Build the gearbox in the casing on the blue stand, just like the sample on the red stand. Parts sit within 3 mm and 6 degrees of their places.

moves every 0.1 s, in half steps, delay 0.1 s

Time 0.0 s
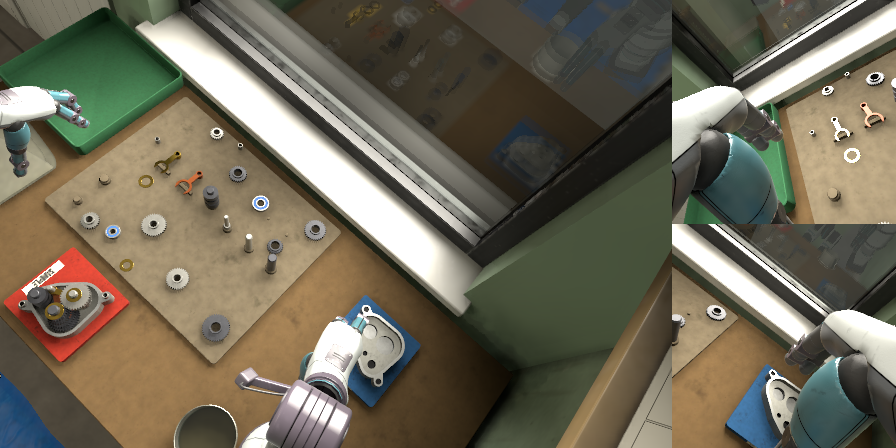C566 R530715277500600500556500583119t521487652i530630654m506630655e491753195 L398718373500600499445500417119t521514652i530370654m506370654e334754308

hold
R500494500 L500494500
R500482500e507482492 L500482500e494482503
R500468500e511464485 L500466500e489466503
R500452500501500498500e510450483 L498452499e489452503
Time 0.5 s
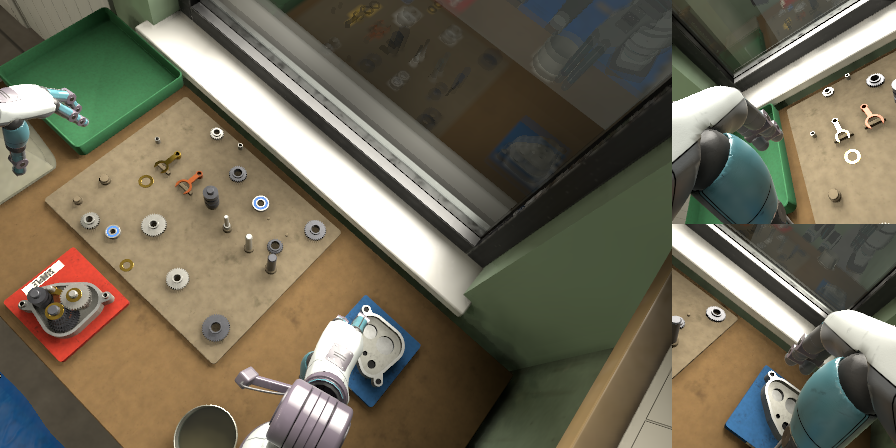C566 R530712277500600500556500583119t521487652i530630654m506630655e492752195 L398715373500600499445500417119t521514652i530370654m506370654e334753309

R498444499e510444487 L498444499501500498500e491446504
R500438500e510440490 L500440500e493442505
R500446500502500501500e506444490 L500446500e493446501
R500452500e501448489 L500452500e494448499
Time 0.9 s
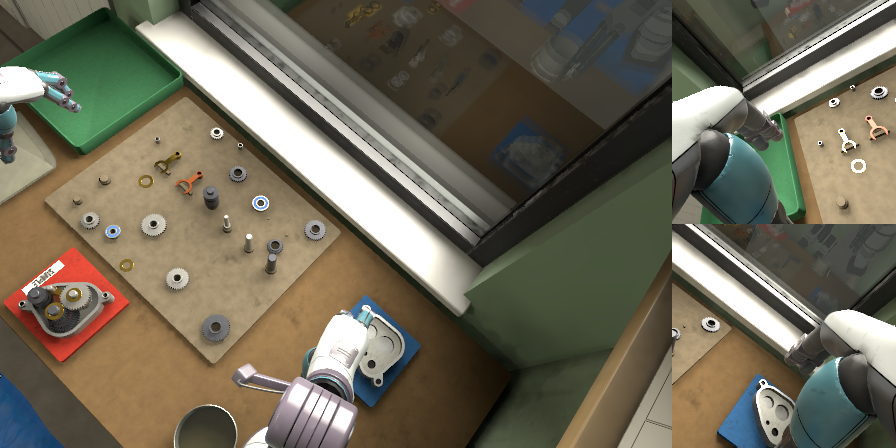C566 R530701277501600501556499583119t521487652i530630654m506630655e494740193 L398703373501600500445501417119t521514652i530370654m506370654e332742310

R501456498e500450488 L500454500e493450496
R501454498e500448488 L500452500e491448495
R500452500e498446487 L500452500e490448494
R500450500e498444487 L500452500503500499500e491446492
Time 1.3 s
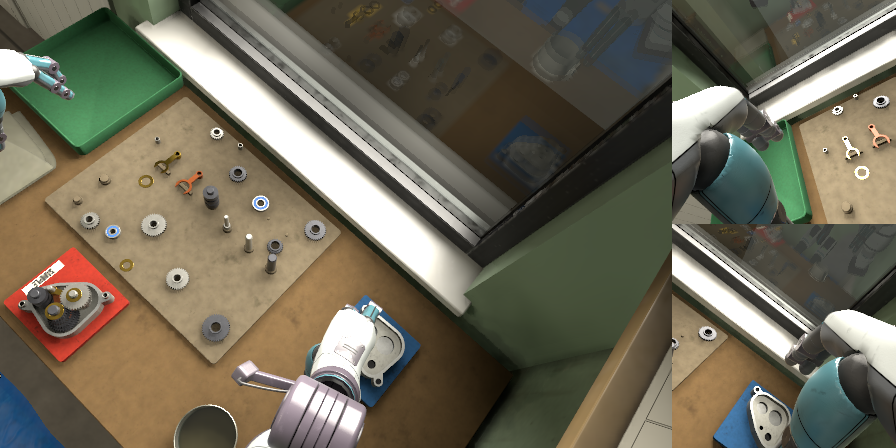C566 R530691277501600502556498583119t521487652i530630654m506630655e494729191 L398694373501600500445501417119t521514652i530370654m506370654e330731310

R500452500e497444485 L500454500e489446491
R500454500e496444482 L500454500500500500500e489444491
R498460499e495446481 L500458500e488444489
R500466500e492448477 L500466500e486448485
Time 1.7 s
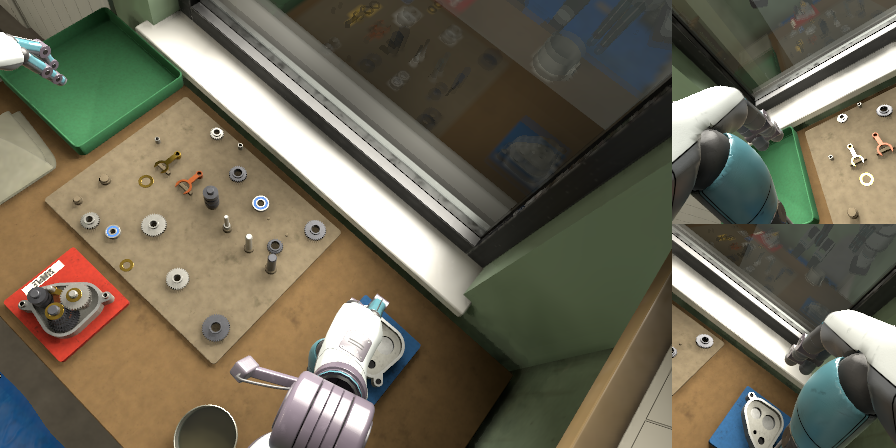C566 R530681277501600502556498583119t521487652i530630654m506630655e494717188 L398684373501600501445501417119t521514652i530370654m506370654e328720308

R500480500e488454473 L500482500499500502500e480456479
R500498500497500501500e491470474 L500498500e480472482
R500508500e495490484 L500508500497500501500
R502512501 L500512500
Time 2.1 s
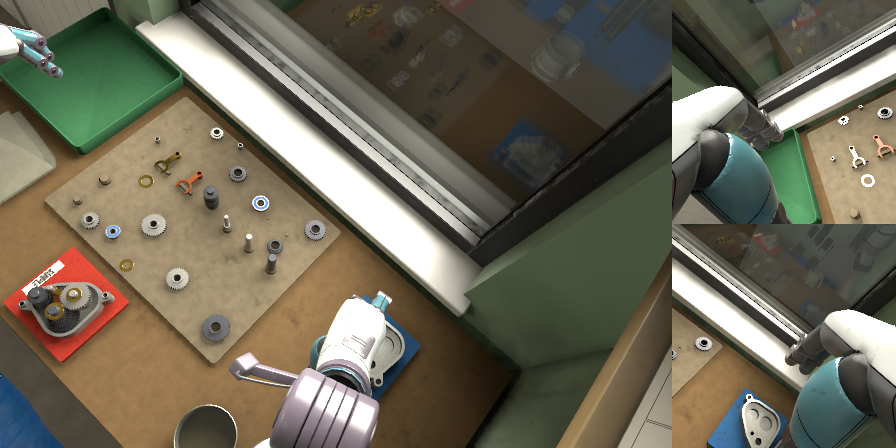C566 R529678276500600500556500583119t521487652i530630654m506630655e492708183 L398681373500600500445500417119t521514652i530370654m506370654e325710305

hold
hold
hold
hold
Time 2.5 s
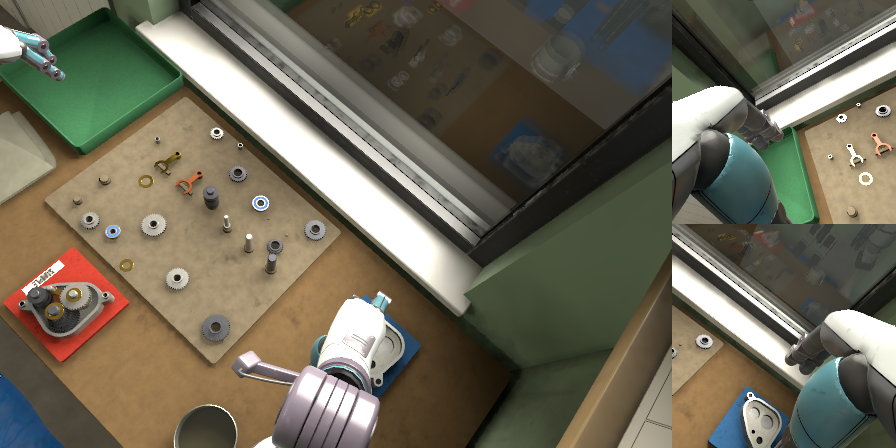C566 R530679277500600500556500583119t521487652i530630654m506630655e492708182 L398682373500600499445499417119t521514652i530370654m506370654e325711304

Li499500500m500508500
Li496500500m500532494
Li493500499m501562471
Li493500499m502564445
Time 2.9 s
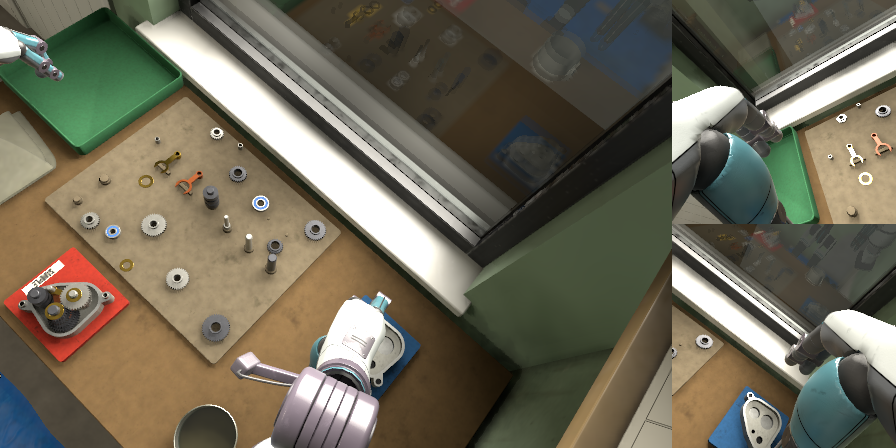C566 R530679277500600500556500583119t521487652i530630654m506630655e492708182 L398682373500600499445499417112t521514652i527371654m506391652e325711304

hold
hold
Lm501503491
Lm501501493
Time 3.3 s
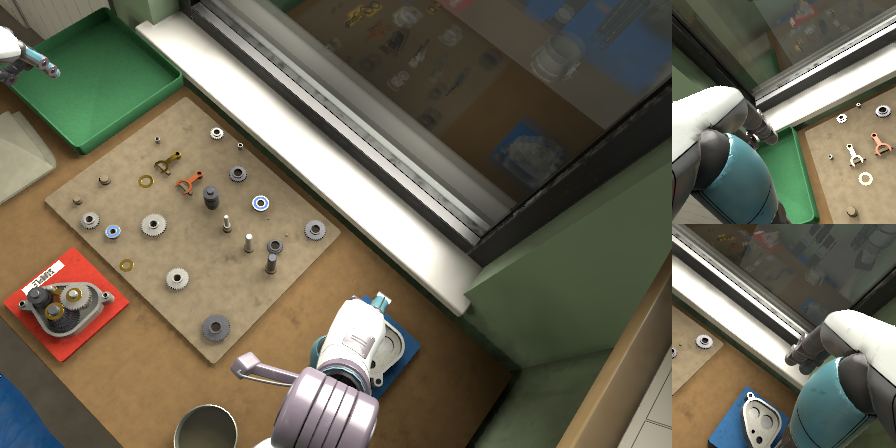C566 R530679277500600500556500583119t521487652i530630654m506630655e492708182 L398682373500600499445499417085t521514652i522371653m508445599e325711304

hold
hold
hold
hold
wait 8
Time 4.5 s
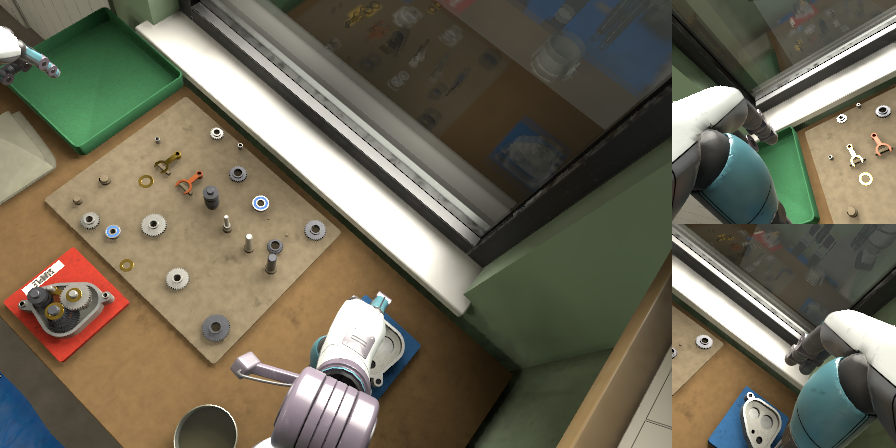C566 R530679277500600500556500583119t521487652i530630654m506630655e492708182 L398682373500600499445499417085t521514652i522371653m509446593e325711304

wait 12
R497500501 Li500503501
R495498502502500501500 Lt500496501i500511502
R489498503 Lt500493502i500514502
R481496505503502502500 Lt500490501i500514501
R472494509507502504500 Lt500489500i500511500
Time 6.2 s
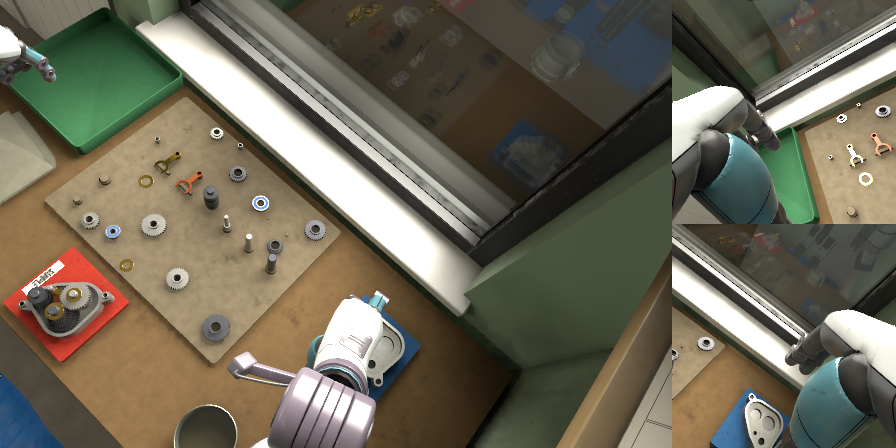C566 R528679277500600501556499583119t521487652i530630654m506630655e492709183 L398682373500600499445499417074t521509653i522383655m509446593e325711304

R463492513509504505500e497506498 Lt500489500i500511500
R454490516510504506500e506498485 Lt500490500i500511495
R447488516512504507500e515490474 Lt500490500i501511489
R439486518513504510500e506498485 Lt500490499i502510485
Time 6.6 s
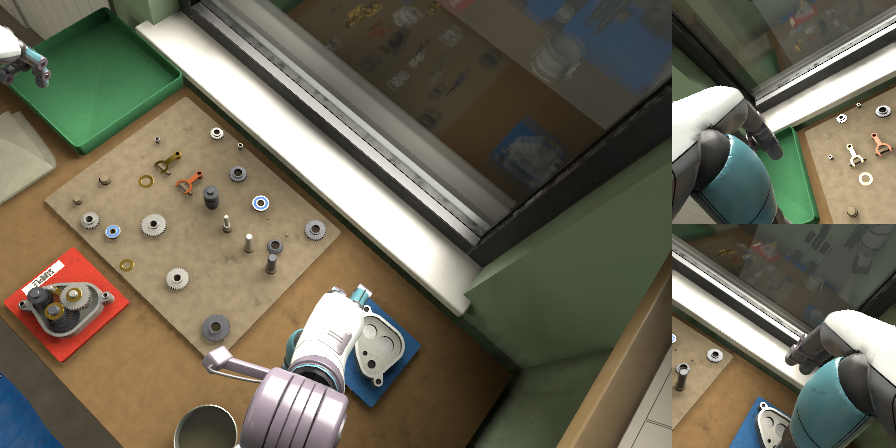C566 R520677280496600508558496581119t521487652i530630654m506630655e491710182 L398682373500600499445499417053t522496653i522398652m509446593e325711304

R431484521515506511500e489512507 Lt500490493i502507487
R424482524516506512500 Lt501489486i501503492
R420480528519508511500e479518516 Lt502489482i501502496
R418478527519508511500e490508506 Lt501495490
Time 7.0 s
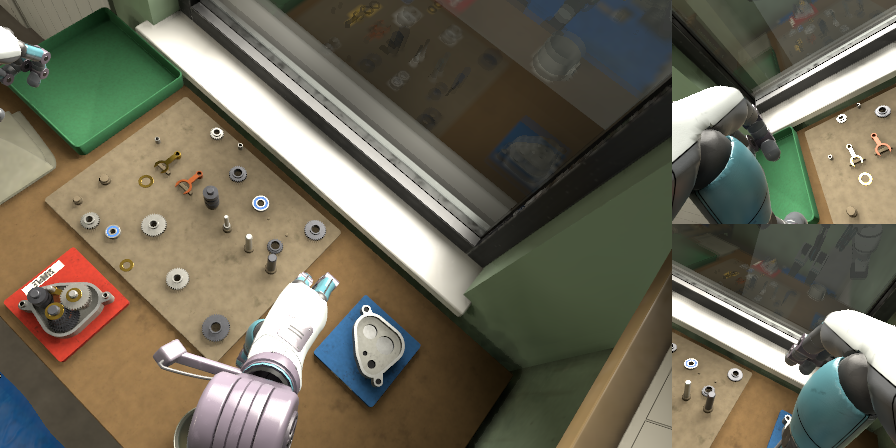C566 R506673285490598519562491578119t521487652i530630654m506630655e490711183 L398682373500600499445499417034t523481644i524407637m509446593e325711304

R415476525520508514500e482512515 Lt501496493i500501499
R413474524520506514500e467522534 Lt500499502i500503499m500500499
R409472527522506515500 Lt500500499i500500499
R408468528522508515500 Lt500501501i500501500
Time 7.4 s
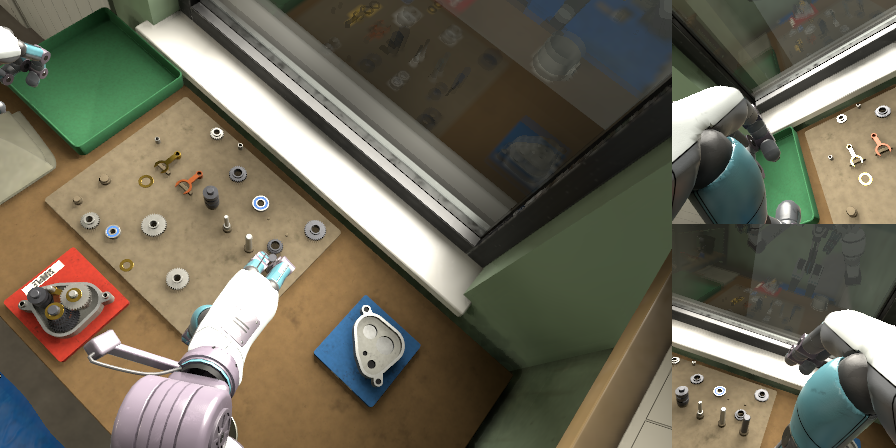C566 R488668291484593533567486573119t521487652i530630654m506630655e486714186 L398682373500600499445499417028t524476636i525409635m509446593e325711304

R406466527522508515500 Lt501499496i500499500
R407464526523508513500 Lm500500501
R408464524523508513500
R411464523522508515500
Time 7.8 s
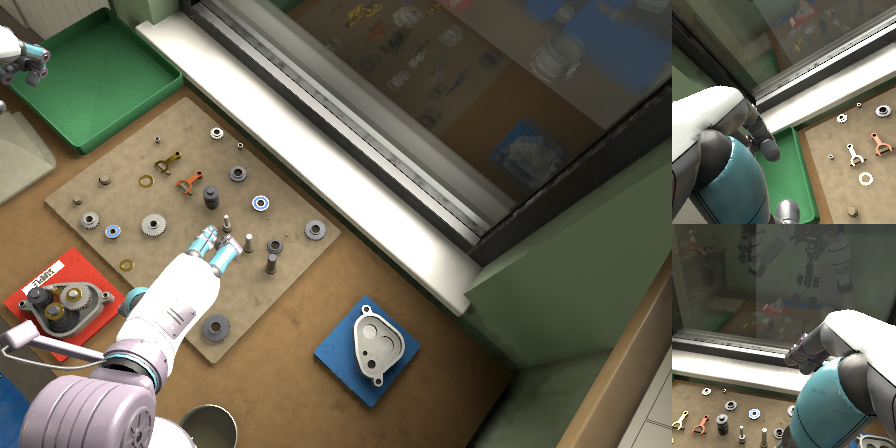C566 R469661297478585548573482566119t521487652i530630654m506630655e476719196 L398682373500600499445499417028t524475633i525409635m509446593e325711304

R412464521522508515500e451514546
R413464520523508513500e480500528
R417462517521508512500e496490519
R423460514521508512500e506482517
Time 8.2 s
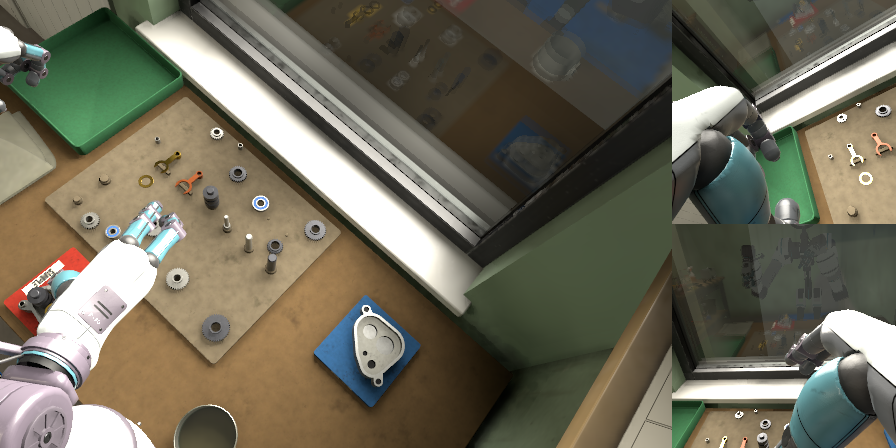C566 R451653302474574562579479558119t521487652i530630654m506630655e467722205 L398682373500600499445499417028t525475633i525409635m509446593e325711304

R426462513520508514500e503484520
R429468512520508514500e508482518
R433466513519506511500e494486527
R437468510517504510500e494486527
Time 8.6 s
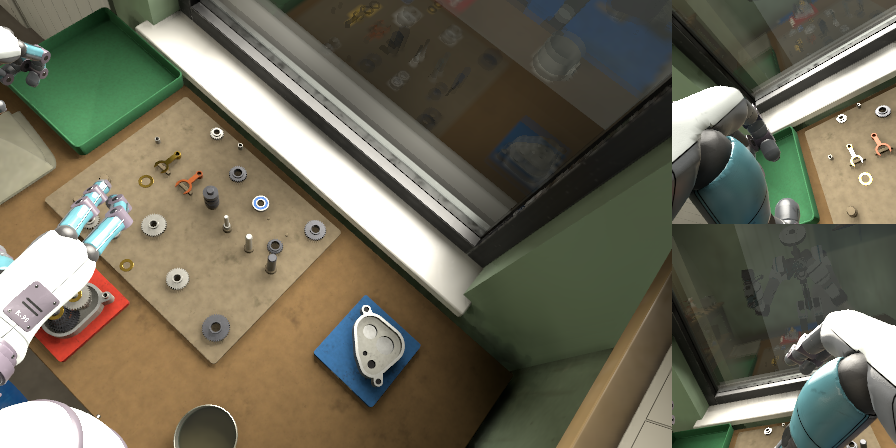C566 R436645305472562573584479550119t521486652i530630654m506630655e468718209 L398682373500600499445499417028t525475633i525409635m509446593e325711304

R443470507515504511500e504478525
R449472505515504511500e516470521
R456476505514504508500e518470517
R461480503512504507500e503480520
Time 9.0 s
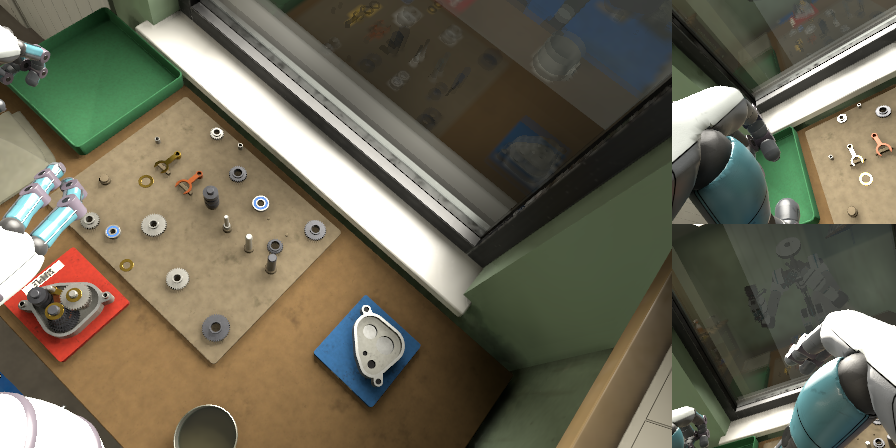C566 R424638307471552580587479545119t521486652i530630654m506630655e469714214 L398682373500600499445499417028t525475633i525409635m509446593e325711304

R467482502509504505500e498484520
R473486503506502506500e501486514
R481488501505500503500e511482509
R490494501503500502500e517482503
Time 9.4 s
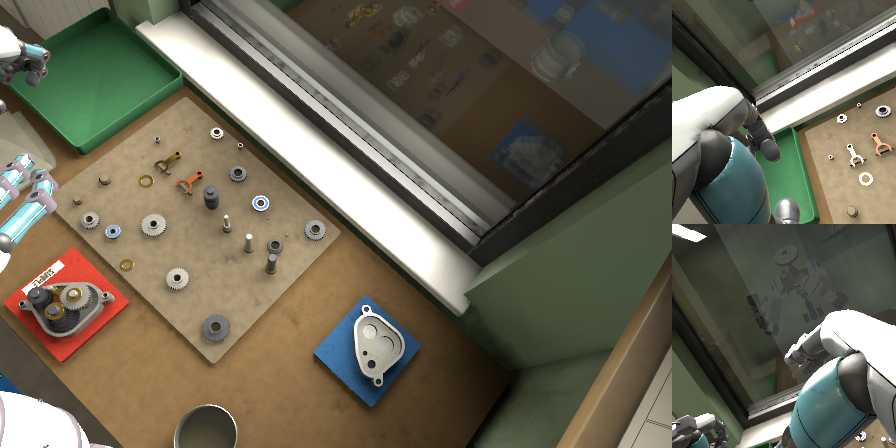C566 R418635307471546584589480541119t521486652i530630654m506630655e469710218 L398682373500600499445499417028t525475633i525409635m509446593e325711304

Re512490500
hold
hold
hold
R498498499e486510504
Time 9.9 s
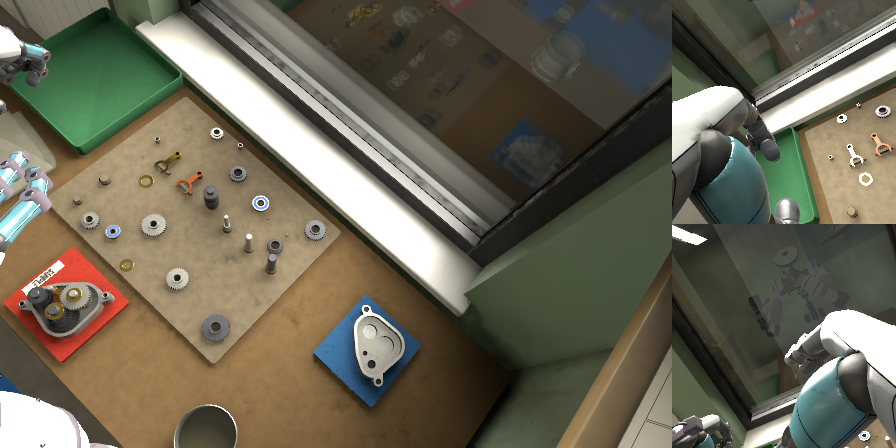C566 R417634307471545585589480541119t521486652i530630654m506630655e472708218 L398682373500600499445499417028t525475633i525409635m509446593e325711304

Re460528510
Re437544515
Re425550515
Re420546515
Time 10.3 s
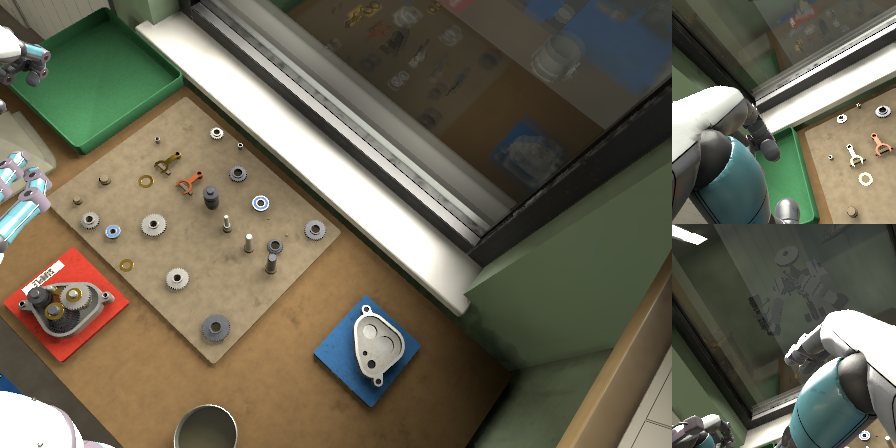C566 R417634307470545584589480542119t521486652i530630654m506630655e465712220 L398682373500600499445499417028t525475633i525409635m509446593e325711304

Re420542515
Re419540514
Re440528509
R500500500
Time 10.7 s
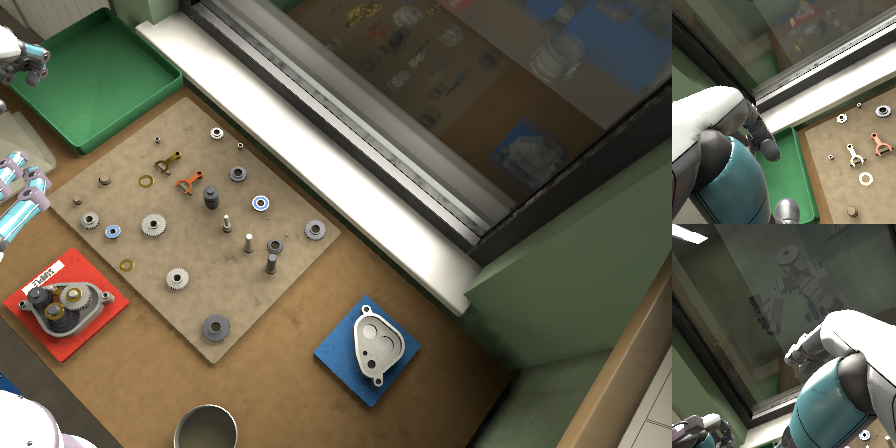C566 R417634307470545584589480542119t521486652i530630654m506630655e449721223 L398682373500600499445499417028t525475633i525409635m509446593e325711304

hold
hold
hold
hold
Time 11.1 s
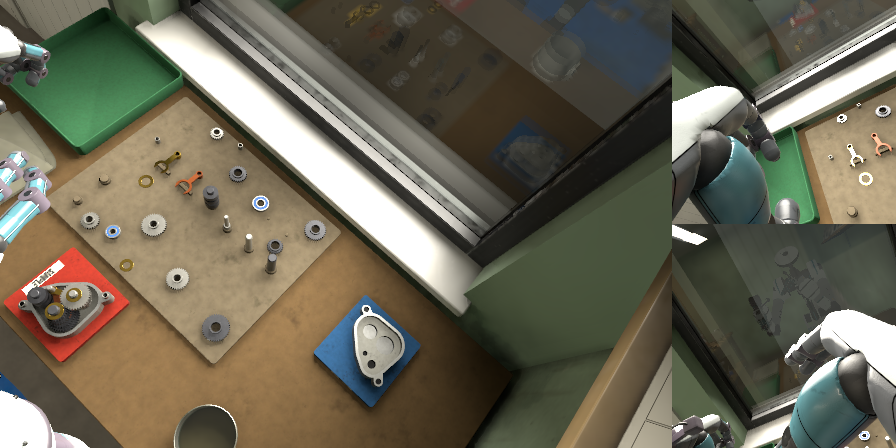C566 R417634307471545585589480541119t521486652i530630654m506630655e445722223 L398682373500600499445499417028t525475633i525409635m509446593e325711304

hold
B504499494
B511496480
B521492463
B530488447
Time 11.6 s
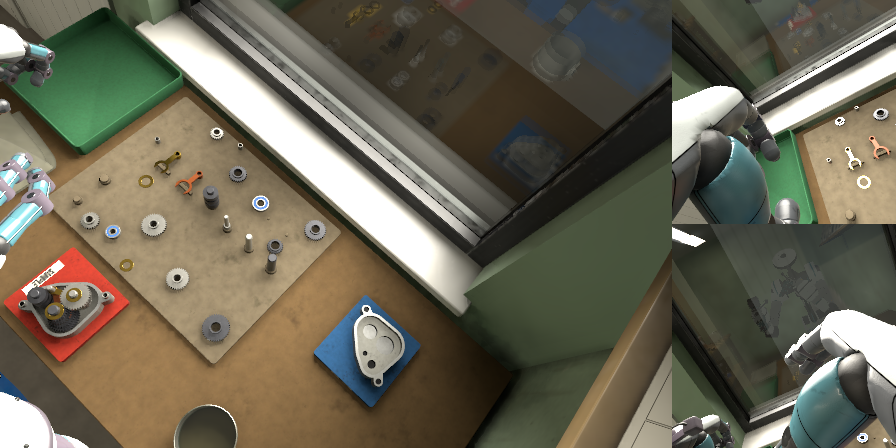C566 R420634307473545585590479539119t521486652i530630654m506630655e448722222 L402681373501600499443500418028t525475633i525409635m509446593e329711306

B537484435
R511504504 B540482428
B541482426
B540483428
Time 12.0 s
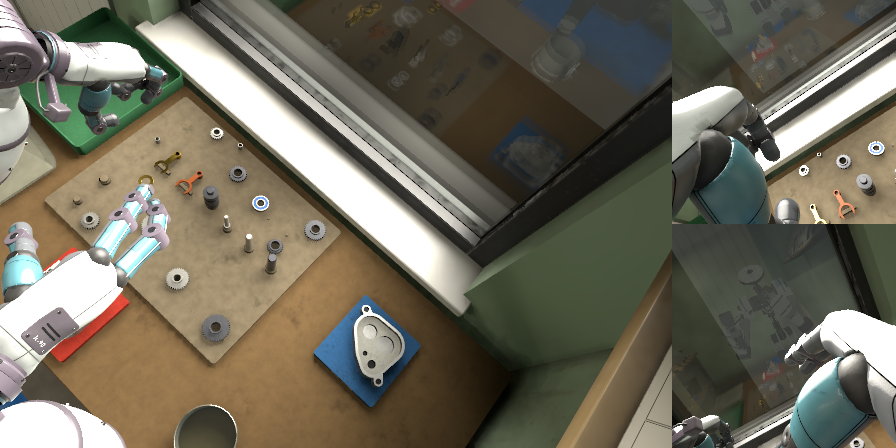C566 R456634302487545589595480524119t521486652i530630654m506630655e467722213 L449682369500600499430499429028t525475633i525409635m509446593e364711315

B536485434
B530487445
B523491459
L494496499501500498500 B513495476
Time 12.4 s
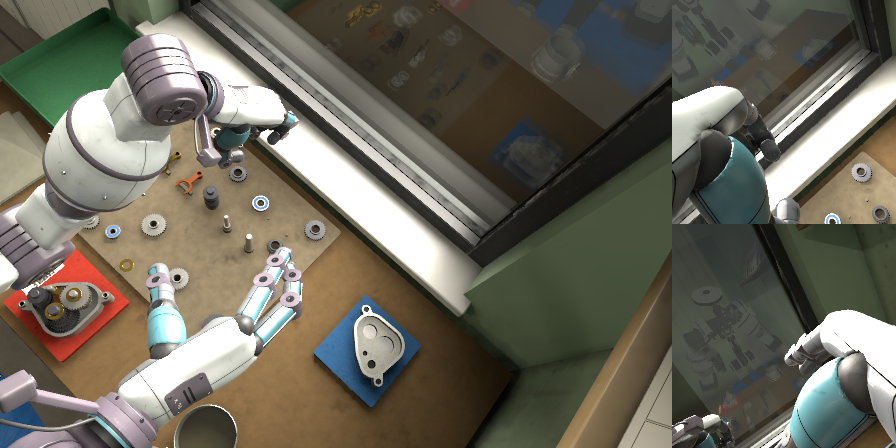C566 R493635288504545589598480506119t521486652i530630654m506630655e487722199 L499682356499600499418499443028t525475633i525409635m509446593e405711319

hold
hold
hold
hold
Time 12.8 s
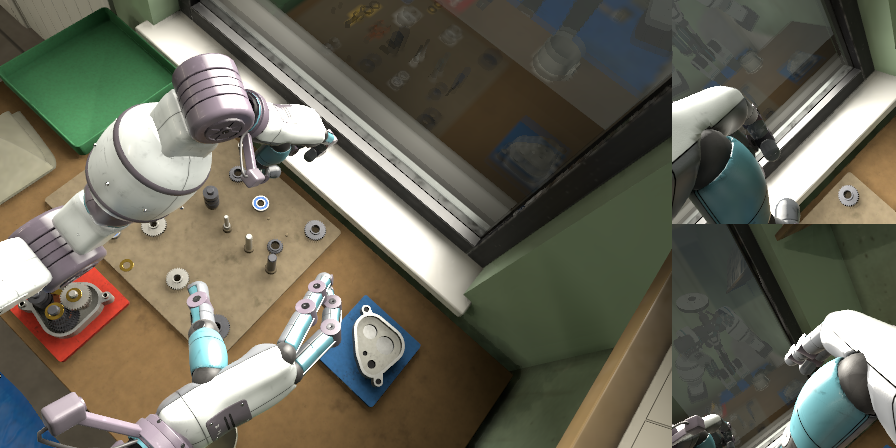C566 R500634284508545589598480502119t521486652i530630654m506630655e491722195 L509682351499600499415499447028t525475633i525409635m509446593e414711319

hold
hold
hold
hold
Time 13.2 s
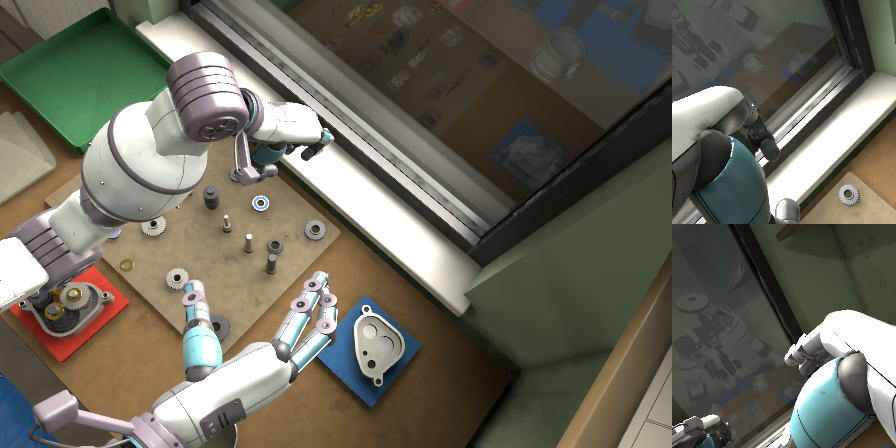C566 R500634284508545589598480501119t521486652i530630654m506630655e491722195 L509682351500600499415500447028t525475633i525409635m509446593e413711318

hold
hold
hold
Le481488521
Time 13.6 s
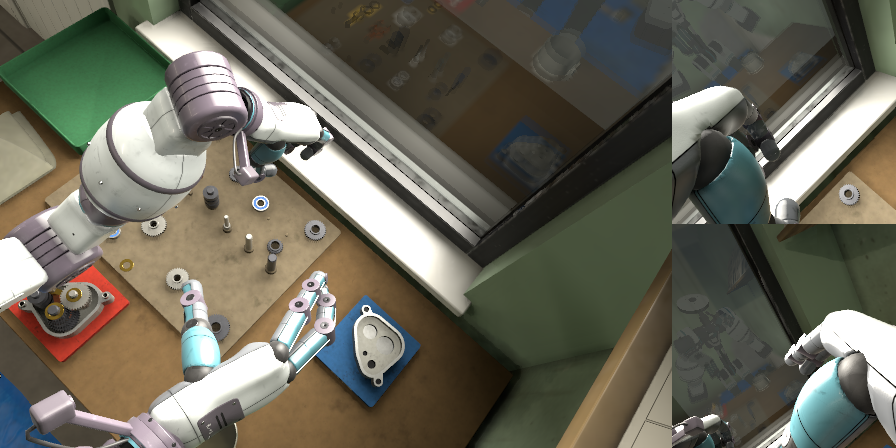C566 R499634284508545589598480502119t521486652i530630654m506630655e491722195 L508681351500600499415500447028t525475633i525409635m509446593e413711319

Le458474545
Le446464559
Le444460558
Le446456555
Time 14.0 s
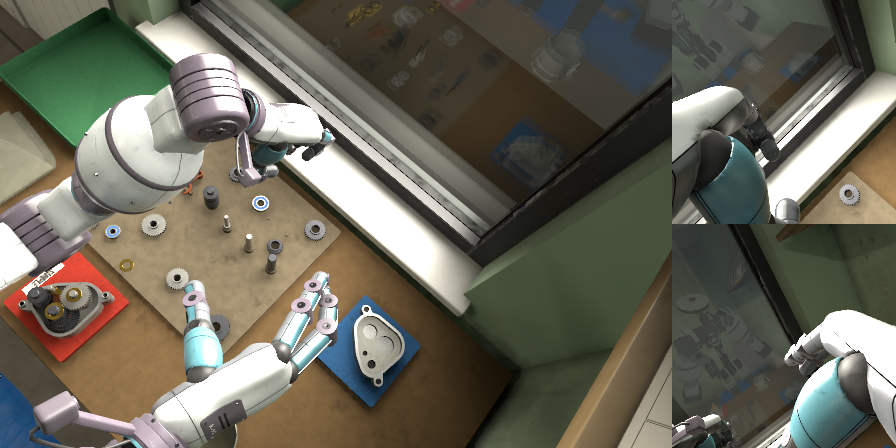C566 R500634284508545589598480502119t521486652i530630654m506630655e491722195 L509682351499600500415499447028t525475633i525409635m509446593e407707326

Le447450553
Le448448551
Le449446549
Le451444546
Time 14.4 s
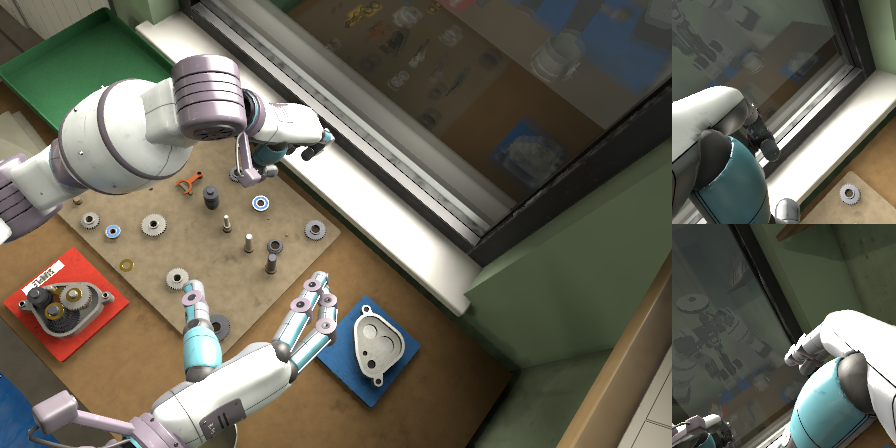C566 R500634284508545589598480502119t521486652i530630654m506630655e491722195 L509681351499600500416500446028t525475633i525409635m509446593e397697336

Le453440542
L500500500e457438540
Le459436536
Le463438532
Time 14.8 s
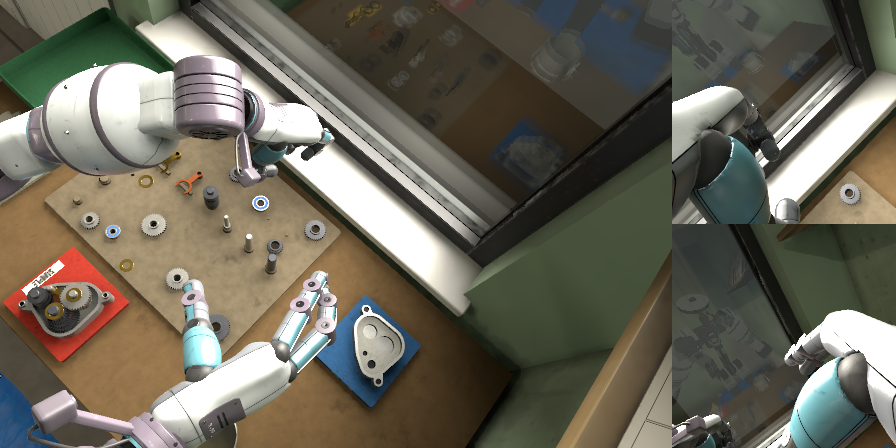C566 R499634284508545589598480502119t521486652i530630654m506630655e491722195 L509681351500600500415500447028t525475633i525409635m509446593e388685345

L497498501e474456522
L497500501e486480508
hold
hold
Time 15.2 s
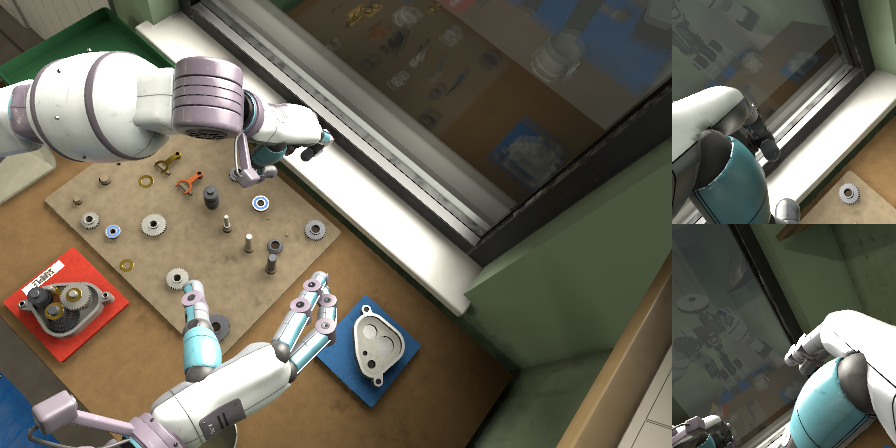C566 R499634284508545589598480502119t521486652i530630654m506630655e491722195 L508682351500600500416500447028t525475633i525409635m509446593e383676349

hold
hold
L494500515500502500500
L485506531500504500500
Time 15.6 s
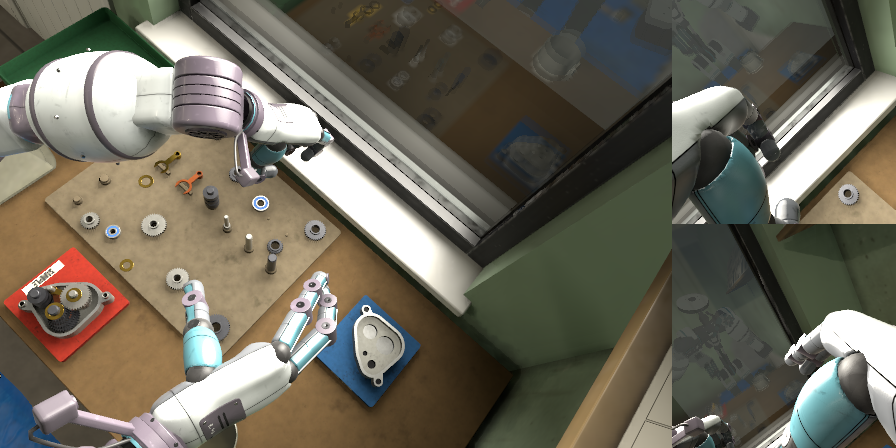C566 R499634284508545589598480502119t521486652i530630654m506630655e491722195 L508682351500600499415500447028t525475633i525409635m509446593e383676349

L474516550501506498500
L469530558501508498500
L466556568501512498500
L466582568502512497500
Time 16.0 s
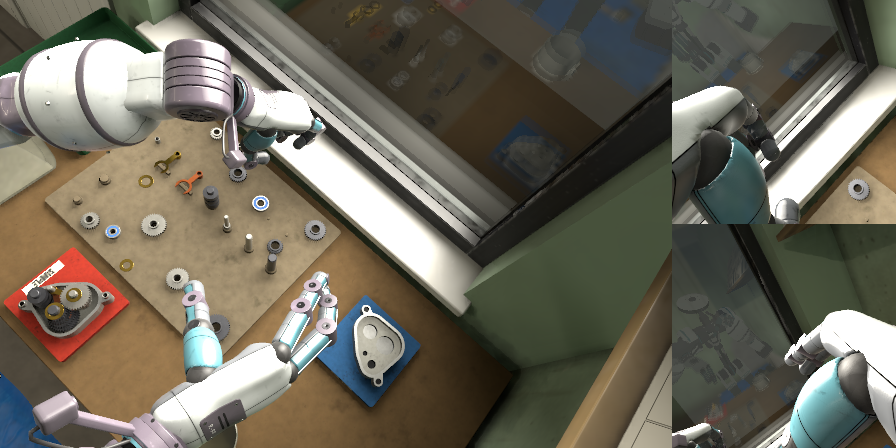C566 R499634284508545589598480502119t521486652i530630654m506630655e491722195 L504685360500600500413501450028t525475633i525409635m509446593e376676350

L470608561502510497500
L474620550502508497500
L482628536501506498500e454530488
L486632529501504498500e464530486
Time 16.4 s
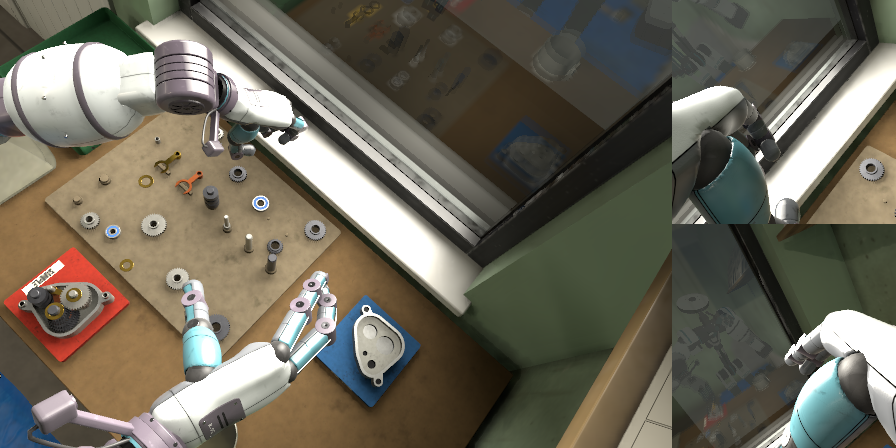C566 R499634284508545589598480502119t521486652i530630654m506630655e490722195 L498704372502600501410502457028t525475633i525409635m509446593e364681349

L490634522
L491636516501502498500
L495634509
L497626505
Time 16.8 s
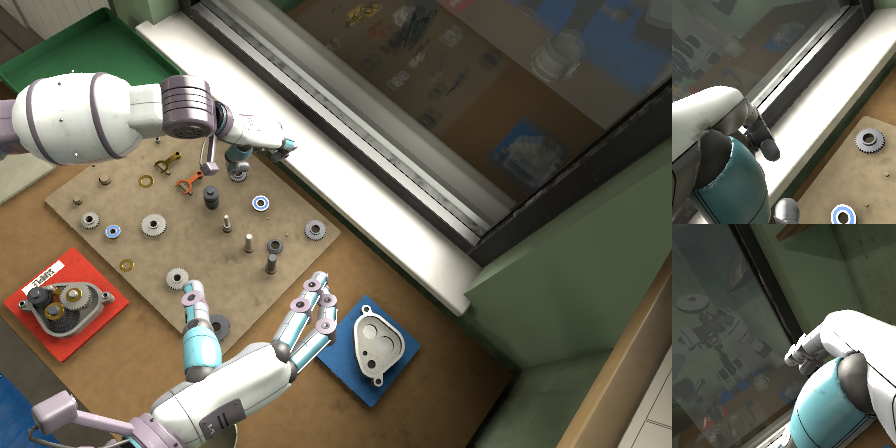C566 R499634284508545589598480502119t521486652i530630654m506630655e491722195 L496731377503600501409503459028t525475633i525409635m509446593e358688346

L498610503
L499590502
L500566500
L501546498
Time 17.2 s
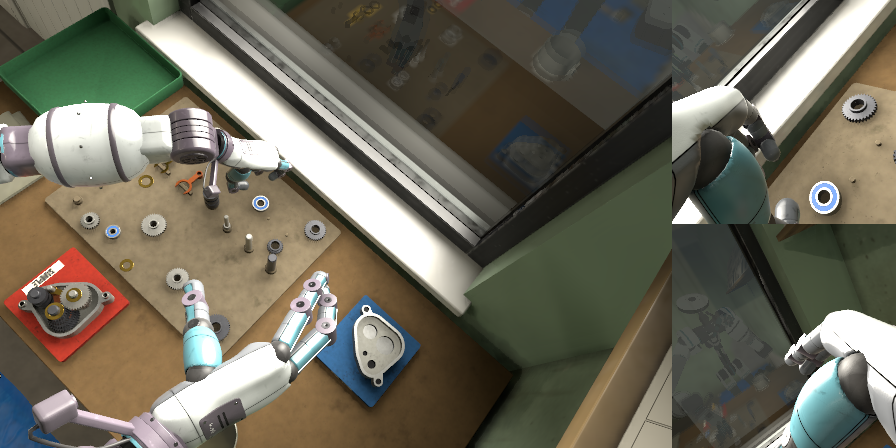C566 R499634284508545589598480501119t521486652i530630654m506630655e491722195 L495754378503600501409503459028t525475633i525409635m509446593e358696341

L500524500
L500508500500500500500
hold
L500500500
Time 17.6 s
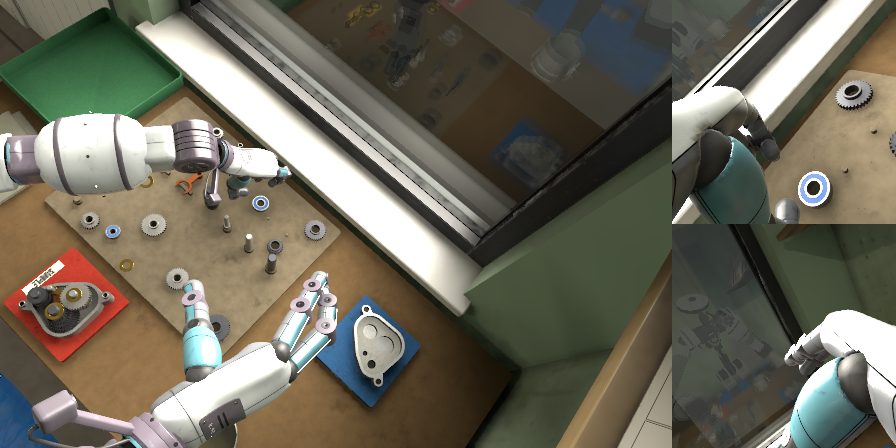C566 R499634284508545589598480502119t521486652i530630654m506630655e491722195 L495760378503600501409503459028t525475633i525409635m509446593e359699340

hold
L501504494
L504506484
L507516476e501506498
L508528477
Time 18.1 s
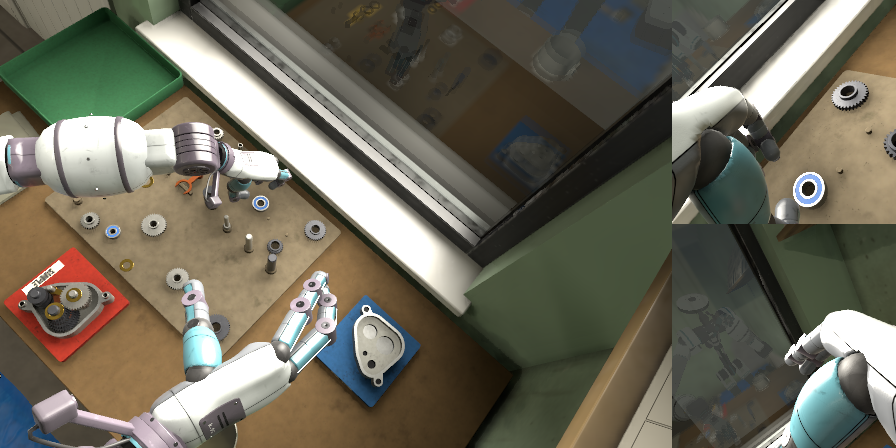C566 R499634284508545589598480502119t521486652i530630654m506630655e490722195 L496761376503600501409503459028t525475633i525409635m509446593e359699340

L505538482
L505538491
L501532498
L500524500
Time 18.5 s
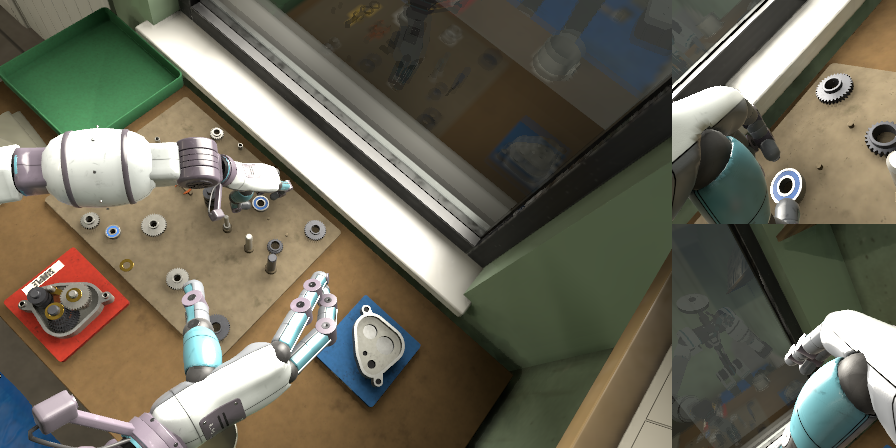C566 R499634284508545589598480501119t521486652i530630654m506630655e491722195 L497768373503600501409503459028t525475633i525409635m509446593e360702338

L499514502
L500506500
hold
hold
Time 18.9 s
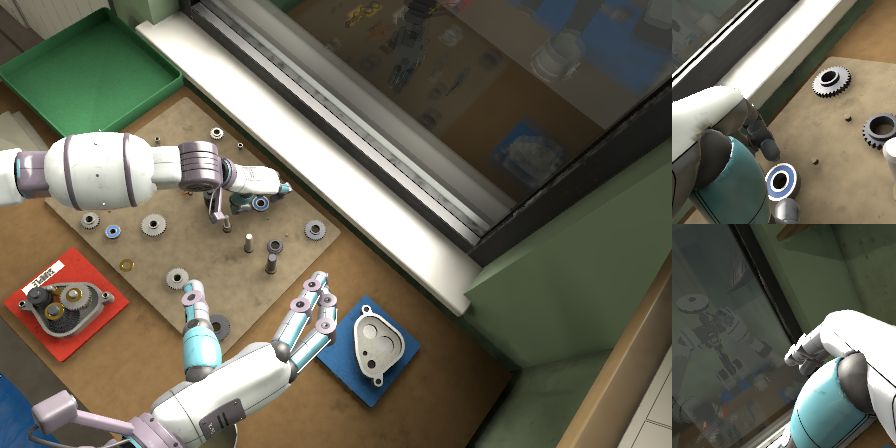C566 R499634284508545589598480502119t521486652i530630654m506630655e491722195 L497771373503600501409503459028t525475633i525409635m509446593e360703337

hold
L500502500
L500506500
L500510500
L500510500
L500510500
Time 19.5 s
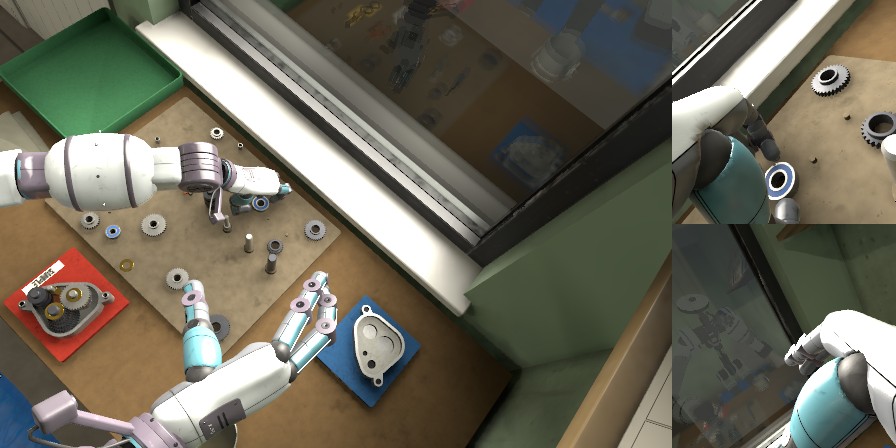C566 R499634284508545589598480502119t521486652i530630654m506630655e491722195 L497772373503600502409503459028t525475633i525409635m509446593e360704337

L500510500
L500510500
L500500500
Lt499500501
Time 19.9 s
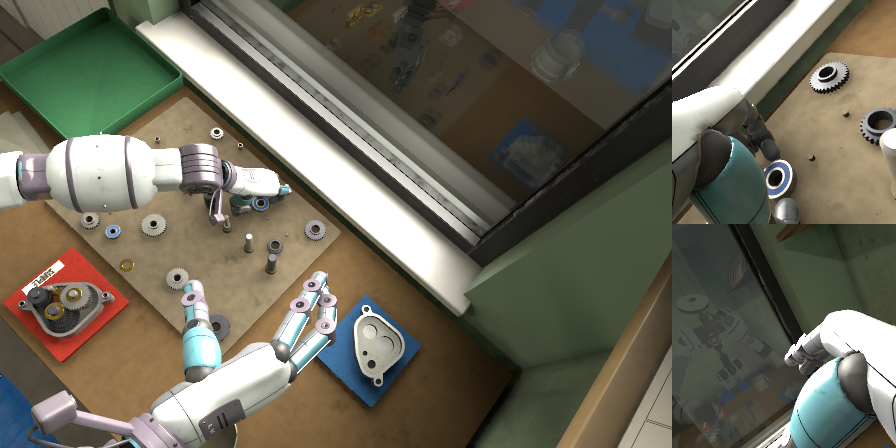C566 R499634284508545589598480502119t521486652i530630654m506630655e491722195 L497773374503600502409503459028t525475633i525409635m509446593e360704337

hold
L500500500
hold
hold
L501496503t500498500i500502500
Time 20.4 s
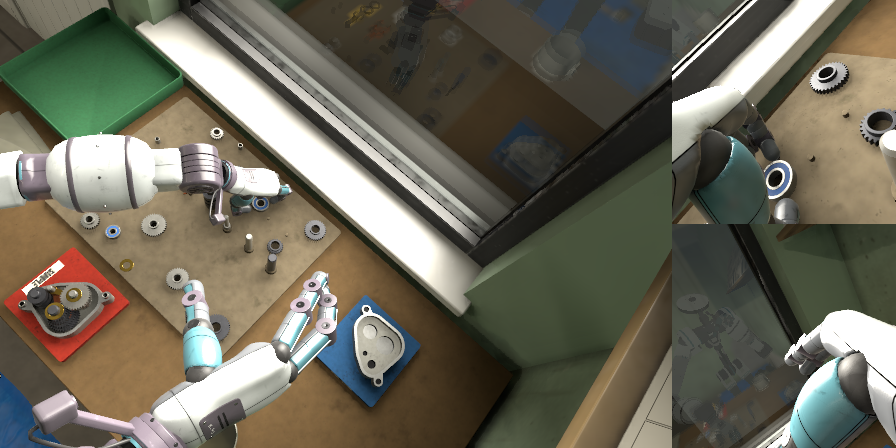C566 R499634284508545589598480501119t521486652i530630654m506630655e491722195 L497773373503600501409503459028t524475633i525409635m509446593e360704337

L502490504t500495500i500505500
Lt500495500
L500494500t500496500i500505500
Lt500497500i500505500
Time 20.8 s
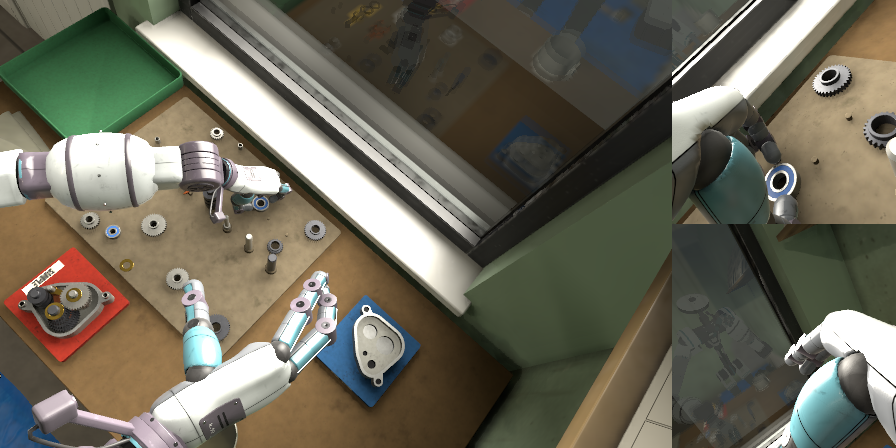C566 R499634284508545589598480502119t521486652i530630654m506630655e491722195 L497771374503600501409503459021t524471633i525413635m509446593e361704337

hold
Lt500498500i500499500
Lt500501499i500501499m500500499
Lt501498499i501504499m500500497
Lt500496498i501507498m500501496
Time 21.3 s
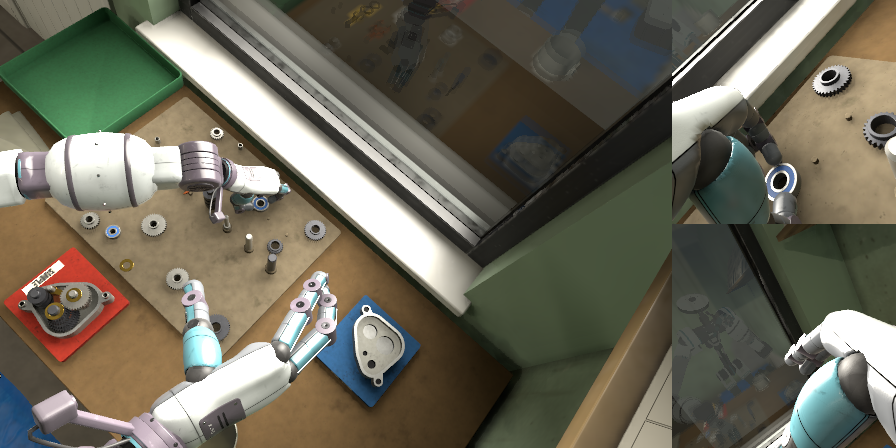C566 R499634284508545589598480502119t521486652i530630654m506630655e491722195 L497771374503600501409503459018t524469633i525415635m509446593e360704337

Lm500501496
L500494500t500493498i501508498m500500496
L502482501m500500496
L506462497499500497500m500500496
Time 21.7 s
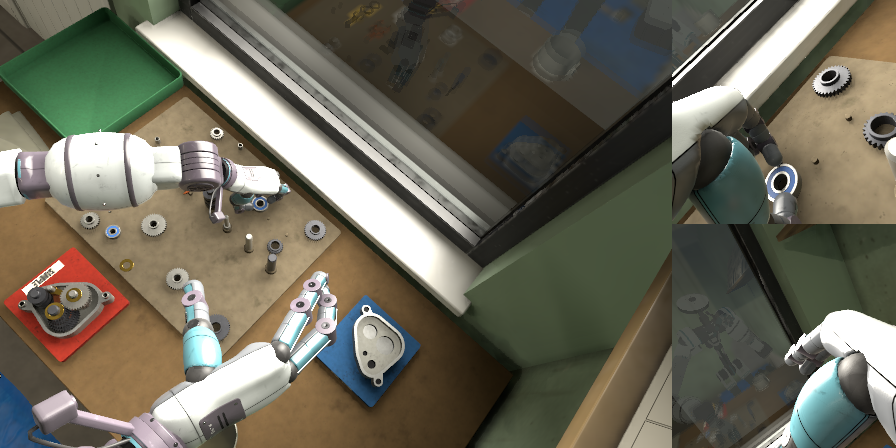C566 R499634284508545589598480502119t521486652i530630654m506630655e491722195 L497770374503600501409503459018t524469634i525416636m509446588e360704337

L510446490m500500496
L521436475
L538430457500498500500m500500496
L558438434500494500500
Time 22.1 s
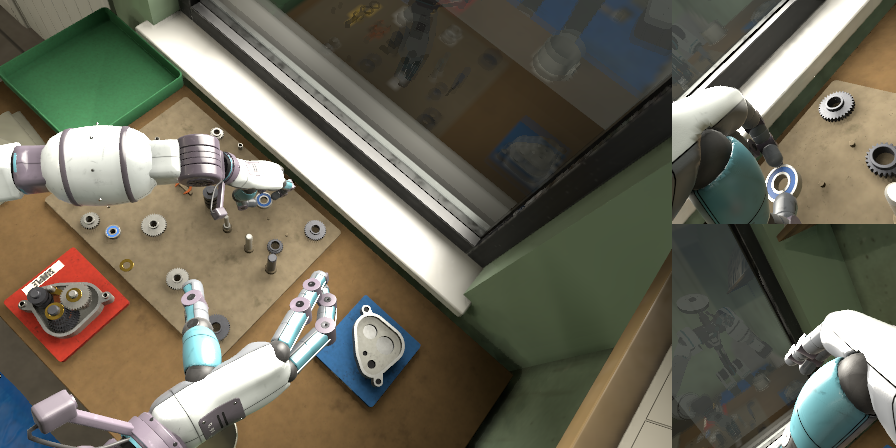C566 R499634284508545589598480502119t521486652i530630654m506630655e491722195 L500759371504600501409504459018t524469634i525417636m509446583e360701339

L573450415501492498500
L586464401502490497500m500499498
L589476396505488496500e582534468
L590486397505486496500e588536462
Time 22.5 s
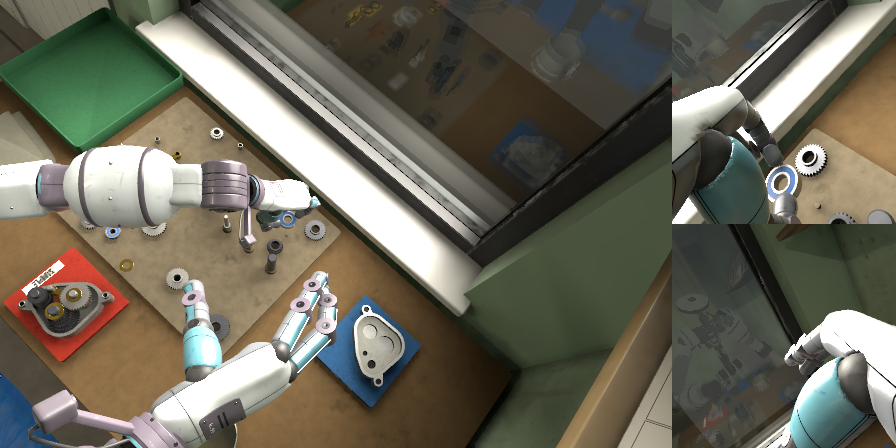C566 R499634284508545589598480501119t521486652i530630654m506630655e491722195 L515750353506600502412506453018t524469634i525417636m509446580e371705336

L590492397503484495500e593538454
L589500396503484495500e595540446
L590498397505484496500e596536440
L590500397505486496500e599530434
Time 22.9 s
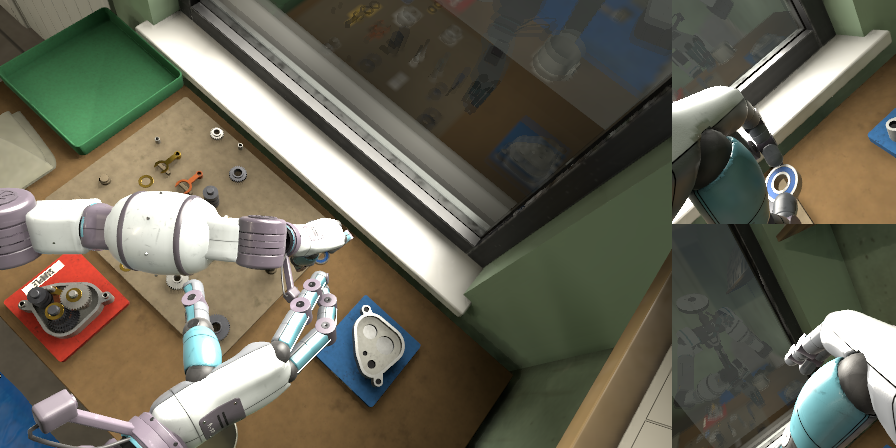C566 R499634284508545589598480501119t521486652i530630654m506630655e491722195 L533748333509599505418510444018t524469634i525417636m509445579e390713327

L591500395505486496500e599526430
L590502397506486494500e600520428
L589504396505486496500e599514423
L586512401505488496500e593510422
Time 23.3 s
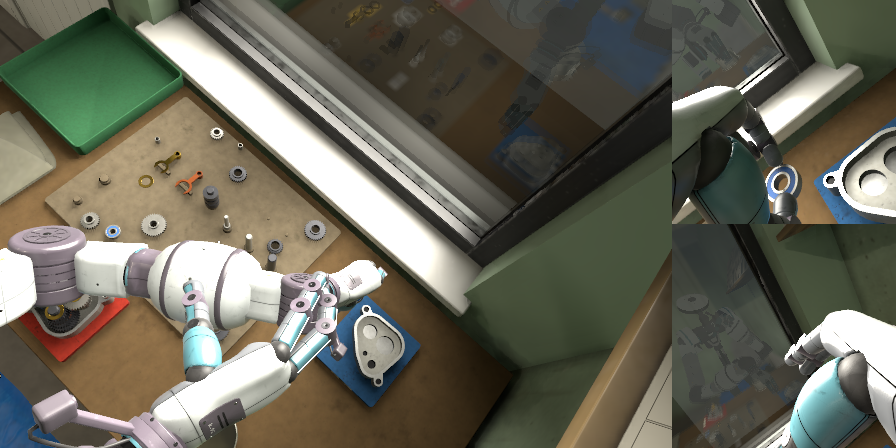C566 R499634284508545589598480501119t521486652i530630654m506630655e491722195 L552749312511599509424514436018t524469634i525417636m509445579e410718313

L582518408505490496500e585504424
L565536422504494498500e566506432
L550546441503496499500e548506444
L531548465501498498500
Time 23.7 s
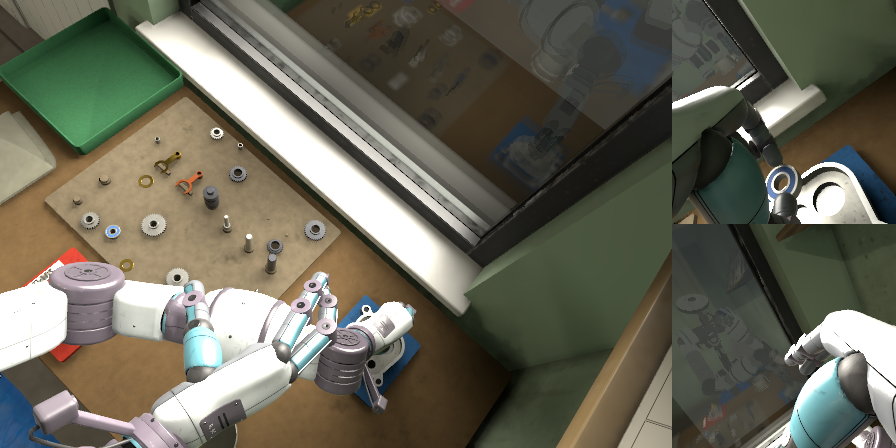C566 R500634284508545589598480501119t521486652i530630654m506630655e491722195 L567753295512599511428517432018t524469634i525417636m509445579e427719298

L516546484
L505532496
L501516498
hold
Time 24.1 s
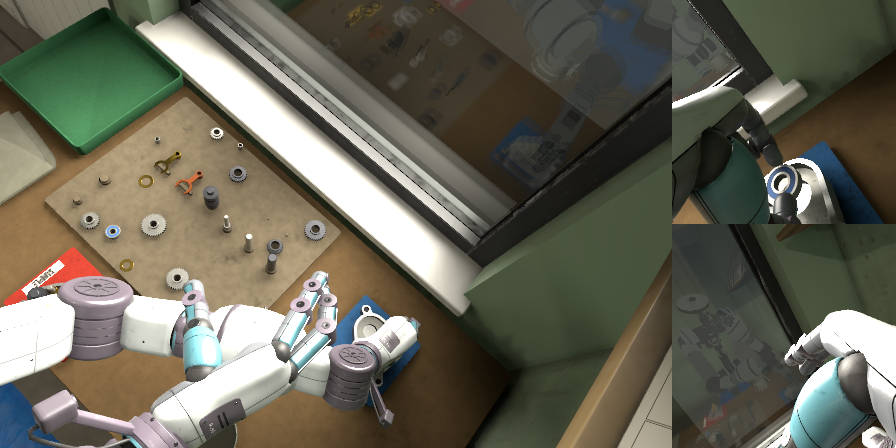C566 R499634284508545589598480501119t521486652i530630654m506630655e491722195 L570761291513598512429517432018t524469634i525417636m509445579e431721292

hold
L497510501
L497520501499500497500
L497526501
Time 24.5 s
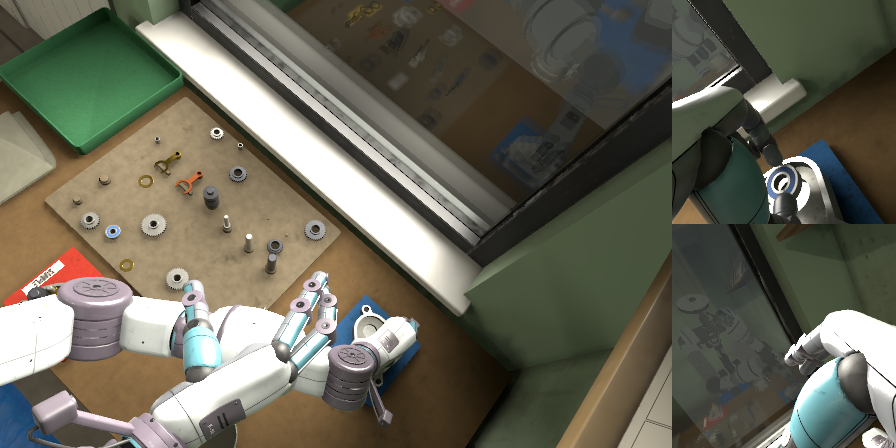C566 R499634284508545589598480501119t521486652i530630654m506630655e491722195 L570762291513598512429518432018t524469634i525417636m509445579e431721292

L500522500
L500512500
L499506497
L497502498
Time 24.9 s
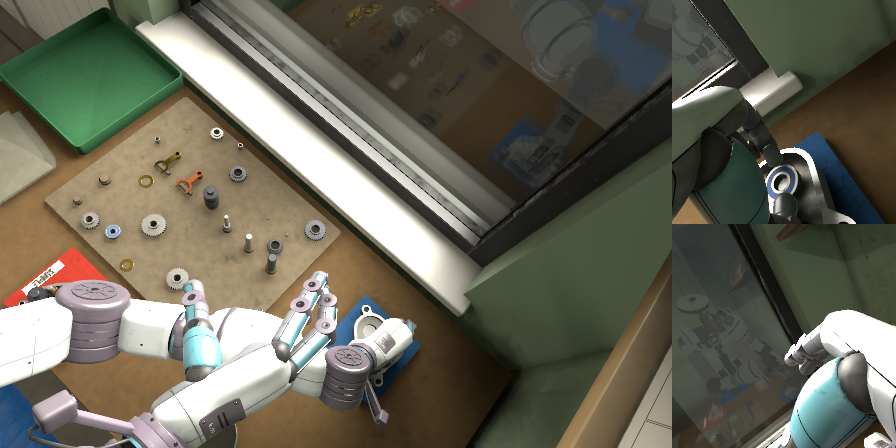C566 R499634284508545589598480501119t521486652i530630654m506630655e491722195 L570766291514598511429518432018t524469634i525417636m509445579e430723291

L498502496
hold
hold
hold
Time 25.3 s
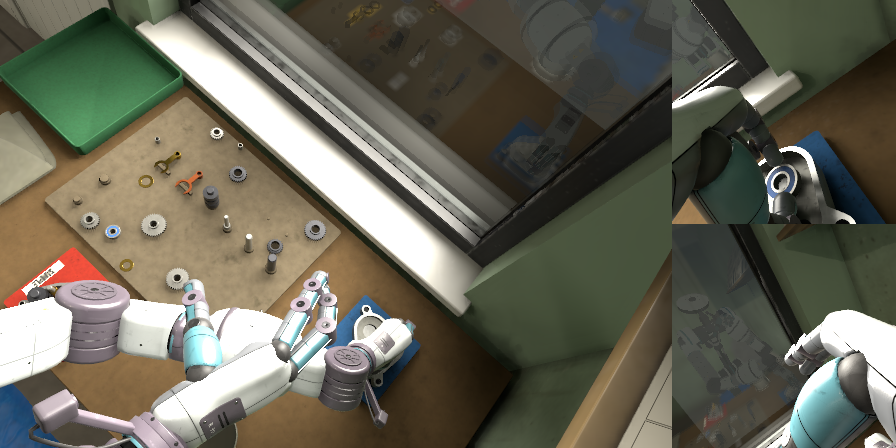C566 R500634284508545589598480502119t521486652i530630654m506630655e491722195 L570766291514598511429518432018t524469633i525416636m509445579e429723291

L498502499t501497499i501505498
L500500500t500501500i500501500
Li500499500
hold
Lt500502500i500497500m500500502
Lt500504500i499495499m500501507
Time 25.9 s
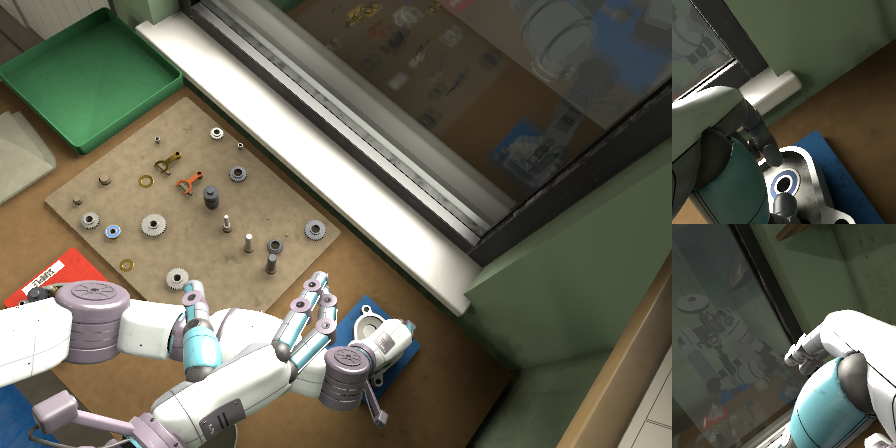C566 R499634284508545589598480501119t521486652i530630654m506630655e491722195 L570766291514598511429518432019t524469633i525415636m509445579e429723291

Lt500503500i499496499m500500507
Lm500500508
Lm500500506
Lm500500504
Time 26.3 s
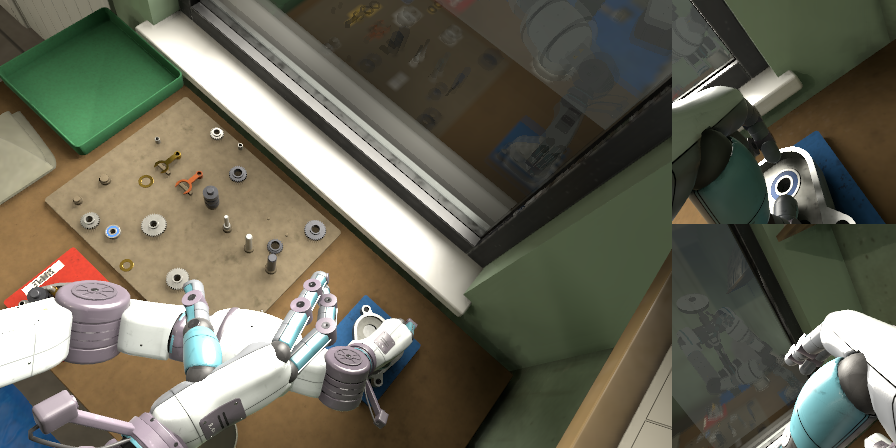C566 R500634284508545589598480502119t521486652i530630654m506630655e491722195 L570766291514598511429518432023t524472633i525411636m509446587e429723291

hold
L498490499t500502500
L497476501
L491458504e496490519
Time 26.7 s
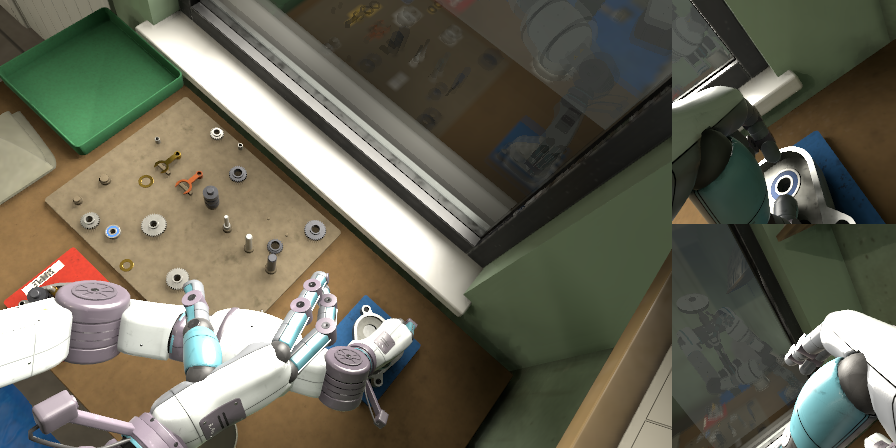C566 R500634284508545589598480502119t521486652i530630654m506630655e491722195 L570766291514598511429518432023t524471633i525411635m509446591e429723291

L479442509i500501500m500500501e489490528
L452440519499498502500t500499500e469498538
L419450530499494502500m500500502e442510545
L394466541499492502500e418516552
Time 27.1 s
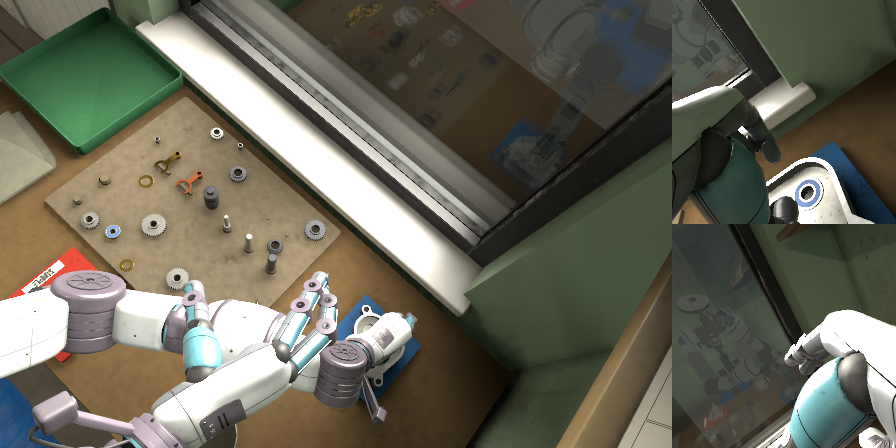C566 R500634284508545589598480502119t521486652i530630654m506630655e491722195 L565755293514598512430518431024t524473633i525411635m509446591e426722296

L380480545498490503500e406518552
L375494546497490505500
L374500548497488505500
L376500549497486505500
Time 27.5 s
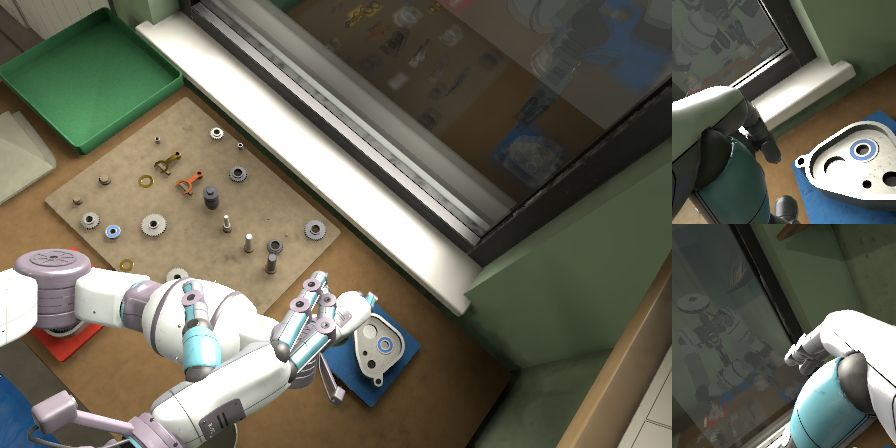C566 R499634284508545589598480502119t521486652i530630654m506630655e491722195 L542750301513599511434517427023t524472633i525412635m509446593e408725306

L377502547497486505500e399504537
L377502547497484505500e399498537
L376502549497484505500e398494534
L377504547495484504500e396494529
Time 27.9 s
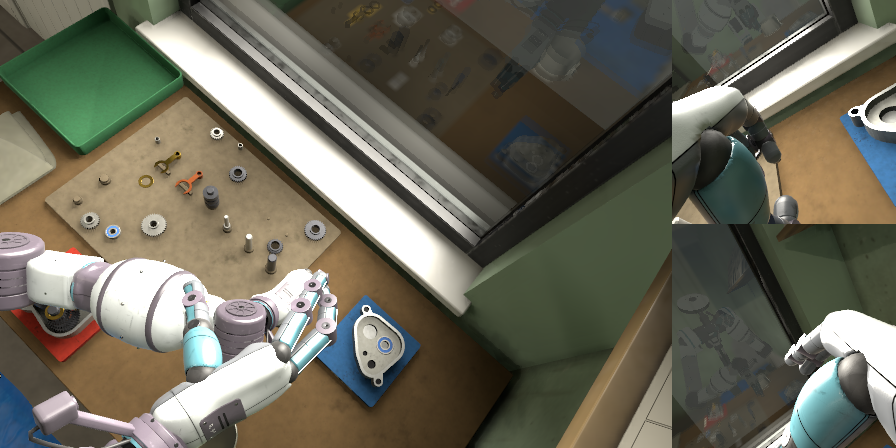C566 R499634284508545589598480502119t521486652i530630654m506630655e491722195 L518750311510599511441515421023t524472633i525412635m509446593e387727314

L377502547495484504500e395490528
L377500547497482505500e394482525
L377502547497482505500e392476524
L377502547497482505500e390470523
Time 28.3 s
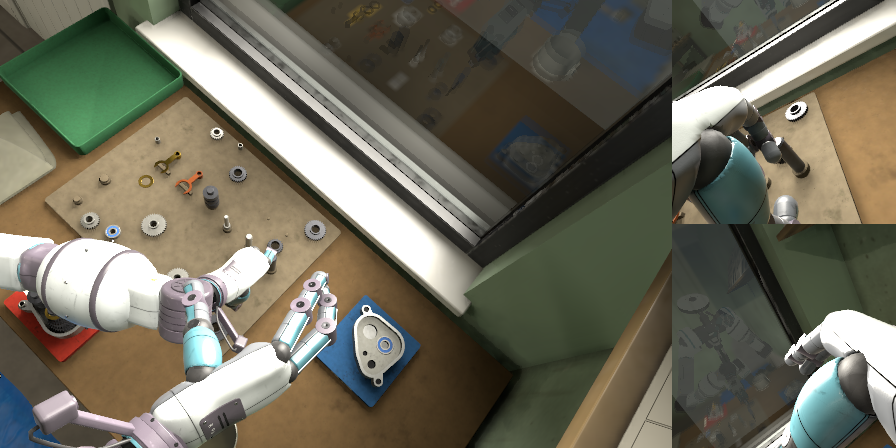C566 R499634284508545589598480502119t521486652i530630654m506630655e491722195 L493750320507599509450512414023t524472633i525412635m509446593e365725319

L375504546495484504500e387464521
L377500547495484504500e385454520
L376500549495484504500e385444520
L376502549497484505500e383432519
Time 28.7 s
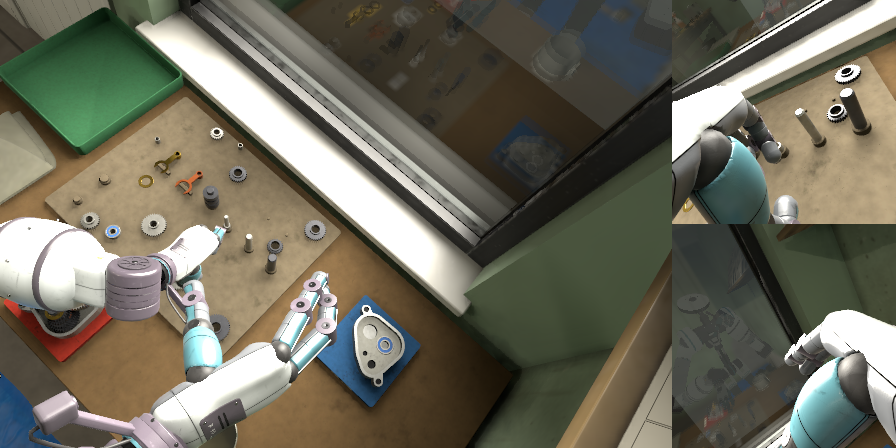C566 R499634284508545589598480502119t521486652i530630654m506630655e491722195 L468750329505600507460509409023t524472633i525412635m509446593e342718324

L376504549498486503500e382420518
L382500546496486502500e386406518
L387502542496488502500
L397500540498490503500
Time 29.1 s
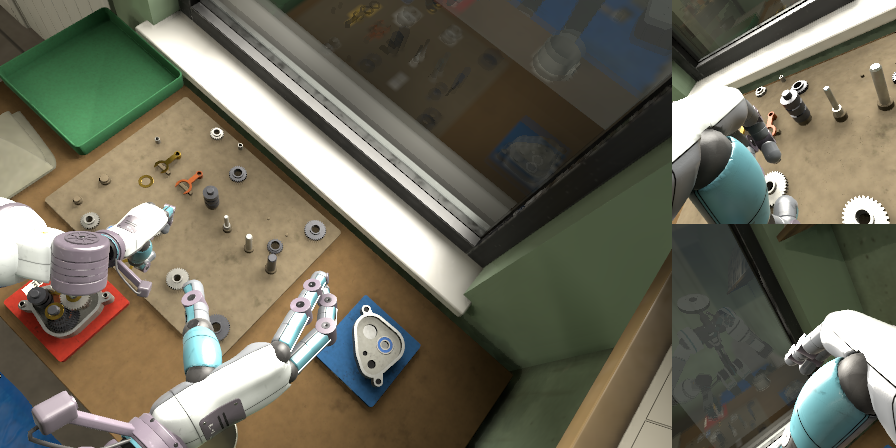C566 R499634284508545589598480502119t521486652i530630654m506630655e491722195 L443751339503600505469506405023t524472633i525412635m509446593e318702327

L410508534498492503500
L421512529499494502500
L430514527499496502500e457378526
L435526525499496502500e477384528
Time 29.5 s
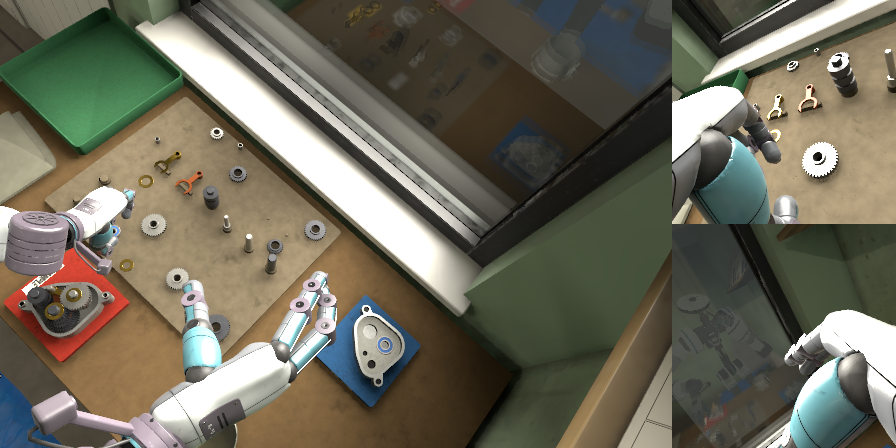C566 R499634284508545589598480502119t521486652i530630654m506630655e491722195 L424752346502600504475505403023t524472633i525412635m509446593e302681330

L443538523499496502500
L460544514
L479536509
L494522503
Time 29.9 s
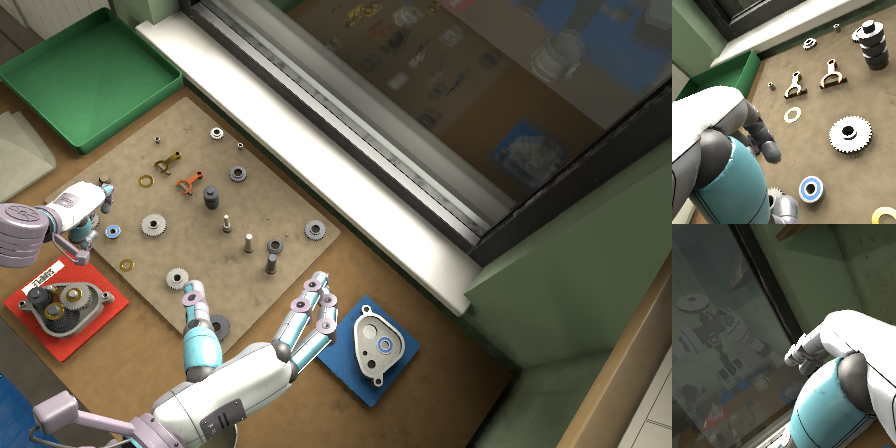C566 R500634284508545589598480502119t521486652i530630654m506630655e491722195 L412759350501600504476504403023t524472633i525412635m509446593e297663333

hold
hold
hold
hold
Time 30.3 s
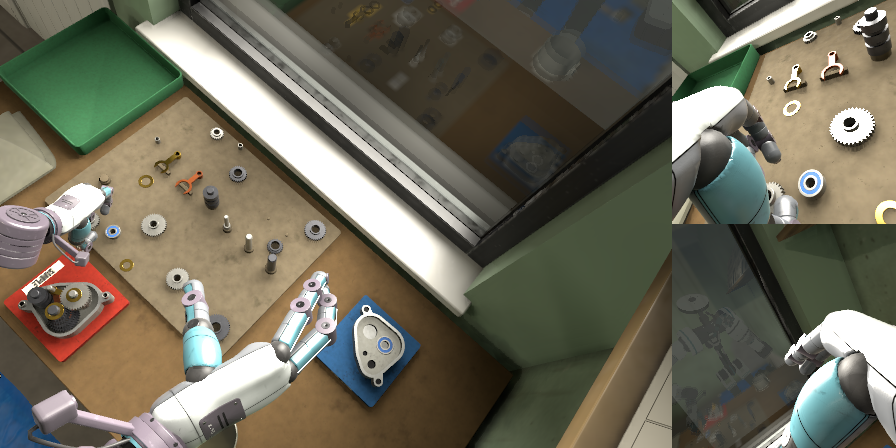C566 R499634284508545589598480501119t521486652i530630654m506630655e491722195 L411761351501600504477504403023t524472633i525412635m509446593e297666332

L509506500t500499500i500501500
L521514500
L525526500
L522536501
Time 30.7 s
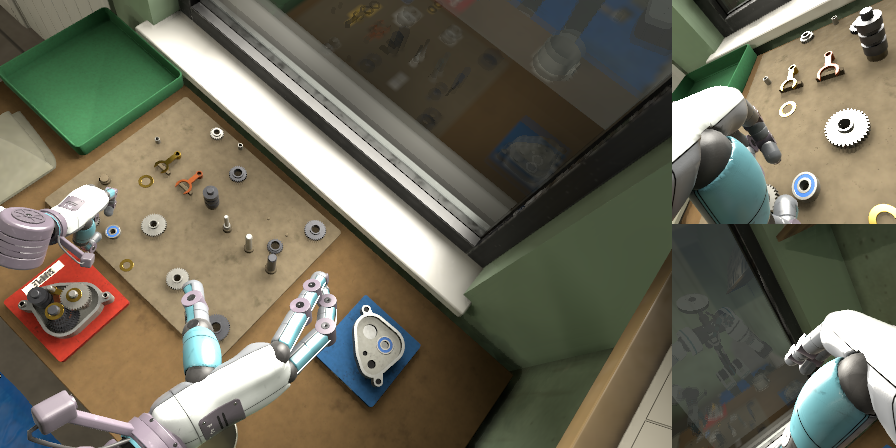C566 R499634284508545589598480501119t521486652i530630654m506630655e491722195 L414763351501600504477504403022t524472633i525412635m509446593e297670331

L513542501
L507540499e508540486
L501530498
L500520500
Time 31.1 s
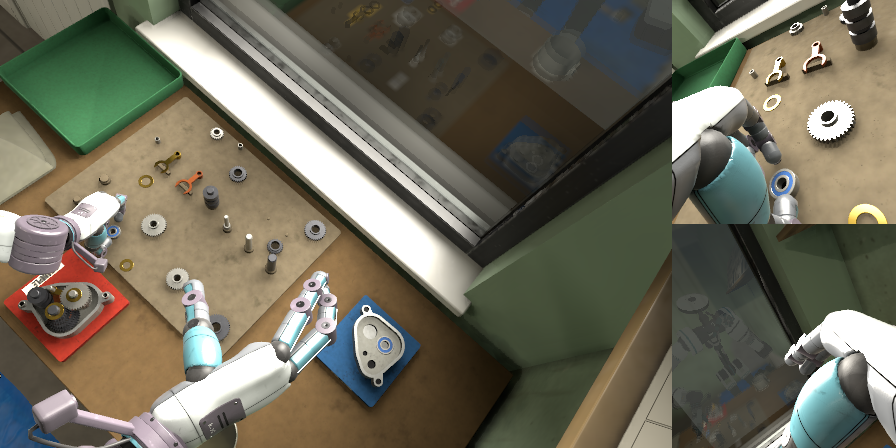C566 R499634284508545589598480501119t521486652i530630654m506630655e491722195 L417771351500600503477503403022t524472633i525412635m509446593e299682327

L498512499
hold
hold
hold
L501496498t500497500i500504500
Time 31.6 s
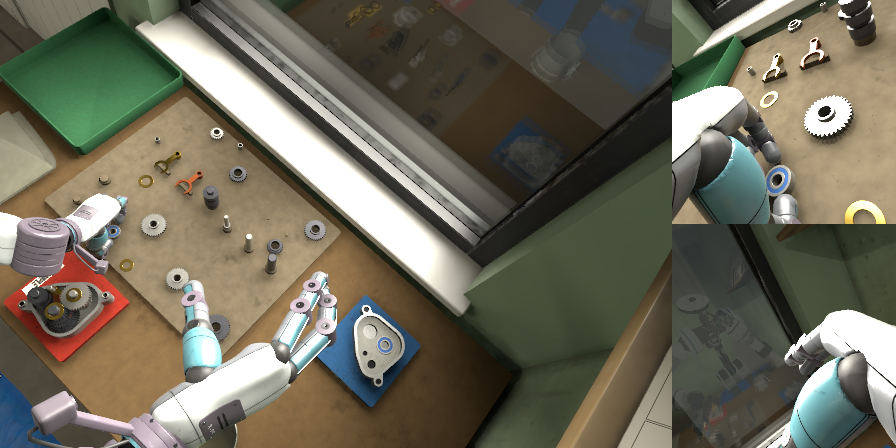C566 R499634284508545589598480501119t521486652i530630654m506630655e491722195 L416773351501600504477504403022t524471633i525413635m509446593e299684327

L499488497t500496500i501505500
Lt500496500i501505500
Lt500497500i501505500
L500498500t500498500i500505500
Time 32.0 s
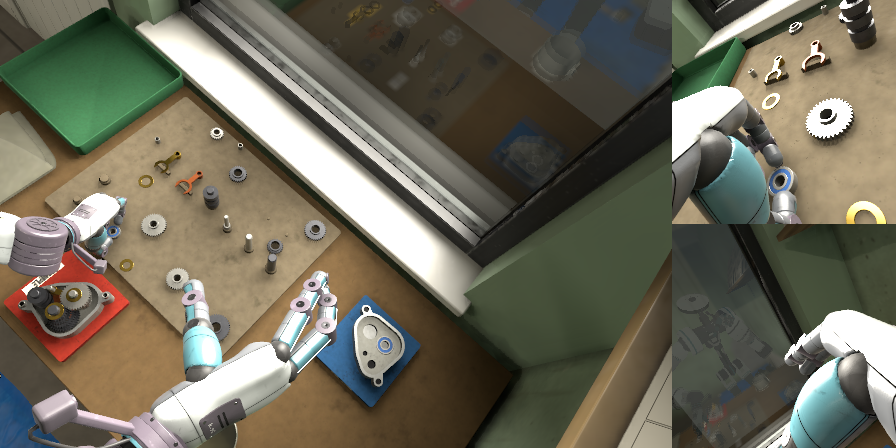C566 R499634284508545589598480502119t521486652i530630654m506630655e491722195 L416771350501600504477504403015t524468633i526418635m509446593e299682327

Lt500498500i500505500
Lt500497500i500505500
Lt500499499i500502499
Lt501497498i501504497m500500496
L500502500t501494497i501506496
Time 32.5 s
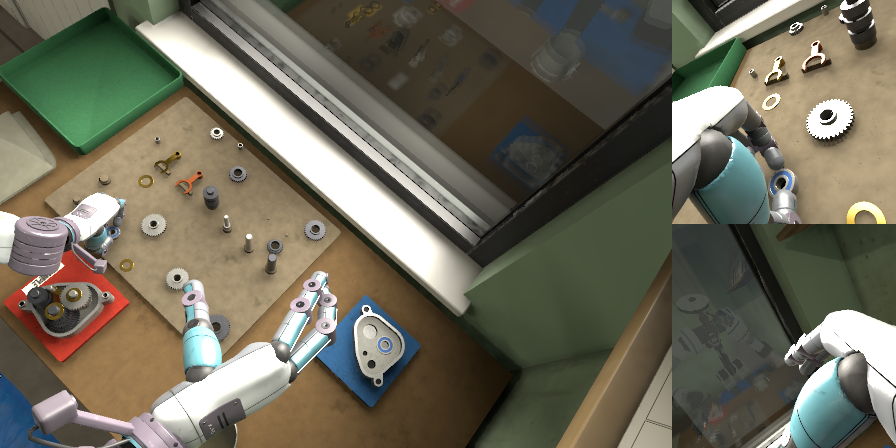C566 R499634284508545589598480502119t521486652i530630654m506630655e491722195 L416771350501600504477504403013t524467634i526421636m509446593e299682327

Lm500500496
L500494500t500493498i501508497m500500496
L502482501m500500496
L504466500m500500496
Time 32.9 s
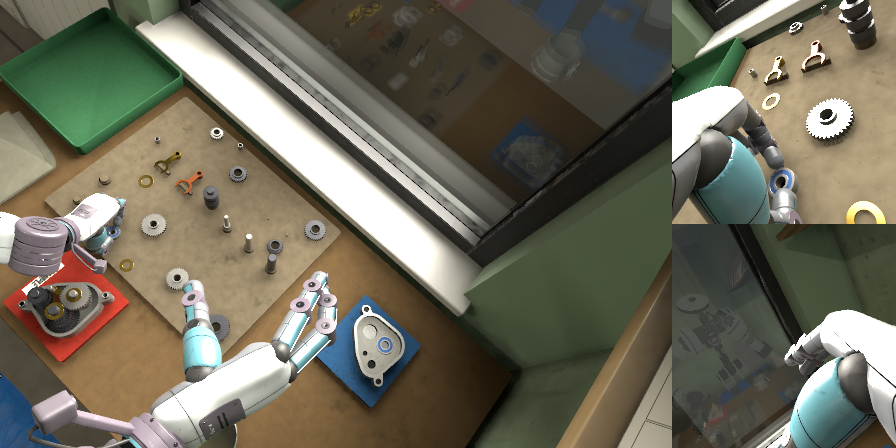C566 R499634284508545589598480502119t521486652i530630654m506630655e491722195 L416771350501600504477504403012t525466633i526420635m509446588e299682327

L511450497m500500496
L527440490498504499500
L548434484497508501500m500500496e525502517
L569438475499514502500e536548502
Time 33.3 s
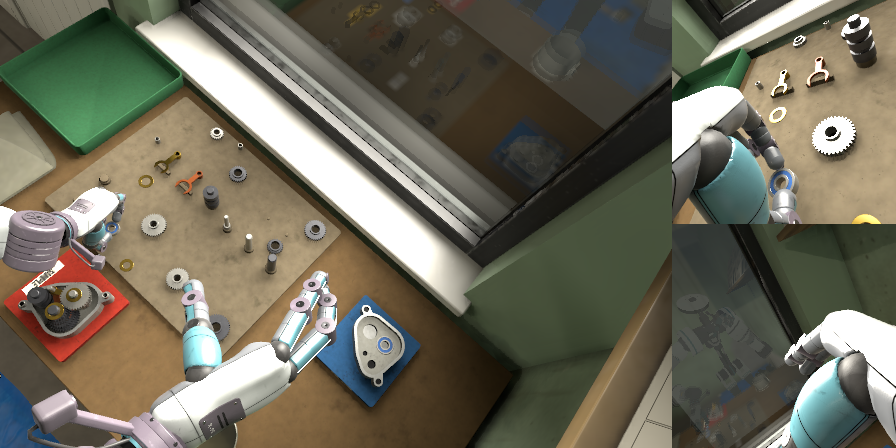C566 R499634284508545589598480502119t521486652i530630654m506630655e491722195 L419762350501600503476504403012t524466634i526421636m509445583e300678330

L591450469499522502500e550588489
L601466463497528501500m500499498
L608474464497532501500
L608484464497534501500
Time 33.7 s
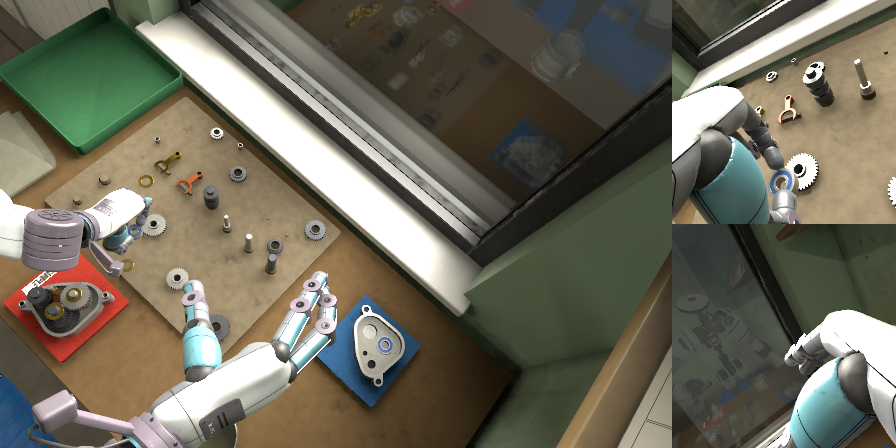C566 R499634284508545589598480501119t521486652i530630654m506630655e491722195 L436751344500600502463502407012t524466634i526421636m509445580e310691329

L606490463497536501500
L603496464496538500500
L600498465496540500500
L599500467496540500500
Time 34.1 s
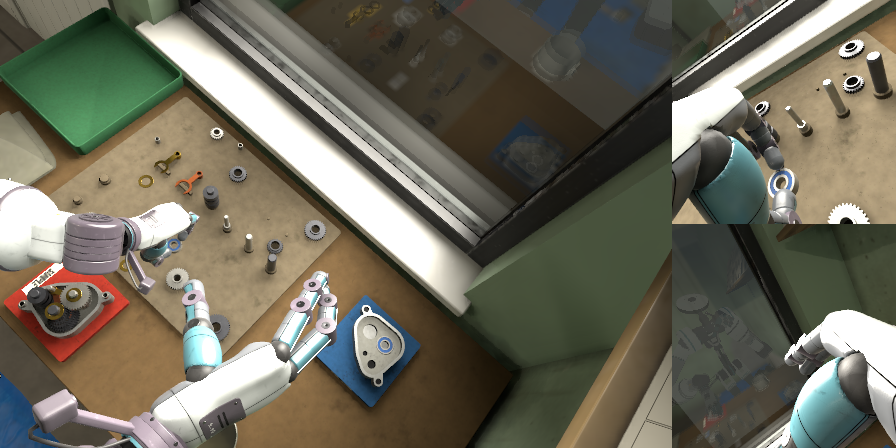C566 R500634284508545589598480501119t521486652i530630654m506630655e491722195 L457749336499600500441500419013t524466634i526421636m509444579e327703330

L597500467497542501500
L597502467497542501500
L597502467497542501500e583512508
L597502467497542501500
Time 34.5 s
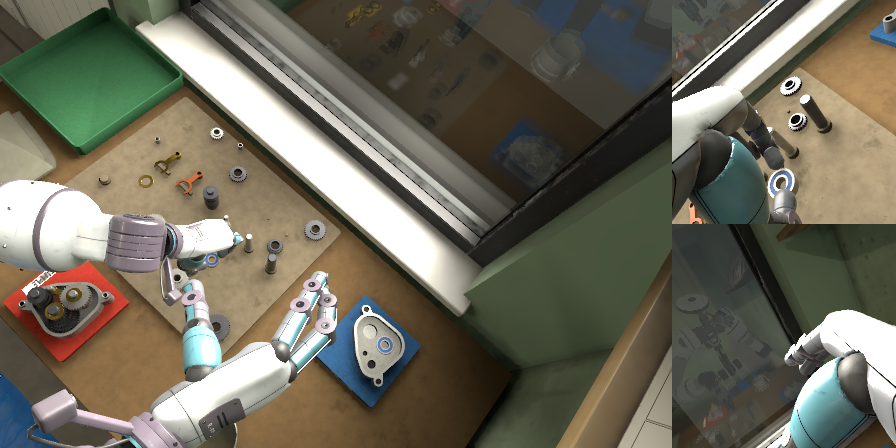C566 R499634284508545589598480501119t521486652i530630654m506630655e491722195 L477748329497600499420497440013t524466634i526421636m509444579e344709331

L597500467497544501500
L595502466496544502500
L595500466496542502500
L595502466497542501500
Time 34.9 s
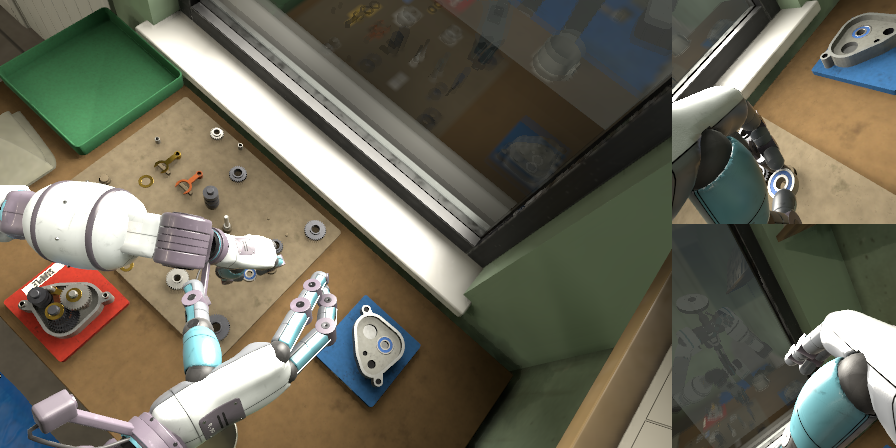C566 R499634284508545589598480501119t521486652i530630654m506630655e491722195 L497748322494600499406494467013t524466634i526421636m509444579e363711332

L598502466499540502500
L598502466499540502500
L600500465499540502500
L600502465499538502500
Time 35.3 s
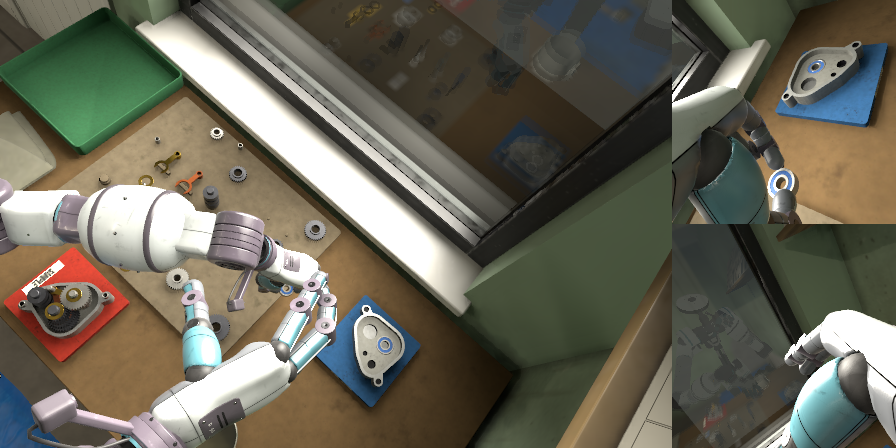C566 R499634284508545589598480501119t521486652i530630654m506630655e491722195 L516748315492600500400492495013t524466634i526421636m509444579e384711330

L604500462501538503500
L607502462501536503500
L610504461502532501500
L605514461500528500500
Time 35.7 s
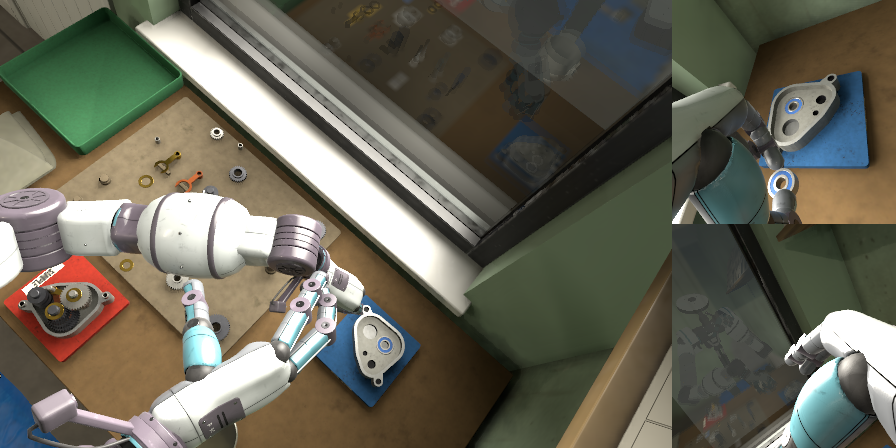C566 R499634284508545589598480501119t521486652i530630654m506630655e491722195 L537749308489599502403489522013t524466634i526421636m509444579e407707325

L597522463500524500500
L580534472500518500500
L560544479501510498500
L537548487501506498500
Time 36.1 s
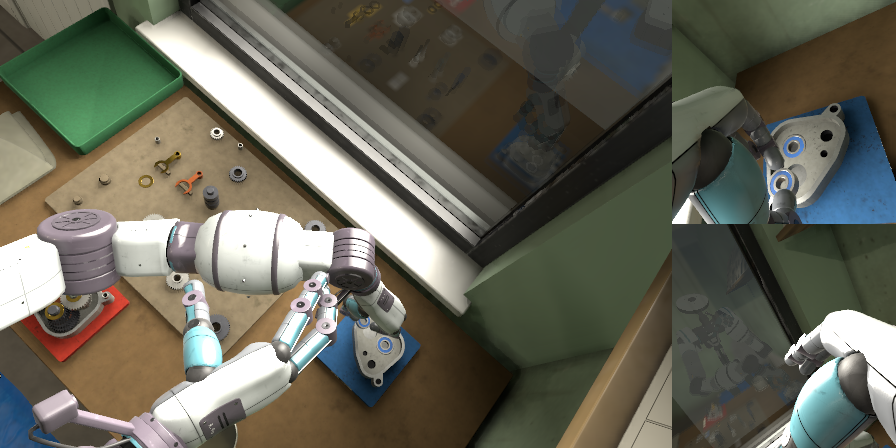C566 R500634284508545589598480501119t521486652i530630654m506630655e491722195 L557753300488599504409488539013t524466634i526421636m509444579e429703314

L517542494
L507528499
L499516502
hold
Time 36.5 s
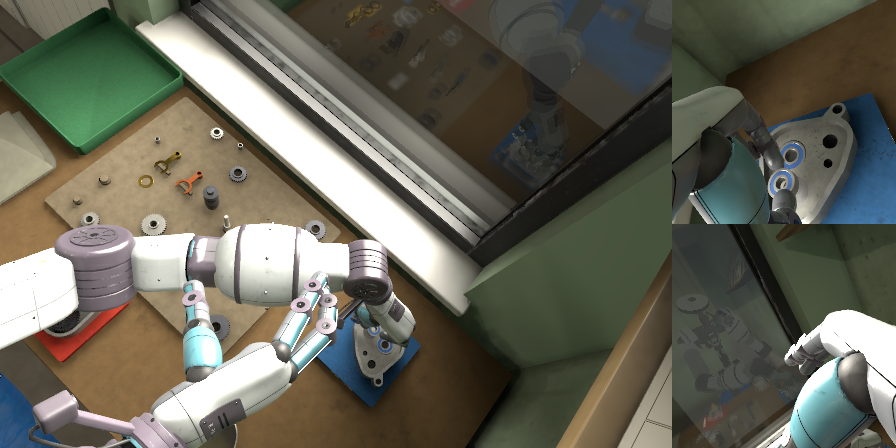C566 R500634284508545589598480501119t521486652i530630654m506630655e491722195 L563761299489599504410488542013t524466634i526421636m509444579e434703309

hold
hold
L500502500502500504500
L500506500503500506500
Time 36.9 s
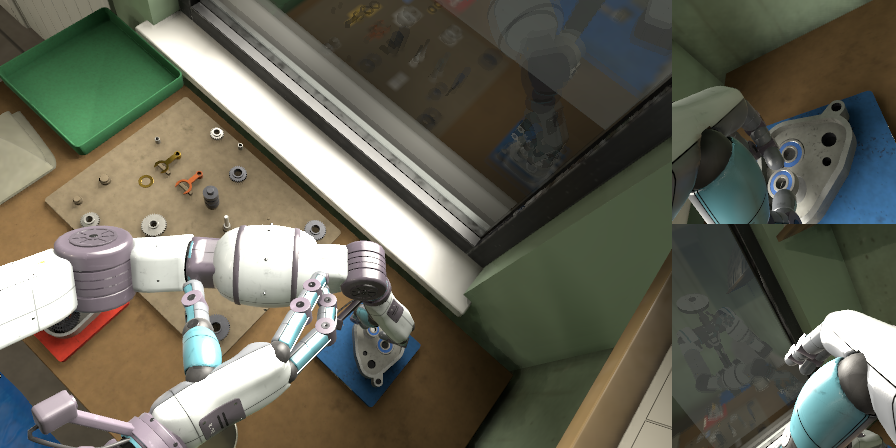C566 R499634284508545589598480502119t521486652i530630654m506630655e491722195 L562762299489599505410488542013t524466634i526421636m509444579e434704309

L501510498502500508500
L498518499
L498520499
L499518502
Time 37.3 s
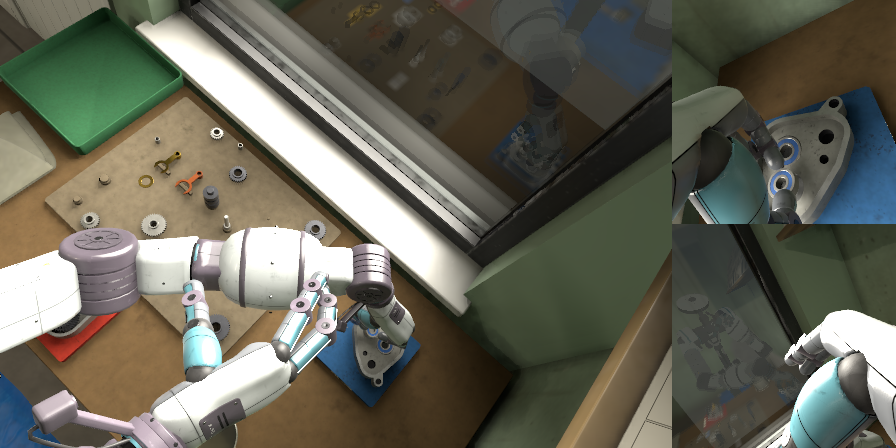C566 R500634284508545589598480501119t521486652i530630654m506630655e491722195 L562764299485599506411484542013t524466634i526421636m509444579e436703308

L502510501
L503504499
L502502497
L504502498
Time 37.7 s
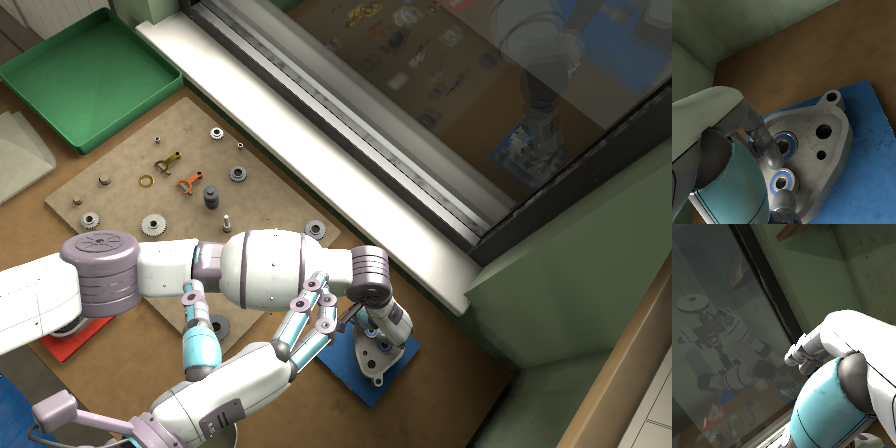C566 R499634284508545589598480501119t521486652i530630654m506630655e491722195 L562766299485599506411484541013t524466634i526421636m509444579e437704307

hold
hold
hold
L500500500t500496498i501504499
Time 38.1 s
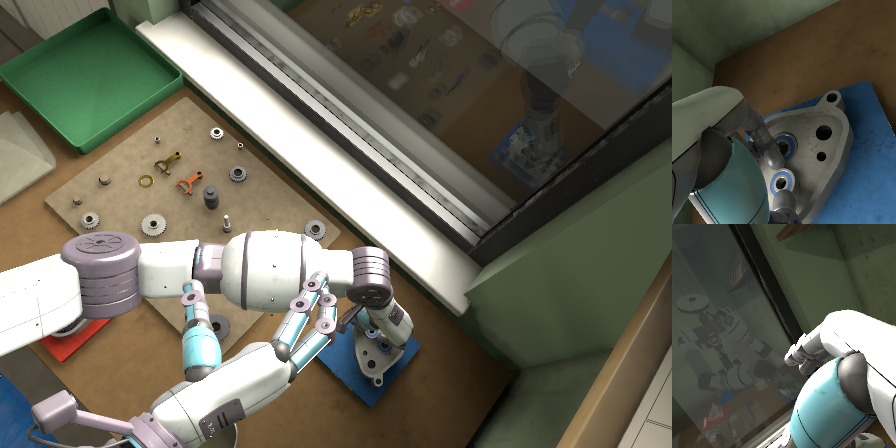C566 R499634284508545589598480502119t521486652i530630654m506630655e491722195 L563766299485599506410484541013t524466634i526421636m509444579e437704306

Lt500499500i500501500
Lt500501500i500499500
hold
L500498500t500502500i500498500
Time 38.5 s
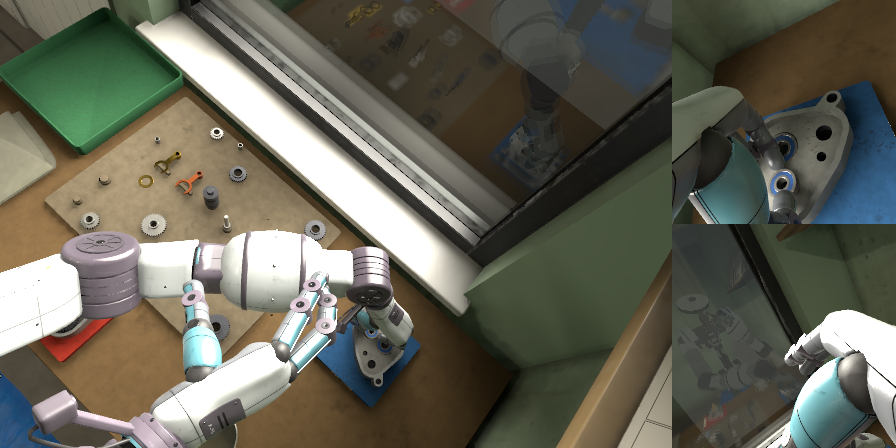C566 R499634284508545589598480502119t521486652i530630654m506630655e491722195 L563766299485599506410484541013t524467634i526421636m509444579e437704306

Lt500504500i499494500m500501506
Lt500502499m500502509
Lt500500499m500502509
Lm500500507
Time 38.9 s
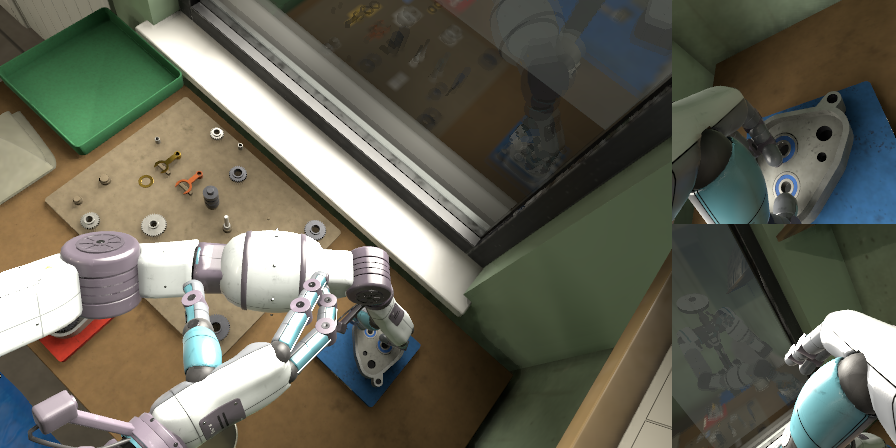C566 R499634284508545589598480502119t521486652i530630654m506630655e491722195 L563766299485599506410484541018t524470634i525415636m509446586e437703306

Lm500499505
Lm500499504
L500492500i500501499
L499476502
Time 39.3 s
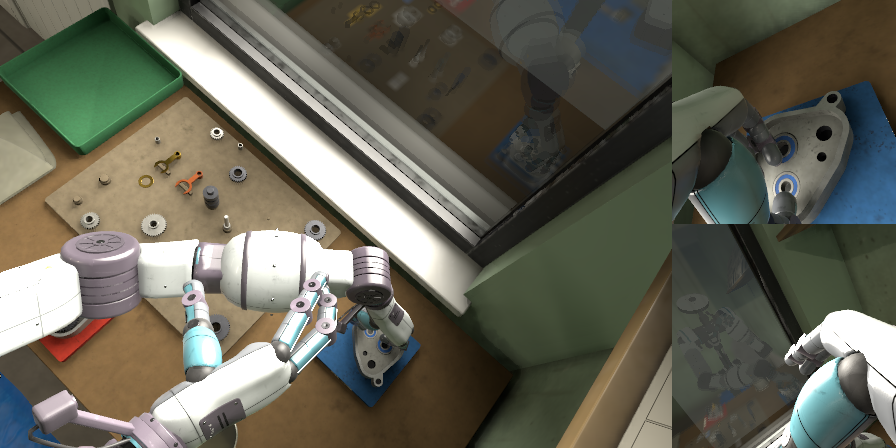C566 R499634284508545589598480502119t521486652i530630654m506630655e491722195 L563766299485599506410484541018t524469633i525415636m509446592e437703306

L493454508e491484525
L480440519
L457438540500498500500
L431448564498496499500
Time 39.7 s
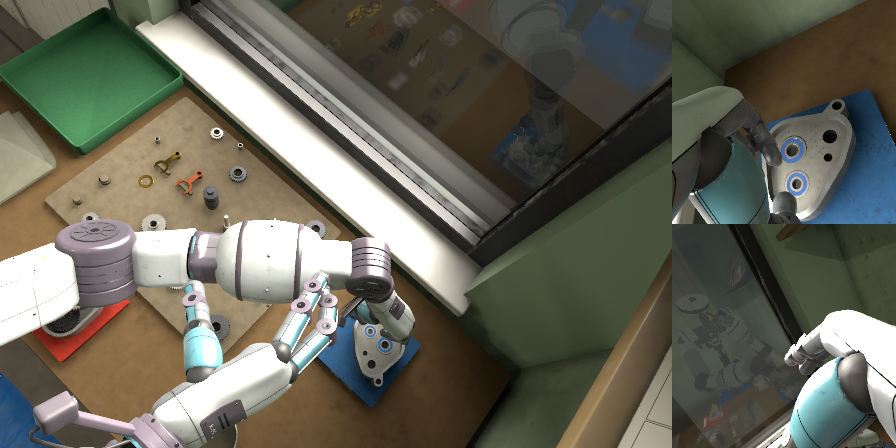C566 R500634284508545589598480502119t521486652i530630654m506630655e491722195 L560757301485599506410484541018t524469633i525415635m509446593e435701311

L411466583497492498500
L399484592497492498500
L396496595498492499500
L397500596498490499500e391502555
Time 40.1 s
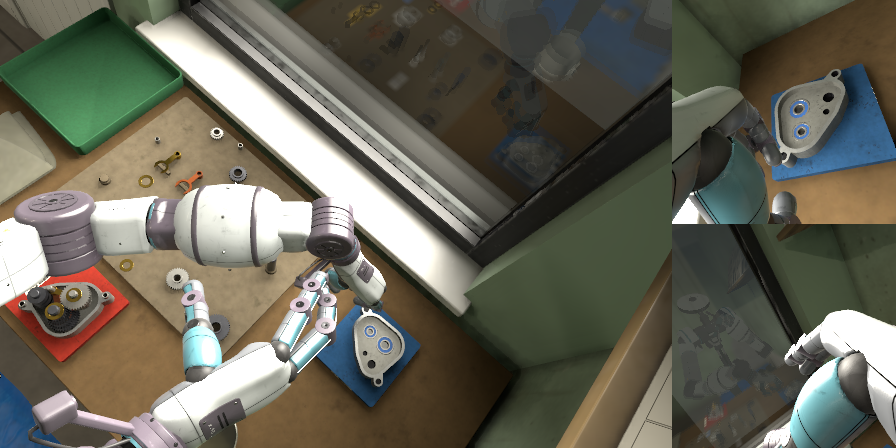C566 R499634284508545589598480502119t521486652i530630654m506630655e491722195 L542750317487599505408486537018t524469633i525416635m509446593e418702323

L398500594498490496500e391498551
L397502593498488496500e390496544
L397500593498488496500e391494537
L398500594498488496500e394490532
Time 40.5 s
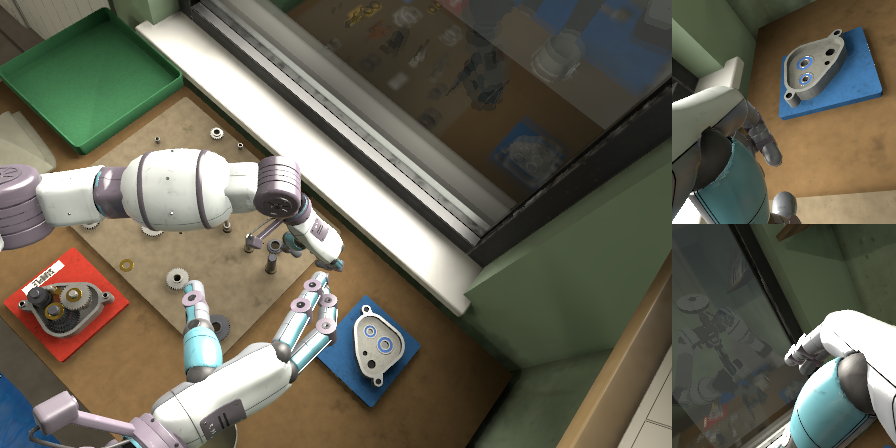C566 R499634284508545589598480502119t521486652i530630654m506630655e491722195 L522750336490599503405489530018t524469633i525416635m509446593e395703333

L398502594498488496500e396486529
L399502592498488496500
L399500592498486496500
L399500592500486496500
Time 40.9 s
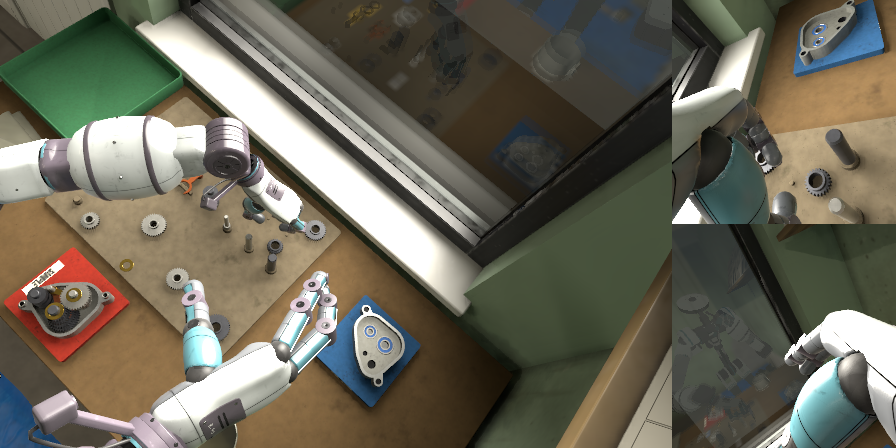C566 R499634284508545589598480502119t521486652i530630654m506630655e491722195 L501750355493600501403493522018t524469633i525416635m509446593e374700339

L399500592500486496500
L399500592498488495500
L398502594498488495500
L398502594499488497500
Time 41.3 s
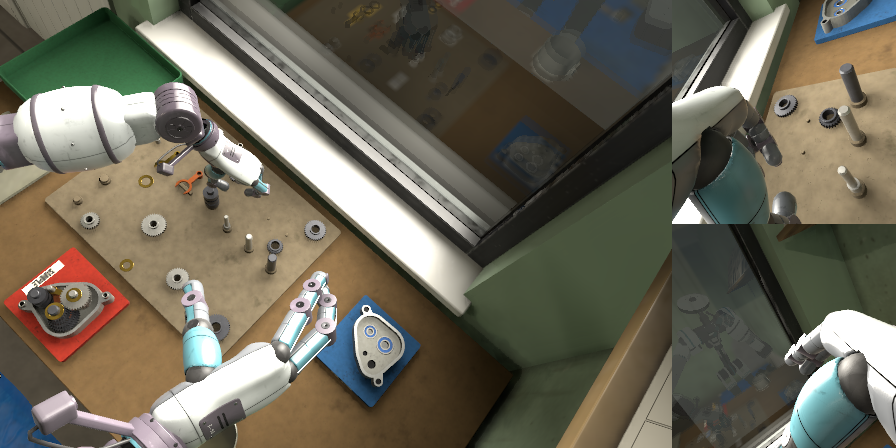C566 R499634284508545589598480502119t521486652i530630654m506630655e491722195 L481750374497600500401497513018t524469633i525416635m509446593e354695342

L399500592499488497500e425460506
L399500592500488496500
L399500592500490496500
L398502594499490497500
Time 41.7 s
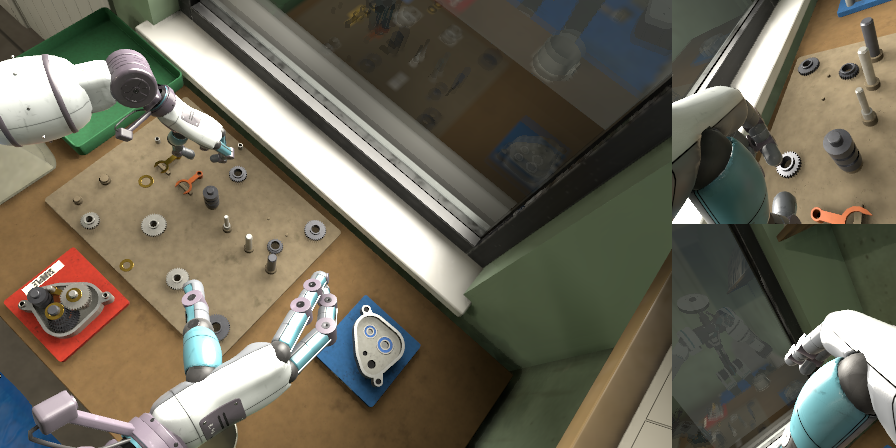C566 R499634284508545589598480502119t521486652i530630654m506630655e491722195 L461750393500600500400500504018t524469633i525416635m509446593e339688343

L399504592499490497500
L404512588501492498500
L414524578501494498500
L432536563
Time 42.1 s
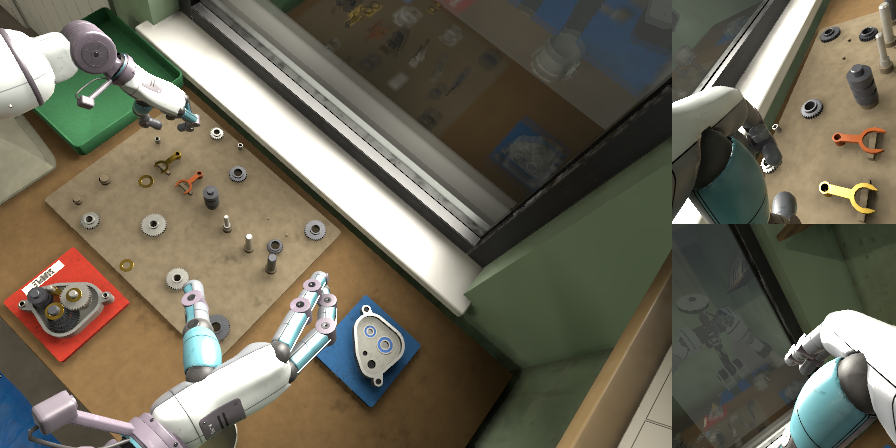C566 R499634284508545589598480502119t521486652i530630654m506630655e491722195 L441752411502600500400502499018t524469633i525416635m509446593e329683342

L455544543500498500500
L478546522
L493532508e505508498
L499514502
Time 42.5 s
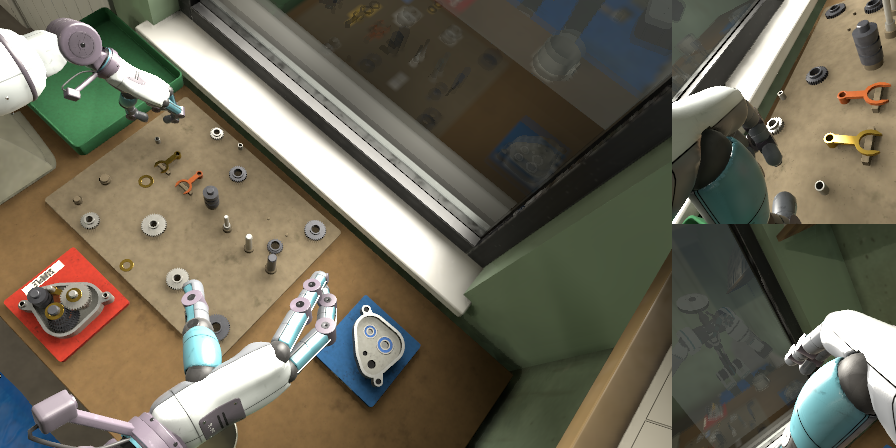C566 R499634284508545589598480501119t521486652i530630654m506630655e491722195 L433760418503600499400503497018t524469633i525416635m509446593e330686341

hold
hold
hold
L499506486t500498500i500501500
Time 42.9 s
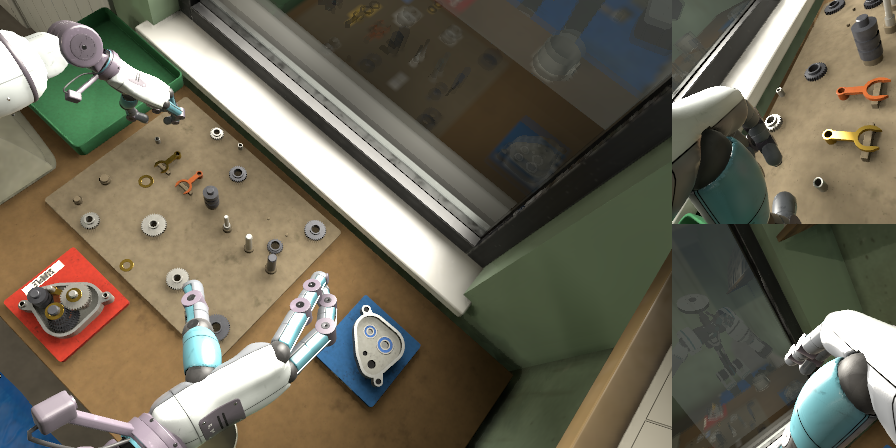C566 R499634284508545589598480502119t521486652i530630654m506630655e491722195 L432761418503600500400503497018t524469633i525416635m509446593e330686341

L500510472t500495500i500504500
L499524465
L500534468i500504500
L499546477t500498500i500503500
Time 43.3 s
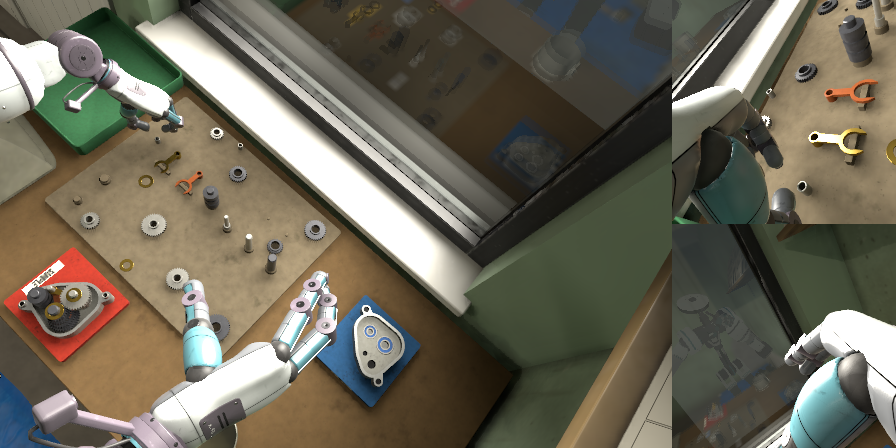C566 R499634284508545589598480502119t521486652i530630654m506630655e491722195 L432764413502600500400502497012t524465633i526419635m509446593e327686340

L500546491
L501536498t500503500i500500501
L500524500t500500499i500502499m500500499
L500512500t500501500i500501500m500500501
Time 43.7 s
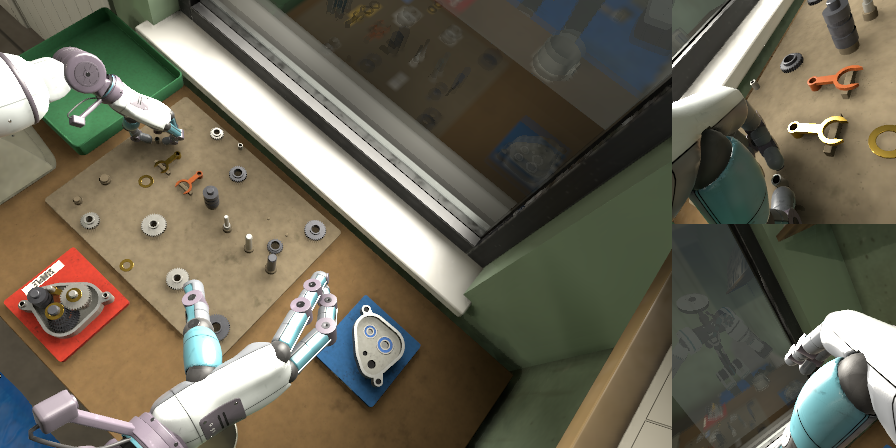C566 R500634284508545589598480502119t521486652i530630654m506630655e491722195 L432772411502600500400502497011t524464633i526421635m509446593e327690339

hold
Lt500498500i500503500m500500499
Lt501495498i501505498m500501496
Lt501494498i501505498
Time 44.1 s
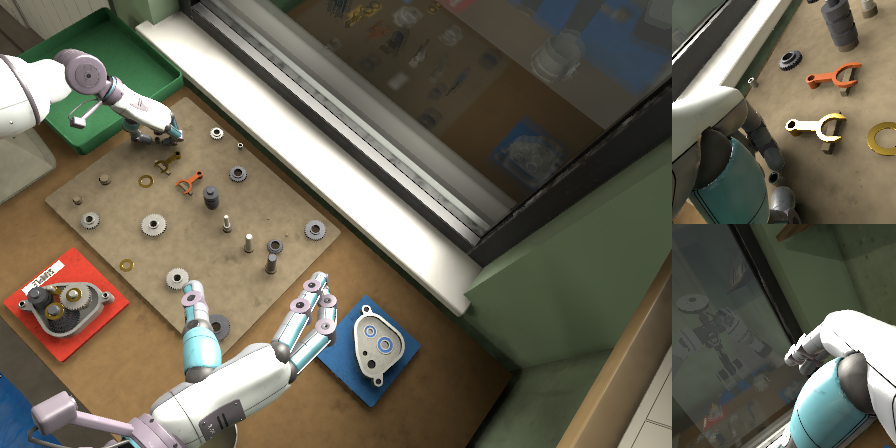C566 R499634284508545589598480501119t521486652i530630654m506630655e491722195 L432773411502600500400502497008t524463633i526423635m509446592e328691338

L500496500t501492498i501507498m500500496
L500484500t501493498i501506498m500500496
L498480499t500494498i501506498m500500496
Lt500494498i501506498m500500496
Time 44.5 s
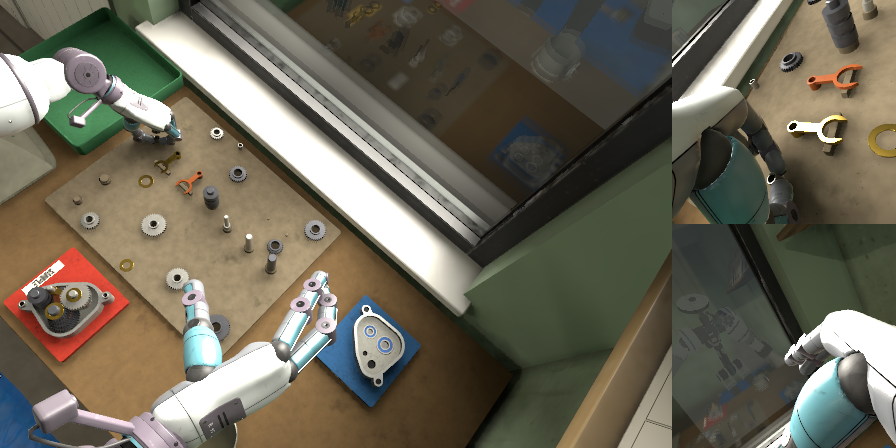C566 R499634284508545589598480502119t521486652i530630654m506630655e491722195 L432771411502600500400502497000t525457631i527429633m509446587e327690338

Lt500494498i501507498m500500496
Lt501493498m500500496
Lt501492497i501508497m500500496
L500504500t501491497m500499497
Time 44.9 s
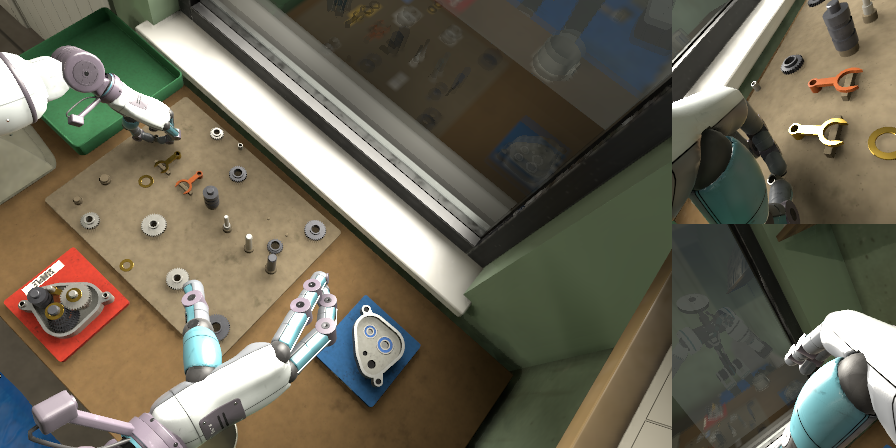C566 R499634284508545589598480502119t521486652i530630654m506630655e491722195 L432771411502600500400502497000t524457632i527429634m509446582e327689339

L500508500i502509496
L500510500
L500508500t501491496m500499499
L500506500
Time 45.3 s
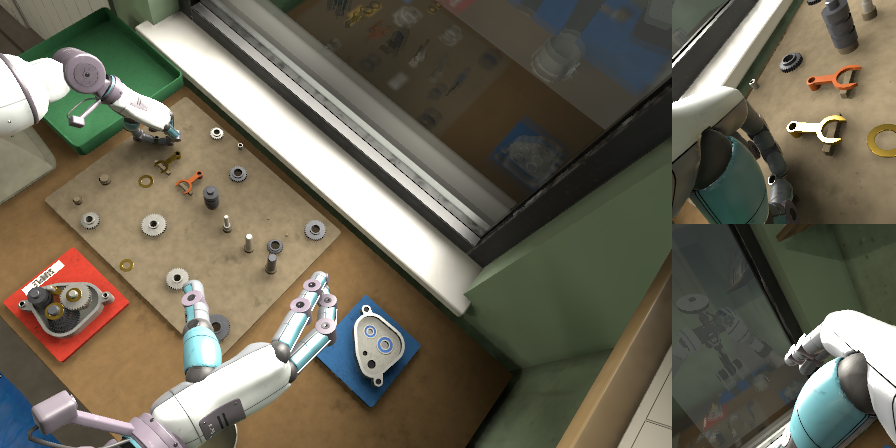C566 R499634284508545589598480501119t521486652i530630654m506630655e491722195 L432772411502600500400502497000t524456633i528430635m509445579e327690338

L500506500
hold
L500504500
hold
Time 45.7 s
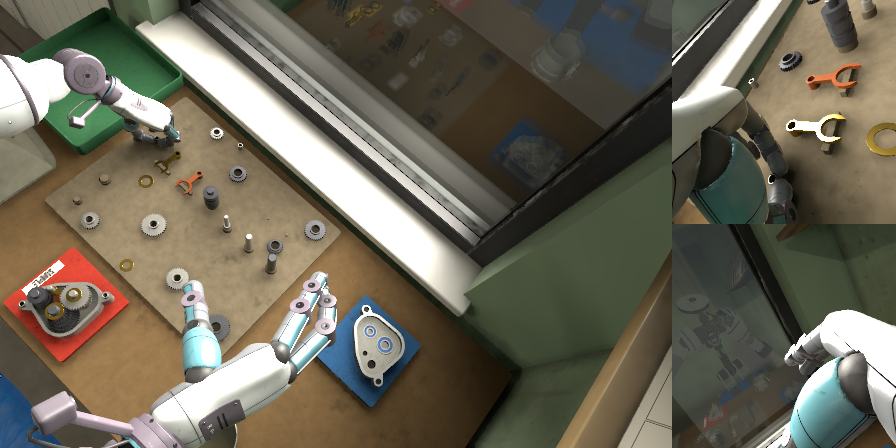C566 R499634283508545589598480502119t521486652i530630654m506630655e491722195 L432772411503600500400503497000t524456633i528430635m509444579e327691338

hold
Li501508496
L500502500t501496498i500504498
Lt500501500i500499500
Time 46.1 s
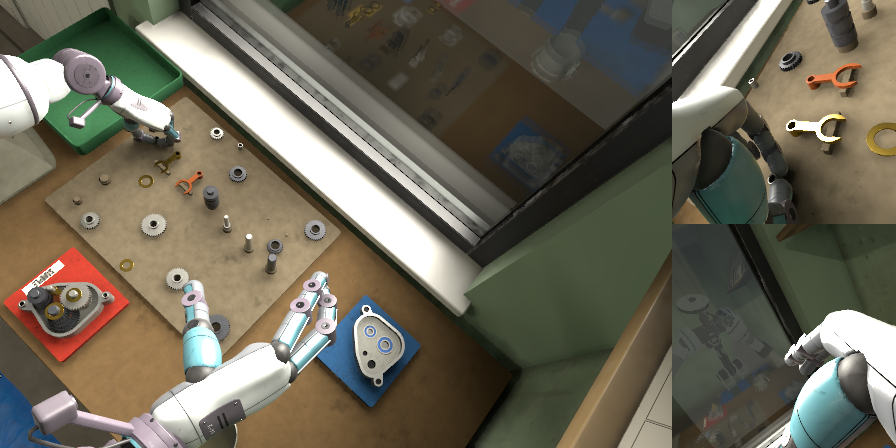C566 R499634284508545589598480501119t521486652i530630654m506630655e491722195 L432772411502600500400502497000t524456632i528430635m509444579e327691338

L500500500
L500498500t500502500
L500494500i500499500
L500490500t500502500i500498500
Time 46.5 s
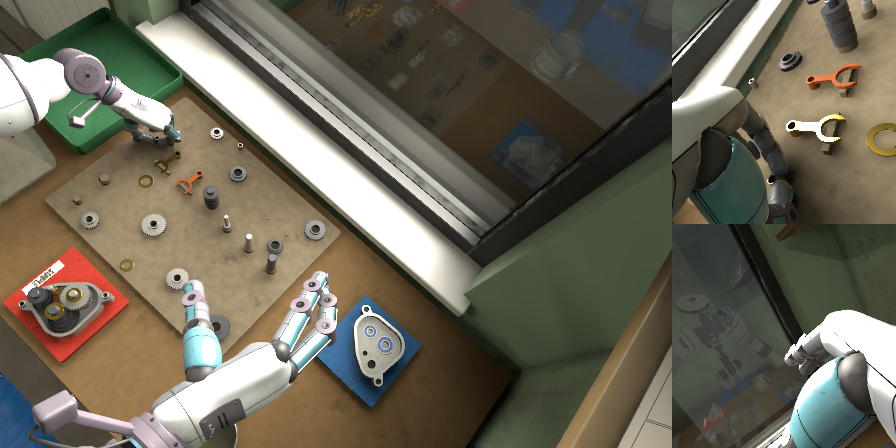C566 R499634284508545589598480502119t521486652i530630654m506630655e491722195 L432772411502600500400502497000t524458633i528429635m509444579e327691338

L500488500t500505500i499493500m500501503
L500492500i498493500m500501508
Lt500503501m500502509
Lm500501509
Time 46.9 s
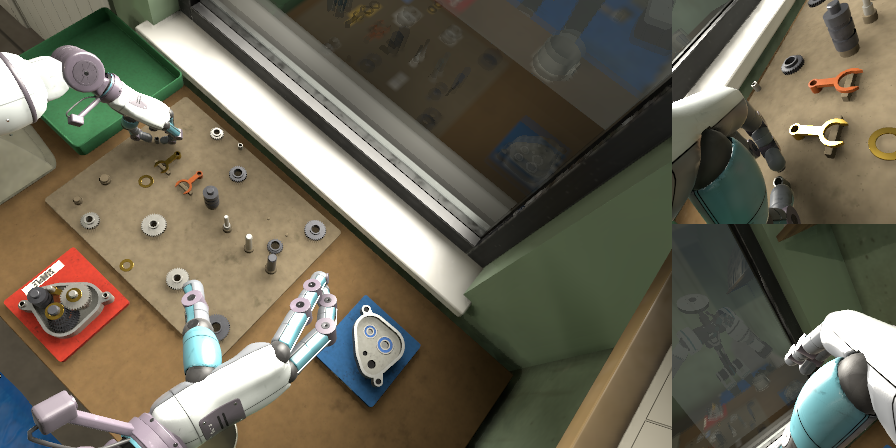C566 R499634284508545589598480502119t521486652i530630654m506630655e491722195 L432770411502600500400502497007t524462632i527423635m509446584e327690339

Li500499500m500500506
Lm500499504
Lt500495500i500503500m500499503
L499498502i500504501
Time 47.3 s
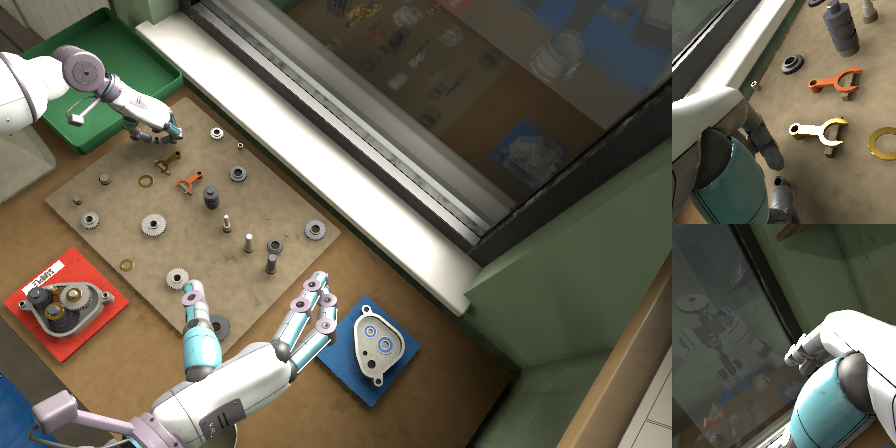C566 R499634284508545589598480502119t521486652i530630654m506630655e491722195 L432770411502600500400502497008t524462633i526421635m509446592e327690339

Li500504501
Lt501497500i501505500
Li501506500
Lt501497500i501506500
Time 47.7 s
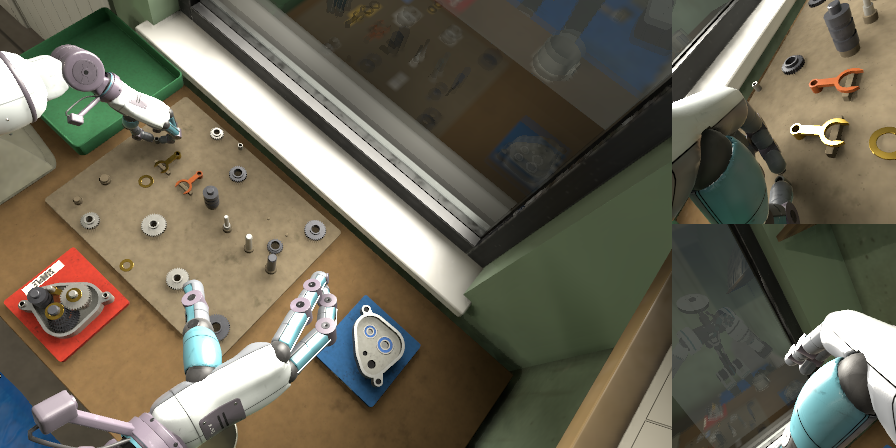C566 R499634284508545589598480502119t521486652i530630654m506630655e491722195 L432770411502600500400502497000t524457633i527427636m509446593e327689339

Lt500497500i501505500
Lt500501500i500501500
Lt500497498i500504497m500500499
L500502500t501493496i501507495m500501496
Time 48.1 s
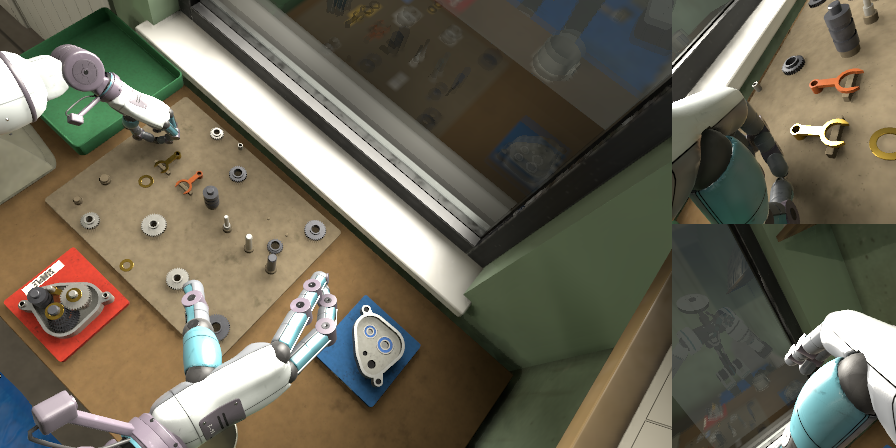C566 R499634284508545589598480501119t521486652i530630654m506630655e491722195 L432770411502600500400502497000t524457634i527430636m509446593e327689339

Lt501490495i502509495
L500498500i502509495m500500496
L500490500t501489495i502510495m500500496
L503476499m500500496
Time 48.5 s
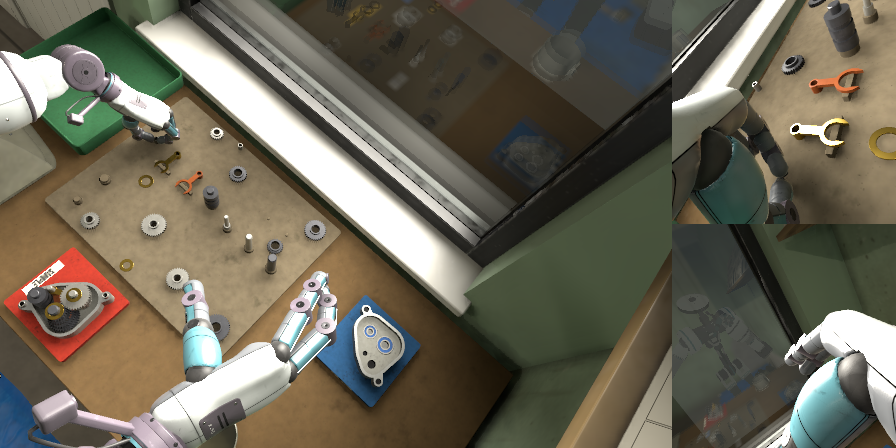C566 R499634284508545589598480502119t521486652i530630654m506630655e491722195 L432770411502600500400502497000t524456633i528431636m509446588e327689339

L507456495m500500496
L513442489
L531434474500498500500m500500496
L550436460499498502500
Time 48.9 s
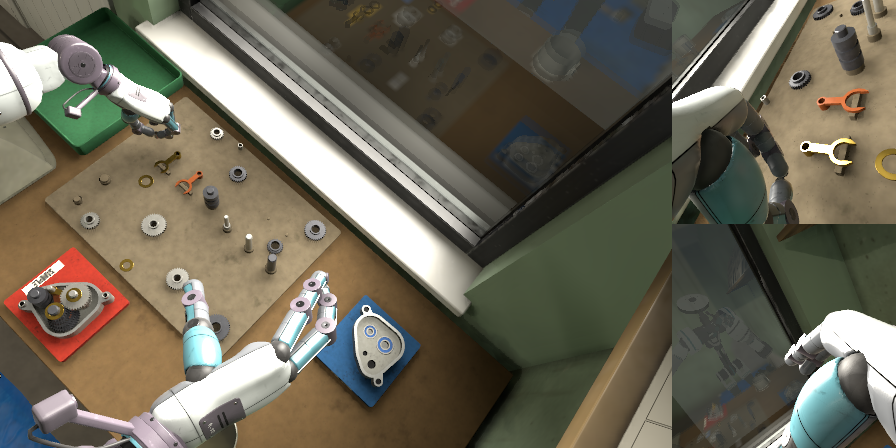C566 R499634284508545589598480502119t521486652i530630654m506630655e491722195 L434761410502600500400502497000t524456634i528431636m509446584e325685340

L576444442500496504500t502490495m500500496
L592456430500496504500
L603470420499494506500
L605480420499494506500m500498499
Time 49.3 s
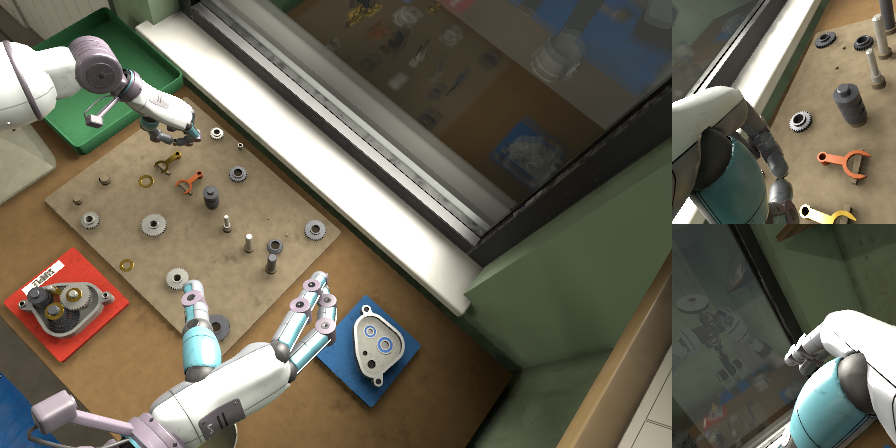C566 R499634284508545589598480501119t521486652i530630654m506630655e491722195 L449750398500600500400500494000t524456634i528431636m509446580e327683342

L608488419499494506500e568530506
L608494419501492507500
L607498420500492509500
L606500418500492509500
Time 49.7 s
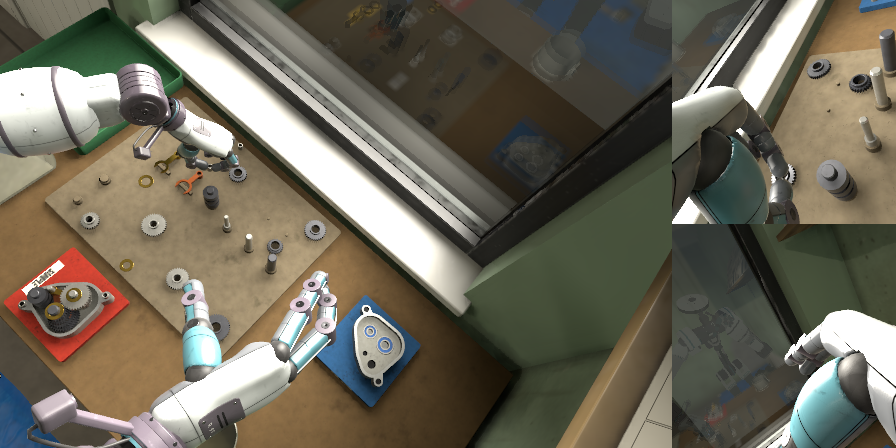C566 R499634284508545589598480501119t521486652i530630654m506630655e491722195 L471748381494600499401494489000t524456634i528431636m509444579e340688343

L606500418500492509500
L606498418500490509500
L607500420500490509500
L607500420500490509500
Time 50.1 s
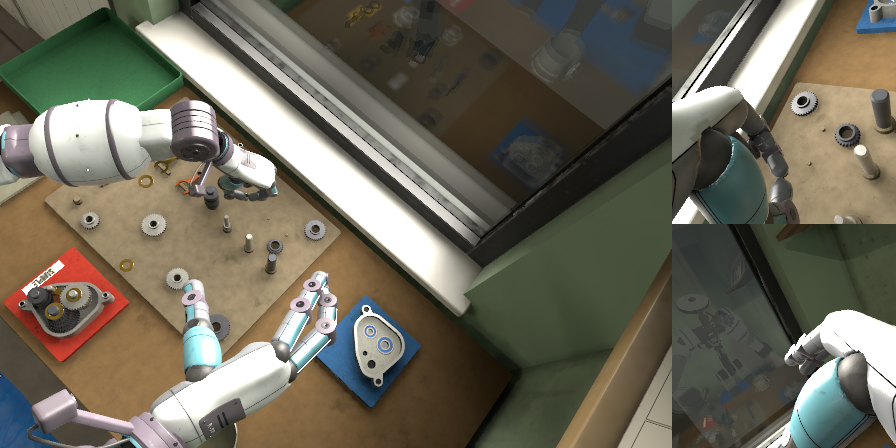C566 R499634284508545589598480501119t521486652i530630654m506630655e491722195 L492748365487599497402487483000t524456634i528431636m509444579e360697341

L605500420499492511500
L605500420499492511500
L607500420500492509500
L608500419498492508500e618504466
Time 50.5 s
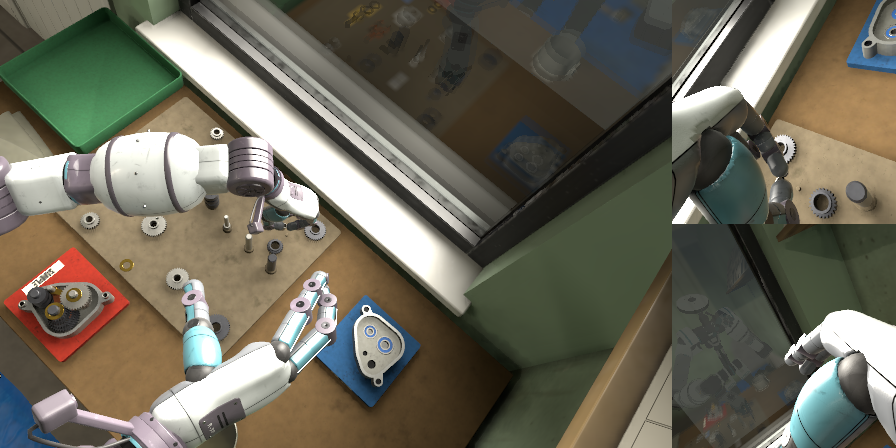C566 R499634284508545589598480501119t521486652i530630654m506630655e491722195 L514748349480598495405480477000t524456634i528431636m509444579e384702336

L607498420499492506500
L605500420499492506500
L606502418499492506500
L605504420499494506500
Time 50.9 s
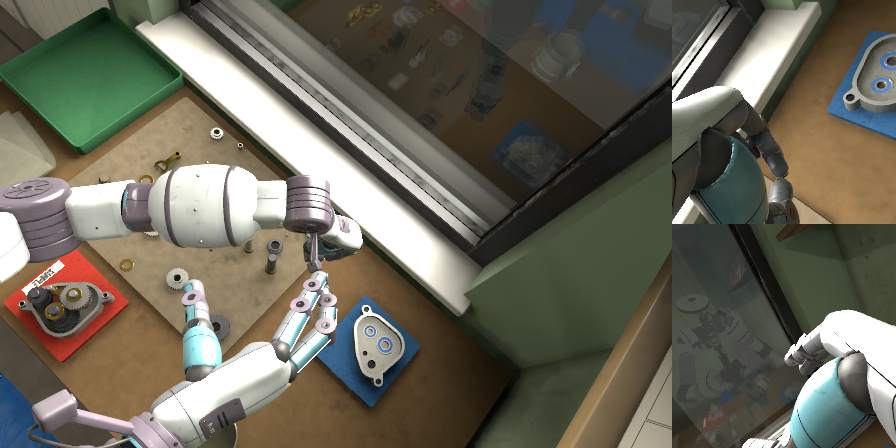C566 R499634284508545589598480501119t521486652i530630654m506630655e491722196 L535748332475597492408474472000t524456634i528431636m509444579e408703328

L597512426500496504500
L586524434501496503500
L565536450
L548544465500498500500
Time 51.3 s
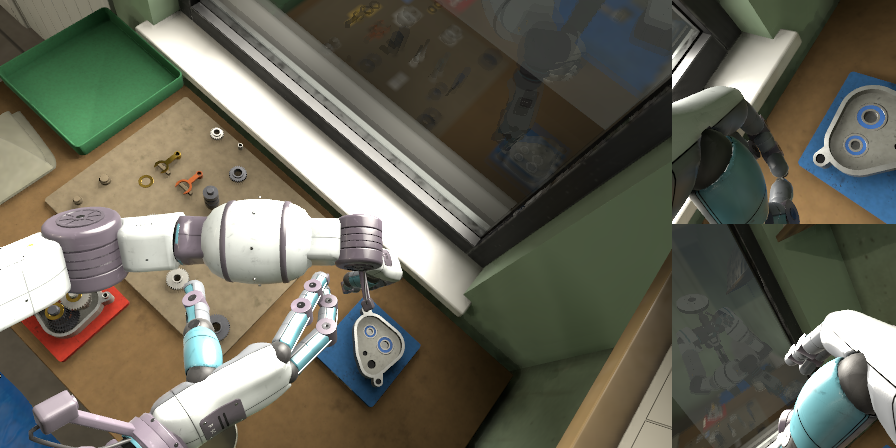C566 R500634284508545589598480501119t521486652i530630654m506630655e491722196 L554752317472595490410470469000t524456634i528431636m509444579e430701316

L526544483
L512538491501500498500
L501524498
hold
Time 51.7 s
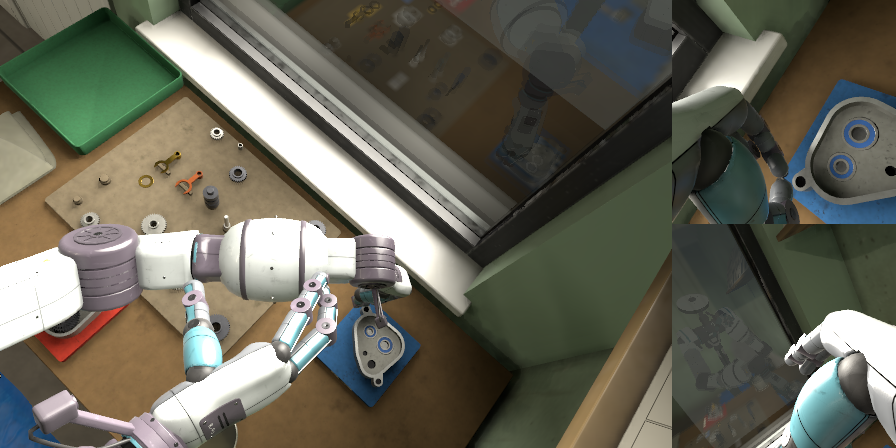C566 R500634284508545589598480501119t521486652i530630654m506630655e491722196 L559759314471595490410469469000t524456634i528431636m509444579e437701309

hold
hold
hold
L502504492e503494499
L506506485e506496497
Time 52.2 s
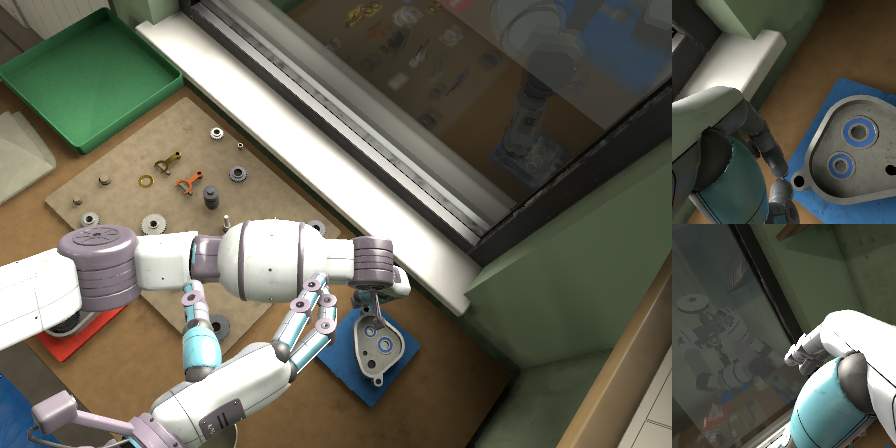C566 R499634284508545589598480502119t521486652i530630654m506630655e491722196 L559760314472595490410470469000t524456634i528431636m509444579e436702309

L506512485
L501518489
L502514497
L506502501
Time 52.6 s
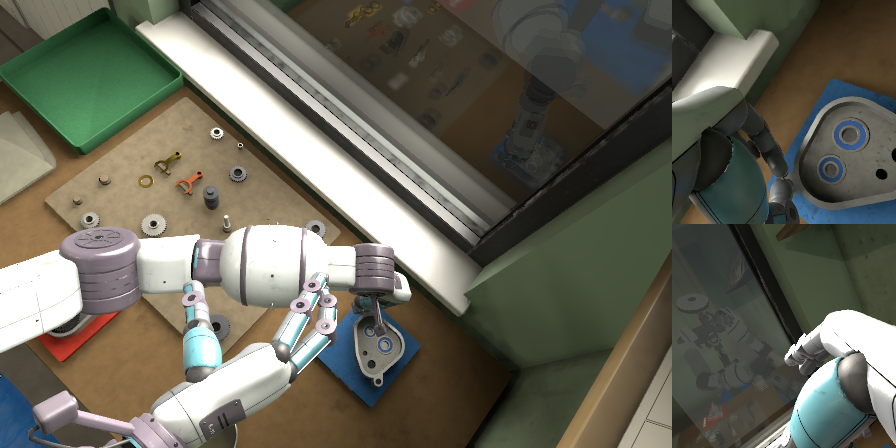C566 R500634284508545589598480501119t521486652i530630654m506630655e491723195 L560762311472595490410470469000t524456634i528431636m509444579e437702308

L505502503
L503500502501500498500
L500500500505500487500
L497500498509500475500
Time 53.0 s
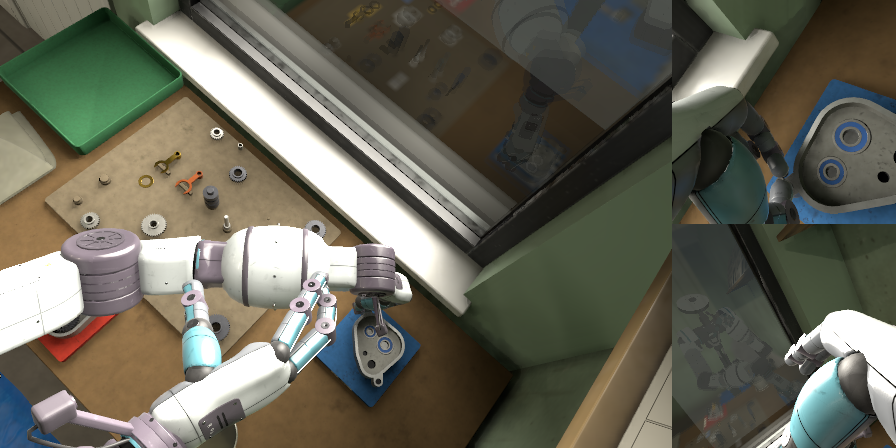C566 R499634284508545589598480501119t521486652i530630654m506630655e491722195 L560763311472596490410470469000t524456634i528431636m509444579e437702307

L492502498511500469500
L490504497510500466500
L490506497510500471500
L492506498507500479500
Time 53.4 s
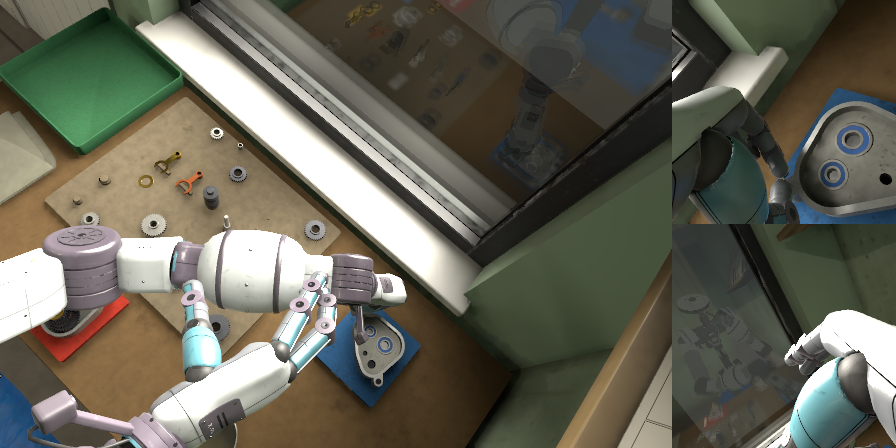C566 R499634284508545589598480502119t521486652i530630654m506630655e491722195 L560763311491600497406490467000t524457634i528431636m509444579e426710311

L495506497504500484500
L497506498502500488500
hold
L498500499
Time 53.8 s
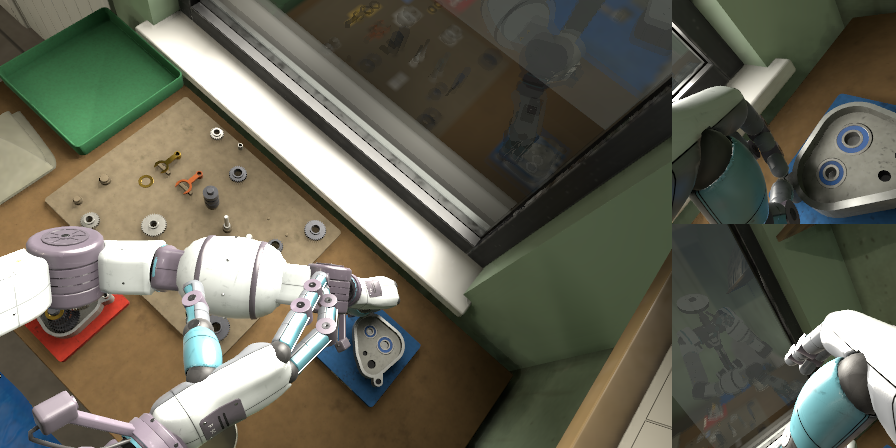C566 R500634284508545589598480502119t521486652i530630654m506630655e491722195 L560764311503600501406503467000t524457634i528431636m509444579e418715312

hold
hold
hold
L500500500t501495497i500505497
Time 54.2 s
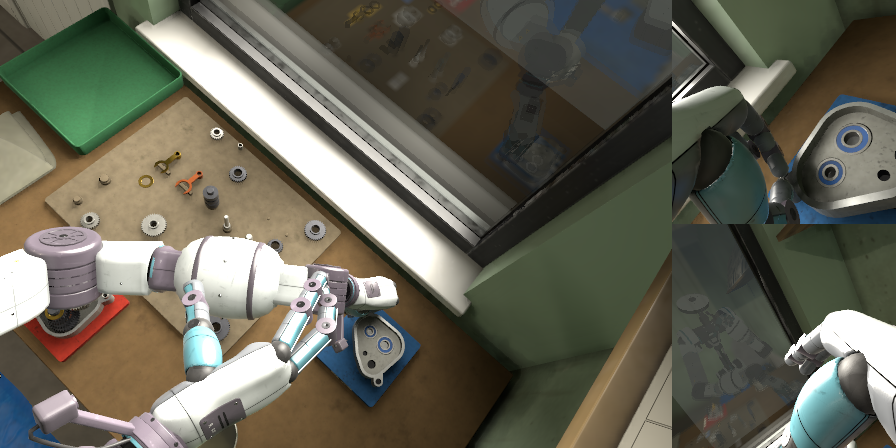C566 R500634284508545589598480502119t521486652i530630654m506630655e491722195 L560764311504600501406504467000t524457634i528431636m509444579e418715312

Lt500501500i500501500
Li500499500
Lt500501500
L500498500t500502500i500498500
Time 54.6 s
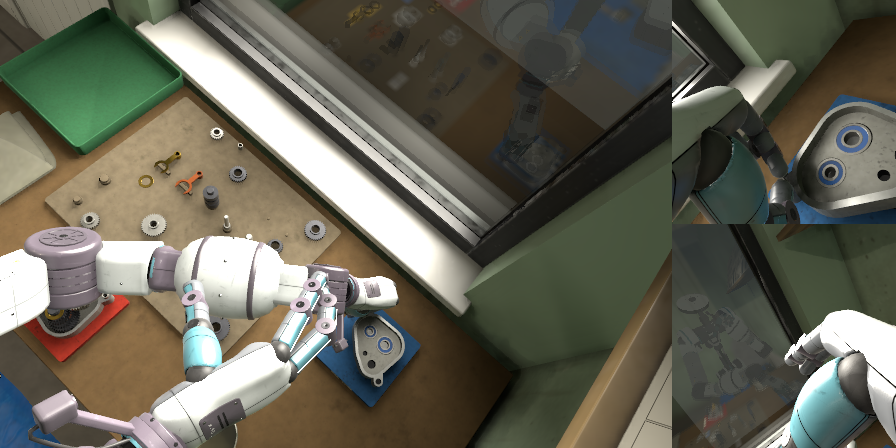C566 R499634284508545589598480501119t521486652i530630654m506630655e491722195 L560764311504600501406504467000t524457634i527431636m509444579e418715312

Li500498500
Lt500505500i499493500m500501505
Lt500507500i499491499m500502509
Lt500507500i499491499m500502509
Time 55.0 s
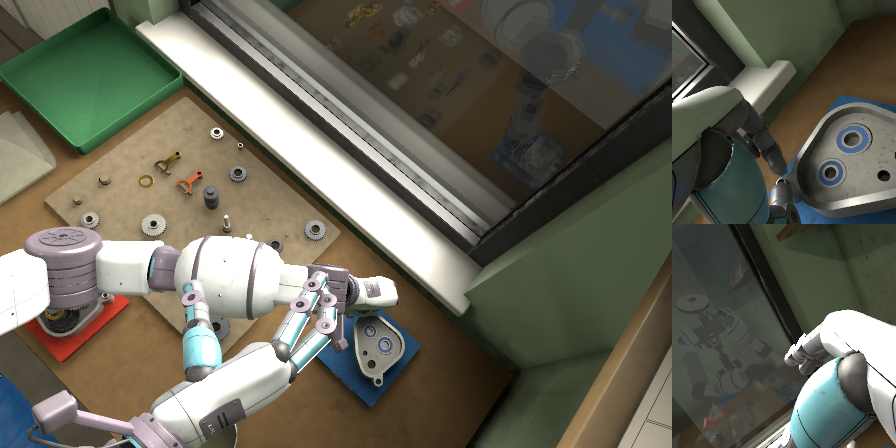C566 R499634284508545589598480502119t521486652i530630654m506630655e491722195 L560764311504600501406504467005t524460634i527426636m509445582e418715312

Lt500503500m500500507
Li499498500m500500505
L500492500t500498500i500501500
L500480500i500501500m500500502
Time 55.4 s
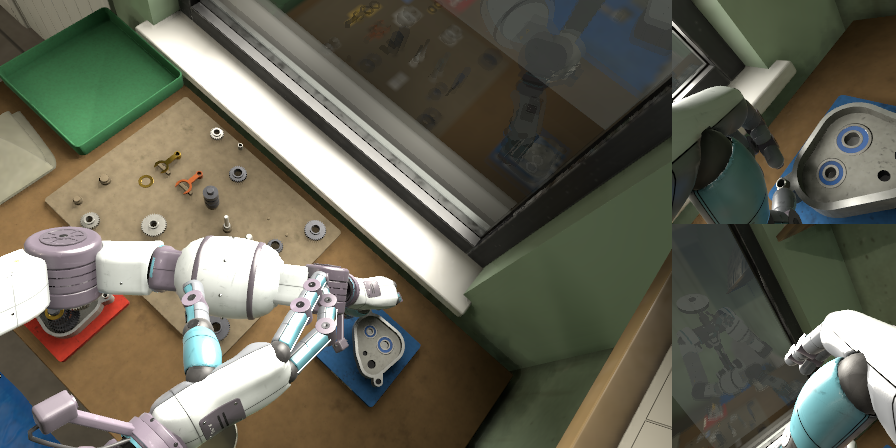C566 R499634284508545589598480502119t521486652i530630654m506630655e491722195 L560764311504600501406504467012t524465634i526419635m509446591e418715312

L500476500
L500486500m500500501
hold
hold
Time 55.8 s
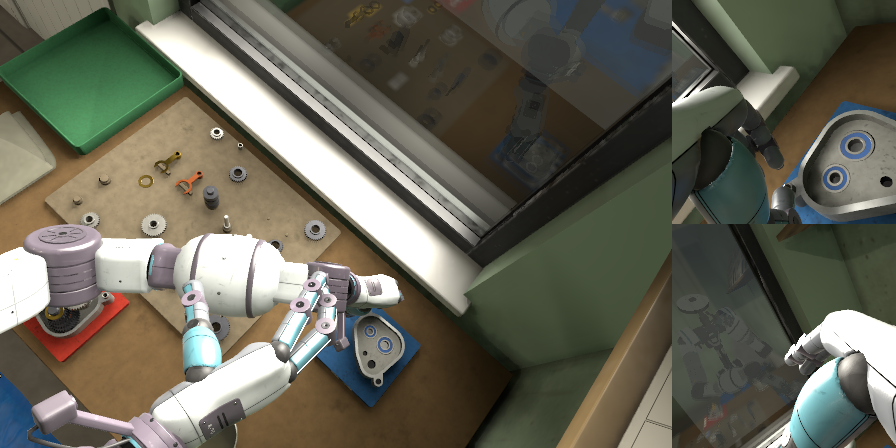C566 R499634284508545589598480502119t521486652i530630654m506630655e491722195 L559760311504600501406504467010t524463634i526420635m509446593e418714313

hold
Le501492507
Le501474526
Le501454542
Le503444548
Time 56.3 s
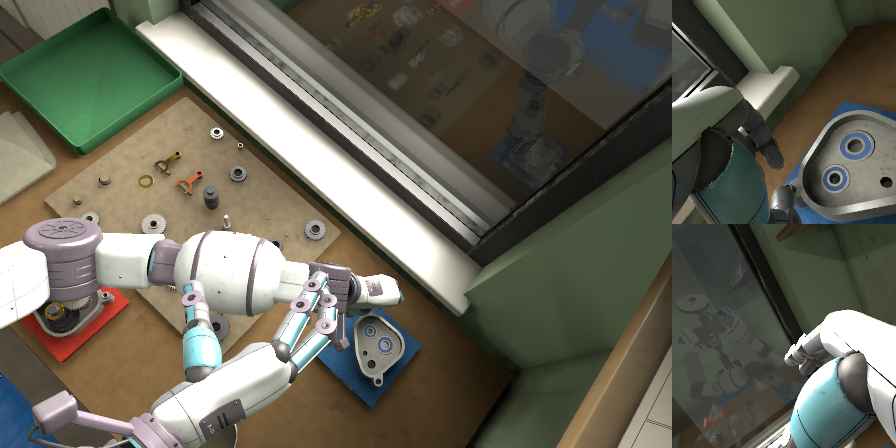C566 R499634284508545589598480501119t521486652i530630654m506630655e491722195 L560760311504600501406504467010t524463633i526420635m509446593e418712315

Le507438545
Le508438543
Le510436540
Le513436535
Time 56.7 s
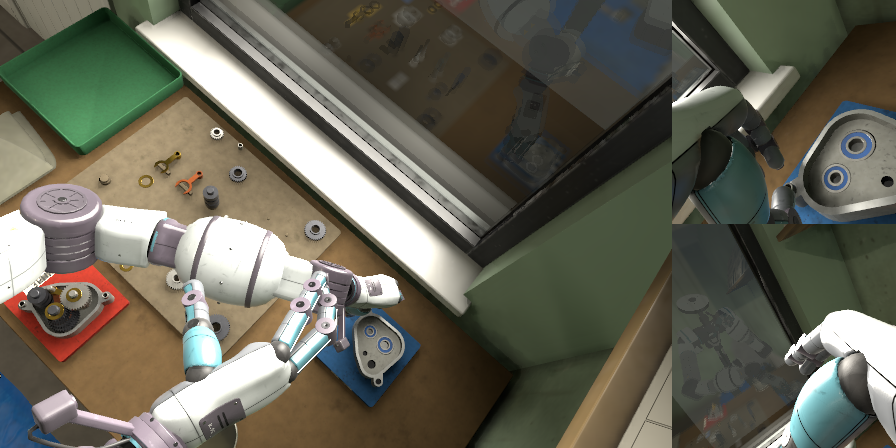C566 R499634284508545589598480501119t521486652i530630654m506630655e491722195 L560760311504600502406505467010t524463633i526420635m509446593e419700324

Le514434531
L500500500e516434528
L498502499e518436524
Le518434522
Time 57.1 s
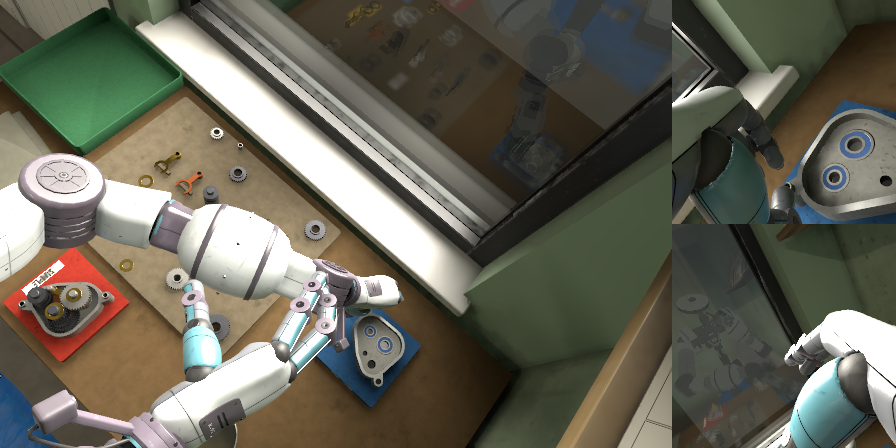C566 R499634284508545589598480501119t521486652i530630654m506630655e491722195 L560760311504600502406505467010t524463633i526420635m509446593e422687330

Le521432516
Le523432513
L500500500e525432509
Le527434506
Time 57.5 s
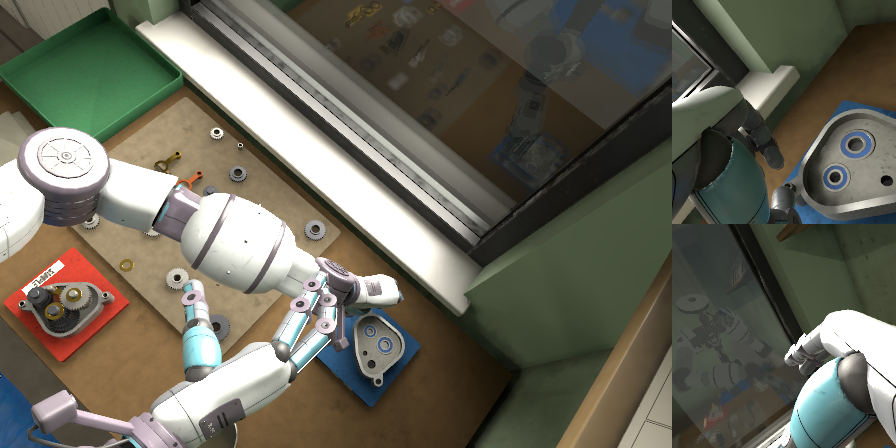C566 R499634284508545589598480501119t521486652i530630654m506630655e491722195 L560760311505600502406505467010t524463633i526420635m509446593e426674334

Le521446503
hold
hold
hold
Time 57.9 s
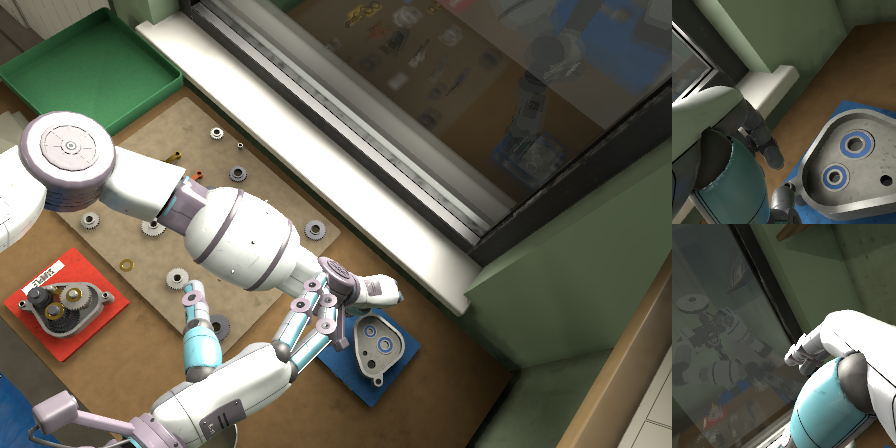C566 R500634284508545589598480501119t521486652i530630654m506630655e491722195 L560760311505600501406505467010t524463633i526420635m509446593e430664335

hold
L497484505500498500500t500502500i500498500
L491468511
L477456528500492500500e476470523
L461458545499486502500e463470529
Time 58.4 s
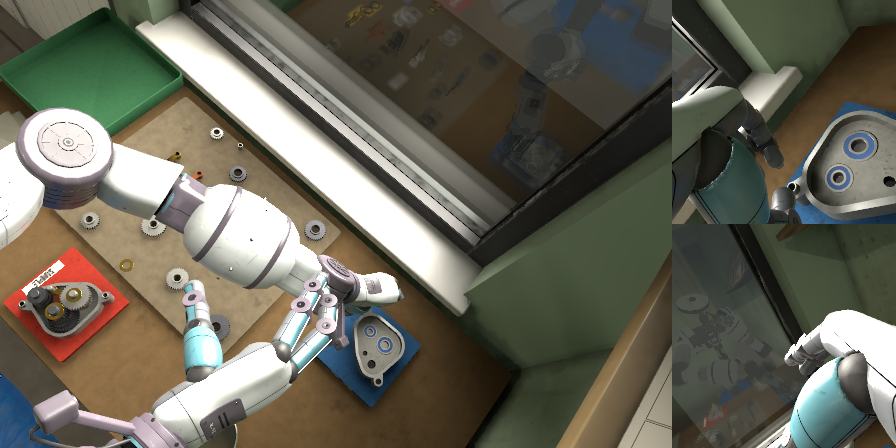C566 R500634284508545589598480502119t521486652i530630654m506630655e491722195 L559757312505600501406505466012t524464633i526419635m509446593e428662336

L445468565499476502500e448478535
L435480578499468502500e441488535
L430492582500462500500e440496533
L431496581500458500500e446500527
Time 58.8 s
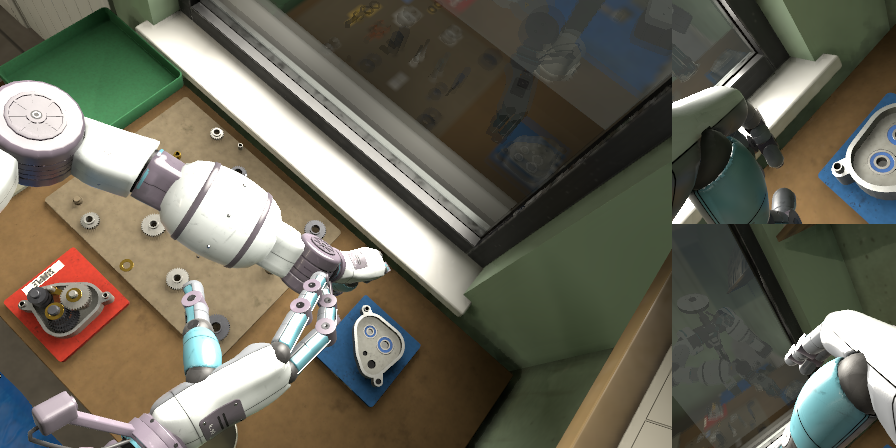C566 R499634284508545589598480502119t521486652i530630654m506630655e491722195 L549751324504600502412504452012t524465633i526418635m509446593e419658342

L432500579501454503500e454502520
L436500576501452503500e462500515
L438500573501452503500e468500512
L438502573501450503500e472502509
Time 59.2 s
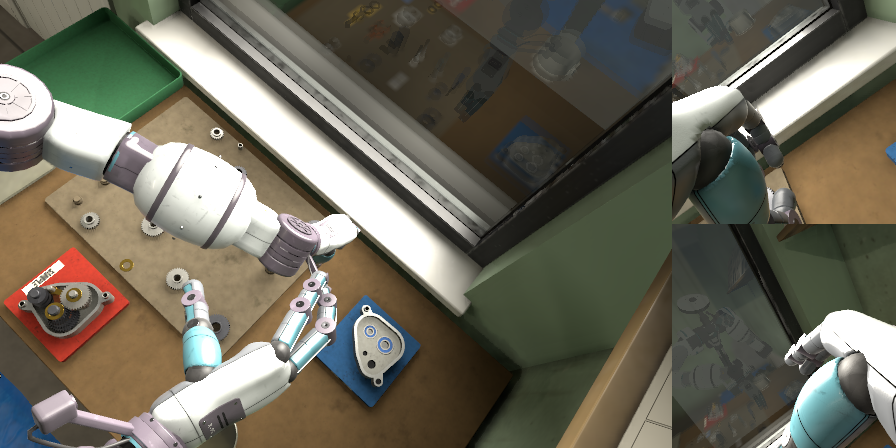C566 R499634284508545589598480502119t521486652i530630654m506630655e491722195 L535750340503600502431504428012t524465633i526418635m509446593e408658347

L439502571501450503500e477502508
L440502569501448503500e480504507
L441502568501448503500e484504505
L442502570501448503500e486504504
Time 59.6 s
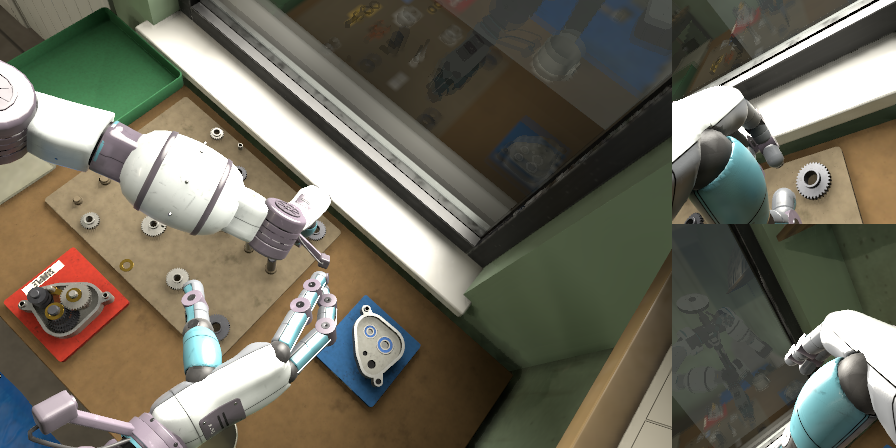C566 R499634284508545589598480502119t521486652i530630654m506630655e491722195 L522750355502600503460503408012t524465633i526418635m509446593e402658349

L442498570502448501500e489502503
L442500570501448503500e492504502
L440502569501450503500e492504502
L441502572501450503500e492504502
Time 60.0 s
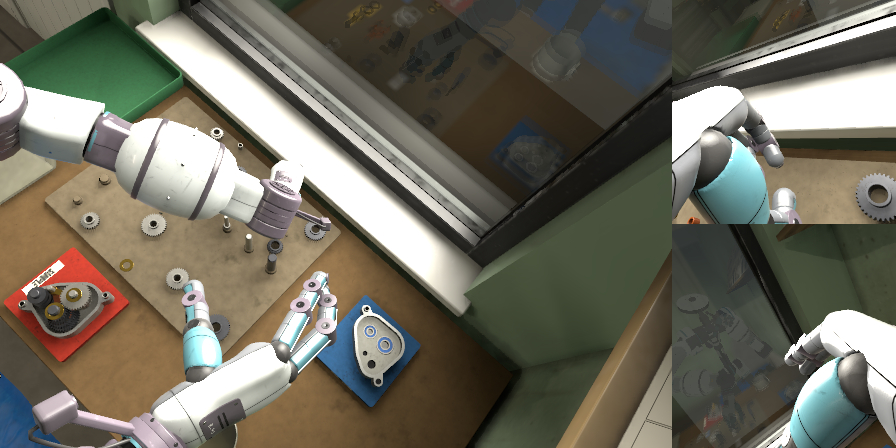C566 R499634284508545589598480502119t521486652i530630654m506630655e491722195 L510750369501600503495503400012t524465633i526418635m509446593e399659350

L440502574499450502500e492504502
L439500576499452502500e492504502
L436500576502454501500e490504501
L432504579502456501500e487506502
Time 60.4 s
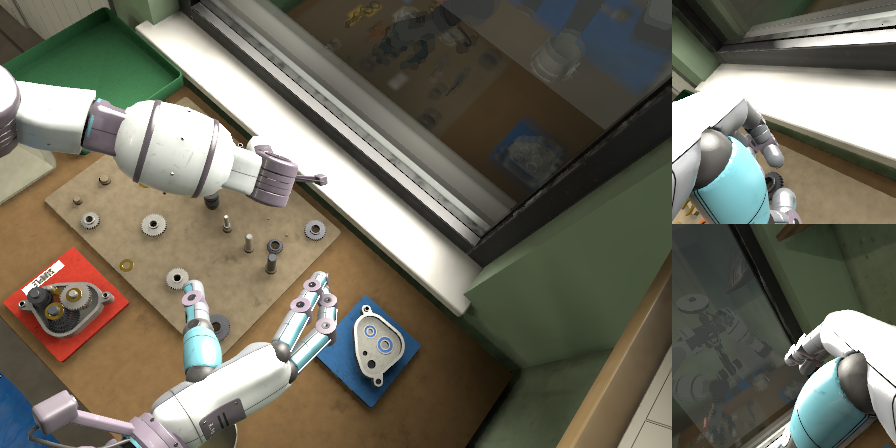C566 R499634284508545589598480502119t521486652i530630654m506630655e491722196 L498750384499600502530502405012t524465633i526418635m509446593e396660351

L433508582500458500500e487506502
L433516582499464502500e490508501
L443530569501474503500e494514499
L455540555502482501500e498518496
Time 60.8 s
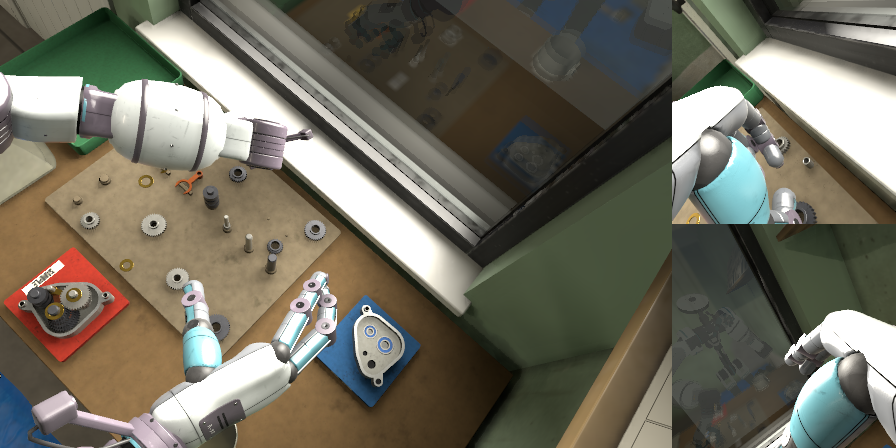C566 R499634284508545589598480501119t521486652i530630654m506630655e491722195 L484752400499600501556502417012t524465633i526418635m509446593e393661351

L472544533502490501500
L487536518
L497524505
hold
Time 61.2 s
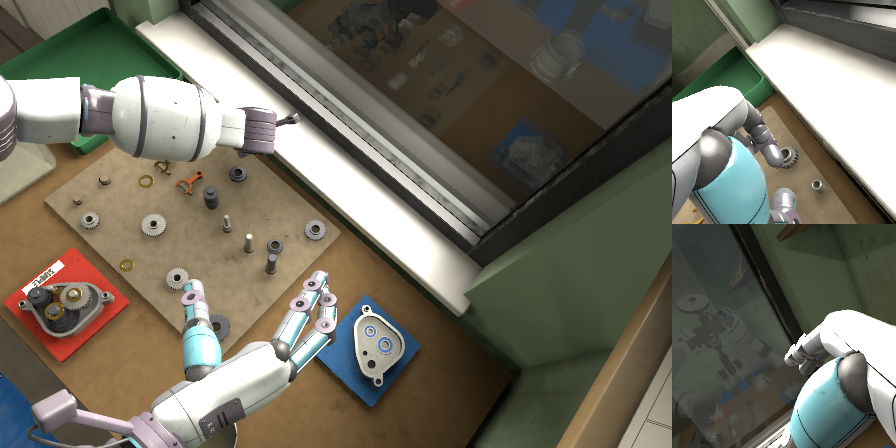C566 R499634284508545589598480501119t521486652i530630654m506630655e491722195 L477760408498600502563502422013t524465633i526418635m509446593e394665350

L500498500
hold
L498500499500498500500
L500500500
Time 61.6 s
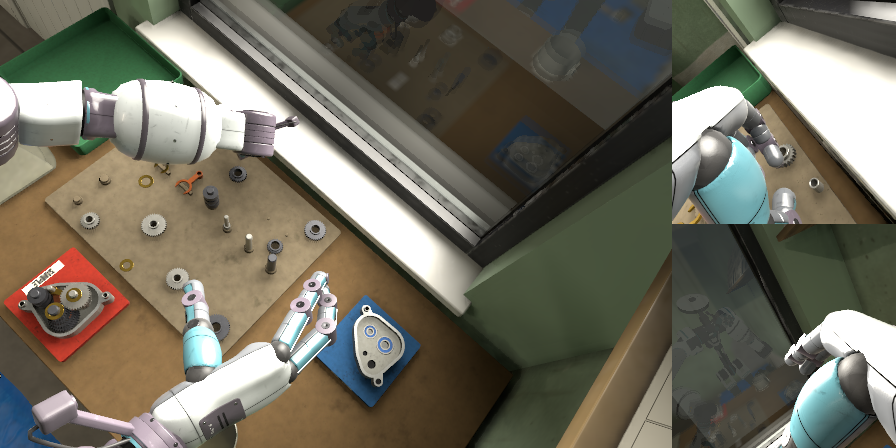C566 R499634284508545589598480502119t521486652i530630654m506630655e491722195 L477761408498600502563503422013t524465633i526418635m509446593e394666350

hold
L507502504
L515506513
L522518517
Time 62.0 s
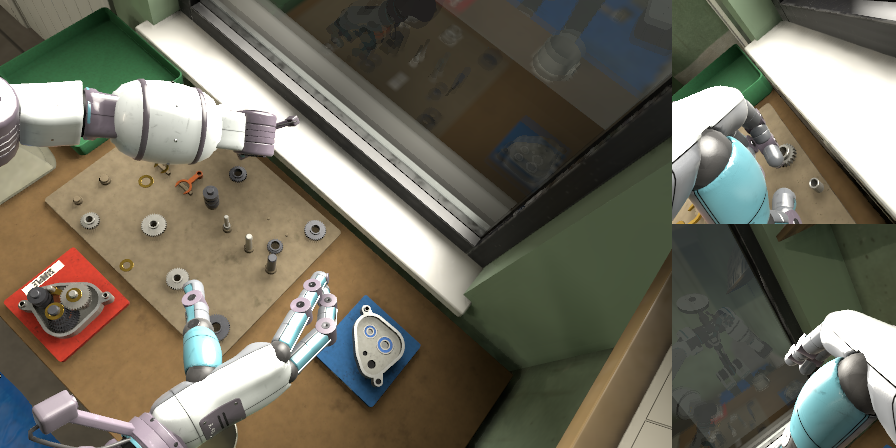C566 R499634284508545589598480502119t521486652i530630654m506630655e491722195 L477761408498600502563503423013t524465633i526418635m509446593e395666350

L522532517
L518542513501502498500
L510544506
L503538502
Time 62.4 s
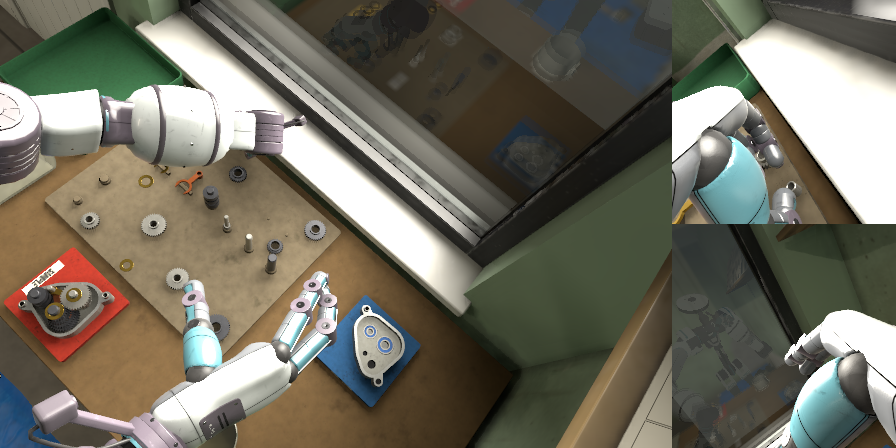C566 R500634284508545589598480501119t521486652i530630654m506630655e491722195 L482767411498600501563502423013t524465633i526418635m509446593e402670347

L500528500
L497518501
hold
L500504500i499500500
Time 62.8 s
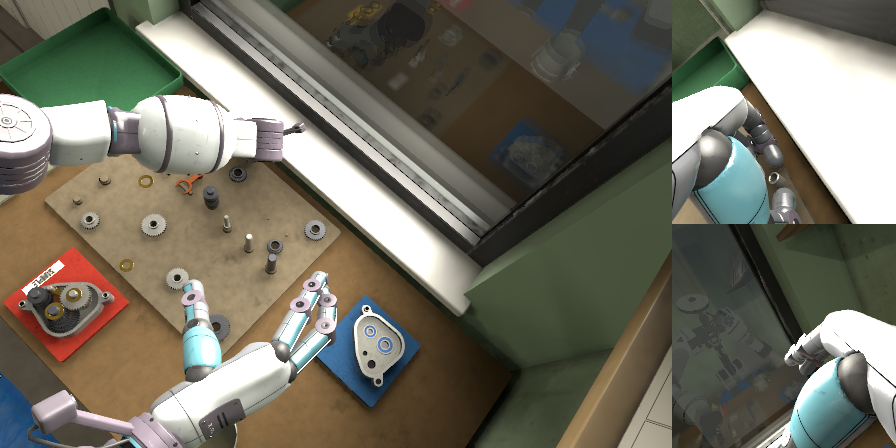C566 R499634284508545589598480501119t521486652i530630654m506630655e491722195 L482773412498600502563502422012t524465633i526418635m509446593e404673345

hold
hold
L500492500t500497500i500503500e500488504
L501482498t500496500i500505500
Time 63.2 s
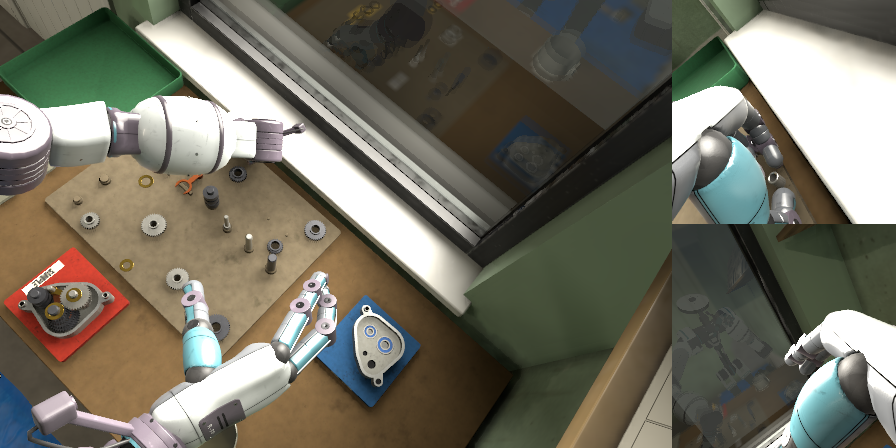C566 R499634284508545589598480502119t521486652i530630654m506630655e491722195 L482773412499600502563502422012t524465633i526418635m509446593e404673345

L502480501t500496500
Li501505500
Li501505500
L501500498t500499500
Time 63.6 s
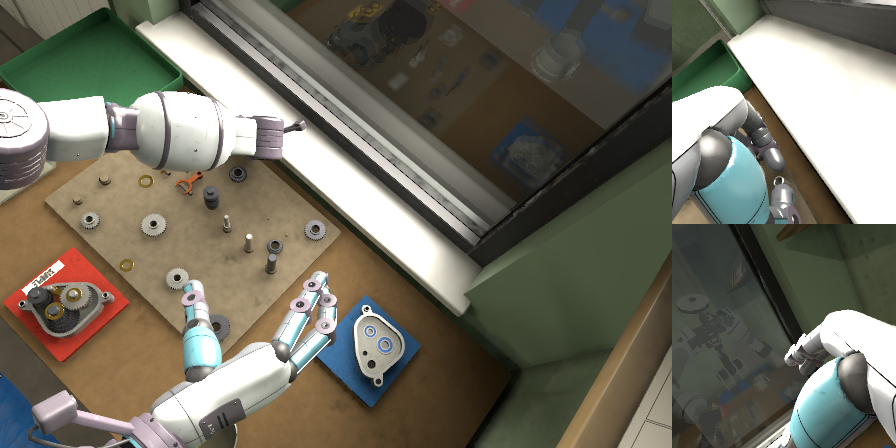C566 R499634284508545589598480502119t521486652i530630654m506630655e491722195 L482770412499600502563503422005t524461633i527424635m509446593e403671346

Lt500497500i500505500
Lt500496500i500504500
Lt500496500i500505500
Lt500496500i501505500
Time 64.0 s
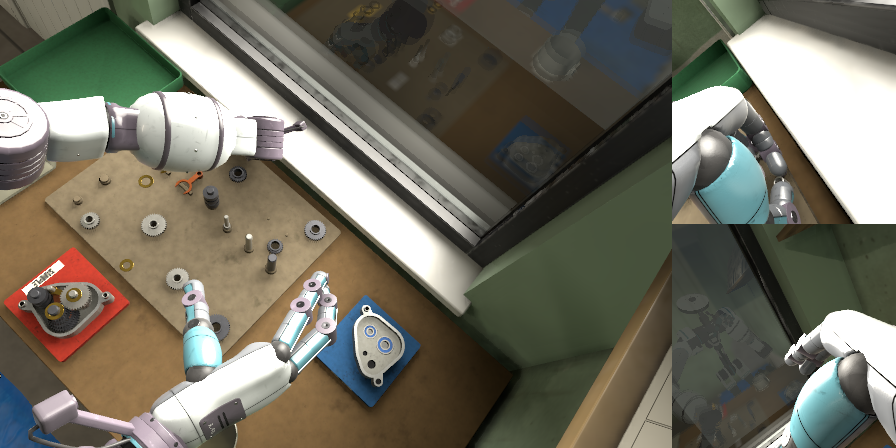C566 R499634284508545589598480502119t521486652i530630654m506630655e491722195 L482770411498600502563503422000t524458633i527430635m509446593e403671346

Lt499500500i500502500
Lt500497498i500503498m500500499
Lt501493496i501506496m500500496
L500494500t502490495i502508495
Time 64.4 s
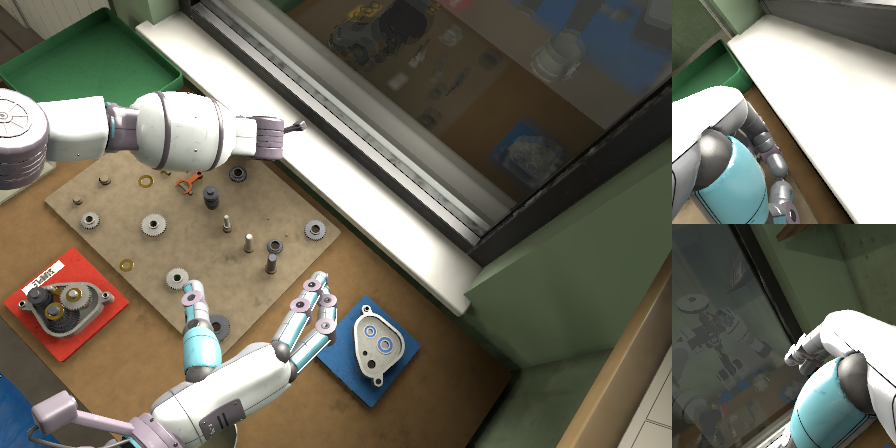C566 R499634284508545589598480502119t521486652i530630654m506630655e491722195 L482770411498600502563503422000t524457633i527431636m509446592e403671346

L500482500m500500496
L499464502t502489496i502510495m500500496
L500446500m500500496
L502426497m500500496
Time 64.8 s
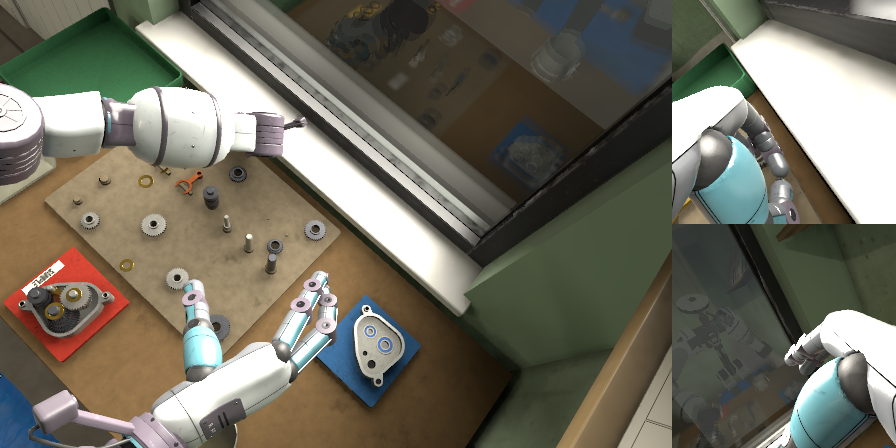C566 R500634284508545589598480502119t521486652i530630654m506630655e491722195 L482765412499600502563503422000t524457633i528431636m509446587e402669347

L505410491e481454517
L517408470497500501500t502490495m500500496e489452515
L536418436496500500500e500462509
L553446406496502500500m500500496e513480501
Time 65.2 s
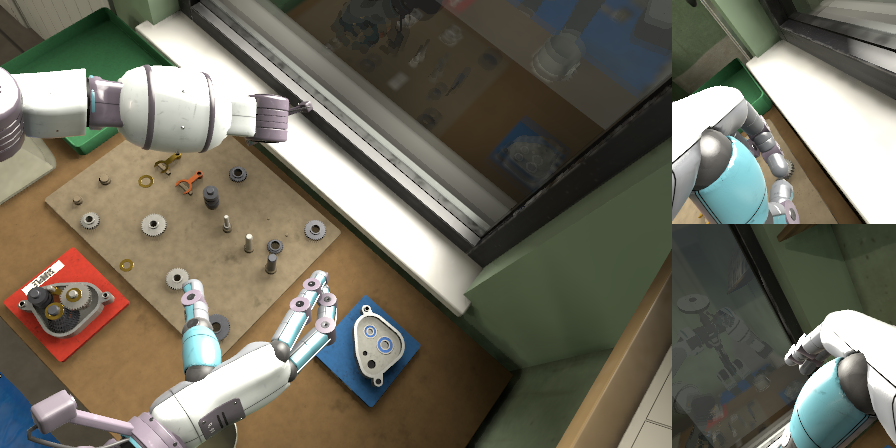C566 R499634284508545589598480502119t521486652i530630654m506630655e491722195 L484747408499600502563502422000t524457634i528431636m509446582e397661350

L565472390495504497500e529494493
L569494383495506497500m500499498e538504485
L569502378492506498500e544510483
L569502378490506497500e548512481
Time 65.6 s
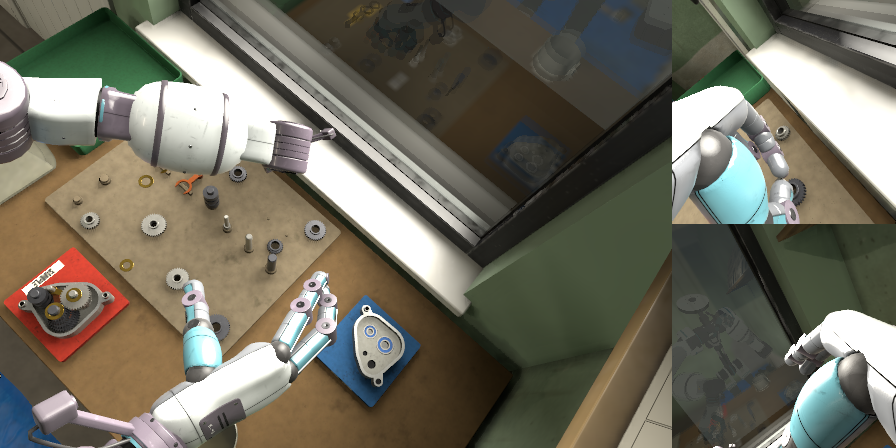C566 R499634284508545589598480501119t521486652i530630654m506630655e491722195 L497742386502600499560499420000t524457634i528431636m509445579e401659350

L567502382490506497500e549512479
L569500383491508495500e550510478
L567502382491508495500e552512474
L567504382490508494500e552514472
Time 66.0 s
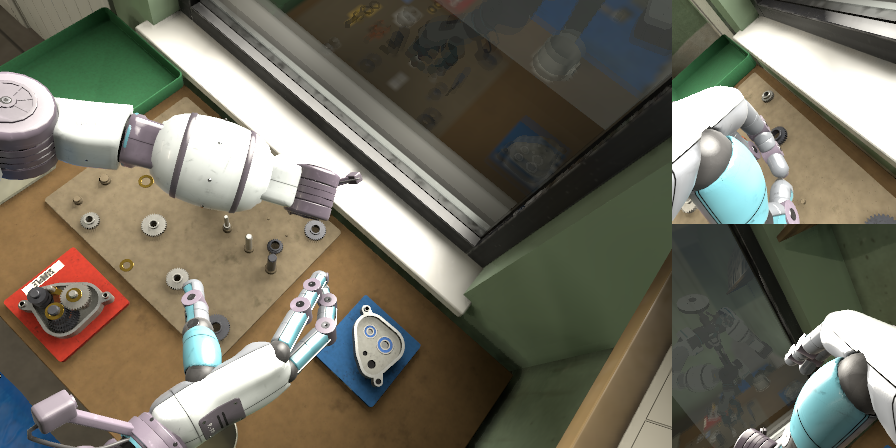C566 R499634284508545589598480501119t521486652i530630654m506630655e491722196 L511742361504600494556492418000t524457634i528431636m509445579e411661346

L568498384490508494500e554512469
L566502383490508494500e556514465
L566500383491508495500e559514465
L568498384491508495500e561512461
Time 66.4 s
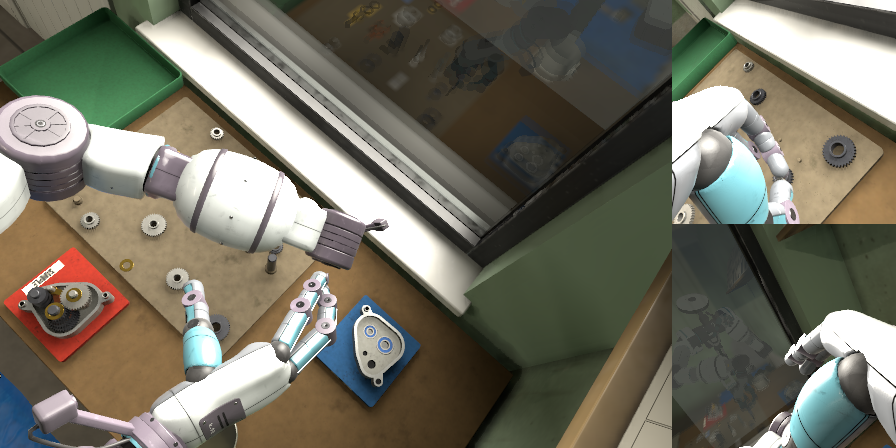C566 R499634284508545589598480501119t521486652i530630654m506630655e491722195 L525742337508599487551485416000t524457634i528431636m509445579e422664339

L568502384491508495500e562514455
L568498384490508494500e563512450
L566498383491508495500e563510446
L564504382491508495500e566514441
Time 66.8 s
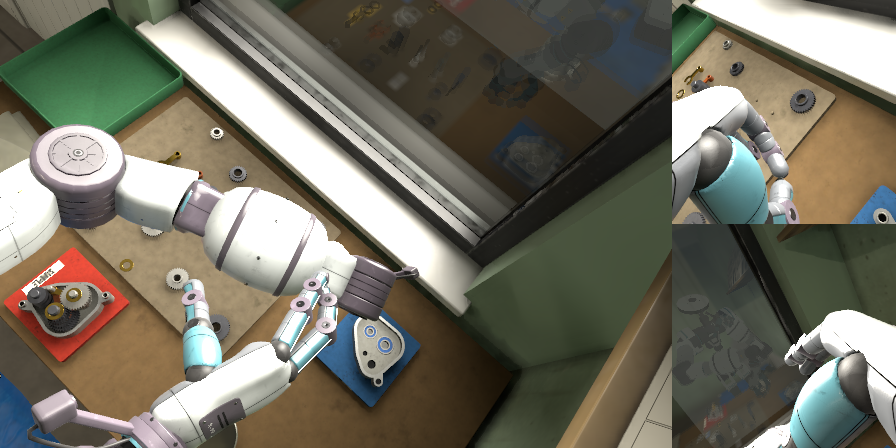C566 R499634284508545589598480501119t521486652i530630654m506630655e491722196 L539742313510597480546478414000t524457634i528431636m509445579e435666330

L569500383491506495500e568512437
L569498383493506496500e569508431
L569502383495506497500e568508424
L564512391495504497500e562512423
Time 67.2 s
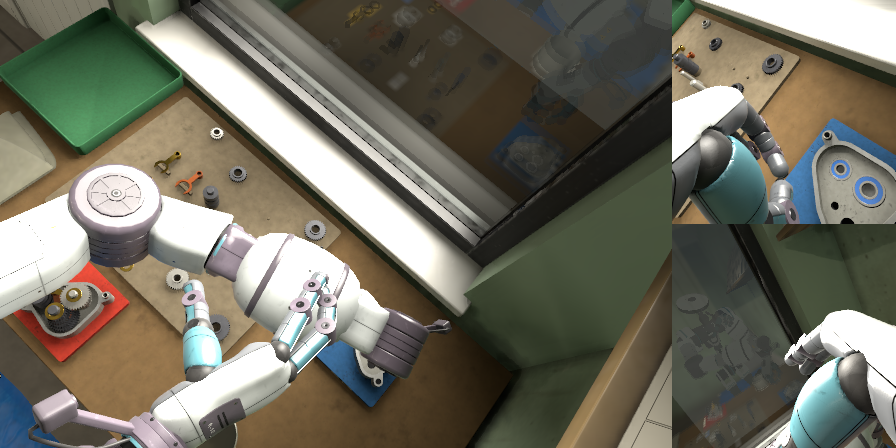C566 R499634284508545589598480501119t521486652i530630654m506630655e491722195 L552742289511596475541473413000t524457634i528431636m509445579e449668318

L552534408495502497500e551520426
L535558435
L518568469
L505566491
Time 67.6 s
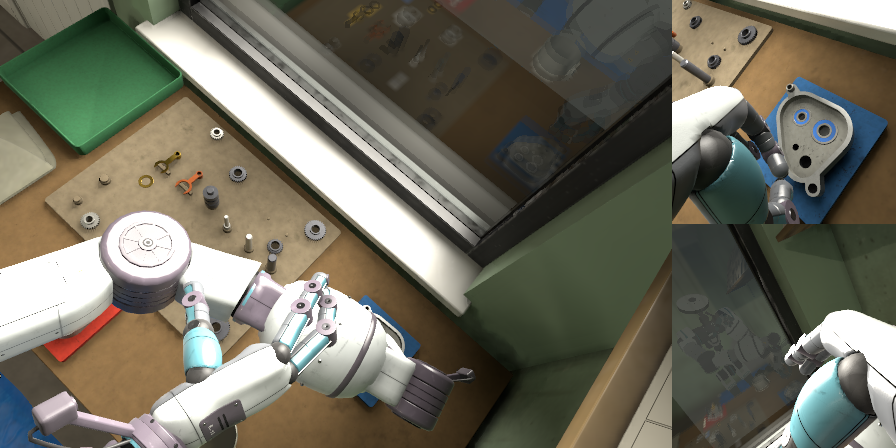C566 R500634283508545589598480501119t521486652i530630654m506630655e491722195 L562750272512595472540470413000t524457634i528431636m509445579e460672302

L499554502
L501532503
hold
hold
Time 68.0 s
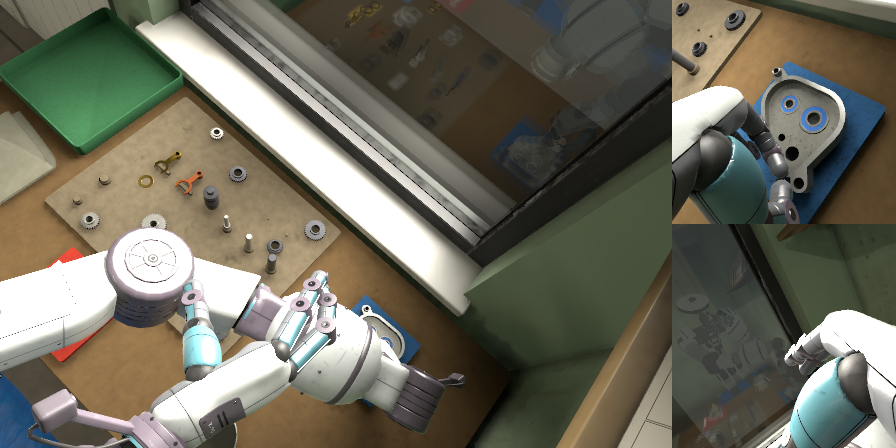C566 R499634284508545589598480502119t521486652i530630654m506630655e491722196 L562759272512595472540470413000t524457634i528431636m509445579e460677298

hold
hold
hold
hold
L507504504
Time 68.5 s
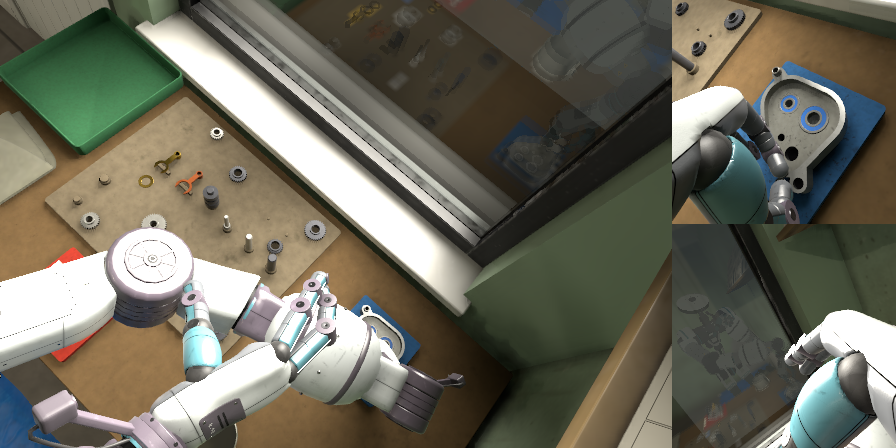C566 R499634284508545589598480502119t521486652i530630654m506630655e491722195 L562759272512595472540470413000t524457634i528431636m509445579e460678298

L515508506
L513514505
L508516502
L502512501
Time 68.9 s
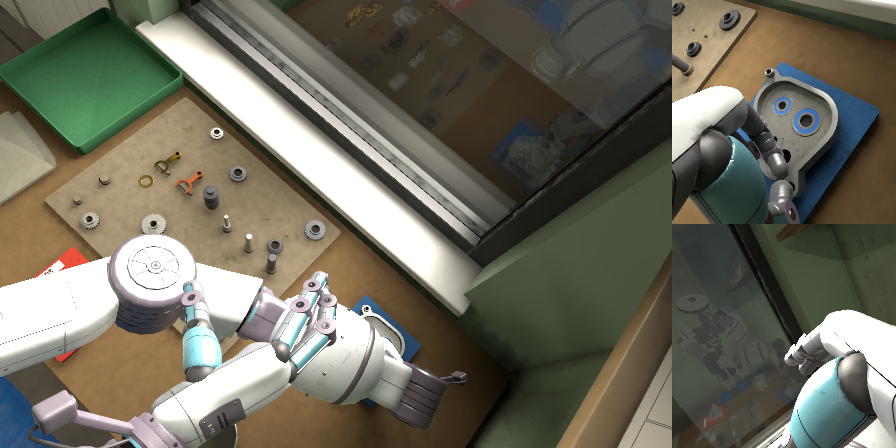C566 R500634284508545589598480501119t521486652i530630654m506630655e491722195 L564761273512595472540470413000t524457634i528431636m509445579e461678296

L498504503
L497500505
L497502505504500500500e502492501
L500502500513500505500
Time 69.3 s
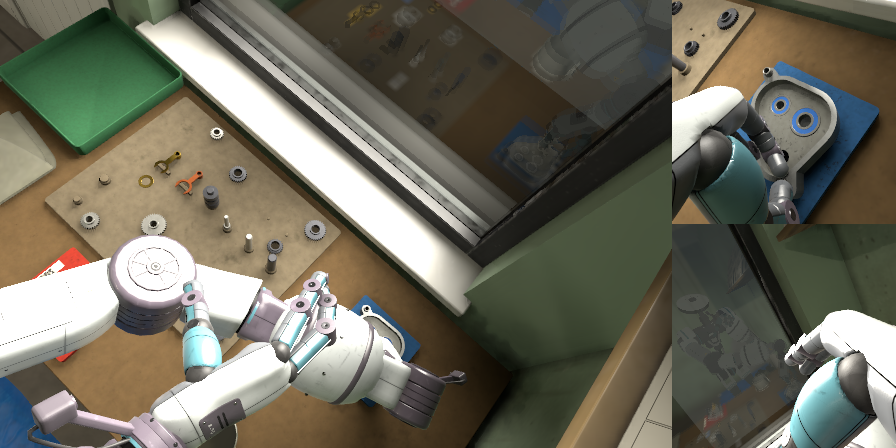C566 R499634284508545589598480502119t521486652i530630654m506630655e491722195 L564762273512595472540470413000t524457634i528431636m509445579e461679296

L502500497524500511500t503490495i501510493m500499500
L504502493531500515500
L504502493533500514500
L504504493528500511500
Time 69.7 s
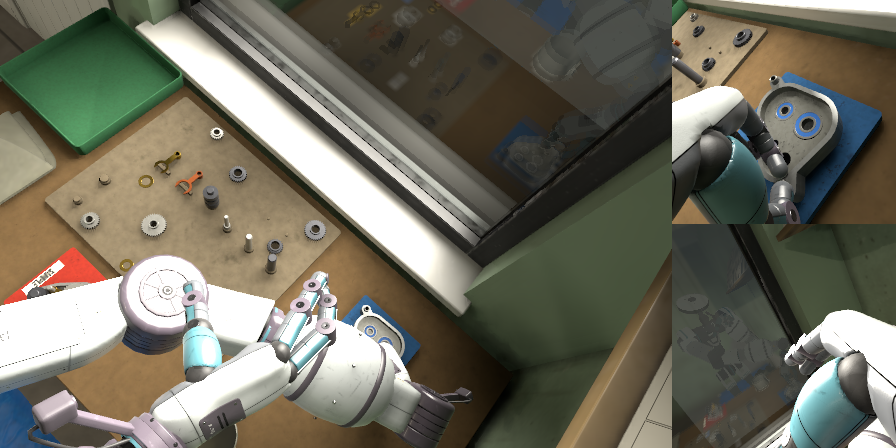C566 R500634284508545589598480501119t521486652i530630654m506630655e491722195 L564763273505599488541487410000t524458634i527432636m509444579e466676288

L503504495523500508500
L503504495517500507500
L502504497511500504500
L501502498505500503500
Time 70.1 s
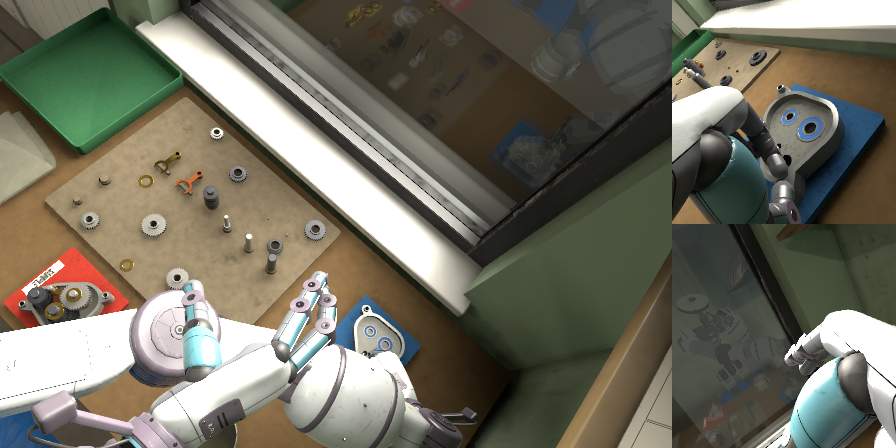C566 R499634284508545589598480501119t521486652i530630654m506630655e491722195 L565763273499600502541502409000t525458634i527432635m509444579e471676277

L500502500503500502500
hold
hold
hold
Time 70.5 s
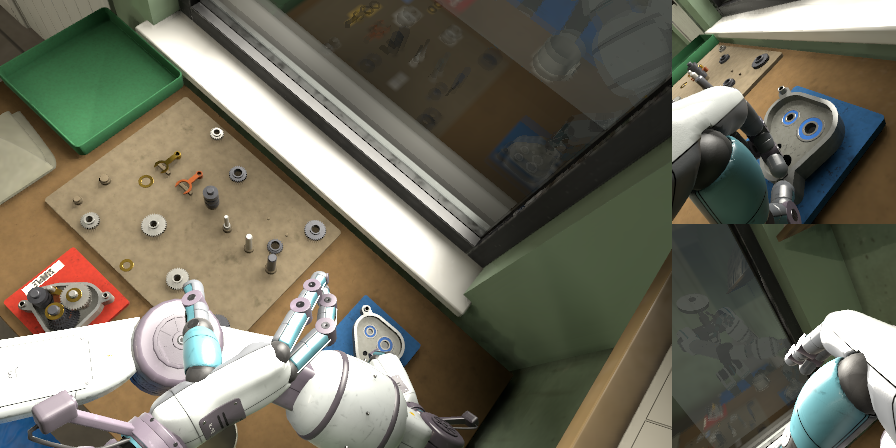C566 R499634284508545589598480502119t521486652i530630654m506630655e491722195 L565764273498600504541505409000t525458634i527432635m509444579e472677274

Lt501494498i501505498
Lt499500500i500501500
Lt500501500i500499500
hold
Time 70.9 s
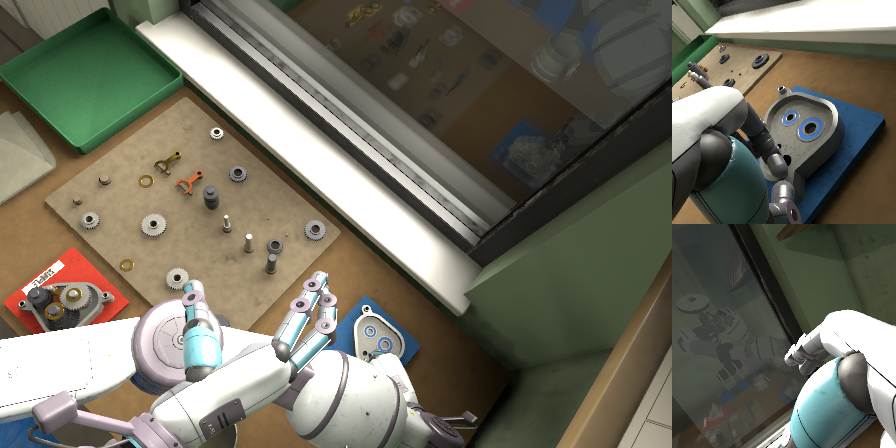C566 R499634284508545589598480502119t521486652i530630654m506630655e491722195 L565764273498600504541505409000t525458634i527432636m509444579e472677274

Lt500502500i500498500
L500498500t500502500i499497500m500500501
Lt500505500i499492500m500501506
Lt500507499i499490499m500502509
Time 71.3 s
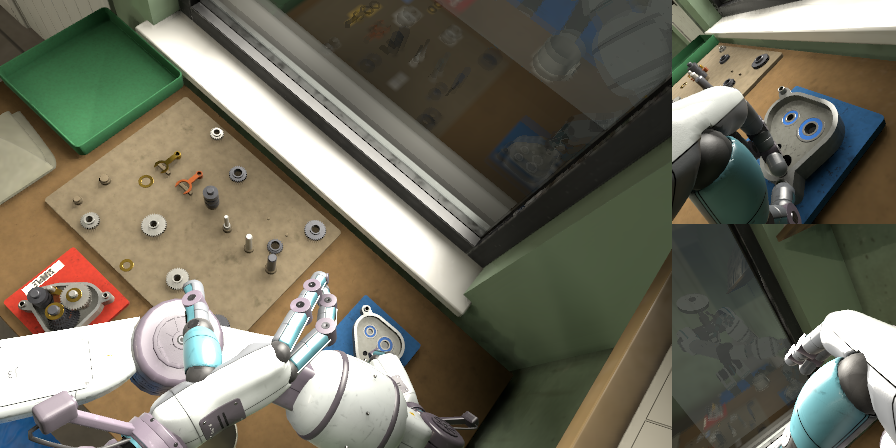C566 R499634284508545589598480502119t521486652i530630654m506630655e491722195 L565763273498600504541505409003t525460634i527429636m509444579e472676274

Lm500502509
Lt499502500i499495500m500500507
Lm499500505
L500492500t499500500i500498500
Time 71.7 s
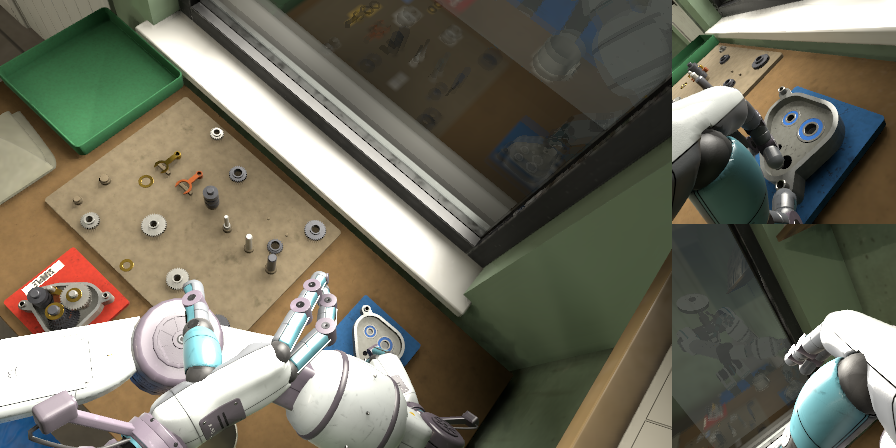C566 R499634284508545589598480502119t521486652i530630654m506630655e491722195 L565763273498600504541505409012t524466633i526420635m509446590e472676274

L500476500m500500502
L492456509500502500500t500501500i500499500e495472541
L478444522500506500500
L459444544500512500500
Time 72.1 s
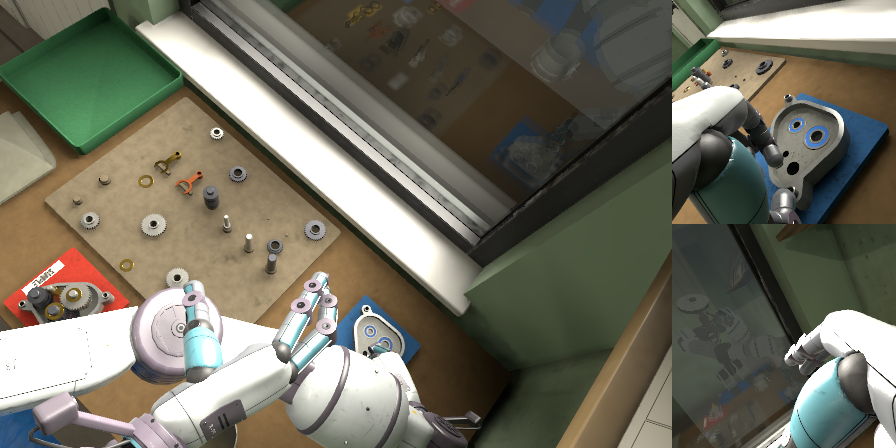C566 R500634283508545589598480502119t521486652i530630654m506630655e491722195 L564757274498600505540505409013t524466633i526418635m509446592e472674277

L439458562497522501500
L427474576497532501500e428472639
L421490579499538502500e417470634
L424496577499542502500e414468624
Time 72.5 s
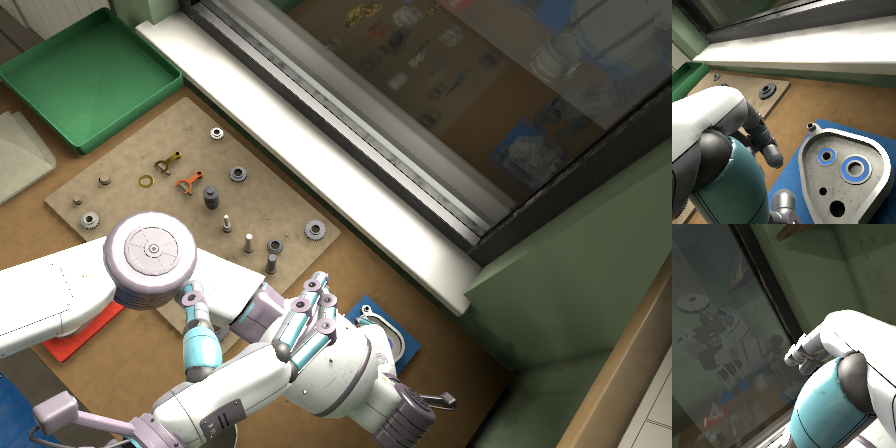C566 R499634284508545589598480502119t521486652i530630654m506630655e491722195 L552750286500600505524505403013t524466633i526418635m509446592e461668301

L426500573498544503500e408470613
L429500572497546501500e403470606
L432498572497548501500e398466599
L429502572497548501500e394468589
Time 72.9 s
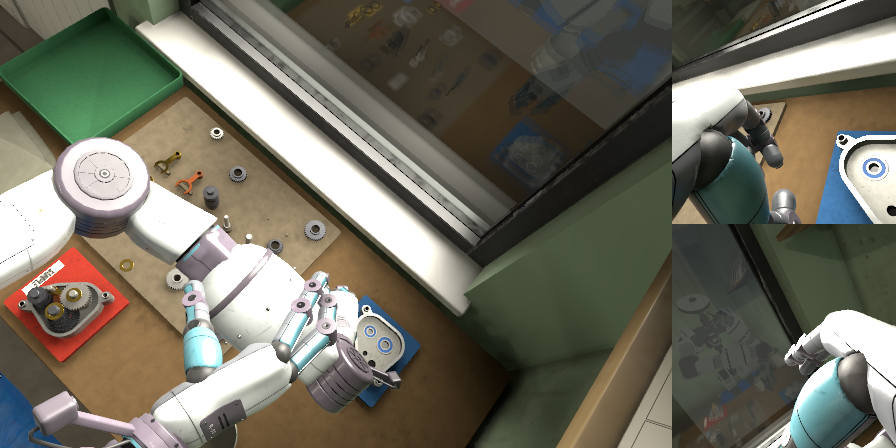C566 R500634284508544589598480502119t521486652i530630654m506630655e491722195 L538749301501600505492505400013t524466633i526418635m509446592e444662324

L430500571497546501500e391468583
L430500571497546501500e385468577
L429502572497546501500e380472570
L430498575498544499500e376472561
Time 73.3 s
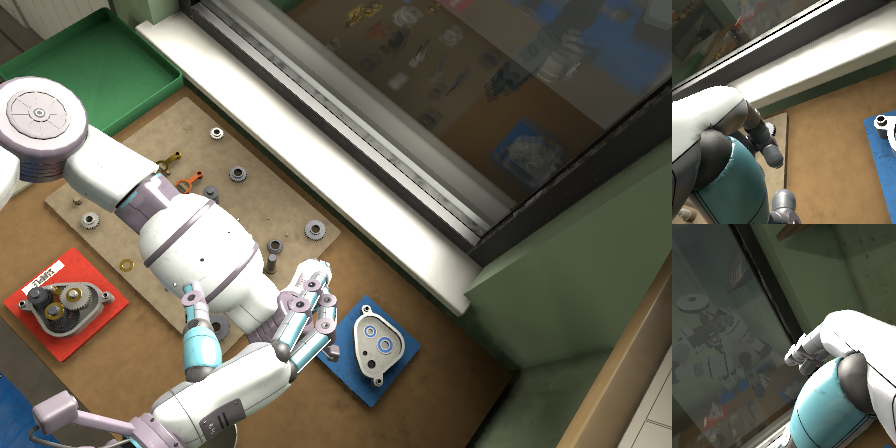C566 R499634284508545589598480502119t521486652i530630654m506630655e491723195 L523750315501600504460504408013t524466633i526418635m509446593e422655341

L428498574498540499500e375474551
L431500569498534499500e385478541
L439502562498526499500e400482531
L453502551498518499500e421488522
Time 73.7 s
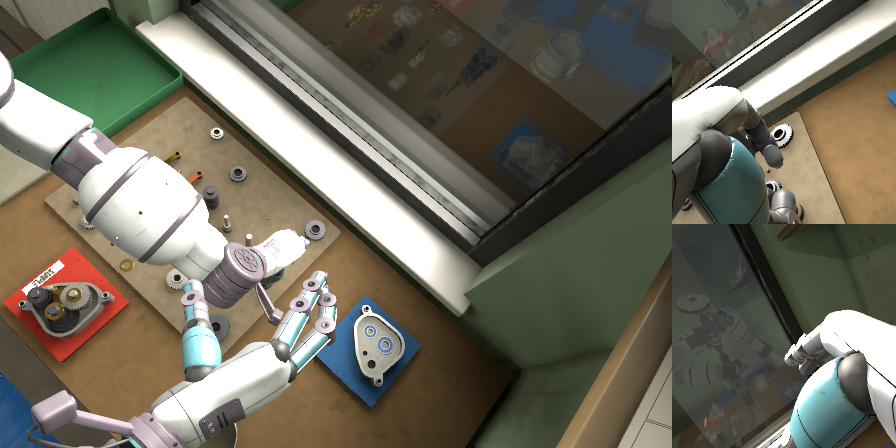C566 R499634284508545589598480502119t521486652i530630654m506630655e491722195 L509749329502600504437504422013t524466633i526418635m509446592e398650352

L464500539498512499500e442490513
L477500524e464494507
L491498511500502500500e485496503
hold
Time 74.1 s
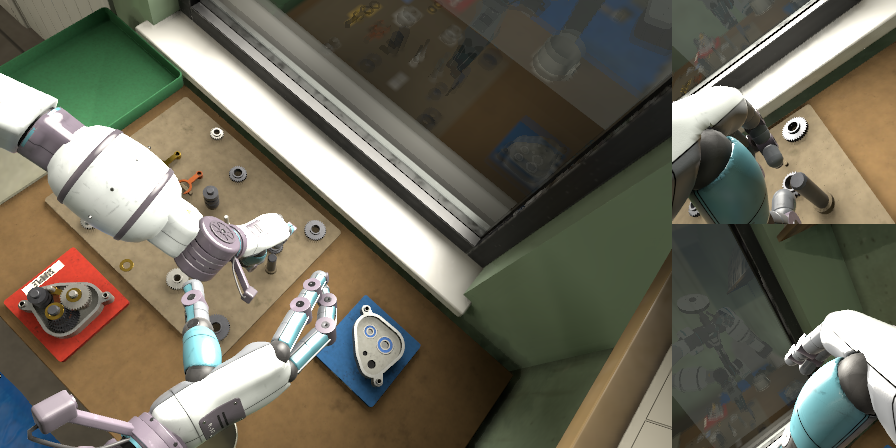C566 R499634284508545589598480502119t521486652i530630654m506630655e491722195 L503749336503600503432504427013t524466633i526418635m509446592e385648355

hold
hold
L510508494
L519516490499500502500
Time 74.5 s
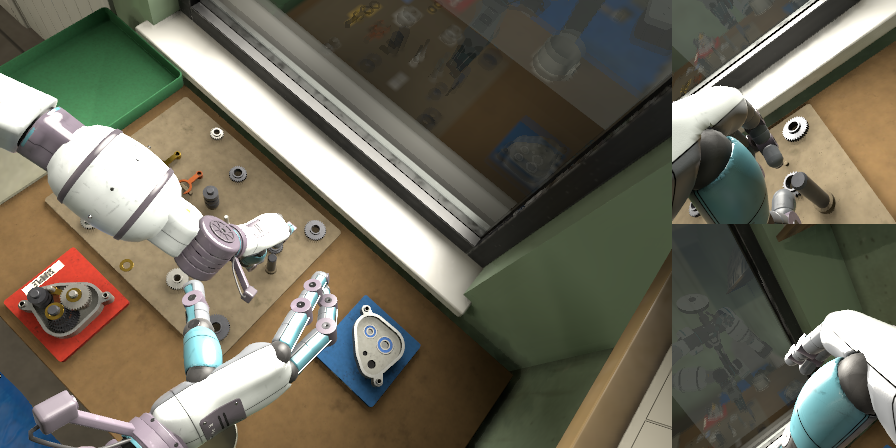C566 R500634284508545589598480502119t521486652i530630654m506630655e491722195 L503750336503600503432504427013t524466633i526418635m509446592e385648355

L518530492
L510536499
L500538500
L499526502
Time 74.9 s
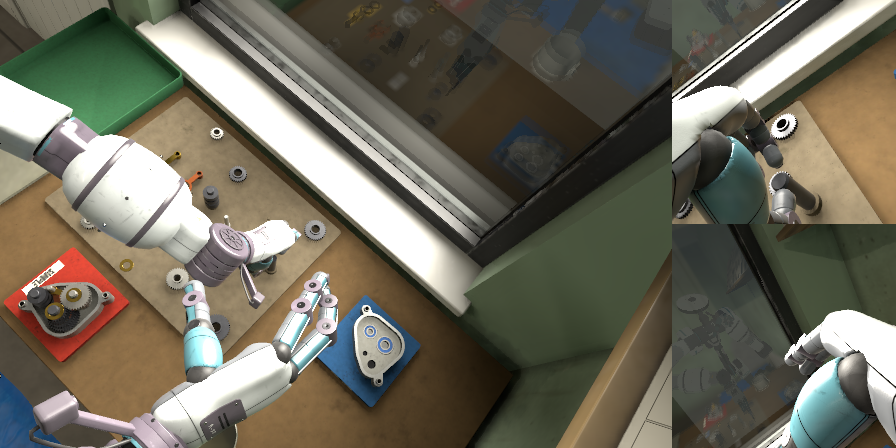C566 R500634284508545589598480501119t521486652i530630654m506630655e491722195 L506756335502600502431503427013t524466633i526418635m509446593e389651354

hold
L498504499
hold
hold
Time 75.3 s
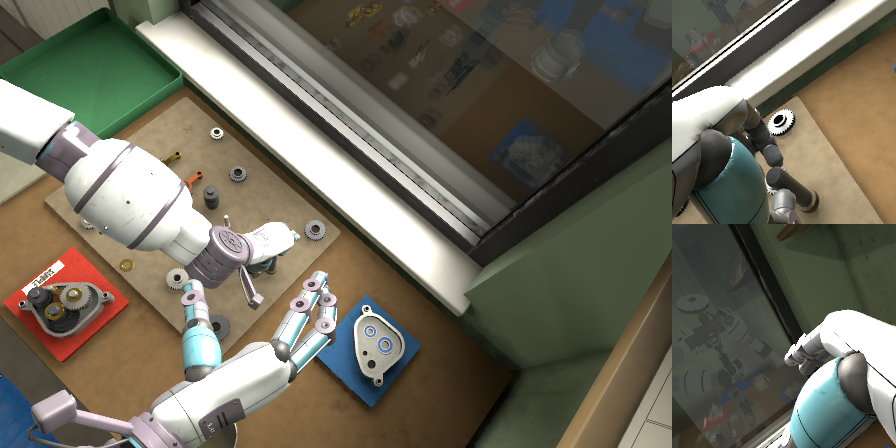C566 R499634284508545589598480502119t521486652i530630654m506630655e491722195 L506758335502600502431503427013t524466633i526418635m509446592e390653354

hold
Lt500496500i500503500
L498500499t500495500i500505500
hold
Li500505500
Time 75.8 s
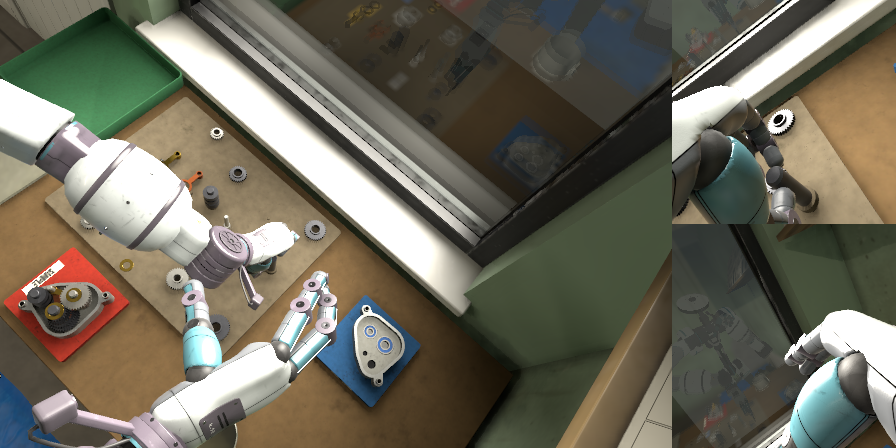C566 R499634284508545589598480502119t521486652i530630654m506630655e491722195 L505758335502600502431503427010t524463633i526420635m509446592e389653354

Li500505500
Lt500504500i500502500
Lt501498498i501503498m500500499
Lt501492496i501507496m500500496
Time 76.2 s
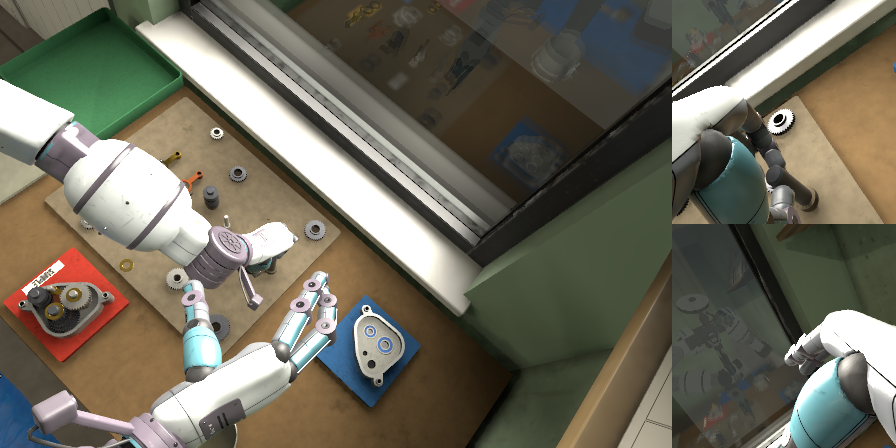C566 R499634284508545589598480502119t521486652i530630654m506630655e491722195 L505758335502600502431503427007t524463634i526425636m509446592e389653354

Lt501487494i502511494
Lt501489495m500500496
Lt501488495i502513494m500500496
Lm500500496
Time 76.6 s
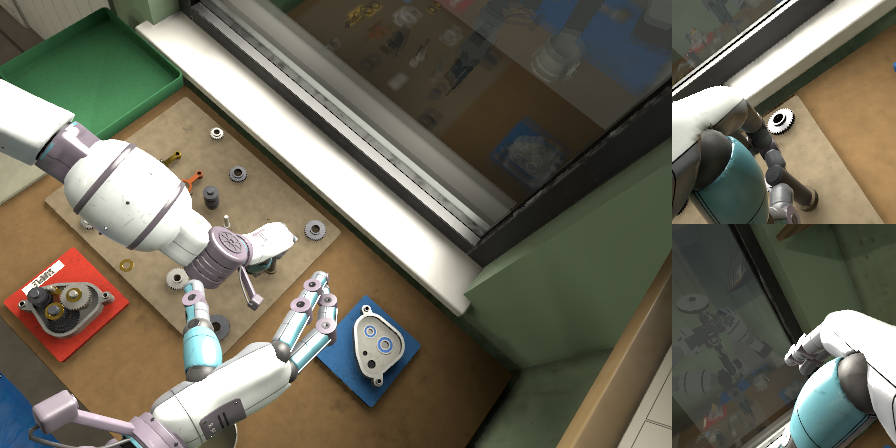C566 R500634284508545589598480502119t521486652i530630654m506630655e491722195 L505758335502600502431503427004t524461632i527426634m509446588e389653354

Lm500500496
Lt502488495m500500496
hold
Lm500500496
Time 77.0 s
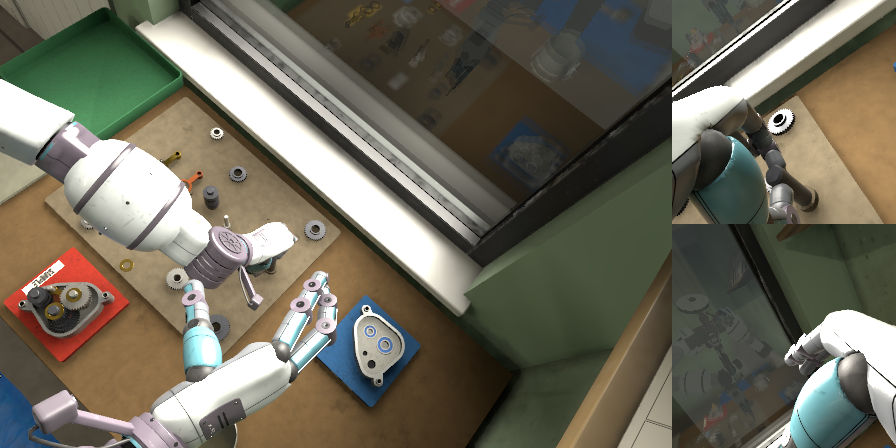C566 R499634284508545589598480502119t521486652i530630654m506630655e491722195 L505758335502600503432503427004t524461632i527427635m509446583e389653354

hold
hold
L500486500m500499498e499488502
L501470498e495480504
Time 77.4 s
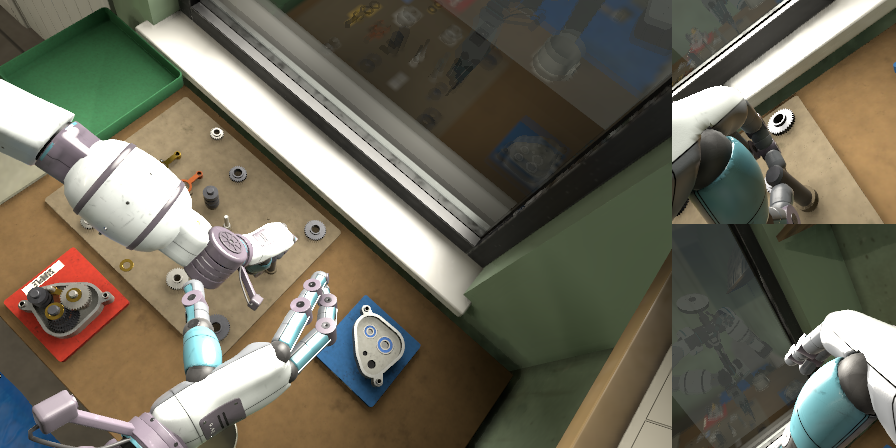C566 R499634284508545589598480502119t521486652i530630654m506630655e491722195 L505758335502600503431503427004t524461632i527427635m509446580e389653354

L504450498e493472505
L508440493500500500500e495470504
L526424483e513464501
L546420468e535466495
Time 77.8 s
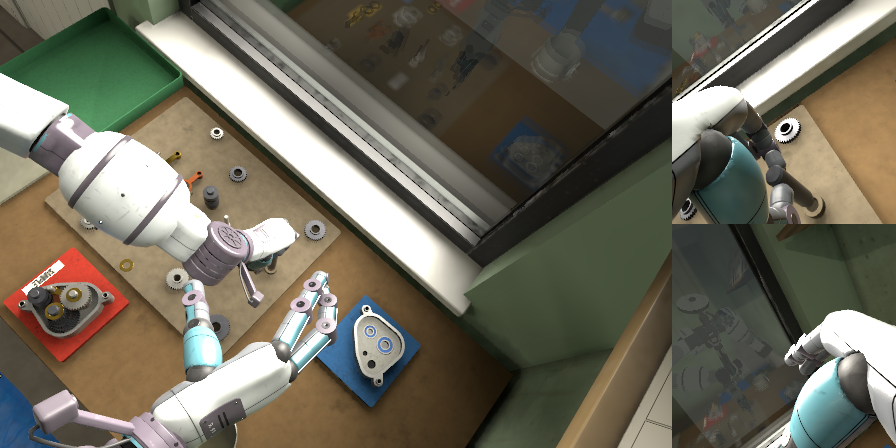C566 R499634284508545589598480502119t521486652i530630654m506630655e491722195 L506750334503600503431504427005t524461633i527427635m509445578e388648354

L573426452500500500500e568472486
L595438439e595478474
L608460428503498499500e616488462
L616470425e622496452
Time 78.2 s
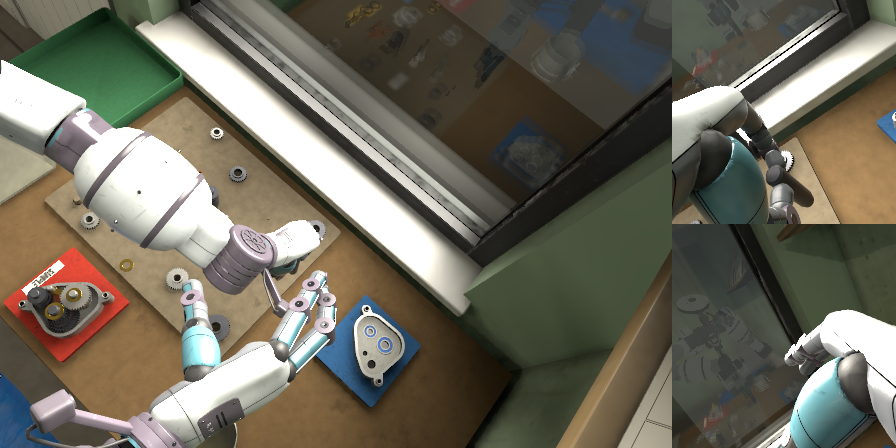C566 R499634284508545589598480501119t521486652i530630654m506630655e491723196 L519736326503600502432504427005t524461633i527427635m509445578e400643352

L615484423503498499500e624504444
L615492423501498498500e621510437
L612502423502496497500e616514430
L611510425e610520424
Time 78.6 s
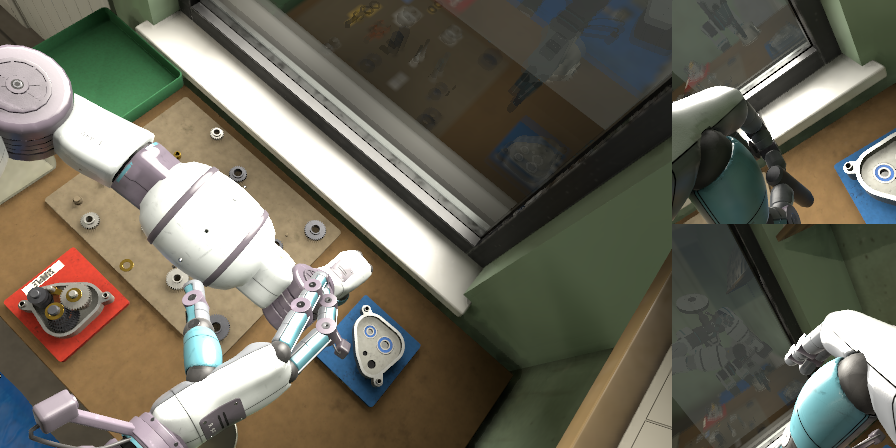C566 R500634284508545589598480501119t521486652i530630654m506630655e491722195 L542732310503600504433505426005t524461633i527427635m509445578e425643341

L604522430e599526423
L589536440e585534427
L566548457504500498500e562538439
L544552472e543538453
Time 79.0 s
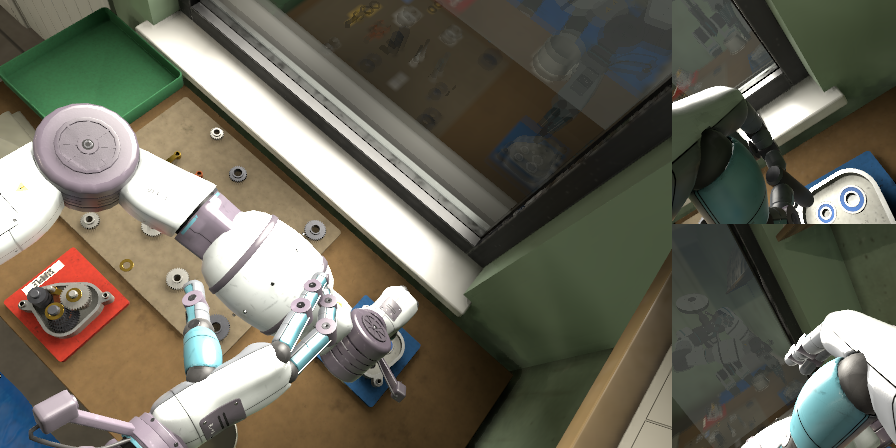C566 R500634284508545589598480501119t521486652i530630654m506630655e491722195 L563736296503600504434505425005t524461633i527427635m509445578e445648326

L521550487e523534472
L509538496499500497500e511524485
L502522501
hold
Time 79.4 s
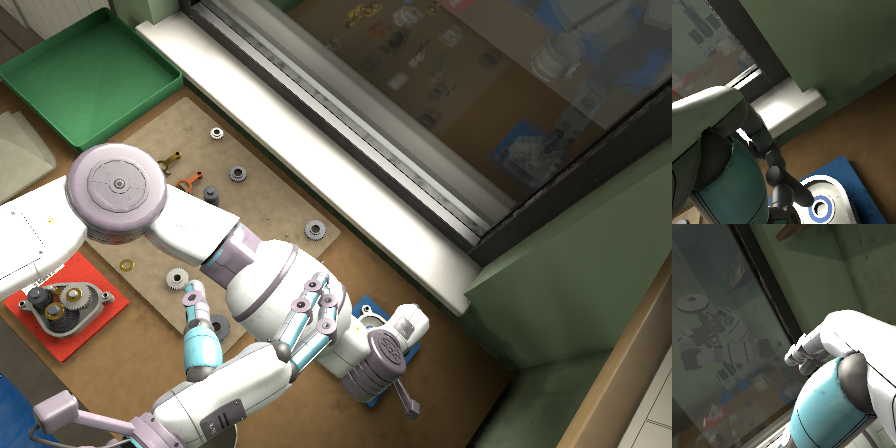C566 R500634284508545589598480501119t521486652i530630654m506630655e491722196 L570745292504600505434506425005t524461633i527427635m509445578e451654319

hold
hold
L500502500
L500504500
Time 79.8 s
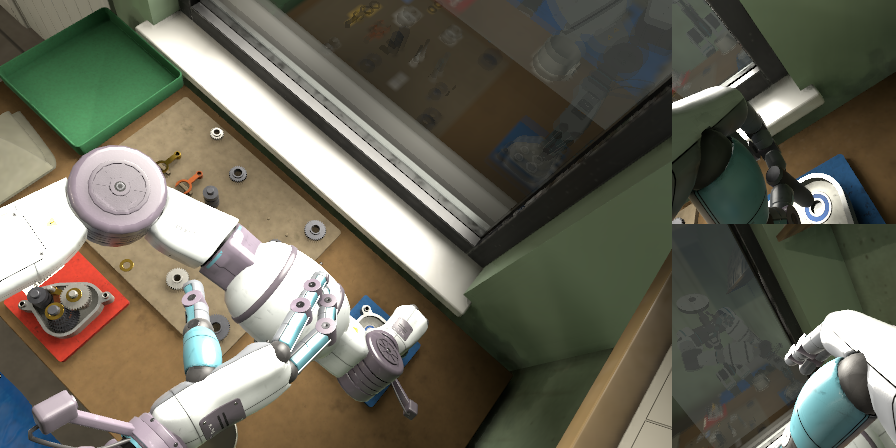C566 R499634284508545589598480502119t521486652i530630654m506630655e491722195 L570747292505600505434507425005t524461633i527427635m509445578e451655318

L502508501499500502500
L502508501
L500510500
L501510498
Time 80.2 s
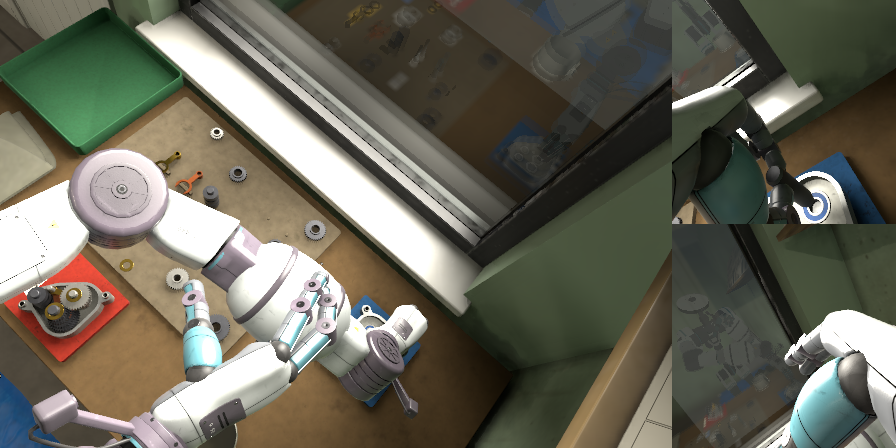C566 R500634284508545589598480501119t521486652i530630654m506630655e491722195 L570748292504600505434506425005t524461633i527427635m509445578e452656318

L501512498
L500510500
L498510499
L500508500
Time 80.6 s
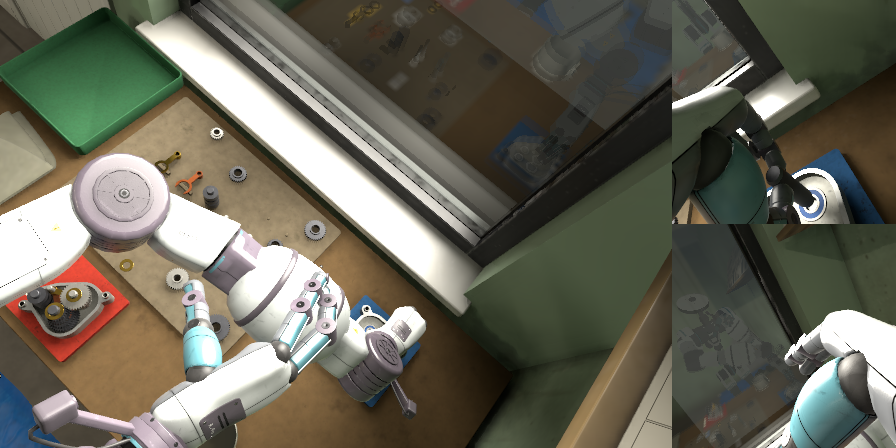C566 R500634284508545589598480501119t521486652i530630654m506630655e491722195 L570751292504600504434506425005t524461633i527427635m509445578e452657317

L500510500
L500508500
L500508500
L500506500
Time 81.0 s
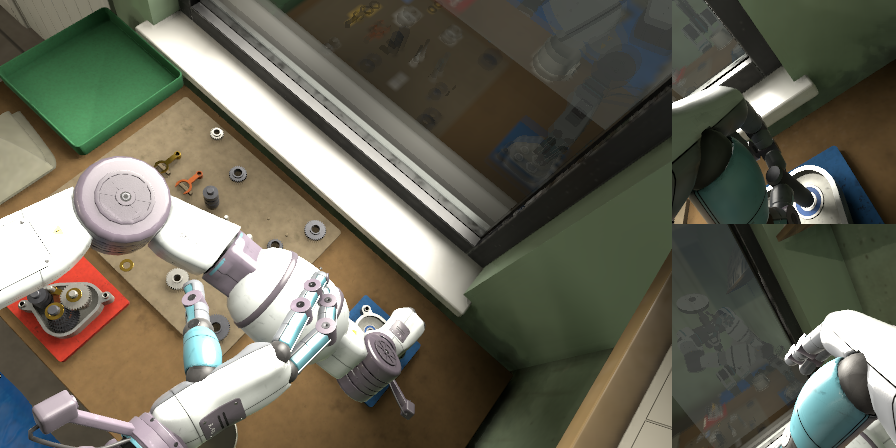C566 R499634284508545589598480501119t521486652i530630654m506630655e491722195 L570753292504600504434506425005t524461633i527427635m509445578e452659317

L499506502
L499508502
L500510500
L500514500
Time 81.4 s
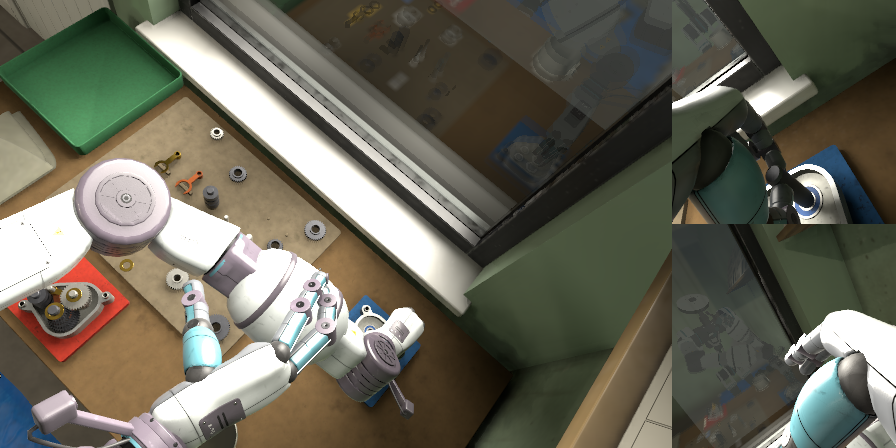C566 R499634284508545589598480502119t521486652i530630654m506630655e491722195 L570754292504600505434506425005t524461632i527427635m509445578e452660317

L500498500
hold
hold
L500500500
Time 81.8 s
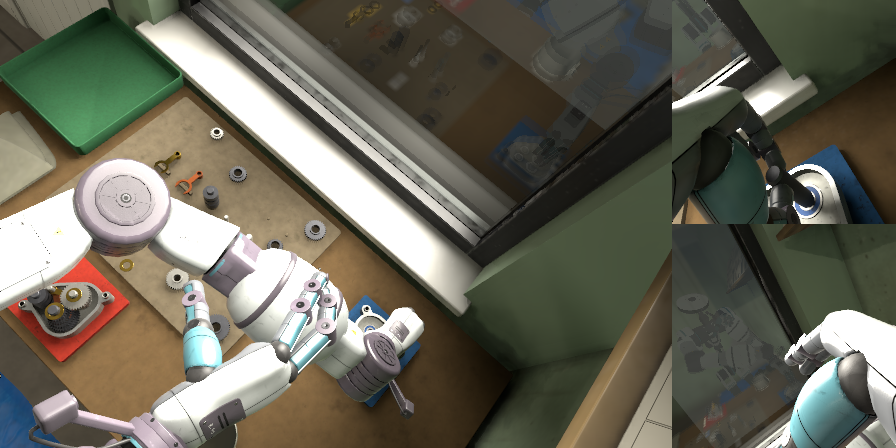C566 R500634284508545589598480501119t521486652i530630654m506630655e491723195 L570754292504600504434506425005t524461632i527427635m509445578e452660317

hold
hold
L498498499
L498496499
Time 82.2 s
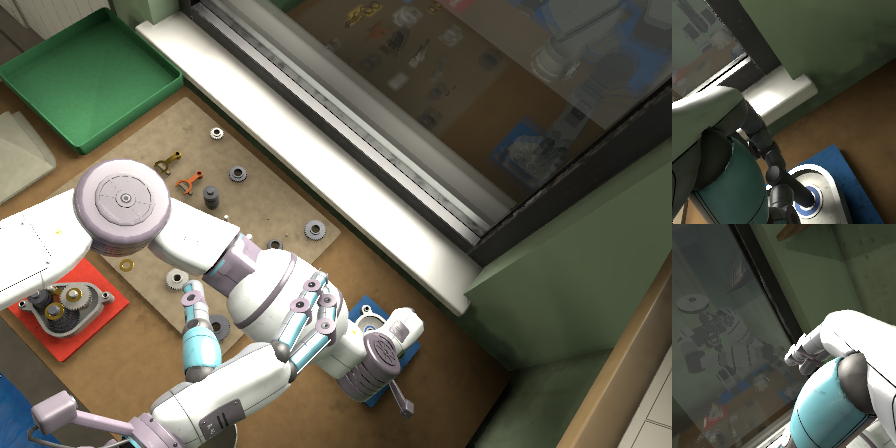C566 R499634284508545589598480502119t521486652i530630654m506630655e491722195 L570754292504600505434506425005t524461632i527427635m509445578e452660317

L498496499497500501500
L500498500
L500502500
L498506499
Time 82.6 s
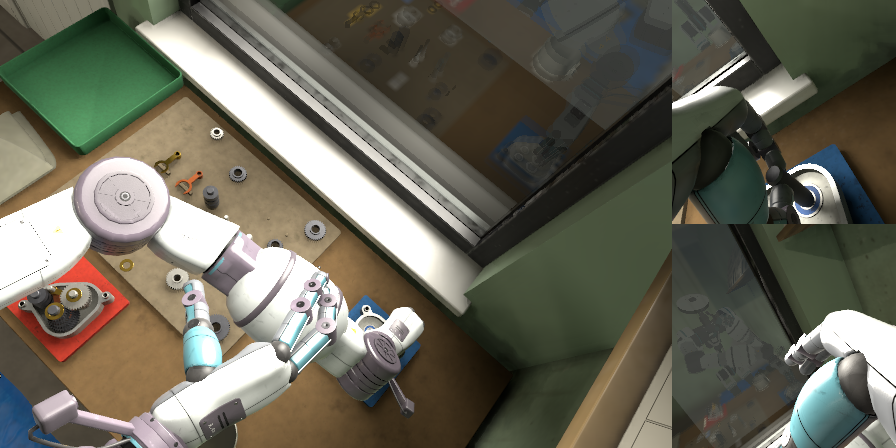C566 R499634284508545589598480502119t521486652i530630654m506630655e491722195 L570754292503600503434505425005t524461632i527427635m509445578e451660317

L498506499
L500510500
L500514500
L500498500
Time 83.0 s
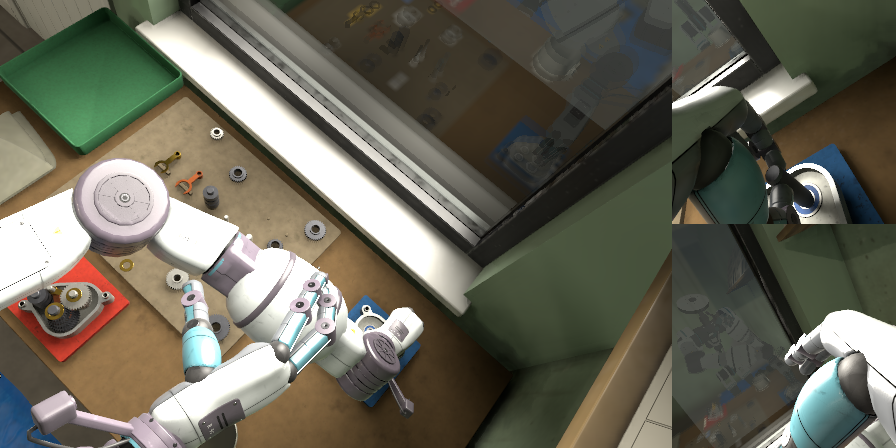C566 R499634284508545589598480502119t521486652i530630654m506630655e491722195 L570754292504600503434505425005t524461632i527427635m509445578e451660317

hold
hold
L500500500
hold
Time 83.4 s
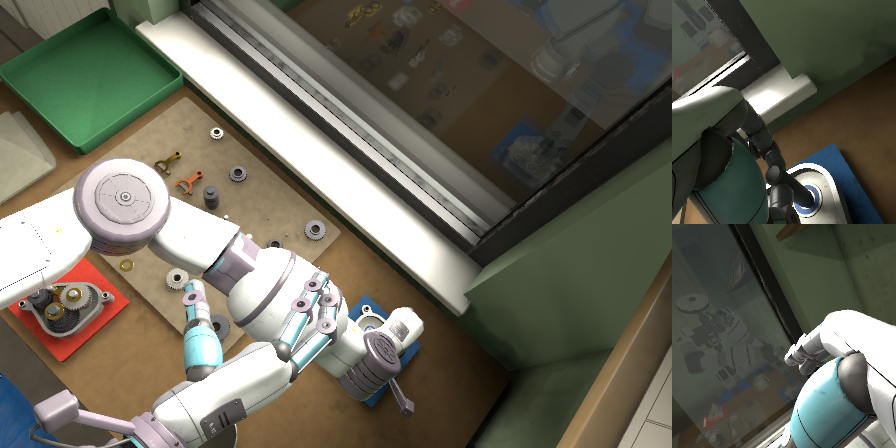C566 R500634284508545589598480502119t521486652i530630654m506630655e491722195 L570754292503600503434505425005t524461632i527427635m509445578e451660317

hold
hold
L500498500
L500496500
hold
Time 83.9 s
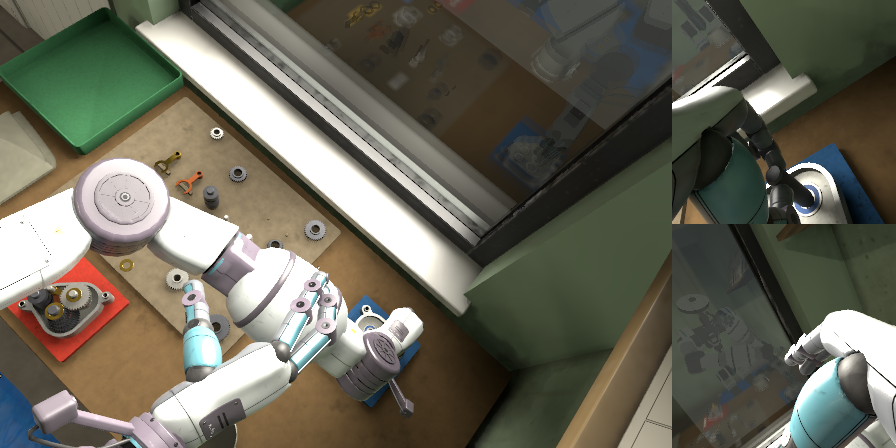C566 R500634284508545589598480502119t521486652i530630654m506630655e491722195 L570754292503600503434505425005t524461632i527427635m509445578e451660317

L500500500501500498500
L500504500
L500508500
L500508500
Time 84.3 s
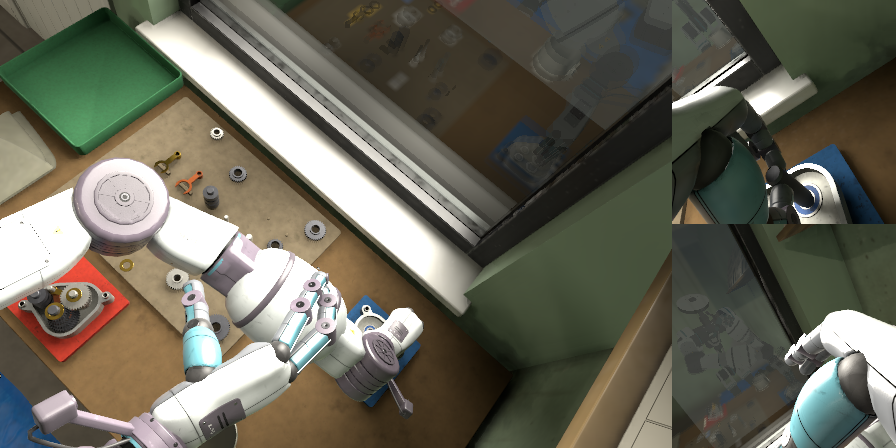C566 R499634284508545589598480502119t521486652i530630654m506630655e491722195 L570754292504600504434506425005t524461632i527427635m509445578e451661317

L500512500t503488496
L500500500
R502500501
hold
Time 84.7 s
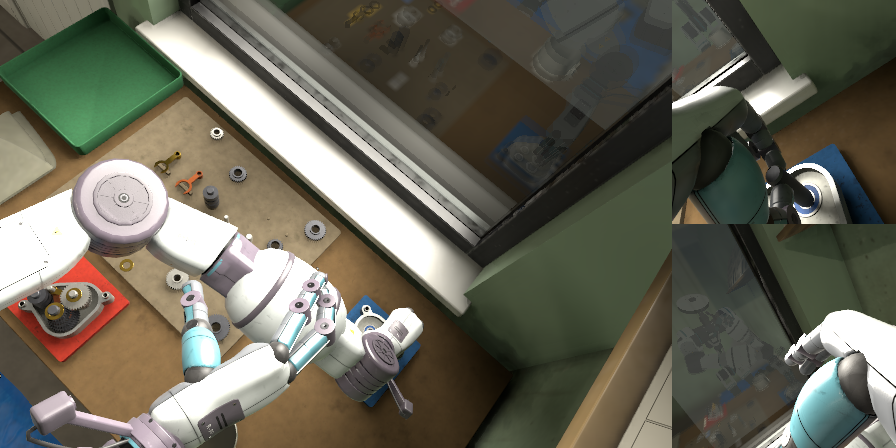C566 R499634284508545589598480501119t521486652i530630654m506630655e491722195 L570754292504600504434506425005t524461633i527427635m509445578e451661317

hold
hold
L500500500
hold
L499498502
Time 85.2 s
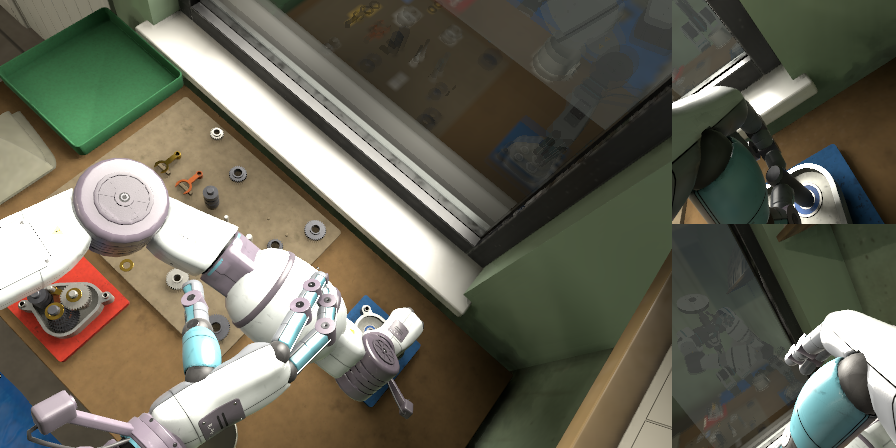C566 R499634284508545589598480501119t521486652i530630654m506630655e491722196 L570754292504600504434506425005t524461633i527427635m509445578e451661317

L499496502
L501498503498500499500
L502500501
L499504502
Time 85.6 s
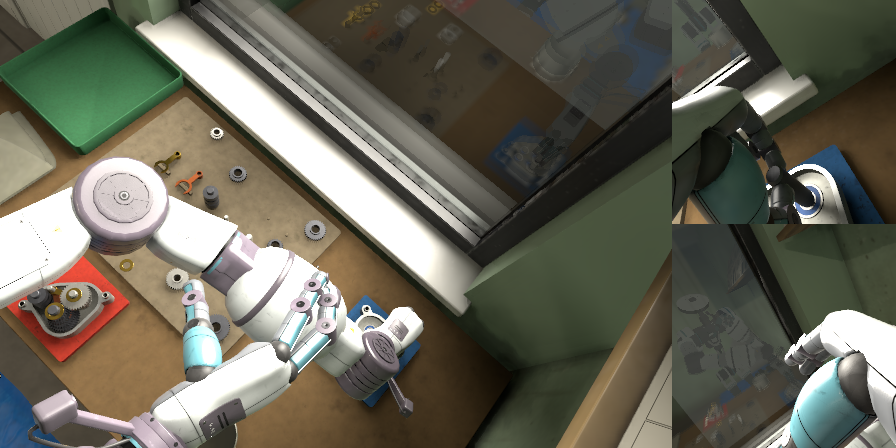C566 R499634284508545589598480502119t521486652i530630654m506630655e491722196 L570754293504600503434505425005t525461633i527427635m509445578e451661318

L500506500
L500510500
L500512500
L500498500
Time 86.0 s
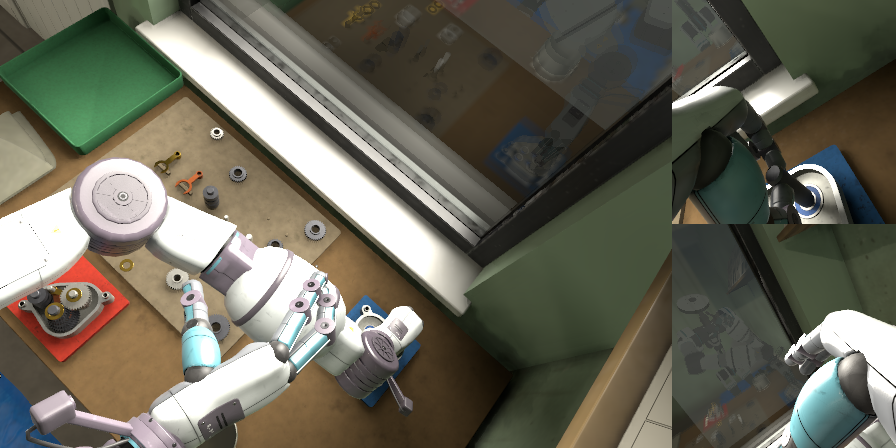C566 R499634284508545589598480502119t521486652i530630654m506630655e491722195 L570754293505600503434505425005t524461632i527427635m509445578e451661318

hold
hold
hold
R498498499
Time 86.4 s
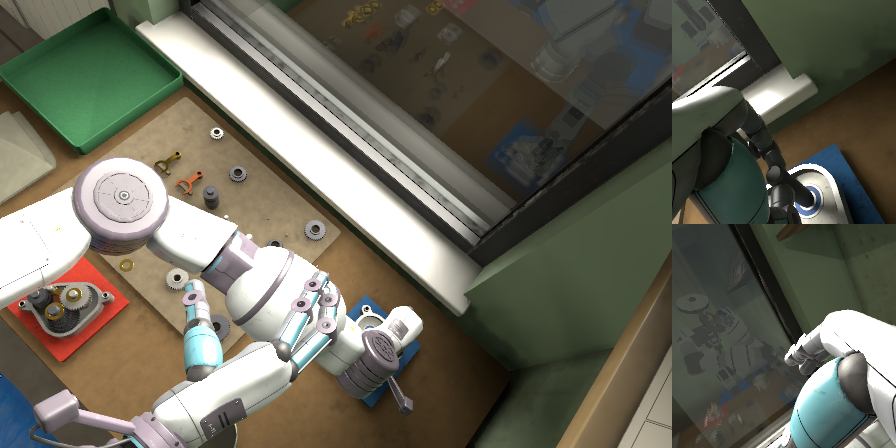C566 R500634284508545589598480502119t521486652i530630654m506630655e491722196 L570754293504600503434505425005t525461633i527427635m509445578e450662318

hold
L498498499
L498498499
L500496500
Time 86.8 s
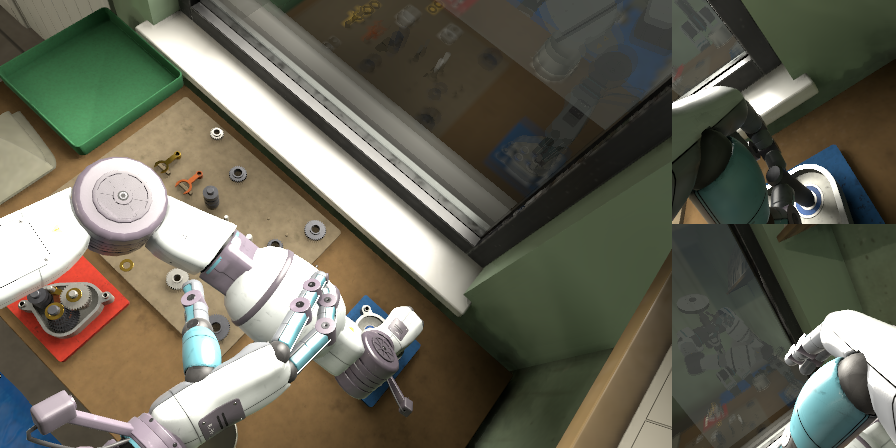C566 R499634284508545589598480502119t521486652i530630654m506630655e491722196 L570754293504600503434505425005t525461633i527427635m509445578e450661318

L500496500502500501500
L500500500
L500504500
L500506500
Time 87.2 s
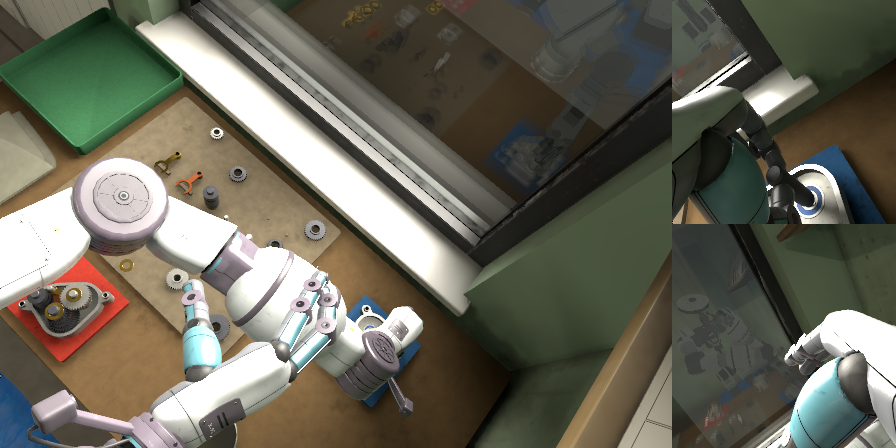C566 R499634284508545589598480501119t521486652i530630654m506630655e491722196 L570754293504600504434505425005t525461633i527427635m509445578e451661318

L500508500
L500510500
L500510500
hold
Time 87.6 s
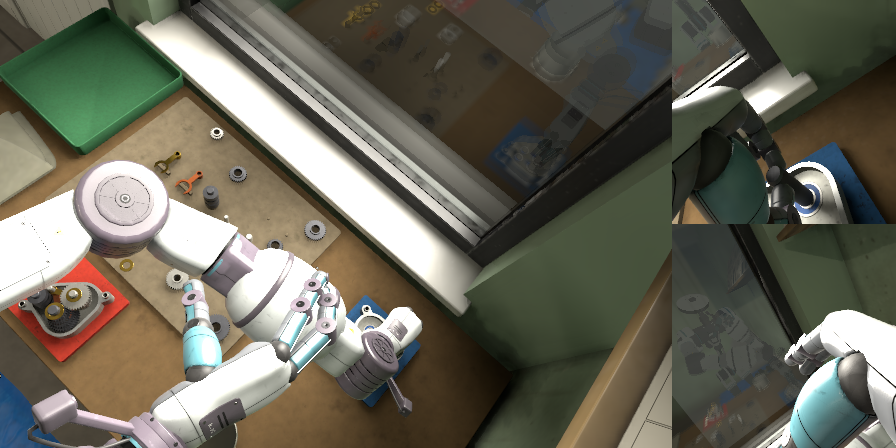C566 R499634284508545589598480501119t521486652i530630654m506630655e491722196 L570756293504600504434505425005t525461633i527427635m509445578e451662317

L499502497
hold
hold
L500500500
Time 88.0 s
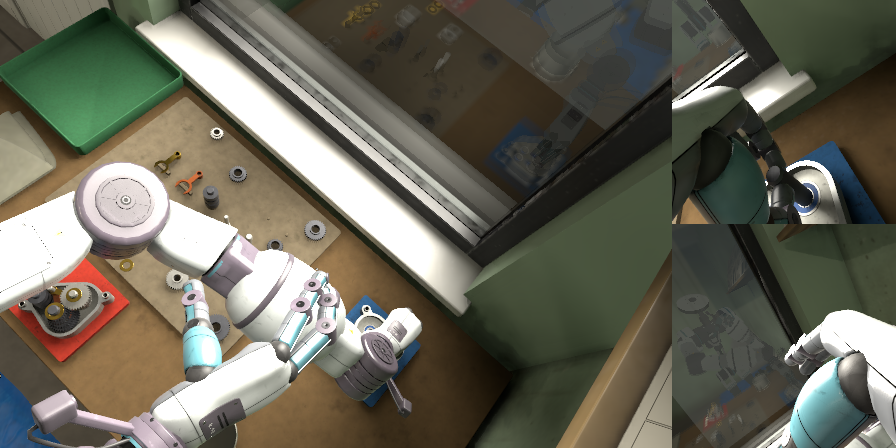C566 R499634284508545589598480502119t521486652i530630654m506630655e491722196 L570756293504600504434506425005t525461633i527427635m509445578e451663317

hold
hold
hold
L499502502
hold
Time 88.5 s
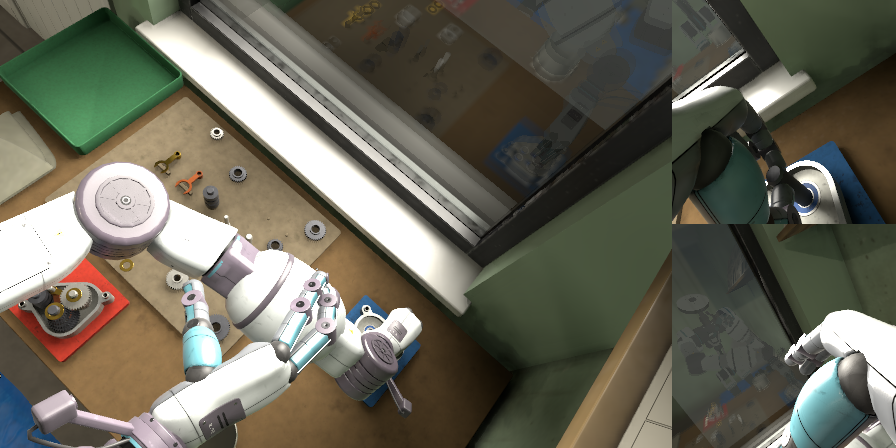C566 R499634284508545589598480502119t521486652i530630654m506630655e491722196 L570756293504600504434505425005t525461633i527427635m509445578e451663317

hold
hold
L498502499t501493498i502507496
Lt500499500i500501500
Lt500501500i500499500
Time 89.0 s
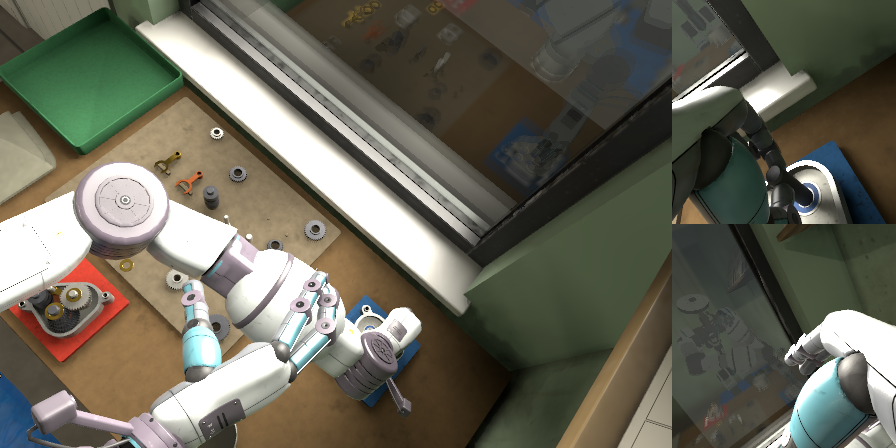C566 R499634284508545589598480502119t521486652i530630654m506630655e491722196 L570756293504600504434505425005t525461633i527427635m509445578e451663317

L500500500
Lt500501500i500499500
L500498500t500501500
L500484500t500505501i499496500
L498468503t500508501i498491500m500501506e497478510
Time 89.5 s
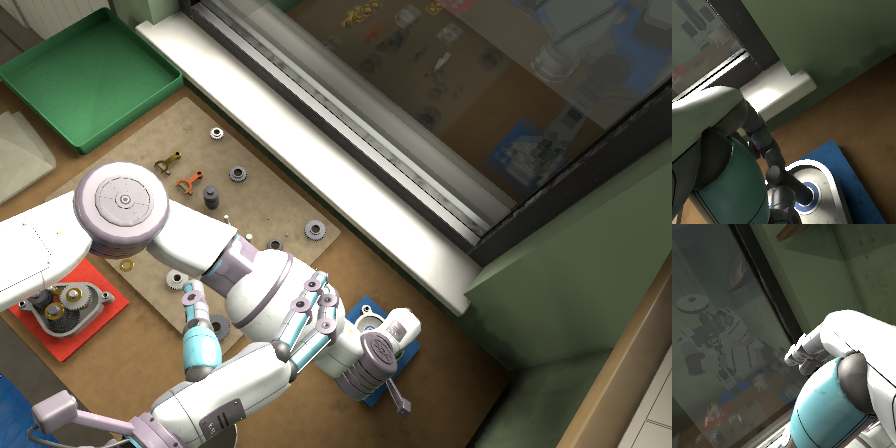C566 R499634284508545589598480502119t521486652i530630654m506630655e491722196 L569756293504600504434505425008t524463633i527424635m509445578e451663317

L489464519499496497500t500506500i499491500m500501507e485474522
L473472540498492499500t500501500i500495500m500500507e472480533
L455488567497486498500t500498500i500499500m500500508e456490546
L444494586495478497500i500501500m500500507e445494552
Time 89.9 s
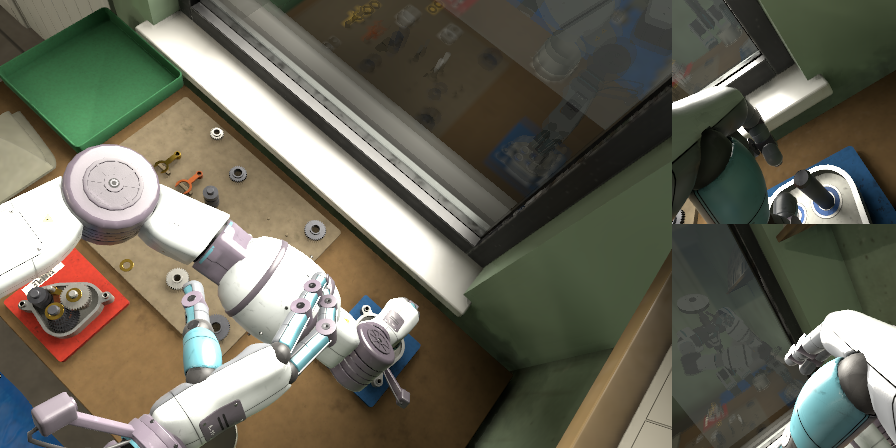C566 R499634283508545589598480502119t521486652i530630654m506630655e491722195 L566750297505600503437506423018t524469633i526416635m509445585e448659321

L438502598495472497500m500500506e441500552
L437502595493468496500e441502547
L438502593494466494500e443502544
L440500590495464493500e446502538
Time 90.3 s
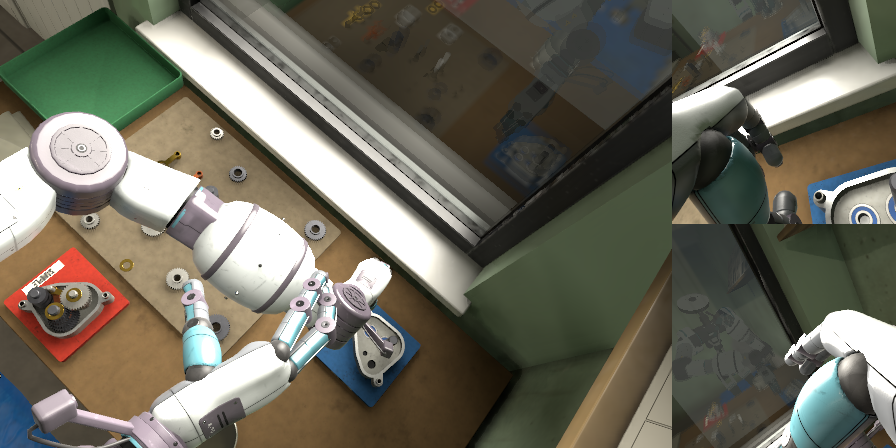C566 R499634284508545589598480502119t521486652i530630654m506630655e491722195 L554750317508600500454504411016t524468634i526416635m509446592e436659331

L440500590497462494500e448504535
L440500590496462495500e448504530
L439502592496464495500e447504529
L438504593497466494500e447502529
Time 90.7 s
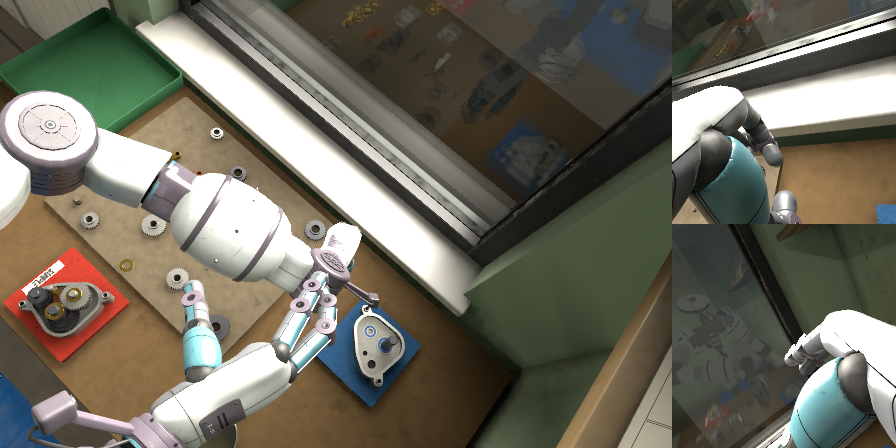C566 R499634284508545589598480502119t521486652i530630654m506630655e491722196 L542750335513599500478503402016t524468634i526417635m509445593e425659339

L438514593498468495500e448506526
L441524588498474495500e451510521
L453534575499482497500e460514514
L464544555499488497500e473518508
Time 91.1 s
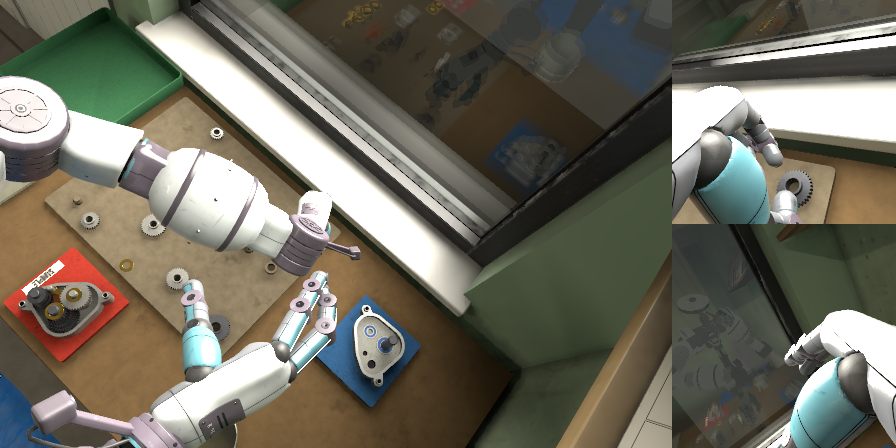C566 R499634284508545589598480502119t521486652i530630654m506630655e491722196 L530753353517599501499501400016t524468634i526417635m509445593e414661344

L478548531
L491538516
L498520503
L498508499502498501500
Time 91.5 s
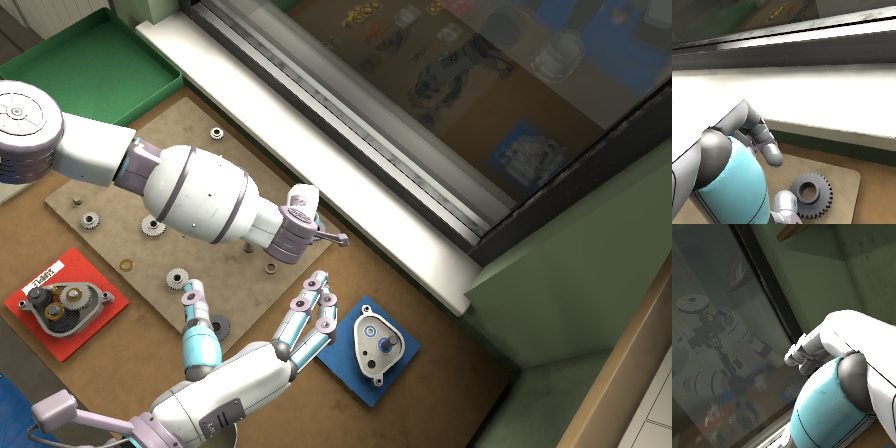C566 R499634284508545589598480501119t521486652i530630654m506630655e491722196 L526761360518598501502501400016t524468634i526417635m509445593e410664345

L500500500
hold
hold
L510504499
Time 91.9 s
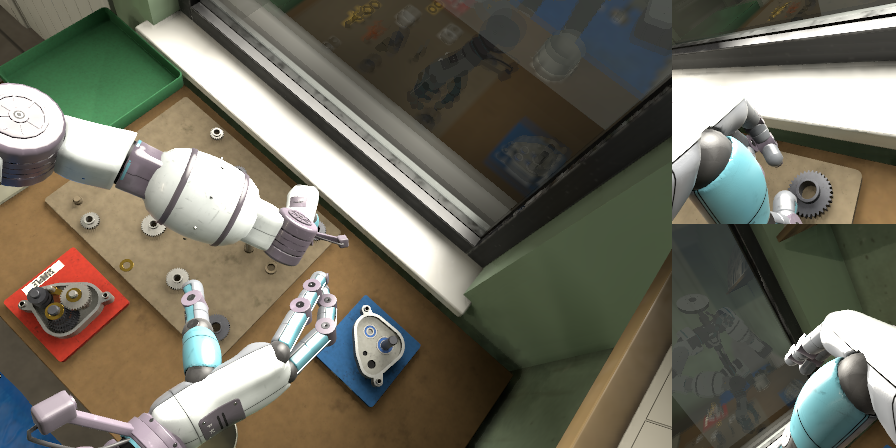C566 R499634284508545589598480501119t521486652i530630654m506630655e491722195 L526762360517598502503501400016t524468634i526417635m509445593e411665345

L520510497
L525520496500502500500
L522530498
L514534499
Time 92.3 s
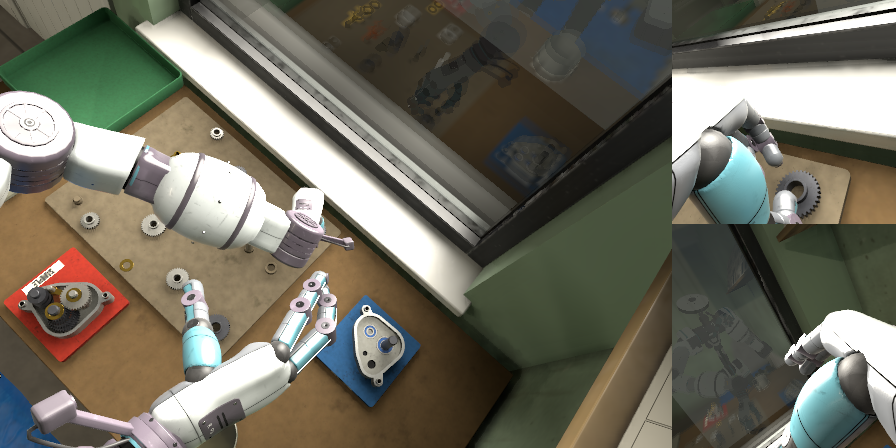C566 R499634284508545589598480501119t521486652i530630654m506630655e491722196 L529764359517599502503501400016t524468634i526417635m509445593e414667343

L506532501e512512491
L500526500
L500518500
hold
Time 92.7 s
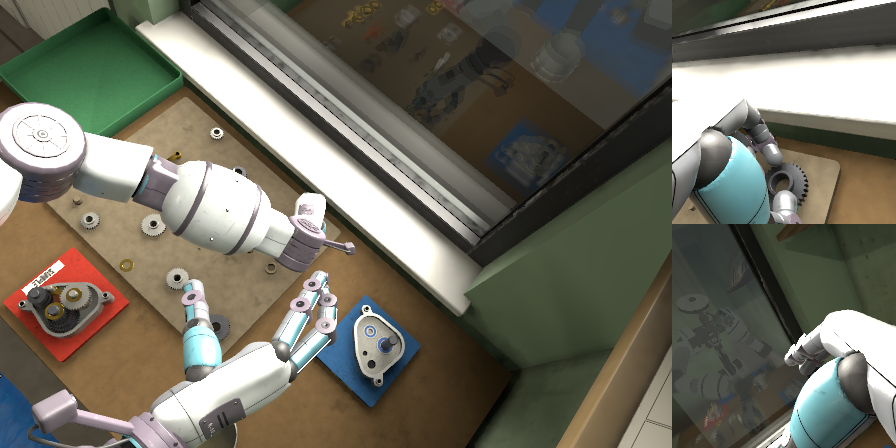C566 R499634284508545589598480501119t521486652i530630654m506630655e491722196 L531770359517599502502501400016t524468633i526417635m509445593e417670341

hold
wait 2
L500500500t500498500i500503500
L499494497t500496500i501505500
hold
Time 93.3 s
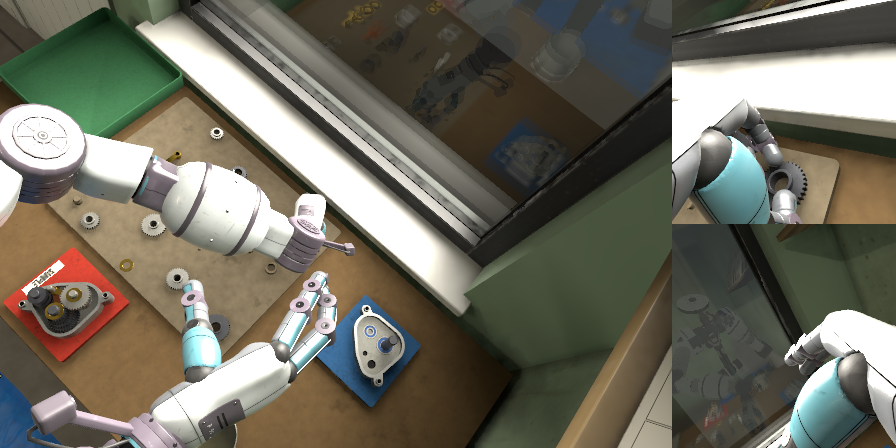C566 R499634284508545589598480502119t521486652i530630654m506630655e491722196 L531771359517598502502501400015t524467633i526417635m509445593e417670340

Lt500497500i501505500
Lt500498500i500505500
L500500500i499500500
Lt500501499i500501499
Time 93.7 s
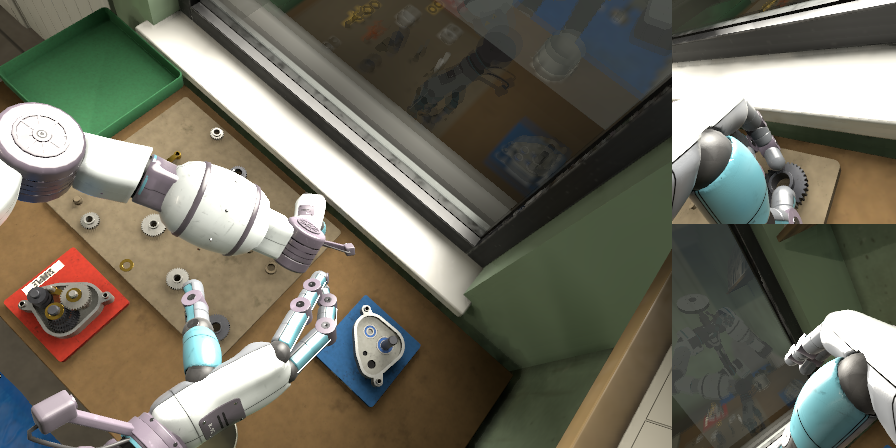C566 R499634284508545589598480502119t521486652i530630654m506630655e491722196 L530770359517598502502502400009t524463633i527423636m509445593e416670341

Lt500497498i501505497m500500497
Lt501494497i502508496m500501496
Lt501492497i502509496
Lt501491497i502510497m500500496
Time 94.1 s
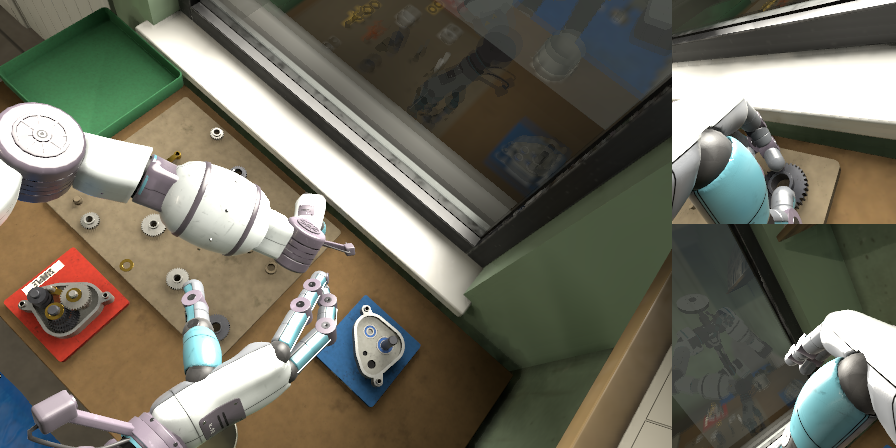C566 R499634284508545589598480502119t521486652i530630654m506630655e491722196 L530770359517598502502502400009t524464633i527423635m509446590e416670341

L500492500i501510496m500500496
L500482500t500490496m500500496
L502464501t500489496m500500496
L500446500m500500496e491470511
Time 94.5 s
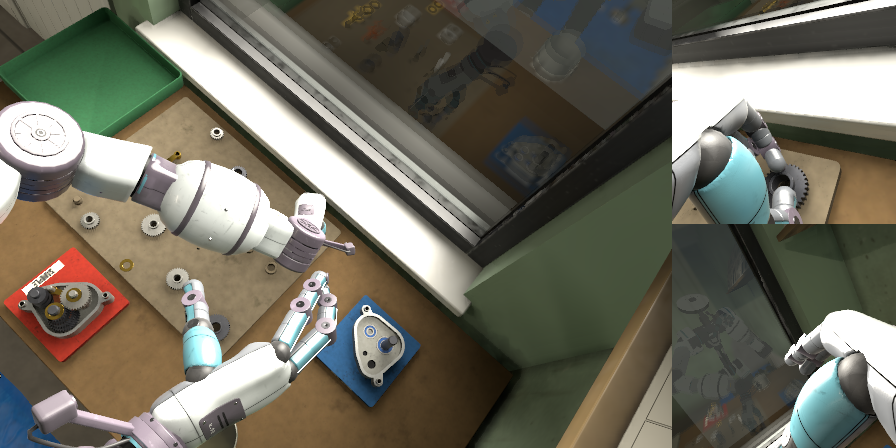C566 R499634284508545589598480502119t521486652i530630654m506630655e491722196 L530768359517598502502502400008t525464633i526424635m509446585e416669341

L502424497e491458516
L504408493i502510495m500500497e491452516
L514410471500504500500e500458509
L534418441500510500500m500499498e516462500
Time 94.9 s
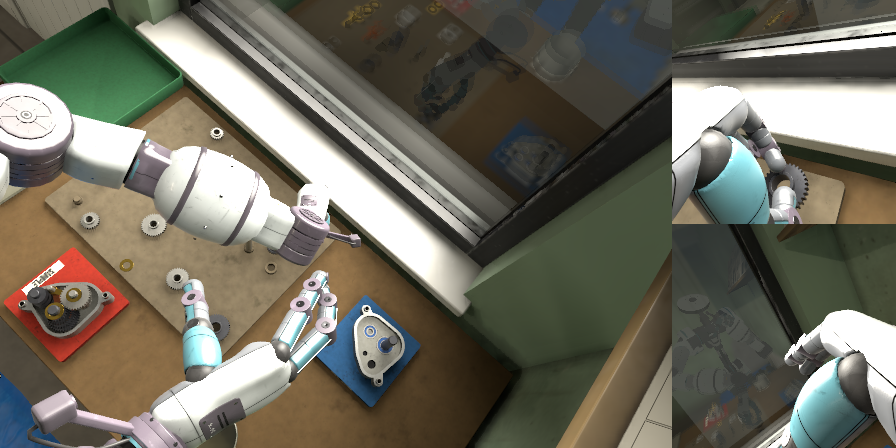C566 R499634284508545589598480502119t521486652i530630654m506630655e491722196 L531755358518598502503502400008t525464634i526424635m509446581e414662344

L550442416499518502500e535476487
L559474400499526502500e546492480
L563488400500530500500e546496476
L561498401500532500500e546500476
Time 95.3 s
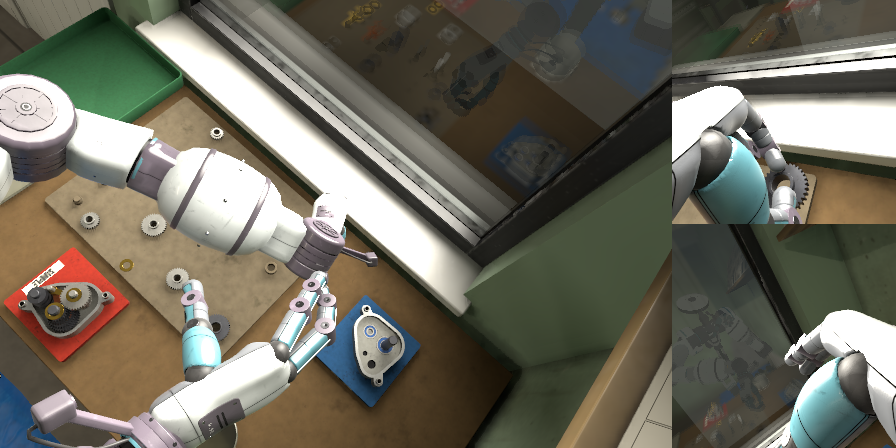C566 R499634284508545589598480501119t521486652i530630654m506630655e491722195 L540742343518598500491502400008t525464634i527424635m509445579e419657342

L558500402500534500500e544502475
L556500401500536500500e543502474
L559498400498536499500e544502472
L560498403498534499500e546502468
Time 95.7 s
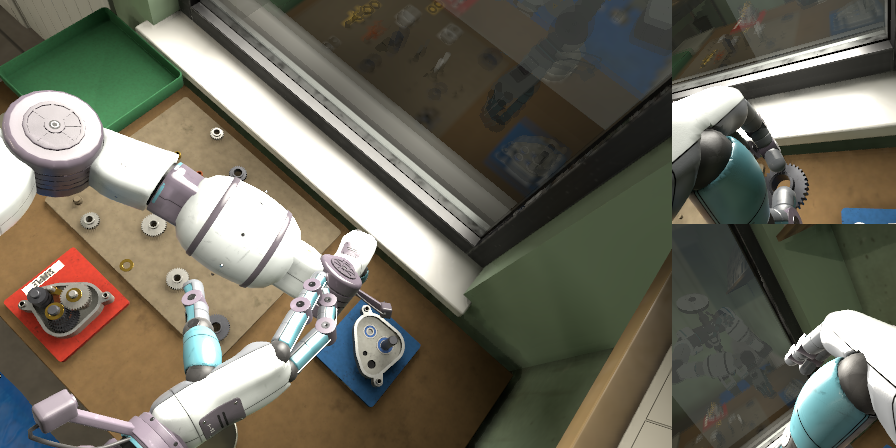C566 R499634284508545589598480501119t521486652i530630654m506630655e491722196 L552742323517599496468502405008t525464634i527424635m509445579e429657337

L557502404500530500500e548504465
L556498410500526500500e547502462
L549498417498522499500e543504465
L541498431499516497500e538504466
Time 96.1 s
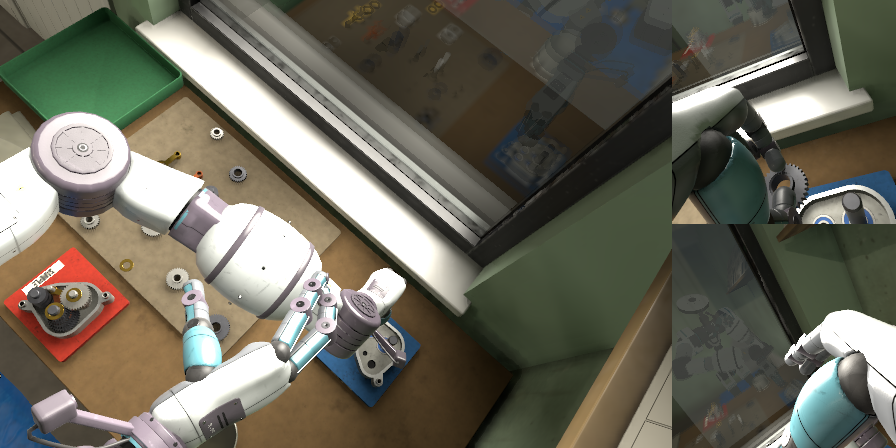C566 R499634284508545589598480501119t521486652i530630654m506630655e491722196 L563742303515599493448502414008t525464634i527424635m509445579e439657330

L529506450499510497500e529508473
L517514470
L506522485
hold
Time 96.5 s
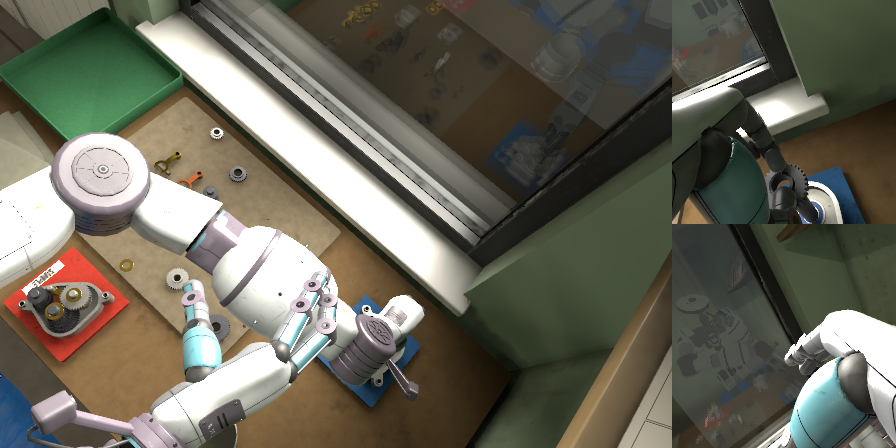C566 R499634284508545589598480501119t521486652i530630654m506630655e491722195 L570743292515598491442502419008t525464634i527424635m509445579e445659324

hold
hold
hold
L500500500
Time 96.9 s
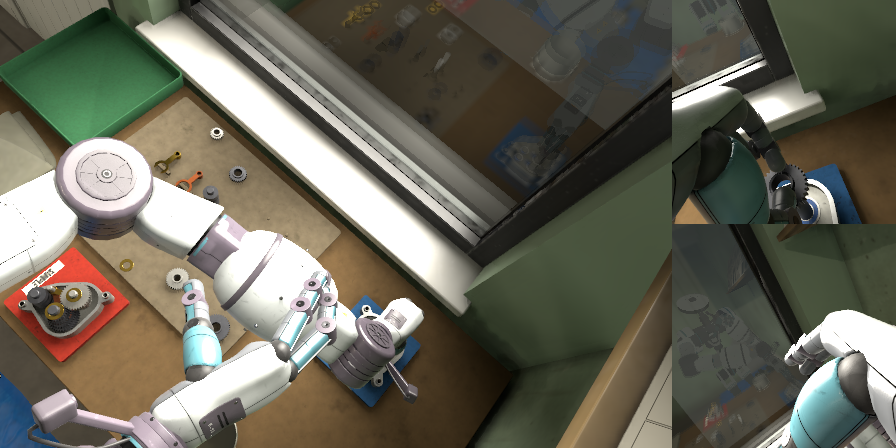C566 R499634284508545589598480502119t521486652i530630654m506630655e491722196 L570745292515598491442502419008t525464634i527424635m509445579e445660323

L502504501
L502508504
L503510502
L502510501
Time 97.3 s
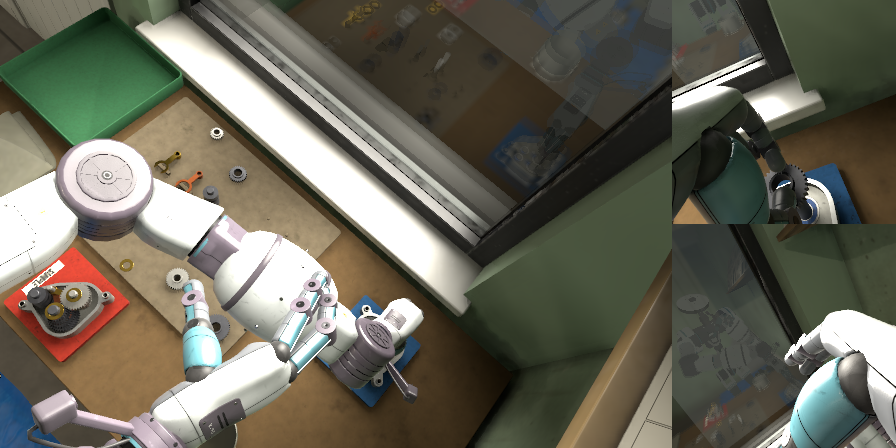C566 R499634284508545589598480501119t521486652i530630654m506630655e491722195 L570746292515598491442502419008t525464634i527424635m509445579e445660323

L500510500
L500512500
L500512500
L500512500
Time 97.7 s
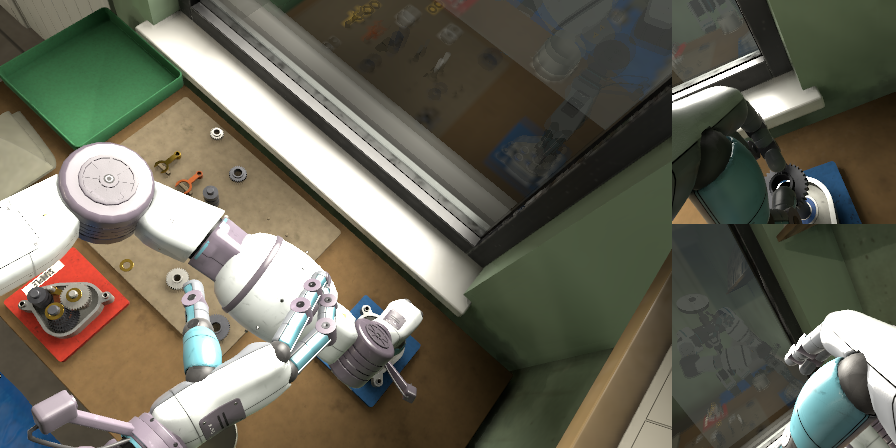C566 R499634284508545589598480501119t521486652i530630654m506630655e491722196 L571748292515598491442502419008t525464634i527424635m509445579e446662322

L500512500
L500512500
L498512499
L500512500
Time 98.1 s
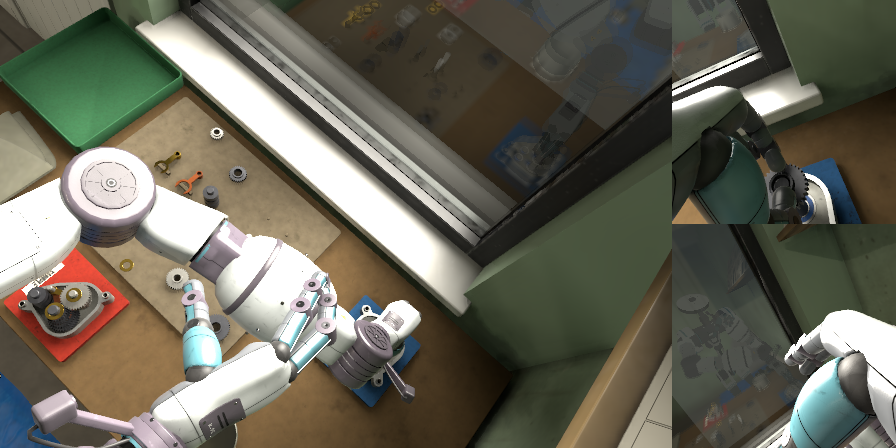C566 R499634284508545589598480501119t521486652i530630654m506630655e491722196 L571751292515598491442502419008t525464634i527424635m509445579e446664322

L500512500e505500496
L500512500
L500510500
L499512502
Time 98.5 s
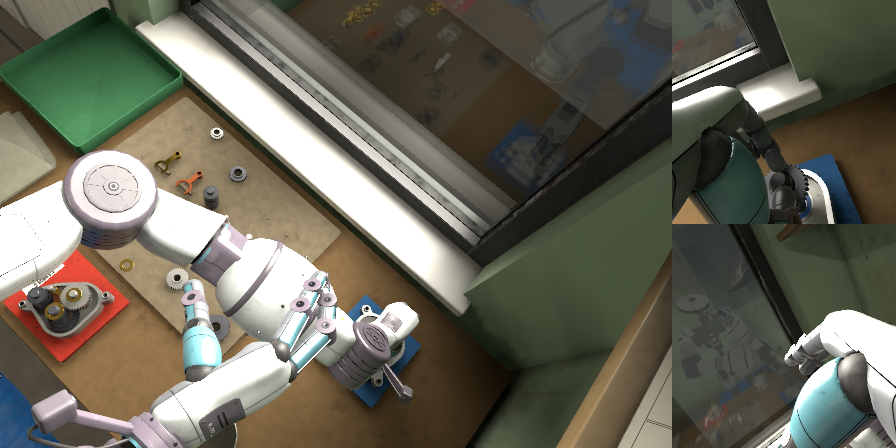C566 R499634284508545589598480501119t521486652i530630654m506630655e491722195 L571753292515598491442502419008t525464634i527424635m509445579e446664321

L499512502
L499510502
L500512500
L500512500
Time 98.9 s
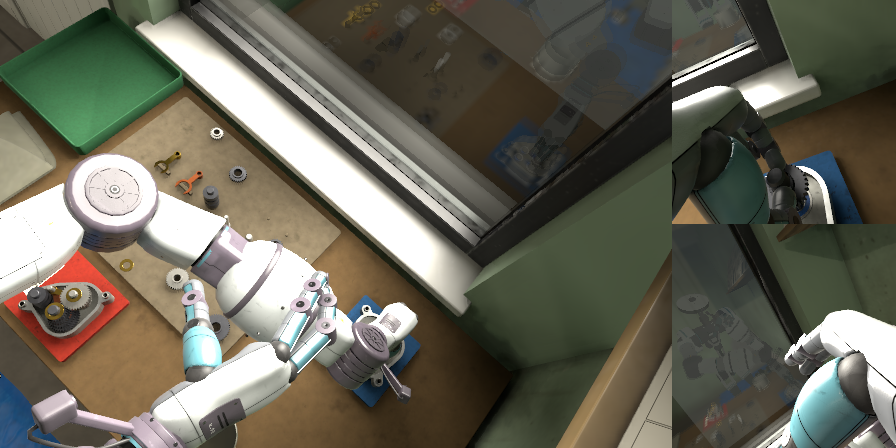C566 R499634284508545589598480501119t521486652i530630654m506630655e491722195 L571756292515598491442502419008t525464634i527424635m509445579e446666321

L498512499
L500512500
L500512500
L500512500
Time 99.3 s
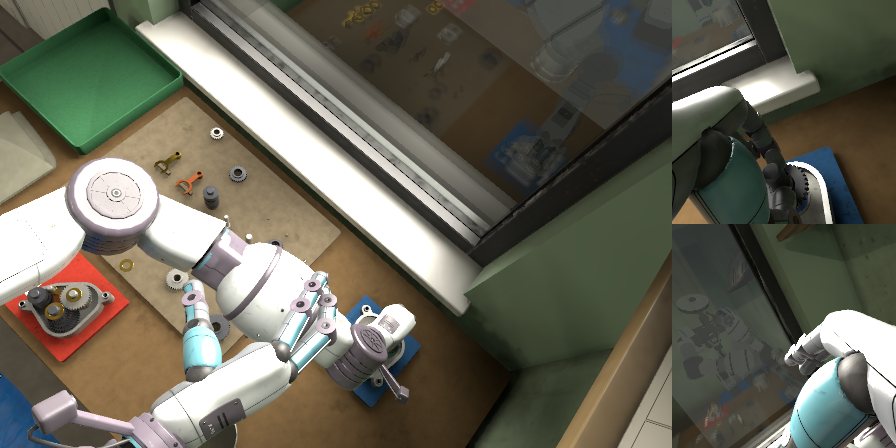C566 R499634284508545589598480501119t521486652i530630654m506630655e491722195 L571758292515598491442502419008t525464634i527424635m509445579e446667320

L500510500
L500512500
L500512500
L500512500
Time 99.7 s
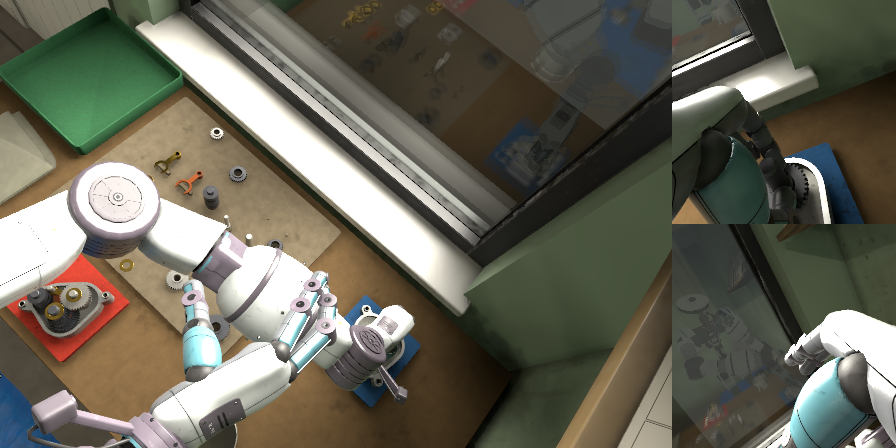C566 R499634284508545589598480501119t521486652i530630654m506630655e491722195 L571761292515598491442502419008t525464634i527424635m509445579e446669319

L500512500t500488494i501509496m500499499e505500496
L500512500
L500512500
L500512500
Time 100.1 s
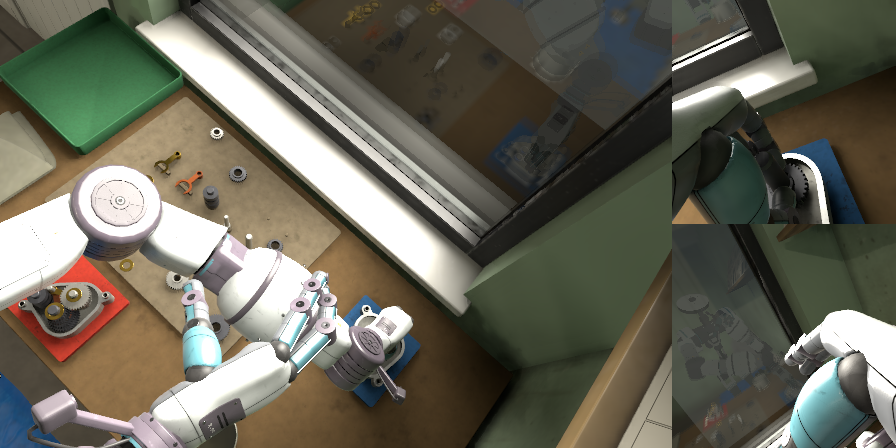C566 R499634284508545589598480501119t521486652i530630654m506630655e491722195 L571763292515598491442502419009t524463633i526424636m509444579e447669319

hold
L500502500
hold
hold
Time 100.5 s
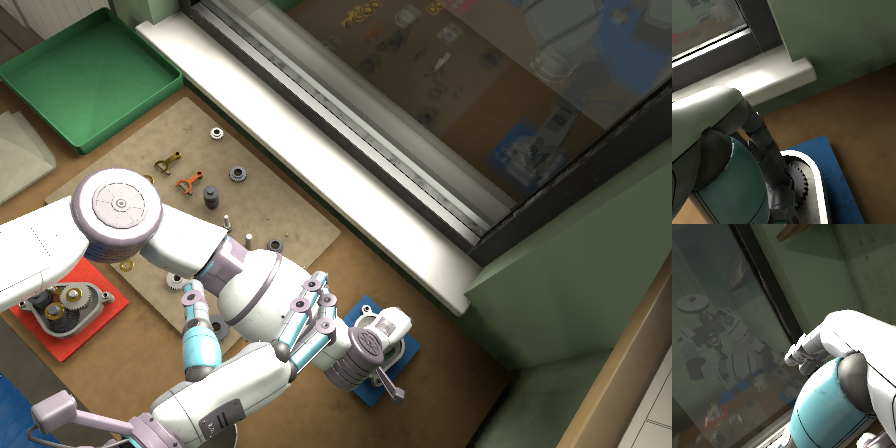C566 R499634284508545589598480502119t521486652i530630654m506630655e491722195 L571765292516598491442502419009t524463633i526424636m509444578e447671318

L500500500t500494498i501505498
Lt501500500i500501500
Lt500501500i500499500
Lt500501500
L500498500t500502500i500498500
L500496500t500502500i500498500
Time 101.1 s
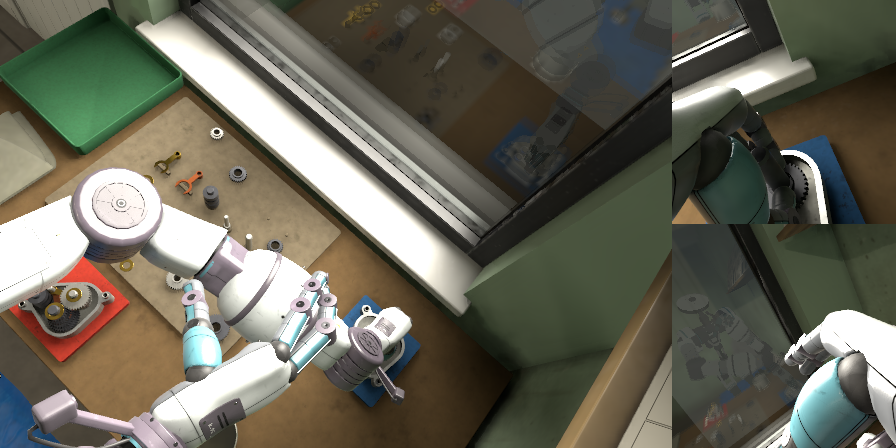C566 R499634284508545589598480502119t521486652i530630654m506630655e491722195 L571765292515598491442502419010t524464633i526423636m509444578e447671318

L500484500t500505500i499495500m500500501
L500468500t500504500i499494499m500501506
L500444500t500502500m500500507e498468515
L496432502t500499500m500500507e495460520
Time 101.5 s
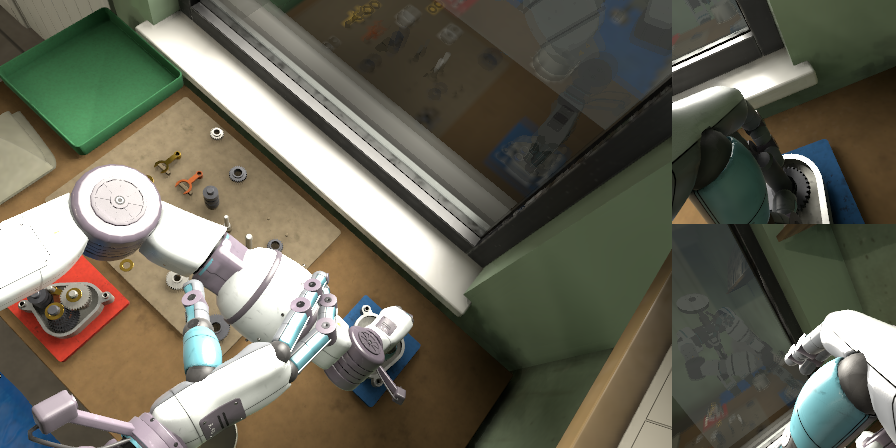C566 R499634284508545589598480502119t521486652i530630654m506630655e491722195 L571762292516598491442502419016t524468633i526418636m509444580e446669319

L481440529500494500500m500500507e481462530
L461460556502488501500m500501506e466474540
L446482580501480503500m500501505e454484545
L438494589501474503500e452492544
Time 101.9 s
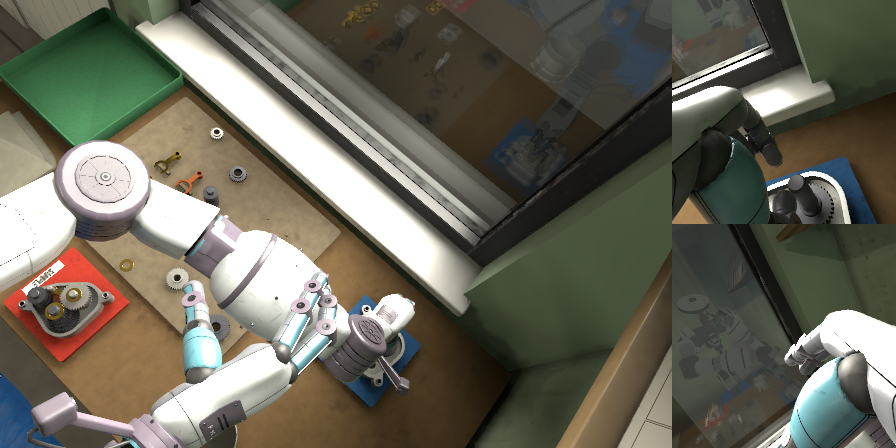C566 R500634283508544589598480502119t521486652i530630654m506630655e491722195 L567750297516598492445503417016t524467633i525416635m509445590e443662325

L436500593501468503500m500500502e453494538
L439500587501466503500e457496531
L440500586500464504500e462498527
L441500584500462504500e467498522
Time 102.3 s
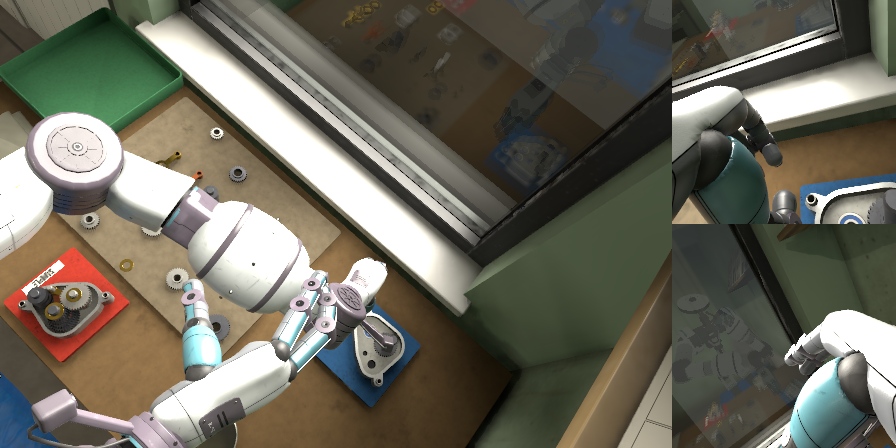C566 R499634284508545589598480502119t521486652i530630654m506630655e491722196 L554749315516599496463502407016t524467633i525416635m509446593e433661333

L441502584500462504500e469500522
L442500587501462503500e470498520
L441504588500464504500e469500519
L440506590502466505500e467500518
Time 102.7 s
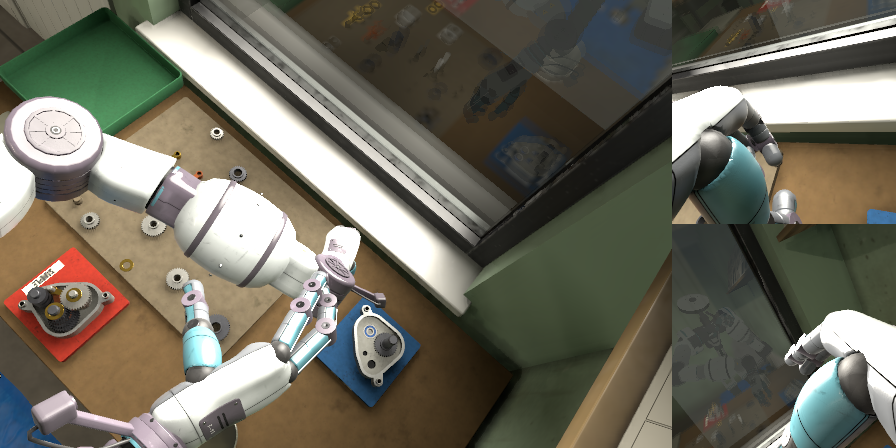C566 R499634284508545589598480502119t521486652i530630654m506630655e491722196 L542749333515599499489501401016t524467633i525416635m509445593e426661338

L440512586500470504500e467504518
L443524580501474503500e468508516
L454534568502482501500
L466542552502488501500
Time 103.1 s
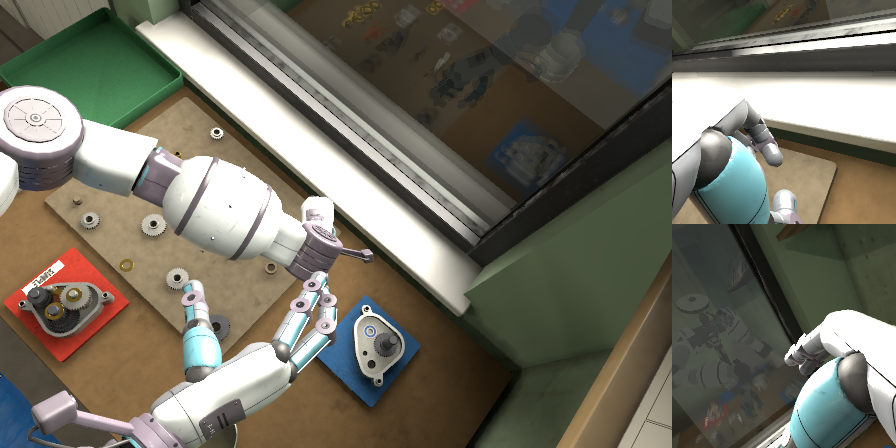C566 R499634284508545589598480502119t521486652i530630654m506630655e491722196 L530752350513599502510501401016t524467633i525416635m509445593e418661342

L481544530
L490538513
L498520503
hold
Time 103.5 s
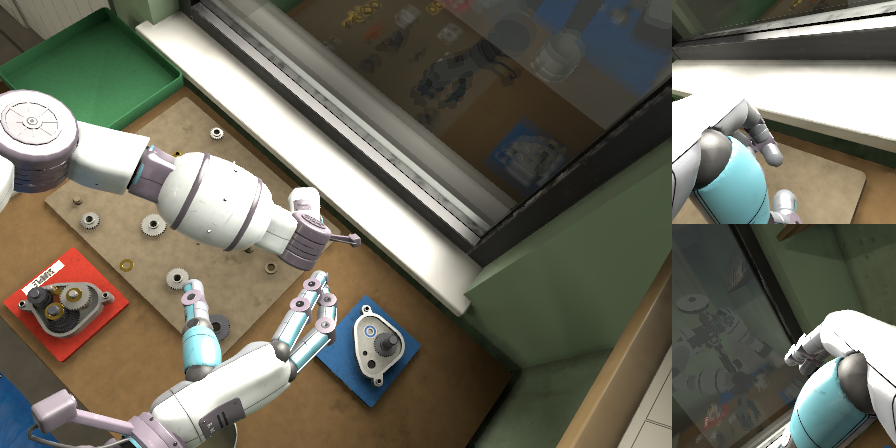C566 R499634284508545589598480501119t521486652i530630654m506630655e491722196 L525760358512599503515501401016t524467633i525416635m509445593e416666342

hold
hold
L500502500
L499494497
L498480496
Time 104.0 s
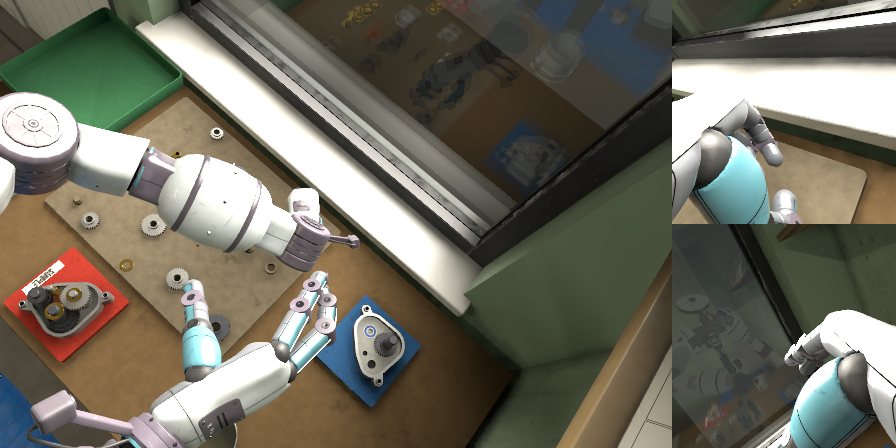C566 R499634284508545589598480502119t521486652i530630654m506630655e491722196 L525761358512599504515502401016t524467633i525416635m509445593e416666342

L487464486e486476513
L471456470500502500500e473470519
L453458446500504500500e459474523
L433468428499508502500e449482524
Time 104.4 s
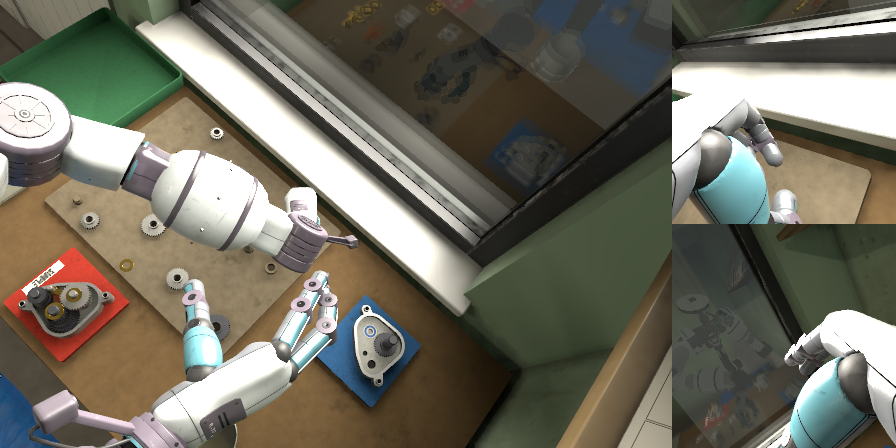C566 R500634284508545589598480502119t521486652i530630654m506630655e491722196 L523755355513599504515502401016t524467633i525416635m509445593e413662344

L421484412499510502500e445490524
L414494405499514502500e444496521
L412500400499514502500e448500519
L410500399499516502500e453500515
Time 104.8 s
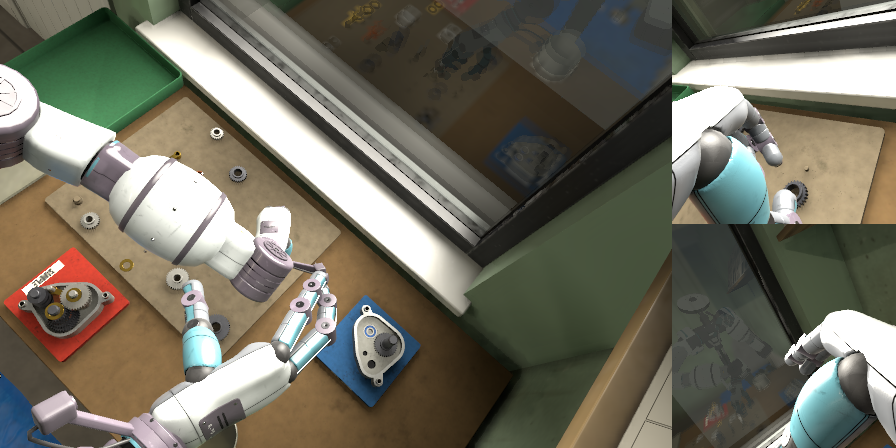C566 R499634284508545589598480502119t521486652i530630654m506630655e491722195 L508751338513599503508502400016t524467633i525416635m509445593e402660349

L410502399498516503500e457504510
L410502399496516502500e463506509
L411508401496514502500e472512505
L416518404499512502500e481520501
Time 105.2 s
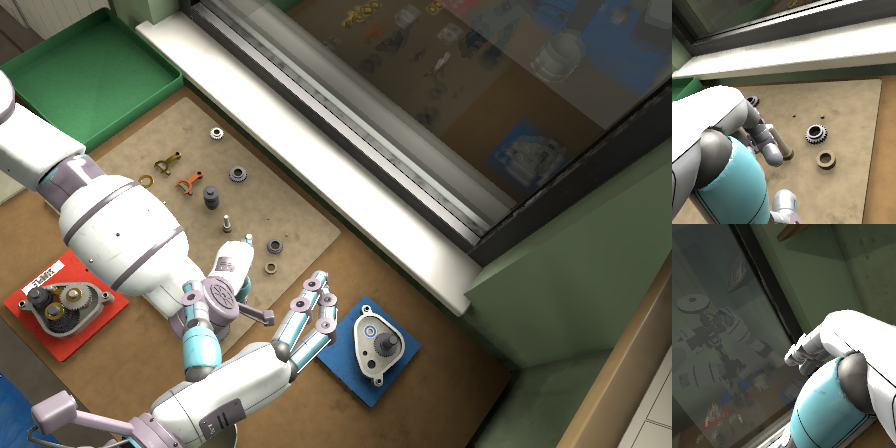C566 R499634284508544589598480502119t521486652i530630654m506630655e491722196 L490750318513599502497502400016t524467633i525416635m509445593e393660352

L429526418499508502500e491526495
L444540436499506502500e498530492
L462546458
L481540477499502502500
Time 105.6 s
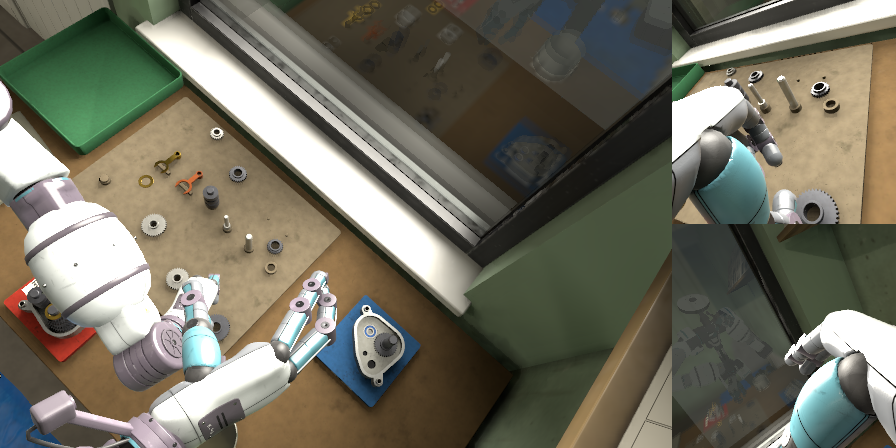C566 R499634284508545589598480502119t521486652i530630654m506630655e491722195 L475755301513599501491502400016t524467633i525416635m509445593e390665351

L493528492
L499516497
hold
hold
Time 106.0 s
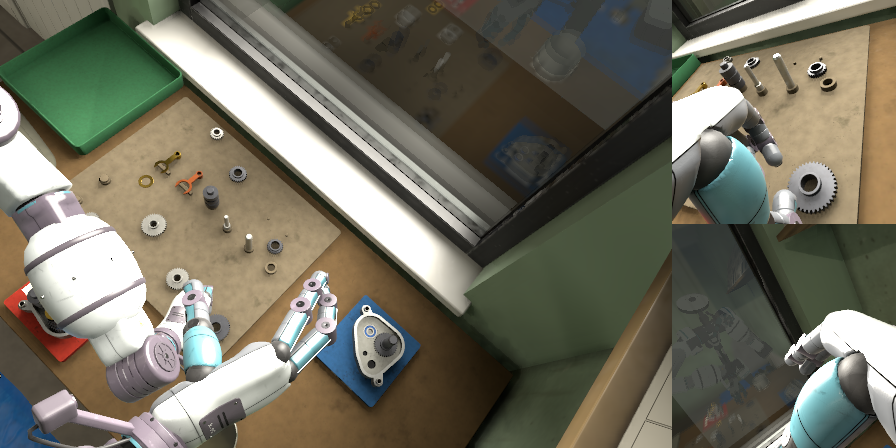C566 R499634284508545589598480501119t521486652i530630654m506630655e491722195 L473761299512599500490501401016t524467633i525416635m509445593e391669350

hold
hold
L511502501
L523508504
L531518506
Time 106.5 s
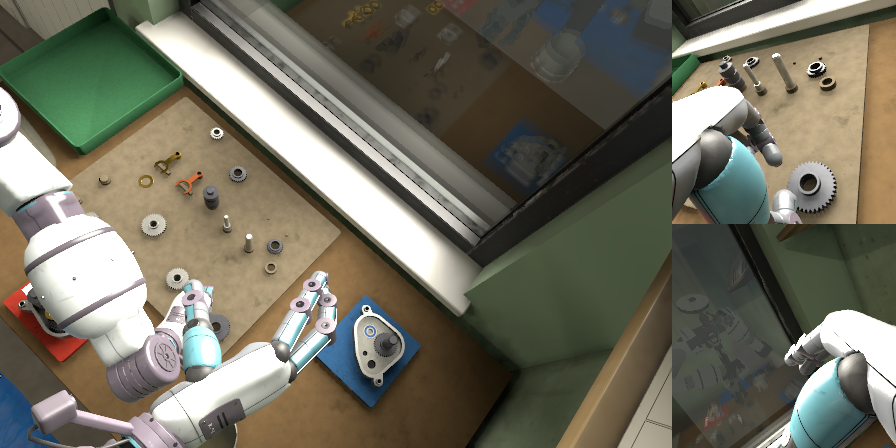C566 R499634284508545589598480502119t521486652i530630654m506630655e491722195 L473761299512599500490501401016t524467633i525416635m509445593e391670350

L529528505e525508493
L520534505
L511534501
L503526502
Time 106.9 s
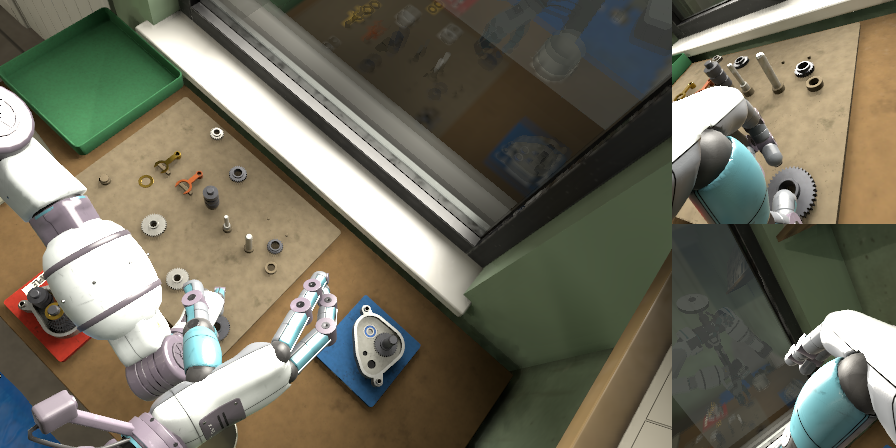C566 R500634284508545589598480501119t521486652i530630654m506630655e491722196 L479767299512599500490501401016t524467633i525416635m509445593e395671348

L498520499
L498512499
hold
hold
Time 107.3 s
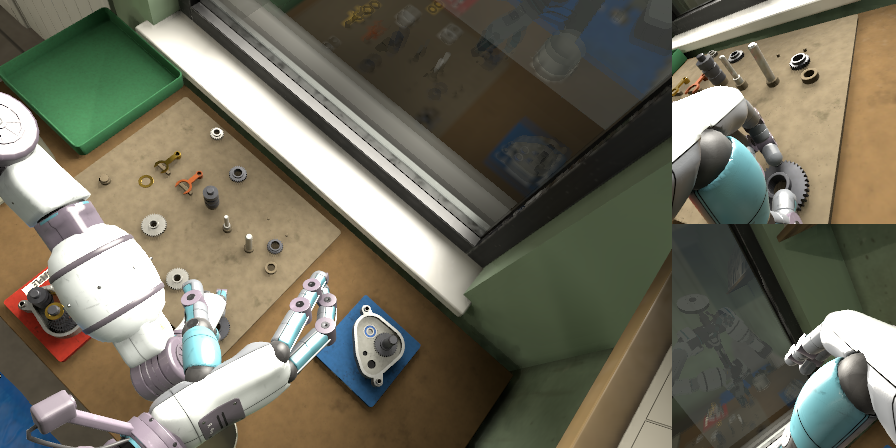C566 R499634284508545589598480502119t521486652i530630654m506630655e491722196 L479771300512599500490501401015t524467633i525416635m509445593e396674347

L497498498t500499500i500502500
L495494497t500496500i501505500
L496494495
Li501505500
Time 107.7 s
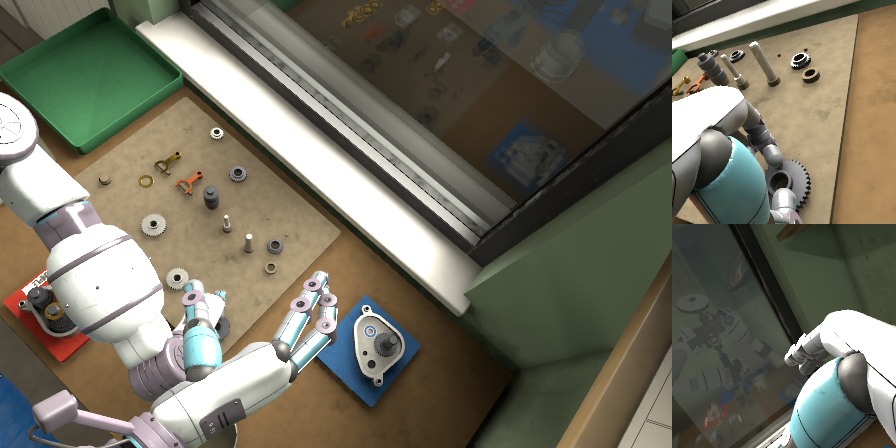C566 R499634284508545589598480502119t521486652i530630654m506630655e491722196 L478770299512599500490501401012t524465633i526419635m509445593e395674348

Lt500498500i500505500
hold
Lt500502500i500501500
Lt500497498i501504498m500500497
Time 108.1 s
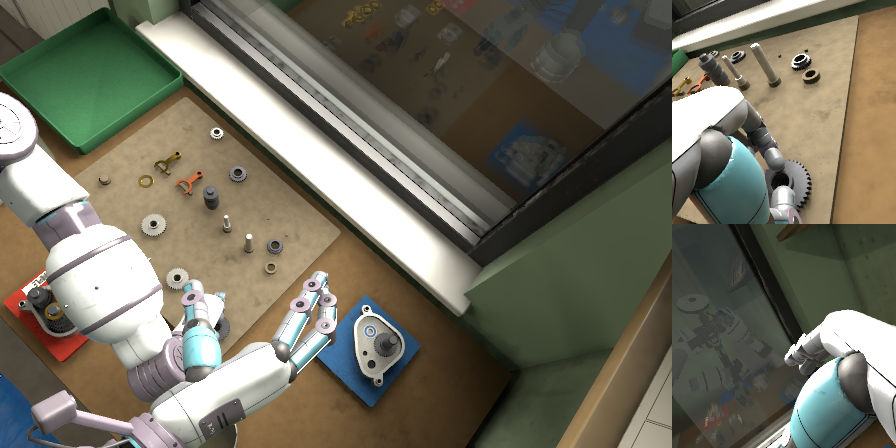C566 R499634284508545589598480502119t521486652i530630654m506630655e491722196 L478770299512599500490501401009t524463633i526423636m509445593e395674348

Lt501493497i502507496m500501496
L500500500t501492497i502508496
Lt501491497i502510496m500500496
L500492500i501510496m500500496
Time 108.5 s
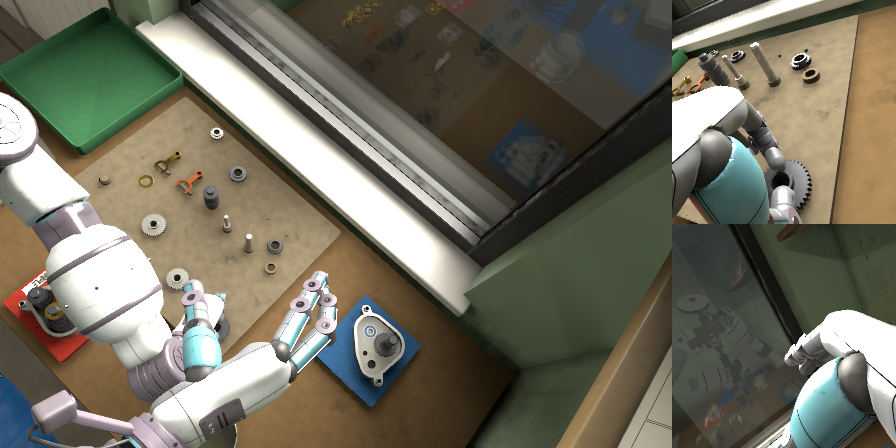C566 R499634284508545589598480501119t521486652i530630654m506630655e491722196 L478770299512599500490501401008t524463633i527423635m509446589e395674348

L502482501t501490497m500500496e501486503
L503462502t501490496m500500496e502476505
L506444501e500470509
L515428497m500500496e507468508
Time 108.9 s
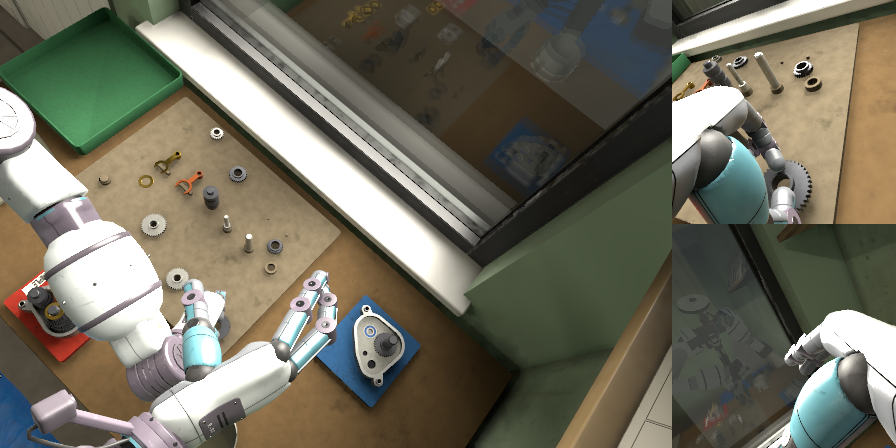C566 R499634284508545589598480502119t521486652i530630654m506630655e491722196 L479765299512599500490501401008t524464634i527424635m509446584e395671348

L536414497500504500500e518460505
L564416493500508500500m500499497e539458499
L593428493499512502500e559462490
L615450492499516502500e573472481
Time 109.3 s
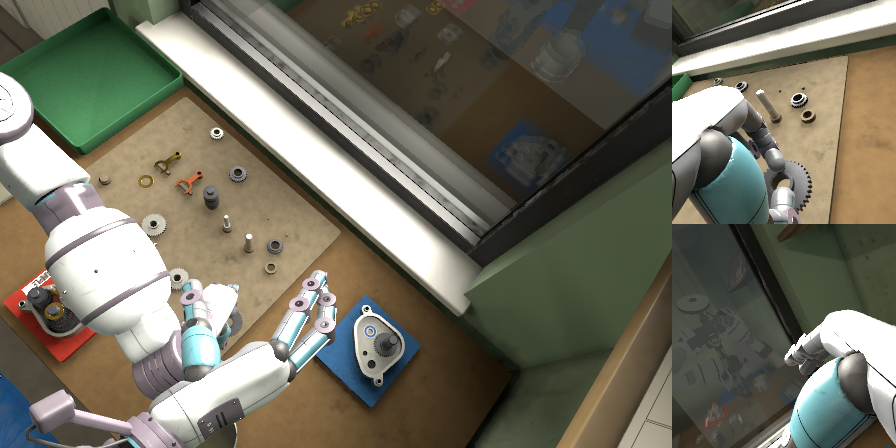C566 R499634284508545589598480501119t521486652i530630654m506630655e491722196 L488749298513599500486501401008t524463634i527424635m509445580e399664349

L629468491500520500500m500499499e577478474
L629488488500524500500e575486469
L629494491501526498500e571488469
L627496491501526498500e567492467
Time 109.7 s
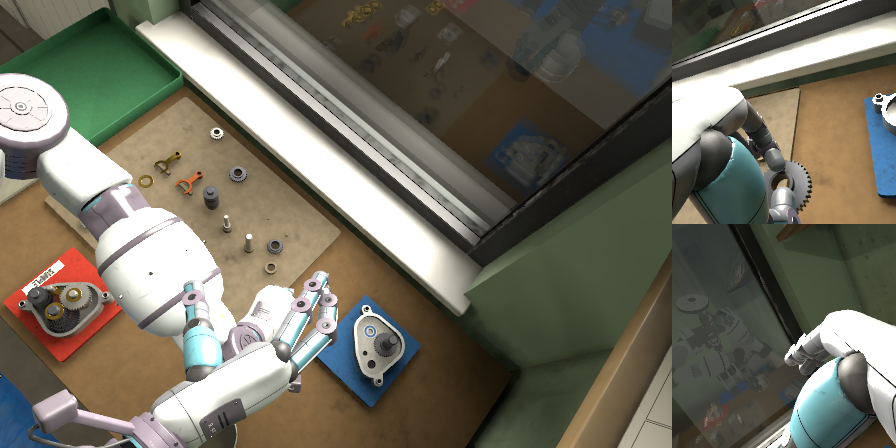C566 R500634284508545589598480501119t521486652i530630654m506630655e491722196 L513743296511599498472501404009t524463634i527424635m509444579e414659345

L627500491499528497500e565496466
L629498491499528497500e565494463
L629502491499526497500e566498457
L625500490500522496500e565500454
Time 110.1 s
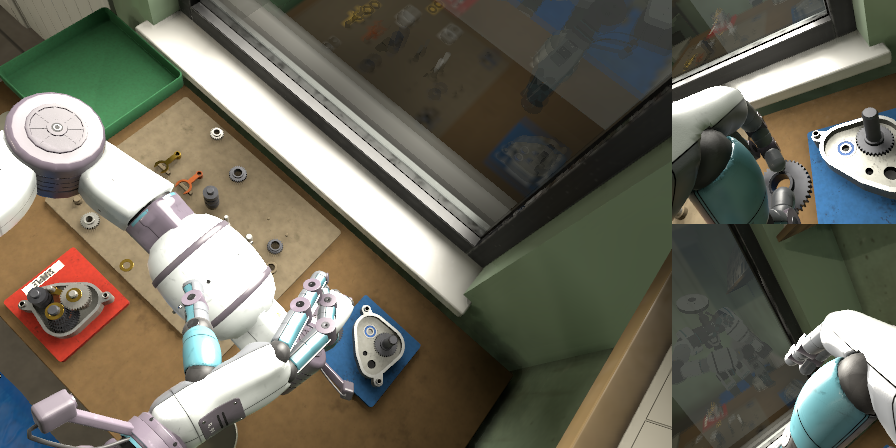C566 R499634284508545589598480501119t521486652i530630654m506630655e491722196 L539743294510599495455500411009t524463634i527424635m509444579e428658337

L618500491500520496500e562502452
L603502492499516497500e556504454
L589500493499512497500e550504457
L567502495500508496500
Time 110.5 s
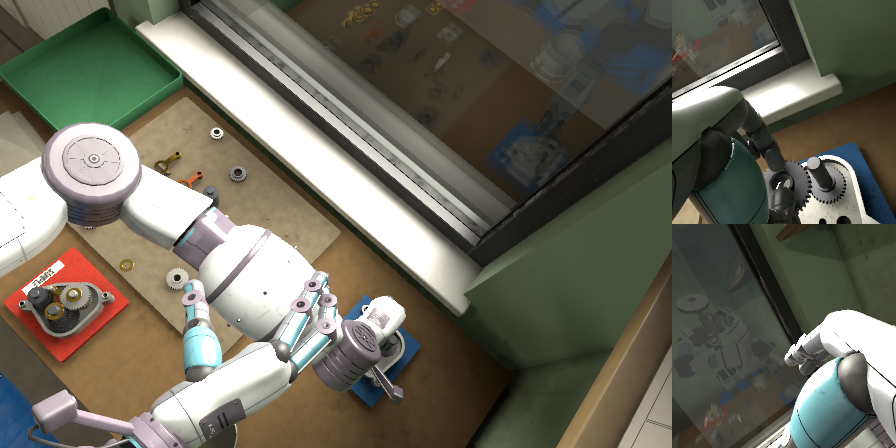C566 R500634284508545589598480501119t521486652i530630654m506630655e491722195 L562743292509599494444500417009t524463634i527424635m509444579e442657327

L543510497
L523512499
L509510500501500498500t502489495
hold
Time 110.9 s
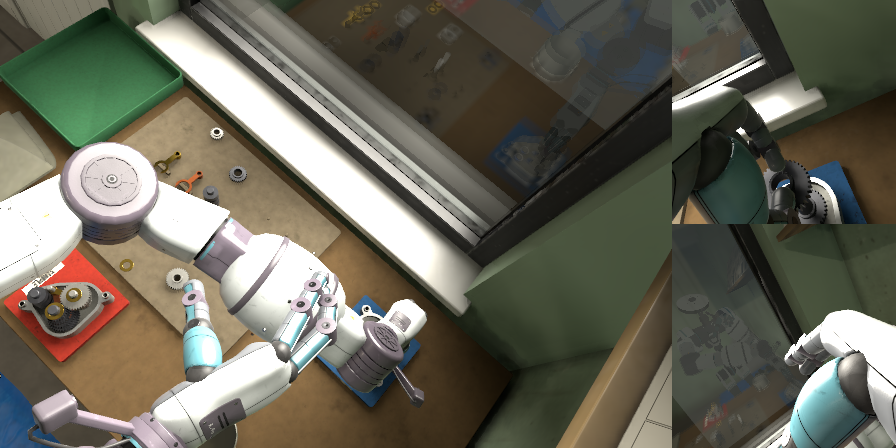C566 R499634284508545589598480501119t521486652i530630654m506630655e491722196 L571745291510599494441501419009t524463634i527424635m509444579e448659321

hold
hold
L500502500
L500506500
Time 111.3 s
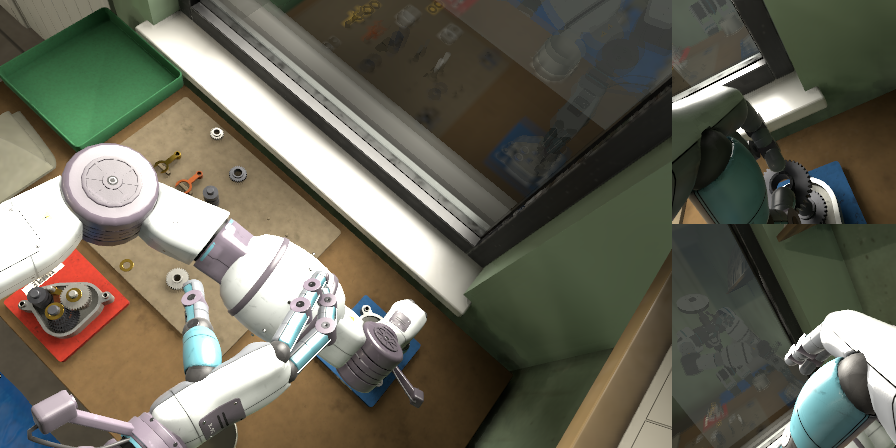C566 R499634284508545589598480502119t521486652i530630654m506630655e491722196 L571745292511599494441501419009t524463634i527424635m509444579e448660321

L500510500
L500510500
L500510500
L500510500
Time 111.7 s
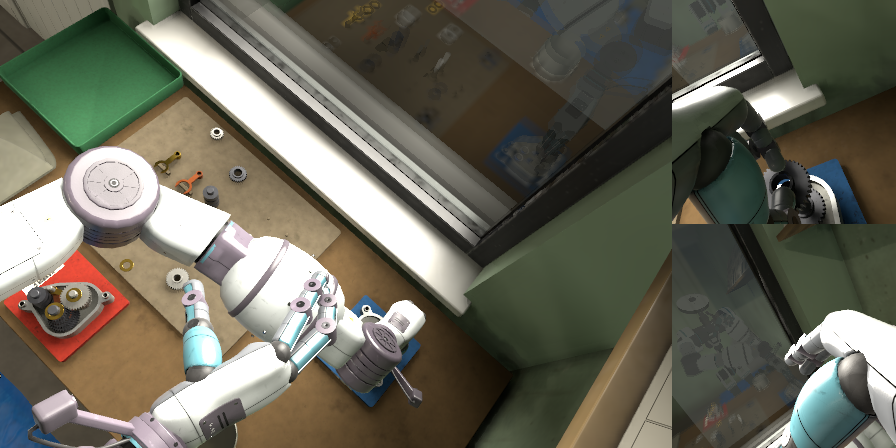C566 R499634284508545589598480501119t521486652i530630654m506630655e491722196 L571747292510599494441501419009t524463634i527424635m509444579e448661321

L500510500
L502510501
L500510500
L500512500
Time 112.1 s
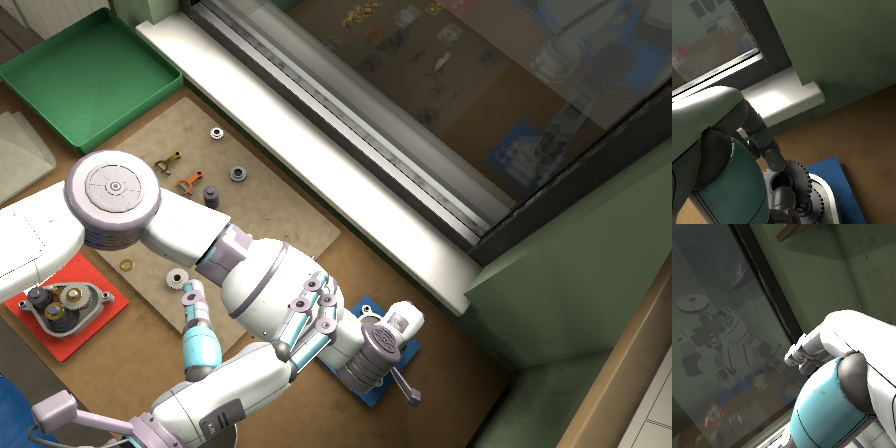C566 R499634284508545589598480501119t521486652i530630654m506630655e491722196 L571749292511599494441501419009t524463634i527424635m509444579e448662320

L498510499
L498512499e501500498
L500510500
L500510500
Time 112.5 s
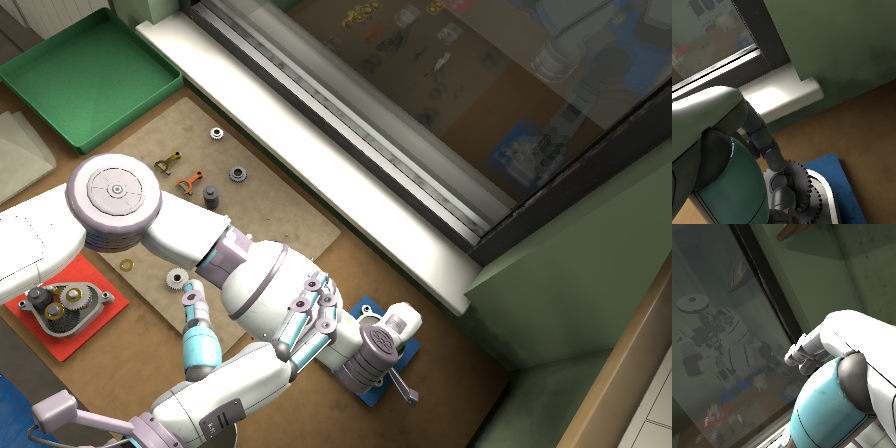C566 R499634284508545589598480502119t521486652i530630654m506630655e491722196 L571752292511599494441501419009t524463634i527424635m509444579e448663320

L500512500
L500512500
L500510500
L500510500
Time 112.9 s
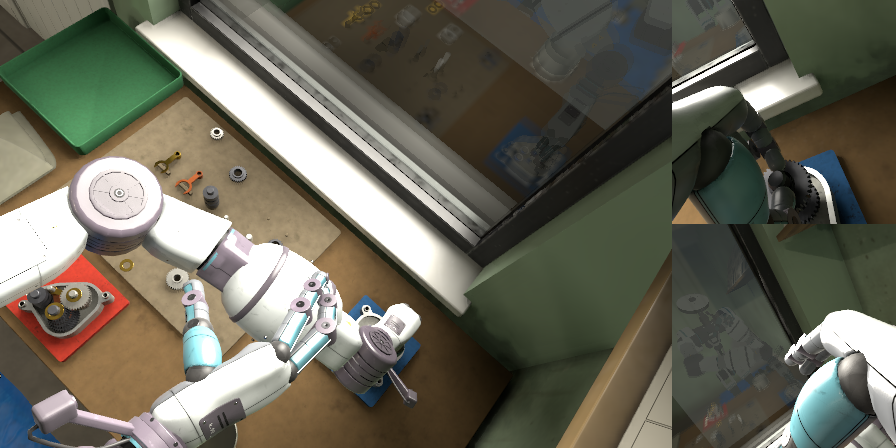C566 R499634284508545589598480501119t521486652i530630654m506630655e491722196 L571754292510599494441501419009t524463634i527424635m509444579e448664319

L500510500
L500510500
L500510500
L500512500
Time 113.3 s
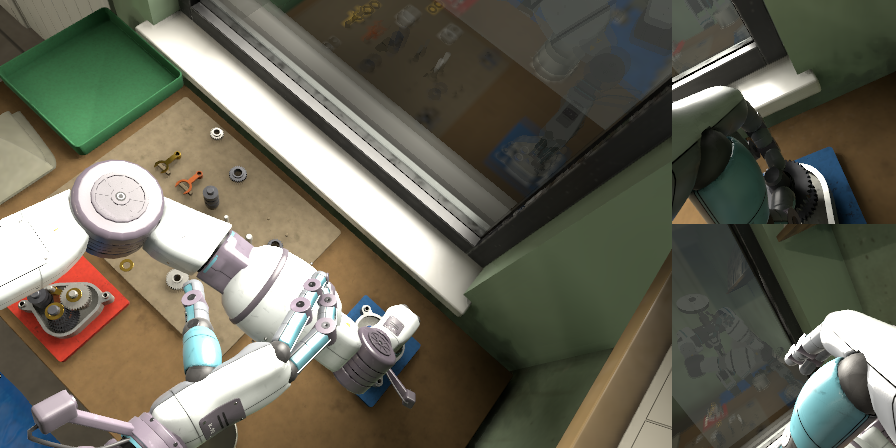C566 R499634284508545589598480501119t521486652i530630654m506630655e491722196 L571756292511599494441501419009t524463634i527424635m509444579e448666318

L500512500
L498512499
L498510499
L500510500
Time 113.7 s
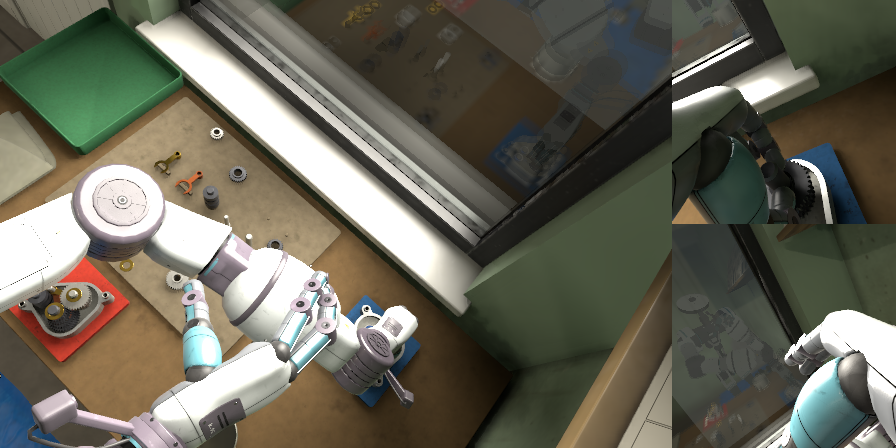C566 R499634284508545589598480501119t521486652i530630654m506630655e491722196 L571759292511599494441501419009t524463634i527424635m509444579e448667318

L500510500
L500510500t503489495i501508497
L500508500e501498498
hold
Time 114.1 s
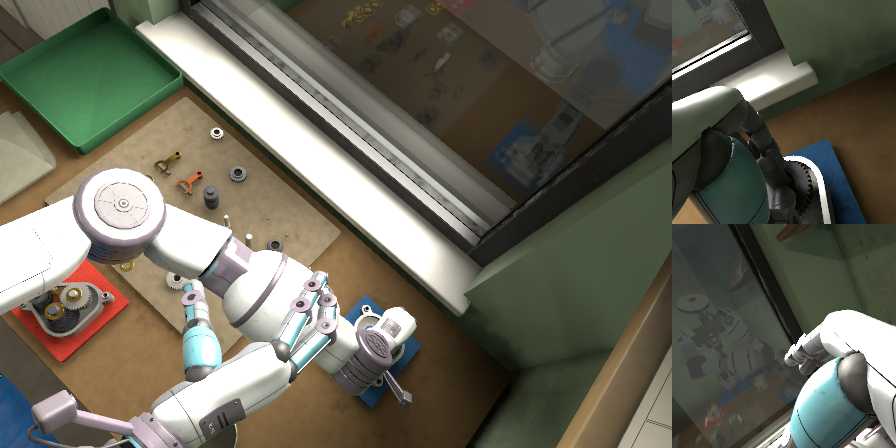C566 R499634284508545589598480501119t521486652i530630654m506630655e491722196 L571761292511599494441501419009t525463634i526424636m509444579e448669317

hold
L500502500
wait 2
L500498500
L500496500
L500492500
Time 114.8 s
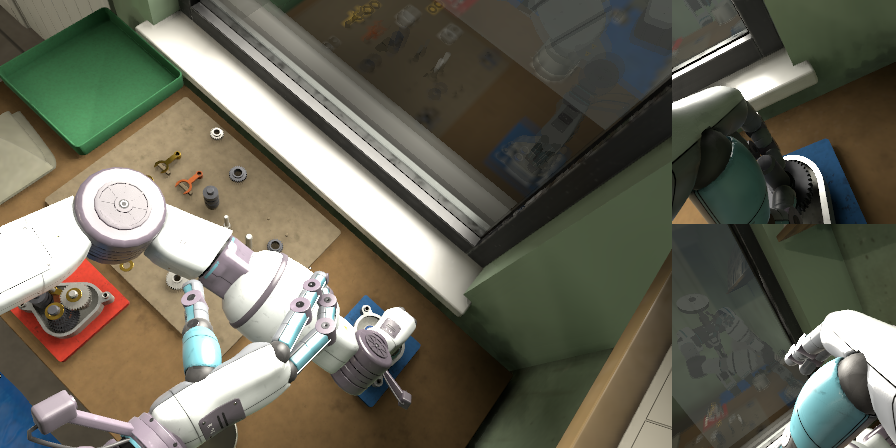C566 R499634284508545589598480502119t521486652i530630654m506630655e491722195 L571761292511599494441501419009t525463633i526423636m509444579e449668317

L500490500
L500488500i502510495
L500490500
hold
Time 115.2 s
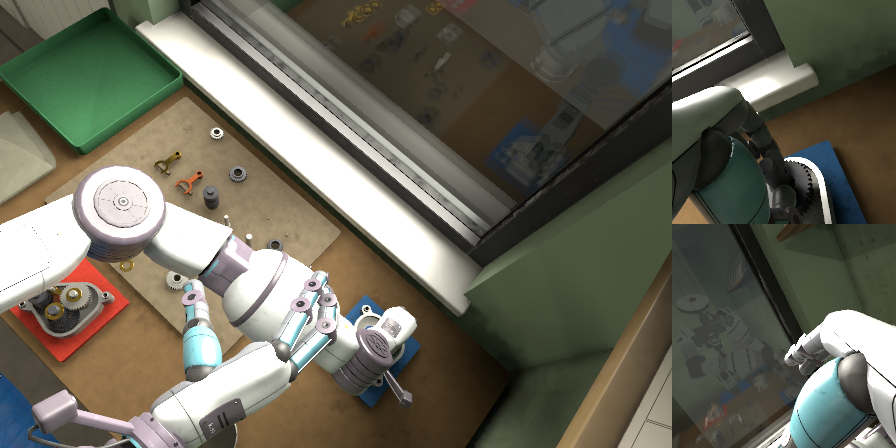C566 R499634284508545589598480502119t521486652i530630654m506630655e491722196 L571760292511599494441501419008t525463633i526423636m509444579e449668318

hold
hold
L500488500
L500476500
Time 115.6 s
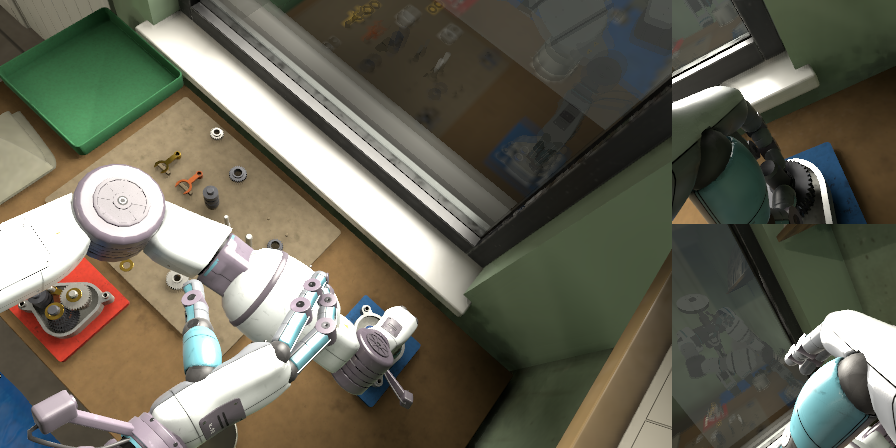C566 R499634284508545589598480502119t521486652i530630654m506630655e491722196 L571759292511599494441501419008t525463633i526423636m509444579e449667318

L500468500
L498468499e500478509
L500466500e500476509
L502464501e500478509
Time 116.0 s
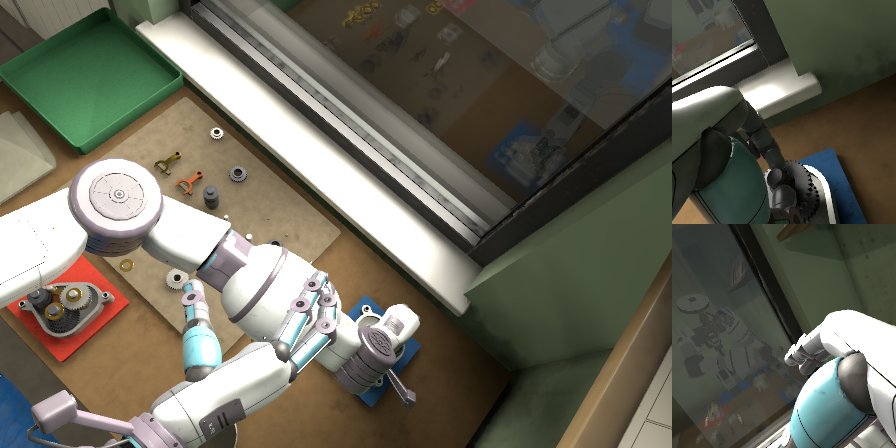C566 R499634284508545589598480502119t521486652i530630654m506630655e491722196 L570754292511599494442501419008t525463633i526423636m509444579e448665319

L500466500e499482506
L498466499e498482508
L499460502e495478509
L491464500e491480511
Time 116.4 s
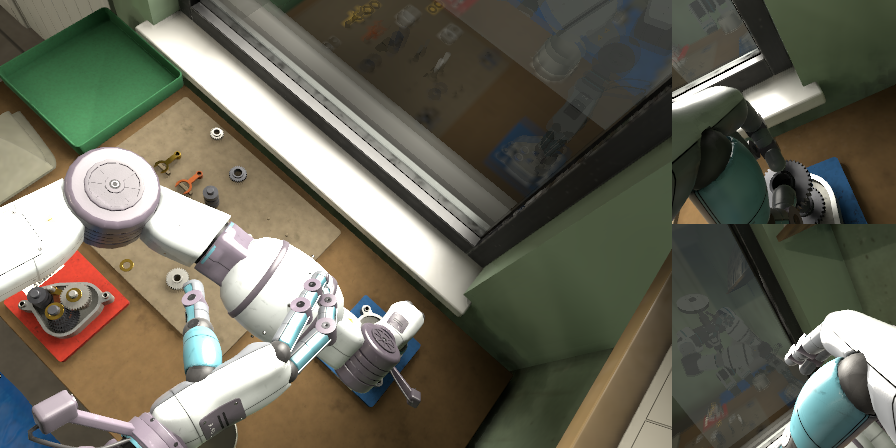C566 R499634284508545589598480502119t521486652i530630654m506630655e491722196 L571747292511599494441502419008t525463633i526423636m509444579e448660321

L467476502e476484526
L440490505e458490541
L413502508e442494554
L397498511e430492559
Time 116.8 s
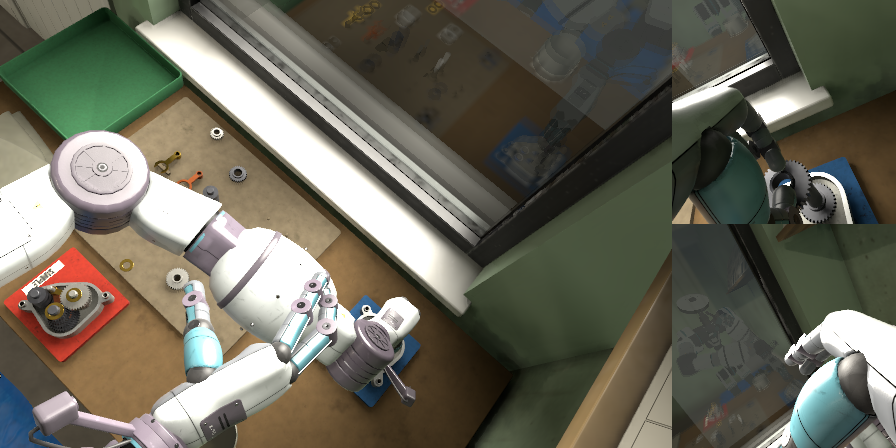C566 R500634283508545589598480502119t521486652i530630654m506630655e491722195 L564742292511599494442502419008t525463633i526423636m509444579e443657326

L379498510t501491496e416492563
L369498508e407492562
L363500510e404492560
L362500512e399492556
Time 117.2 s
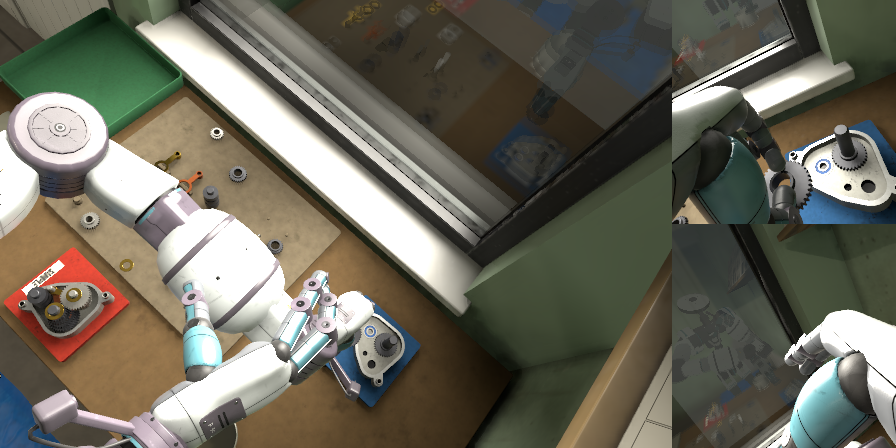C566 R499634284508545589598480502119t521486652i530630654m506630655e491722195 L541742294512599494441502419008t525463633i526423636m509444579e427656338

L362502512e398494550
L363500510e396492545
L363502510e394494541
L363502510e391496535
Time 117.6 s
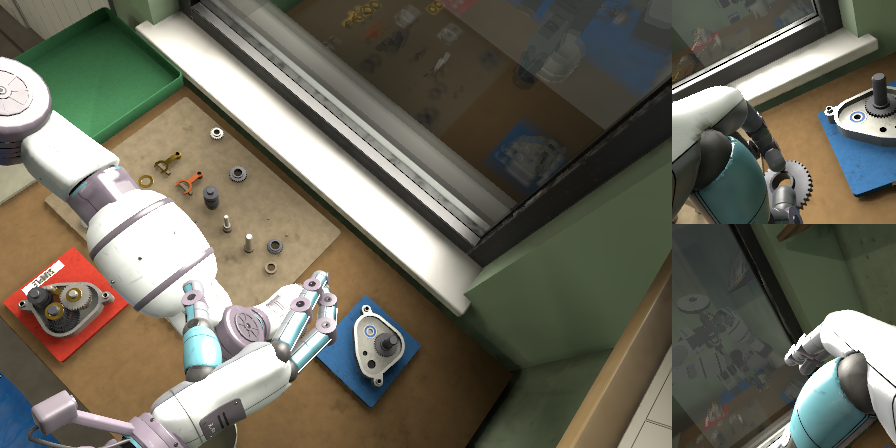C566 R499634284508545589598480502119t521486652i530630654m506630655e491722195 L514742296512599494442502419008t525463633i526423636m509444579e406655348

L365516511e390502527
L377534511e399510521
L409566506e431526509
L447588504e466540499
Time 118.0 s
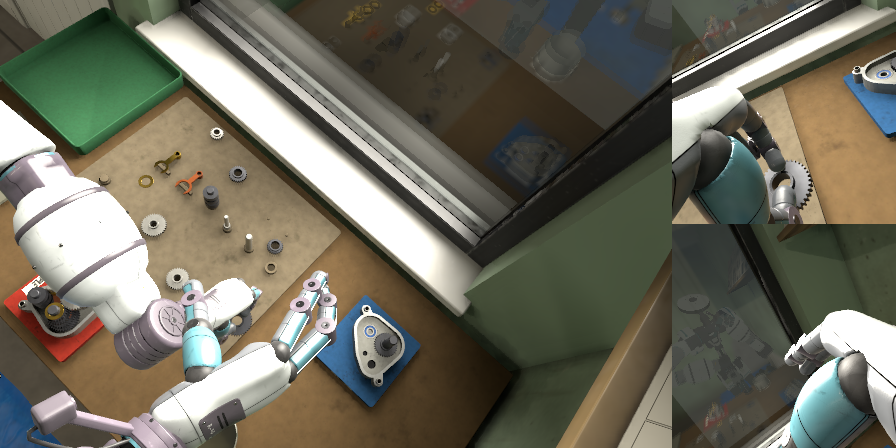C566 R499634284508545589598480502119t521486652i530630654m506630655e491722195 L487745298511599494441502419008t525463633i526423636m509444579e385655354

L478592502e495542493
L494584499499500502500e508538491
L500562500e509530492
L500544500e508522493
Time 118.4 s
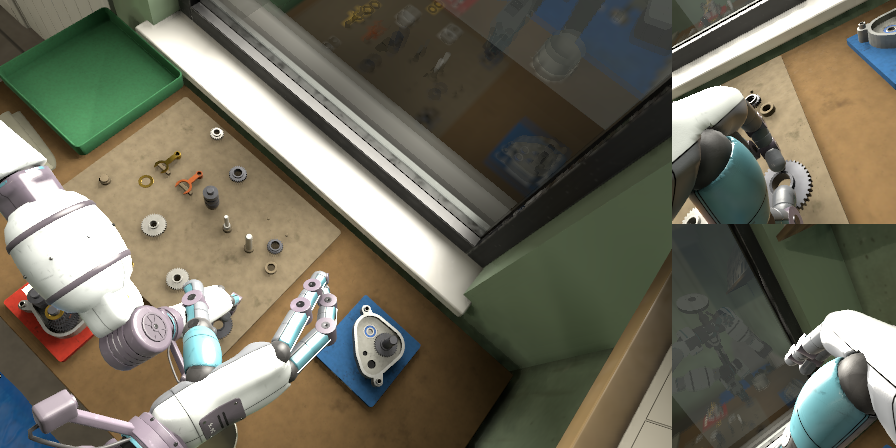C566 R500634284508545589598480501119t521486652i530630654m506630655e491722196 L480763299510599494441501419008t525463633i526423636m509444579e381663353

L498530499e505516496
L500518500e504508498
hold
hold
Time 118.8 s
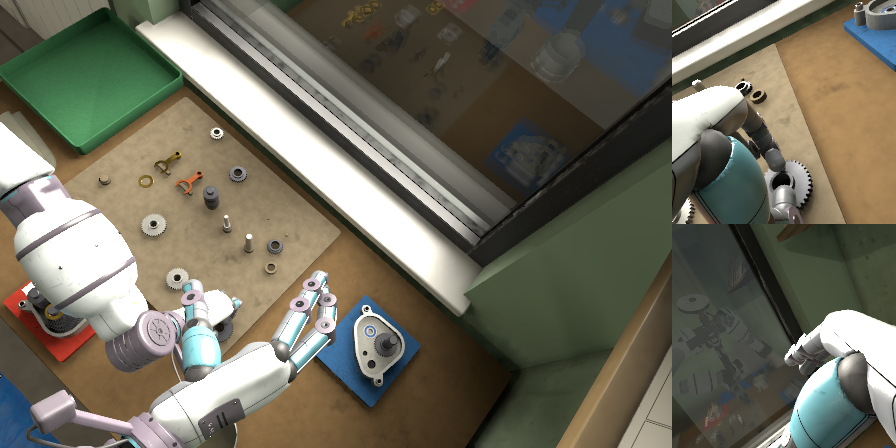C566 R499634284508545589598480501119t521486652i530630654m506630655e491722196 L480770299510599494441501419009t525463633i526424636m509444579e383667352

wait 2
Lt500495498i501505498
L500500500t500499500i500501500
Lt500501500i500499500
hold
Lt500502500i500498500
L500496500t500503500i500495500m500501503
L500484500t499504500i499495500m500502508
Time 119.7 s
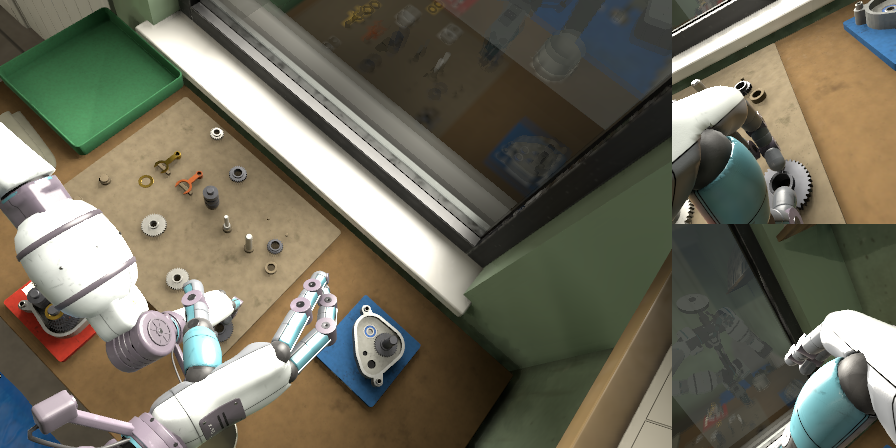C566 R499634284508545589598480501119t521486652i530630654m506630655e491722196 L480770299510599494441501419011t525464633i527422636m509444579e383667352

L502468501t499502500i499496499m500502509
L512448500t499500500m500501509e501474507
L528434500m500500506e513466505
L558428496m500499504e538466501
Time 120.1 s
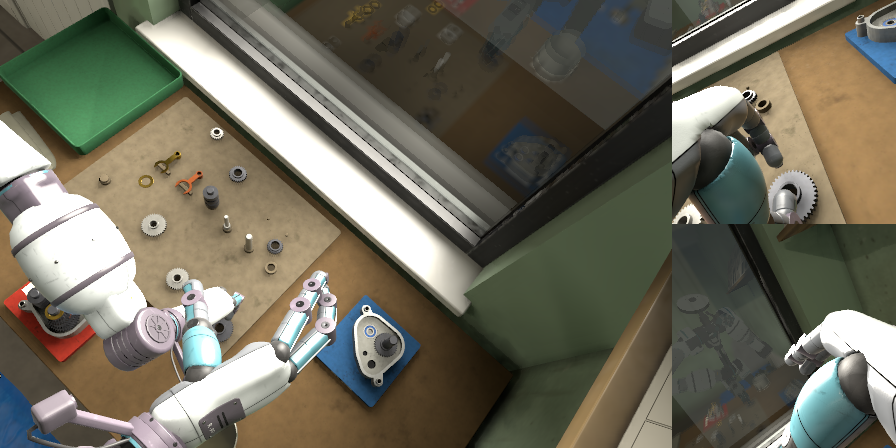C566 R499634284508545589598480502119t521486652i530630654m506630655e491722196 L482762299511599494441501419014t524467633i526418635m509446590e382664353

L586434494500500500500e563470494
L612452490498500499500e584482486
L625464490e595488478
L630478489499500497500m500500501e599494471
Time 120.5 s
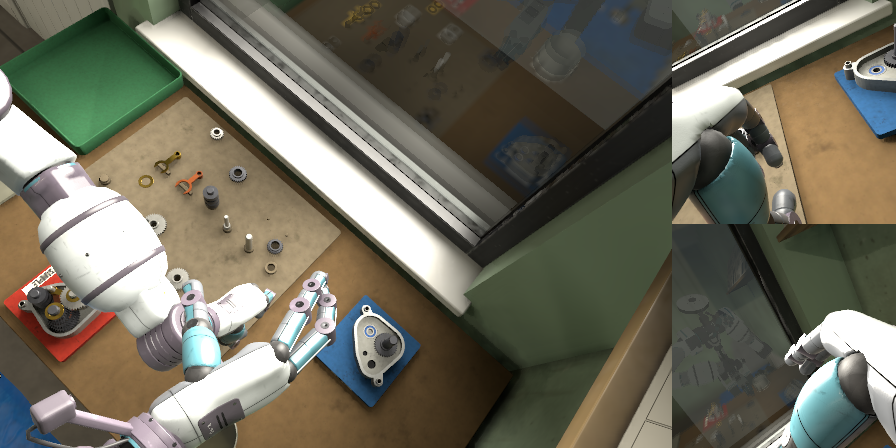C566 R499634284508545589598480501119t521486652i530630654m506630655e491722196 L500750297511599493441501419014t524466633i526417635m509445592e393659352

L630486489499500497500e598500466
L632490490e594504459
L631496492499500497500e592506456
L632500490498500495500e592508451
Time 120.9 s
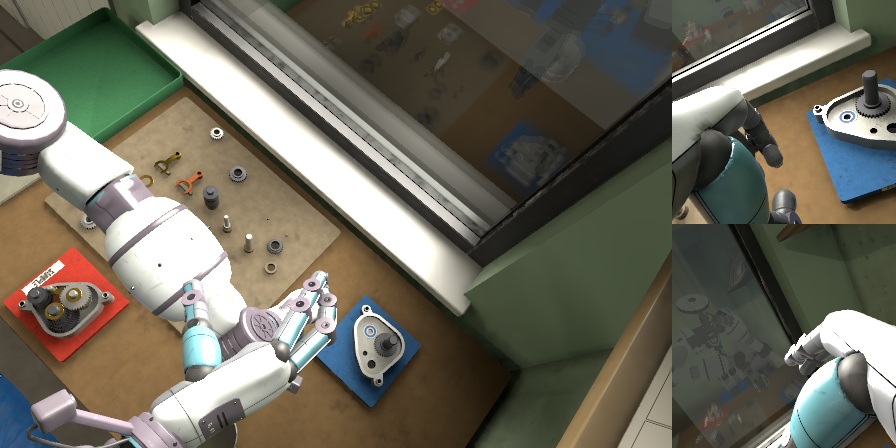C566 R499634284508545589598480501119t521486652i530630654m506630655e491722196 L526748295511599492441500419014t524466633i526417635m509446593e413658345

L632500490e590510447
L627500491e585510443
L620498492500500496500e579508441
L603500492e567508446
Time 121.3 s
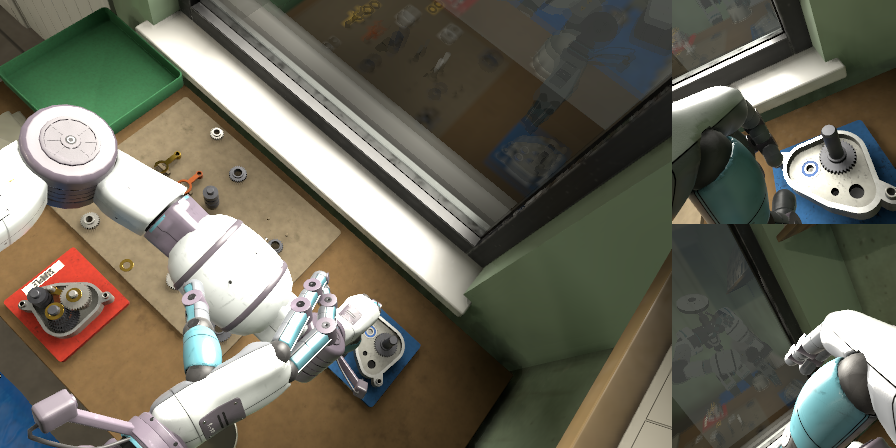C566 R500634284508545589598480501119t521486652i530630654m506630655e491722196 L553747293513599491441500419014t524466633i526417635m509446593e432660334

L585502493e554510453
L564500497e540508463
L544500500e526504474
L521502500
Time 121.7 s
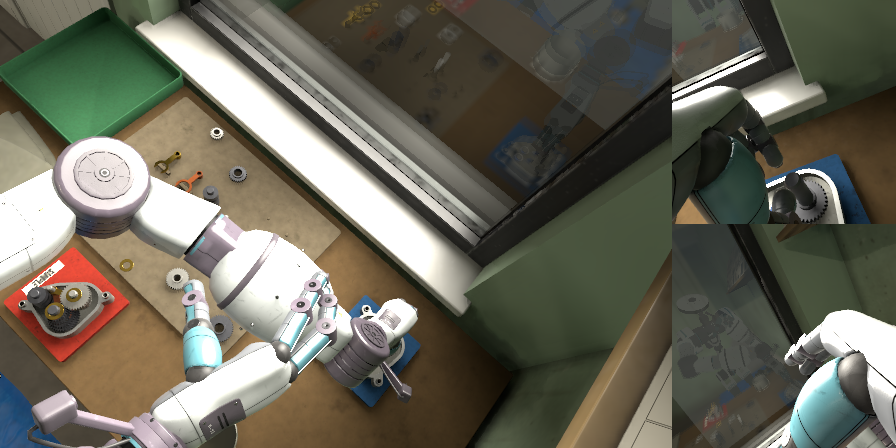C566 R500634284508545589598480501119t521486652i530630654m506630655e491722196 L569747292514599491441500419014t524466633i526417635m509446593e444661324

hold
hold
L500500500
hold
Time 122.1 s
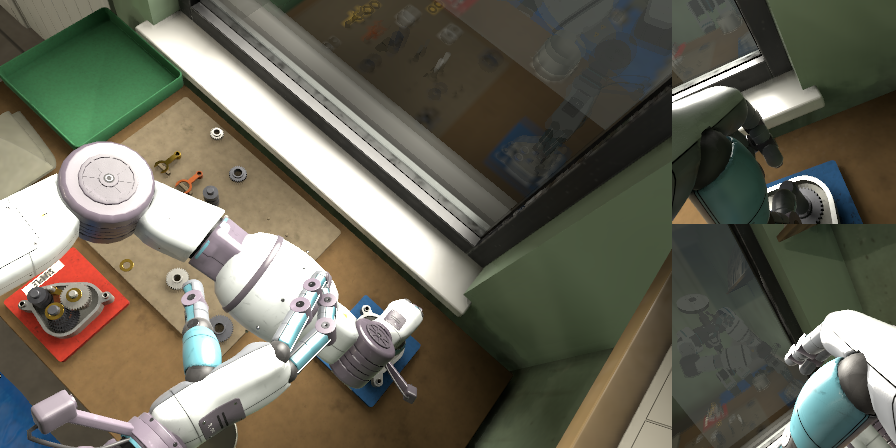C566 R499634284508545589598480502119t521486652i530630654m506630655e491722196 L570747292514599491441501419014t524466633i526417635m509446593e446661322

L500506500
L500514500
L500526500
L500536500
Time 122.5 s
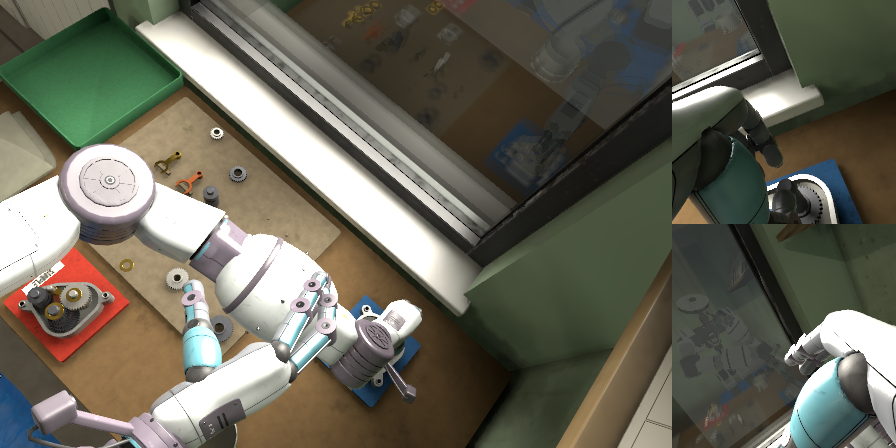C566 R499634284508545589598480501119t521486652i530630654m506630655e491722196 L571749292515599491441501419014t524466633i526417635m509446593e446662322

L500542500
L500546500e500522491
L500544500e503520490
L498542499e501520489
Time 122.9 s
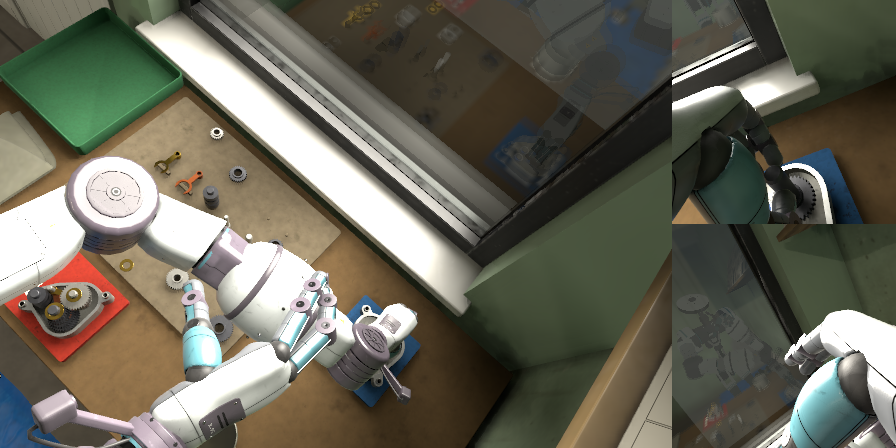C566 R499634284508545589598480501119t521486652i530630654m506630655e491722196 L571758292514599491441501419014t524466633i526417635m509446593e446667320

L500534500e500518491
L500526500e501512494
L499518497m499500500
hold
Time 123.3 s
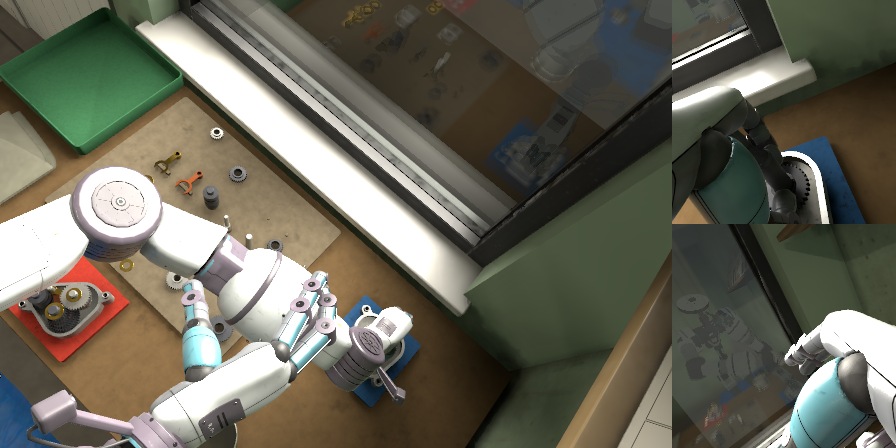C566 R499634284508545589598480501119t521486652i530630654m506630655e491722196 L570764292514599491441501419014t524466633i526417635m509446593e447670318

L502500501
hold
hold
hold
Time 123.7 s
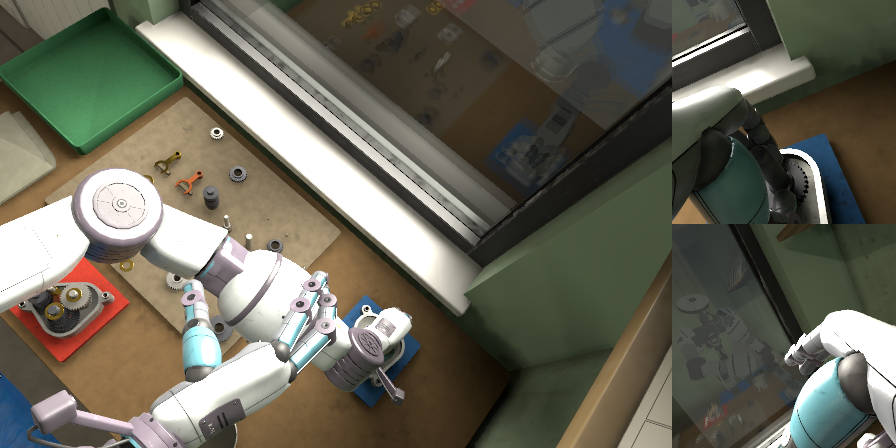C566 R499634284508545589598480502119t521486652i530630654m506630655e491722196 L570765292515599491441501419014t524466633i526417635m508446593e447671318

Lt500498500i500501500
L500498500498500499500t500495500i501505500
hold
Li500505500
Lt500501500i500505500
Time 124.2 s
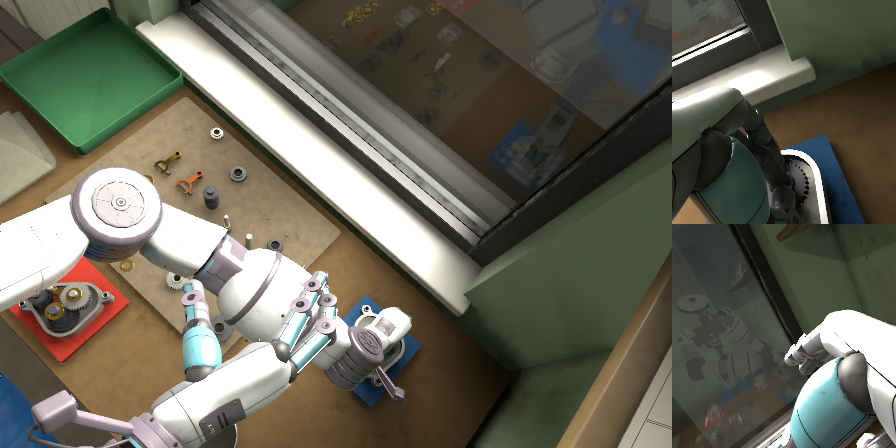C566 R499634284508545589598480502119t521486652i530630654m506630655e491722196 L570765292515598490441501419008t524462633i527422635m508446593e447671319

Lt500503500i499500500
Lt500499498i500503498m501500499
Lt501495497i501506497m501501496
Lt501490496i502510496
Lt501492498i502508497m500500496
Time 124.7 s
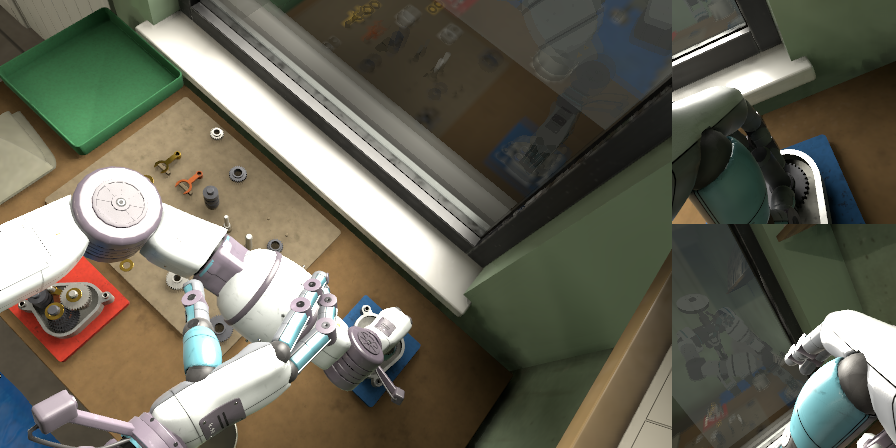C566 R499634284508545589598480502119t521486652i530630654m506630655e491722196 L570765292515598490441501419008t524463633i526423635m509446591e447671319

Lm500500496
Lt501491497i501509496m500500496
L500498500m500500496
L500494500m500500496
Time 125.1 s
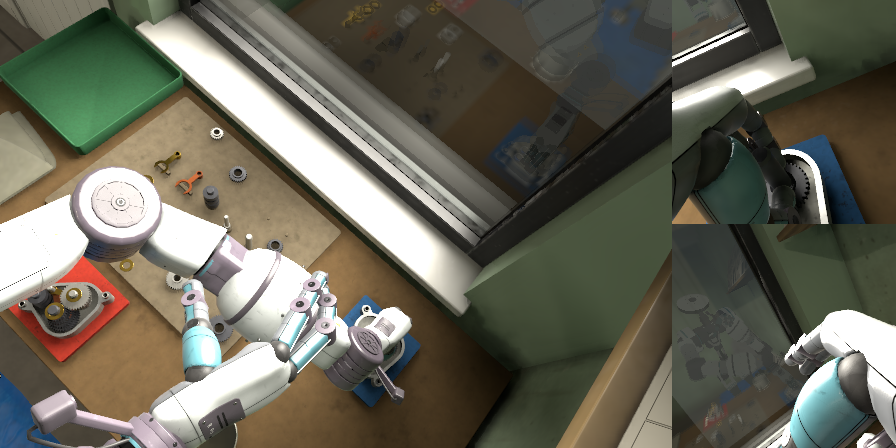C566 R499634284508545589598480502119t521486652i530630654m506630655e491722196 L570765292515598490441501419007t524463633i527423635m509446586e447671319

L500492500m500500496
L500490500m500500496
L500490500t501490496
Lm500499498
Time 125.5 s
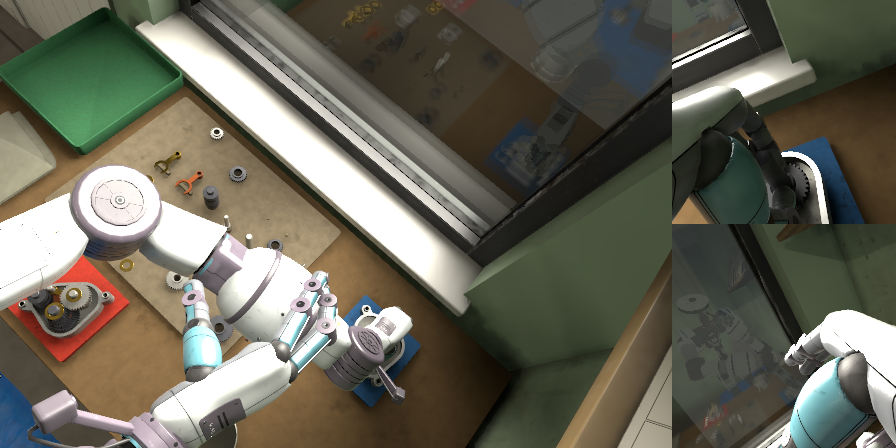C566 R499634284508545589598480502119t521486652i530630654m506630655e491722196 L570763292515598490441501419008t524463634i526424635m509446581e446670319

hold
L500498500
hold
hold
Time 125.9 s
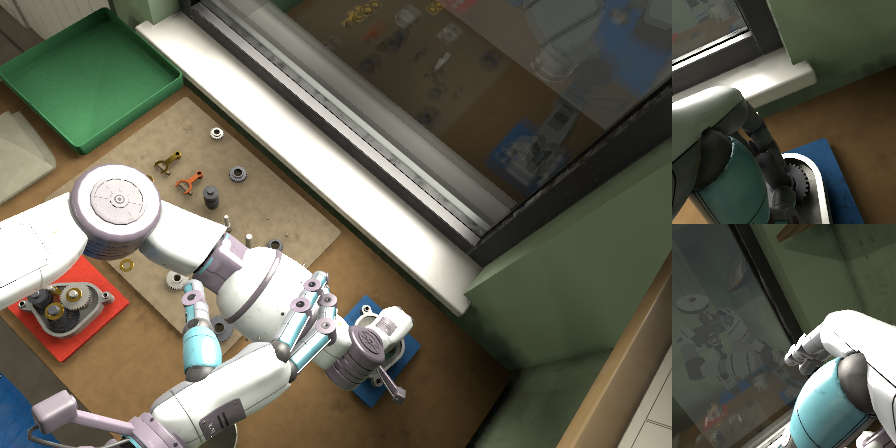C566 R499634284508545589598480502119t521486652i530630654m506630655e491722196 L571762292515598490441501419008t524463634i526424635m509445579e446670319

L500490500
L500478500
L500468500
L500466500
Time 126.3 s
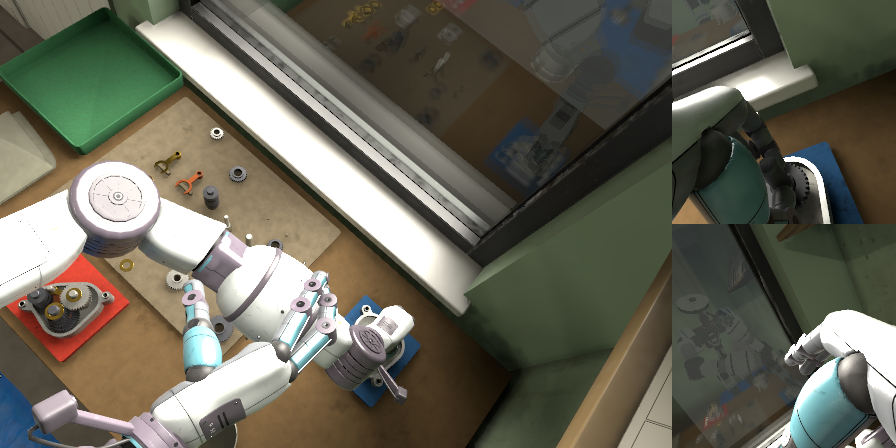C566 R499634284508545589598480502119t521486652i530630654m506630655e491722196 L571760292515598490441501419008t524463634i526424635m509445579e446669320

L500464500e501476507
L500464500e501474507
L500464500e501476507
L498468499
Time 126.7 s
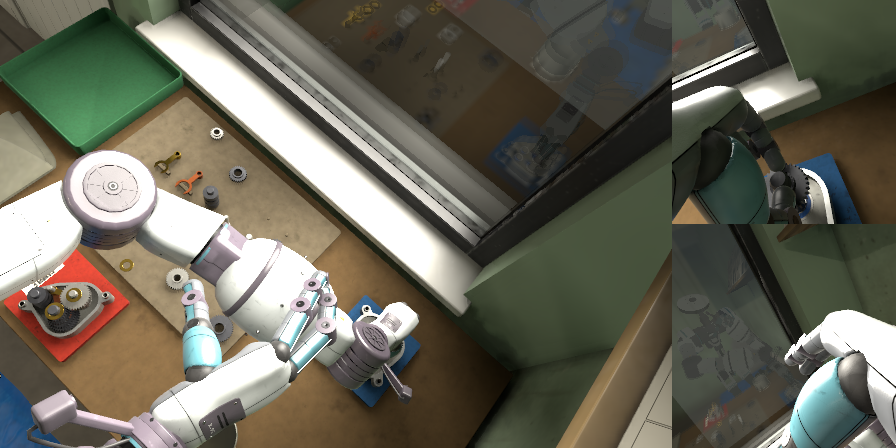C566 R499634284508545589598480502119t521486652i530630654m506630655e491722196 L571753292515598490441501419008t524463634i526424635m509445579e446665321

L500464500
L500464500
L497466501
L489468503
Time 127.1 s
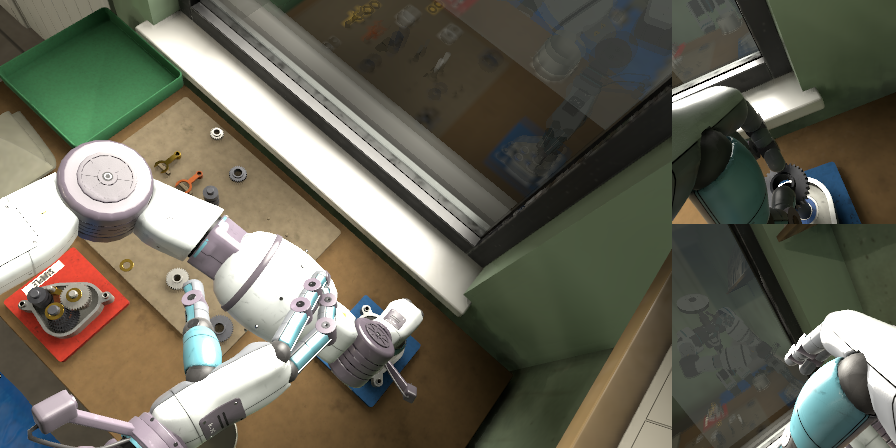C566 R499634284508545589598480502119t521486652i530630654m506630655e491722196 L570746292515598490441501419008t524463634i526424635m509445579e445661323

L467478509e475480527
L442490518e457484540
L415500525e437490554
L395500530e422492561
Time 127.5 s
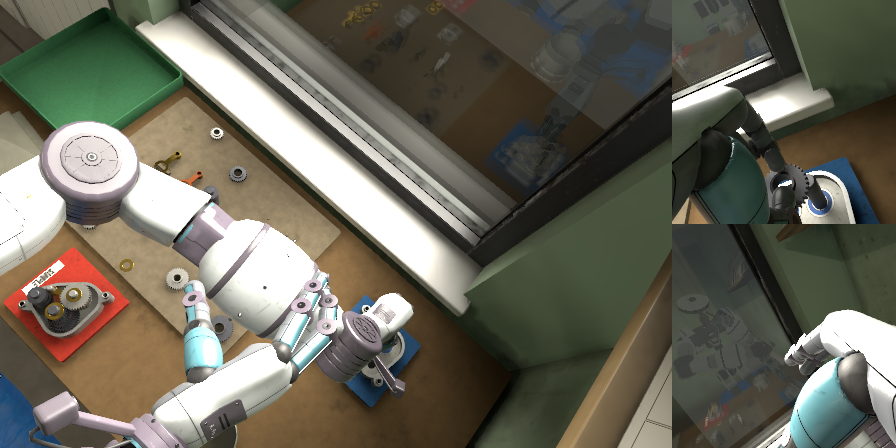C566 R500634284508545589598480502119t521486652i530630654m506630655e491722195 L562742294515598491441502419008t524463634i526424635m509445579e440658328

L380502533e407492567
L372498535e396490565
L366500537e387490562
L365500539e383490556
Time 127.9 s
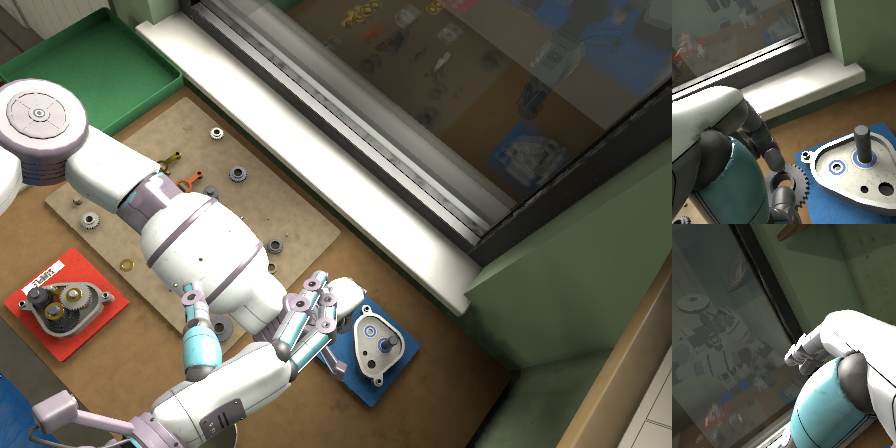C566 R499634284508545589598480502119t521486652i530630654m506630655e491722196 L538742301516598491442502419008t524463634i526424635m509445579e422656341

L365502539e380490549
L365504539e377490543
L366514537e376494536
L375528535e382500525
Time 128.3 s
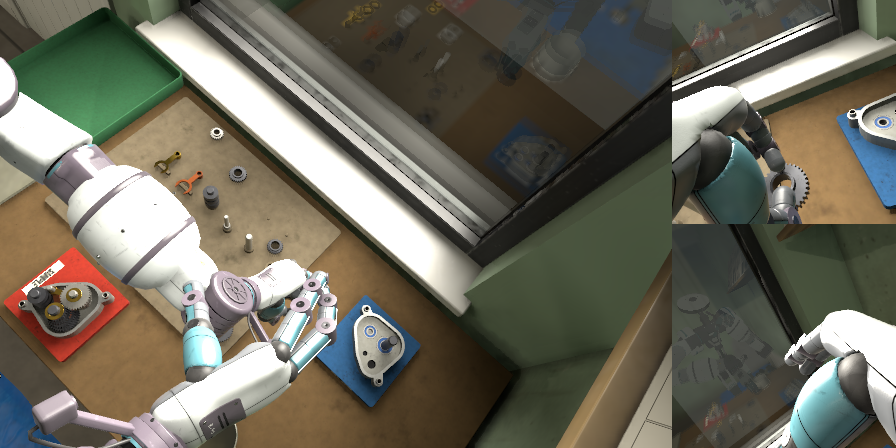C566 R499634284508545589598480502119t521486652i530630654m506630655e491722195 L511742308516598491441502419008t524463634i526424635m509445579e398655351

L405562526e417520513
L442586518e456534500
L474598506e492544493
L494584503e508538491
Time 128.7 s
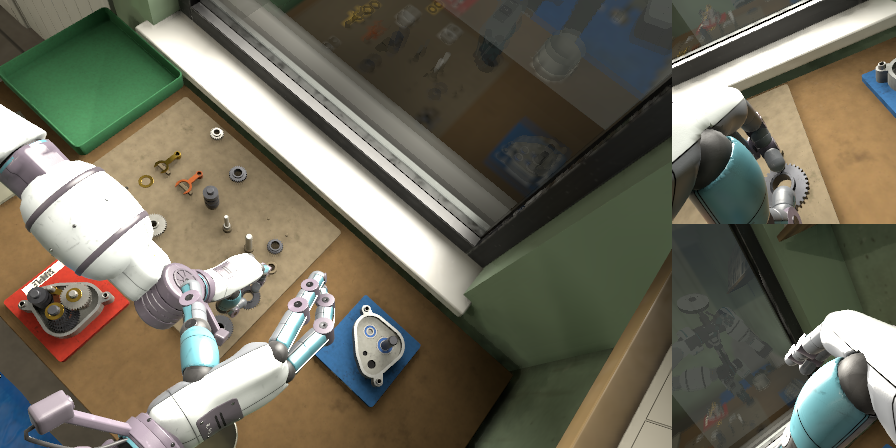C566 R499634284508545589598480502119t521486652i530630654m506630655e491722195 L494756313515598490441501419008t524463634i526424635m509445579e380658355

L500564500e514530492
L498548499e510524494
L498530499e507516495
L500520500
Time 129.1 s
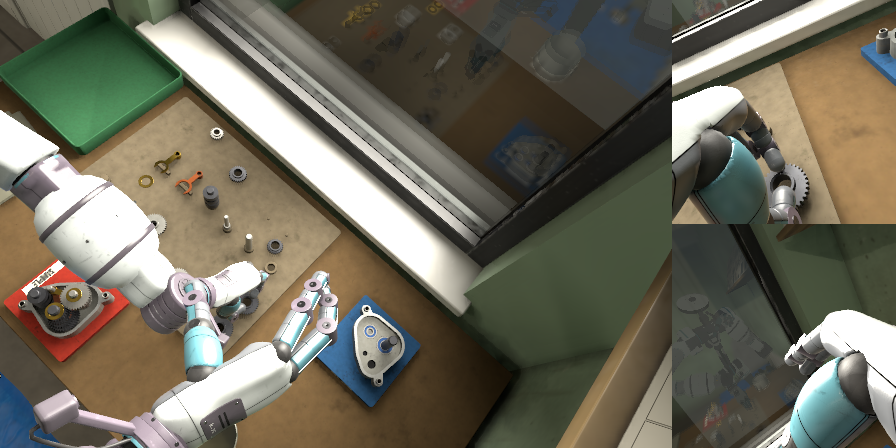C566 R500634284508545589598480502119t521486652i530630654m506630655e491722196 L494768313515598490441501419008t524463634i526424635m509445579e382664353

L502508501
hold
hold
hold
Lt500493497i501507497m500499499
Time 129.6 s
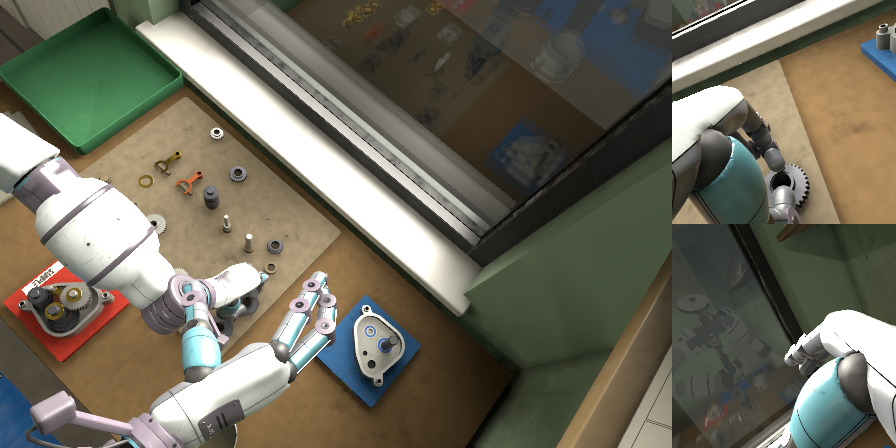C566 R499634284508545589598480502119t521486652i530630654m506630655e491722196 L494769313515598491441501419008t524463633i526424635m509445579e382665353

L500502500t500497499i500503499m500500499
Lt500501500i500499500m500501500
Lm500501501
Lt500502500i500498500
L500496500t500503500i499496500m500500503
L498480499t500505500i499494500m500500507
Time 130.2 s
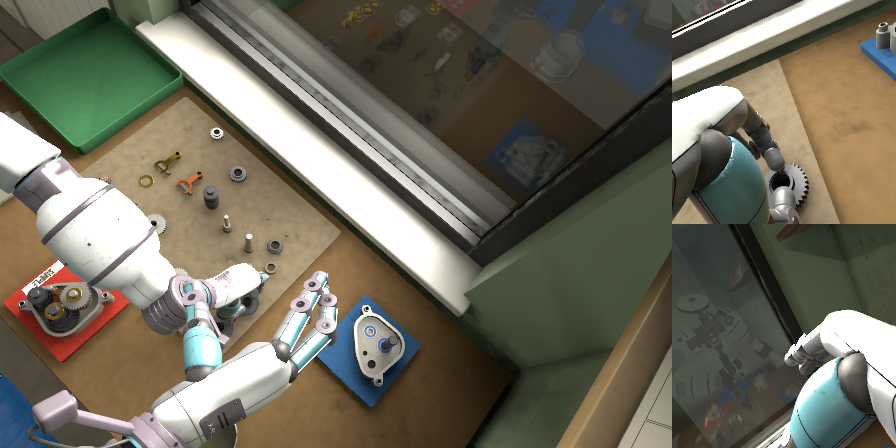C566 R499634284508545589598480501119t521486652i530630654m506630655e491722196 L494770313515598490441501419009t524464633i526423635m509445580e382666353

L493466496t500503500m500500507
L473460482t500501500m500500508
L448466466m500500507e467486506
L432480457e462492506
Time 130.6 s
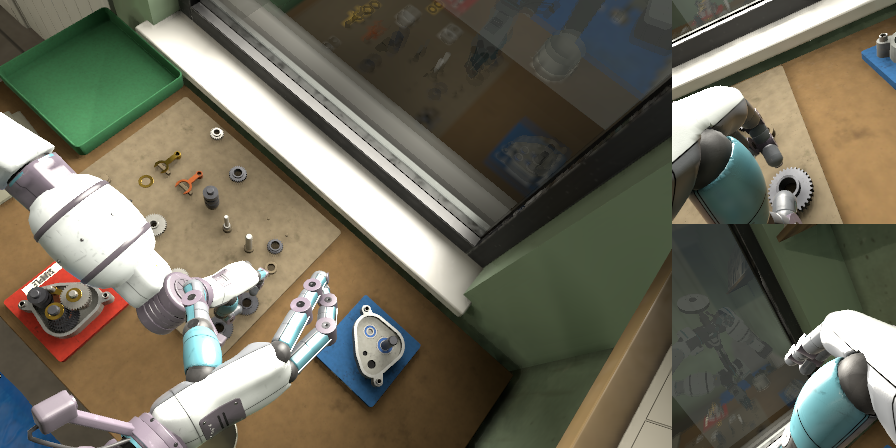C566 R500634284508545589598480502119t521486652i530630654m506630655e491722196 L492764312515598491441501419016t524468633i526417635m509446587e379664354

L431490456e466500504
L441502462e474506501
L460502473
L480500486
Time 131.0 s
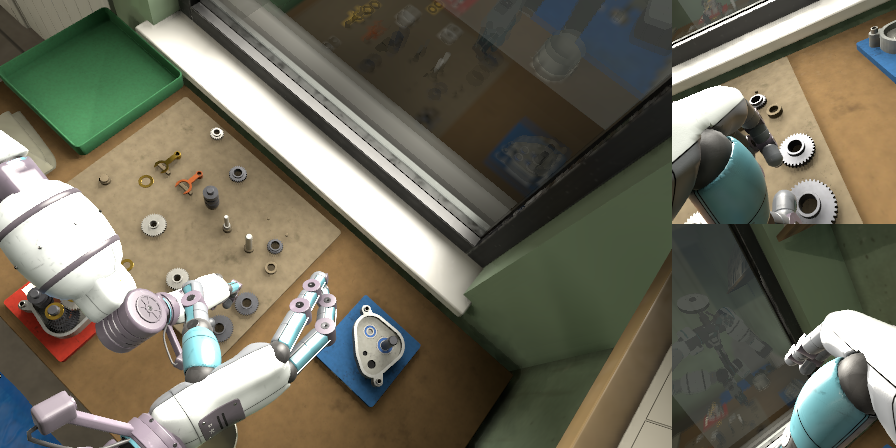C566 R499634284508545589598480502119t521486652i530630654m506630655e491722196 L478761303515598491441501419015t524467633i525417635m509446592e372663355

hold
Lm500500501
hold
hold
L510504494
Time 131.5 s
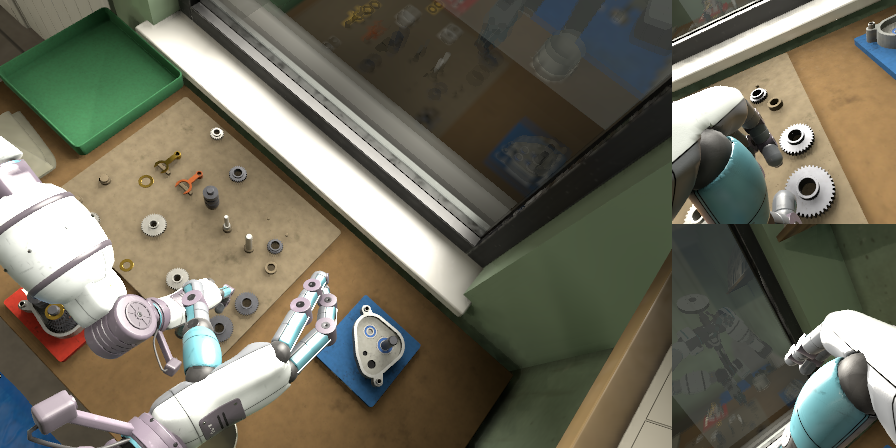C566 R499634284508545589598480502119t521486652i530630654m506630655e491722196 L476761302515598491441501419015t524467633i525417635m509446593e371663354

L518510489
L522522485
L520530486
L512534491
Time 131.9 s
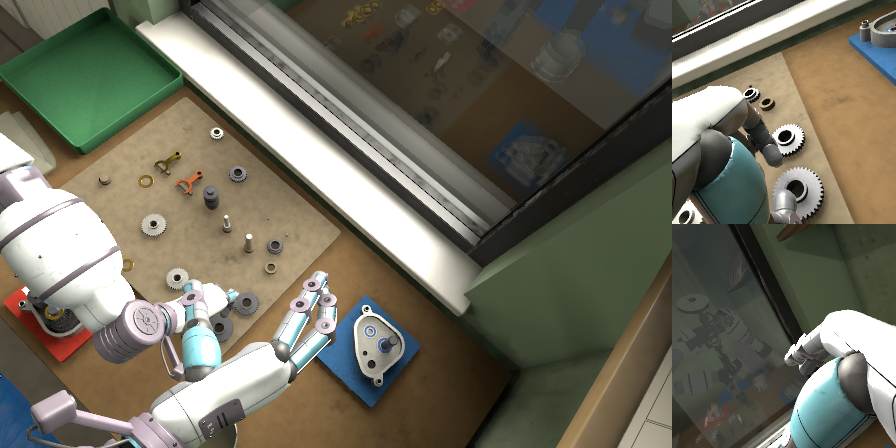C566 R499634284508545589598480501119t521486652i530630654m506630655e491722196 L479764299515598490441501419015t524467633i525417635m509446593e375665354

L506530497e517512494
L500526500
L500518500
L498512499
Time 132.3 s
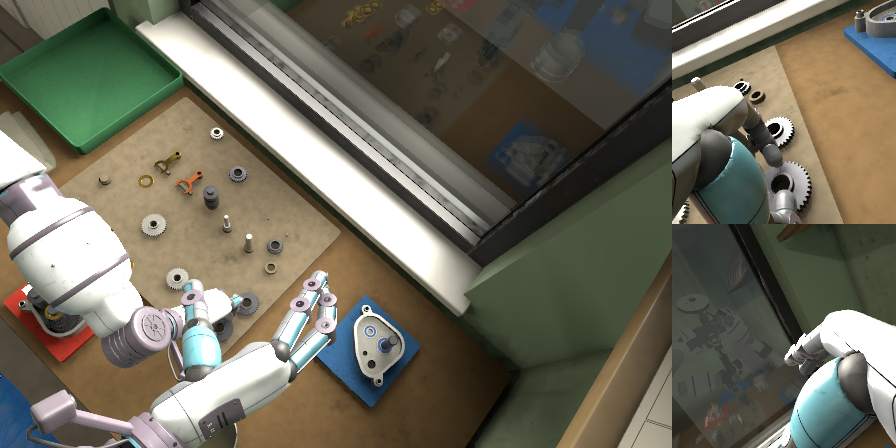C566 R499634284508545589598480501119t521486652i530630654m506630655e491722196 L480770299515598491441501419015t524467633i525417635m509446593e378669352

hold
hold
L500498500t500499501i500502500
L500494500t500496500i501505500
L500494500t500496500
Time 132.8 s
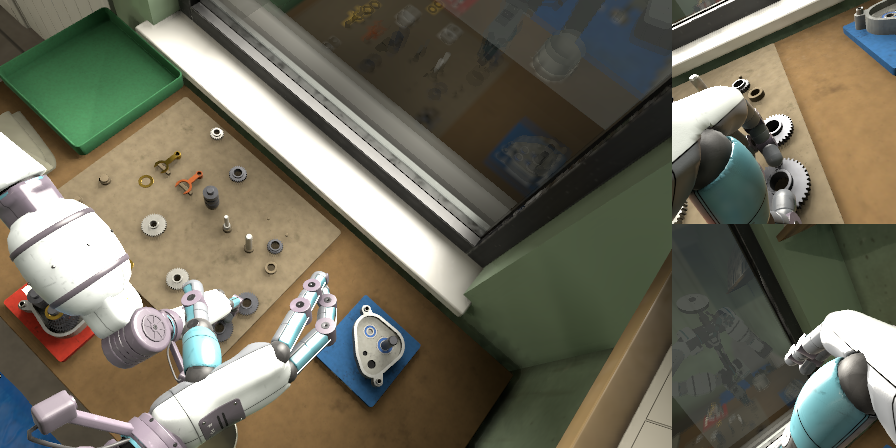C566 R499634284508545589598480502119t521486652i530630654m506630655e491722196 L480770299515598490441501419014t524466633i526418635m509446593e378669352

Lt500496500i501505500
Li500505500
Lt500503500i500505500
Lt500501499i500501499
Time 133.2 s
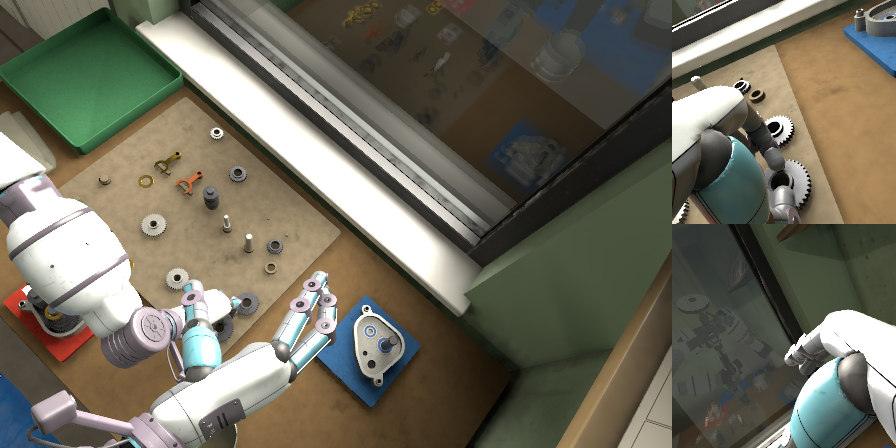C566 R499634284508545589598480502119t521486652i530630654m506630655e491722196 L480770299515598491441501419008t524463634i526423636m509446593e378669352

Lt501496498i501504498m500500497
Lt501492497i501506496m500501496
Lt501491497i502508496
Lt501490496i502510496m500500496
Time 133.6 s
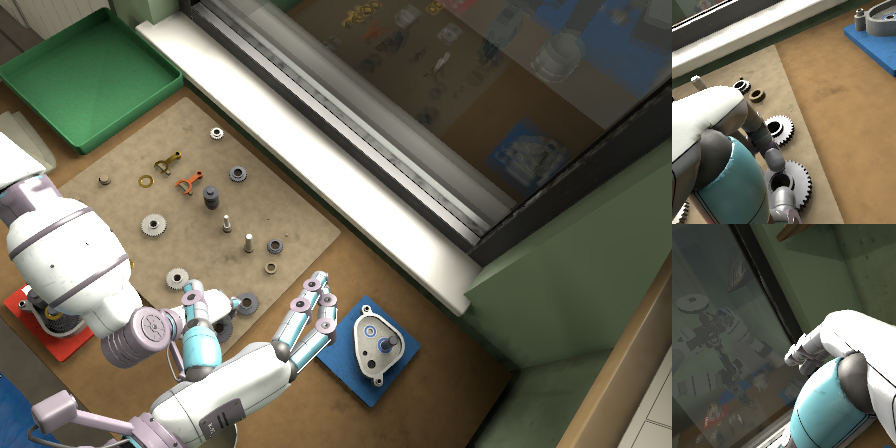C566 R499634284508545589598480502119t521486652i530630654m506630655e491722196 L480770299515598490441501419008t524464633i526424635m509446590e378669352

L500492500m500500496
L500480500m500500496
L500462500m500500496
L500446500502500501500e495470509
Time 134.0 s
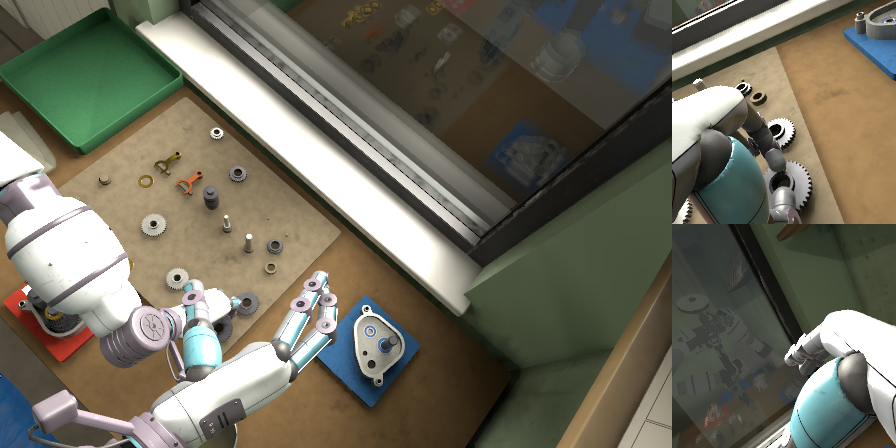C566 R499634284508545589598480502119t521486652i530630654m506630655e491722196 L480767299515598490441501419008t524464634i527424636m509446585e378668353

L504426500m500500496e497460510
L512408500e499454511
L537404496t501489496m500499497e519458506
L573418493e558466499
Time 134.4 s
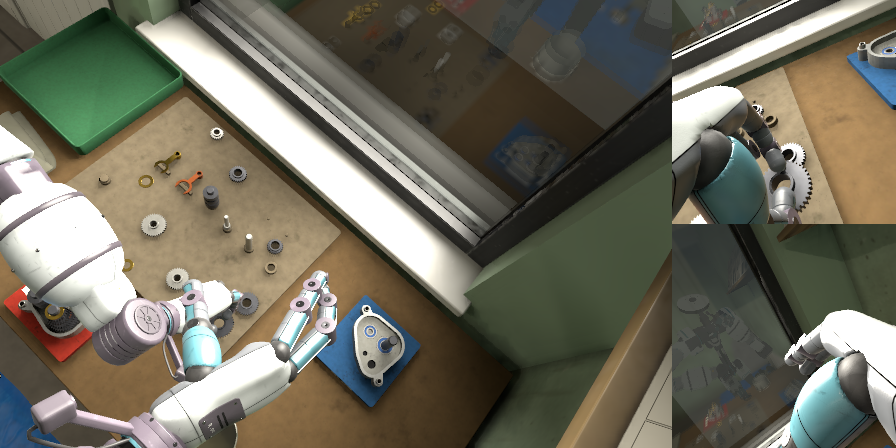C566 R499634284508545589598480502119t521486652i530630654m506630655e491722196 L482752299515598491441502419008t524464634i527425636m509446581e376661354

L611444491e594478489
L632474490m500499498e613492479
L639492489e618502470
L639498489e615506464
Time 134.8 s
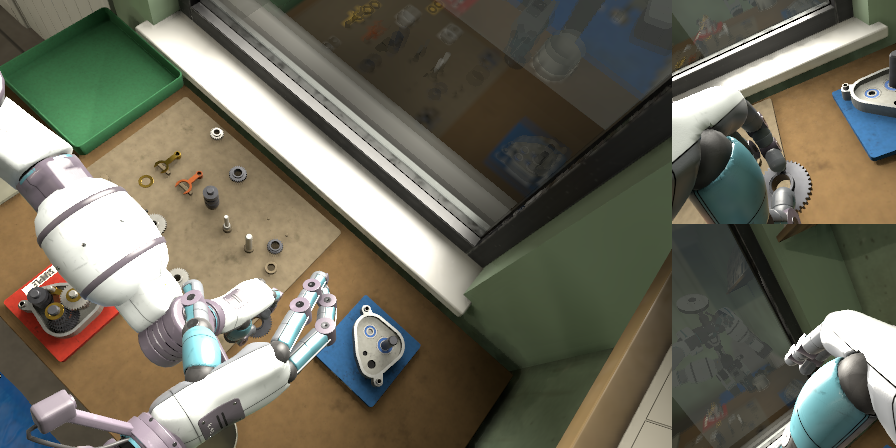C566 R500634284508545589598480501119t521486652i530630654m506630655e491722196 L504742297514599491441501419009t524464634i527425636m509445579e392657353

L639496489e609504458
L638498488e607504453
L639498489e603506448
L638502488e601508444
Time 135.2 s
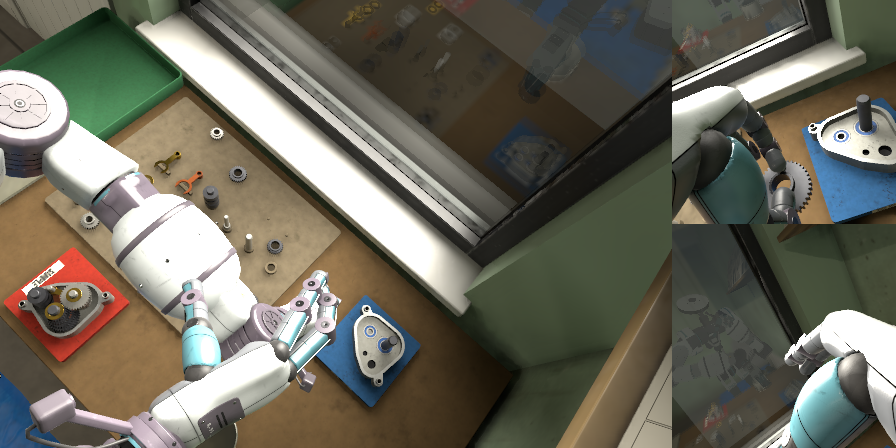C566 R499634284508545589598480501119t521486652i530630654m506630655e491722196 L532742295514599491441500419009t524464634i527425636m509444578e415657344

L634498491e595506441
L624498492e587506439
L608498492e574508443
L589498493e561506449
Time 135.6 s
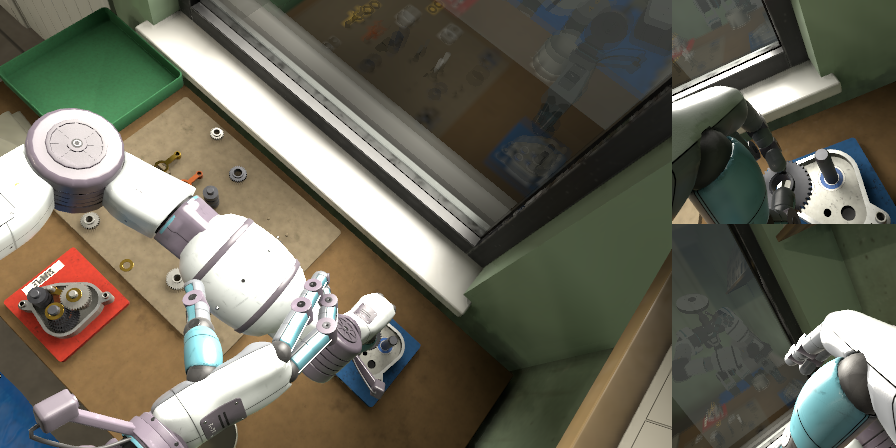C566 R500634284508545589598480501119t521486652i530630654m506630655e491722196 L558742293513599490441500419009t524464634i527425636m509444578e435659332

L565506495e543510460
L539516499e525512473
L518518501
hold
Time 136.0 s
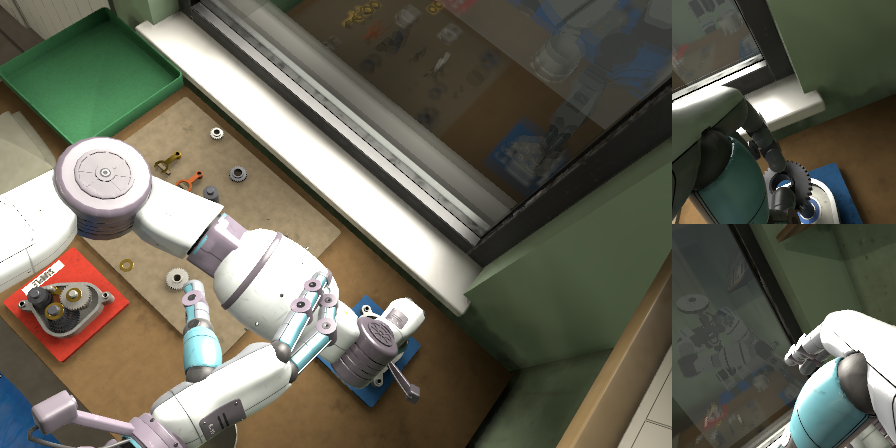C566 R500634284508545589598480501119t521486652i530630654m506630655e491722196 L570744291514599491441500419009t524464634i527425636m509444578e445660323

hold
hold
L500500500501500498500
hold
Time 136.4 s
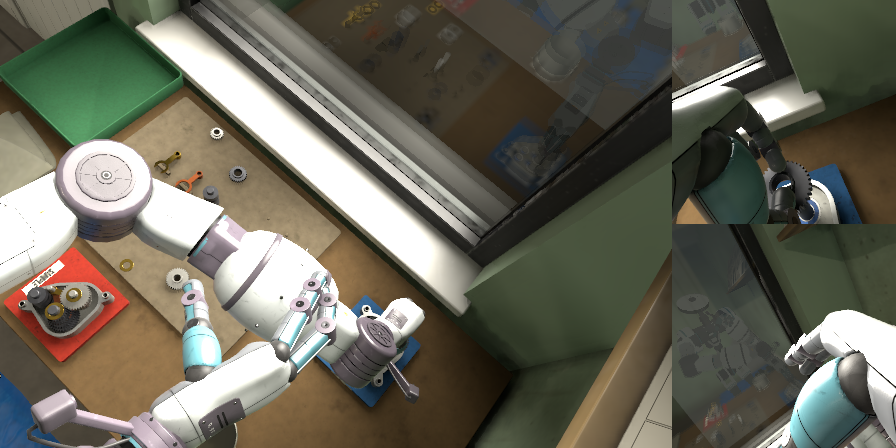C566 R499634284508545589598480502119t521486652i530630654m506630655e491722195 L570745292515599491441501419009t524464634i527425636m509444578e445661323

hold
L500500500
L502504501
L502508501
L502510501
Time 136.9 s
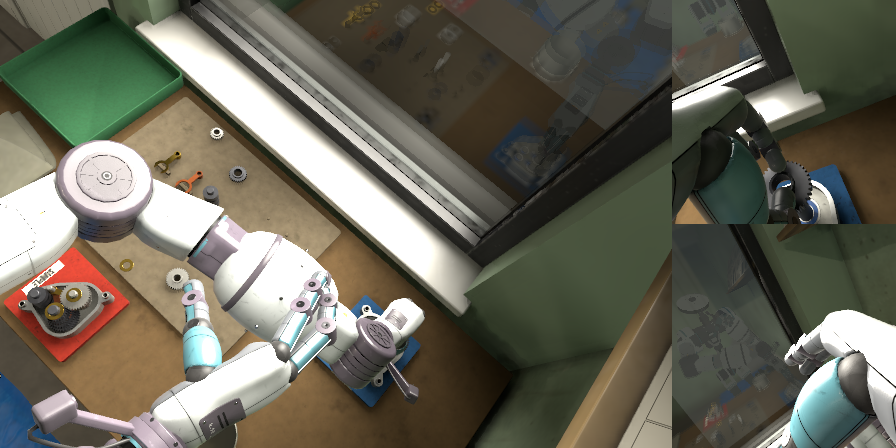C566 R499634284508545589598480502119t521486652i530630654m506630655e491722195 L571745292515598491441502419009t524464634i527425636m509444578e445661323

L502510501
L500510500t503489495
L500512500
L500512500
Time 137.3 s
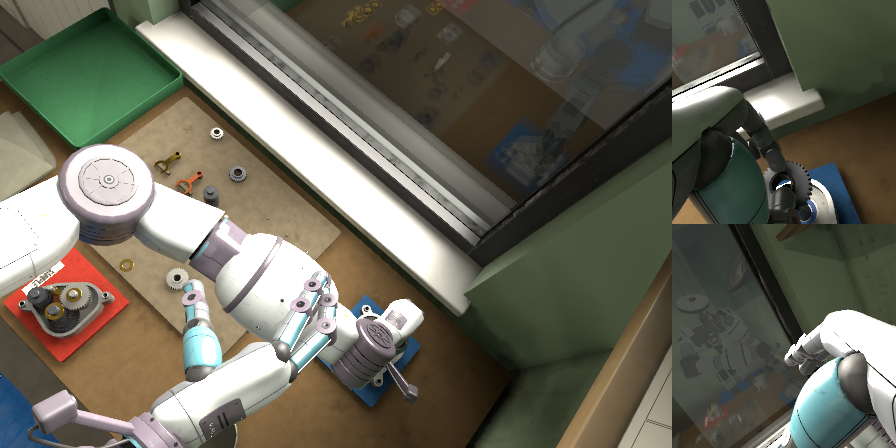C566 R499634284508545589598480501119t521486652i530630654m506630655e491722195 L571747292515598491441502419009t524464634i527425636m509444578e445663322

L500510500
L500510500
L500510500
L500512500
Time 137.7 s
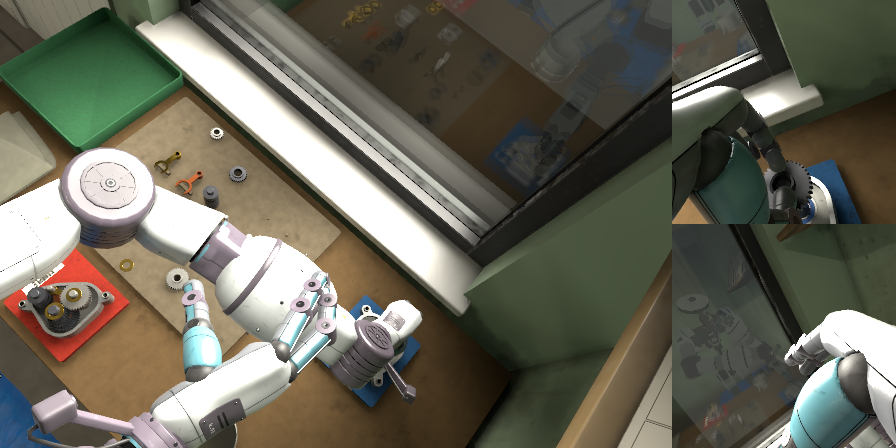C566 R499634284508545589598480501119t521486652i530630654m506630655e491722195 L571750292515598491441502419009t525464634i527425636m509444578e445664322

L500510500
L500512500
L500512500
L500512500e503500499
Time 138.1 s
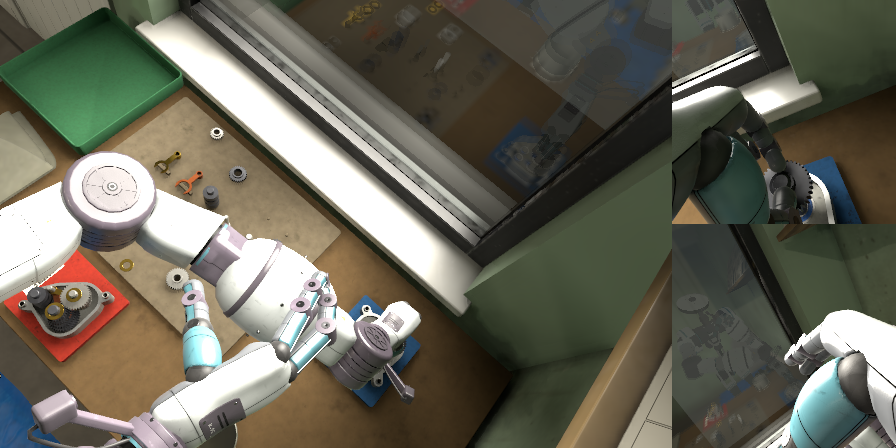C566 R499634284508545589598480501119t521486652i530630654m506630655e491722195 L571752292515598491441502419009t525464634i527425636m509444578e446666321

L499510502
L499510502
L500510500
L500510500
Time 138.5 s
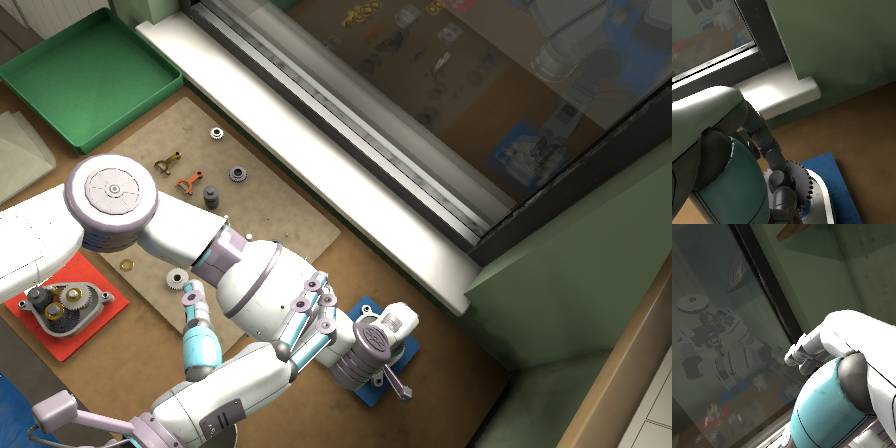C566 R499634284508545589598480501119t521486652i530630654m506630655e491722196 L571755292515598491441502419009t525464634i527425636m509444578e446666321

L500512500
L500512500
L500512500
L500510500
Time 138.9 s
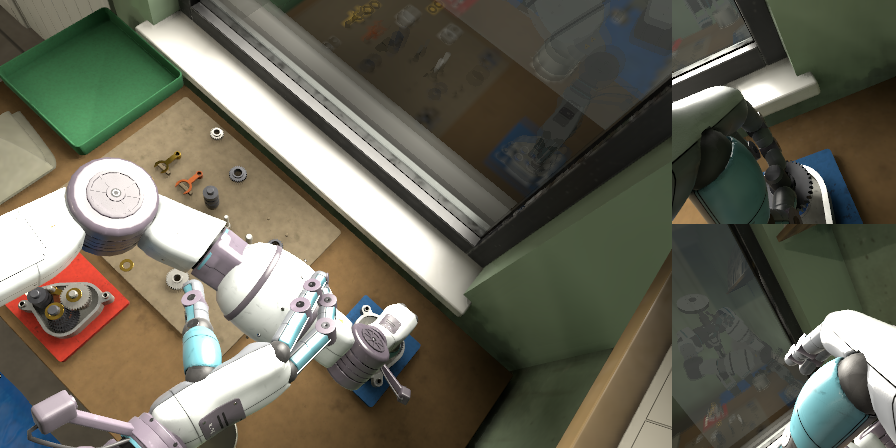C566 R499634284508545589598480501119t521486652i530630654m506630655e491722196 L571757292515598491441502419009t525464634i527425636m509444578e446668320

L500510500
L500510500
L500512500
L500512500
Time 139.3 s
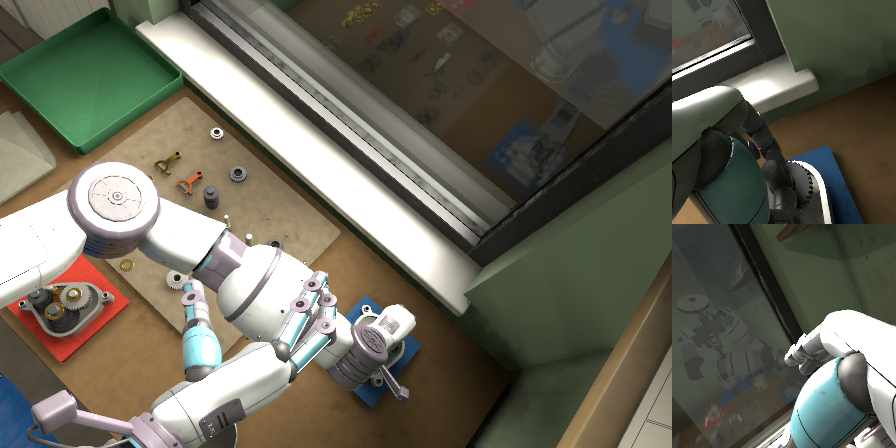C566 R499634284508545589598480501119t521486652i530630654m506630655e491722196 L571759292515598491441502419009t525464634i527425636m509444578e446669320

L500512500
L500510500
L501512498
L501510498e503500495
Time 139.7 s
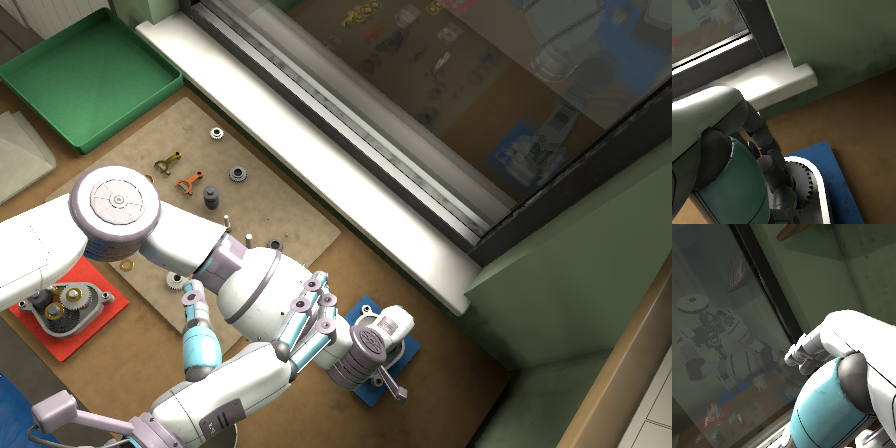C566 R499634284508545589598480501119t521486652i530630654m506630655e491722196 L571762292515598491441502419009t525464634i527425636m509444578e446671319

L500510500e502500497
L500508500e502500497
L498512499
L500506500
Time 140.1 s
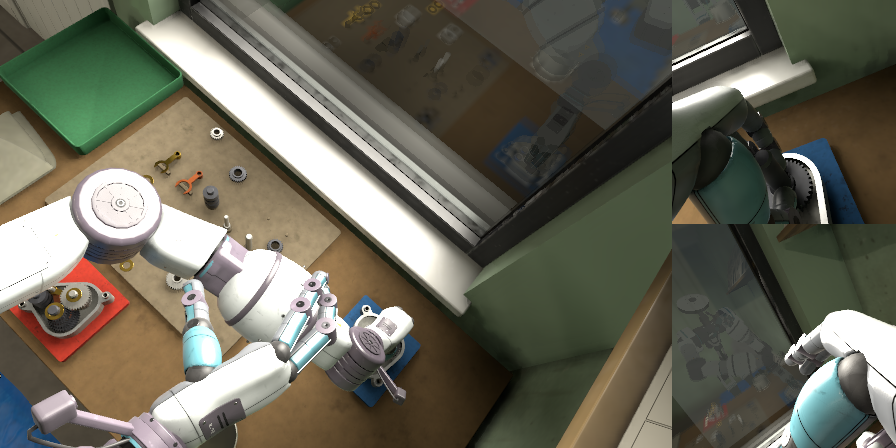C566 R499634284508545589598480501119t521486652i530630654m506630655e491722195 L571764292515598491441502419009t525464634i527424636m509444578e446671318

hold
hold
Lt500495498i500505498
L500500500t499500500i500501500
Lt500501500i500499500
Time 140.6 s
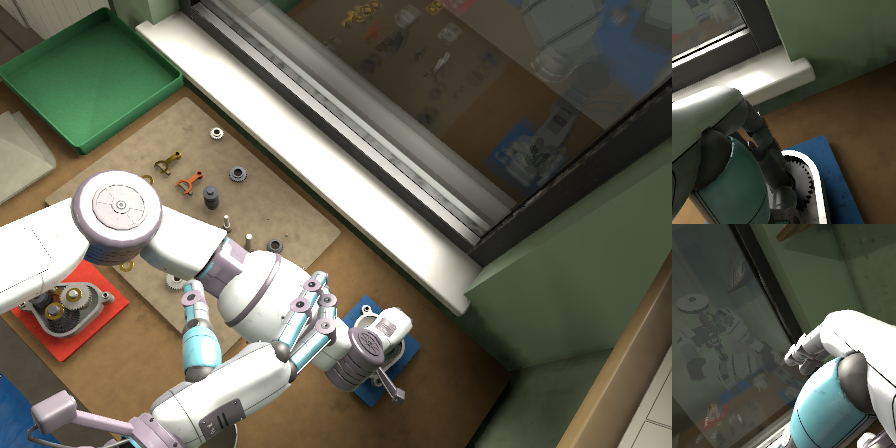C566 R499634284508545589598480501119t521486652i530630654m506630655e491722195 L571765292515598491441502419009t525464634i527424636m509444578e447672318

hold
Lt500502500i500498500
L500496500t500503500i499495500m500501504
L500482500t500505500i499493500m500502508
L500464500t500503500m500501511
L502442501t499500500m500501509
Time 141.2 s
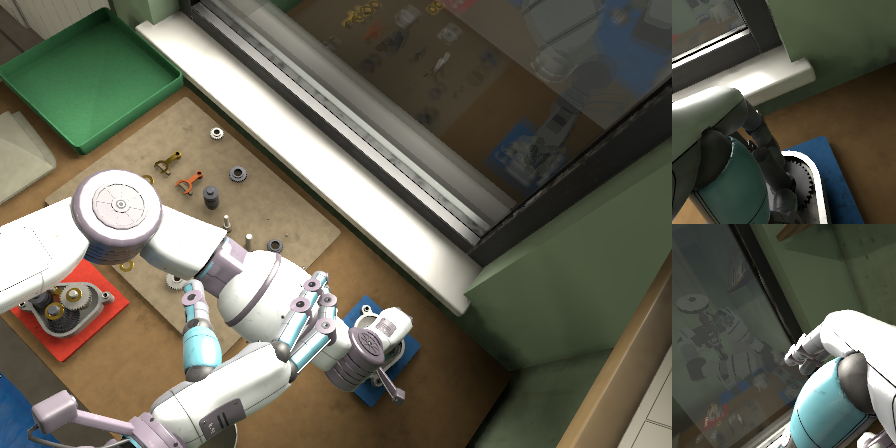C566 R499634284508545589598480502119t521486652i530630654m506630655e491722195 L571764292515598491441502419014t525467634i526419636m509446582e446671318

L495430502i499499499m500499506e493458524
L462442511m500499503e471460543
L423464523m500499502e442470561
L389486534501500503500e417482573
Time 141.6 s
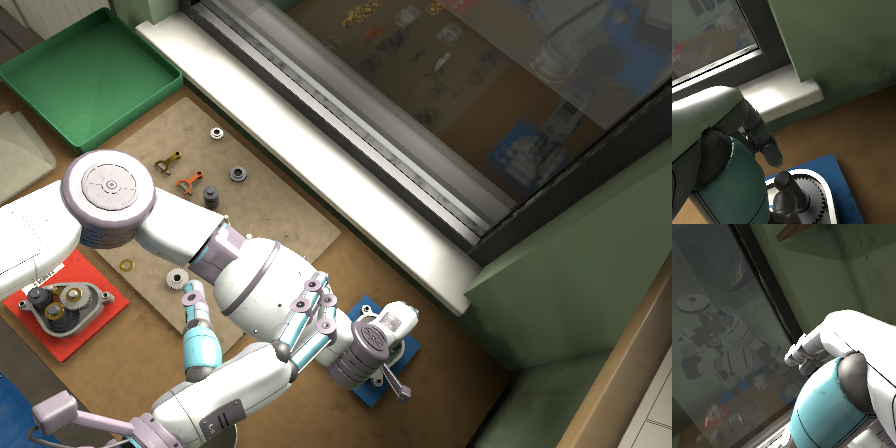C566 R500634283508545589598480502119t521486652i530630654m506630655e491722196 L569751292516598492441502419016t524467634i525416635m509446591e444664323

L376492540e405484575
L367502540500500504500e398488571
L368504538e395488564
L368502538500500504500e393486559
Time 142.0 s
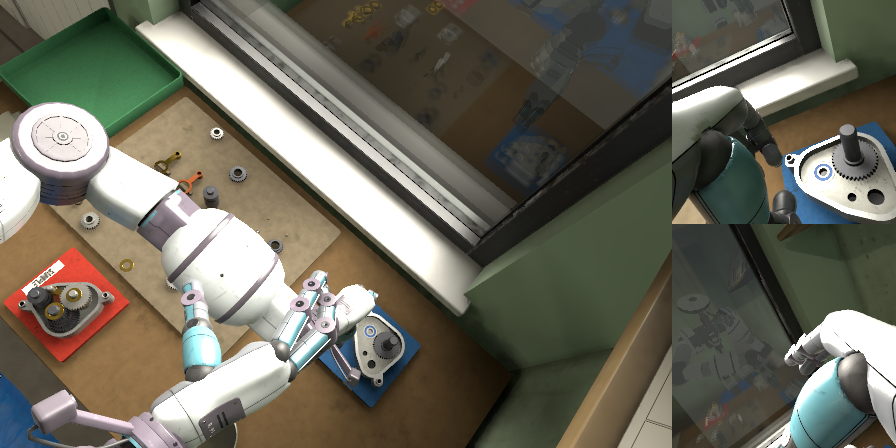C566 R499634284508545589598480502119t521486652i530630654m506630655e491722196 L545749300515599493442503419016t524467634i526416635m509445593e426661338

L368504538502500505500e392486553
L367504540e388486547
L370506539500500504500e385486541
L373512538500500504500e387490533
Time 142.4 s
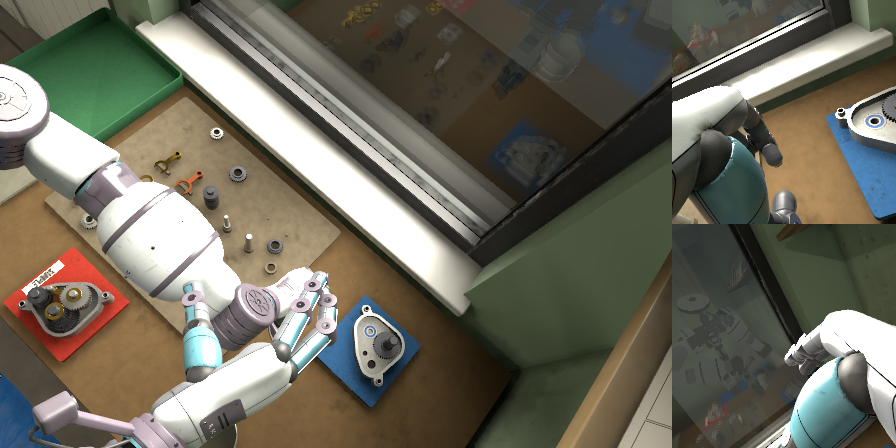C566 R499634284508545589598480502119t521486652i530630654m506630655e491722196 L519749307513599494441503419016t524467634i526416635m509445593e404659349

L382524534e394498525
L404538528500500504500e415506516
L431546521e440512508
L461546512e469514501
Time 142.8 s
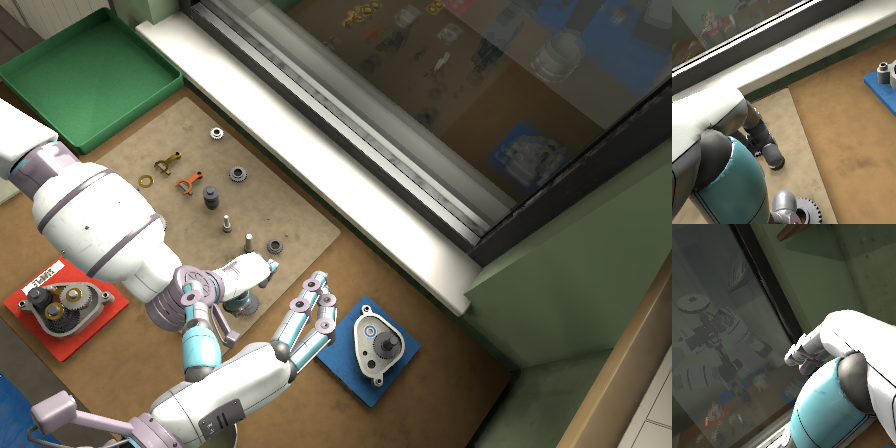C566 R499634284508545589598480502119t521486652i530630654m506630655e491722196 L495754314512599494441502419016t524467634i525416635m509445593e382658354

L480540507
L495522502
hold
hold
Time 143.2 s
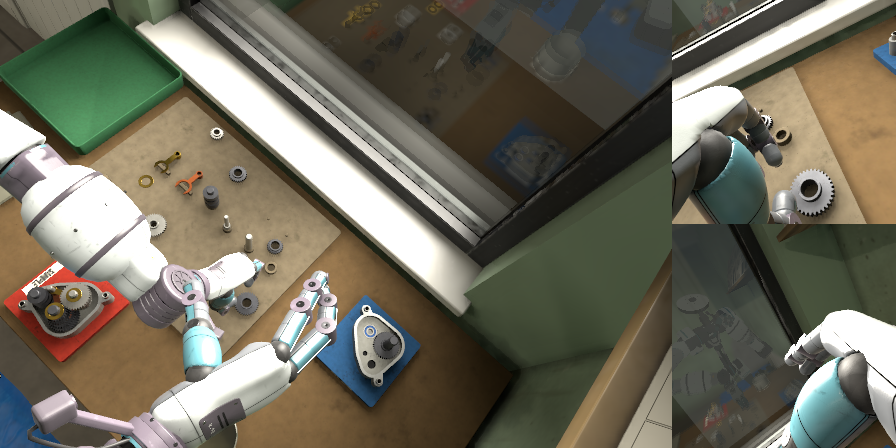C566 R500634284508545589598480502119t521486652i530630654m506630655e491722196 L490761316511599494441501419016t524467634i526416635m509445593e378661354

L500500500
hold
L505504496
L513506489
L520514486
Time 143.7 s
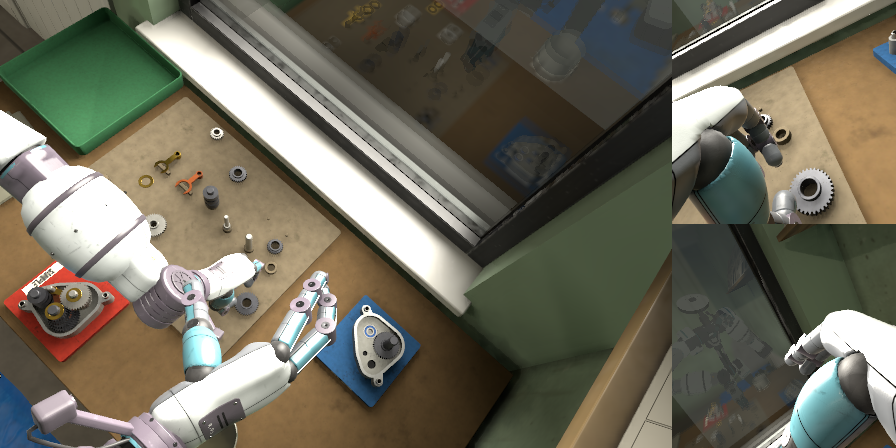C566 R499634284508545589598480502119t521486652i530630654m506630655e491722196 L490761316511599494441501419016t524467634i525416635m509445593e378661354

L520524486
L515534490
L507536495e520516493
L503530499
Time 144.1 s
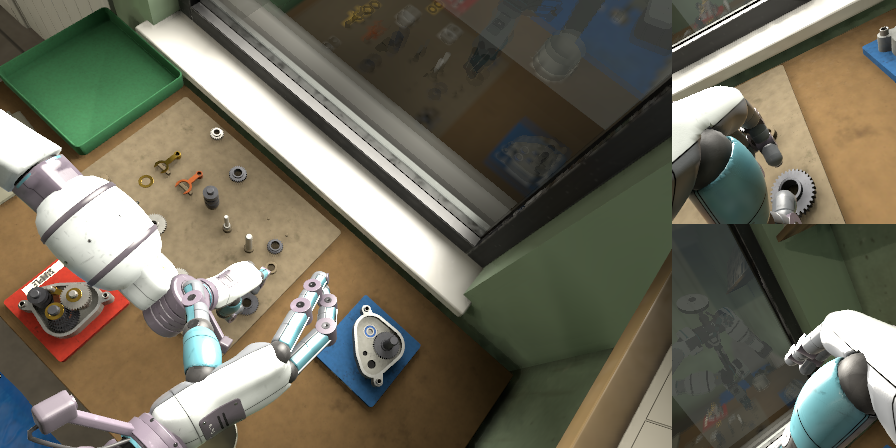C566 R500634284508545589598480501119t521486652i530630654m506630655e491722196 L494766313510599494441501419016t524467634i525416635m509445593e383665353

L500520500
L498514499
hold
L500504500
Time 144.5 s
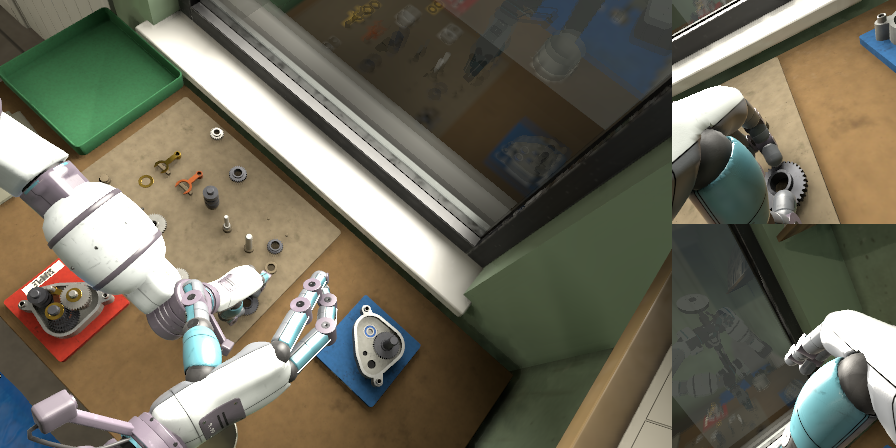C566 R499634284508545589598480502119t521486652i530630654m506630655e491722196 L494771313511599494441501419016t524467633i526416635m509445593e385666352

hold
hold
L500498500t500499500i500501500
L500494500t501496500i501505500
L500494500
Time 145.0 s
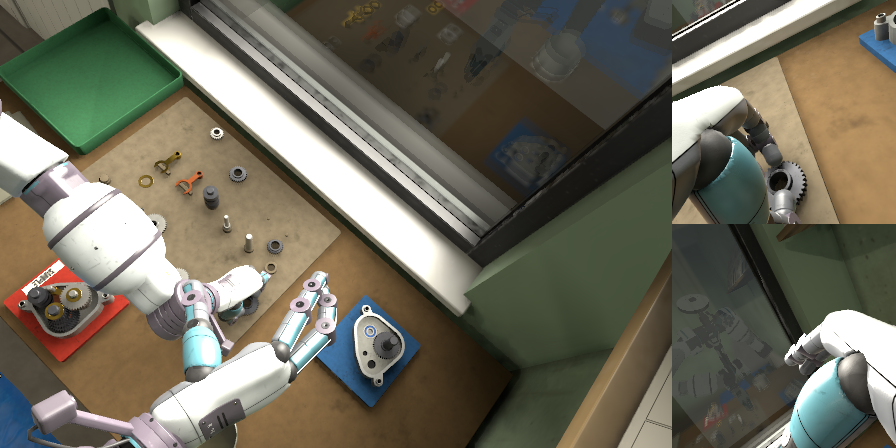C566 R499634284508545589598480502119t521486652i530630654m506630655e491722196 L494770313511599494441501419015t524466633i526417635m509445593e385667352

Lt500496500i500505500
Li500505500
hold
Lt500503500i500501500
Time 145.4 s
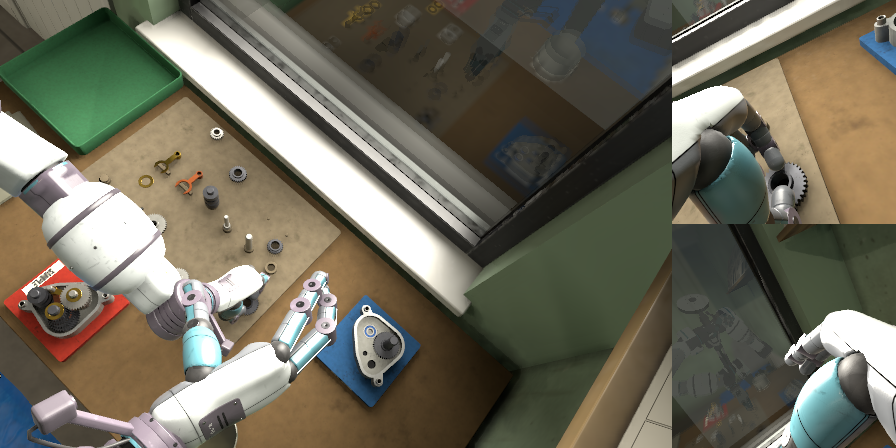C566 R499634284508545589598480502119t521486652i530630654m506630655e491722196 L494770313511599494441501419008t524463633i526423635m509445593e385666352

Lt501499498i501503498m500500499
Lt501495497i501506497m500501496
Lt501490497i502509496
Lm500500496
Lt501490497i502510496m500500496
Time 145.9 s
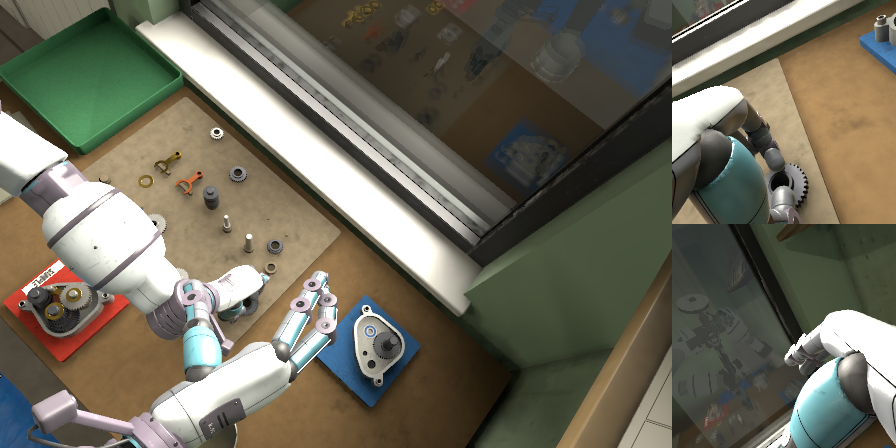C566 R499634284508545589598480502119t521486652i530630654m506630655e491722196 L494770313511599494441501419008t524464633i527424635m509446589e385666352

L500498500m500500496
L500488500m500500496
L500472500m500500496
L500450500e493472508
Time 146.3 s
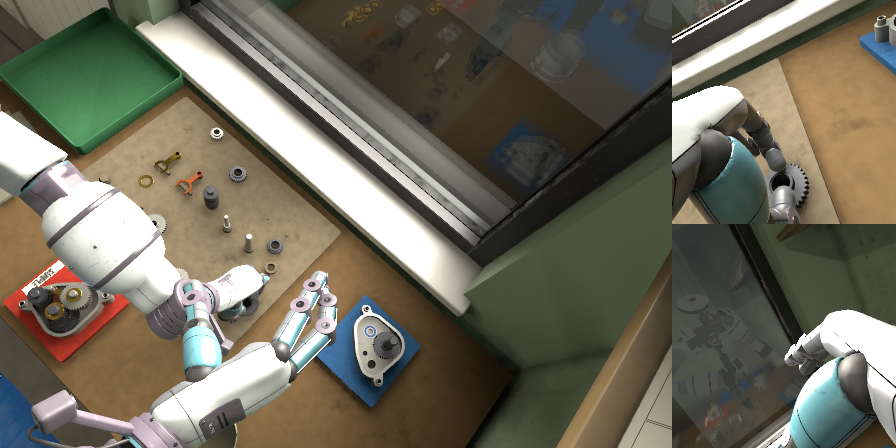C566 R499634284508545589598480502119t521486652i530630654m506630655e491722196 L494769313511599494441501419008t525463634i527424636m509446585e385666352

L503432499t501490495m500500496e492462509
L508412498e495456509
L524402495e508454507
L560412483m500498498e548464497
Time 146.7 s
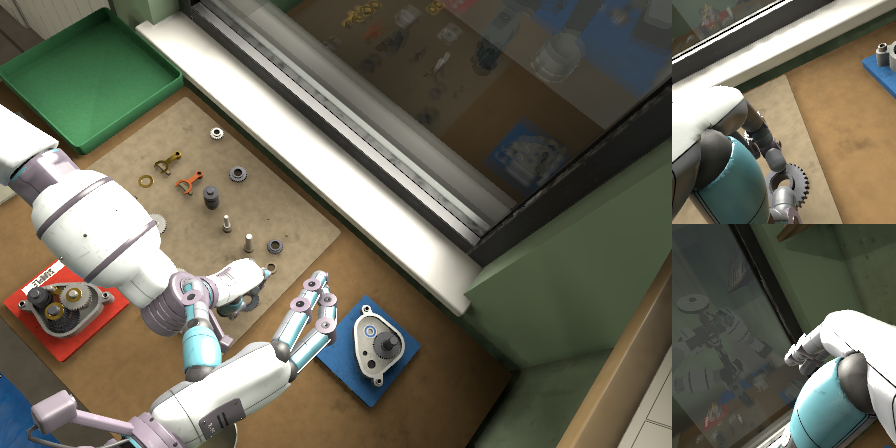C566 R499634284508545589598480502119t521486652i530630654m506630655e491722196 L494756313511599494441502419008t525463634i527424636m509446580e383659354

L598436473e589478484
L628464465e620494471
L639486462e628502460
L639500462e629510451
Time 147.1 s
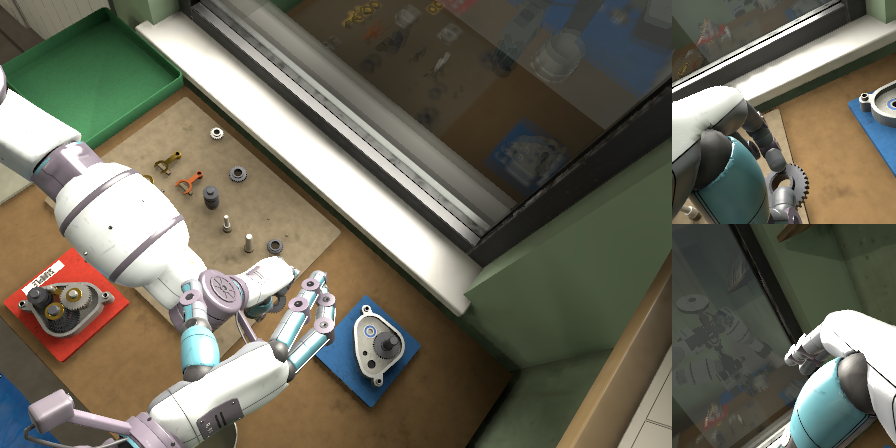C566 R499634284508545589598480501119t521486652i530630654m506630655e491722196 L511742308511599494441501419009t525463634i527424636m509444578e397654352

L638498463e623510445
L636498462e618512438
L635498461e612510432
L629498463e602508429
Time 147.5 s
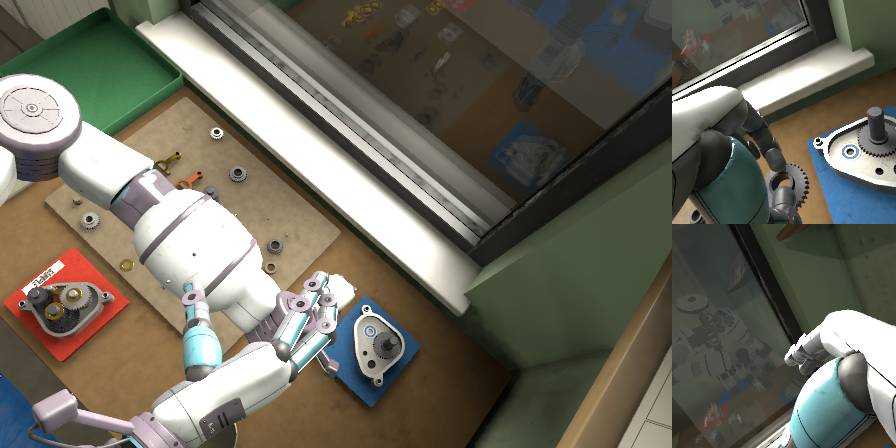C566 R499634284508545589598480501119t521486652i530630654m506630655e491722196 L539742300510599493441500419009t525463634i527424636m509444578e423656341

L620500467e592510430
L601500472e577510438
L581502479e560510447
L551512487
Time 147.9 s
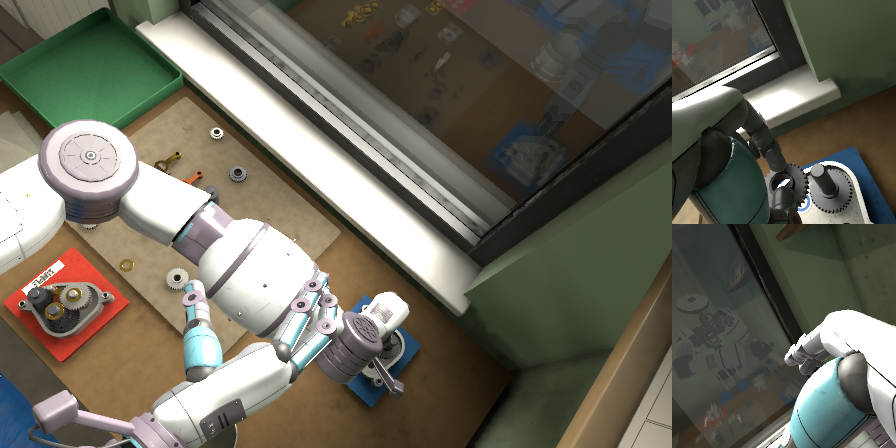C566 R500634284508545589598480501119t521486652i530630654m506630655e491722196 L563742293509599493441500419009t525463634i527424636m509444578e442658327

L526520494
L508520498
hold
hold
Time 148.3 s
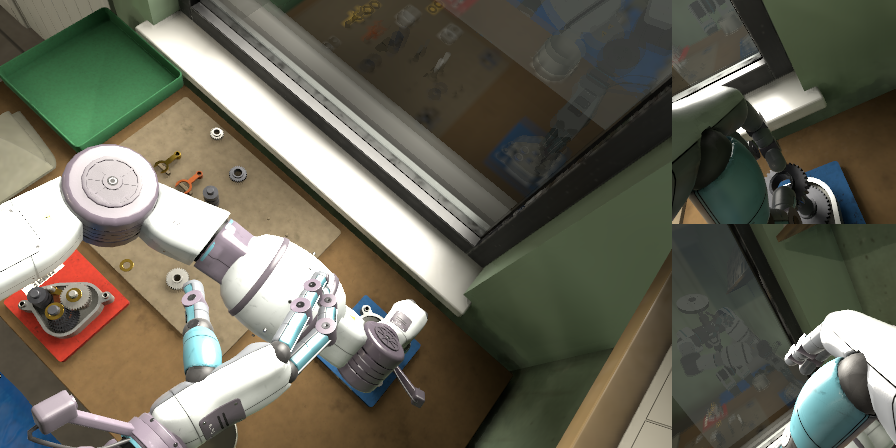C566 R499634284508545589598480501119t521486652i530630654m506630655e491722196 L571745291510599494441501419009t525463634i527424636m509444578e448660321

L499498502
hold
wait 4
L499500502
L501504503
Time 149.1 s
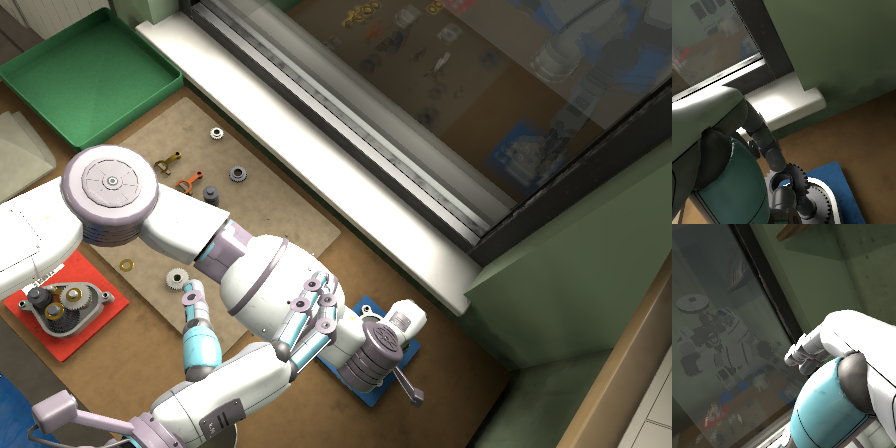C566 R499634284508545589598480502119t521486652i530630654m506630655e491722196 L571745292511599494441501419009t525463634i527424636m509444578e447661321

L501510503
L499512502
L500512500
L500512500
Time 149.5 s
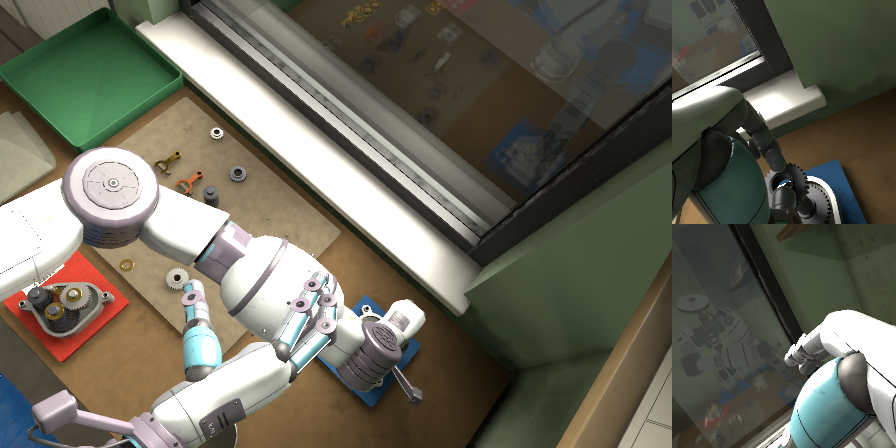C566 R499634284508545589598480501119t521486652i530630654m506630655e491722196 L571747292511599494441501419009t525463634i527424636m509444578e447662321

L498512499
L498512499
L500512500
L500512500
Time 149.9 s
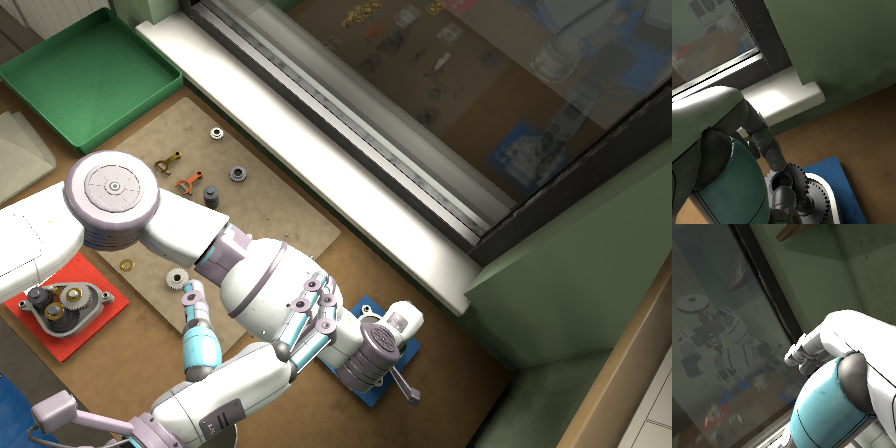C566 R499634284508545589598480501119t521486652i530630654m506630655e491722196 L571750292511599494441501419009t525463634i527424636m509444578e447663320

L500512500
L500512500e502500497
L500512500
L500510500
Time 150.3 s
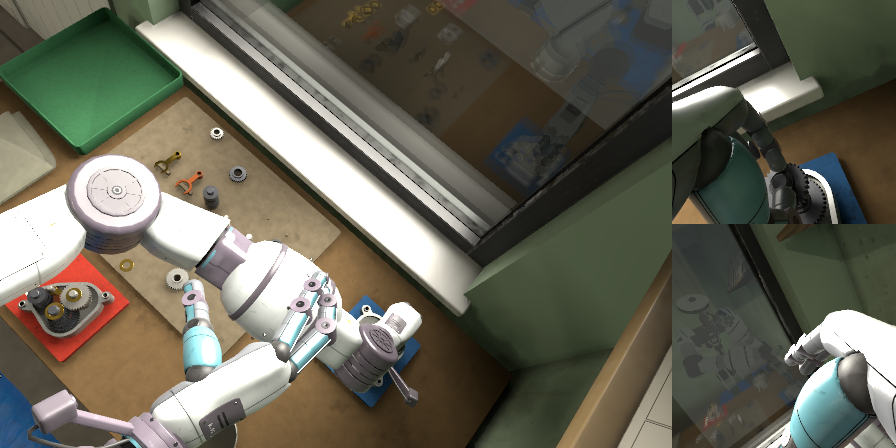C566 R499634284508545589598480501119t521486652i530630654m506630655e491722196 L571752292511599494441501419009t525463634i527424636m509444578e448664320

L498512499
L500512500
L502510501
L500512500
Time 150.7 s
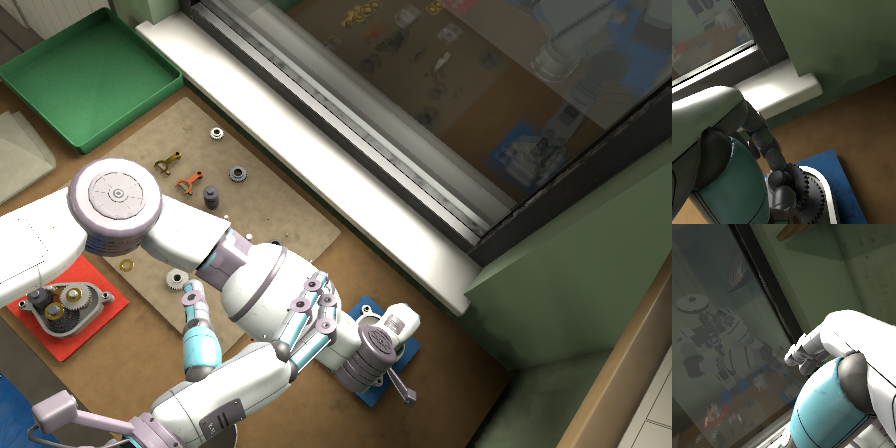C566 R499634284508545589598480501119t521486652i530630654m506630655e491722195 L571755292511599494441501419009t525463634i527424636m509444578e448665319

L500512500
L500512500
L500512500
L500510500
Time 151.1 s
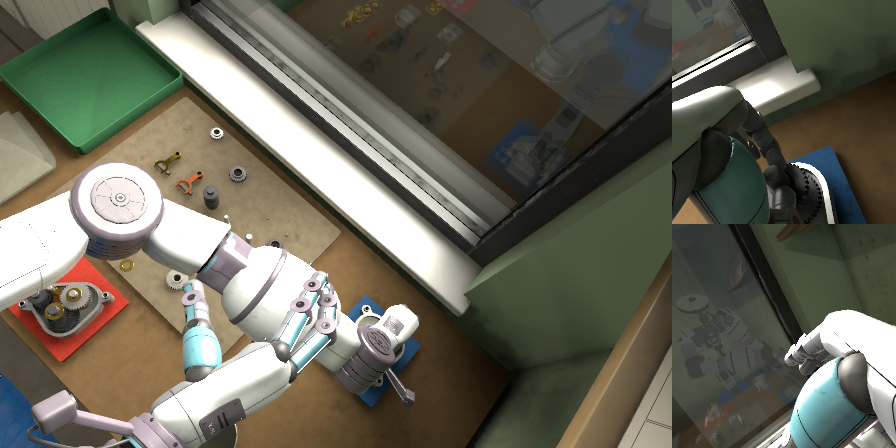C566 R499634284508545589598480501119t521486652i530630654m506630655e491722195 L571757292511599494441501419009t525463634i527424636m509444578e448667318

L500512500
L499510502
L499512502
L499512502
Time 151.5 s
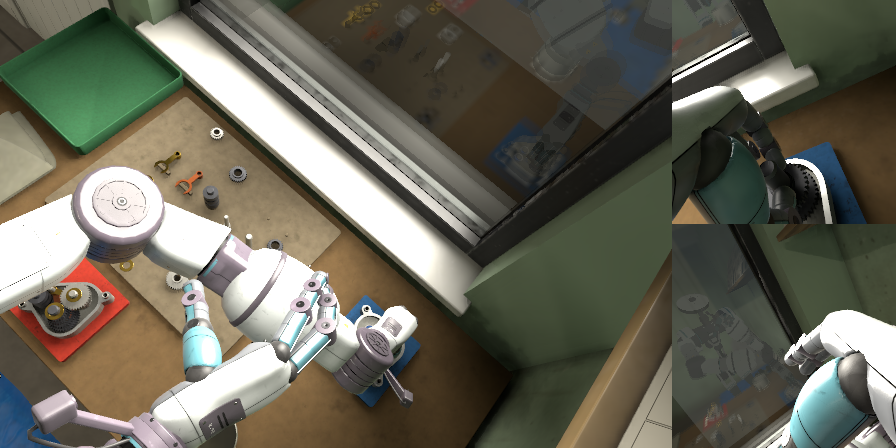C566 R499634284508545589598480501119t521486652i530630654m506630655e491722195 L571760292511599494441501419009t525463634i527424636m509444578e448669318

L498510499
hold
hold
Lt500495498i500505498
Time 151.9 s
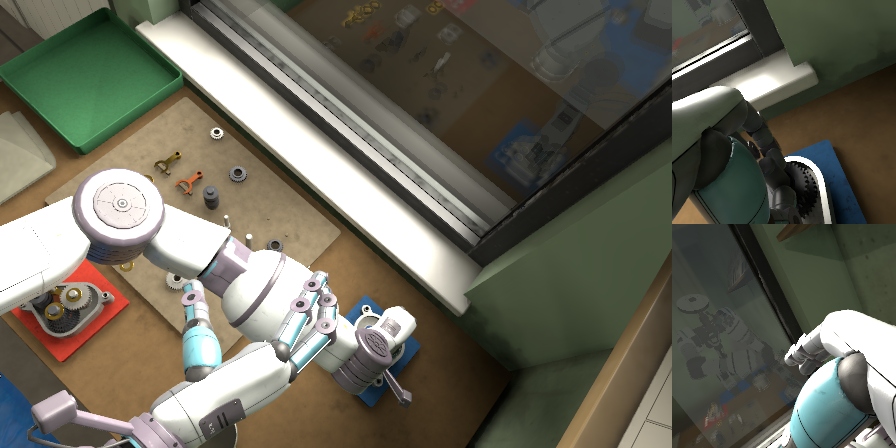C566 R499634284508545589598480502119t521486652i530630654m506630655e491722195 L571761292511599494441501419009t525463634i527424636m509444578e448670317

L502500501t499500500i500501500
L502498501t500501500i500499500e504492500
hold
Lt500502500i500498500
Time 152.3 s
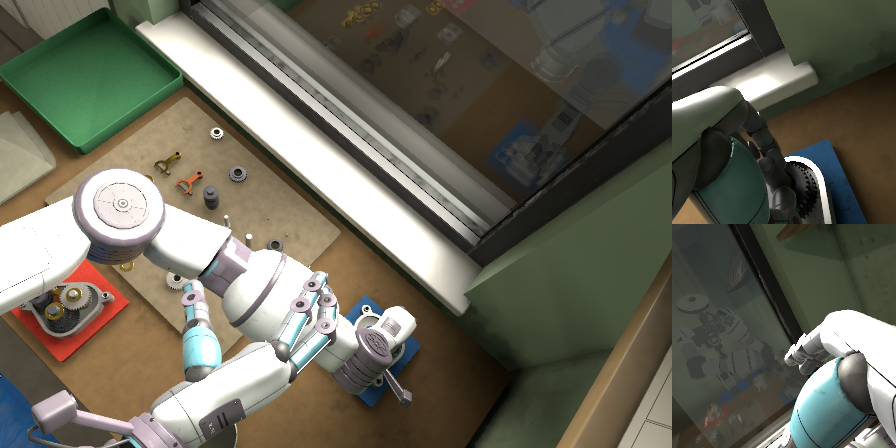C566 R499634284508545589598480502119t521486652i530630654m506630655e491722195 L571761292511599494441501419009t525464634i527424636m509444578e448669317

L500496500t500502500i500498500
L500482500t500503500i500497500
L499466502t500502500i500497500
L498448503t500501500i499497500m500501504
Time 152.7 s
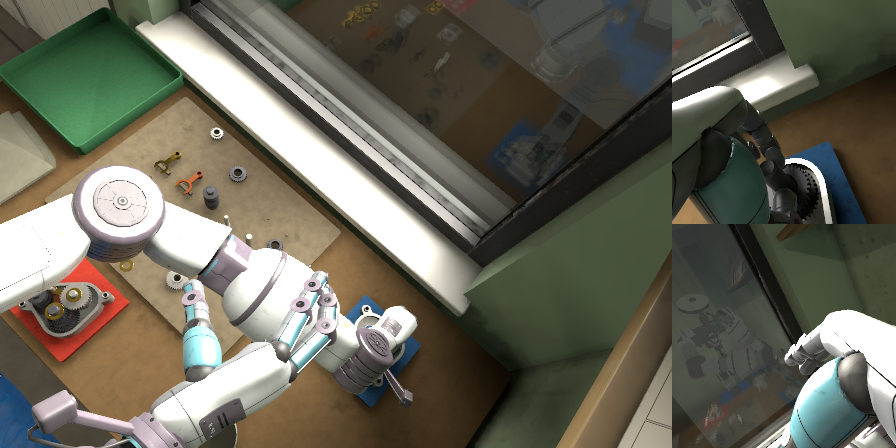C566 R499634284508545589598480502119t521486652i530630654m506630655e491722196 L571759292511599494441501419013t525466634i527421636m509444578e448668318

L489442507t500499500m500502508e489464524
L458458529m500502509e464466544
L422482557501500503500m500501509e433476565
L398500575502500504500m500500507e411486576
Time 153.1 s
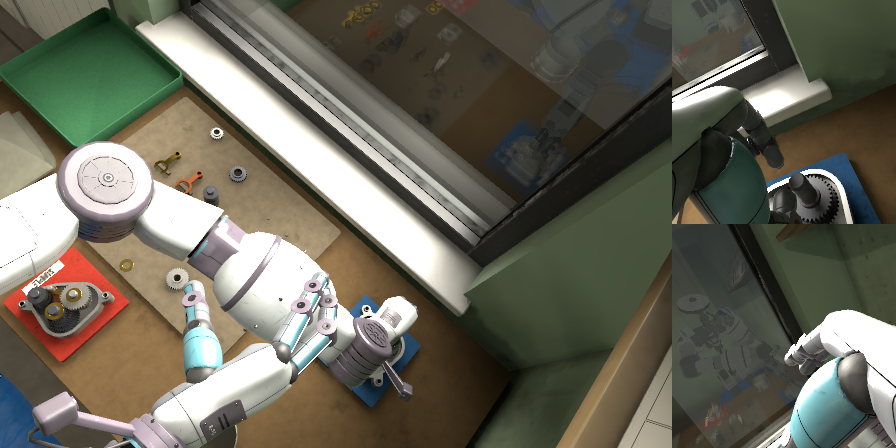C566 R500634283508544589598480502119t521486652i530630654m506630655e491722196 L566749296511599494442502419013t525466634i526419636m509446586e445662323

L391502579e405486575
L393500580502500504500e402484571
L394500578502500505500m500500501e400484563
L392502577502500505500e398484557
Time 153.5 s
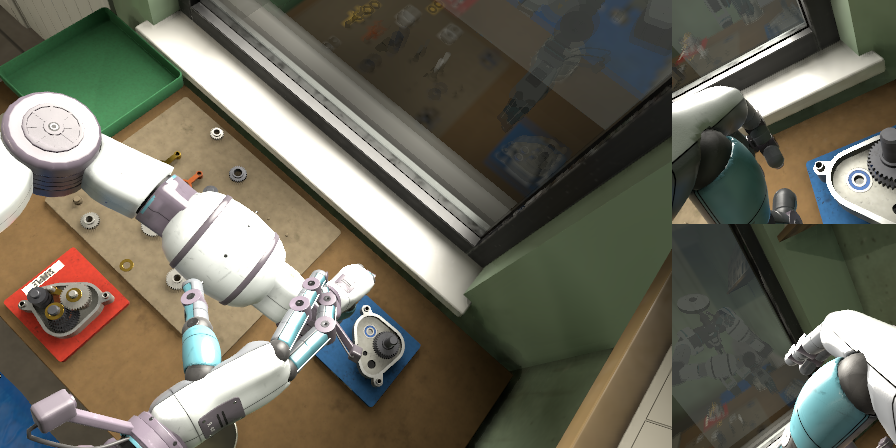C566 R499634284508545589598480502119t521486652i530630654m506630655e491722195 L544749312510599497441503419013t525466634i526419636m509446592e426659338

L394498578502500504500e397480552
L391502579503500506500e395482547
L391502579503500506500e397482540
L394500578e393480534
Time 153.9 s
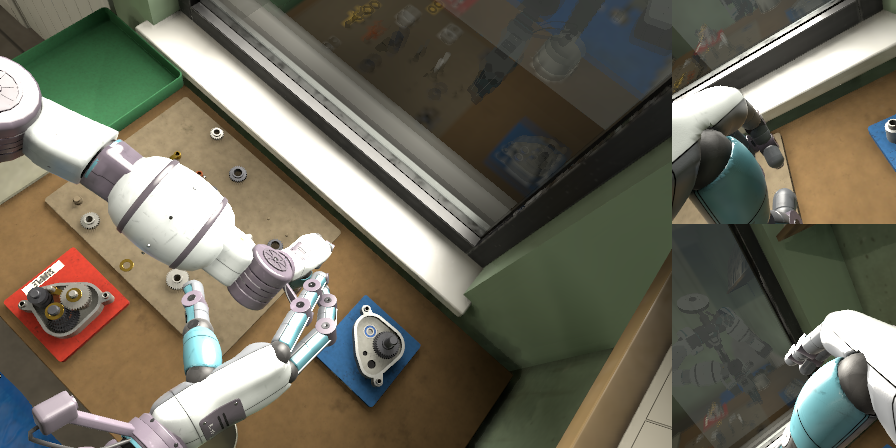C566 R499634284508545589598480502119t521486652i530630654m506630655e491722195 L522749327507600499441503419013t525466634i526419636m509446592e405656349

L395502576502500504500e392482528
L394500578504500505500e392482524
L394500578e391484518
L398500575502500504500e394482513
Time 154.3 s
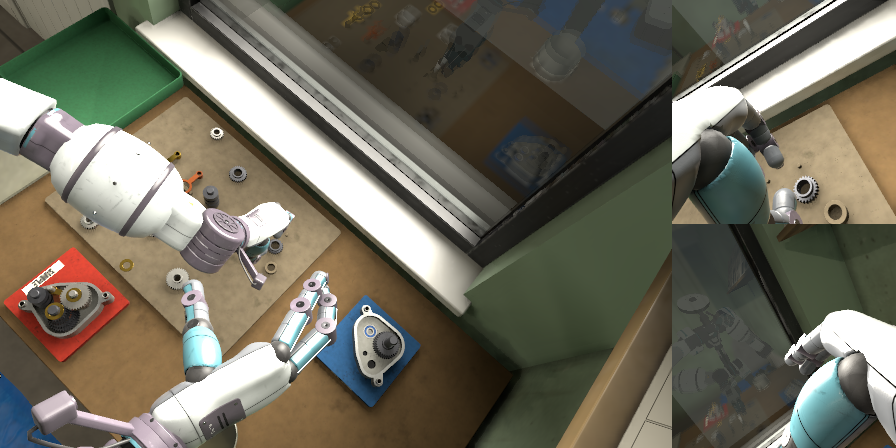C566 R499634284508545589598480502119t521486652i530630654m506630655e491722195 L501749343504600502441504419013t525466634i526419636m509446592e383652355

L403498569
L416500558501500503500
L430504550501498503500
L454508536
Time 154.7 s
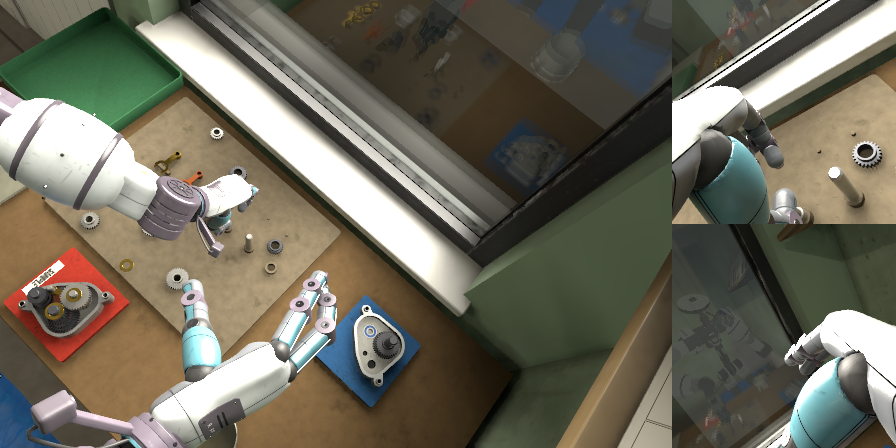C566 R499634284508545589598480502119t521486652i530630654m506630655e491722195 L482749357503600503441504419013t525466634i526419636m509446592e362649357

L471512523
L488510509
L495504504
hold
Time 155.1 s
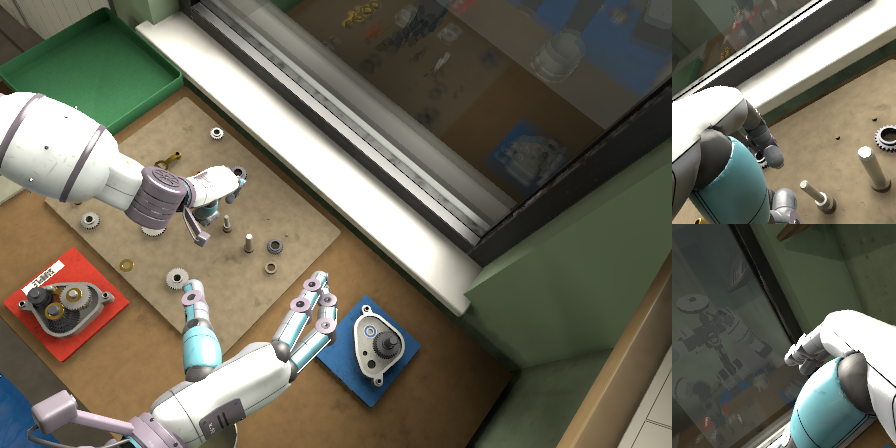C566 R499634284508545589598480502119t521486652i530630654m506630655e491722196 L476751361502600503442504419013t525466634i526419636m509446592e355649356

hold
L509506489t499496500i500503500e515498502
L516514479t500498499i500502499
L515528481t500495498i501505498m500500498
L508540491t500499500i500501500m500500501
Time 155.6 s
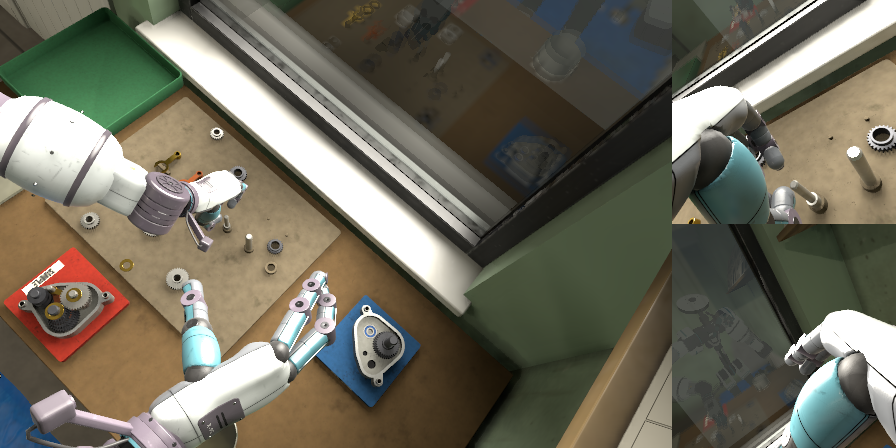C566 R499634284508545589598480501119t521486652i530630654m506630655e491722196 L478753358502600503442504419009t524463633i526421635m509446592e358649357

L501538498t500500499i500502500m499500500
L498528499t500497499i500504499m500500498
L500514500t500500501i500499500m500500501
Lt500500501m500500501
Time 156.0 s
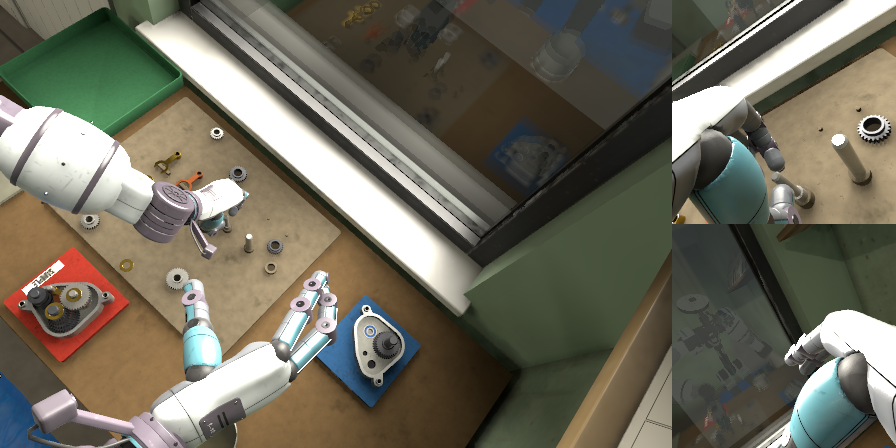C566 R499634284508545589598480502119t521486652i530630654m506630655e491722196 L479759358502600503442503419005t524461632i527424634m509446591e360653356

hold
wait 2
Lt500497500i500503500
Lt500495500i500504500
Li501505500
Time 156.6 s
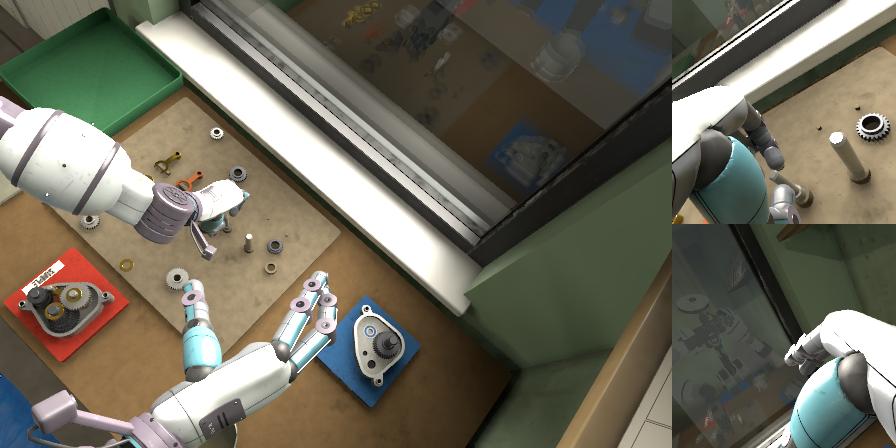C566 R499634284508545589598480502119t521486652i530630654m506630655e491722196 L479760358502600503442504419007t524461633i526422635m508446593e361653356

Lt500497500i501505500
Lt500498500i501505500
Lt500498500i500505500
Lt500501500i500505500
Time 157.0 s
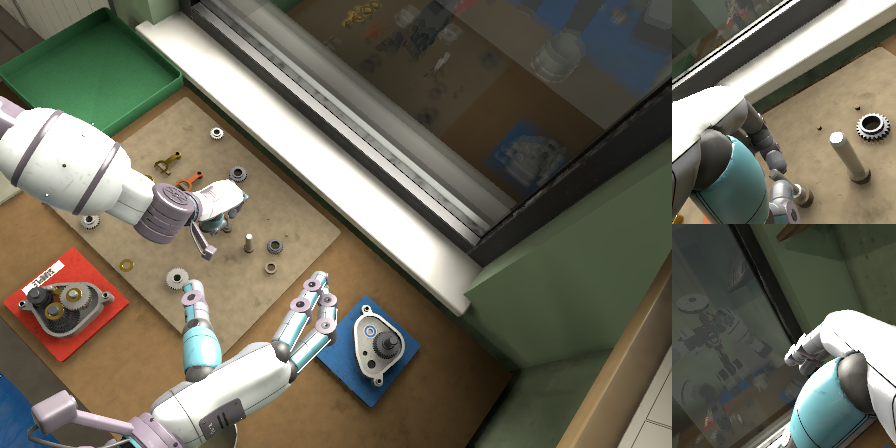C566 R499634284508545589598480502119t521486652i530630654m506630655e491722196 L479760358502600503442504419000t524457633i527428635m508446593e361653356

Lt500498499i500502499m500500499
Lt501494496i501505496m500500496
Lt501489495i501507495
Lt501491496m500500496
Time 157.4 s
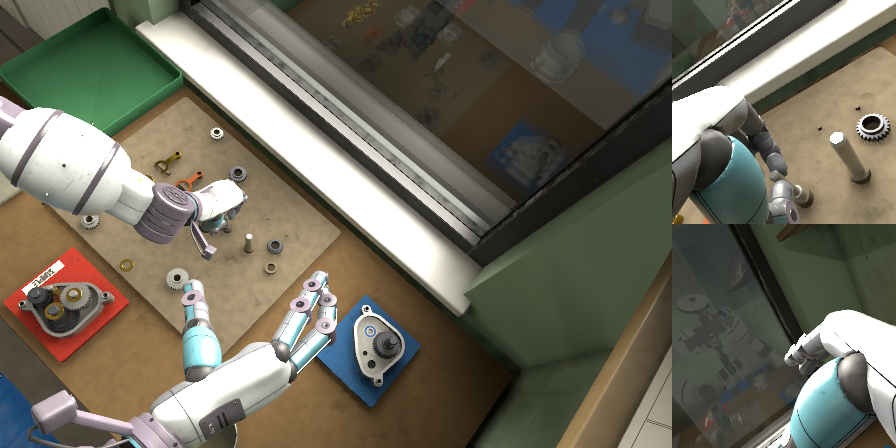C566 R499634284508545589598480502119t521486652i530630654m506630655e491722196 L479760358502600503442504419000t524457633i527431635m508446591e361653356

Lt501490496i502508496m500500496
Lm500500496
Lm500500496
Li501509496m500500496
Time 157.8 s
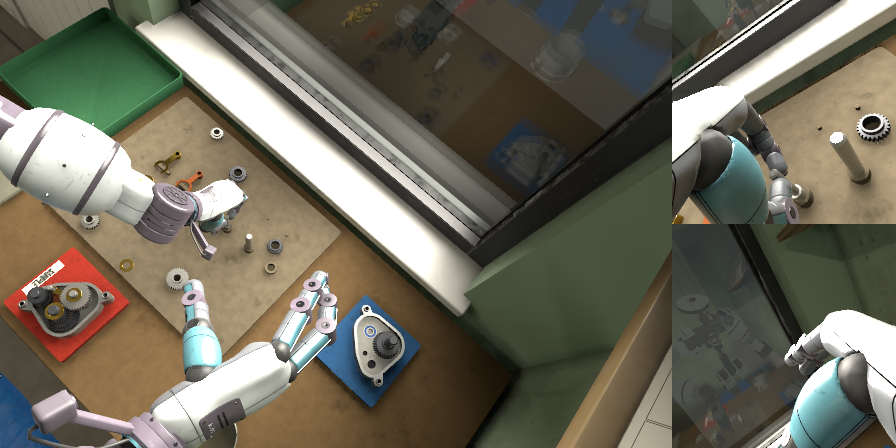C566 R499634284508545589598480502119t521486652i530630654m506630655e491722196 L479760358502600503442504419000t524455632i528430635m509446586e361653356

hold
Lm500500496
hold
hold
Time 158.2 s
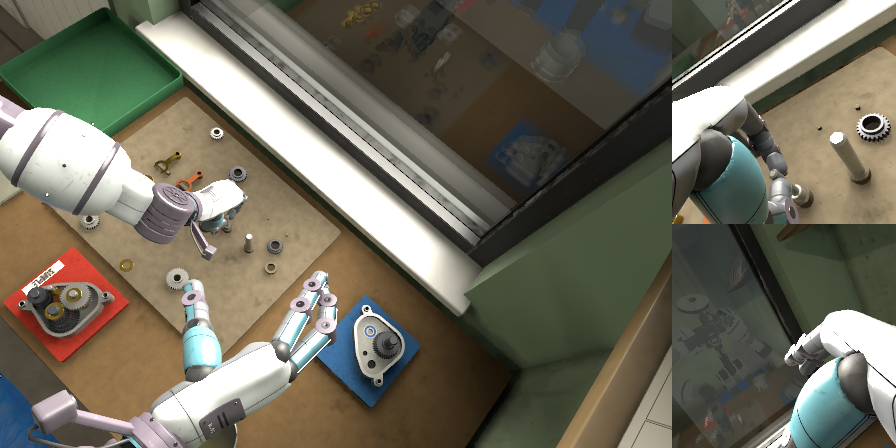C566 R499634284508545589598480502119t521486652i530630654m506630655e491722196 L479760358502600503442504419000t524455632i527430635m509446582e361653356

L500488500m500498498
L500474500
L501454498e492476502
L503440495e492470502
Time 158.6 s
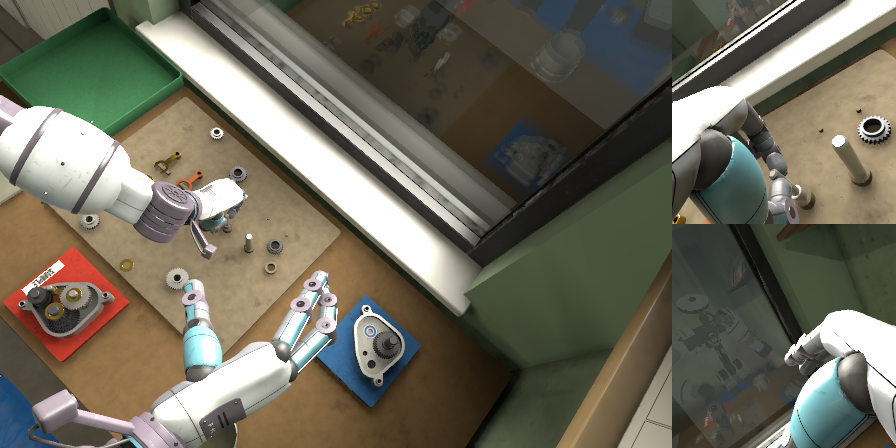C566 R500634284508545589598480502119t521486652i530630654m506630655e491722196 L479758358502600503442504419000t524455632i527430635m509444579e360652356

L514424487e496470502
L527418476e512474502
L551422455499496502500e545478502
L574430438502492501500e580484501
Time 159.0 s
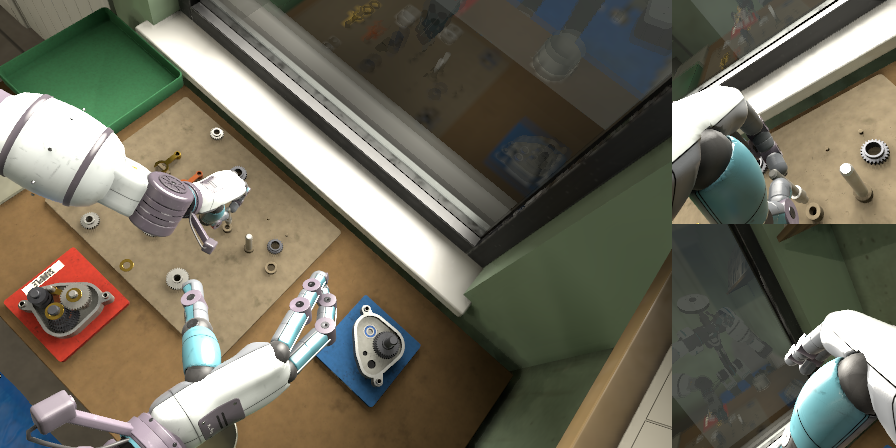C566 R499634284508545589598480502119t521486652i530630654m506630655e491722196 L481744355503600503442504419000t524455632i527430635m509444578e359647357

L590452422502490501500e609494498
L597478415502490501500e628504490
L600492412503488499500e637510481
L599494414504486498500e640512471
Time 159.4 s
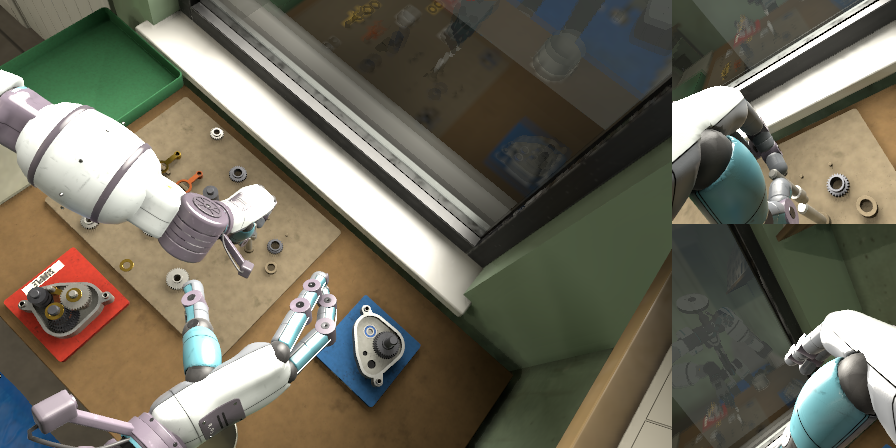C566 R499634284508545589598480501119t521486652i530630654m506630655e491722196 L498734341502600503447504415000t524455632i527431635m509444578e378645356

L596502412503484499500e638518463
L598498413503484499500e637518453
L598500413504484500500e635516445
L596502412505486498500e631518439
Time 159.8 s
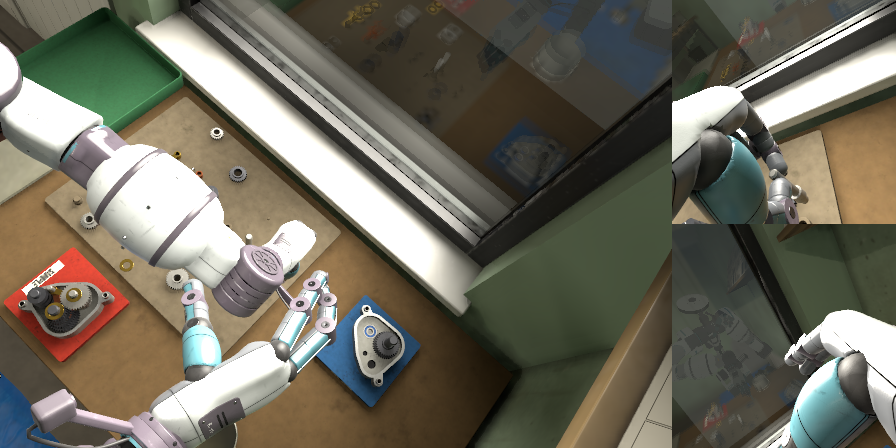C566 R499634284508545589598480501119t521486652i530630654m506630655e491722196 L518733324503600505456506410000t524455632i527431635m509444578e406648349

L596500412504486498500e626518431
L598500413504486498500e621518424
L598502413503488499500e617518415
L595510414503490499500e609522410
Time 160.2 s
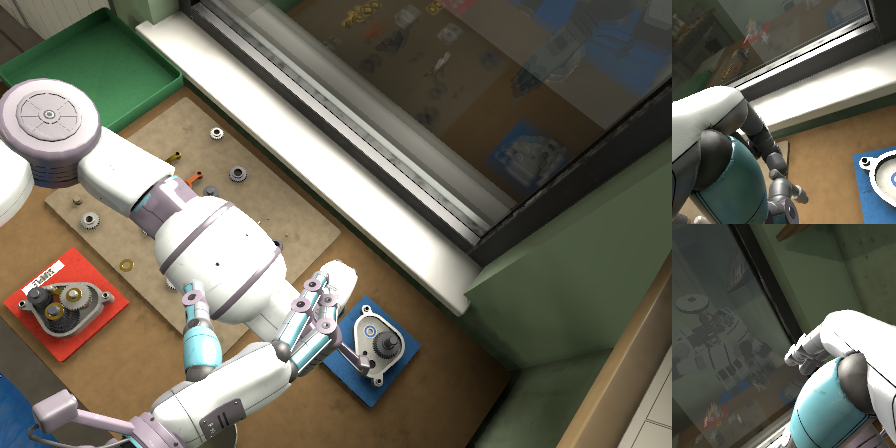C566 R499634284508545589598480501119t521486652i530630654m506630655e491722196 L537733306503600508466508406000t524455632i527431635m509444578e432652336

L585526424503492499500e590528413
L569542438504494498500e572534421
L546558459e547538442
L526560478501498498500e527536460
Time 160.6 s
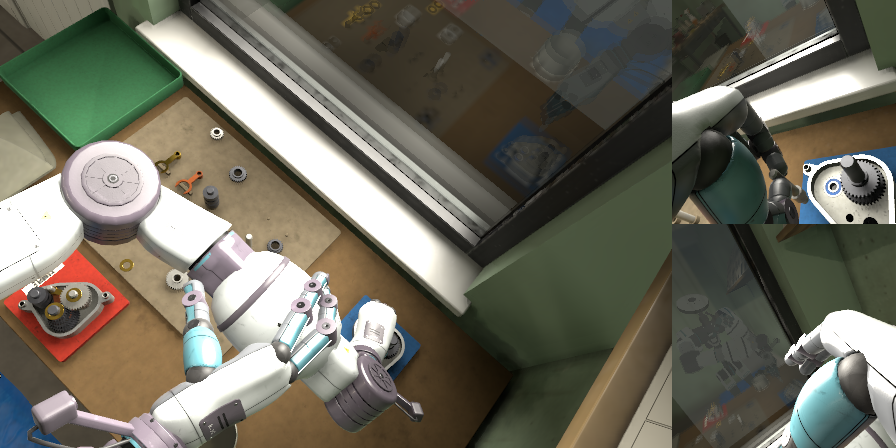C566 R500634283508545589598480501119t521486652i530630654m506630655e491722196 L554738290502600509472509404000t524455632i527431635m509444578e451657318

L511554493e510530478
L504540498e504522489
L501520503
L499508502
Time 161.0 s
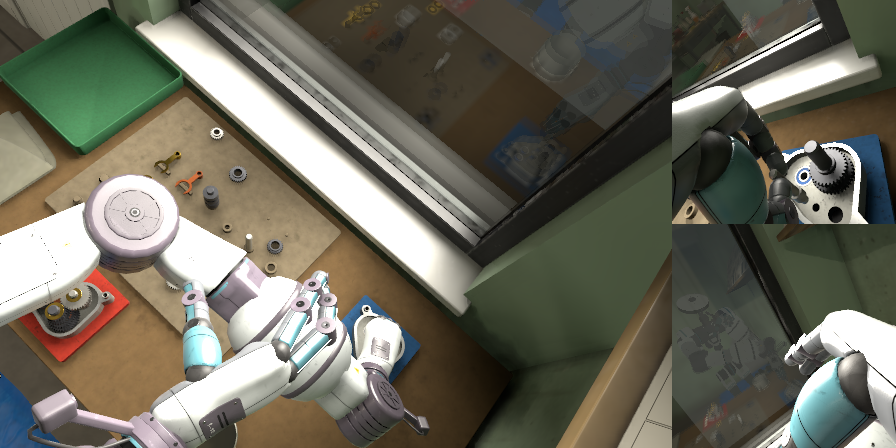C566 R499634284508545589598480501119t521486652i530630654m506630655e491722196 L558749287502600510473510404000t524455632i527431635m509444578e455663312

hold
hold
hold
hold
L500500500
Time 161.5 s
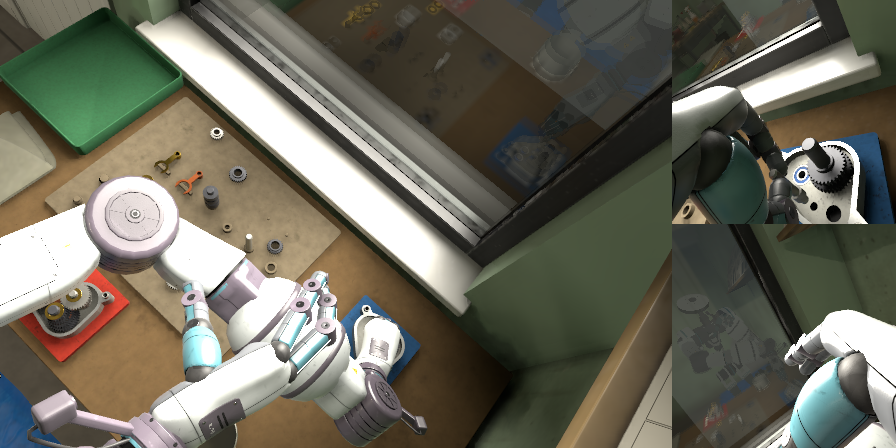C566 R499634284508545589598480502119t521486652i530630654m506630655e491722196 L558750287502599510473510404000t524455632i527431635m509444578e455664312

L500502500498500499500
L500506500
L499508502498500499500
L499510502498500499500
L499510502
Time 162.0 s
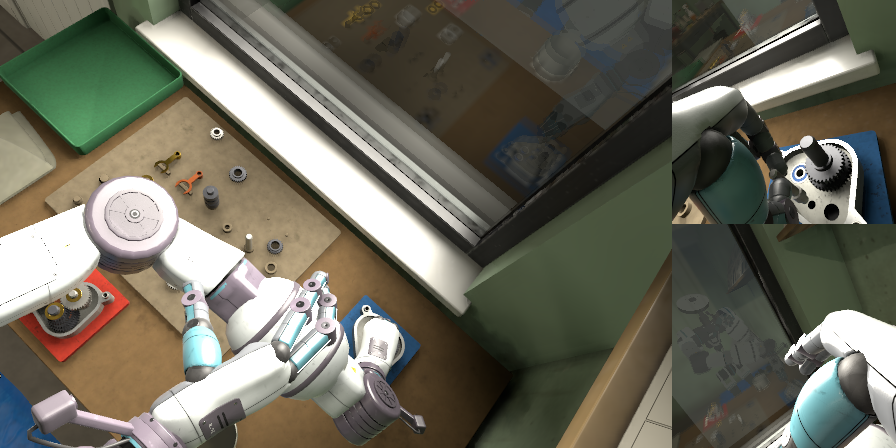C566 R499634284508545589598480502119t521486652i530630654m506630655e491722196 L558751287503600509473509404000t524455632i527431635m509444578e454665312

L500510500498500499500
L500510500t502492497i502509495
L500510500
L500512500
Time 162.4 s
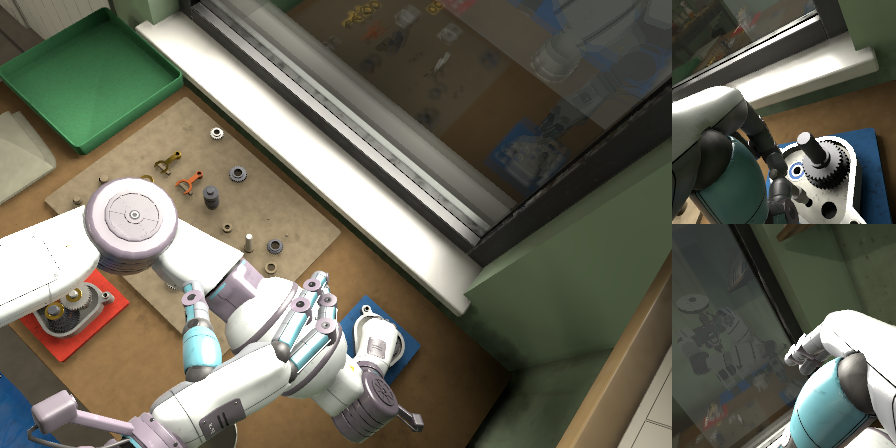C566 R499634284508545589598480501119t521486652i530630654m506630655e491722196 L558753287503600508473508404000t524455633i528431635m509444578e454666313

L500510500
L500510500
L500508500
L500508500
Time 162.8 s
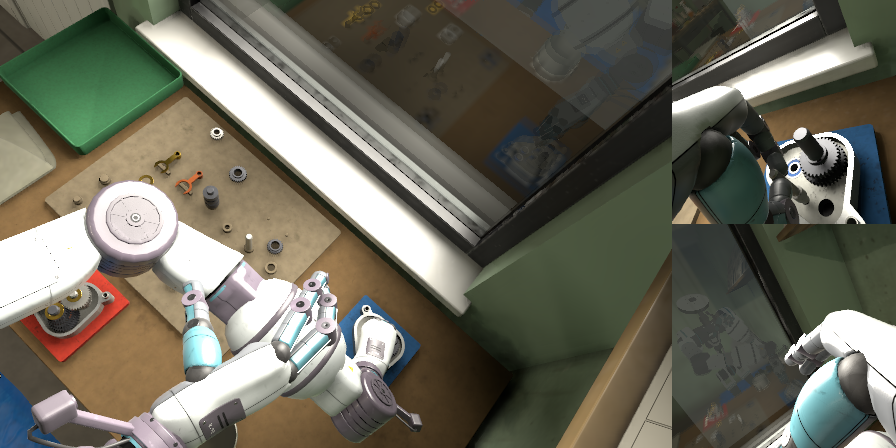C566 R499634284508545589598480501119t521486652i530630654m506630655e491722196 L558755287504600508473508404000t524455633i528431635m509444578e454667312

L500508500
L500510500
L500510500
L500510500
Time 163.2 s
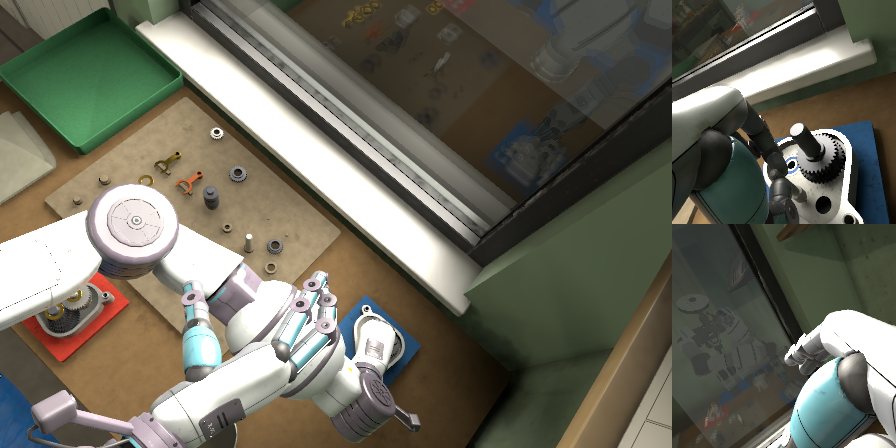C566 R499634284508545589598480502119t521486652i530630654m506630655e491722196 L558757287503600508473508404000t524455633i528431635m509444578e454668312

L500508500
L500506500
hold
hold
Lt502494497i501507496
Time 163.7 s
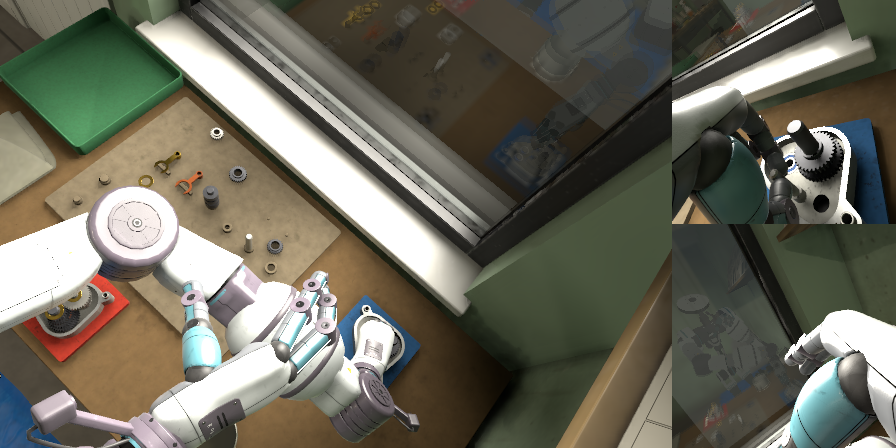C566 R499634284508545589598480502119t521486652i530630654m506630655e491722196 L558758287504600508473509404000t524455633i528431635m509444578e454669311

L500500500t500498499i500502499
Lt500501500i500499500
hold
Lt500501500i500499500
L500496500t500501500i500499500e503490499
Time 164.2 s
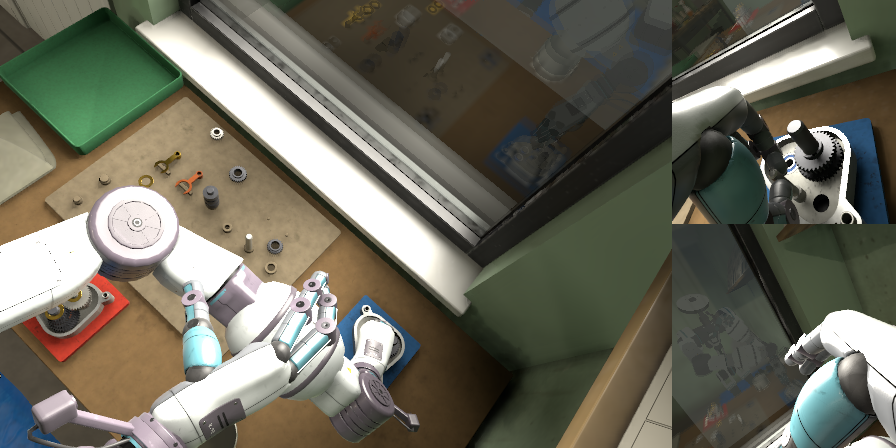C566 R499634284508545589598480502119t521486652i530630654m506630655e491722196 L558758287504600508473508404000t524456633i528429635m509444578e454669311

L500484500t500503500i500497500
L499466502t500508501i499492500m500501504
L490458510500502500500t500508500i498491500m500502509
L479458525500506500500t500504500i499494500m500502509
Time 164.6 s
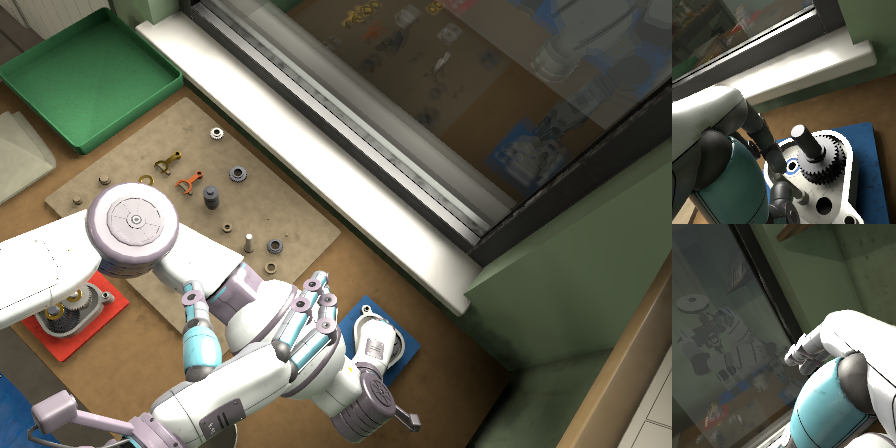C566 R499634284508545589598480502119t521486652i530630654m506630655e491722195 L558755287504600508473509404004t524460633i527426635m509444579e454667312

L456472549500514500500m500501509e449470565
L436488572499522502500m500500506e424470586
L426500587499530502500e402472596
L425502588497534501500m500499502e390472592
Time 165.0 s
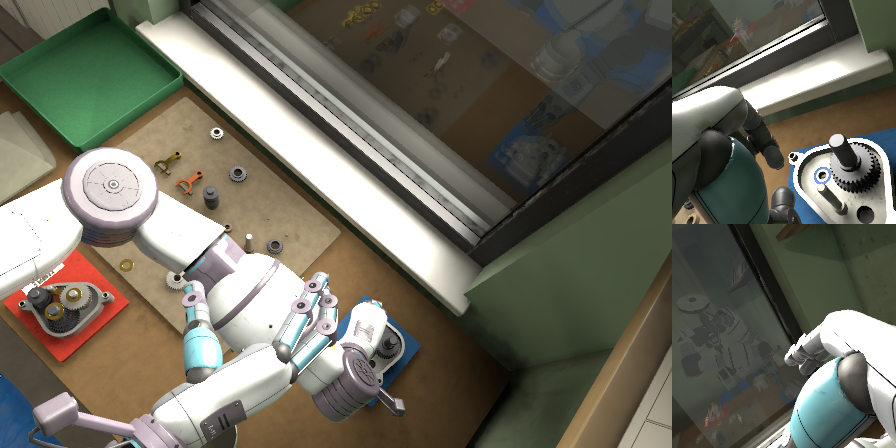C566 R500634283508545589598480502119t521486652i530630654m506630655e491722196 L550749296504600508464509407010t524464633i526420635m509446591e444661324

L427500585497538501500e384470586
L427498580496540502500m500500501e382472578
L429502577496542502500e383474569
L433500577497544501500e383472560
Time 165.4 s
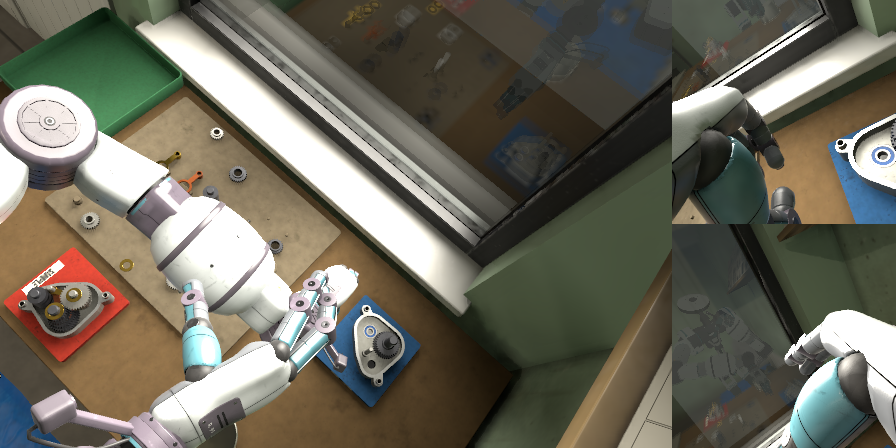C566 R499634284508545589598480502119t521486652i530630654m506630655e491722195 L536749313505600506442508419011t524464633i526420635m509445593e422656341

L436500576497544501500e386470551
L435502574497546501500e389472543
L438498573497546501500e393470534
L439500571497546501500e402468527
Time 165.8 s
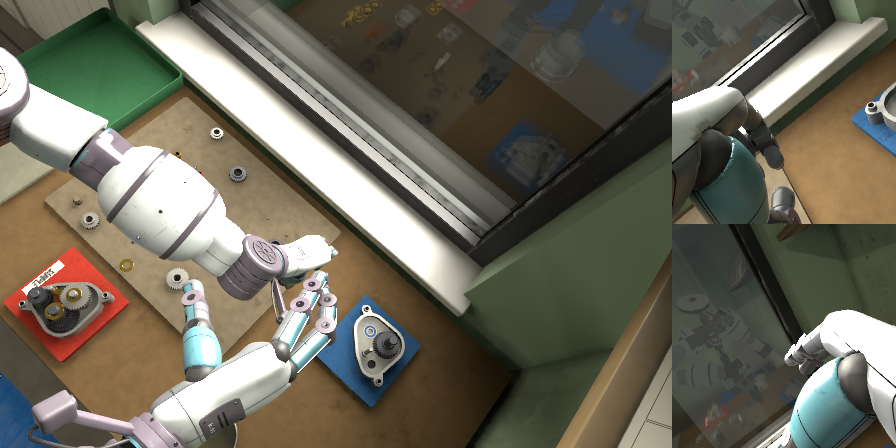C566 R499634284508545589598480502119t521486652i530630654m506630655e491722196 L523749328505600504420507441010t524464633i526420635m509446593e400650351

L439500571496546502500e415462521
L439502571496546502500e429458515
L443500569497546501500e446448511
L447500564497542501500
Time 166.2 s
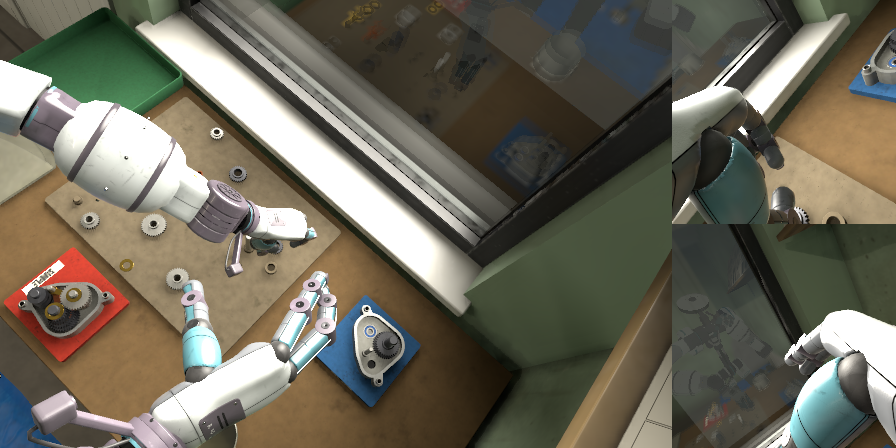C566 R499634284508545589598480502119t521486652i530630654m506630655e491722195 L510750342505600502405505470010t524464633i526420635m509446593e382643356

L455500555499536502500
L465496545499526502500e498448499
L472498537499522502500e491476500
L474502534499520502500e473512503
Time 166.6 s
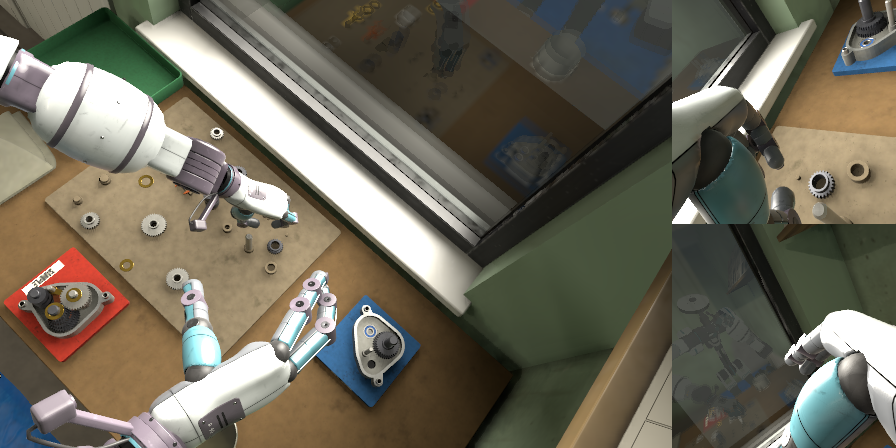C566 R499634284508545589598480502119t521486652i530630654m506630655e491722196 L500749353505600500400505495010t524464633i526420635m509446593e377632357

L471500539499522502500e451544505
L462502543499526502500e438564504
L456498549499530502500
L451500555500532500500
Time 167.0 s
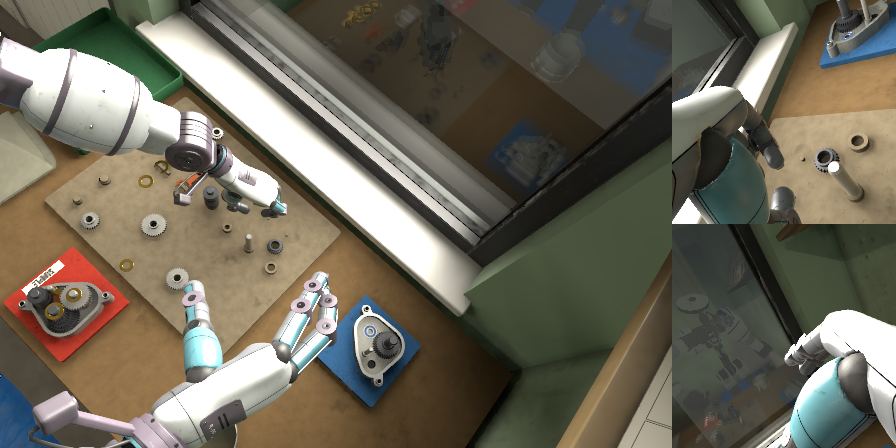C566 R500634284508545589598480502119t521486652i530630654m506630655e491722195 L494749360503600500401503510010t524464633i526420635m509446593e369638357

L445500565500536500500
L435502574500540500500e471536498
L432502579499540502500e488526498
L431506581501538503500e497522498
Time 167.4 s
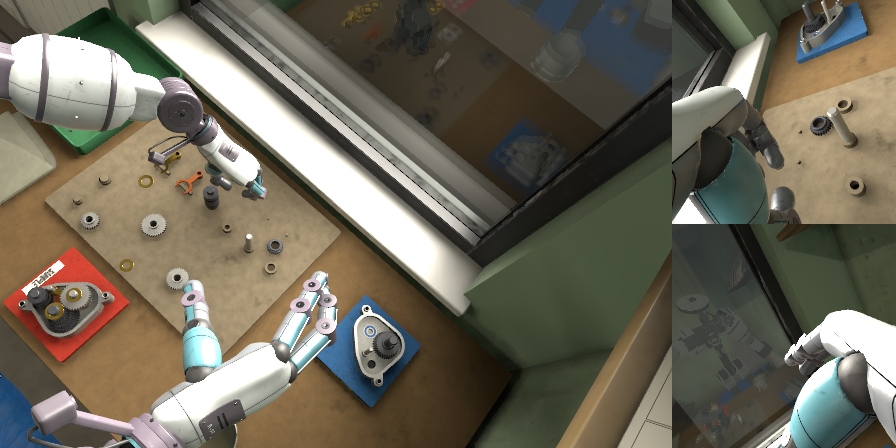C566 R499634284508545589598480502119t521486652i530630654m506630655e491722196 L483749373503600499406503534010t524464633i526420635m509446593e360648357

L429516581501534503500e504522498
L434530573501526503500e511524497
L448540560501518503500e518526496
L465546542501512503500e523526497
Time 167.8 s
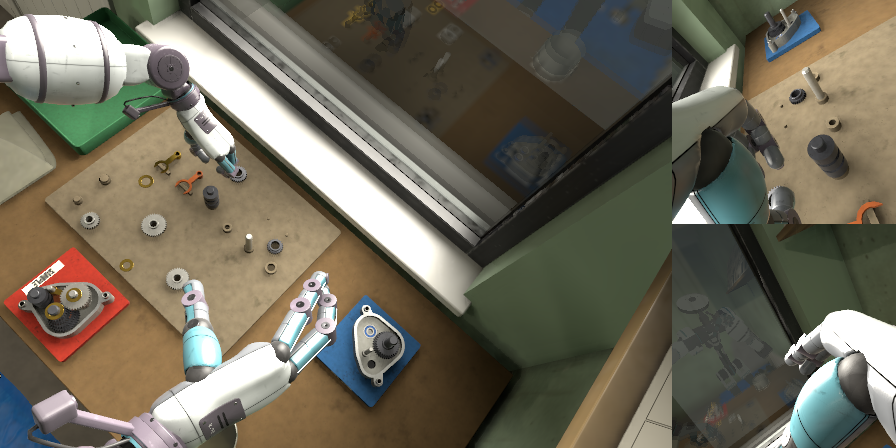C566 R499634284508545589598480502119t521486652i530630654m506630655e491722196 L468752388503600498417503555010t524464633i526420635m509446593e360653356

L481548521e523524497
L492534509
L500516504502500501500
hold
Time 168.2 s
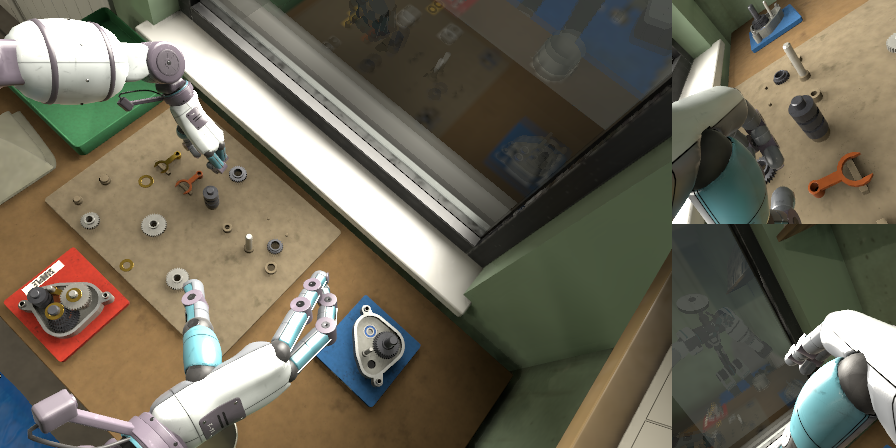C566 R500634284508545589598480501119t521486652i530630654m506630655e491722196 L464760394502600498420503560010t524464633i526420635m509446593e363657356

hold
hold
L492506491
L488512481
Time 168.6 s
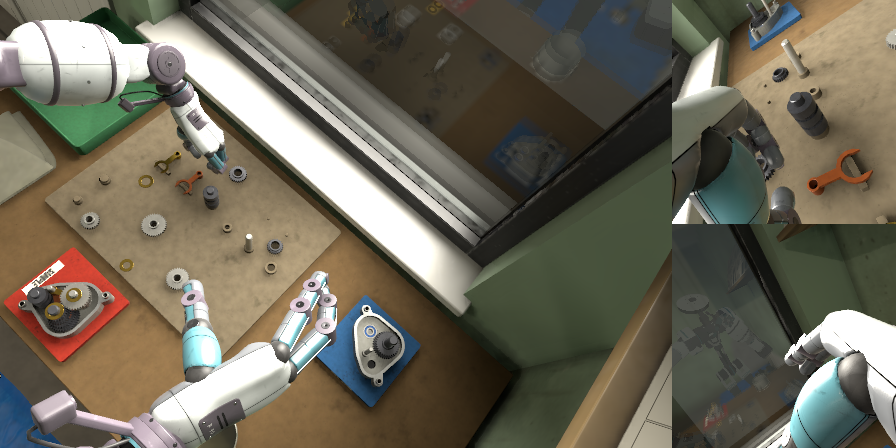C566 R499634284508545589598480501119t521486652i530630654m506630655e491722195 L463761394501600499420502560010t524464633i526420635m509446593e364658356

L484526479
L487536483
L492544491
L498542496
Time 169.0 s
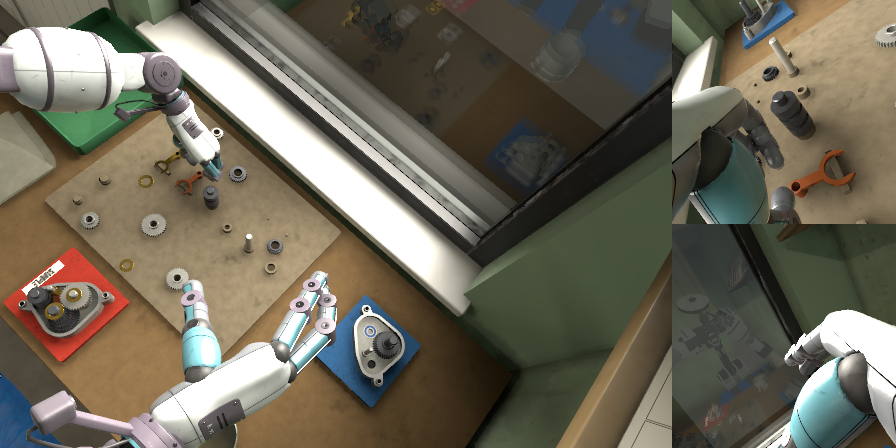C566 R499634284508545589598480502119t521486652i530630654m506630655e491722195 L461766391501600499420502560010t524464633i526420635m509446593e361659355

L502532501
L500522500
L501510498
hold
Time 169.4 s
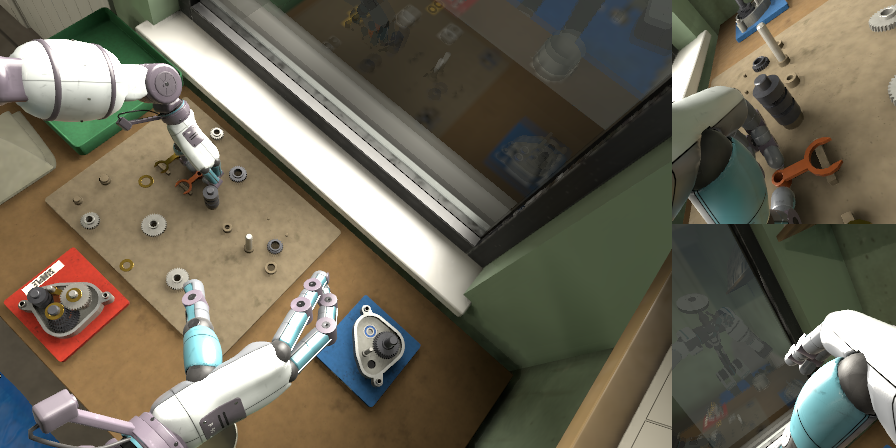C566 R500634284508545589598480501119t521486652i530630654m506630655e491722195 L461773391501600498420502560010t524464633i526420635m509446593e363663355

Li499500501
Li499499501
hold
L499502502t500497501i500502501
L497498501t500496501i500504501e501490503
L497496501t500496500
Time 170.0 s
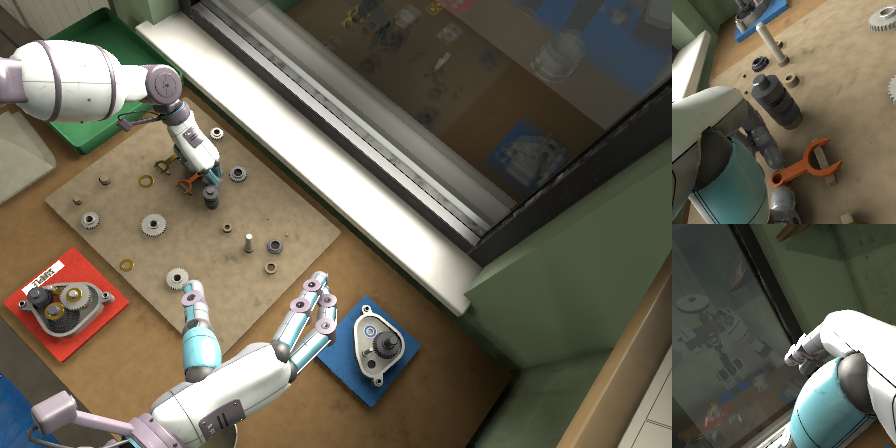C566 R499634284508545589598480502119t521486652i530630654m506630655e491722195 L461773390501600499420502560010t524463633i526421635m509446593e363663354

Lt500496500i501505500
Li501505500
Lt500497500i501505500
Lt500500499i500502499
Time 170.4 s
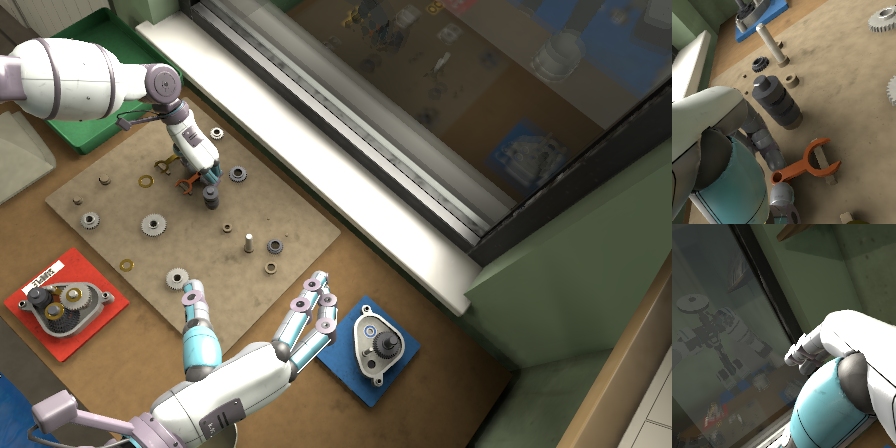C566 R499634284508545589598480502119t521486652i530630654m506630655e491722195 L460772390501600499420502560002t524459634i527426636m509446593e363662355

Lt501496497i501505497m500500497
Lt501492495i501508495m500501496
Lt501491495i501508495
Lt501490496i502510495m500500496
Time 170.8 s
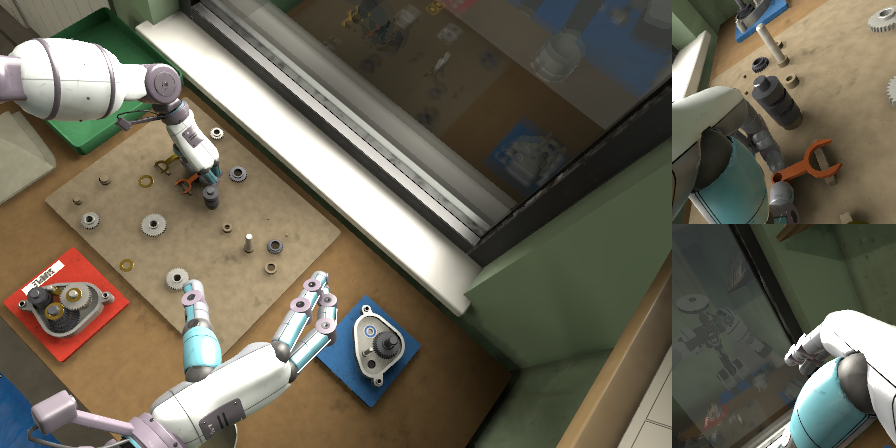C566 R499634284508545589598480502119t521486652i530630654m506630655e491722195 L460772390501600499420502560001t524458632i527428635m509446591e363662355

L500498500i502510496m500500496
L500488500m500500496
L500474500m500500496
L500452500
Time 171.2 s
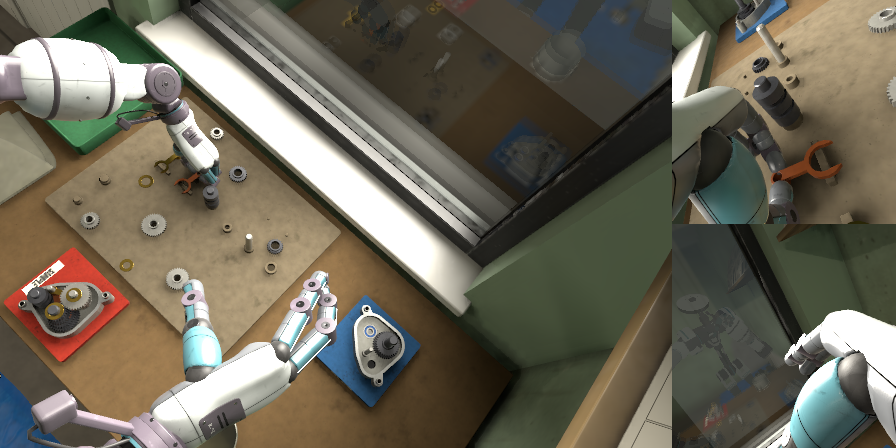C566 R499634284508545589598480502119t521486652i530630654m506630655e491722195 L460771390501600499420502560000t524458632i527428635m509446586e362662355

L500436500m500500496
L505414496
L513406485500496500500m500499497e469452506
L534410464500486500500e472450505
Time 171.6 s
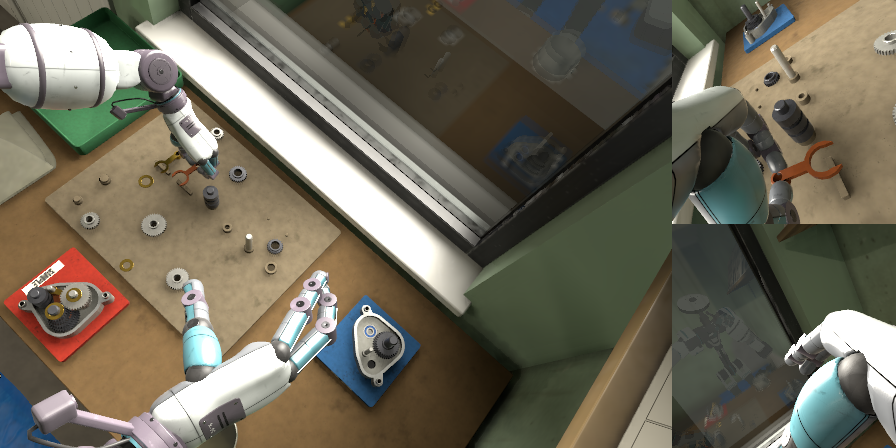C566 R499634284508545589598480502119t521486652i530630654m506630655e491722195 L461759390501600499420502560000t524458633i527428636m509446581e357656356

L553430443499476502500e480458503
L565460429497466501500m500499499e492472502
L569484427498460499500e499478502
L566498427498454499500e505478503
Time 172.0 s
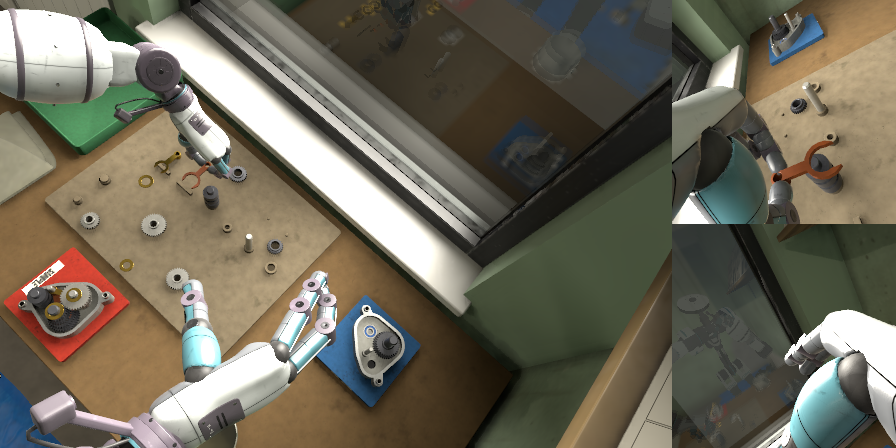C566 R499634284508545589598480502119t521486652i530630654m506630655e491722195 L470745380501600499412501547001t524458633i527428636m509445580e353647356

L565500431499454497500e514472503
L554502441499458497500
L545498452501464498500
L538500457500466500500
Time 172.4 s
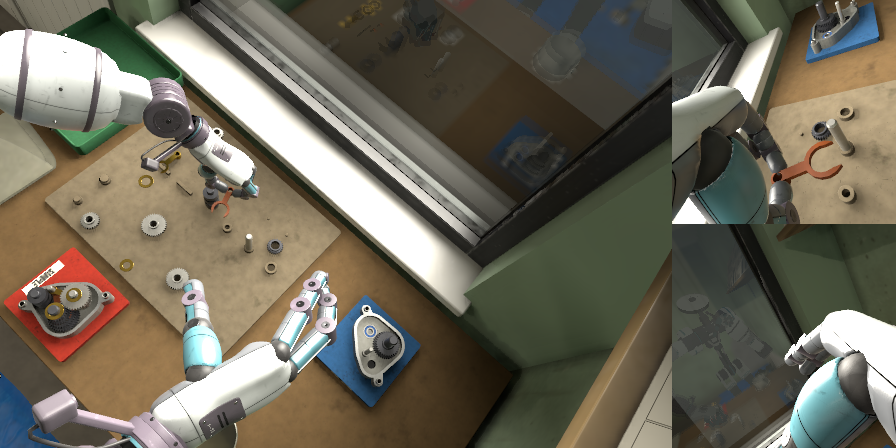C566 R499634284508545589598480501119t521486652i530630654m506630655e491722196 L483744367502600499402502517001t524458633i527428636m509444579e356642357

L535500458499468497500
L533502461499468497500
L531502465500468500500
L535500462500466500500
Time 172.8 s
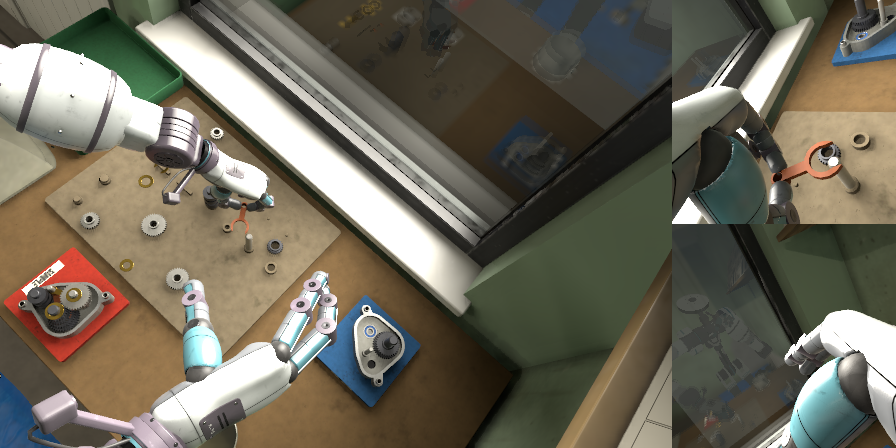C566 R499634284508545589598480501119t521486652i530630654m506630655e491722196 L490745358503600499400502495001t524458633i527428636m509444579e362636357

L541498456501460498500
L544500451501456498500
L548500447501450498500
L552500444501446498500e566534494
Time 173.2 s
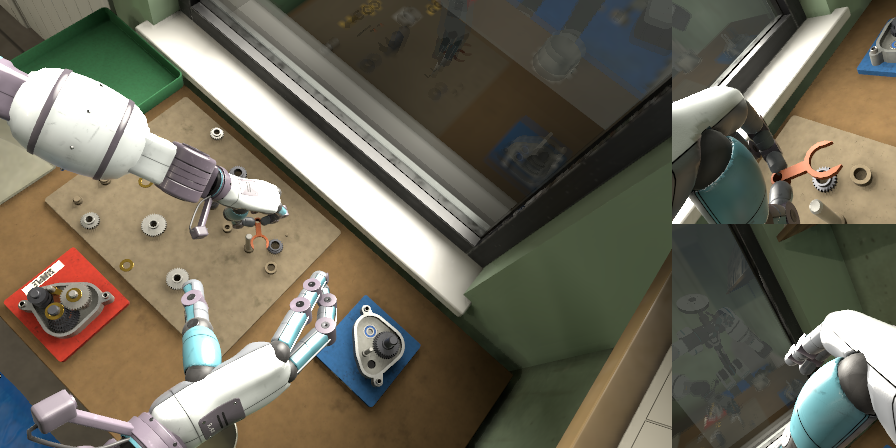C566 R499634284508545589598480501119t521486652i530630654m506630655e491722196 L498745350503600499405502469001t524458633i527428636m509444579e368641357

L554500441501444498500e581530491
L554498441501444498500e593526486
L552502440503444499500e601528479
L552500440502446501500e610526473
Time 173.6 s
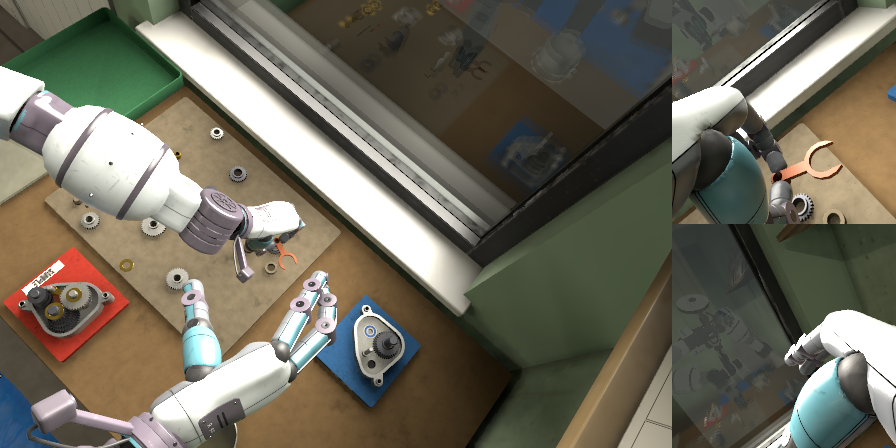C566 R499634284508545589598480501119t521486652i530630654m506630655e491722196 L508744338505600500424503436001t524458633i527428636m509444579e383647356

L552502440502446501500e615526467
L552504437502446501500t502491497i501510495e619528460
L556502438502444501500e621530449
L558500439502446501500e620528442
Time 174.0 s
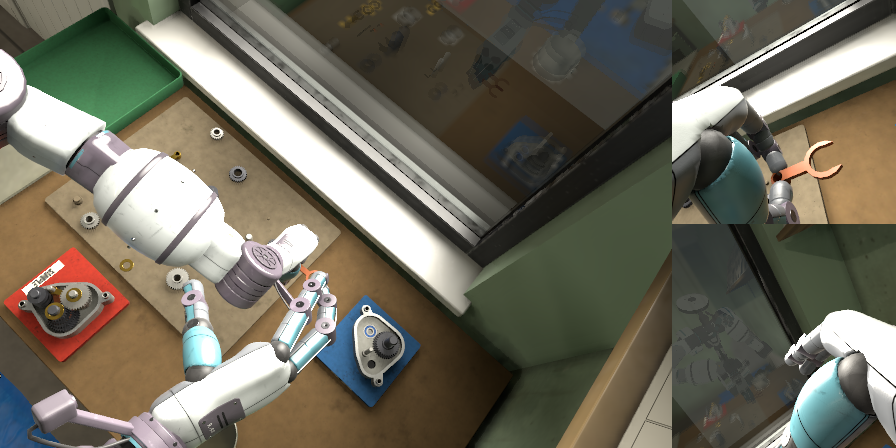C566 R499634284508545589598480501119t521486652i530630654m506630655e491722196 L519745326505600502453504412001t524458633i527428636m509444579e405652350

L557502436502446501500e620530435
L556504433502446504500e618534426
L560500431501448503500e614532417
L562502427501450503500e609530410
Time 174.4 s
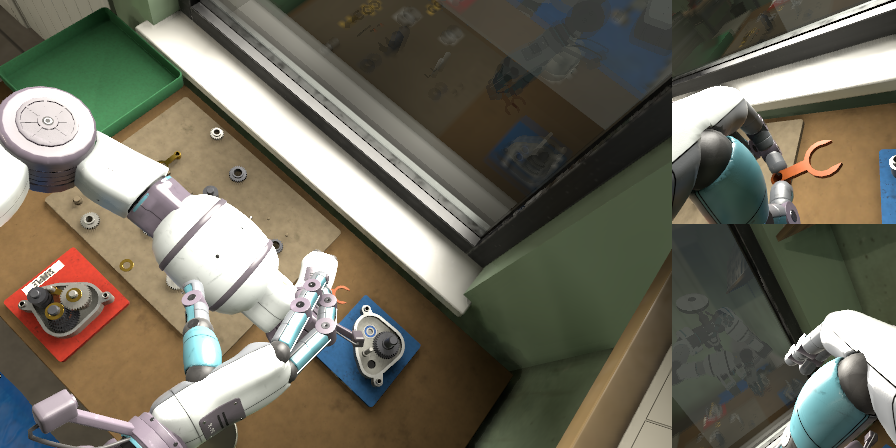C566 R499634284508545589598480501119t521486652i530630654m506630655e491722196 L531744314505600504489504401001t524458633i527428636m509444579e428658337

L563502425502452501500e605530403
L567502423502454501500e602530397
L566500427502460501500e592526394
L563500430502466501500e582520397
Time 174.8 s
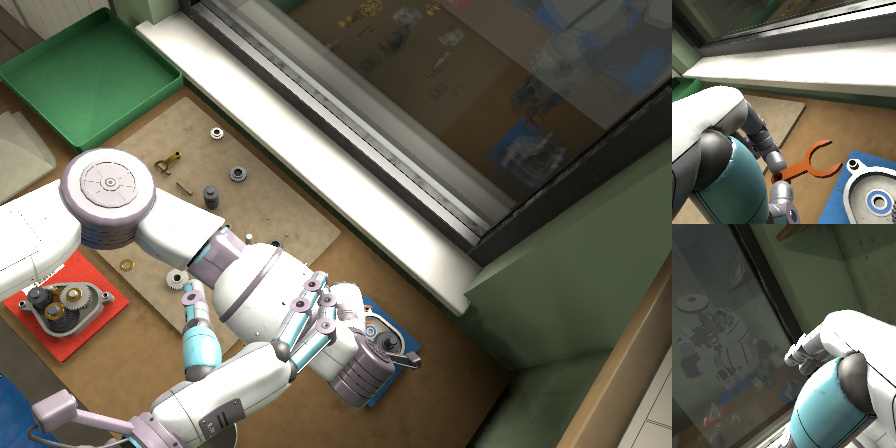C566 R499634284508545589598480501119t521486652i530630654m506630655e491722196 L544745300503600505523504403001t524458633i527428636m509444579e448665319

L554502441502474501500e567514407
L542508450502480501500e551512423
L527514472e530512448
L512522486501496498500e512512470
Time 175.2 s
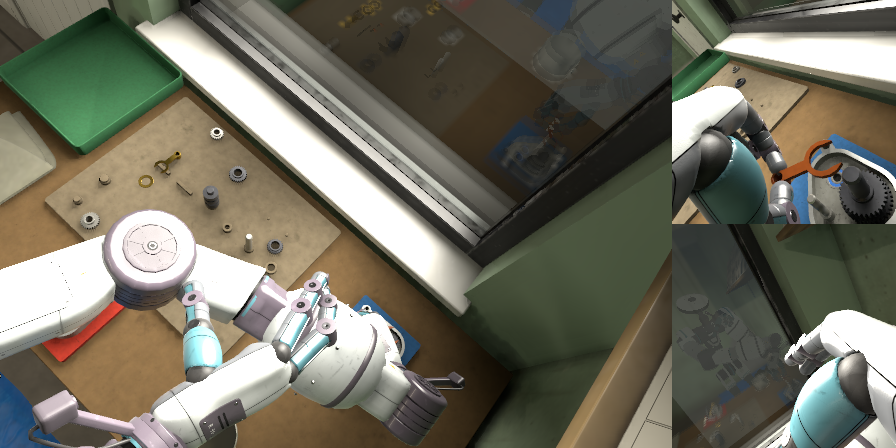C566 R500634284508545589598480501119t521486652i530630654m506630655e491722196 L555745287501600506542505409001t524458633i527428636m509444579e463668300

L504518498e501508489
hold
hold
hold
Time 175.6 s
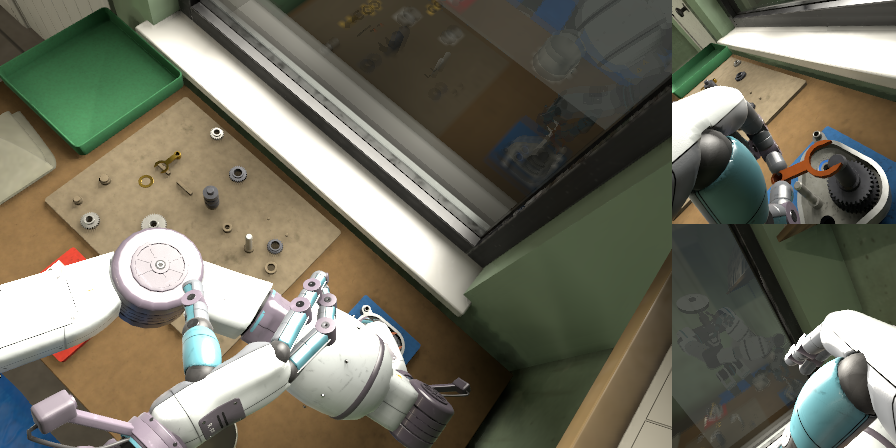C566 R499634284508545589598480502119t521486652i530630654m506630655e491722195 L556748285501600507544505410001t524458633i527428636m509444579e464670296

hold
hold
L503502502502498501500
L505502503501496503500
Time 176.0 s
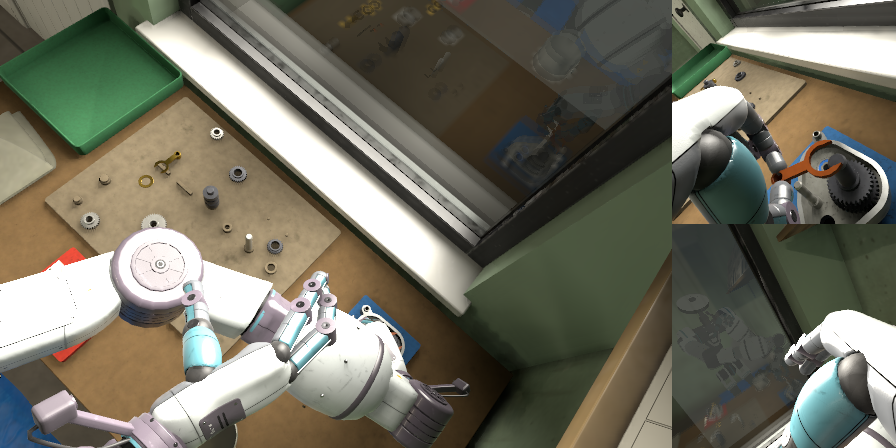C566 R499634284508545589598480502119t521486652i530630654m506630655e491722195 L557748285502600507544506410001t524458633i527428636m509444579e464670296

L505504503501496503500
L505504503502496501500
L505506503502498501500
L503508502502498501500
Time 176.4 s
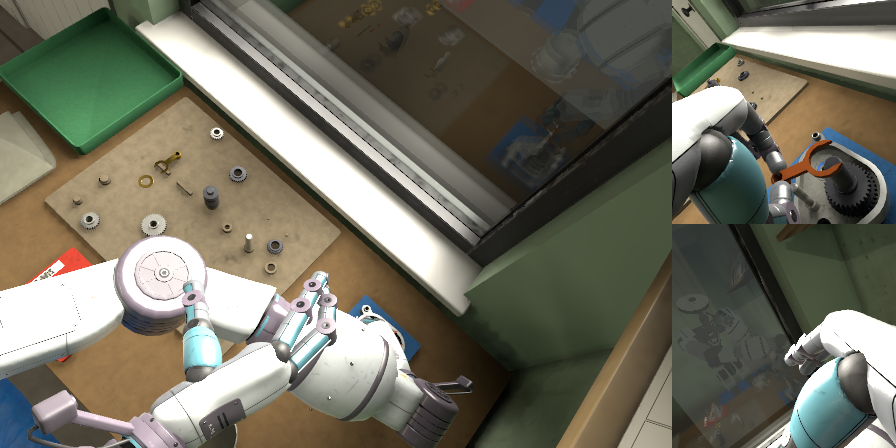C566 R499634284508545589598480501119t521486652i530630654m506630655e491722195 L558749286500600508546507412001t524458633i527428636m509444579e466670293

L503508502
L503510499
L502508501
L500510500
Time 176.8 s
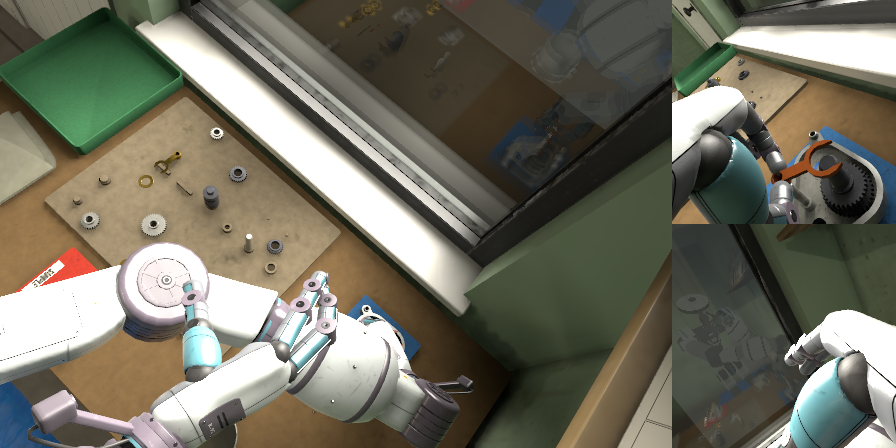C566 R499634284508545589598480501119t521486652i530630654m506630655e491722196 L558751286499600508547508412001t524458633i527428636m509444579e466671291

L500508500
L500508500
L500508500
L500510500
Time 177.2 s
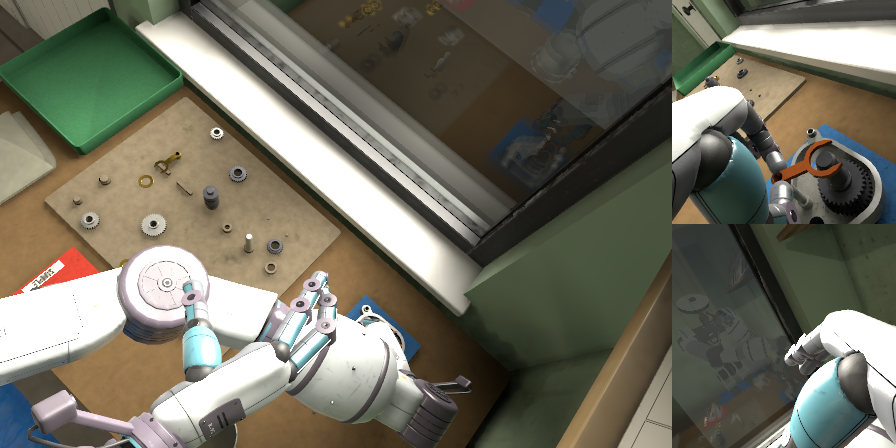C566 R499634284508545589598480501119t521486652i530630654m506630655e491722196 L558753287499600508547508412001t524458633i527428636m509444579e466672290

L500512500
L500512500
L498512499i502510494
L500512500
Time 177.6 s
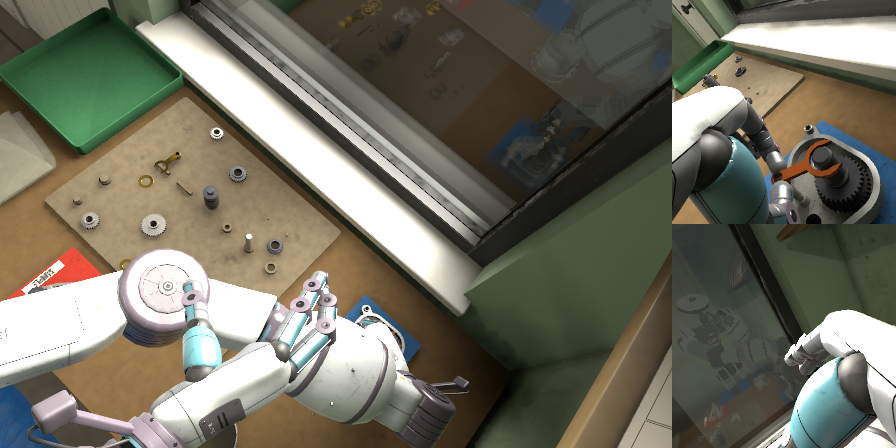C566 R499634284508545589598480501119t521486652i530630654m506630655e491722196 L558755287499600508547508412001t524458633i527428636m509444579e466673290

L500512500
L500512500
L500510500
L500510500
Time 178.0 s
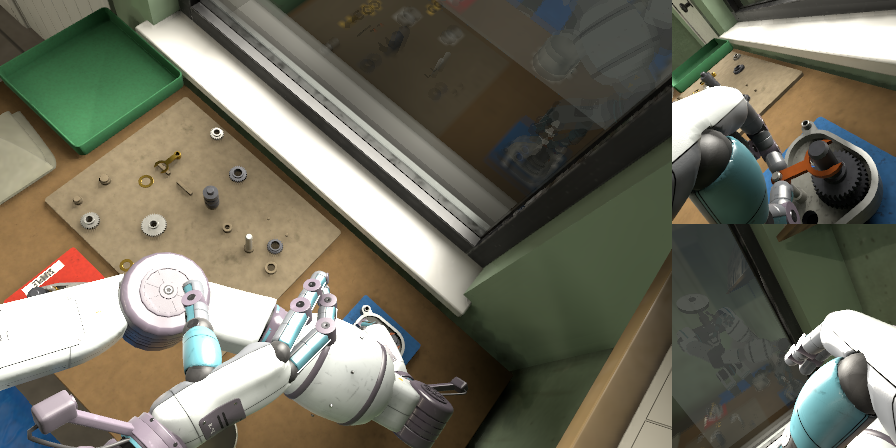C566 R499634284508545589598480501119t521486652i530630654m506630655e491722196 L558758287499600508547508412001t524458633i527428635m509444579e466674289

L500510500
L500512500
L500512500
L500512500
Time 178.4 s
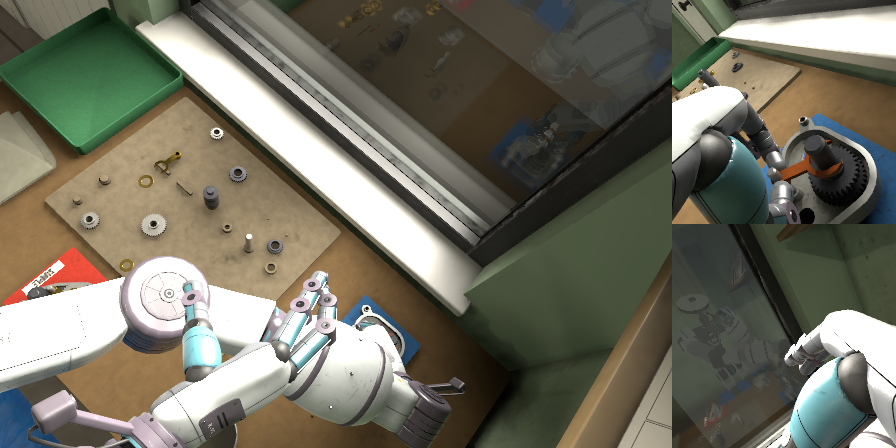C566 R499634284508545589598480501119t521486652i530630654m506630655e491722196 L558760287499600508547508412001t524458633i527428635m509444579e466676288

L500512500
hold
hold
hold
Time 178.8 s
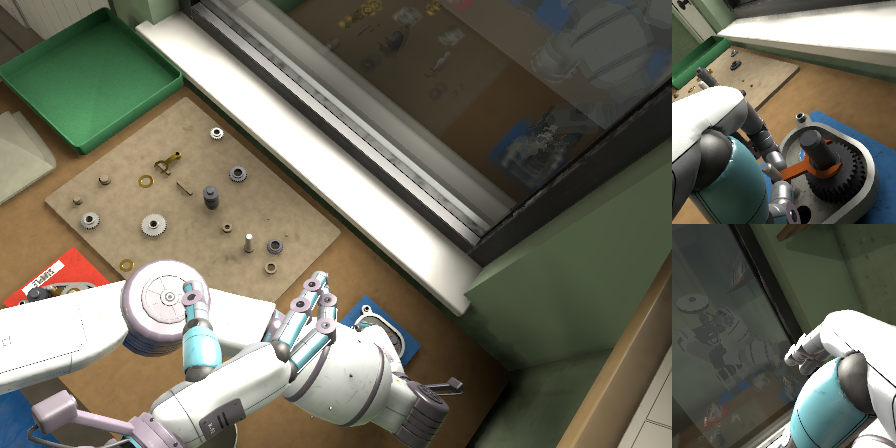C566 R499634284508545589598480501119t521486652i530630654m506630655e491722196 L558762287499600508547508412001t524458633i527428635m509444579e466677287

L500504500503504499500
L500508500504508498500
L500510500502508497500
L499508502
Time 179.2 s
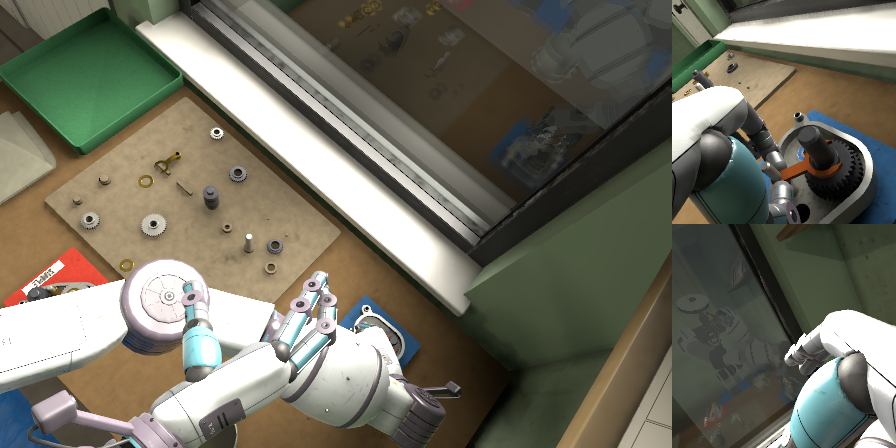C566 R499634284508545589598480502119t521486652i530630654m506630655e491722195 L558763287501600510544509410001t524458633i527428635m509444579e466677287

L500506500500496500500e503498495
L500504500500490500500e508498486
L503500499500488500500
L501500498500488500500
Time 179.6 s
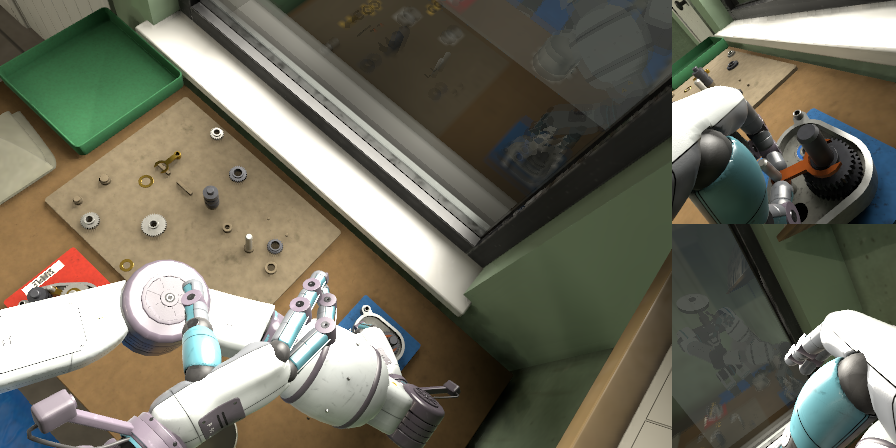C566 R499634284508545589598480501119t521486652i530630654m506630655e491722196 L558764287501599510547508412001t524458633i527428635m509444579e466677287

L499502497500488500500
L500502500500488500500
L502500501500488500500
L500500500502488501500
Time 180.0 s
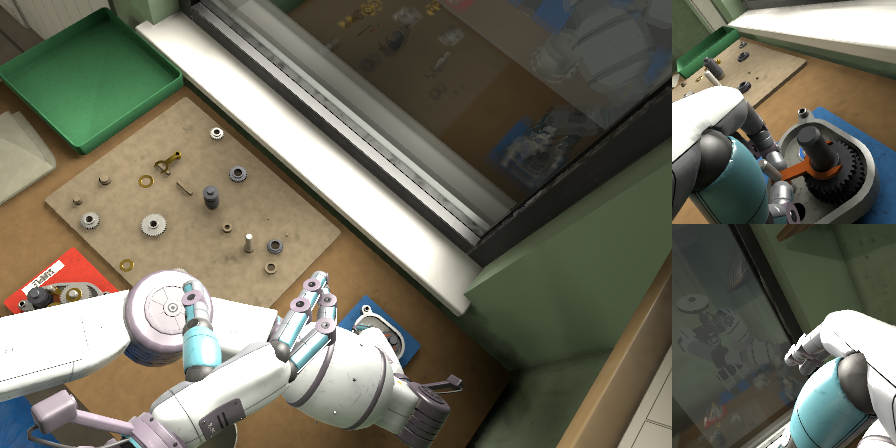C566 R499634284508545589598480501119t521486652i530630654m506630655e491722196 L558764287500600510554508416001t524458633i527428635m509444579e467678284

L500500500502488501500
L500502500500490500500
L502502501500504500500
L500504500500520500500
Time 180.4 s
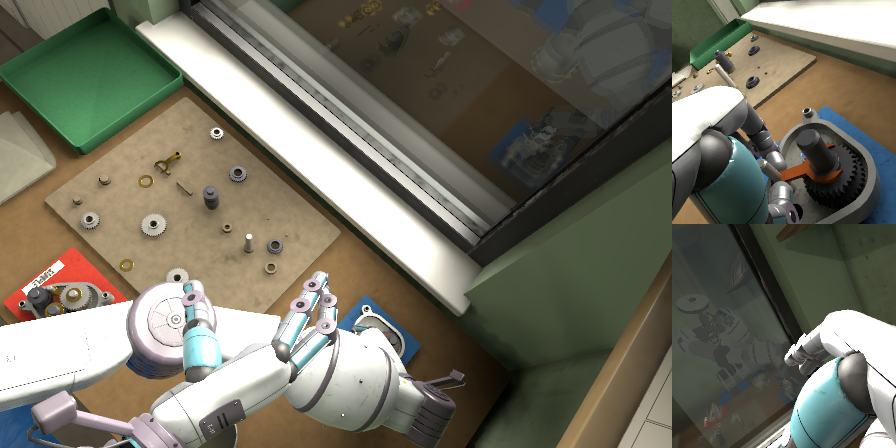C566 R499634284508545589598480501119t521486652i530630654m506630655e491722196 L558764286499599510560509420001t523458633i527428635m509444579e469678280

L499502502500520500500
L499502502
hold
hold
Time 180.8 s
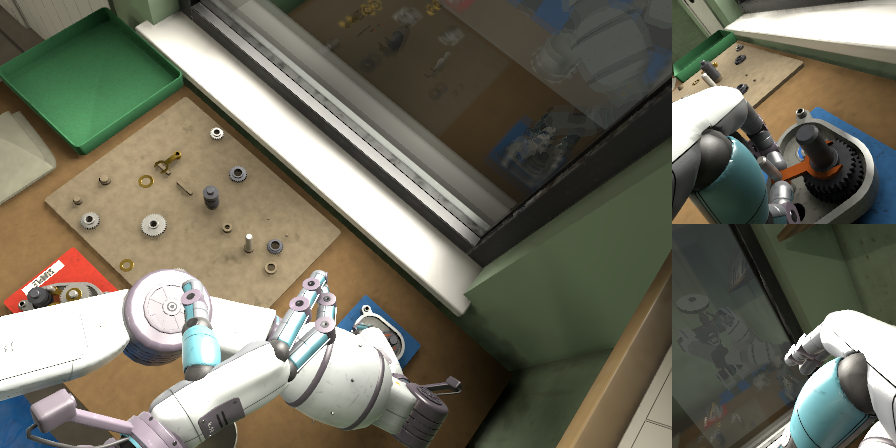C566 R499634284508545589598480502119t521486652i530630654m506630655e491722196 L558764287500599510551509414001t524458633i527428635m509444579e467678284

hold
Lt501496498i501505497
Lt499500500i500501500
Lt500501500i500499500
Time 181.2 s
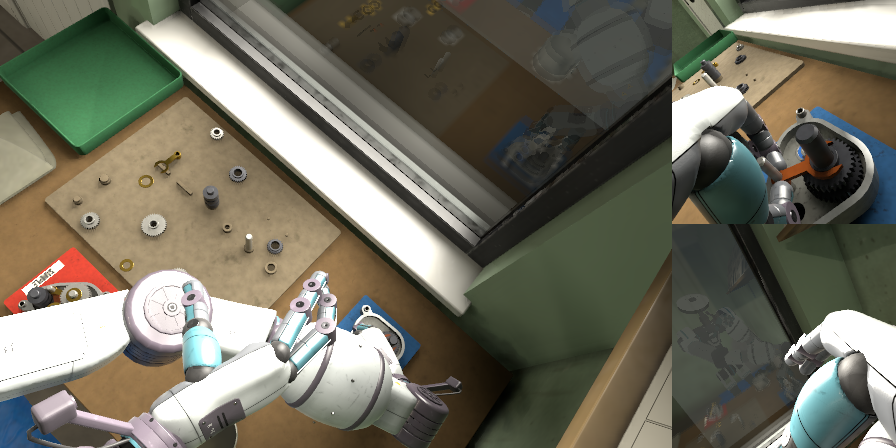C566 R499634284508545589598480502119t521486652i530630654m506630655e491722195 L558764287500599510551509414001t524458633i527428635m509444579e467678284

hold
Lt501501500i500499500
Lt500501500i500499500
Lt500504500i499497500
Li499497499
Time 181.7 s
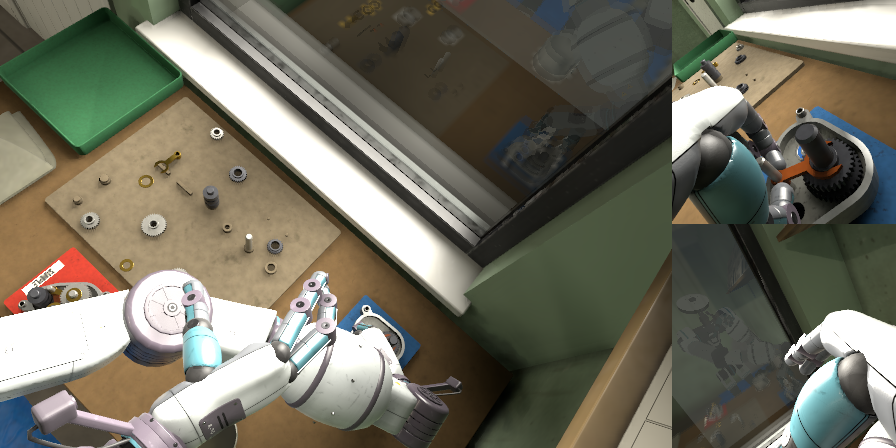C566 R499634284508545589598480501119t521486652i530630654m506630655e491722195 L558764287500599510551509414004t524460633i527426636m509444579e467678284

Lt500502500i500498499
Lt500499500i500498500m500501506
L500492500m500500507
L500476500m500500507
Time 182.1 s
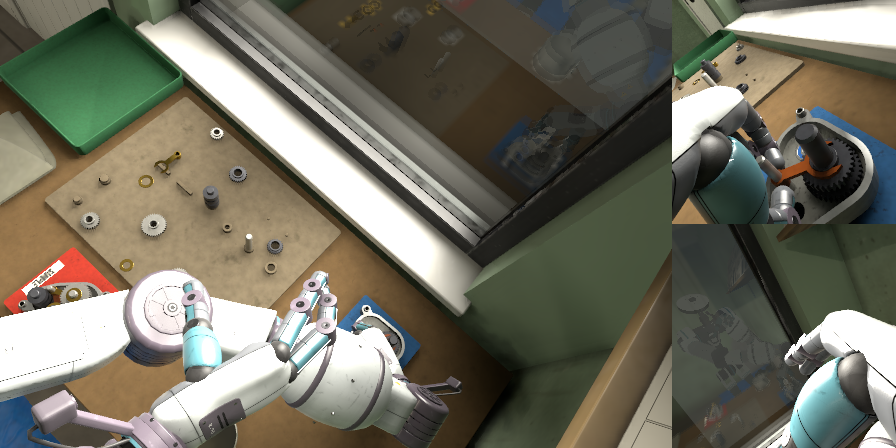C566 R499634284508545589598480501119t521486652i530630654m506630655e491722196 L558764287500599510551509414008t524463633i526423635m509445580e467678284

L500458500m500500507e500474521
L499444502m500501506e501466526
L499442502m500501505
L500450500m500500503
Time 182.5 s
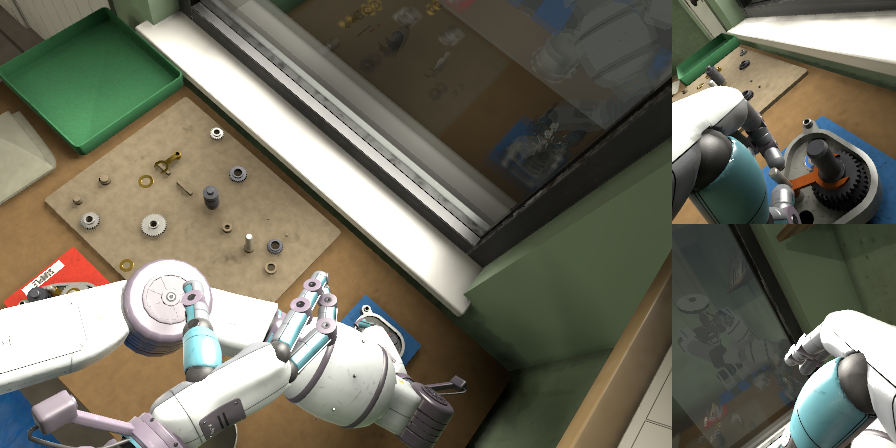C566 R499634284508545589598480502119t521486652i530630654m506630655e491722196 L558757287500599511551509414007t524461633i526422636m509445590e467674288

L500468500
L500486500
L500496500
L500500500
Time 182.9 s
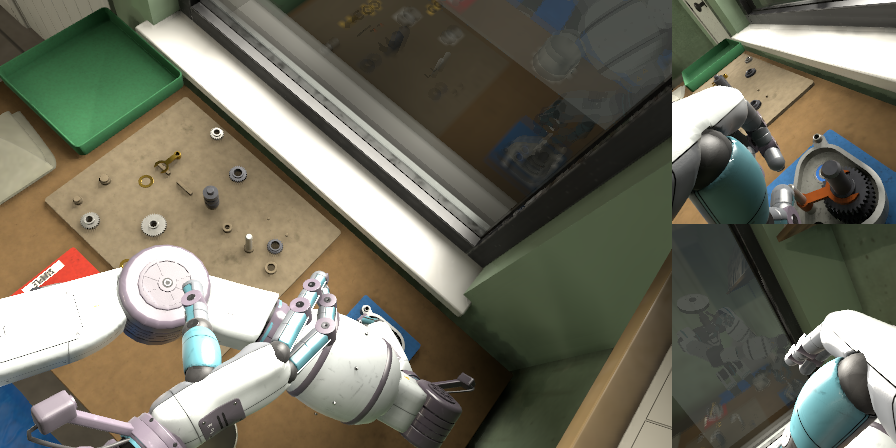C566 R499634284508545589598480502119t521486652i530630654m506630655e491722196 L558750287500599510551509414007t524461633i526422636m509446593e467671290

hold
L499500502t500502500i499498500
L491500511500502500500t500505500i499495500
L481500526500506500500t500506500
L468500544500510500500t500504500
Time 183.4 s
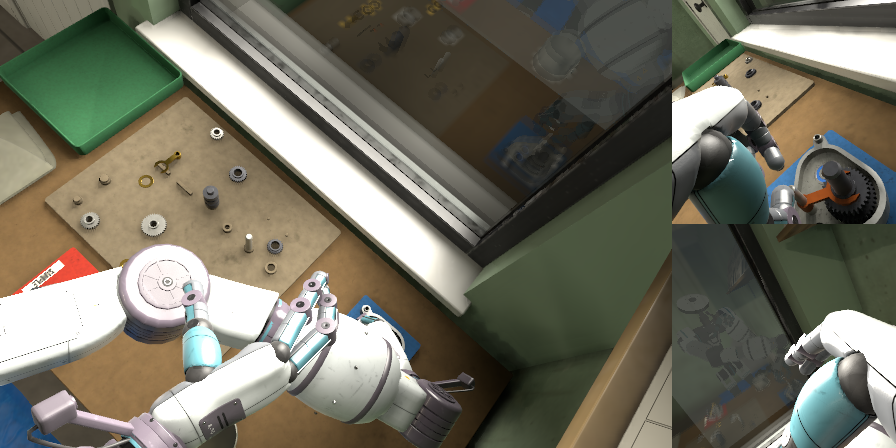C566 R499634284508545589598480501119t521486652i530630654m506630655e491722196 L558750287500599510551509414010t524463633i526420636m509446593e466671291

L458500559499512502500e455490576
L447502573497518501500e441484593
L441500584497526501500e427480604
L435500590497530501500e416480608
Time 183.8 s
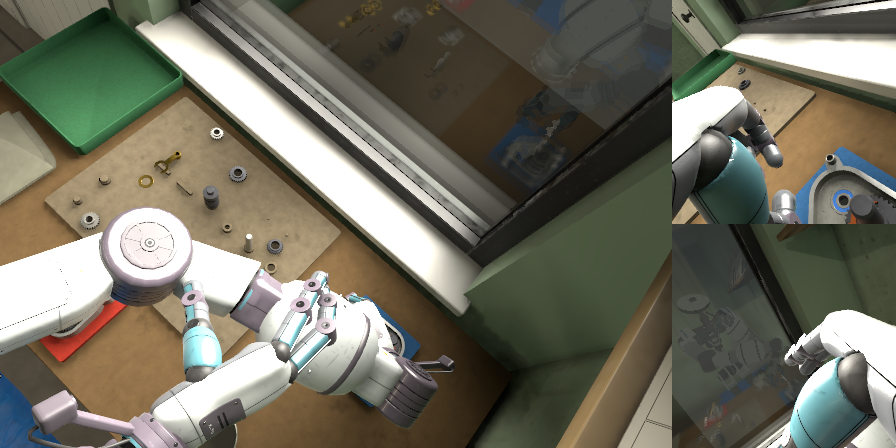C566 R499634284508545589598480502119t521486652i530630654m506630655e491722196 L550750298501599510543509410015t524467633i526417636m509446593e458669306

L435500590497534501500e410476603
L435500590497536501500e404472597
L438498589497538501500e400470591
L437502586496540502500e398472582
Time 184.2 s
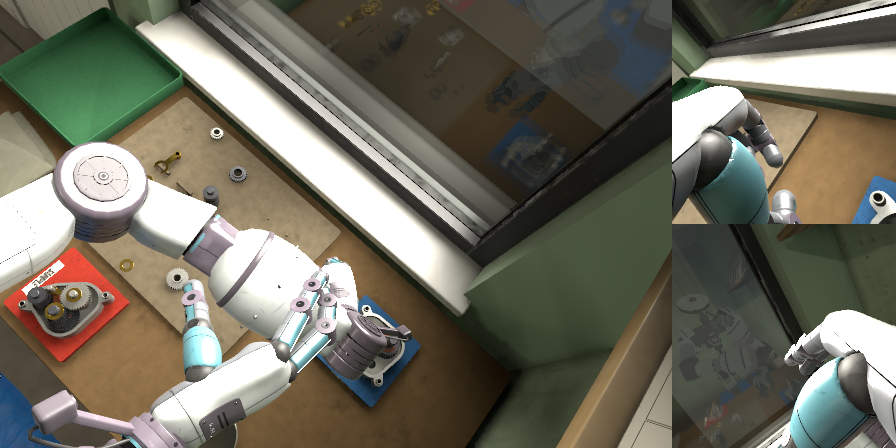C566 R499634284508545589598480502119t521486652i530630654m506630655e491722196 L537750316503600509520508402015t524467633i526417636m509445593e440664327

L439500583496540502500e395472576
L441498584497540501500e393470568
L441502584497542501500e389472561
L443500585497542501500e389472554
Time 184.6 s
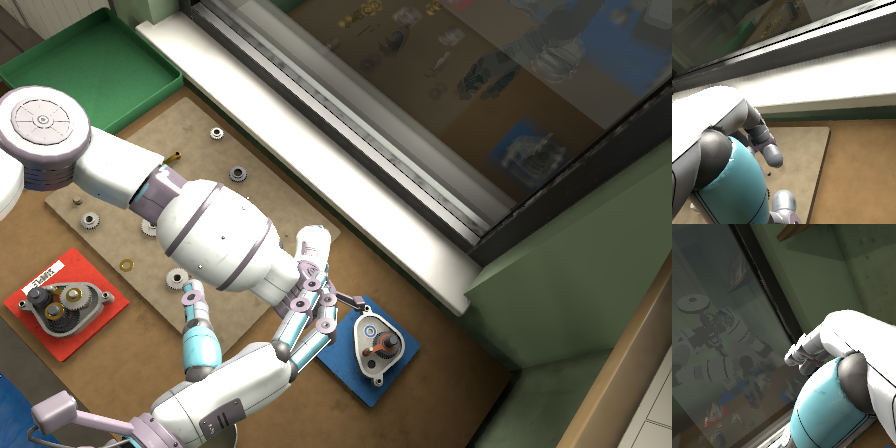C566 R499634284508545589598480502119t521486652i530630654m506630655e491722196 L525750333503600506492507401015t524467633i526417636m509445593e419659342

L444498583497542501500e388472547
L442500582496542502500e390476541
L441500584497542501500e391478535
L443498585497542501500e393478527
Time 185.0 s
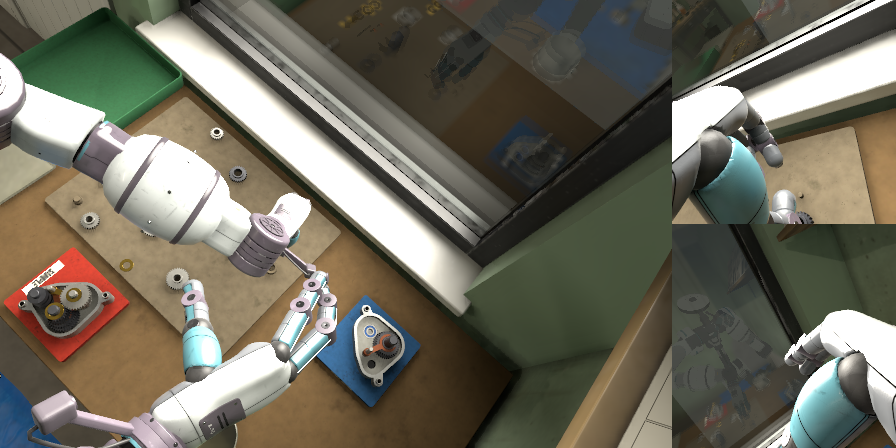C566 R499634284508545589598480502119t521486652i530630654m506630655e491722196 L513750350503600504463505407015t524467633i526417636m509445593e398653352

L442498587497540501500e399478521
L441498588497538501500e406478516
L438504589497538501500e413482511
L441500593497536501500e421482506
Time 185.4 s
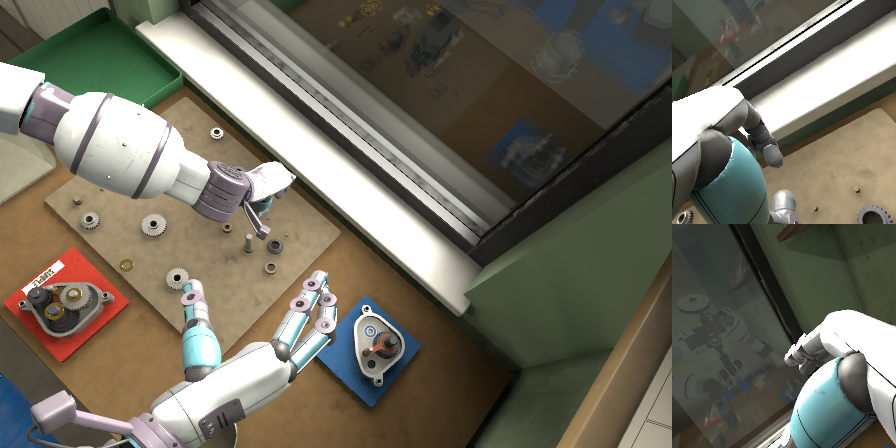C566 R499634284508545589598480502119t521486652i530630654m506630655e491722196 L501750367502600503438503422015t524467633i526417636m509445593e378649356

L440502594497534501500e432482503
L439512592498530499500e448486503
L439520587498526499500
L451532574500518500500
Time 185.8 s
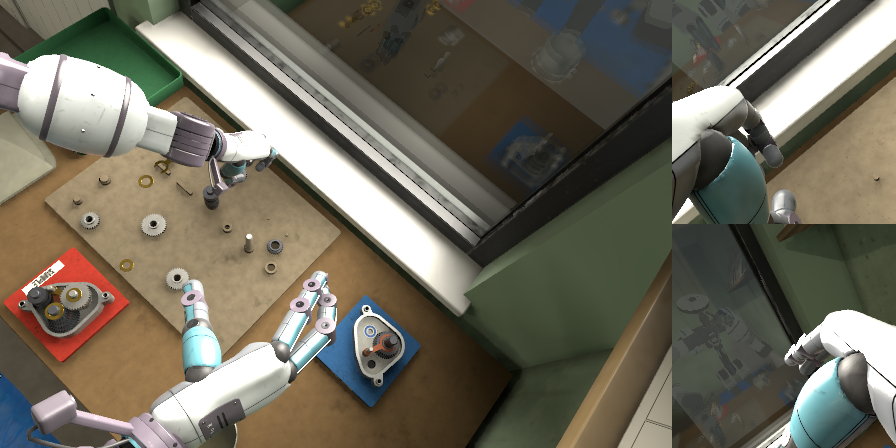C566 R499634284508545589598480502119t521486652i530630654m506630655e491722195 L488751385501600501421502439015t524467633i526417636m509445593e364645357

L463540557500510500500
L478544531500506500500
L488536516
L497522505
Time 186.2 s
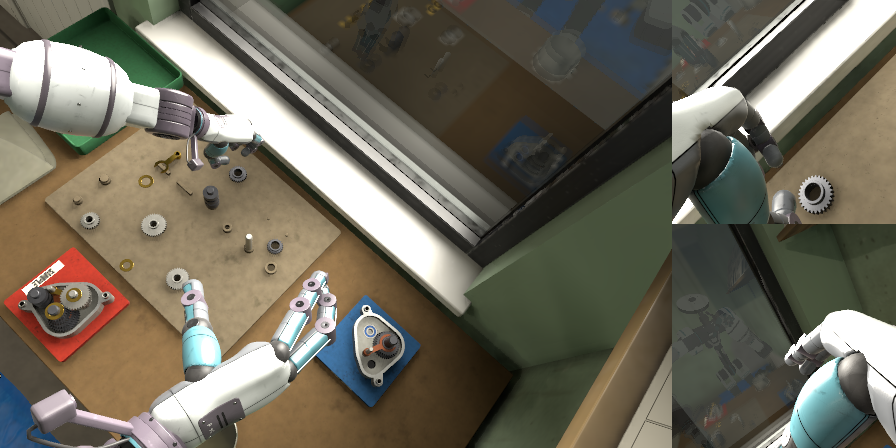C566 R499634284508545589598480501119t521486652i530630654m506630655e491722196 L480758397501600501415501447015t524467633i526417636m509445593e361647357

hold
hold
hold
hold
L505506491
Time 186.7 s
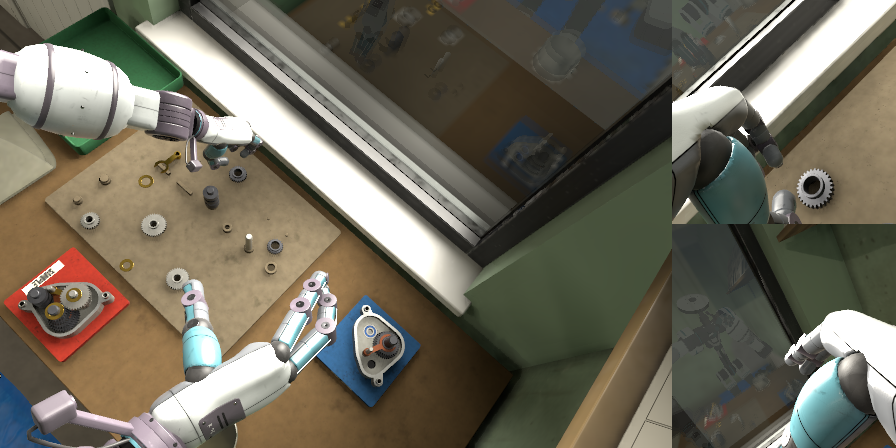C566 R499634284508545589598480502119t521486652i530630654m506630655e491722196 L480761398501600501415502447015t524467633i526417636m509445593e362648357

L513510482
L515522478
L513530482e519510499
L507538488
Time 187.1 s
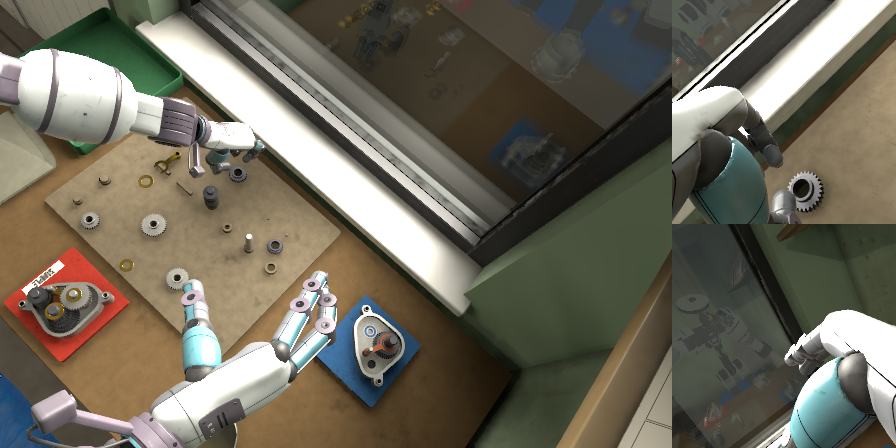C566 R499634284508545589598480501119t521486652i530630654m506630655e491722196 L482763395501600501415502447015t524467633i526417636m509445593e363649357

L503534495
L500526500
L500518500
L501510498
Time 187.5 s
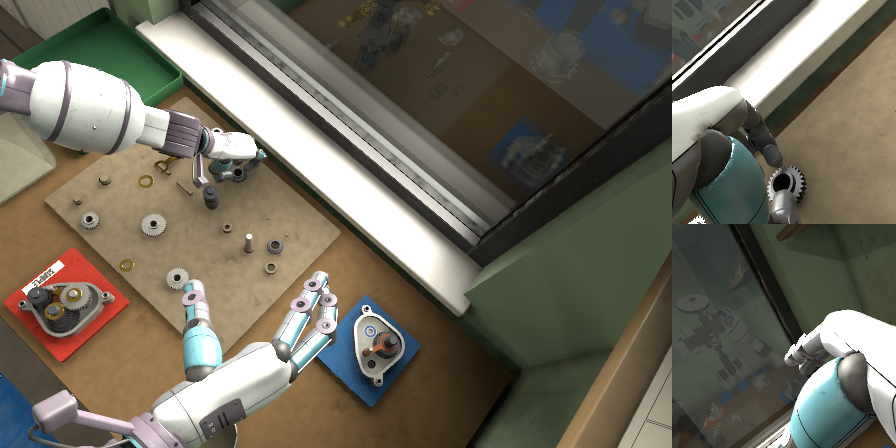C566 R499634284508545589598480501119t521486652i530630654m506630655e491722196 L483770393501600501415501447015t524467633i526417636m509445593e366652357

hold
Li500499500
hold
Lt501501501
L499500502t501497501i501504500
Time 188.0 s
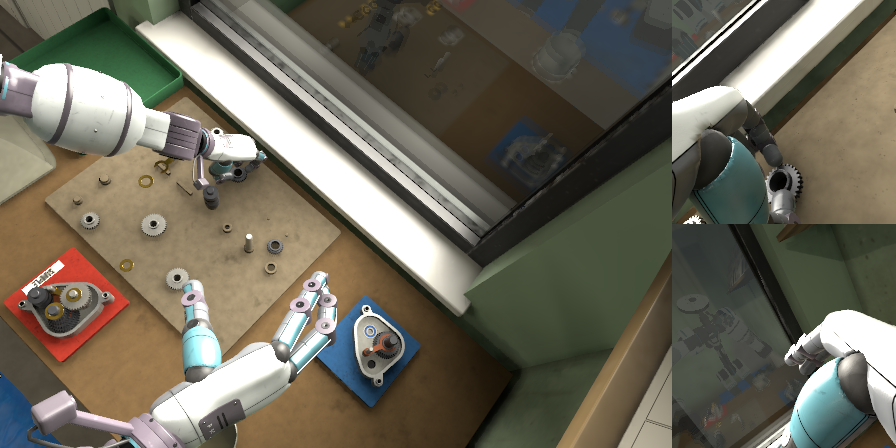C566 R499634284508545589598480502119t521486652i530630654m506630655e491722196 L483771393501600501415502447015t523467632i526416636m509445593e367653356

L500496500t501496501i501506500
L500496500
Lt500500499i500502498
Lt500498498i500502498m500500498
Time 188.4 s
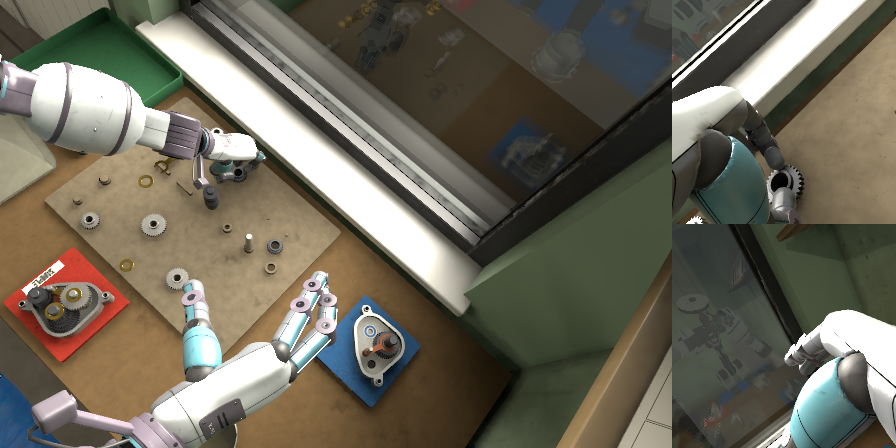C566 R499634284508545589598480502119t521486652i530630654m506630655e491722196 L483770393501600501415502447010t524464634i526421636m509445593e366653356

Lm500501496
Lt500496499i500504499
Lt500496499m500500496
Lt501495499i501505499m500500496
Lt501494498i501506498m500500496
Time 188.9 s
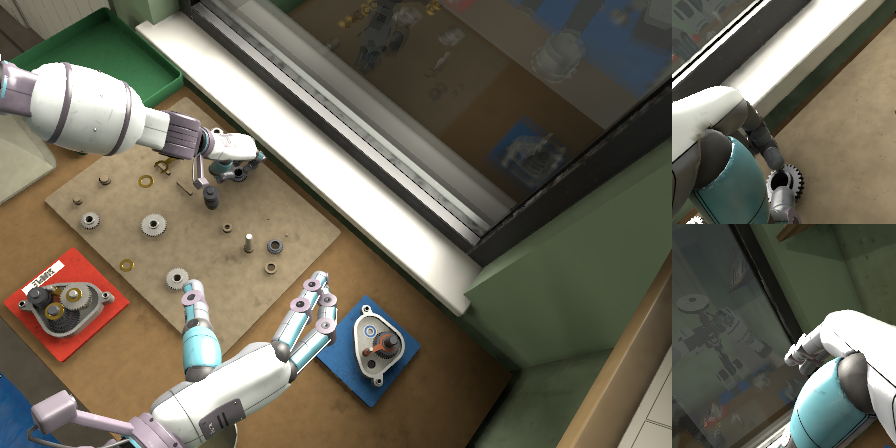C566 R499634284508545589598480502119t521486652i530630654m506630655e491722196 L483770393501600501415502447009t524464633i526422634m509446589e366653356

Lt501493498m500500496
Lt501492497i501507497
Li501508497m500499497
L500494500t501495499i501504499m500500497
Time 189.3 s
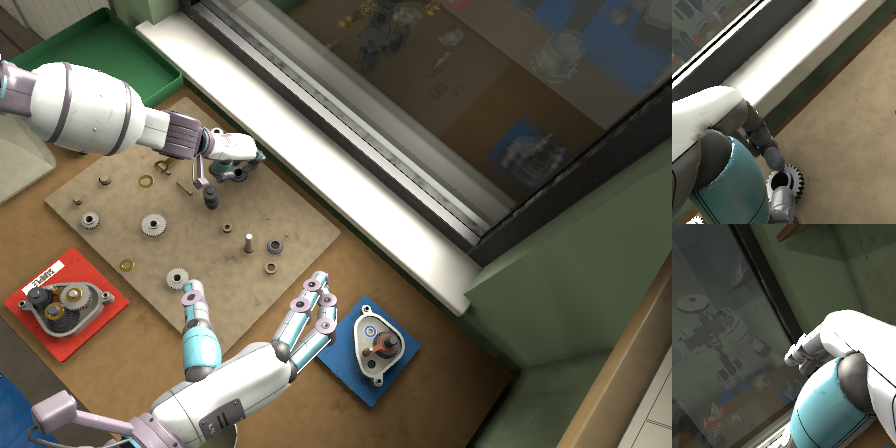C566 R499634284508545589598480502119t521486652i530630654m506630655e491722196 L483770393501600501415502447009t524463633i526422635m509446584e366653356

L500482500m500500497
L502464497m500499497
L507446492
L517434482i500505498e492468502
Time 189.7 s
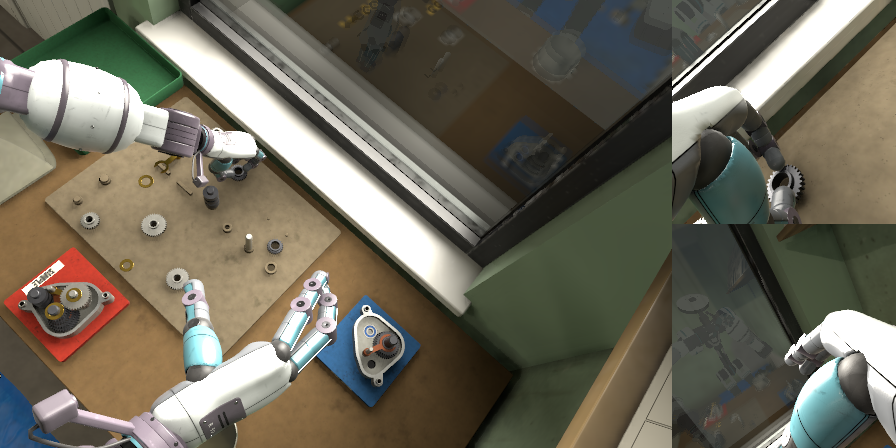C566 R500634284508545589598480502119t521486652i530630654m506630655e491722196 L483767393501600501415502447009t524463634i527422635m509445580e365651357

L531426465497498501500t501494497e501466503
L549426445499494502500t501493497i501507497e512474502
L564438424499492502500t501492496e530484501
L578450411500490500500t501491496i502508496e551492499
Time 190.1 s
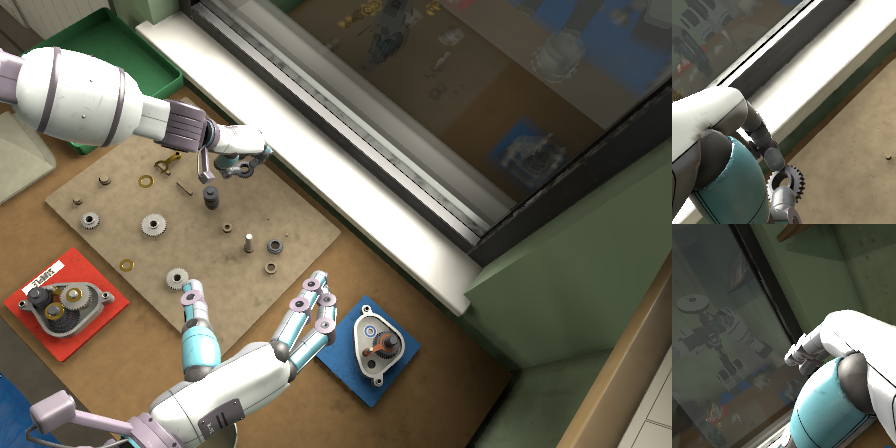C566 R499634284508545589598480502119t521486652i530630654m506630655e491722196 L488753387501600500416501446009t524463634i526422635m509444579e364645357

L586460406500486500500t501490496i502509496e568496497
L586478401501484503500e579504494
L587484400500484500500i501510496e588508490
L586488401500482500500t502489496e597508484
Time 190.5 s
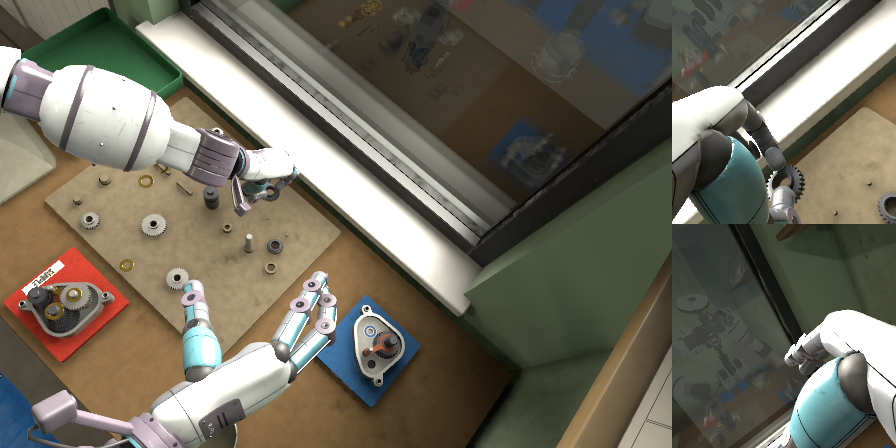C566 R499634284508545589598480501119t521486652i530630654m506630655e491722196 L504745368501600500421501438009t524463634i527422635m509444579e377645357

L584496400500480500500e604512479
L586498401502480501500e610514473
L586500401502480501500e611516466
L586500401502482501500e613514458
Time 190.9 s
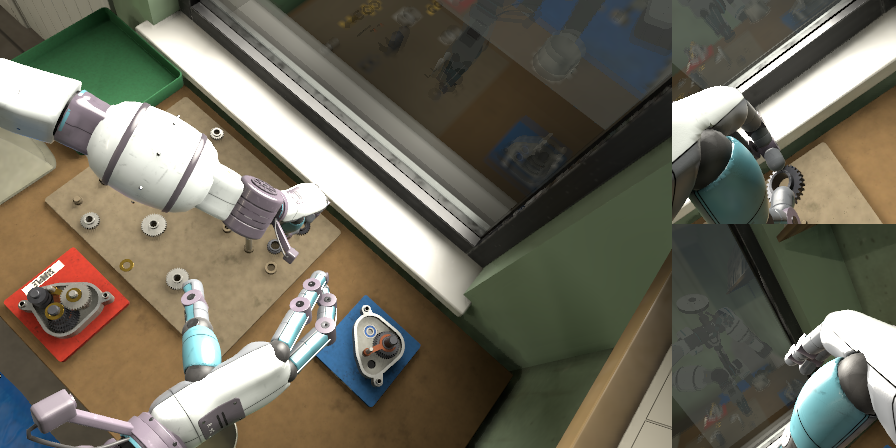C566 R499634284508545589598480501119t521486652i530630654m506630655e491722196 L522743348501600500430501428009t524463634i526423636m509444579e397647353

L586500401502482501500e614514452
L586500401500480500500e614516445
L585500399500480500500e613516438
L586496401502482501500e610514431
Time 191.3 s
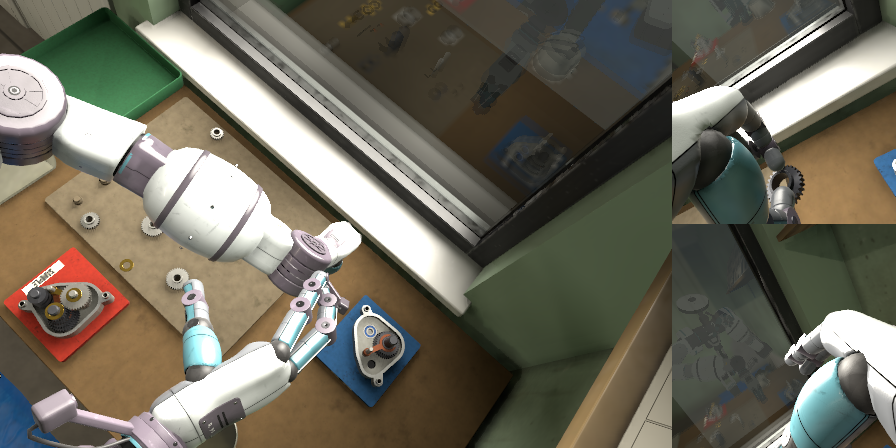C566 R499634284508545589598480501119t521486652i530630654m506630655e491722196 L539744328501600500441501419009t524463634i526423636m509444579e420650343

L587500400502484501500e608516423
L582500404503486499500e601518419
L578498411501488498500e589514420
L567500423501492498500e575512425
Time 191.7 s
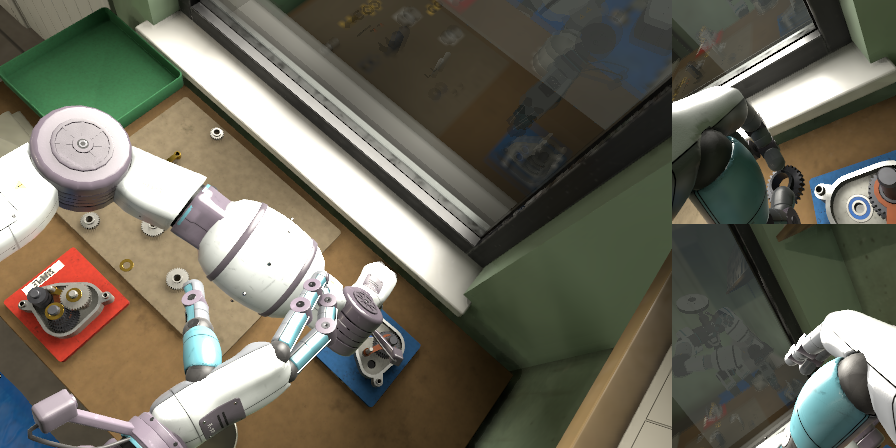C566 R500634284508545589598480501119t521486652i530630654m506630655e491722196 L557743308500600501451501413009t524463634i526423636m509444579e441654328

L555502435500494500500e563512434
L542504450e546510448
L528514467500498500500
L516514484501498498500
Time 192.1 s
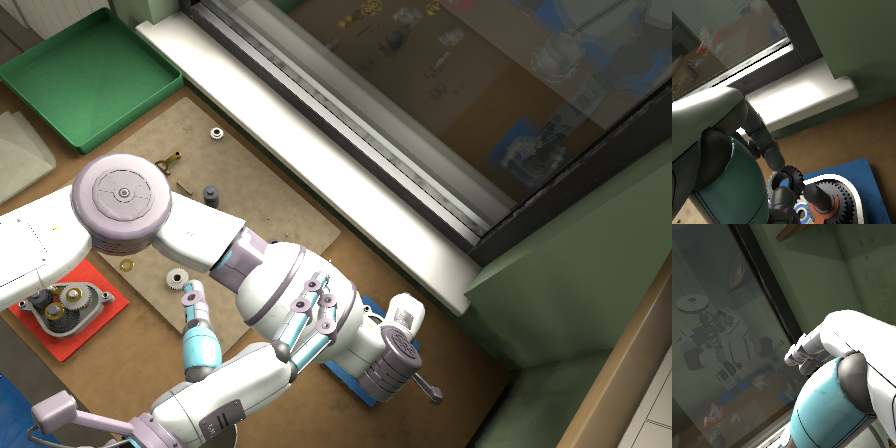C566 R499634284508545589598480501119t521486652i530630654m506630655e491722195 L568744294500600500455500410009t524463634i526423636m509444579e454656315

hold
hold
hold
hold
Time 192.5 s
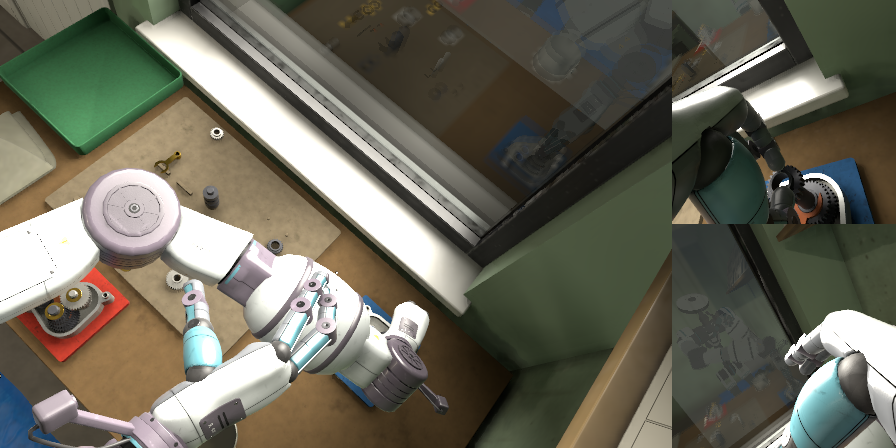C566 R499634284508545589598480501119t521486652i530630654m506630655e491722195 L570746292500600501456501410009t524463634i526423636m509444579e456657312

L501500498
L499504497
L500506496
L499510497
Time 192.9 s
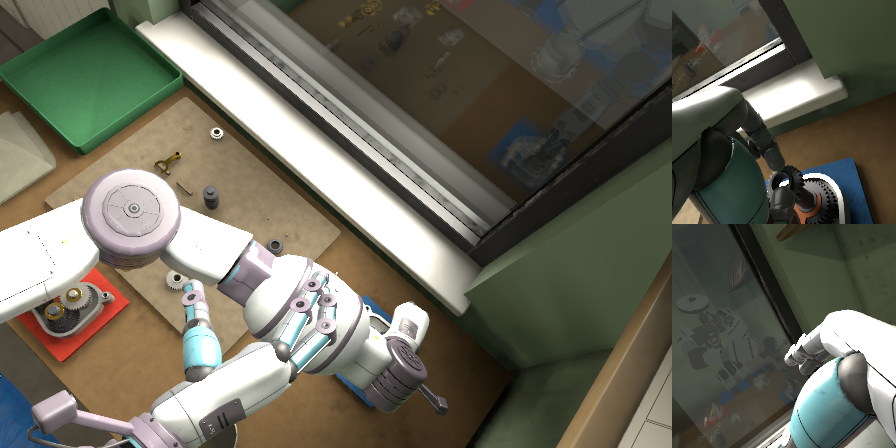C566 R499634284508545589598480501119t521486652i530630654m506630655e491722195 L570746292501600501456501410009t524463634i526423636m509444579e456658312

L501510498
L498512499
L498512499
L500512500
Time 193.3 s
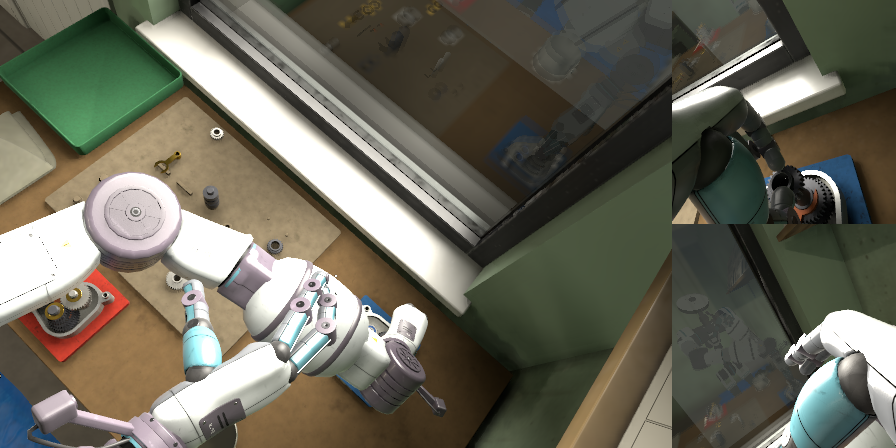C566 R499634284508545589598480501119t521486652i530630654m506630655e491722195 L570748291501600501456501410009t524463634i526423636m509444579e456659311

L500512500
L500512500
L500512500
L500512500
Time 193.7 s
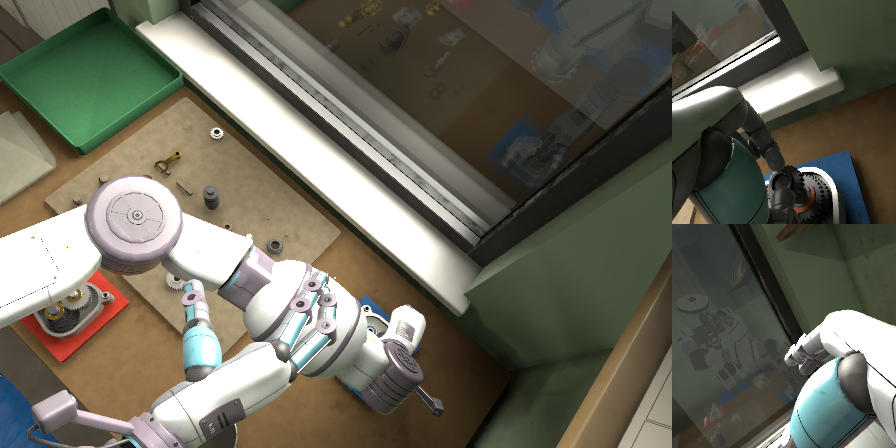C566 R499634284508545589598480501119t521486652i530630654m506630655e491722195 L570751291500600501456501410009t524463634i526423636m509444579e456661311

L500512500
L500512500
L500512500
L500512500
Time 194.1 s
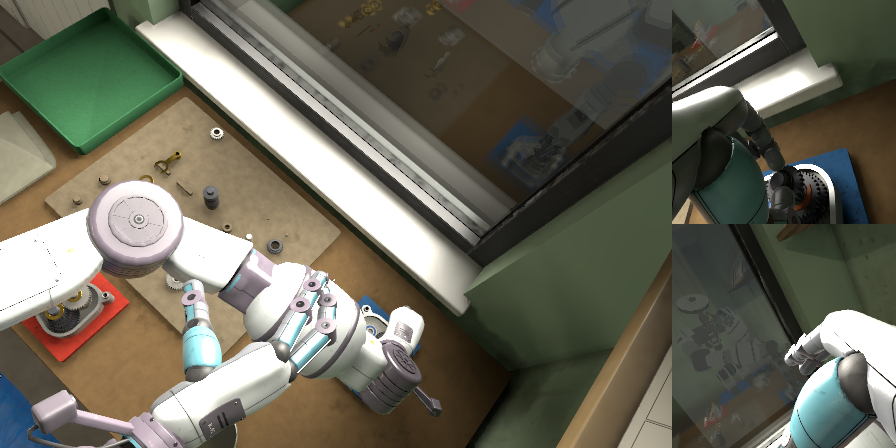C566 R499634284508545589598480501119t521486652i530630654m506630655e491722195 L570753291500600501456501410009t524463634i526423636m509444579e457662310

L500512500
L498512499e504500498
L500512500
L500510500
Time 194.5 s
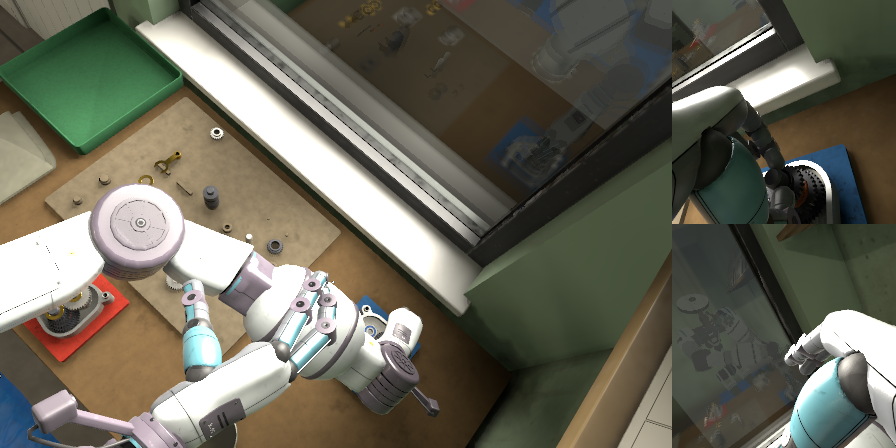C566 R499634284508545589598480502119t521486652i530630654m506630655e491722195 L570756291501600501456501410009t524463634i526423636m509444579e457663309

L500512500
Lt503491496i501508496m500500499
Lt503494497i501506498
Lt503495497i501505498
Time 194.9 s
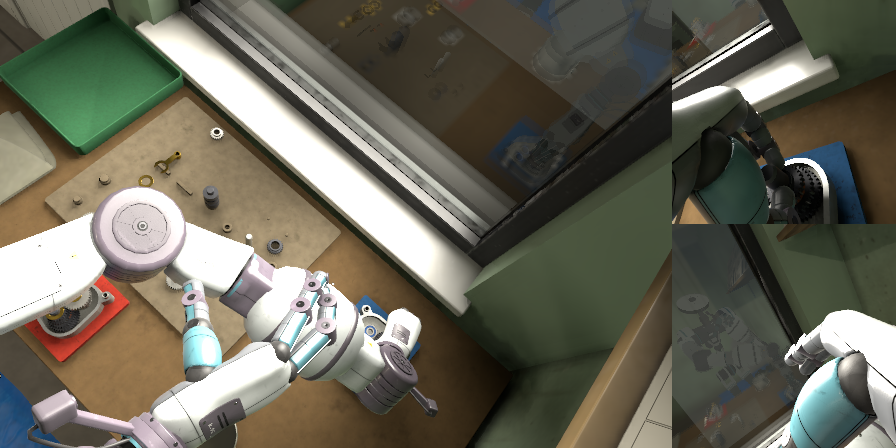C566 R499634284508545589598480502119t521486652i530630654m506630655e491722195 L570758291500600501456501410009t524463634i526423636m509444579e457664309

hold
Lt501495498
Lt500495498
Lt500497499i500502499
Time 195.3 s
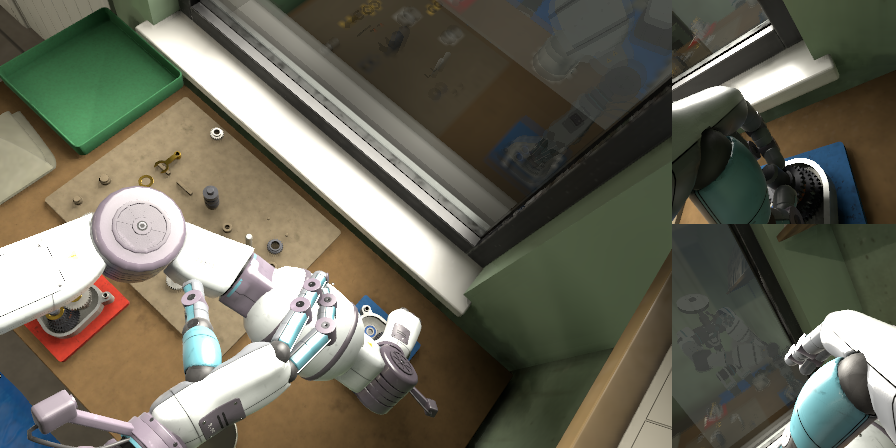C566 R499634284508545589598480502119t521486652i530630654m506630655e491722196 L570758291501600501456501410009t526463634i526422636m509444578e457664309

Lt501500500i500501500
L500498500t500501500i500499500
hold
Lt500502500i500498500
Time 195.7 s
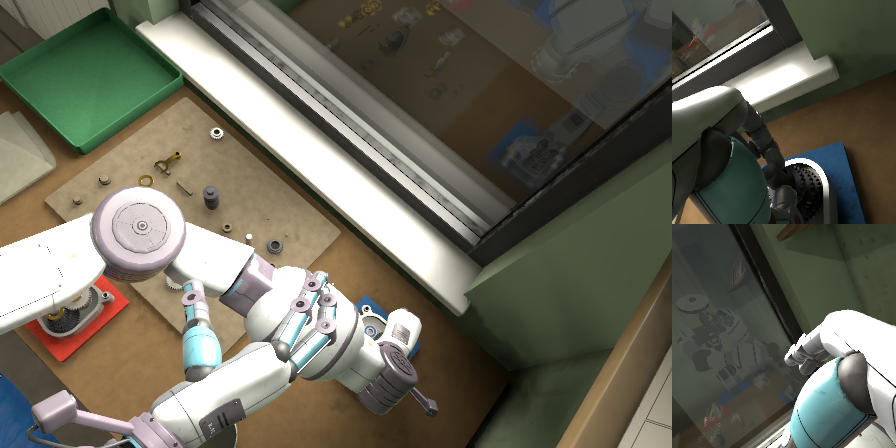C566 R499634284508545589598480502119t521486652i530630654m506630655e491722195 L570757291501600501456501410009t526463634i526422636m509444578e457664309

Lt499503500i499496500m500501505
L500490500t499501500m500501507
L500474500i500498499m500499509
L492460507m500500508
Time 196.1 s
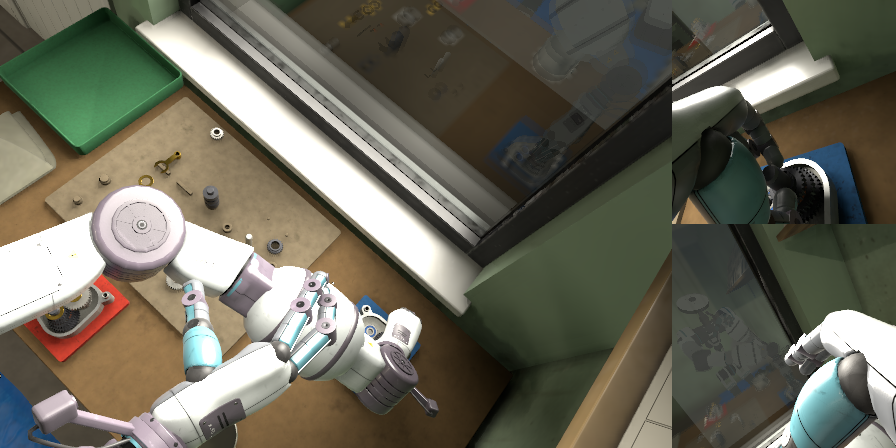C566 R500634284508545589598480502119t521486652i530630654m506630655e491722195 L570756291501600501456501410013t525465634i526418636m509445584e457664309

L476458514m500500507
L452468532m500501505e462472554
L424482553500502500500e439474576
L400498572e415480590
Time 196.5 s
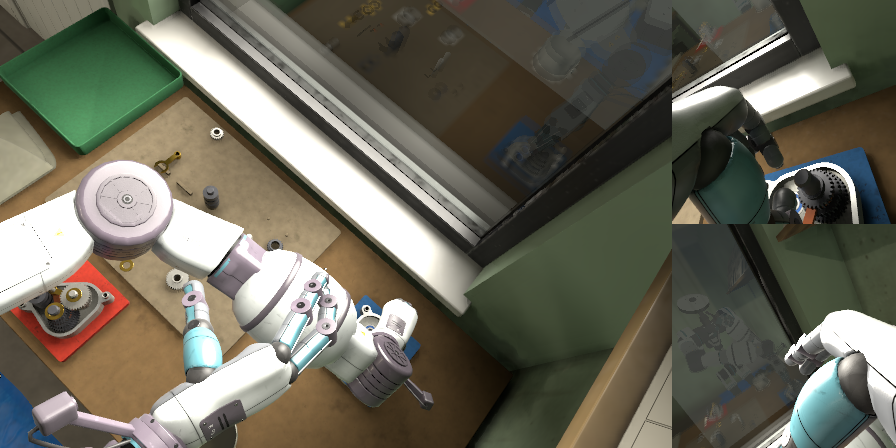C566 R500634283508544589598480502119t521486652i530630654m506630655e491722195 L564749296501600501456502410012t525465634i526418635m509446592e453659316

L388502579e403484590
L386500580e396482586
L384500579501502503500e393484580
L385502577e388484572
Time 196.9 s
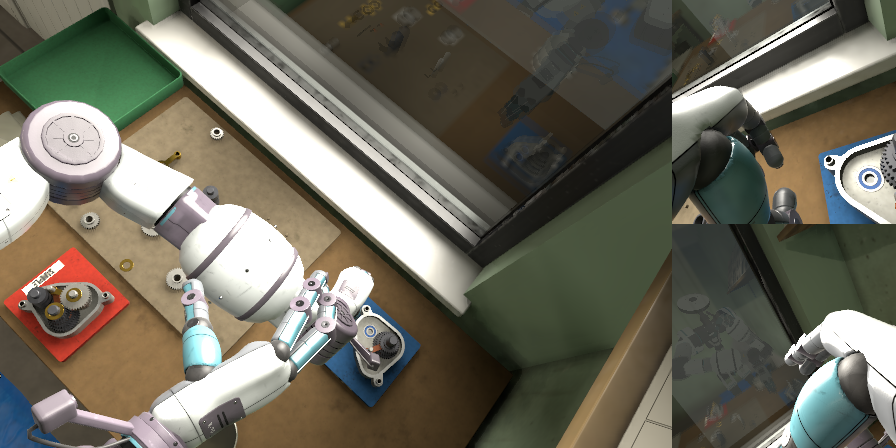C566 R499634284508545589598480502119t521486652i530630654m506630655e491722196 L542748311502600502455502411012t525465634i526418635m509446592e434655333

L385502577500502500500e385484566
L387500578500502500500e381482559
L384502579e378484553
L389500578499502502500e380484545
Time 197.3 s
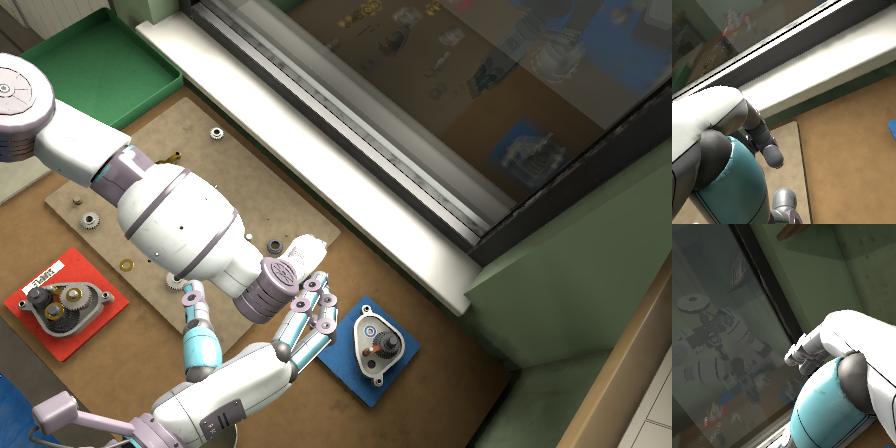C566 R499634284508545589598480502119t521486652i530630654m506630655e491722195 L519749327502600503454503411012t525465634i526418635m509446592e411652347

L393500575500502500500e381484536
L402502567e391488526
L417500557e407488518
L435504541
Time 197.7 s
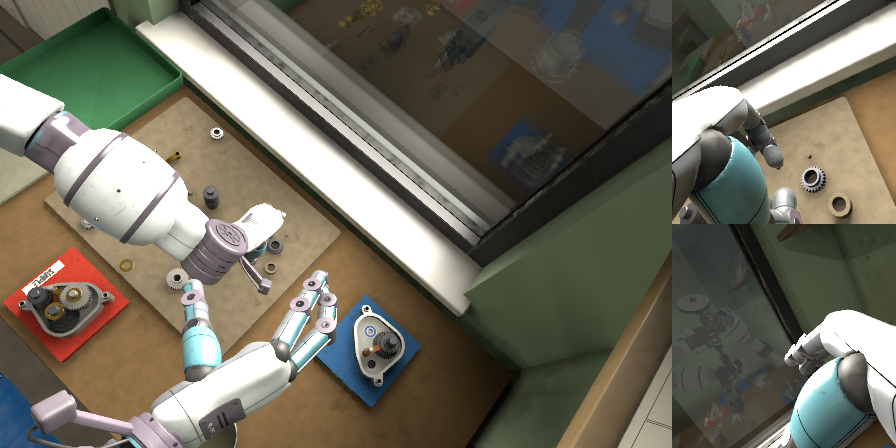C566 R499634284508545589598480502119t521486652i530630654m506630655e491722196 L498748341502600503453504412012t525465634i526418635m509446592e387649355

L455508530
L475504520
hold
L497502501
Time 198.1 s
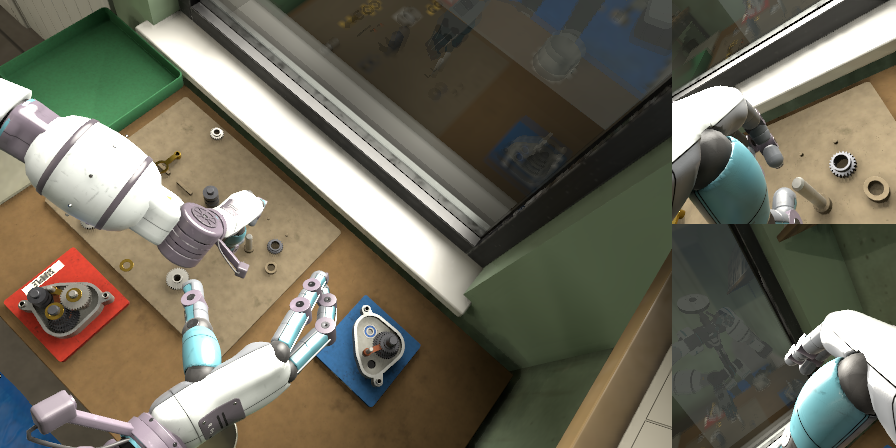C566 R499634284508545589598480502119t521486652i530630654m506630655e491722196 L490749347502600503453504412012t525465634i526418635m509446592e376649356

hold
hold
L509508496t499499500i500502500
L517518494t499499499
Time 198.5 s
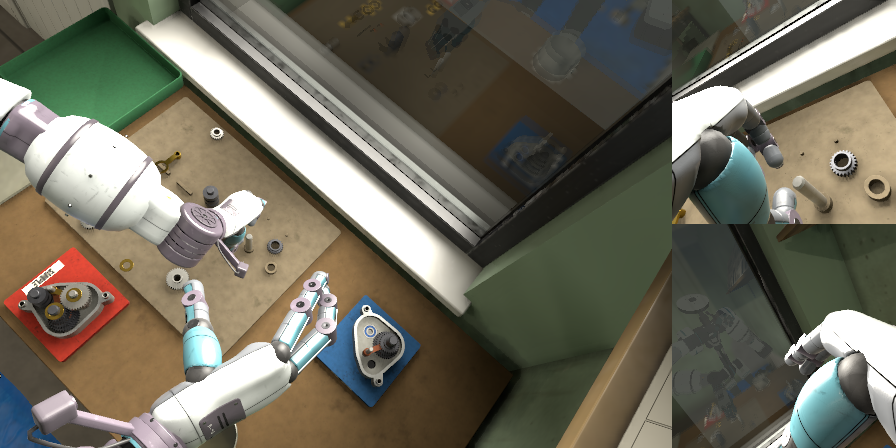C566 R499634284508545589598480502119t521486652i530630654m506630655e491722196 L490750347502600503453504412012t525465634i526418635m509446592e375649356

L516530493t500496498i501504498m500500498
L508536498t500500499i500501500m500500501e518512496
L500534500t500498499i500503499m500500499
L499524502t500501501i500499501m500500501
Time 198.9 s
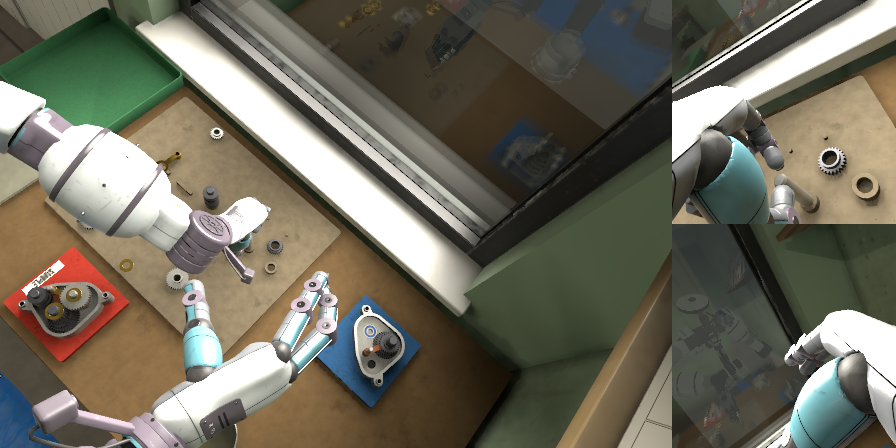C566 R500634284508545589598480501119t521486652i530630654m506630655e491722196 L492756346502600503453503412009t524463632i526421634m509446592e379651356

L498514499i500499501
hold
hold
hold
Lt500497500i500504500
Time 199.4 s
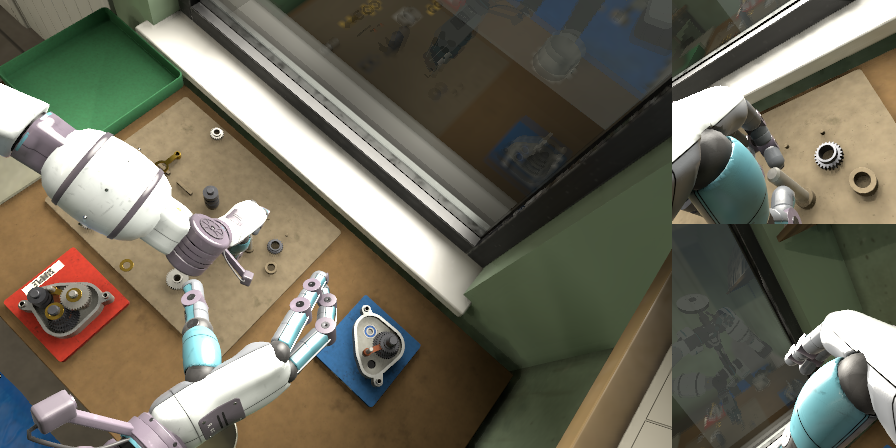C566 R499634284508545589598480501119t521486652i530630654m506630655e491722196 L492758346502600503453503412010t524463633i526421635m509446592e380653355

L500498500t500495500i500505500
Li501505500
Lt500497500i501505500
Lt500498500i501505500
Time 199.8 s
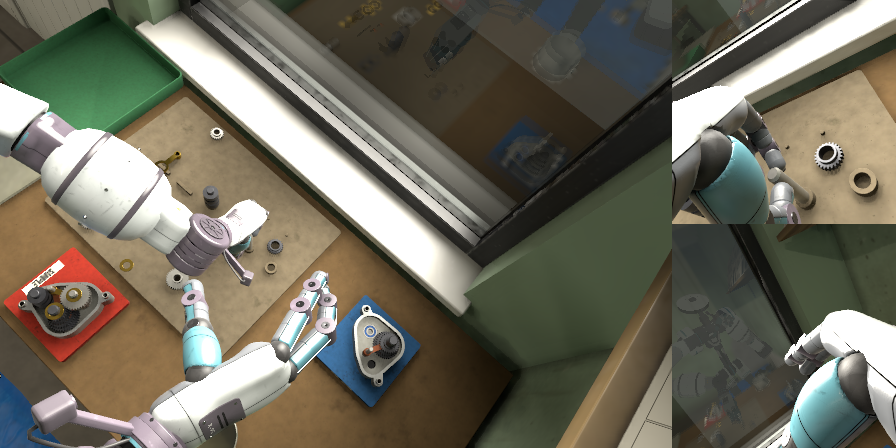C566 R499634284508545589598480502119t521486652i530630654m506630655e491722196 L492758346502600503453503412003t524459633i527425636m509446592e380653355

Lt500500499i500502499
Lt501495497i501506496m500500497
Lt502489494i502510493m500501496
Lt501488494i502511494
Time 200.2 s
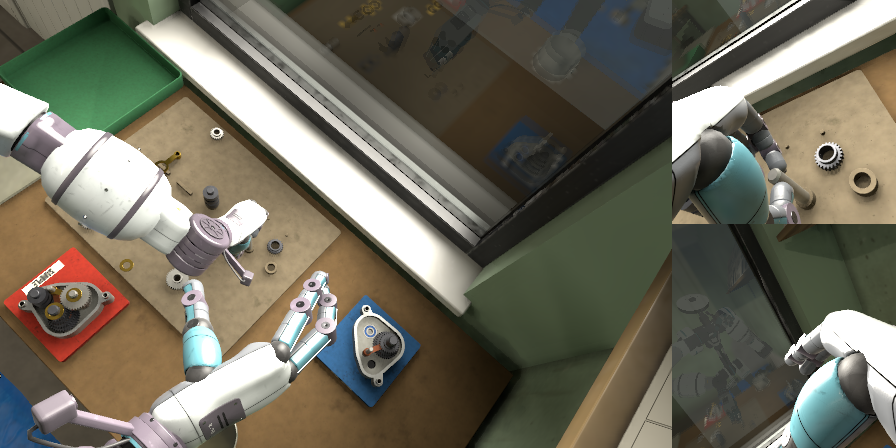C566 R499634284508545589598480502119t521486652i530630654m506630655e491722196 L492758346502600503453503412001t524459633i527428635m509446591e380653355

Lt501487495i502512495m500500496
Lm500500496
L500494500i502512494m500500496
L498482499500502500500m500500496
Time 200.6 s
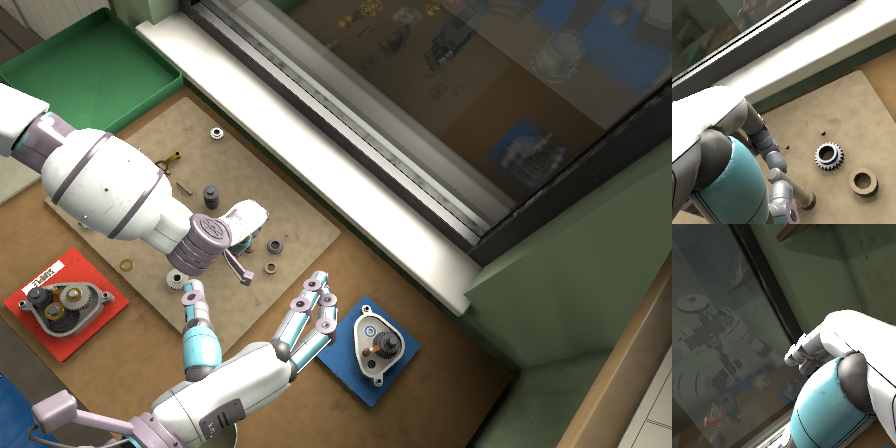C566 R499634284508545589598480502119t521486652i530630654m506630655e491722196 L492758346502600503453504412000t524457633i527428635m509446586e380653355

L501466498
L505448496t502488494m500500496
L519438488500502500500e508470502
L537432475502504501500e528466500
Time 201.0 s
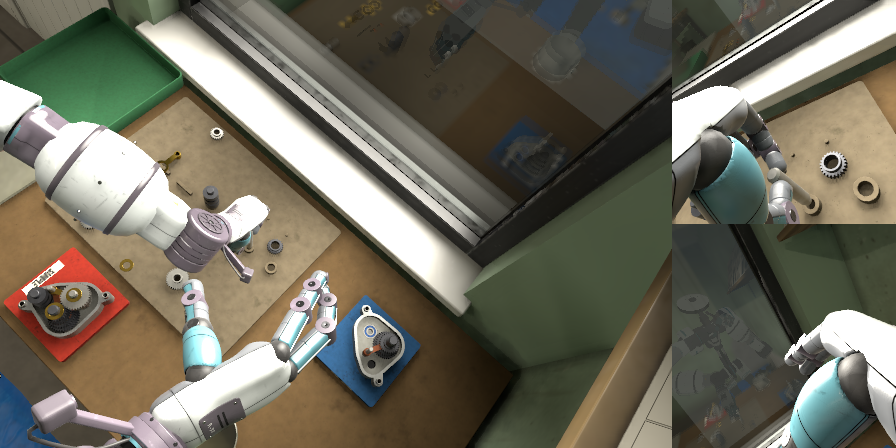C566 R499634284508545589598480502119t521486652i530630654m506630655e491722196 L493750345502600503452504412000t524457633i527428635m509446581e379650356

L562436459502510501500m500499498e551472495
L583448443502516501500e570482489
L596464437500520500500e582488485
L599476434500524500500e585492479
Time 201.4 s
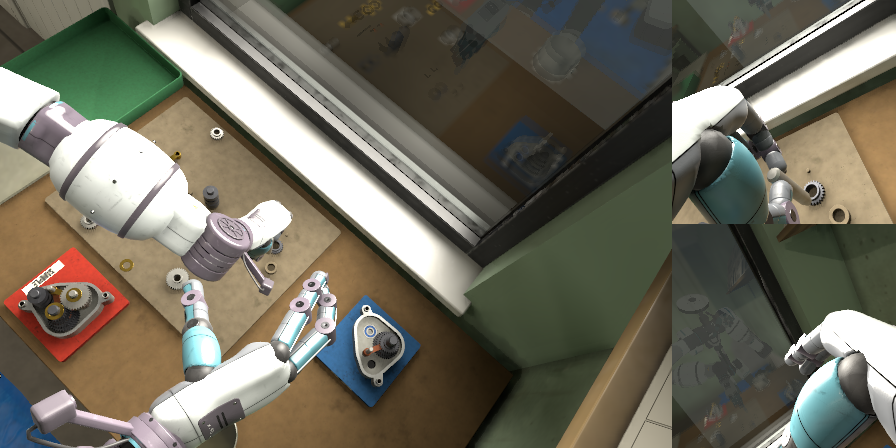C566 R499634284508545589598480501119t521486652i530630654m506630655e491722196 L506739336502600504445505417000t524457632i527428635m509445579e387645355

L599484434500526500500e585496477
L598492433501528498500e582500473
L598498433501530498500e581504470
L599496434502530497500e579504466
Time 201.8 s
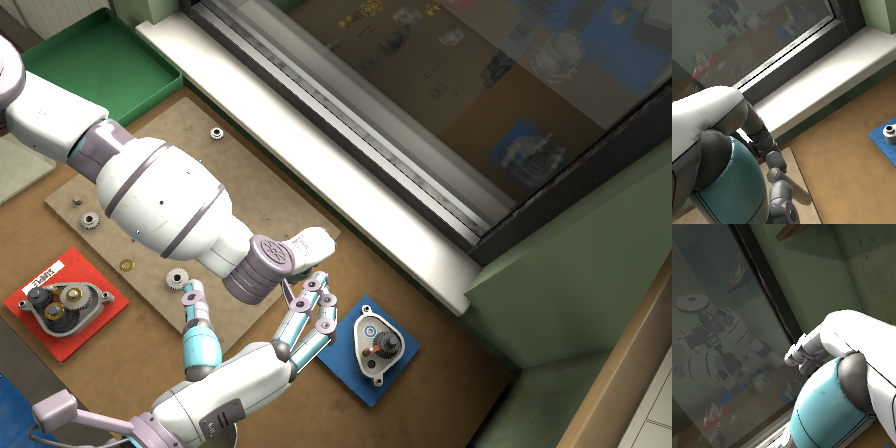C566 R499634284508545589598480501119t521486652i530630654m506630655e491722196 L526736323503600504431504428000t524457632i527428635m509445579e405644350

L600500433502528497500e581506463
L600504433500526496500e580508460
L597510435499524497500e577512457
L588516442499520497500e571518455
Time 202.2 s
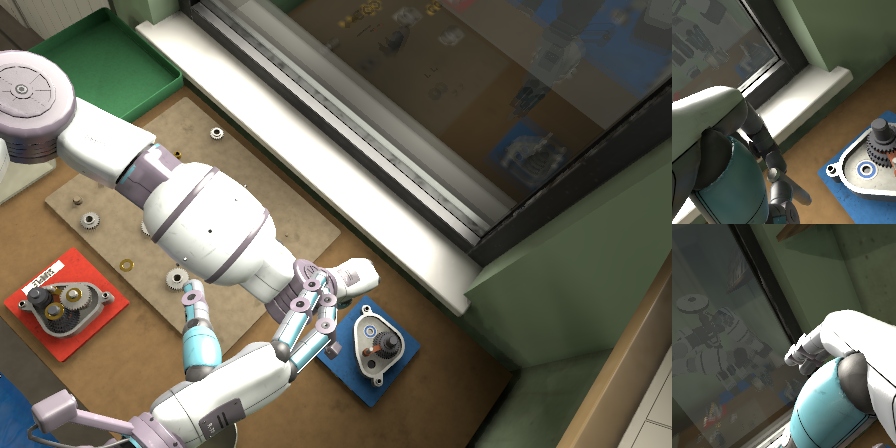C566 R499634284508545589598480501119t521486652i530630654m506630655e491722196 L546737309504600504418506443000t524457632i527428635m509445579e422645343

L574526450499514497500e561524457
L556540463499510497500e548530463
L536542477e534530473
L518540489e519526483
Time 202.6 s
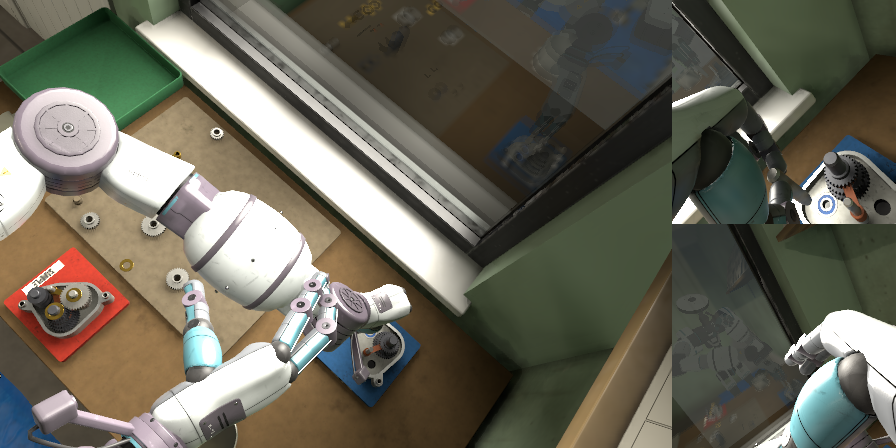C566 R500634284508545589598480501119t521486652i530630654m506630655e491722195 L561742300505600503413506451000t524457632i527428635m509445579e435649334

L506528497501500498500
L502512501
hold
hold
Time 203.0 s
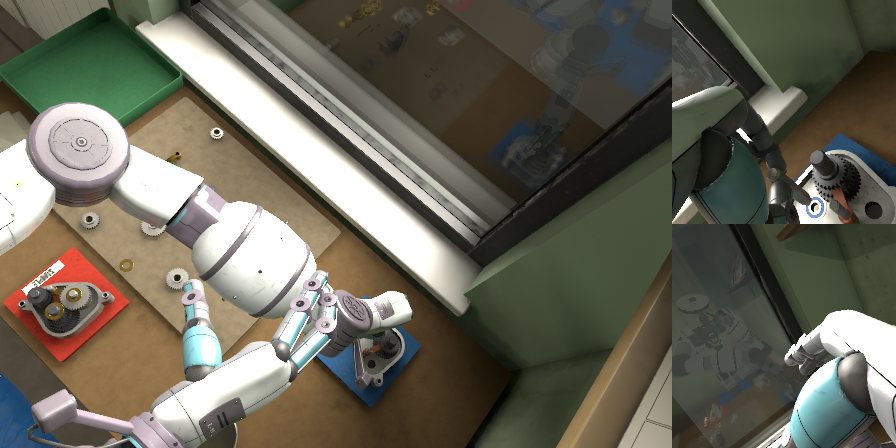C566 R499634284508545589598480502119t521486652i530630654m506630655e491722196 L562747299505600504413506451000t524457632i527428635m509445579e438652331

hold
L500502500501500498500
L500504500
L499506502503500499500
L499506502503500499500
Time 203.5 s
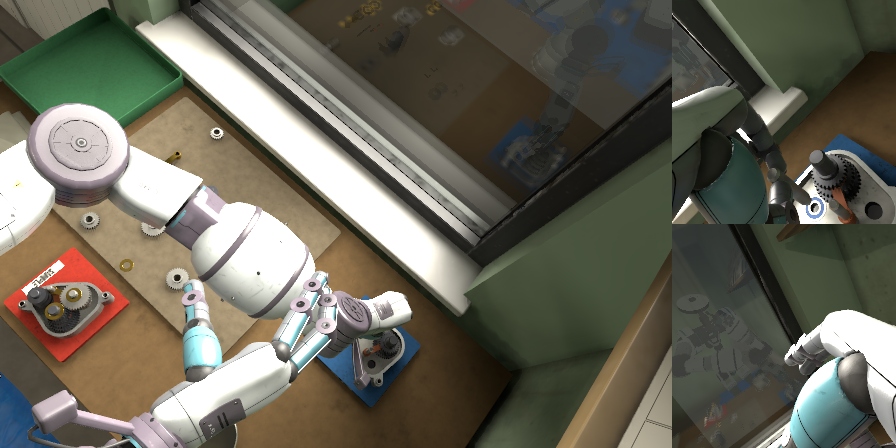C566 R499634284508545589598480502119t521486652i530630654m506630655e491722196 L562748299506600504413507451000t524457632i527428635m509445579e438653331

L500510500
L500512500501500498500
L500512500
L500510500501500498500
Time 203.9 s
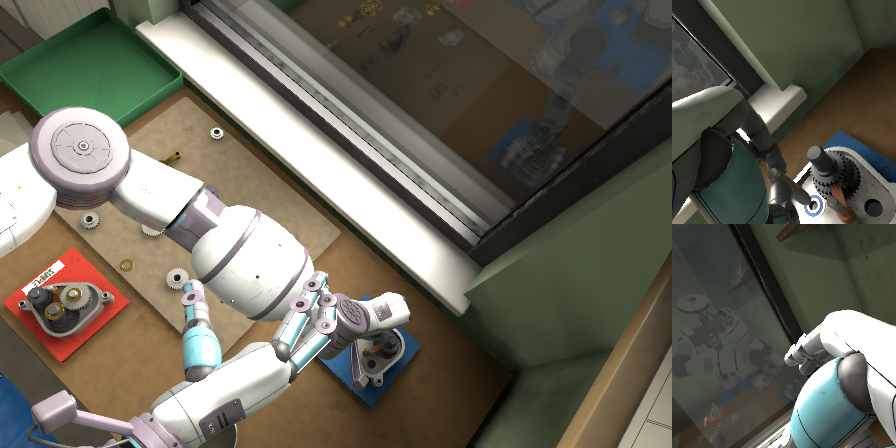C566 R499634284508545589598480501119t521486652i530630654m506630655e491722196 L562750299507600505413508452000t524457632i527428635m509445579e438654331

L500510500
L500510500
L500510500
L500510500
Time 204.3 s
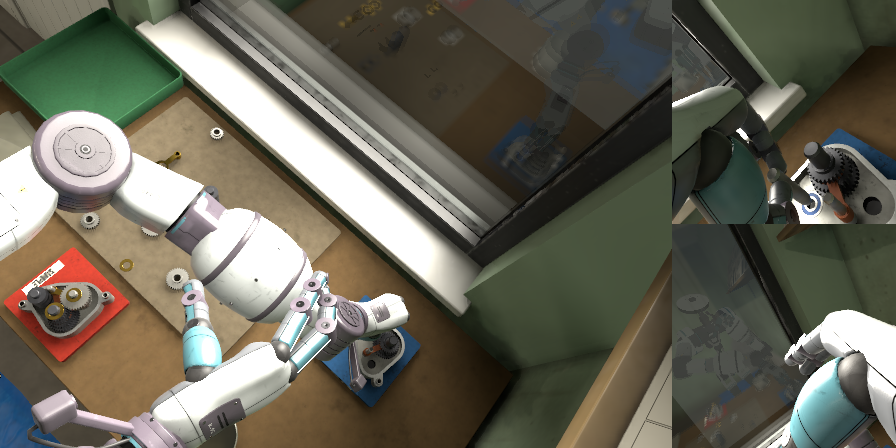C566 R499634284508545589598480502119t521486652i530630654m506630655e491722196 L562752299507600506413509452000t524457632i527428635m509445579e438656331

L500510500
L500508500
L500508500
L500508500
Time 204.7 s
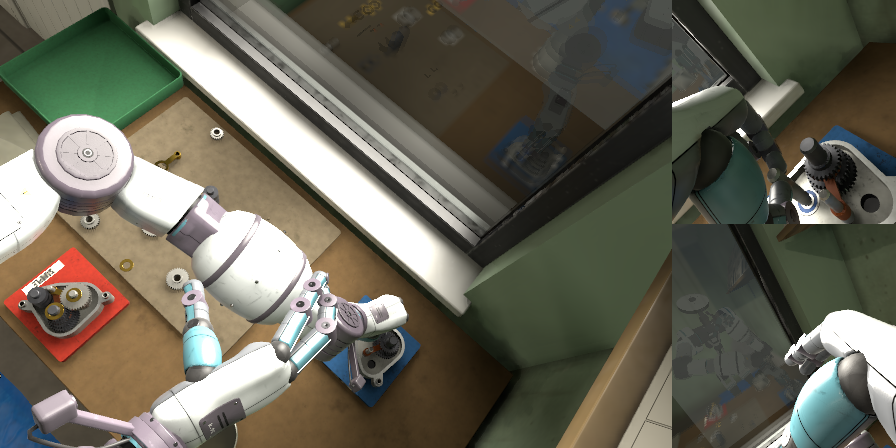C566 R499634284508545589598480501119t521486652i530630654m506630655e491722196 L562754299507600506413509452000t524457632i527428635m509445579e438657330

L500510500e504500498
hold
hold
hold
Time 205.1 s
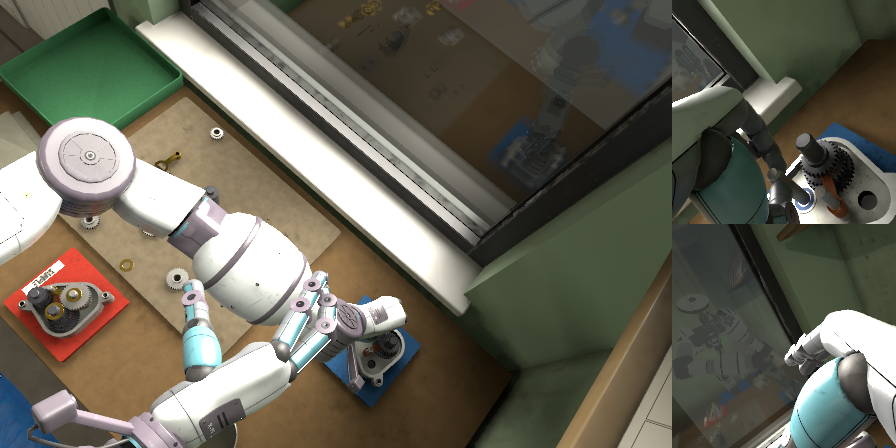C566 R499634284508545589598480501119t521486652i530630654m506630655e491722196 L562756299507600506413509452000t524457632i527428635m509445579e439658330

Lt502491496i502510495m500499500
L500498500t501497499i501503499
Lt500501500i500499500m500501500
Lm500501500
Lt500501500
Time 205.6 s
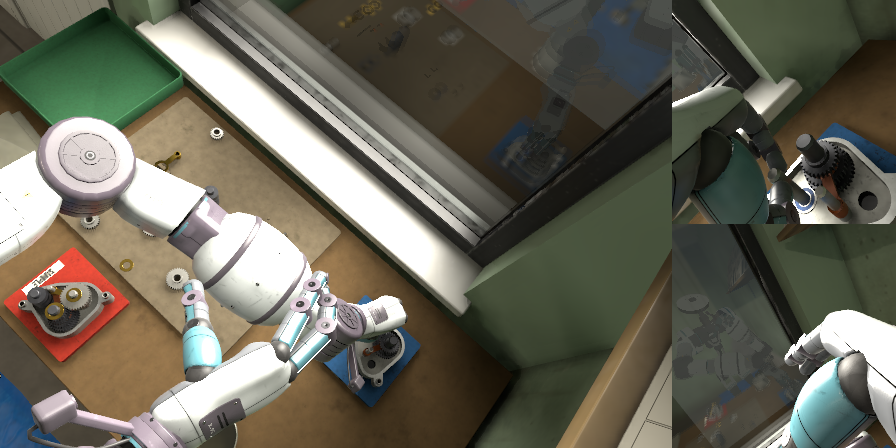C566 R499634284508545589598480502119t521486652i530630654m506630655e491722196 L562756299507600506413509452002t524458633i527427636m509445579e439658330

L500496500i500499499
L500482500t500503499i500497499
L496468502t500503499
L483464518500496500500
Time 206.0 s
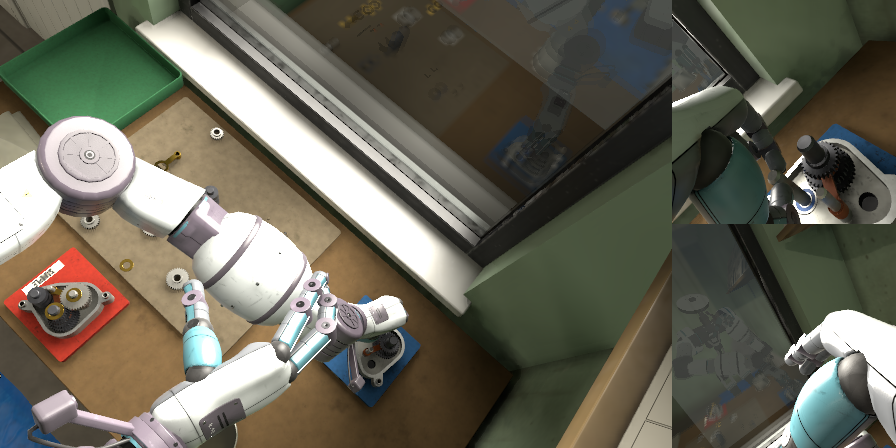C566 R499634284508545589598480502119t521486652i530630654m506630655e491722196 L562754299507600506413509452004t524460633i527425635m509445579e438657330

L464474539500492500500t500500501i499498501m500500505e465480529
L444486567497484501500m500500507e447484541
L430494587497478501500m500499509e434488548
L421502595496474500500m500500508e428496546
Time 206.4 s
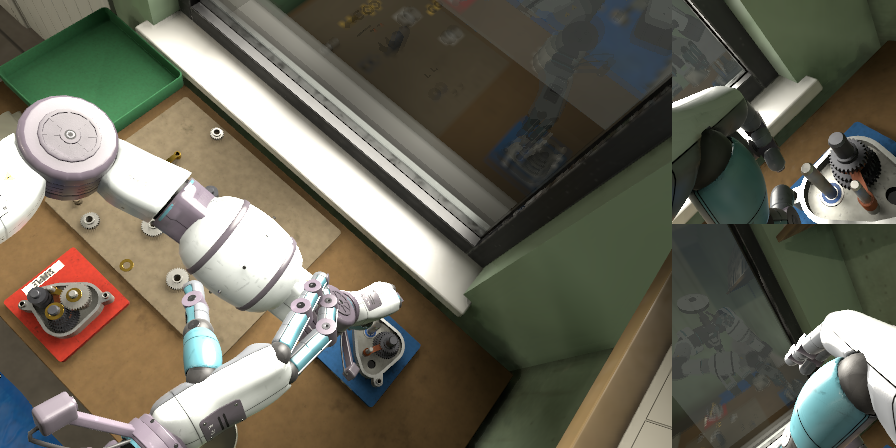C566 R499634283508544589598480502119t521486652i530630654m506630655e491722195 L556748307508600506416510447007t524462633i526423636m509446583e432653335

L421500595497470501500m500500506e428496542
L422498594497466501500m500500504e432496535
L422502589497464501500e437500531
L426500589497462498500e439498527
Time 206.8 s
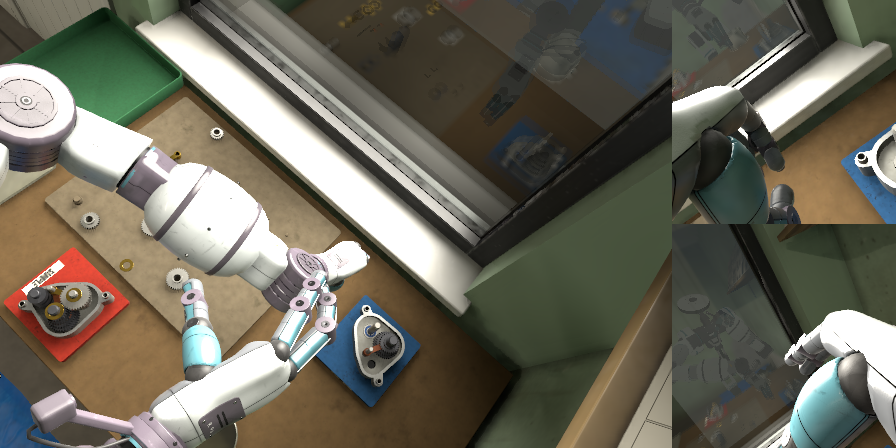C566 R499634284508545589598480502119t521486652i530630654m506630655e491722196 L540749326507600505429508430007t524461633i526422636m509446591e417653344

L427500588496460500500m500500501e443498523
L428502586497460501500e447500521
L429500584498460499500e451500518
L428502583498458499500e452500516
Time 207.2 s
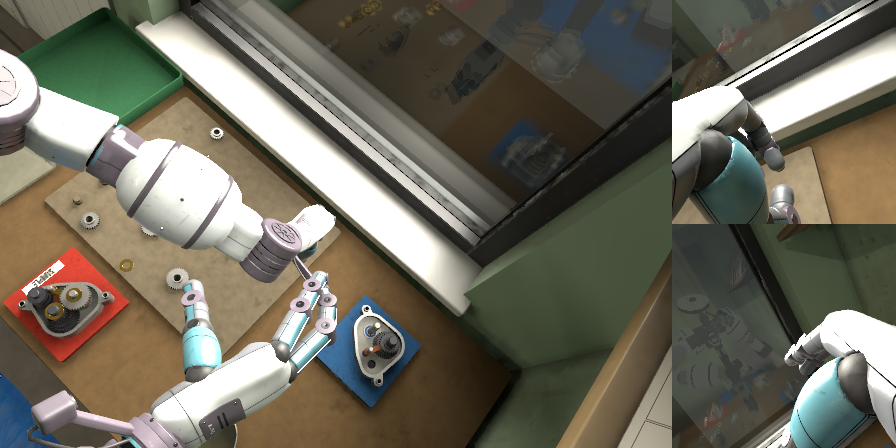C566 R499634284508545589598480502119t521486652i530630654m506630655e491722195 L525748344507600504450507413007t524461633i526422636m509445593e404652350

L429500584497458498500e454500513
L430500582497458498500e456500512
L430500582498458499500e459500511
L429502581498458499500e460502510
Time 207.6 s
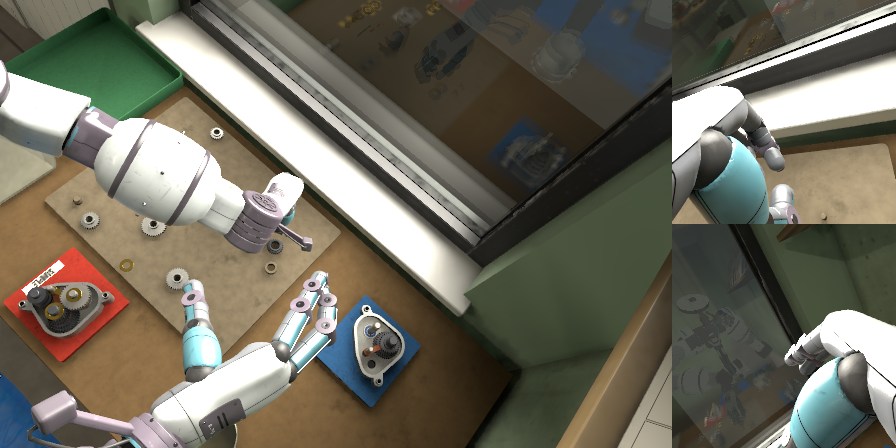C566 R499634284508545589598480502119t521486652i530630654m506630655e491722195 L510748361508600504478505403007t524461633i526422636m509445593e394652353

L428500586498458499500e461500508
L428498586499458497500e461498508
L427500585499460497500e462500506
L427502585499462497500e462502506
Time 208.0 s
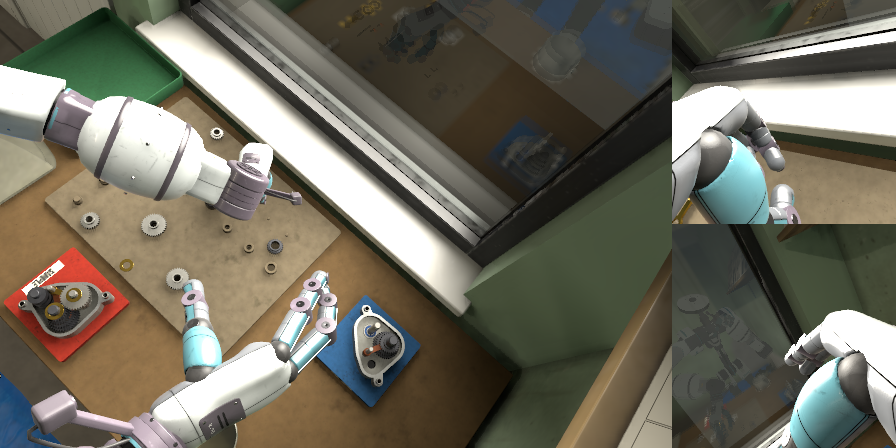C566 R499634284508545589598480502119t521486652i530630654m506630655e491722196 L496749378508600504507504400007t524461633i526422636m509445593e386652355

L426498589499462497500e465498505
L424506590498464499500e465502505
L424504593501466498500e466500504
L423510592501470498500e469502503
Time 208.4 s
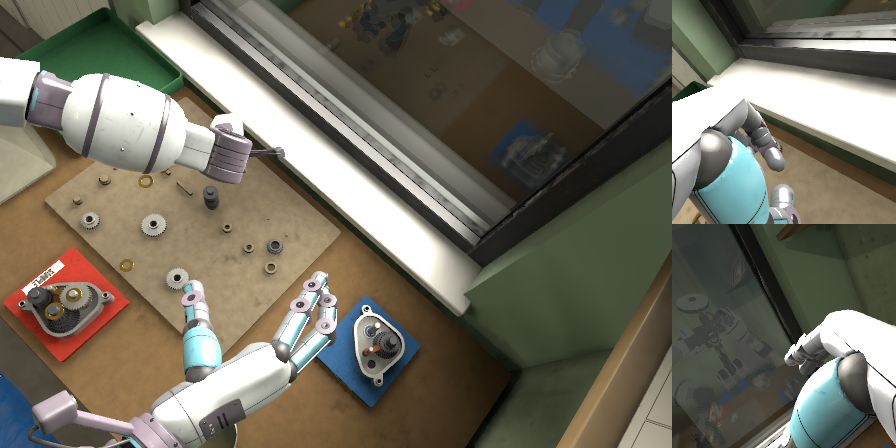C566 R499634284508545589598480502119t521486652i530630654m506630655e491722196 L481749396509599505533502406007t524461633i526422636m509445593e378653356

L427520588501474498500e472506500
L438536573501482498500e482514499
L454544557501488498500
L472548533
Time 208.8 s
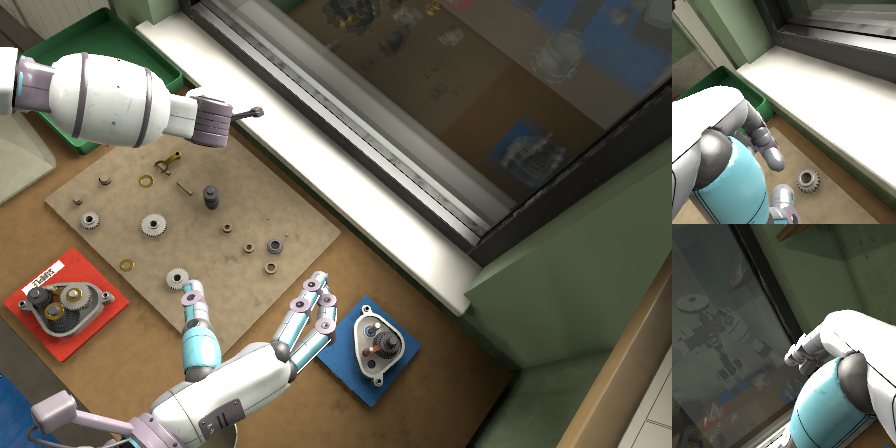C566 R499634284508545589598480502119t521486652i530630654m506630655e491722196 L466753413510599507550501413007t524461633i526422636m509445593e372654356

L488542516502498501500
L498524503
hold
hold
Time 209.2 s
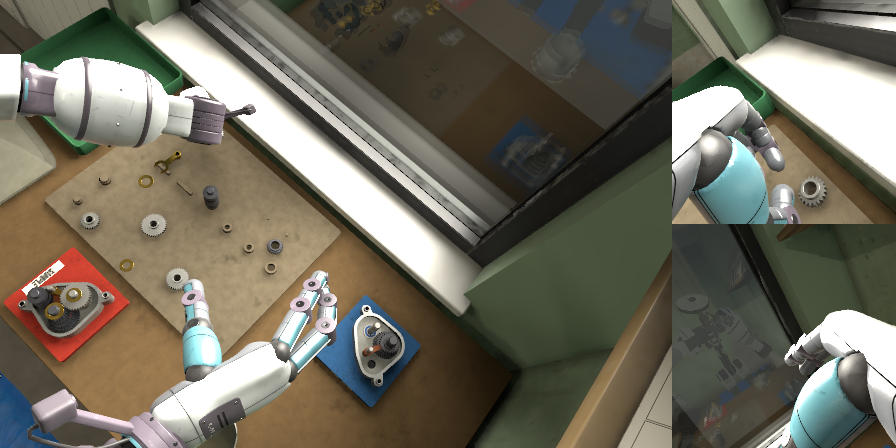C566 R499634284508545589598480501119t521486652i530630654m506630655e491722195 L462761418509599507552501415007t524461633i526422636m509445593e373658355

hold
hold
Lt500503500i500497499
Lt500507500i499493499
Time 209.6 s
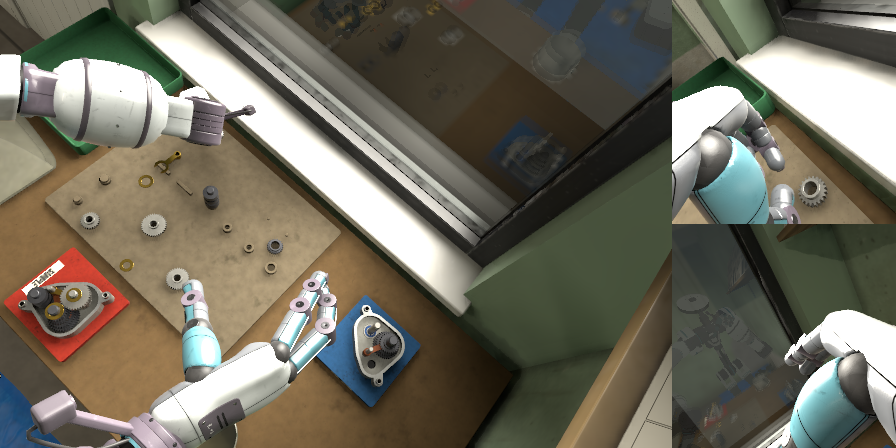C566 R499634284508545589598480502119t521486652i530630654m506630655e491722195 L462761418510599508552502415007t524461633i526422636m509445593e373658355

Lt500510502i499490500
L502502501t500510500i499491500
L510506506t500506500
L520512509
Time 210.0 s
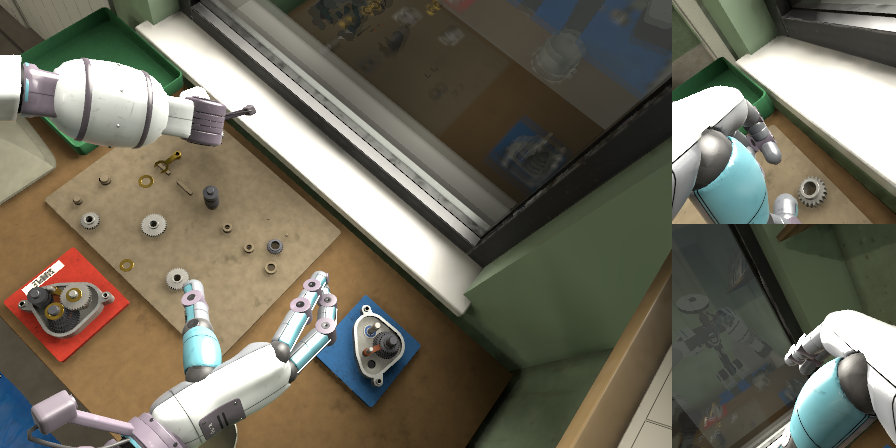C566 R499634284508545589598480502119t521486652i530630654m506630655e491722195 L462761418510599508552502415023t524472634i525412635m509445593e373658355

L524526511
L520538509
L512544507e529520493
L505538503e522514494
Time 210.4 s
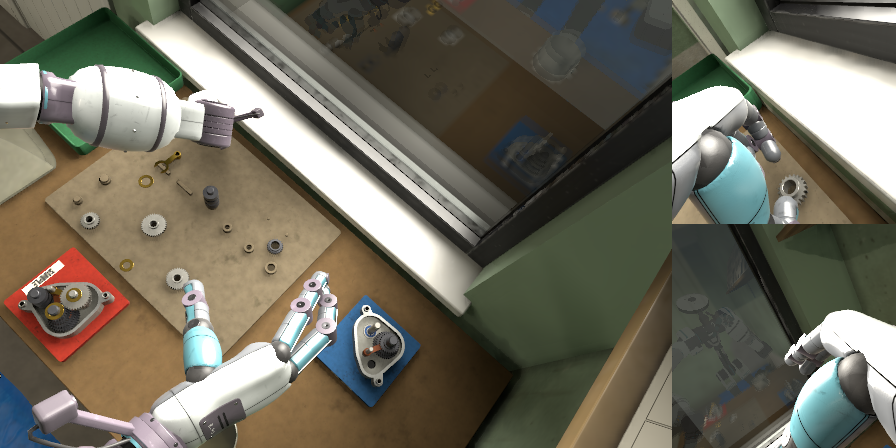C566 R500634284508545589598480501119t521486652i530630654m506630655e491722195 L466767420509599507552501415024t524473633i525410635m509445593e379661354

L499532502
L500520500
L499512497
L500504500
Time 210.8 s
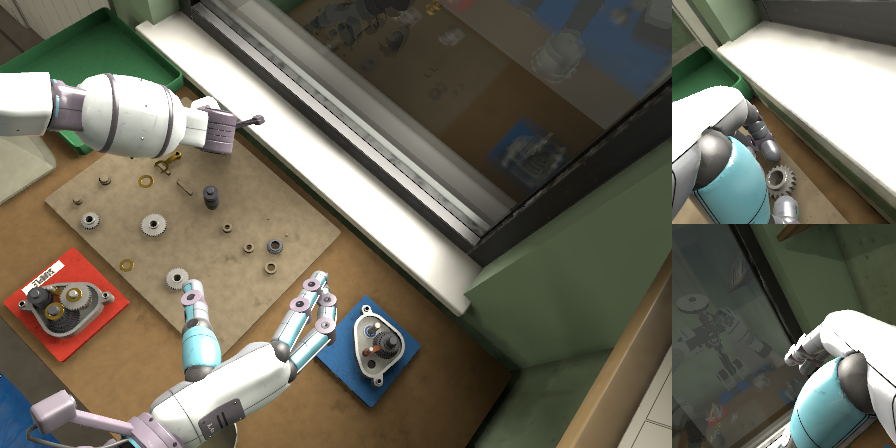C566 R499634284508545589598480501119t521486652i530630654m506630655e491722195 L467773420510599508552502415024t524473633i525410635m509445593e382664353

hold
hold
L500492500t500499500i500501500
L502480501t500496500i500505500
L502480501
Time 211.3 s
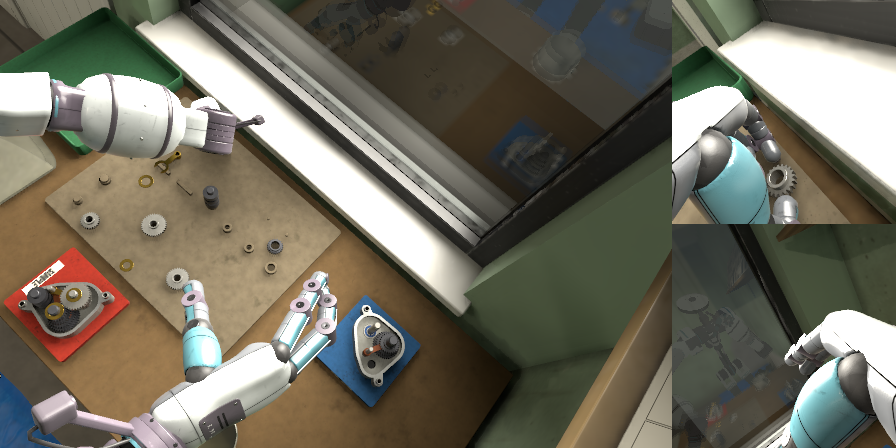C566 R499634284508545589598480502119t521486652i530630654m506630655e491722195 L467772420510599508552502415023t524472633i525411635m509445593e382664353

Lt500496500i500505500
Li500505500
Li500505500
Lt500498500i501505500
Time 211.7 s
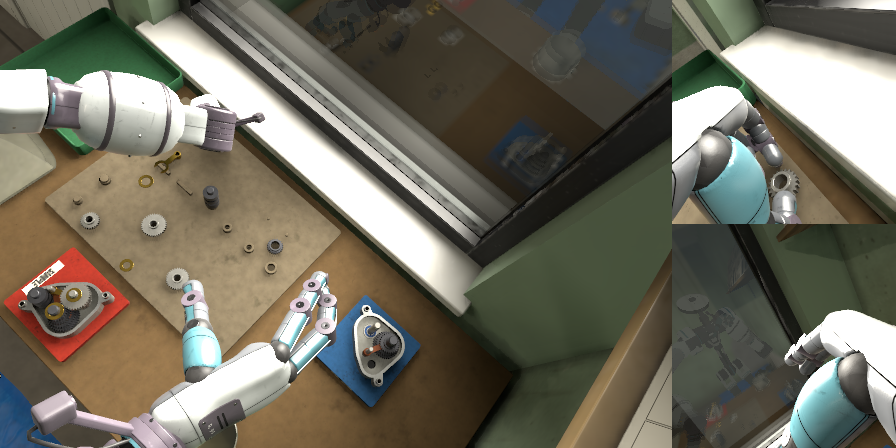C566 R499634284508545589598480501119t521486652i530630654m506630655e491722195 L467770420510599508552502415016t524468633i526418635m509445593e381663353

Lt500497500i501505500
Lt500497500i500505500
Lt500497500i500505500
Lt500497500i500505500
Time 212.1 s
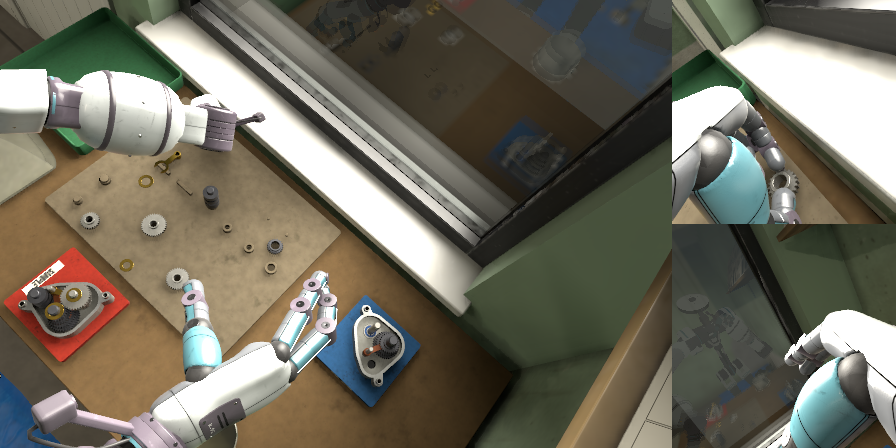C566 R499634284508545589598480502119t521486652i530630654m506630655e491722195 L467770420510599508552502415010t524465633i526424635m509445593e381663353

Lt500496500i501505500
Lt500496500i501505500
Lt500501500i500501500
L500500500t500497499i500503498m500500499
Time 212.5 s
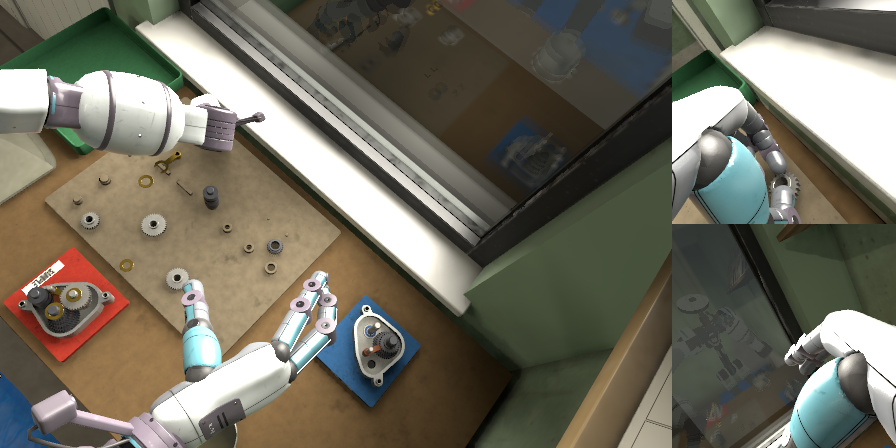C566 R499634284508545589598480502119t521486652i530630654m506630655e491722195 L467770420510599508552502415005t524462634i527428636m509445593e381663353

Lt501493497i501506496m500501496
Lt501490496i502509495
L500494500m500500496
L502482501t501489496i502511495m500500496
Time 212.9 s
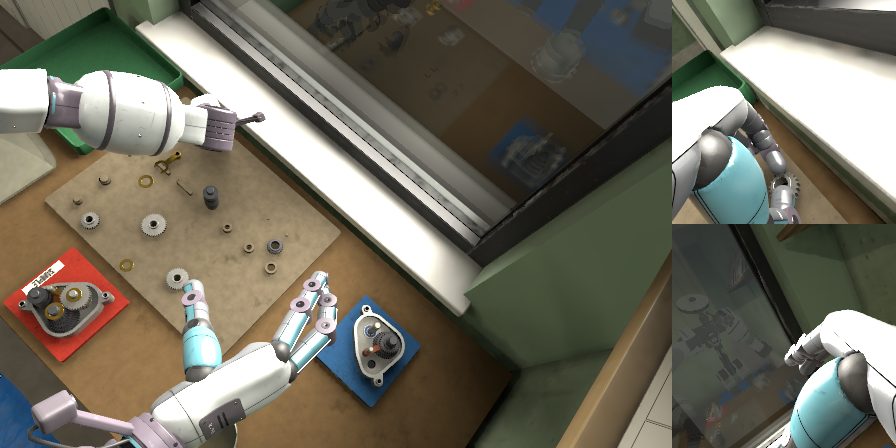C566 R499634284508545589598480501119t521486652i530630654m506630655e491722195 L467770420510599508552502415005t524462633i527428636m509446589e381663353

L503462499m500500496
L503446495m500500496
L508430486498502499500e482462511
L520416472498504499500m500500496
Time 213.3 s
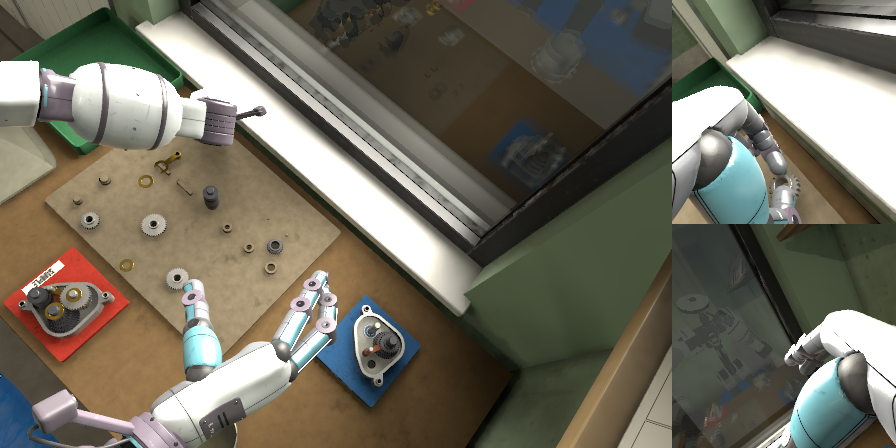C566 R499634284508545589598480502119t521486652i530630654m506630655e491722195 L468762419510599508552502415005t524462634i527428636m509446584e379660354

L538416453500508500500
L556428430499514502500m500500496
L567450414499522502500e515478502
L574470406499528502500e523484499
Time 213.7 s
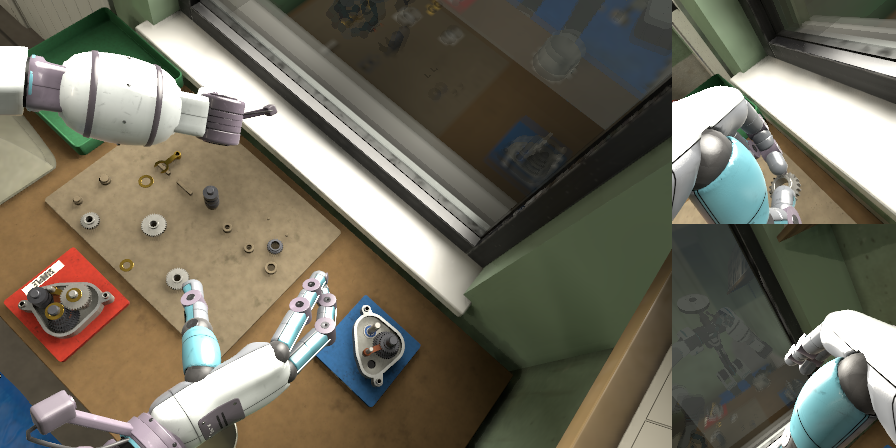C566 R499634284508545589598480502119t521486652i530630654m506630655e491722196 L476746409511599507546501411005t524463634i527428636m509446580e377653356

L574486406499530502500m500498499e527492497
L574496406498532499500e528498495
L572498410498536499500e528498495
L569500410498538499500e528500495
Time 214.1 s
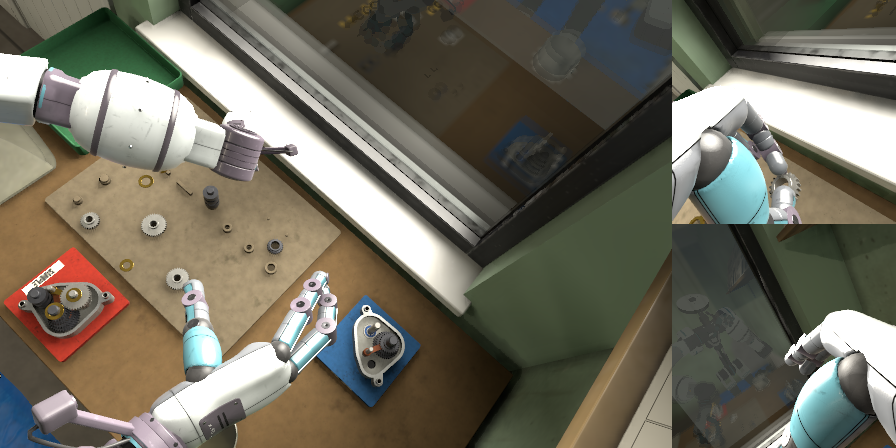C566 R499634284508545589598480501119t521486652i530630654m506630655e491722195 L491743390512599505525502403006t524463634i527428636m509444579e382651355

L568500412498538499500e530500496
L570500413498538499500e532502495
L569500415500540500500e533500494
L569498415500540500500e534500492
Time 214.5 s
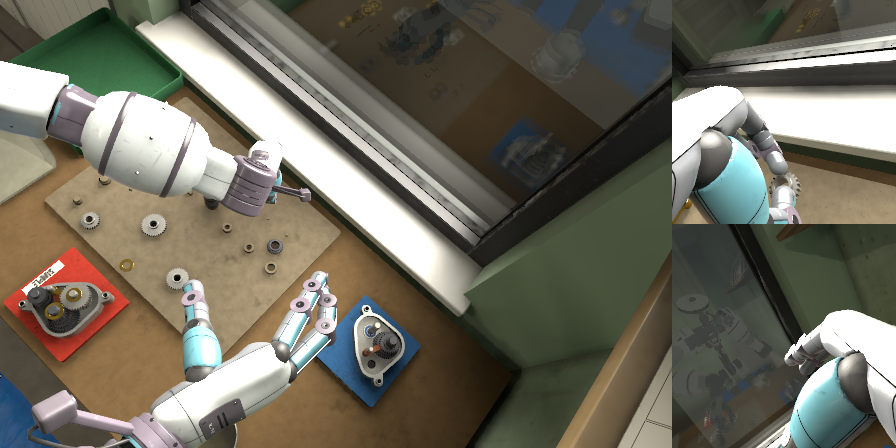C566 R499634284508545589598480501119t521486652i530630654m506630655e491722196 L505743372512599501499501400006t524463634i527428636m509444579e388651354

L566498416498540499500e533500491
L567500414498540499500e535502490
L566500416499540497500e538500489
L569500415499540497500e542502487
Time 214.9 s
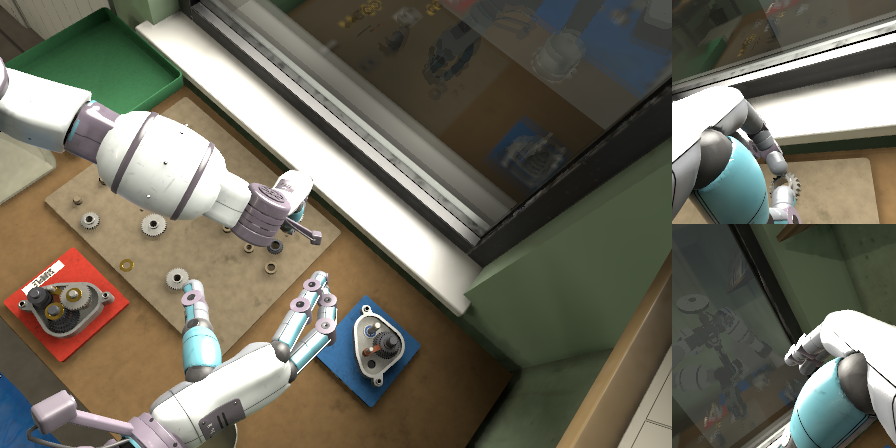C566 R499634284508545589598480501119t521486652i530630654m506630655e491722196 L519743354511599498471501404006t524463634i527428636m509444579e396651352

L569500415498540499500e545502486
L570498413498540499500e549502482
L568500412500538500500e553502479
L571496411501536498500e557502477
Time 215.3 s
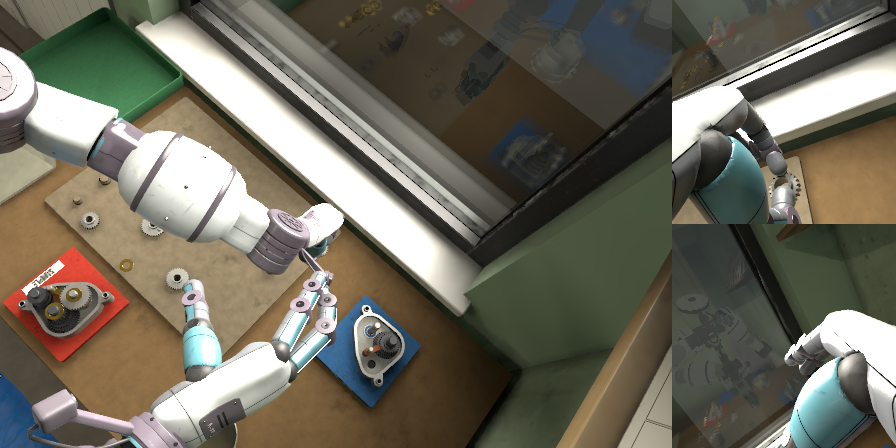C566 R499634284508545589598480501119t521486652i530630654m506630655e491722196 L533743336510599494445501416006t524463634i527428636m509444579e406651349

L573500408498534499500e561504473
L574502406498532499500e563506469
L574496411499530497500e565502466
L569500415499526497500e564504465
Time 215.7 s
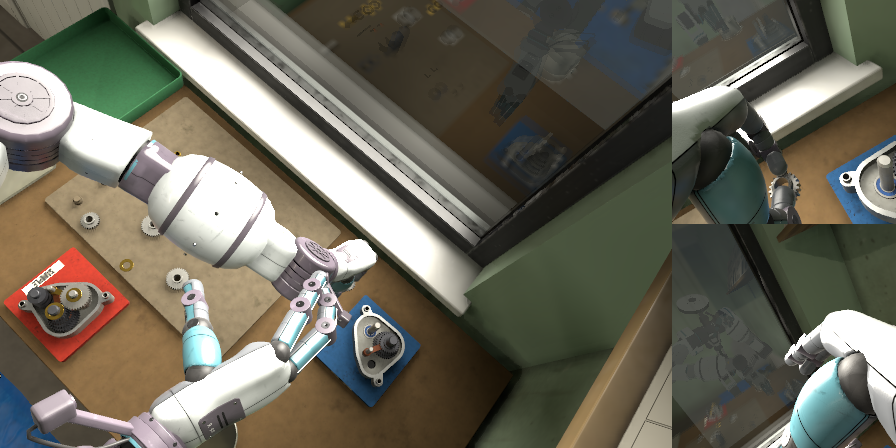C566 R499634284508545589598480501119t521486652i530630654m506630655e491722196 L548743318509599492427501432006t524463634i527428636m509444579e419651344

L561500424498520499500e559506465
L552500433500514500500e551506467
L539504448500510500500e539506472
L527508465499506497500
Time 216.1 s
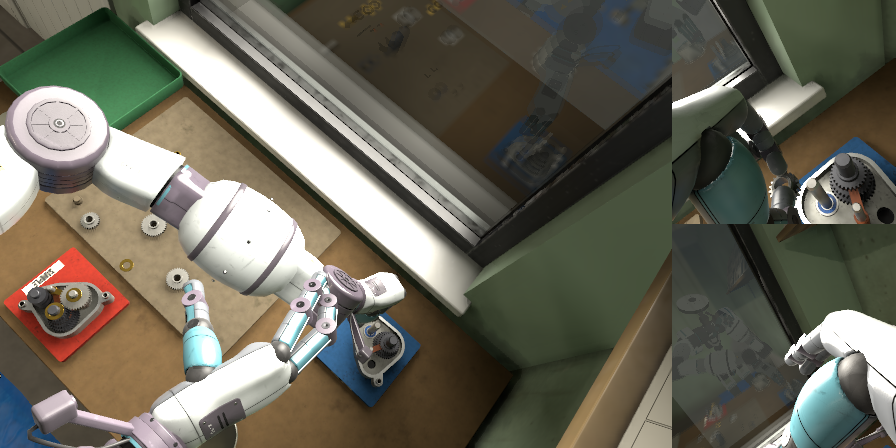C566 R499634284508545589598480501119t521486652i530630654m506630655e491722196 L560743302508599491419501442006t524463634i527428636m509444579e431652336

L515508481499504497500
hold
hold
hold
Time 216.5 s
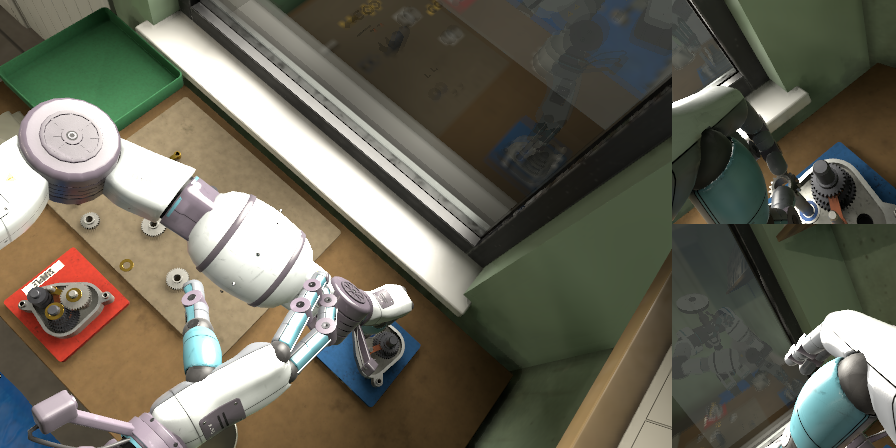C566 R499634284508545589598480501119t521486652i530630654m506630655e491722195 L562744299508599491417502444006t524463634i527428636m509444579e435654333

hold
L500502500
L502504501
L503508502
L503510502
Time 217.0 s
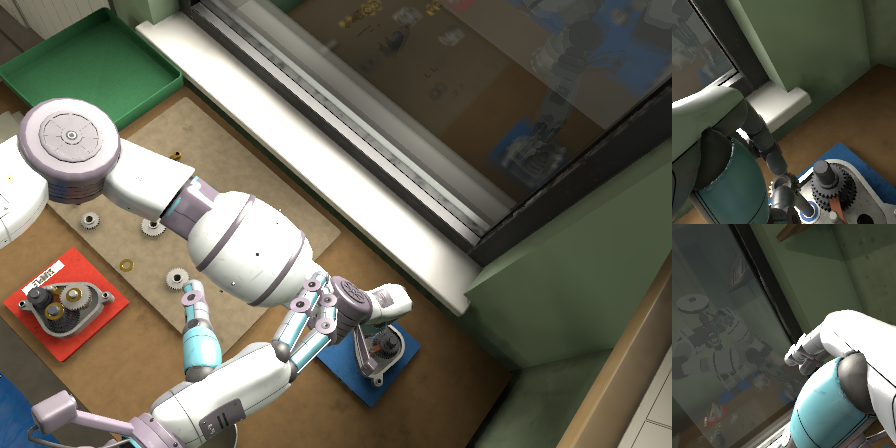C566 R499634284508545589598480501119t521486652i530630654m506630655e491722195 L562745299508599491417502444006t524463634i527428636m509444579e435654333

L500512500
L498512499
L498512499
L500512500
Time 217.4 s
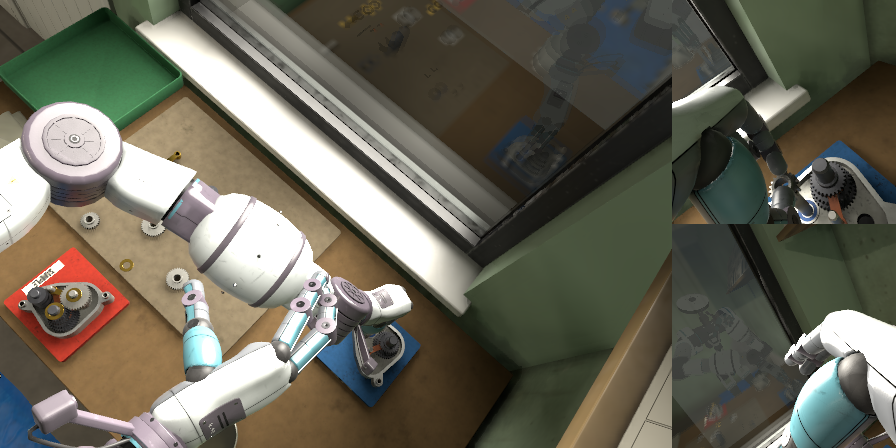C566 R499634284508545589598480501119t521486652i530630654m506630655e491722195 L563747299508599491417502444006t524463634i527428636m509444579e435656333

L500512500
L500510500
L500510500
L500510500
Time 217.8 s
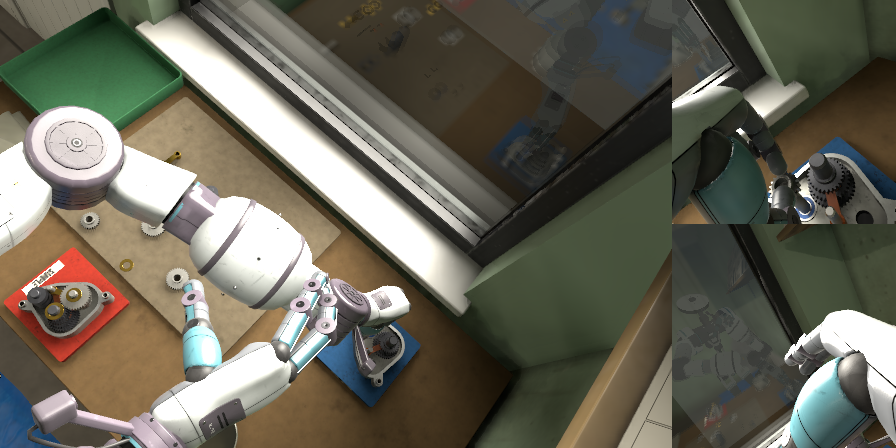C566 R499634284508545589598480501119t521486652i530630654m506630655e491722195 L563749299508599491417502444006t524463634i527428636m509444579e435657333

L500512500
L500512500e506500497
L500512500
L500512500
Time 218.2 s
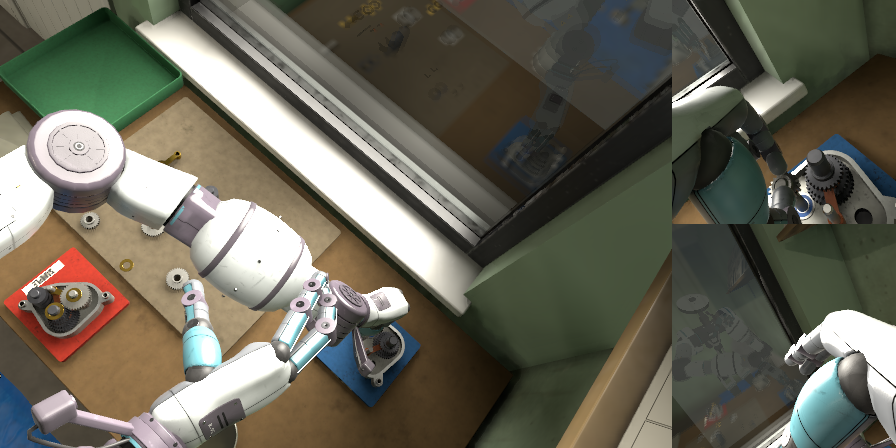C566 R499634284508545589598480501119t521486652i530630654m506630655e491722196 L563752299508599491417502444006t524463634i527428636m509444579e435658332

L500512500
L500512500
L500512500
L500512500
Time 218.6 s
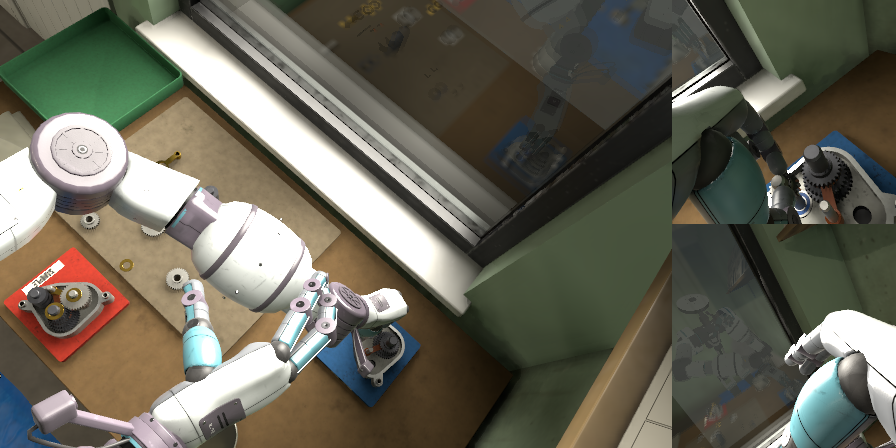C566 R499634284508545589598480501119t521486652i530630654m506630655e491722196 L563754299508599491417502444006t524463634i527428636m509444579e436659332

L500512500
L499512502
L499512502
L500510500
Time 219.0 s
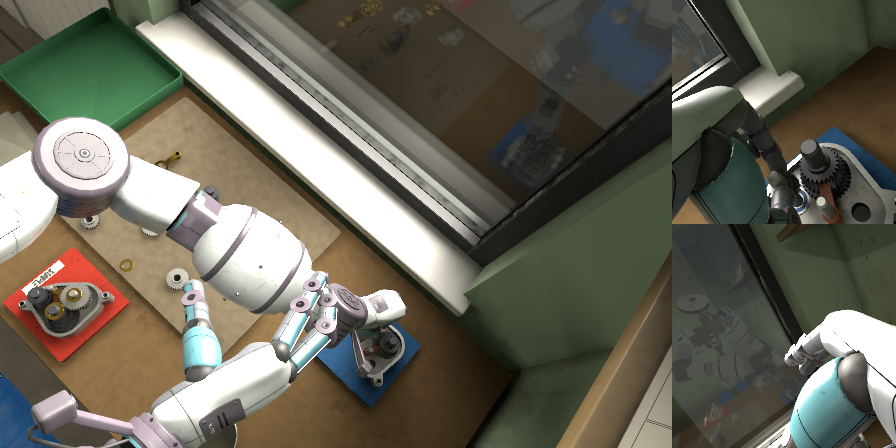C566 R499634284508545589598480501119t521486652i530630654m506630655e491722196 L563757299508599491417502444006t524463634i527428636m509444579e436661331

L500510500
L500512500t502488495i502510495
L500514500
L500512500
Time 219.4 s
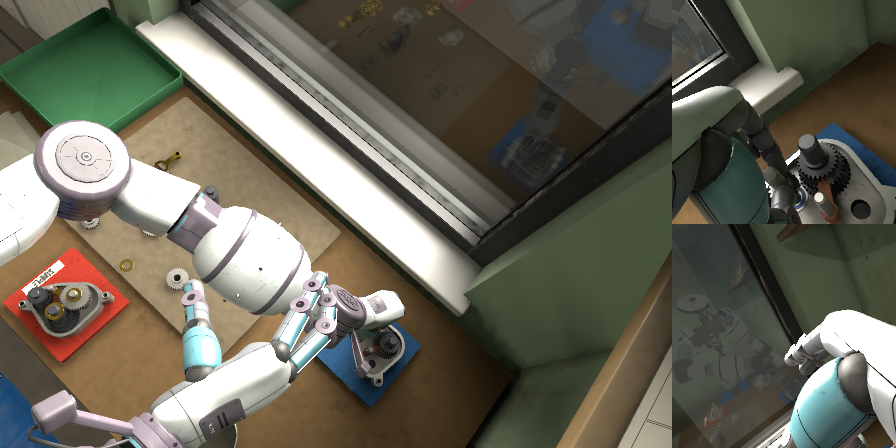C566 R499634284508545589598480501119t521486652i530630654m506630655e491722196 L563759299508599491417502444006t524462634i527428636m509444579e436662331

L500512500
L500510500
L501512498
L501510498e506500494
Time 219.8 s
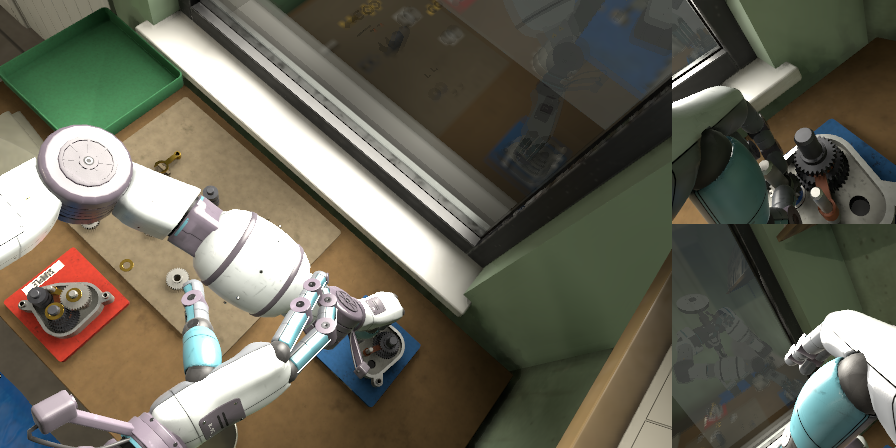C566 R499634284508545589598480501119t521486652i530630654m506630655e491722196 L563761299508599491417502444006t525462634i528428636m509444579e436664330

L500512500e507498495
L500510500e505500496
L498514499e502508497
Le501506498
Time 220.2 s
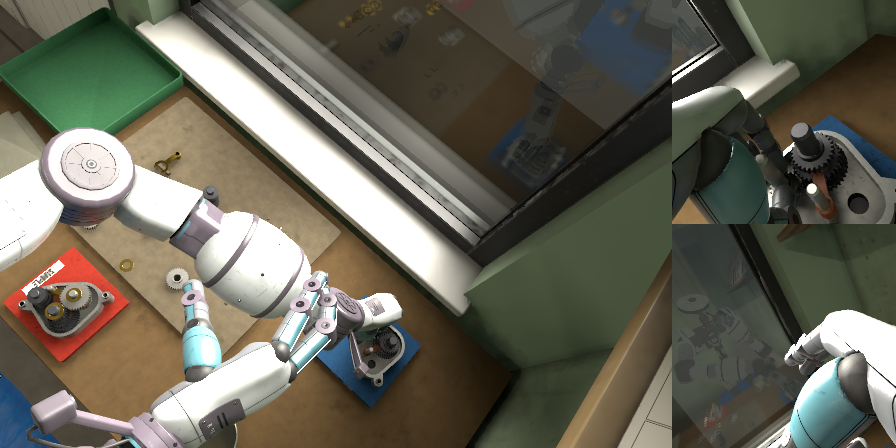C566 R499634284508545589598480501119t521486652i530630654m506630655e491722195 L563764299508599491417502444006t525462634i528428636m509444579e437664329

hold
hold
Lt500494497i500505497
Lt500501500i500501500
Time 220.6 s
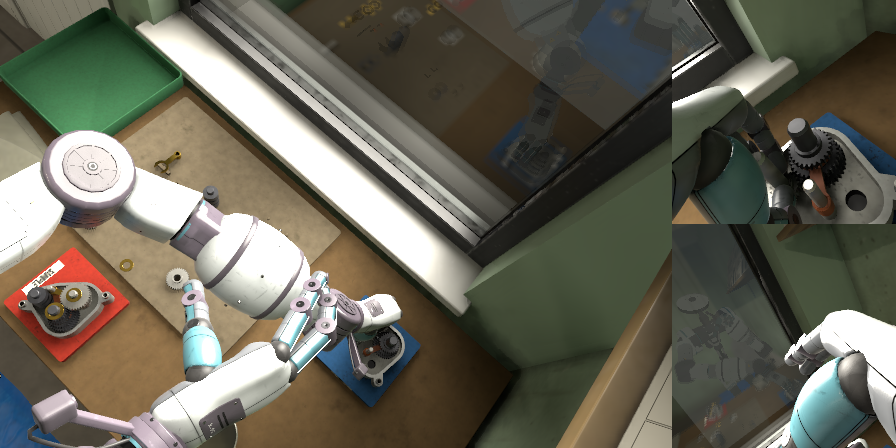C566 R499634284508545589598480502119t521486652i530630654m506630655e491722195 L563765299508599491417502444006t525462634i528428636m509444579e437665329

Li500499500
Lt500501500
Lt500502500i500498500
Lt500502500i500496500m500501503
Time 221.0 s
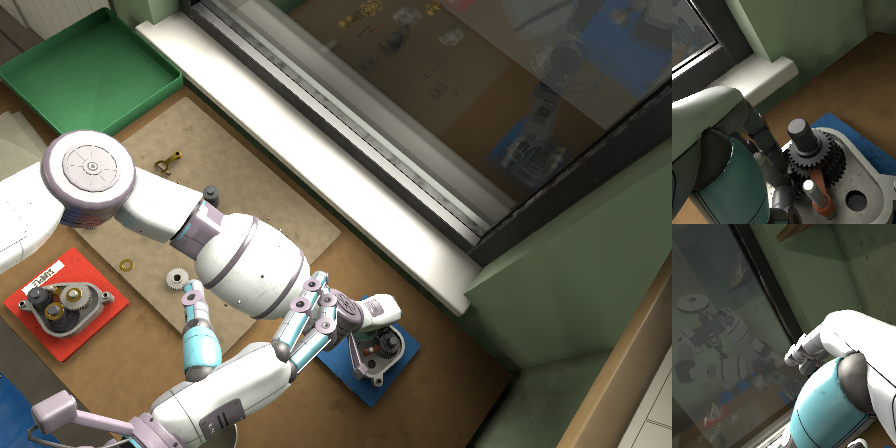C566 R499634284508545589598480502119t521486652i530630654m506630655e491722195 L563765299508599491417502444007t525463634i528427636m509444579e437665329

Lt500503499i499494499m500502508
Lt500501499m500502509
Lt500499499i499497499m500501509
Lt499497500m500500506
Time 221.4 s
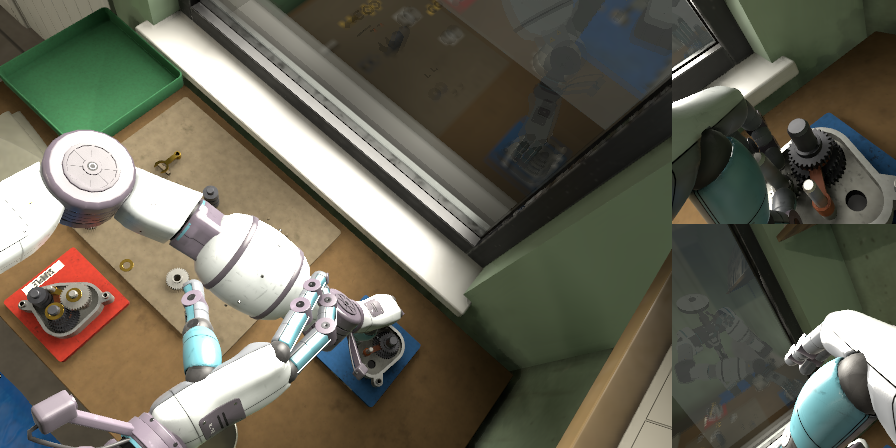C566 R499634284508545589598480502119t521486652i530630654m506630655e491722195 L563765299508599491417502444011t525465633i527421636m509446587e437665329

L500492500m500499504
L500476500t500499500
L500456500m500500501
L500440500
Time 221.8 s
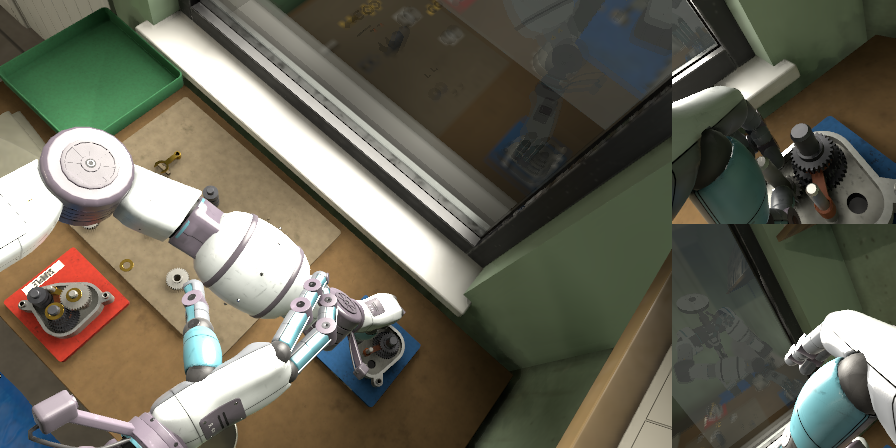C566 R500634284508545589598480502119t521486652i530630654m506630655e491722195 L563762299509599491417502444009t524463633i526421635m509445592e437664330

L500438500e498462512
L500448500
L500466500
L500486500
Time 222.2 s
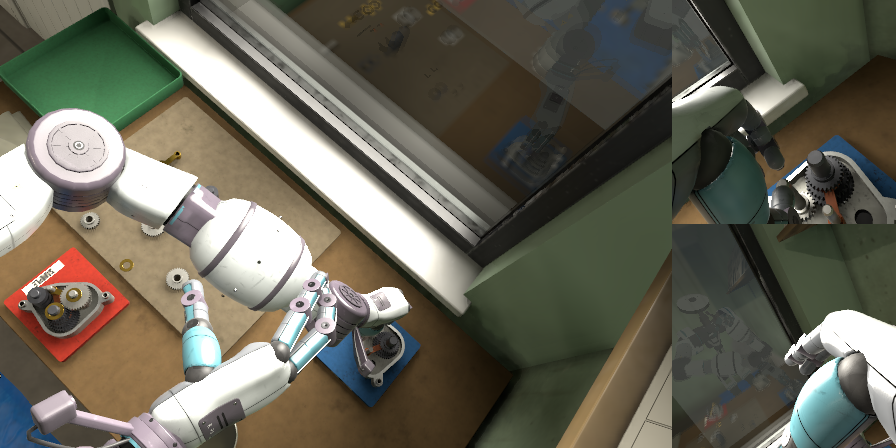C566 R499634284508545589598480502119t521486652i530630654m506630655e491722195 L563750299509599491417502444009t524463633i526421635m509446592e435657332

hold
hold
hold
hold
Le493526501
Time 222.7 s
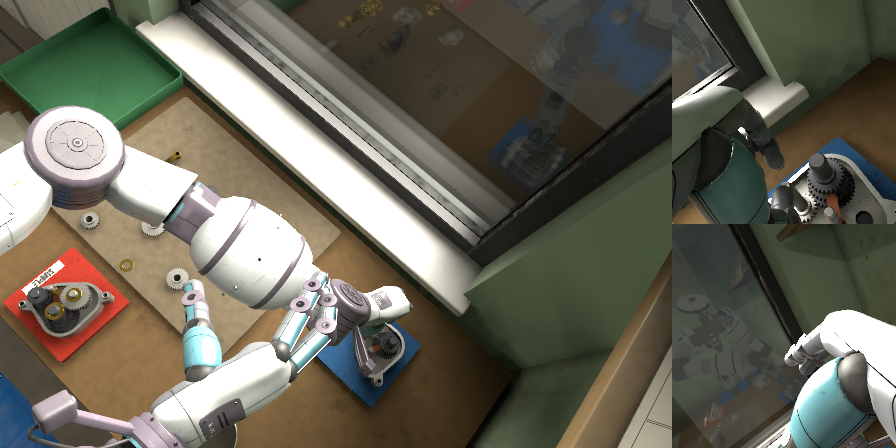C566 R499634284508545589598480502119t521486652i530630654m506630655e491722196 L563749299508599491417502444009t524463633i526421635m509446592e435657332

Le482554499
L500504500e476574498
Le478574494
L500502500e478576490
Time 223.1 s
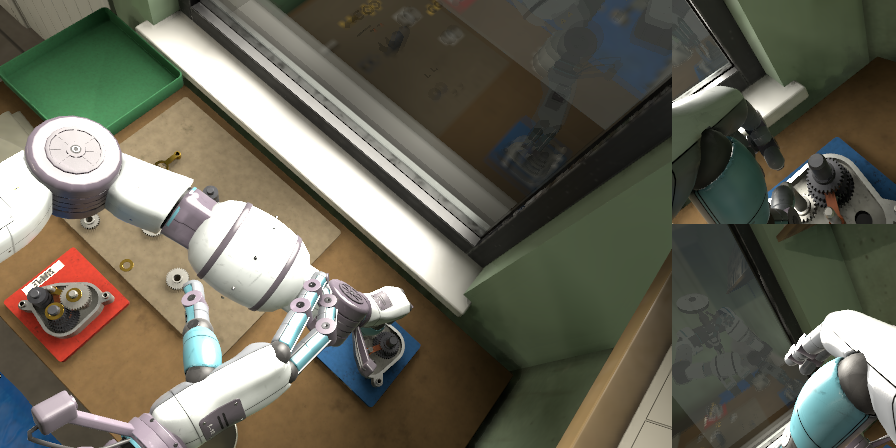C566 R499634284508545589598480502119t521486652i530630654m506630655e491722195 L563749299508599490417501444009t524463633i526421635m509446592e432665332

Le477574487
Le480574482
Le482574478
Le483574474
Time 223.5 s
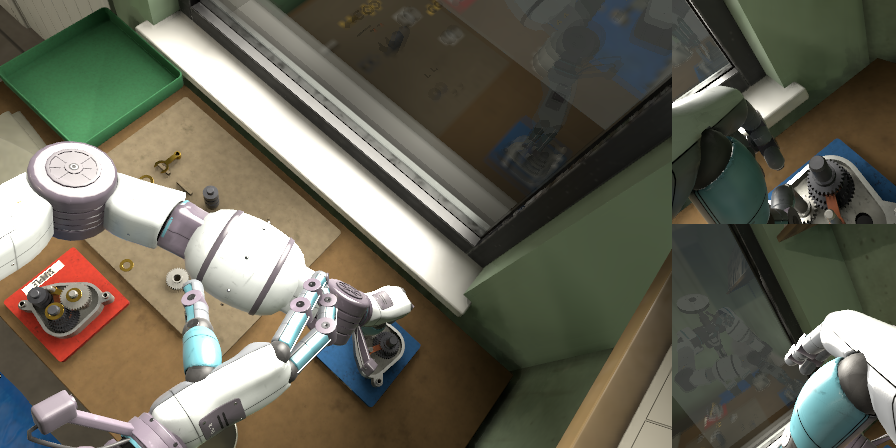C566 R499634284508545589598480502119t521486652i530630654m506630655e491722196 L563749299508599490417501444009t524463633i526421635m509446592e428680330

Le486572469
L501502498e487572465
Le489568462
Le490568457
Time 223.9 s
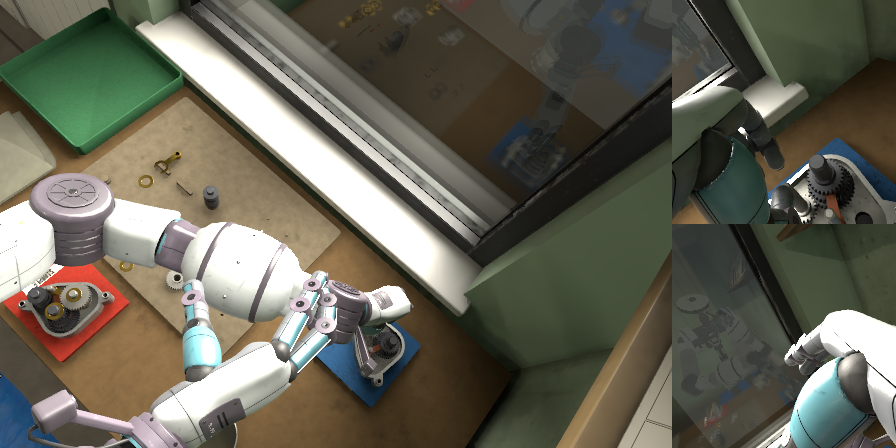C566 R499634284508545589598480502119t521486652i530630654m506630655e491722196 L563749299508599490417501444009t524463633i526421635m509446592e425694324

L501500498e493566452
Le495564449
Le497562445
Le499558442
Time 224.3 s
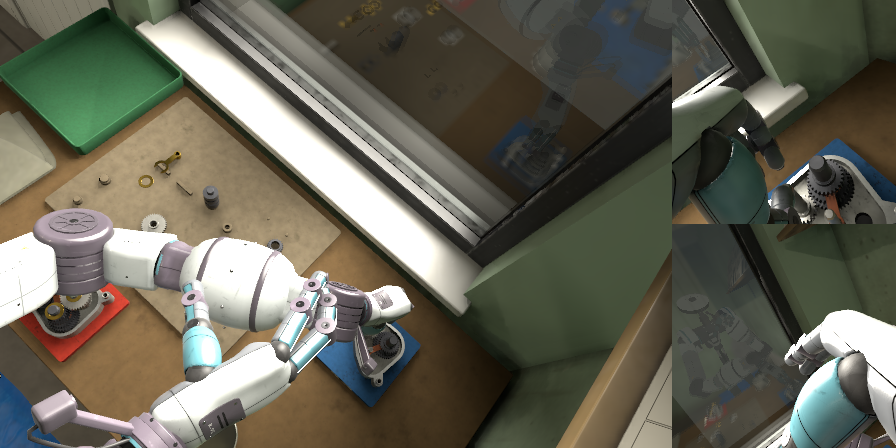C566 R499634284508545589598480502119t521486652i530630654m506630655e491722196 L563749299508599490417501444009t524463633i526421635m509446592e424707315

Le500546452
L500500500
hold
hold
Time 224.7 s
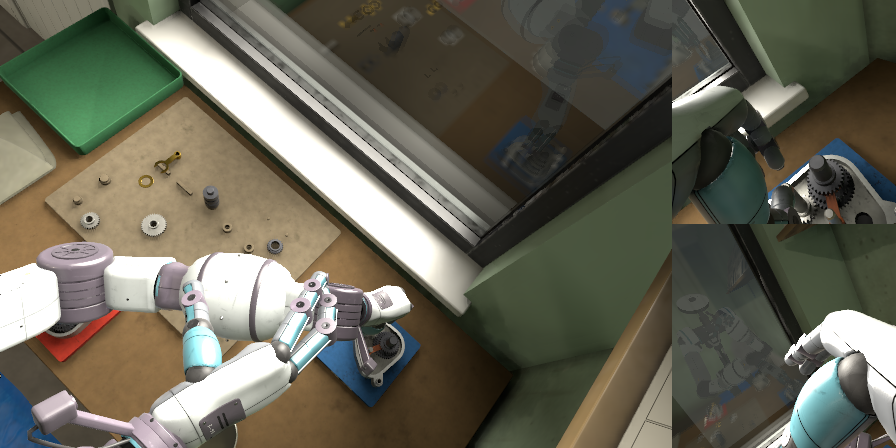C566 R499634284508545589598480502119t521486652i530630654m506630655e491722196 L563749299508599490417501444009t524463633i526421635m509446592e423716306

hold
hold
L490488501t500502500i500498500
L475480507500498500500
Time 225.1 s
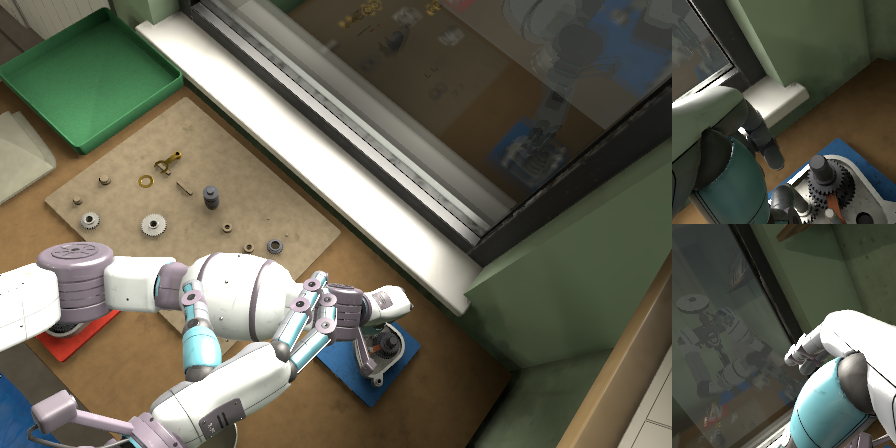C566 R499634284508545589598480502119t521486652i530630654m506630655e491722196 L563749299508599490417501444009t524463633i526421635m509446592e423716306

L452480516500494500500
L428490526500492500500
L402498534502488501500
L386500539502484501500
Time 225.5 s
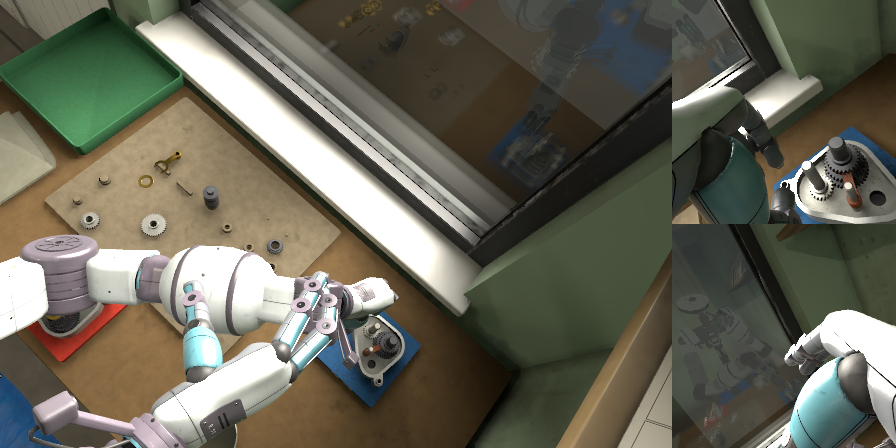C566 R500634284508545589598480502119t521486652i530630654m506630655e491722196 L552746303509599491420502440012t524464633i526419635m509446592e416718310

L378500541501480503500
L375500542499478502500e394514532
L375500542501476503500e395508530
L373502541501474503500e396506526
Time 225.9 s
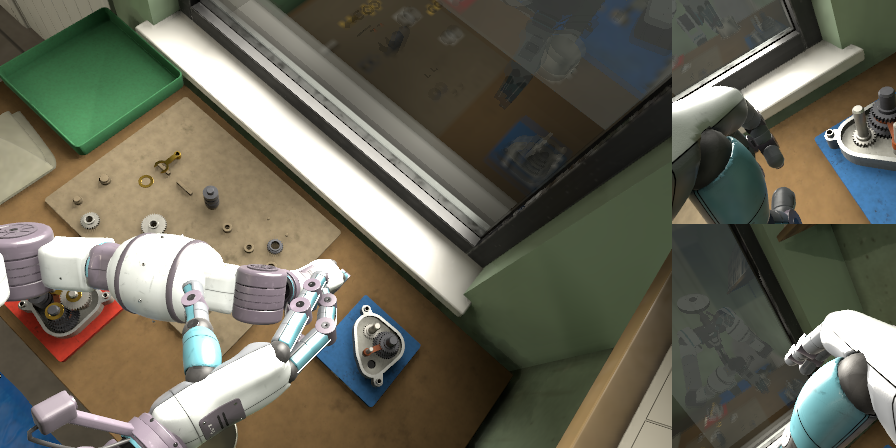C566 R499634284508545589598480502119t521486652i530630654m506630655e491722196 L527746311510599493429503430012t524464633i526419635m509446592e395723316

L376502540500474504500e400504519
L378502541500472504500e402500515
L381500540501470503500e404494515
L379502539501470503500
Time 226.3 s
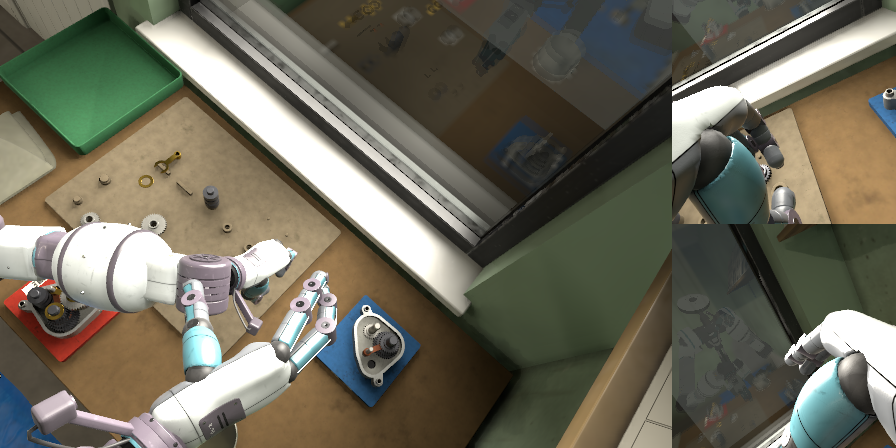C566 R499634284508545589598480502119t521486652i530630654m506630655e491722196 L502746320511599495443502418012t524464633i526419635m509446592e374723320

L379502539500470504500
L381500540500470504500
L381500540500468504500
L381502540500468504500e404474508
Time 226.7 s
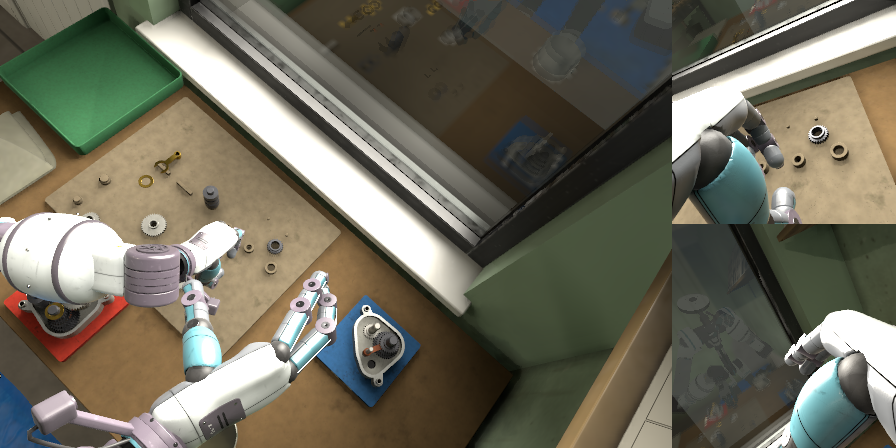C566 R499634284508545589598480502119t521486652i530630654m506630655e491722196 L478746328511599498462502408012t524464633i526419635m509446592e354722322

L379502539501470503500e404466508
L379500539502470504500e402460507
L379502539500470504500
L381500540500472504500
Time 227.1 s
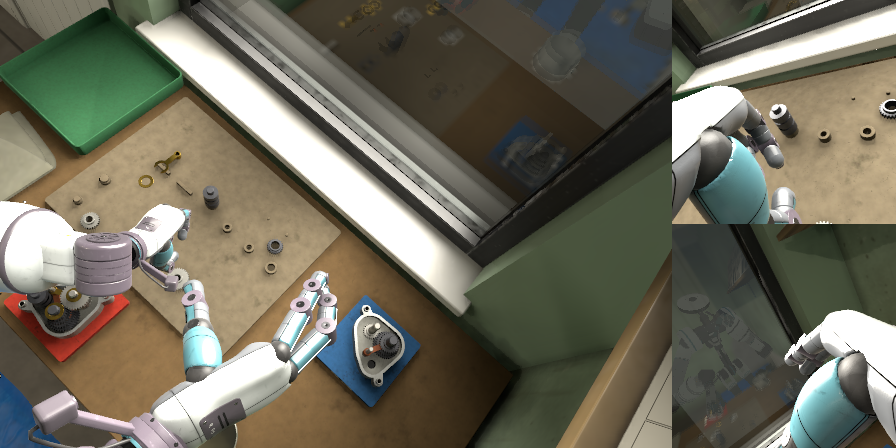C566 R499634284508545589598480502119t521486652i530630654m506630655e491722196 L454746336510600500482502402012t524465633i526419635m509446592e333715323

L376502540500472504500
L378500541501474503500e396432496
L387502537501478503500e404430494
L398506534501482503500e417418501
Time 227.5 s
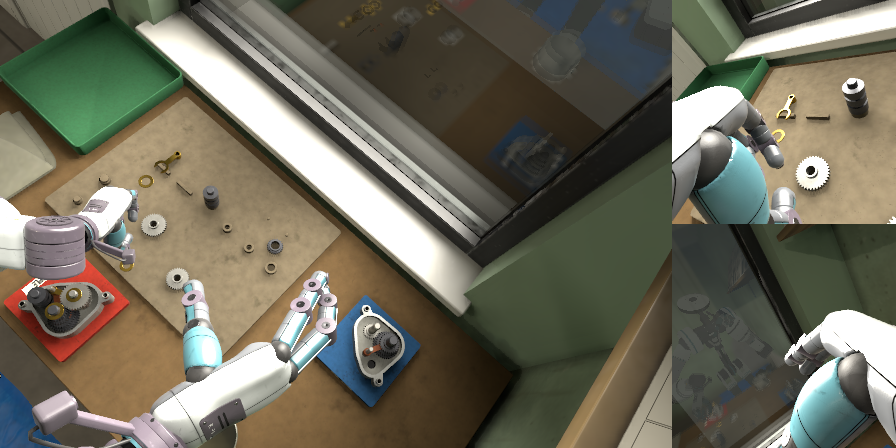C566 R499634284508545589598480502119t521486652i530630654m506630655e491722196 L429746344509600502500502400012t524465633i526419635m509446592e312704322

L406512532501484503500e425438487
L411520532499486502500e428492445
L411530532499486502500e430524421
L418540527501490503500e441516430
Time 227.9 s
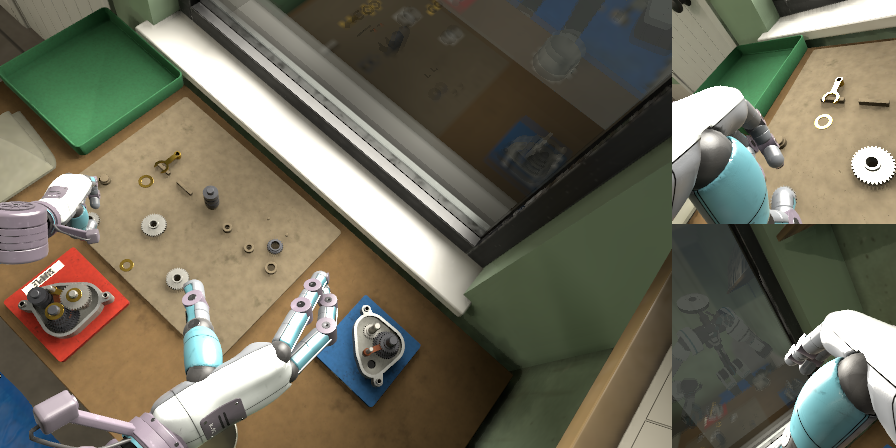C566 R500634284508545589598480502119t521486652i530630654m506630655e491722196 L410749350508600502511501401012t524465633i526419635m509446592e295694317

L434552523501492503500e455504449
L460554514e475506467
L480548507e490508481
L495530502
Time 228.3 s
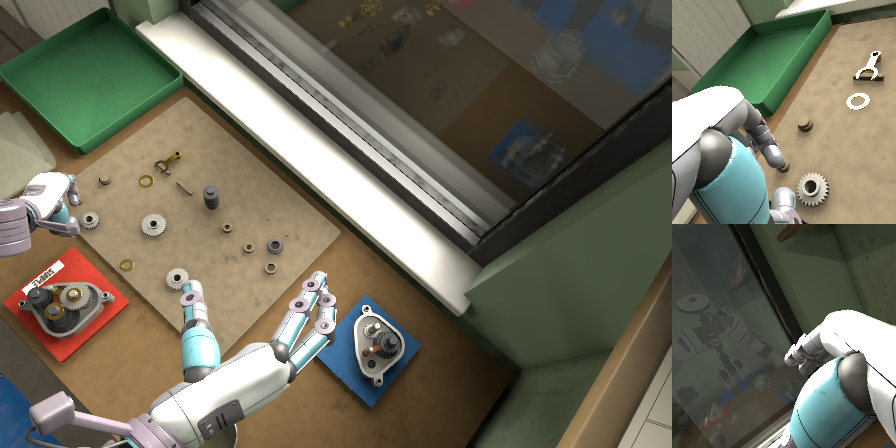C566 R499634284508545589598480502119t521486652i530630654m506630655e491722195 L398758354507600502515501401012t524465633i526419635m509446592e285696306

hold
hold
L500500500
hold
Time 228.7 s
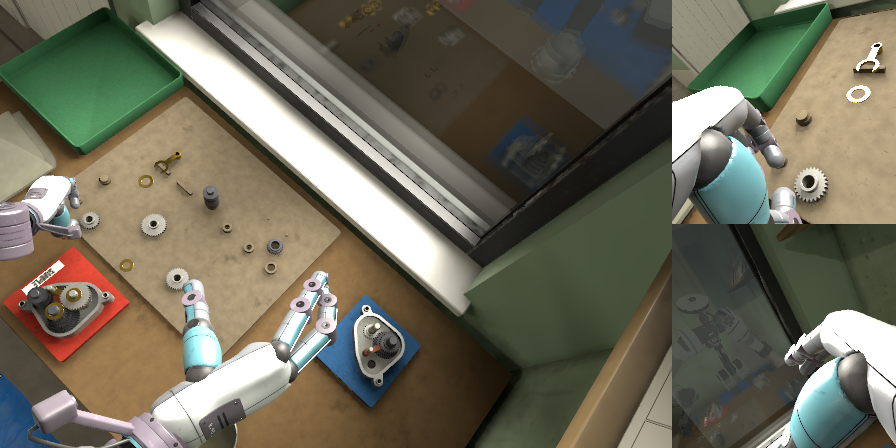C566 R499634284508545589598480502119t521486652i530630654m506630655e491722195 L398761354507600502516501401012t524465633i526419635m509446592e285697305

L503502502
L513506505
L520512509
L522524510
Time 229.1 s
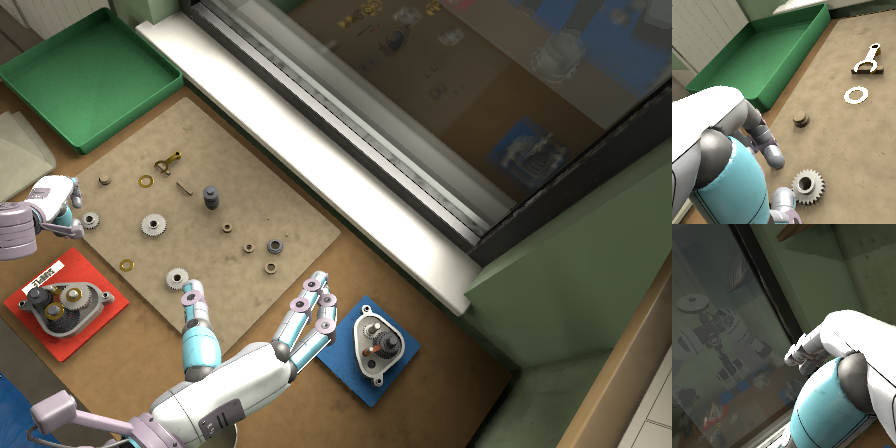C566 R499634284508545589598480501119t521486652i530630654m506630655e491722195 L400762355507600502516501401012t524465633i526419635m509446592e286697305

L518532508e521518507
L511536504e515516502
L505532503e506512497
L502524501e504510493
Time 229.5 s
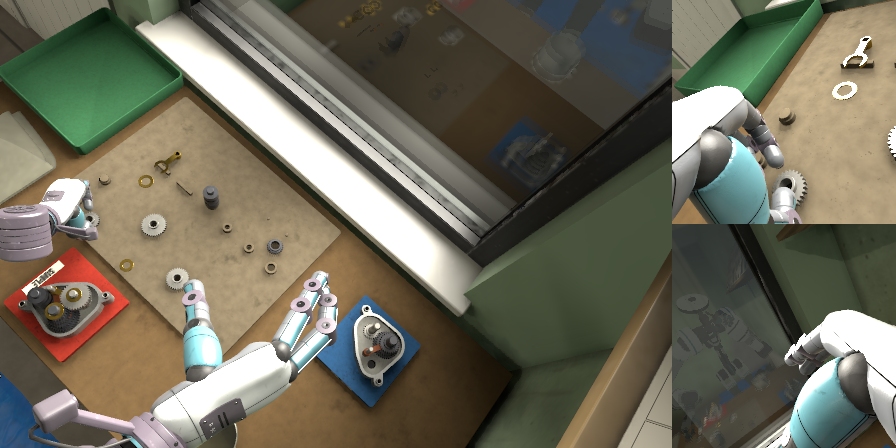C566 R500634284508545589598480501119t521486652i530630654m506630655e491722196 L403768356506600502516501401012t524465633i526419635m509446592e290701307

L498518499e501508494
Le500504496
hold
Li499500500
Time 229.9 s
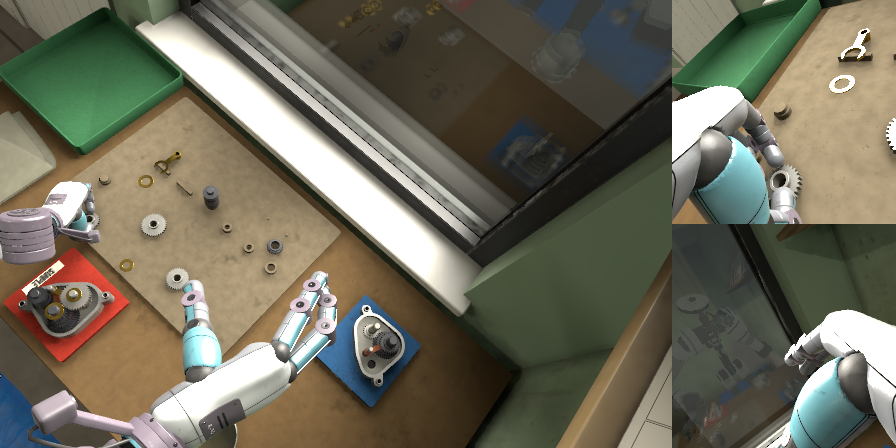C566 R499634284508545589598480502119t521486652i530630654m506630655e491722196 L403771356506600502516501401011t524464633i526419635m509446592e291703306

L500502500
Lt500499500i500501500
L502498501t500496500i501504500
L502496501
L502494501i500505500
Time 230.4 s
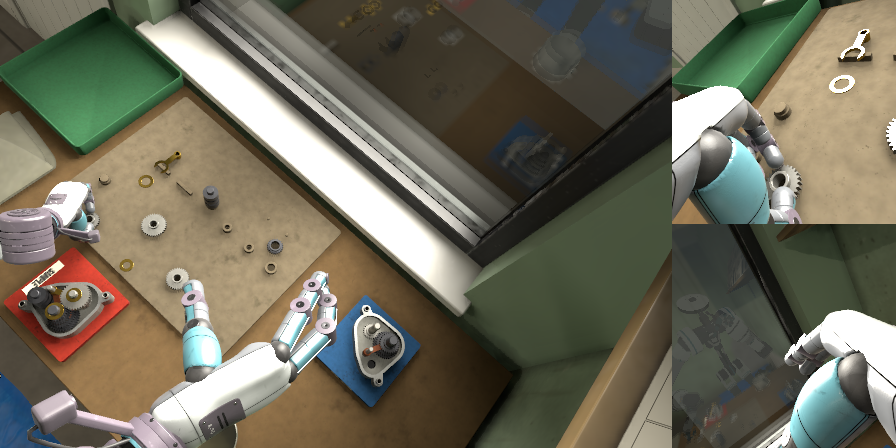C566 R499634284508545589598480502119t521486652i530630654m506630655e491722196 L403771356507600502516501401010t524463633i526420635m509446592e291703306

Lt500498500i500504500
Li500504500
Lt500501500i500501500
Lt500498499i501504498m500500498
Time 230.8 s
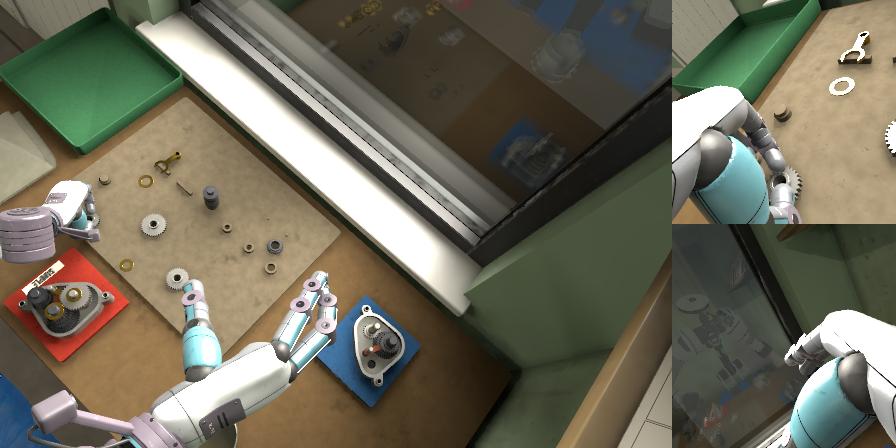C566 R499634284508545589598480502119t521486652i530630654m506630655e491722196 L403770357507600502516501401005t524461633i526424636m509446592e291702306

Lt501494497i502507496m500501496
Lt501492496i502508495
Lt501490496i502510495m500500496
Li501510496m500500496
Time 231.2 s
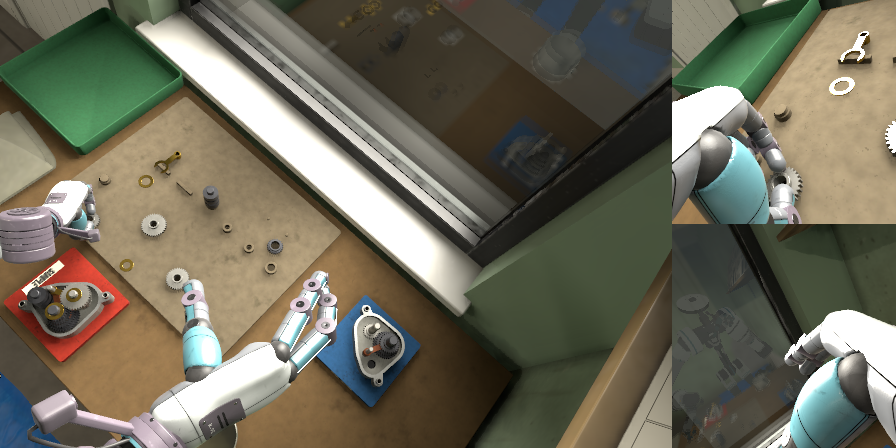C566 R499634284508545589598480502119t521486652i530630654m506630655e491722196 L403770357507600502516501401005t524461633i527425635m509447589e291702306

L500496500m500500496
L500484500m500500496
L501468498e500488509
L507450495m500500496e500482516
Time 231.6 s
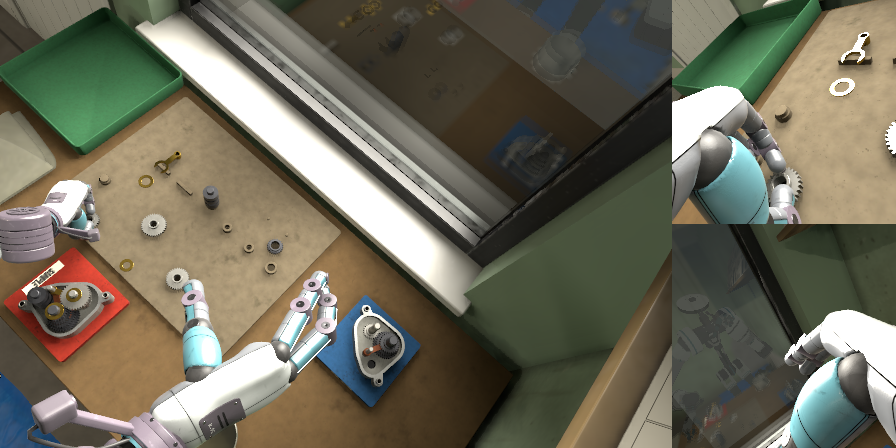C566 R499634284508545589598480502119t521486652i530630654m506630655e491722196 L403769357507600502516501401005t524461633i527425636m509446584e291702306

L519436490500502500500e511484525
L543426485500504500500e529494535
L566428477500508500500m500499498e551504545
L588436470500512500500
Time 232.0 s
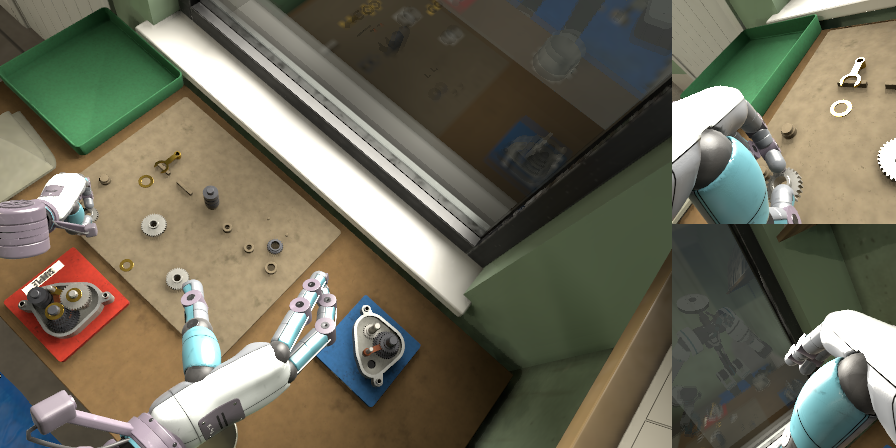C566 R499634284508545589598480501119t521486652i530630654m506630655e491722196 L407757355507600503514502401005t524461633i527425636m509446581e292700310

L603448464499516502500e590546535
L613462458499520502500m500499499e603560526
L619472457500524500500e607556522
L619482457500526500500e606546521
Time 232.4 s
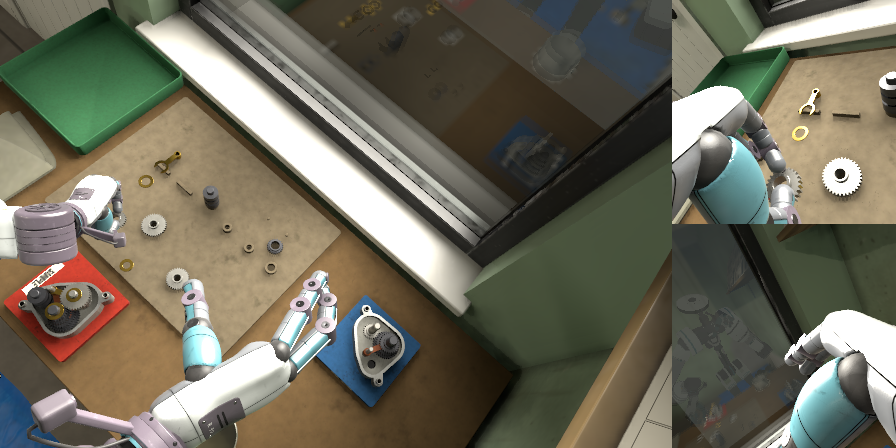C566 R499634284508545589598480501119t521486652i530630654m506630655e491722196 L427746348507600502504502400006t524461633i527425636m509445579e310707318

L618488459498528499500e604542515
L618494459498528499500e600538511
L616498458499530497500e596534506
L616498458499532497500e593528502
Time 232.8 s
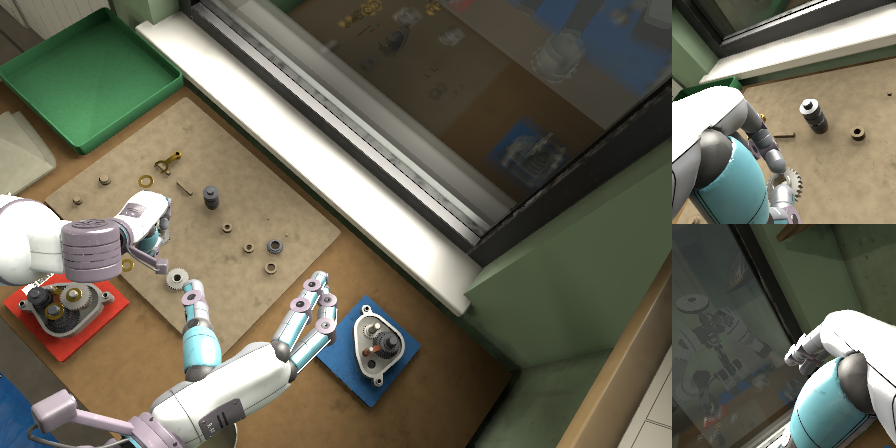C566 R499634284508545589598480501119t521486652i530630654m506630655e491722196 L451743339506600501485502401006t524461633i527425636m509445578e331716322

L614502457499532497500e592526499
L615500459499532497500e592520499
L614502461499532497500
L614500461499534497500
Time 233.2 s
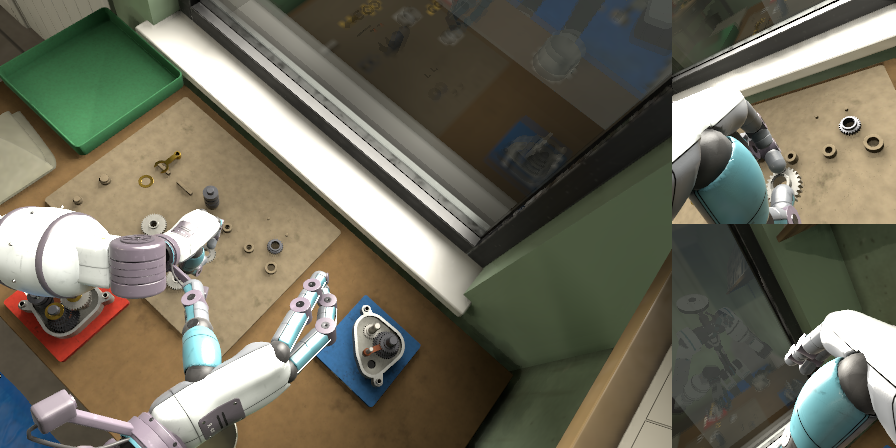C566 R499634284508545589598480501119t521486652i530630654m506630655e491722196 L475743330506600499464502407006t524461633i527425636m509445578e351721322

L613500458499534497500
L613500458499532497500e592518479
L615502459498532499500
L616504458498530499500
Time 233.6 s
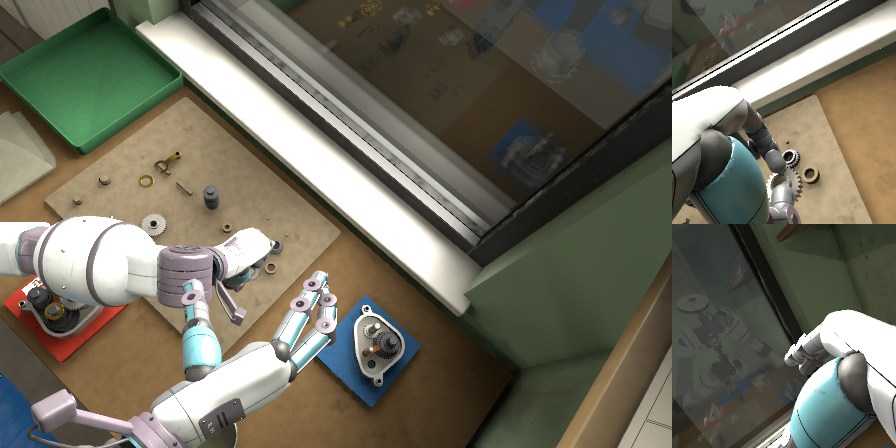C566 R499634284508545589598480501119t521486652i530630654m506630655e491722196 L498743322506600498443502418006t524461633i527425636m509445578e371724320

L618502459499530497500
L618502459499530497500
L618502459499528497500
L619502457499526497500e595482478
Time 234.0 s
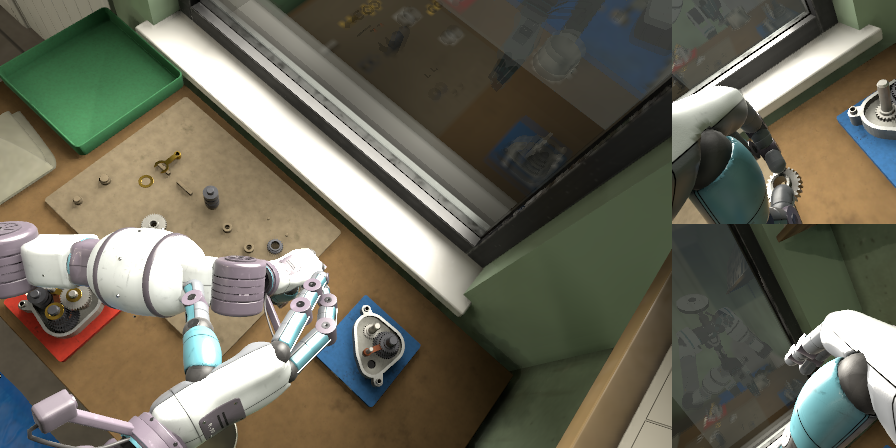C566 R499634284508545589598480501119t521486652i530630654m506630655e491722196 L522743314504600496427501432006t524461633i527425636m509445578e391724316

L619502457499524497500e595480474
L612500460499520497500e590478471
L602504461499516497500e582482468
L587504469499512497500e570482470
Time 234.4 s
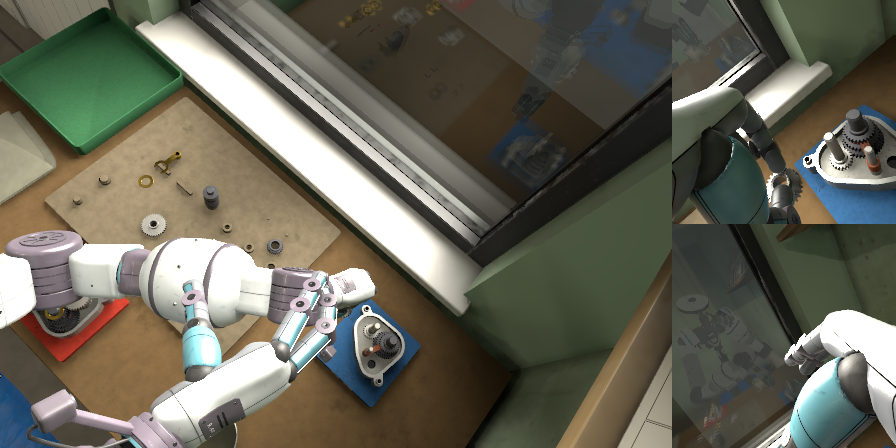C566 R499634284508545589598480501119t521486652i530630654m506630655e491722196 L546743305503600496416500445006t524461633i527425636m509445578e411719311

L569504475499508497500e554486473
L548508484498504496500
L529514489499502497500
L512512495
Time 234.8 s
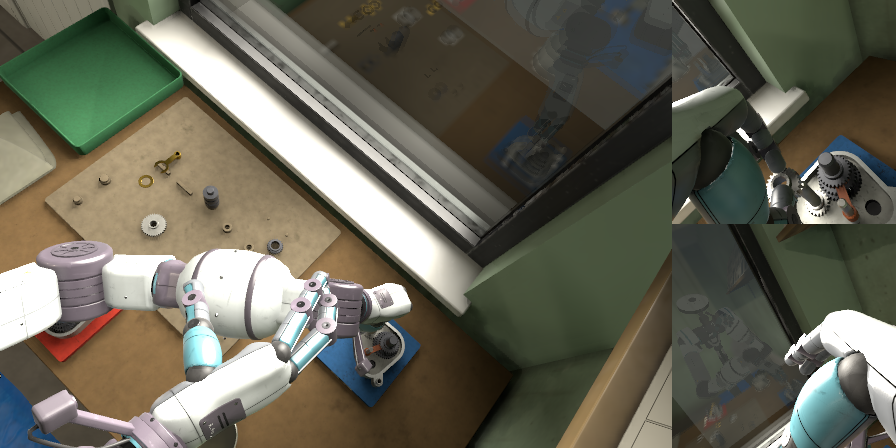C566 R500634284508545589598480501119t521486652i530630654m506630655e491722196 L561743299504600495413501451006t524461633i527425636m509445578e424715306

L504504500499500497500
hold
hold
hold
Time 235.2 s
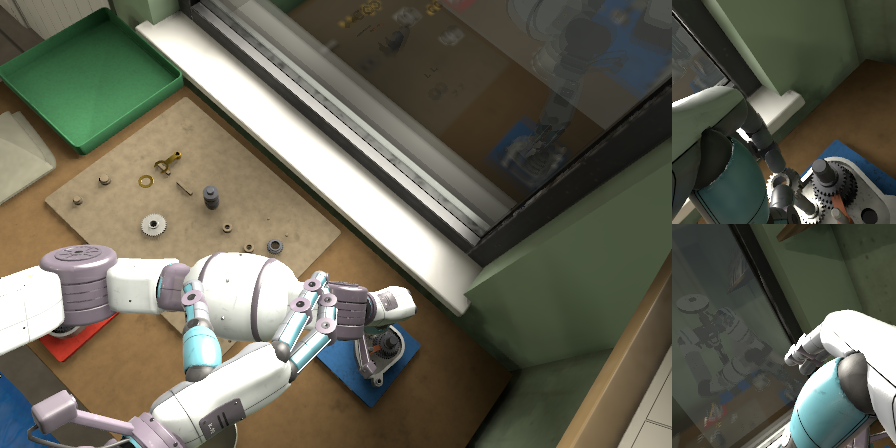C566 R499634284508545589598480502119t521486652i530630654m506630655e491722196 L563745299505600495413502451006t524461633i527425636m509445578e425716305

hold
L498502499
L498506499
L497510501
L497512501
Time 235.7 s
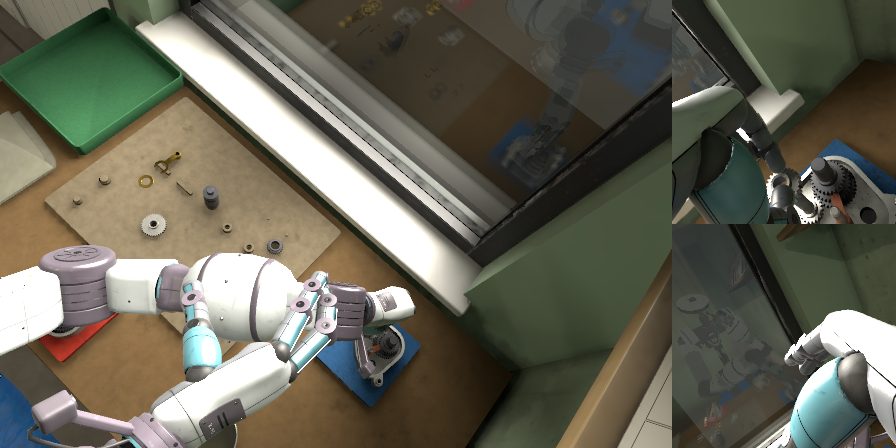C566 R499634284508545589598480502119t521486652i530630654m506630655e491722196 L562745299505600495413502451006t524461633i527425636m509445578e425716305

L498512499
L500512500
L500512500
L500512500
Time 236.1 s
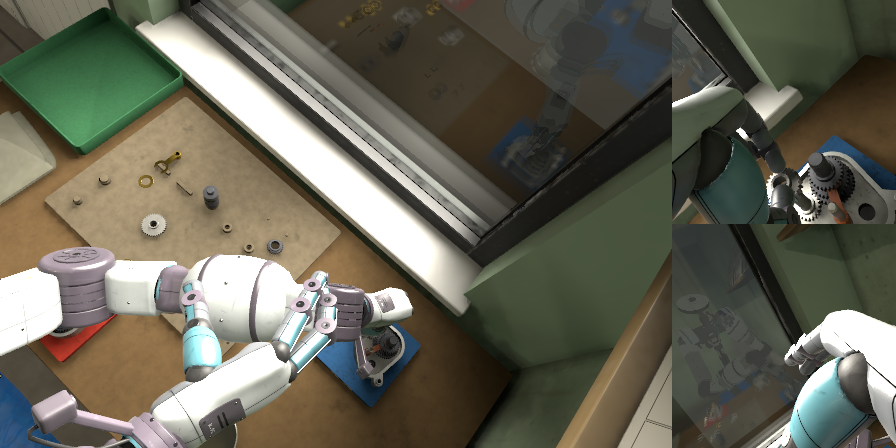C566 R499634284508545589598480501119t521486652i530630654m506630655e491722196 L562748299505600495413502451006t524461633i527425636m509445578e424717304

L500512500
L500512500
L500512500
L500512500
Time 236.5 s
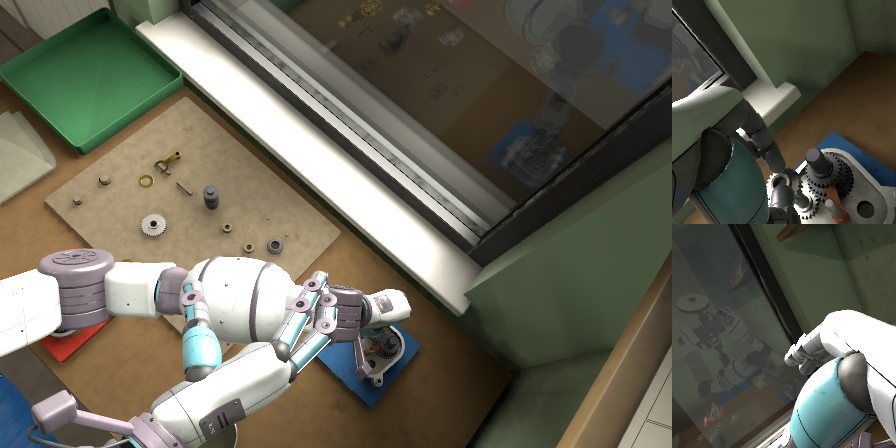C566 R499634284508545589598480501119t521486652i530630654m506630655e491722196 L562750299505600495413502451006t524461633i527425636m509445578e424718304

L500510500
L500512500
L500512500
L500512500
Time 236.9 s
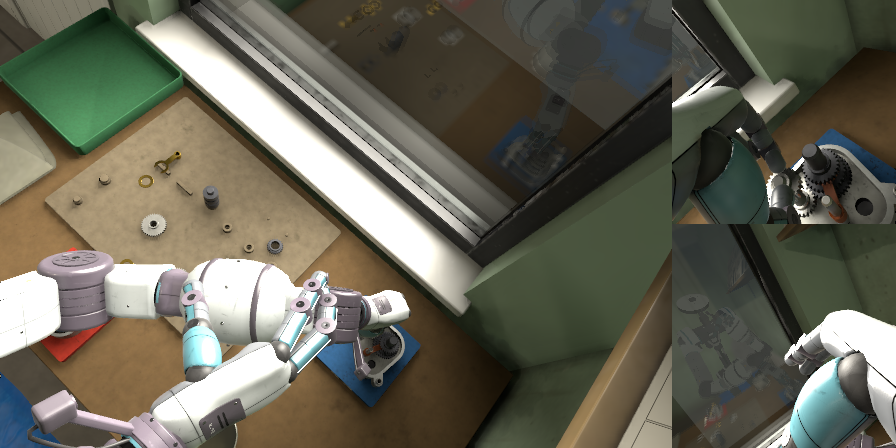C566 R499634284508545589598480501119t521486652i530630654m506630655e491722196 L562753299505600495413502451006t524461633i527425636m509445578e423718303

L501510498
L501512498
L500512500
L500512500
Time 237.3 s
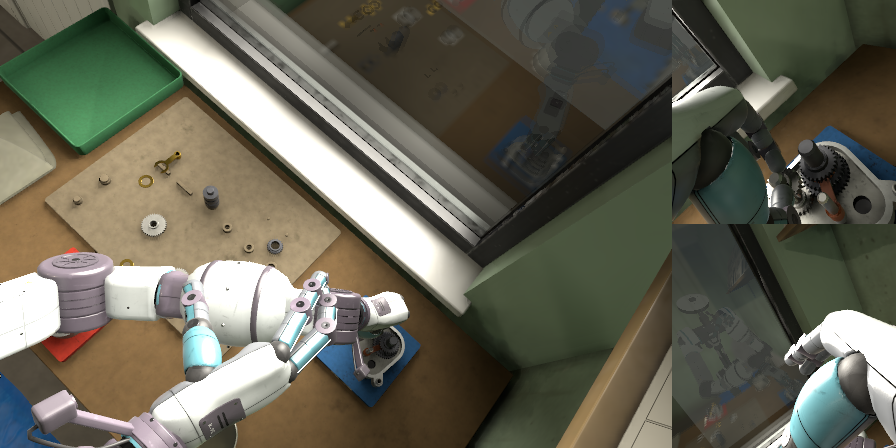C566 R499634284508545589598480501119t521486652i530630654m506630655e491722196 L562755299505600495413502451006t524461633i527425636m509445578e423719303

L500512500
L498512499
L498512499
L500512500
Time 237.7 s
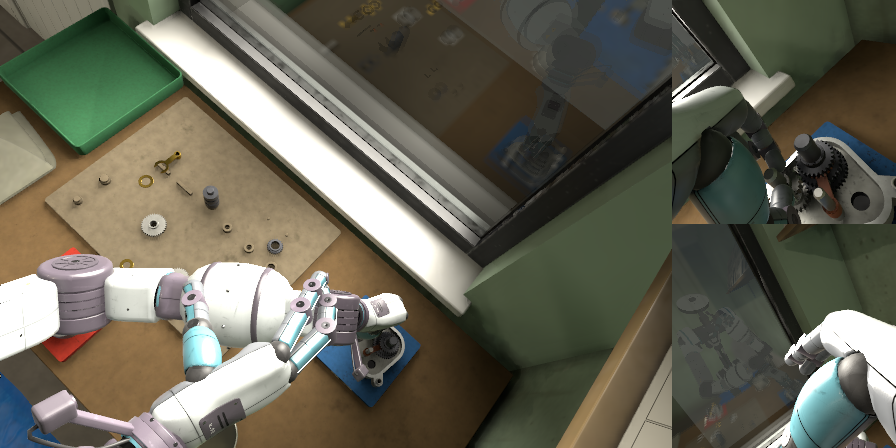C566 R499634284508545589598480502119t521486652i530630654m506630655e491722196 L562758299505600495413502451006t524461633i527425636m509445578e423720302

L500512500
L500512500
L500512500
L500510500
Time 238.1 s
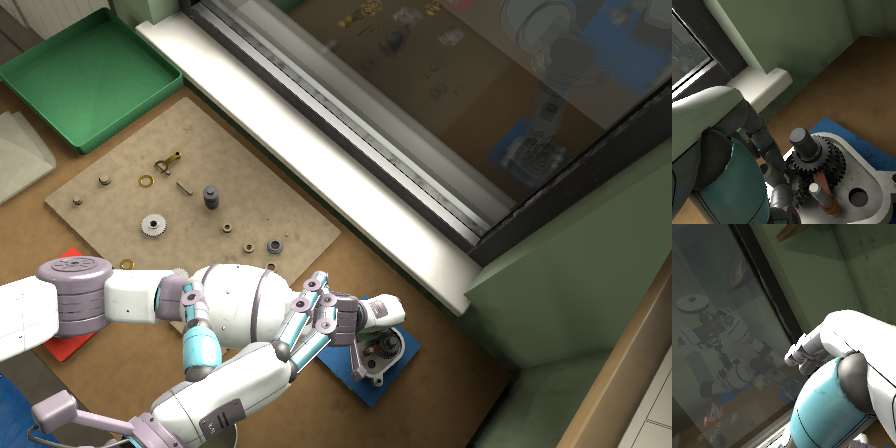C566 R499634284508545589598480501119t521486652i530630654m506630655e491722196 L562760299505600495413502451006t524461633i527425636m509445578e422721301

L500510500
hold
hold
hold
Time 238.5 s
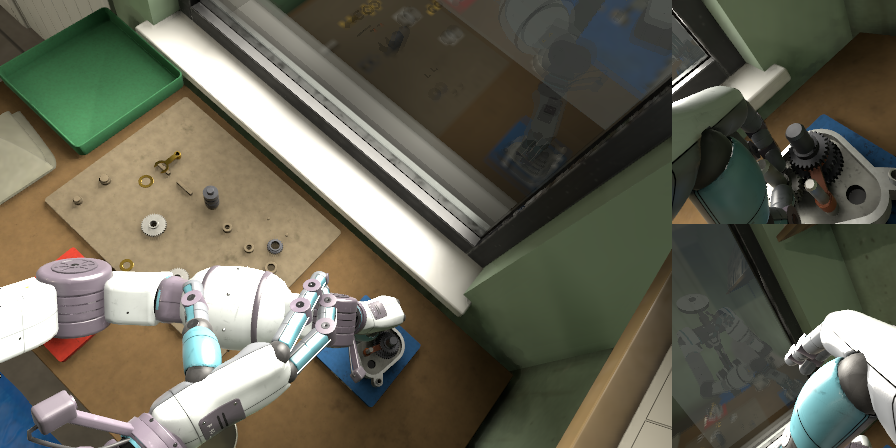C566 R499634284508545589598480501119t521486652i530630654m506630655e491722195 L562762299505600495413502451006t524461633i527425636m509444578e422721301

Li502508496
L500498500t501496498i501504498
Lt500501500i499500500
Li499499500
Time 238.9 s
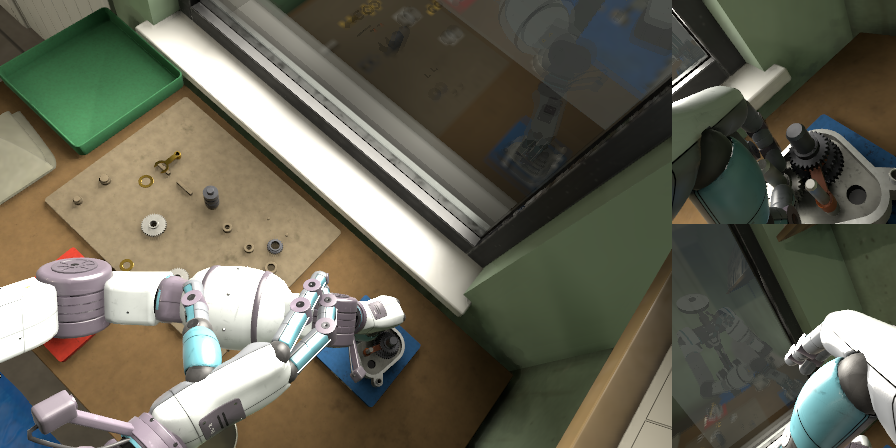C566 R499634284508545589598480502119t521486652i530630654m506630655e491722195 L562762299505600495413502451006t524461633i527425636m509444578e422721301

L500498500t500501500
L500496500t500502500i500498500
L500482500t500503500i500497500e501492510
L500464500t500504500i500496500
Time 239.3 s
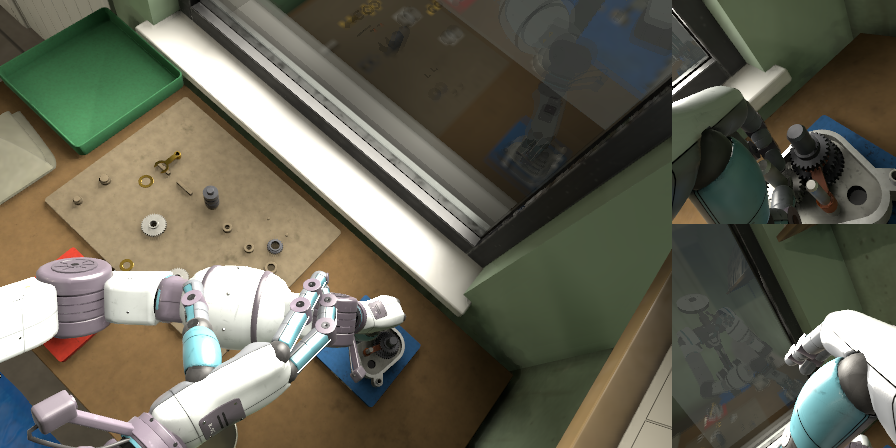C566 R499634284508545589598480502119t521486652i530630654m506630655e491722196 L562761299505600495413502451008t524463633i526424636m509444578e422721301

L500440500t500502500i499495500m500501506
L490430501m500502509
L452440512500502500500t500499500m500502509
L410462525501506503500m500500508
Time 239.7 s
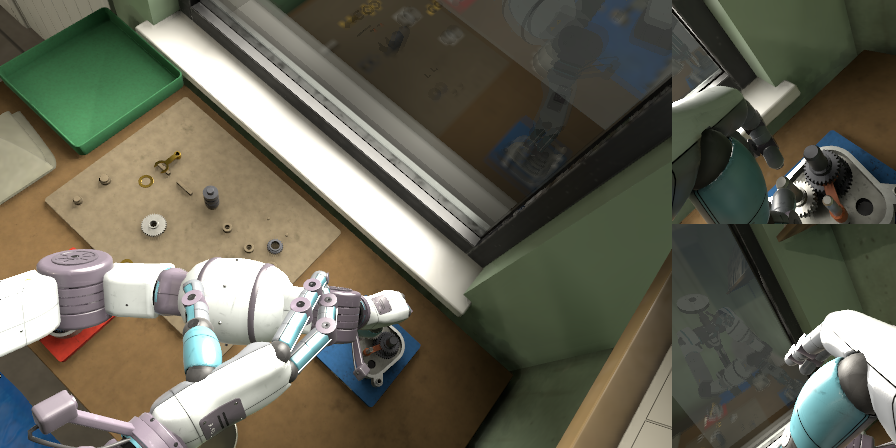C566 R500634284508545589598480502119t521486652i530630654m506630655e491722196 L561749299505600495413502451012t524465633i526419636m509446585e423718304

L381486536501508503500i500500499m500499506e394512562
L371494537501510503500
L367502540501512503500
L369502536501514503500
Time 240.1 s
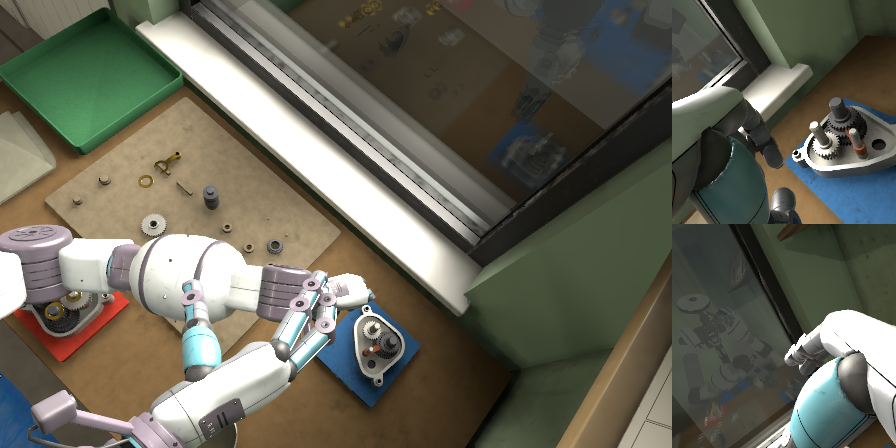C566 R499634284508545589598480502119t521486652i530630654m506630655e491722196 L537746306505600496410503456012t524465633i526419635m509446592e404720315

L371502537501514503500
L369502536501516503500
L369502536501516503500e366464550
L371502537501516503500
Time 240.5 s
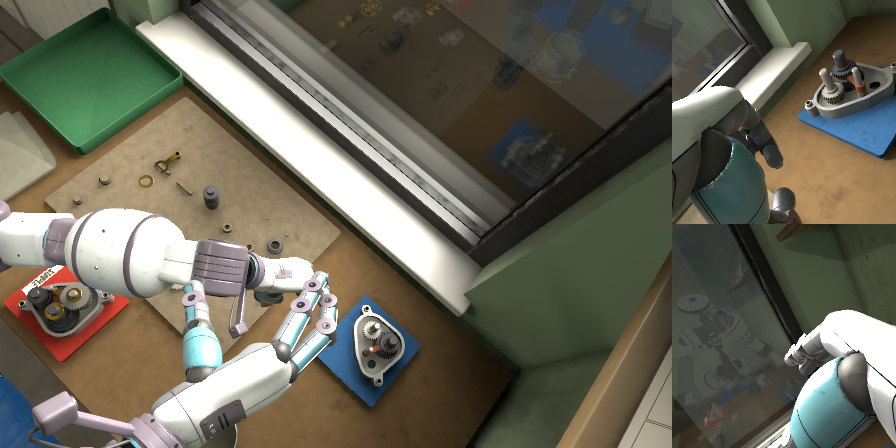C566 R500634284508545589598480502119t521486652i530630654m506630655e491722196 L511746313504600498406503466012t524465633i526419635m509446592e377719324

L371502537502516505500
L368502538500514504500
L369506536501514503500
L369512536501512503500
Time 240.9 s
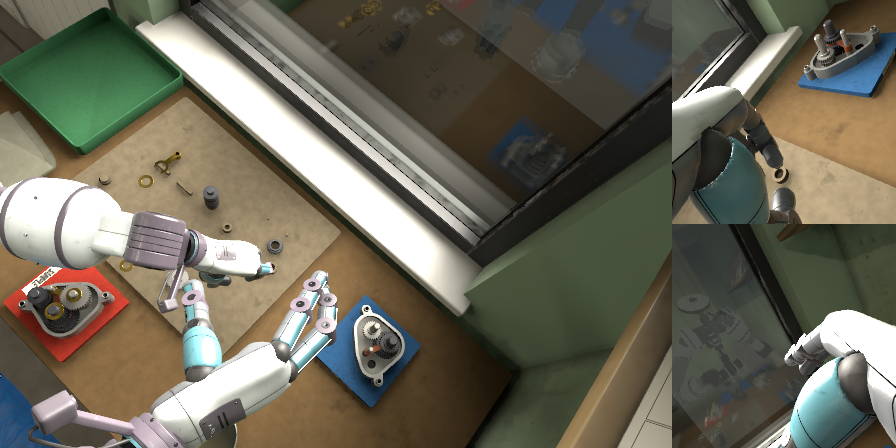C566 R499634284508545589598480502119t521486652i530630654m506630655e491722196 L485746320502600499403502476012t524465633i526419635m509446592e350709333

L375524535501512503500
L385536533499508502500
L409550527499506502500
L436556519
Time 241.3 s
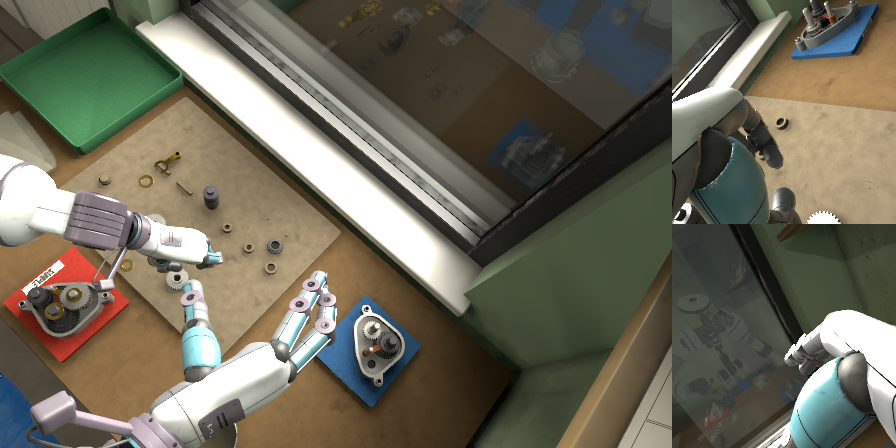C566 R499634284508545589598480502119t521486652i530630654m506630655e491722196 L461751327502600501402502483012t524465633i526419635m509446592e323690337

L465554510
L483542506
L496524502
hold
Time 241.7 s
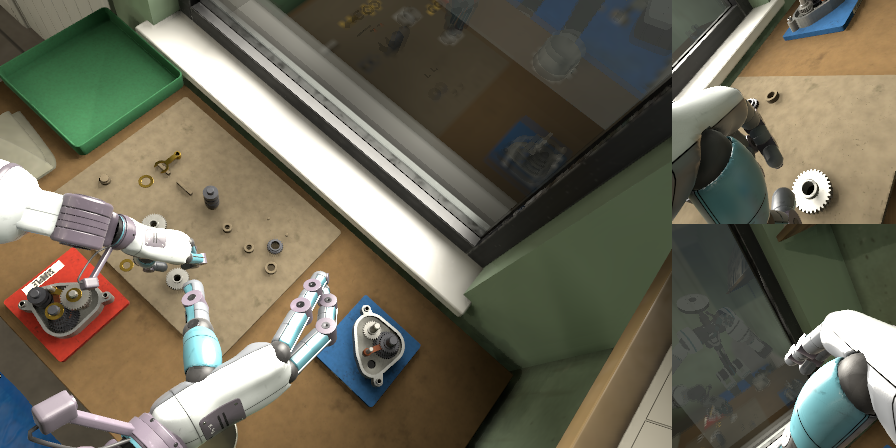C566 R500634284508545589598480502119t521486652i530630654m506630655e491722196 L454761329501600500401501484012t524465633i526419635m509446592e316685336

L500500500500502500500
hold
L500500500500500500500
L501506494
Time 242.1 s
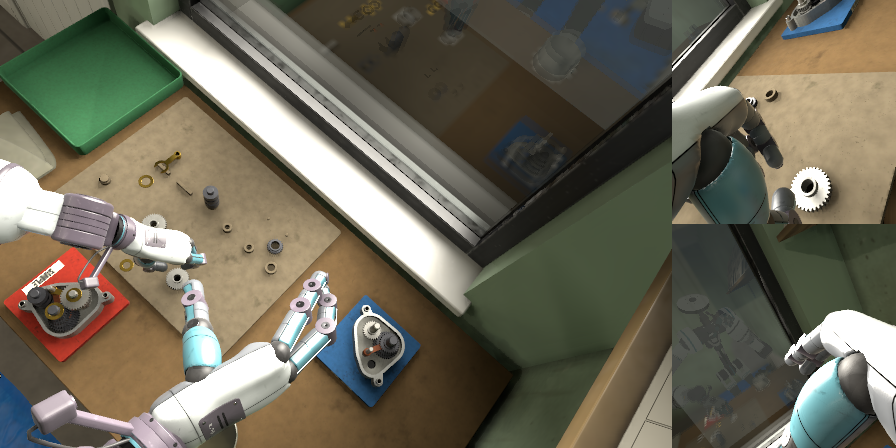C566 R499634284508545589598480502119t521486652i530630654m506630655e491722196 L454761329501600500401501484012t524465633i526419635m509446592e316685336

L503516483
L504528477
L504540481
L502540492
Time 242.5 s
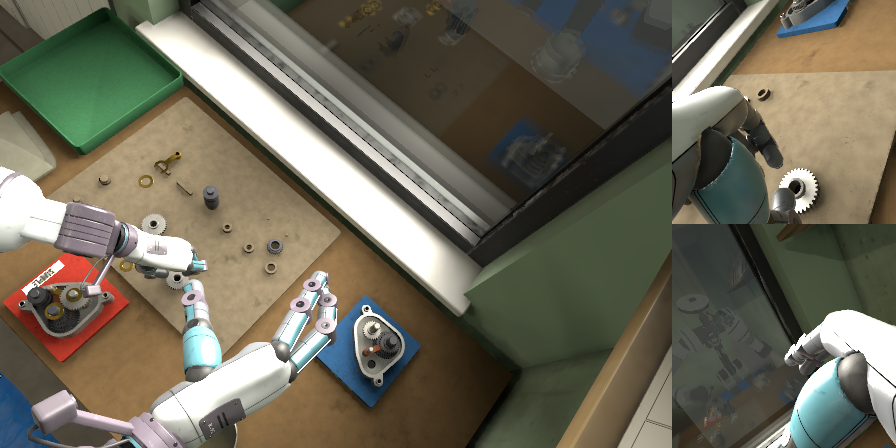C566 R499634284508545589598480501119t521486652i530630654m506630655e491722196 L455765326501600500401501484012t524465633i526419635m509446592e316688335

L501534498
L499520502
L500510500
hold
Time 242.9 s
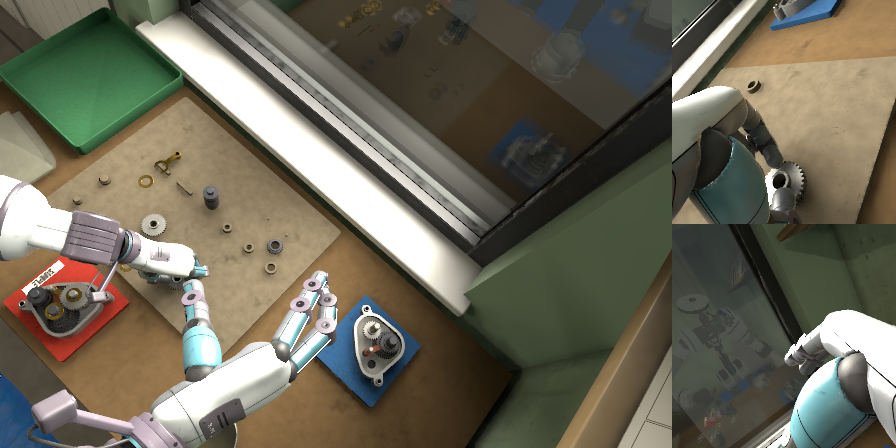C566 R499634284508545589598480502119t521486652i530630654m506630655e491722196 L455771325501600500401501484012t524465633i526419635m509446592e317693333

hold
Lt500498499i500502500m500500499
Lt500496498i500504499m500500496
L500498500t501492498i501507498
L500494500t501491497i501508497m500500496
Li501506498m500500496
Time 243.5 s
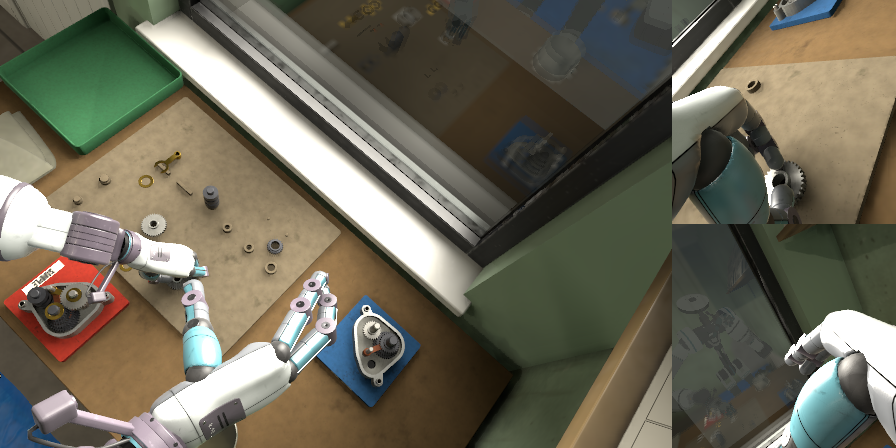C566 R499634284508545589598480502119t521486652i530630654m506630655e491722196 L455771325501600500401501484006t524461632i526423634m509446589e317693333

L501496498t501493497i501506498m500500496
Lt501493497i501507498m500500496
Lt501492497m500500496
Li501508497m500500496
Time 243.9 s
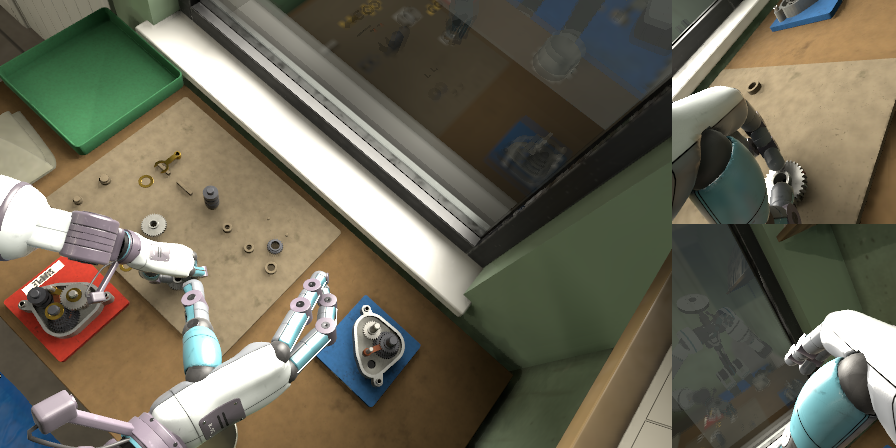C566 R499634284508545589598480502119t521486652i530630654m506630655e491722196 L455770325501600500401501484005t524460632i527424634m509445584e317692333

Lt501491497m500500496
Lt501492497i501507498m500499497
Lt501495498i501504499m500499498
Lt501496498i501503499
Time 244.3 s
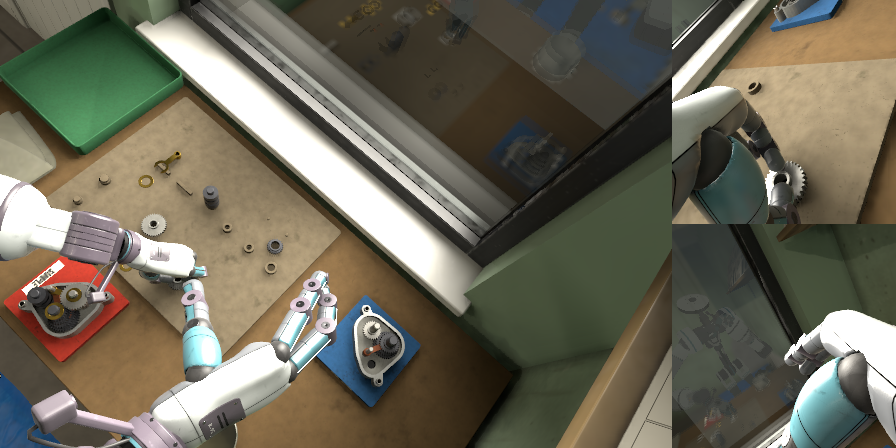C566 R499634284508545589598480502119t521486652i530630654m506630655e491722196 L455770325501600500401501484004t524460633i527424634m509445580e317692333

L500494500
L500482500i500503499
L503464499t500495498i500504499
L508448498
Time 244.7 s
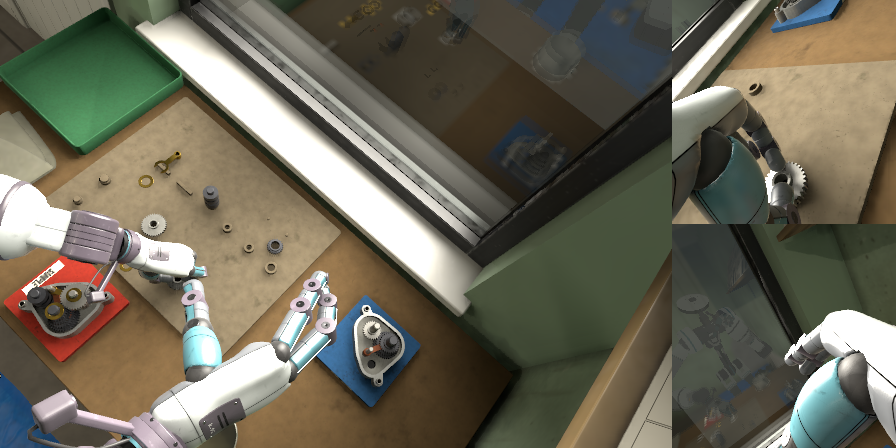C566 R499634284508545589598480502119t521486652i530630654m506630655e491722196 L455769325501600500401501484005t524459633i527424635m509444579e317692333

L524434495
L545426489500498500500t501494497i501506497
L573428481500496500500t501493497e567538508
L599436476500494500500t501492497i501508496
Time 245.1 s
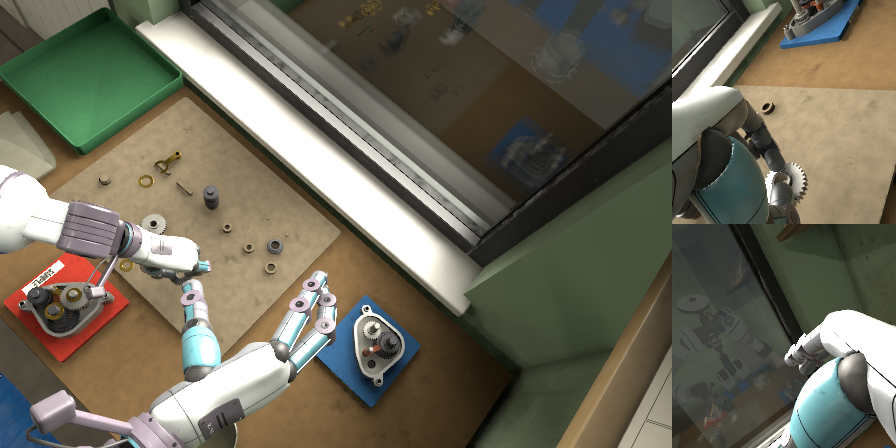C566 R499634284508545589598480501119t521486652i530630654m506630655e491722196 L460756324502600500401502483004t524459633i526424636m509444579e320690335

L617448472500494500500t501491496
L626462468500492500500t502490496i502509496
L629474467500490500500i502509495
L631484468502488501500i502510495
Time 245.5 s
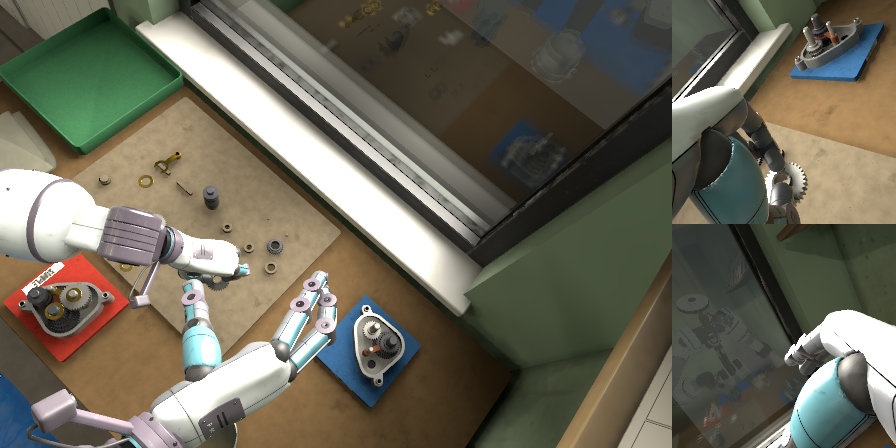C566 R499634284508545589598480501119t521486652i530630654m506630655e491722196 L482746319501600500402501479004t524459633i526424635m509444579e343705334

L631490468503488499500
L632494467501488498500
L632498467501488498500
L631500468503488499500
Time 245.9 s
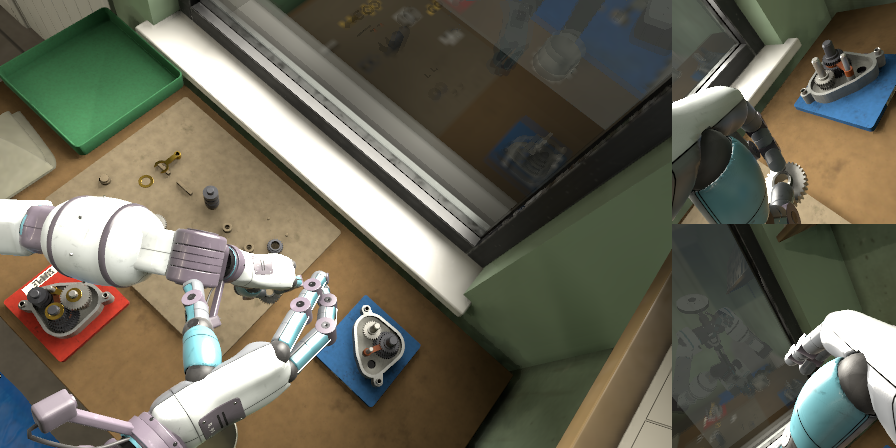C566 R499634284508545589598480501119t521486652i530630654m506630655e491722196 L508743312501600500404501471004t524459634i527424635m509444579e373716327

L631500468503488499500e631506455
L629500467502490497500
L625498470502490497500
L615502471501492498500
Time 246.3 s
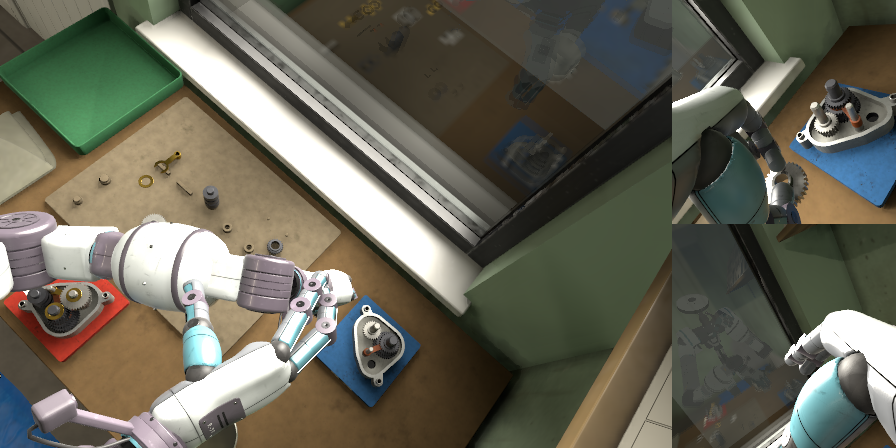C566 R499634284508545589598480501119t521486652i530630654m506630655e491722196 L535743306500600500407500464004t524459634i527424635m509444579e401718318

L602502475501494498500
L584502481502496497500
L562508487502496497500
L542514491
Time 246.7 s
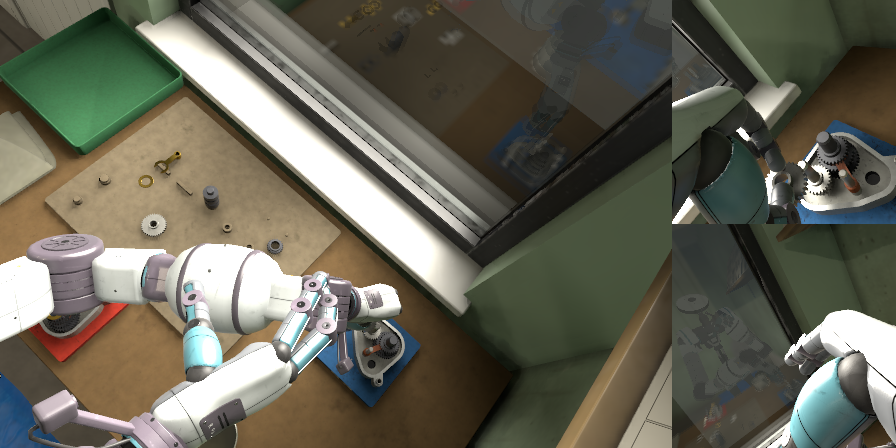C566 R500634284508545589598480501119t521486652i530630654m506630655e491722196 L556743300500600500408500460004t524459634i527424635m509444579e421716309

L521518496
L509510500
hold
hold
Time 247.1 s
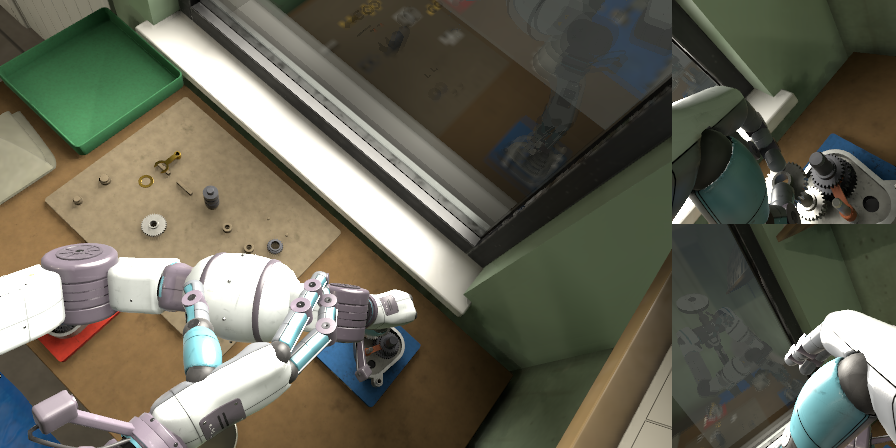C566 R499634284508545589598480501119t521486652i530630654m506630655e491722195 L562745299501600500409501459004t524459634i527424635m509444579e426715305

hold
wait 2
L497502501
L497506501
L497510501
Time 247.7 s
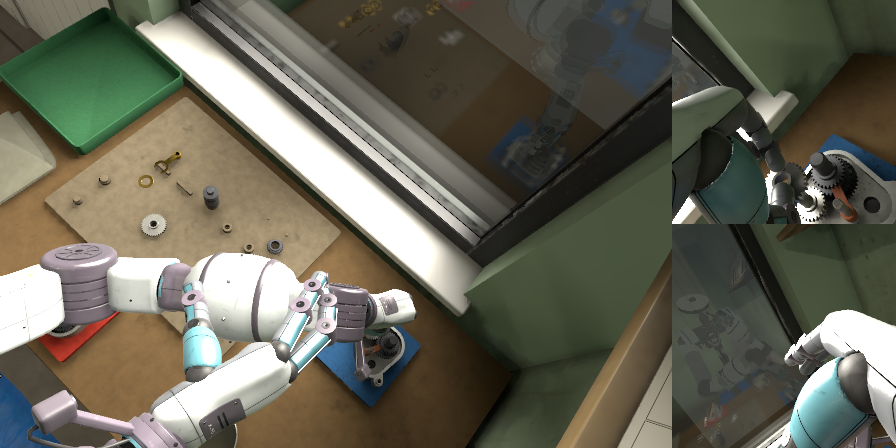C566 R499634284508545589598480502119t521486652i530630654m506630655e491722195 L562745299502600501409502459004t524459634i527424635m509444579e425715305

L497510501
L497512501
L500512500
L500512500
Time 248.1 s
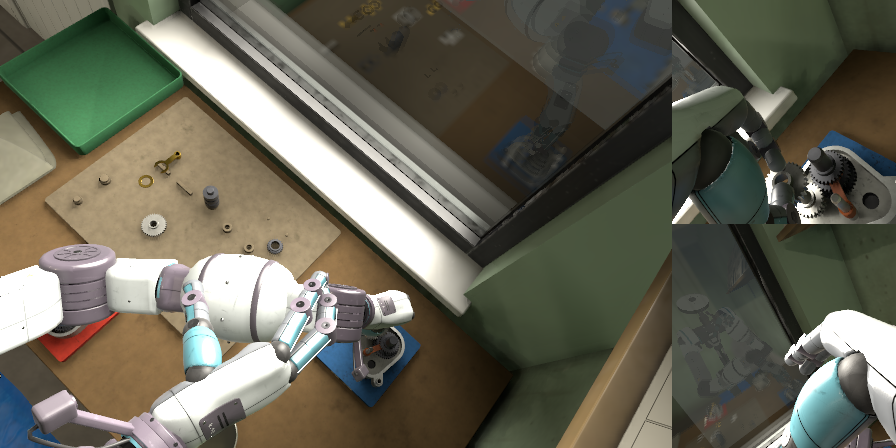C566 R499634284508545589598480502119t521486652i530630654m506630655e491722195 L561748299502600501409502459004t524459634i527424635m509444579e424716305

L500510500
L500512500e498498503
L500512500
L499512502
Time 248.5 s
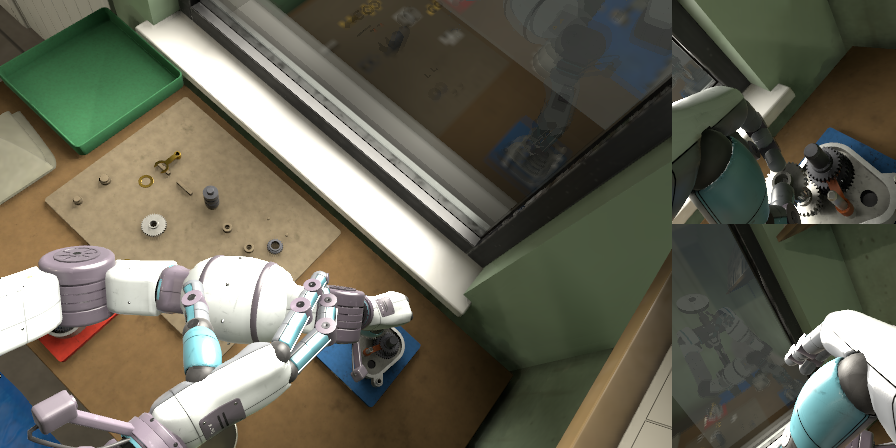C566 R499634284508545589598480502119t521486652i530630654m506630655e491722195 L561750299502600501409502459004t524459634i527424635m509444579e424716305

L500512500
L500512500
L500512500
L500512500
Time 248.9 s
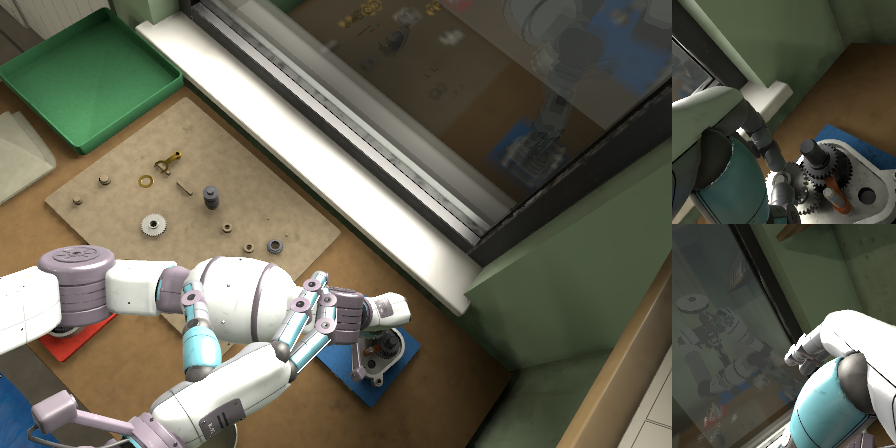C566 R499634284508545589598480501119t521486652i530630654m506630655e491722195 L562752299501600501409502459004t524459634i527424635m509444579e424717305

L500512500
L500510500t501492496i501506497
L500512500t501495497i501504498
L500512500
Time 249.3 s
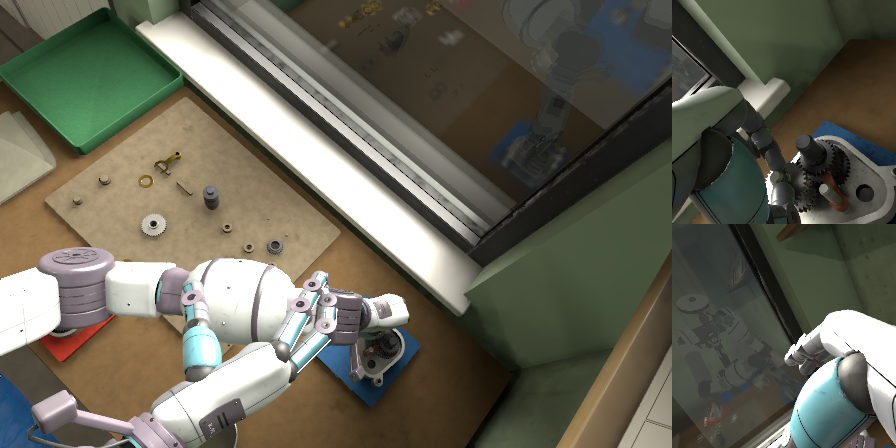C566 R499634284508545589598480502119t521486652i530630654m506630655e491722195 L561755299502600500409502459004t524459634i527424635m509444579e423718304

L500512500i500504498
L500512500
L500510500
L500508500
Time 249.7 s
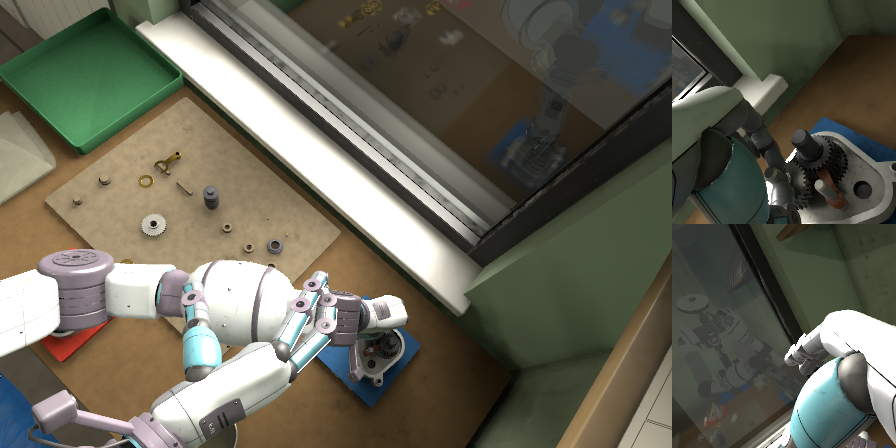C566 R499634284508545589598480501119t521486652i530630654m506630655e491722195 L561758299501600501409502459005t525459633i526424635m509444579e423718304

hold
hold
hold
Lt500496499i500503499
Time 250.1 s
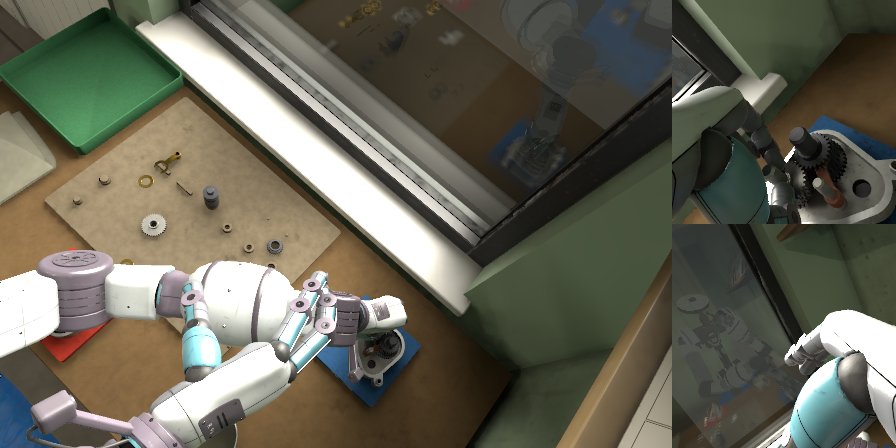C566 R499634284508545589598480502119t521486652i530630654m506630655e491722195 L561758299502600501409502459005t525459633i526424635m509444579e423719303

Lt500499500i500501500
Lt500501500i500499500
hold
L500502500t500502500i500498500
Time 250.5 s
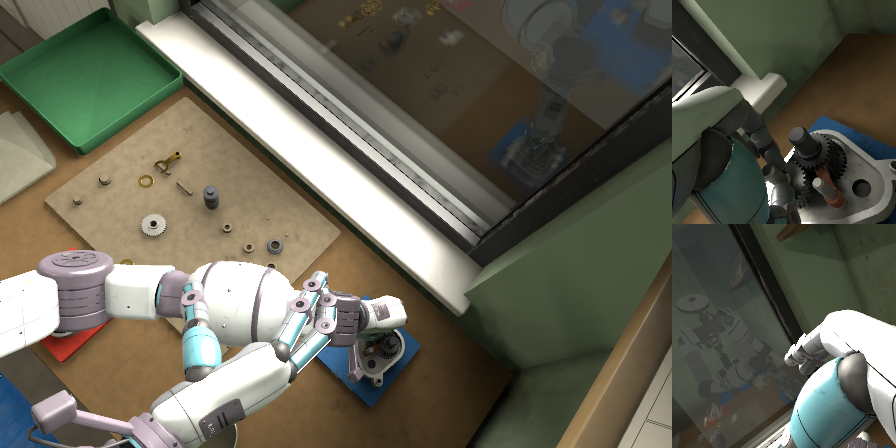C566 R499634284508545589598480502119t521486652i530630654m506630655e491722195 L561758299502600501409502459005t525460633i526424635m509444579e423719303

Lt500502500
Lt500502500i500498500
Lm500501504
L500496500m500500507
L500482500m500500507
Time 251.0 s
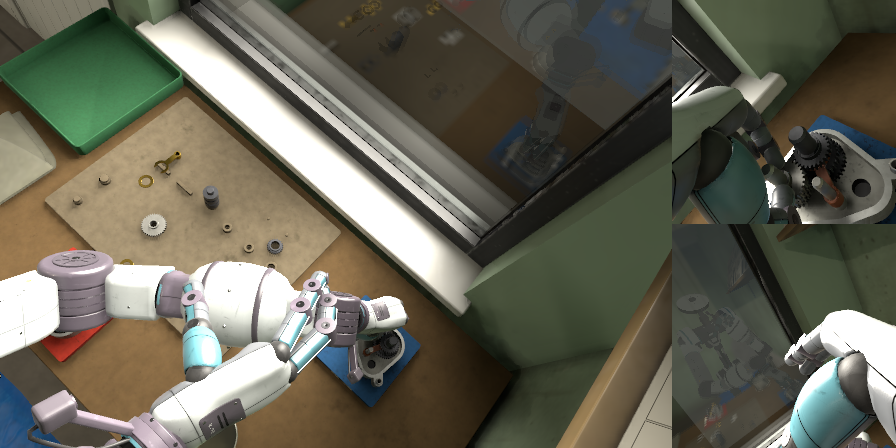C566 R499634284508545589598480502119t521486652i530630654m506630655e491722195 L561759299502600501409502459008t524462633i526421635m509445579e423719303

L500468500m500500508
L500458500m500500507
L500462500m499501506
L500474500
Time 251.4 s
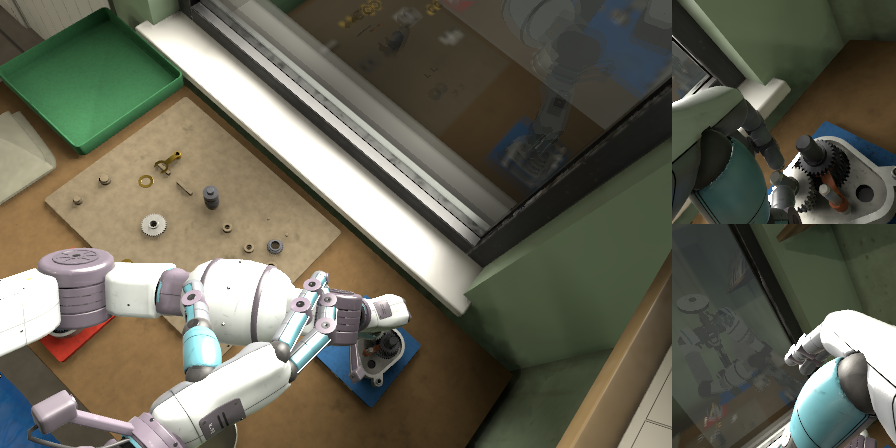C566 R499634284508545589598480502119t521486652i530630654m506630655e491722195 L561753299502600501409502459009t524462633i526421635m509445590e423717304

hold
hold
hold
hold
Le499486518
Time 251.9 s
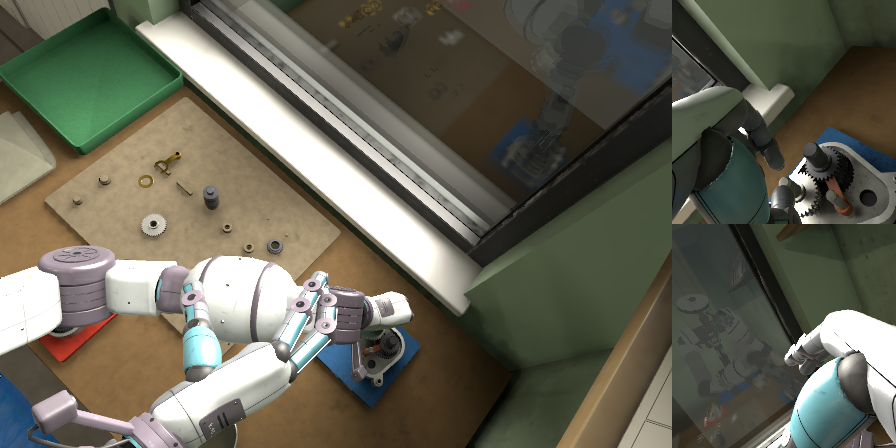C566 R499634284508545589598480502119t521486652i530630654m506630655e491722195 L561750299502600501409502459008t524462633i526421635m508446593e424717305

Le500466541
Le501448556
Le503440555
Le504438553
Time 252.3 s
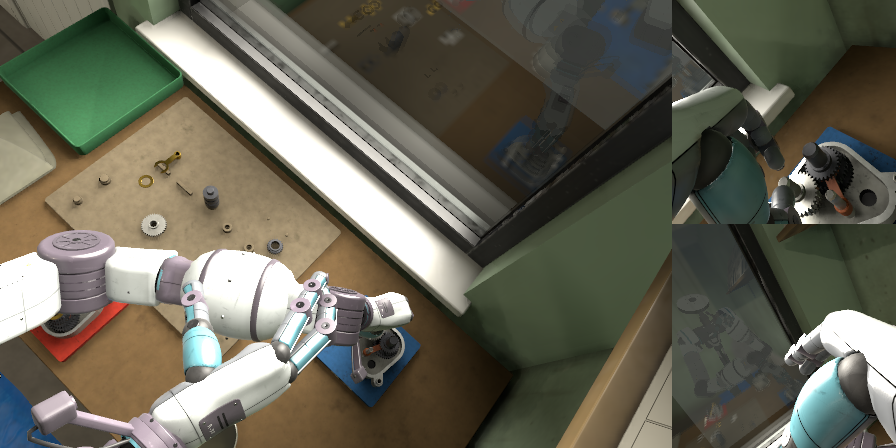C566 R499634284508545589598480501119t521486652i530630654m506630655e491722196 L561750299502600501409502459008t524462633i526421635m508446593e424711311

Le505436549
Le507436545
Le509432542
Le511432538
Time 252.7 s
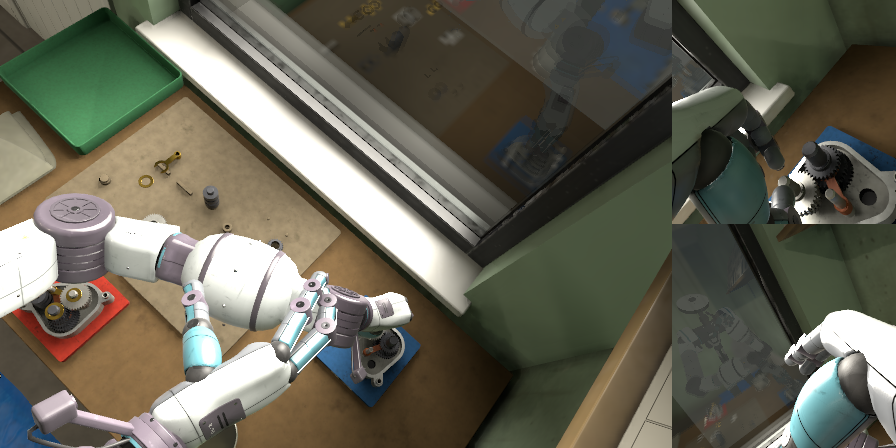C566 R499634284508545589598480501119t521486652i530630654m506630655e491722196 L562750299502600501409502459008t524462633i526421635m508446593e425698321

L500500500e514432533
L500500500e514430528
Le516428525
Le518428522
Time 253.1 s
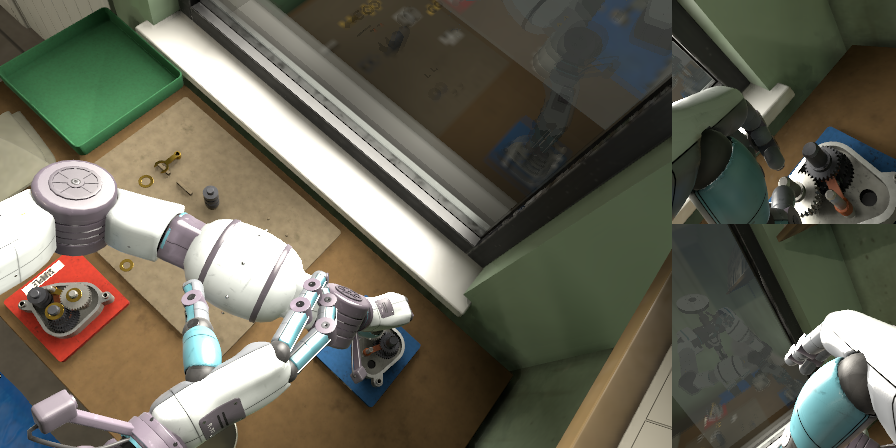C566 R499634284508545589598480501119t521486652i530630654m506630655e491722196 L562750299502600501409502459008t524462633i526421635m508446593e428684328

Le520428518
Le518432513
L499498502
Le505480503
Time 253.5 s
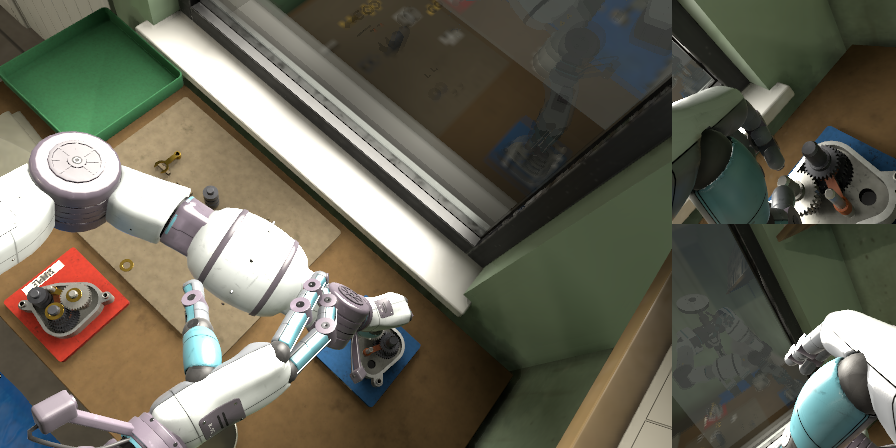C566 R499634284508545589598480501119t521486652i530630654m506630655e491722196 L562750299502600501409502459008t524462633i526421635m508446593e432670332

hold
hold
hold
hold
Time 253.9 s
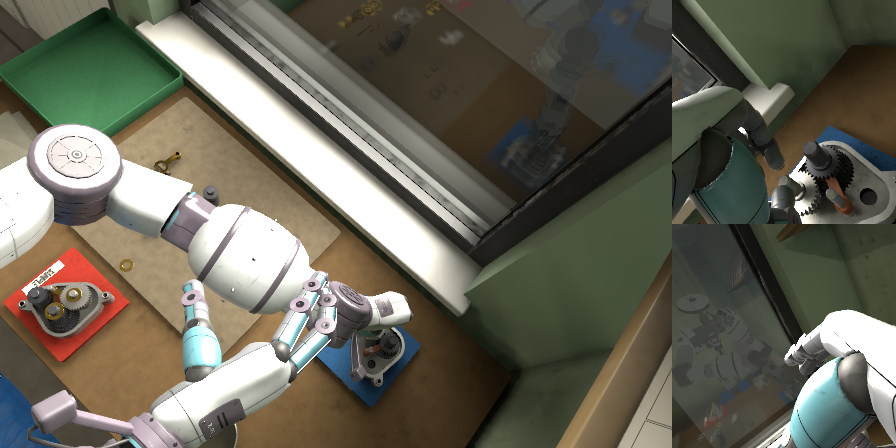C566 R499634284508545589598480502119t521486652i530630654m506630655e491722196 L561750299502600501409502459008t524462633i526421635m508446593e432668332

L488500509500502500500t500501500i500499500
L476500523500506500500
L458500541500510500500
L446500550500514500500e441486540
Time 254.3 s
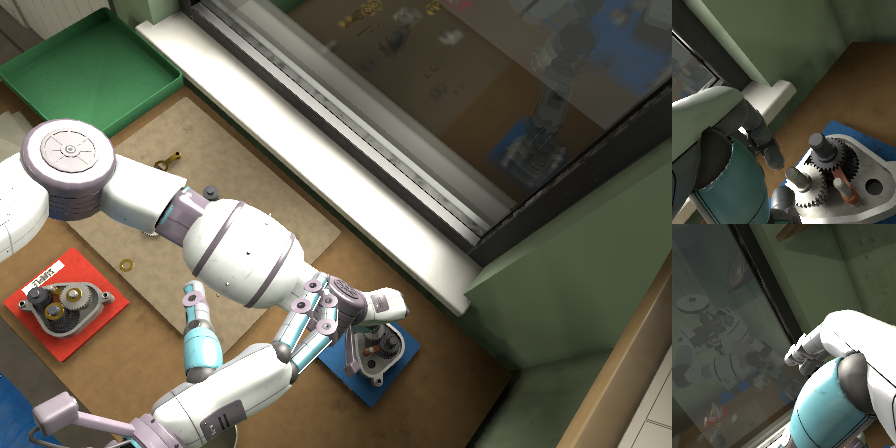C566 R500634283508545589598480502119t521486652i530630654m506630655e491722196 L558750302502600501408502461009t524463633i526420635m508446593e430668334

L431500564499518502500e424478549
L422498573497524501500e410474553
L416500579497530501500e404474551
L417498582498534499500e404468547
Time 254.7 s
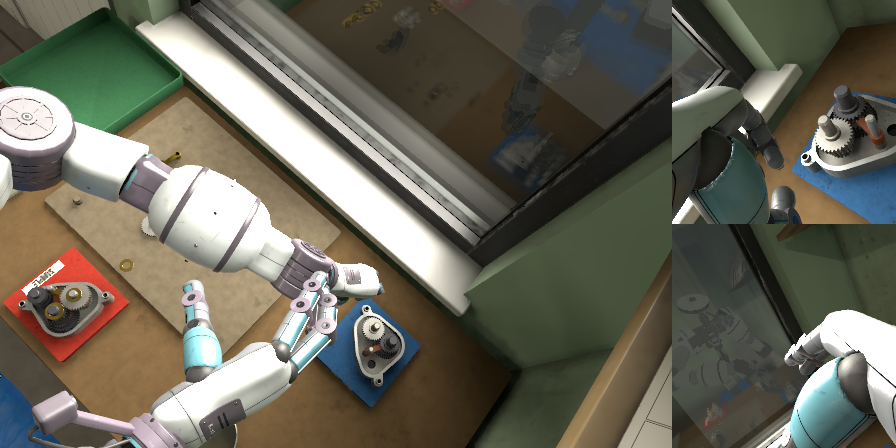C566 R499634284508545589598480502119t521486652i530630654m506630655e491722196 L544750315502600501403502475010t524463633i526420635m508446593e415664343

L418500580499536502500e413464540
L420500576499538502500e419466533
L423500571497540501500e426470525
L427496571497540501500
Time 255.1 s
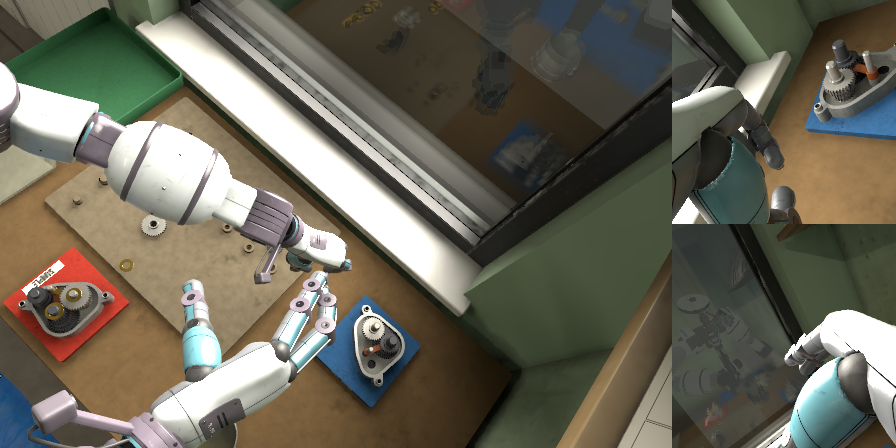C566 R499634284508545589598480502119t521486652i530630654m506630655e491722196 L528750330502600501400502500010t524463633i526420635m508446593e397658351

L428500570497540501500
L430500566497538501500
L429500568497540501500
L428500570499542502500
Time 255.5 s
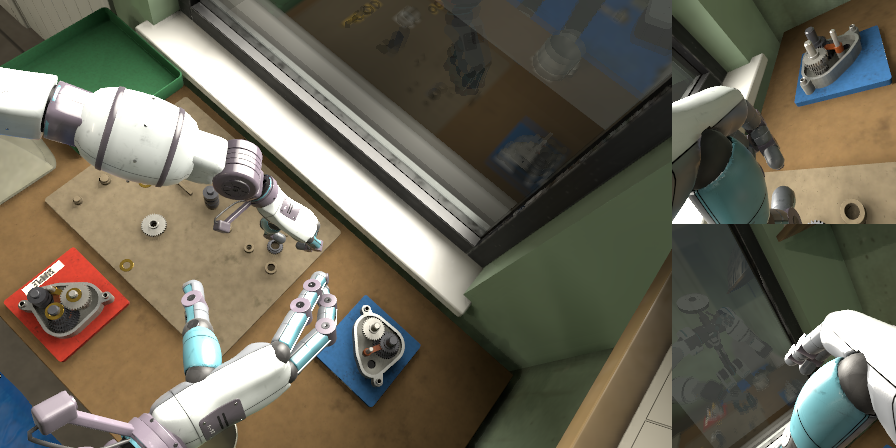C566 R499634284508545589598480502119t521486652i530630654m506630655e491722195 L513750344502600500404502527010t524463633i526420635m508446593e383656354

L426500570499544502500e460520502
L427500569499544502500e469514501
L425498572497542501500e477512501
L426498570497542501500e485510498
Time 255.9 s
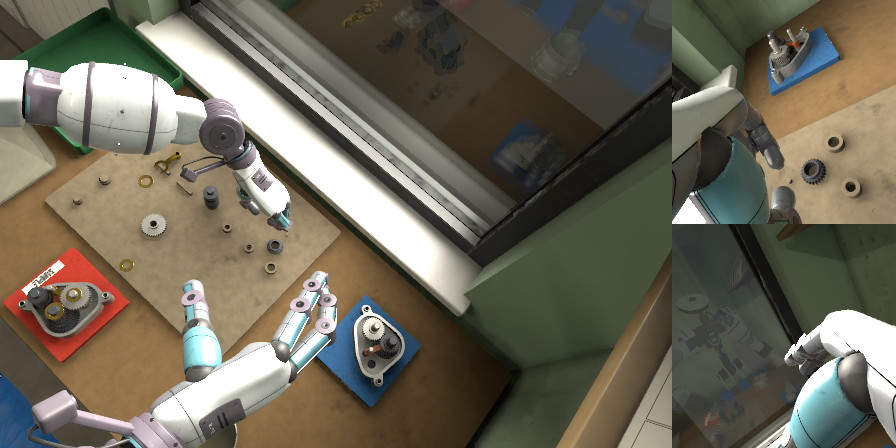C566 R499634284508545589598480502119t521486652i530630654m506630655e491722196 L498750358502600500416502555010t524463633i526420635m508446593e374660355

L424500574499542502500e492508498
L422502573499542502500e498506499
L421500575498540503500e507504499
L421500575500540504500e510502499
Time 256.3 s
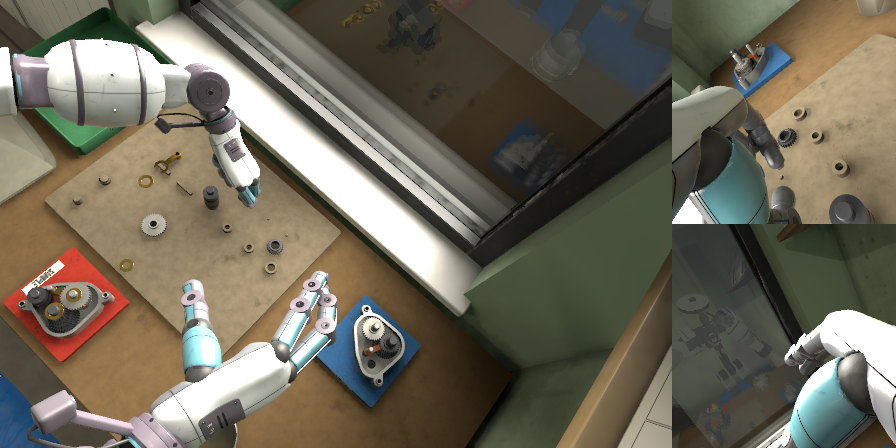C566 R499634284508545589598480502119t521486652i530630654m506630655e491722195 L482750373502600499435502576010t524463633i526420635m508446593e371662355

L420500576501538503500e512500500
L415502576501536503500e514500499
L414506578501532503500e517502498
L417512577501528503500e524506498
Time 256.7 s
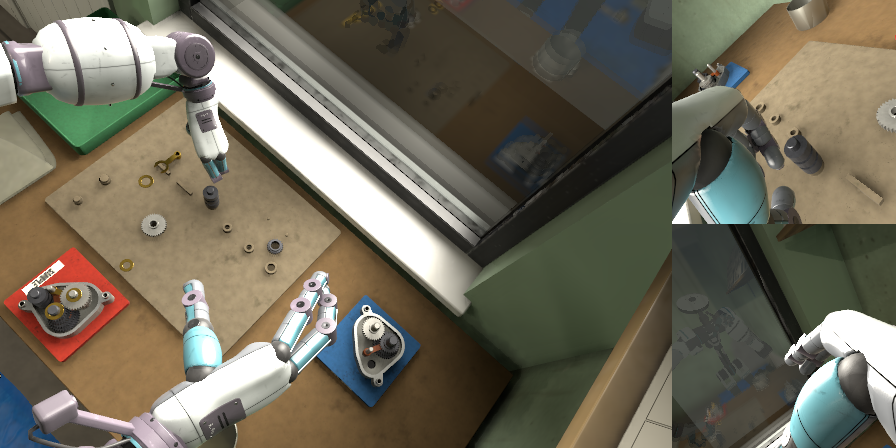C566 R499634284508545589598480501119t521486652i530630654m506630655e491722196 L466750388502600499457502590010t524463633i526420635m508446593e371662355

L427530569500522504500e531516494
L443540555501514503500e535522495
L464546535501508503500e534524492
L481542517501504503500
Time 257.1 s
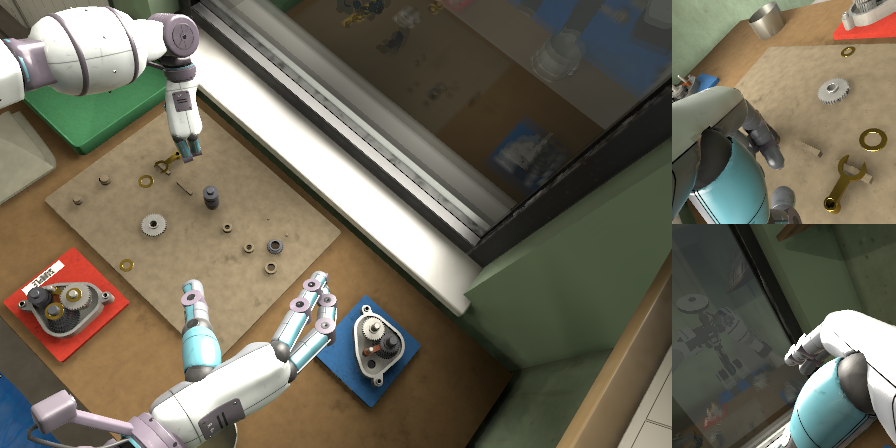C566 R499634284508545589598480501119t521486652i530630654m506630655e491722196 L452756401501600498469502595010t524463633i526420635m508446593e376665354

L495530504
hold
hold
L500500500
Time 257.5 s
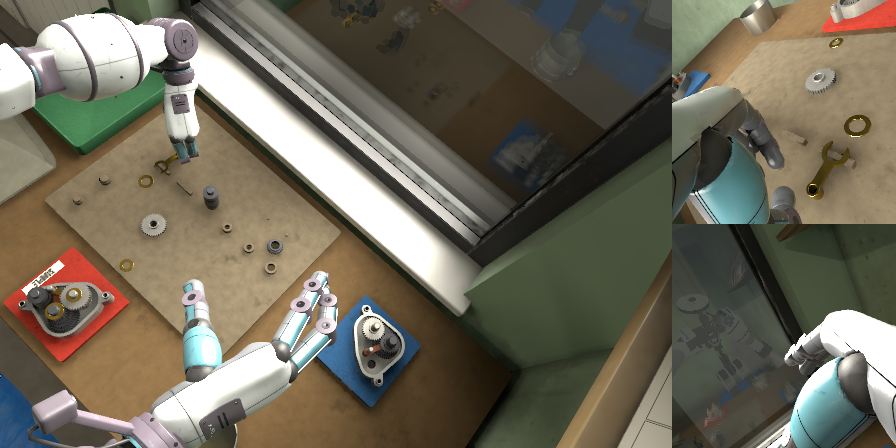C566 R499634284508545589598480501119t521486652i530630654m506630655e491722196 L451761402500600498470502595010t524463633i526420635m508446593e380668352

hold
L496502500500502500500
L489506499500504500500
L480516498500506500500
L479530497500506500500
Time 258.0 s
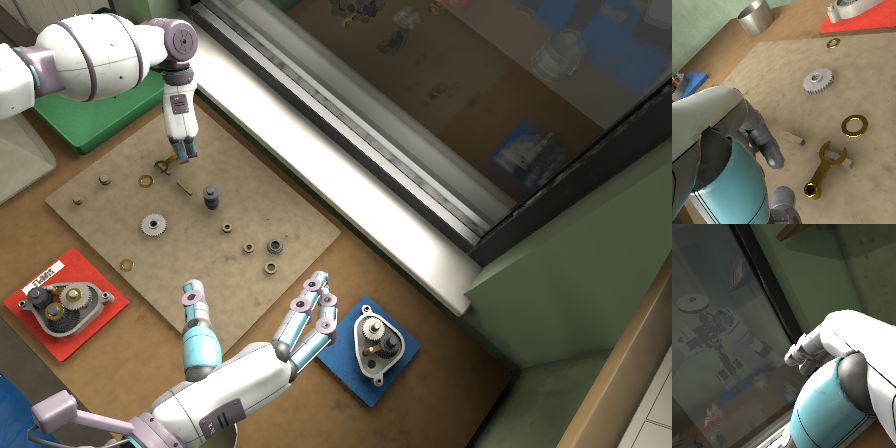C566 R499634284508545589598480502119t521486652i530630654m506630655e491722195 L450761402500600498471502596010t524463633i526420635m508446593e380668352

L482540499500506500500
L491544500
L498540499
L500530500
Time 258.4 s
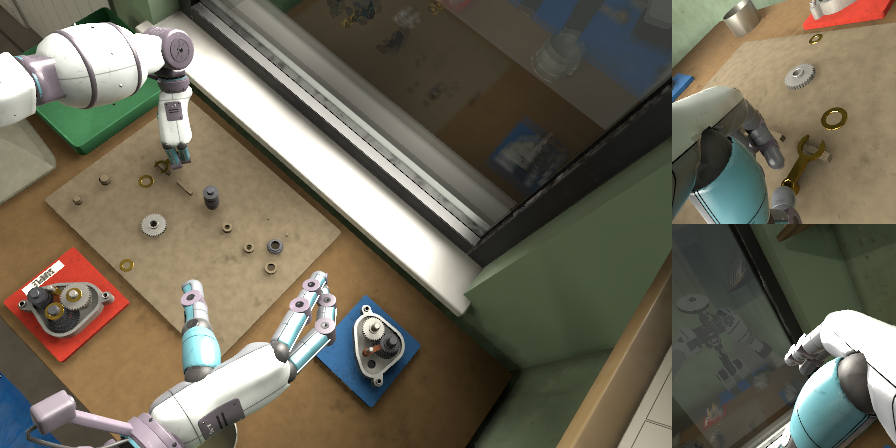C566 R499634284508545589598480501119t521486652i530630654m506630655e491722195 L446768402500600498475502597010t524463633i526420635m508446593e381672351

L500520500
L500510500
hold
Li499499500
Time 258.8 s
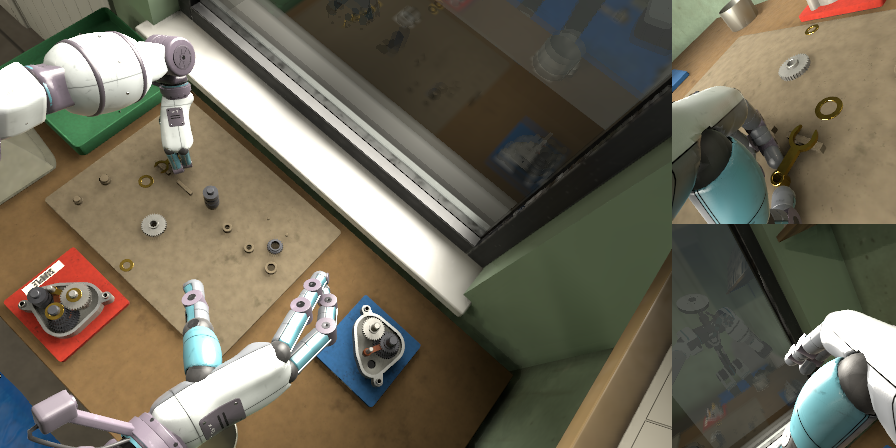C566 R499634284508545589598480501119t521486652i530630654m506630655e491722196 L446773402500600498475502597010t524463633i527420635m508446593e384675350

Li499499501
Li499500501
L499500502t500496500i500503501
L499496502i501504501
Lt500496500i501505500
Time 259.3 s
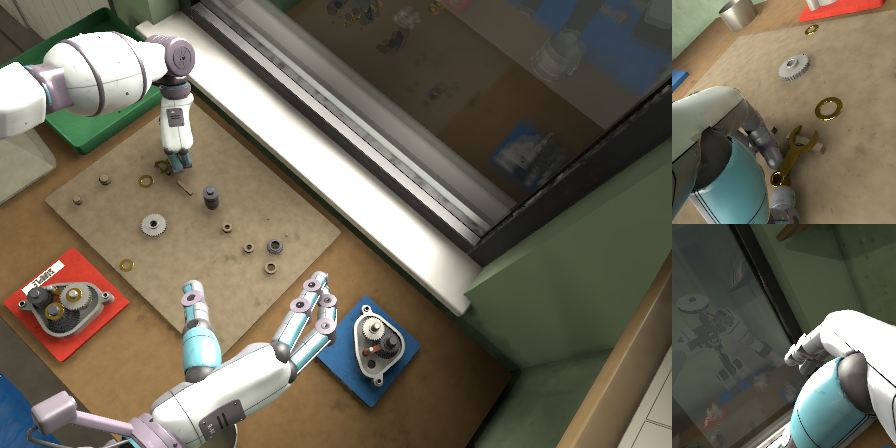C566 R499634284508545589598480501119t521486652i530630654m506630655e491722195 L446773402500600498475502597007t524462633i526422635m508446593e384675350

Lt500497500i501505500
Lt500502500i500501499
Lt500499499i500502499m501500498
Lt500498498i500503498m501501496
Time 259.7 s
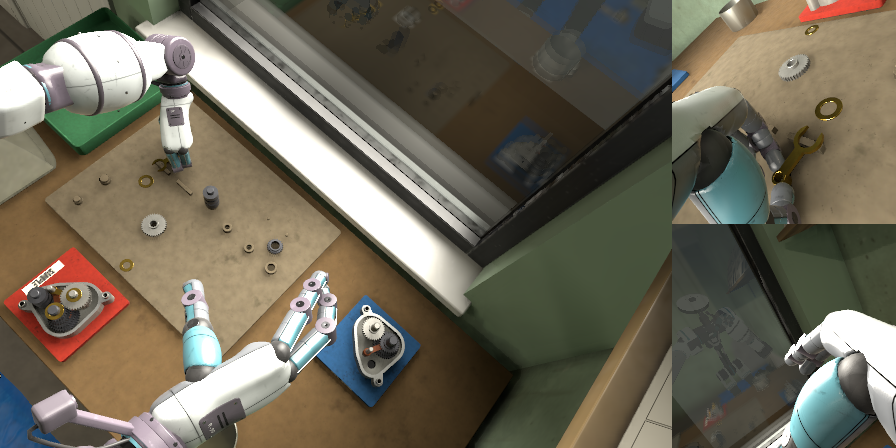C566 R499634284508545589598480502119t521486652i530630654m506630655e491722196 L446772402500600498475502597004t524460633i527425635m508446593e383674350

hold
Lt500496499i500504499m500500496
Lm500500496
Li501504499m500500496
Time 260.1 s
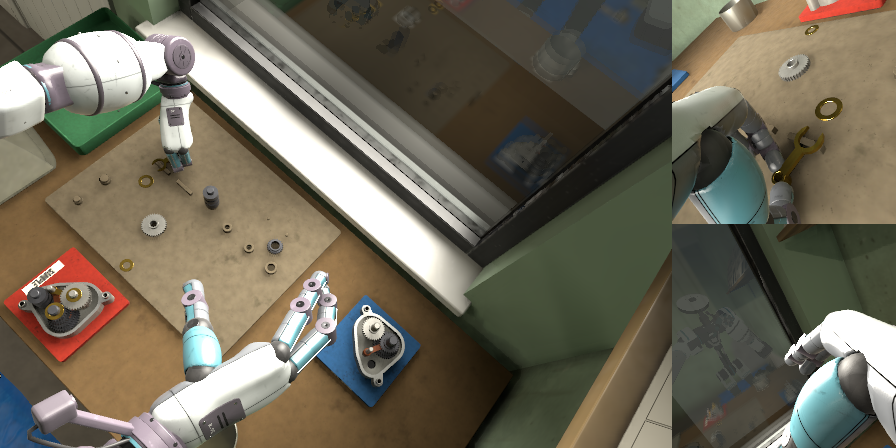C566 R499634284508545589598480502119t521486652i530630654m506630655e491722195 L446772402500600498475502597002t524459632i527427635m509446588e383674350

L500496500t501496499i501505498m500500496
L500484500m500500496
L501468498m500500496e478476510
L505450496500498500500m500500497e466464515
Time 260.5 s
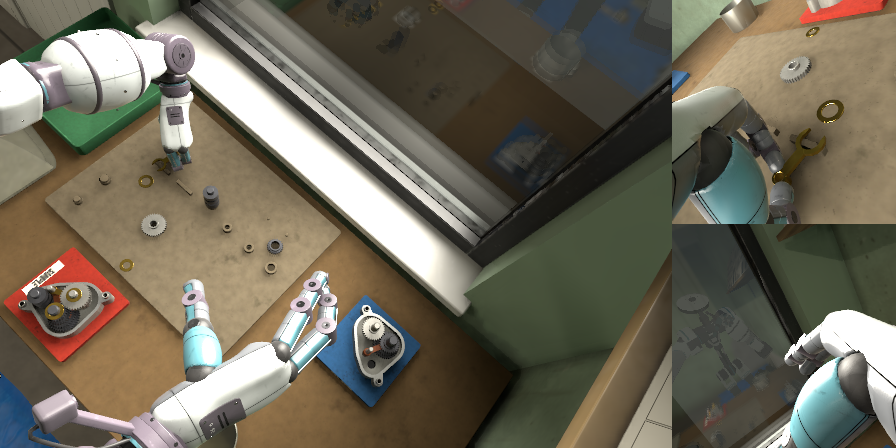C566 R500634284508545589598480502119t521486652i530630654m506630655e491722195 L446770402500600498475502597001t524459633i527427635m509446583e382674350

L513438485500494500500e456460517
L527430472498486499500t500495498m500499498e447460516
L541430456498480499500m500498498e445462512
L555440444498470499500t501494498i501505498e444468510
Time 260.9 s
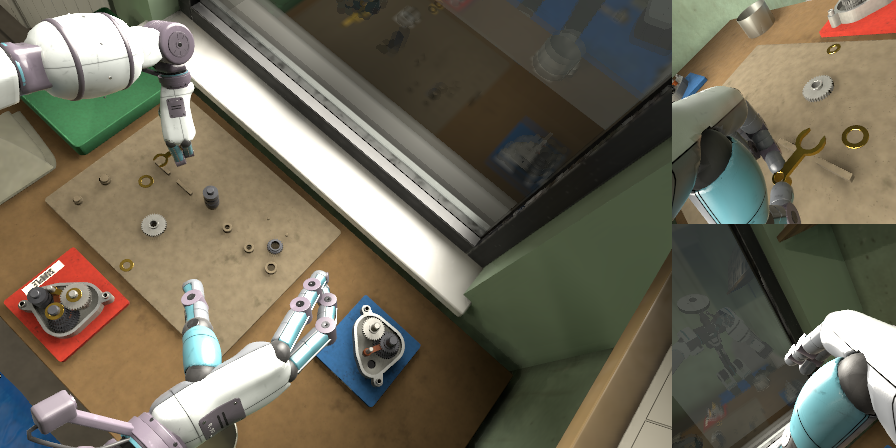C566 R499634284508545589598480502119t521486652i530630654m506630655e491722196 L450758398500600499469501595002t524459633i527428635m509446580e374666354

L564450435498462499500t501493497i501506497e446474506
L565464431498454499500t501492497i501507497e450482504
L564474433497450498500t501492497i501509496e453484501
L562482436498448496500t501491496
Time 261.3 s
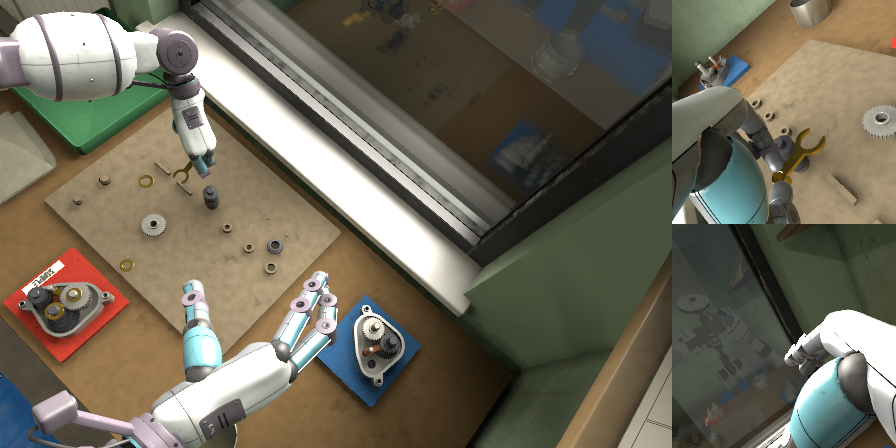C566 R499634284508545589598480502119t521486652i530630654m506630655e491722196 L462748385499600499444500583001t524458632i527428635m509444579e363660355

L558488439498448496500i502510495
L556492442499446497500
L555494444499444497500
L553498443499444497500e480482503
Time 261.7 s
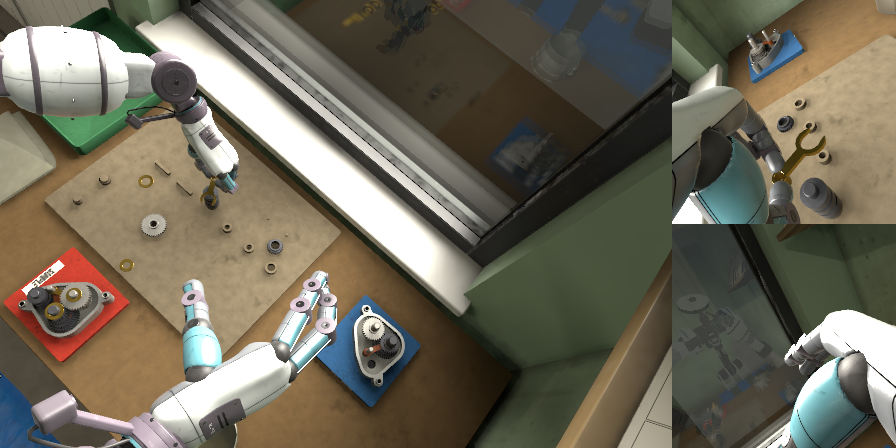C566 R499634284508545589598480502119t521486652i530630654m506630655e491722195 L474746373500600499418501557001t524458633i527428635m509444579e356658355

L551498446499444497500e487478502
L546498450499446497500e496478502
L544498456499450497500e501478503
L539504455499454497500
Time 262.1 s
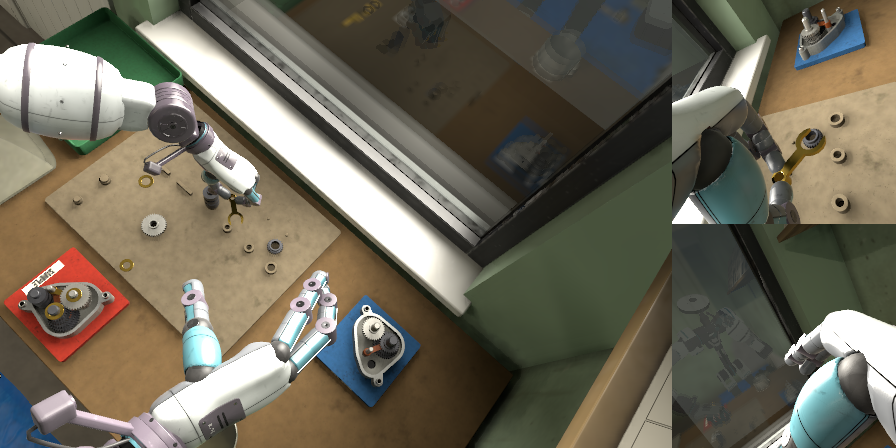C566 R499634284508544589598480502119t521486652i530630654m506630655e491722195 L484745363501600498403501522001t524458633i527428635m509444579e354654356

L539502460499456497500e511500501
L538498462499456497500e510516499
L537500459501456498500e514536496
L538502457501454498500e519542495
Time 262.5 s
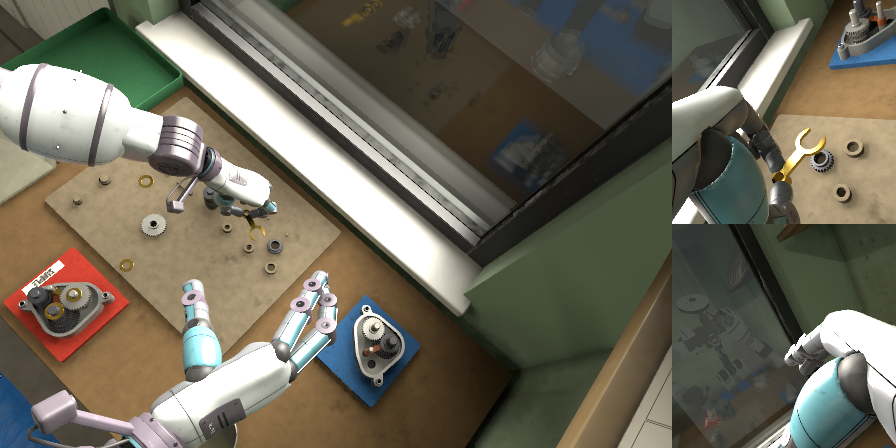C566 R499634284508545589598480502119t521486652i530630654m506630655e491722196 L492745355502600497400502491001t524458633i527428635m509444579e356653356

L544500456503448499500
L546500455503444499500
L549502450503442499500
L549502450503442499500
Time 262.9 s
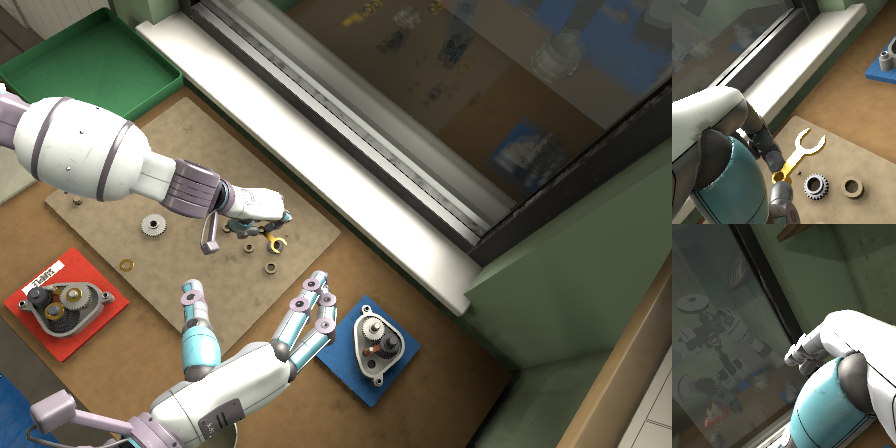C566 R499634284508545589598480501119t521486652i530630654m506630655e491722196 L500745346503600498410502457001t524458633i527428635m509444579e363661355

L548500447504442498500
L548500447503440499500e596540481
L549502445503440499500e607538473
L551502446502442501500e615538467
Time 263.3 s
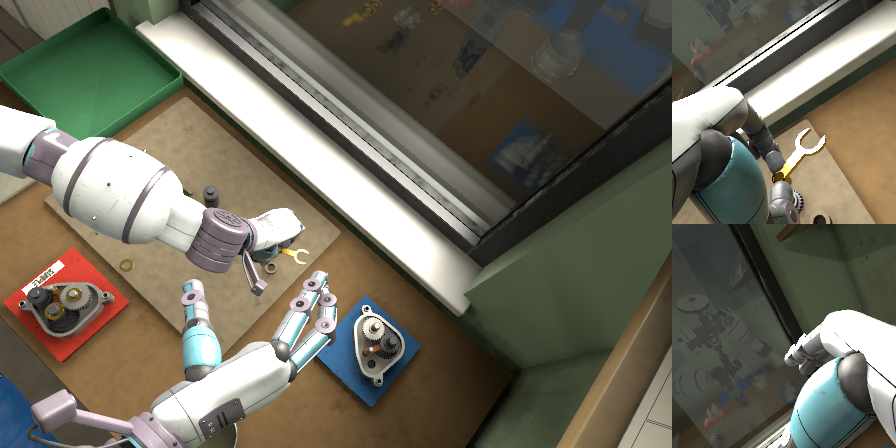C566 R499634284508545589598480501119t521486652i530630654m506630655e491722196 L510745335505600500435503424001t524458633i527428635m509444579e378670352

L550504444503442502500e618542459
L550504444503442502500e622532454
L553500443503444502500e626522447
L553500443502444501500e624522439
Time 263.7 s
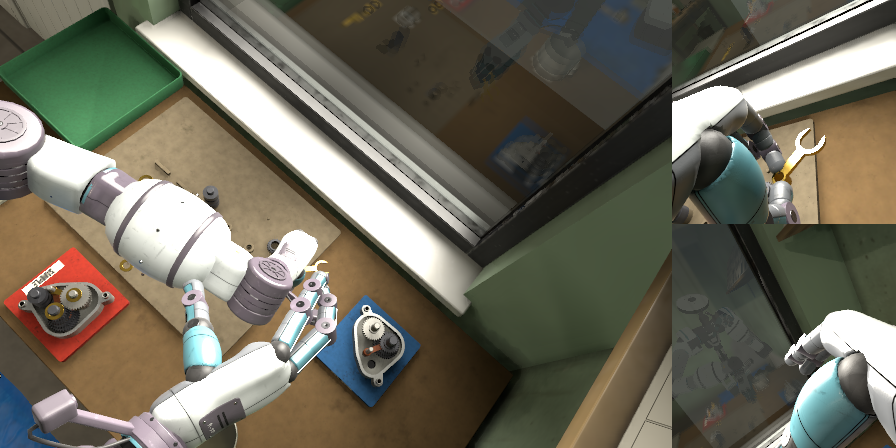C566 R499634284508545589598480501119t521486652i530630654m506630655e491722196 L520745324506600502470504405001t524458633i527428635m509444579e400677345

L555502439501444503500e621530428
L556504438502444504500e618534417
L559502437502444504500e616530409
L561502433502446501500e613524403
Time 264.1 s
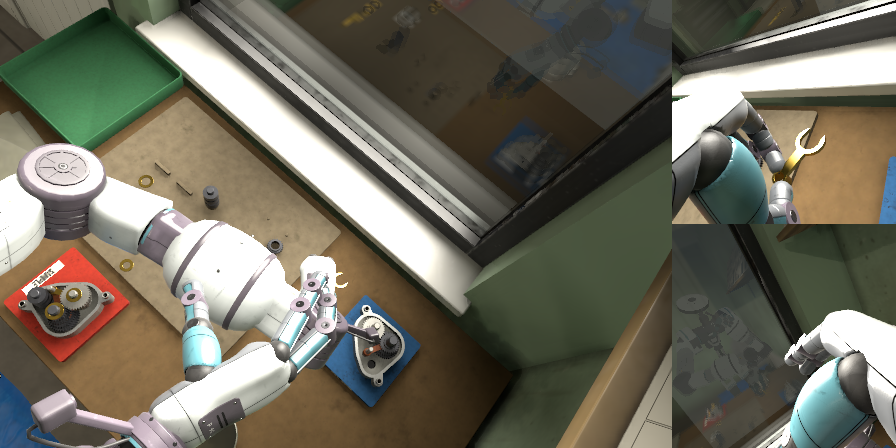C566 R499634284508545589598480501119t521486652i530630654m506630655e491722196 L531745313504600504508504400001t524458633i527428635m509444579e423682332

L563502430502448501500e617488408
L564502428501450503500e621448412
L565498431502454504500e617432412
L563498434502460501500e600446405
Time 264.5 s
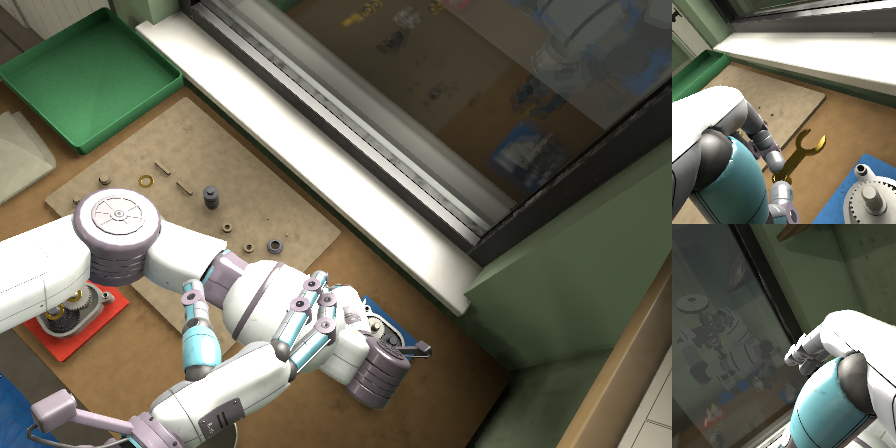C566 R499634284508545589598480501119t521486652i530630654m506630655e491722196 L543746299502600506543504410001t524458633i527428635m509444579e446681314

L555500439502468501500e581470406
L548500447500474500500e562484411
L534512460500482500500e542498430
L524518474500490500500
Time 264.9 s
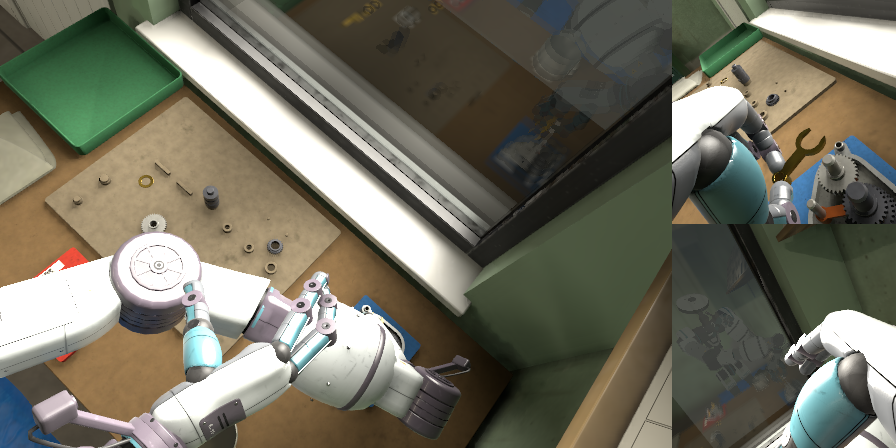C566 R499634284508545589598480501119t521486652i530630654m506630655e491722195 L554746287500600507562506422001t524458633i527428635m509444579e463673295

L513516489501496498500
hold
Lt502491497i502509496
Lt502494498i501506497
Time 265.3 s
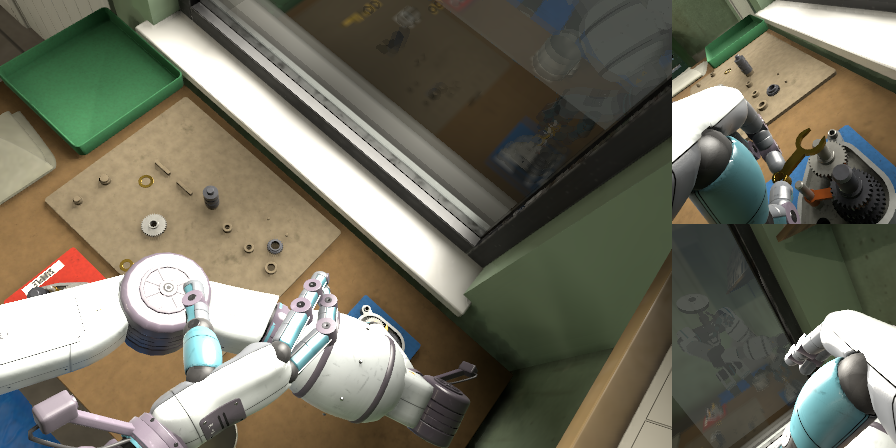C566 R500634284508545589598480501119t521486652i530630654m506630655e491722196 L556749285500600507564505424001t524458633i527428635m509444579e467674288

Lt501497499i500504498
Li500504498
L502500501499498497500
L501500503500498496500
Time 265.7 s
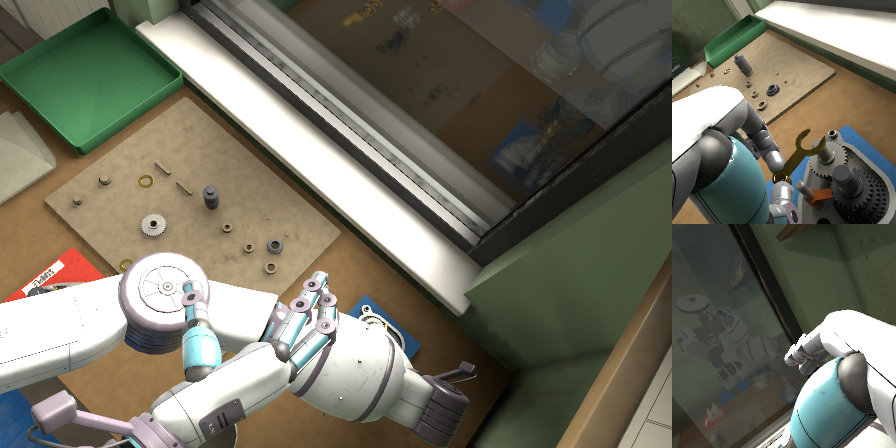C566 R499634284508545589598480501119t521486652i530630654m506630655e491722196 L556749285500600507564505424002t525459633i527428635m509444579e467674288

L499500502500498496500
L499502502500496496500
L502500501500496496500
L502502501500496496500
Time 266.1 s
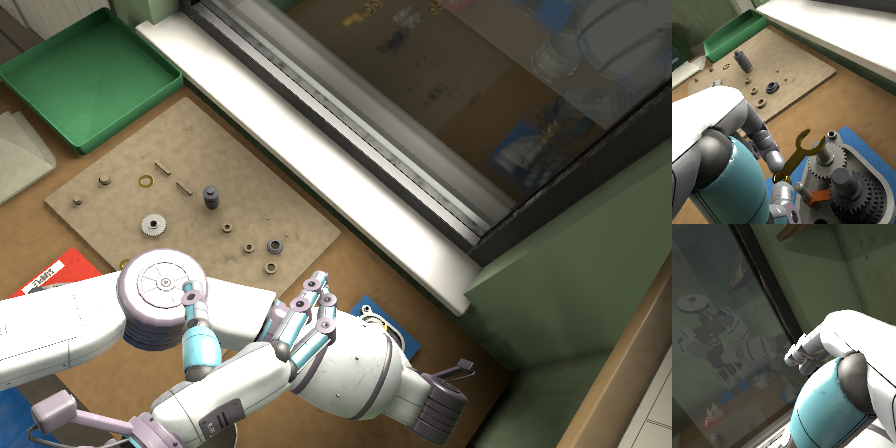C566 R499634284508545589598480502119t521486652i530630654m506630655e491722196 L556749285503600507566503425002t525459633i527428635m509444579e466674289

L502500501498498495500
L500502500498498495500
L500500500500498496500
L500502500500496496500
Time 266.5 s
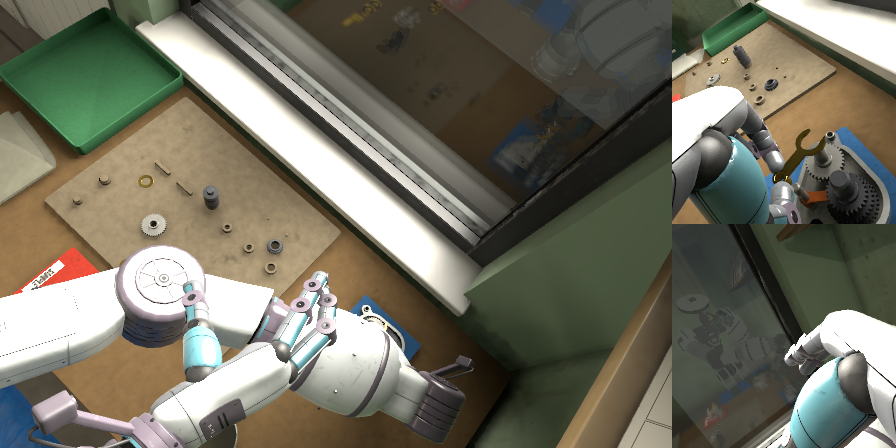C566 R499634284508545589598480502119t521486652i530630654m506630655e491722196 L557749286507600507568500426002t525459633i527428635m509444579e465675291

L502502501500496496500
L502502501500496496500
L502502501500498496500
L499500502500496496500
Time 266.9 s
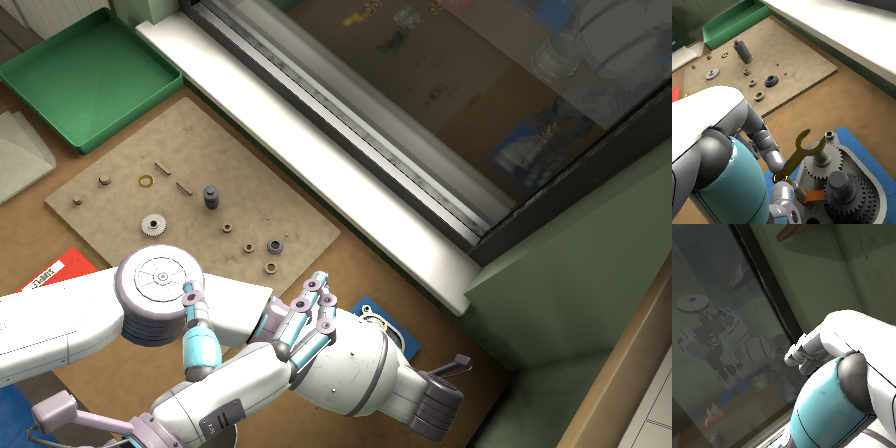C566 R499634284508545589598480502119t521486652i530630654m506630655e491722196 L557749286510599507570499428002t525459633i527428635m509444579e465676291

L499500502500496496500
L501502503500496496500
L502504501501498494500
L502502501501498494500
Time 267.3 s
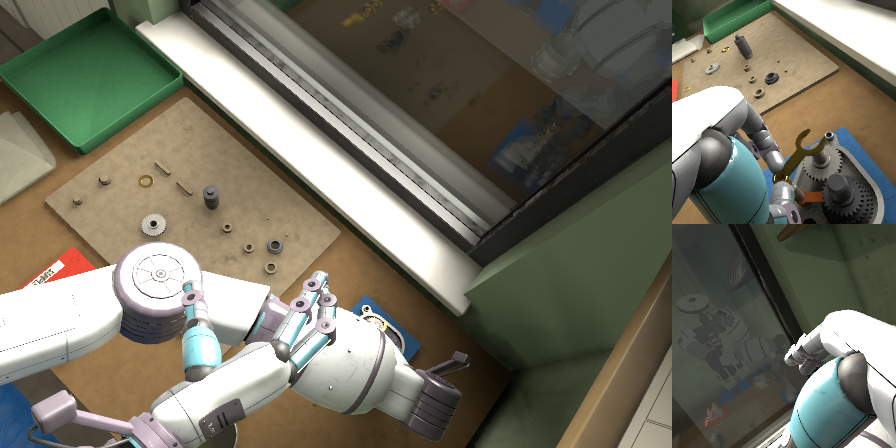C566 R499634284508545589598480502119t521486652i530630654m506630655e491722196 L558750286513599508571496430002t525459633i527428635m509444579e464676292

L502502501500498496500
L502502501500496496500
L500506500500496496500
L500506500500498496500
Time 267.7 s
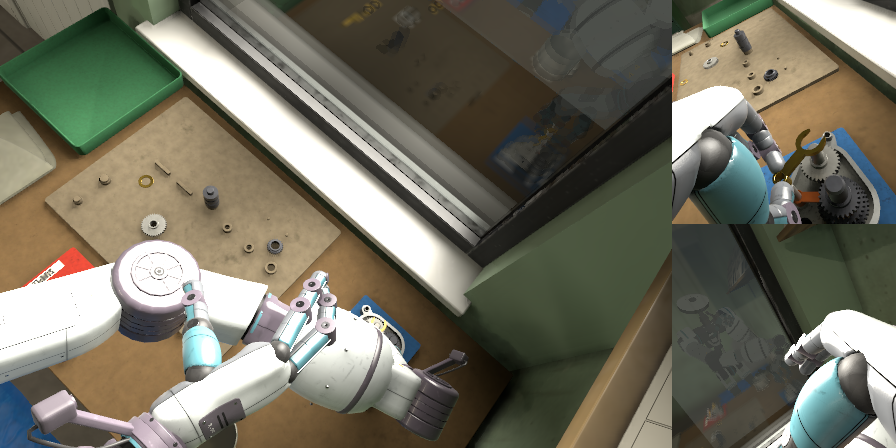C566 R499634284508545589598480502119t521486652i530630654m506630655e491722196 L558750286516598509572494431002t525459633i527428635m509444579e463677293

L500508500
L500510500
L500510500500498500500
L500510500
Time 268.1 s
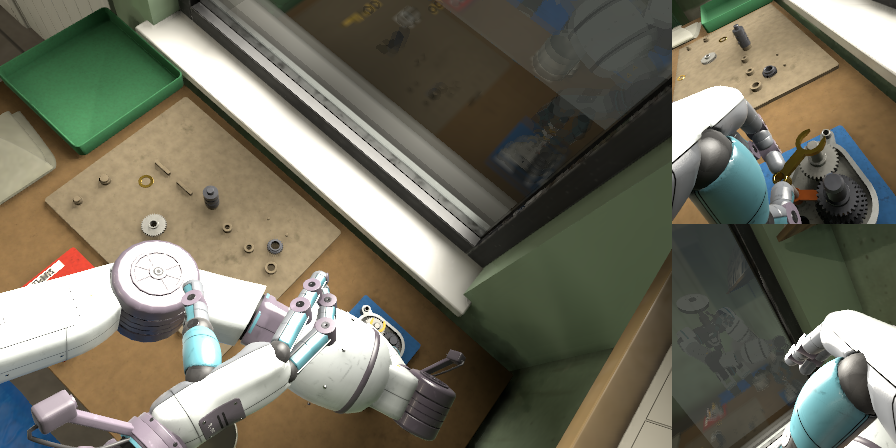C566 R499634284508545589598480502119t521486652i530630654m506630655e491722196 L558752286517598509573493432002t525459633i527428635m509444579e462678294

L500508500
L500510500
L500510500
L501512498
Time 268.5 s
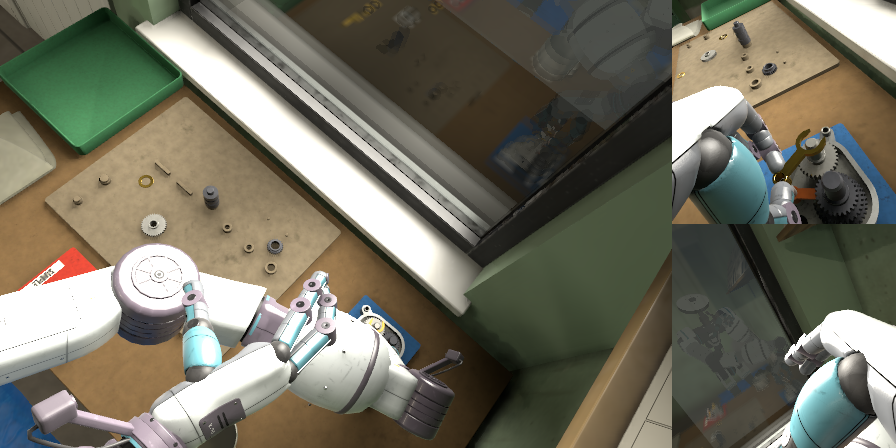C566 R499634284508545589598480501119t521486652i530630654m506630655e491722196 L558754287517598509573493432002t525459633i527428635m509444579e462679293

L501512498
L500512500
L499512502
L499512502
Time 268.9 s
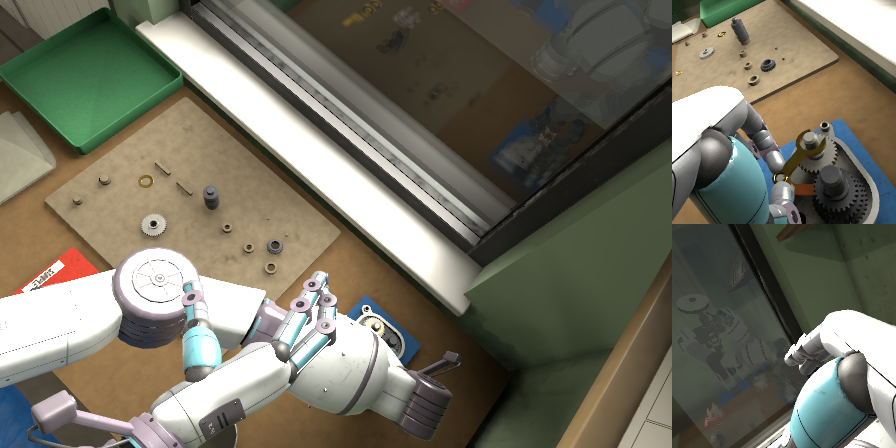C566 R499634284508545589598480501119t521486652i530630654m506630655e491722196 L558756286517598509573493432002t525459633i527428635m509444579e463680292

L500512500
L500512500e501498498
hold
hold
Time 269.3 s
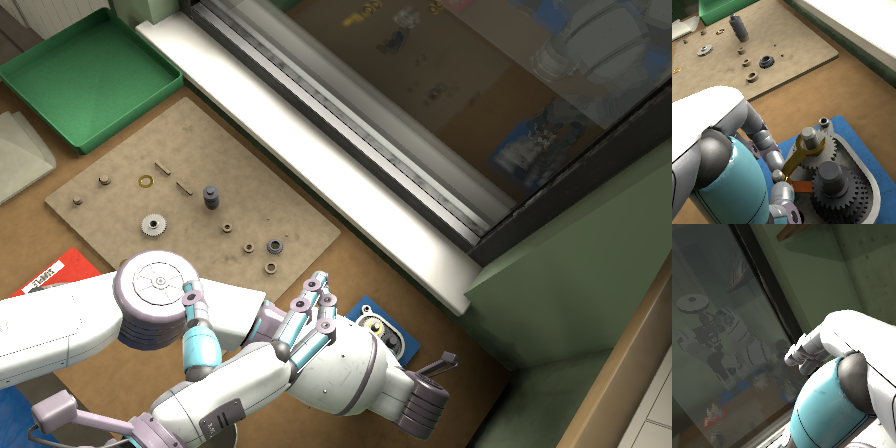C566 R499634284508545589598480501119t521486652i530630654m506630655e491722196 L558759286517598509573493432002t525459633i527428635m509444579e463681291

hold
L502502501504510509500
L503504502509516517500
L503506499508514514500
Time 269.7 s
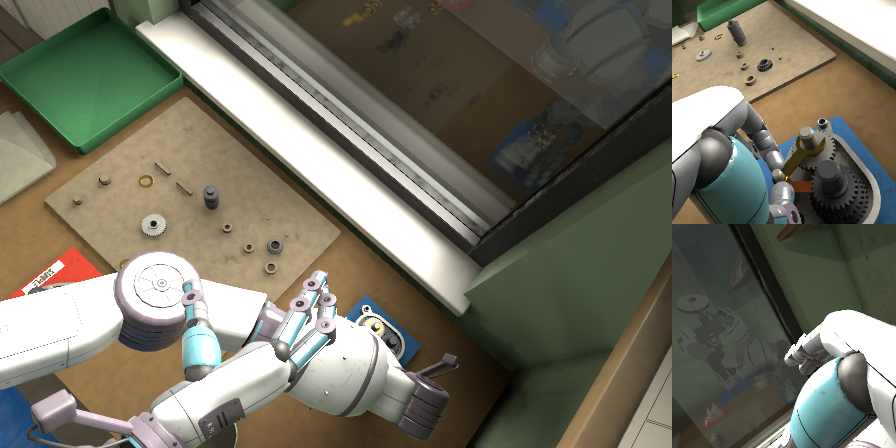C566 R499634284508545589598480502119t521486652i530630654m506630655e491722196 L558759287514599510571497429002t525459633i527428635m509444579e463680290

L501506498
L500506500502496501500
L500504500500490500500
L500502500500488500500
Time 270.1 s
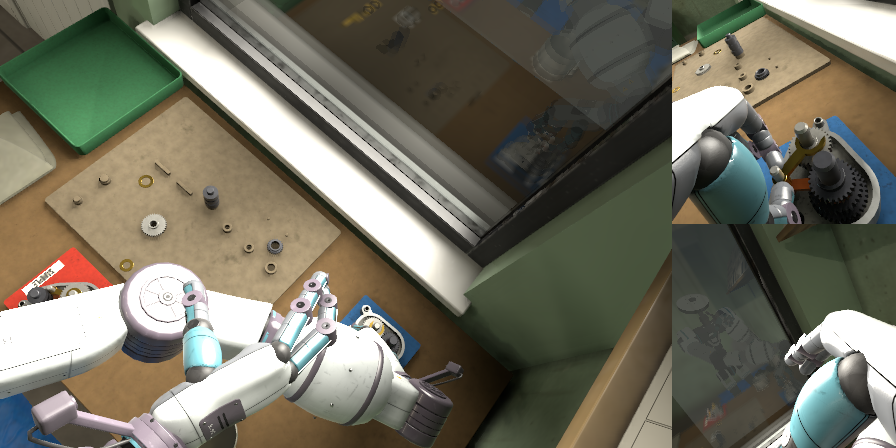C566 R499634284508545589598480502119t521486652i530630654m506630655e491722196 L558760287510599513569502428002t525459633i527428635m509444579e465680286

L500502500500488500500
L500502500500488500500
L500502500500488500500
L501502498500488500500
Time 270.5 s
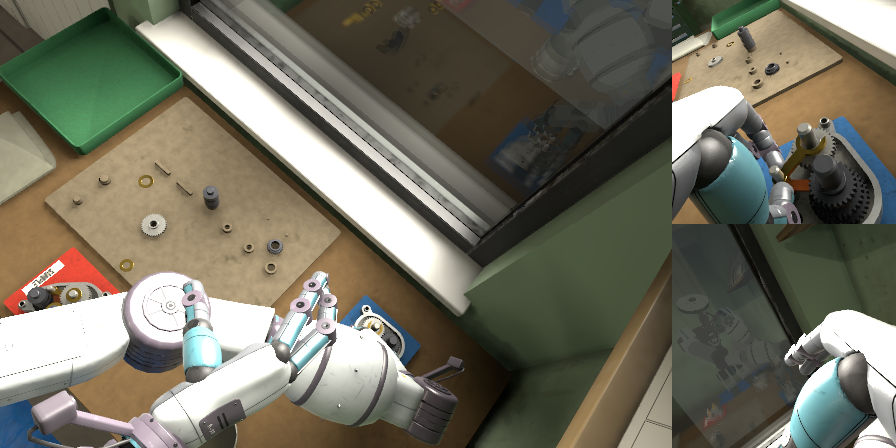C566 R499634284508545589598480501119t521486652i530630654m506630655e491722196 L558760287509599513575502434002t524459633i527428635m509444579e467680283

L501502498500488500500t501495498
L503500499500486500500
L502500501500490500500
L500502500500506500500
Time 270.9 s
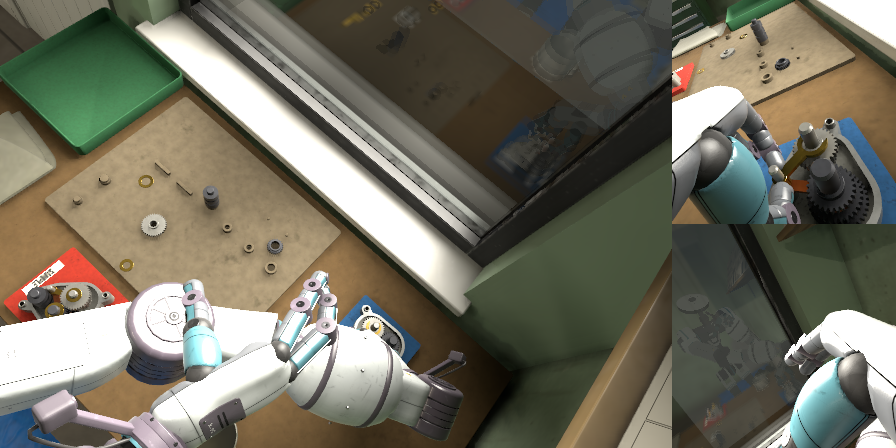C566 R499634284508545589598480501119t521486652i530630654m506630655e491722196 L558761286508599514581502441002t524459633i527428635m509444579e468680279

L497502501500522500500t501496499
L496502502500520500500t501495499
Lt501494498i501505497
Lt501493497i501506497
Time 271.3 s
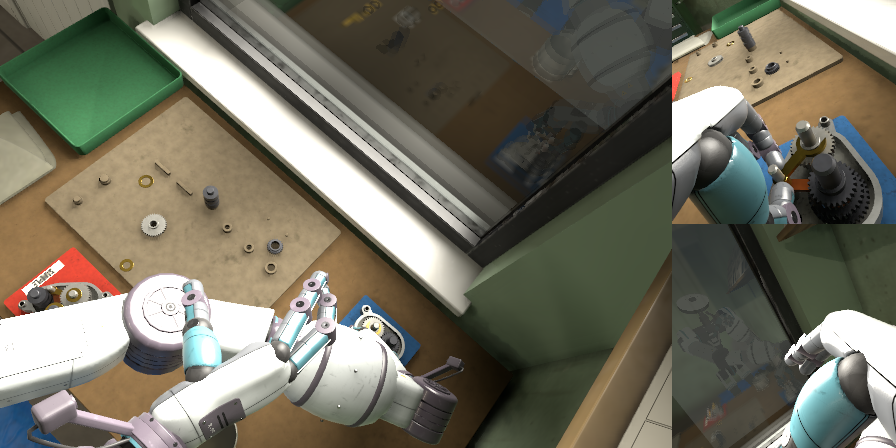C566 R499634284508545589598480502119t521486652i530630654m506630655e491722196 L558761287509599513574502433002t524459633i527428635m509444579e467681283

Lt501496498i501504498
hold
hold
Lt500496499
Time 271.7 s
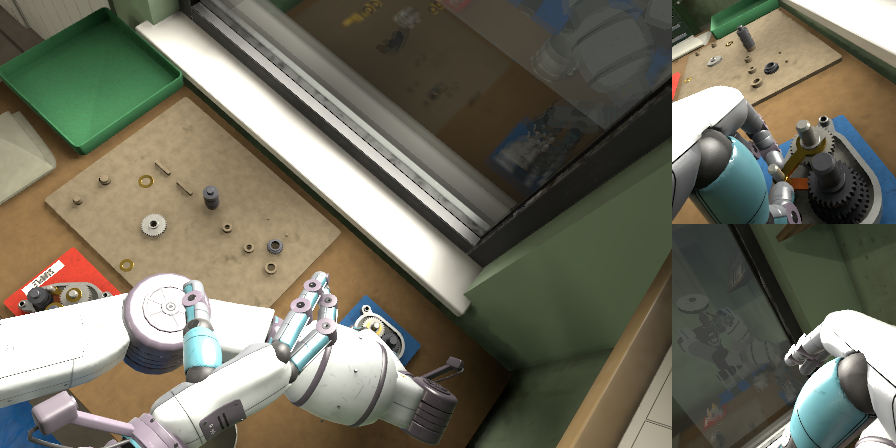C566 R499634284508545589598480501119t521486652i530630654m506630655e491722196 L558761287509599513574502433002t525459633i527428635m509444579e467681283

Lt500497499i500503499
Lt500499500i500501500
Lt501500500i500499500
Lt500501500
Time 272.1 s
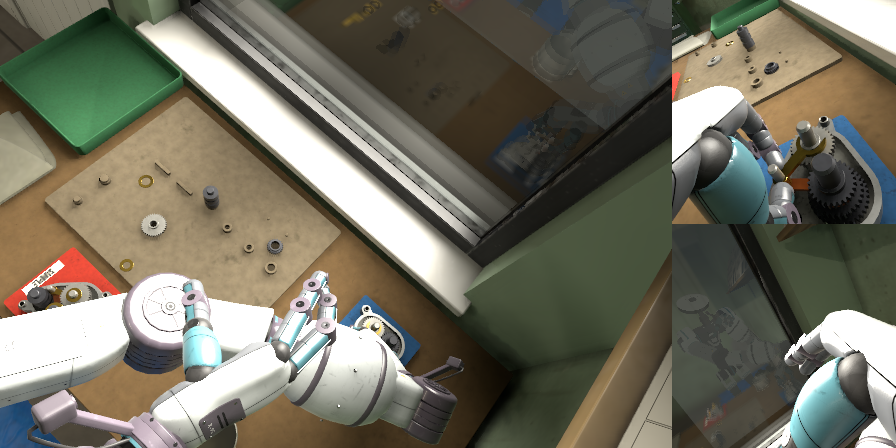C566 R499634284508545589598480501119t521486652i530630654m506630655e491722196 L558761287509599513574502433003t524459633i527427635m509444579e467681283

Li500499499
Lt500502500
Lt500503500i500498500
Lt500503499i500498500
Lt500501499m500500501
Lt500499500i500498500m500501506
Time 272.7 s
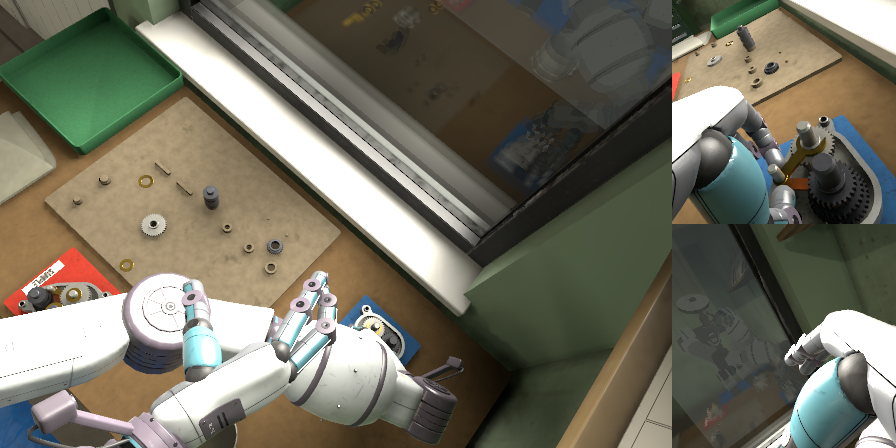C566 R499634284508545589598480502119t521486652i530630654m506630655e491722196 L558761287509599513574502433008t524463633i527424635m509444579e467681283

Lm500502509
L500488500m500502509
L500476500m500500507
L500460500m500499505e501478519
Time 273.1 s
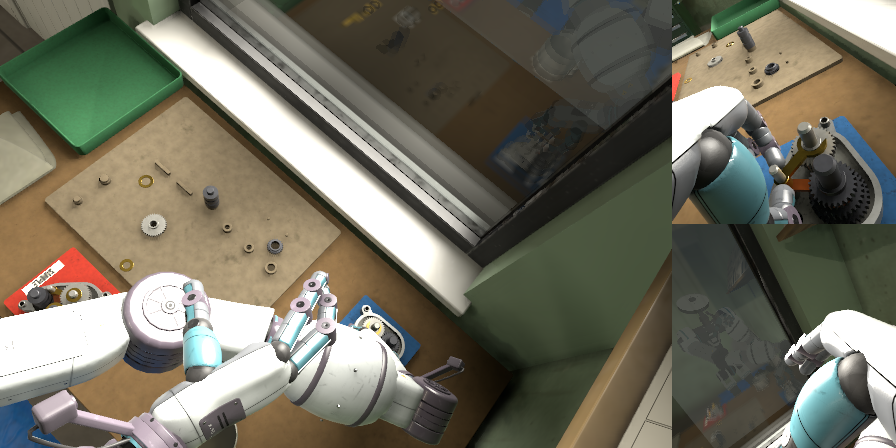C566 R499634284508545589598480502119t521486652i530630654m506630655e491722196 L558760286509599513574502433006t524462633i527423635m509447588e467681283

L500456500i499499500e501474519
L499458502m500500502
L500470500
L500484500
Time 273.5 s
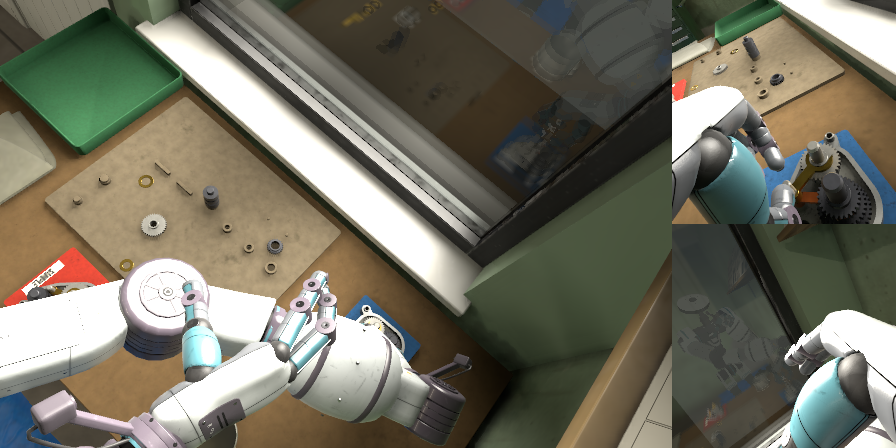C566 R499634284508545589598480502119t521486652i530630654m506630655e491722196 L558751287509599513574502433007t524462633i526422635m509446592e467677287

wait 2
L500500500
hold
L494500506t500504500i500496500
L485500514t500507500i499493500
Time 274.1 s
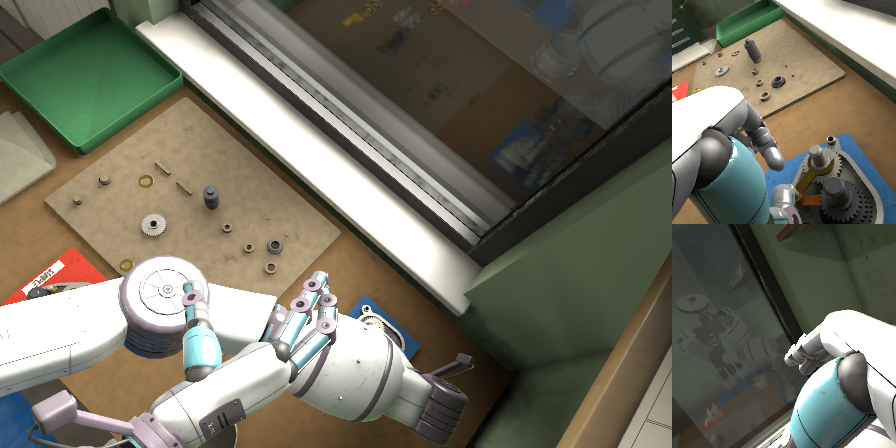C566 R499634284508545589598480502119t521486652i530630654m506630655e491722196 L558750287509599513574502433007t524462633i526422635m509446592e467676287

L471502532499500502500t500511502i499490500
L458502545t500510501i499490500
L445500561496500502500t500507501i499493500e452502576
L434500573495500504500t500504499e441498588
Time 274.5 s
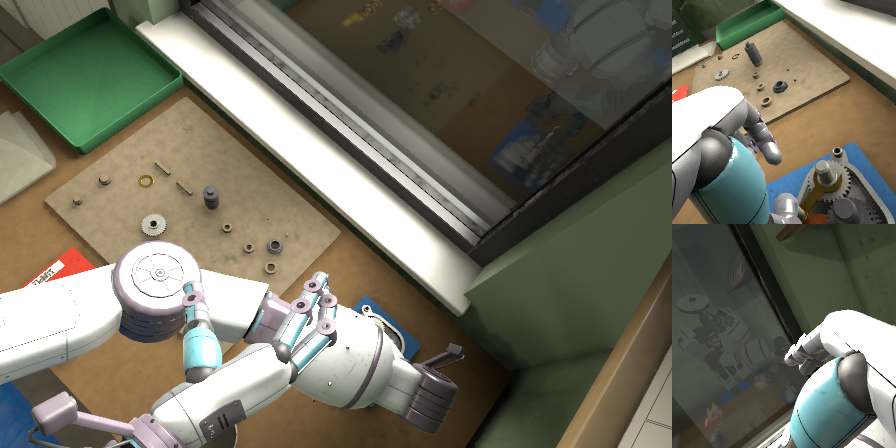C566 R500634283508545589598480502119t521486652i530630654m506630655e491722196 L553750292508599513574502433022t524472634i525412635m509446592e462677295

L424498586493500505500e432494595
L416502591493502505500e423496595
L414498594493502505500e419492590
L413500593493500508500e419492583
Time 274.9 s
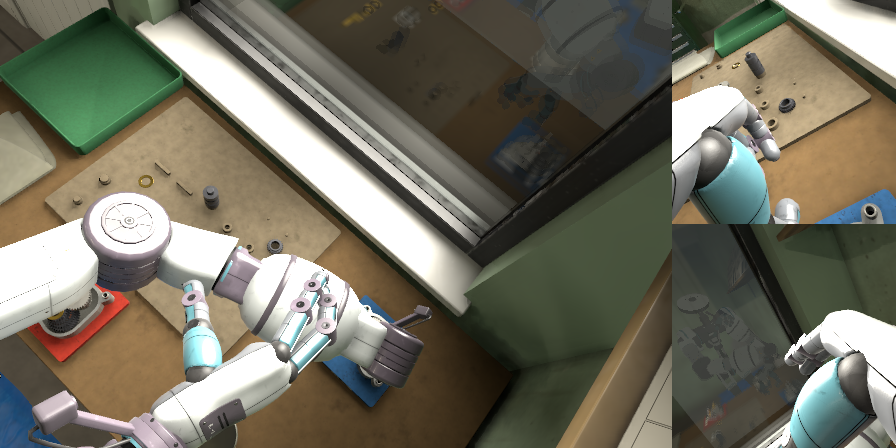C566 R499634284508545589598480502119t521486652i530630654m506630655e491722196 L538750308506599509574502432028t524475633i525408635m509446592e448677314

L413500593492500509500e420492576
L414502594493500508500e417492570
L418504592493500505500e419490562
L422514585493500505500e423494551
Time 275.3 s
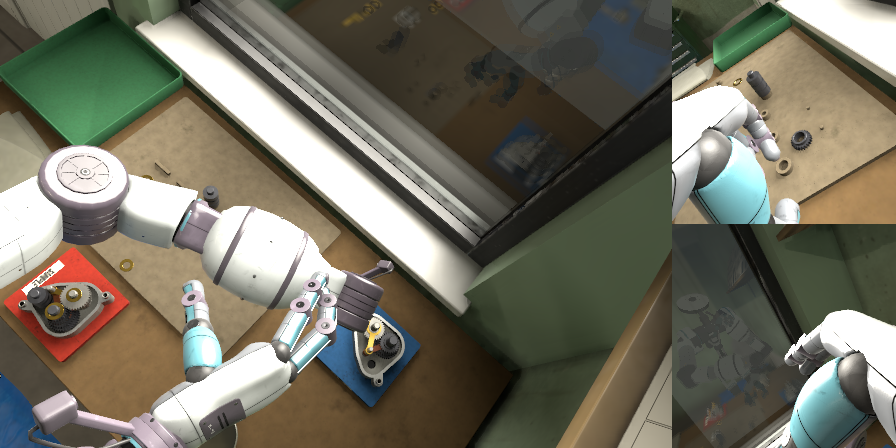C566 R499634284508545589598480502119t521486652i530630654m506630655e491722196 L520750326502600505573502432028t524476633i525408635m509446592e432675330

L432530572e435502537
L448540556498500503500e452508523
L466544536
L483540518
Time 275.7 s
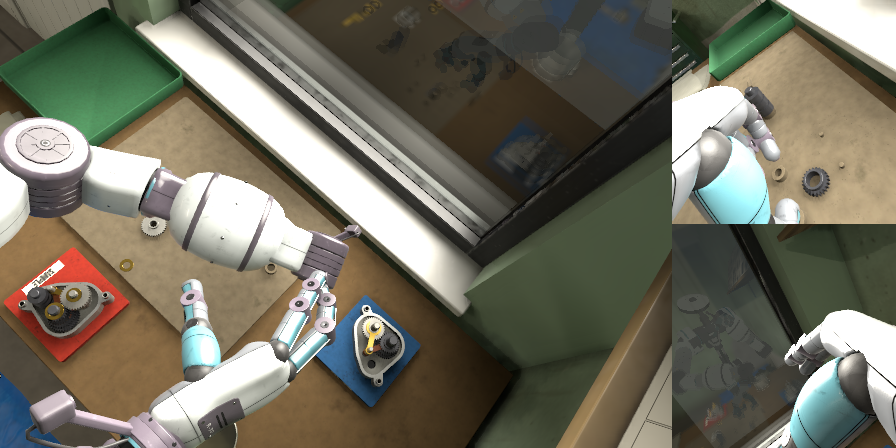C566 R499634284508545589598480502119t521486652i530630654m506630655e491722195 L506755341500600501573501431028t524476633i525408635m509446592e418675338

L496526507
hold
hold
hold
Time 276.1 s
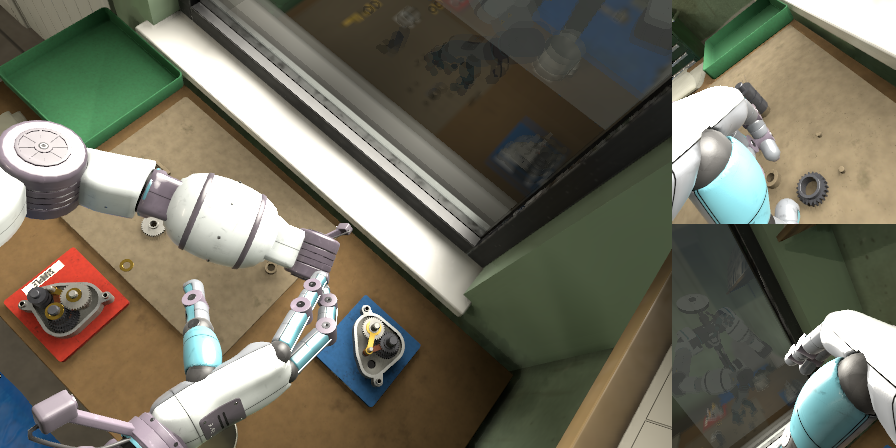C566 R500634284508545589598480501119t521486652i530630654m506630655e491722195 L504761344499600501573501432028t524476633i525408635m509446592e416677338

hold
L508508507
L514514515
L516528516
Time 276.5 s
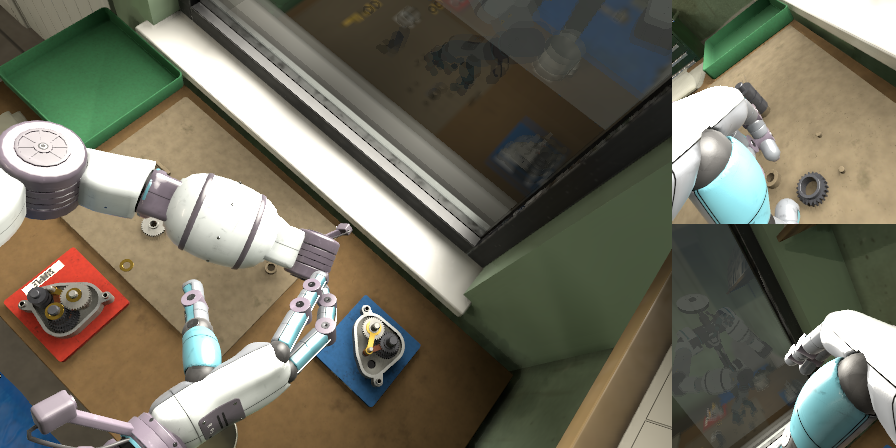C566 R499634284508545589598480502119t521486652i530630654m506630655e491722195 L504761344499600501573501432028t524476633i525408635m509446592e417677338

L513536514
L507542508
L502538504e507510492
L501530498
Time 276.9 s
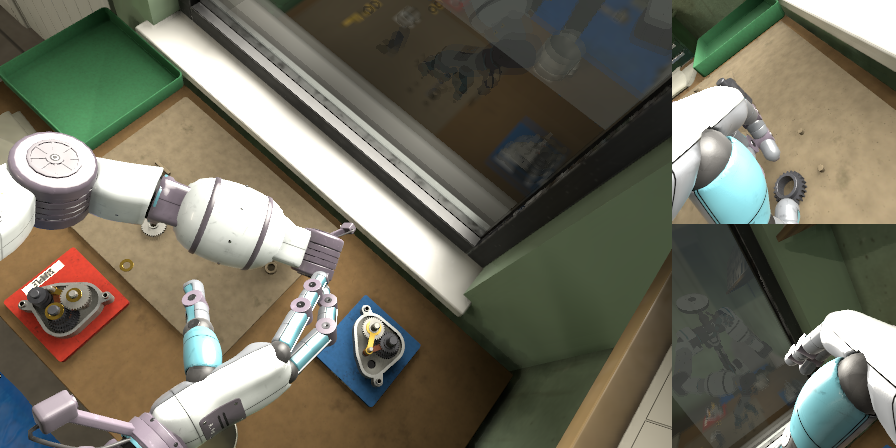C566 R500634284508545589598480501119t521486652i530630654m506630655e491722195 L507768347498600501573502432028t524476633i525408635m509446592e420680335

L500520500
L500510500
hold
hold
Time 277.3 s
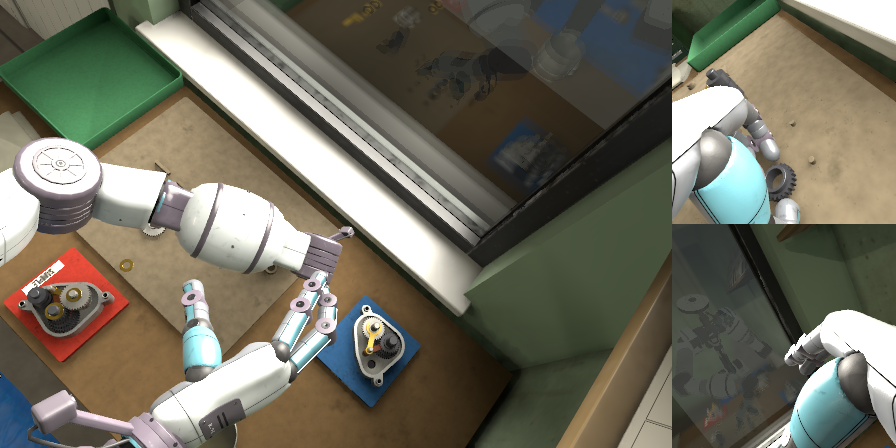C566 R499634284508545589598480501119t521486652i530630654m506630655e491722196 L507773347499600501573502432028t524476633i525409635m509446592e421682334

hold
L500492500t500498500i500501501
L500482500t500495500i501504501
L500482500i501505500
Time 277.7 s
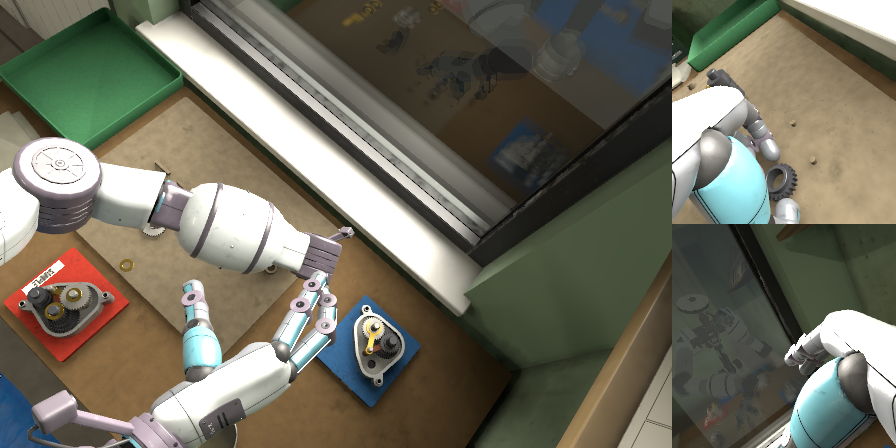C566 R499634284508545589598480502119t521486652i530630654m506630655e491722196 L507772347499600501573502432027t524475633i525409635m509446592e421682334

Lt500496500i501505500
Lt500497500i500505500
Li500505500
Lt499498500i500505500
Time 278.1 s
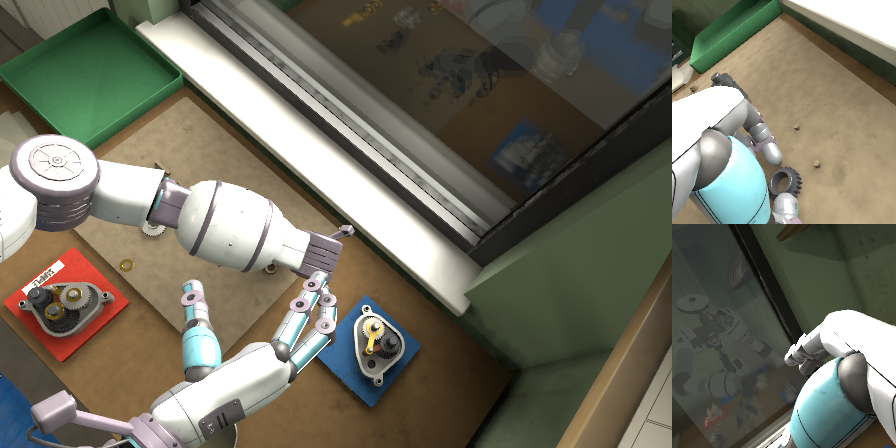C566 R499634284508545589598480502119t521486652i530630654m506630655e491722196 L507770347499600501573501432018t524470633i526416635m509446592e420681334

Lt500497500i501505500
Lt500497500i501505500
Lt500497500i501505500
Lt500497500i500505500
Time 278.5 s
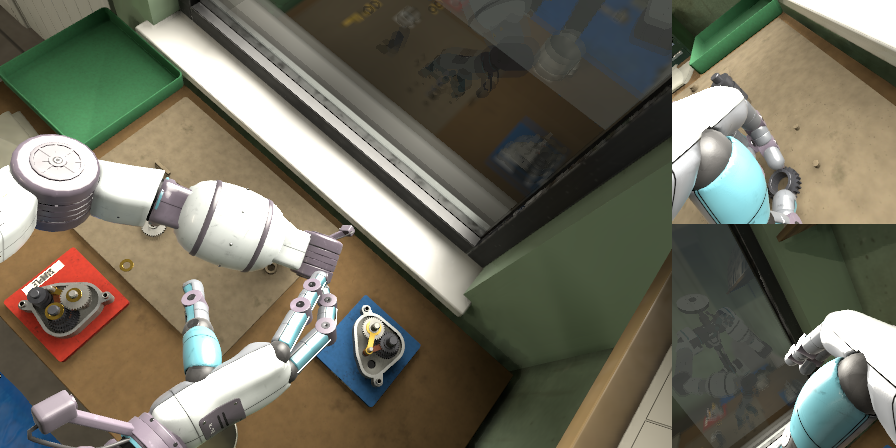C566 R499634284508545589598480502119t521486652i530630654m506630655e491722196 L507770347499600501573501432012t524466633i526422635m509446592e420681334

Lt500496500i500505500
Li500502500
L500500500t500498498i500503498
Lt500494497i501506497m500500497
Lt501491495i502509495m500501496
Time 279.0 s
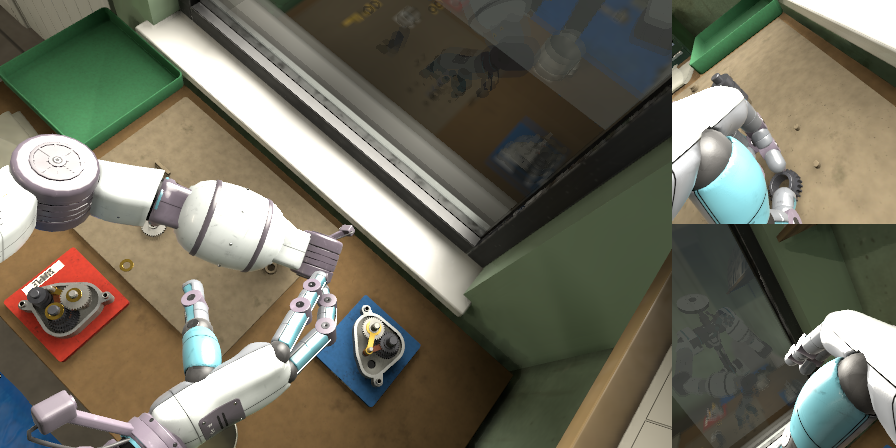C566 R499634284508545589598480502119t521486652i530630654m506630655e491722196 L507770347499600501573501432008t524464634i526425636m509446592e420681334

Lt501491496
L500494500t501489496i502511496m500500496
L500482500m500500496
L503466499500502500500m500500496
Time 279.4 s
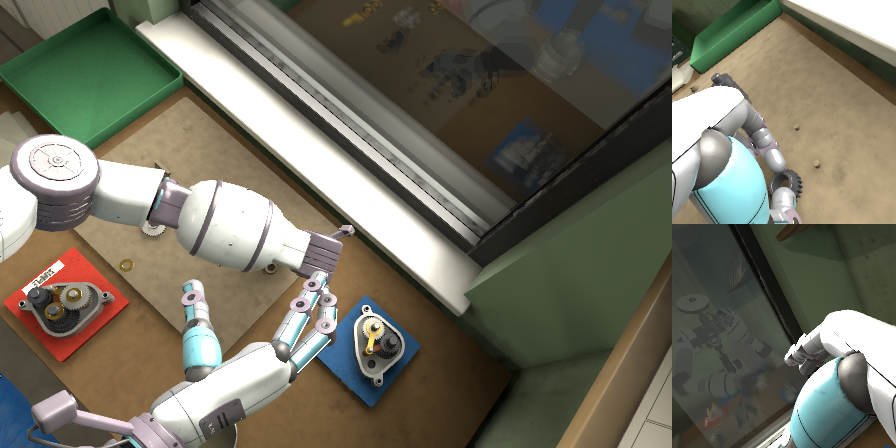C566 R499634284508545589598480502119t521486652i530630654m506630655e491722196 L507770347499600501573502432008t524464634i527425635m509447588e420681335

L507450495m500500496
L516438484500504500500e508470507
L530430471500508500500i502510494m500500496e520466502
L547432458499516502500e533466494
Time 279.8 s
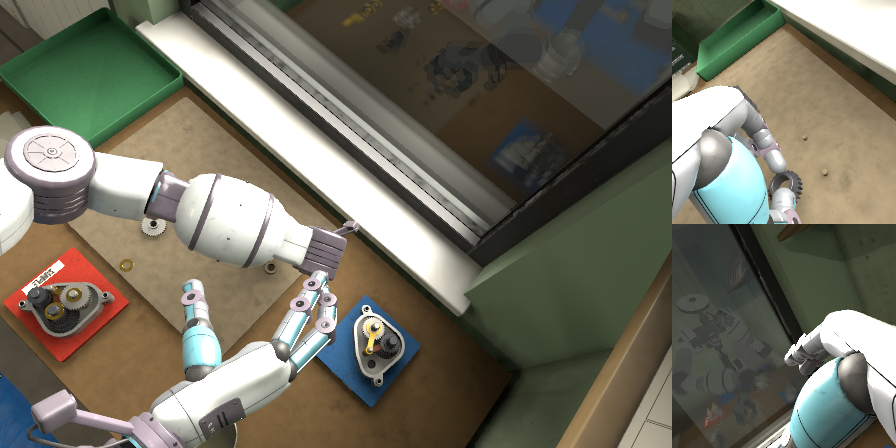C566 R499634284508545589598480502119t521486652i530630654m506630655e491722196 L508761346499600501572501430008t524464634i527425636m509446583e420677336

L564440444499524502500e544472483
L572452437500532500500i501510495m500498498e550474478
L574464434500538500500e549476475
L571476435500540500500e547480474
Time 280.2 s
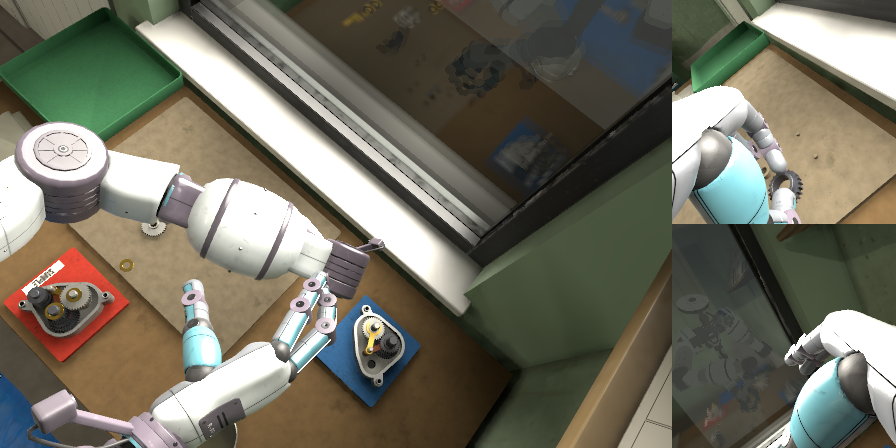C566 R499634284508545589598480501119t521486652i530630654m506630655e491722196 L520748335499600501560501420008t524465634i527426636m509446580e428670334

L570482436500542500500e544484475
L571486439500544500500e540484474
L571490439498546499500e537484475
L569494438499546497500e535486474
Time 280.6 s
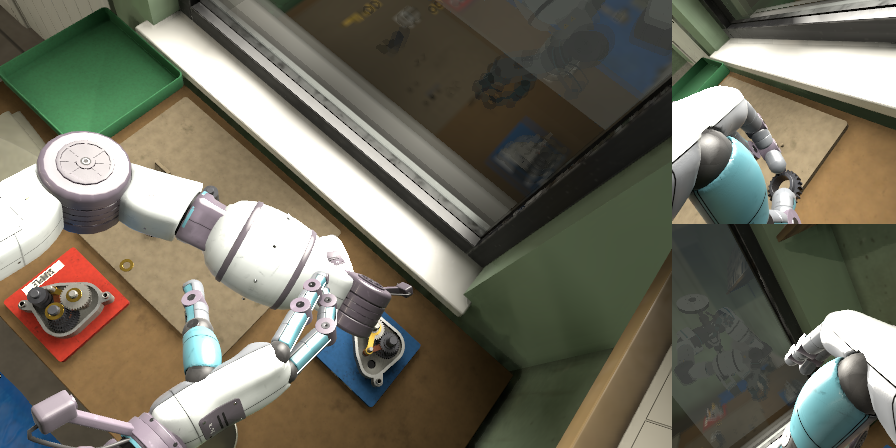C566 R499634284508545589598480501119t521486652i530630654m506630655e491722196 L535744323499600501534502406009t524465634i527426636m509445579e438667328

L571496439499544497500e534488473
L572498437501544498500e536492470
L573500436499542497500e538494466
L573500436499540497500e537494463
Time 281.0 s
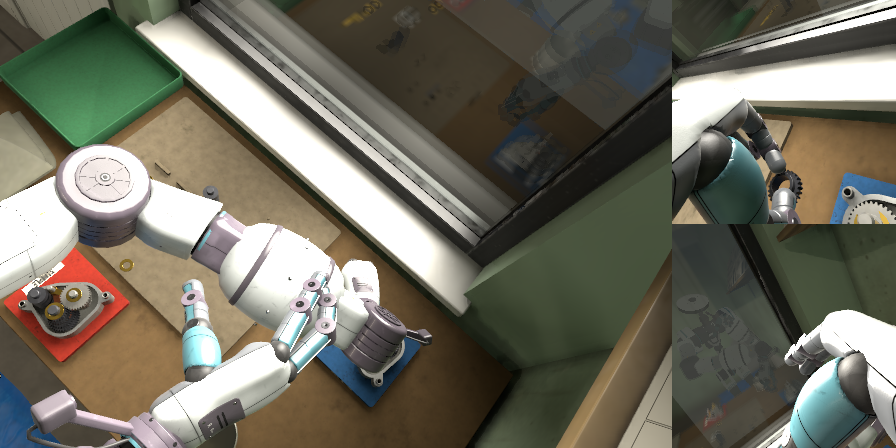C566 R499634284508545589598480501119t521486652i530630654m506630655e491722196 L549743310499600501503501400009t524465634i527426636m509445579e445664322

L569500440499534497500e538494462
L561502445499526497500e536498461
L554502453499520497500e532502463
L544504463499514497500e525504468
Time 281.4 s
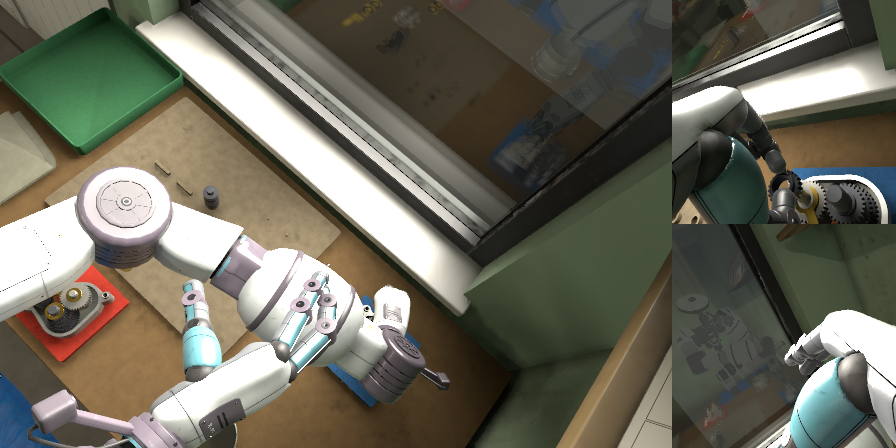C566 R499634284508545589598480501119t521486652i530630654m506630655e491722195 L563743298499600501479501402009t524465634i527426636m509445579e454663314

L528514475501508498500e518508476
L515516486501504498500
hold
L502500501498500499500
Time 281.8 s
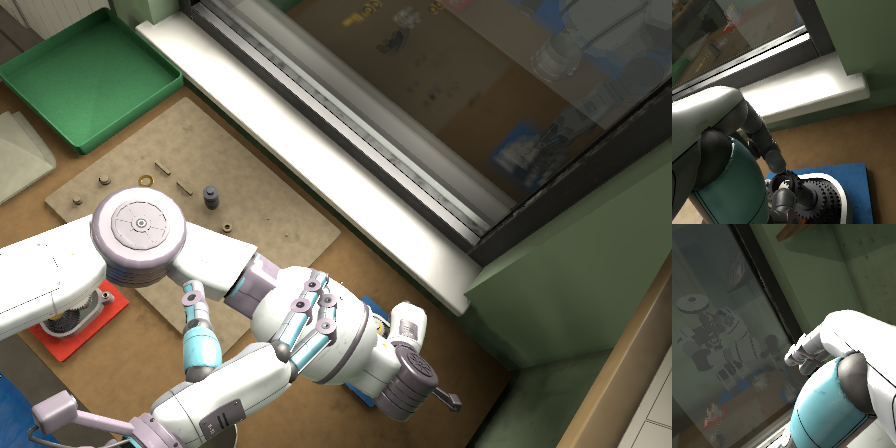C566 R500634284508545589598480501119t521486652i530630654m506630655e491722196 L570746292500600502472502404009t524465634i527426636m509445579e458664308

hold
hold
hold
hold
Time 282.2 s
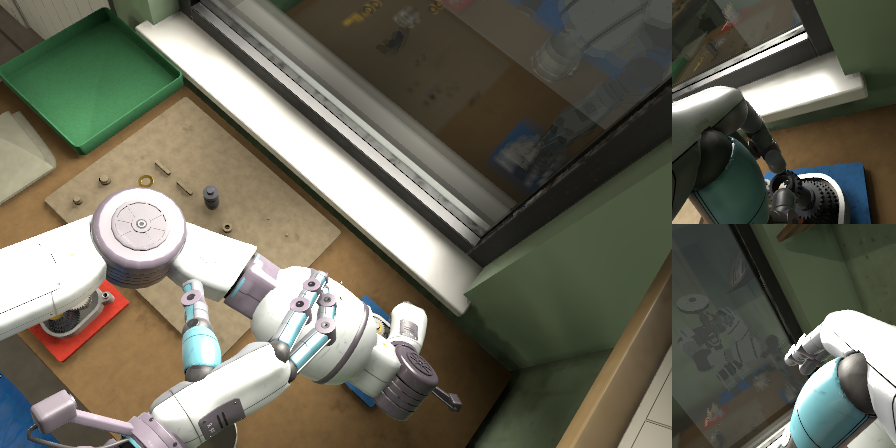C566 R499634284508545589598480502119t521486652i530630654m506630655e491722196 L570746292500600501472501404009t524465634i527426636m509445579e458665308

hold
L502504501
L502508501
L502512501
L500512500
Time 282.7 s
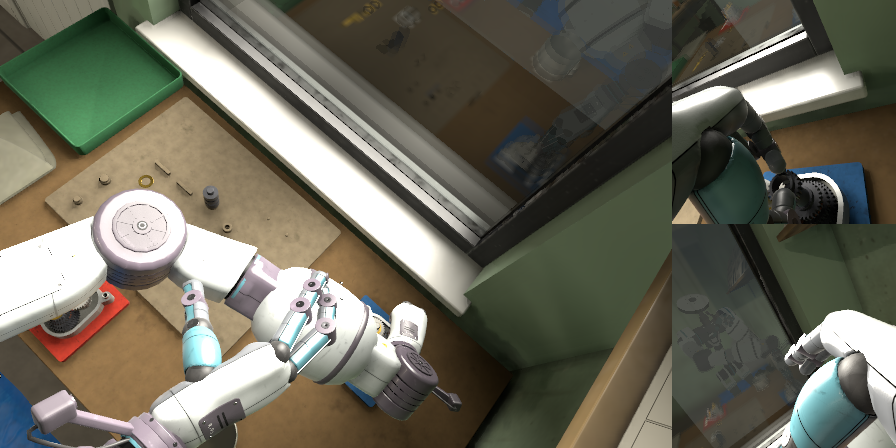C566 R499634284508545589598480501119t521486652i530630654m506630655e491722196 L570747292500600501472501404009t524465634i527426636m509445579e458665308

L500512500
L500512500t503489494
L500512500
L500512500
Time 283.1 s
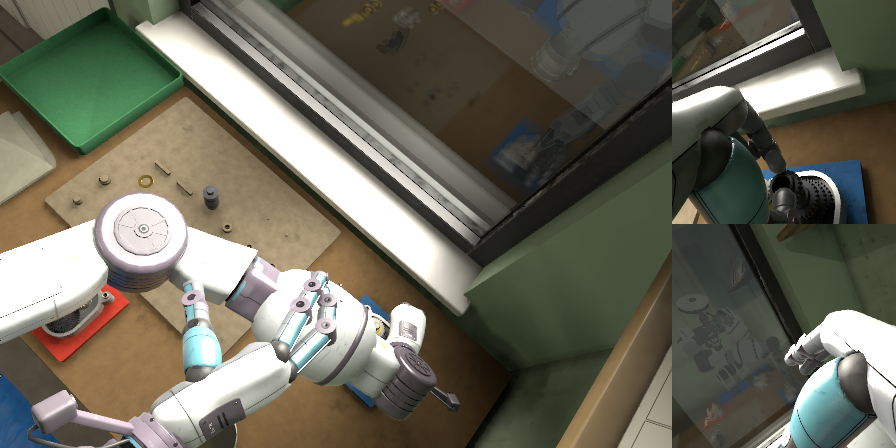C566 R499634284508545589598480501119t521486652i530630654m506630655e491722196 L571749292500600501472501404009t525465634i527426636m509445579e458666307

L500512500
L499510502
L499510502
L500510500
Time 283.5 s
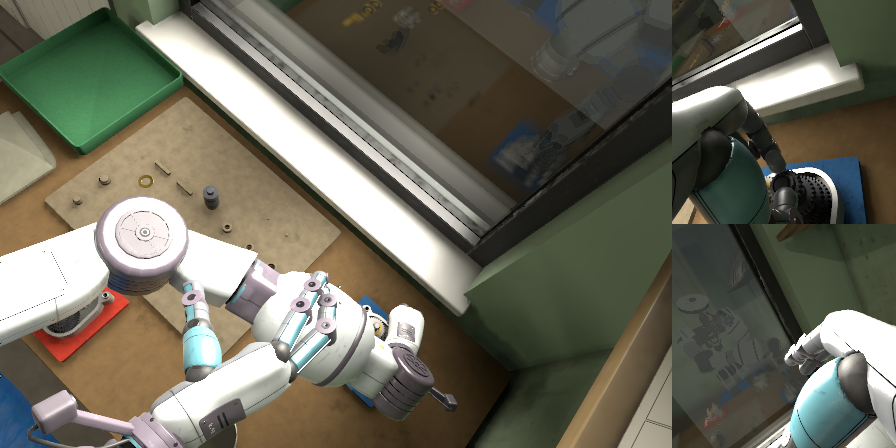C566 R499634284508545589598480501119t521486652i530630654m506630655e491722196 L570751292500600501472501404009t526465634i527426636m509445579e458668306

L500512500
L500512500t500489495
L500512500
hold
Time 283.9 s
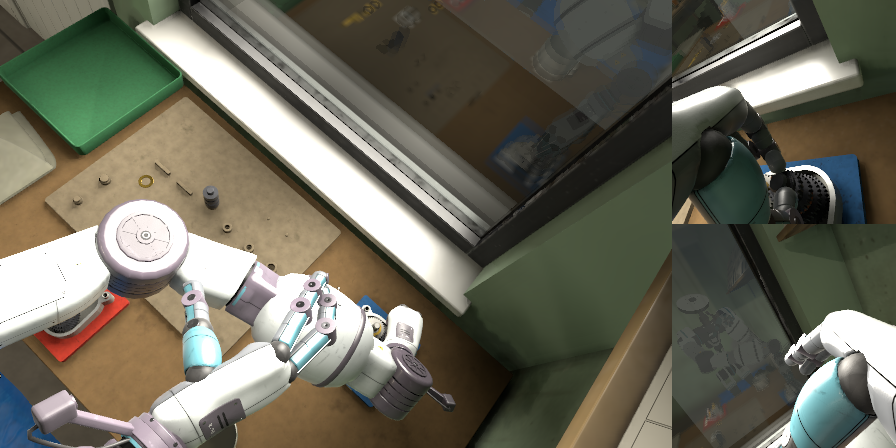C566 R499634284508545589598480501119t521486652i530630654m506630655e491722196 L571754292500600501472501404009t525465634i527426636m509445579e458669306

L498506499
hold
L500502500
hold
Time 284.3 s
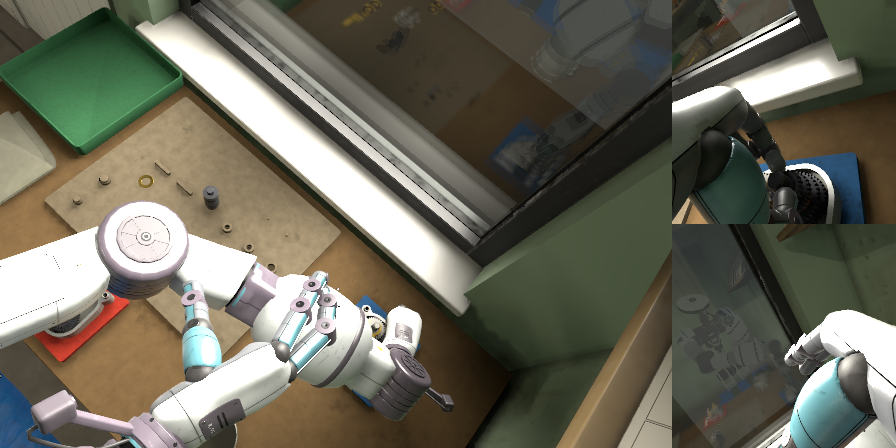C566 R499634284508545589598480502119t521486652i530630654m506630655e491722196 L570754292500600501472501404009t525465634i527425636m509445579e458670306

Lt500491496i501507496
L500500500t500497499i500503499
Lt500501500i500499500
hold
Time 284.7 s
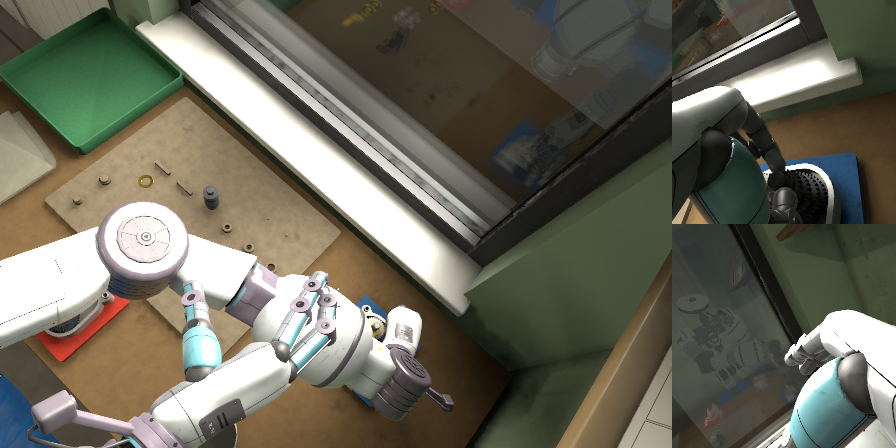C566 R499634284508545589598480502119t521486652i530630654m506630655e491722196 L570754292500600501472501404009t525465634i526425636m509445579e458670305

Lt500502500
L500498500i500498500
L500496500t500504500i499496500
L500482500t500502500i499494500m500501504e500484504
L496470502t500500499m500501508e498478512
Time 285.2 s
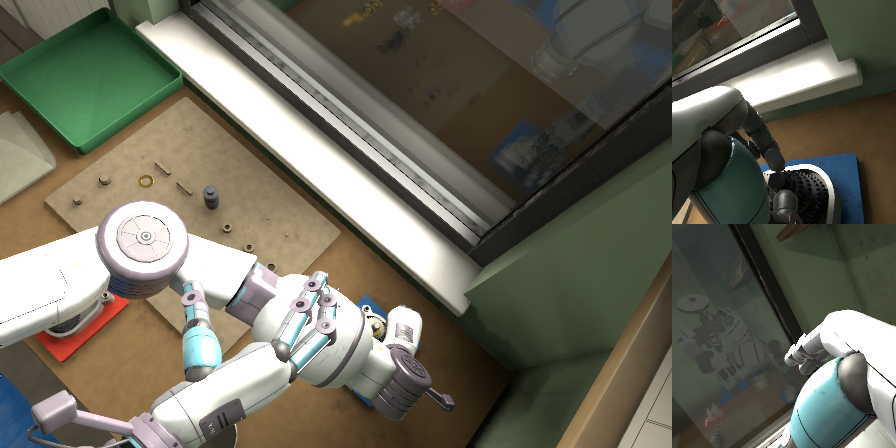C566 R499634284508545589598480502119t521486652i530630654m506630655e491722196 L570754292500600501472501404014t525468634i526422636m509445579e458670306

L481458510500498500500t500497499i500497499m500502509e485474531
L454464520500496500500t499497499m500500508e468480548
L426474534500494500500m500500506e445486568
L403486546500490500500e431492578
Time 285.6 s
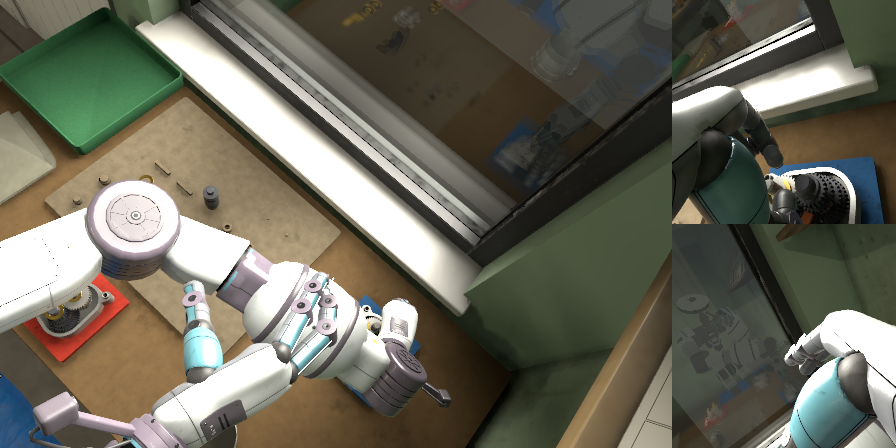C566 R500634283508545589598480502119t521486652i530630654m506630655e491722196 L565747294501600502474502404013t524466633i526418635m509446589e455665311

L388500551499488502500m499500503e420498581
L383502553499486502500e414498578
L383500553499484502500e414498571
L381502552498482503500e413500564
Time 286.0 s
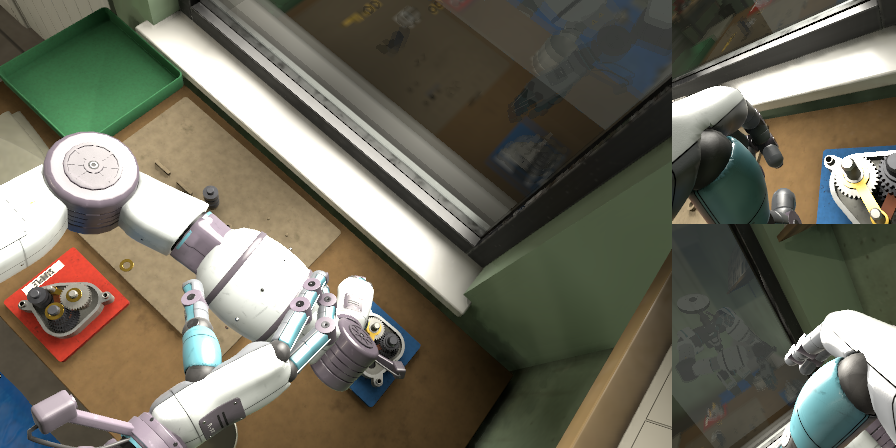C566 R499634284508545589598480502119t521486652i530630654m506630655e491722196 L543745305502600502482502402013t524465633i526418635m508446593e440664327

L382502550498480503500e414500559
L383502553499478502500e412498554
L384504551499478502500e412498549
L385500552501478503500e411496544
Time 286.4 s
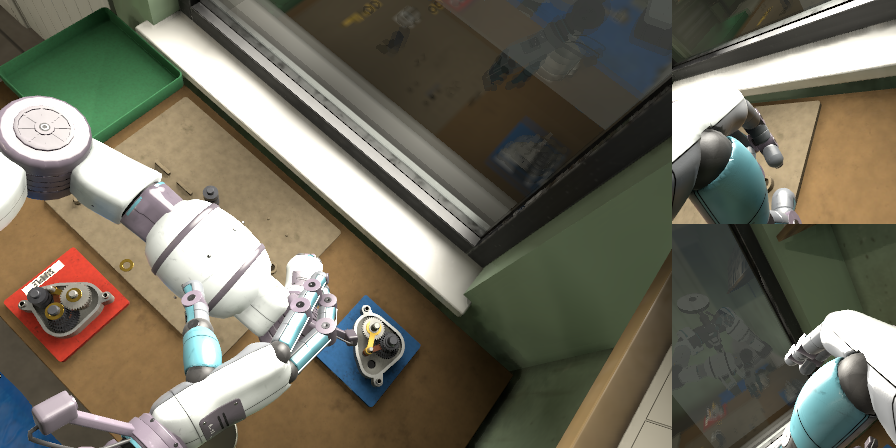C566 R499634284508545589598480502119t521486652i530630654m506630655e491722195 L519746315502600501496501400013t524465633i526418635m508446593e421664340

L385500552500478504500e410496541
L385500552498478503500e406496536
L384502551499478502500e402496534
L384500551501478503500e403492530
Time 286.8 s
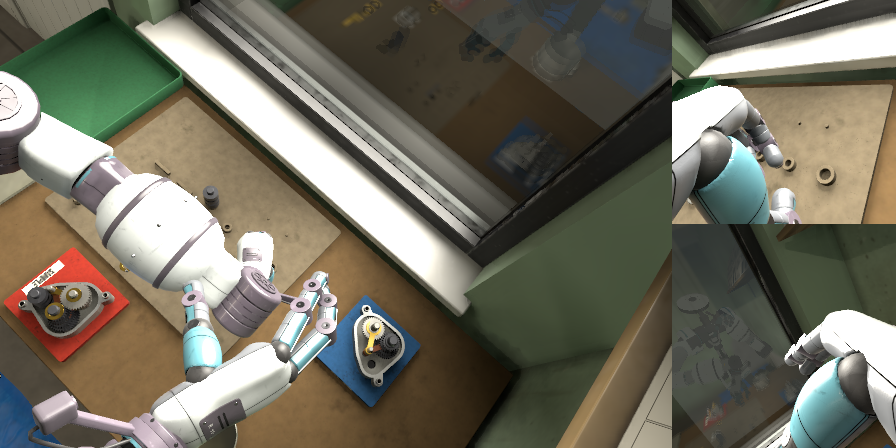C566 R499634284508545589598480502119t521486652i530630654m506630655e491722195 L496746325501600501511501401013t524465633i526418635m508446593e403663348

L384502551501478503500e400490526
L385500552499480502500e398486522
L384502551499480502500e393484518
L383504553499480502500e392484512
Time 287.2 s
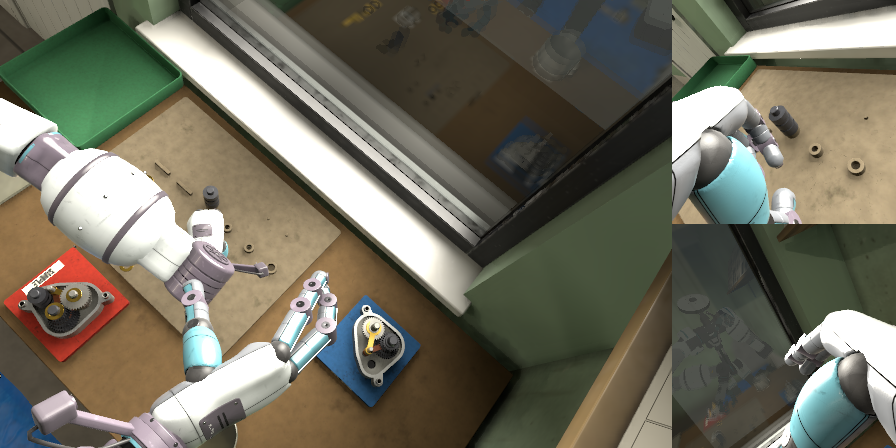C566 R499634284508545589598480502119t521486652i530630654m506630655e491722196 L473746336501600501525501403013t524465633i526418635m508446593e382661354

L384504554501482503500e390482507
L384512551501484503500e391482502
L390524548499488502500e398486497
L398536546499490502500e409488494
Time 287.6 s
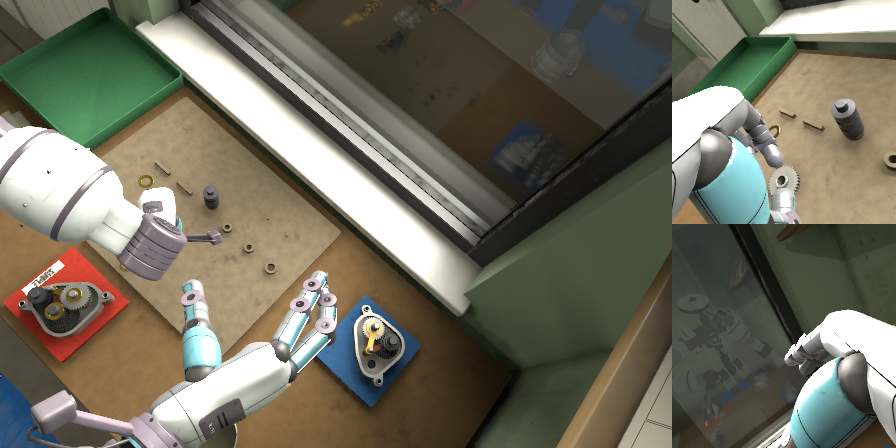C566 R499634284508545589598480502119t521486652i530630654m506630655e491722195 L449747346500600502537501407013t524465633i526418635m508446593e359658355

L422548536499492502500
L447552525
L470552513
L487540506
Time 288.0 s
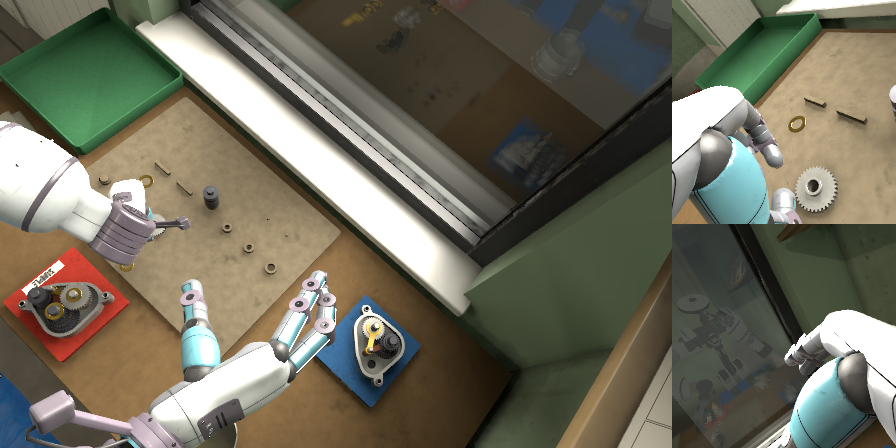C566 R499634284508545589598480502119t521486652i530630654m506630655e491722196 L434757353499600501541501409013t524465633i526418635m508446593e345657354

L497522501
L500508500
hold
hold
L509504505i500501500
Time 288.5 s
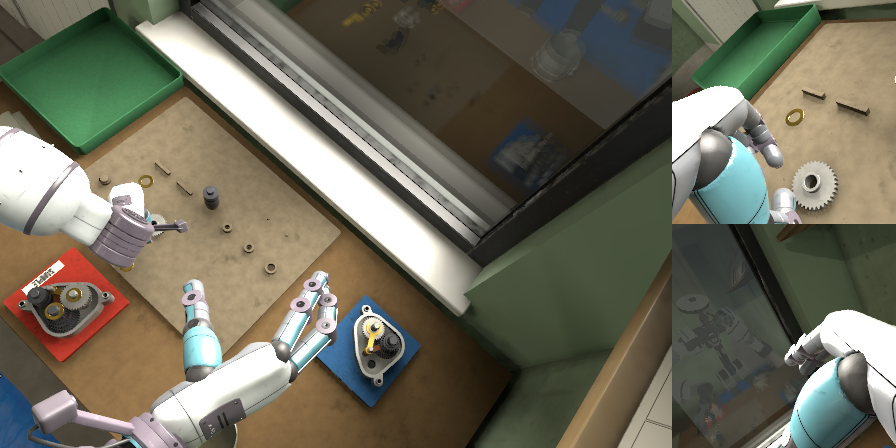C566 R499634284508545589598480502119t521486652i530630654m506630655e491722196 L433761353499600501540501409013t524465633i526418635m508446593e345659354

L519510511t500497499i500503499m500500498
L525520512t500499500i500501500m500499500
L523528513t500497499i500502499m500500498
L514534508t500501501i500499501m500500501e525512500
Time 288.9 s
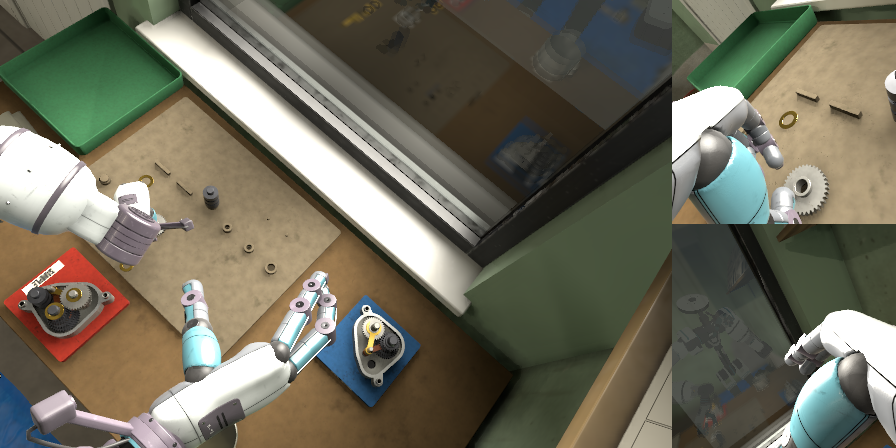C566 R499634284508545589598480501119t521486652i530630654m506630655e491722196 L436763355499600501541501409010t524464632i526420635m508446592e348660354

L505532503501498498500e518510501
L503526499
L500520500
hold
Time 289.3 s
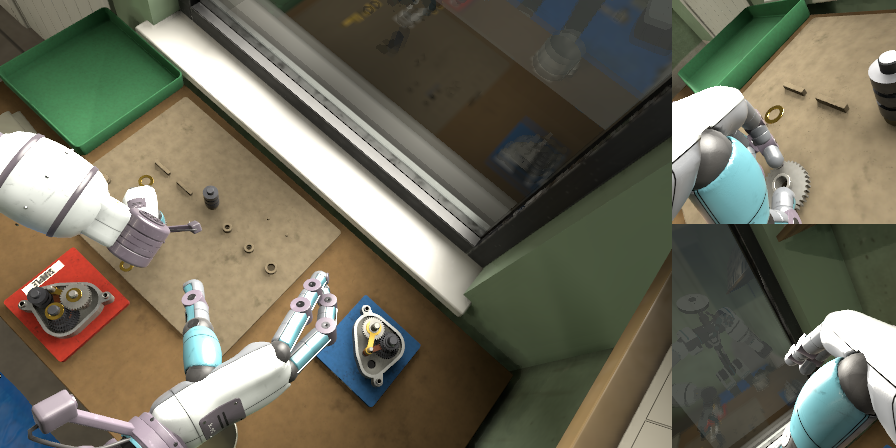C566 R499634284508545589598480501119t521486652i530630654m506630655e491722196 L438770356500600501541501409011t524464633i526419635m508446593e351662354

hold
L498502499
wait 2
L500498500t500497500i500503500
L500494500t500495500i500505500
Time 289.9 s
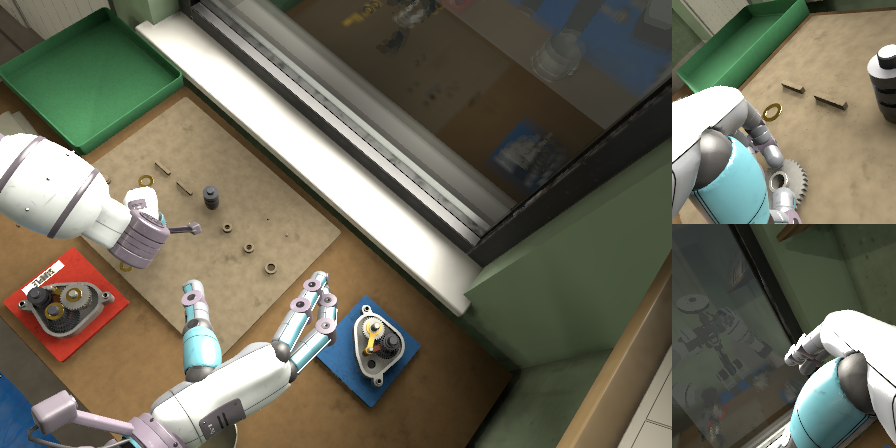C566 R499634284508545589598480502119t521486652i530630654m506630655e491722196 L438770356500600501541501409011t524465633i526419635m508446593e352663354

L500494500
L500496500i500505500
Lt500498500i501505500
Li501505500
Lt500500499i500502499
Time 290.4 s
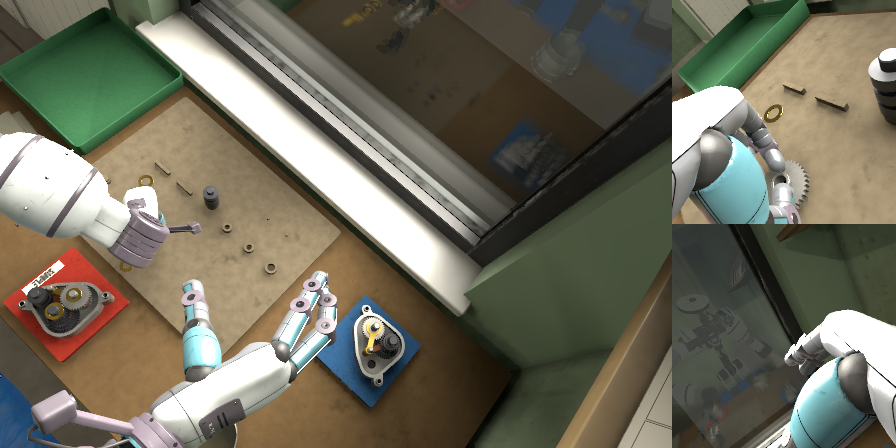C566 R499634284508545589598480502119t521486652i530630654m506630655e491722196 L438769356500600501541501409004t524460634i527425636m508446593e351663354

Lt501496497i501505497m500500497
Lt501492496i501508495m501501496
hold
Lt501489496i502510495m500500496
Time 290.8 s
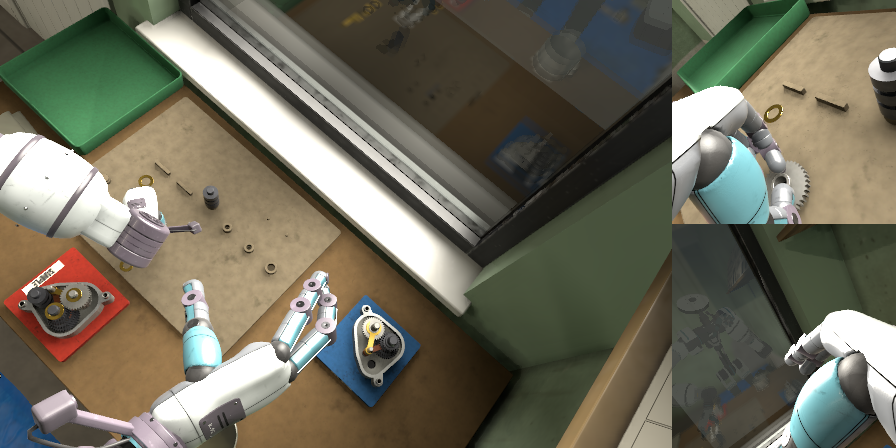C566 R499634284508545589598480501119t521486652i530630654m506630655e491722196 L438770356500600501541501409004t524461633i527426636m509447590e351663354

L500492500m500500496
L500482500m500500496
L504464498502502501500m500500496
L510446494
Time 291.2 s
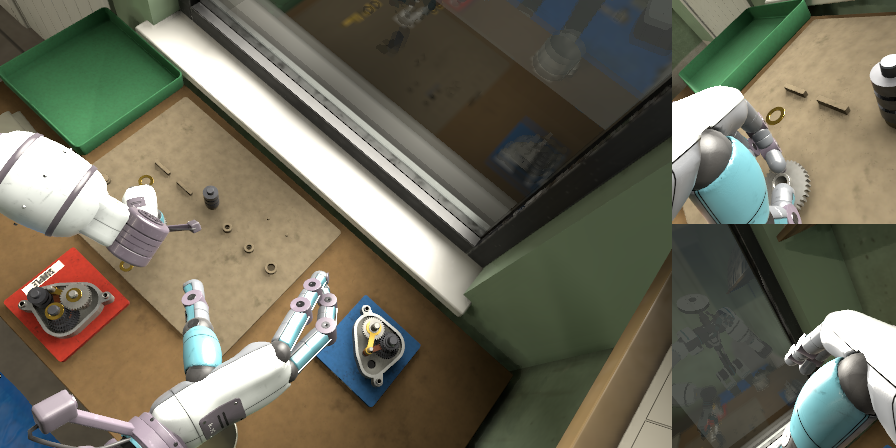C566 R499634284508545589598480502119t521486652i530630654m506630655e491722196 L438767356500600501541501409004t525460634i527426636m509447585e351662354

L526430487500504500500m500500496e507476504
L546424480500506500500
L570428466499514502500m500499497
L591442457499520502500
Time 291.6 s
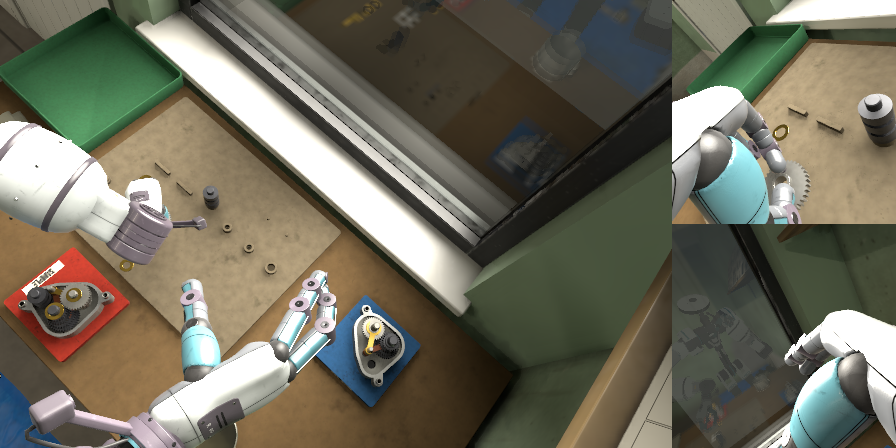C566 R499634284508545589598480501119t521486652i530630654m506630655e491722196 L445753353500600502538502407004t525460634i527426636m509447581e352658355

L605454453499524502500e585498504
L609466449500528500500m500498499e589498502
L609476449500532500500e587502496
L606484450500536500500e582504494
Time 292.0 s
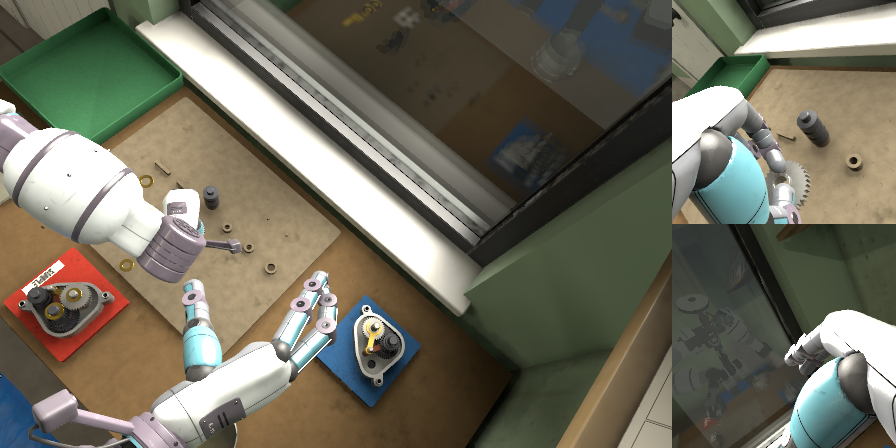C566 R500634284508545589598480501119t521486652i530630654m506630655e491722196 L465745343499600502521502402005t525460634i527426636m509444579e367658356

L606490452500538500500e578502492
L603496453501538498500e575502490
L605496453499538497500e571502488
L603498453499540497500e570500487
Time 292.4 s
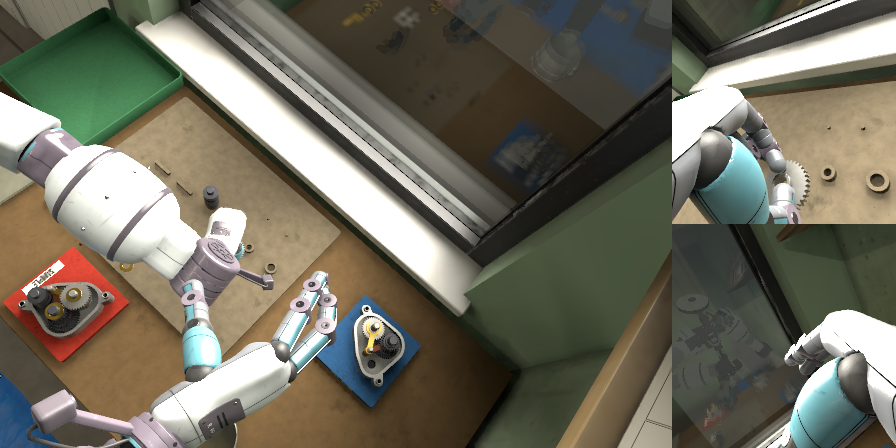C566 R499634284508545589598480501119t521486652i530630654m506630655e491722195 L487743333499600502495502400005t525460634i527426636m509444579e384658354

L603500453499540497500e566500485
L602500454499540497500e565500482
L602498454499540497500e565500479
L603500453498540499500e566500477
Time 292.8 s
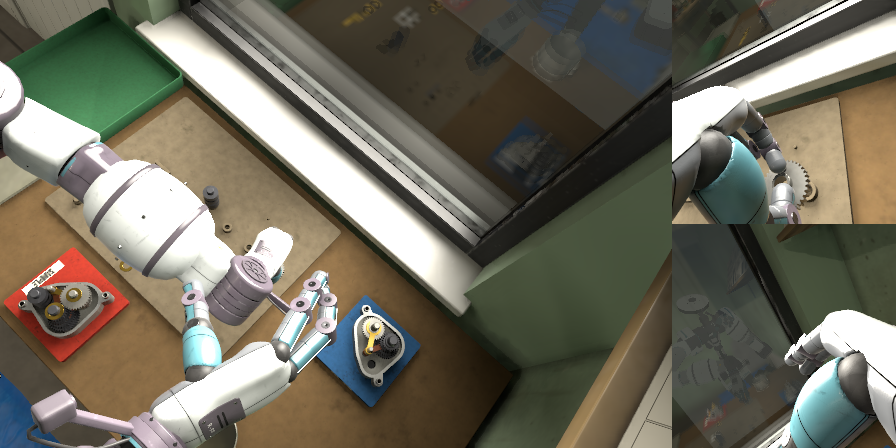C566 R499634284508545589598480501119t521486652i530630654m506630655e491722196 L508743324500600502467502405005t525460634i527426636m509444579e399658350

L604500451499540497500e567500476
L606500452499538497500e569500472
L606502452499536497500e569502468
L610498452499534497500e572500463
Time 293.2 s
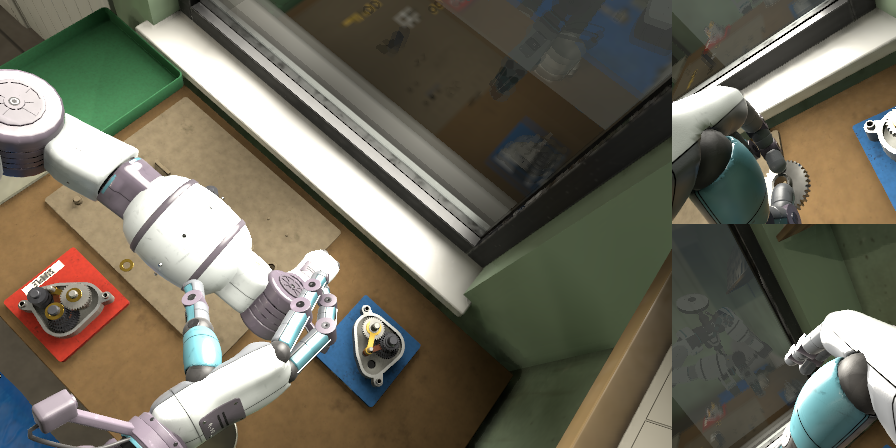C566 R499634284508545589598480501119t521486652i530630654m506630655e491722196 L529743314499600502443501418005t525460634i527426636m509444579e413658345

L608498451499532497500e574502459
L603500453499528497500e570504457
L593500458499522497500e563504458
L580498465499516497500e555504460
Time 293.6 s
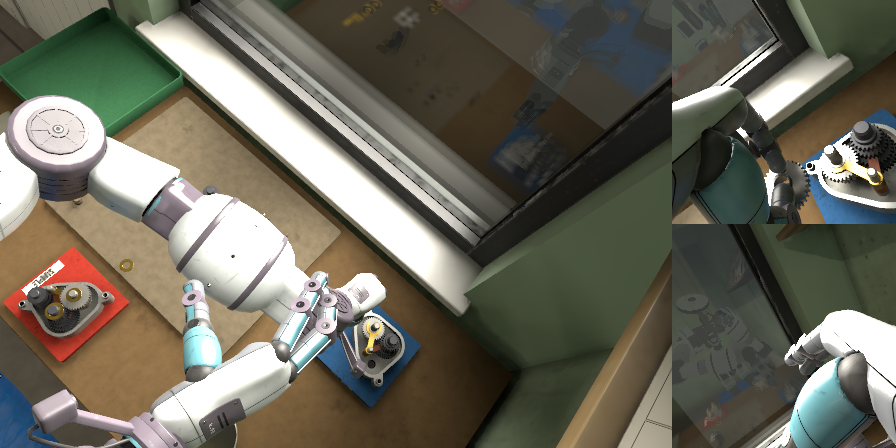C566 R500634284508545589598480501119t521486652i530630654m506630655e491722196 L550743304500600501427501431005t525460634i527426636m509444579e429659337

L560504472499510497500e542508466
L539512481499506497500e529512477
L521512491e514508487
L508510498
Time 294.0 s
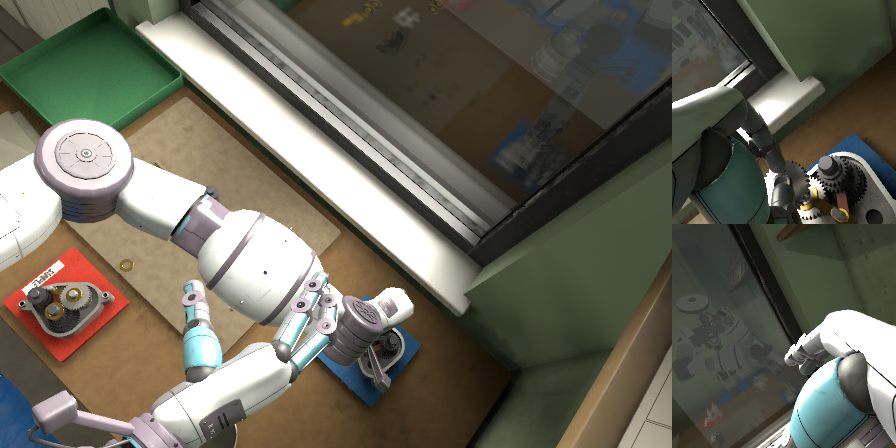C566 R500634284508545589598480501119t521486652i530630654m506630655e491722196 L562744299500600501423501437005t525460634i527426636m509444579e438659329

hold
hold
hold
hold
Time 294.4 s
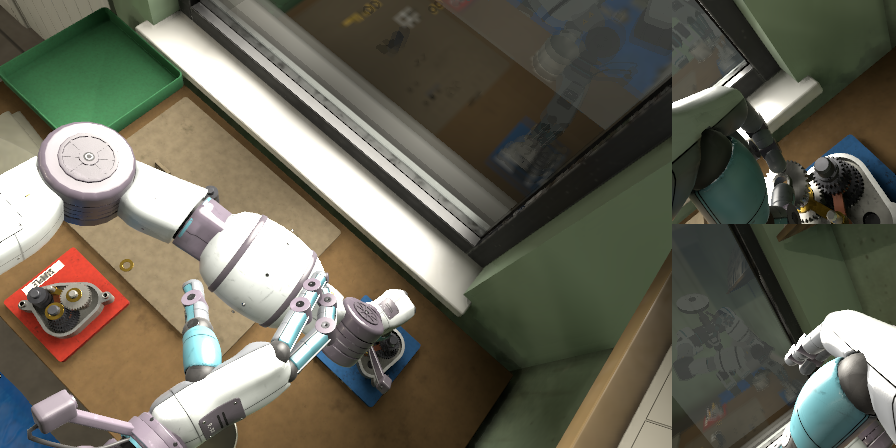C566 R499634284508545589598480502119t521486652i530630654m506630655e491722196 L562745299501600501423501437005t525460634i527426636m509444579e439660329

L501502503
L500506504
L501510503
L502510501
L500510500
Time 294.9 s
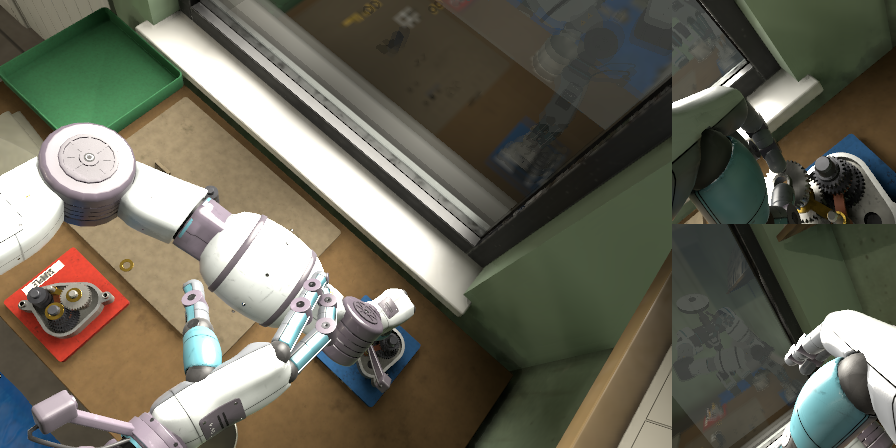C566 R499634284508545589598480502119t521486652i530630654m506630655e491722196 L562746299501600501423501437005t525460634i527426636m509444579e439661329

L498510499
L498512499
L500512500
L500512500
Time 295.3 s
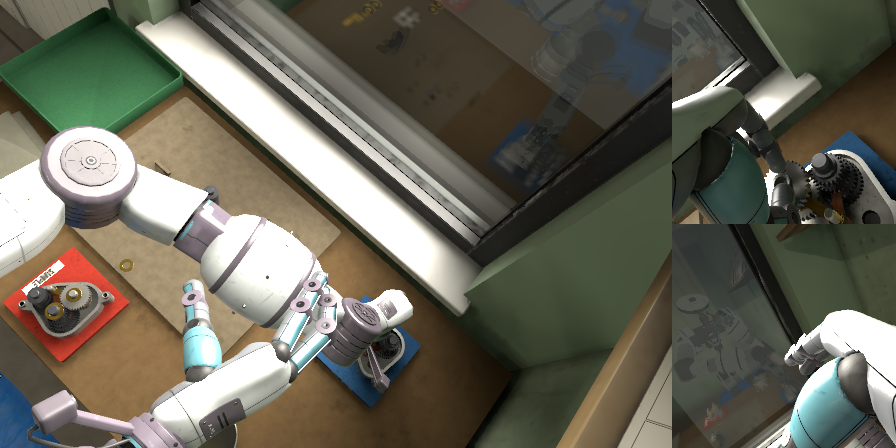C566 R499634284508545589598480501119t521486652i530630654m506630655e491722196 L562749299501600501423501437005t525460634i527426636m509444579e439662328

L500510500
L500510500
L500510500
L500510500
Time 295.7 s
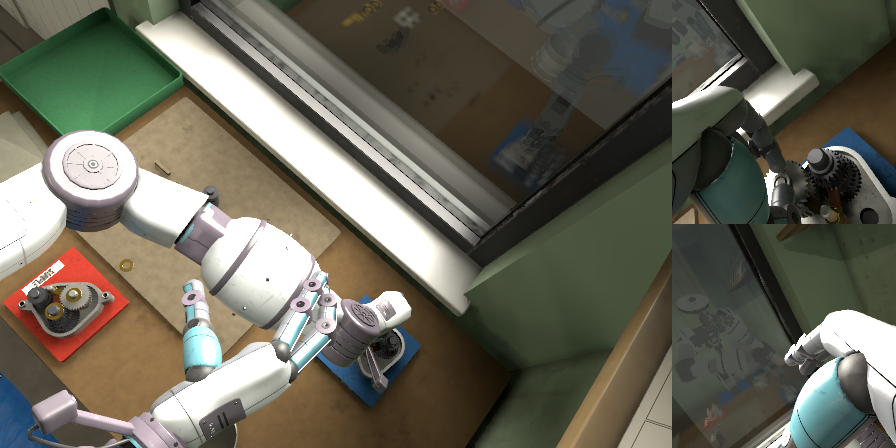C566 R499634284508545589598480501119t521486652i530630654m506630655e491722196 L562751299501600501423501437005t525460634i527426636m509444579e439664328

L500512500
L500512500
L500510500
L500506500
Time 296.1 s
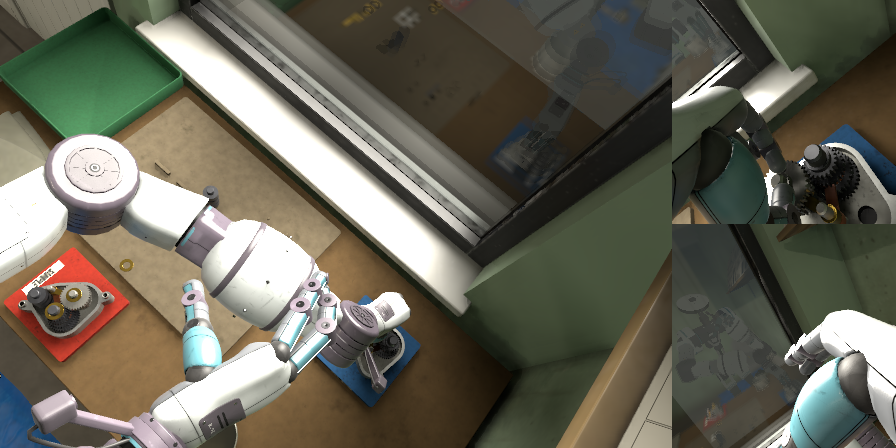C566 R499634284508545589598480501119t521486652i530630654m506630655e491722196 L562754299501600501423501437005t525460634i527426636m509444579e439665327

hold
hold
hold
Lt501495498i501505498
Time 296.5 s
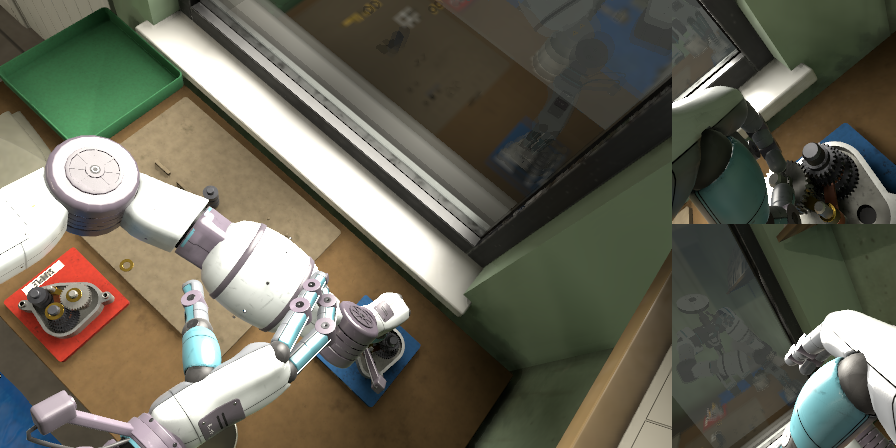C566 R499634284508545589598480502119t521486652i530630654m506630655e491722195 L562754299501600501423501437005t525460634i527426636m509444579e439666327

L500500500t500500501i500501500
Lt500501500i500499500
hold
L500498500t500502500i500498500
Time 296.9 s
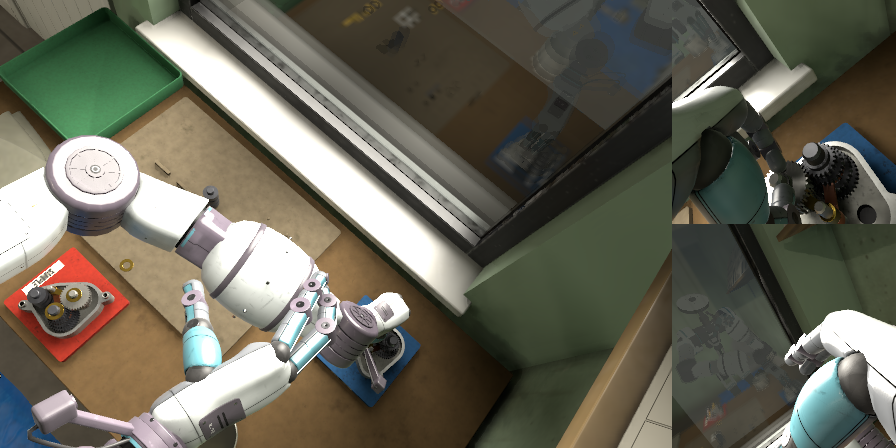C566 R499634284508545589598480502119t521486652i530630654m506630655e491722195 L562754299501600501423501437005t525461634i527426636m509444579e439666327

L500494500t500503500i499496500m500501504
L500482500t500506500i499493500m500502509e502484505
L496470502t500508500i499491500m500502509e497478510
L474474517500494500500t500508501i499492500m500501509e478480522
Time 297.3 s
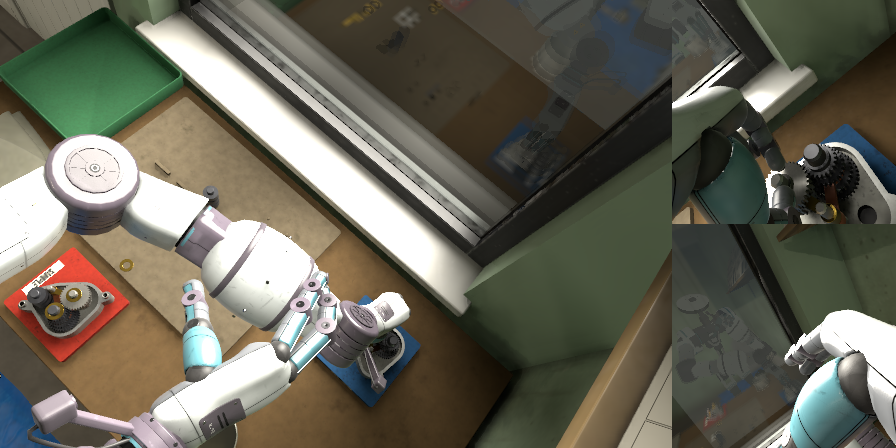C566 R499634284508545589598480502119t521486652i530630654m506630655e491722196 L562753299501600501423501437010t524464634i526421636m509445583e439665327

L446486534500488500500t500504499i499495499e458488534
L420500549500482500500m500500504e439496546
L407500555500476500500t500500499e431498548
L399500560499472502500e428498546
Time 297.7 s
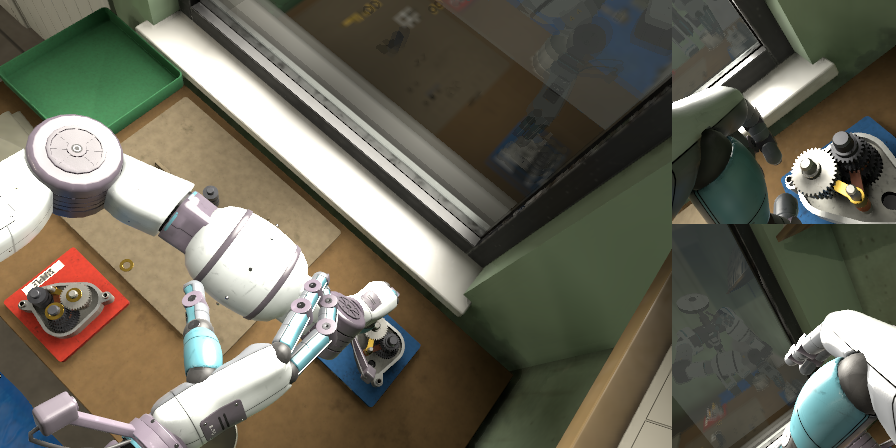C566 R500634283508545589598480502119t521486652i530630654m506630655e491722195 L553749305502600501427502431020t524470633i525413635m509446592e432662334

L399500560499468502500e428498542
L400500558499464502500e434498536
L404502556501462503500e437500531
L407500555501460503500e441500527
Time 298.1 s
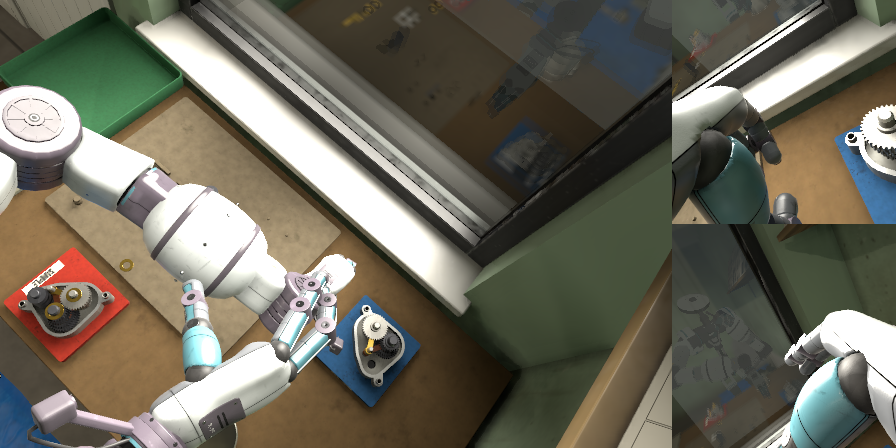C566 R499634284508545589598480502119t521486652i530630654m506630655e491722195 L533750317502600501444502417020t524470633i525413635m509446593e417662343

L407502555501458503500e442502525
L407502555499458502500e444502521
L409500554499458502500e445500520
L410500553501456503500e447500516
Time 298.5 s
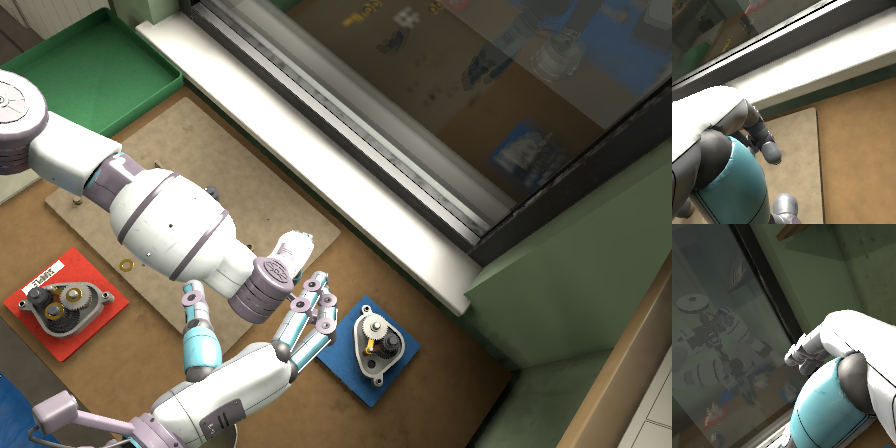C566 R499634284508545589598480502119t521486652i530630654m506630655e491722196 L514750328501600501470502405020t524470633i525413635m509446593e404662348

L411502551501456503500e451504514
L413500552501456503500e449502513
L413502552499456502500e449500513
L411502551499456502500e447500512
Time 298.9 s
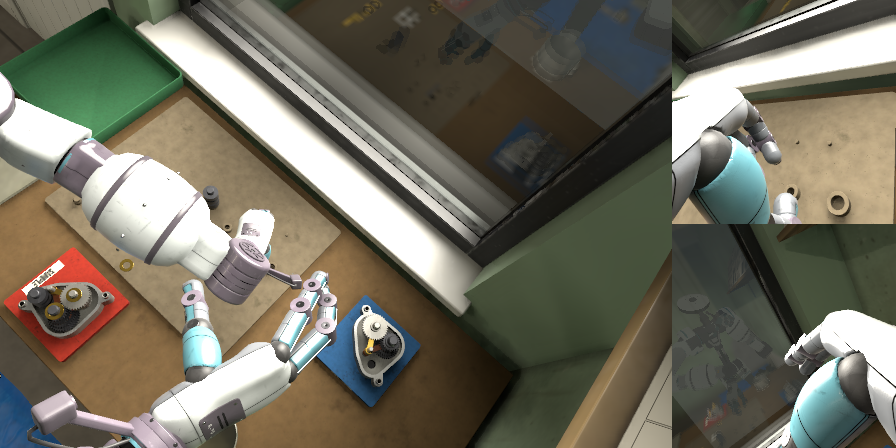C566 R499634284508545589598480502119t521486652i530630654m506630655e491722195 L496749338501600501499501400020t524470633i525413635m509446593e392662351

L411500551499456502500e446500511
L412500554501456503500e447498509
L412500554501456503500e445498508
L410502553499456502500e441496506
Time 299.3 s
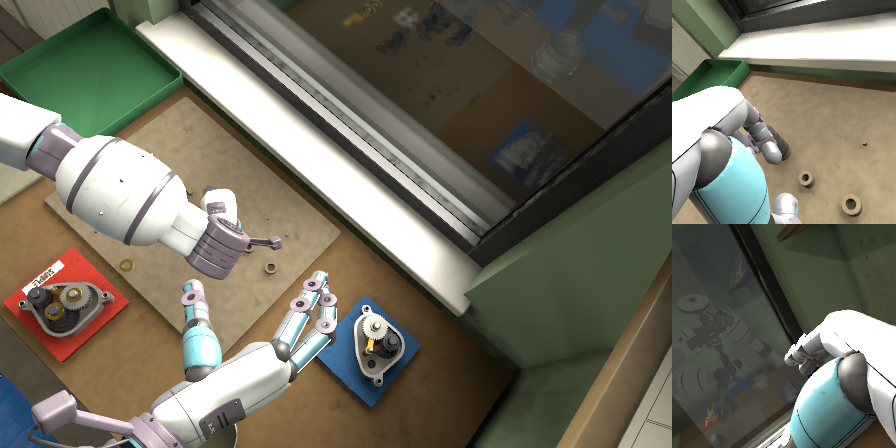C566 R499634284508545589598480502119t521486652i530630654m506630655e491722196 L478749349501600501529501404020t524470633i525413635m509446593e380662354

L408500553499458502500e439494507
L406500557499460502500e435490505
L404504556499462502500e434492504
L405500559499464502500e433488501
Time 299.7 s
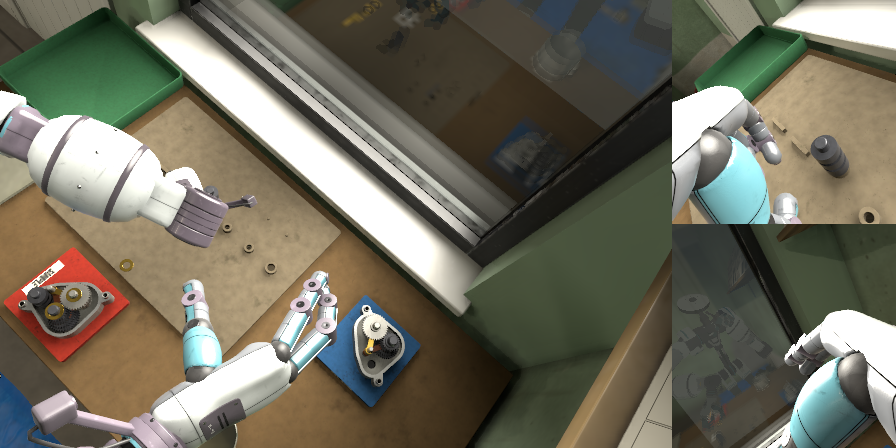C566 R499634284508545589598480502119t521486652i530630654m506630655e491722196 L459750359500600501556500417020t524470633i525413635m509446593e368661355

L402504559501466503500e431488500
L402510559501468503500e432486498
L407520555499474502500e436488496
L422534548500480500500
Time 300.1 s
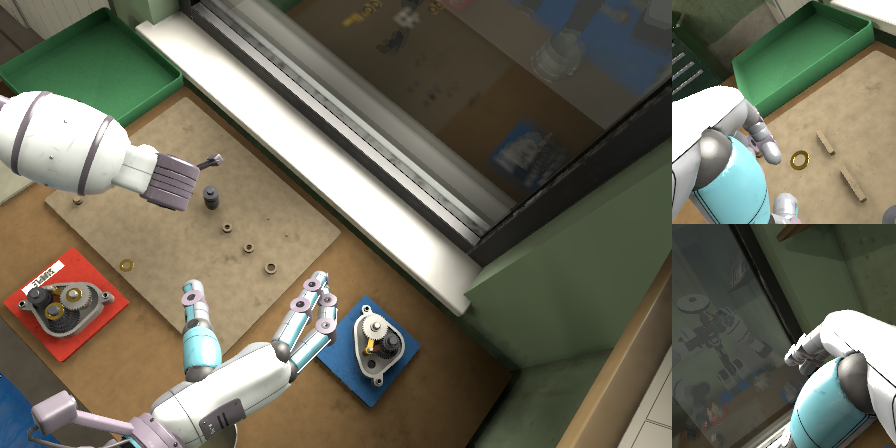C566 R499634284508545589598480502119t521486652i530630654m506630655e491722196 L439750371500600501574501433020t524470633i525413635m509446593e353658355

L441542535500488500500
L464546519500494500500
L485538510
L495524504502498501500
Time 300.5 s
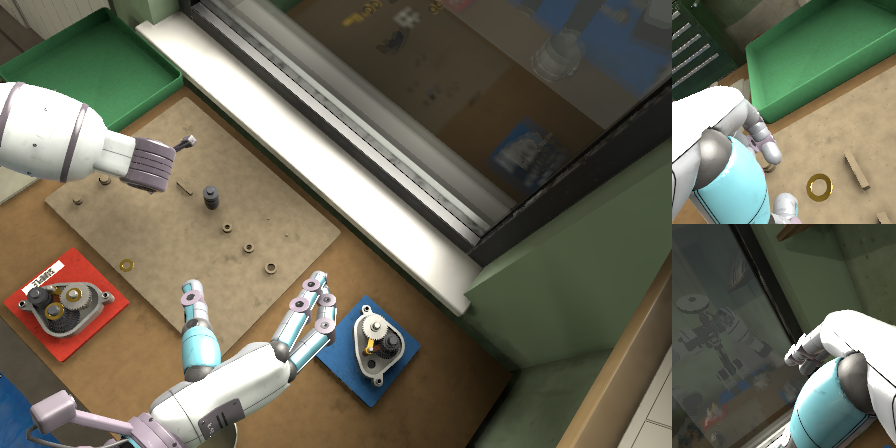C566 R499634284508545589598480502119t521486652i530630654m506630655e491722196 L427758379500600500581500441020t524470633i525413635m509446593e345658354

hold
hold
hold
hold
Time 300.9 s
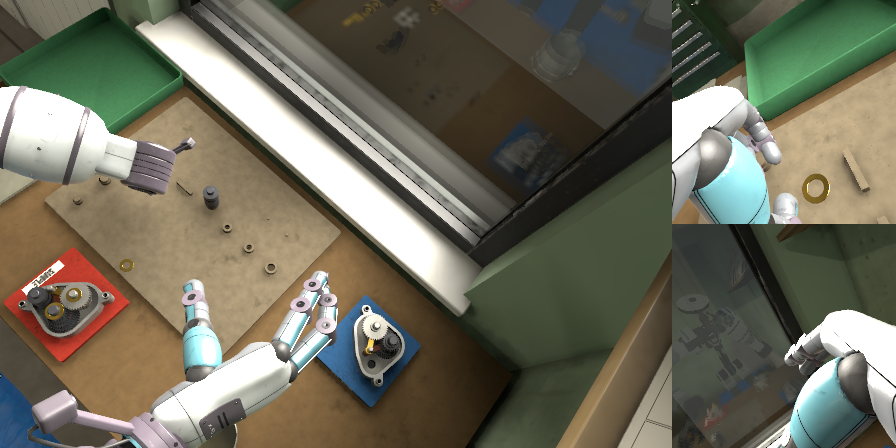C566 R499634284508545589598480502119t521486652i530630654m506630655e491722196 L426761380499600501581501442020t524470633i525413635m509446593e346660354

L507506508
L513514517
L516528521
L514538515
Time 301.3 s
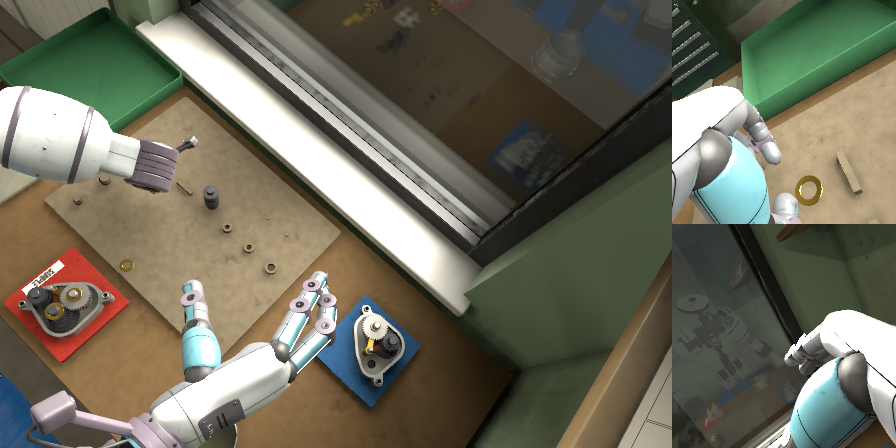C566 R499634284508545589598480501119t521486652i530630654m506630655e491722196 L428763382499600501581501442020t524470633i525413635m509446593e347660354

L507542511
L504538505e516510500
L501528503
L500518500
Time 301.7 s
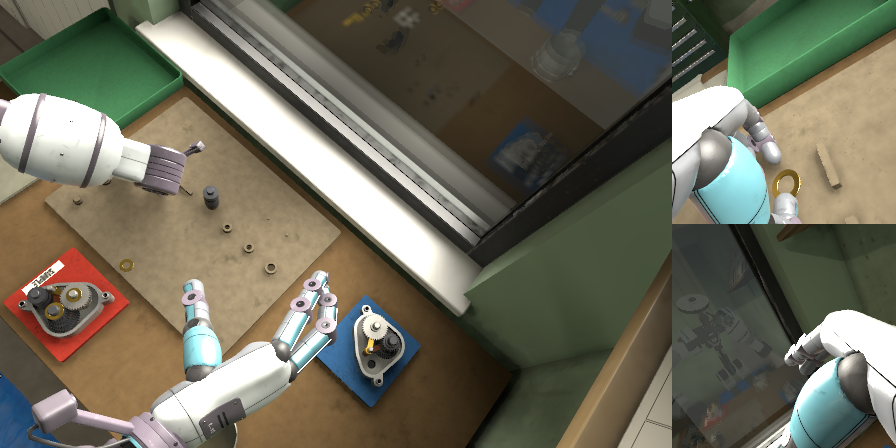C566 R499634284508545589598480501119t521486652i530630654m506630655e491722196 L429771384499600501581501442020t524470633i525413635m509446593e352664354

L500510500
hold
Li500500501
hold
hold
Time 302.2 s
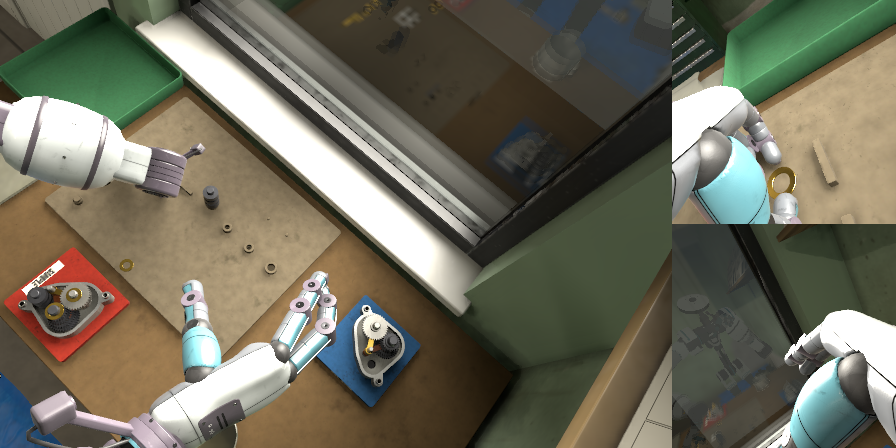C566 R499634284508545589598480502119t521486652i530630654m506630655e491722196 L429773384499600501581501442020t524470633i525413635m509446593e353665354

L501500498t500497500i500503501
Lt500495500i501504500
L503500499i501505500
Li501505500
Li500504500
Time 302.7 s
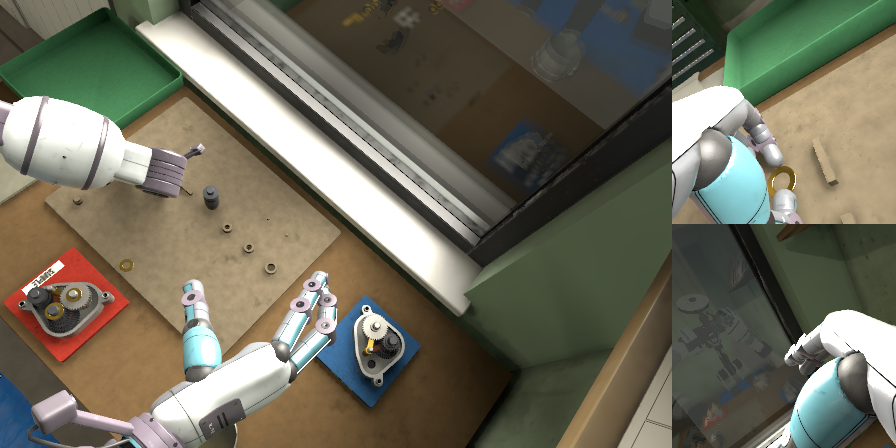C566 R499634284508545589598480501119t521486652i530630654m506630655e491722196 L429772384499600501581501442014t524466633i526418635m509446593e353665354

Lt500499500i500504500
Lt500501499i500501499
Lt500499499i500502499m500500498
Lt501496498i501504498m500501496
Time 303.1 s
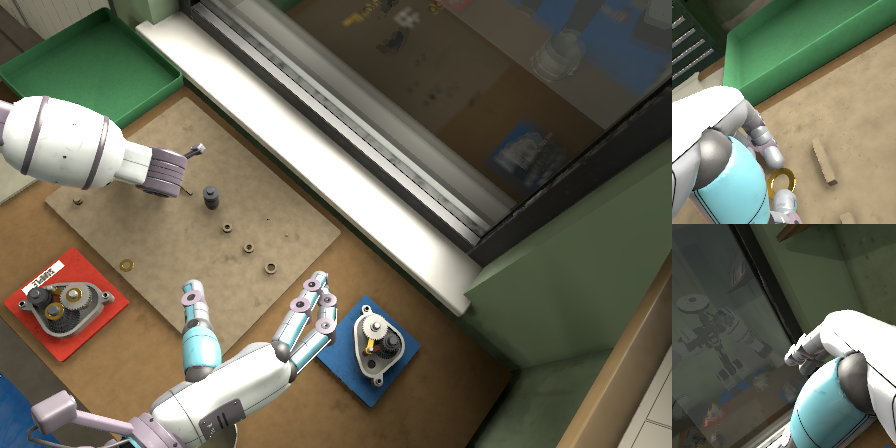C566 R499634284508545589598480502119t521486652i530630654m506630655e491722196 L429772384499600501581501442013t524467633i526420635m509446592e353664354

hold
Lt500495498i501506498m500500496
L500494500t500495498m500500496
L500482500m500500496
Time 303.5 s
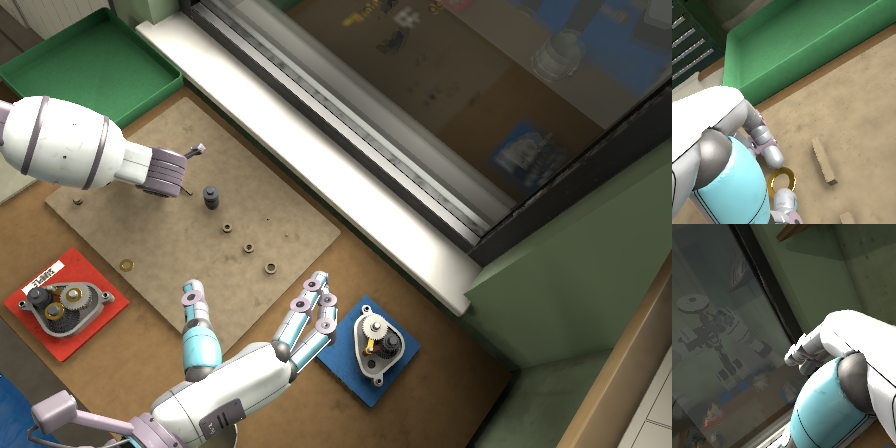C566 R499634284508545589598480502119t521486652i530630654m506630655e491722196 L429772384499600501581501442012t525466633i526420635m509447588e353665354

L504464498m500500496
L508446493497502501500
L522434485497504501500m500500496
L544426472500508500500
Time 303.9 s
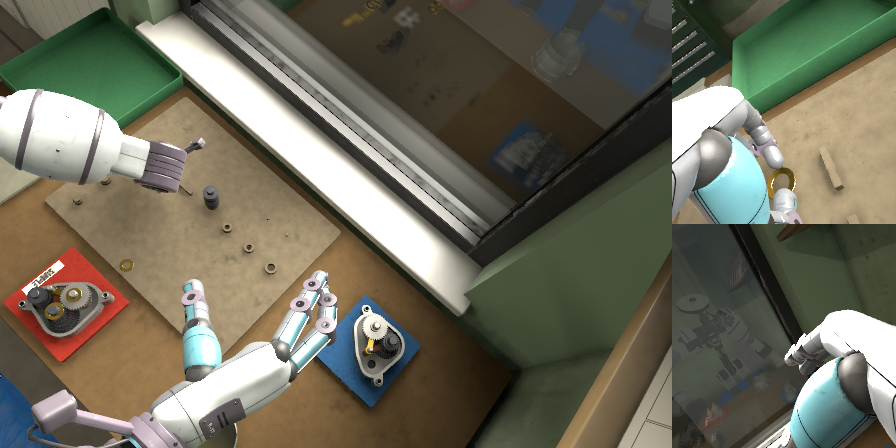C566 R499634284508545589598480502119t521486652i530630654m506630655e491722196 L430764383499600500581501441012t525466633i526420635m509446583e351662354

L567432455500512500500e535484506
L587444444500518500500m500499498e556490507
L600458437499522502500e571500504
L603472432499526502500e578510500
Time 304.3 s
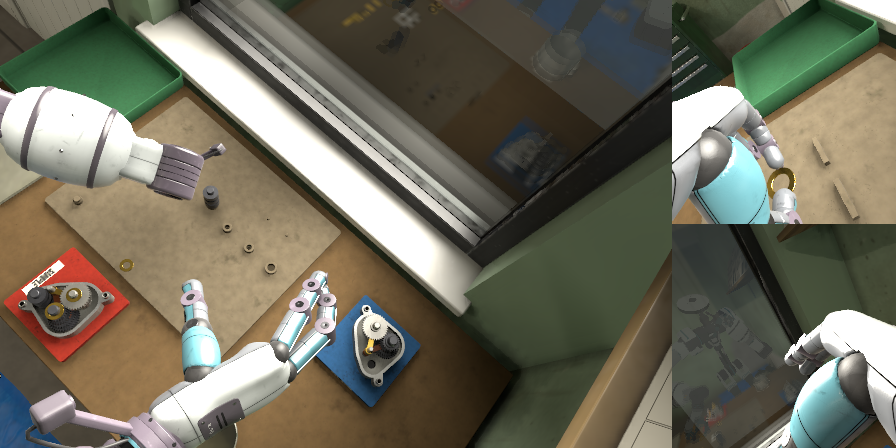C566 R499634284508545589598480501119t521486652i530630654m506630655e491722196 L445751373500600501574500433012t525466633i526420635m509446580e356659355

L603480432500530500500m500498499e577510498
L600488433500534500500e576510495
L599492434500536500500e578508492
L598498436500536500500e577508491
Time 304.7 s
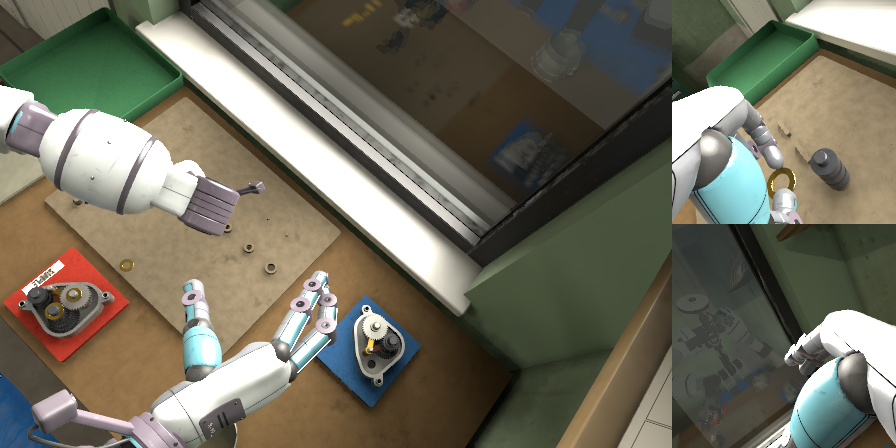C566 R499634284508545589598480501119t521486652i530630654m506630655e491722196 L465747360499600501558501419013t525466633i526420635m509444579e372661355

L598500436500536500500e576508488
L597500438500538500500e572506486
L597498438499538497500e569502484
L595500439499538497500e567502483
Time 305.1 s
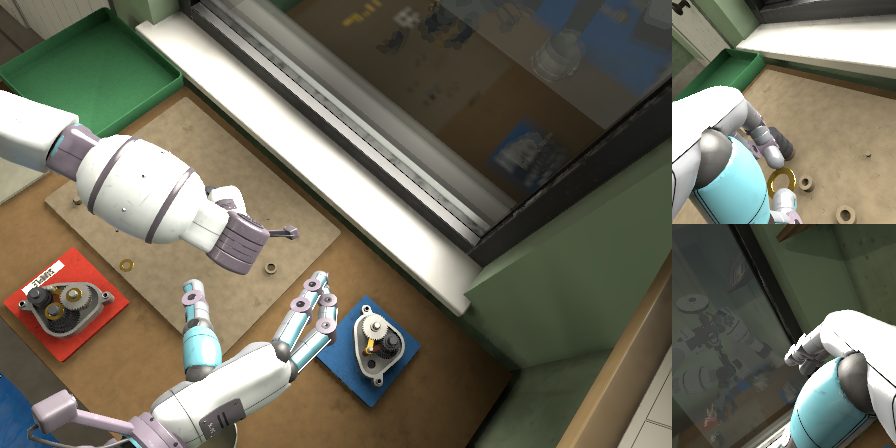C566 R499634284508545589598480501119t521486652i530630654m506630655e491722196 L486747347499600501535501406014t525466633i526420635m509444579e388662352

L593502438499538497500e568504481
L595500439501540498500e566502480
L595500439501540498500e566500477
L596500437499540497500e566500473
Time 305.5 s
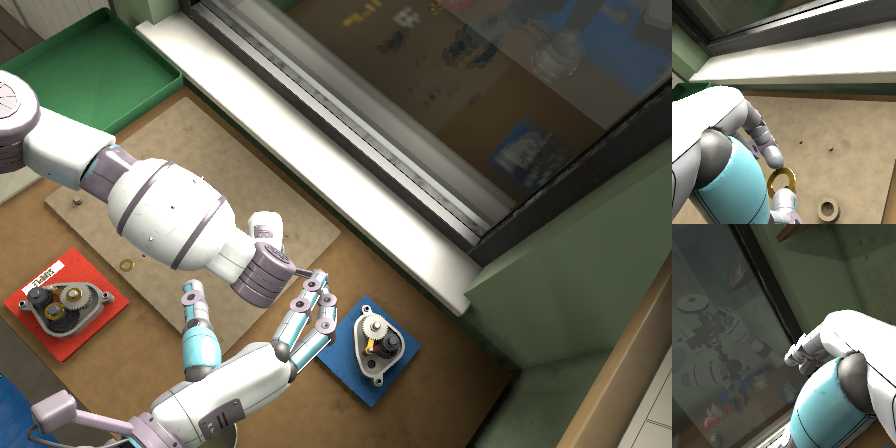C566 R499634284508545589598480501119t521486652i530630654m506630655e491722196 L505747334499600501508501400014t525466633i526420635m509444579e403663348

L596498437499538497500e567498471
L597498438499536497500e566500469
L598502436498536499500e568502465
L601500435498536499500e567500462
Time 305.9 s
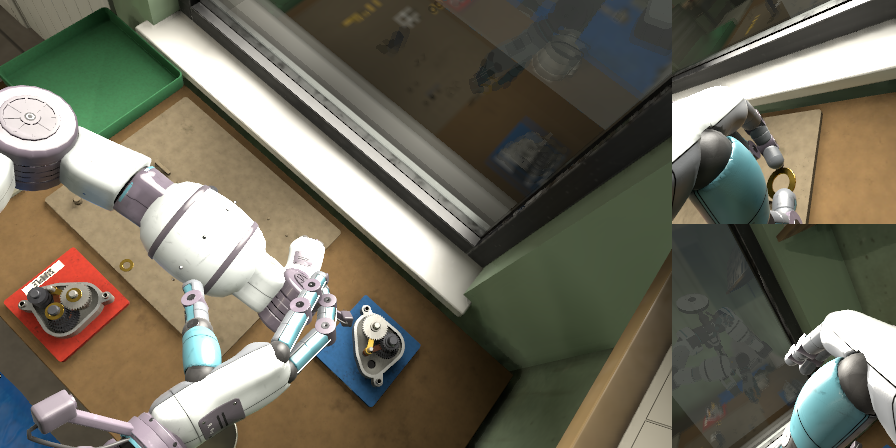C566 R499634284508545589598480501119t521486652i530630654m506630655e491722196 L524747321499600501482501402013t525466633i526420635m509444579e417663342

L601500435499534497500e569500459
L602500434499532497500e572502454
L601500435499528497500e570502450
L597498438499524497500e567502446
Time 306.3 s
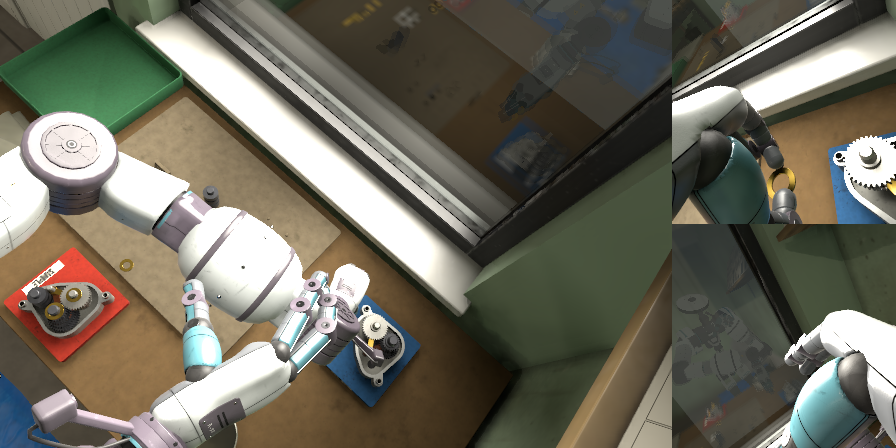C566 R499634284508545589598480501119t521486652i530630654m506630655e491722196 L545747308499600500460500408014t525466633i526420635m509444579e432663334

L586498445500520496500e561504449
L573500452501516498500e552504453
L557502464501510498500e541506461
L544498475499506497500e528502470
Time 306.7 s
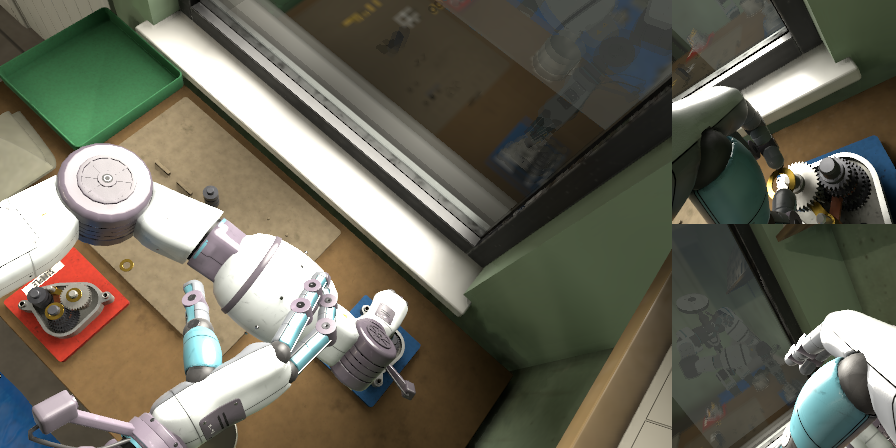C566 R499634284508545589598480501119t521486652i530630654m506630655e491722196 L562747297499600501448500415013t525466633i526420635m509444579e445663323

L527498485499504497500
L511500493
hold
hold
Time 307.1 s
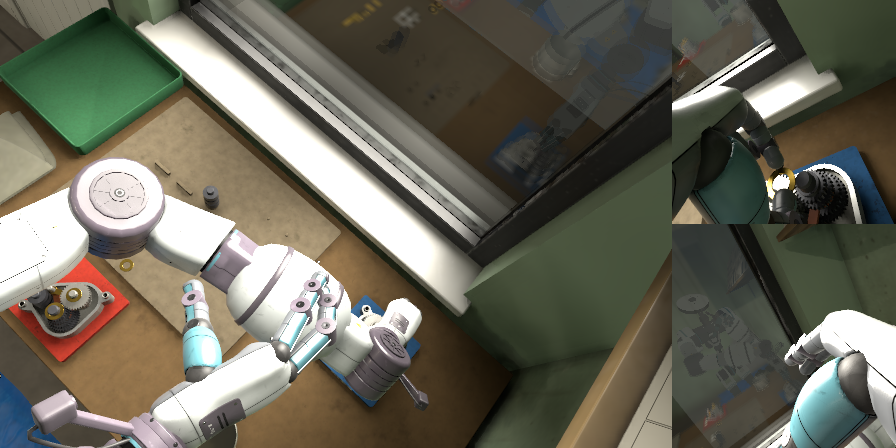C566 R499634284508545589598480501119t521486652i530630654m506630655e491722196 L567747294500600501446500416013t525466633i526420635m509444579e449663318

hold
L503500499
L506500497
L510500494
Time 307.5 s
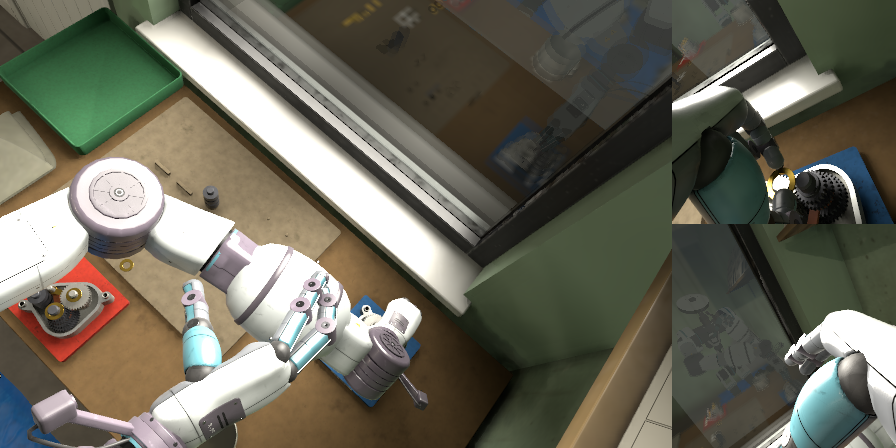C566 R499634284508545589598480502119t521486652i530630654m506630655e491722196 L567747294500600501446501416013t525466633i526420635m509444579e449664318

L510502494
L510502494
L508502493
L508502493
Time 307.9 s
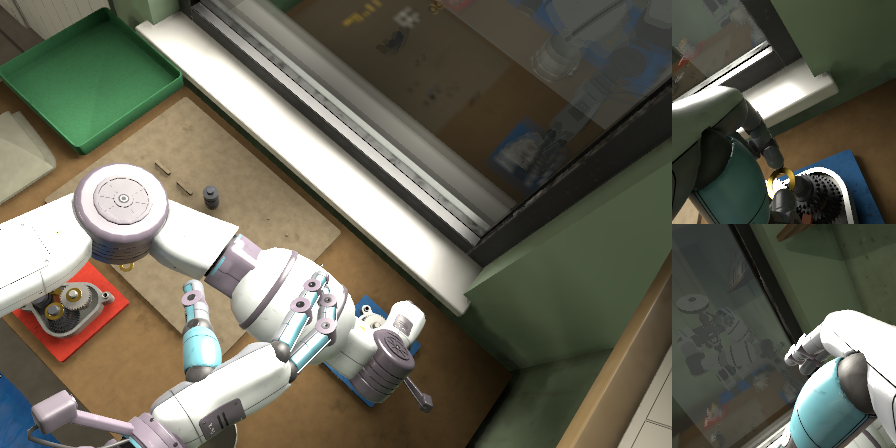C566 R499634284508545589598480501119t521486652i530630654m506630655e491722196 L569747293500600501446501416013t525466633i526420635m509444579e451664316

L507506495
L508508498501500498500
L505508498
L503508499
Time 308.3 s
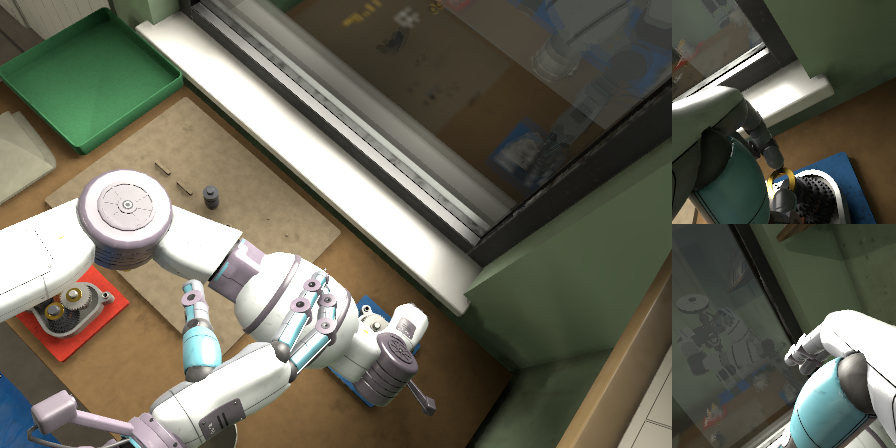C566 R499634284508545589598480501119t521486652i530630654m506630655e491722196 L570748292501600501446501416013t525466633i526420635m509444579e452665315

L501508498
L499508497
L498506499
L500506500
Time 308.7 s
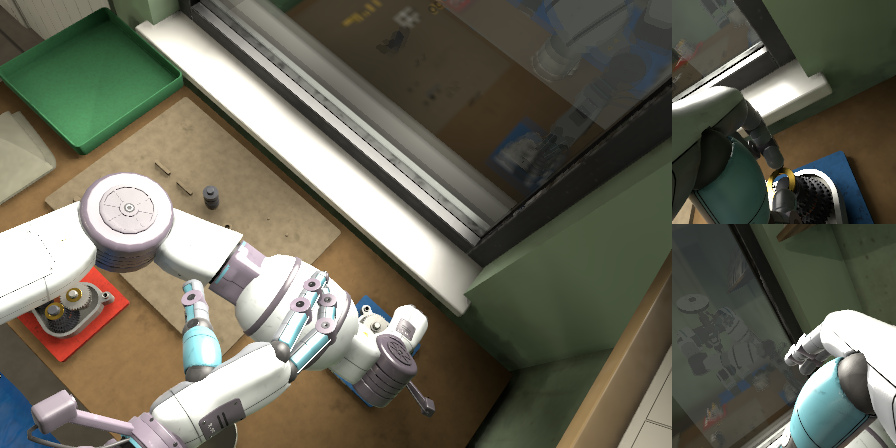C566 R499634284508545589598480501119t521486652i530630654m506630655e491722196 L571750292501600501446501416013t525466633i526420635m509444579e452666314

L500506500
L500508500
L500506500
L500508500
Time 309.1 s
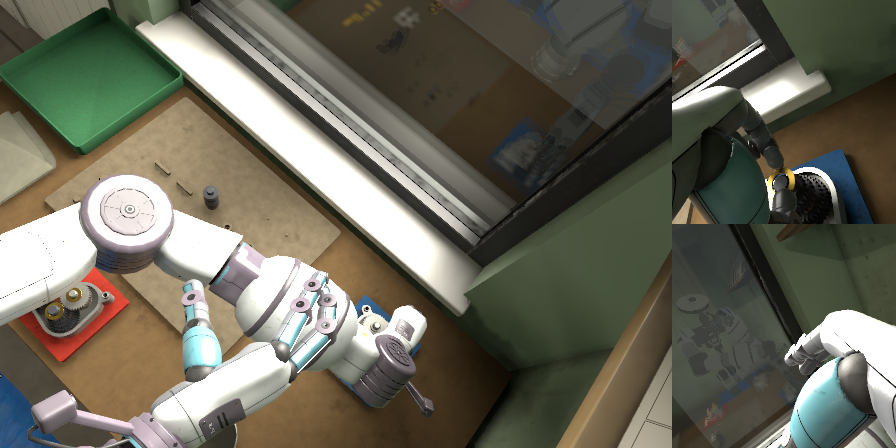C566 R499634284508545589598480501119t521486652i530630654m506630655e491722196 L571751292501600501446501416013t525466633i526420635m509444579e452667314

L500508500
L500510500
L502510501
L500508500
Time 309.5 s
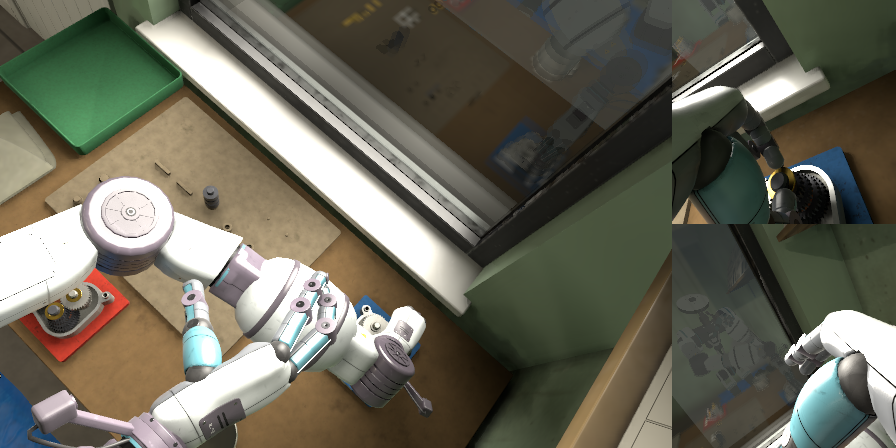C566 R499634284508545589598480501119t521486652i530630654m506630655e491722196 L571753292501600501446501416013t525466633i526420635m509444579e452668313

hold
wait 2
L500500500t500498499i501503499
Lt500501500i500501500
L500498500i500499500
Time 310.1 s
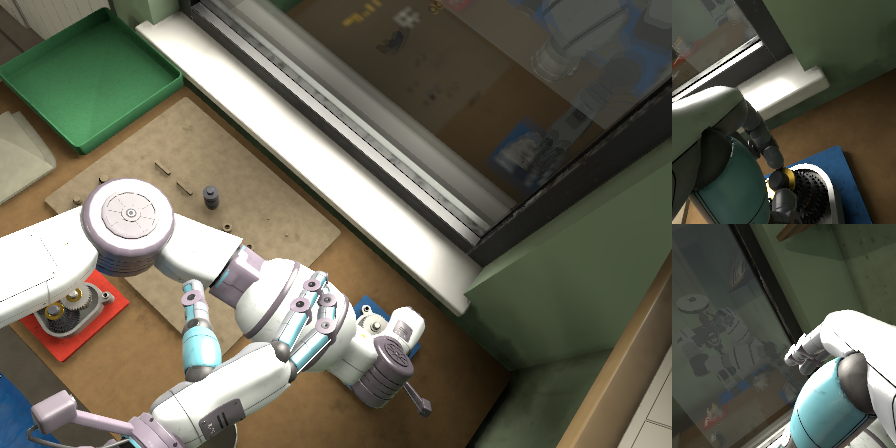C566 R499634284508545589598480502119t521486652i530630654m506630655e491722196 L571754292501600501446501416013t525466633i526420635m509444579e452668313

hold
Lt500501500i500498500
L500496500t500503500i499495500m500501506e502490501
L500484500t500502500i499496500m500502509
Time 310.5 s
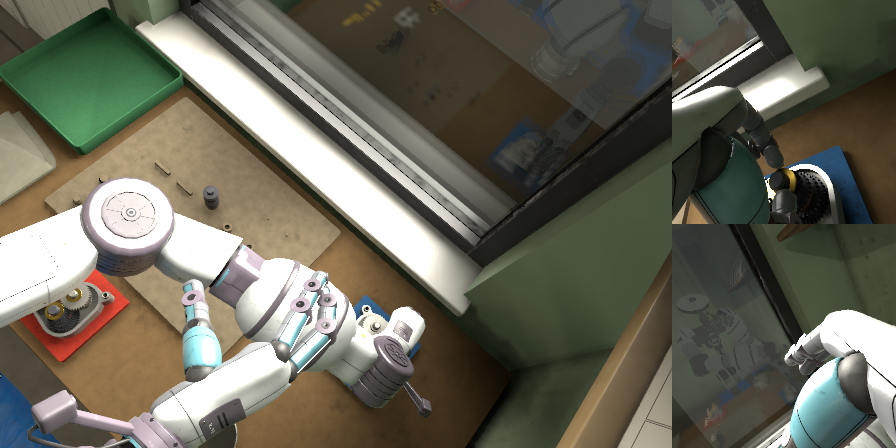C566 R499634284508545589598480502119t521486652i530630654m506630655e491722196 L570753292501600501446501416015t524467633i526419635m509444579e452668313

L497468501m500502509
L475464507500498500500m500500507
L447468516500494500500m500500506
L415480525499490502500e445484561
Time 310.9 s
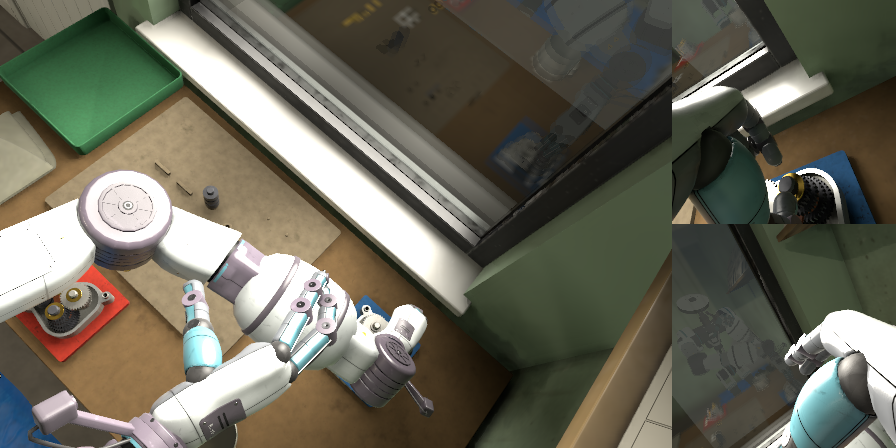C566 R500634284508545589598480502119t521486652i530630654m506630655e491722195 L569748292501600501446502416018t524469633i525415635m509446589e451665316

L391492530499486502500e431490569
L377500534499482502500e424496569
L373502534499478502500e421500563
L375500535499476502500e422500557
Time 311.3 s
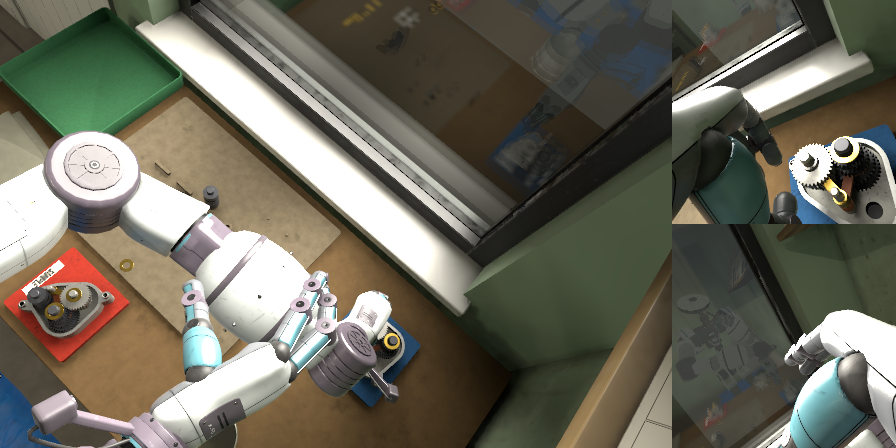C566 R499634284508545589598480502119t521486652i530630654m506630655e491722196 L549746297502600501454502411018t524469633i525415635m509446593e438663329

L375500535501474503500e423500551
L376506533500472504500e424504544
L378502532498472503500e423504542
L378502532498472503500e421504538
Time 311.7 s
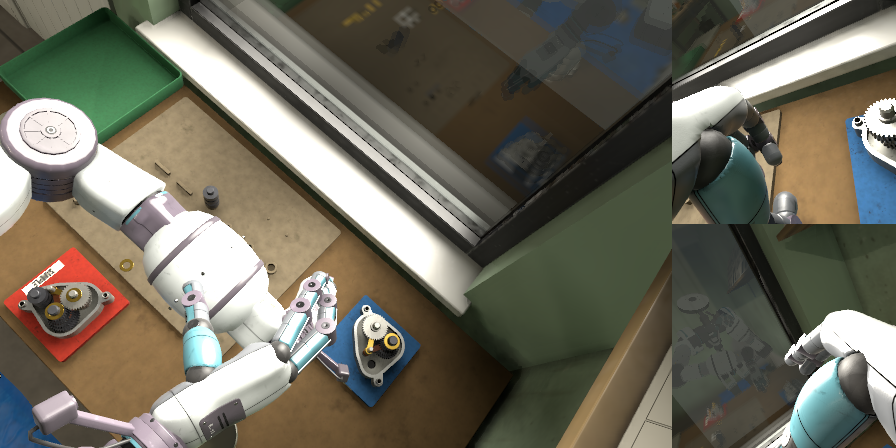C566 R499634284508545589598480502119t521486652i530630654m506630655e491722196 L524746304502600501470502405018t524469633i525415635m509446593e422663340

L377504534500470504500e423506535
L380500533501470503500e423502530
L381502531501468503500e420504528
L379502530500470504500e416504526
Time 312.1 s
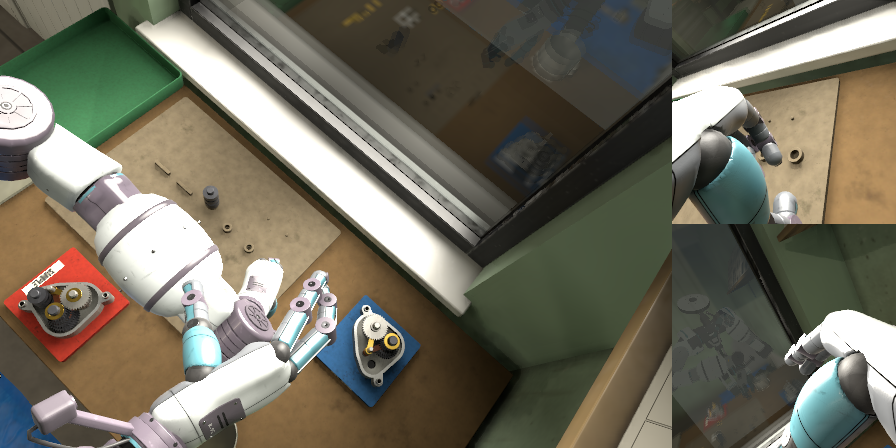C566 R499634284508545589598480502119t521486652i530630654m506630655e491722196 L500746311502600501490501401018t524469633i525415635m509446593e405664347

L378502532498470503500e413500524
L378502532499470502500e409498522
L378502532501470503500e407496518
L377500534501472503500e403492514
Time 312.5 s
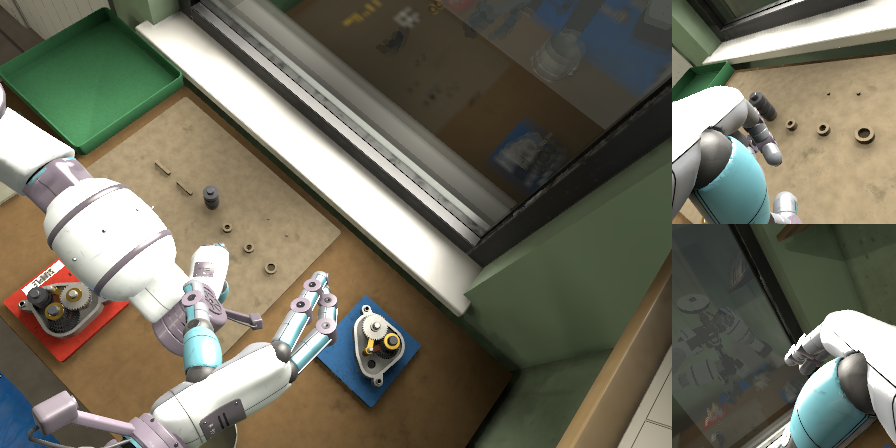C566 R499634284508545589598480502119t521486652i530630654m506630655e491722196 L476746317501600501511501401018t524469633i525415635m509446593e387664352

L377502534500474504500e396488513
L373508534498474503500e392486508
L376512533499476502500e390484504
L378522532499480502500e391484498
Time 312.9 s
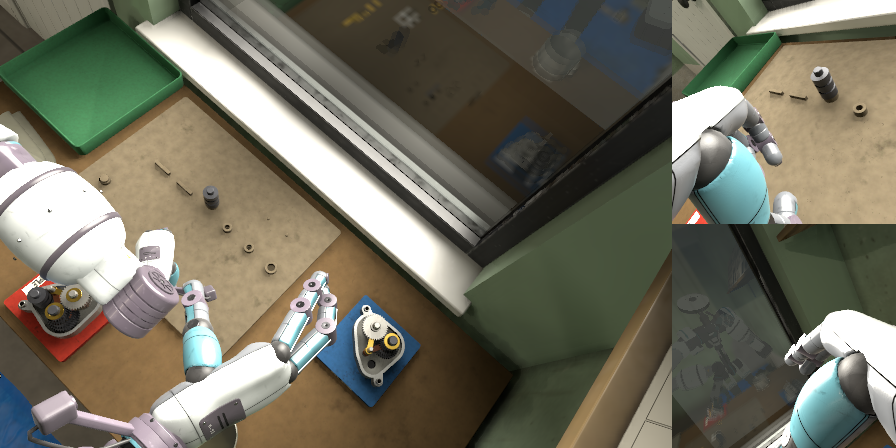C566 R499634284508545589598480502119t521486652i530630654m506630655e491722195 L451746323501600501529501404018t524469633i525415635m509446593e366662355

L387534528501484503500e400488494
L411548523501490503500e426496493
L437556517499494502500e454502492
L466554511500496500500
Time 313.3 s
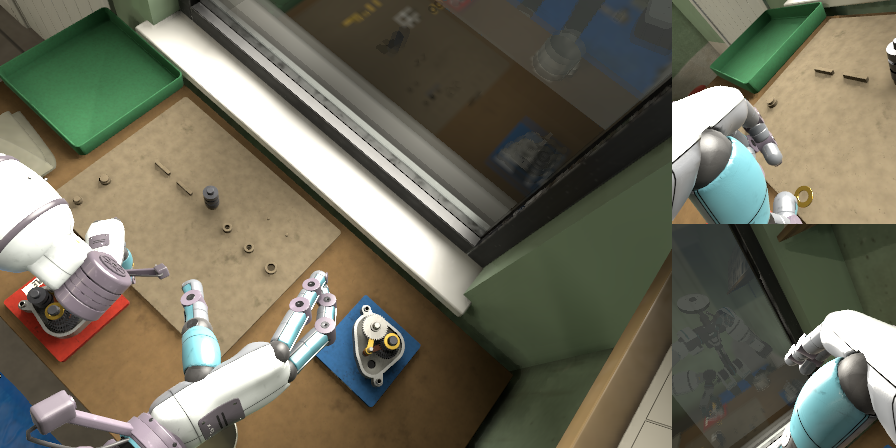C566 R499634284508545589598480502119t521486652i530630654m506630655e491722195 L429752329500600501539501408018t524469633i525415635m509446593e346659354

L485540506
L496524500
hold
hold
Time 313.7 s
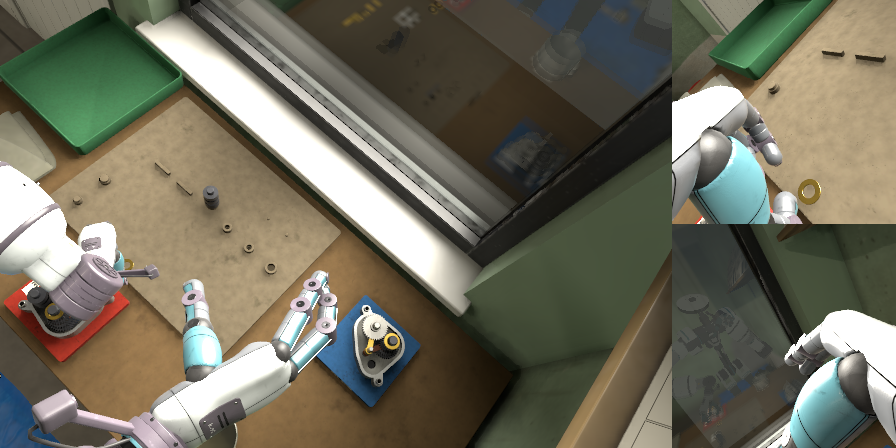C566 R500634284508545589598480502119t521486652i530630654m506630655e491722196 L424761331500600501541501409018t524469633i525415635m509446593e343662353

hold
hold
L507508504t500499500i500501500
L513518505
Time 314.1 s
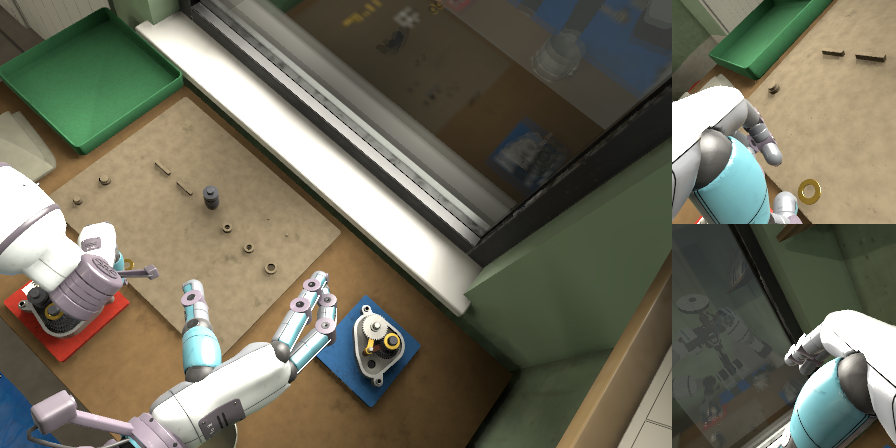C566 R499634284508545589598480502119t521486652i530630654m506630655e491722196 L424761331500600501541501409018t524469633i525415635m509446593e343661353

L513530505
L511538504
L506540501
L503536499
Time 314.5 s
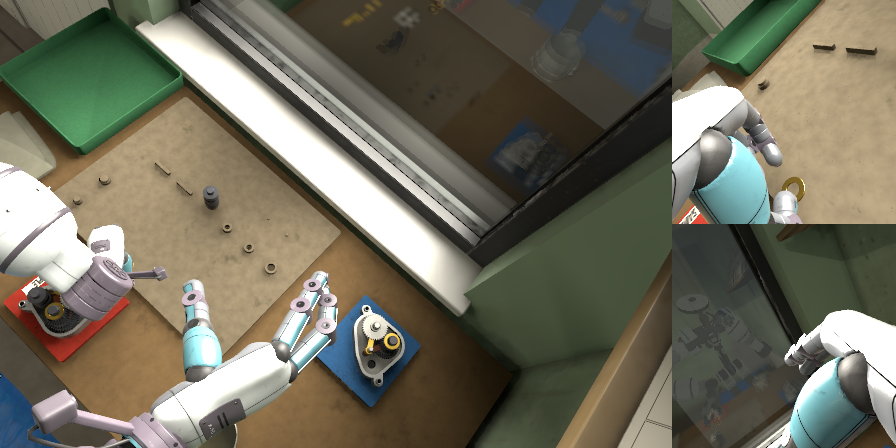C566 R499634284508545589598480501119t521486652i530630654m506630655e491722196 L427768332500600501541501409017t525468633i525416635m509446593e346664353

L500526500500500500500
L500518500
L500510500
hold
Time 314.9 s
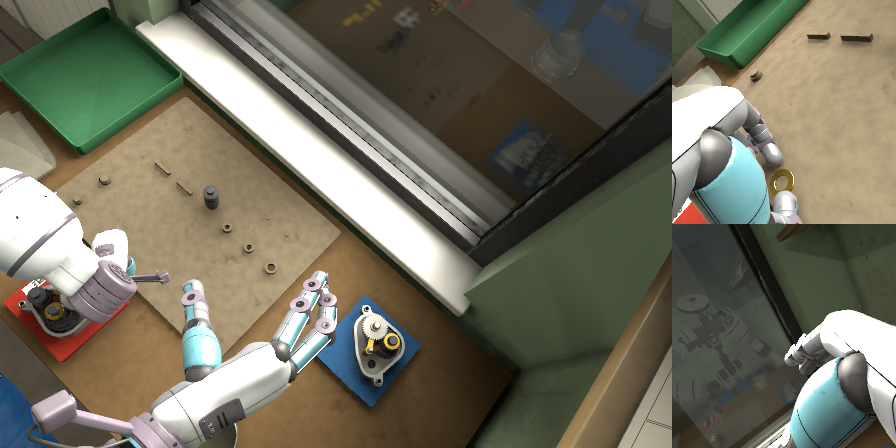C566 R499634284508545589598480501119t521486652i530630654m506630655e491722196 L427773332500600501541501409017t525468633i526416635m509446593e348667353

hold
hold
L501500498t499497500i500503501
L503500499t500496500i501504501
L503500499t500496500i501504501
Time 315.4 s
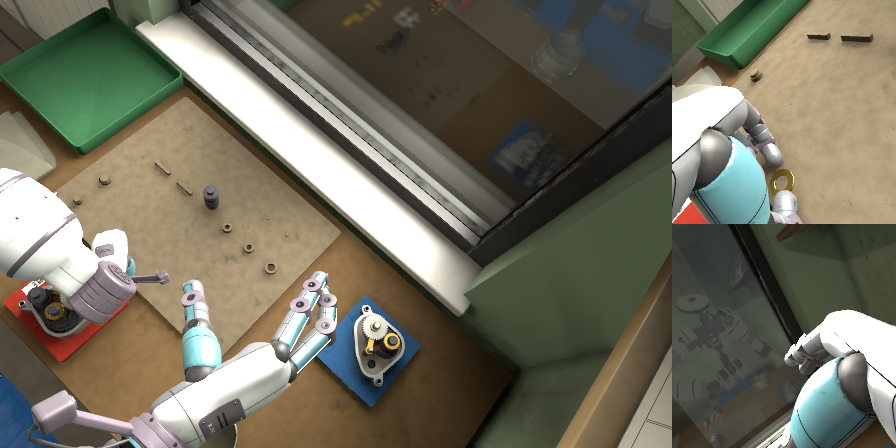C566 R499634284508545589598480502119t521486652i530630654m506630655e491722196 L427772332500600501541501409015t524467633i526417635m509446593e348667352

Lt500497500i500505500
Lt500498500i500505500
L500500500t500498500i500505500
Lt500502500i500501500
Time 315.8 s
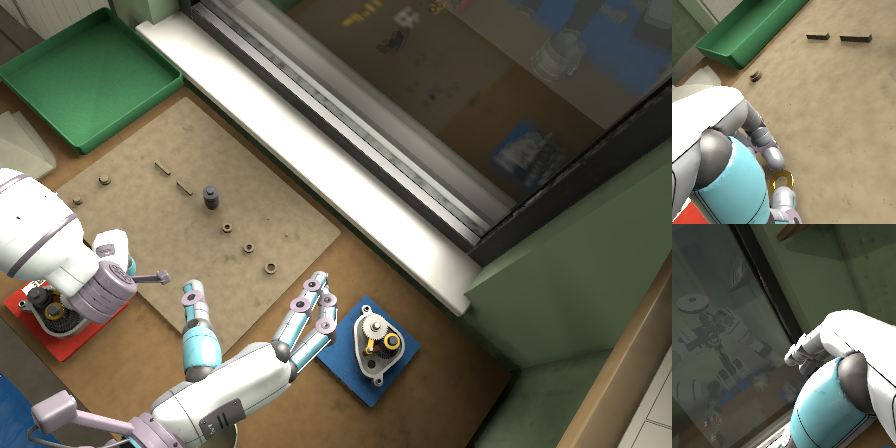C566 R499634284508545589598480501119t521486652i530630654m506630655e491722196 L427772332500600501541501409009t524464634i526422635m509446593e349667352

Lt500499498i500502498m500500498
Lt501496498i501503498m500501496
Li501504498
Lt501495498i501506498m500500496
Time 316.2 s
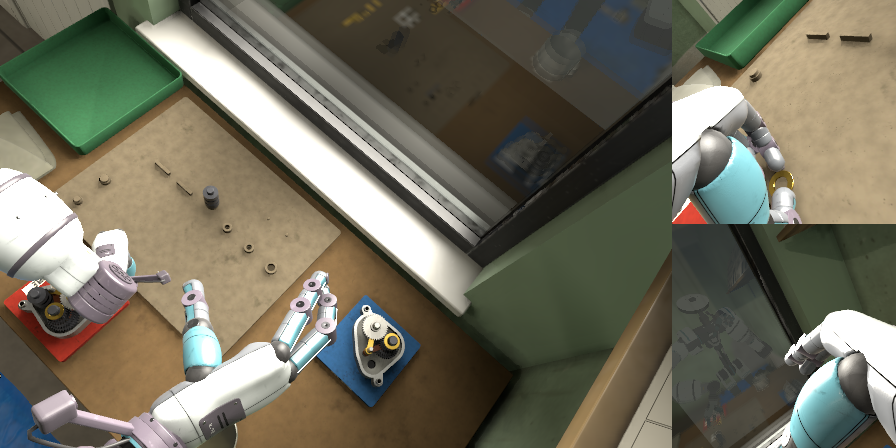C566 R499634284508545589598480501119t521486652i530630654m506630655e491722196 L427772332500600501541501409009t524465633i526423635m509446590e348667352

L500494500t500494498m500500496e503492502
L500482500m500500496
L505464498m500500496
L509448496m500500496
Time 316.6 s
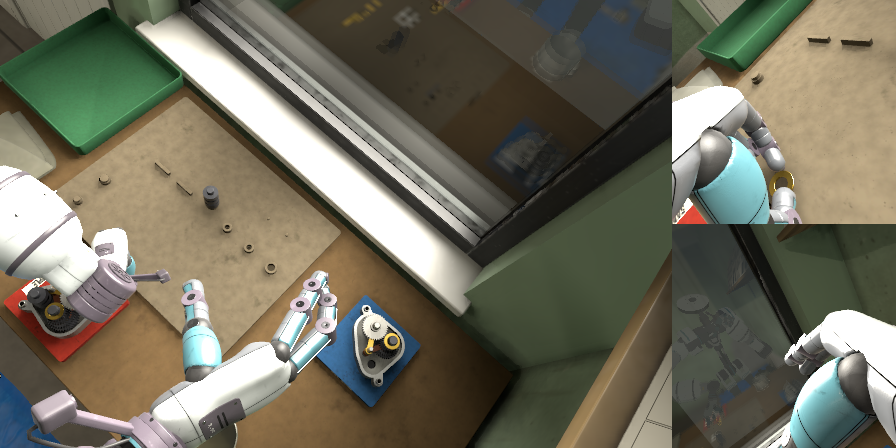C566 R499634284508545589598480501119t521486652i530630654m506630655e491722196 L427770332500600501541501409009t524465634i526423635m509447585e349666353

L526434494500504500500
L550428489500508500500m500500497e530482508
L576434483499514502500e557488509
L600444478499520502500m500499498e578496508
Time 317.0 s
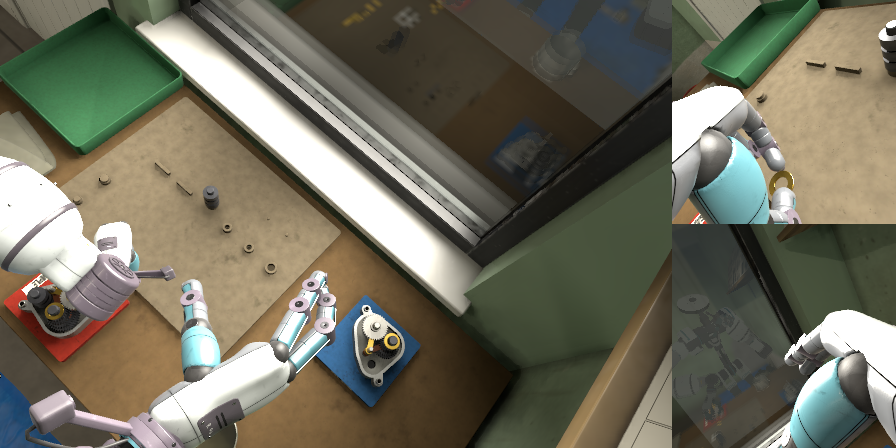C566 R499634284508545589598480501119t521486652i530630654m506630655e491722196 L434757330500600501538501407009t524465634i526423635m509446581e350663354

L612456476501526503500e588502504
L617470477500530500500e592504499
L615480476500532500500m500498499e589502497
L611490475500536500500e584502494
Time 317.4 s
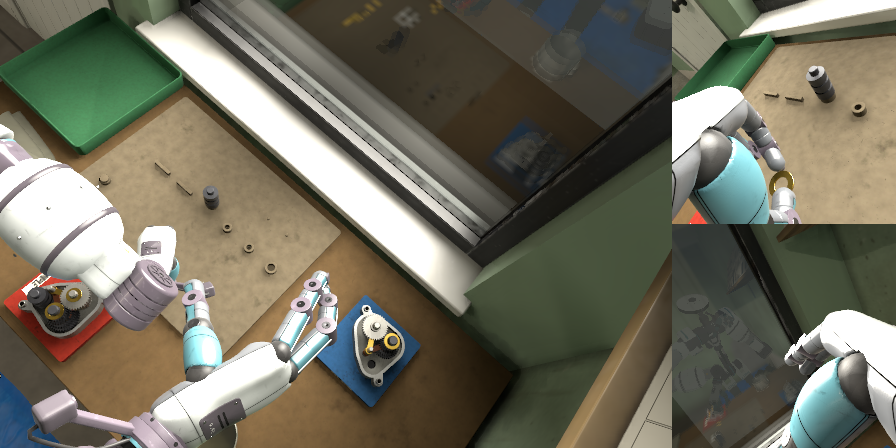C566 R500634284508545589598480501119t521486652i530630654m506630655e491722195 L457749325499600501520501402010t524465634i526423635m509445580e367662355

L613492475501538498500e577500493
L611498475499540497500e572498490
L610500477499540497500e568498490
L607500478499540497500e564496488
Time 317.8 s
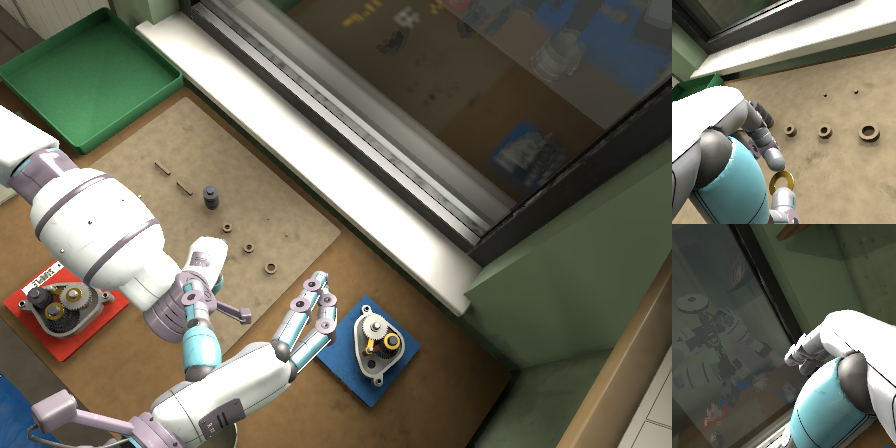C566 R499634284508545589598480501119t521486652i530630654m506630655e491722196 L479747320499600501493501400011t524465634i526423635m509444579e384662353

L608500476499540497500e562496487
L610500477499542497500e559494485
L608502476499542497500e558496482
L608500476499540497500e558494482
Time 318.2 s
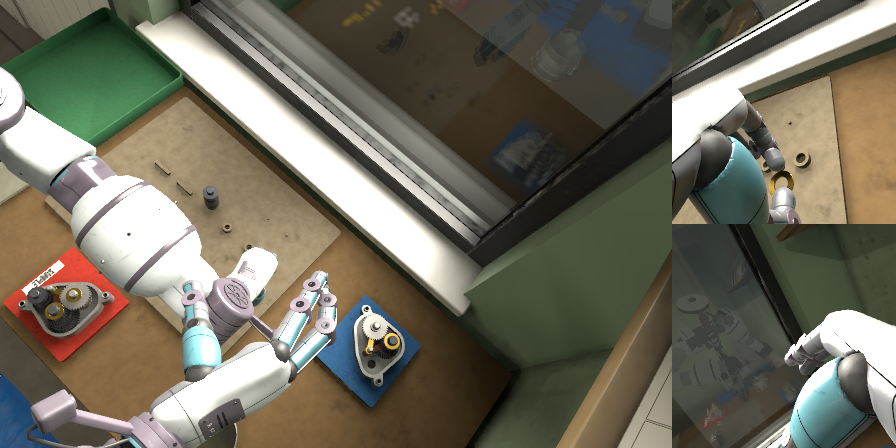C566 R499634284508545589598480501119t521486652i530630654m506630655e491722196 L501747315499600501465500406011t524465634i526423635m509444579e397661350

L610500477499540497500e559496481
L611502478499538497500e559498476
L614502477499536497500e561498473
L615500476499536497500e566496469
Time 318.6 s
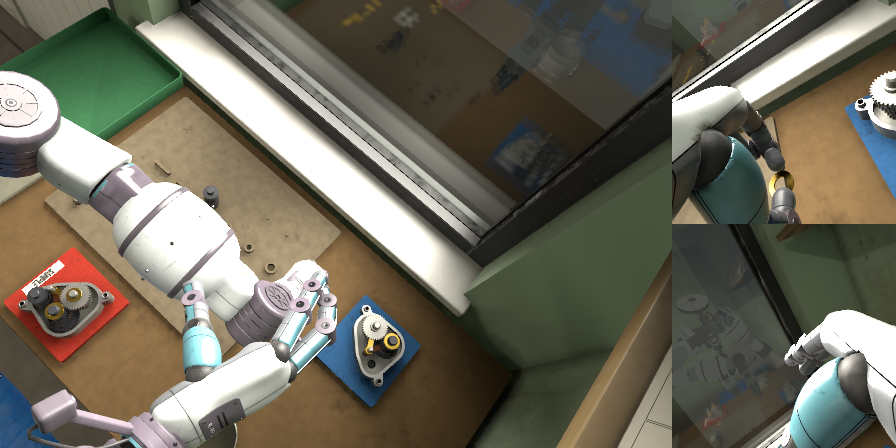C566 R499634284508545589598480501119t521486652i530630654m506630655e491722196 L524747311499600501442500419011t524465634i526423635m509444579e411660346

L613504475499532497500e567500467
L608502476499528497500e565502463
L597502479499522497500e559504465
L582500485500516496500e551502467
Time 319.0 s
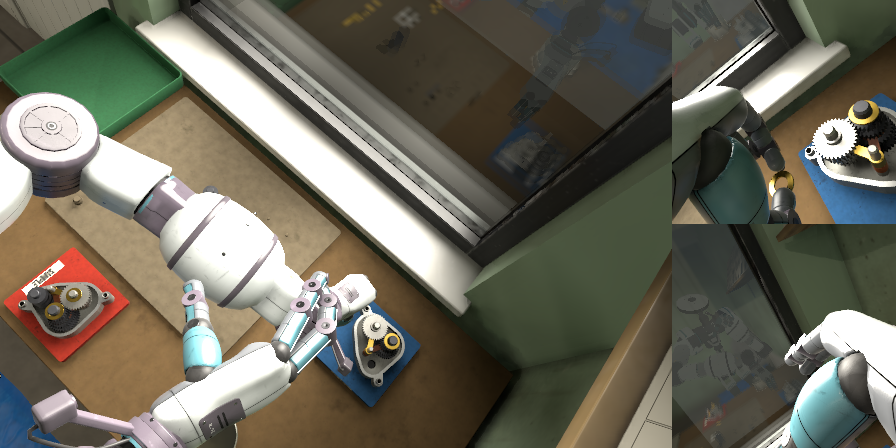C566 R500634284508545589598480501119t521486652i530630654m506630655e491722196 L546747305499600501426499433011t524465634i526423635m509444579e425660338

L562502487499512497500
L549500491499508497500
L531502494499504497500
hold
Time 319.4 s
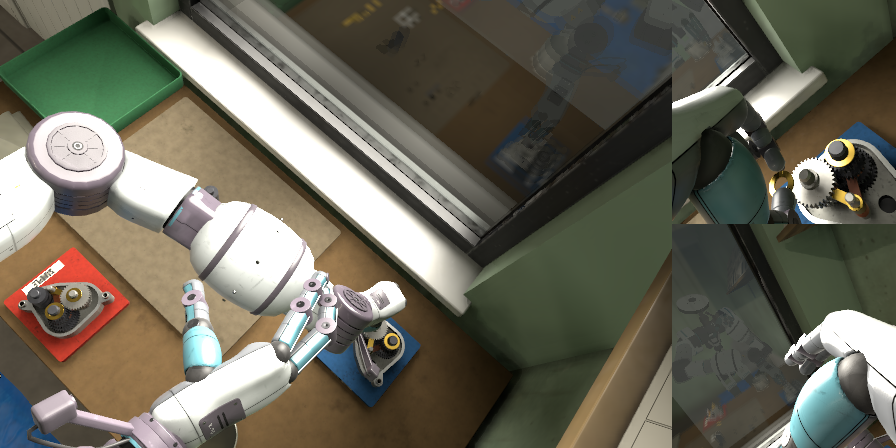C566 R499634284508545589598480501119t521486652i530630654m506630655e491722196 L559747303499600501421500439011t524465634i526423635m509444579e435660332

L502500501
hold
hold
hold
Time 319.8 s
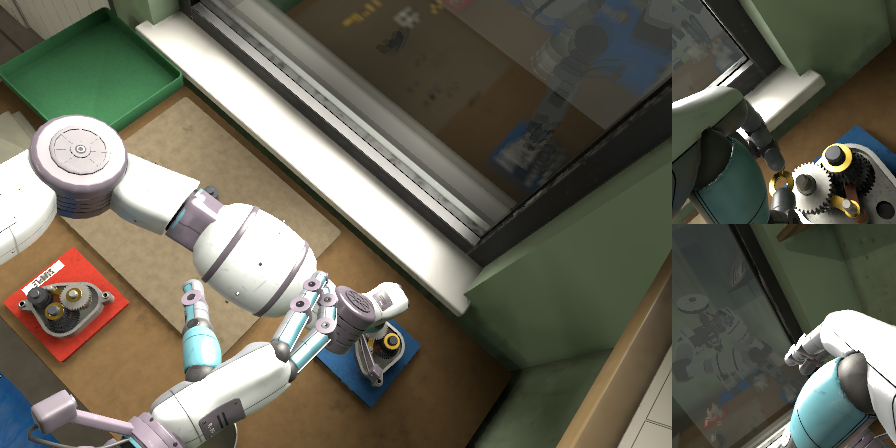C566 R499634284508545589598480502119t521486652i530630654m506630655e491722196 L560747302500600500421501439011t524465634i526423635m509444579e436660331

L504500498
L506500494
L508502491
L508502491
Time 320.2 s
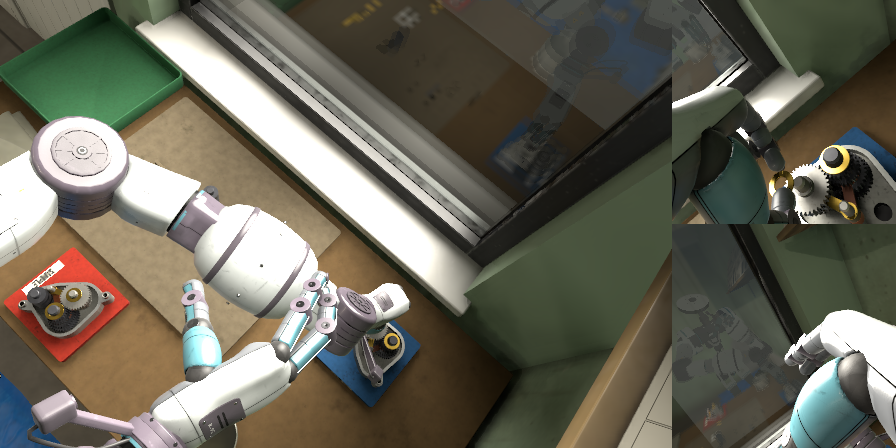C566 R499634284508545589598480501119t521486652i530630654m506630655e491722196 L560747302500600500421501439011t524465634i526423635m509444579e436661331

L508502491
L507504492
L507506492
L506508494
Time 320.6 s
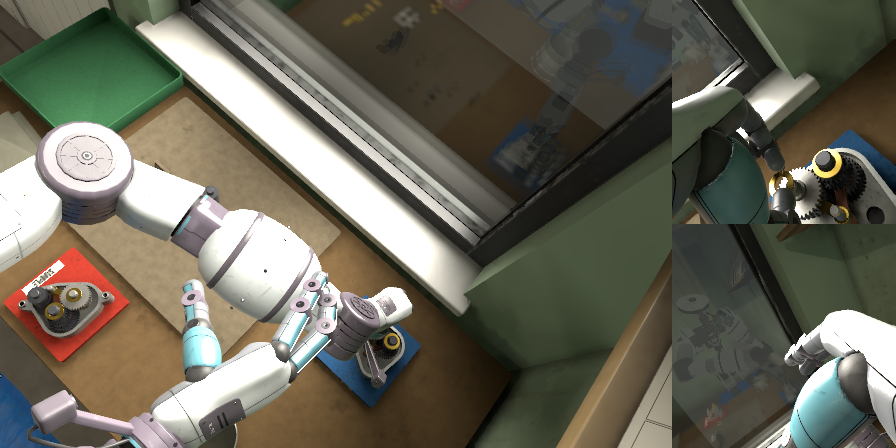C566 R499634284508545589598480501119t521486652i530630654m506630655e491722196 L562748300500600500421501439011t524465634i526423635m509444579e438661329

L504506498
L500508500
L500506500
L500506500
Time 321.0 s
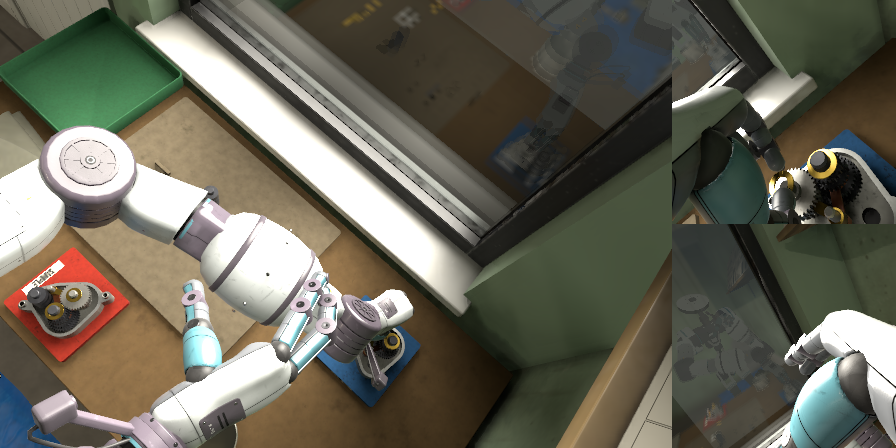C566 R499634284508545589598480501119t521486652i530630654m506630655e491722196 L562749299500600500421501439011t524465634i526423635m509444579e439662329

L500506500
L500506500
L500506500
L500506500
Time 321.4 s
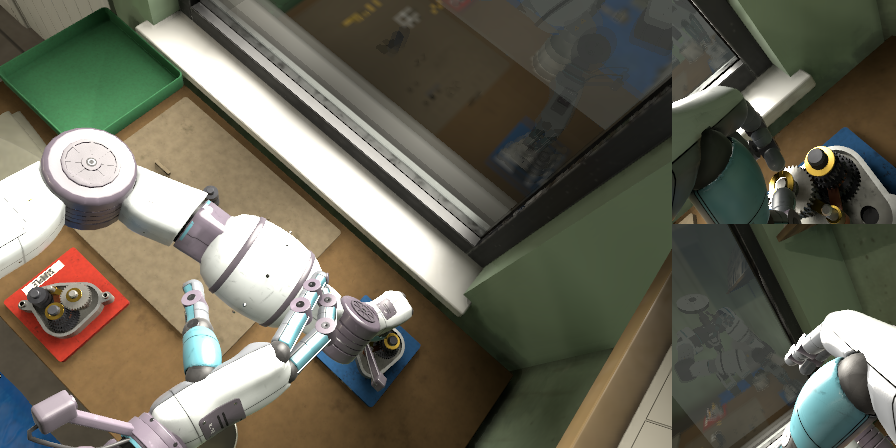C566 R499634284508545589598480502119t521486652i530630654m506630655e491722196 L562751299500600500421501439011t524465634i526423635m509444579e439663328

L499510502e501498498
L500510500
L502508501
L500510500
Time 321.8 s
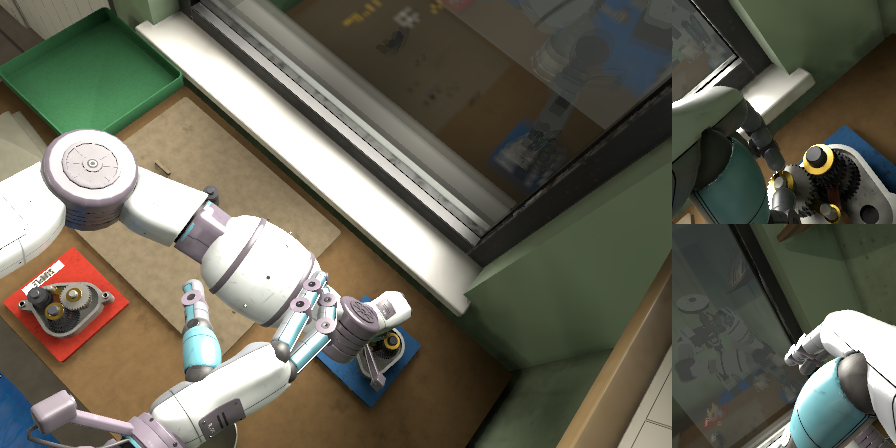C566 R499634284508545589598480501119t521486652i530630654m506630655e491722196 L563752299501600500421501439011t524465634i526423635m509444579e439663328

hold
L500502500
hold
hold
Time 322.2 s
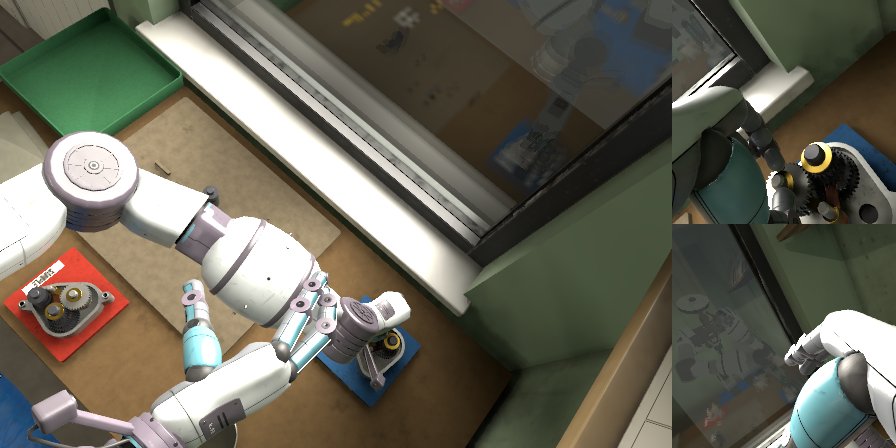C566 R499634284508545589598480502119t521486652i530630654m506630655e491722195 L562753300500600500421501439011t524465634i526423635m509444579e439664328

hold
Lt501495498i501504499
L500498500t500498499i500501499
Lt500501500i500499500
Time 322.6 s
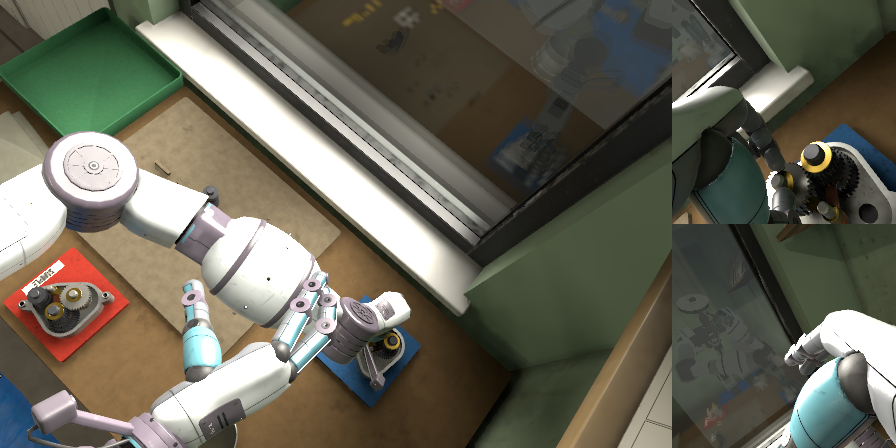C566 R499634284508545589598480502119t521486652i530630654m506630655e491722195 L562754299500600500421501439010t524464634i527423635m509444579e439664328

hold
Lt500502500i500499500
L500496500t500503500i499495500m500501505
L500482500t500506500i499492500m500500507
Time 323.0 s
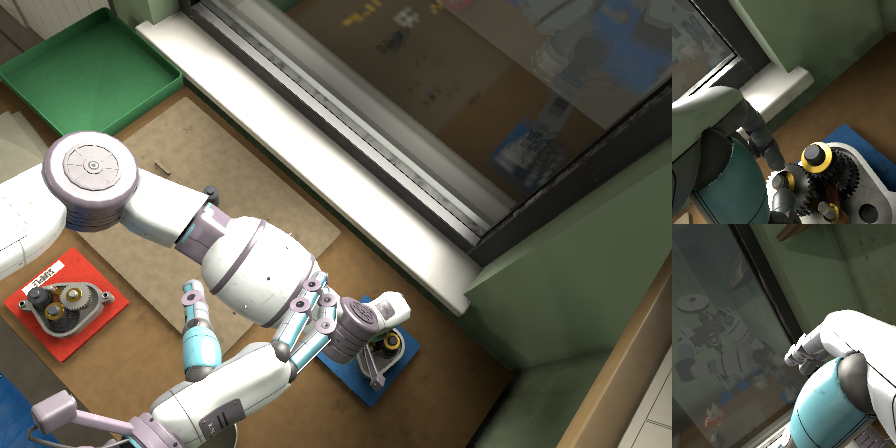C566 R499634284508545589598480502119t521486652i530630654m506630655e491722195 L562753299500600500421501439013t524466633i526422635m509444579e439664328

L495470504t500508500i498489500m500500507
L477472521500504500500i499492500m500500507
L451484541500506500500t500502500m500501506e449482545
L426496562500512500500m500501505e422480561
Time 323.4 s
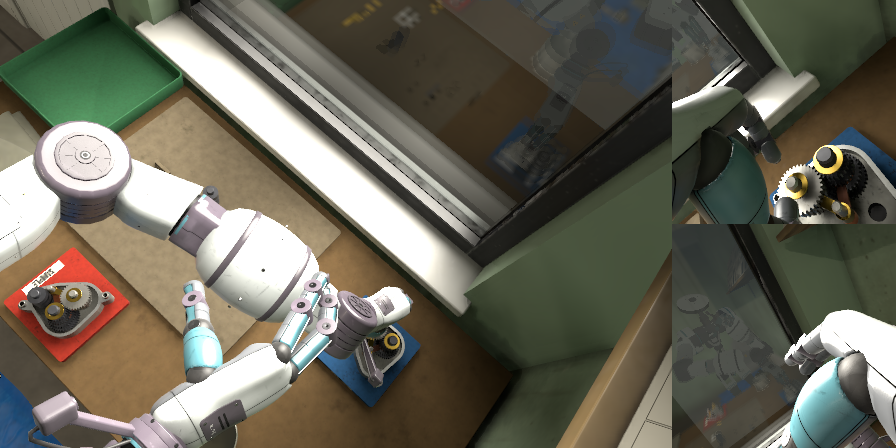C566 R500634283508545589598480502119t521486652i530630654m506630655e491722195 L560748302500600501420501441026t524474633i525411635m509444588e437662330

L411500576500516500500m500501503e402480567
L403500583498520499500e386480567
L401498582498524499500m500500501e382480562
L402500580498528499500e382478555
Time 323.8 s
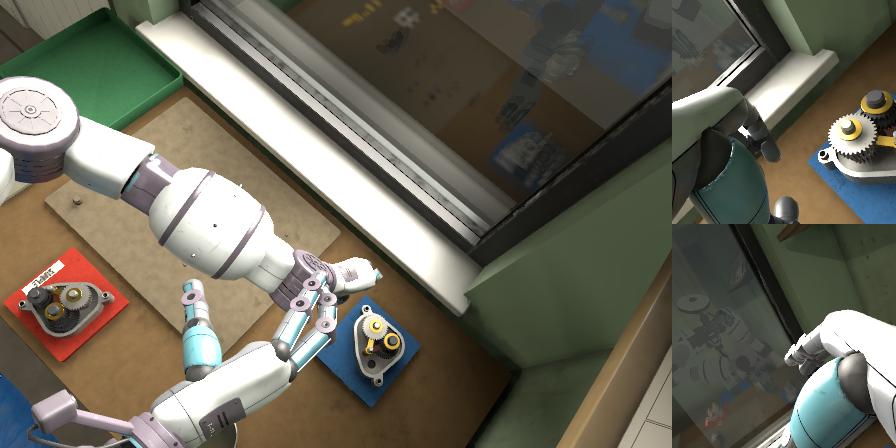C566 R499634284508545589598480502119t521486652i530630654m506630655e491722196 L542748317502600501413502450025t524473633i525410635m509446592e418658343

L404502581499528502500e384476547
L405500582499530502500e389474538
L405502579498530499500e390472532
L405502579498530499500e394468525
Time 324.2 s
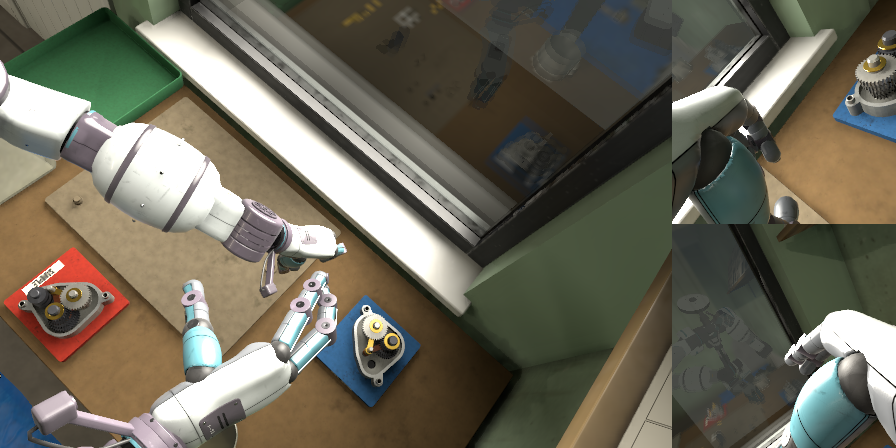C566 R499634284508545589598480502119t521486652i530630654m506630655e491722195 L523748333502600502405502469025t524473633i525410635m509445593e395653352

L406500580498530499500e401464520
L406500580498530499500e409464515
L406502580497530501500
L409500579497528501500
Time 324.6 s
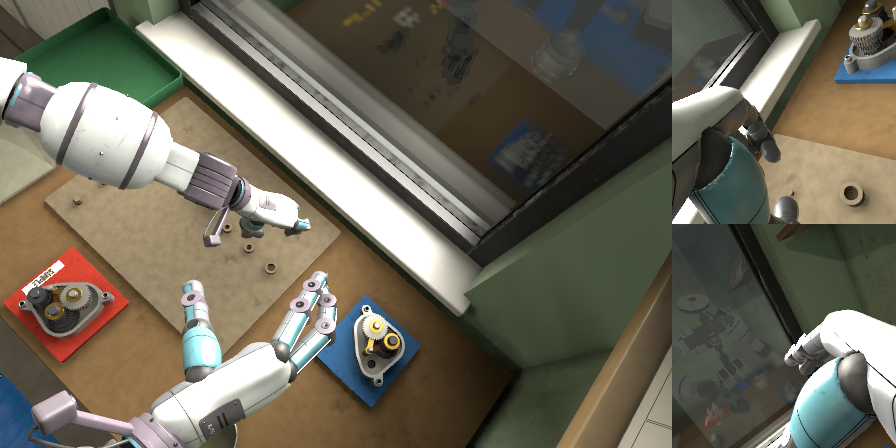C566 R499634284508545589598480502119t521486652i530630654m506630655e491722196 L503748349503600501401503489025t524473633i525410635m509445593e375647357

L410500578498526499500
L408502577498522499500
L408500577498520499500
L417500570497516501500e435510493
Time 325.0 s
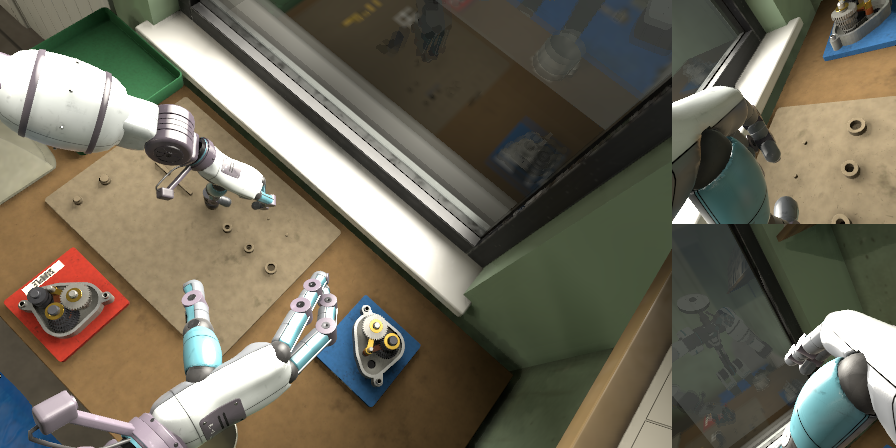C566 R499634284508545589598480502119t521486652i530630654m506630655e491722196 L485748364504600500400504507025t524473633i525410635m509445593e358645357

L429502561499512502500
L452508544500508500500
L467518530499506502500
L483514513
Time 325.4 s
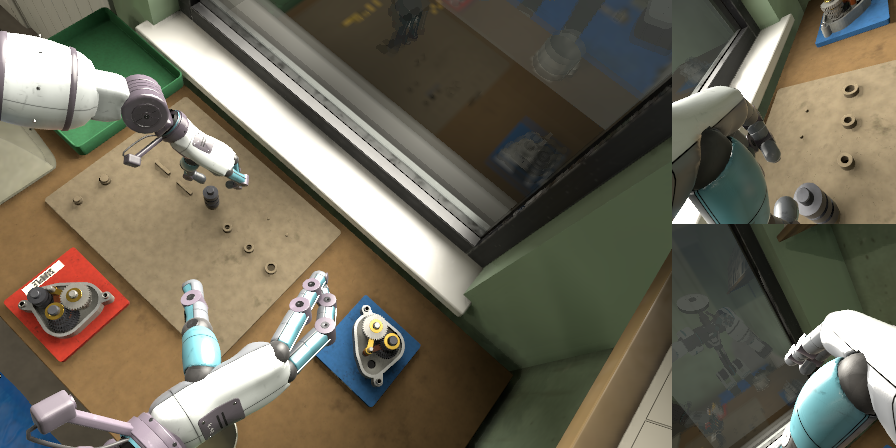C566 R499634284508545589598480502119t521486652i530630654m506630655e491722196 L472749375504600500401504515025t524473633i525410635m509445593e346647356

hold
hold
hold
hold
hold
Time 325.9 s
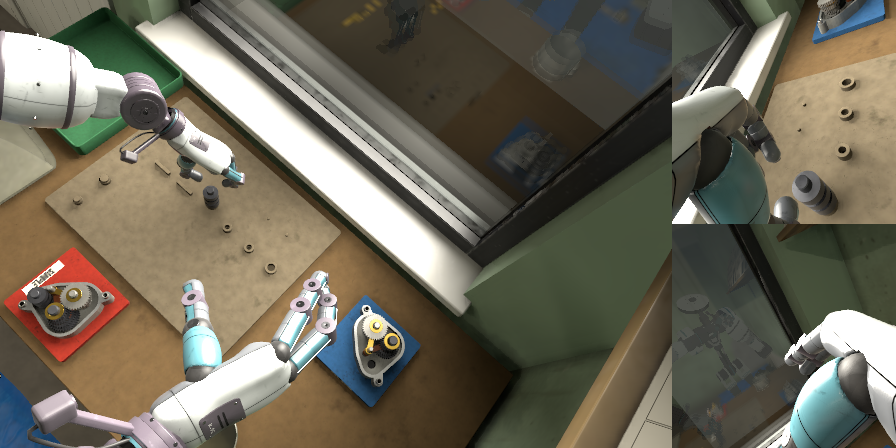C566 R499634284508545589598480502119t521486652i530630654m506630655e491722196 L470750376503600499401503515025t524473633i525410635m509445593e346648355

L499504490
L495508481
L495522481
L495532488
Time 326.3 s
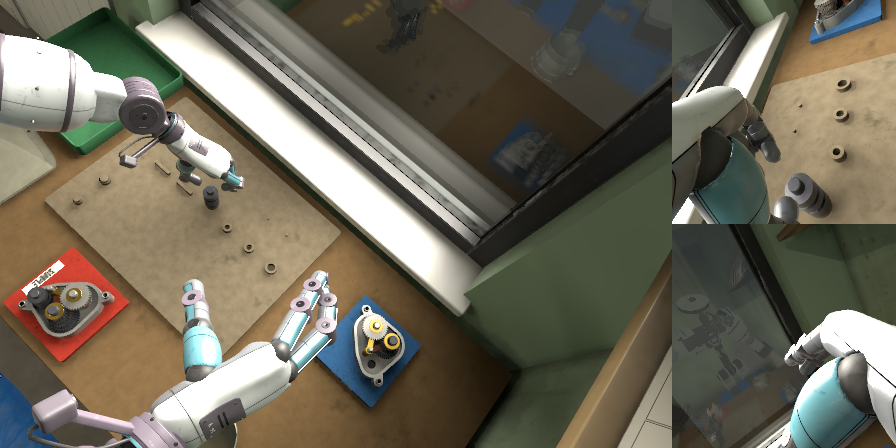C566 R499634284508545589598480502119t521486652i530630654m506630655e491722196 L470752374503600499401503515025t524473633i525410635m509445593e345648355

L498538495
L500534500
L500528500
L500520500e509502500
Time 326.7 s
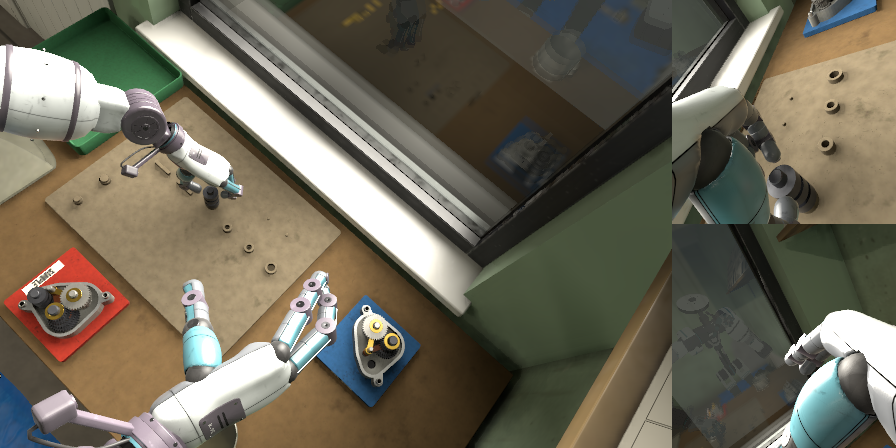C566 R499634284508545589598480501119t521486652i530630654m506630655e491722196 L470759373503600499401503515025t524473633i525410635m509445593e347651355

hold
L500502500
hold
hold
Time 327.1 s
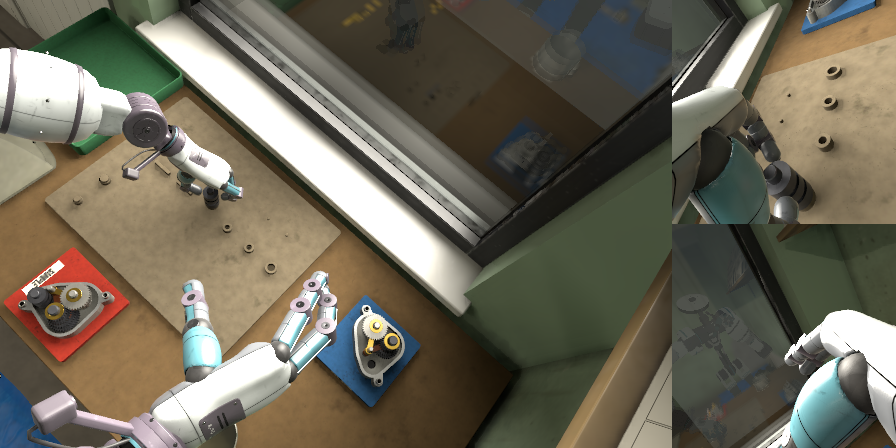C566 R499634284508545589598480501119t521486652i530630654m506630655e491722195 L470761373503600499401503515025t524473633i525410635m509445593e348651355

hold
Lt500496500i500504500
Lt500495500i501505500
Li501505500
Lt500497500i501505500
Lt500503500i500505500
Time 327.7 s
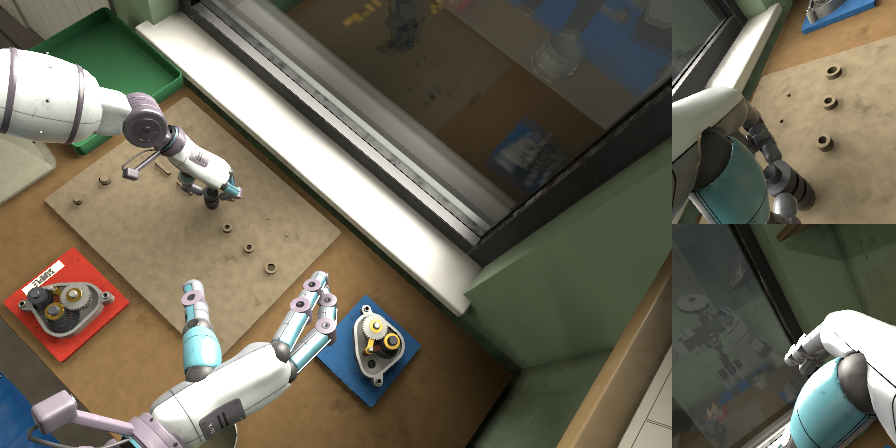C566 R499634284508545589598480502119t521486652i530630654m506630655e491722195 L470760373503600499401503515019t524469634i526415635m509445593e348651355

Li500505500
Lt500499499i500502499
Lt501492498i501506497m500500497
Lt501486496i502510495m500501496
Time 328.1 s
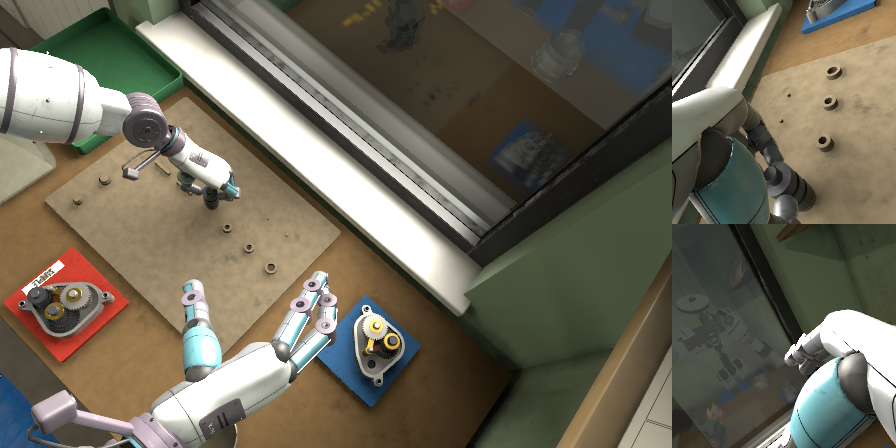C566 R499634284508545589598480501119t521486652i530630654m506630655e491722195 L470760373503600499401503515019t524471633i526419635m509445593e348651355

Lt501487496i502511495
Lt501486496i502513495m500500496
L500492500m500500496
L500480500i502514495m500500496
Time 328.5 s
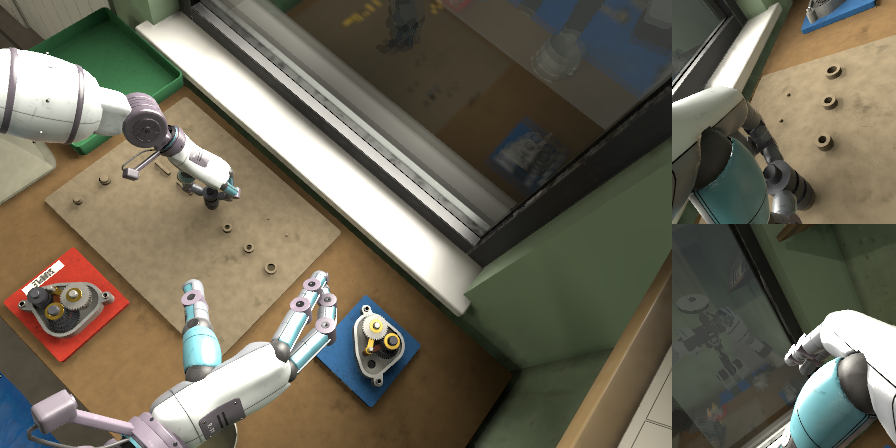C566 R499634284508545589598480502119t521486652i530630654m506630655e491722195 L469761373503600499401503515014t524467633i526419635m509446588e348651355

L501462498501500498500t501487495m500500496
L506442494
L517428482m500500496
L537422463e507466504
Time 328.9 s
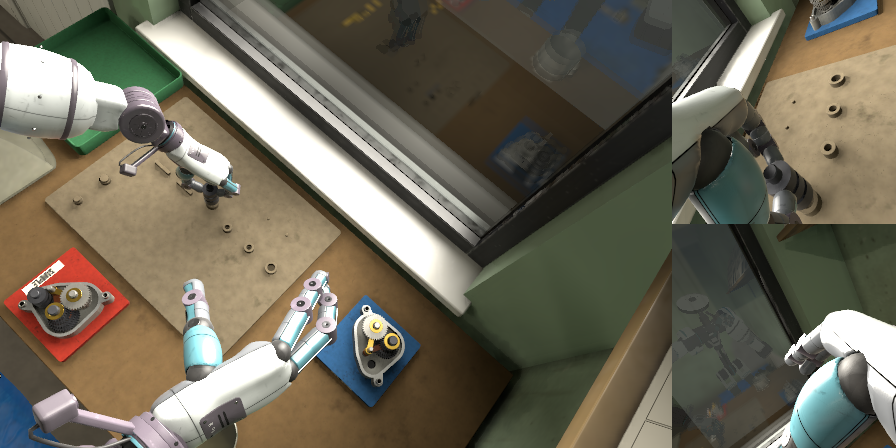C566 R499634284508545589598480502119t521486652i530630654m506630655e491722195 L470754373504600500401504515014t524467633i526419635m509446583e345649355

L559430444i503514493m500499497
L580442424
L592460410
L598472404e583480508
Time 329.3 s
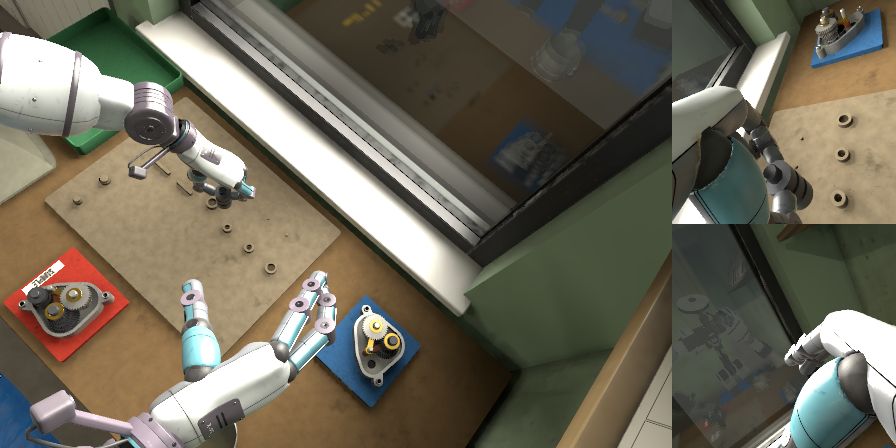C566 R499634284508545589598480501119t521486652i530630654m506630655e491722195 L481740362504600500401504515014t524467633i526419635m509445580e350643356

L599482402e594482505
L599488402e598486501
L599494402501500498500e603494496
L599498402e606500491
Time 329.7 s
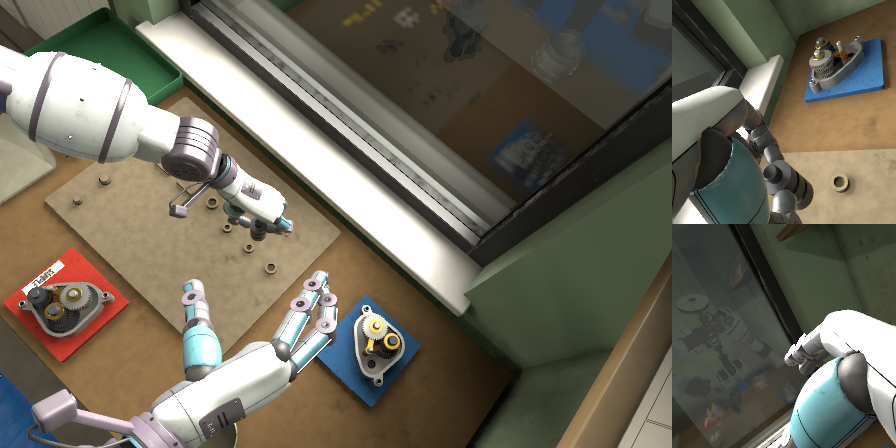C566 R499634284508545589598480501119t521486652i530630654m506630655e491722196 L501736343504600499401504515014t524467633i527419635m509445579e368640357

L599500402499500497500e607504485
L601498403e609506479
L601498403e609510474
L601500403e609514470
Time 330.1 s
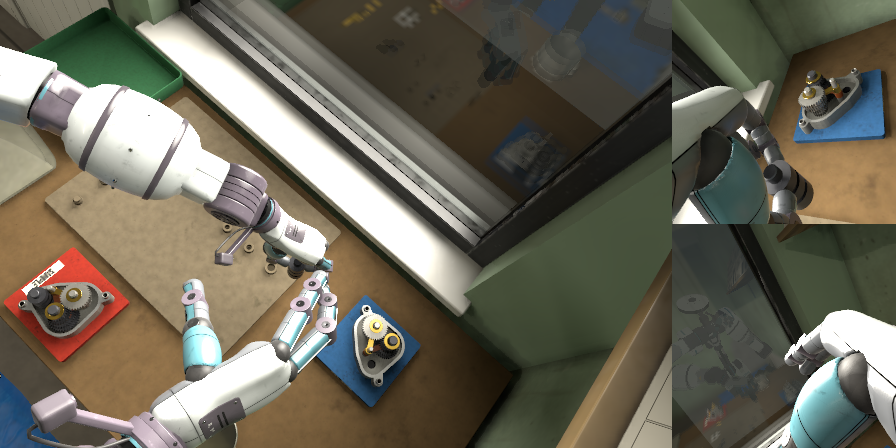C566 R499634284508545589598480501119t521486652i530630654m506630655e491722195 L521736323504600499401505515014t524467633i527419635m509445579e390640355

L599498402502500497500e608514464
L601498403e607516457
L597498406e603516453
L589500412e598514450
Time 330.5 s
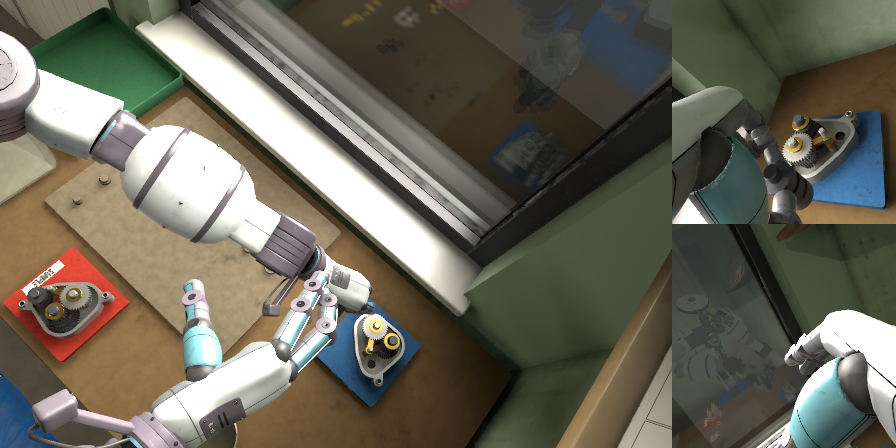C566 R500634284508545589598480501119t521486652i530630654m506630655e491722196 L542736303505600499401505515014t524467633i527419635m509445579e413643347

L577498424e582512452
L565496438e568510458
L550498452e552510465
L536502465e538508473
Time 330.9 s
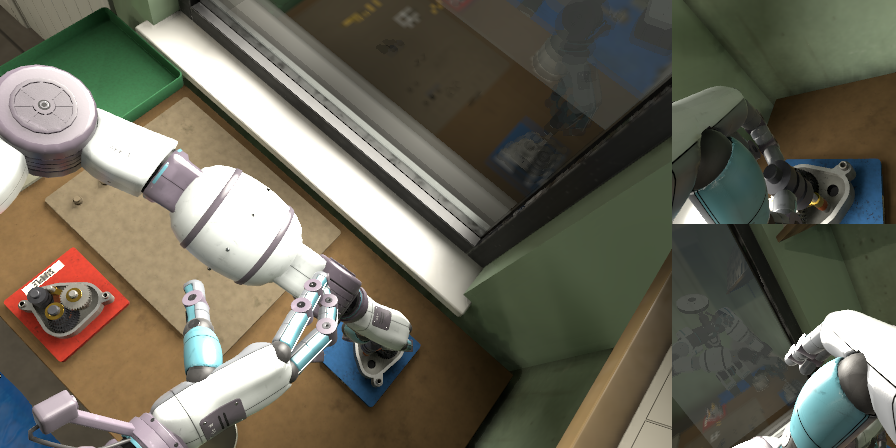C566 R500634284508545589598480501119t521486652i530630654m506630655e491722196 L558736287505600499401505515014t524467633i527419635m509445579e430645337

L523498479
hold
hold
hold
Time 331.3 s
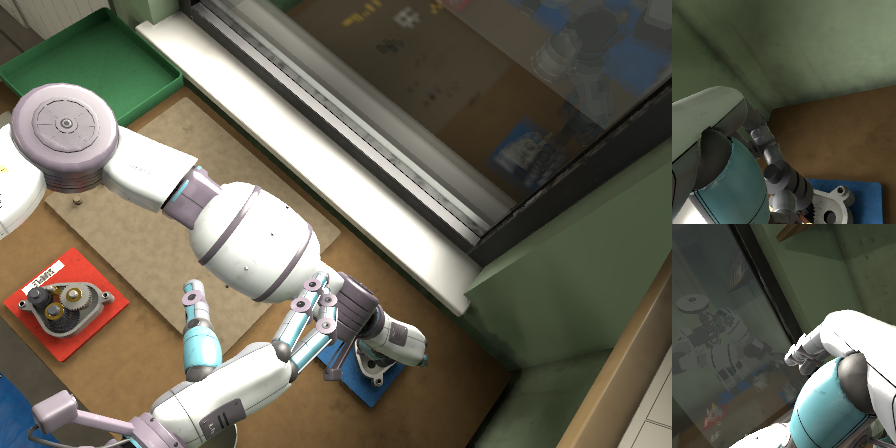C566 R500634284508545589598480501119t521486652i530630654m506630655e491722196 L563736282506600500401506515014t524467633i527419635m509445579e436646333

L500498500
L500500500
L501506498
L499514497499500502500
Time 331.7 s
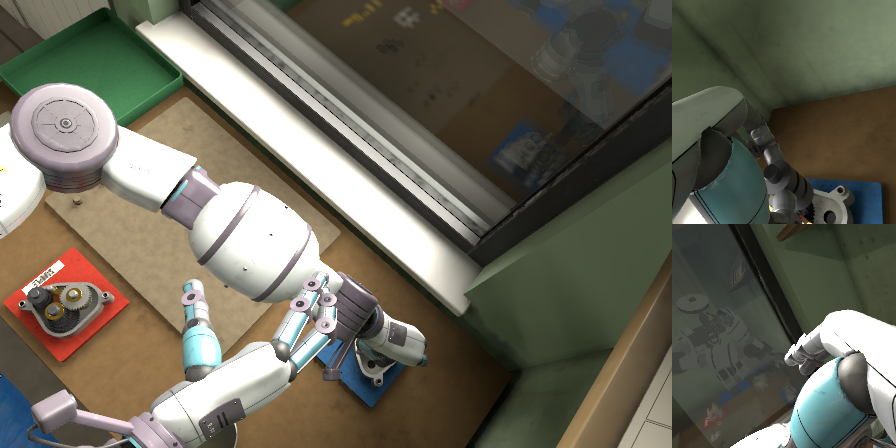C566 R499634284508545589598480502119t521486652i530630654m506630655e491722196 L563736282506600499401506515014t524467633i527419635m509445579e436646333

L499522497
L498528499499500502500
L499530502
L499530502
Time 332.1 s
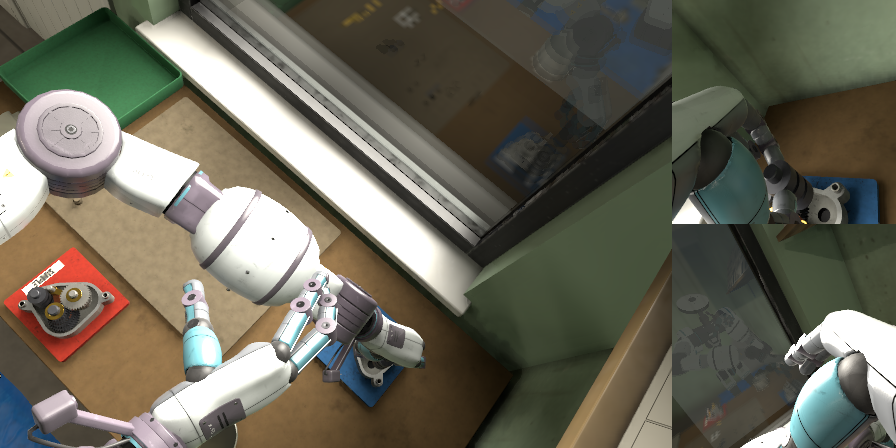C566 R499634284508545589598480501119t521486652i530630654m506630655e491722196 L563740281505600499401505515014t524467633i527419635m509445579e437649333

L500524500e506508494
L500520500
L500510500
hold
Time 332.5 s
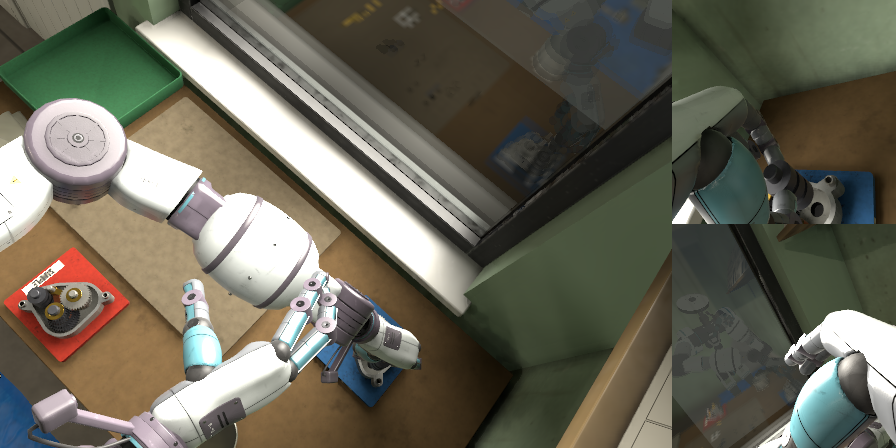C566 R499634284508545589598480501119t521486652i530630654m506630655e491722196 L563746282505600499401505515014t524467633i527419635m509445579e437651332

hold
hold
hold
L500500500
L500500500501500503500
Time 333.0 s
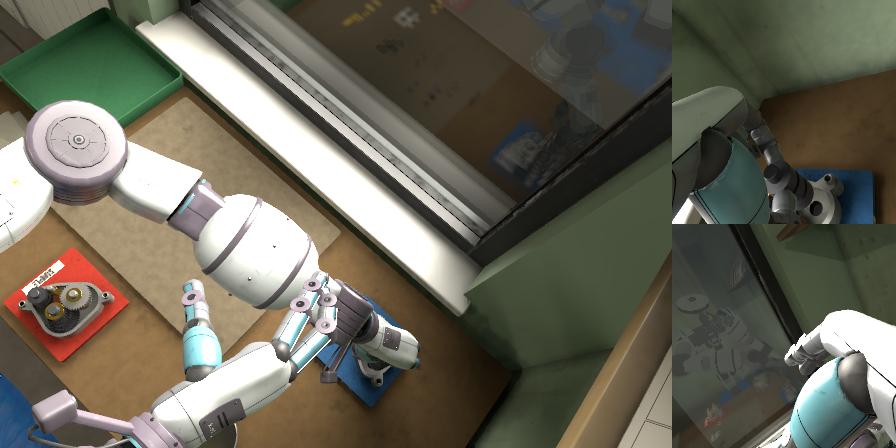C566 R499634284508545589598480502119t521486652i530630654m506630655e491722195 L563746282505600499401505515014t524467633i527419635m509445579e437652332

L500504500
L500506500
L500510500
L500510500
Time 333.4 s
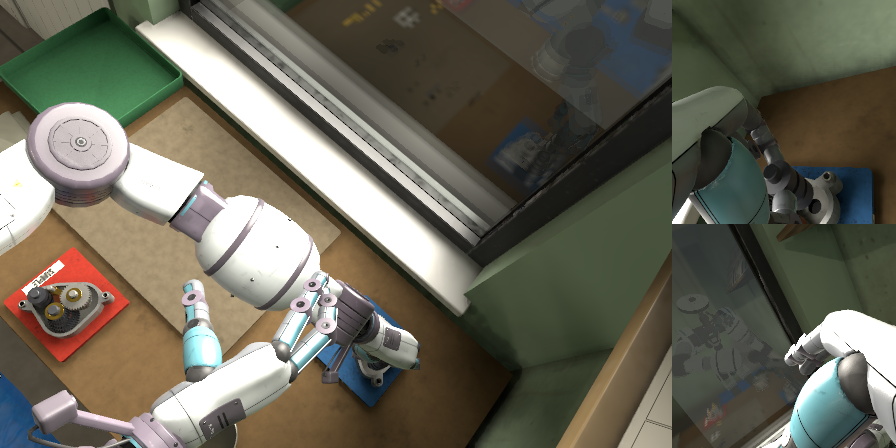C566 R499634284508545589598480501119t521486652i530630654m506630655e491722195 L563748282503600499401504515014t524467633i527419635m509445579e438652331

L501510498
L501512498
L500510500
L499510502
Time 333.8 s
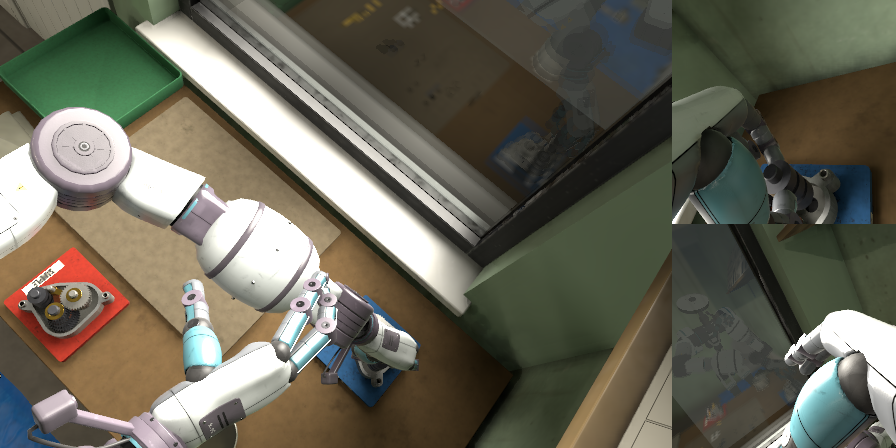C566 R499634284508545589598480501119t521486652i530630654m506630655e491722195 L563750282503600499401504515014t524467633i527419635m509445579e438654330

L499510502
L499510502
L499510502
L499510502
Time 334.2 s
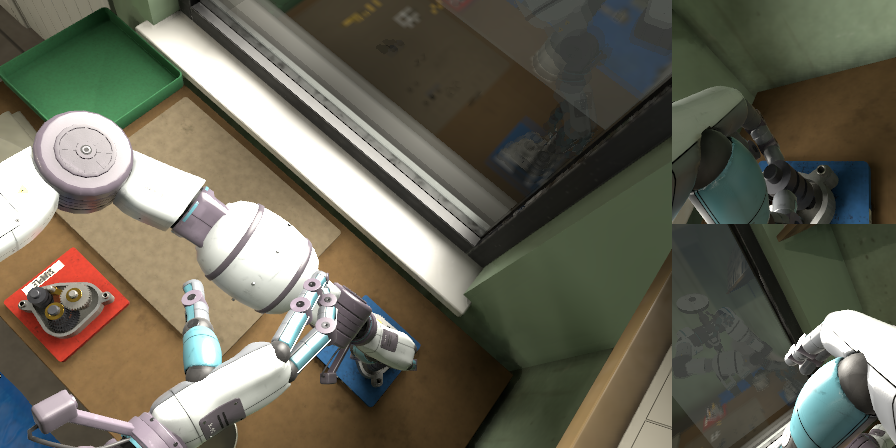C566 R499634284508545589598480502119t521486652i530630654m506630655e491722195 L563753282504600499401504515014t524467633i527419635m509445579e438655330

L498510499
L498508499
L500508500
L500508500
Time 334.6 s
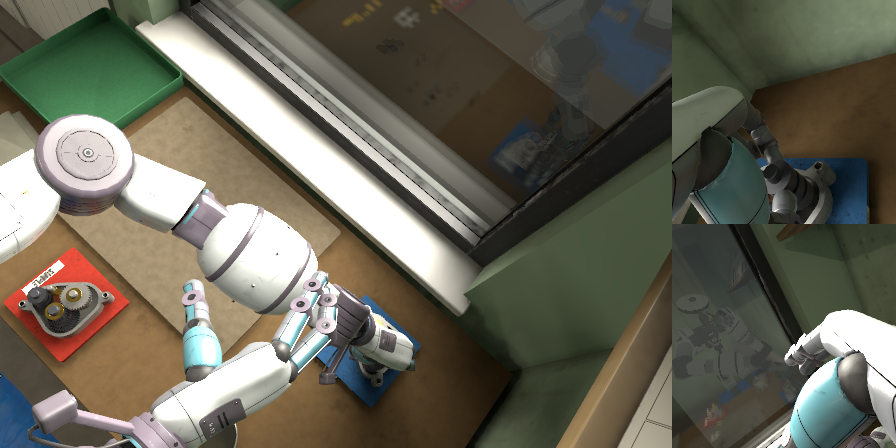C566 R499634284508545589598480501119t521486652i530630654m506630655e491722195 L563755282504600499401504515014t524467633i527419635m509445579e438657330

L500508500
L500508500
L500510500
L500510500e504500498
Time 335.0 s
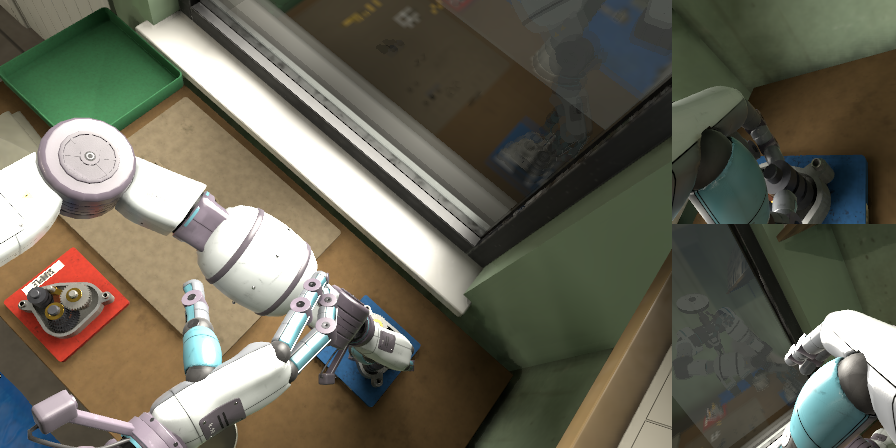C566 R499634284508545589598480502119t521486652i530630654m506630655e491722195 L563757282504600499401504515014t524467633i527419635m509445579e439658329

L500506500
L500502500
hold
hold
L500500500t501494498i501507497
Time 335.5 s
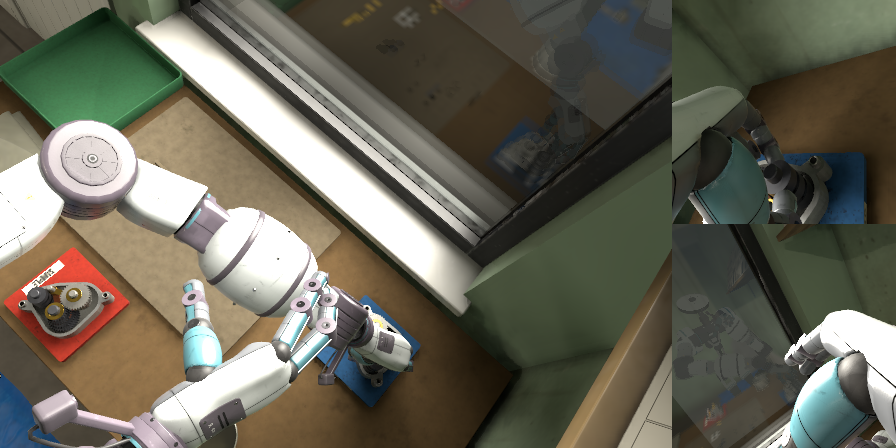C566 R499634284508545589598480502119t521486652i530630654m506630655e491722195 L563758282504600499401504515014t524467633i527419635m509445579e439658329

Lt499500500i500501500
Lt500501500i500499500
hold
Lt500501499i500500499
Lt500501499i500500499
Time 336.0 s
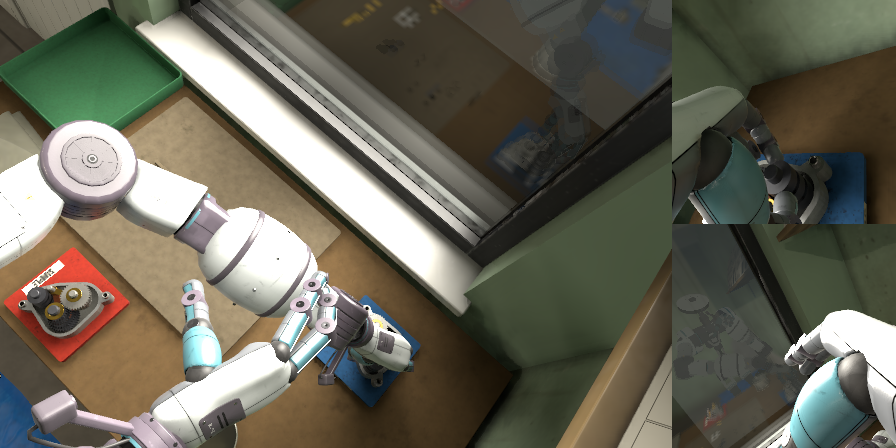C566 R499634284508545589598480502119t521486652i530630654m506630655e491722195 L563758282504600499401504515017t524468634i526417636m509445579e439658329

Lt500504500i500497499
Lt500504500i500496500
Li500497500
Lt500499500i499498500m500501506
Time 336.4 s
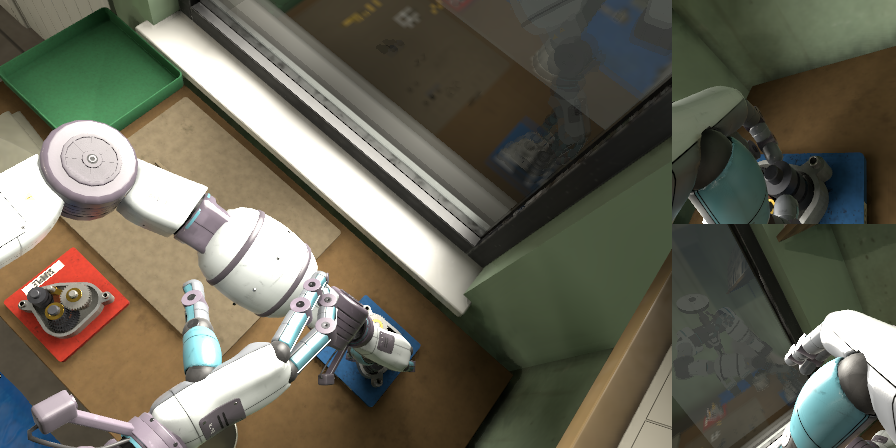C566 R499634284508545589598480502119t521486652i530630654m506630655e491722195 L563758282504600499401504515022t524472634i526414635m509445579e439658329

L500492500m500500507
L500478500i499500500m500500507
L500458500m500500507
L500442500m500501506
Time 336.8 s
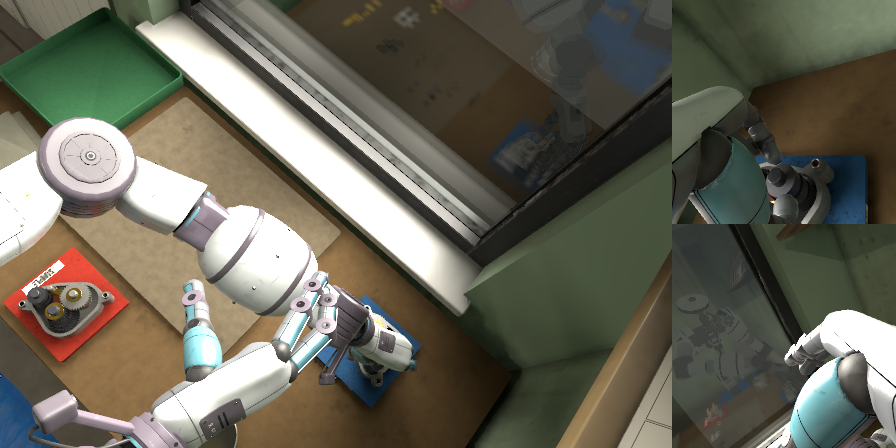C566 R500634284508545589598480502119t521486652i530630654m506630655e491722195 L563756282504600499401504515021t524471634i525413635m509445587e439658329

L500426504m500500505e494452515
L500416512e492444514
L504418525e489448515
L507436541
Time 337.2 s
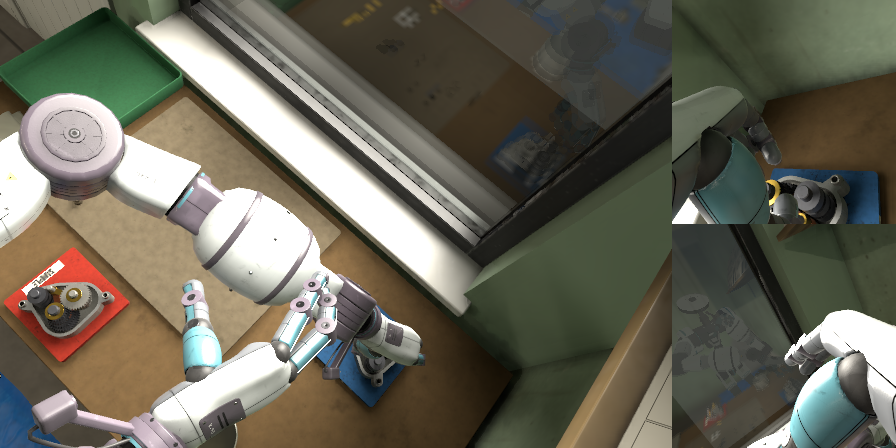C566 R499634284508545589598480502119t521486652i530630654m506630655e491722196 L563740283504600499401504515021t524471634i525413635m509446592e437649332

L506466547
L508484543
L507494532
hold
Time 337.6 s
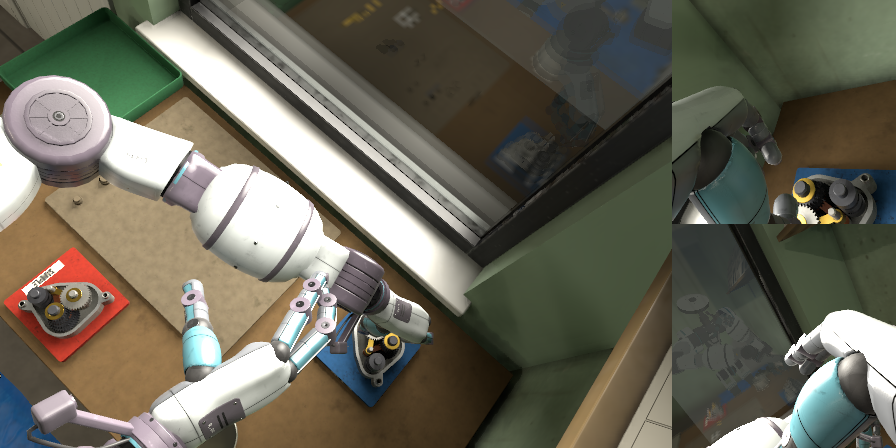C566 R499634284508545589598480502119t521486652i530630654m506630655e491722196 L565734292504600499401504515021t524471634i525413635m509445593e435644335

hold
hold
hold
L500500500
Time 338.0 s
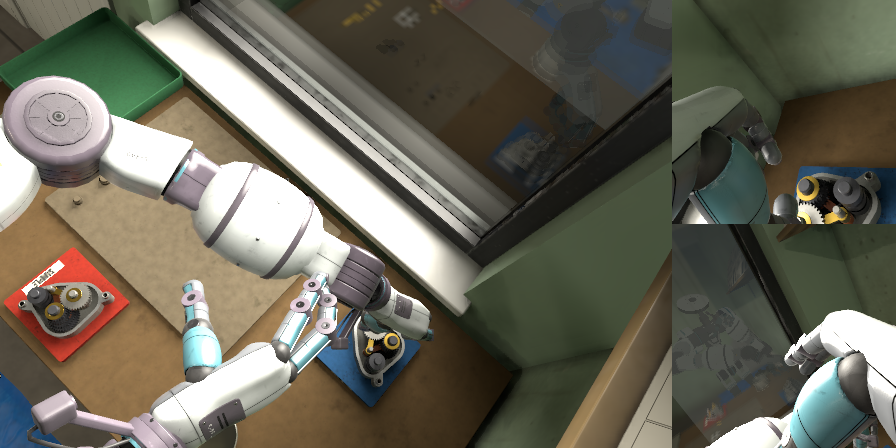C566 R499634284508545589598480501119t521486652i530630654m506630655e491722196 L565734293504600499401504515021t524471634i525413635m509445593e434645335

hold
hold
hold
hold
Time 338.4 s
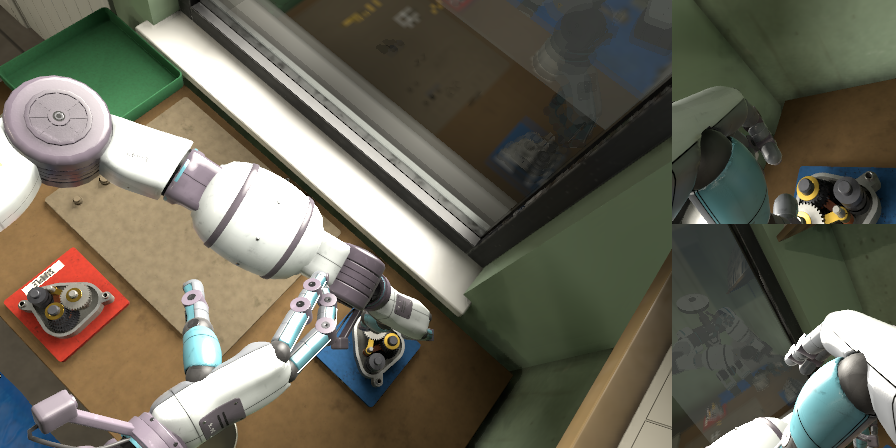C566 R499634284508545589598480502119t521486652i530630654m506630655e491722196 L565734293504600499401504515021t524471634i525413635m509445593e434645335

hold
hold
hold
hold
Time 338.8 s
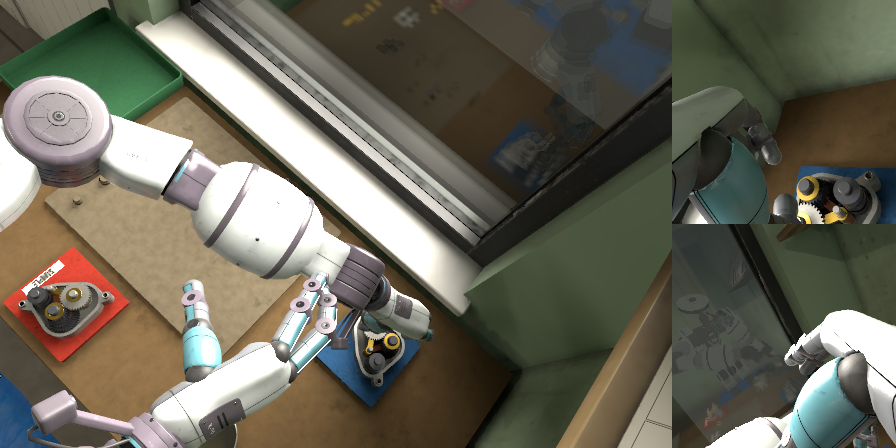C566 R499634284508545589598480502119t521486652i530630654m506630655e491722196 L565734293504600499401504515021t524471634i525413635m509445593e434645335

done
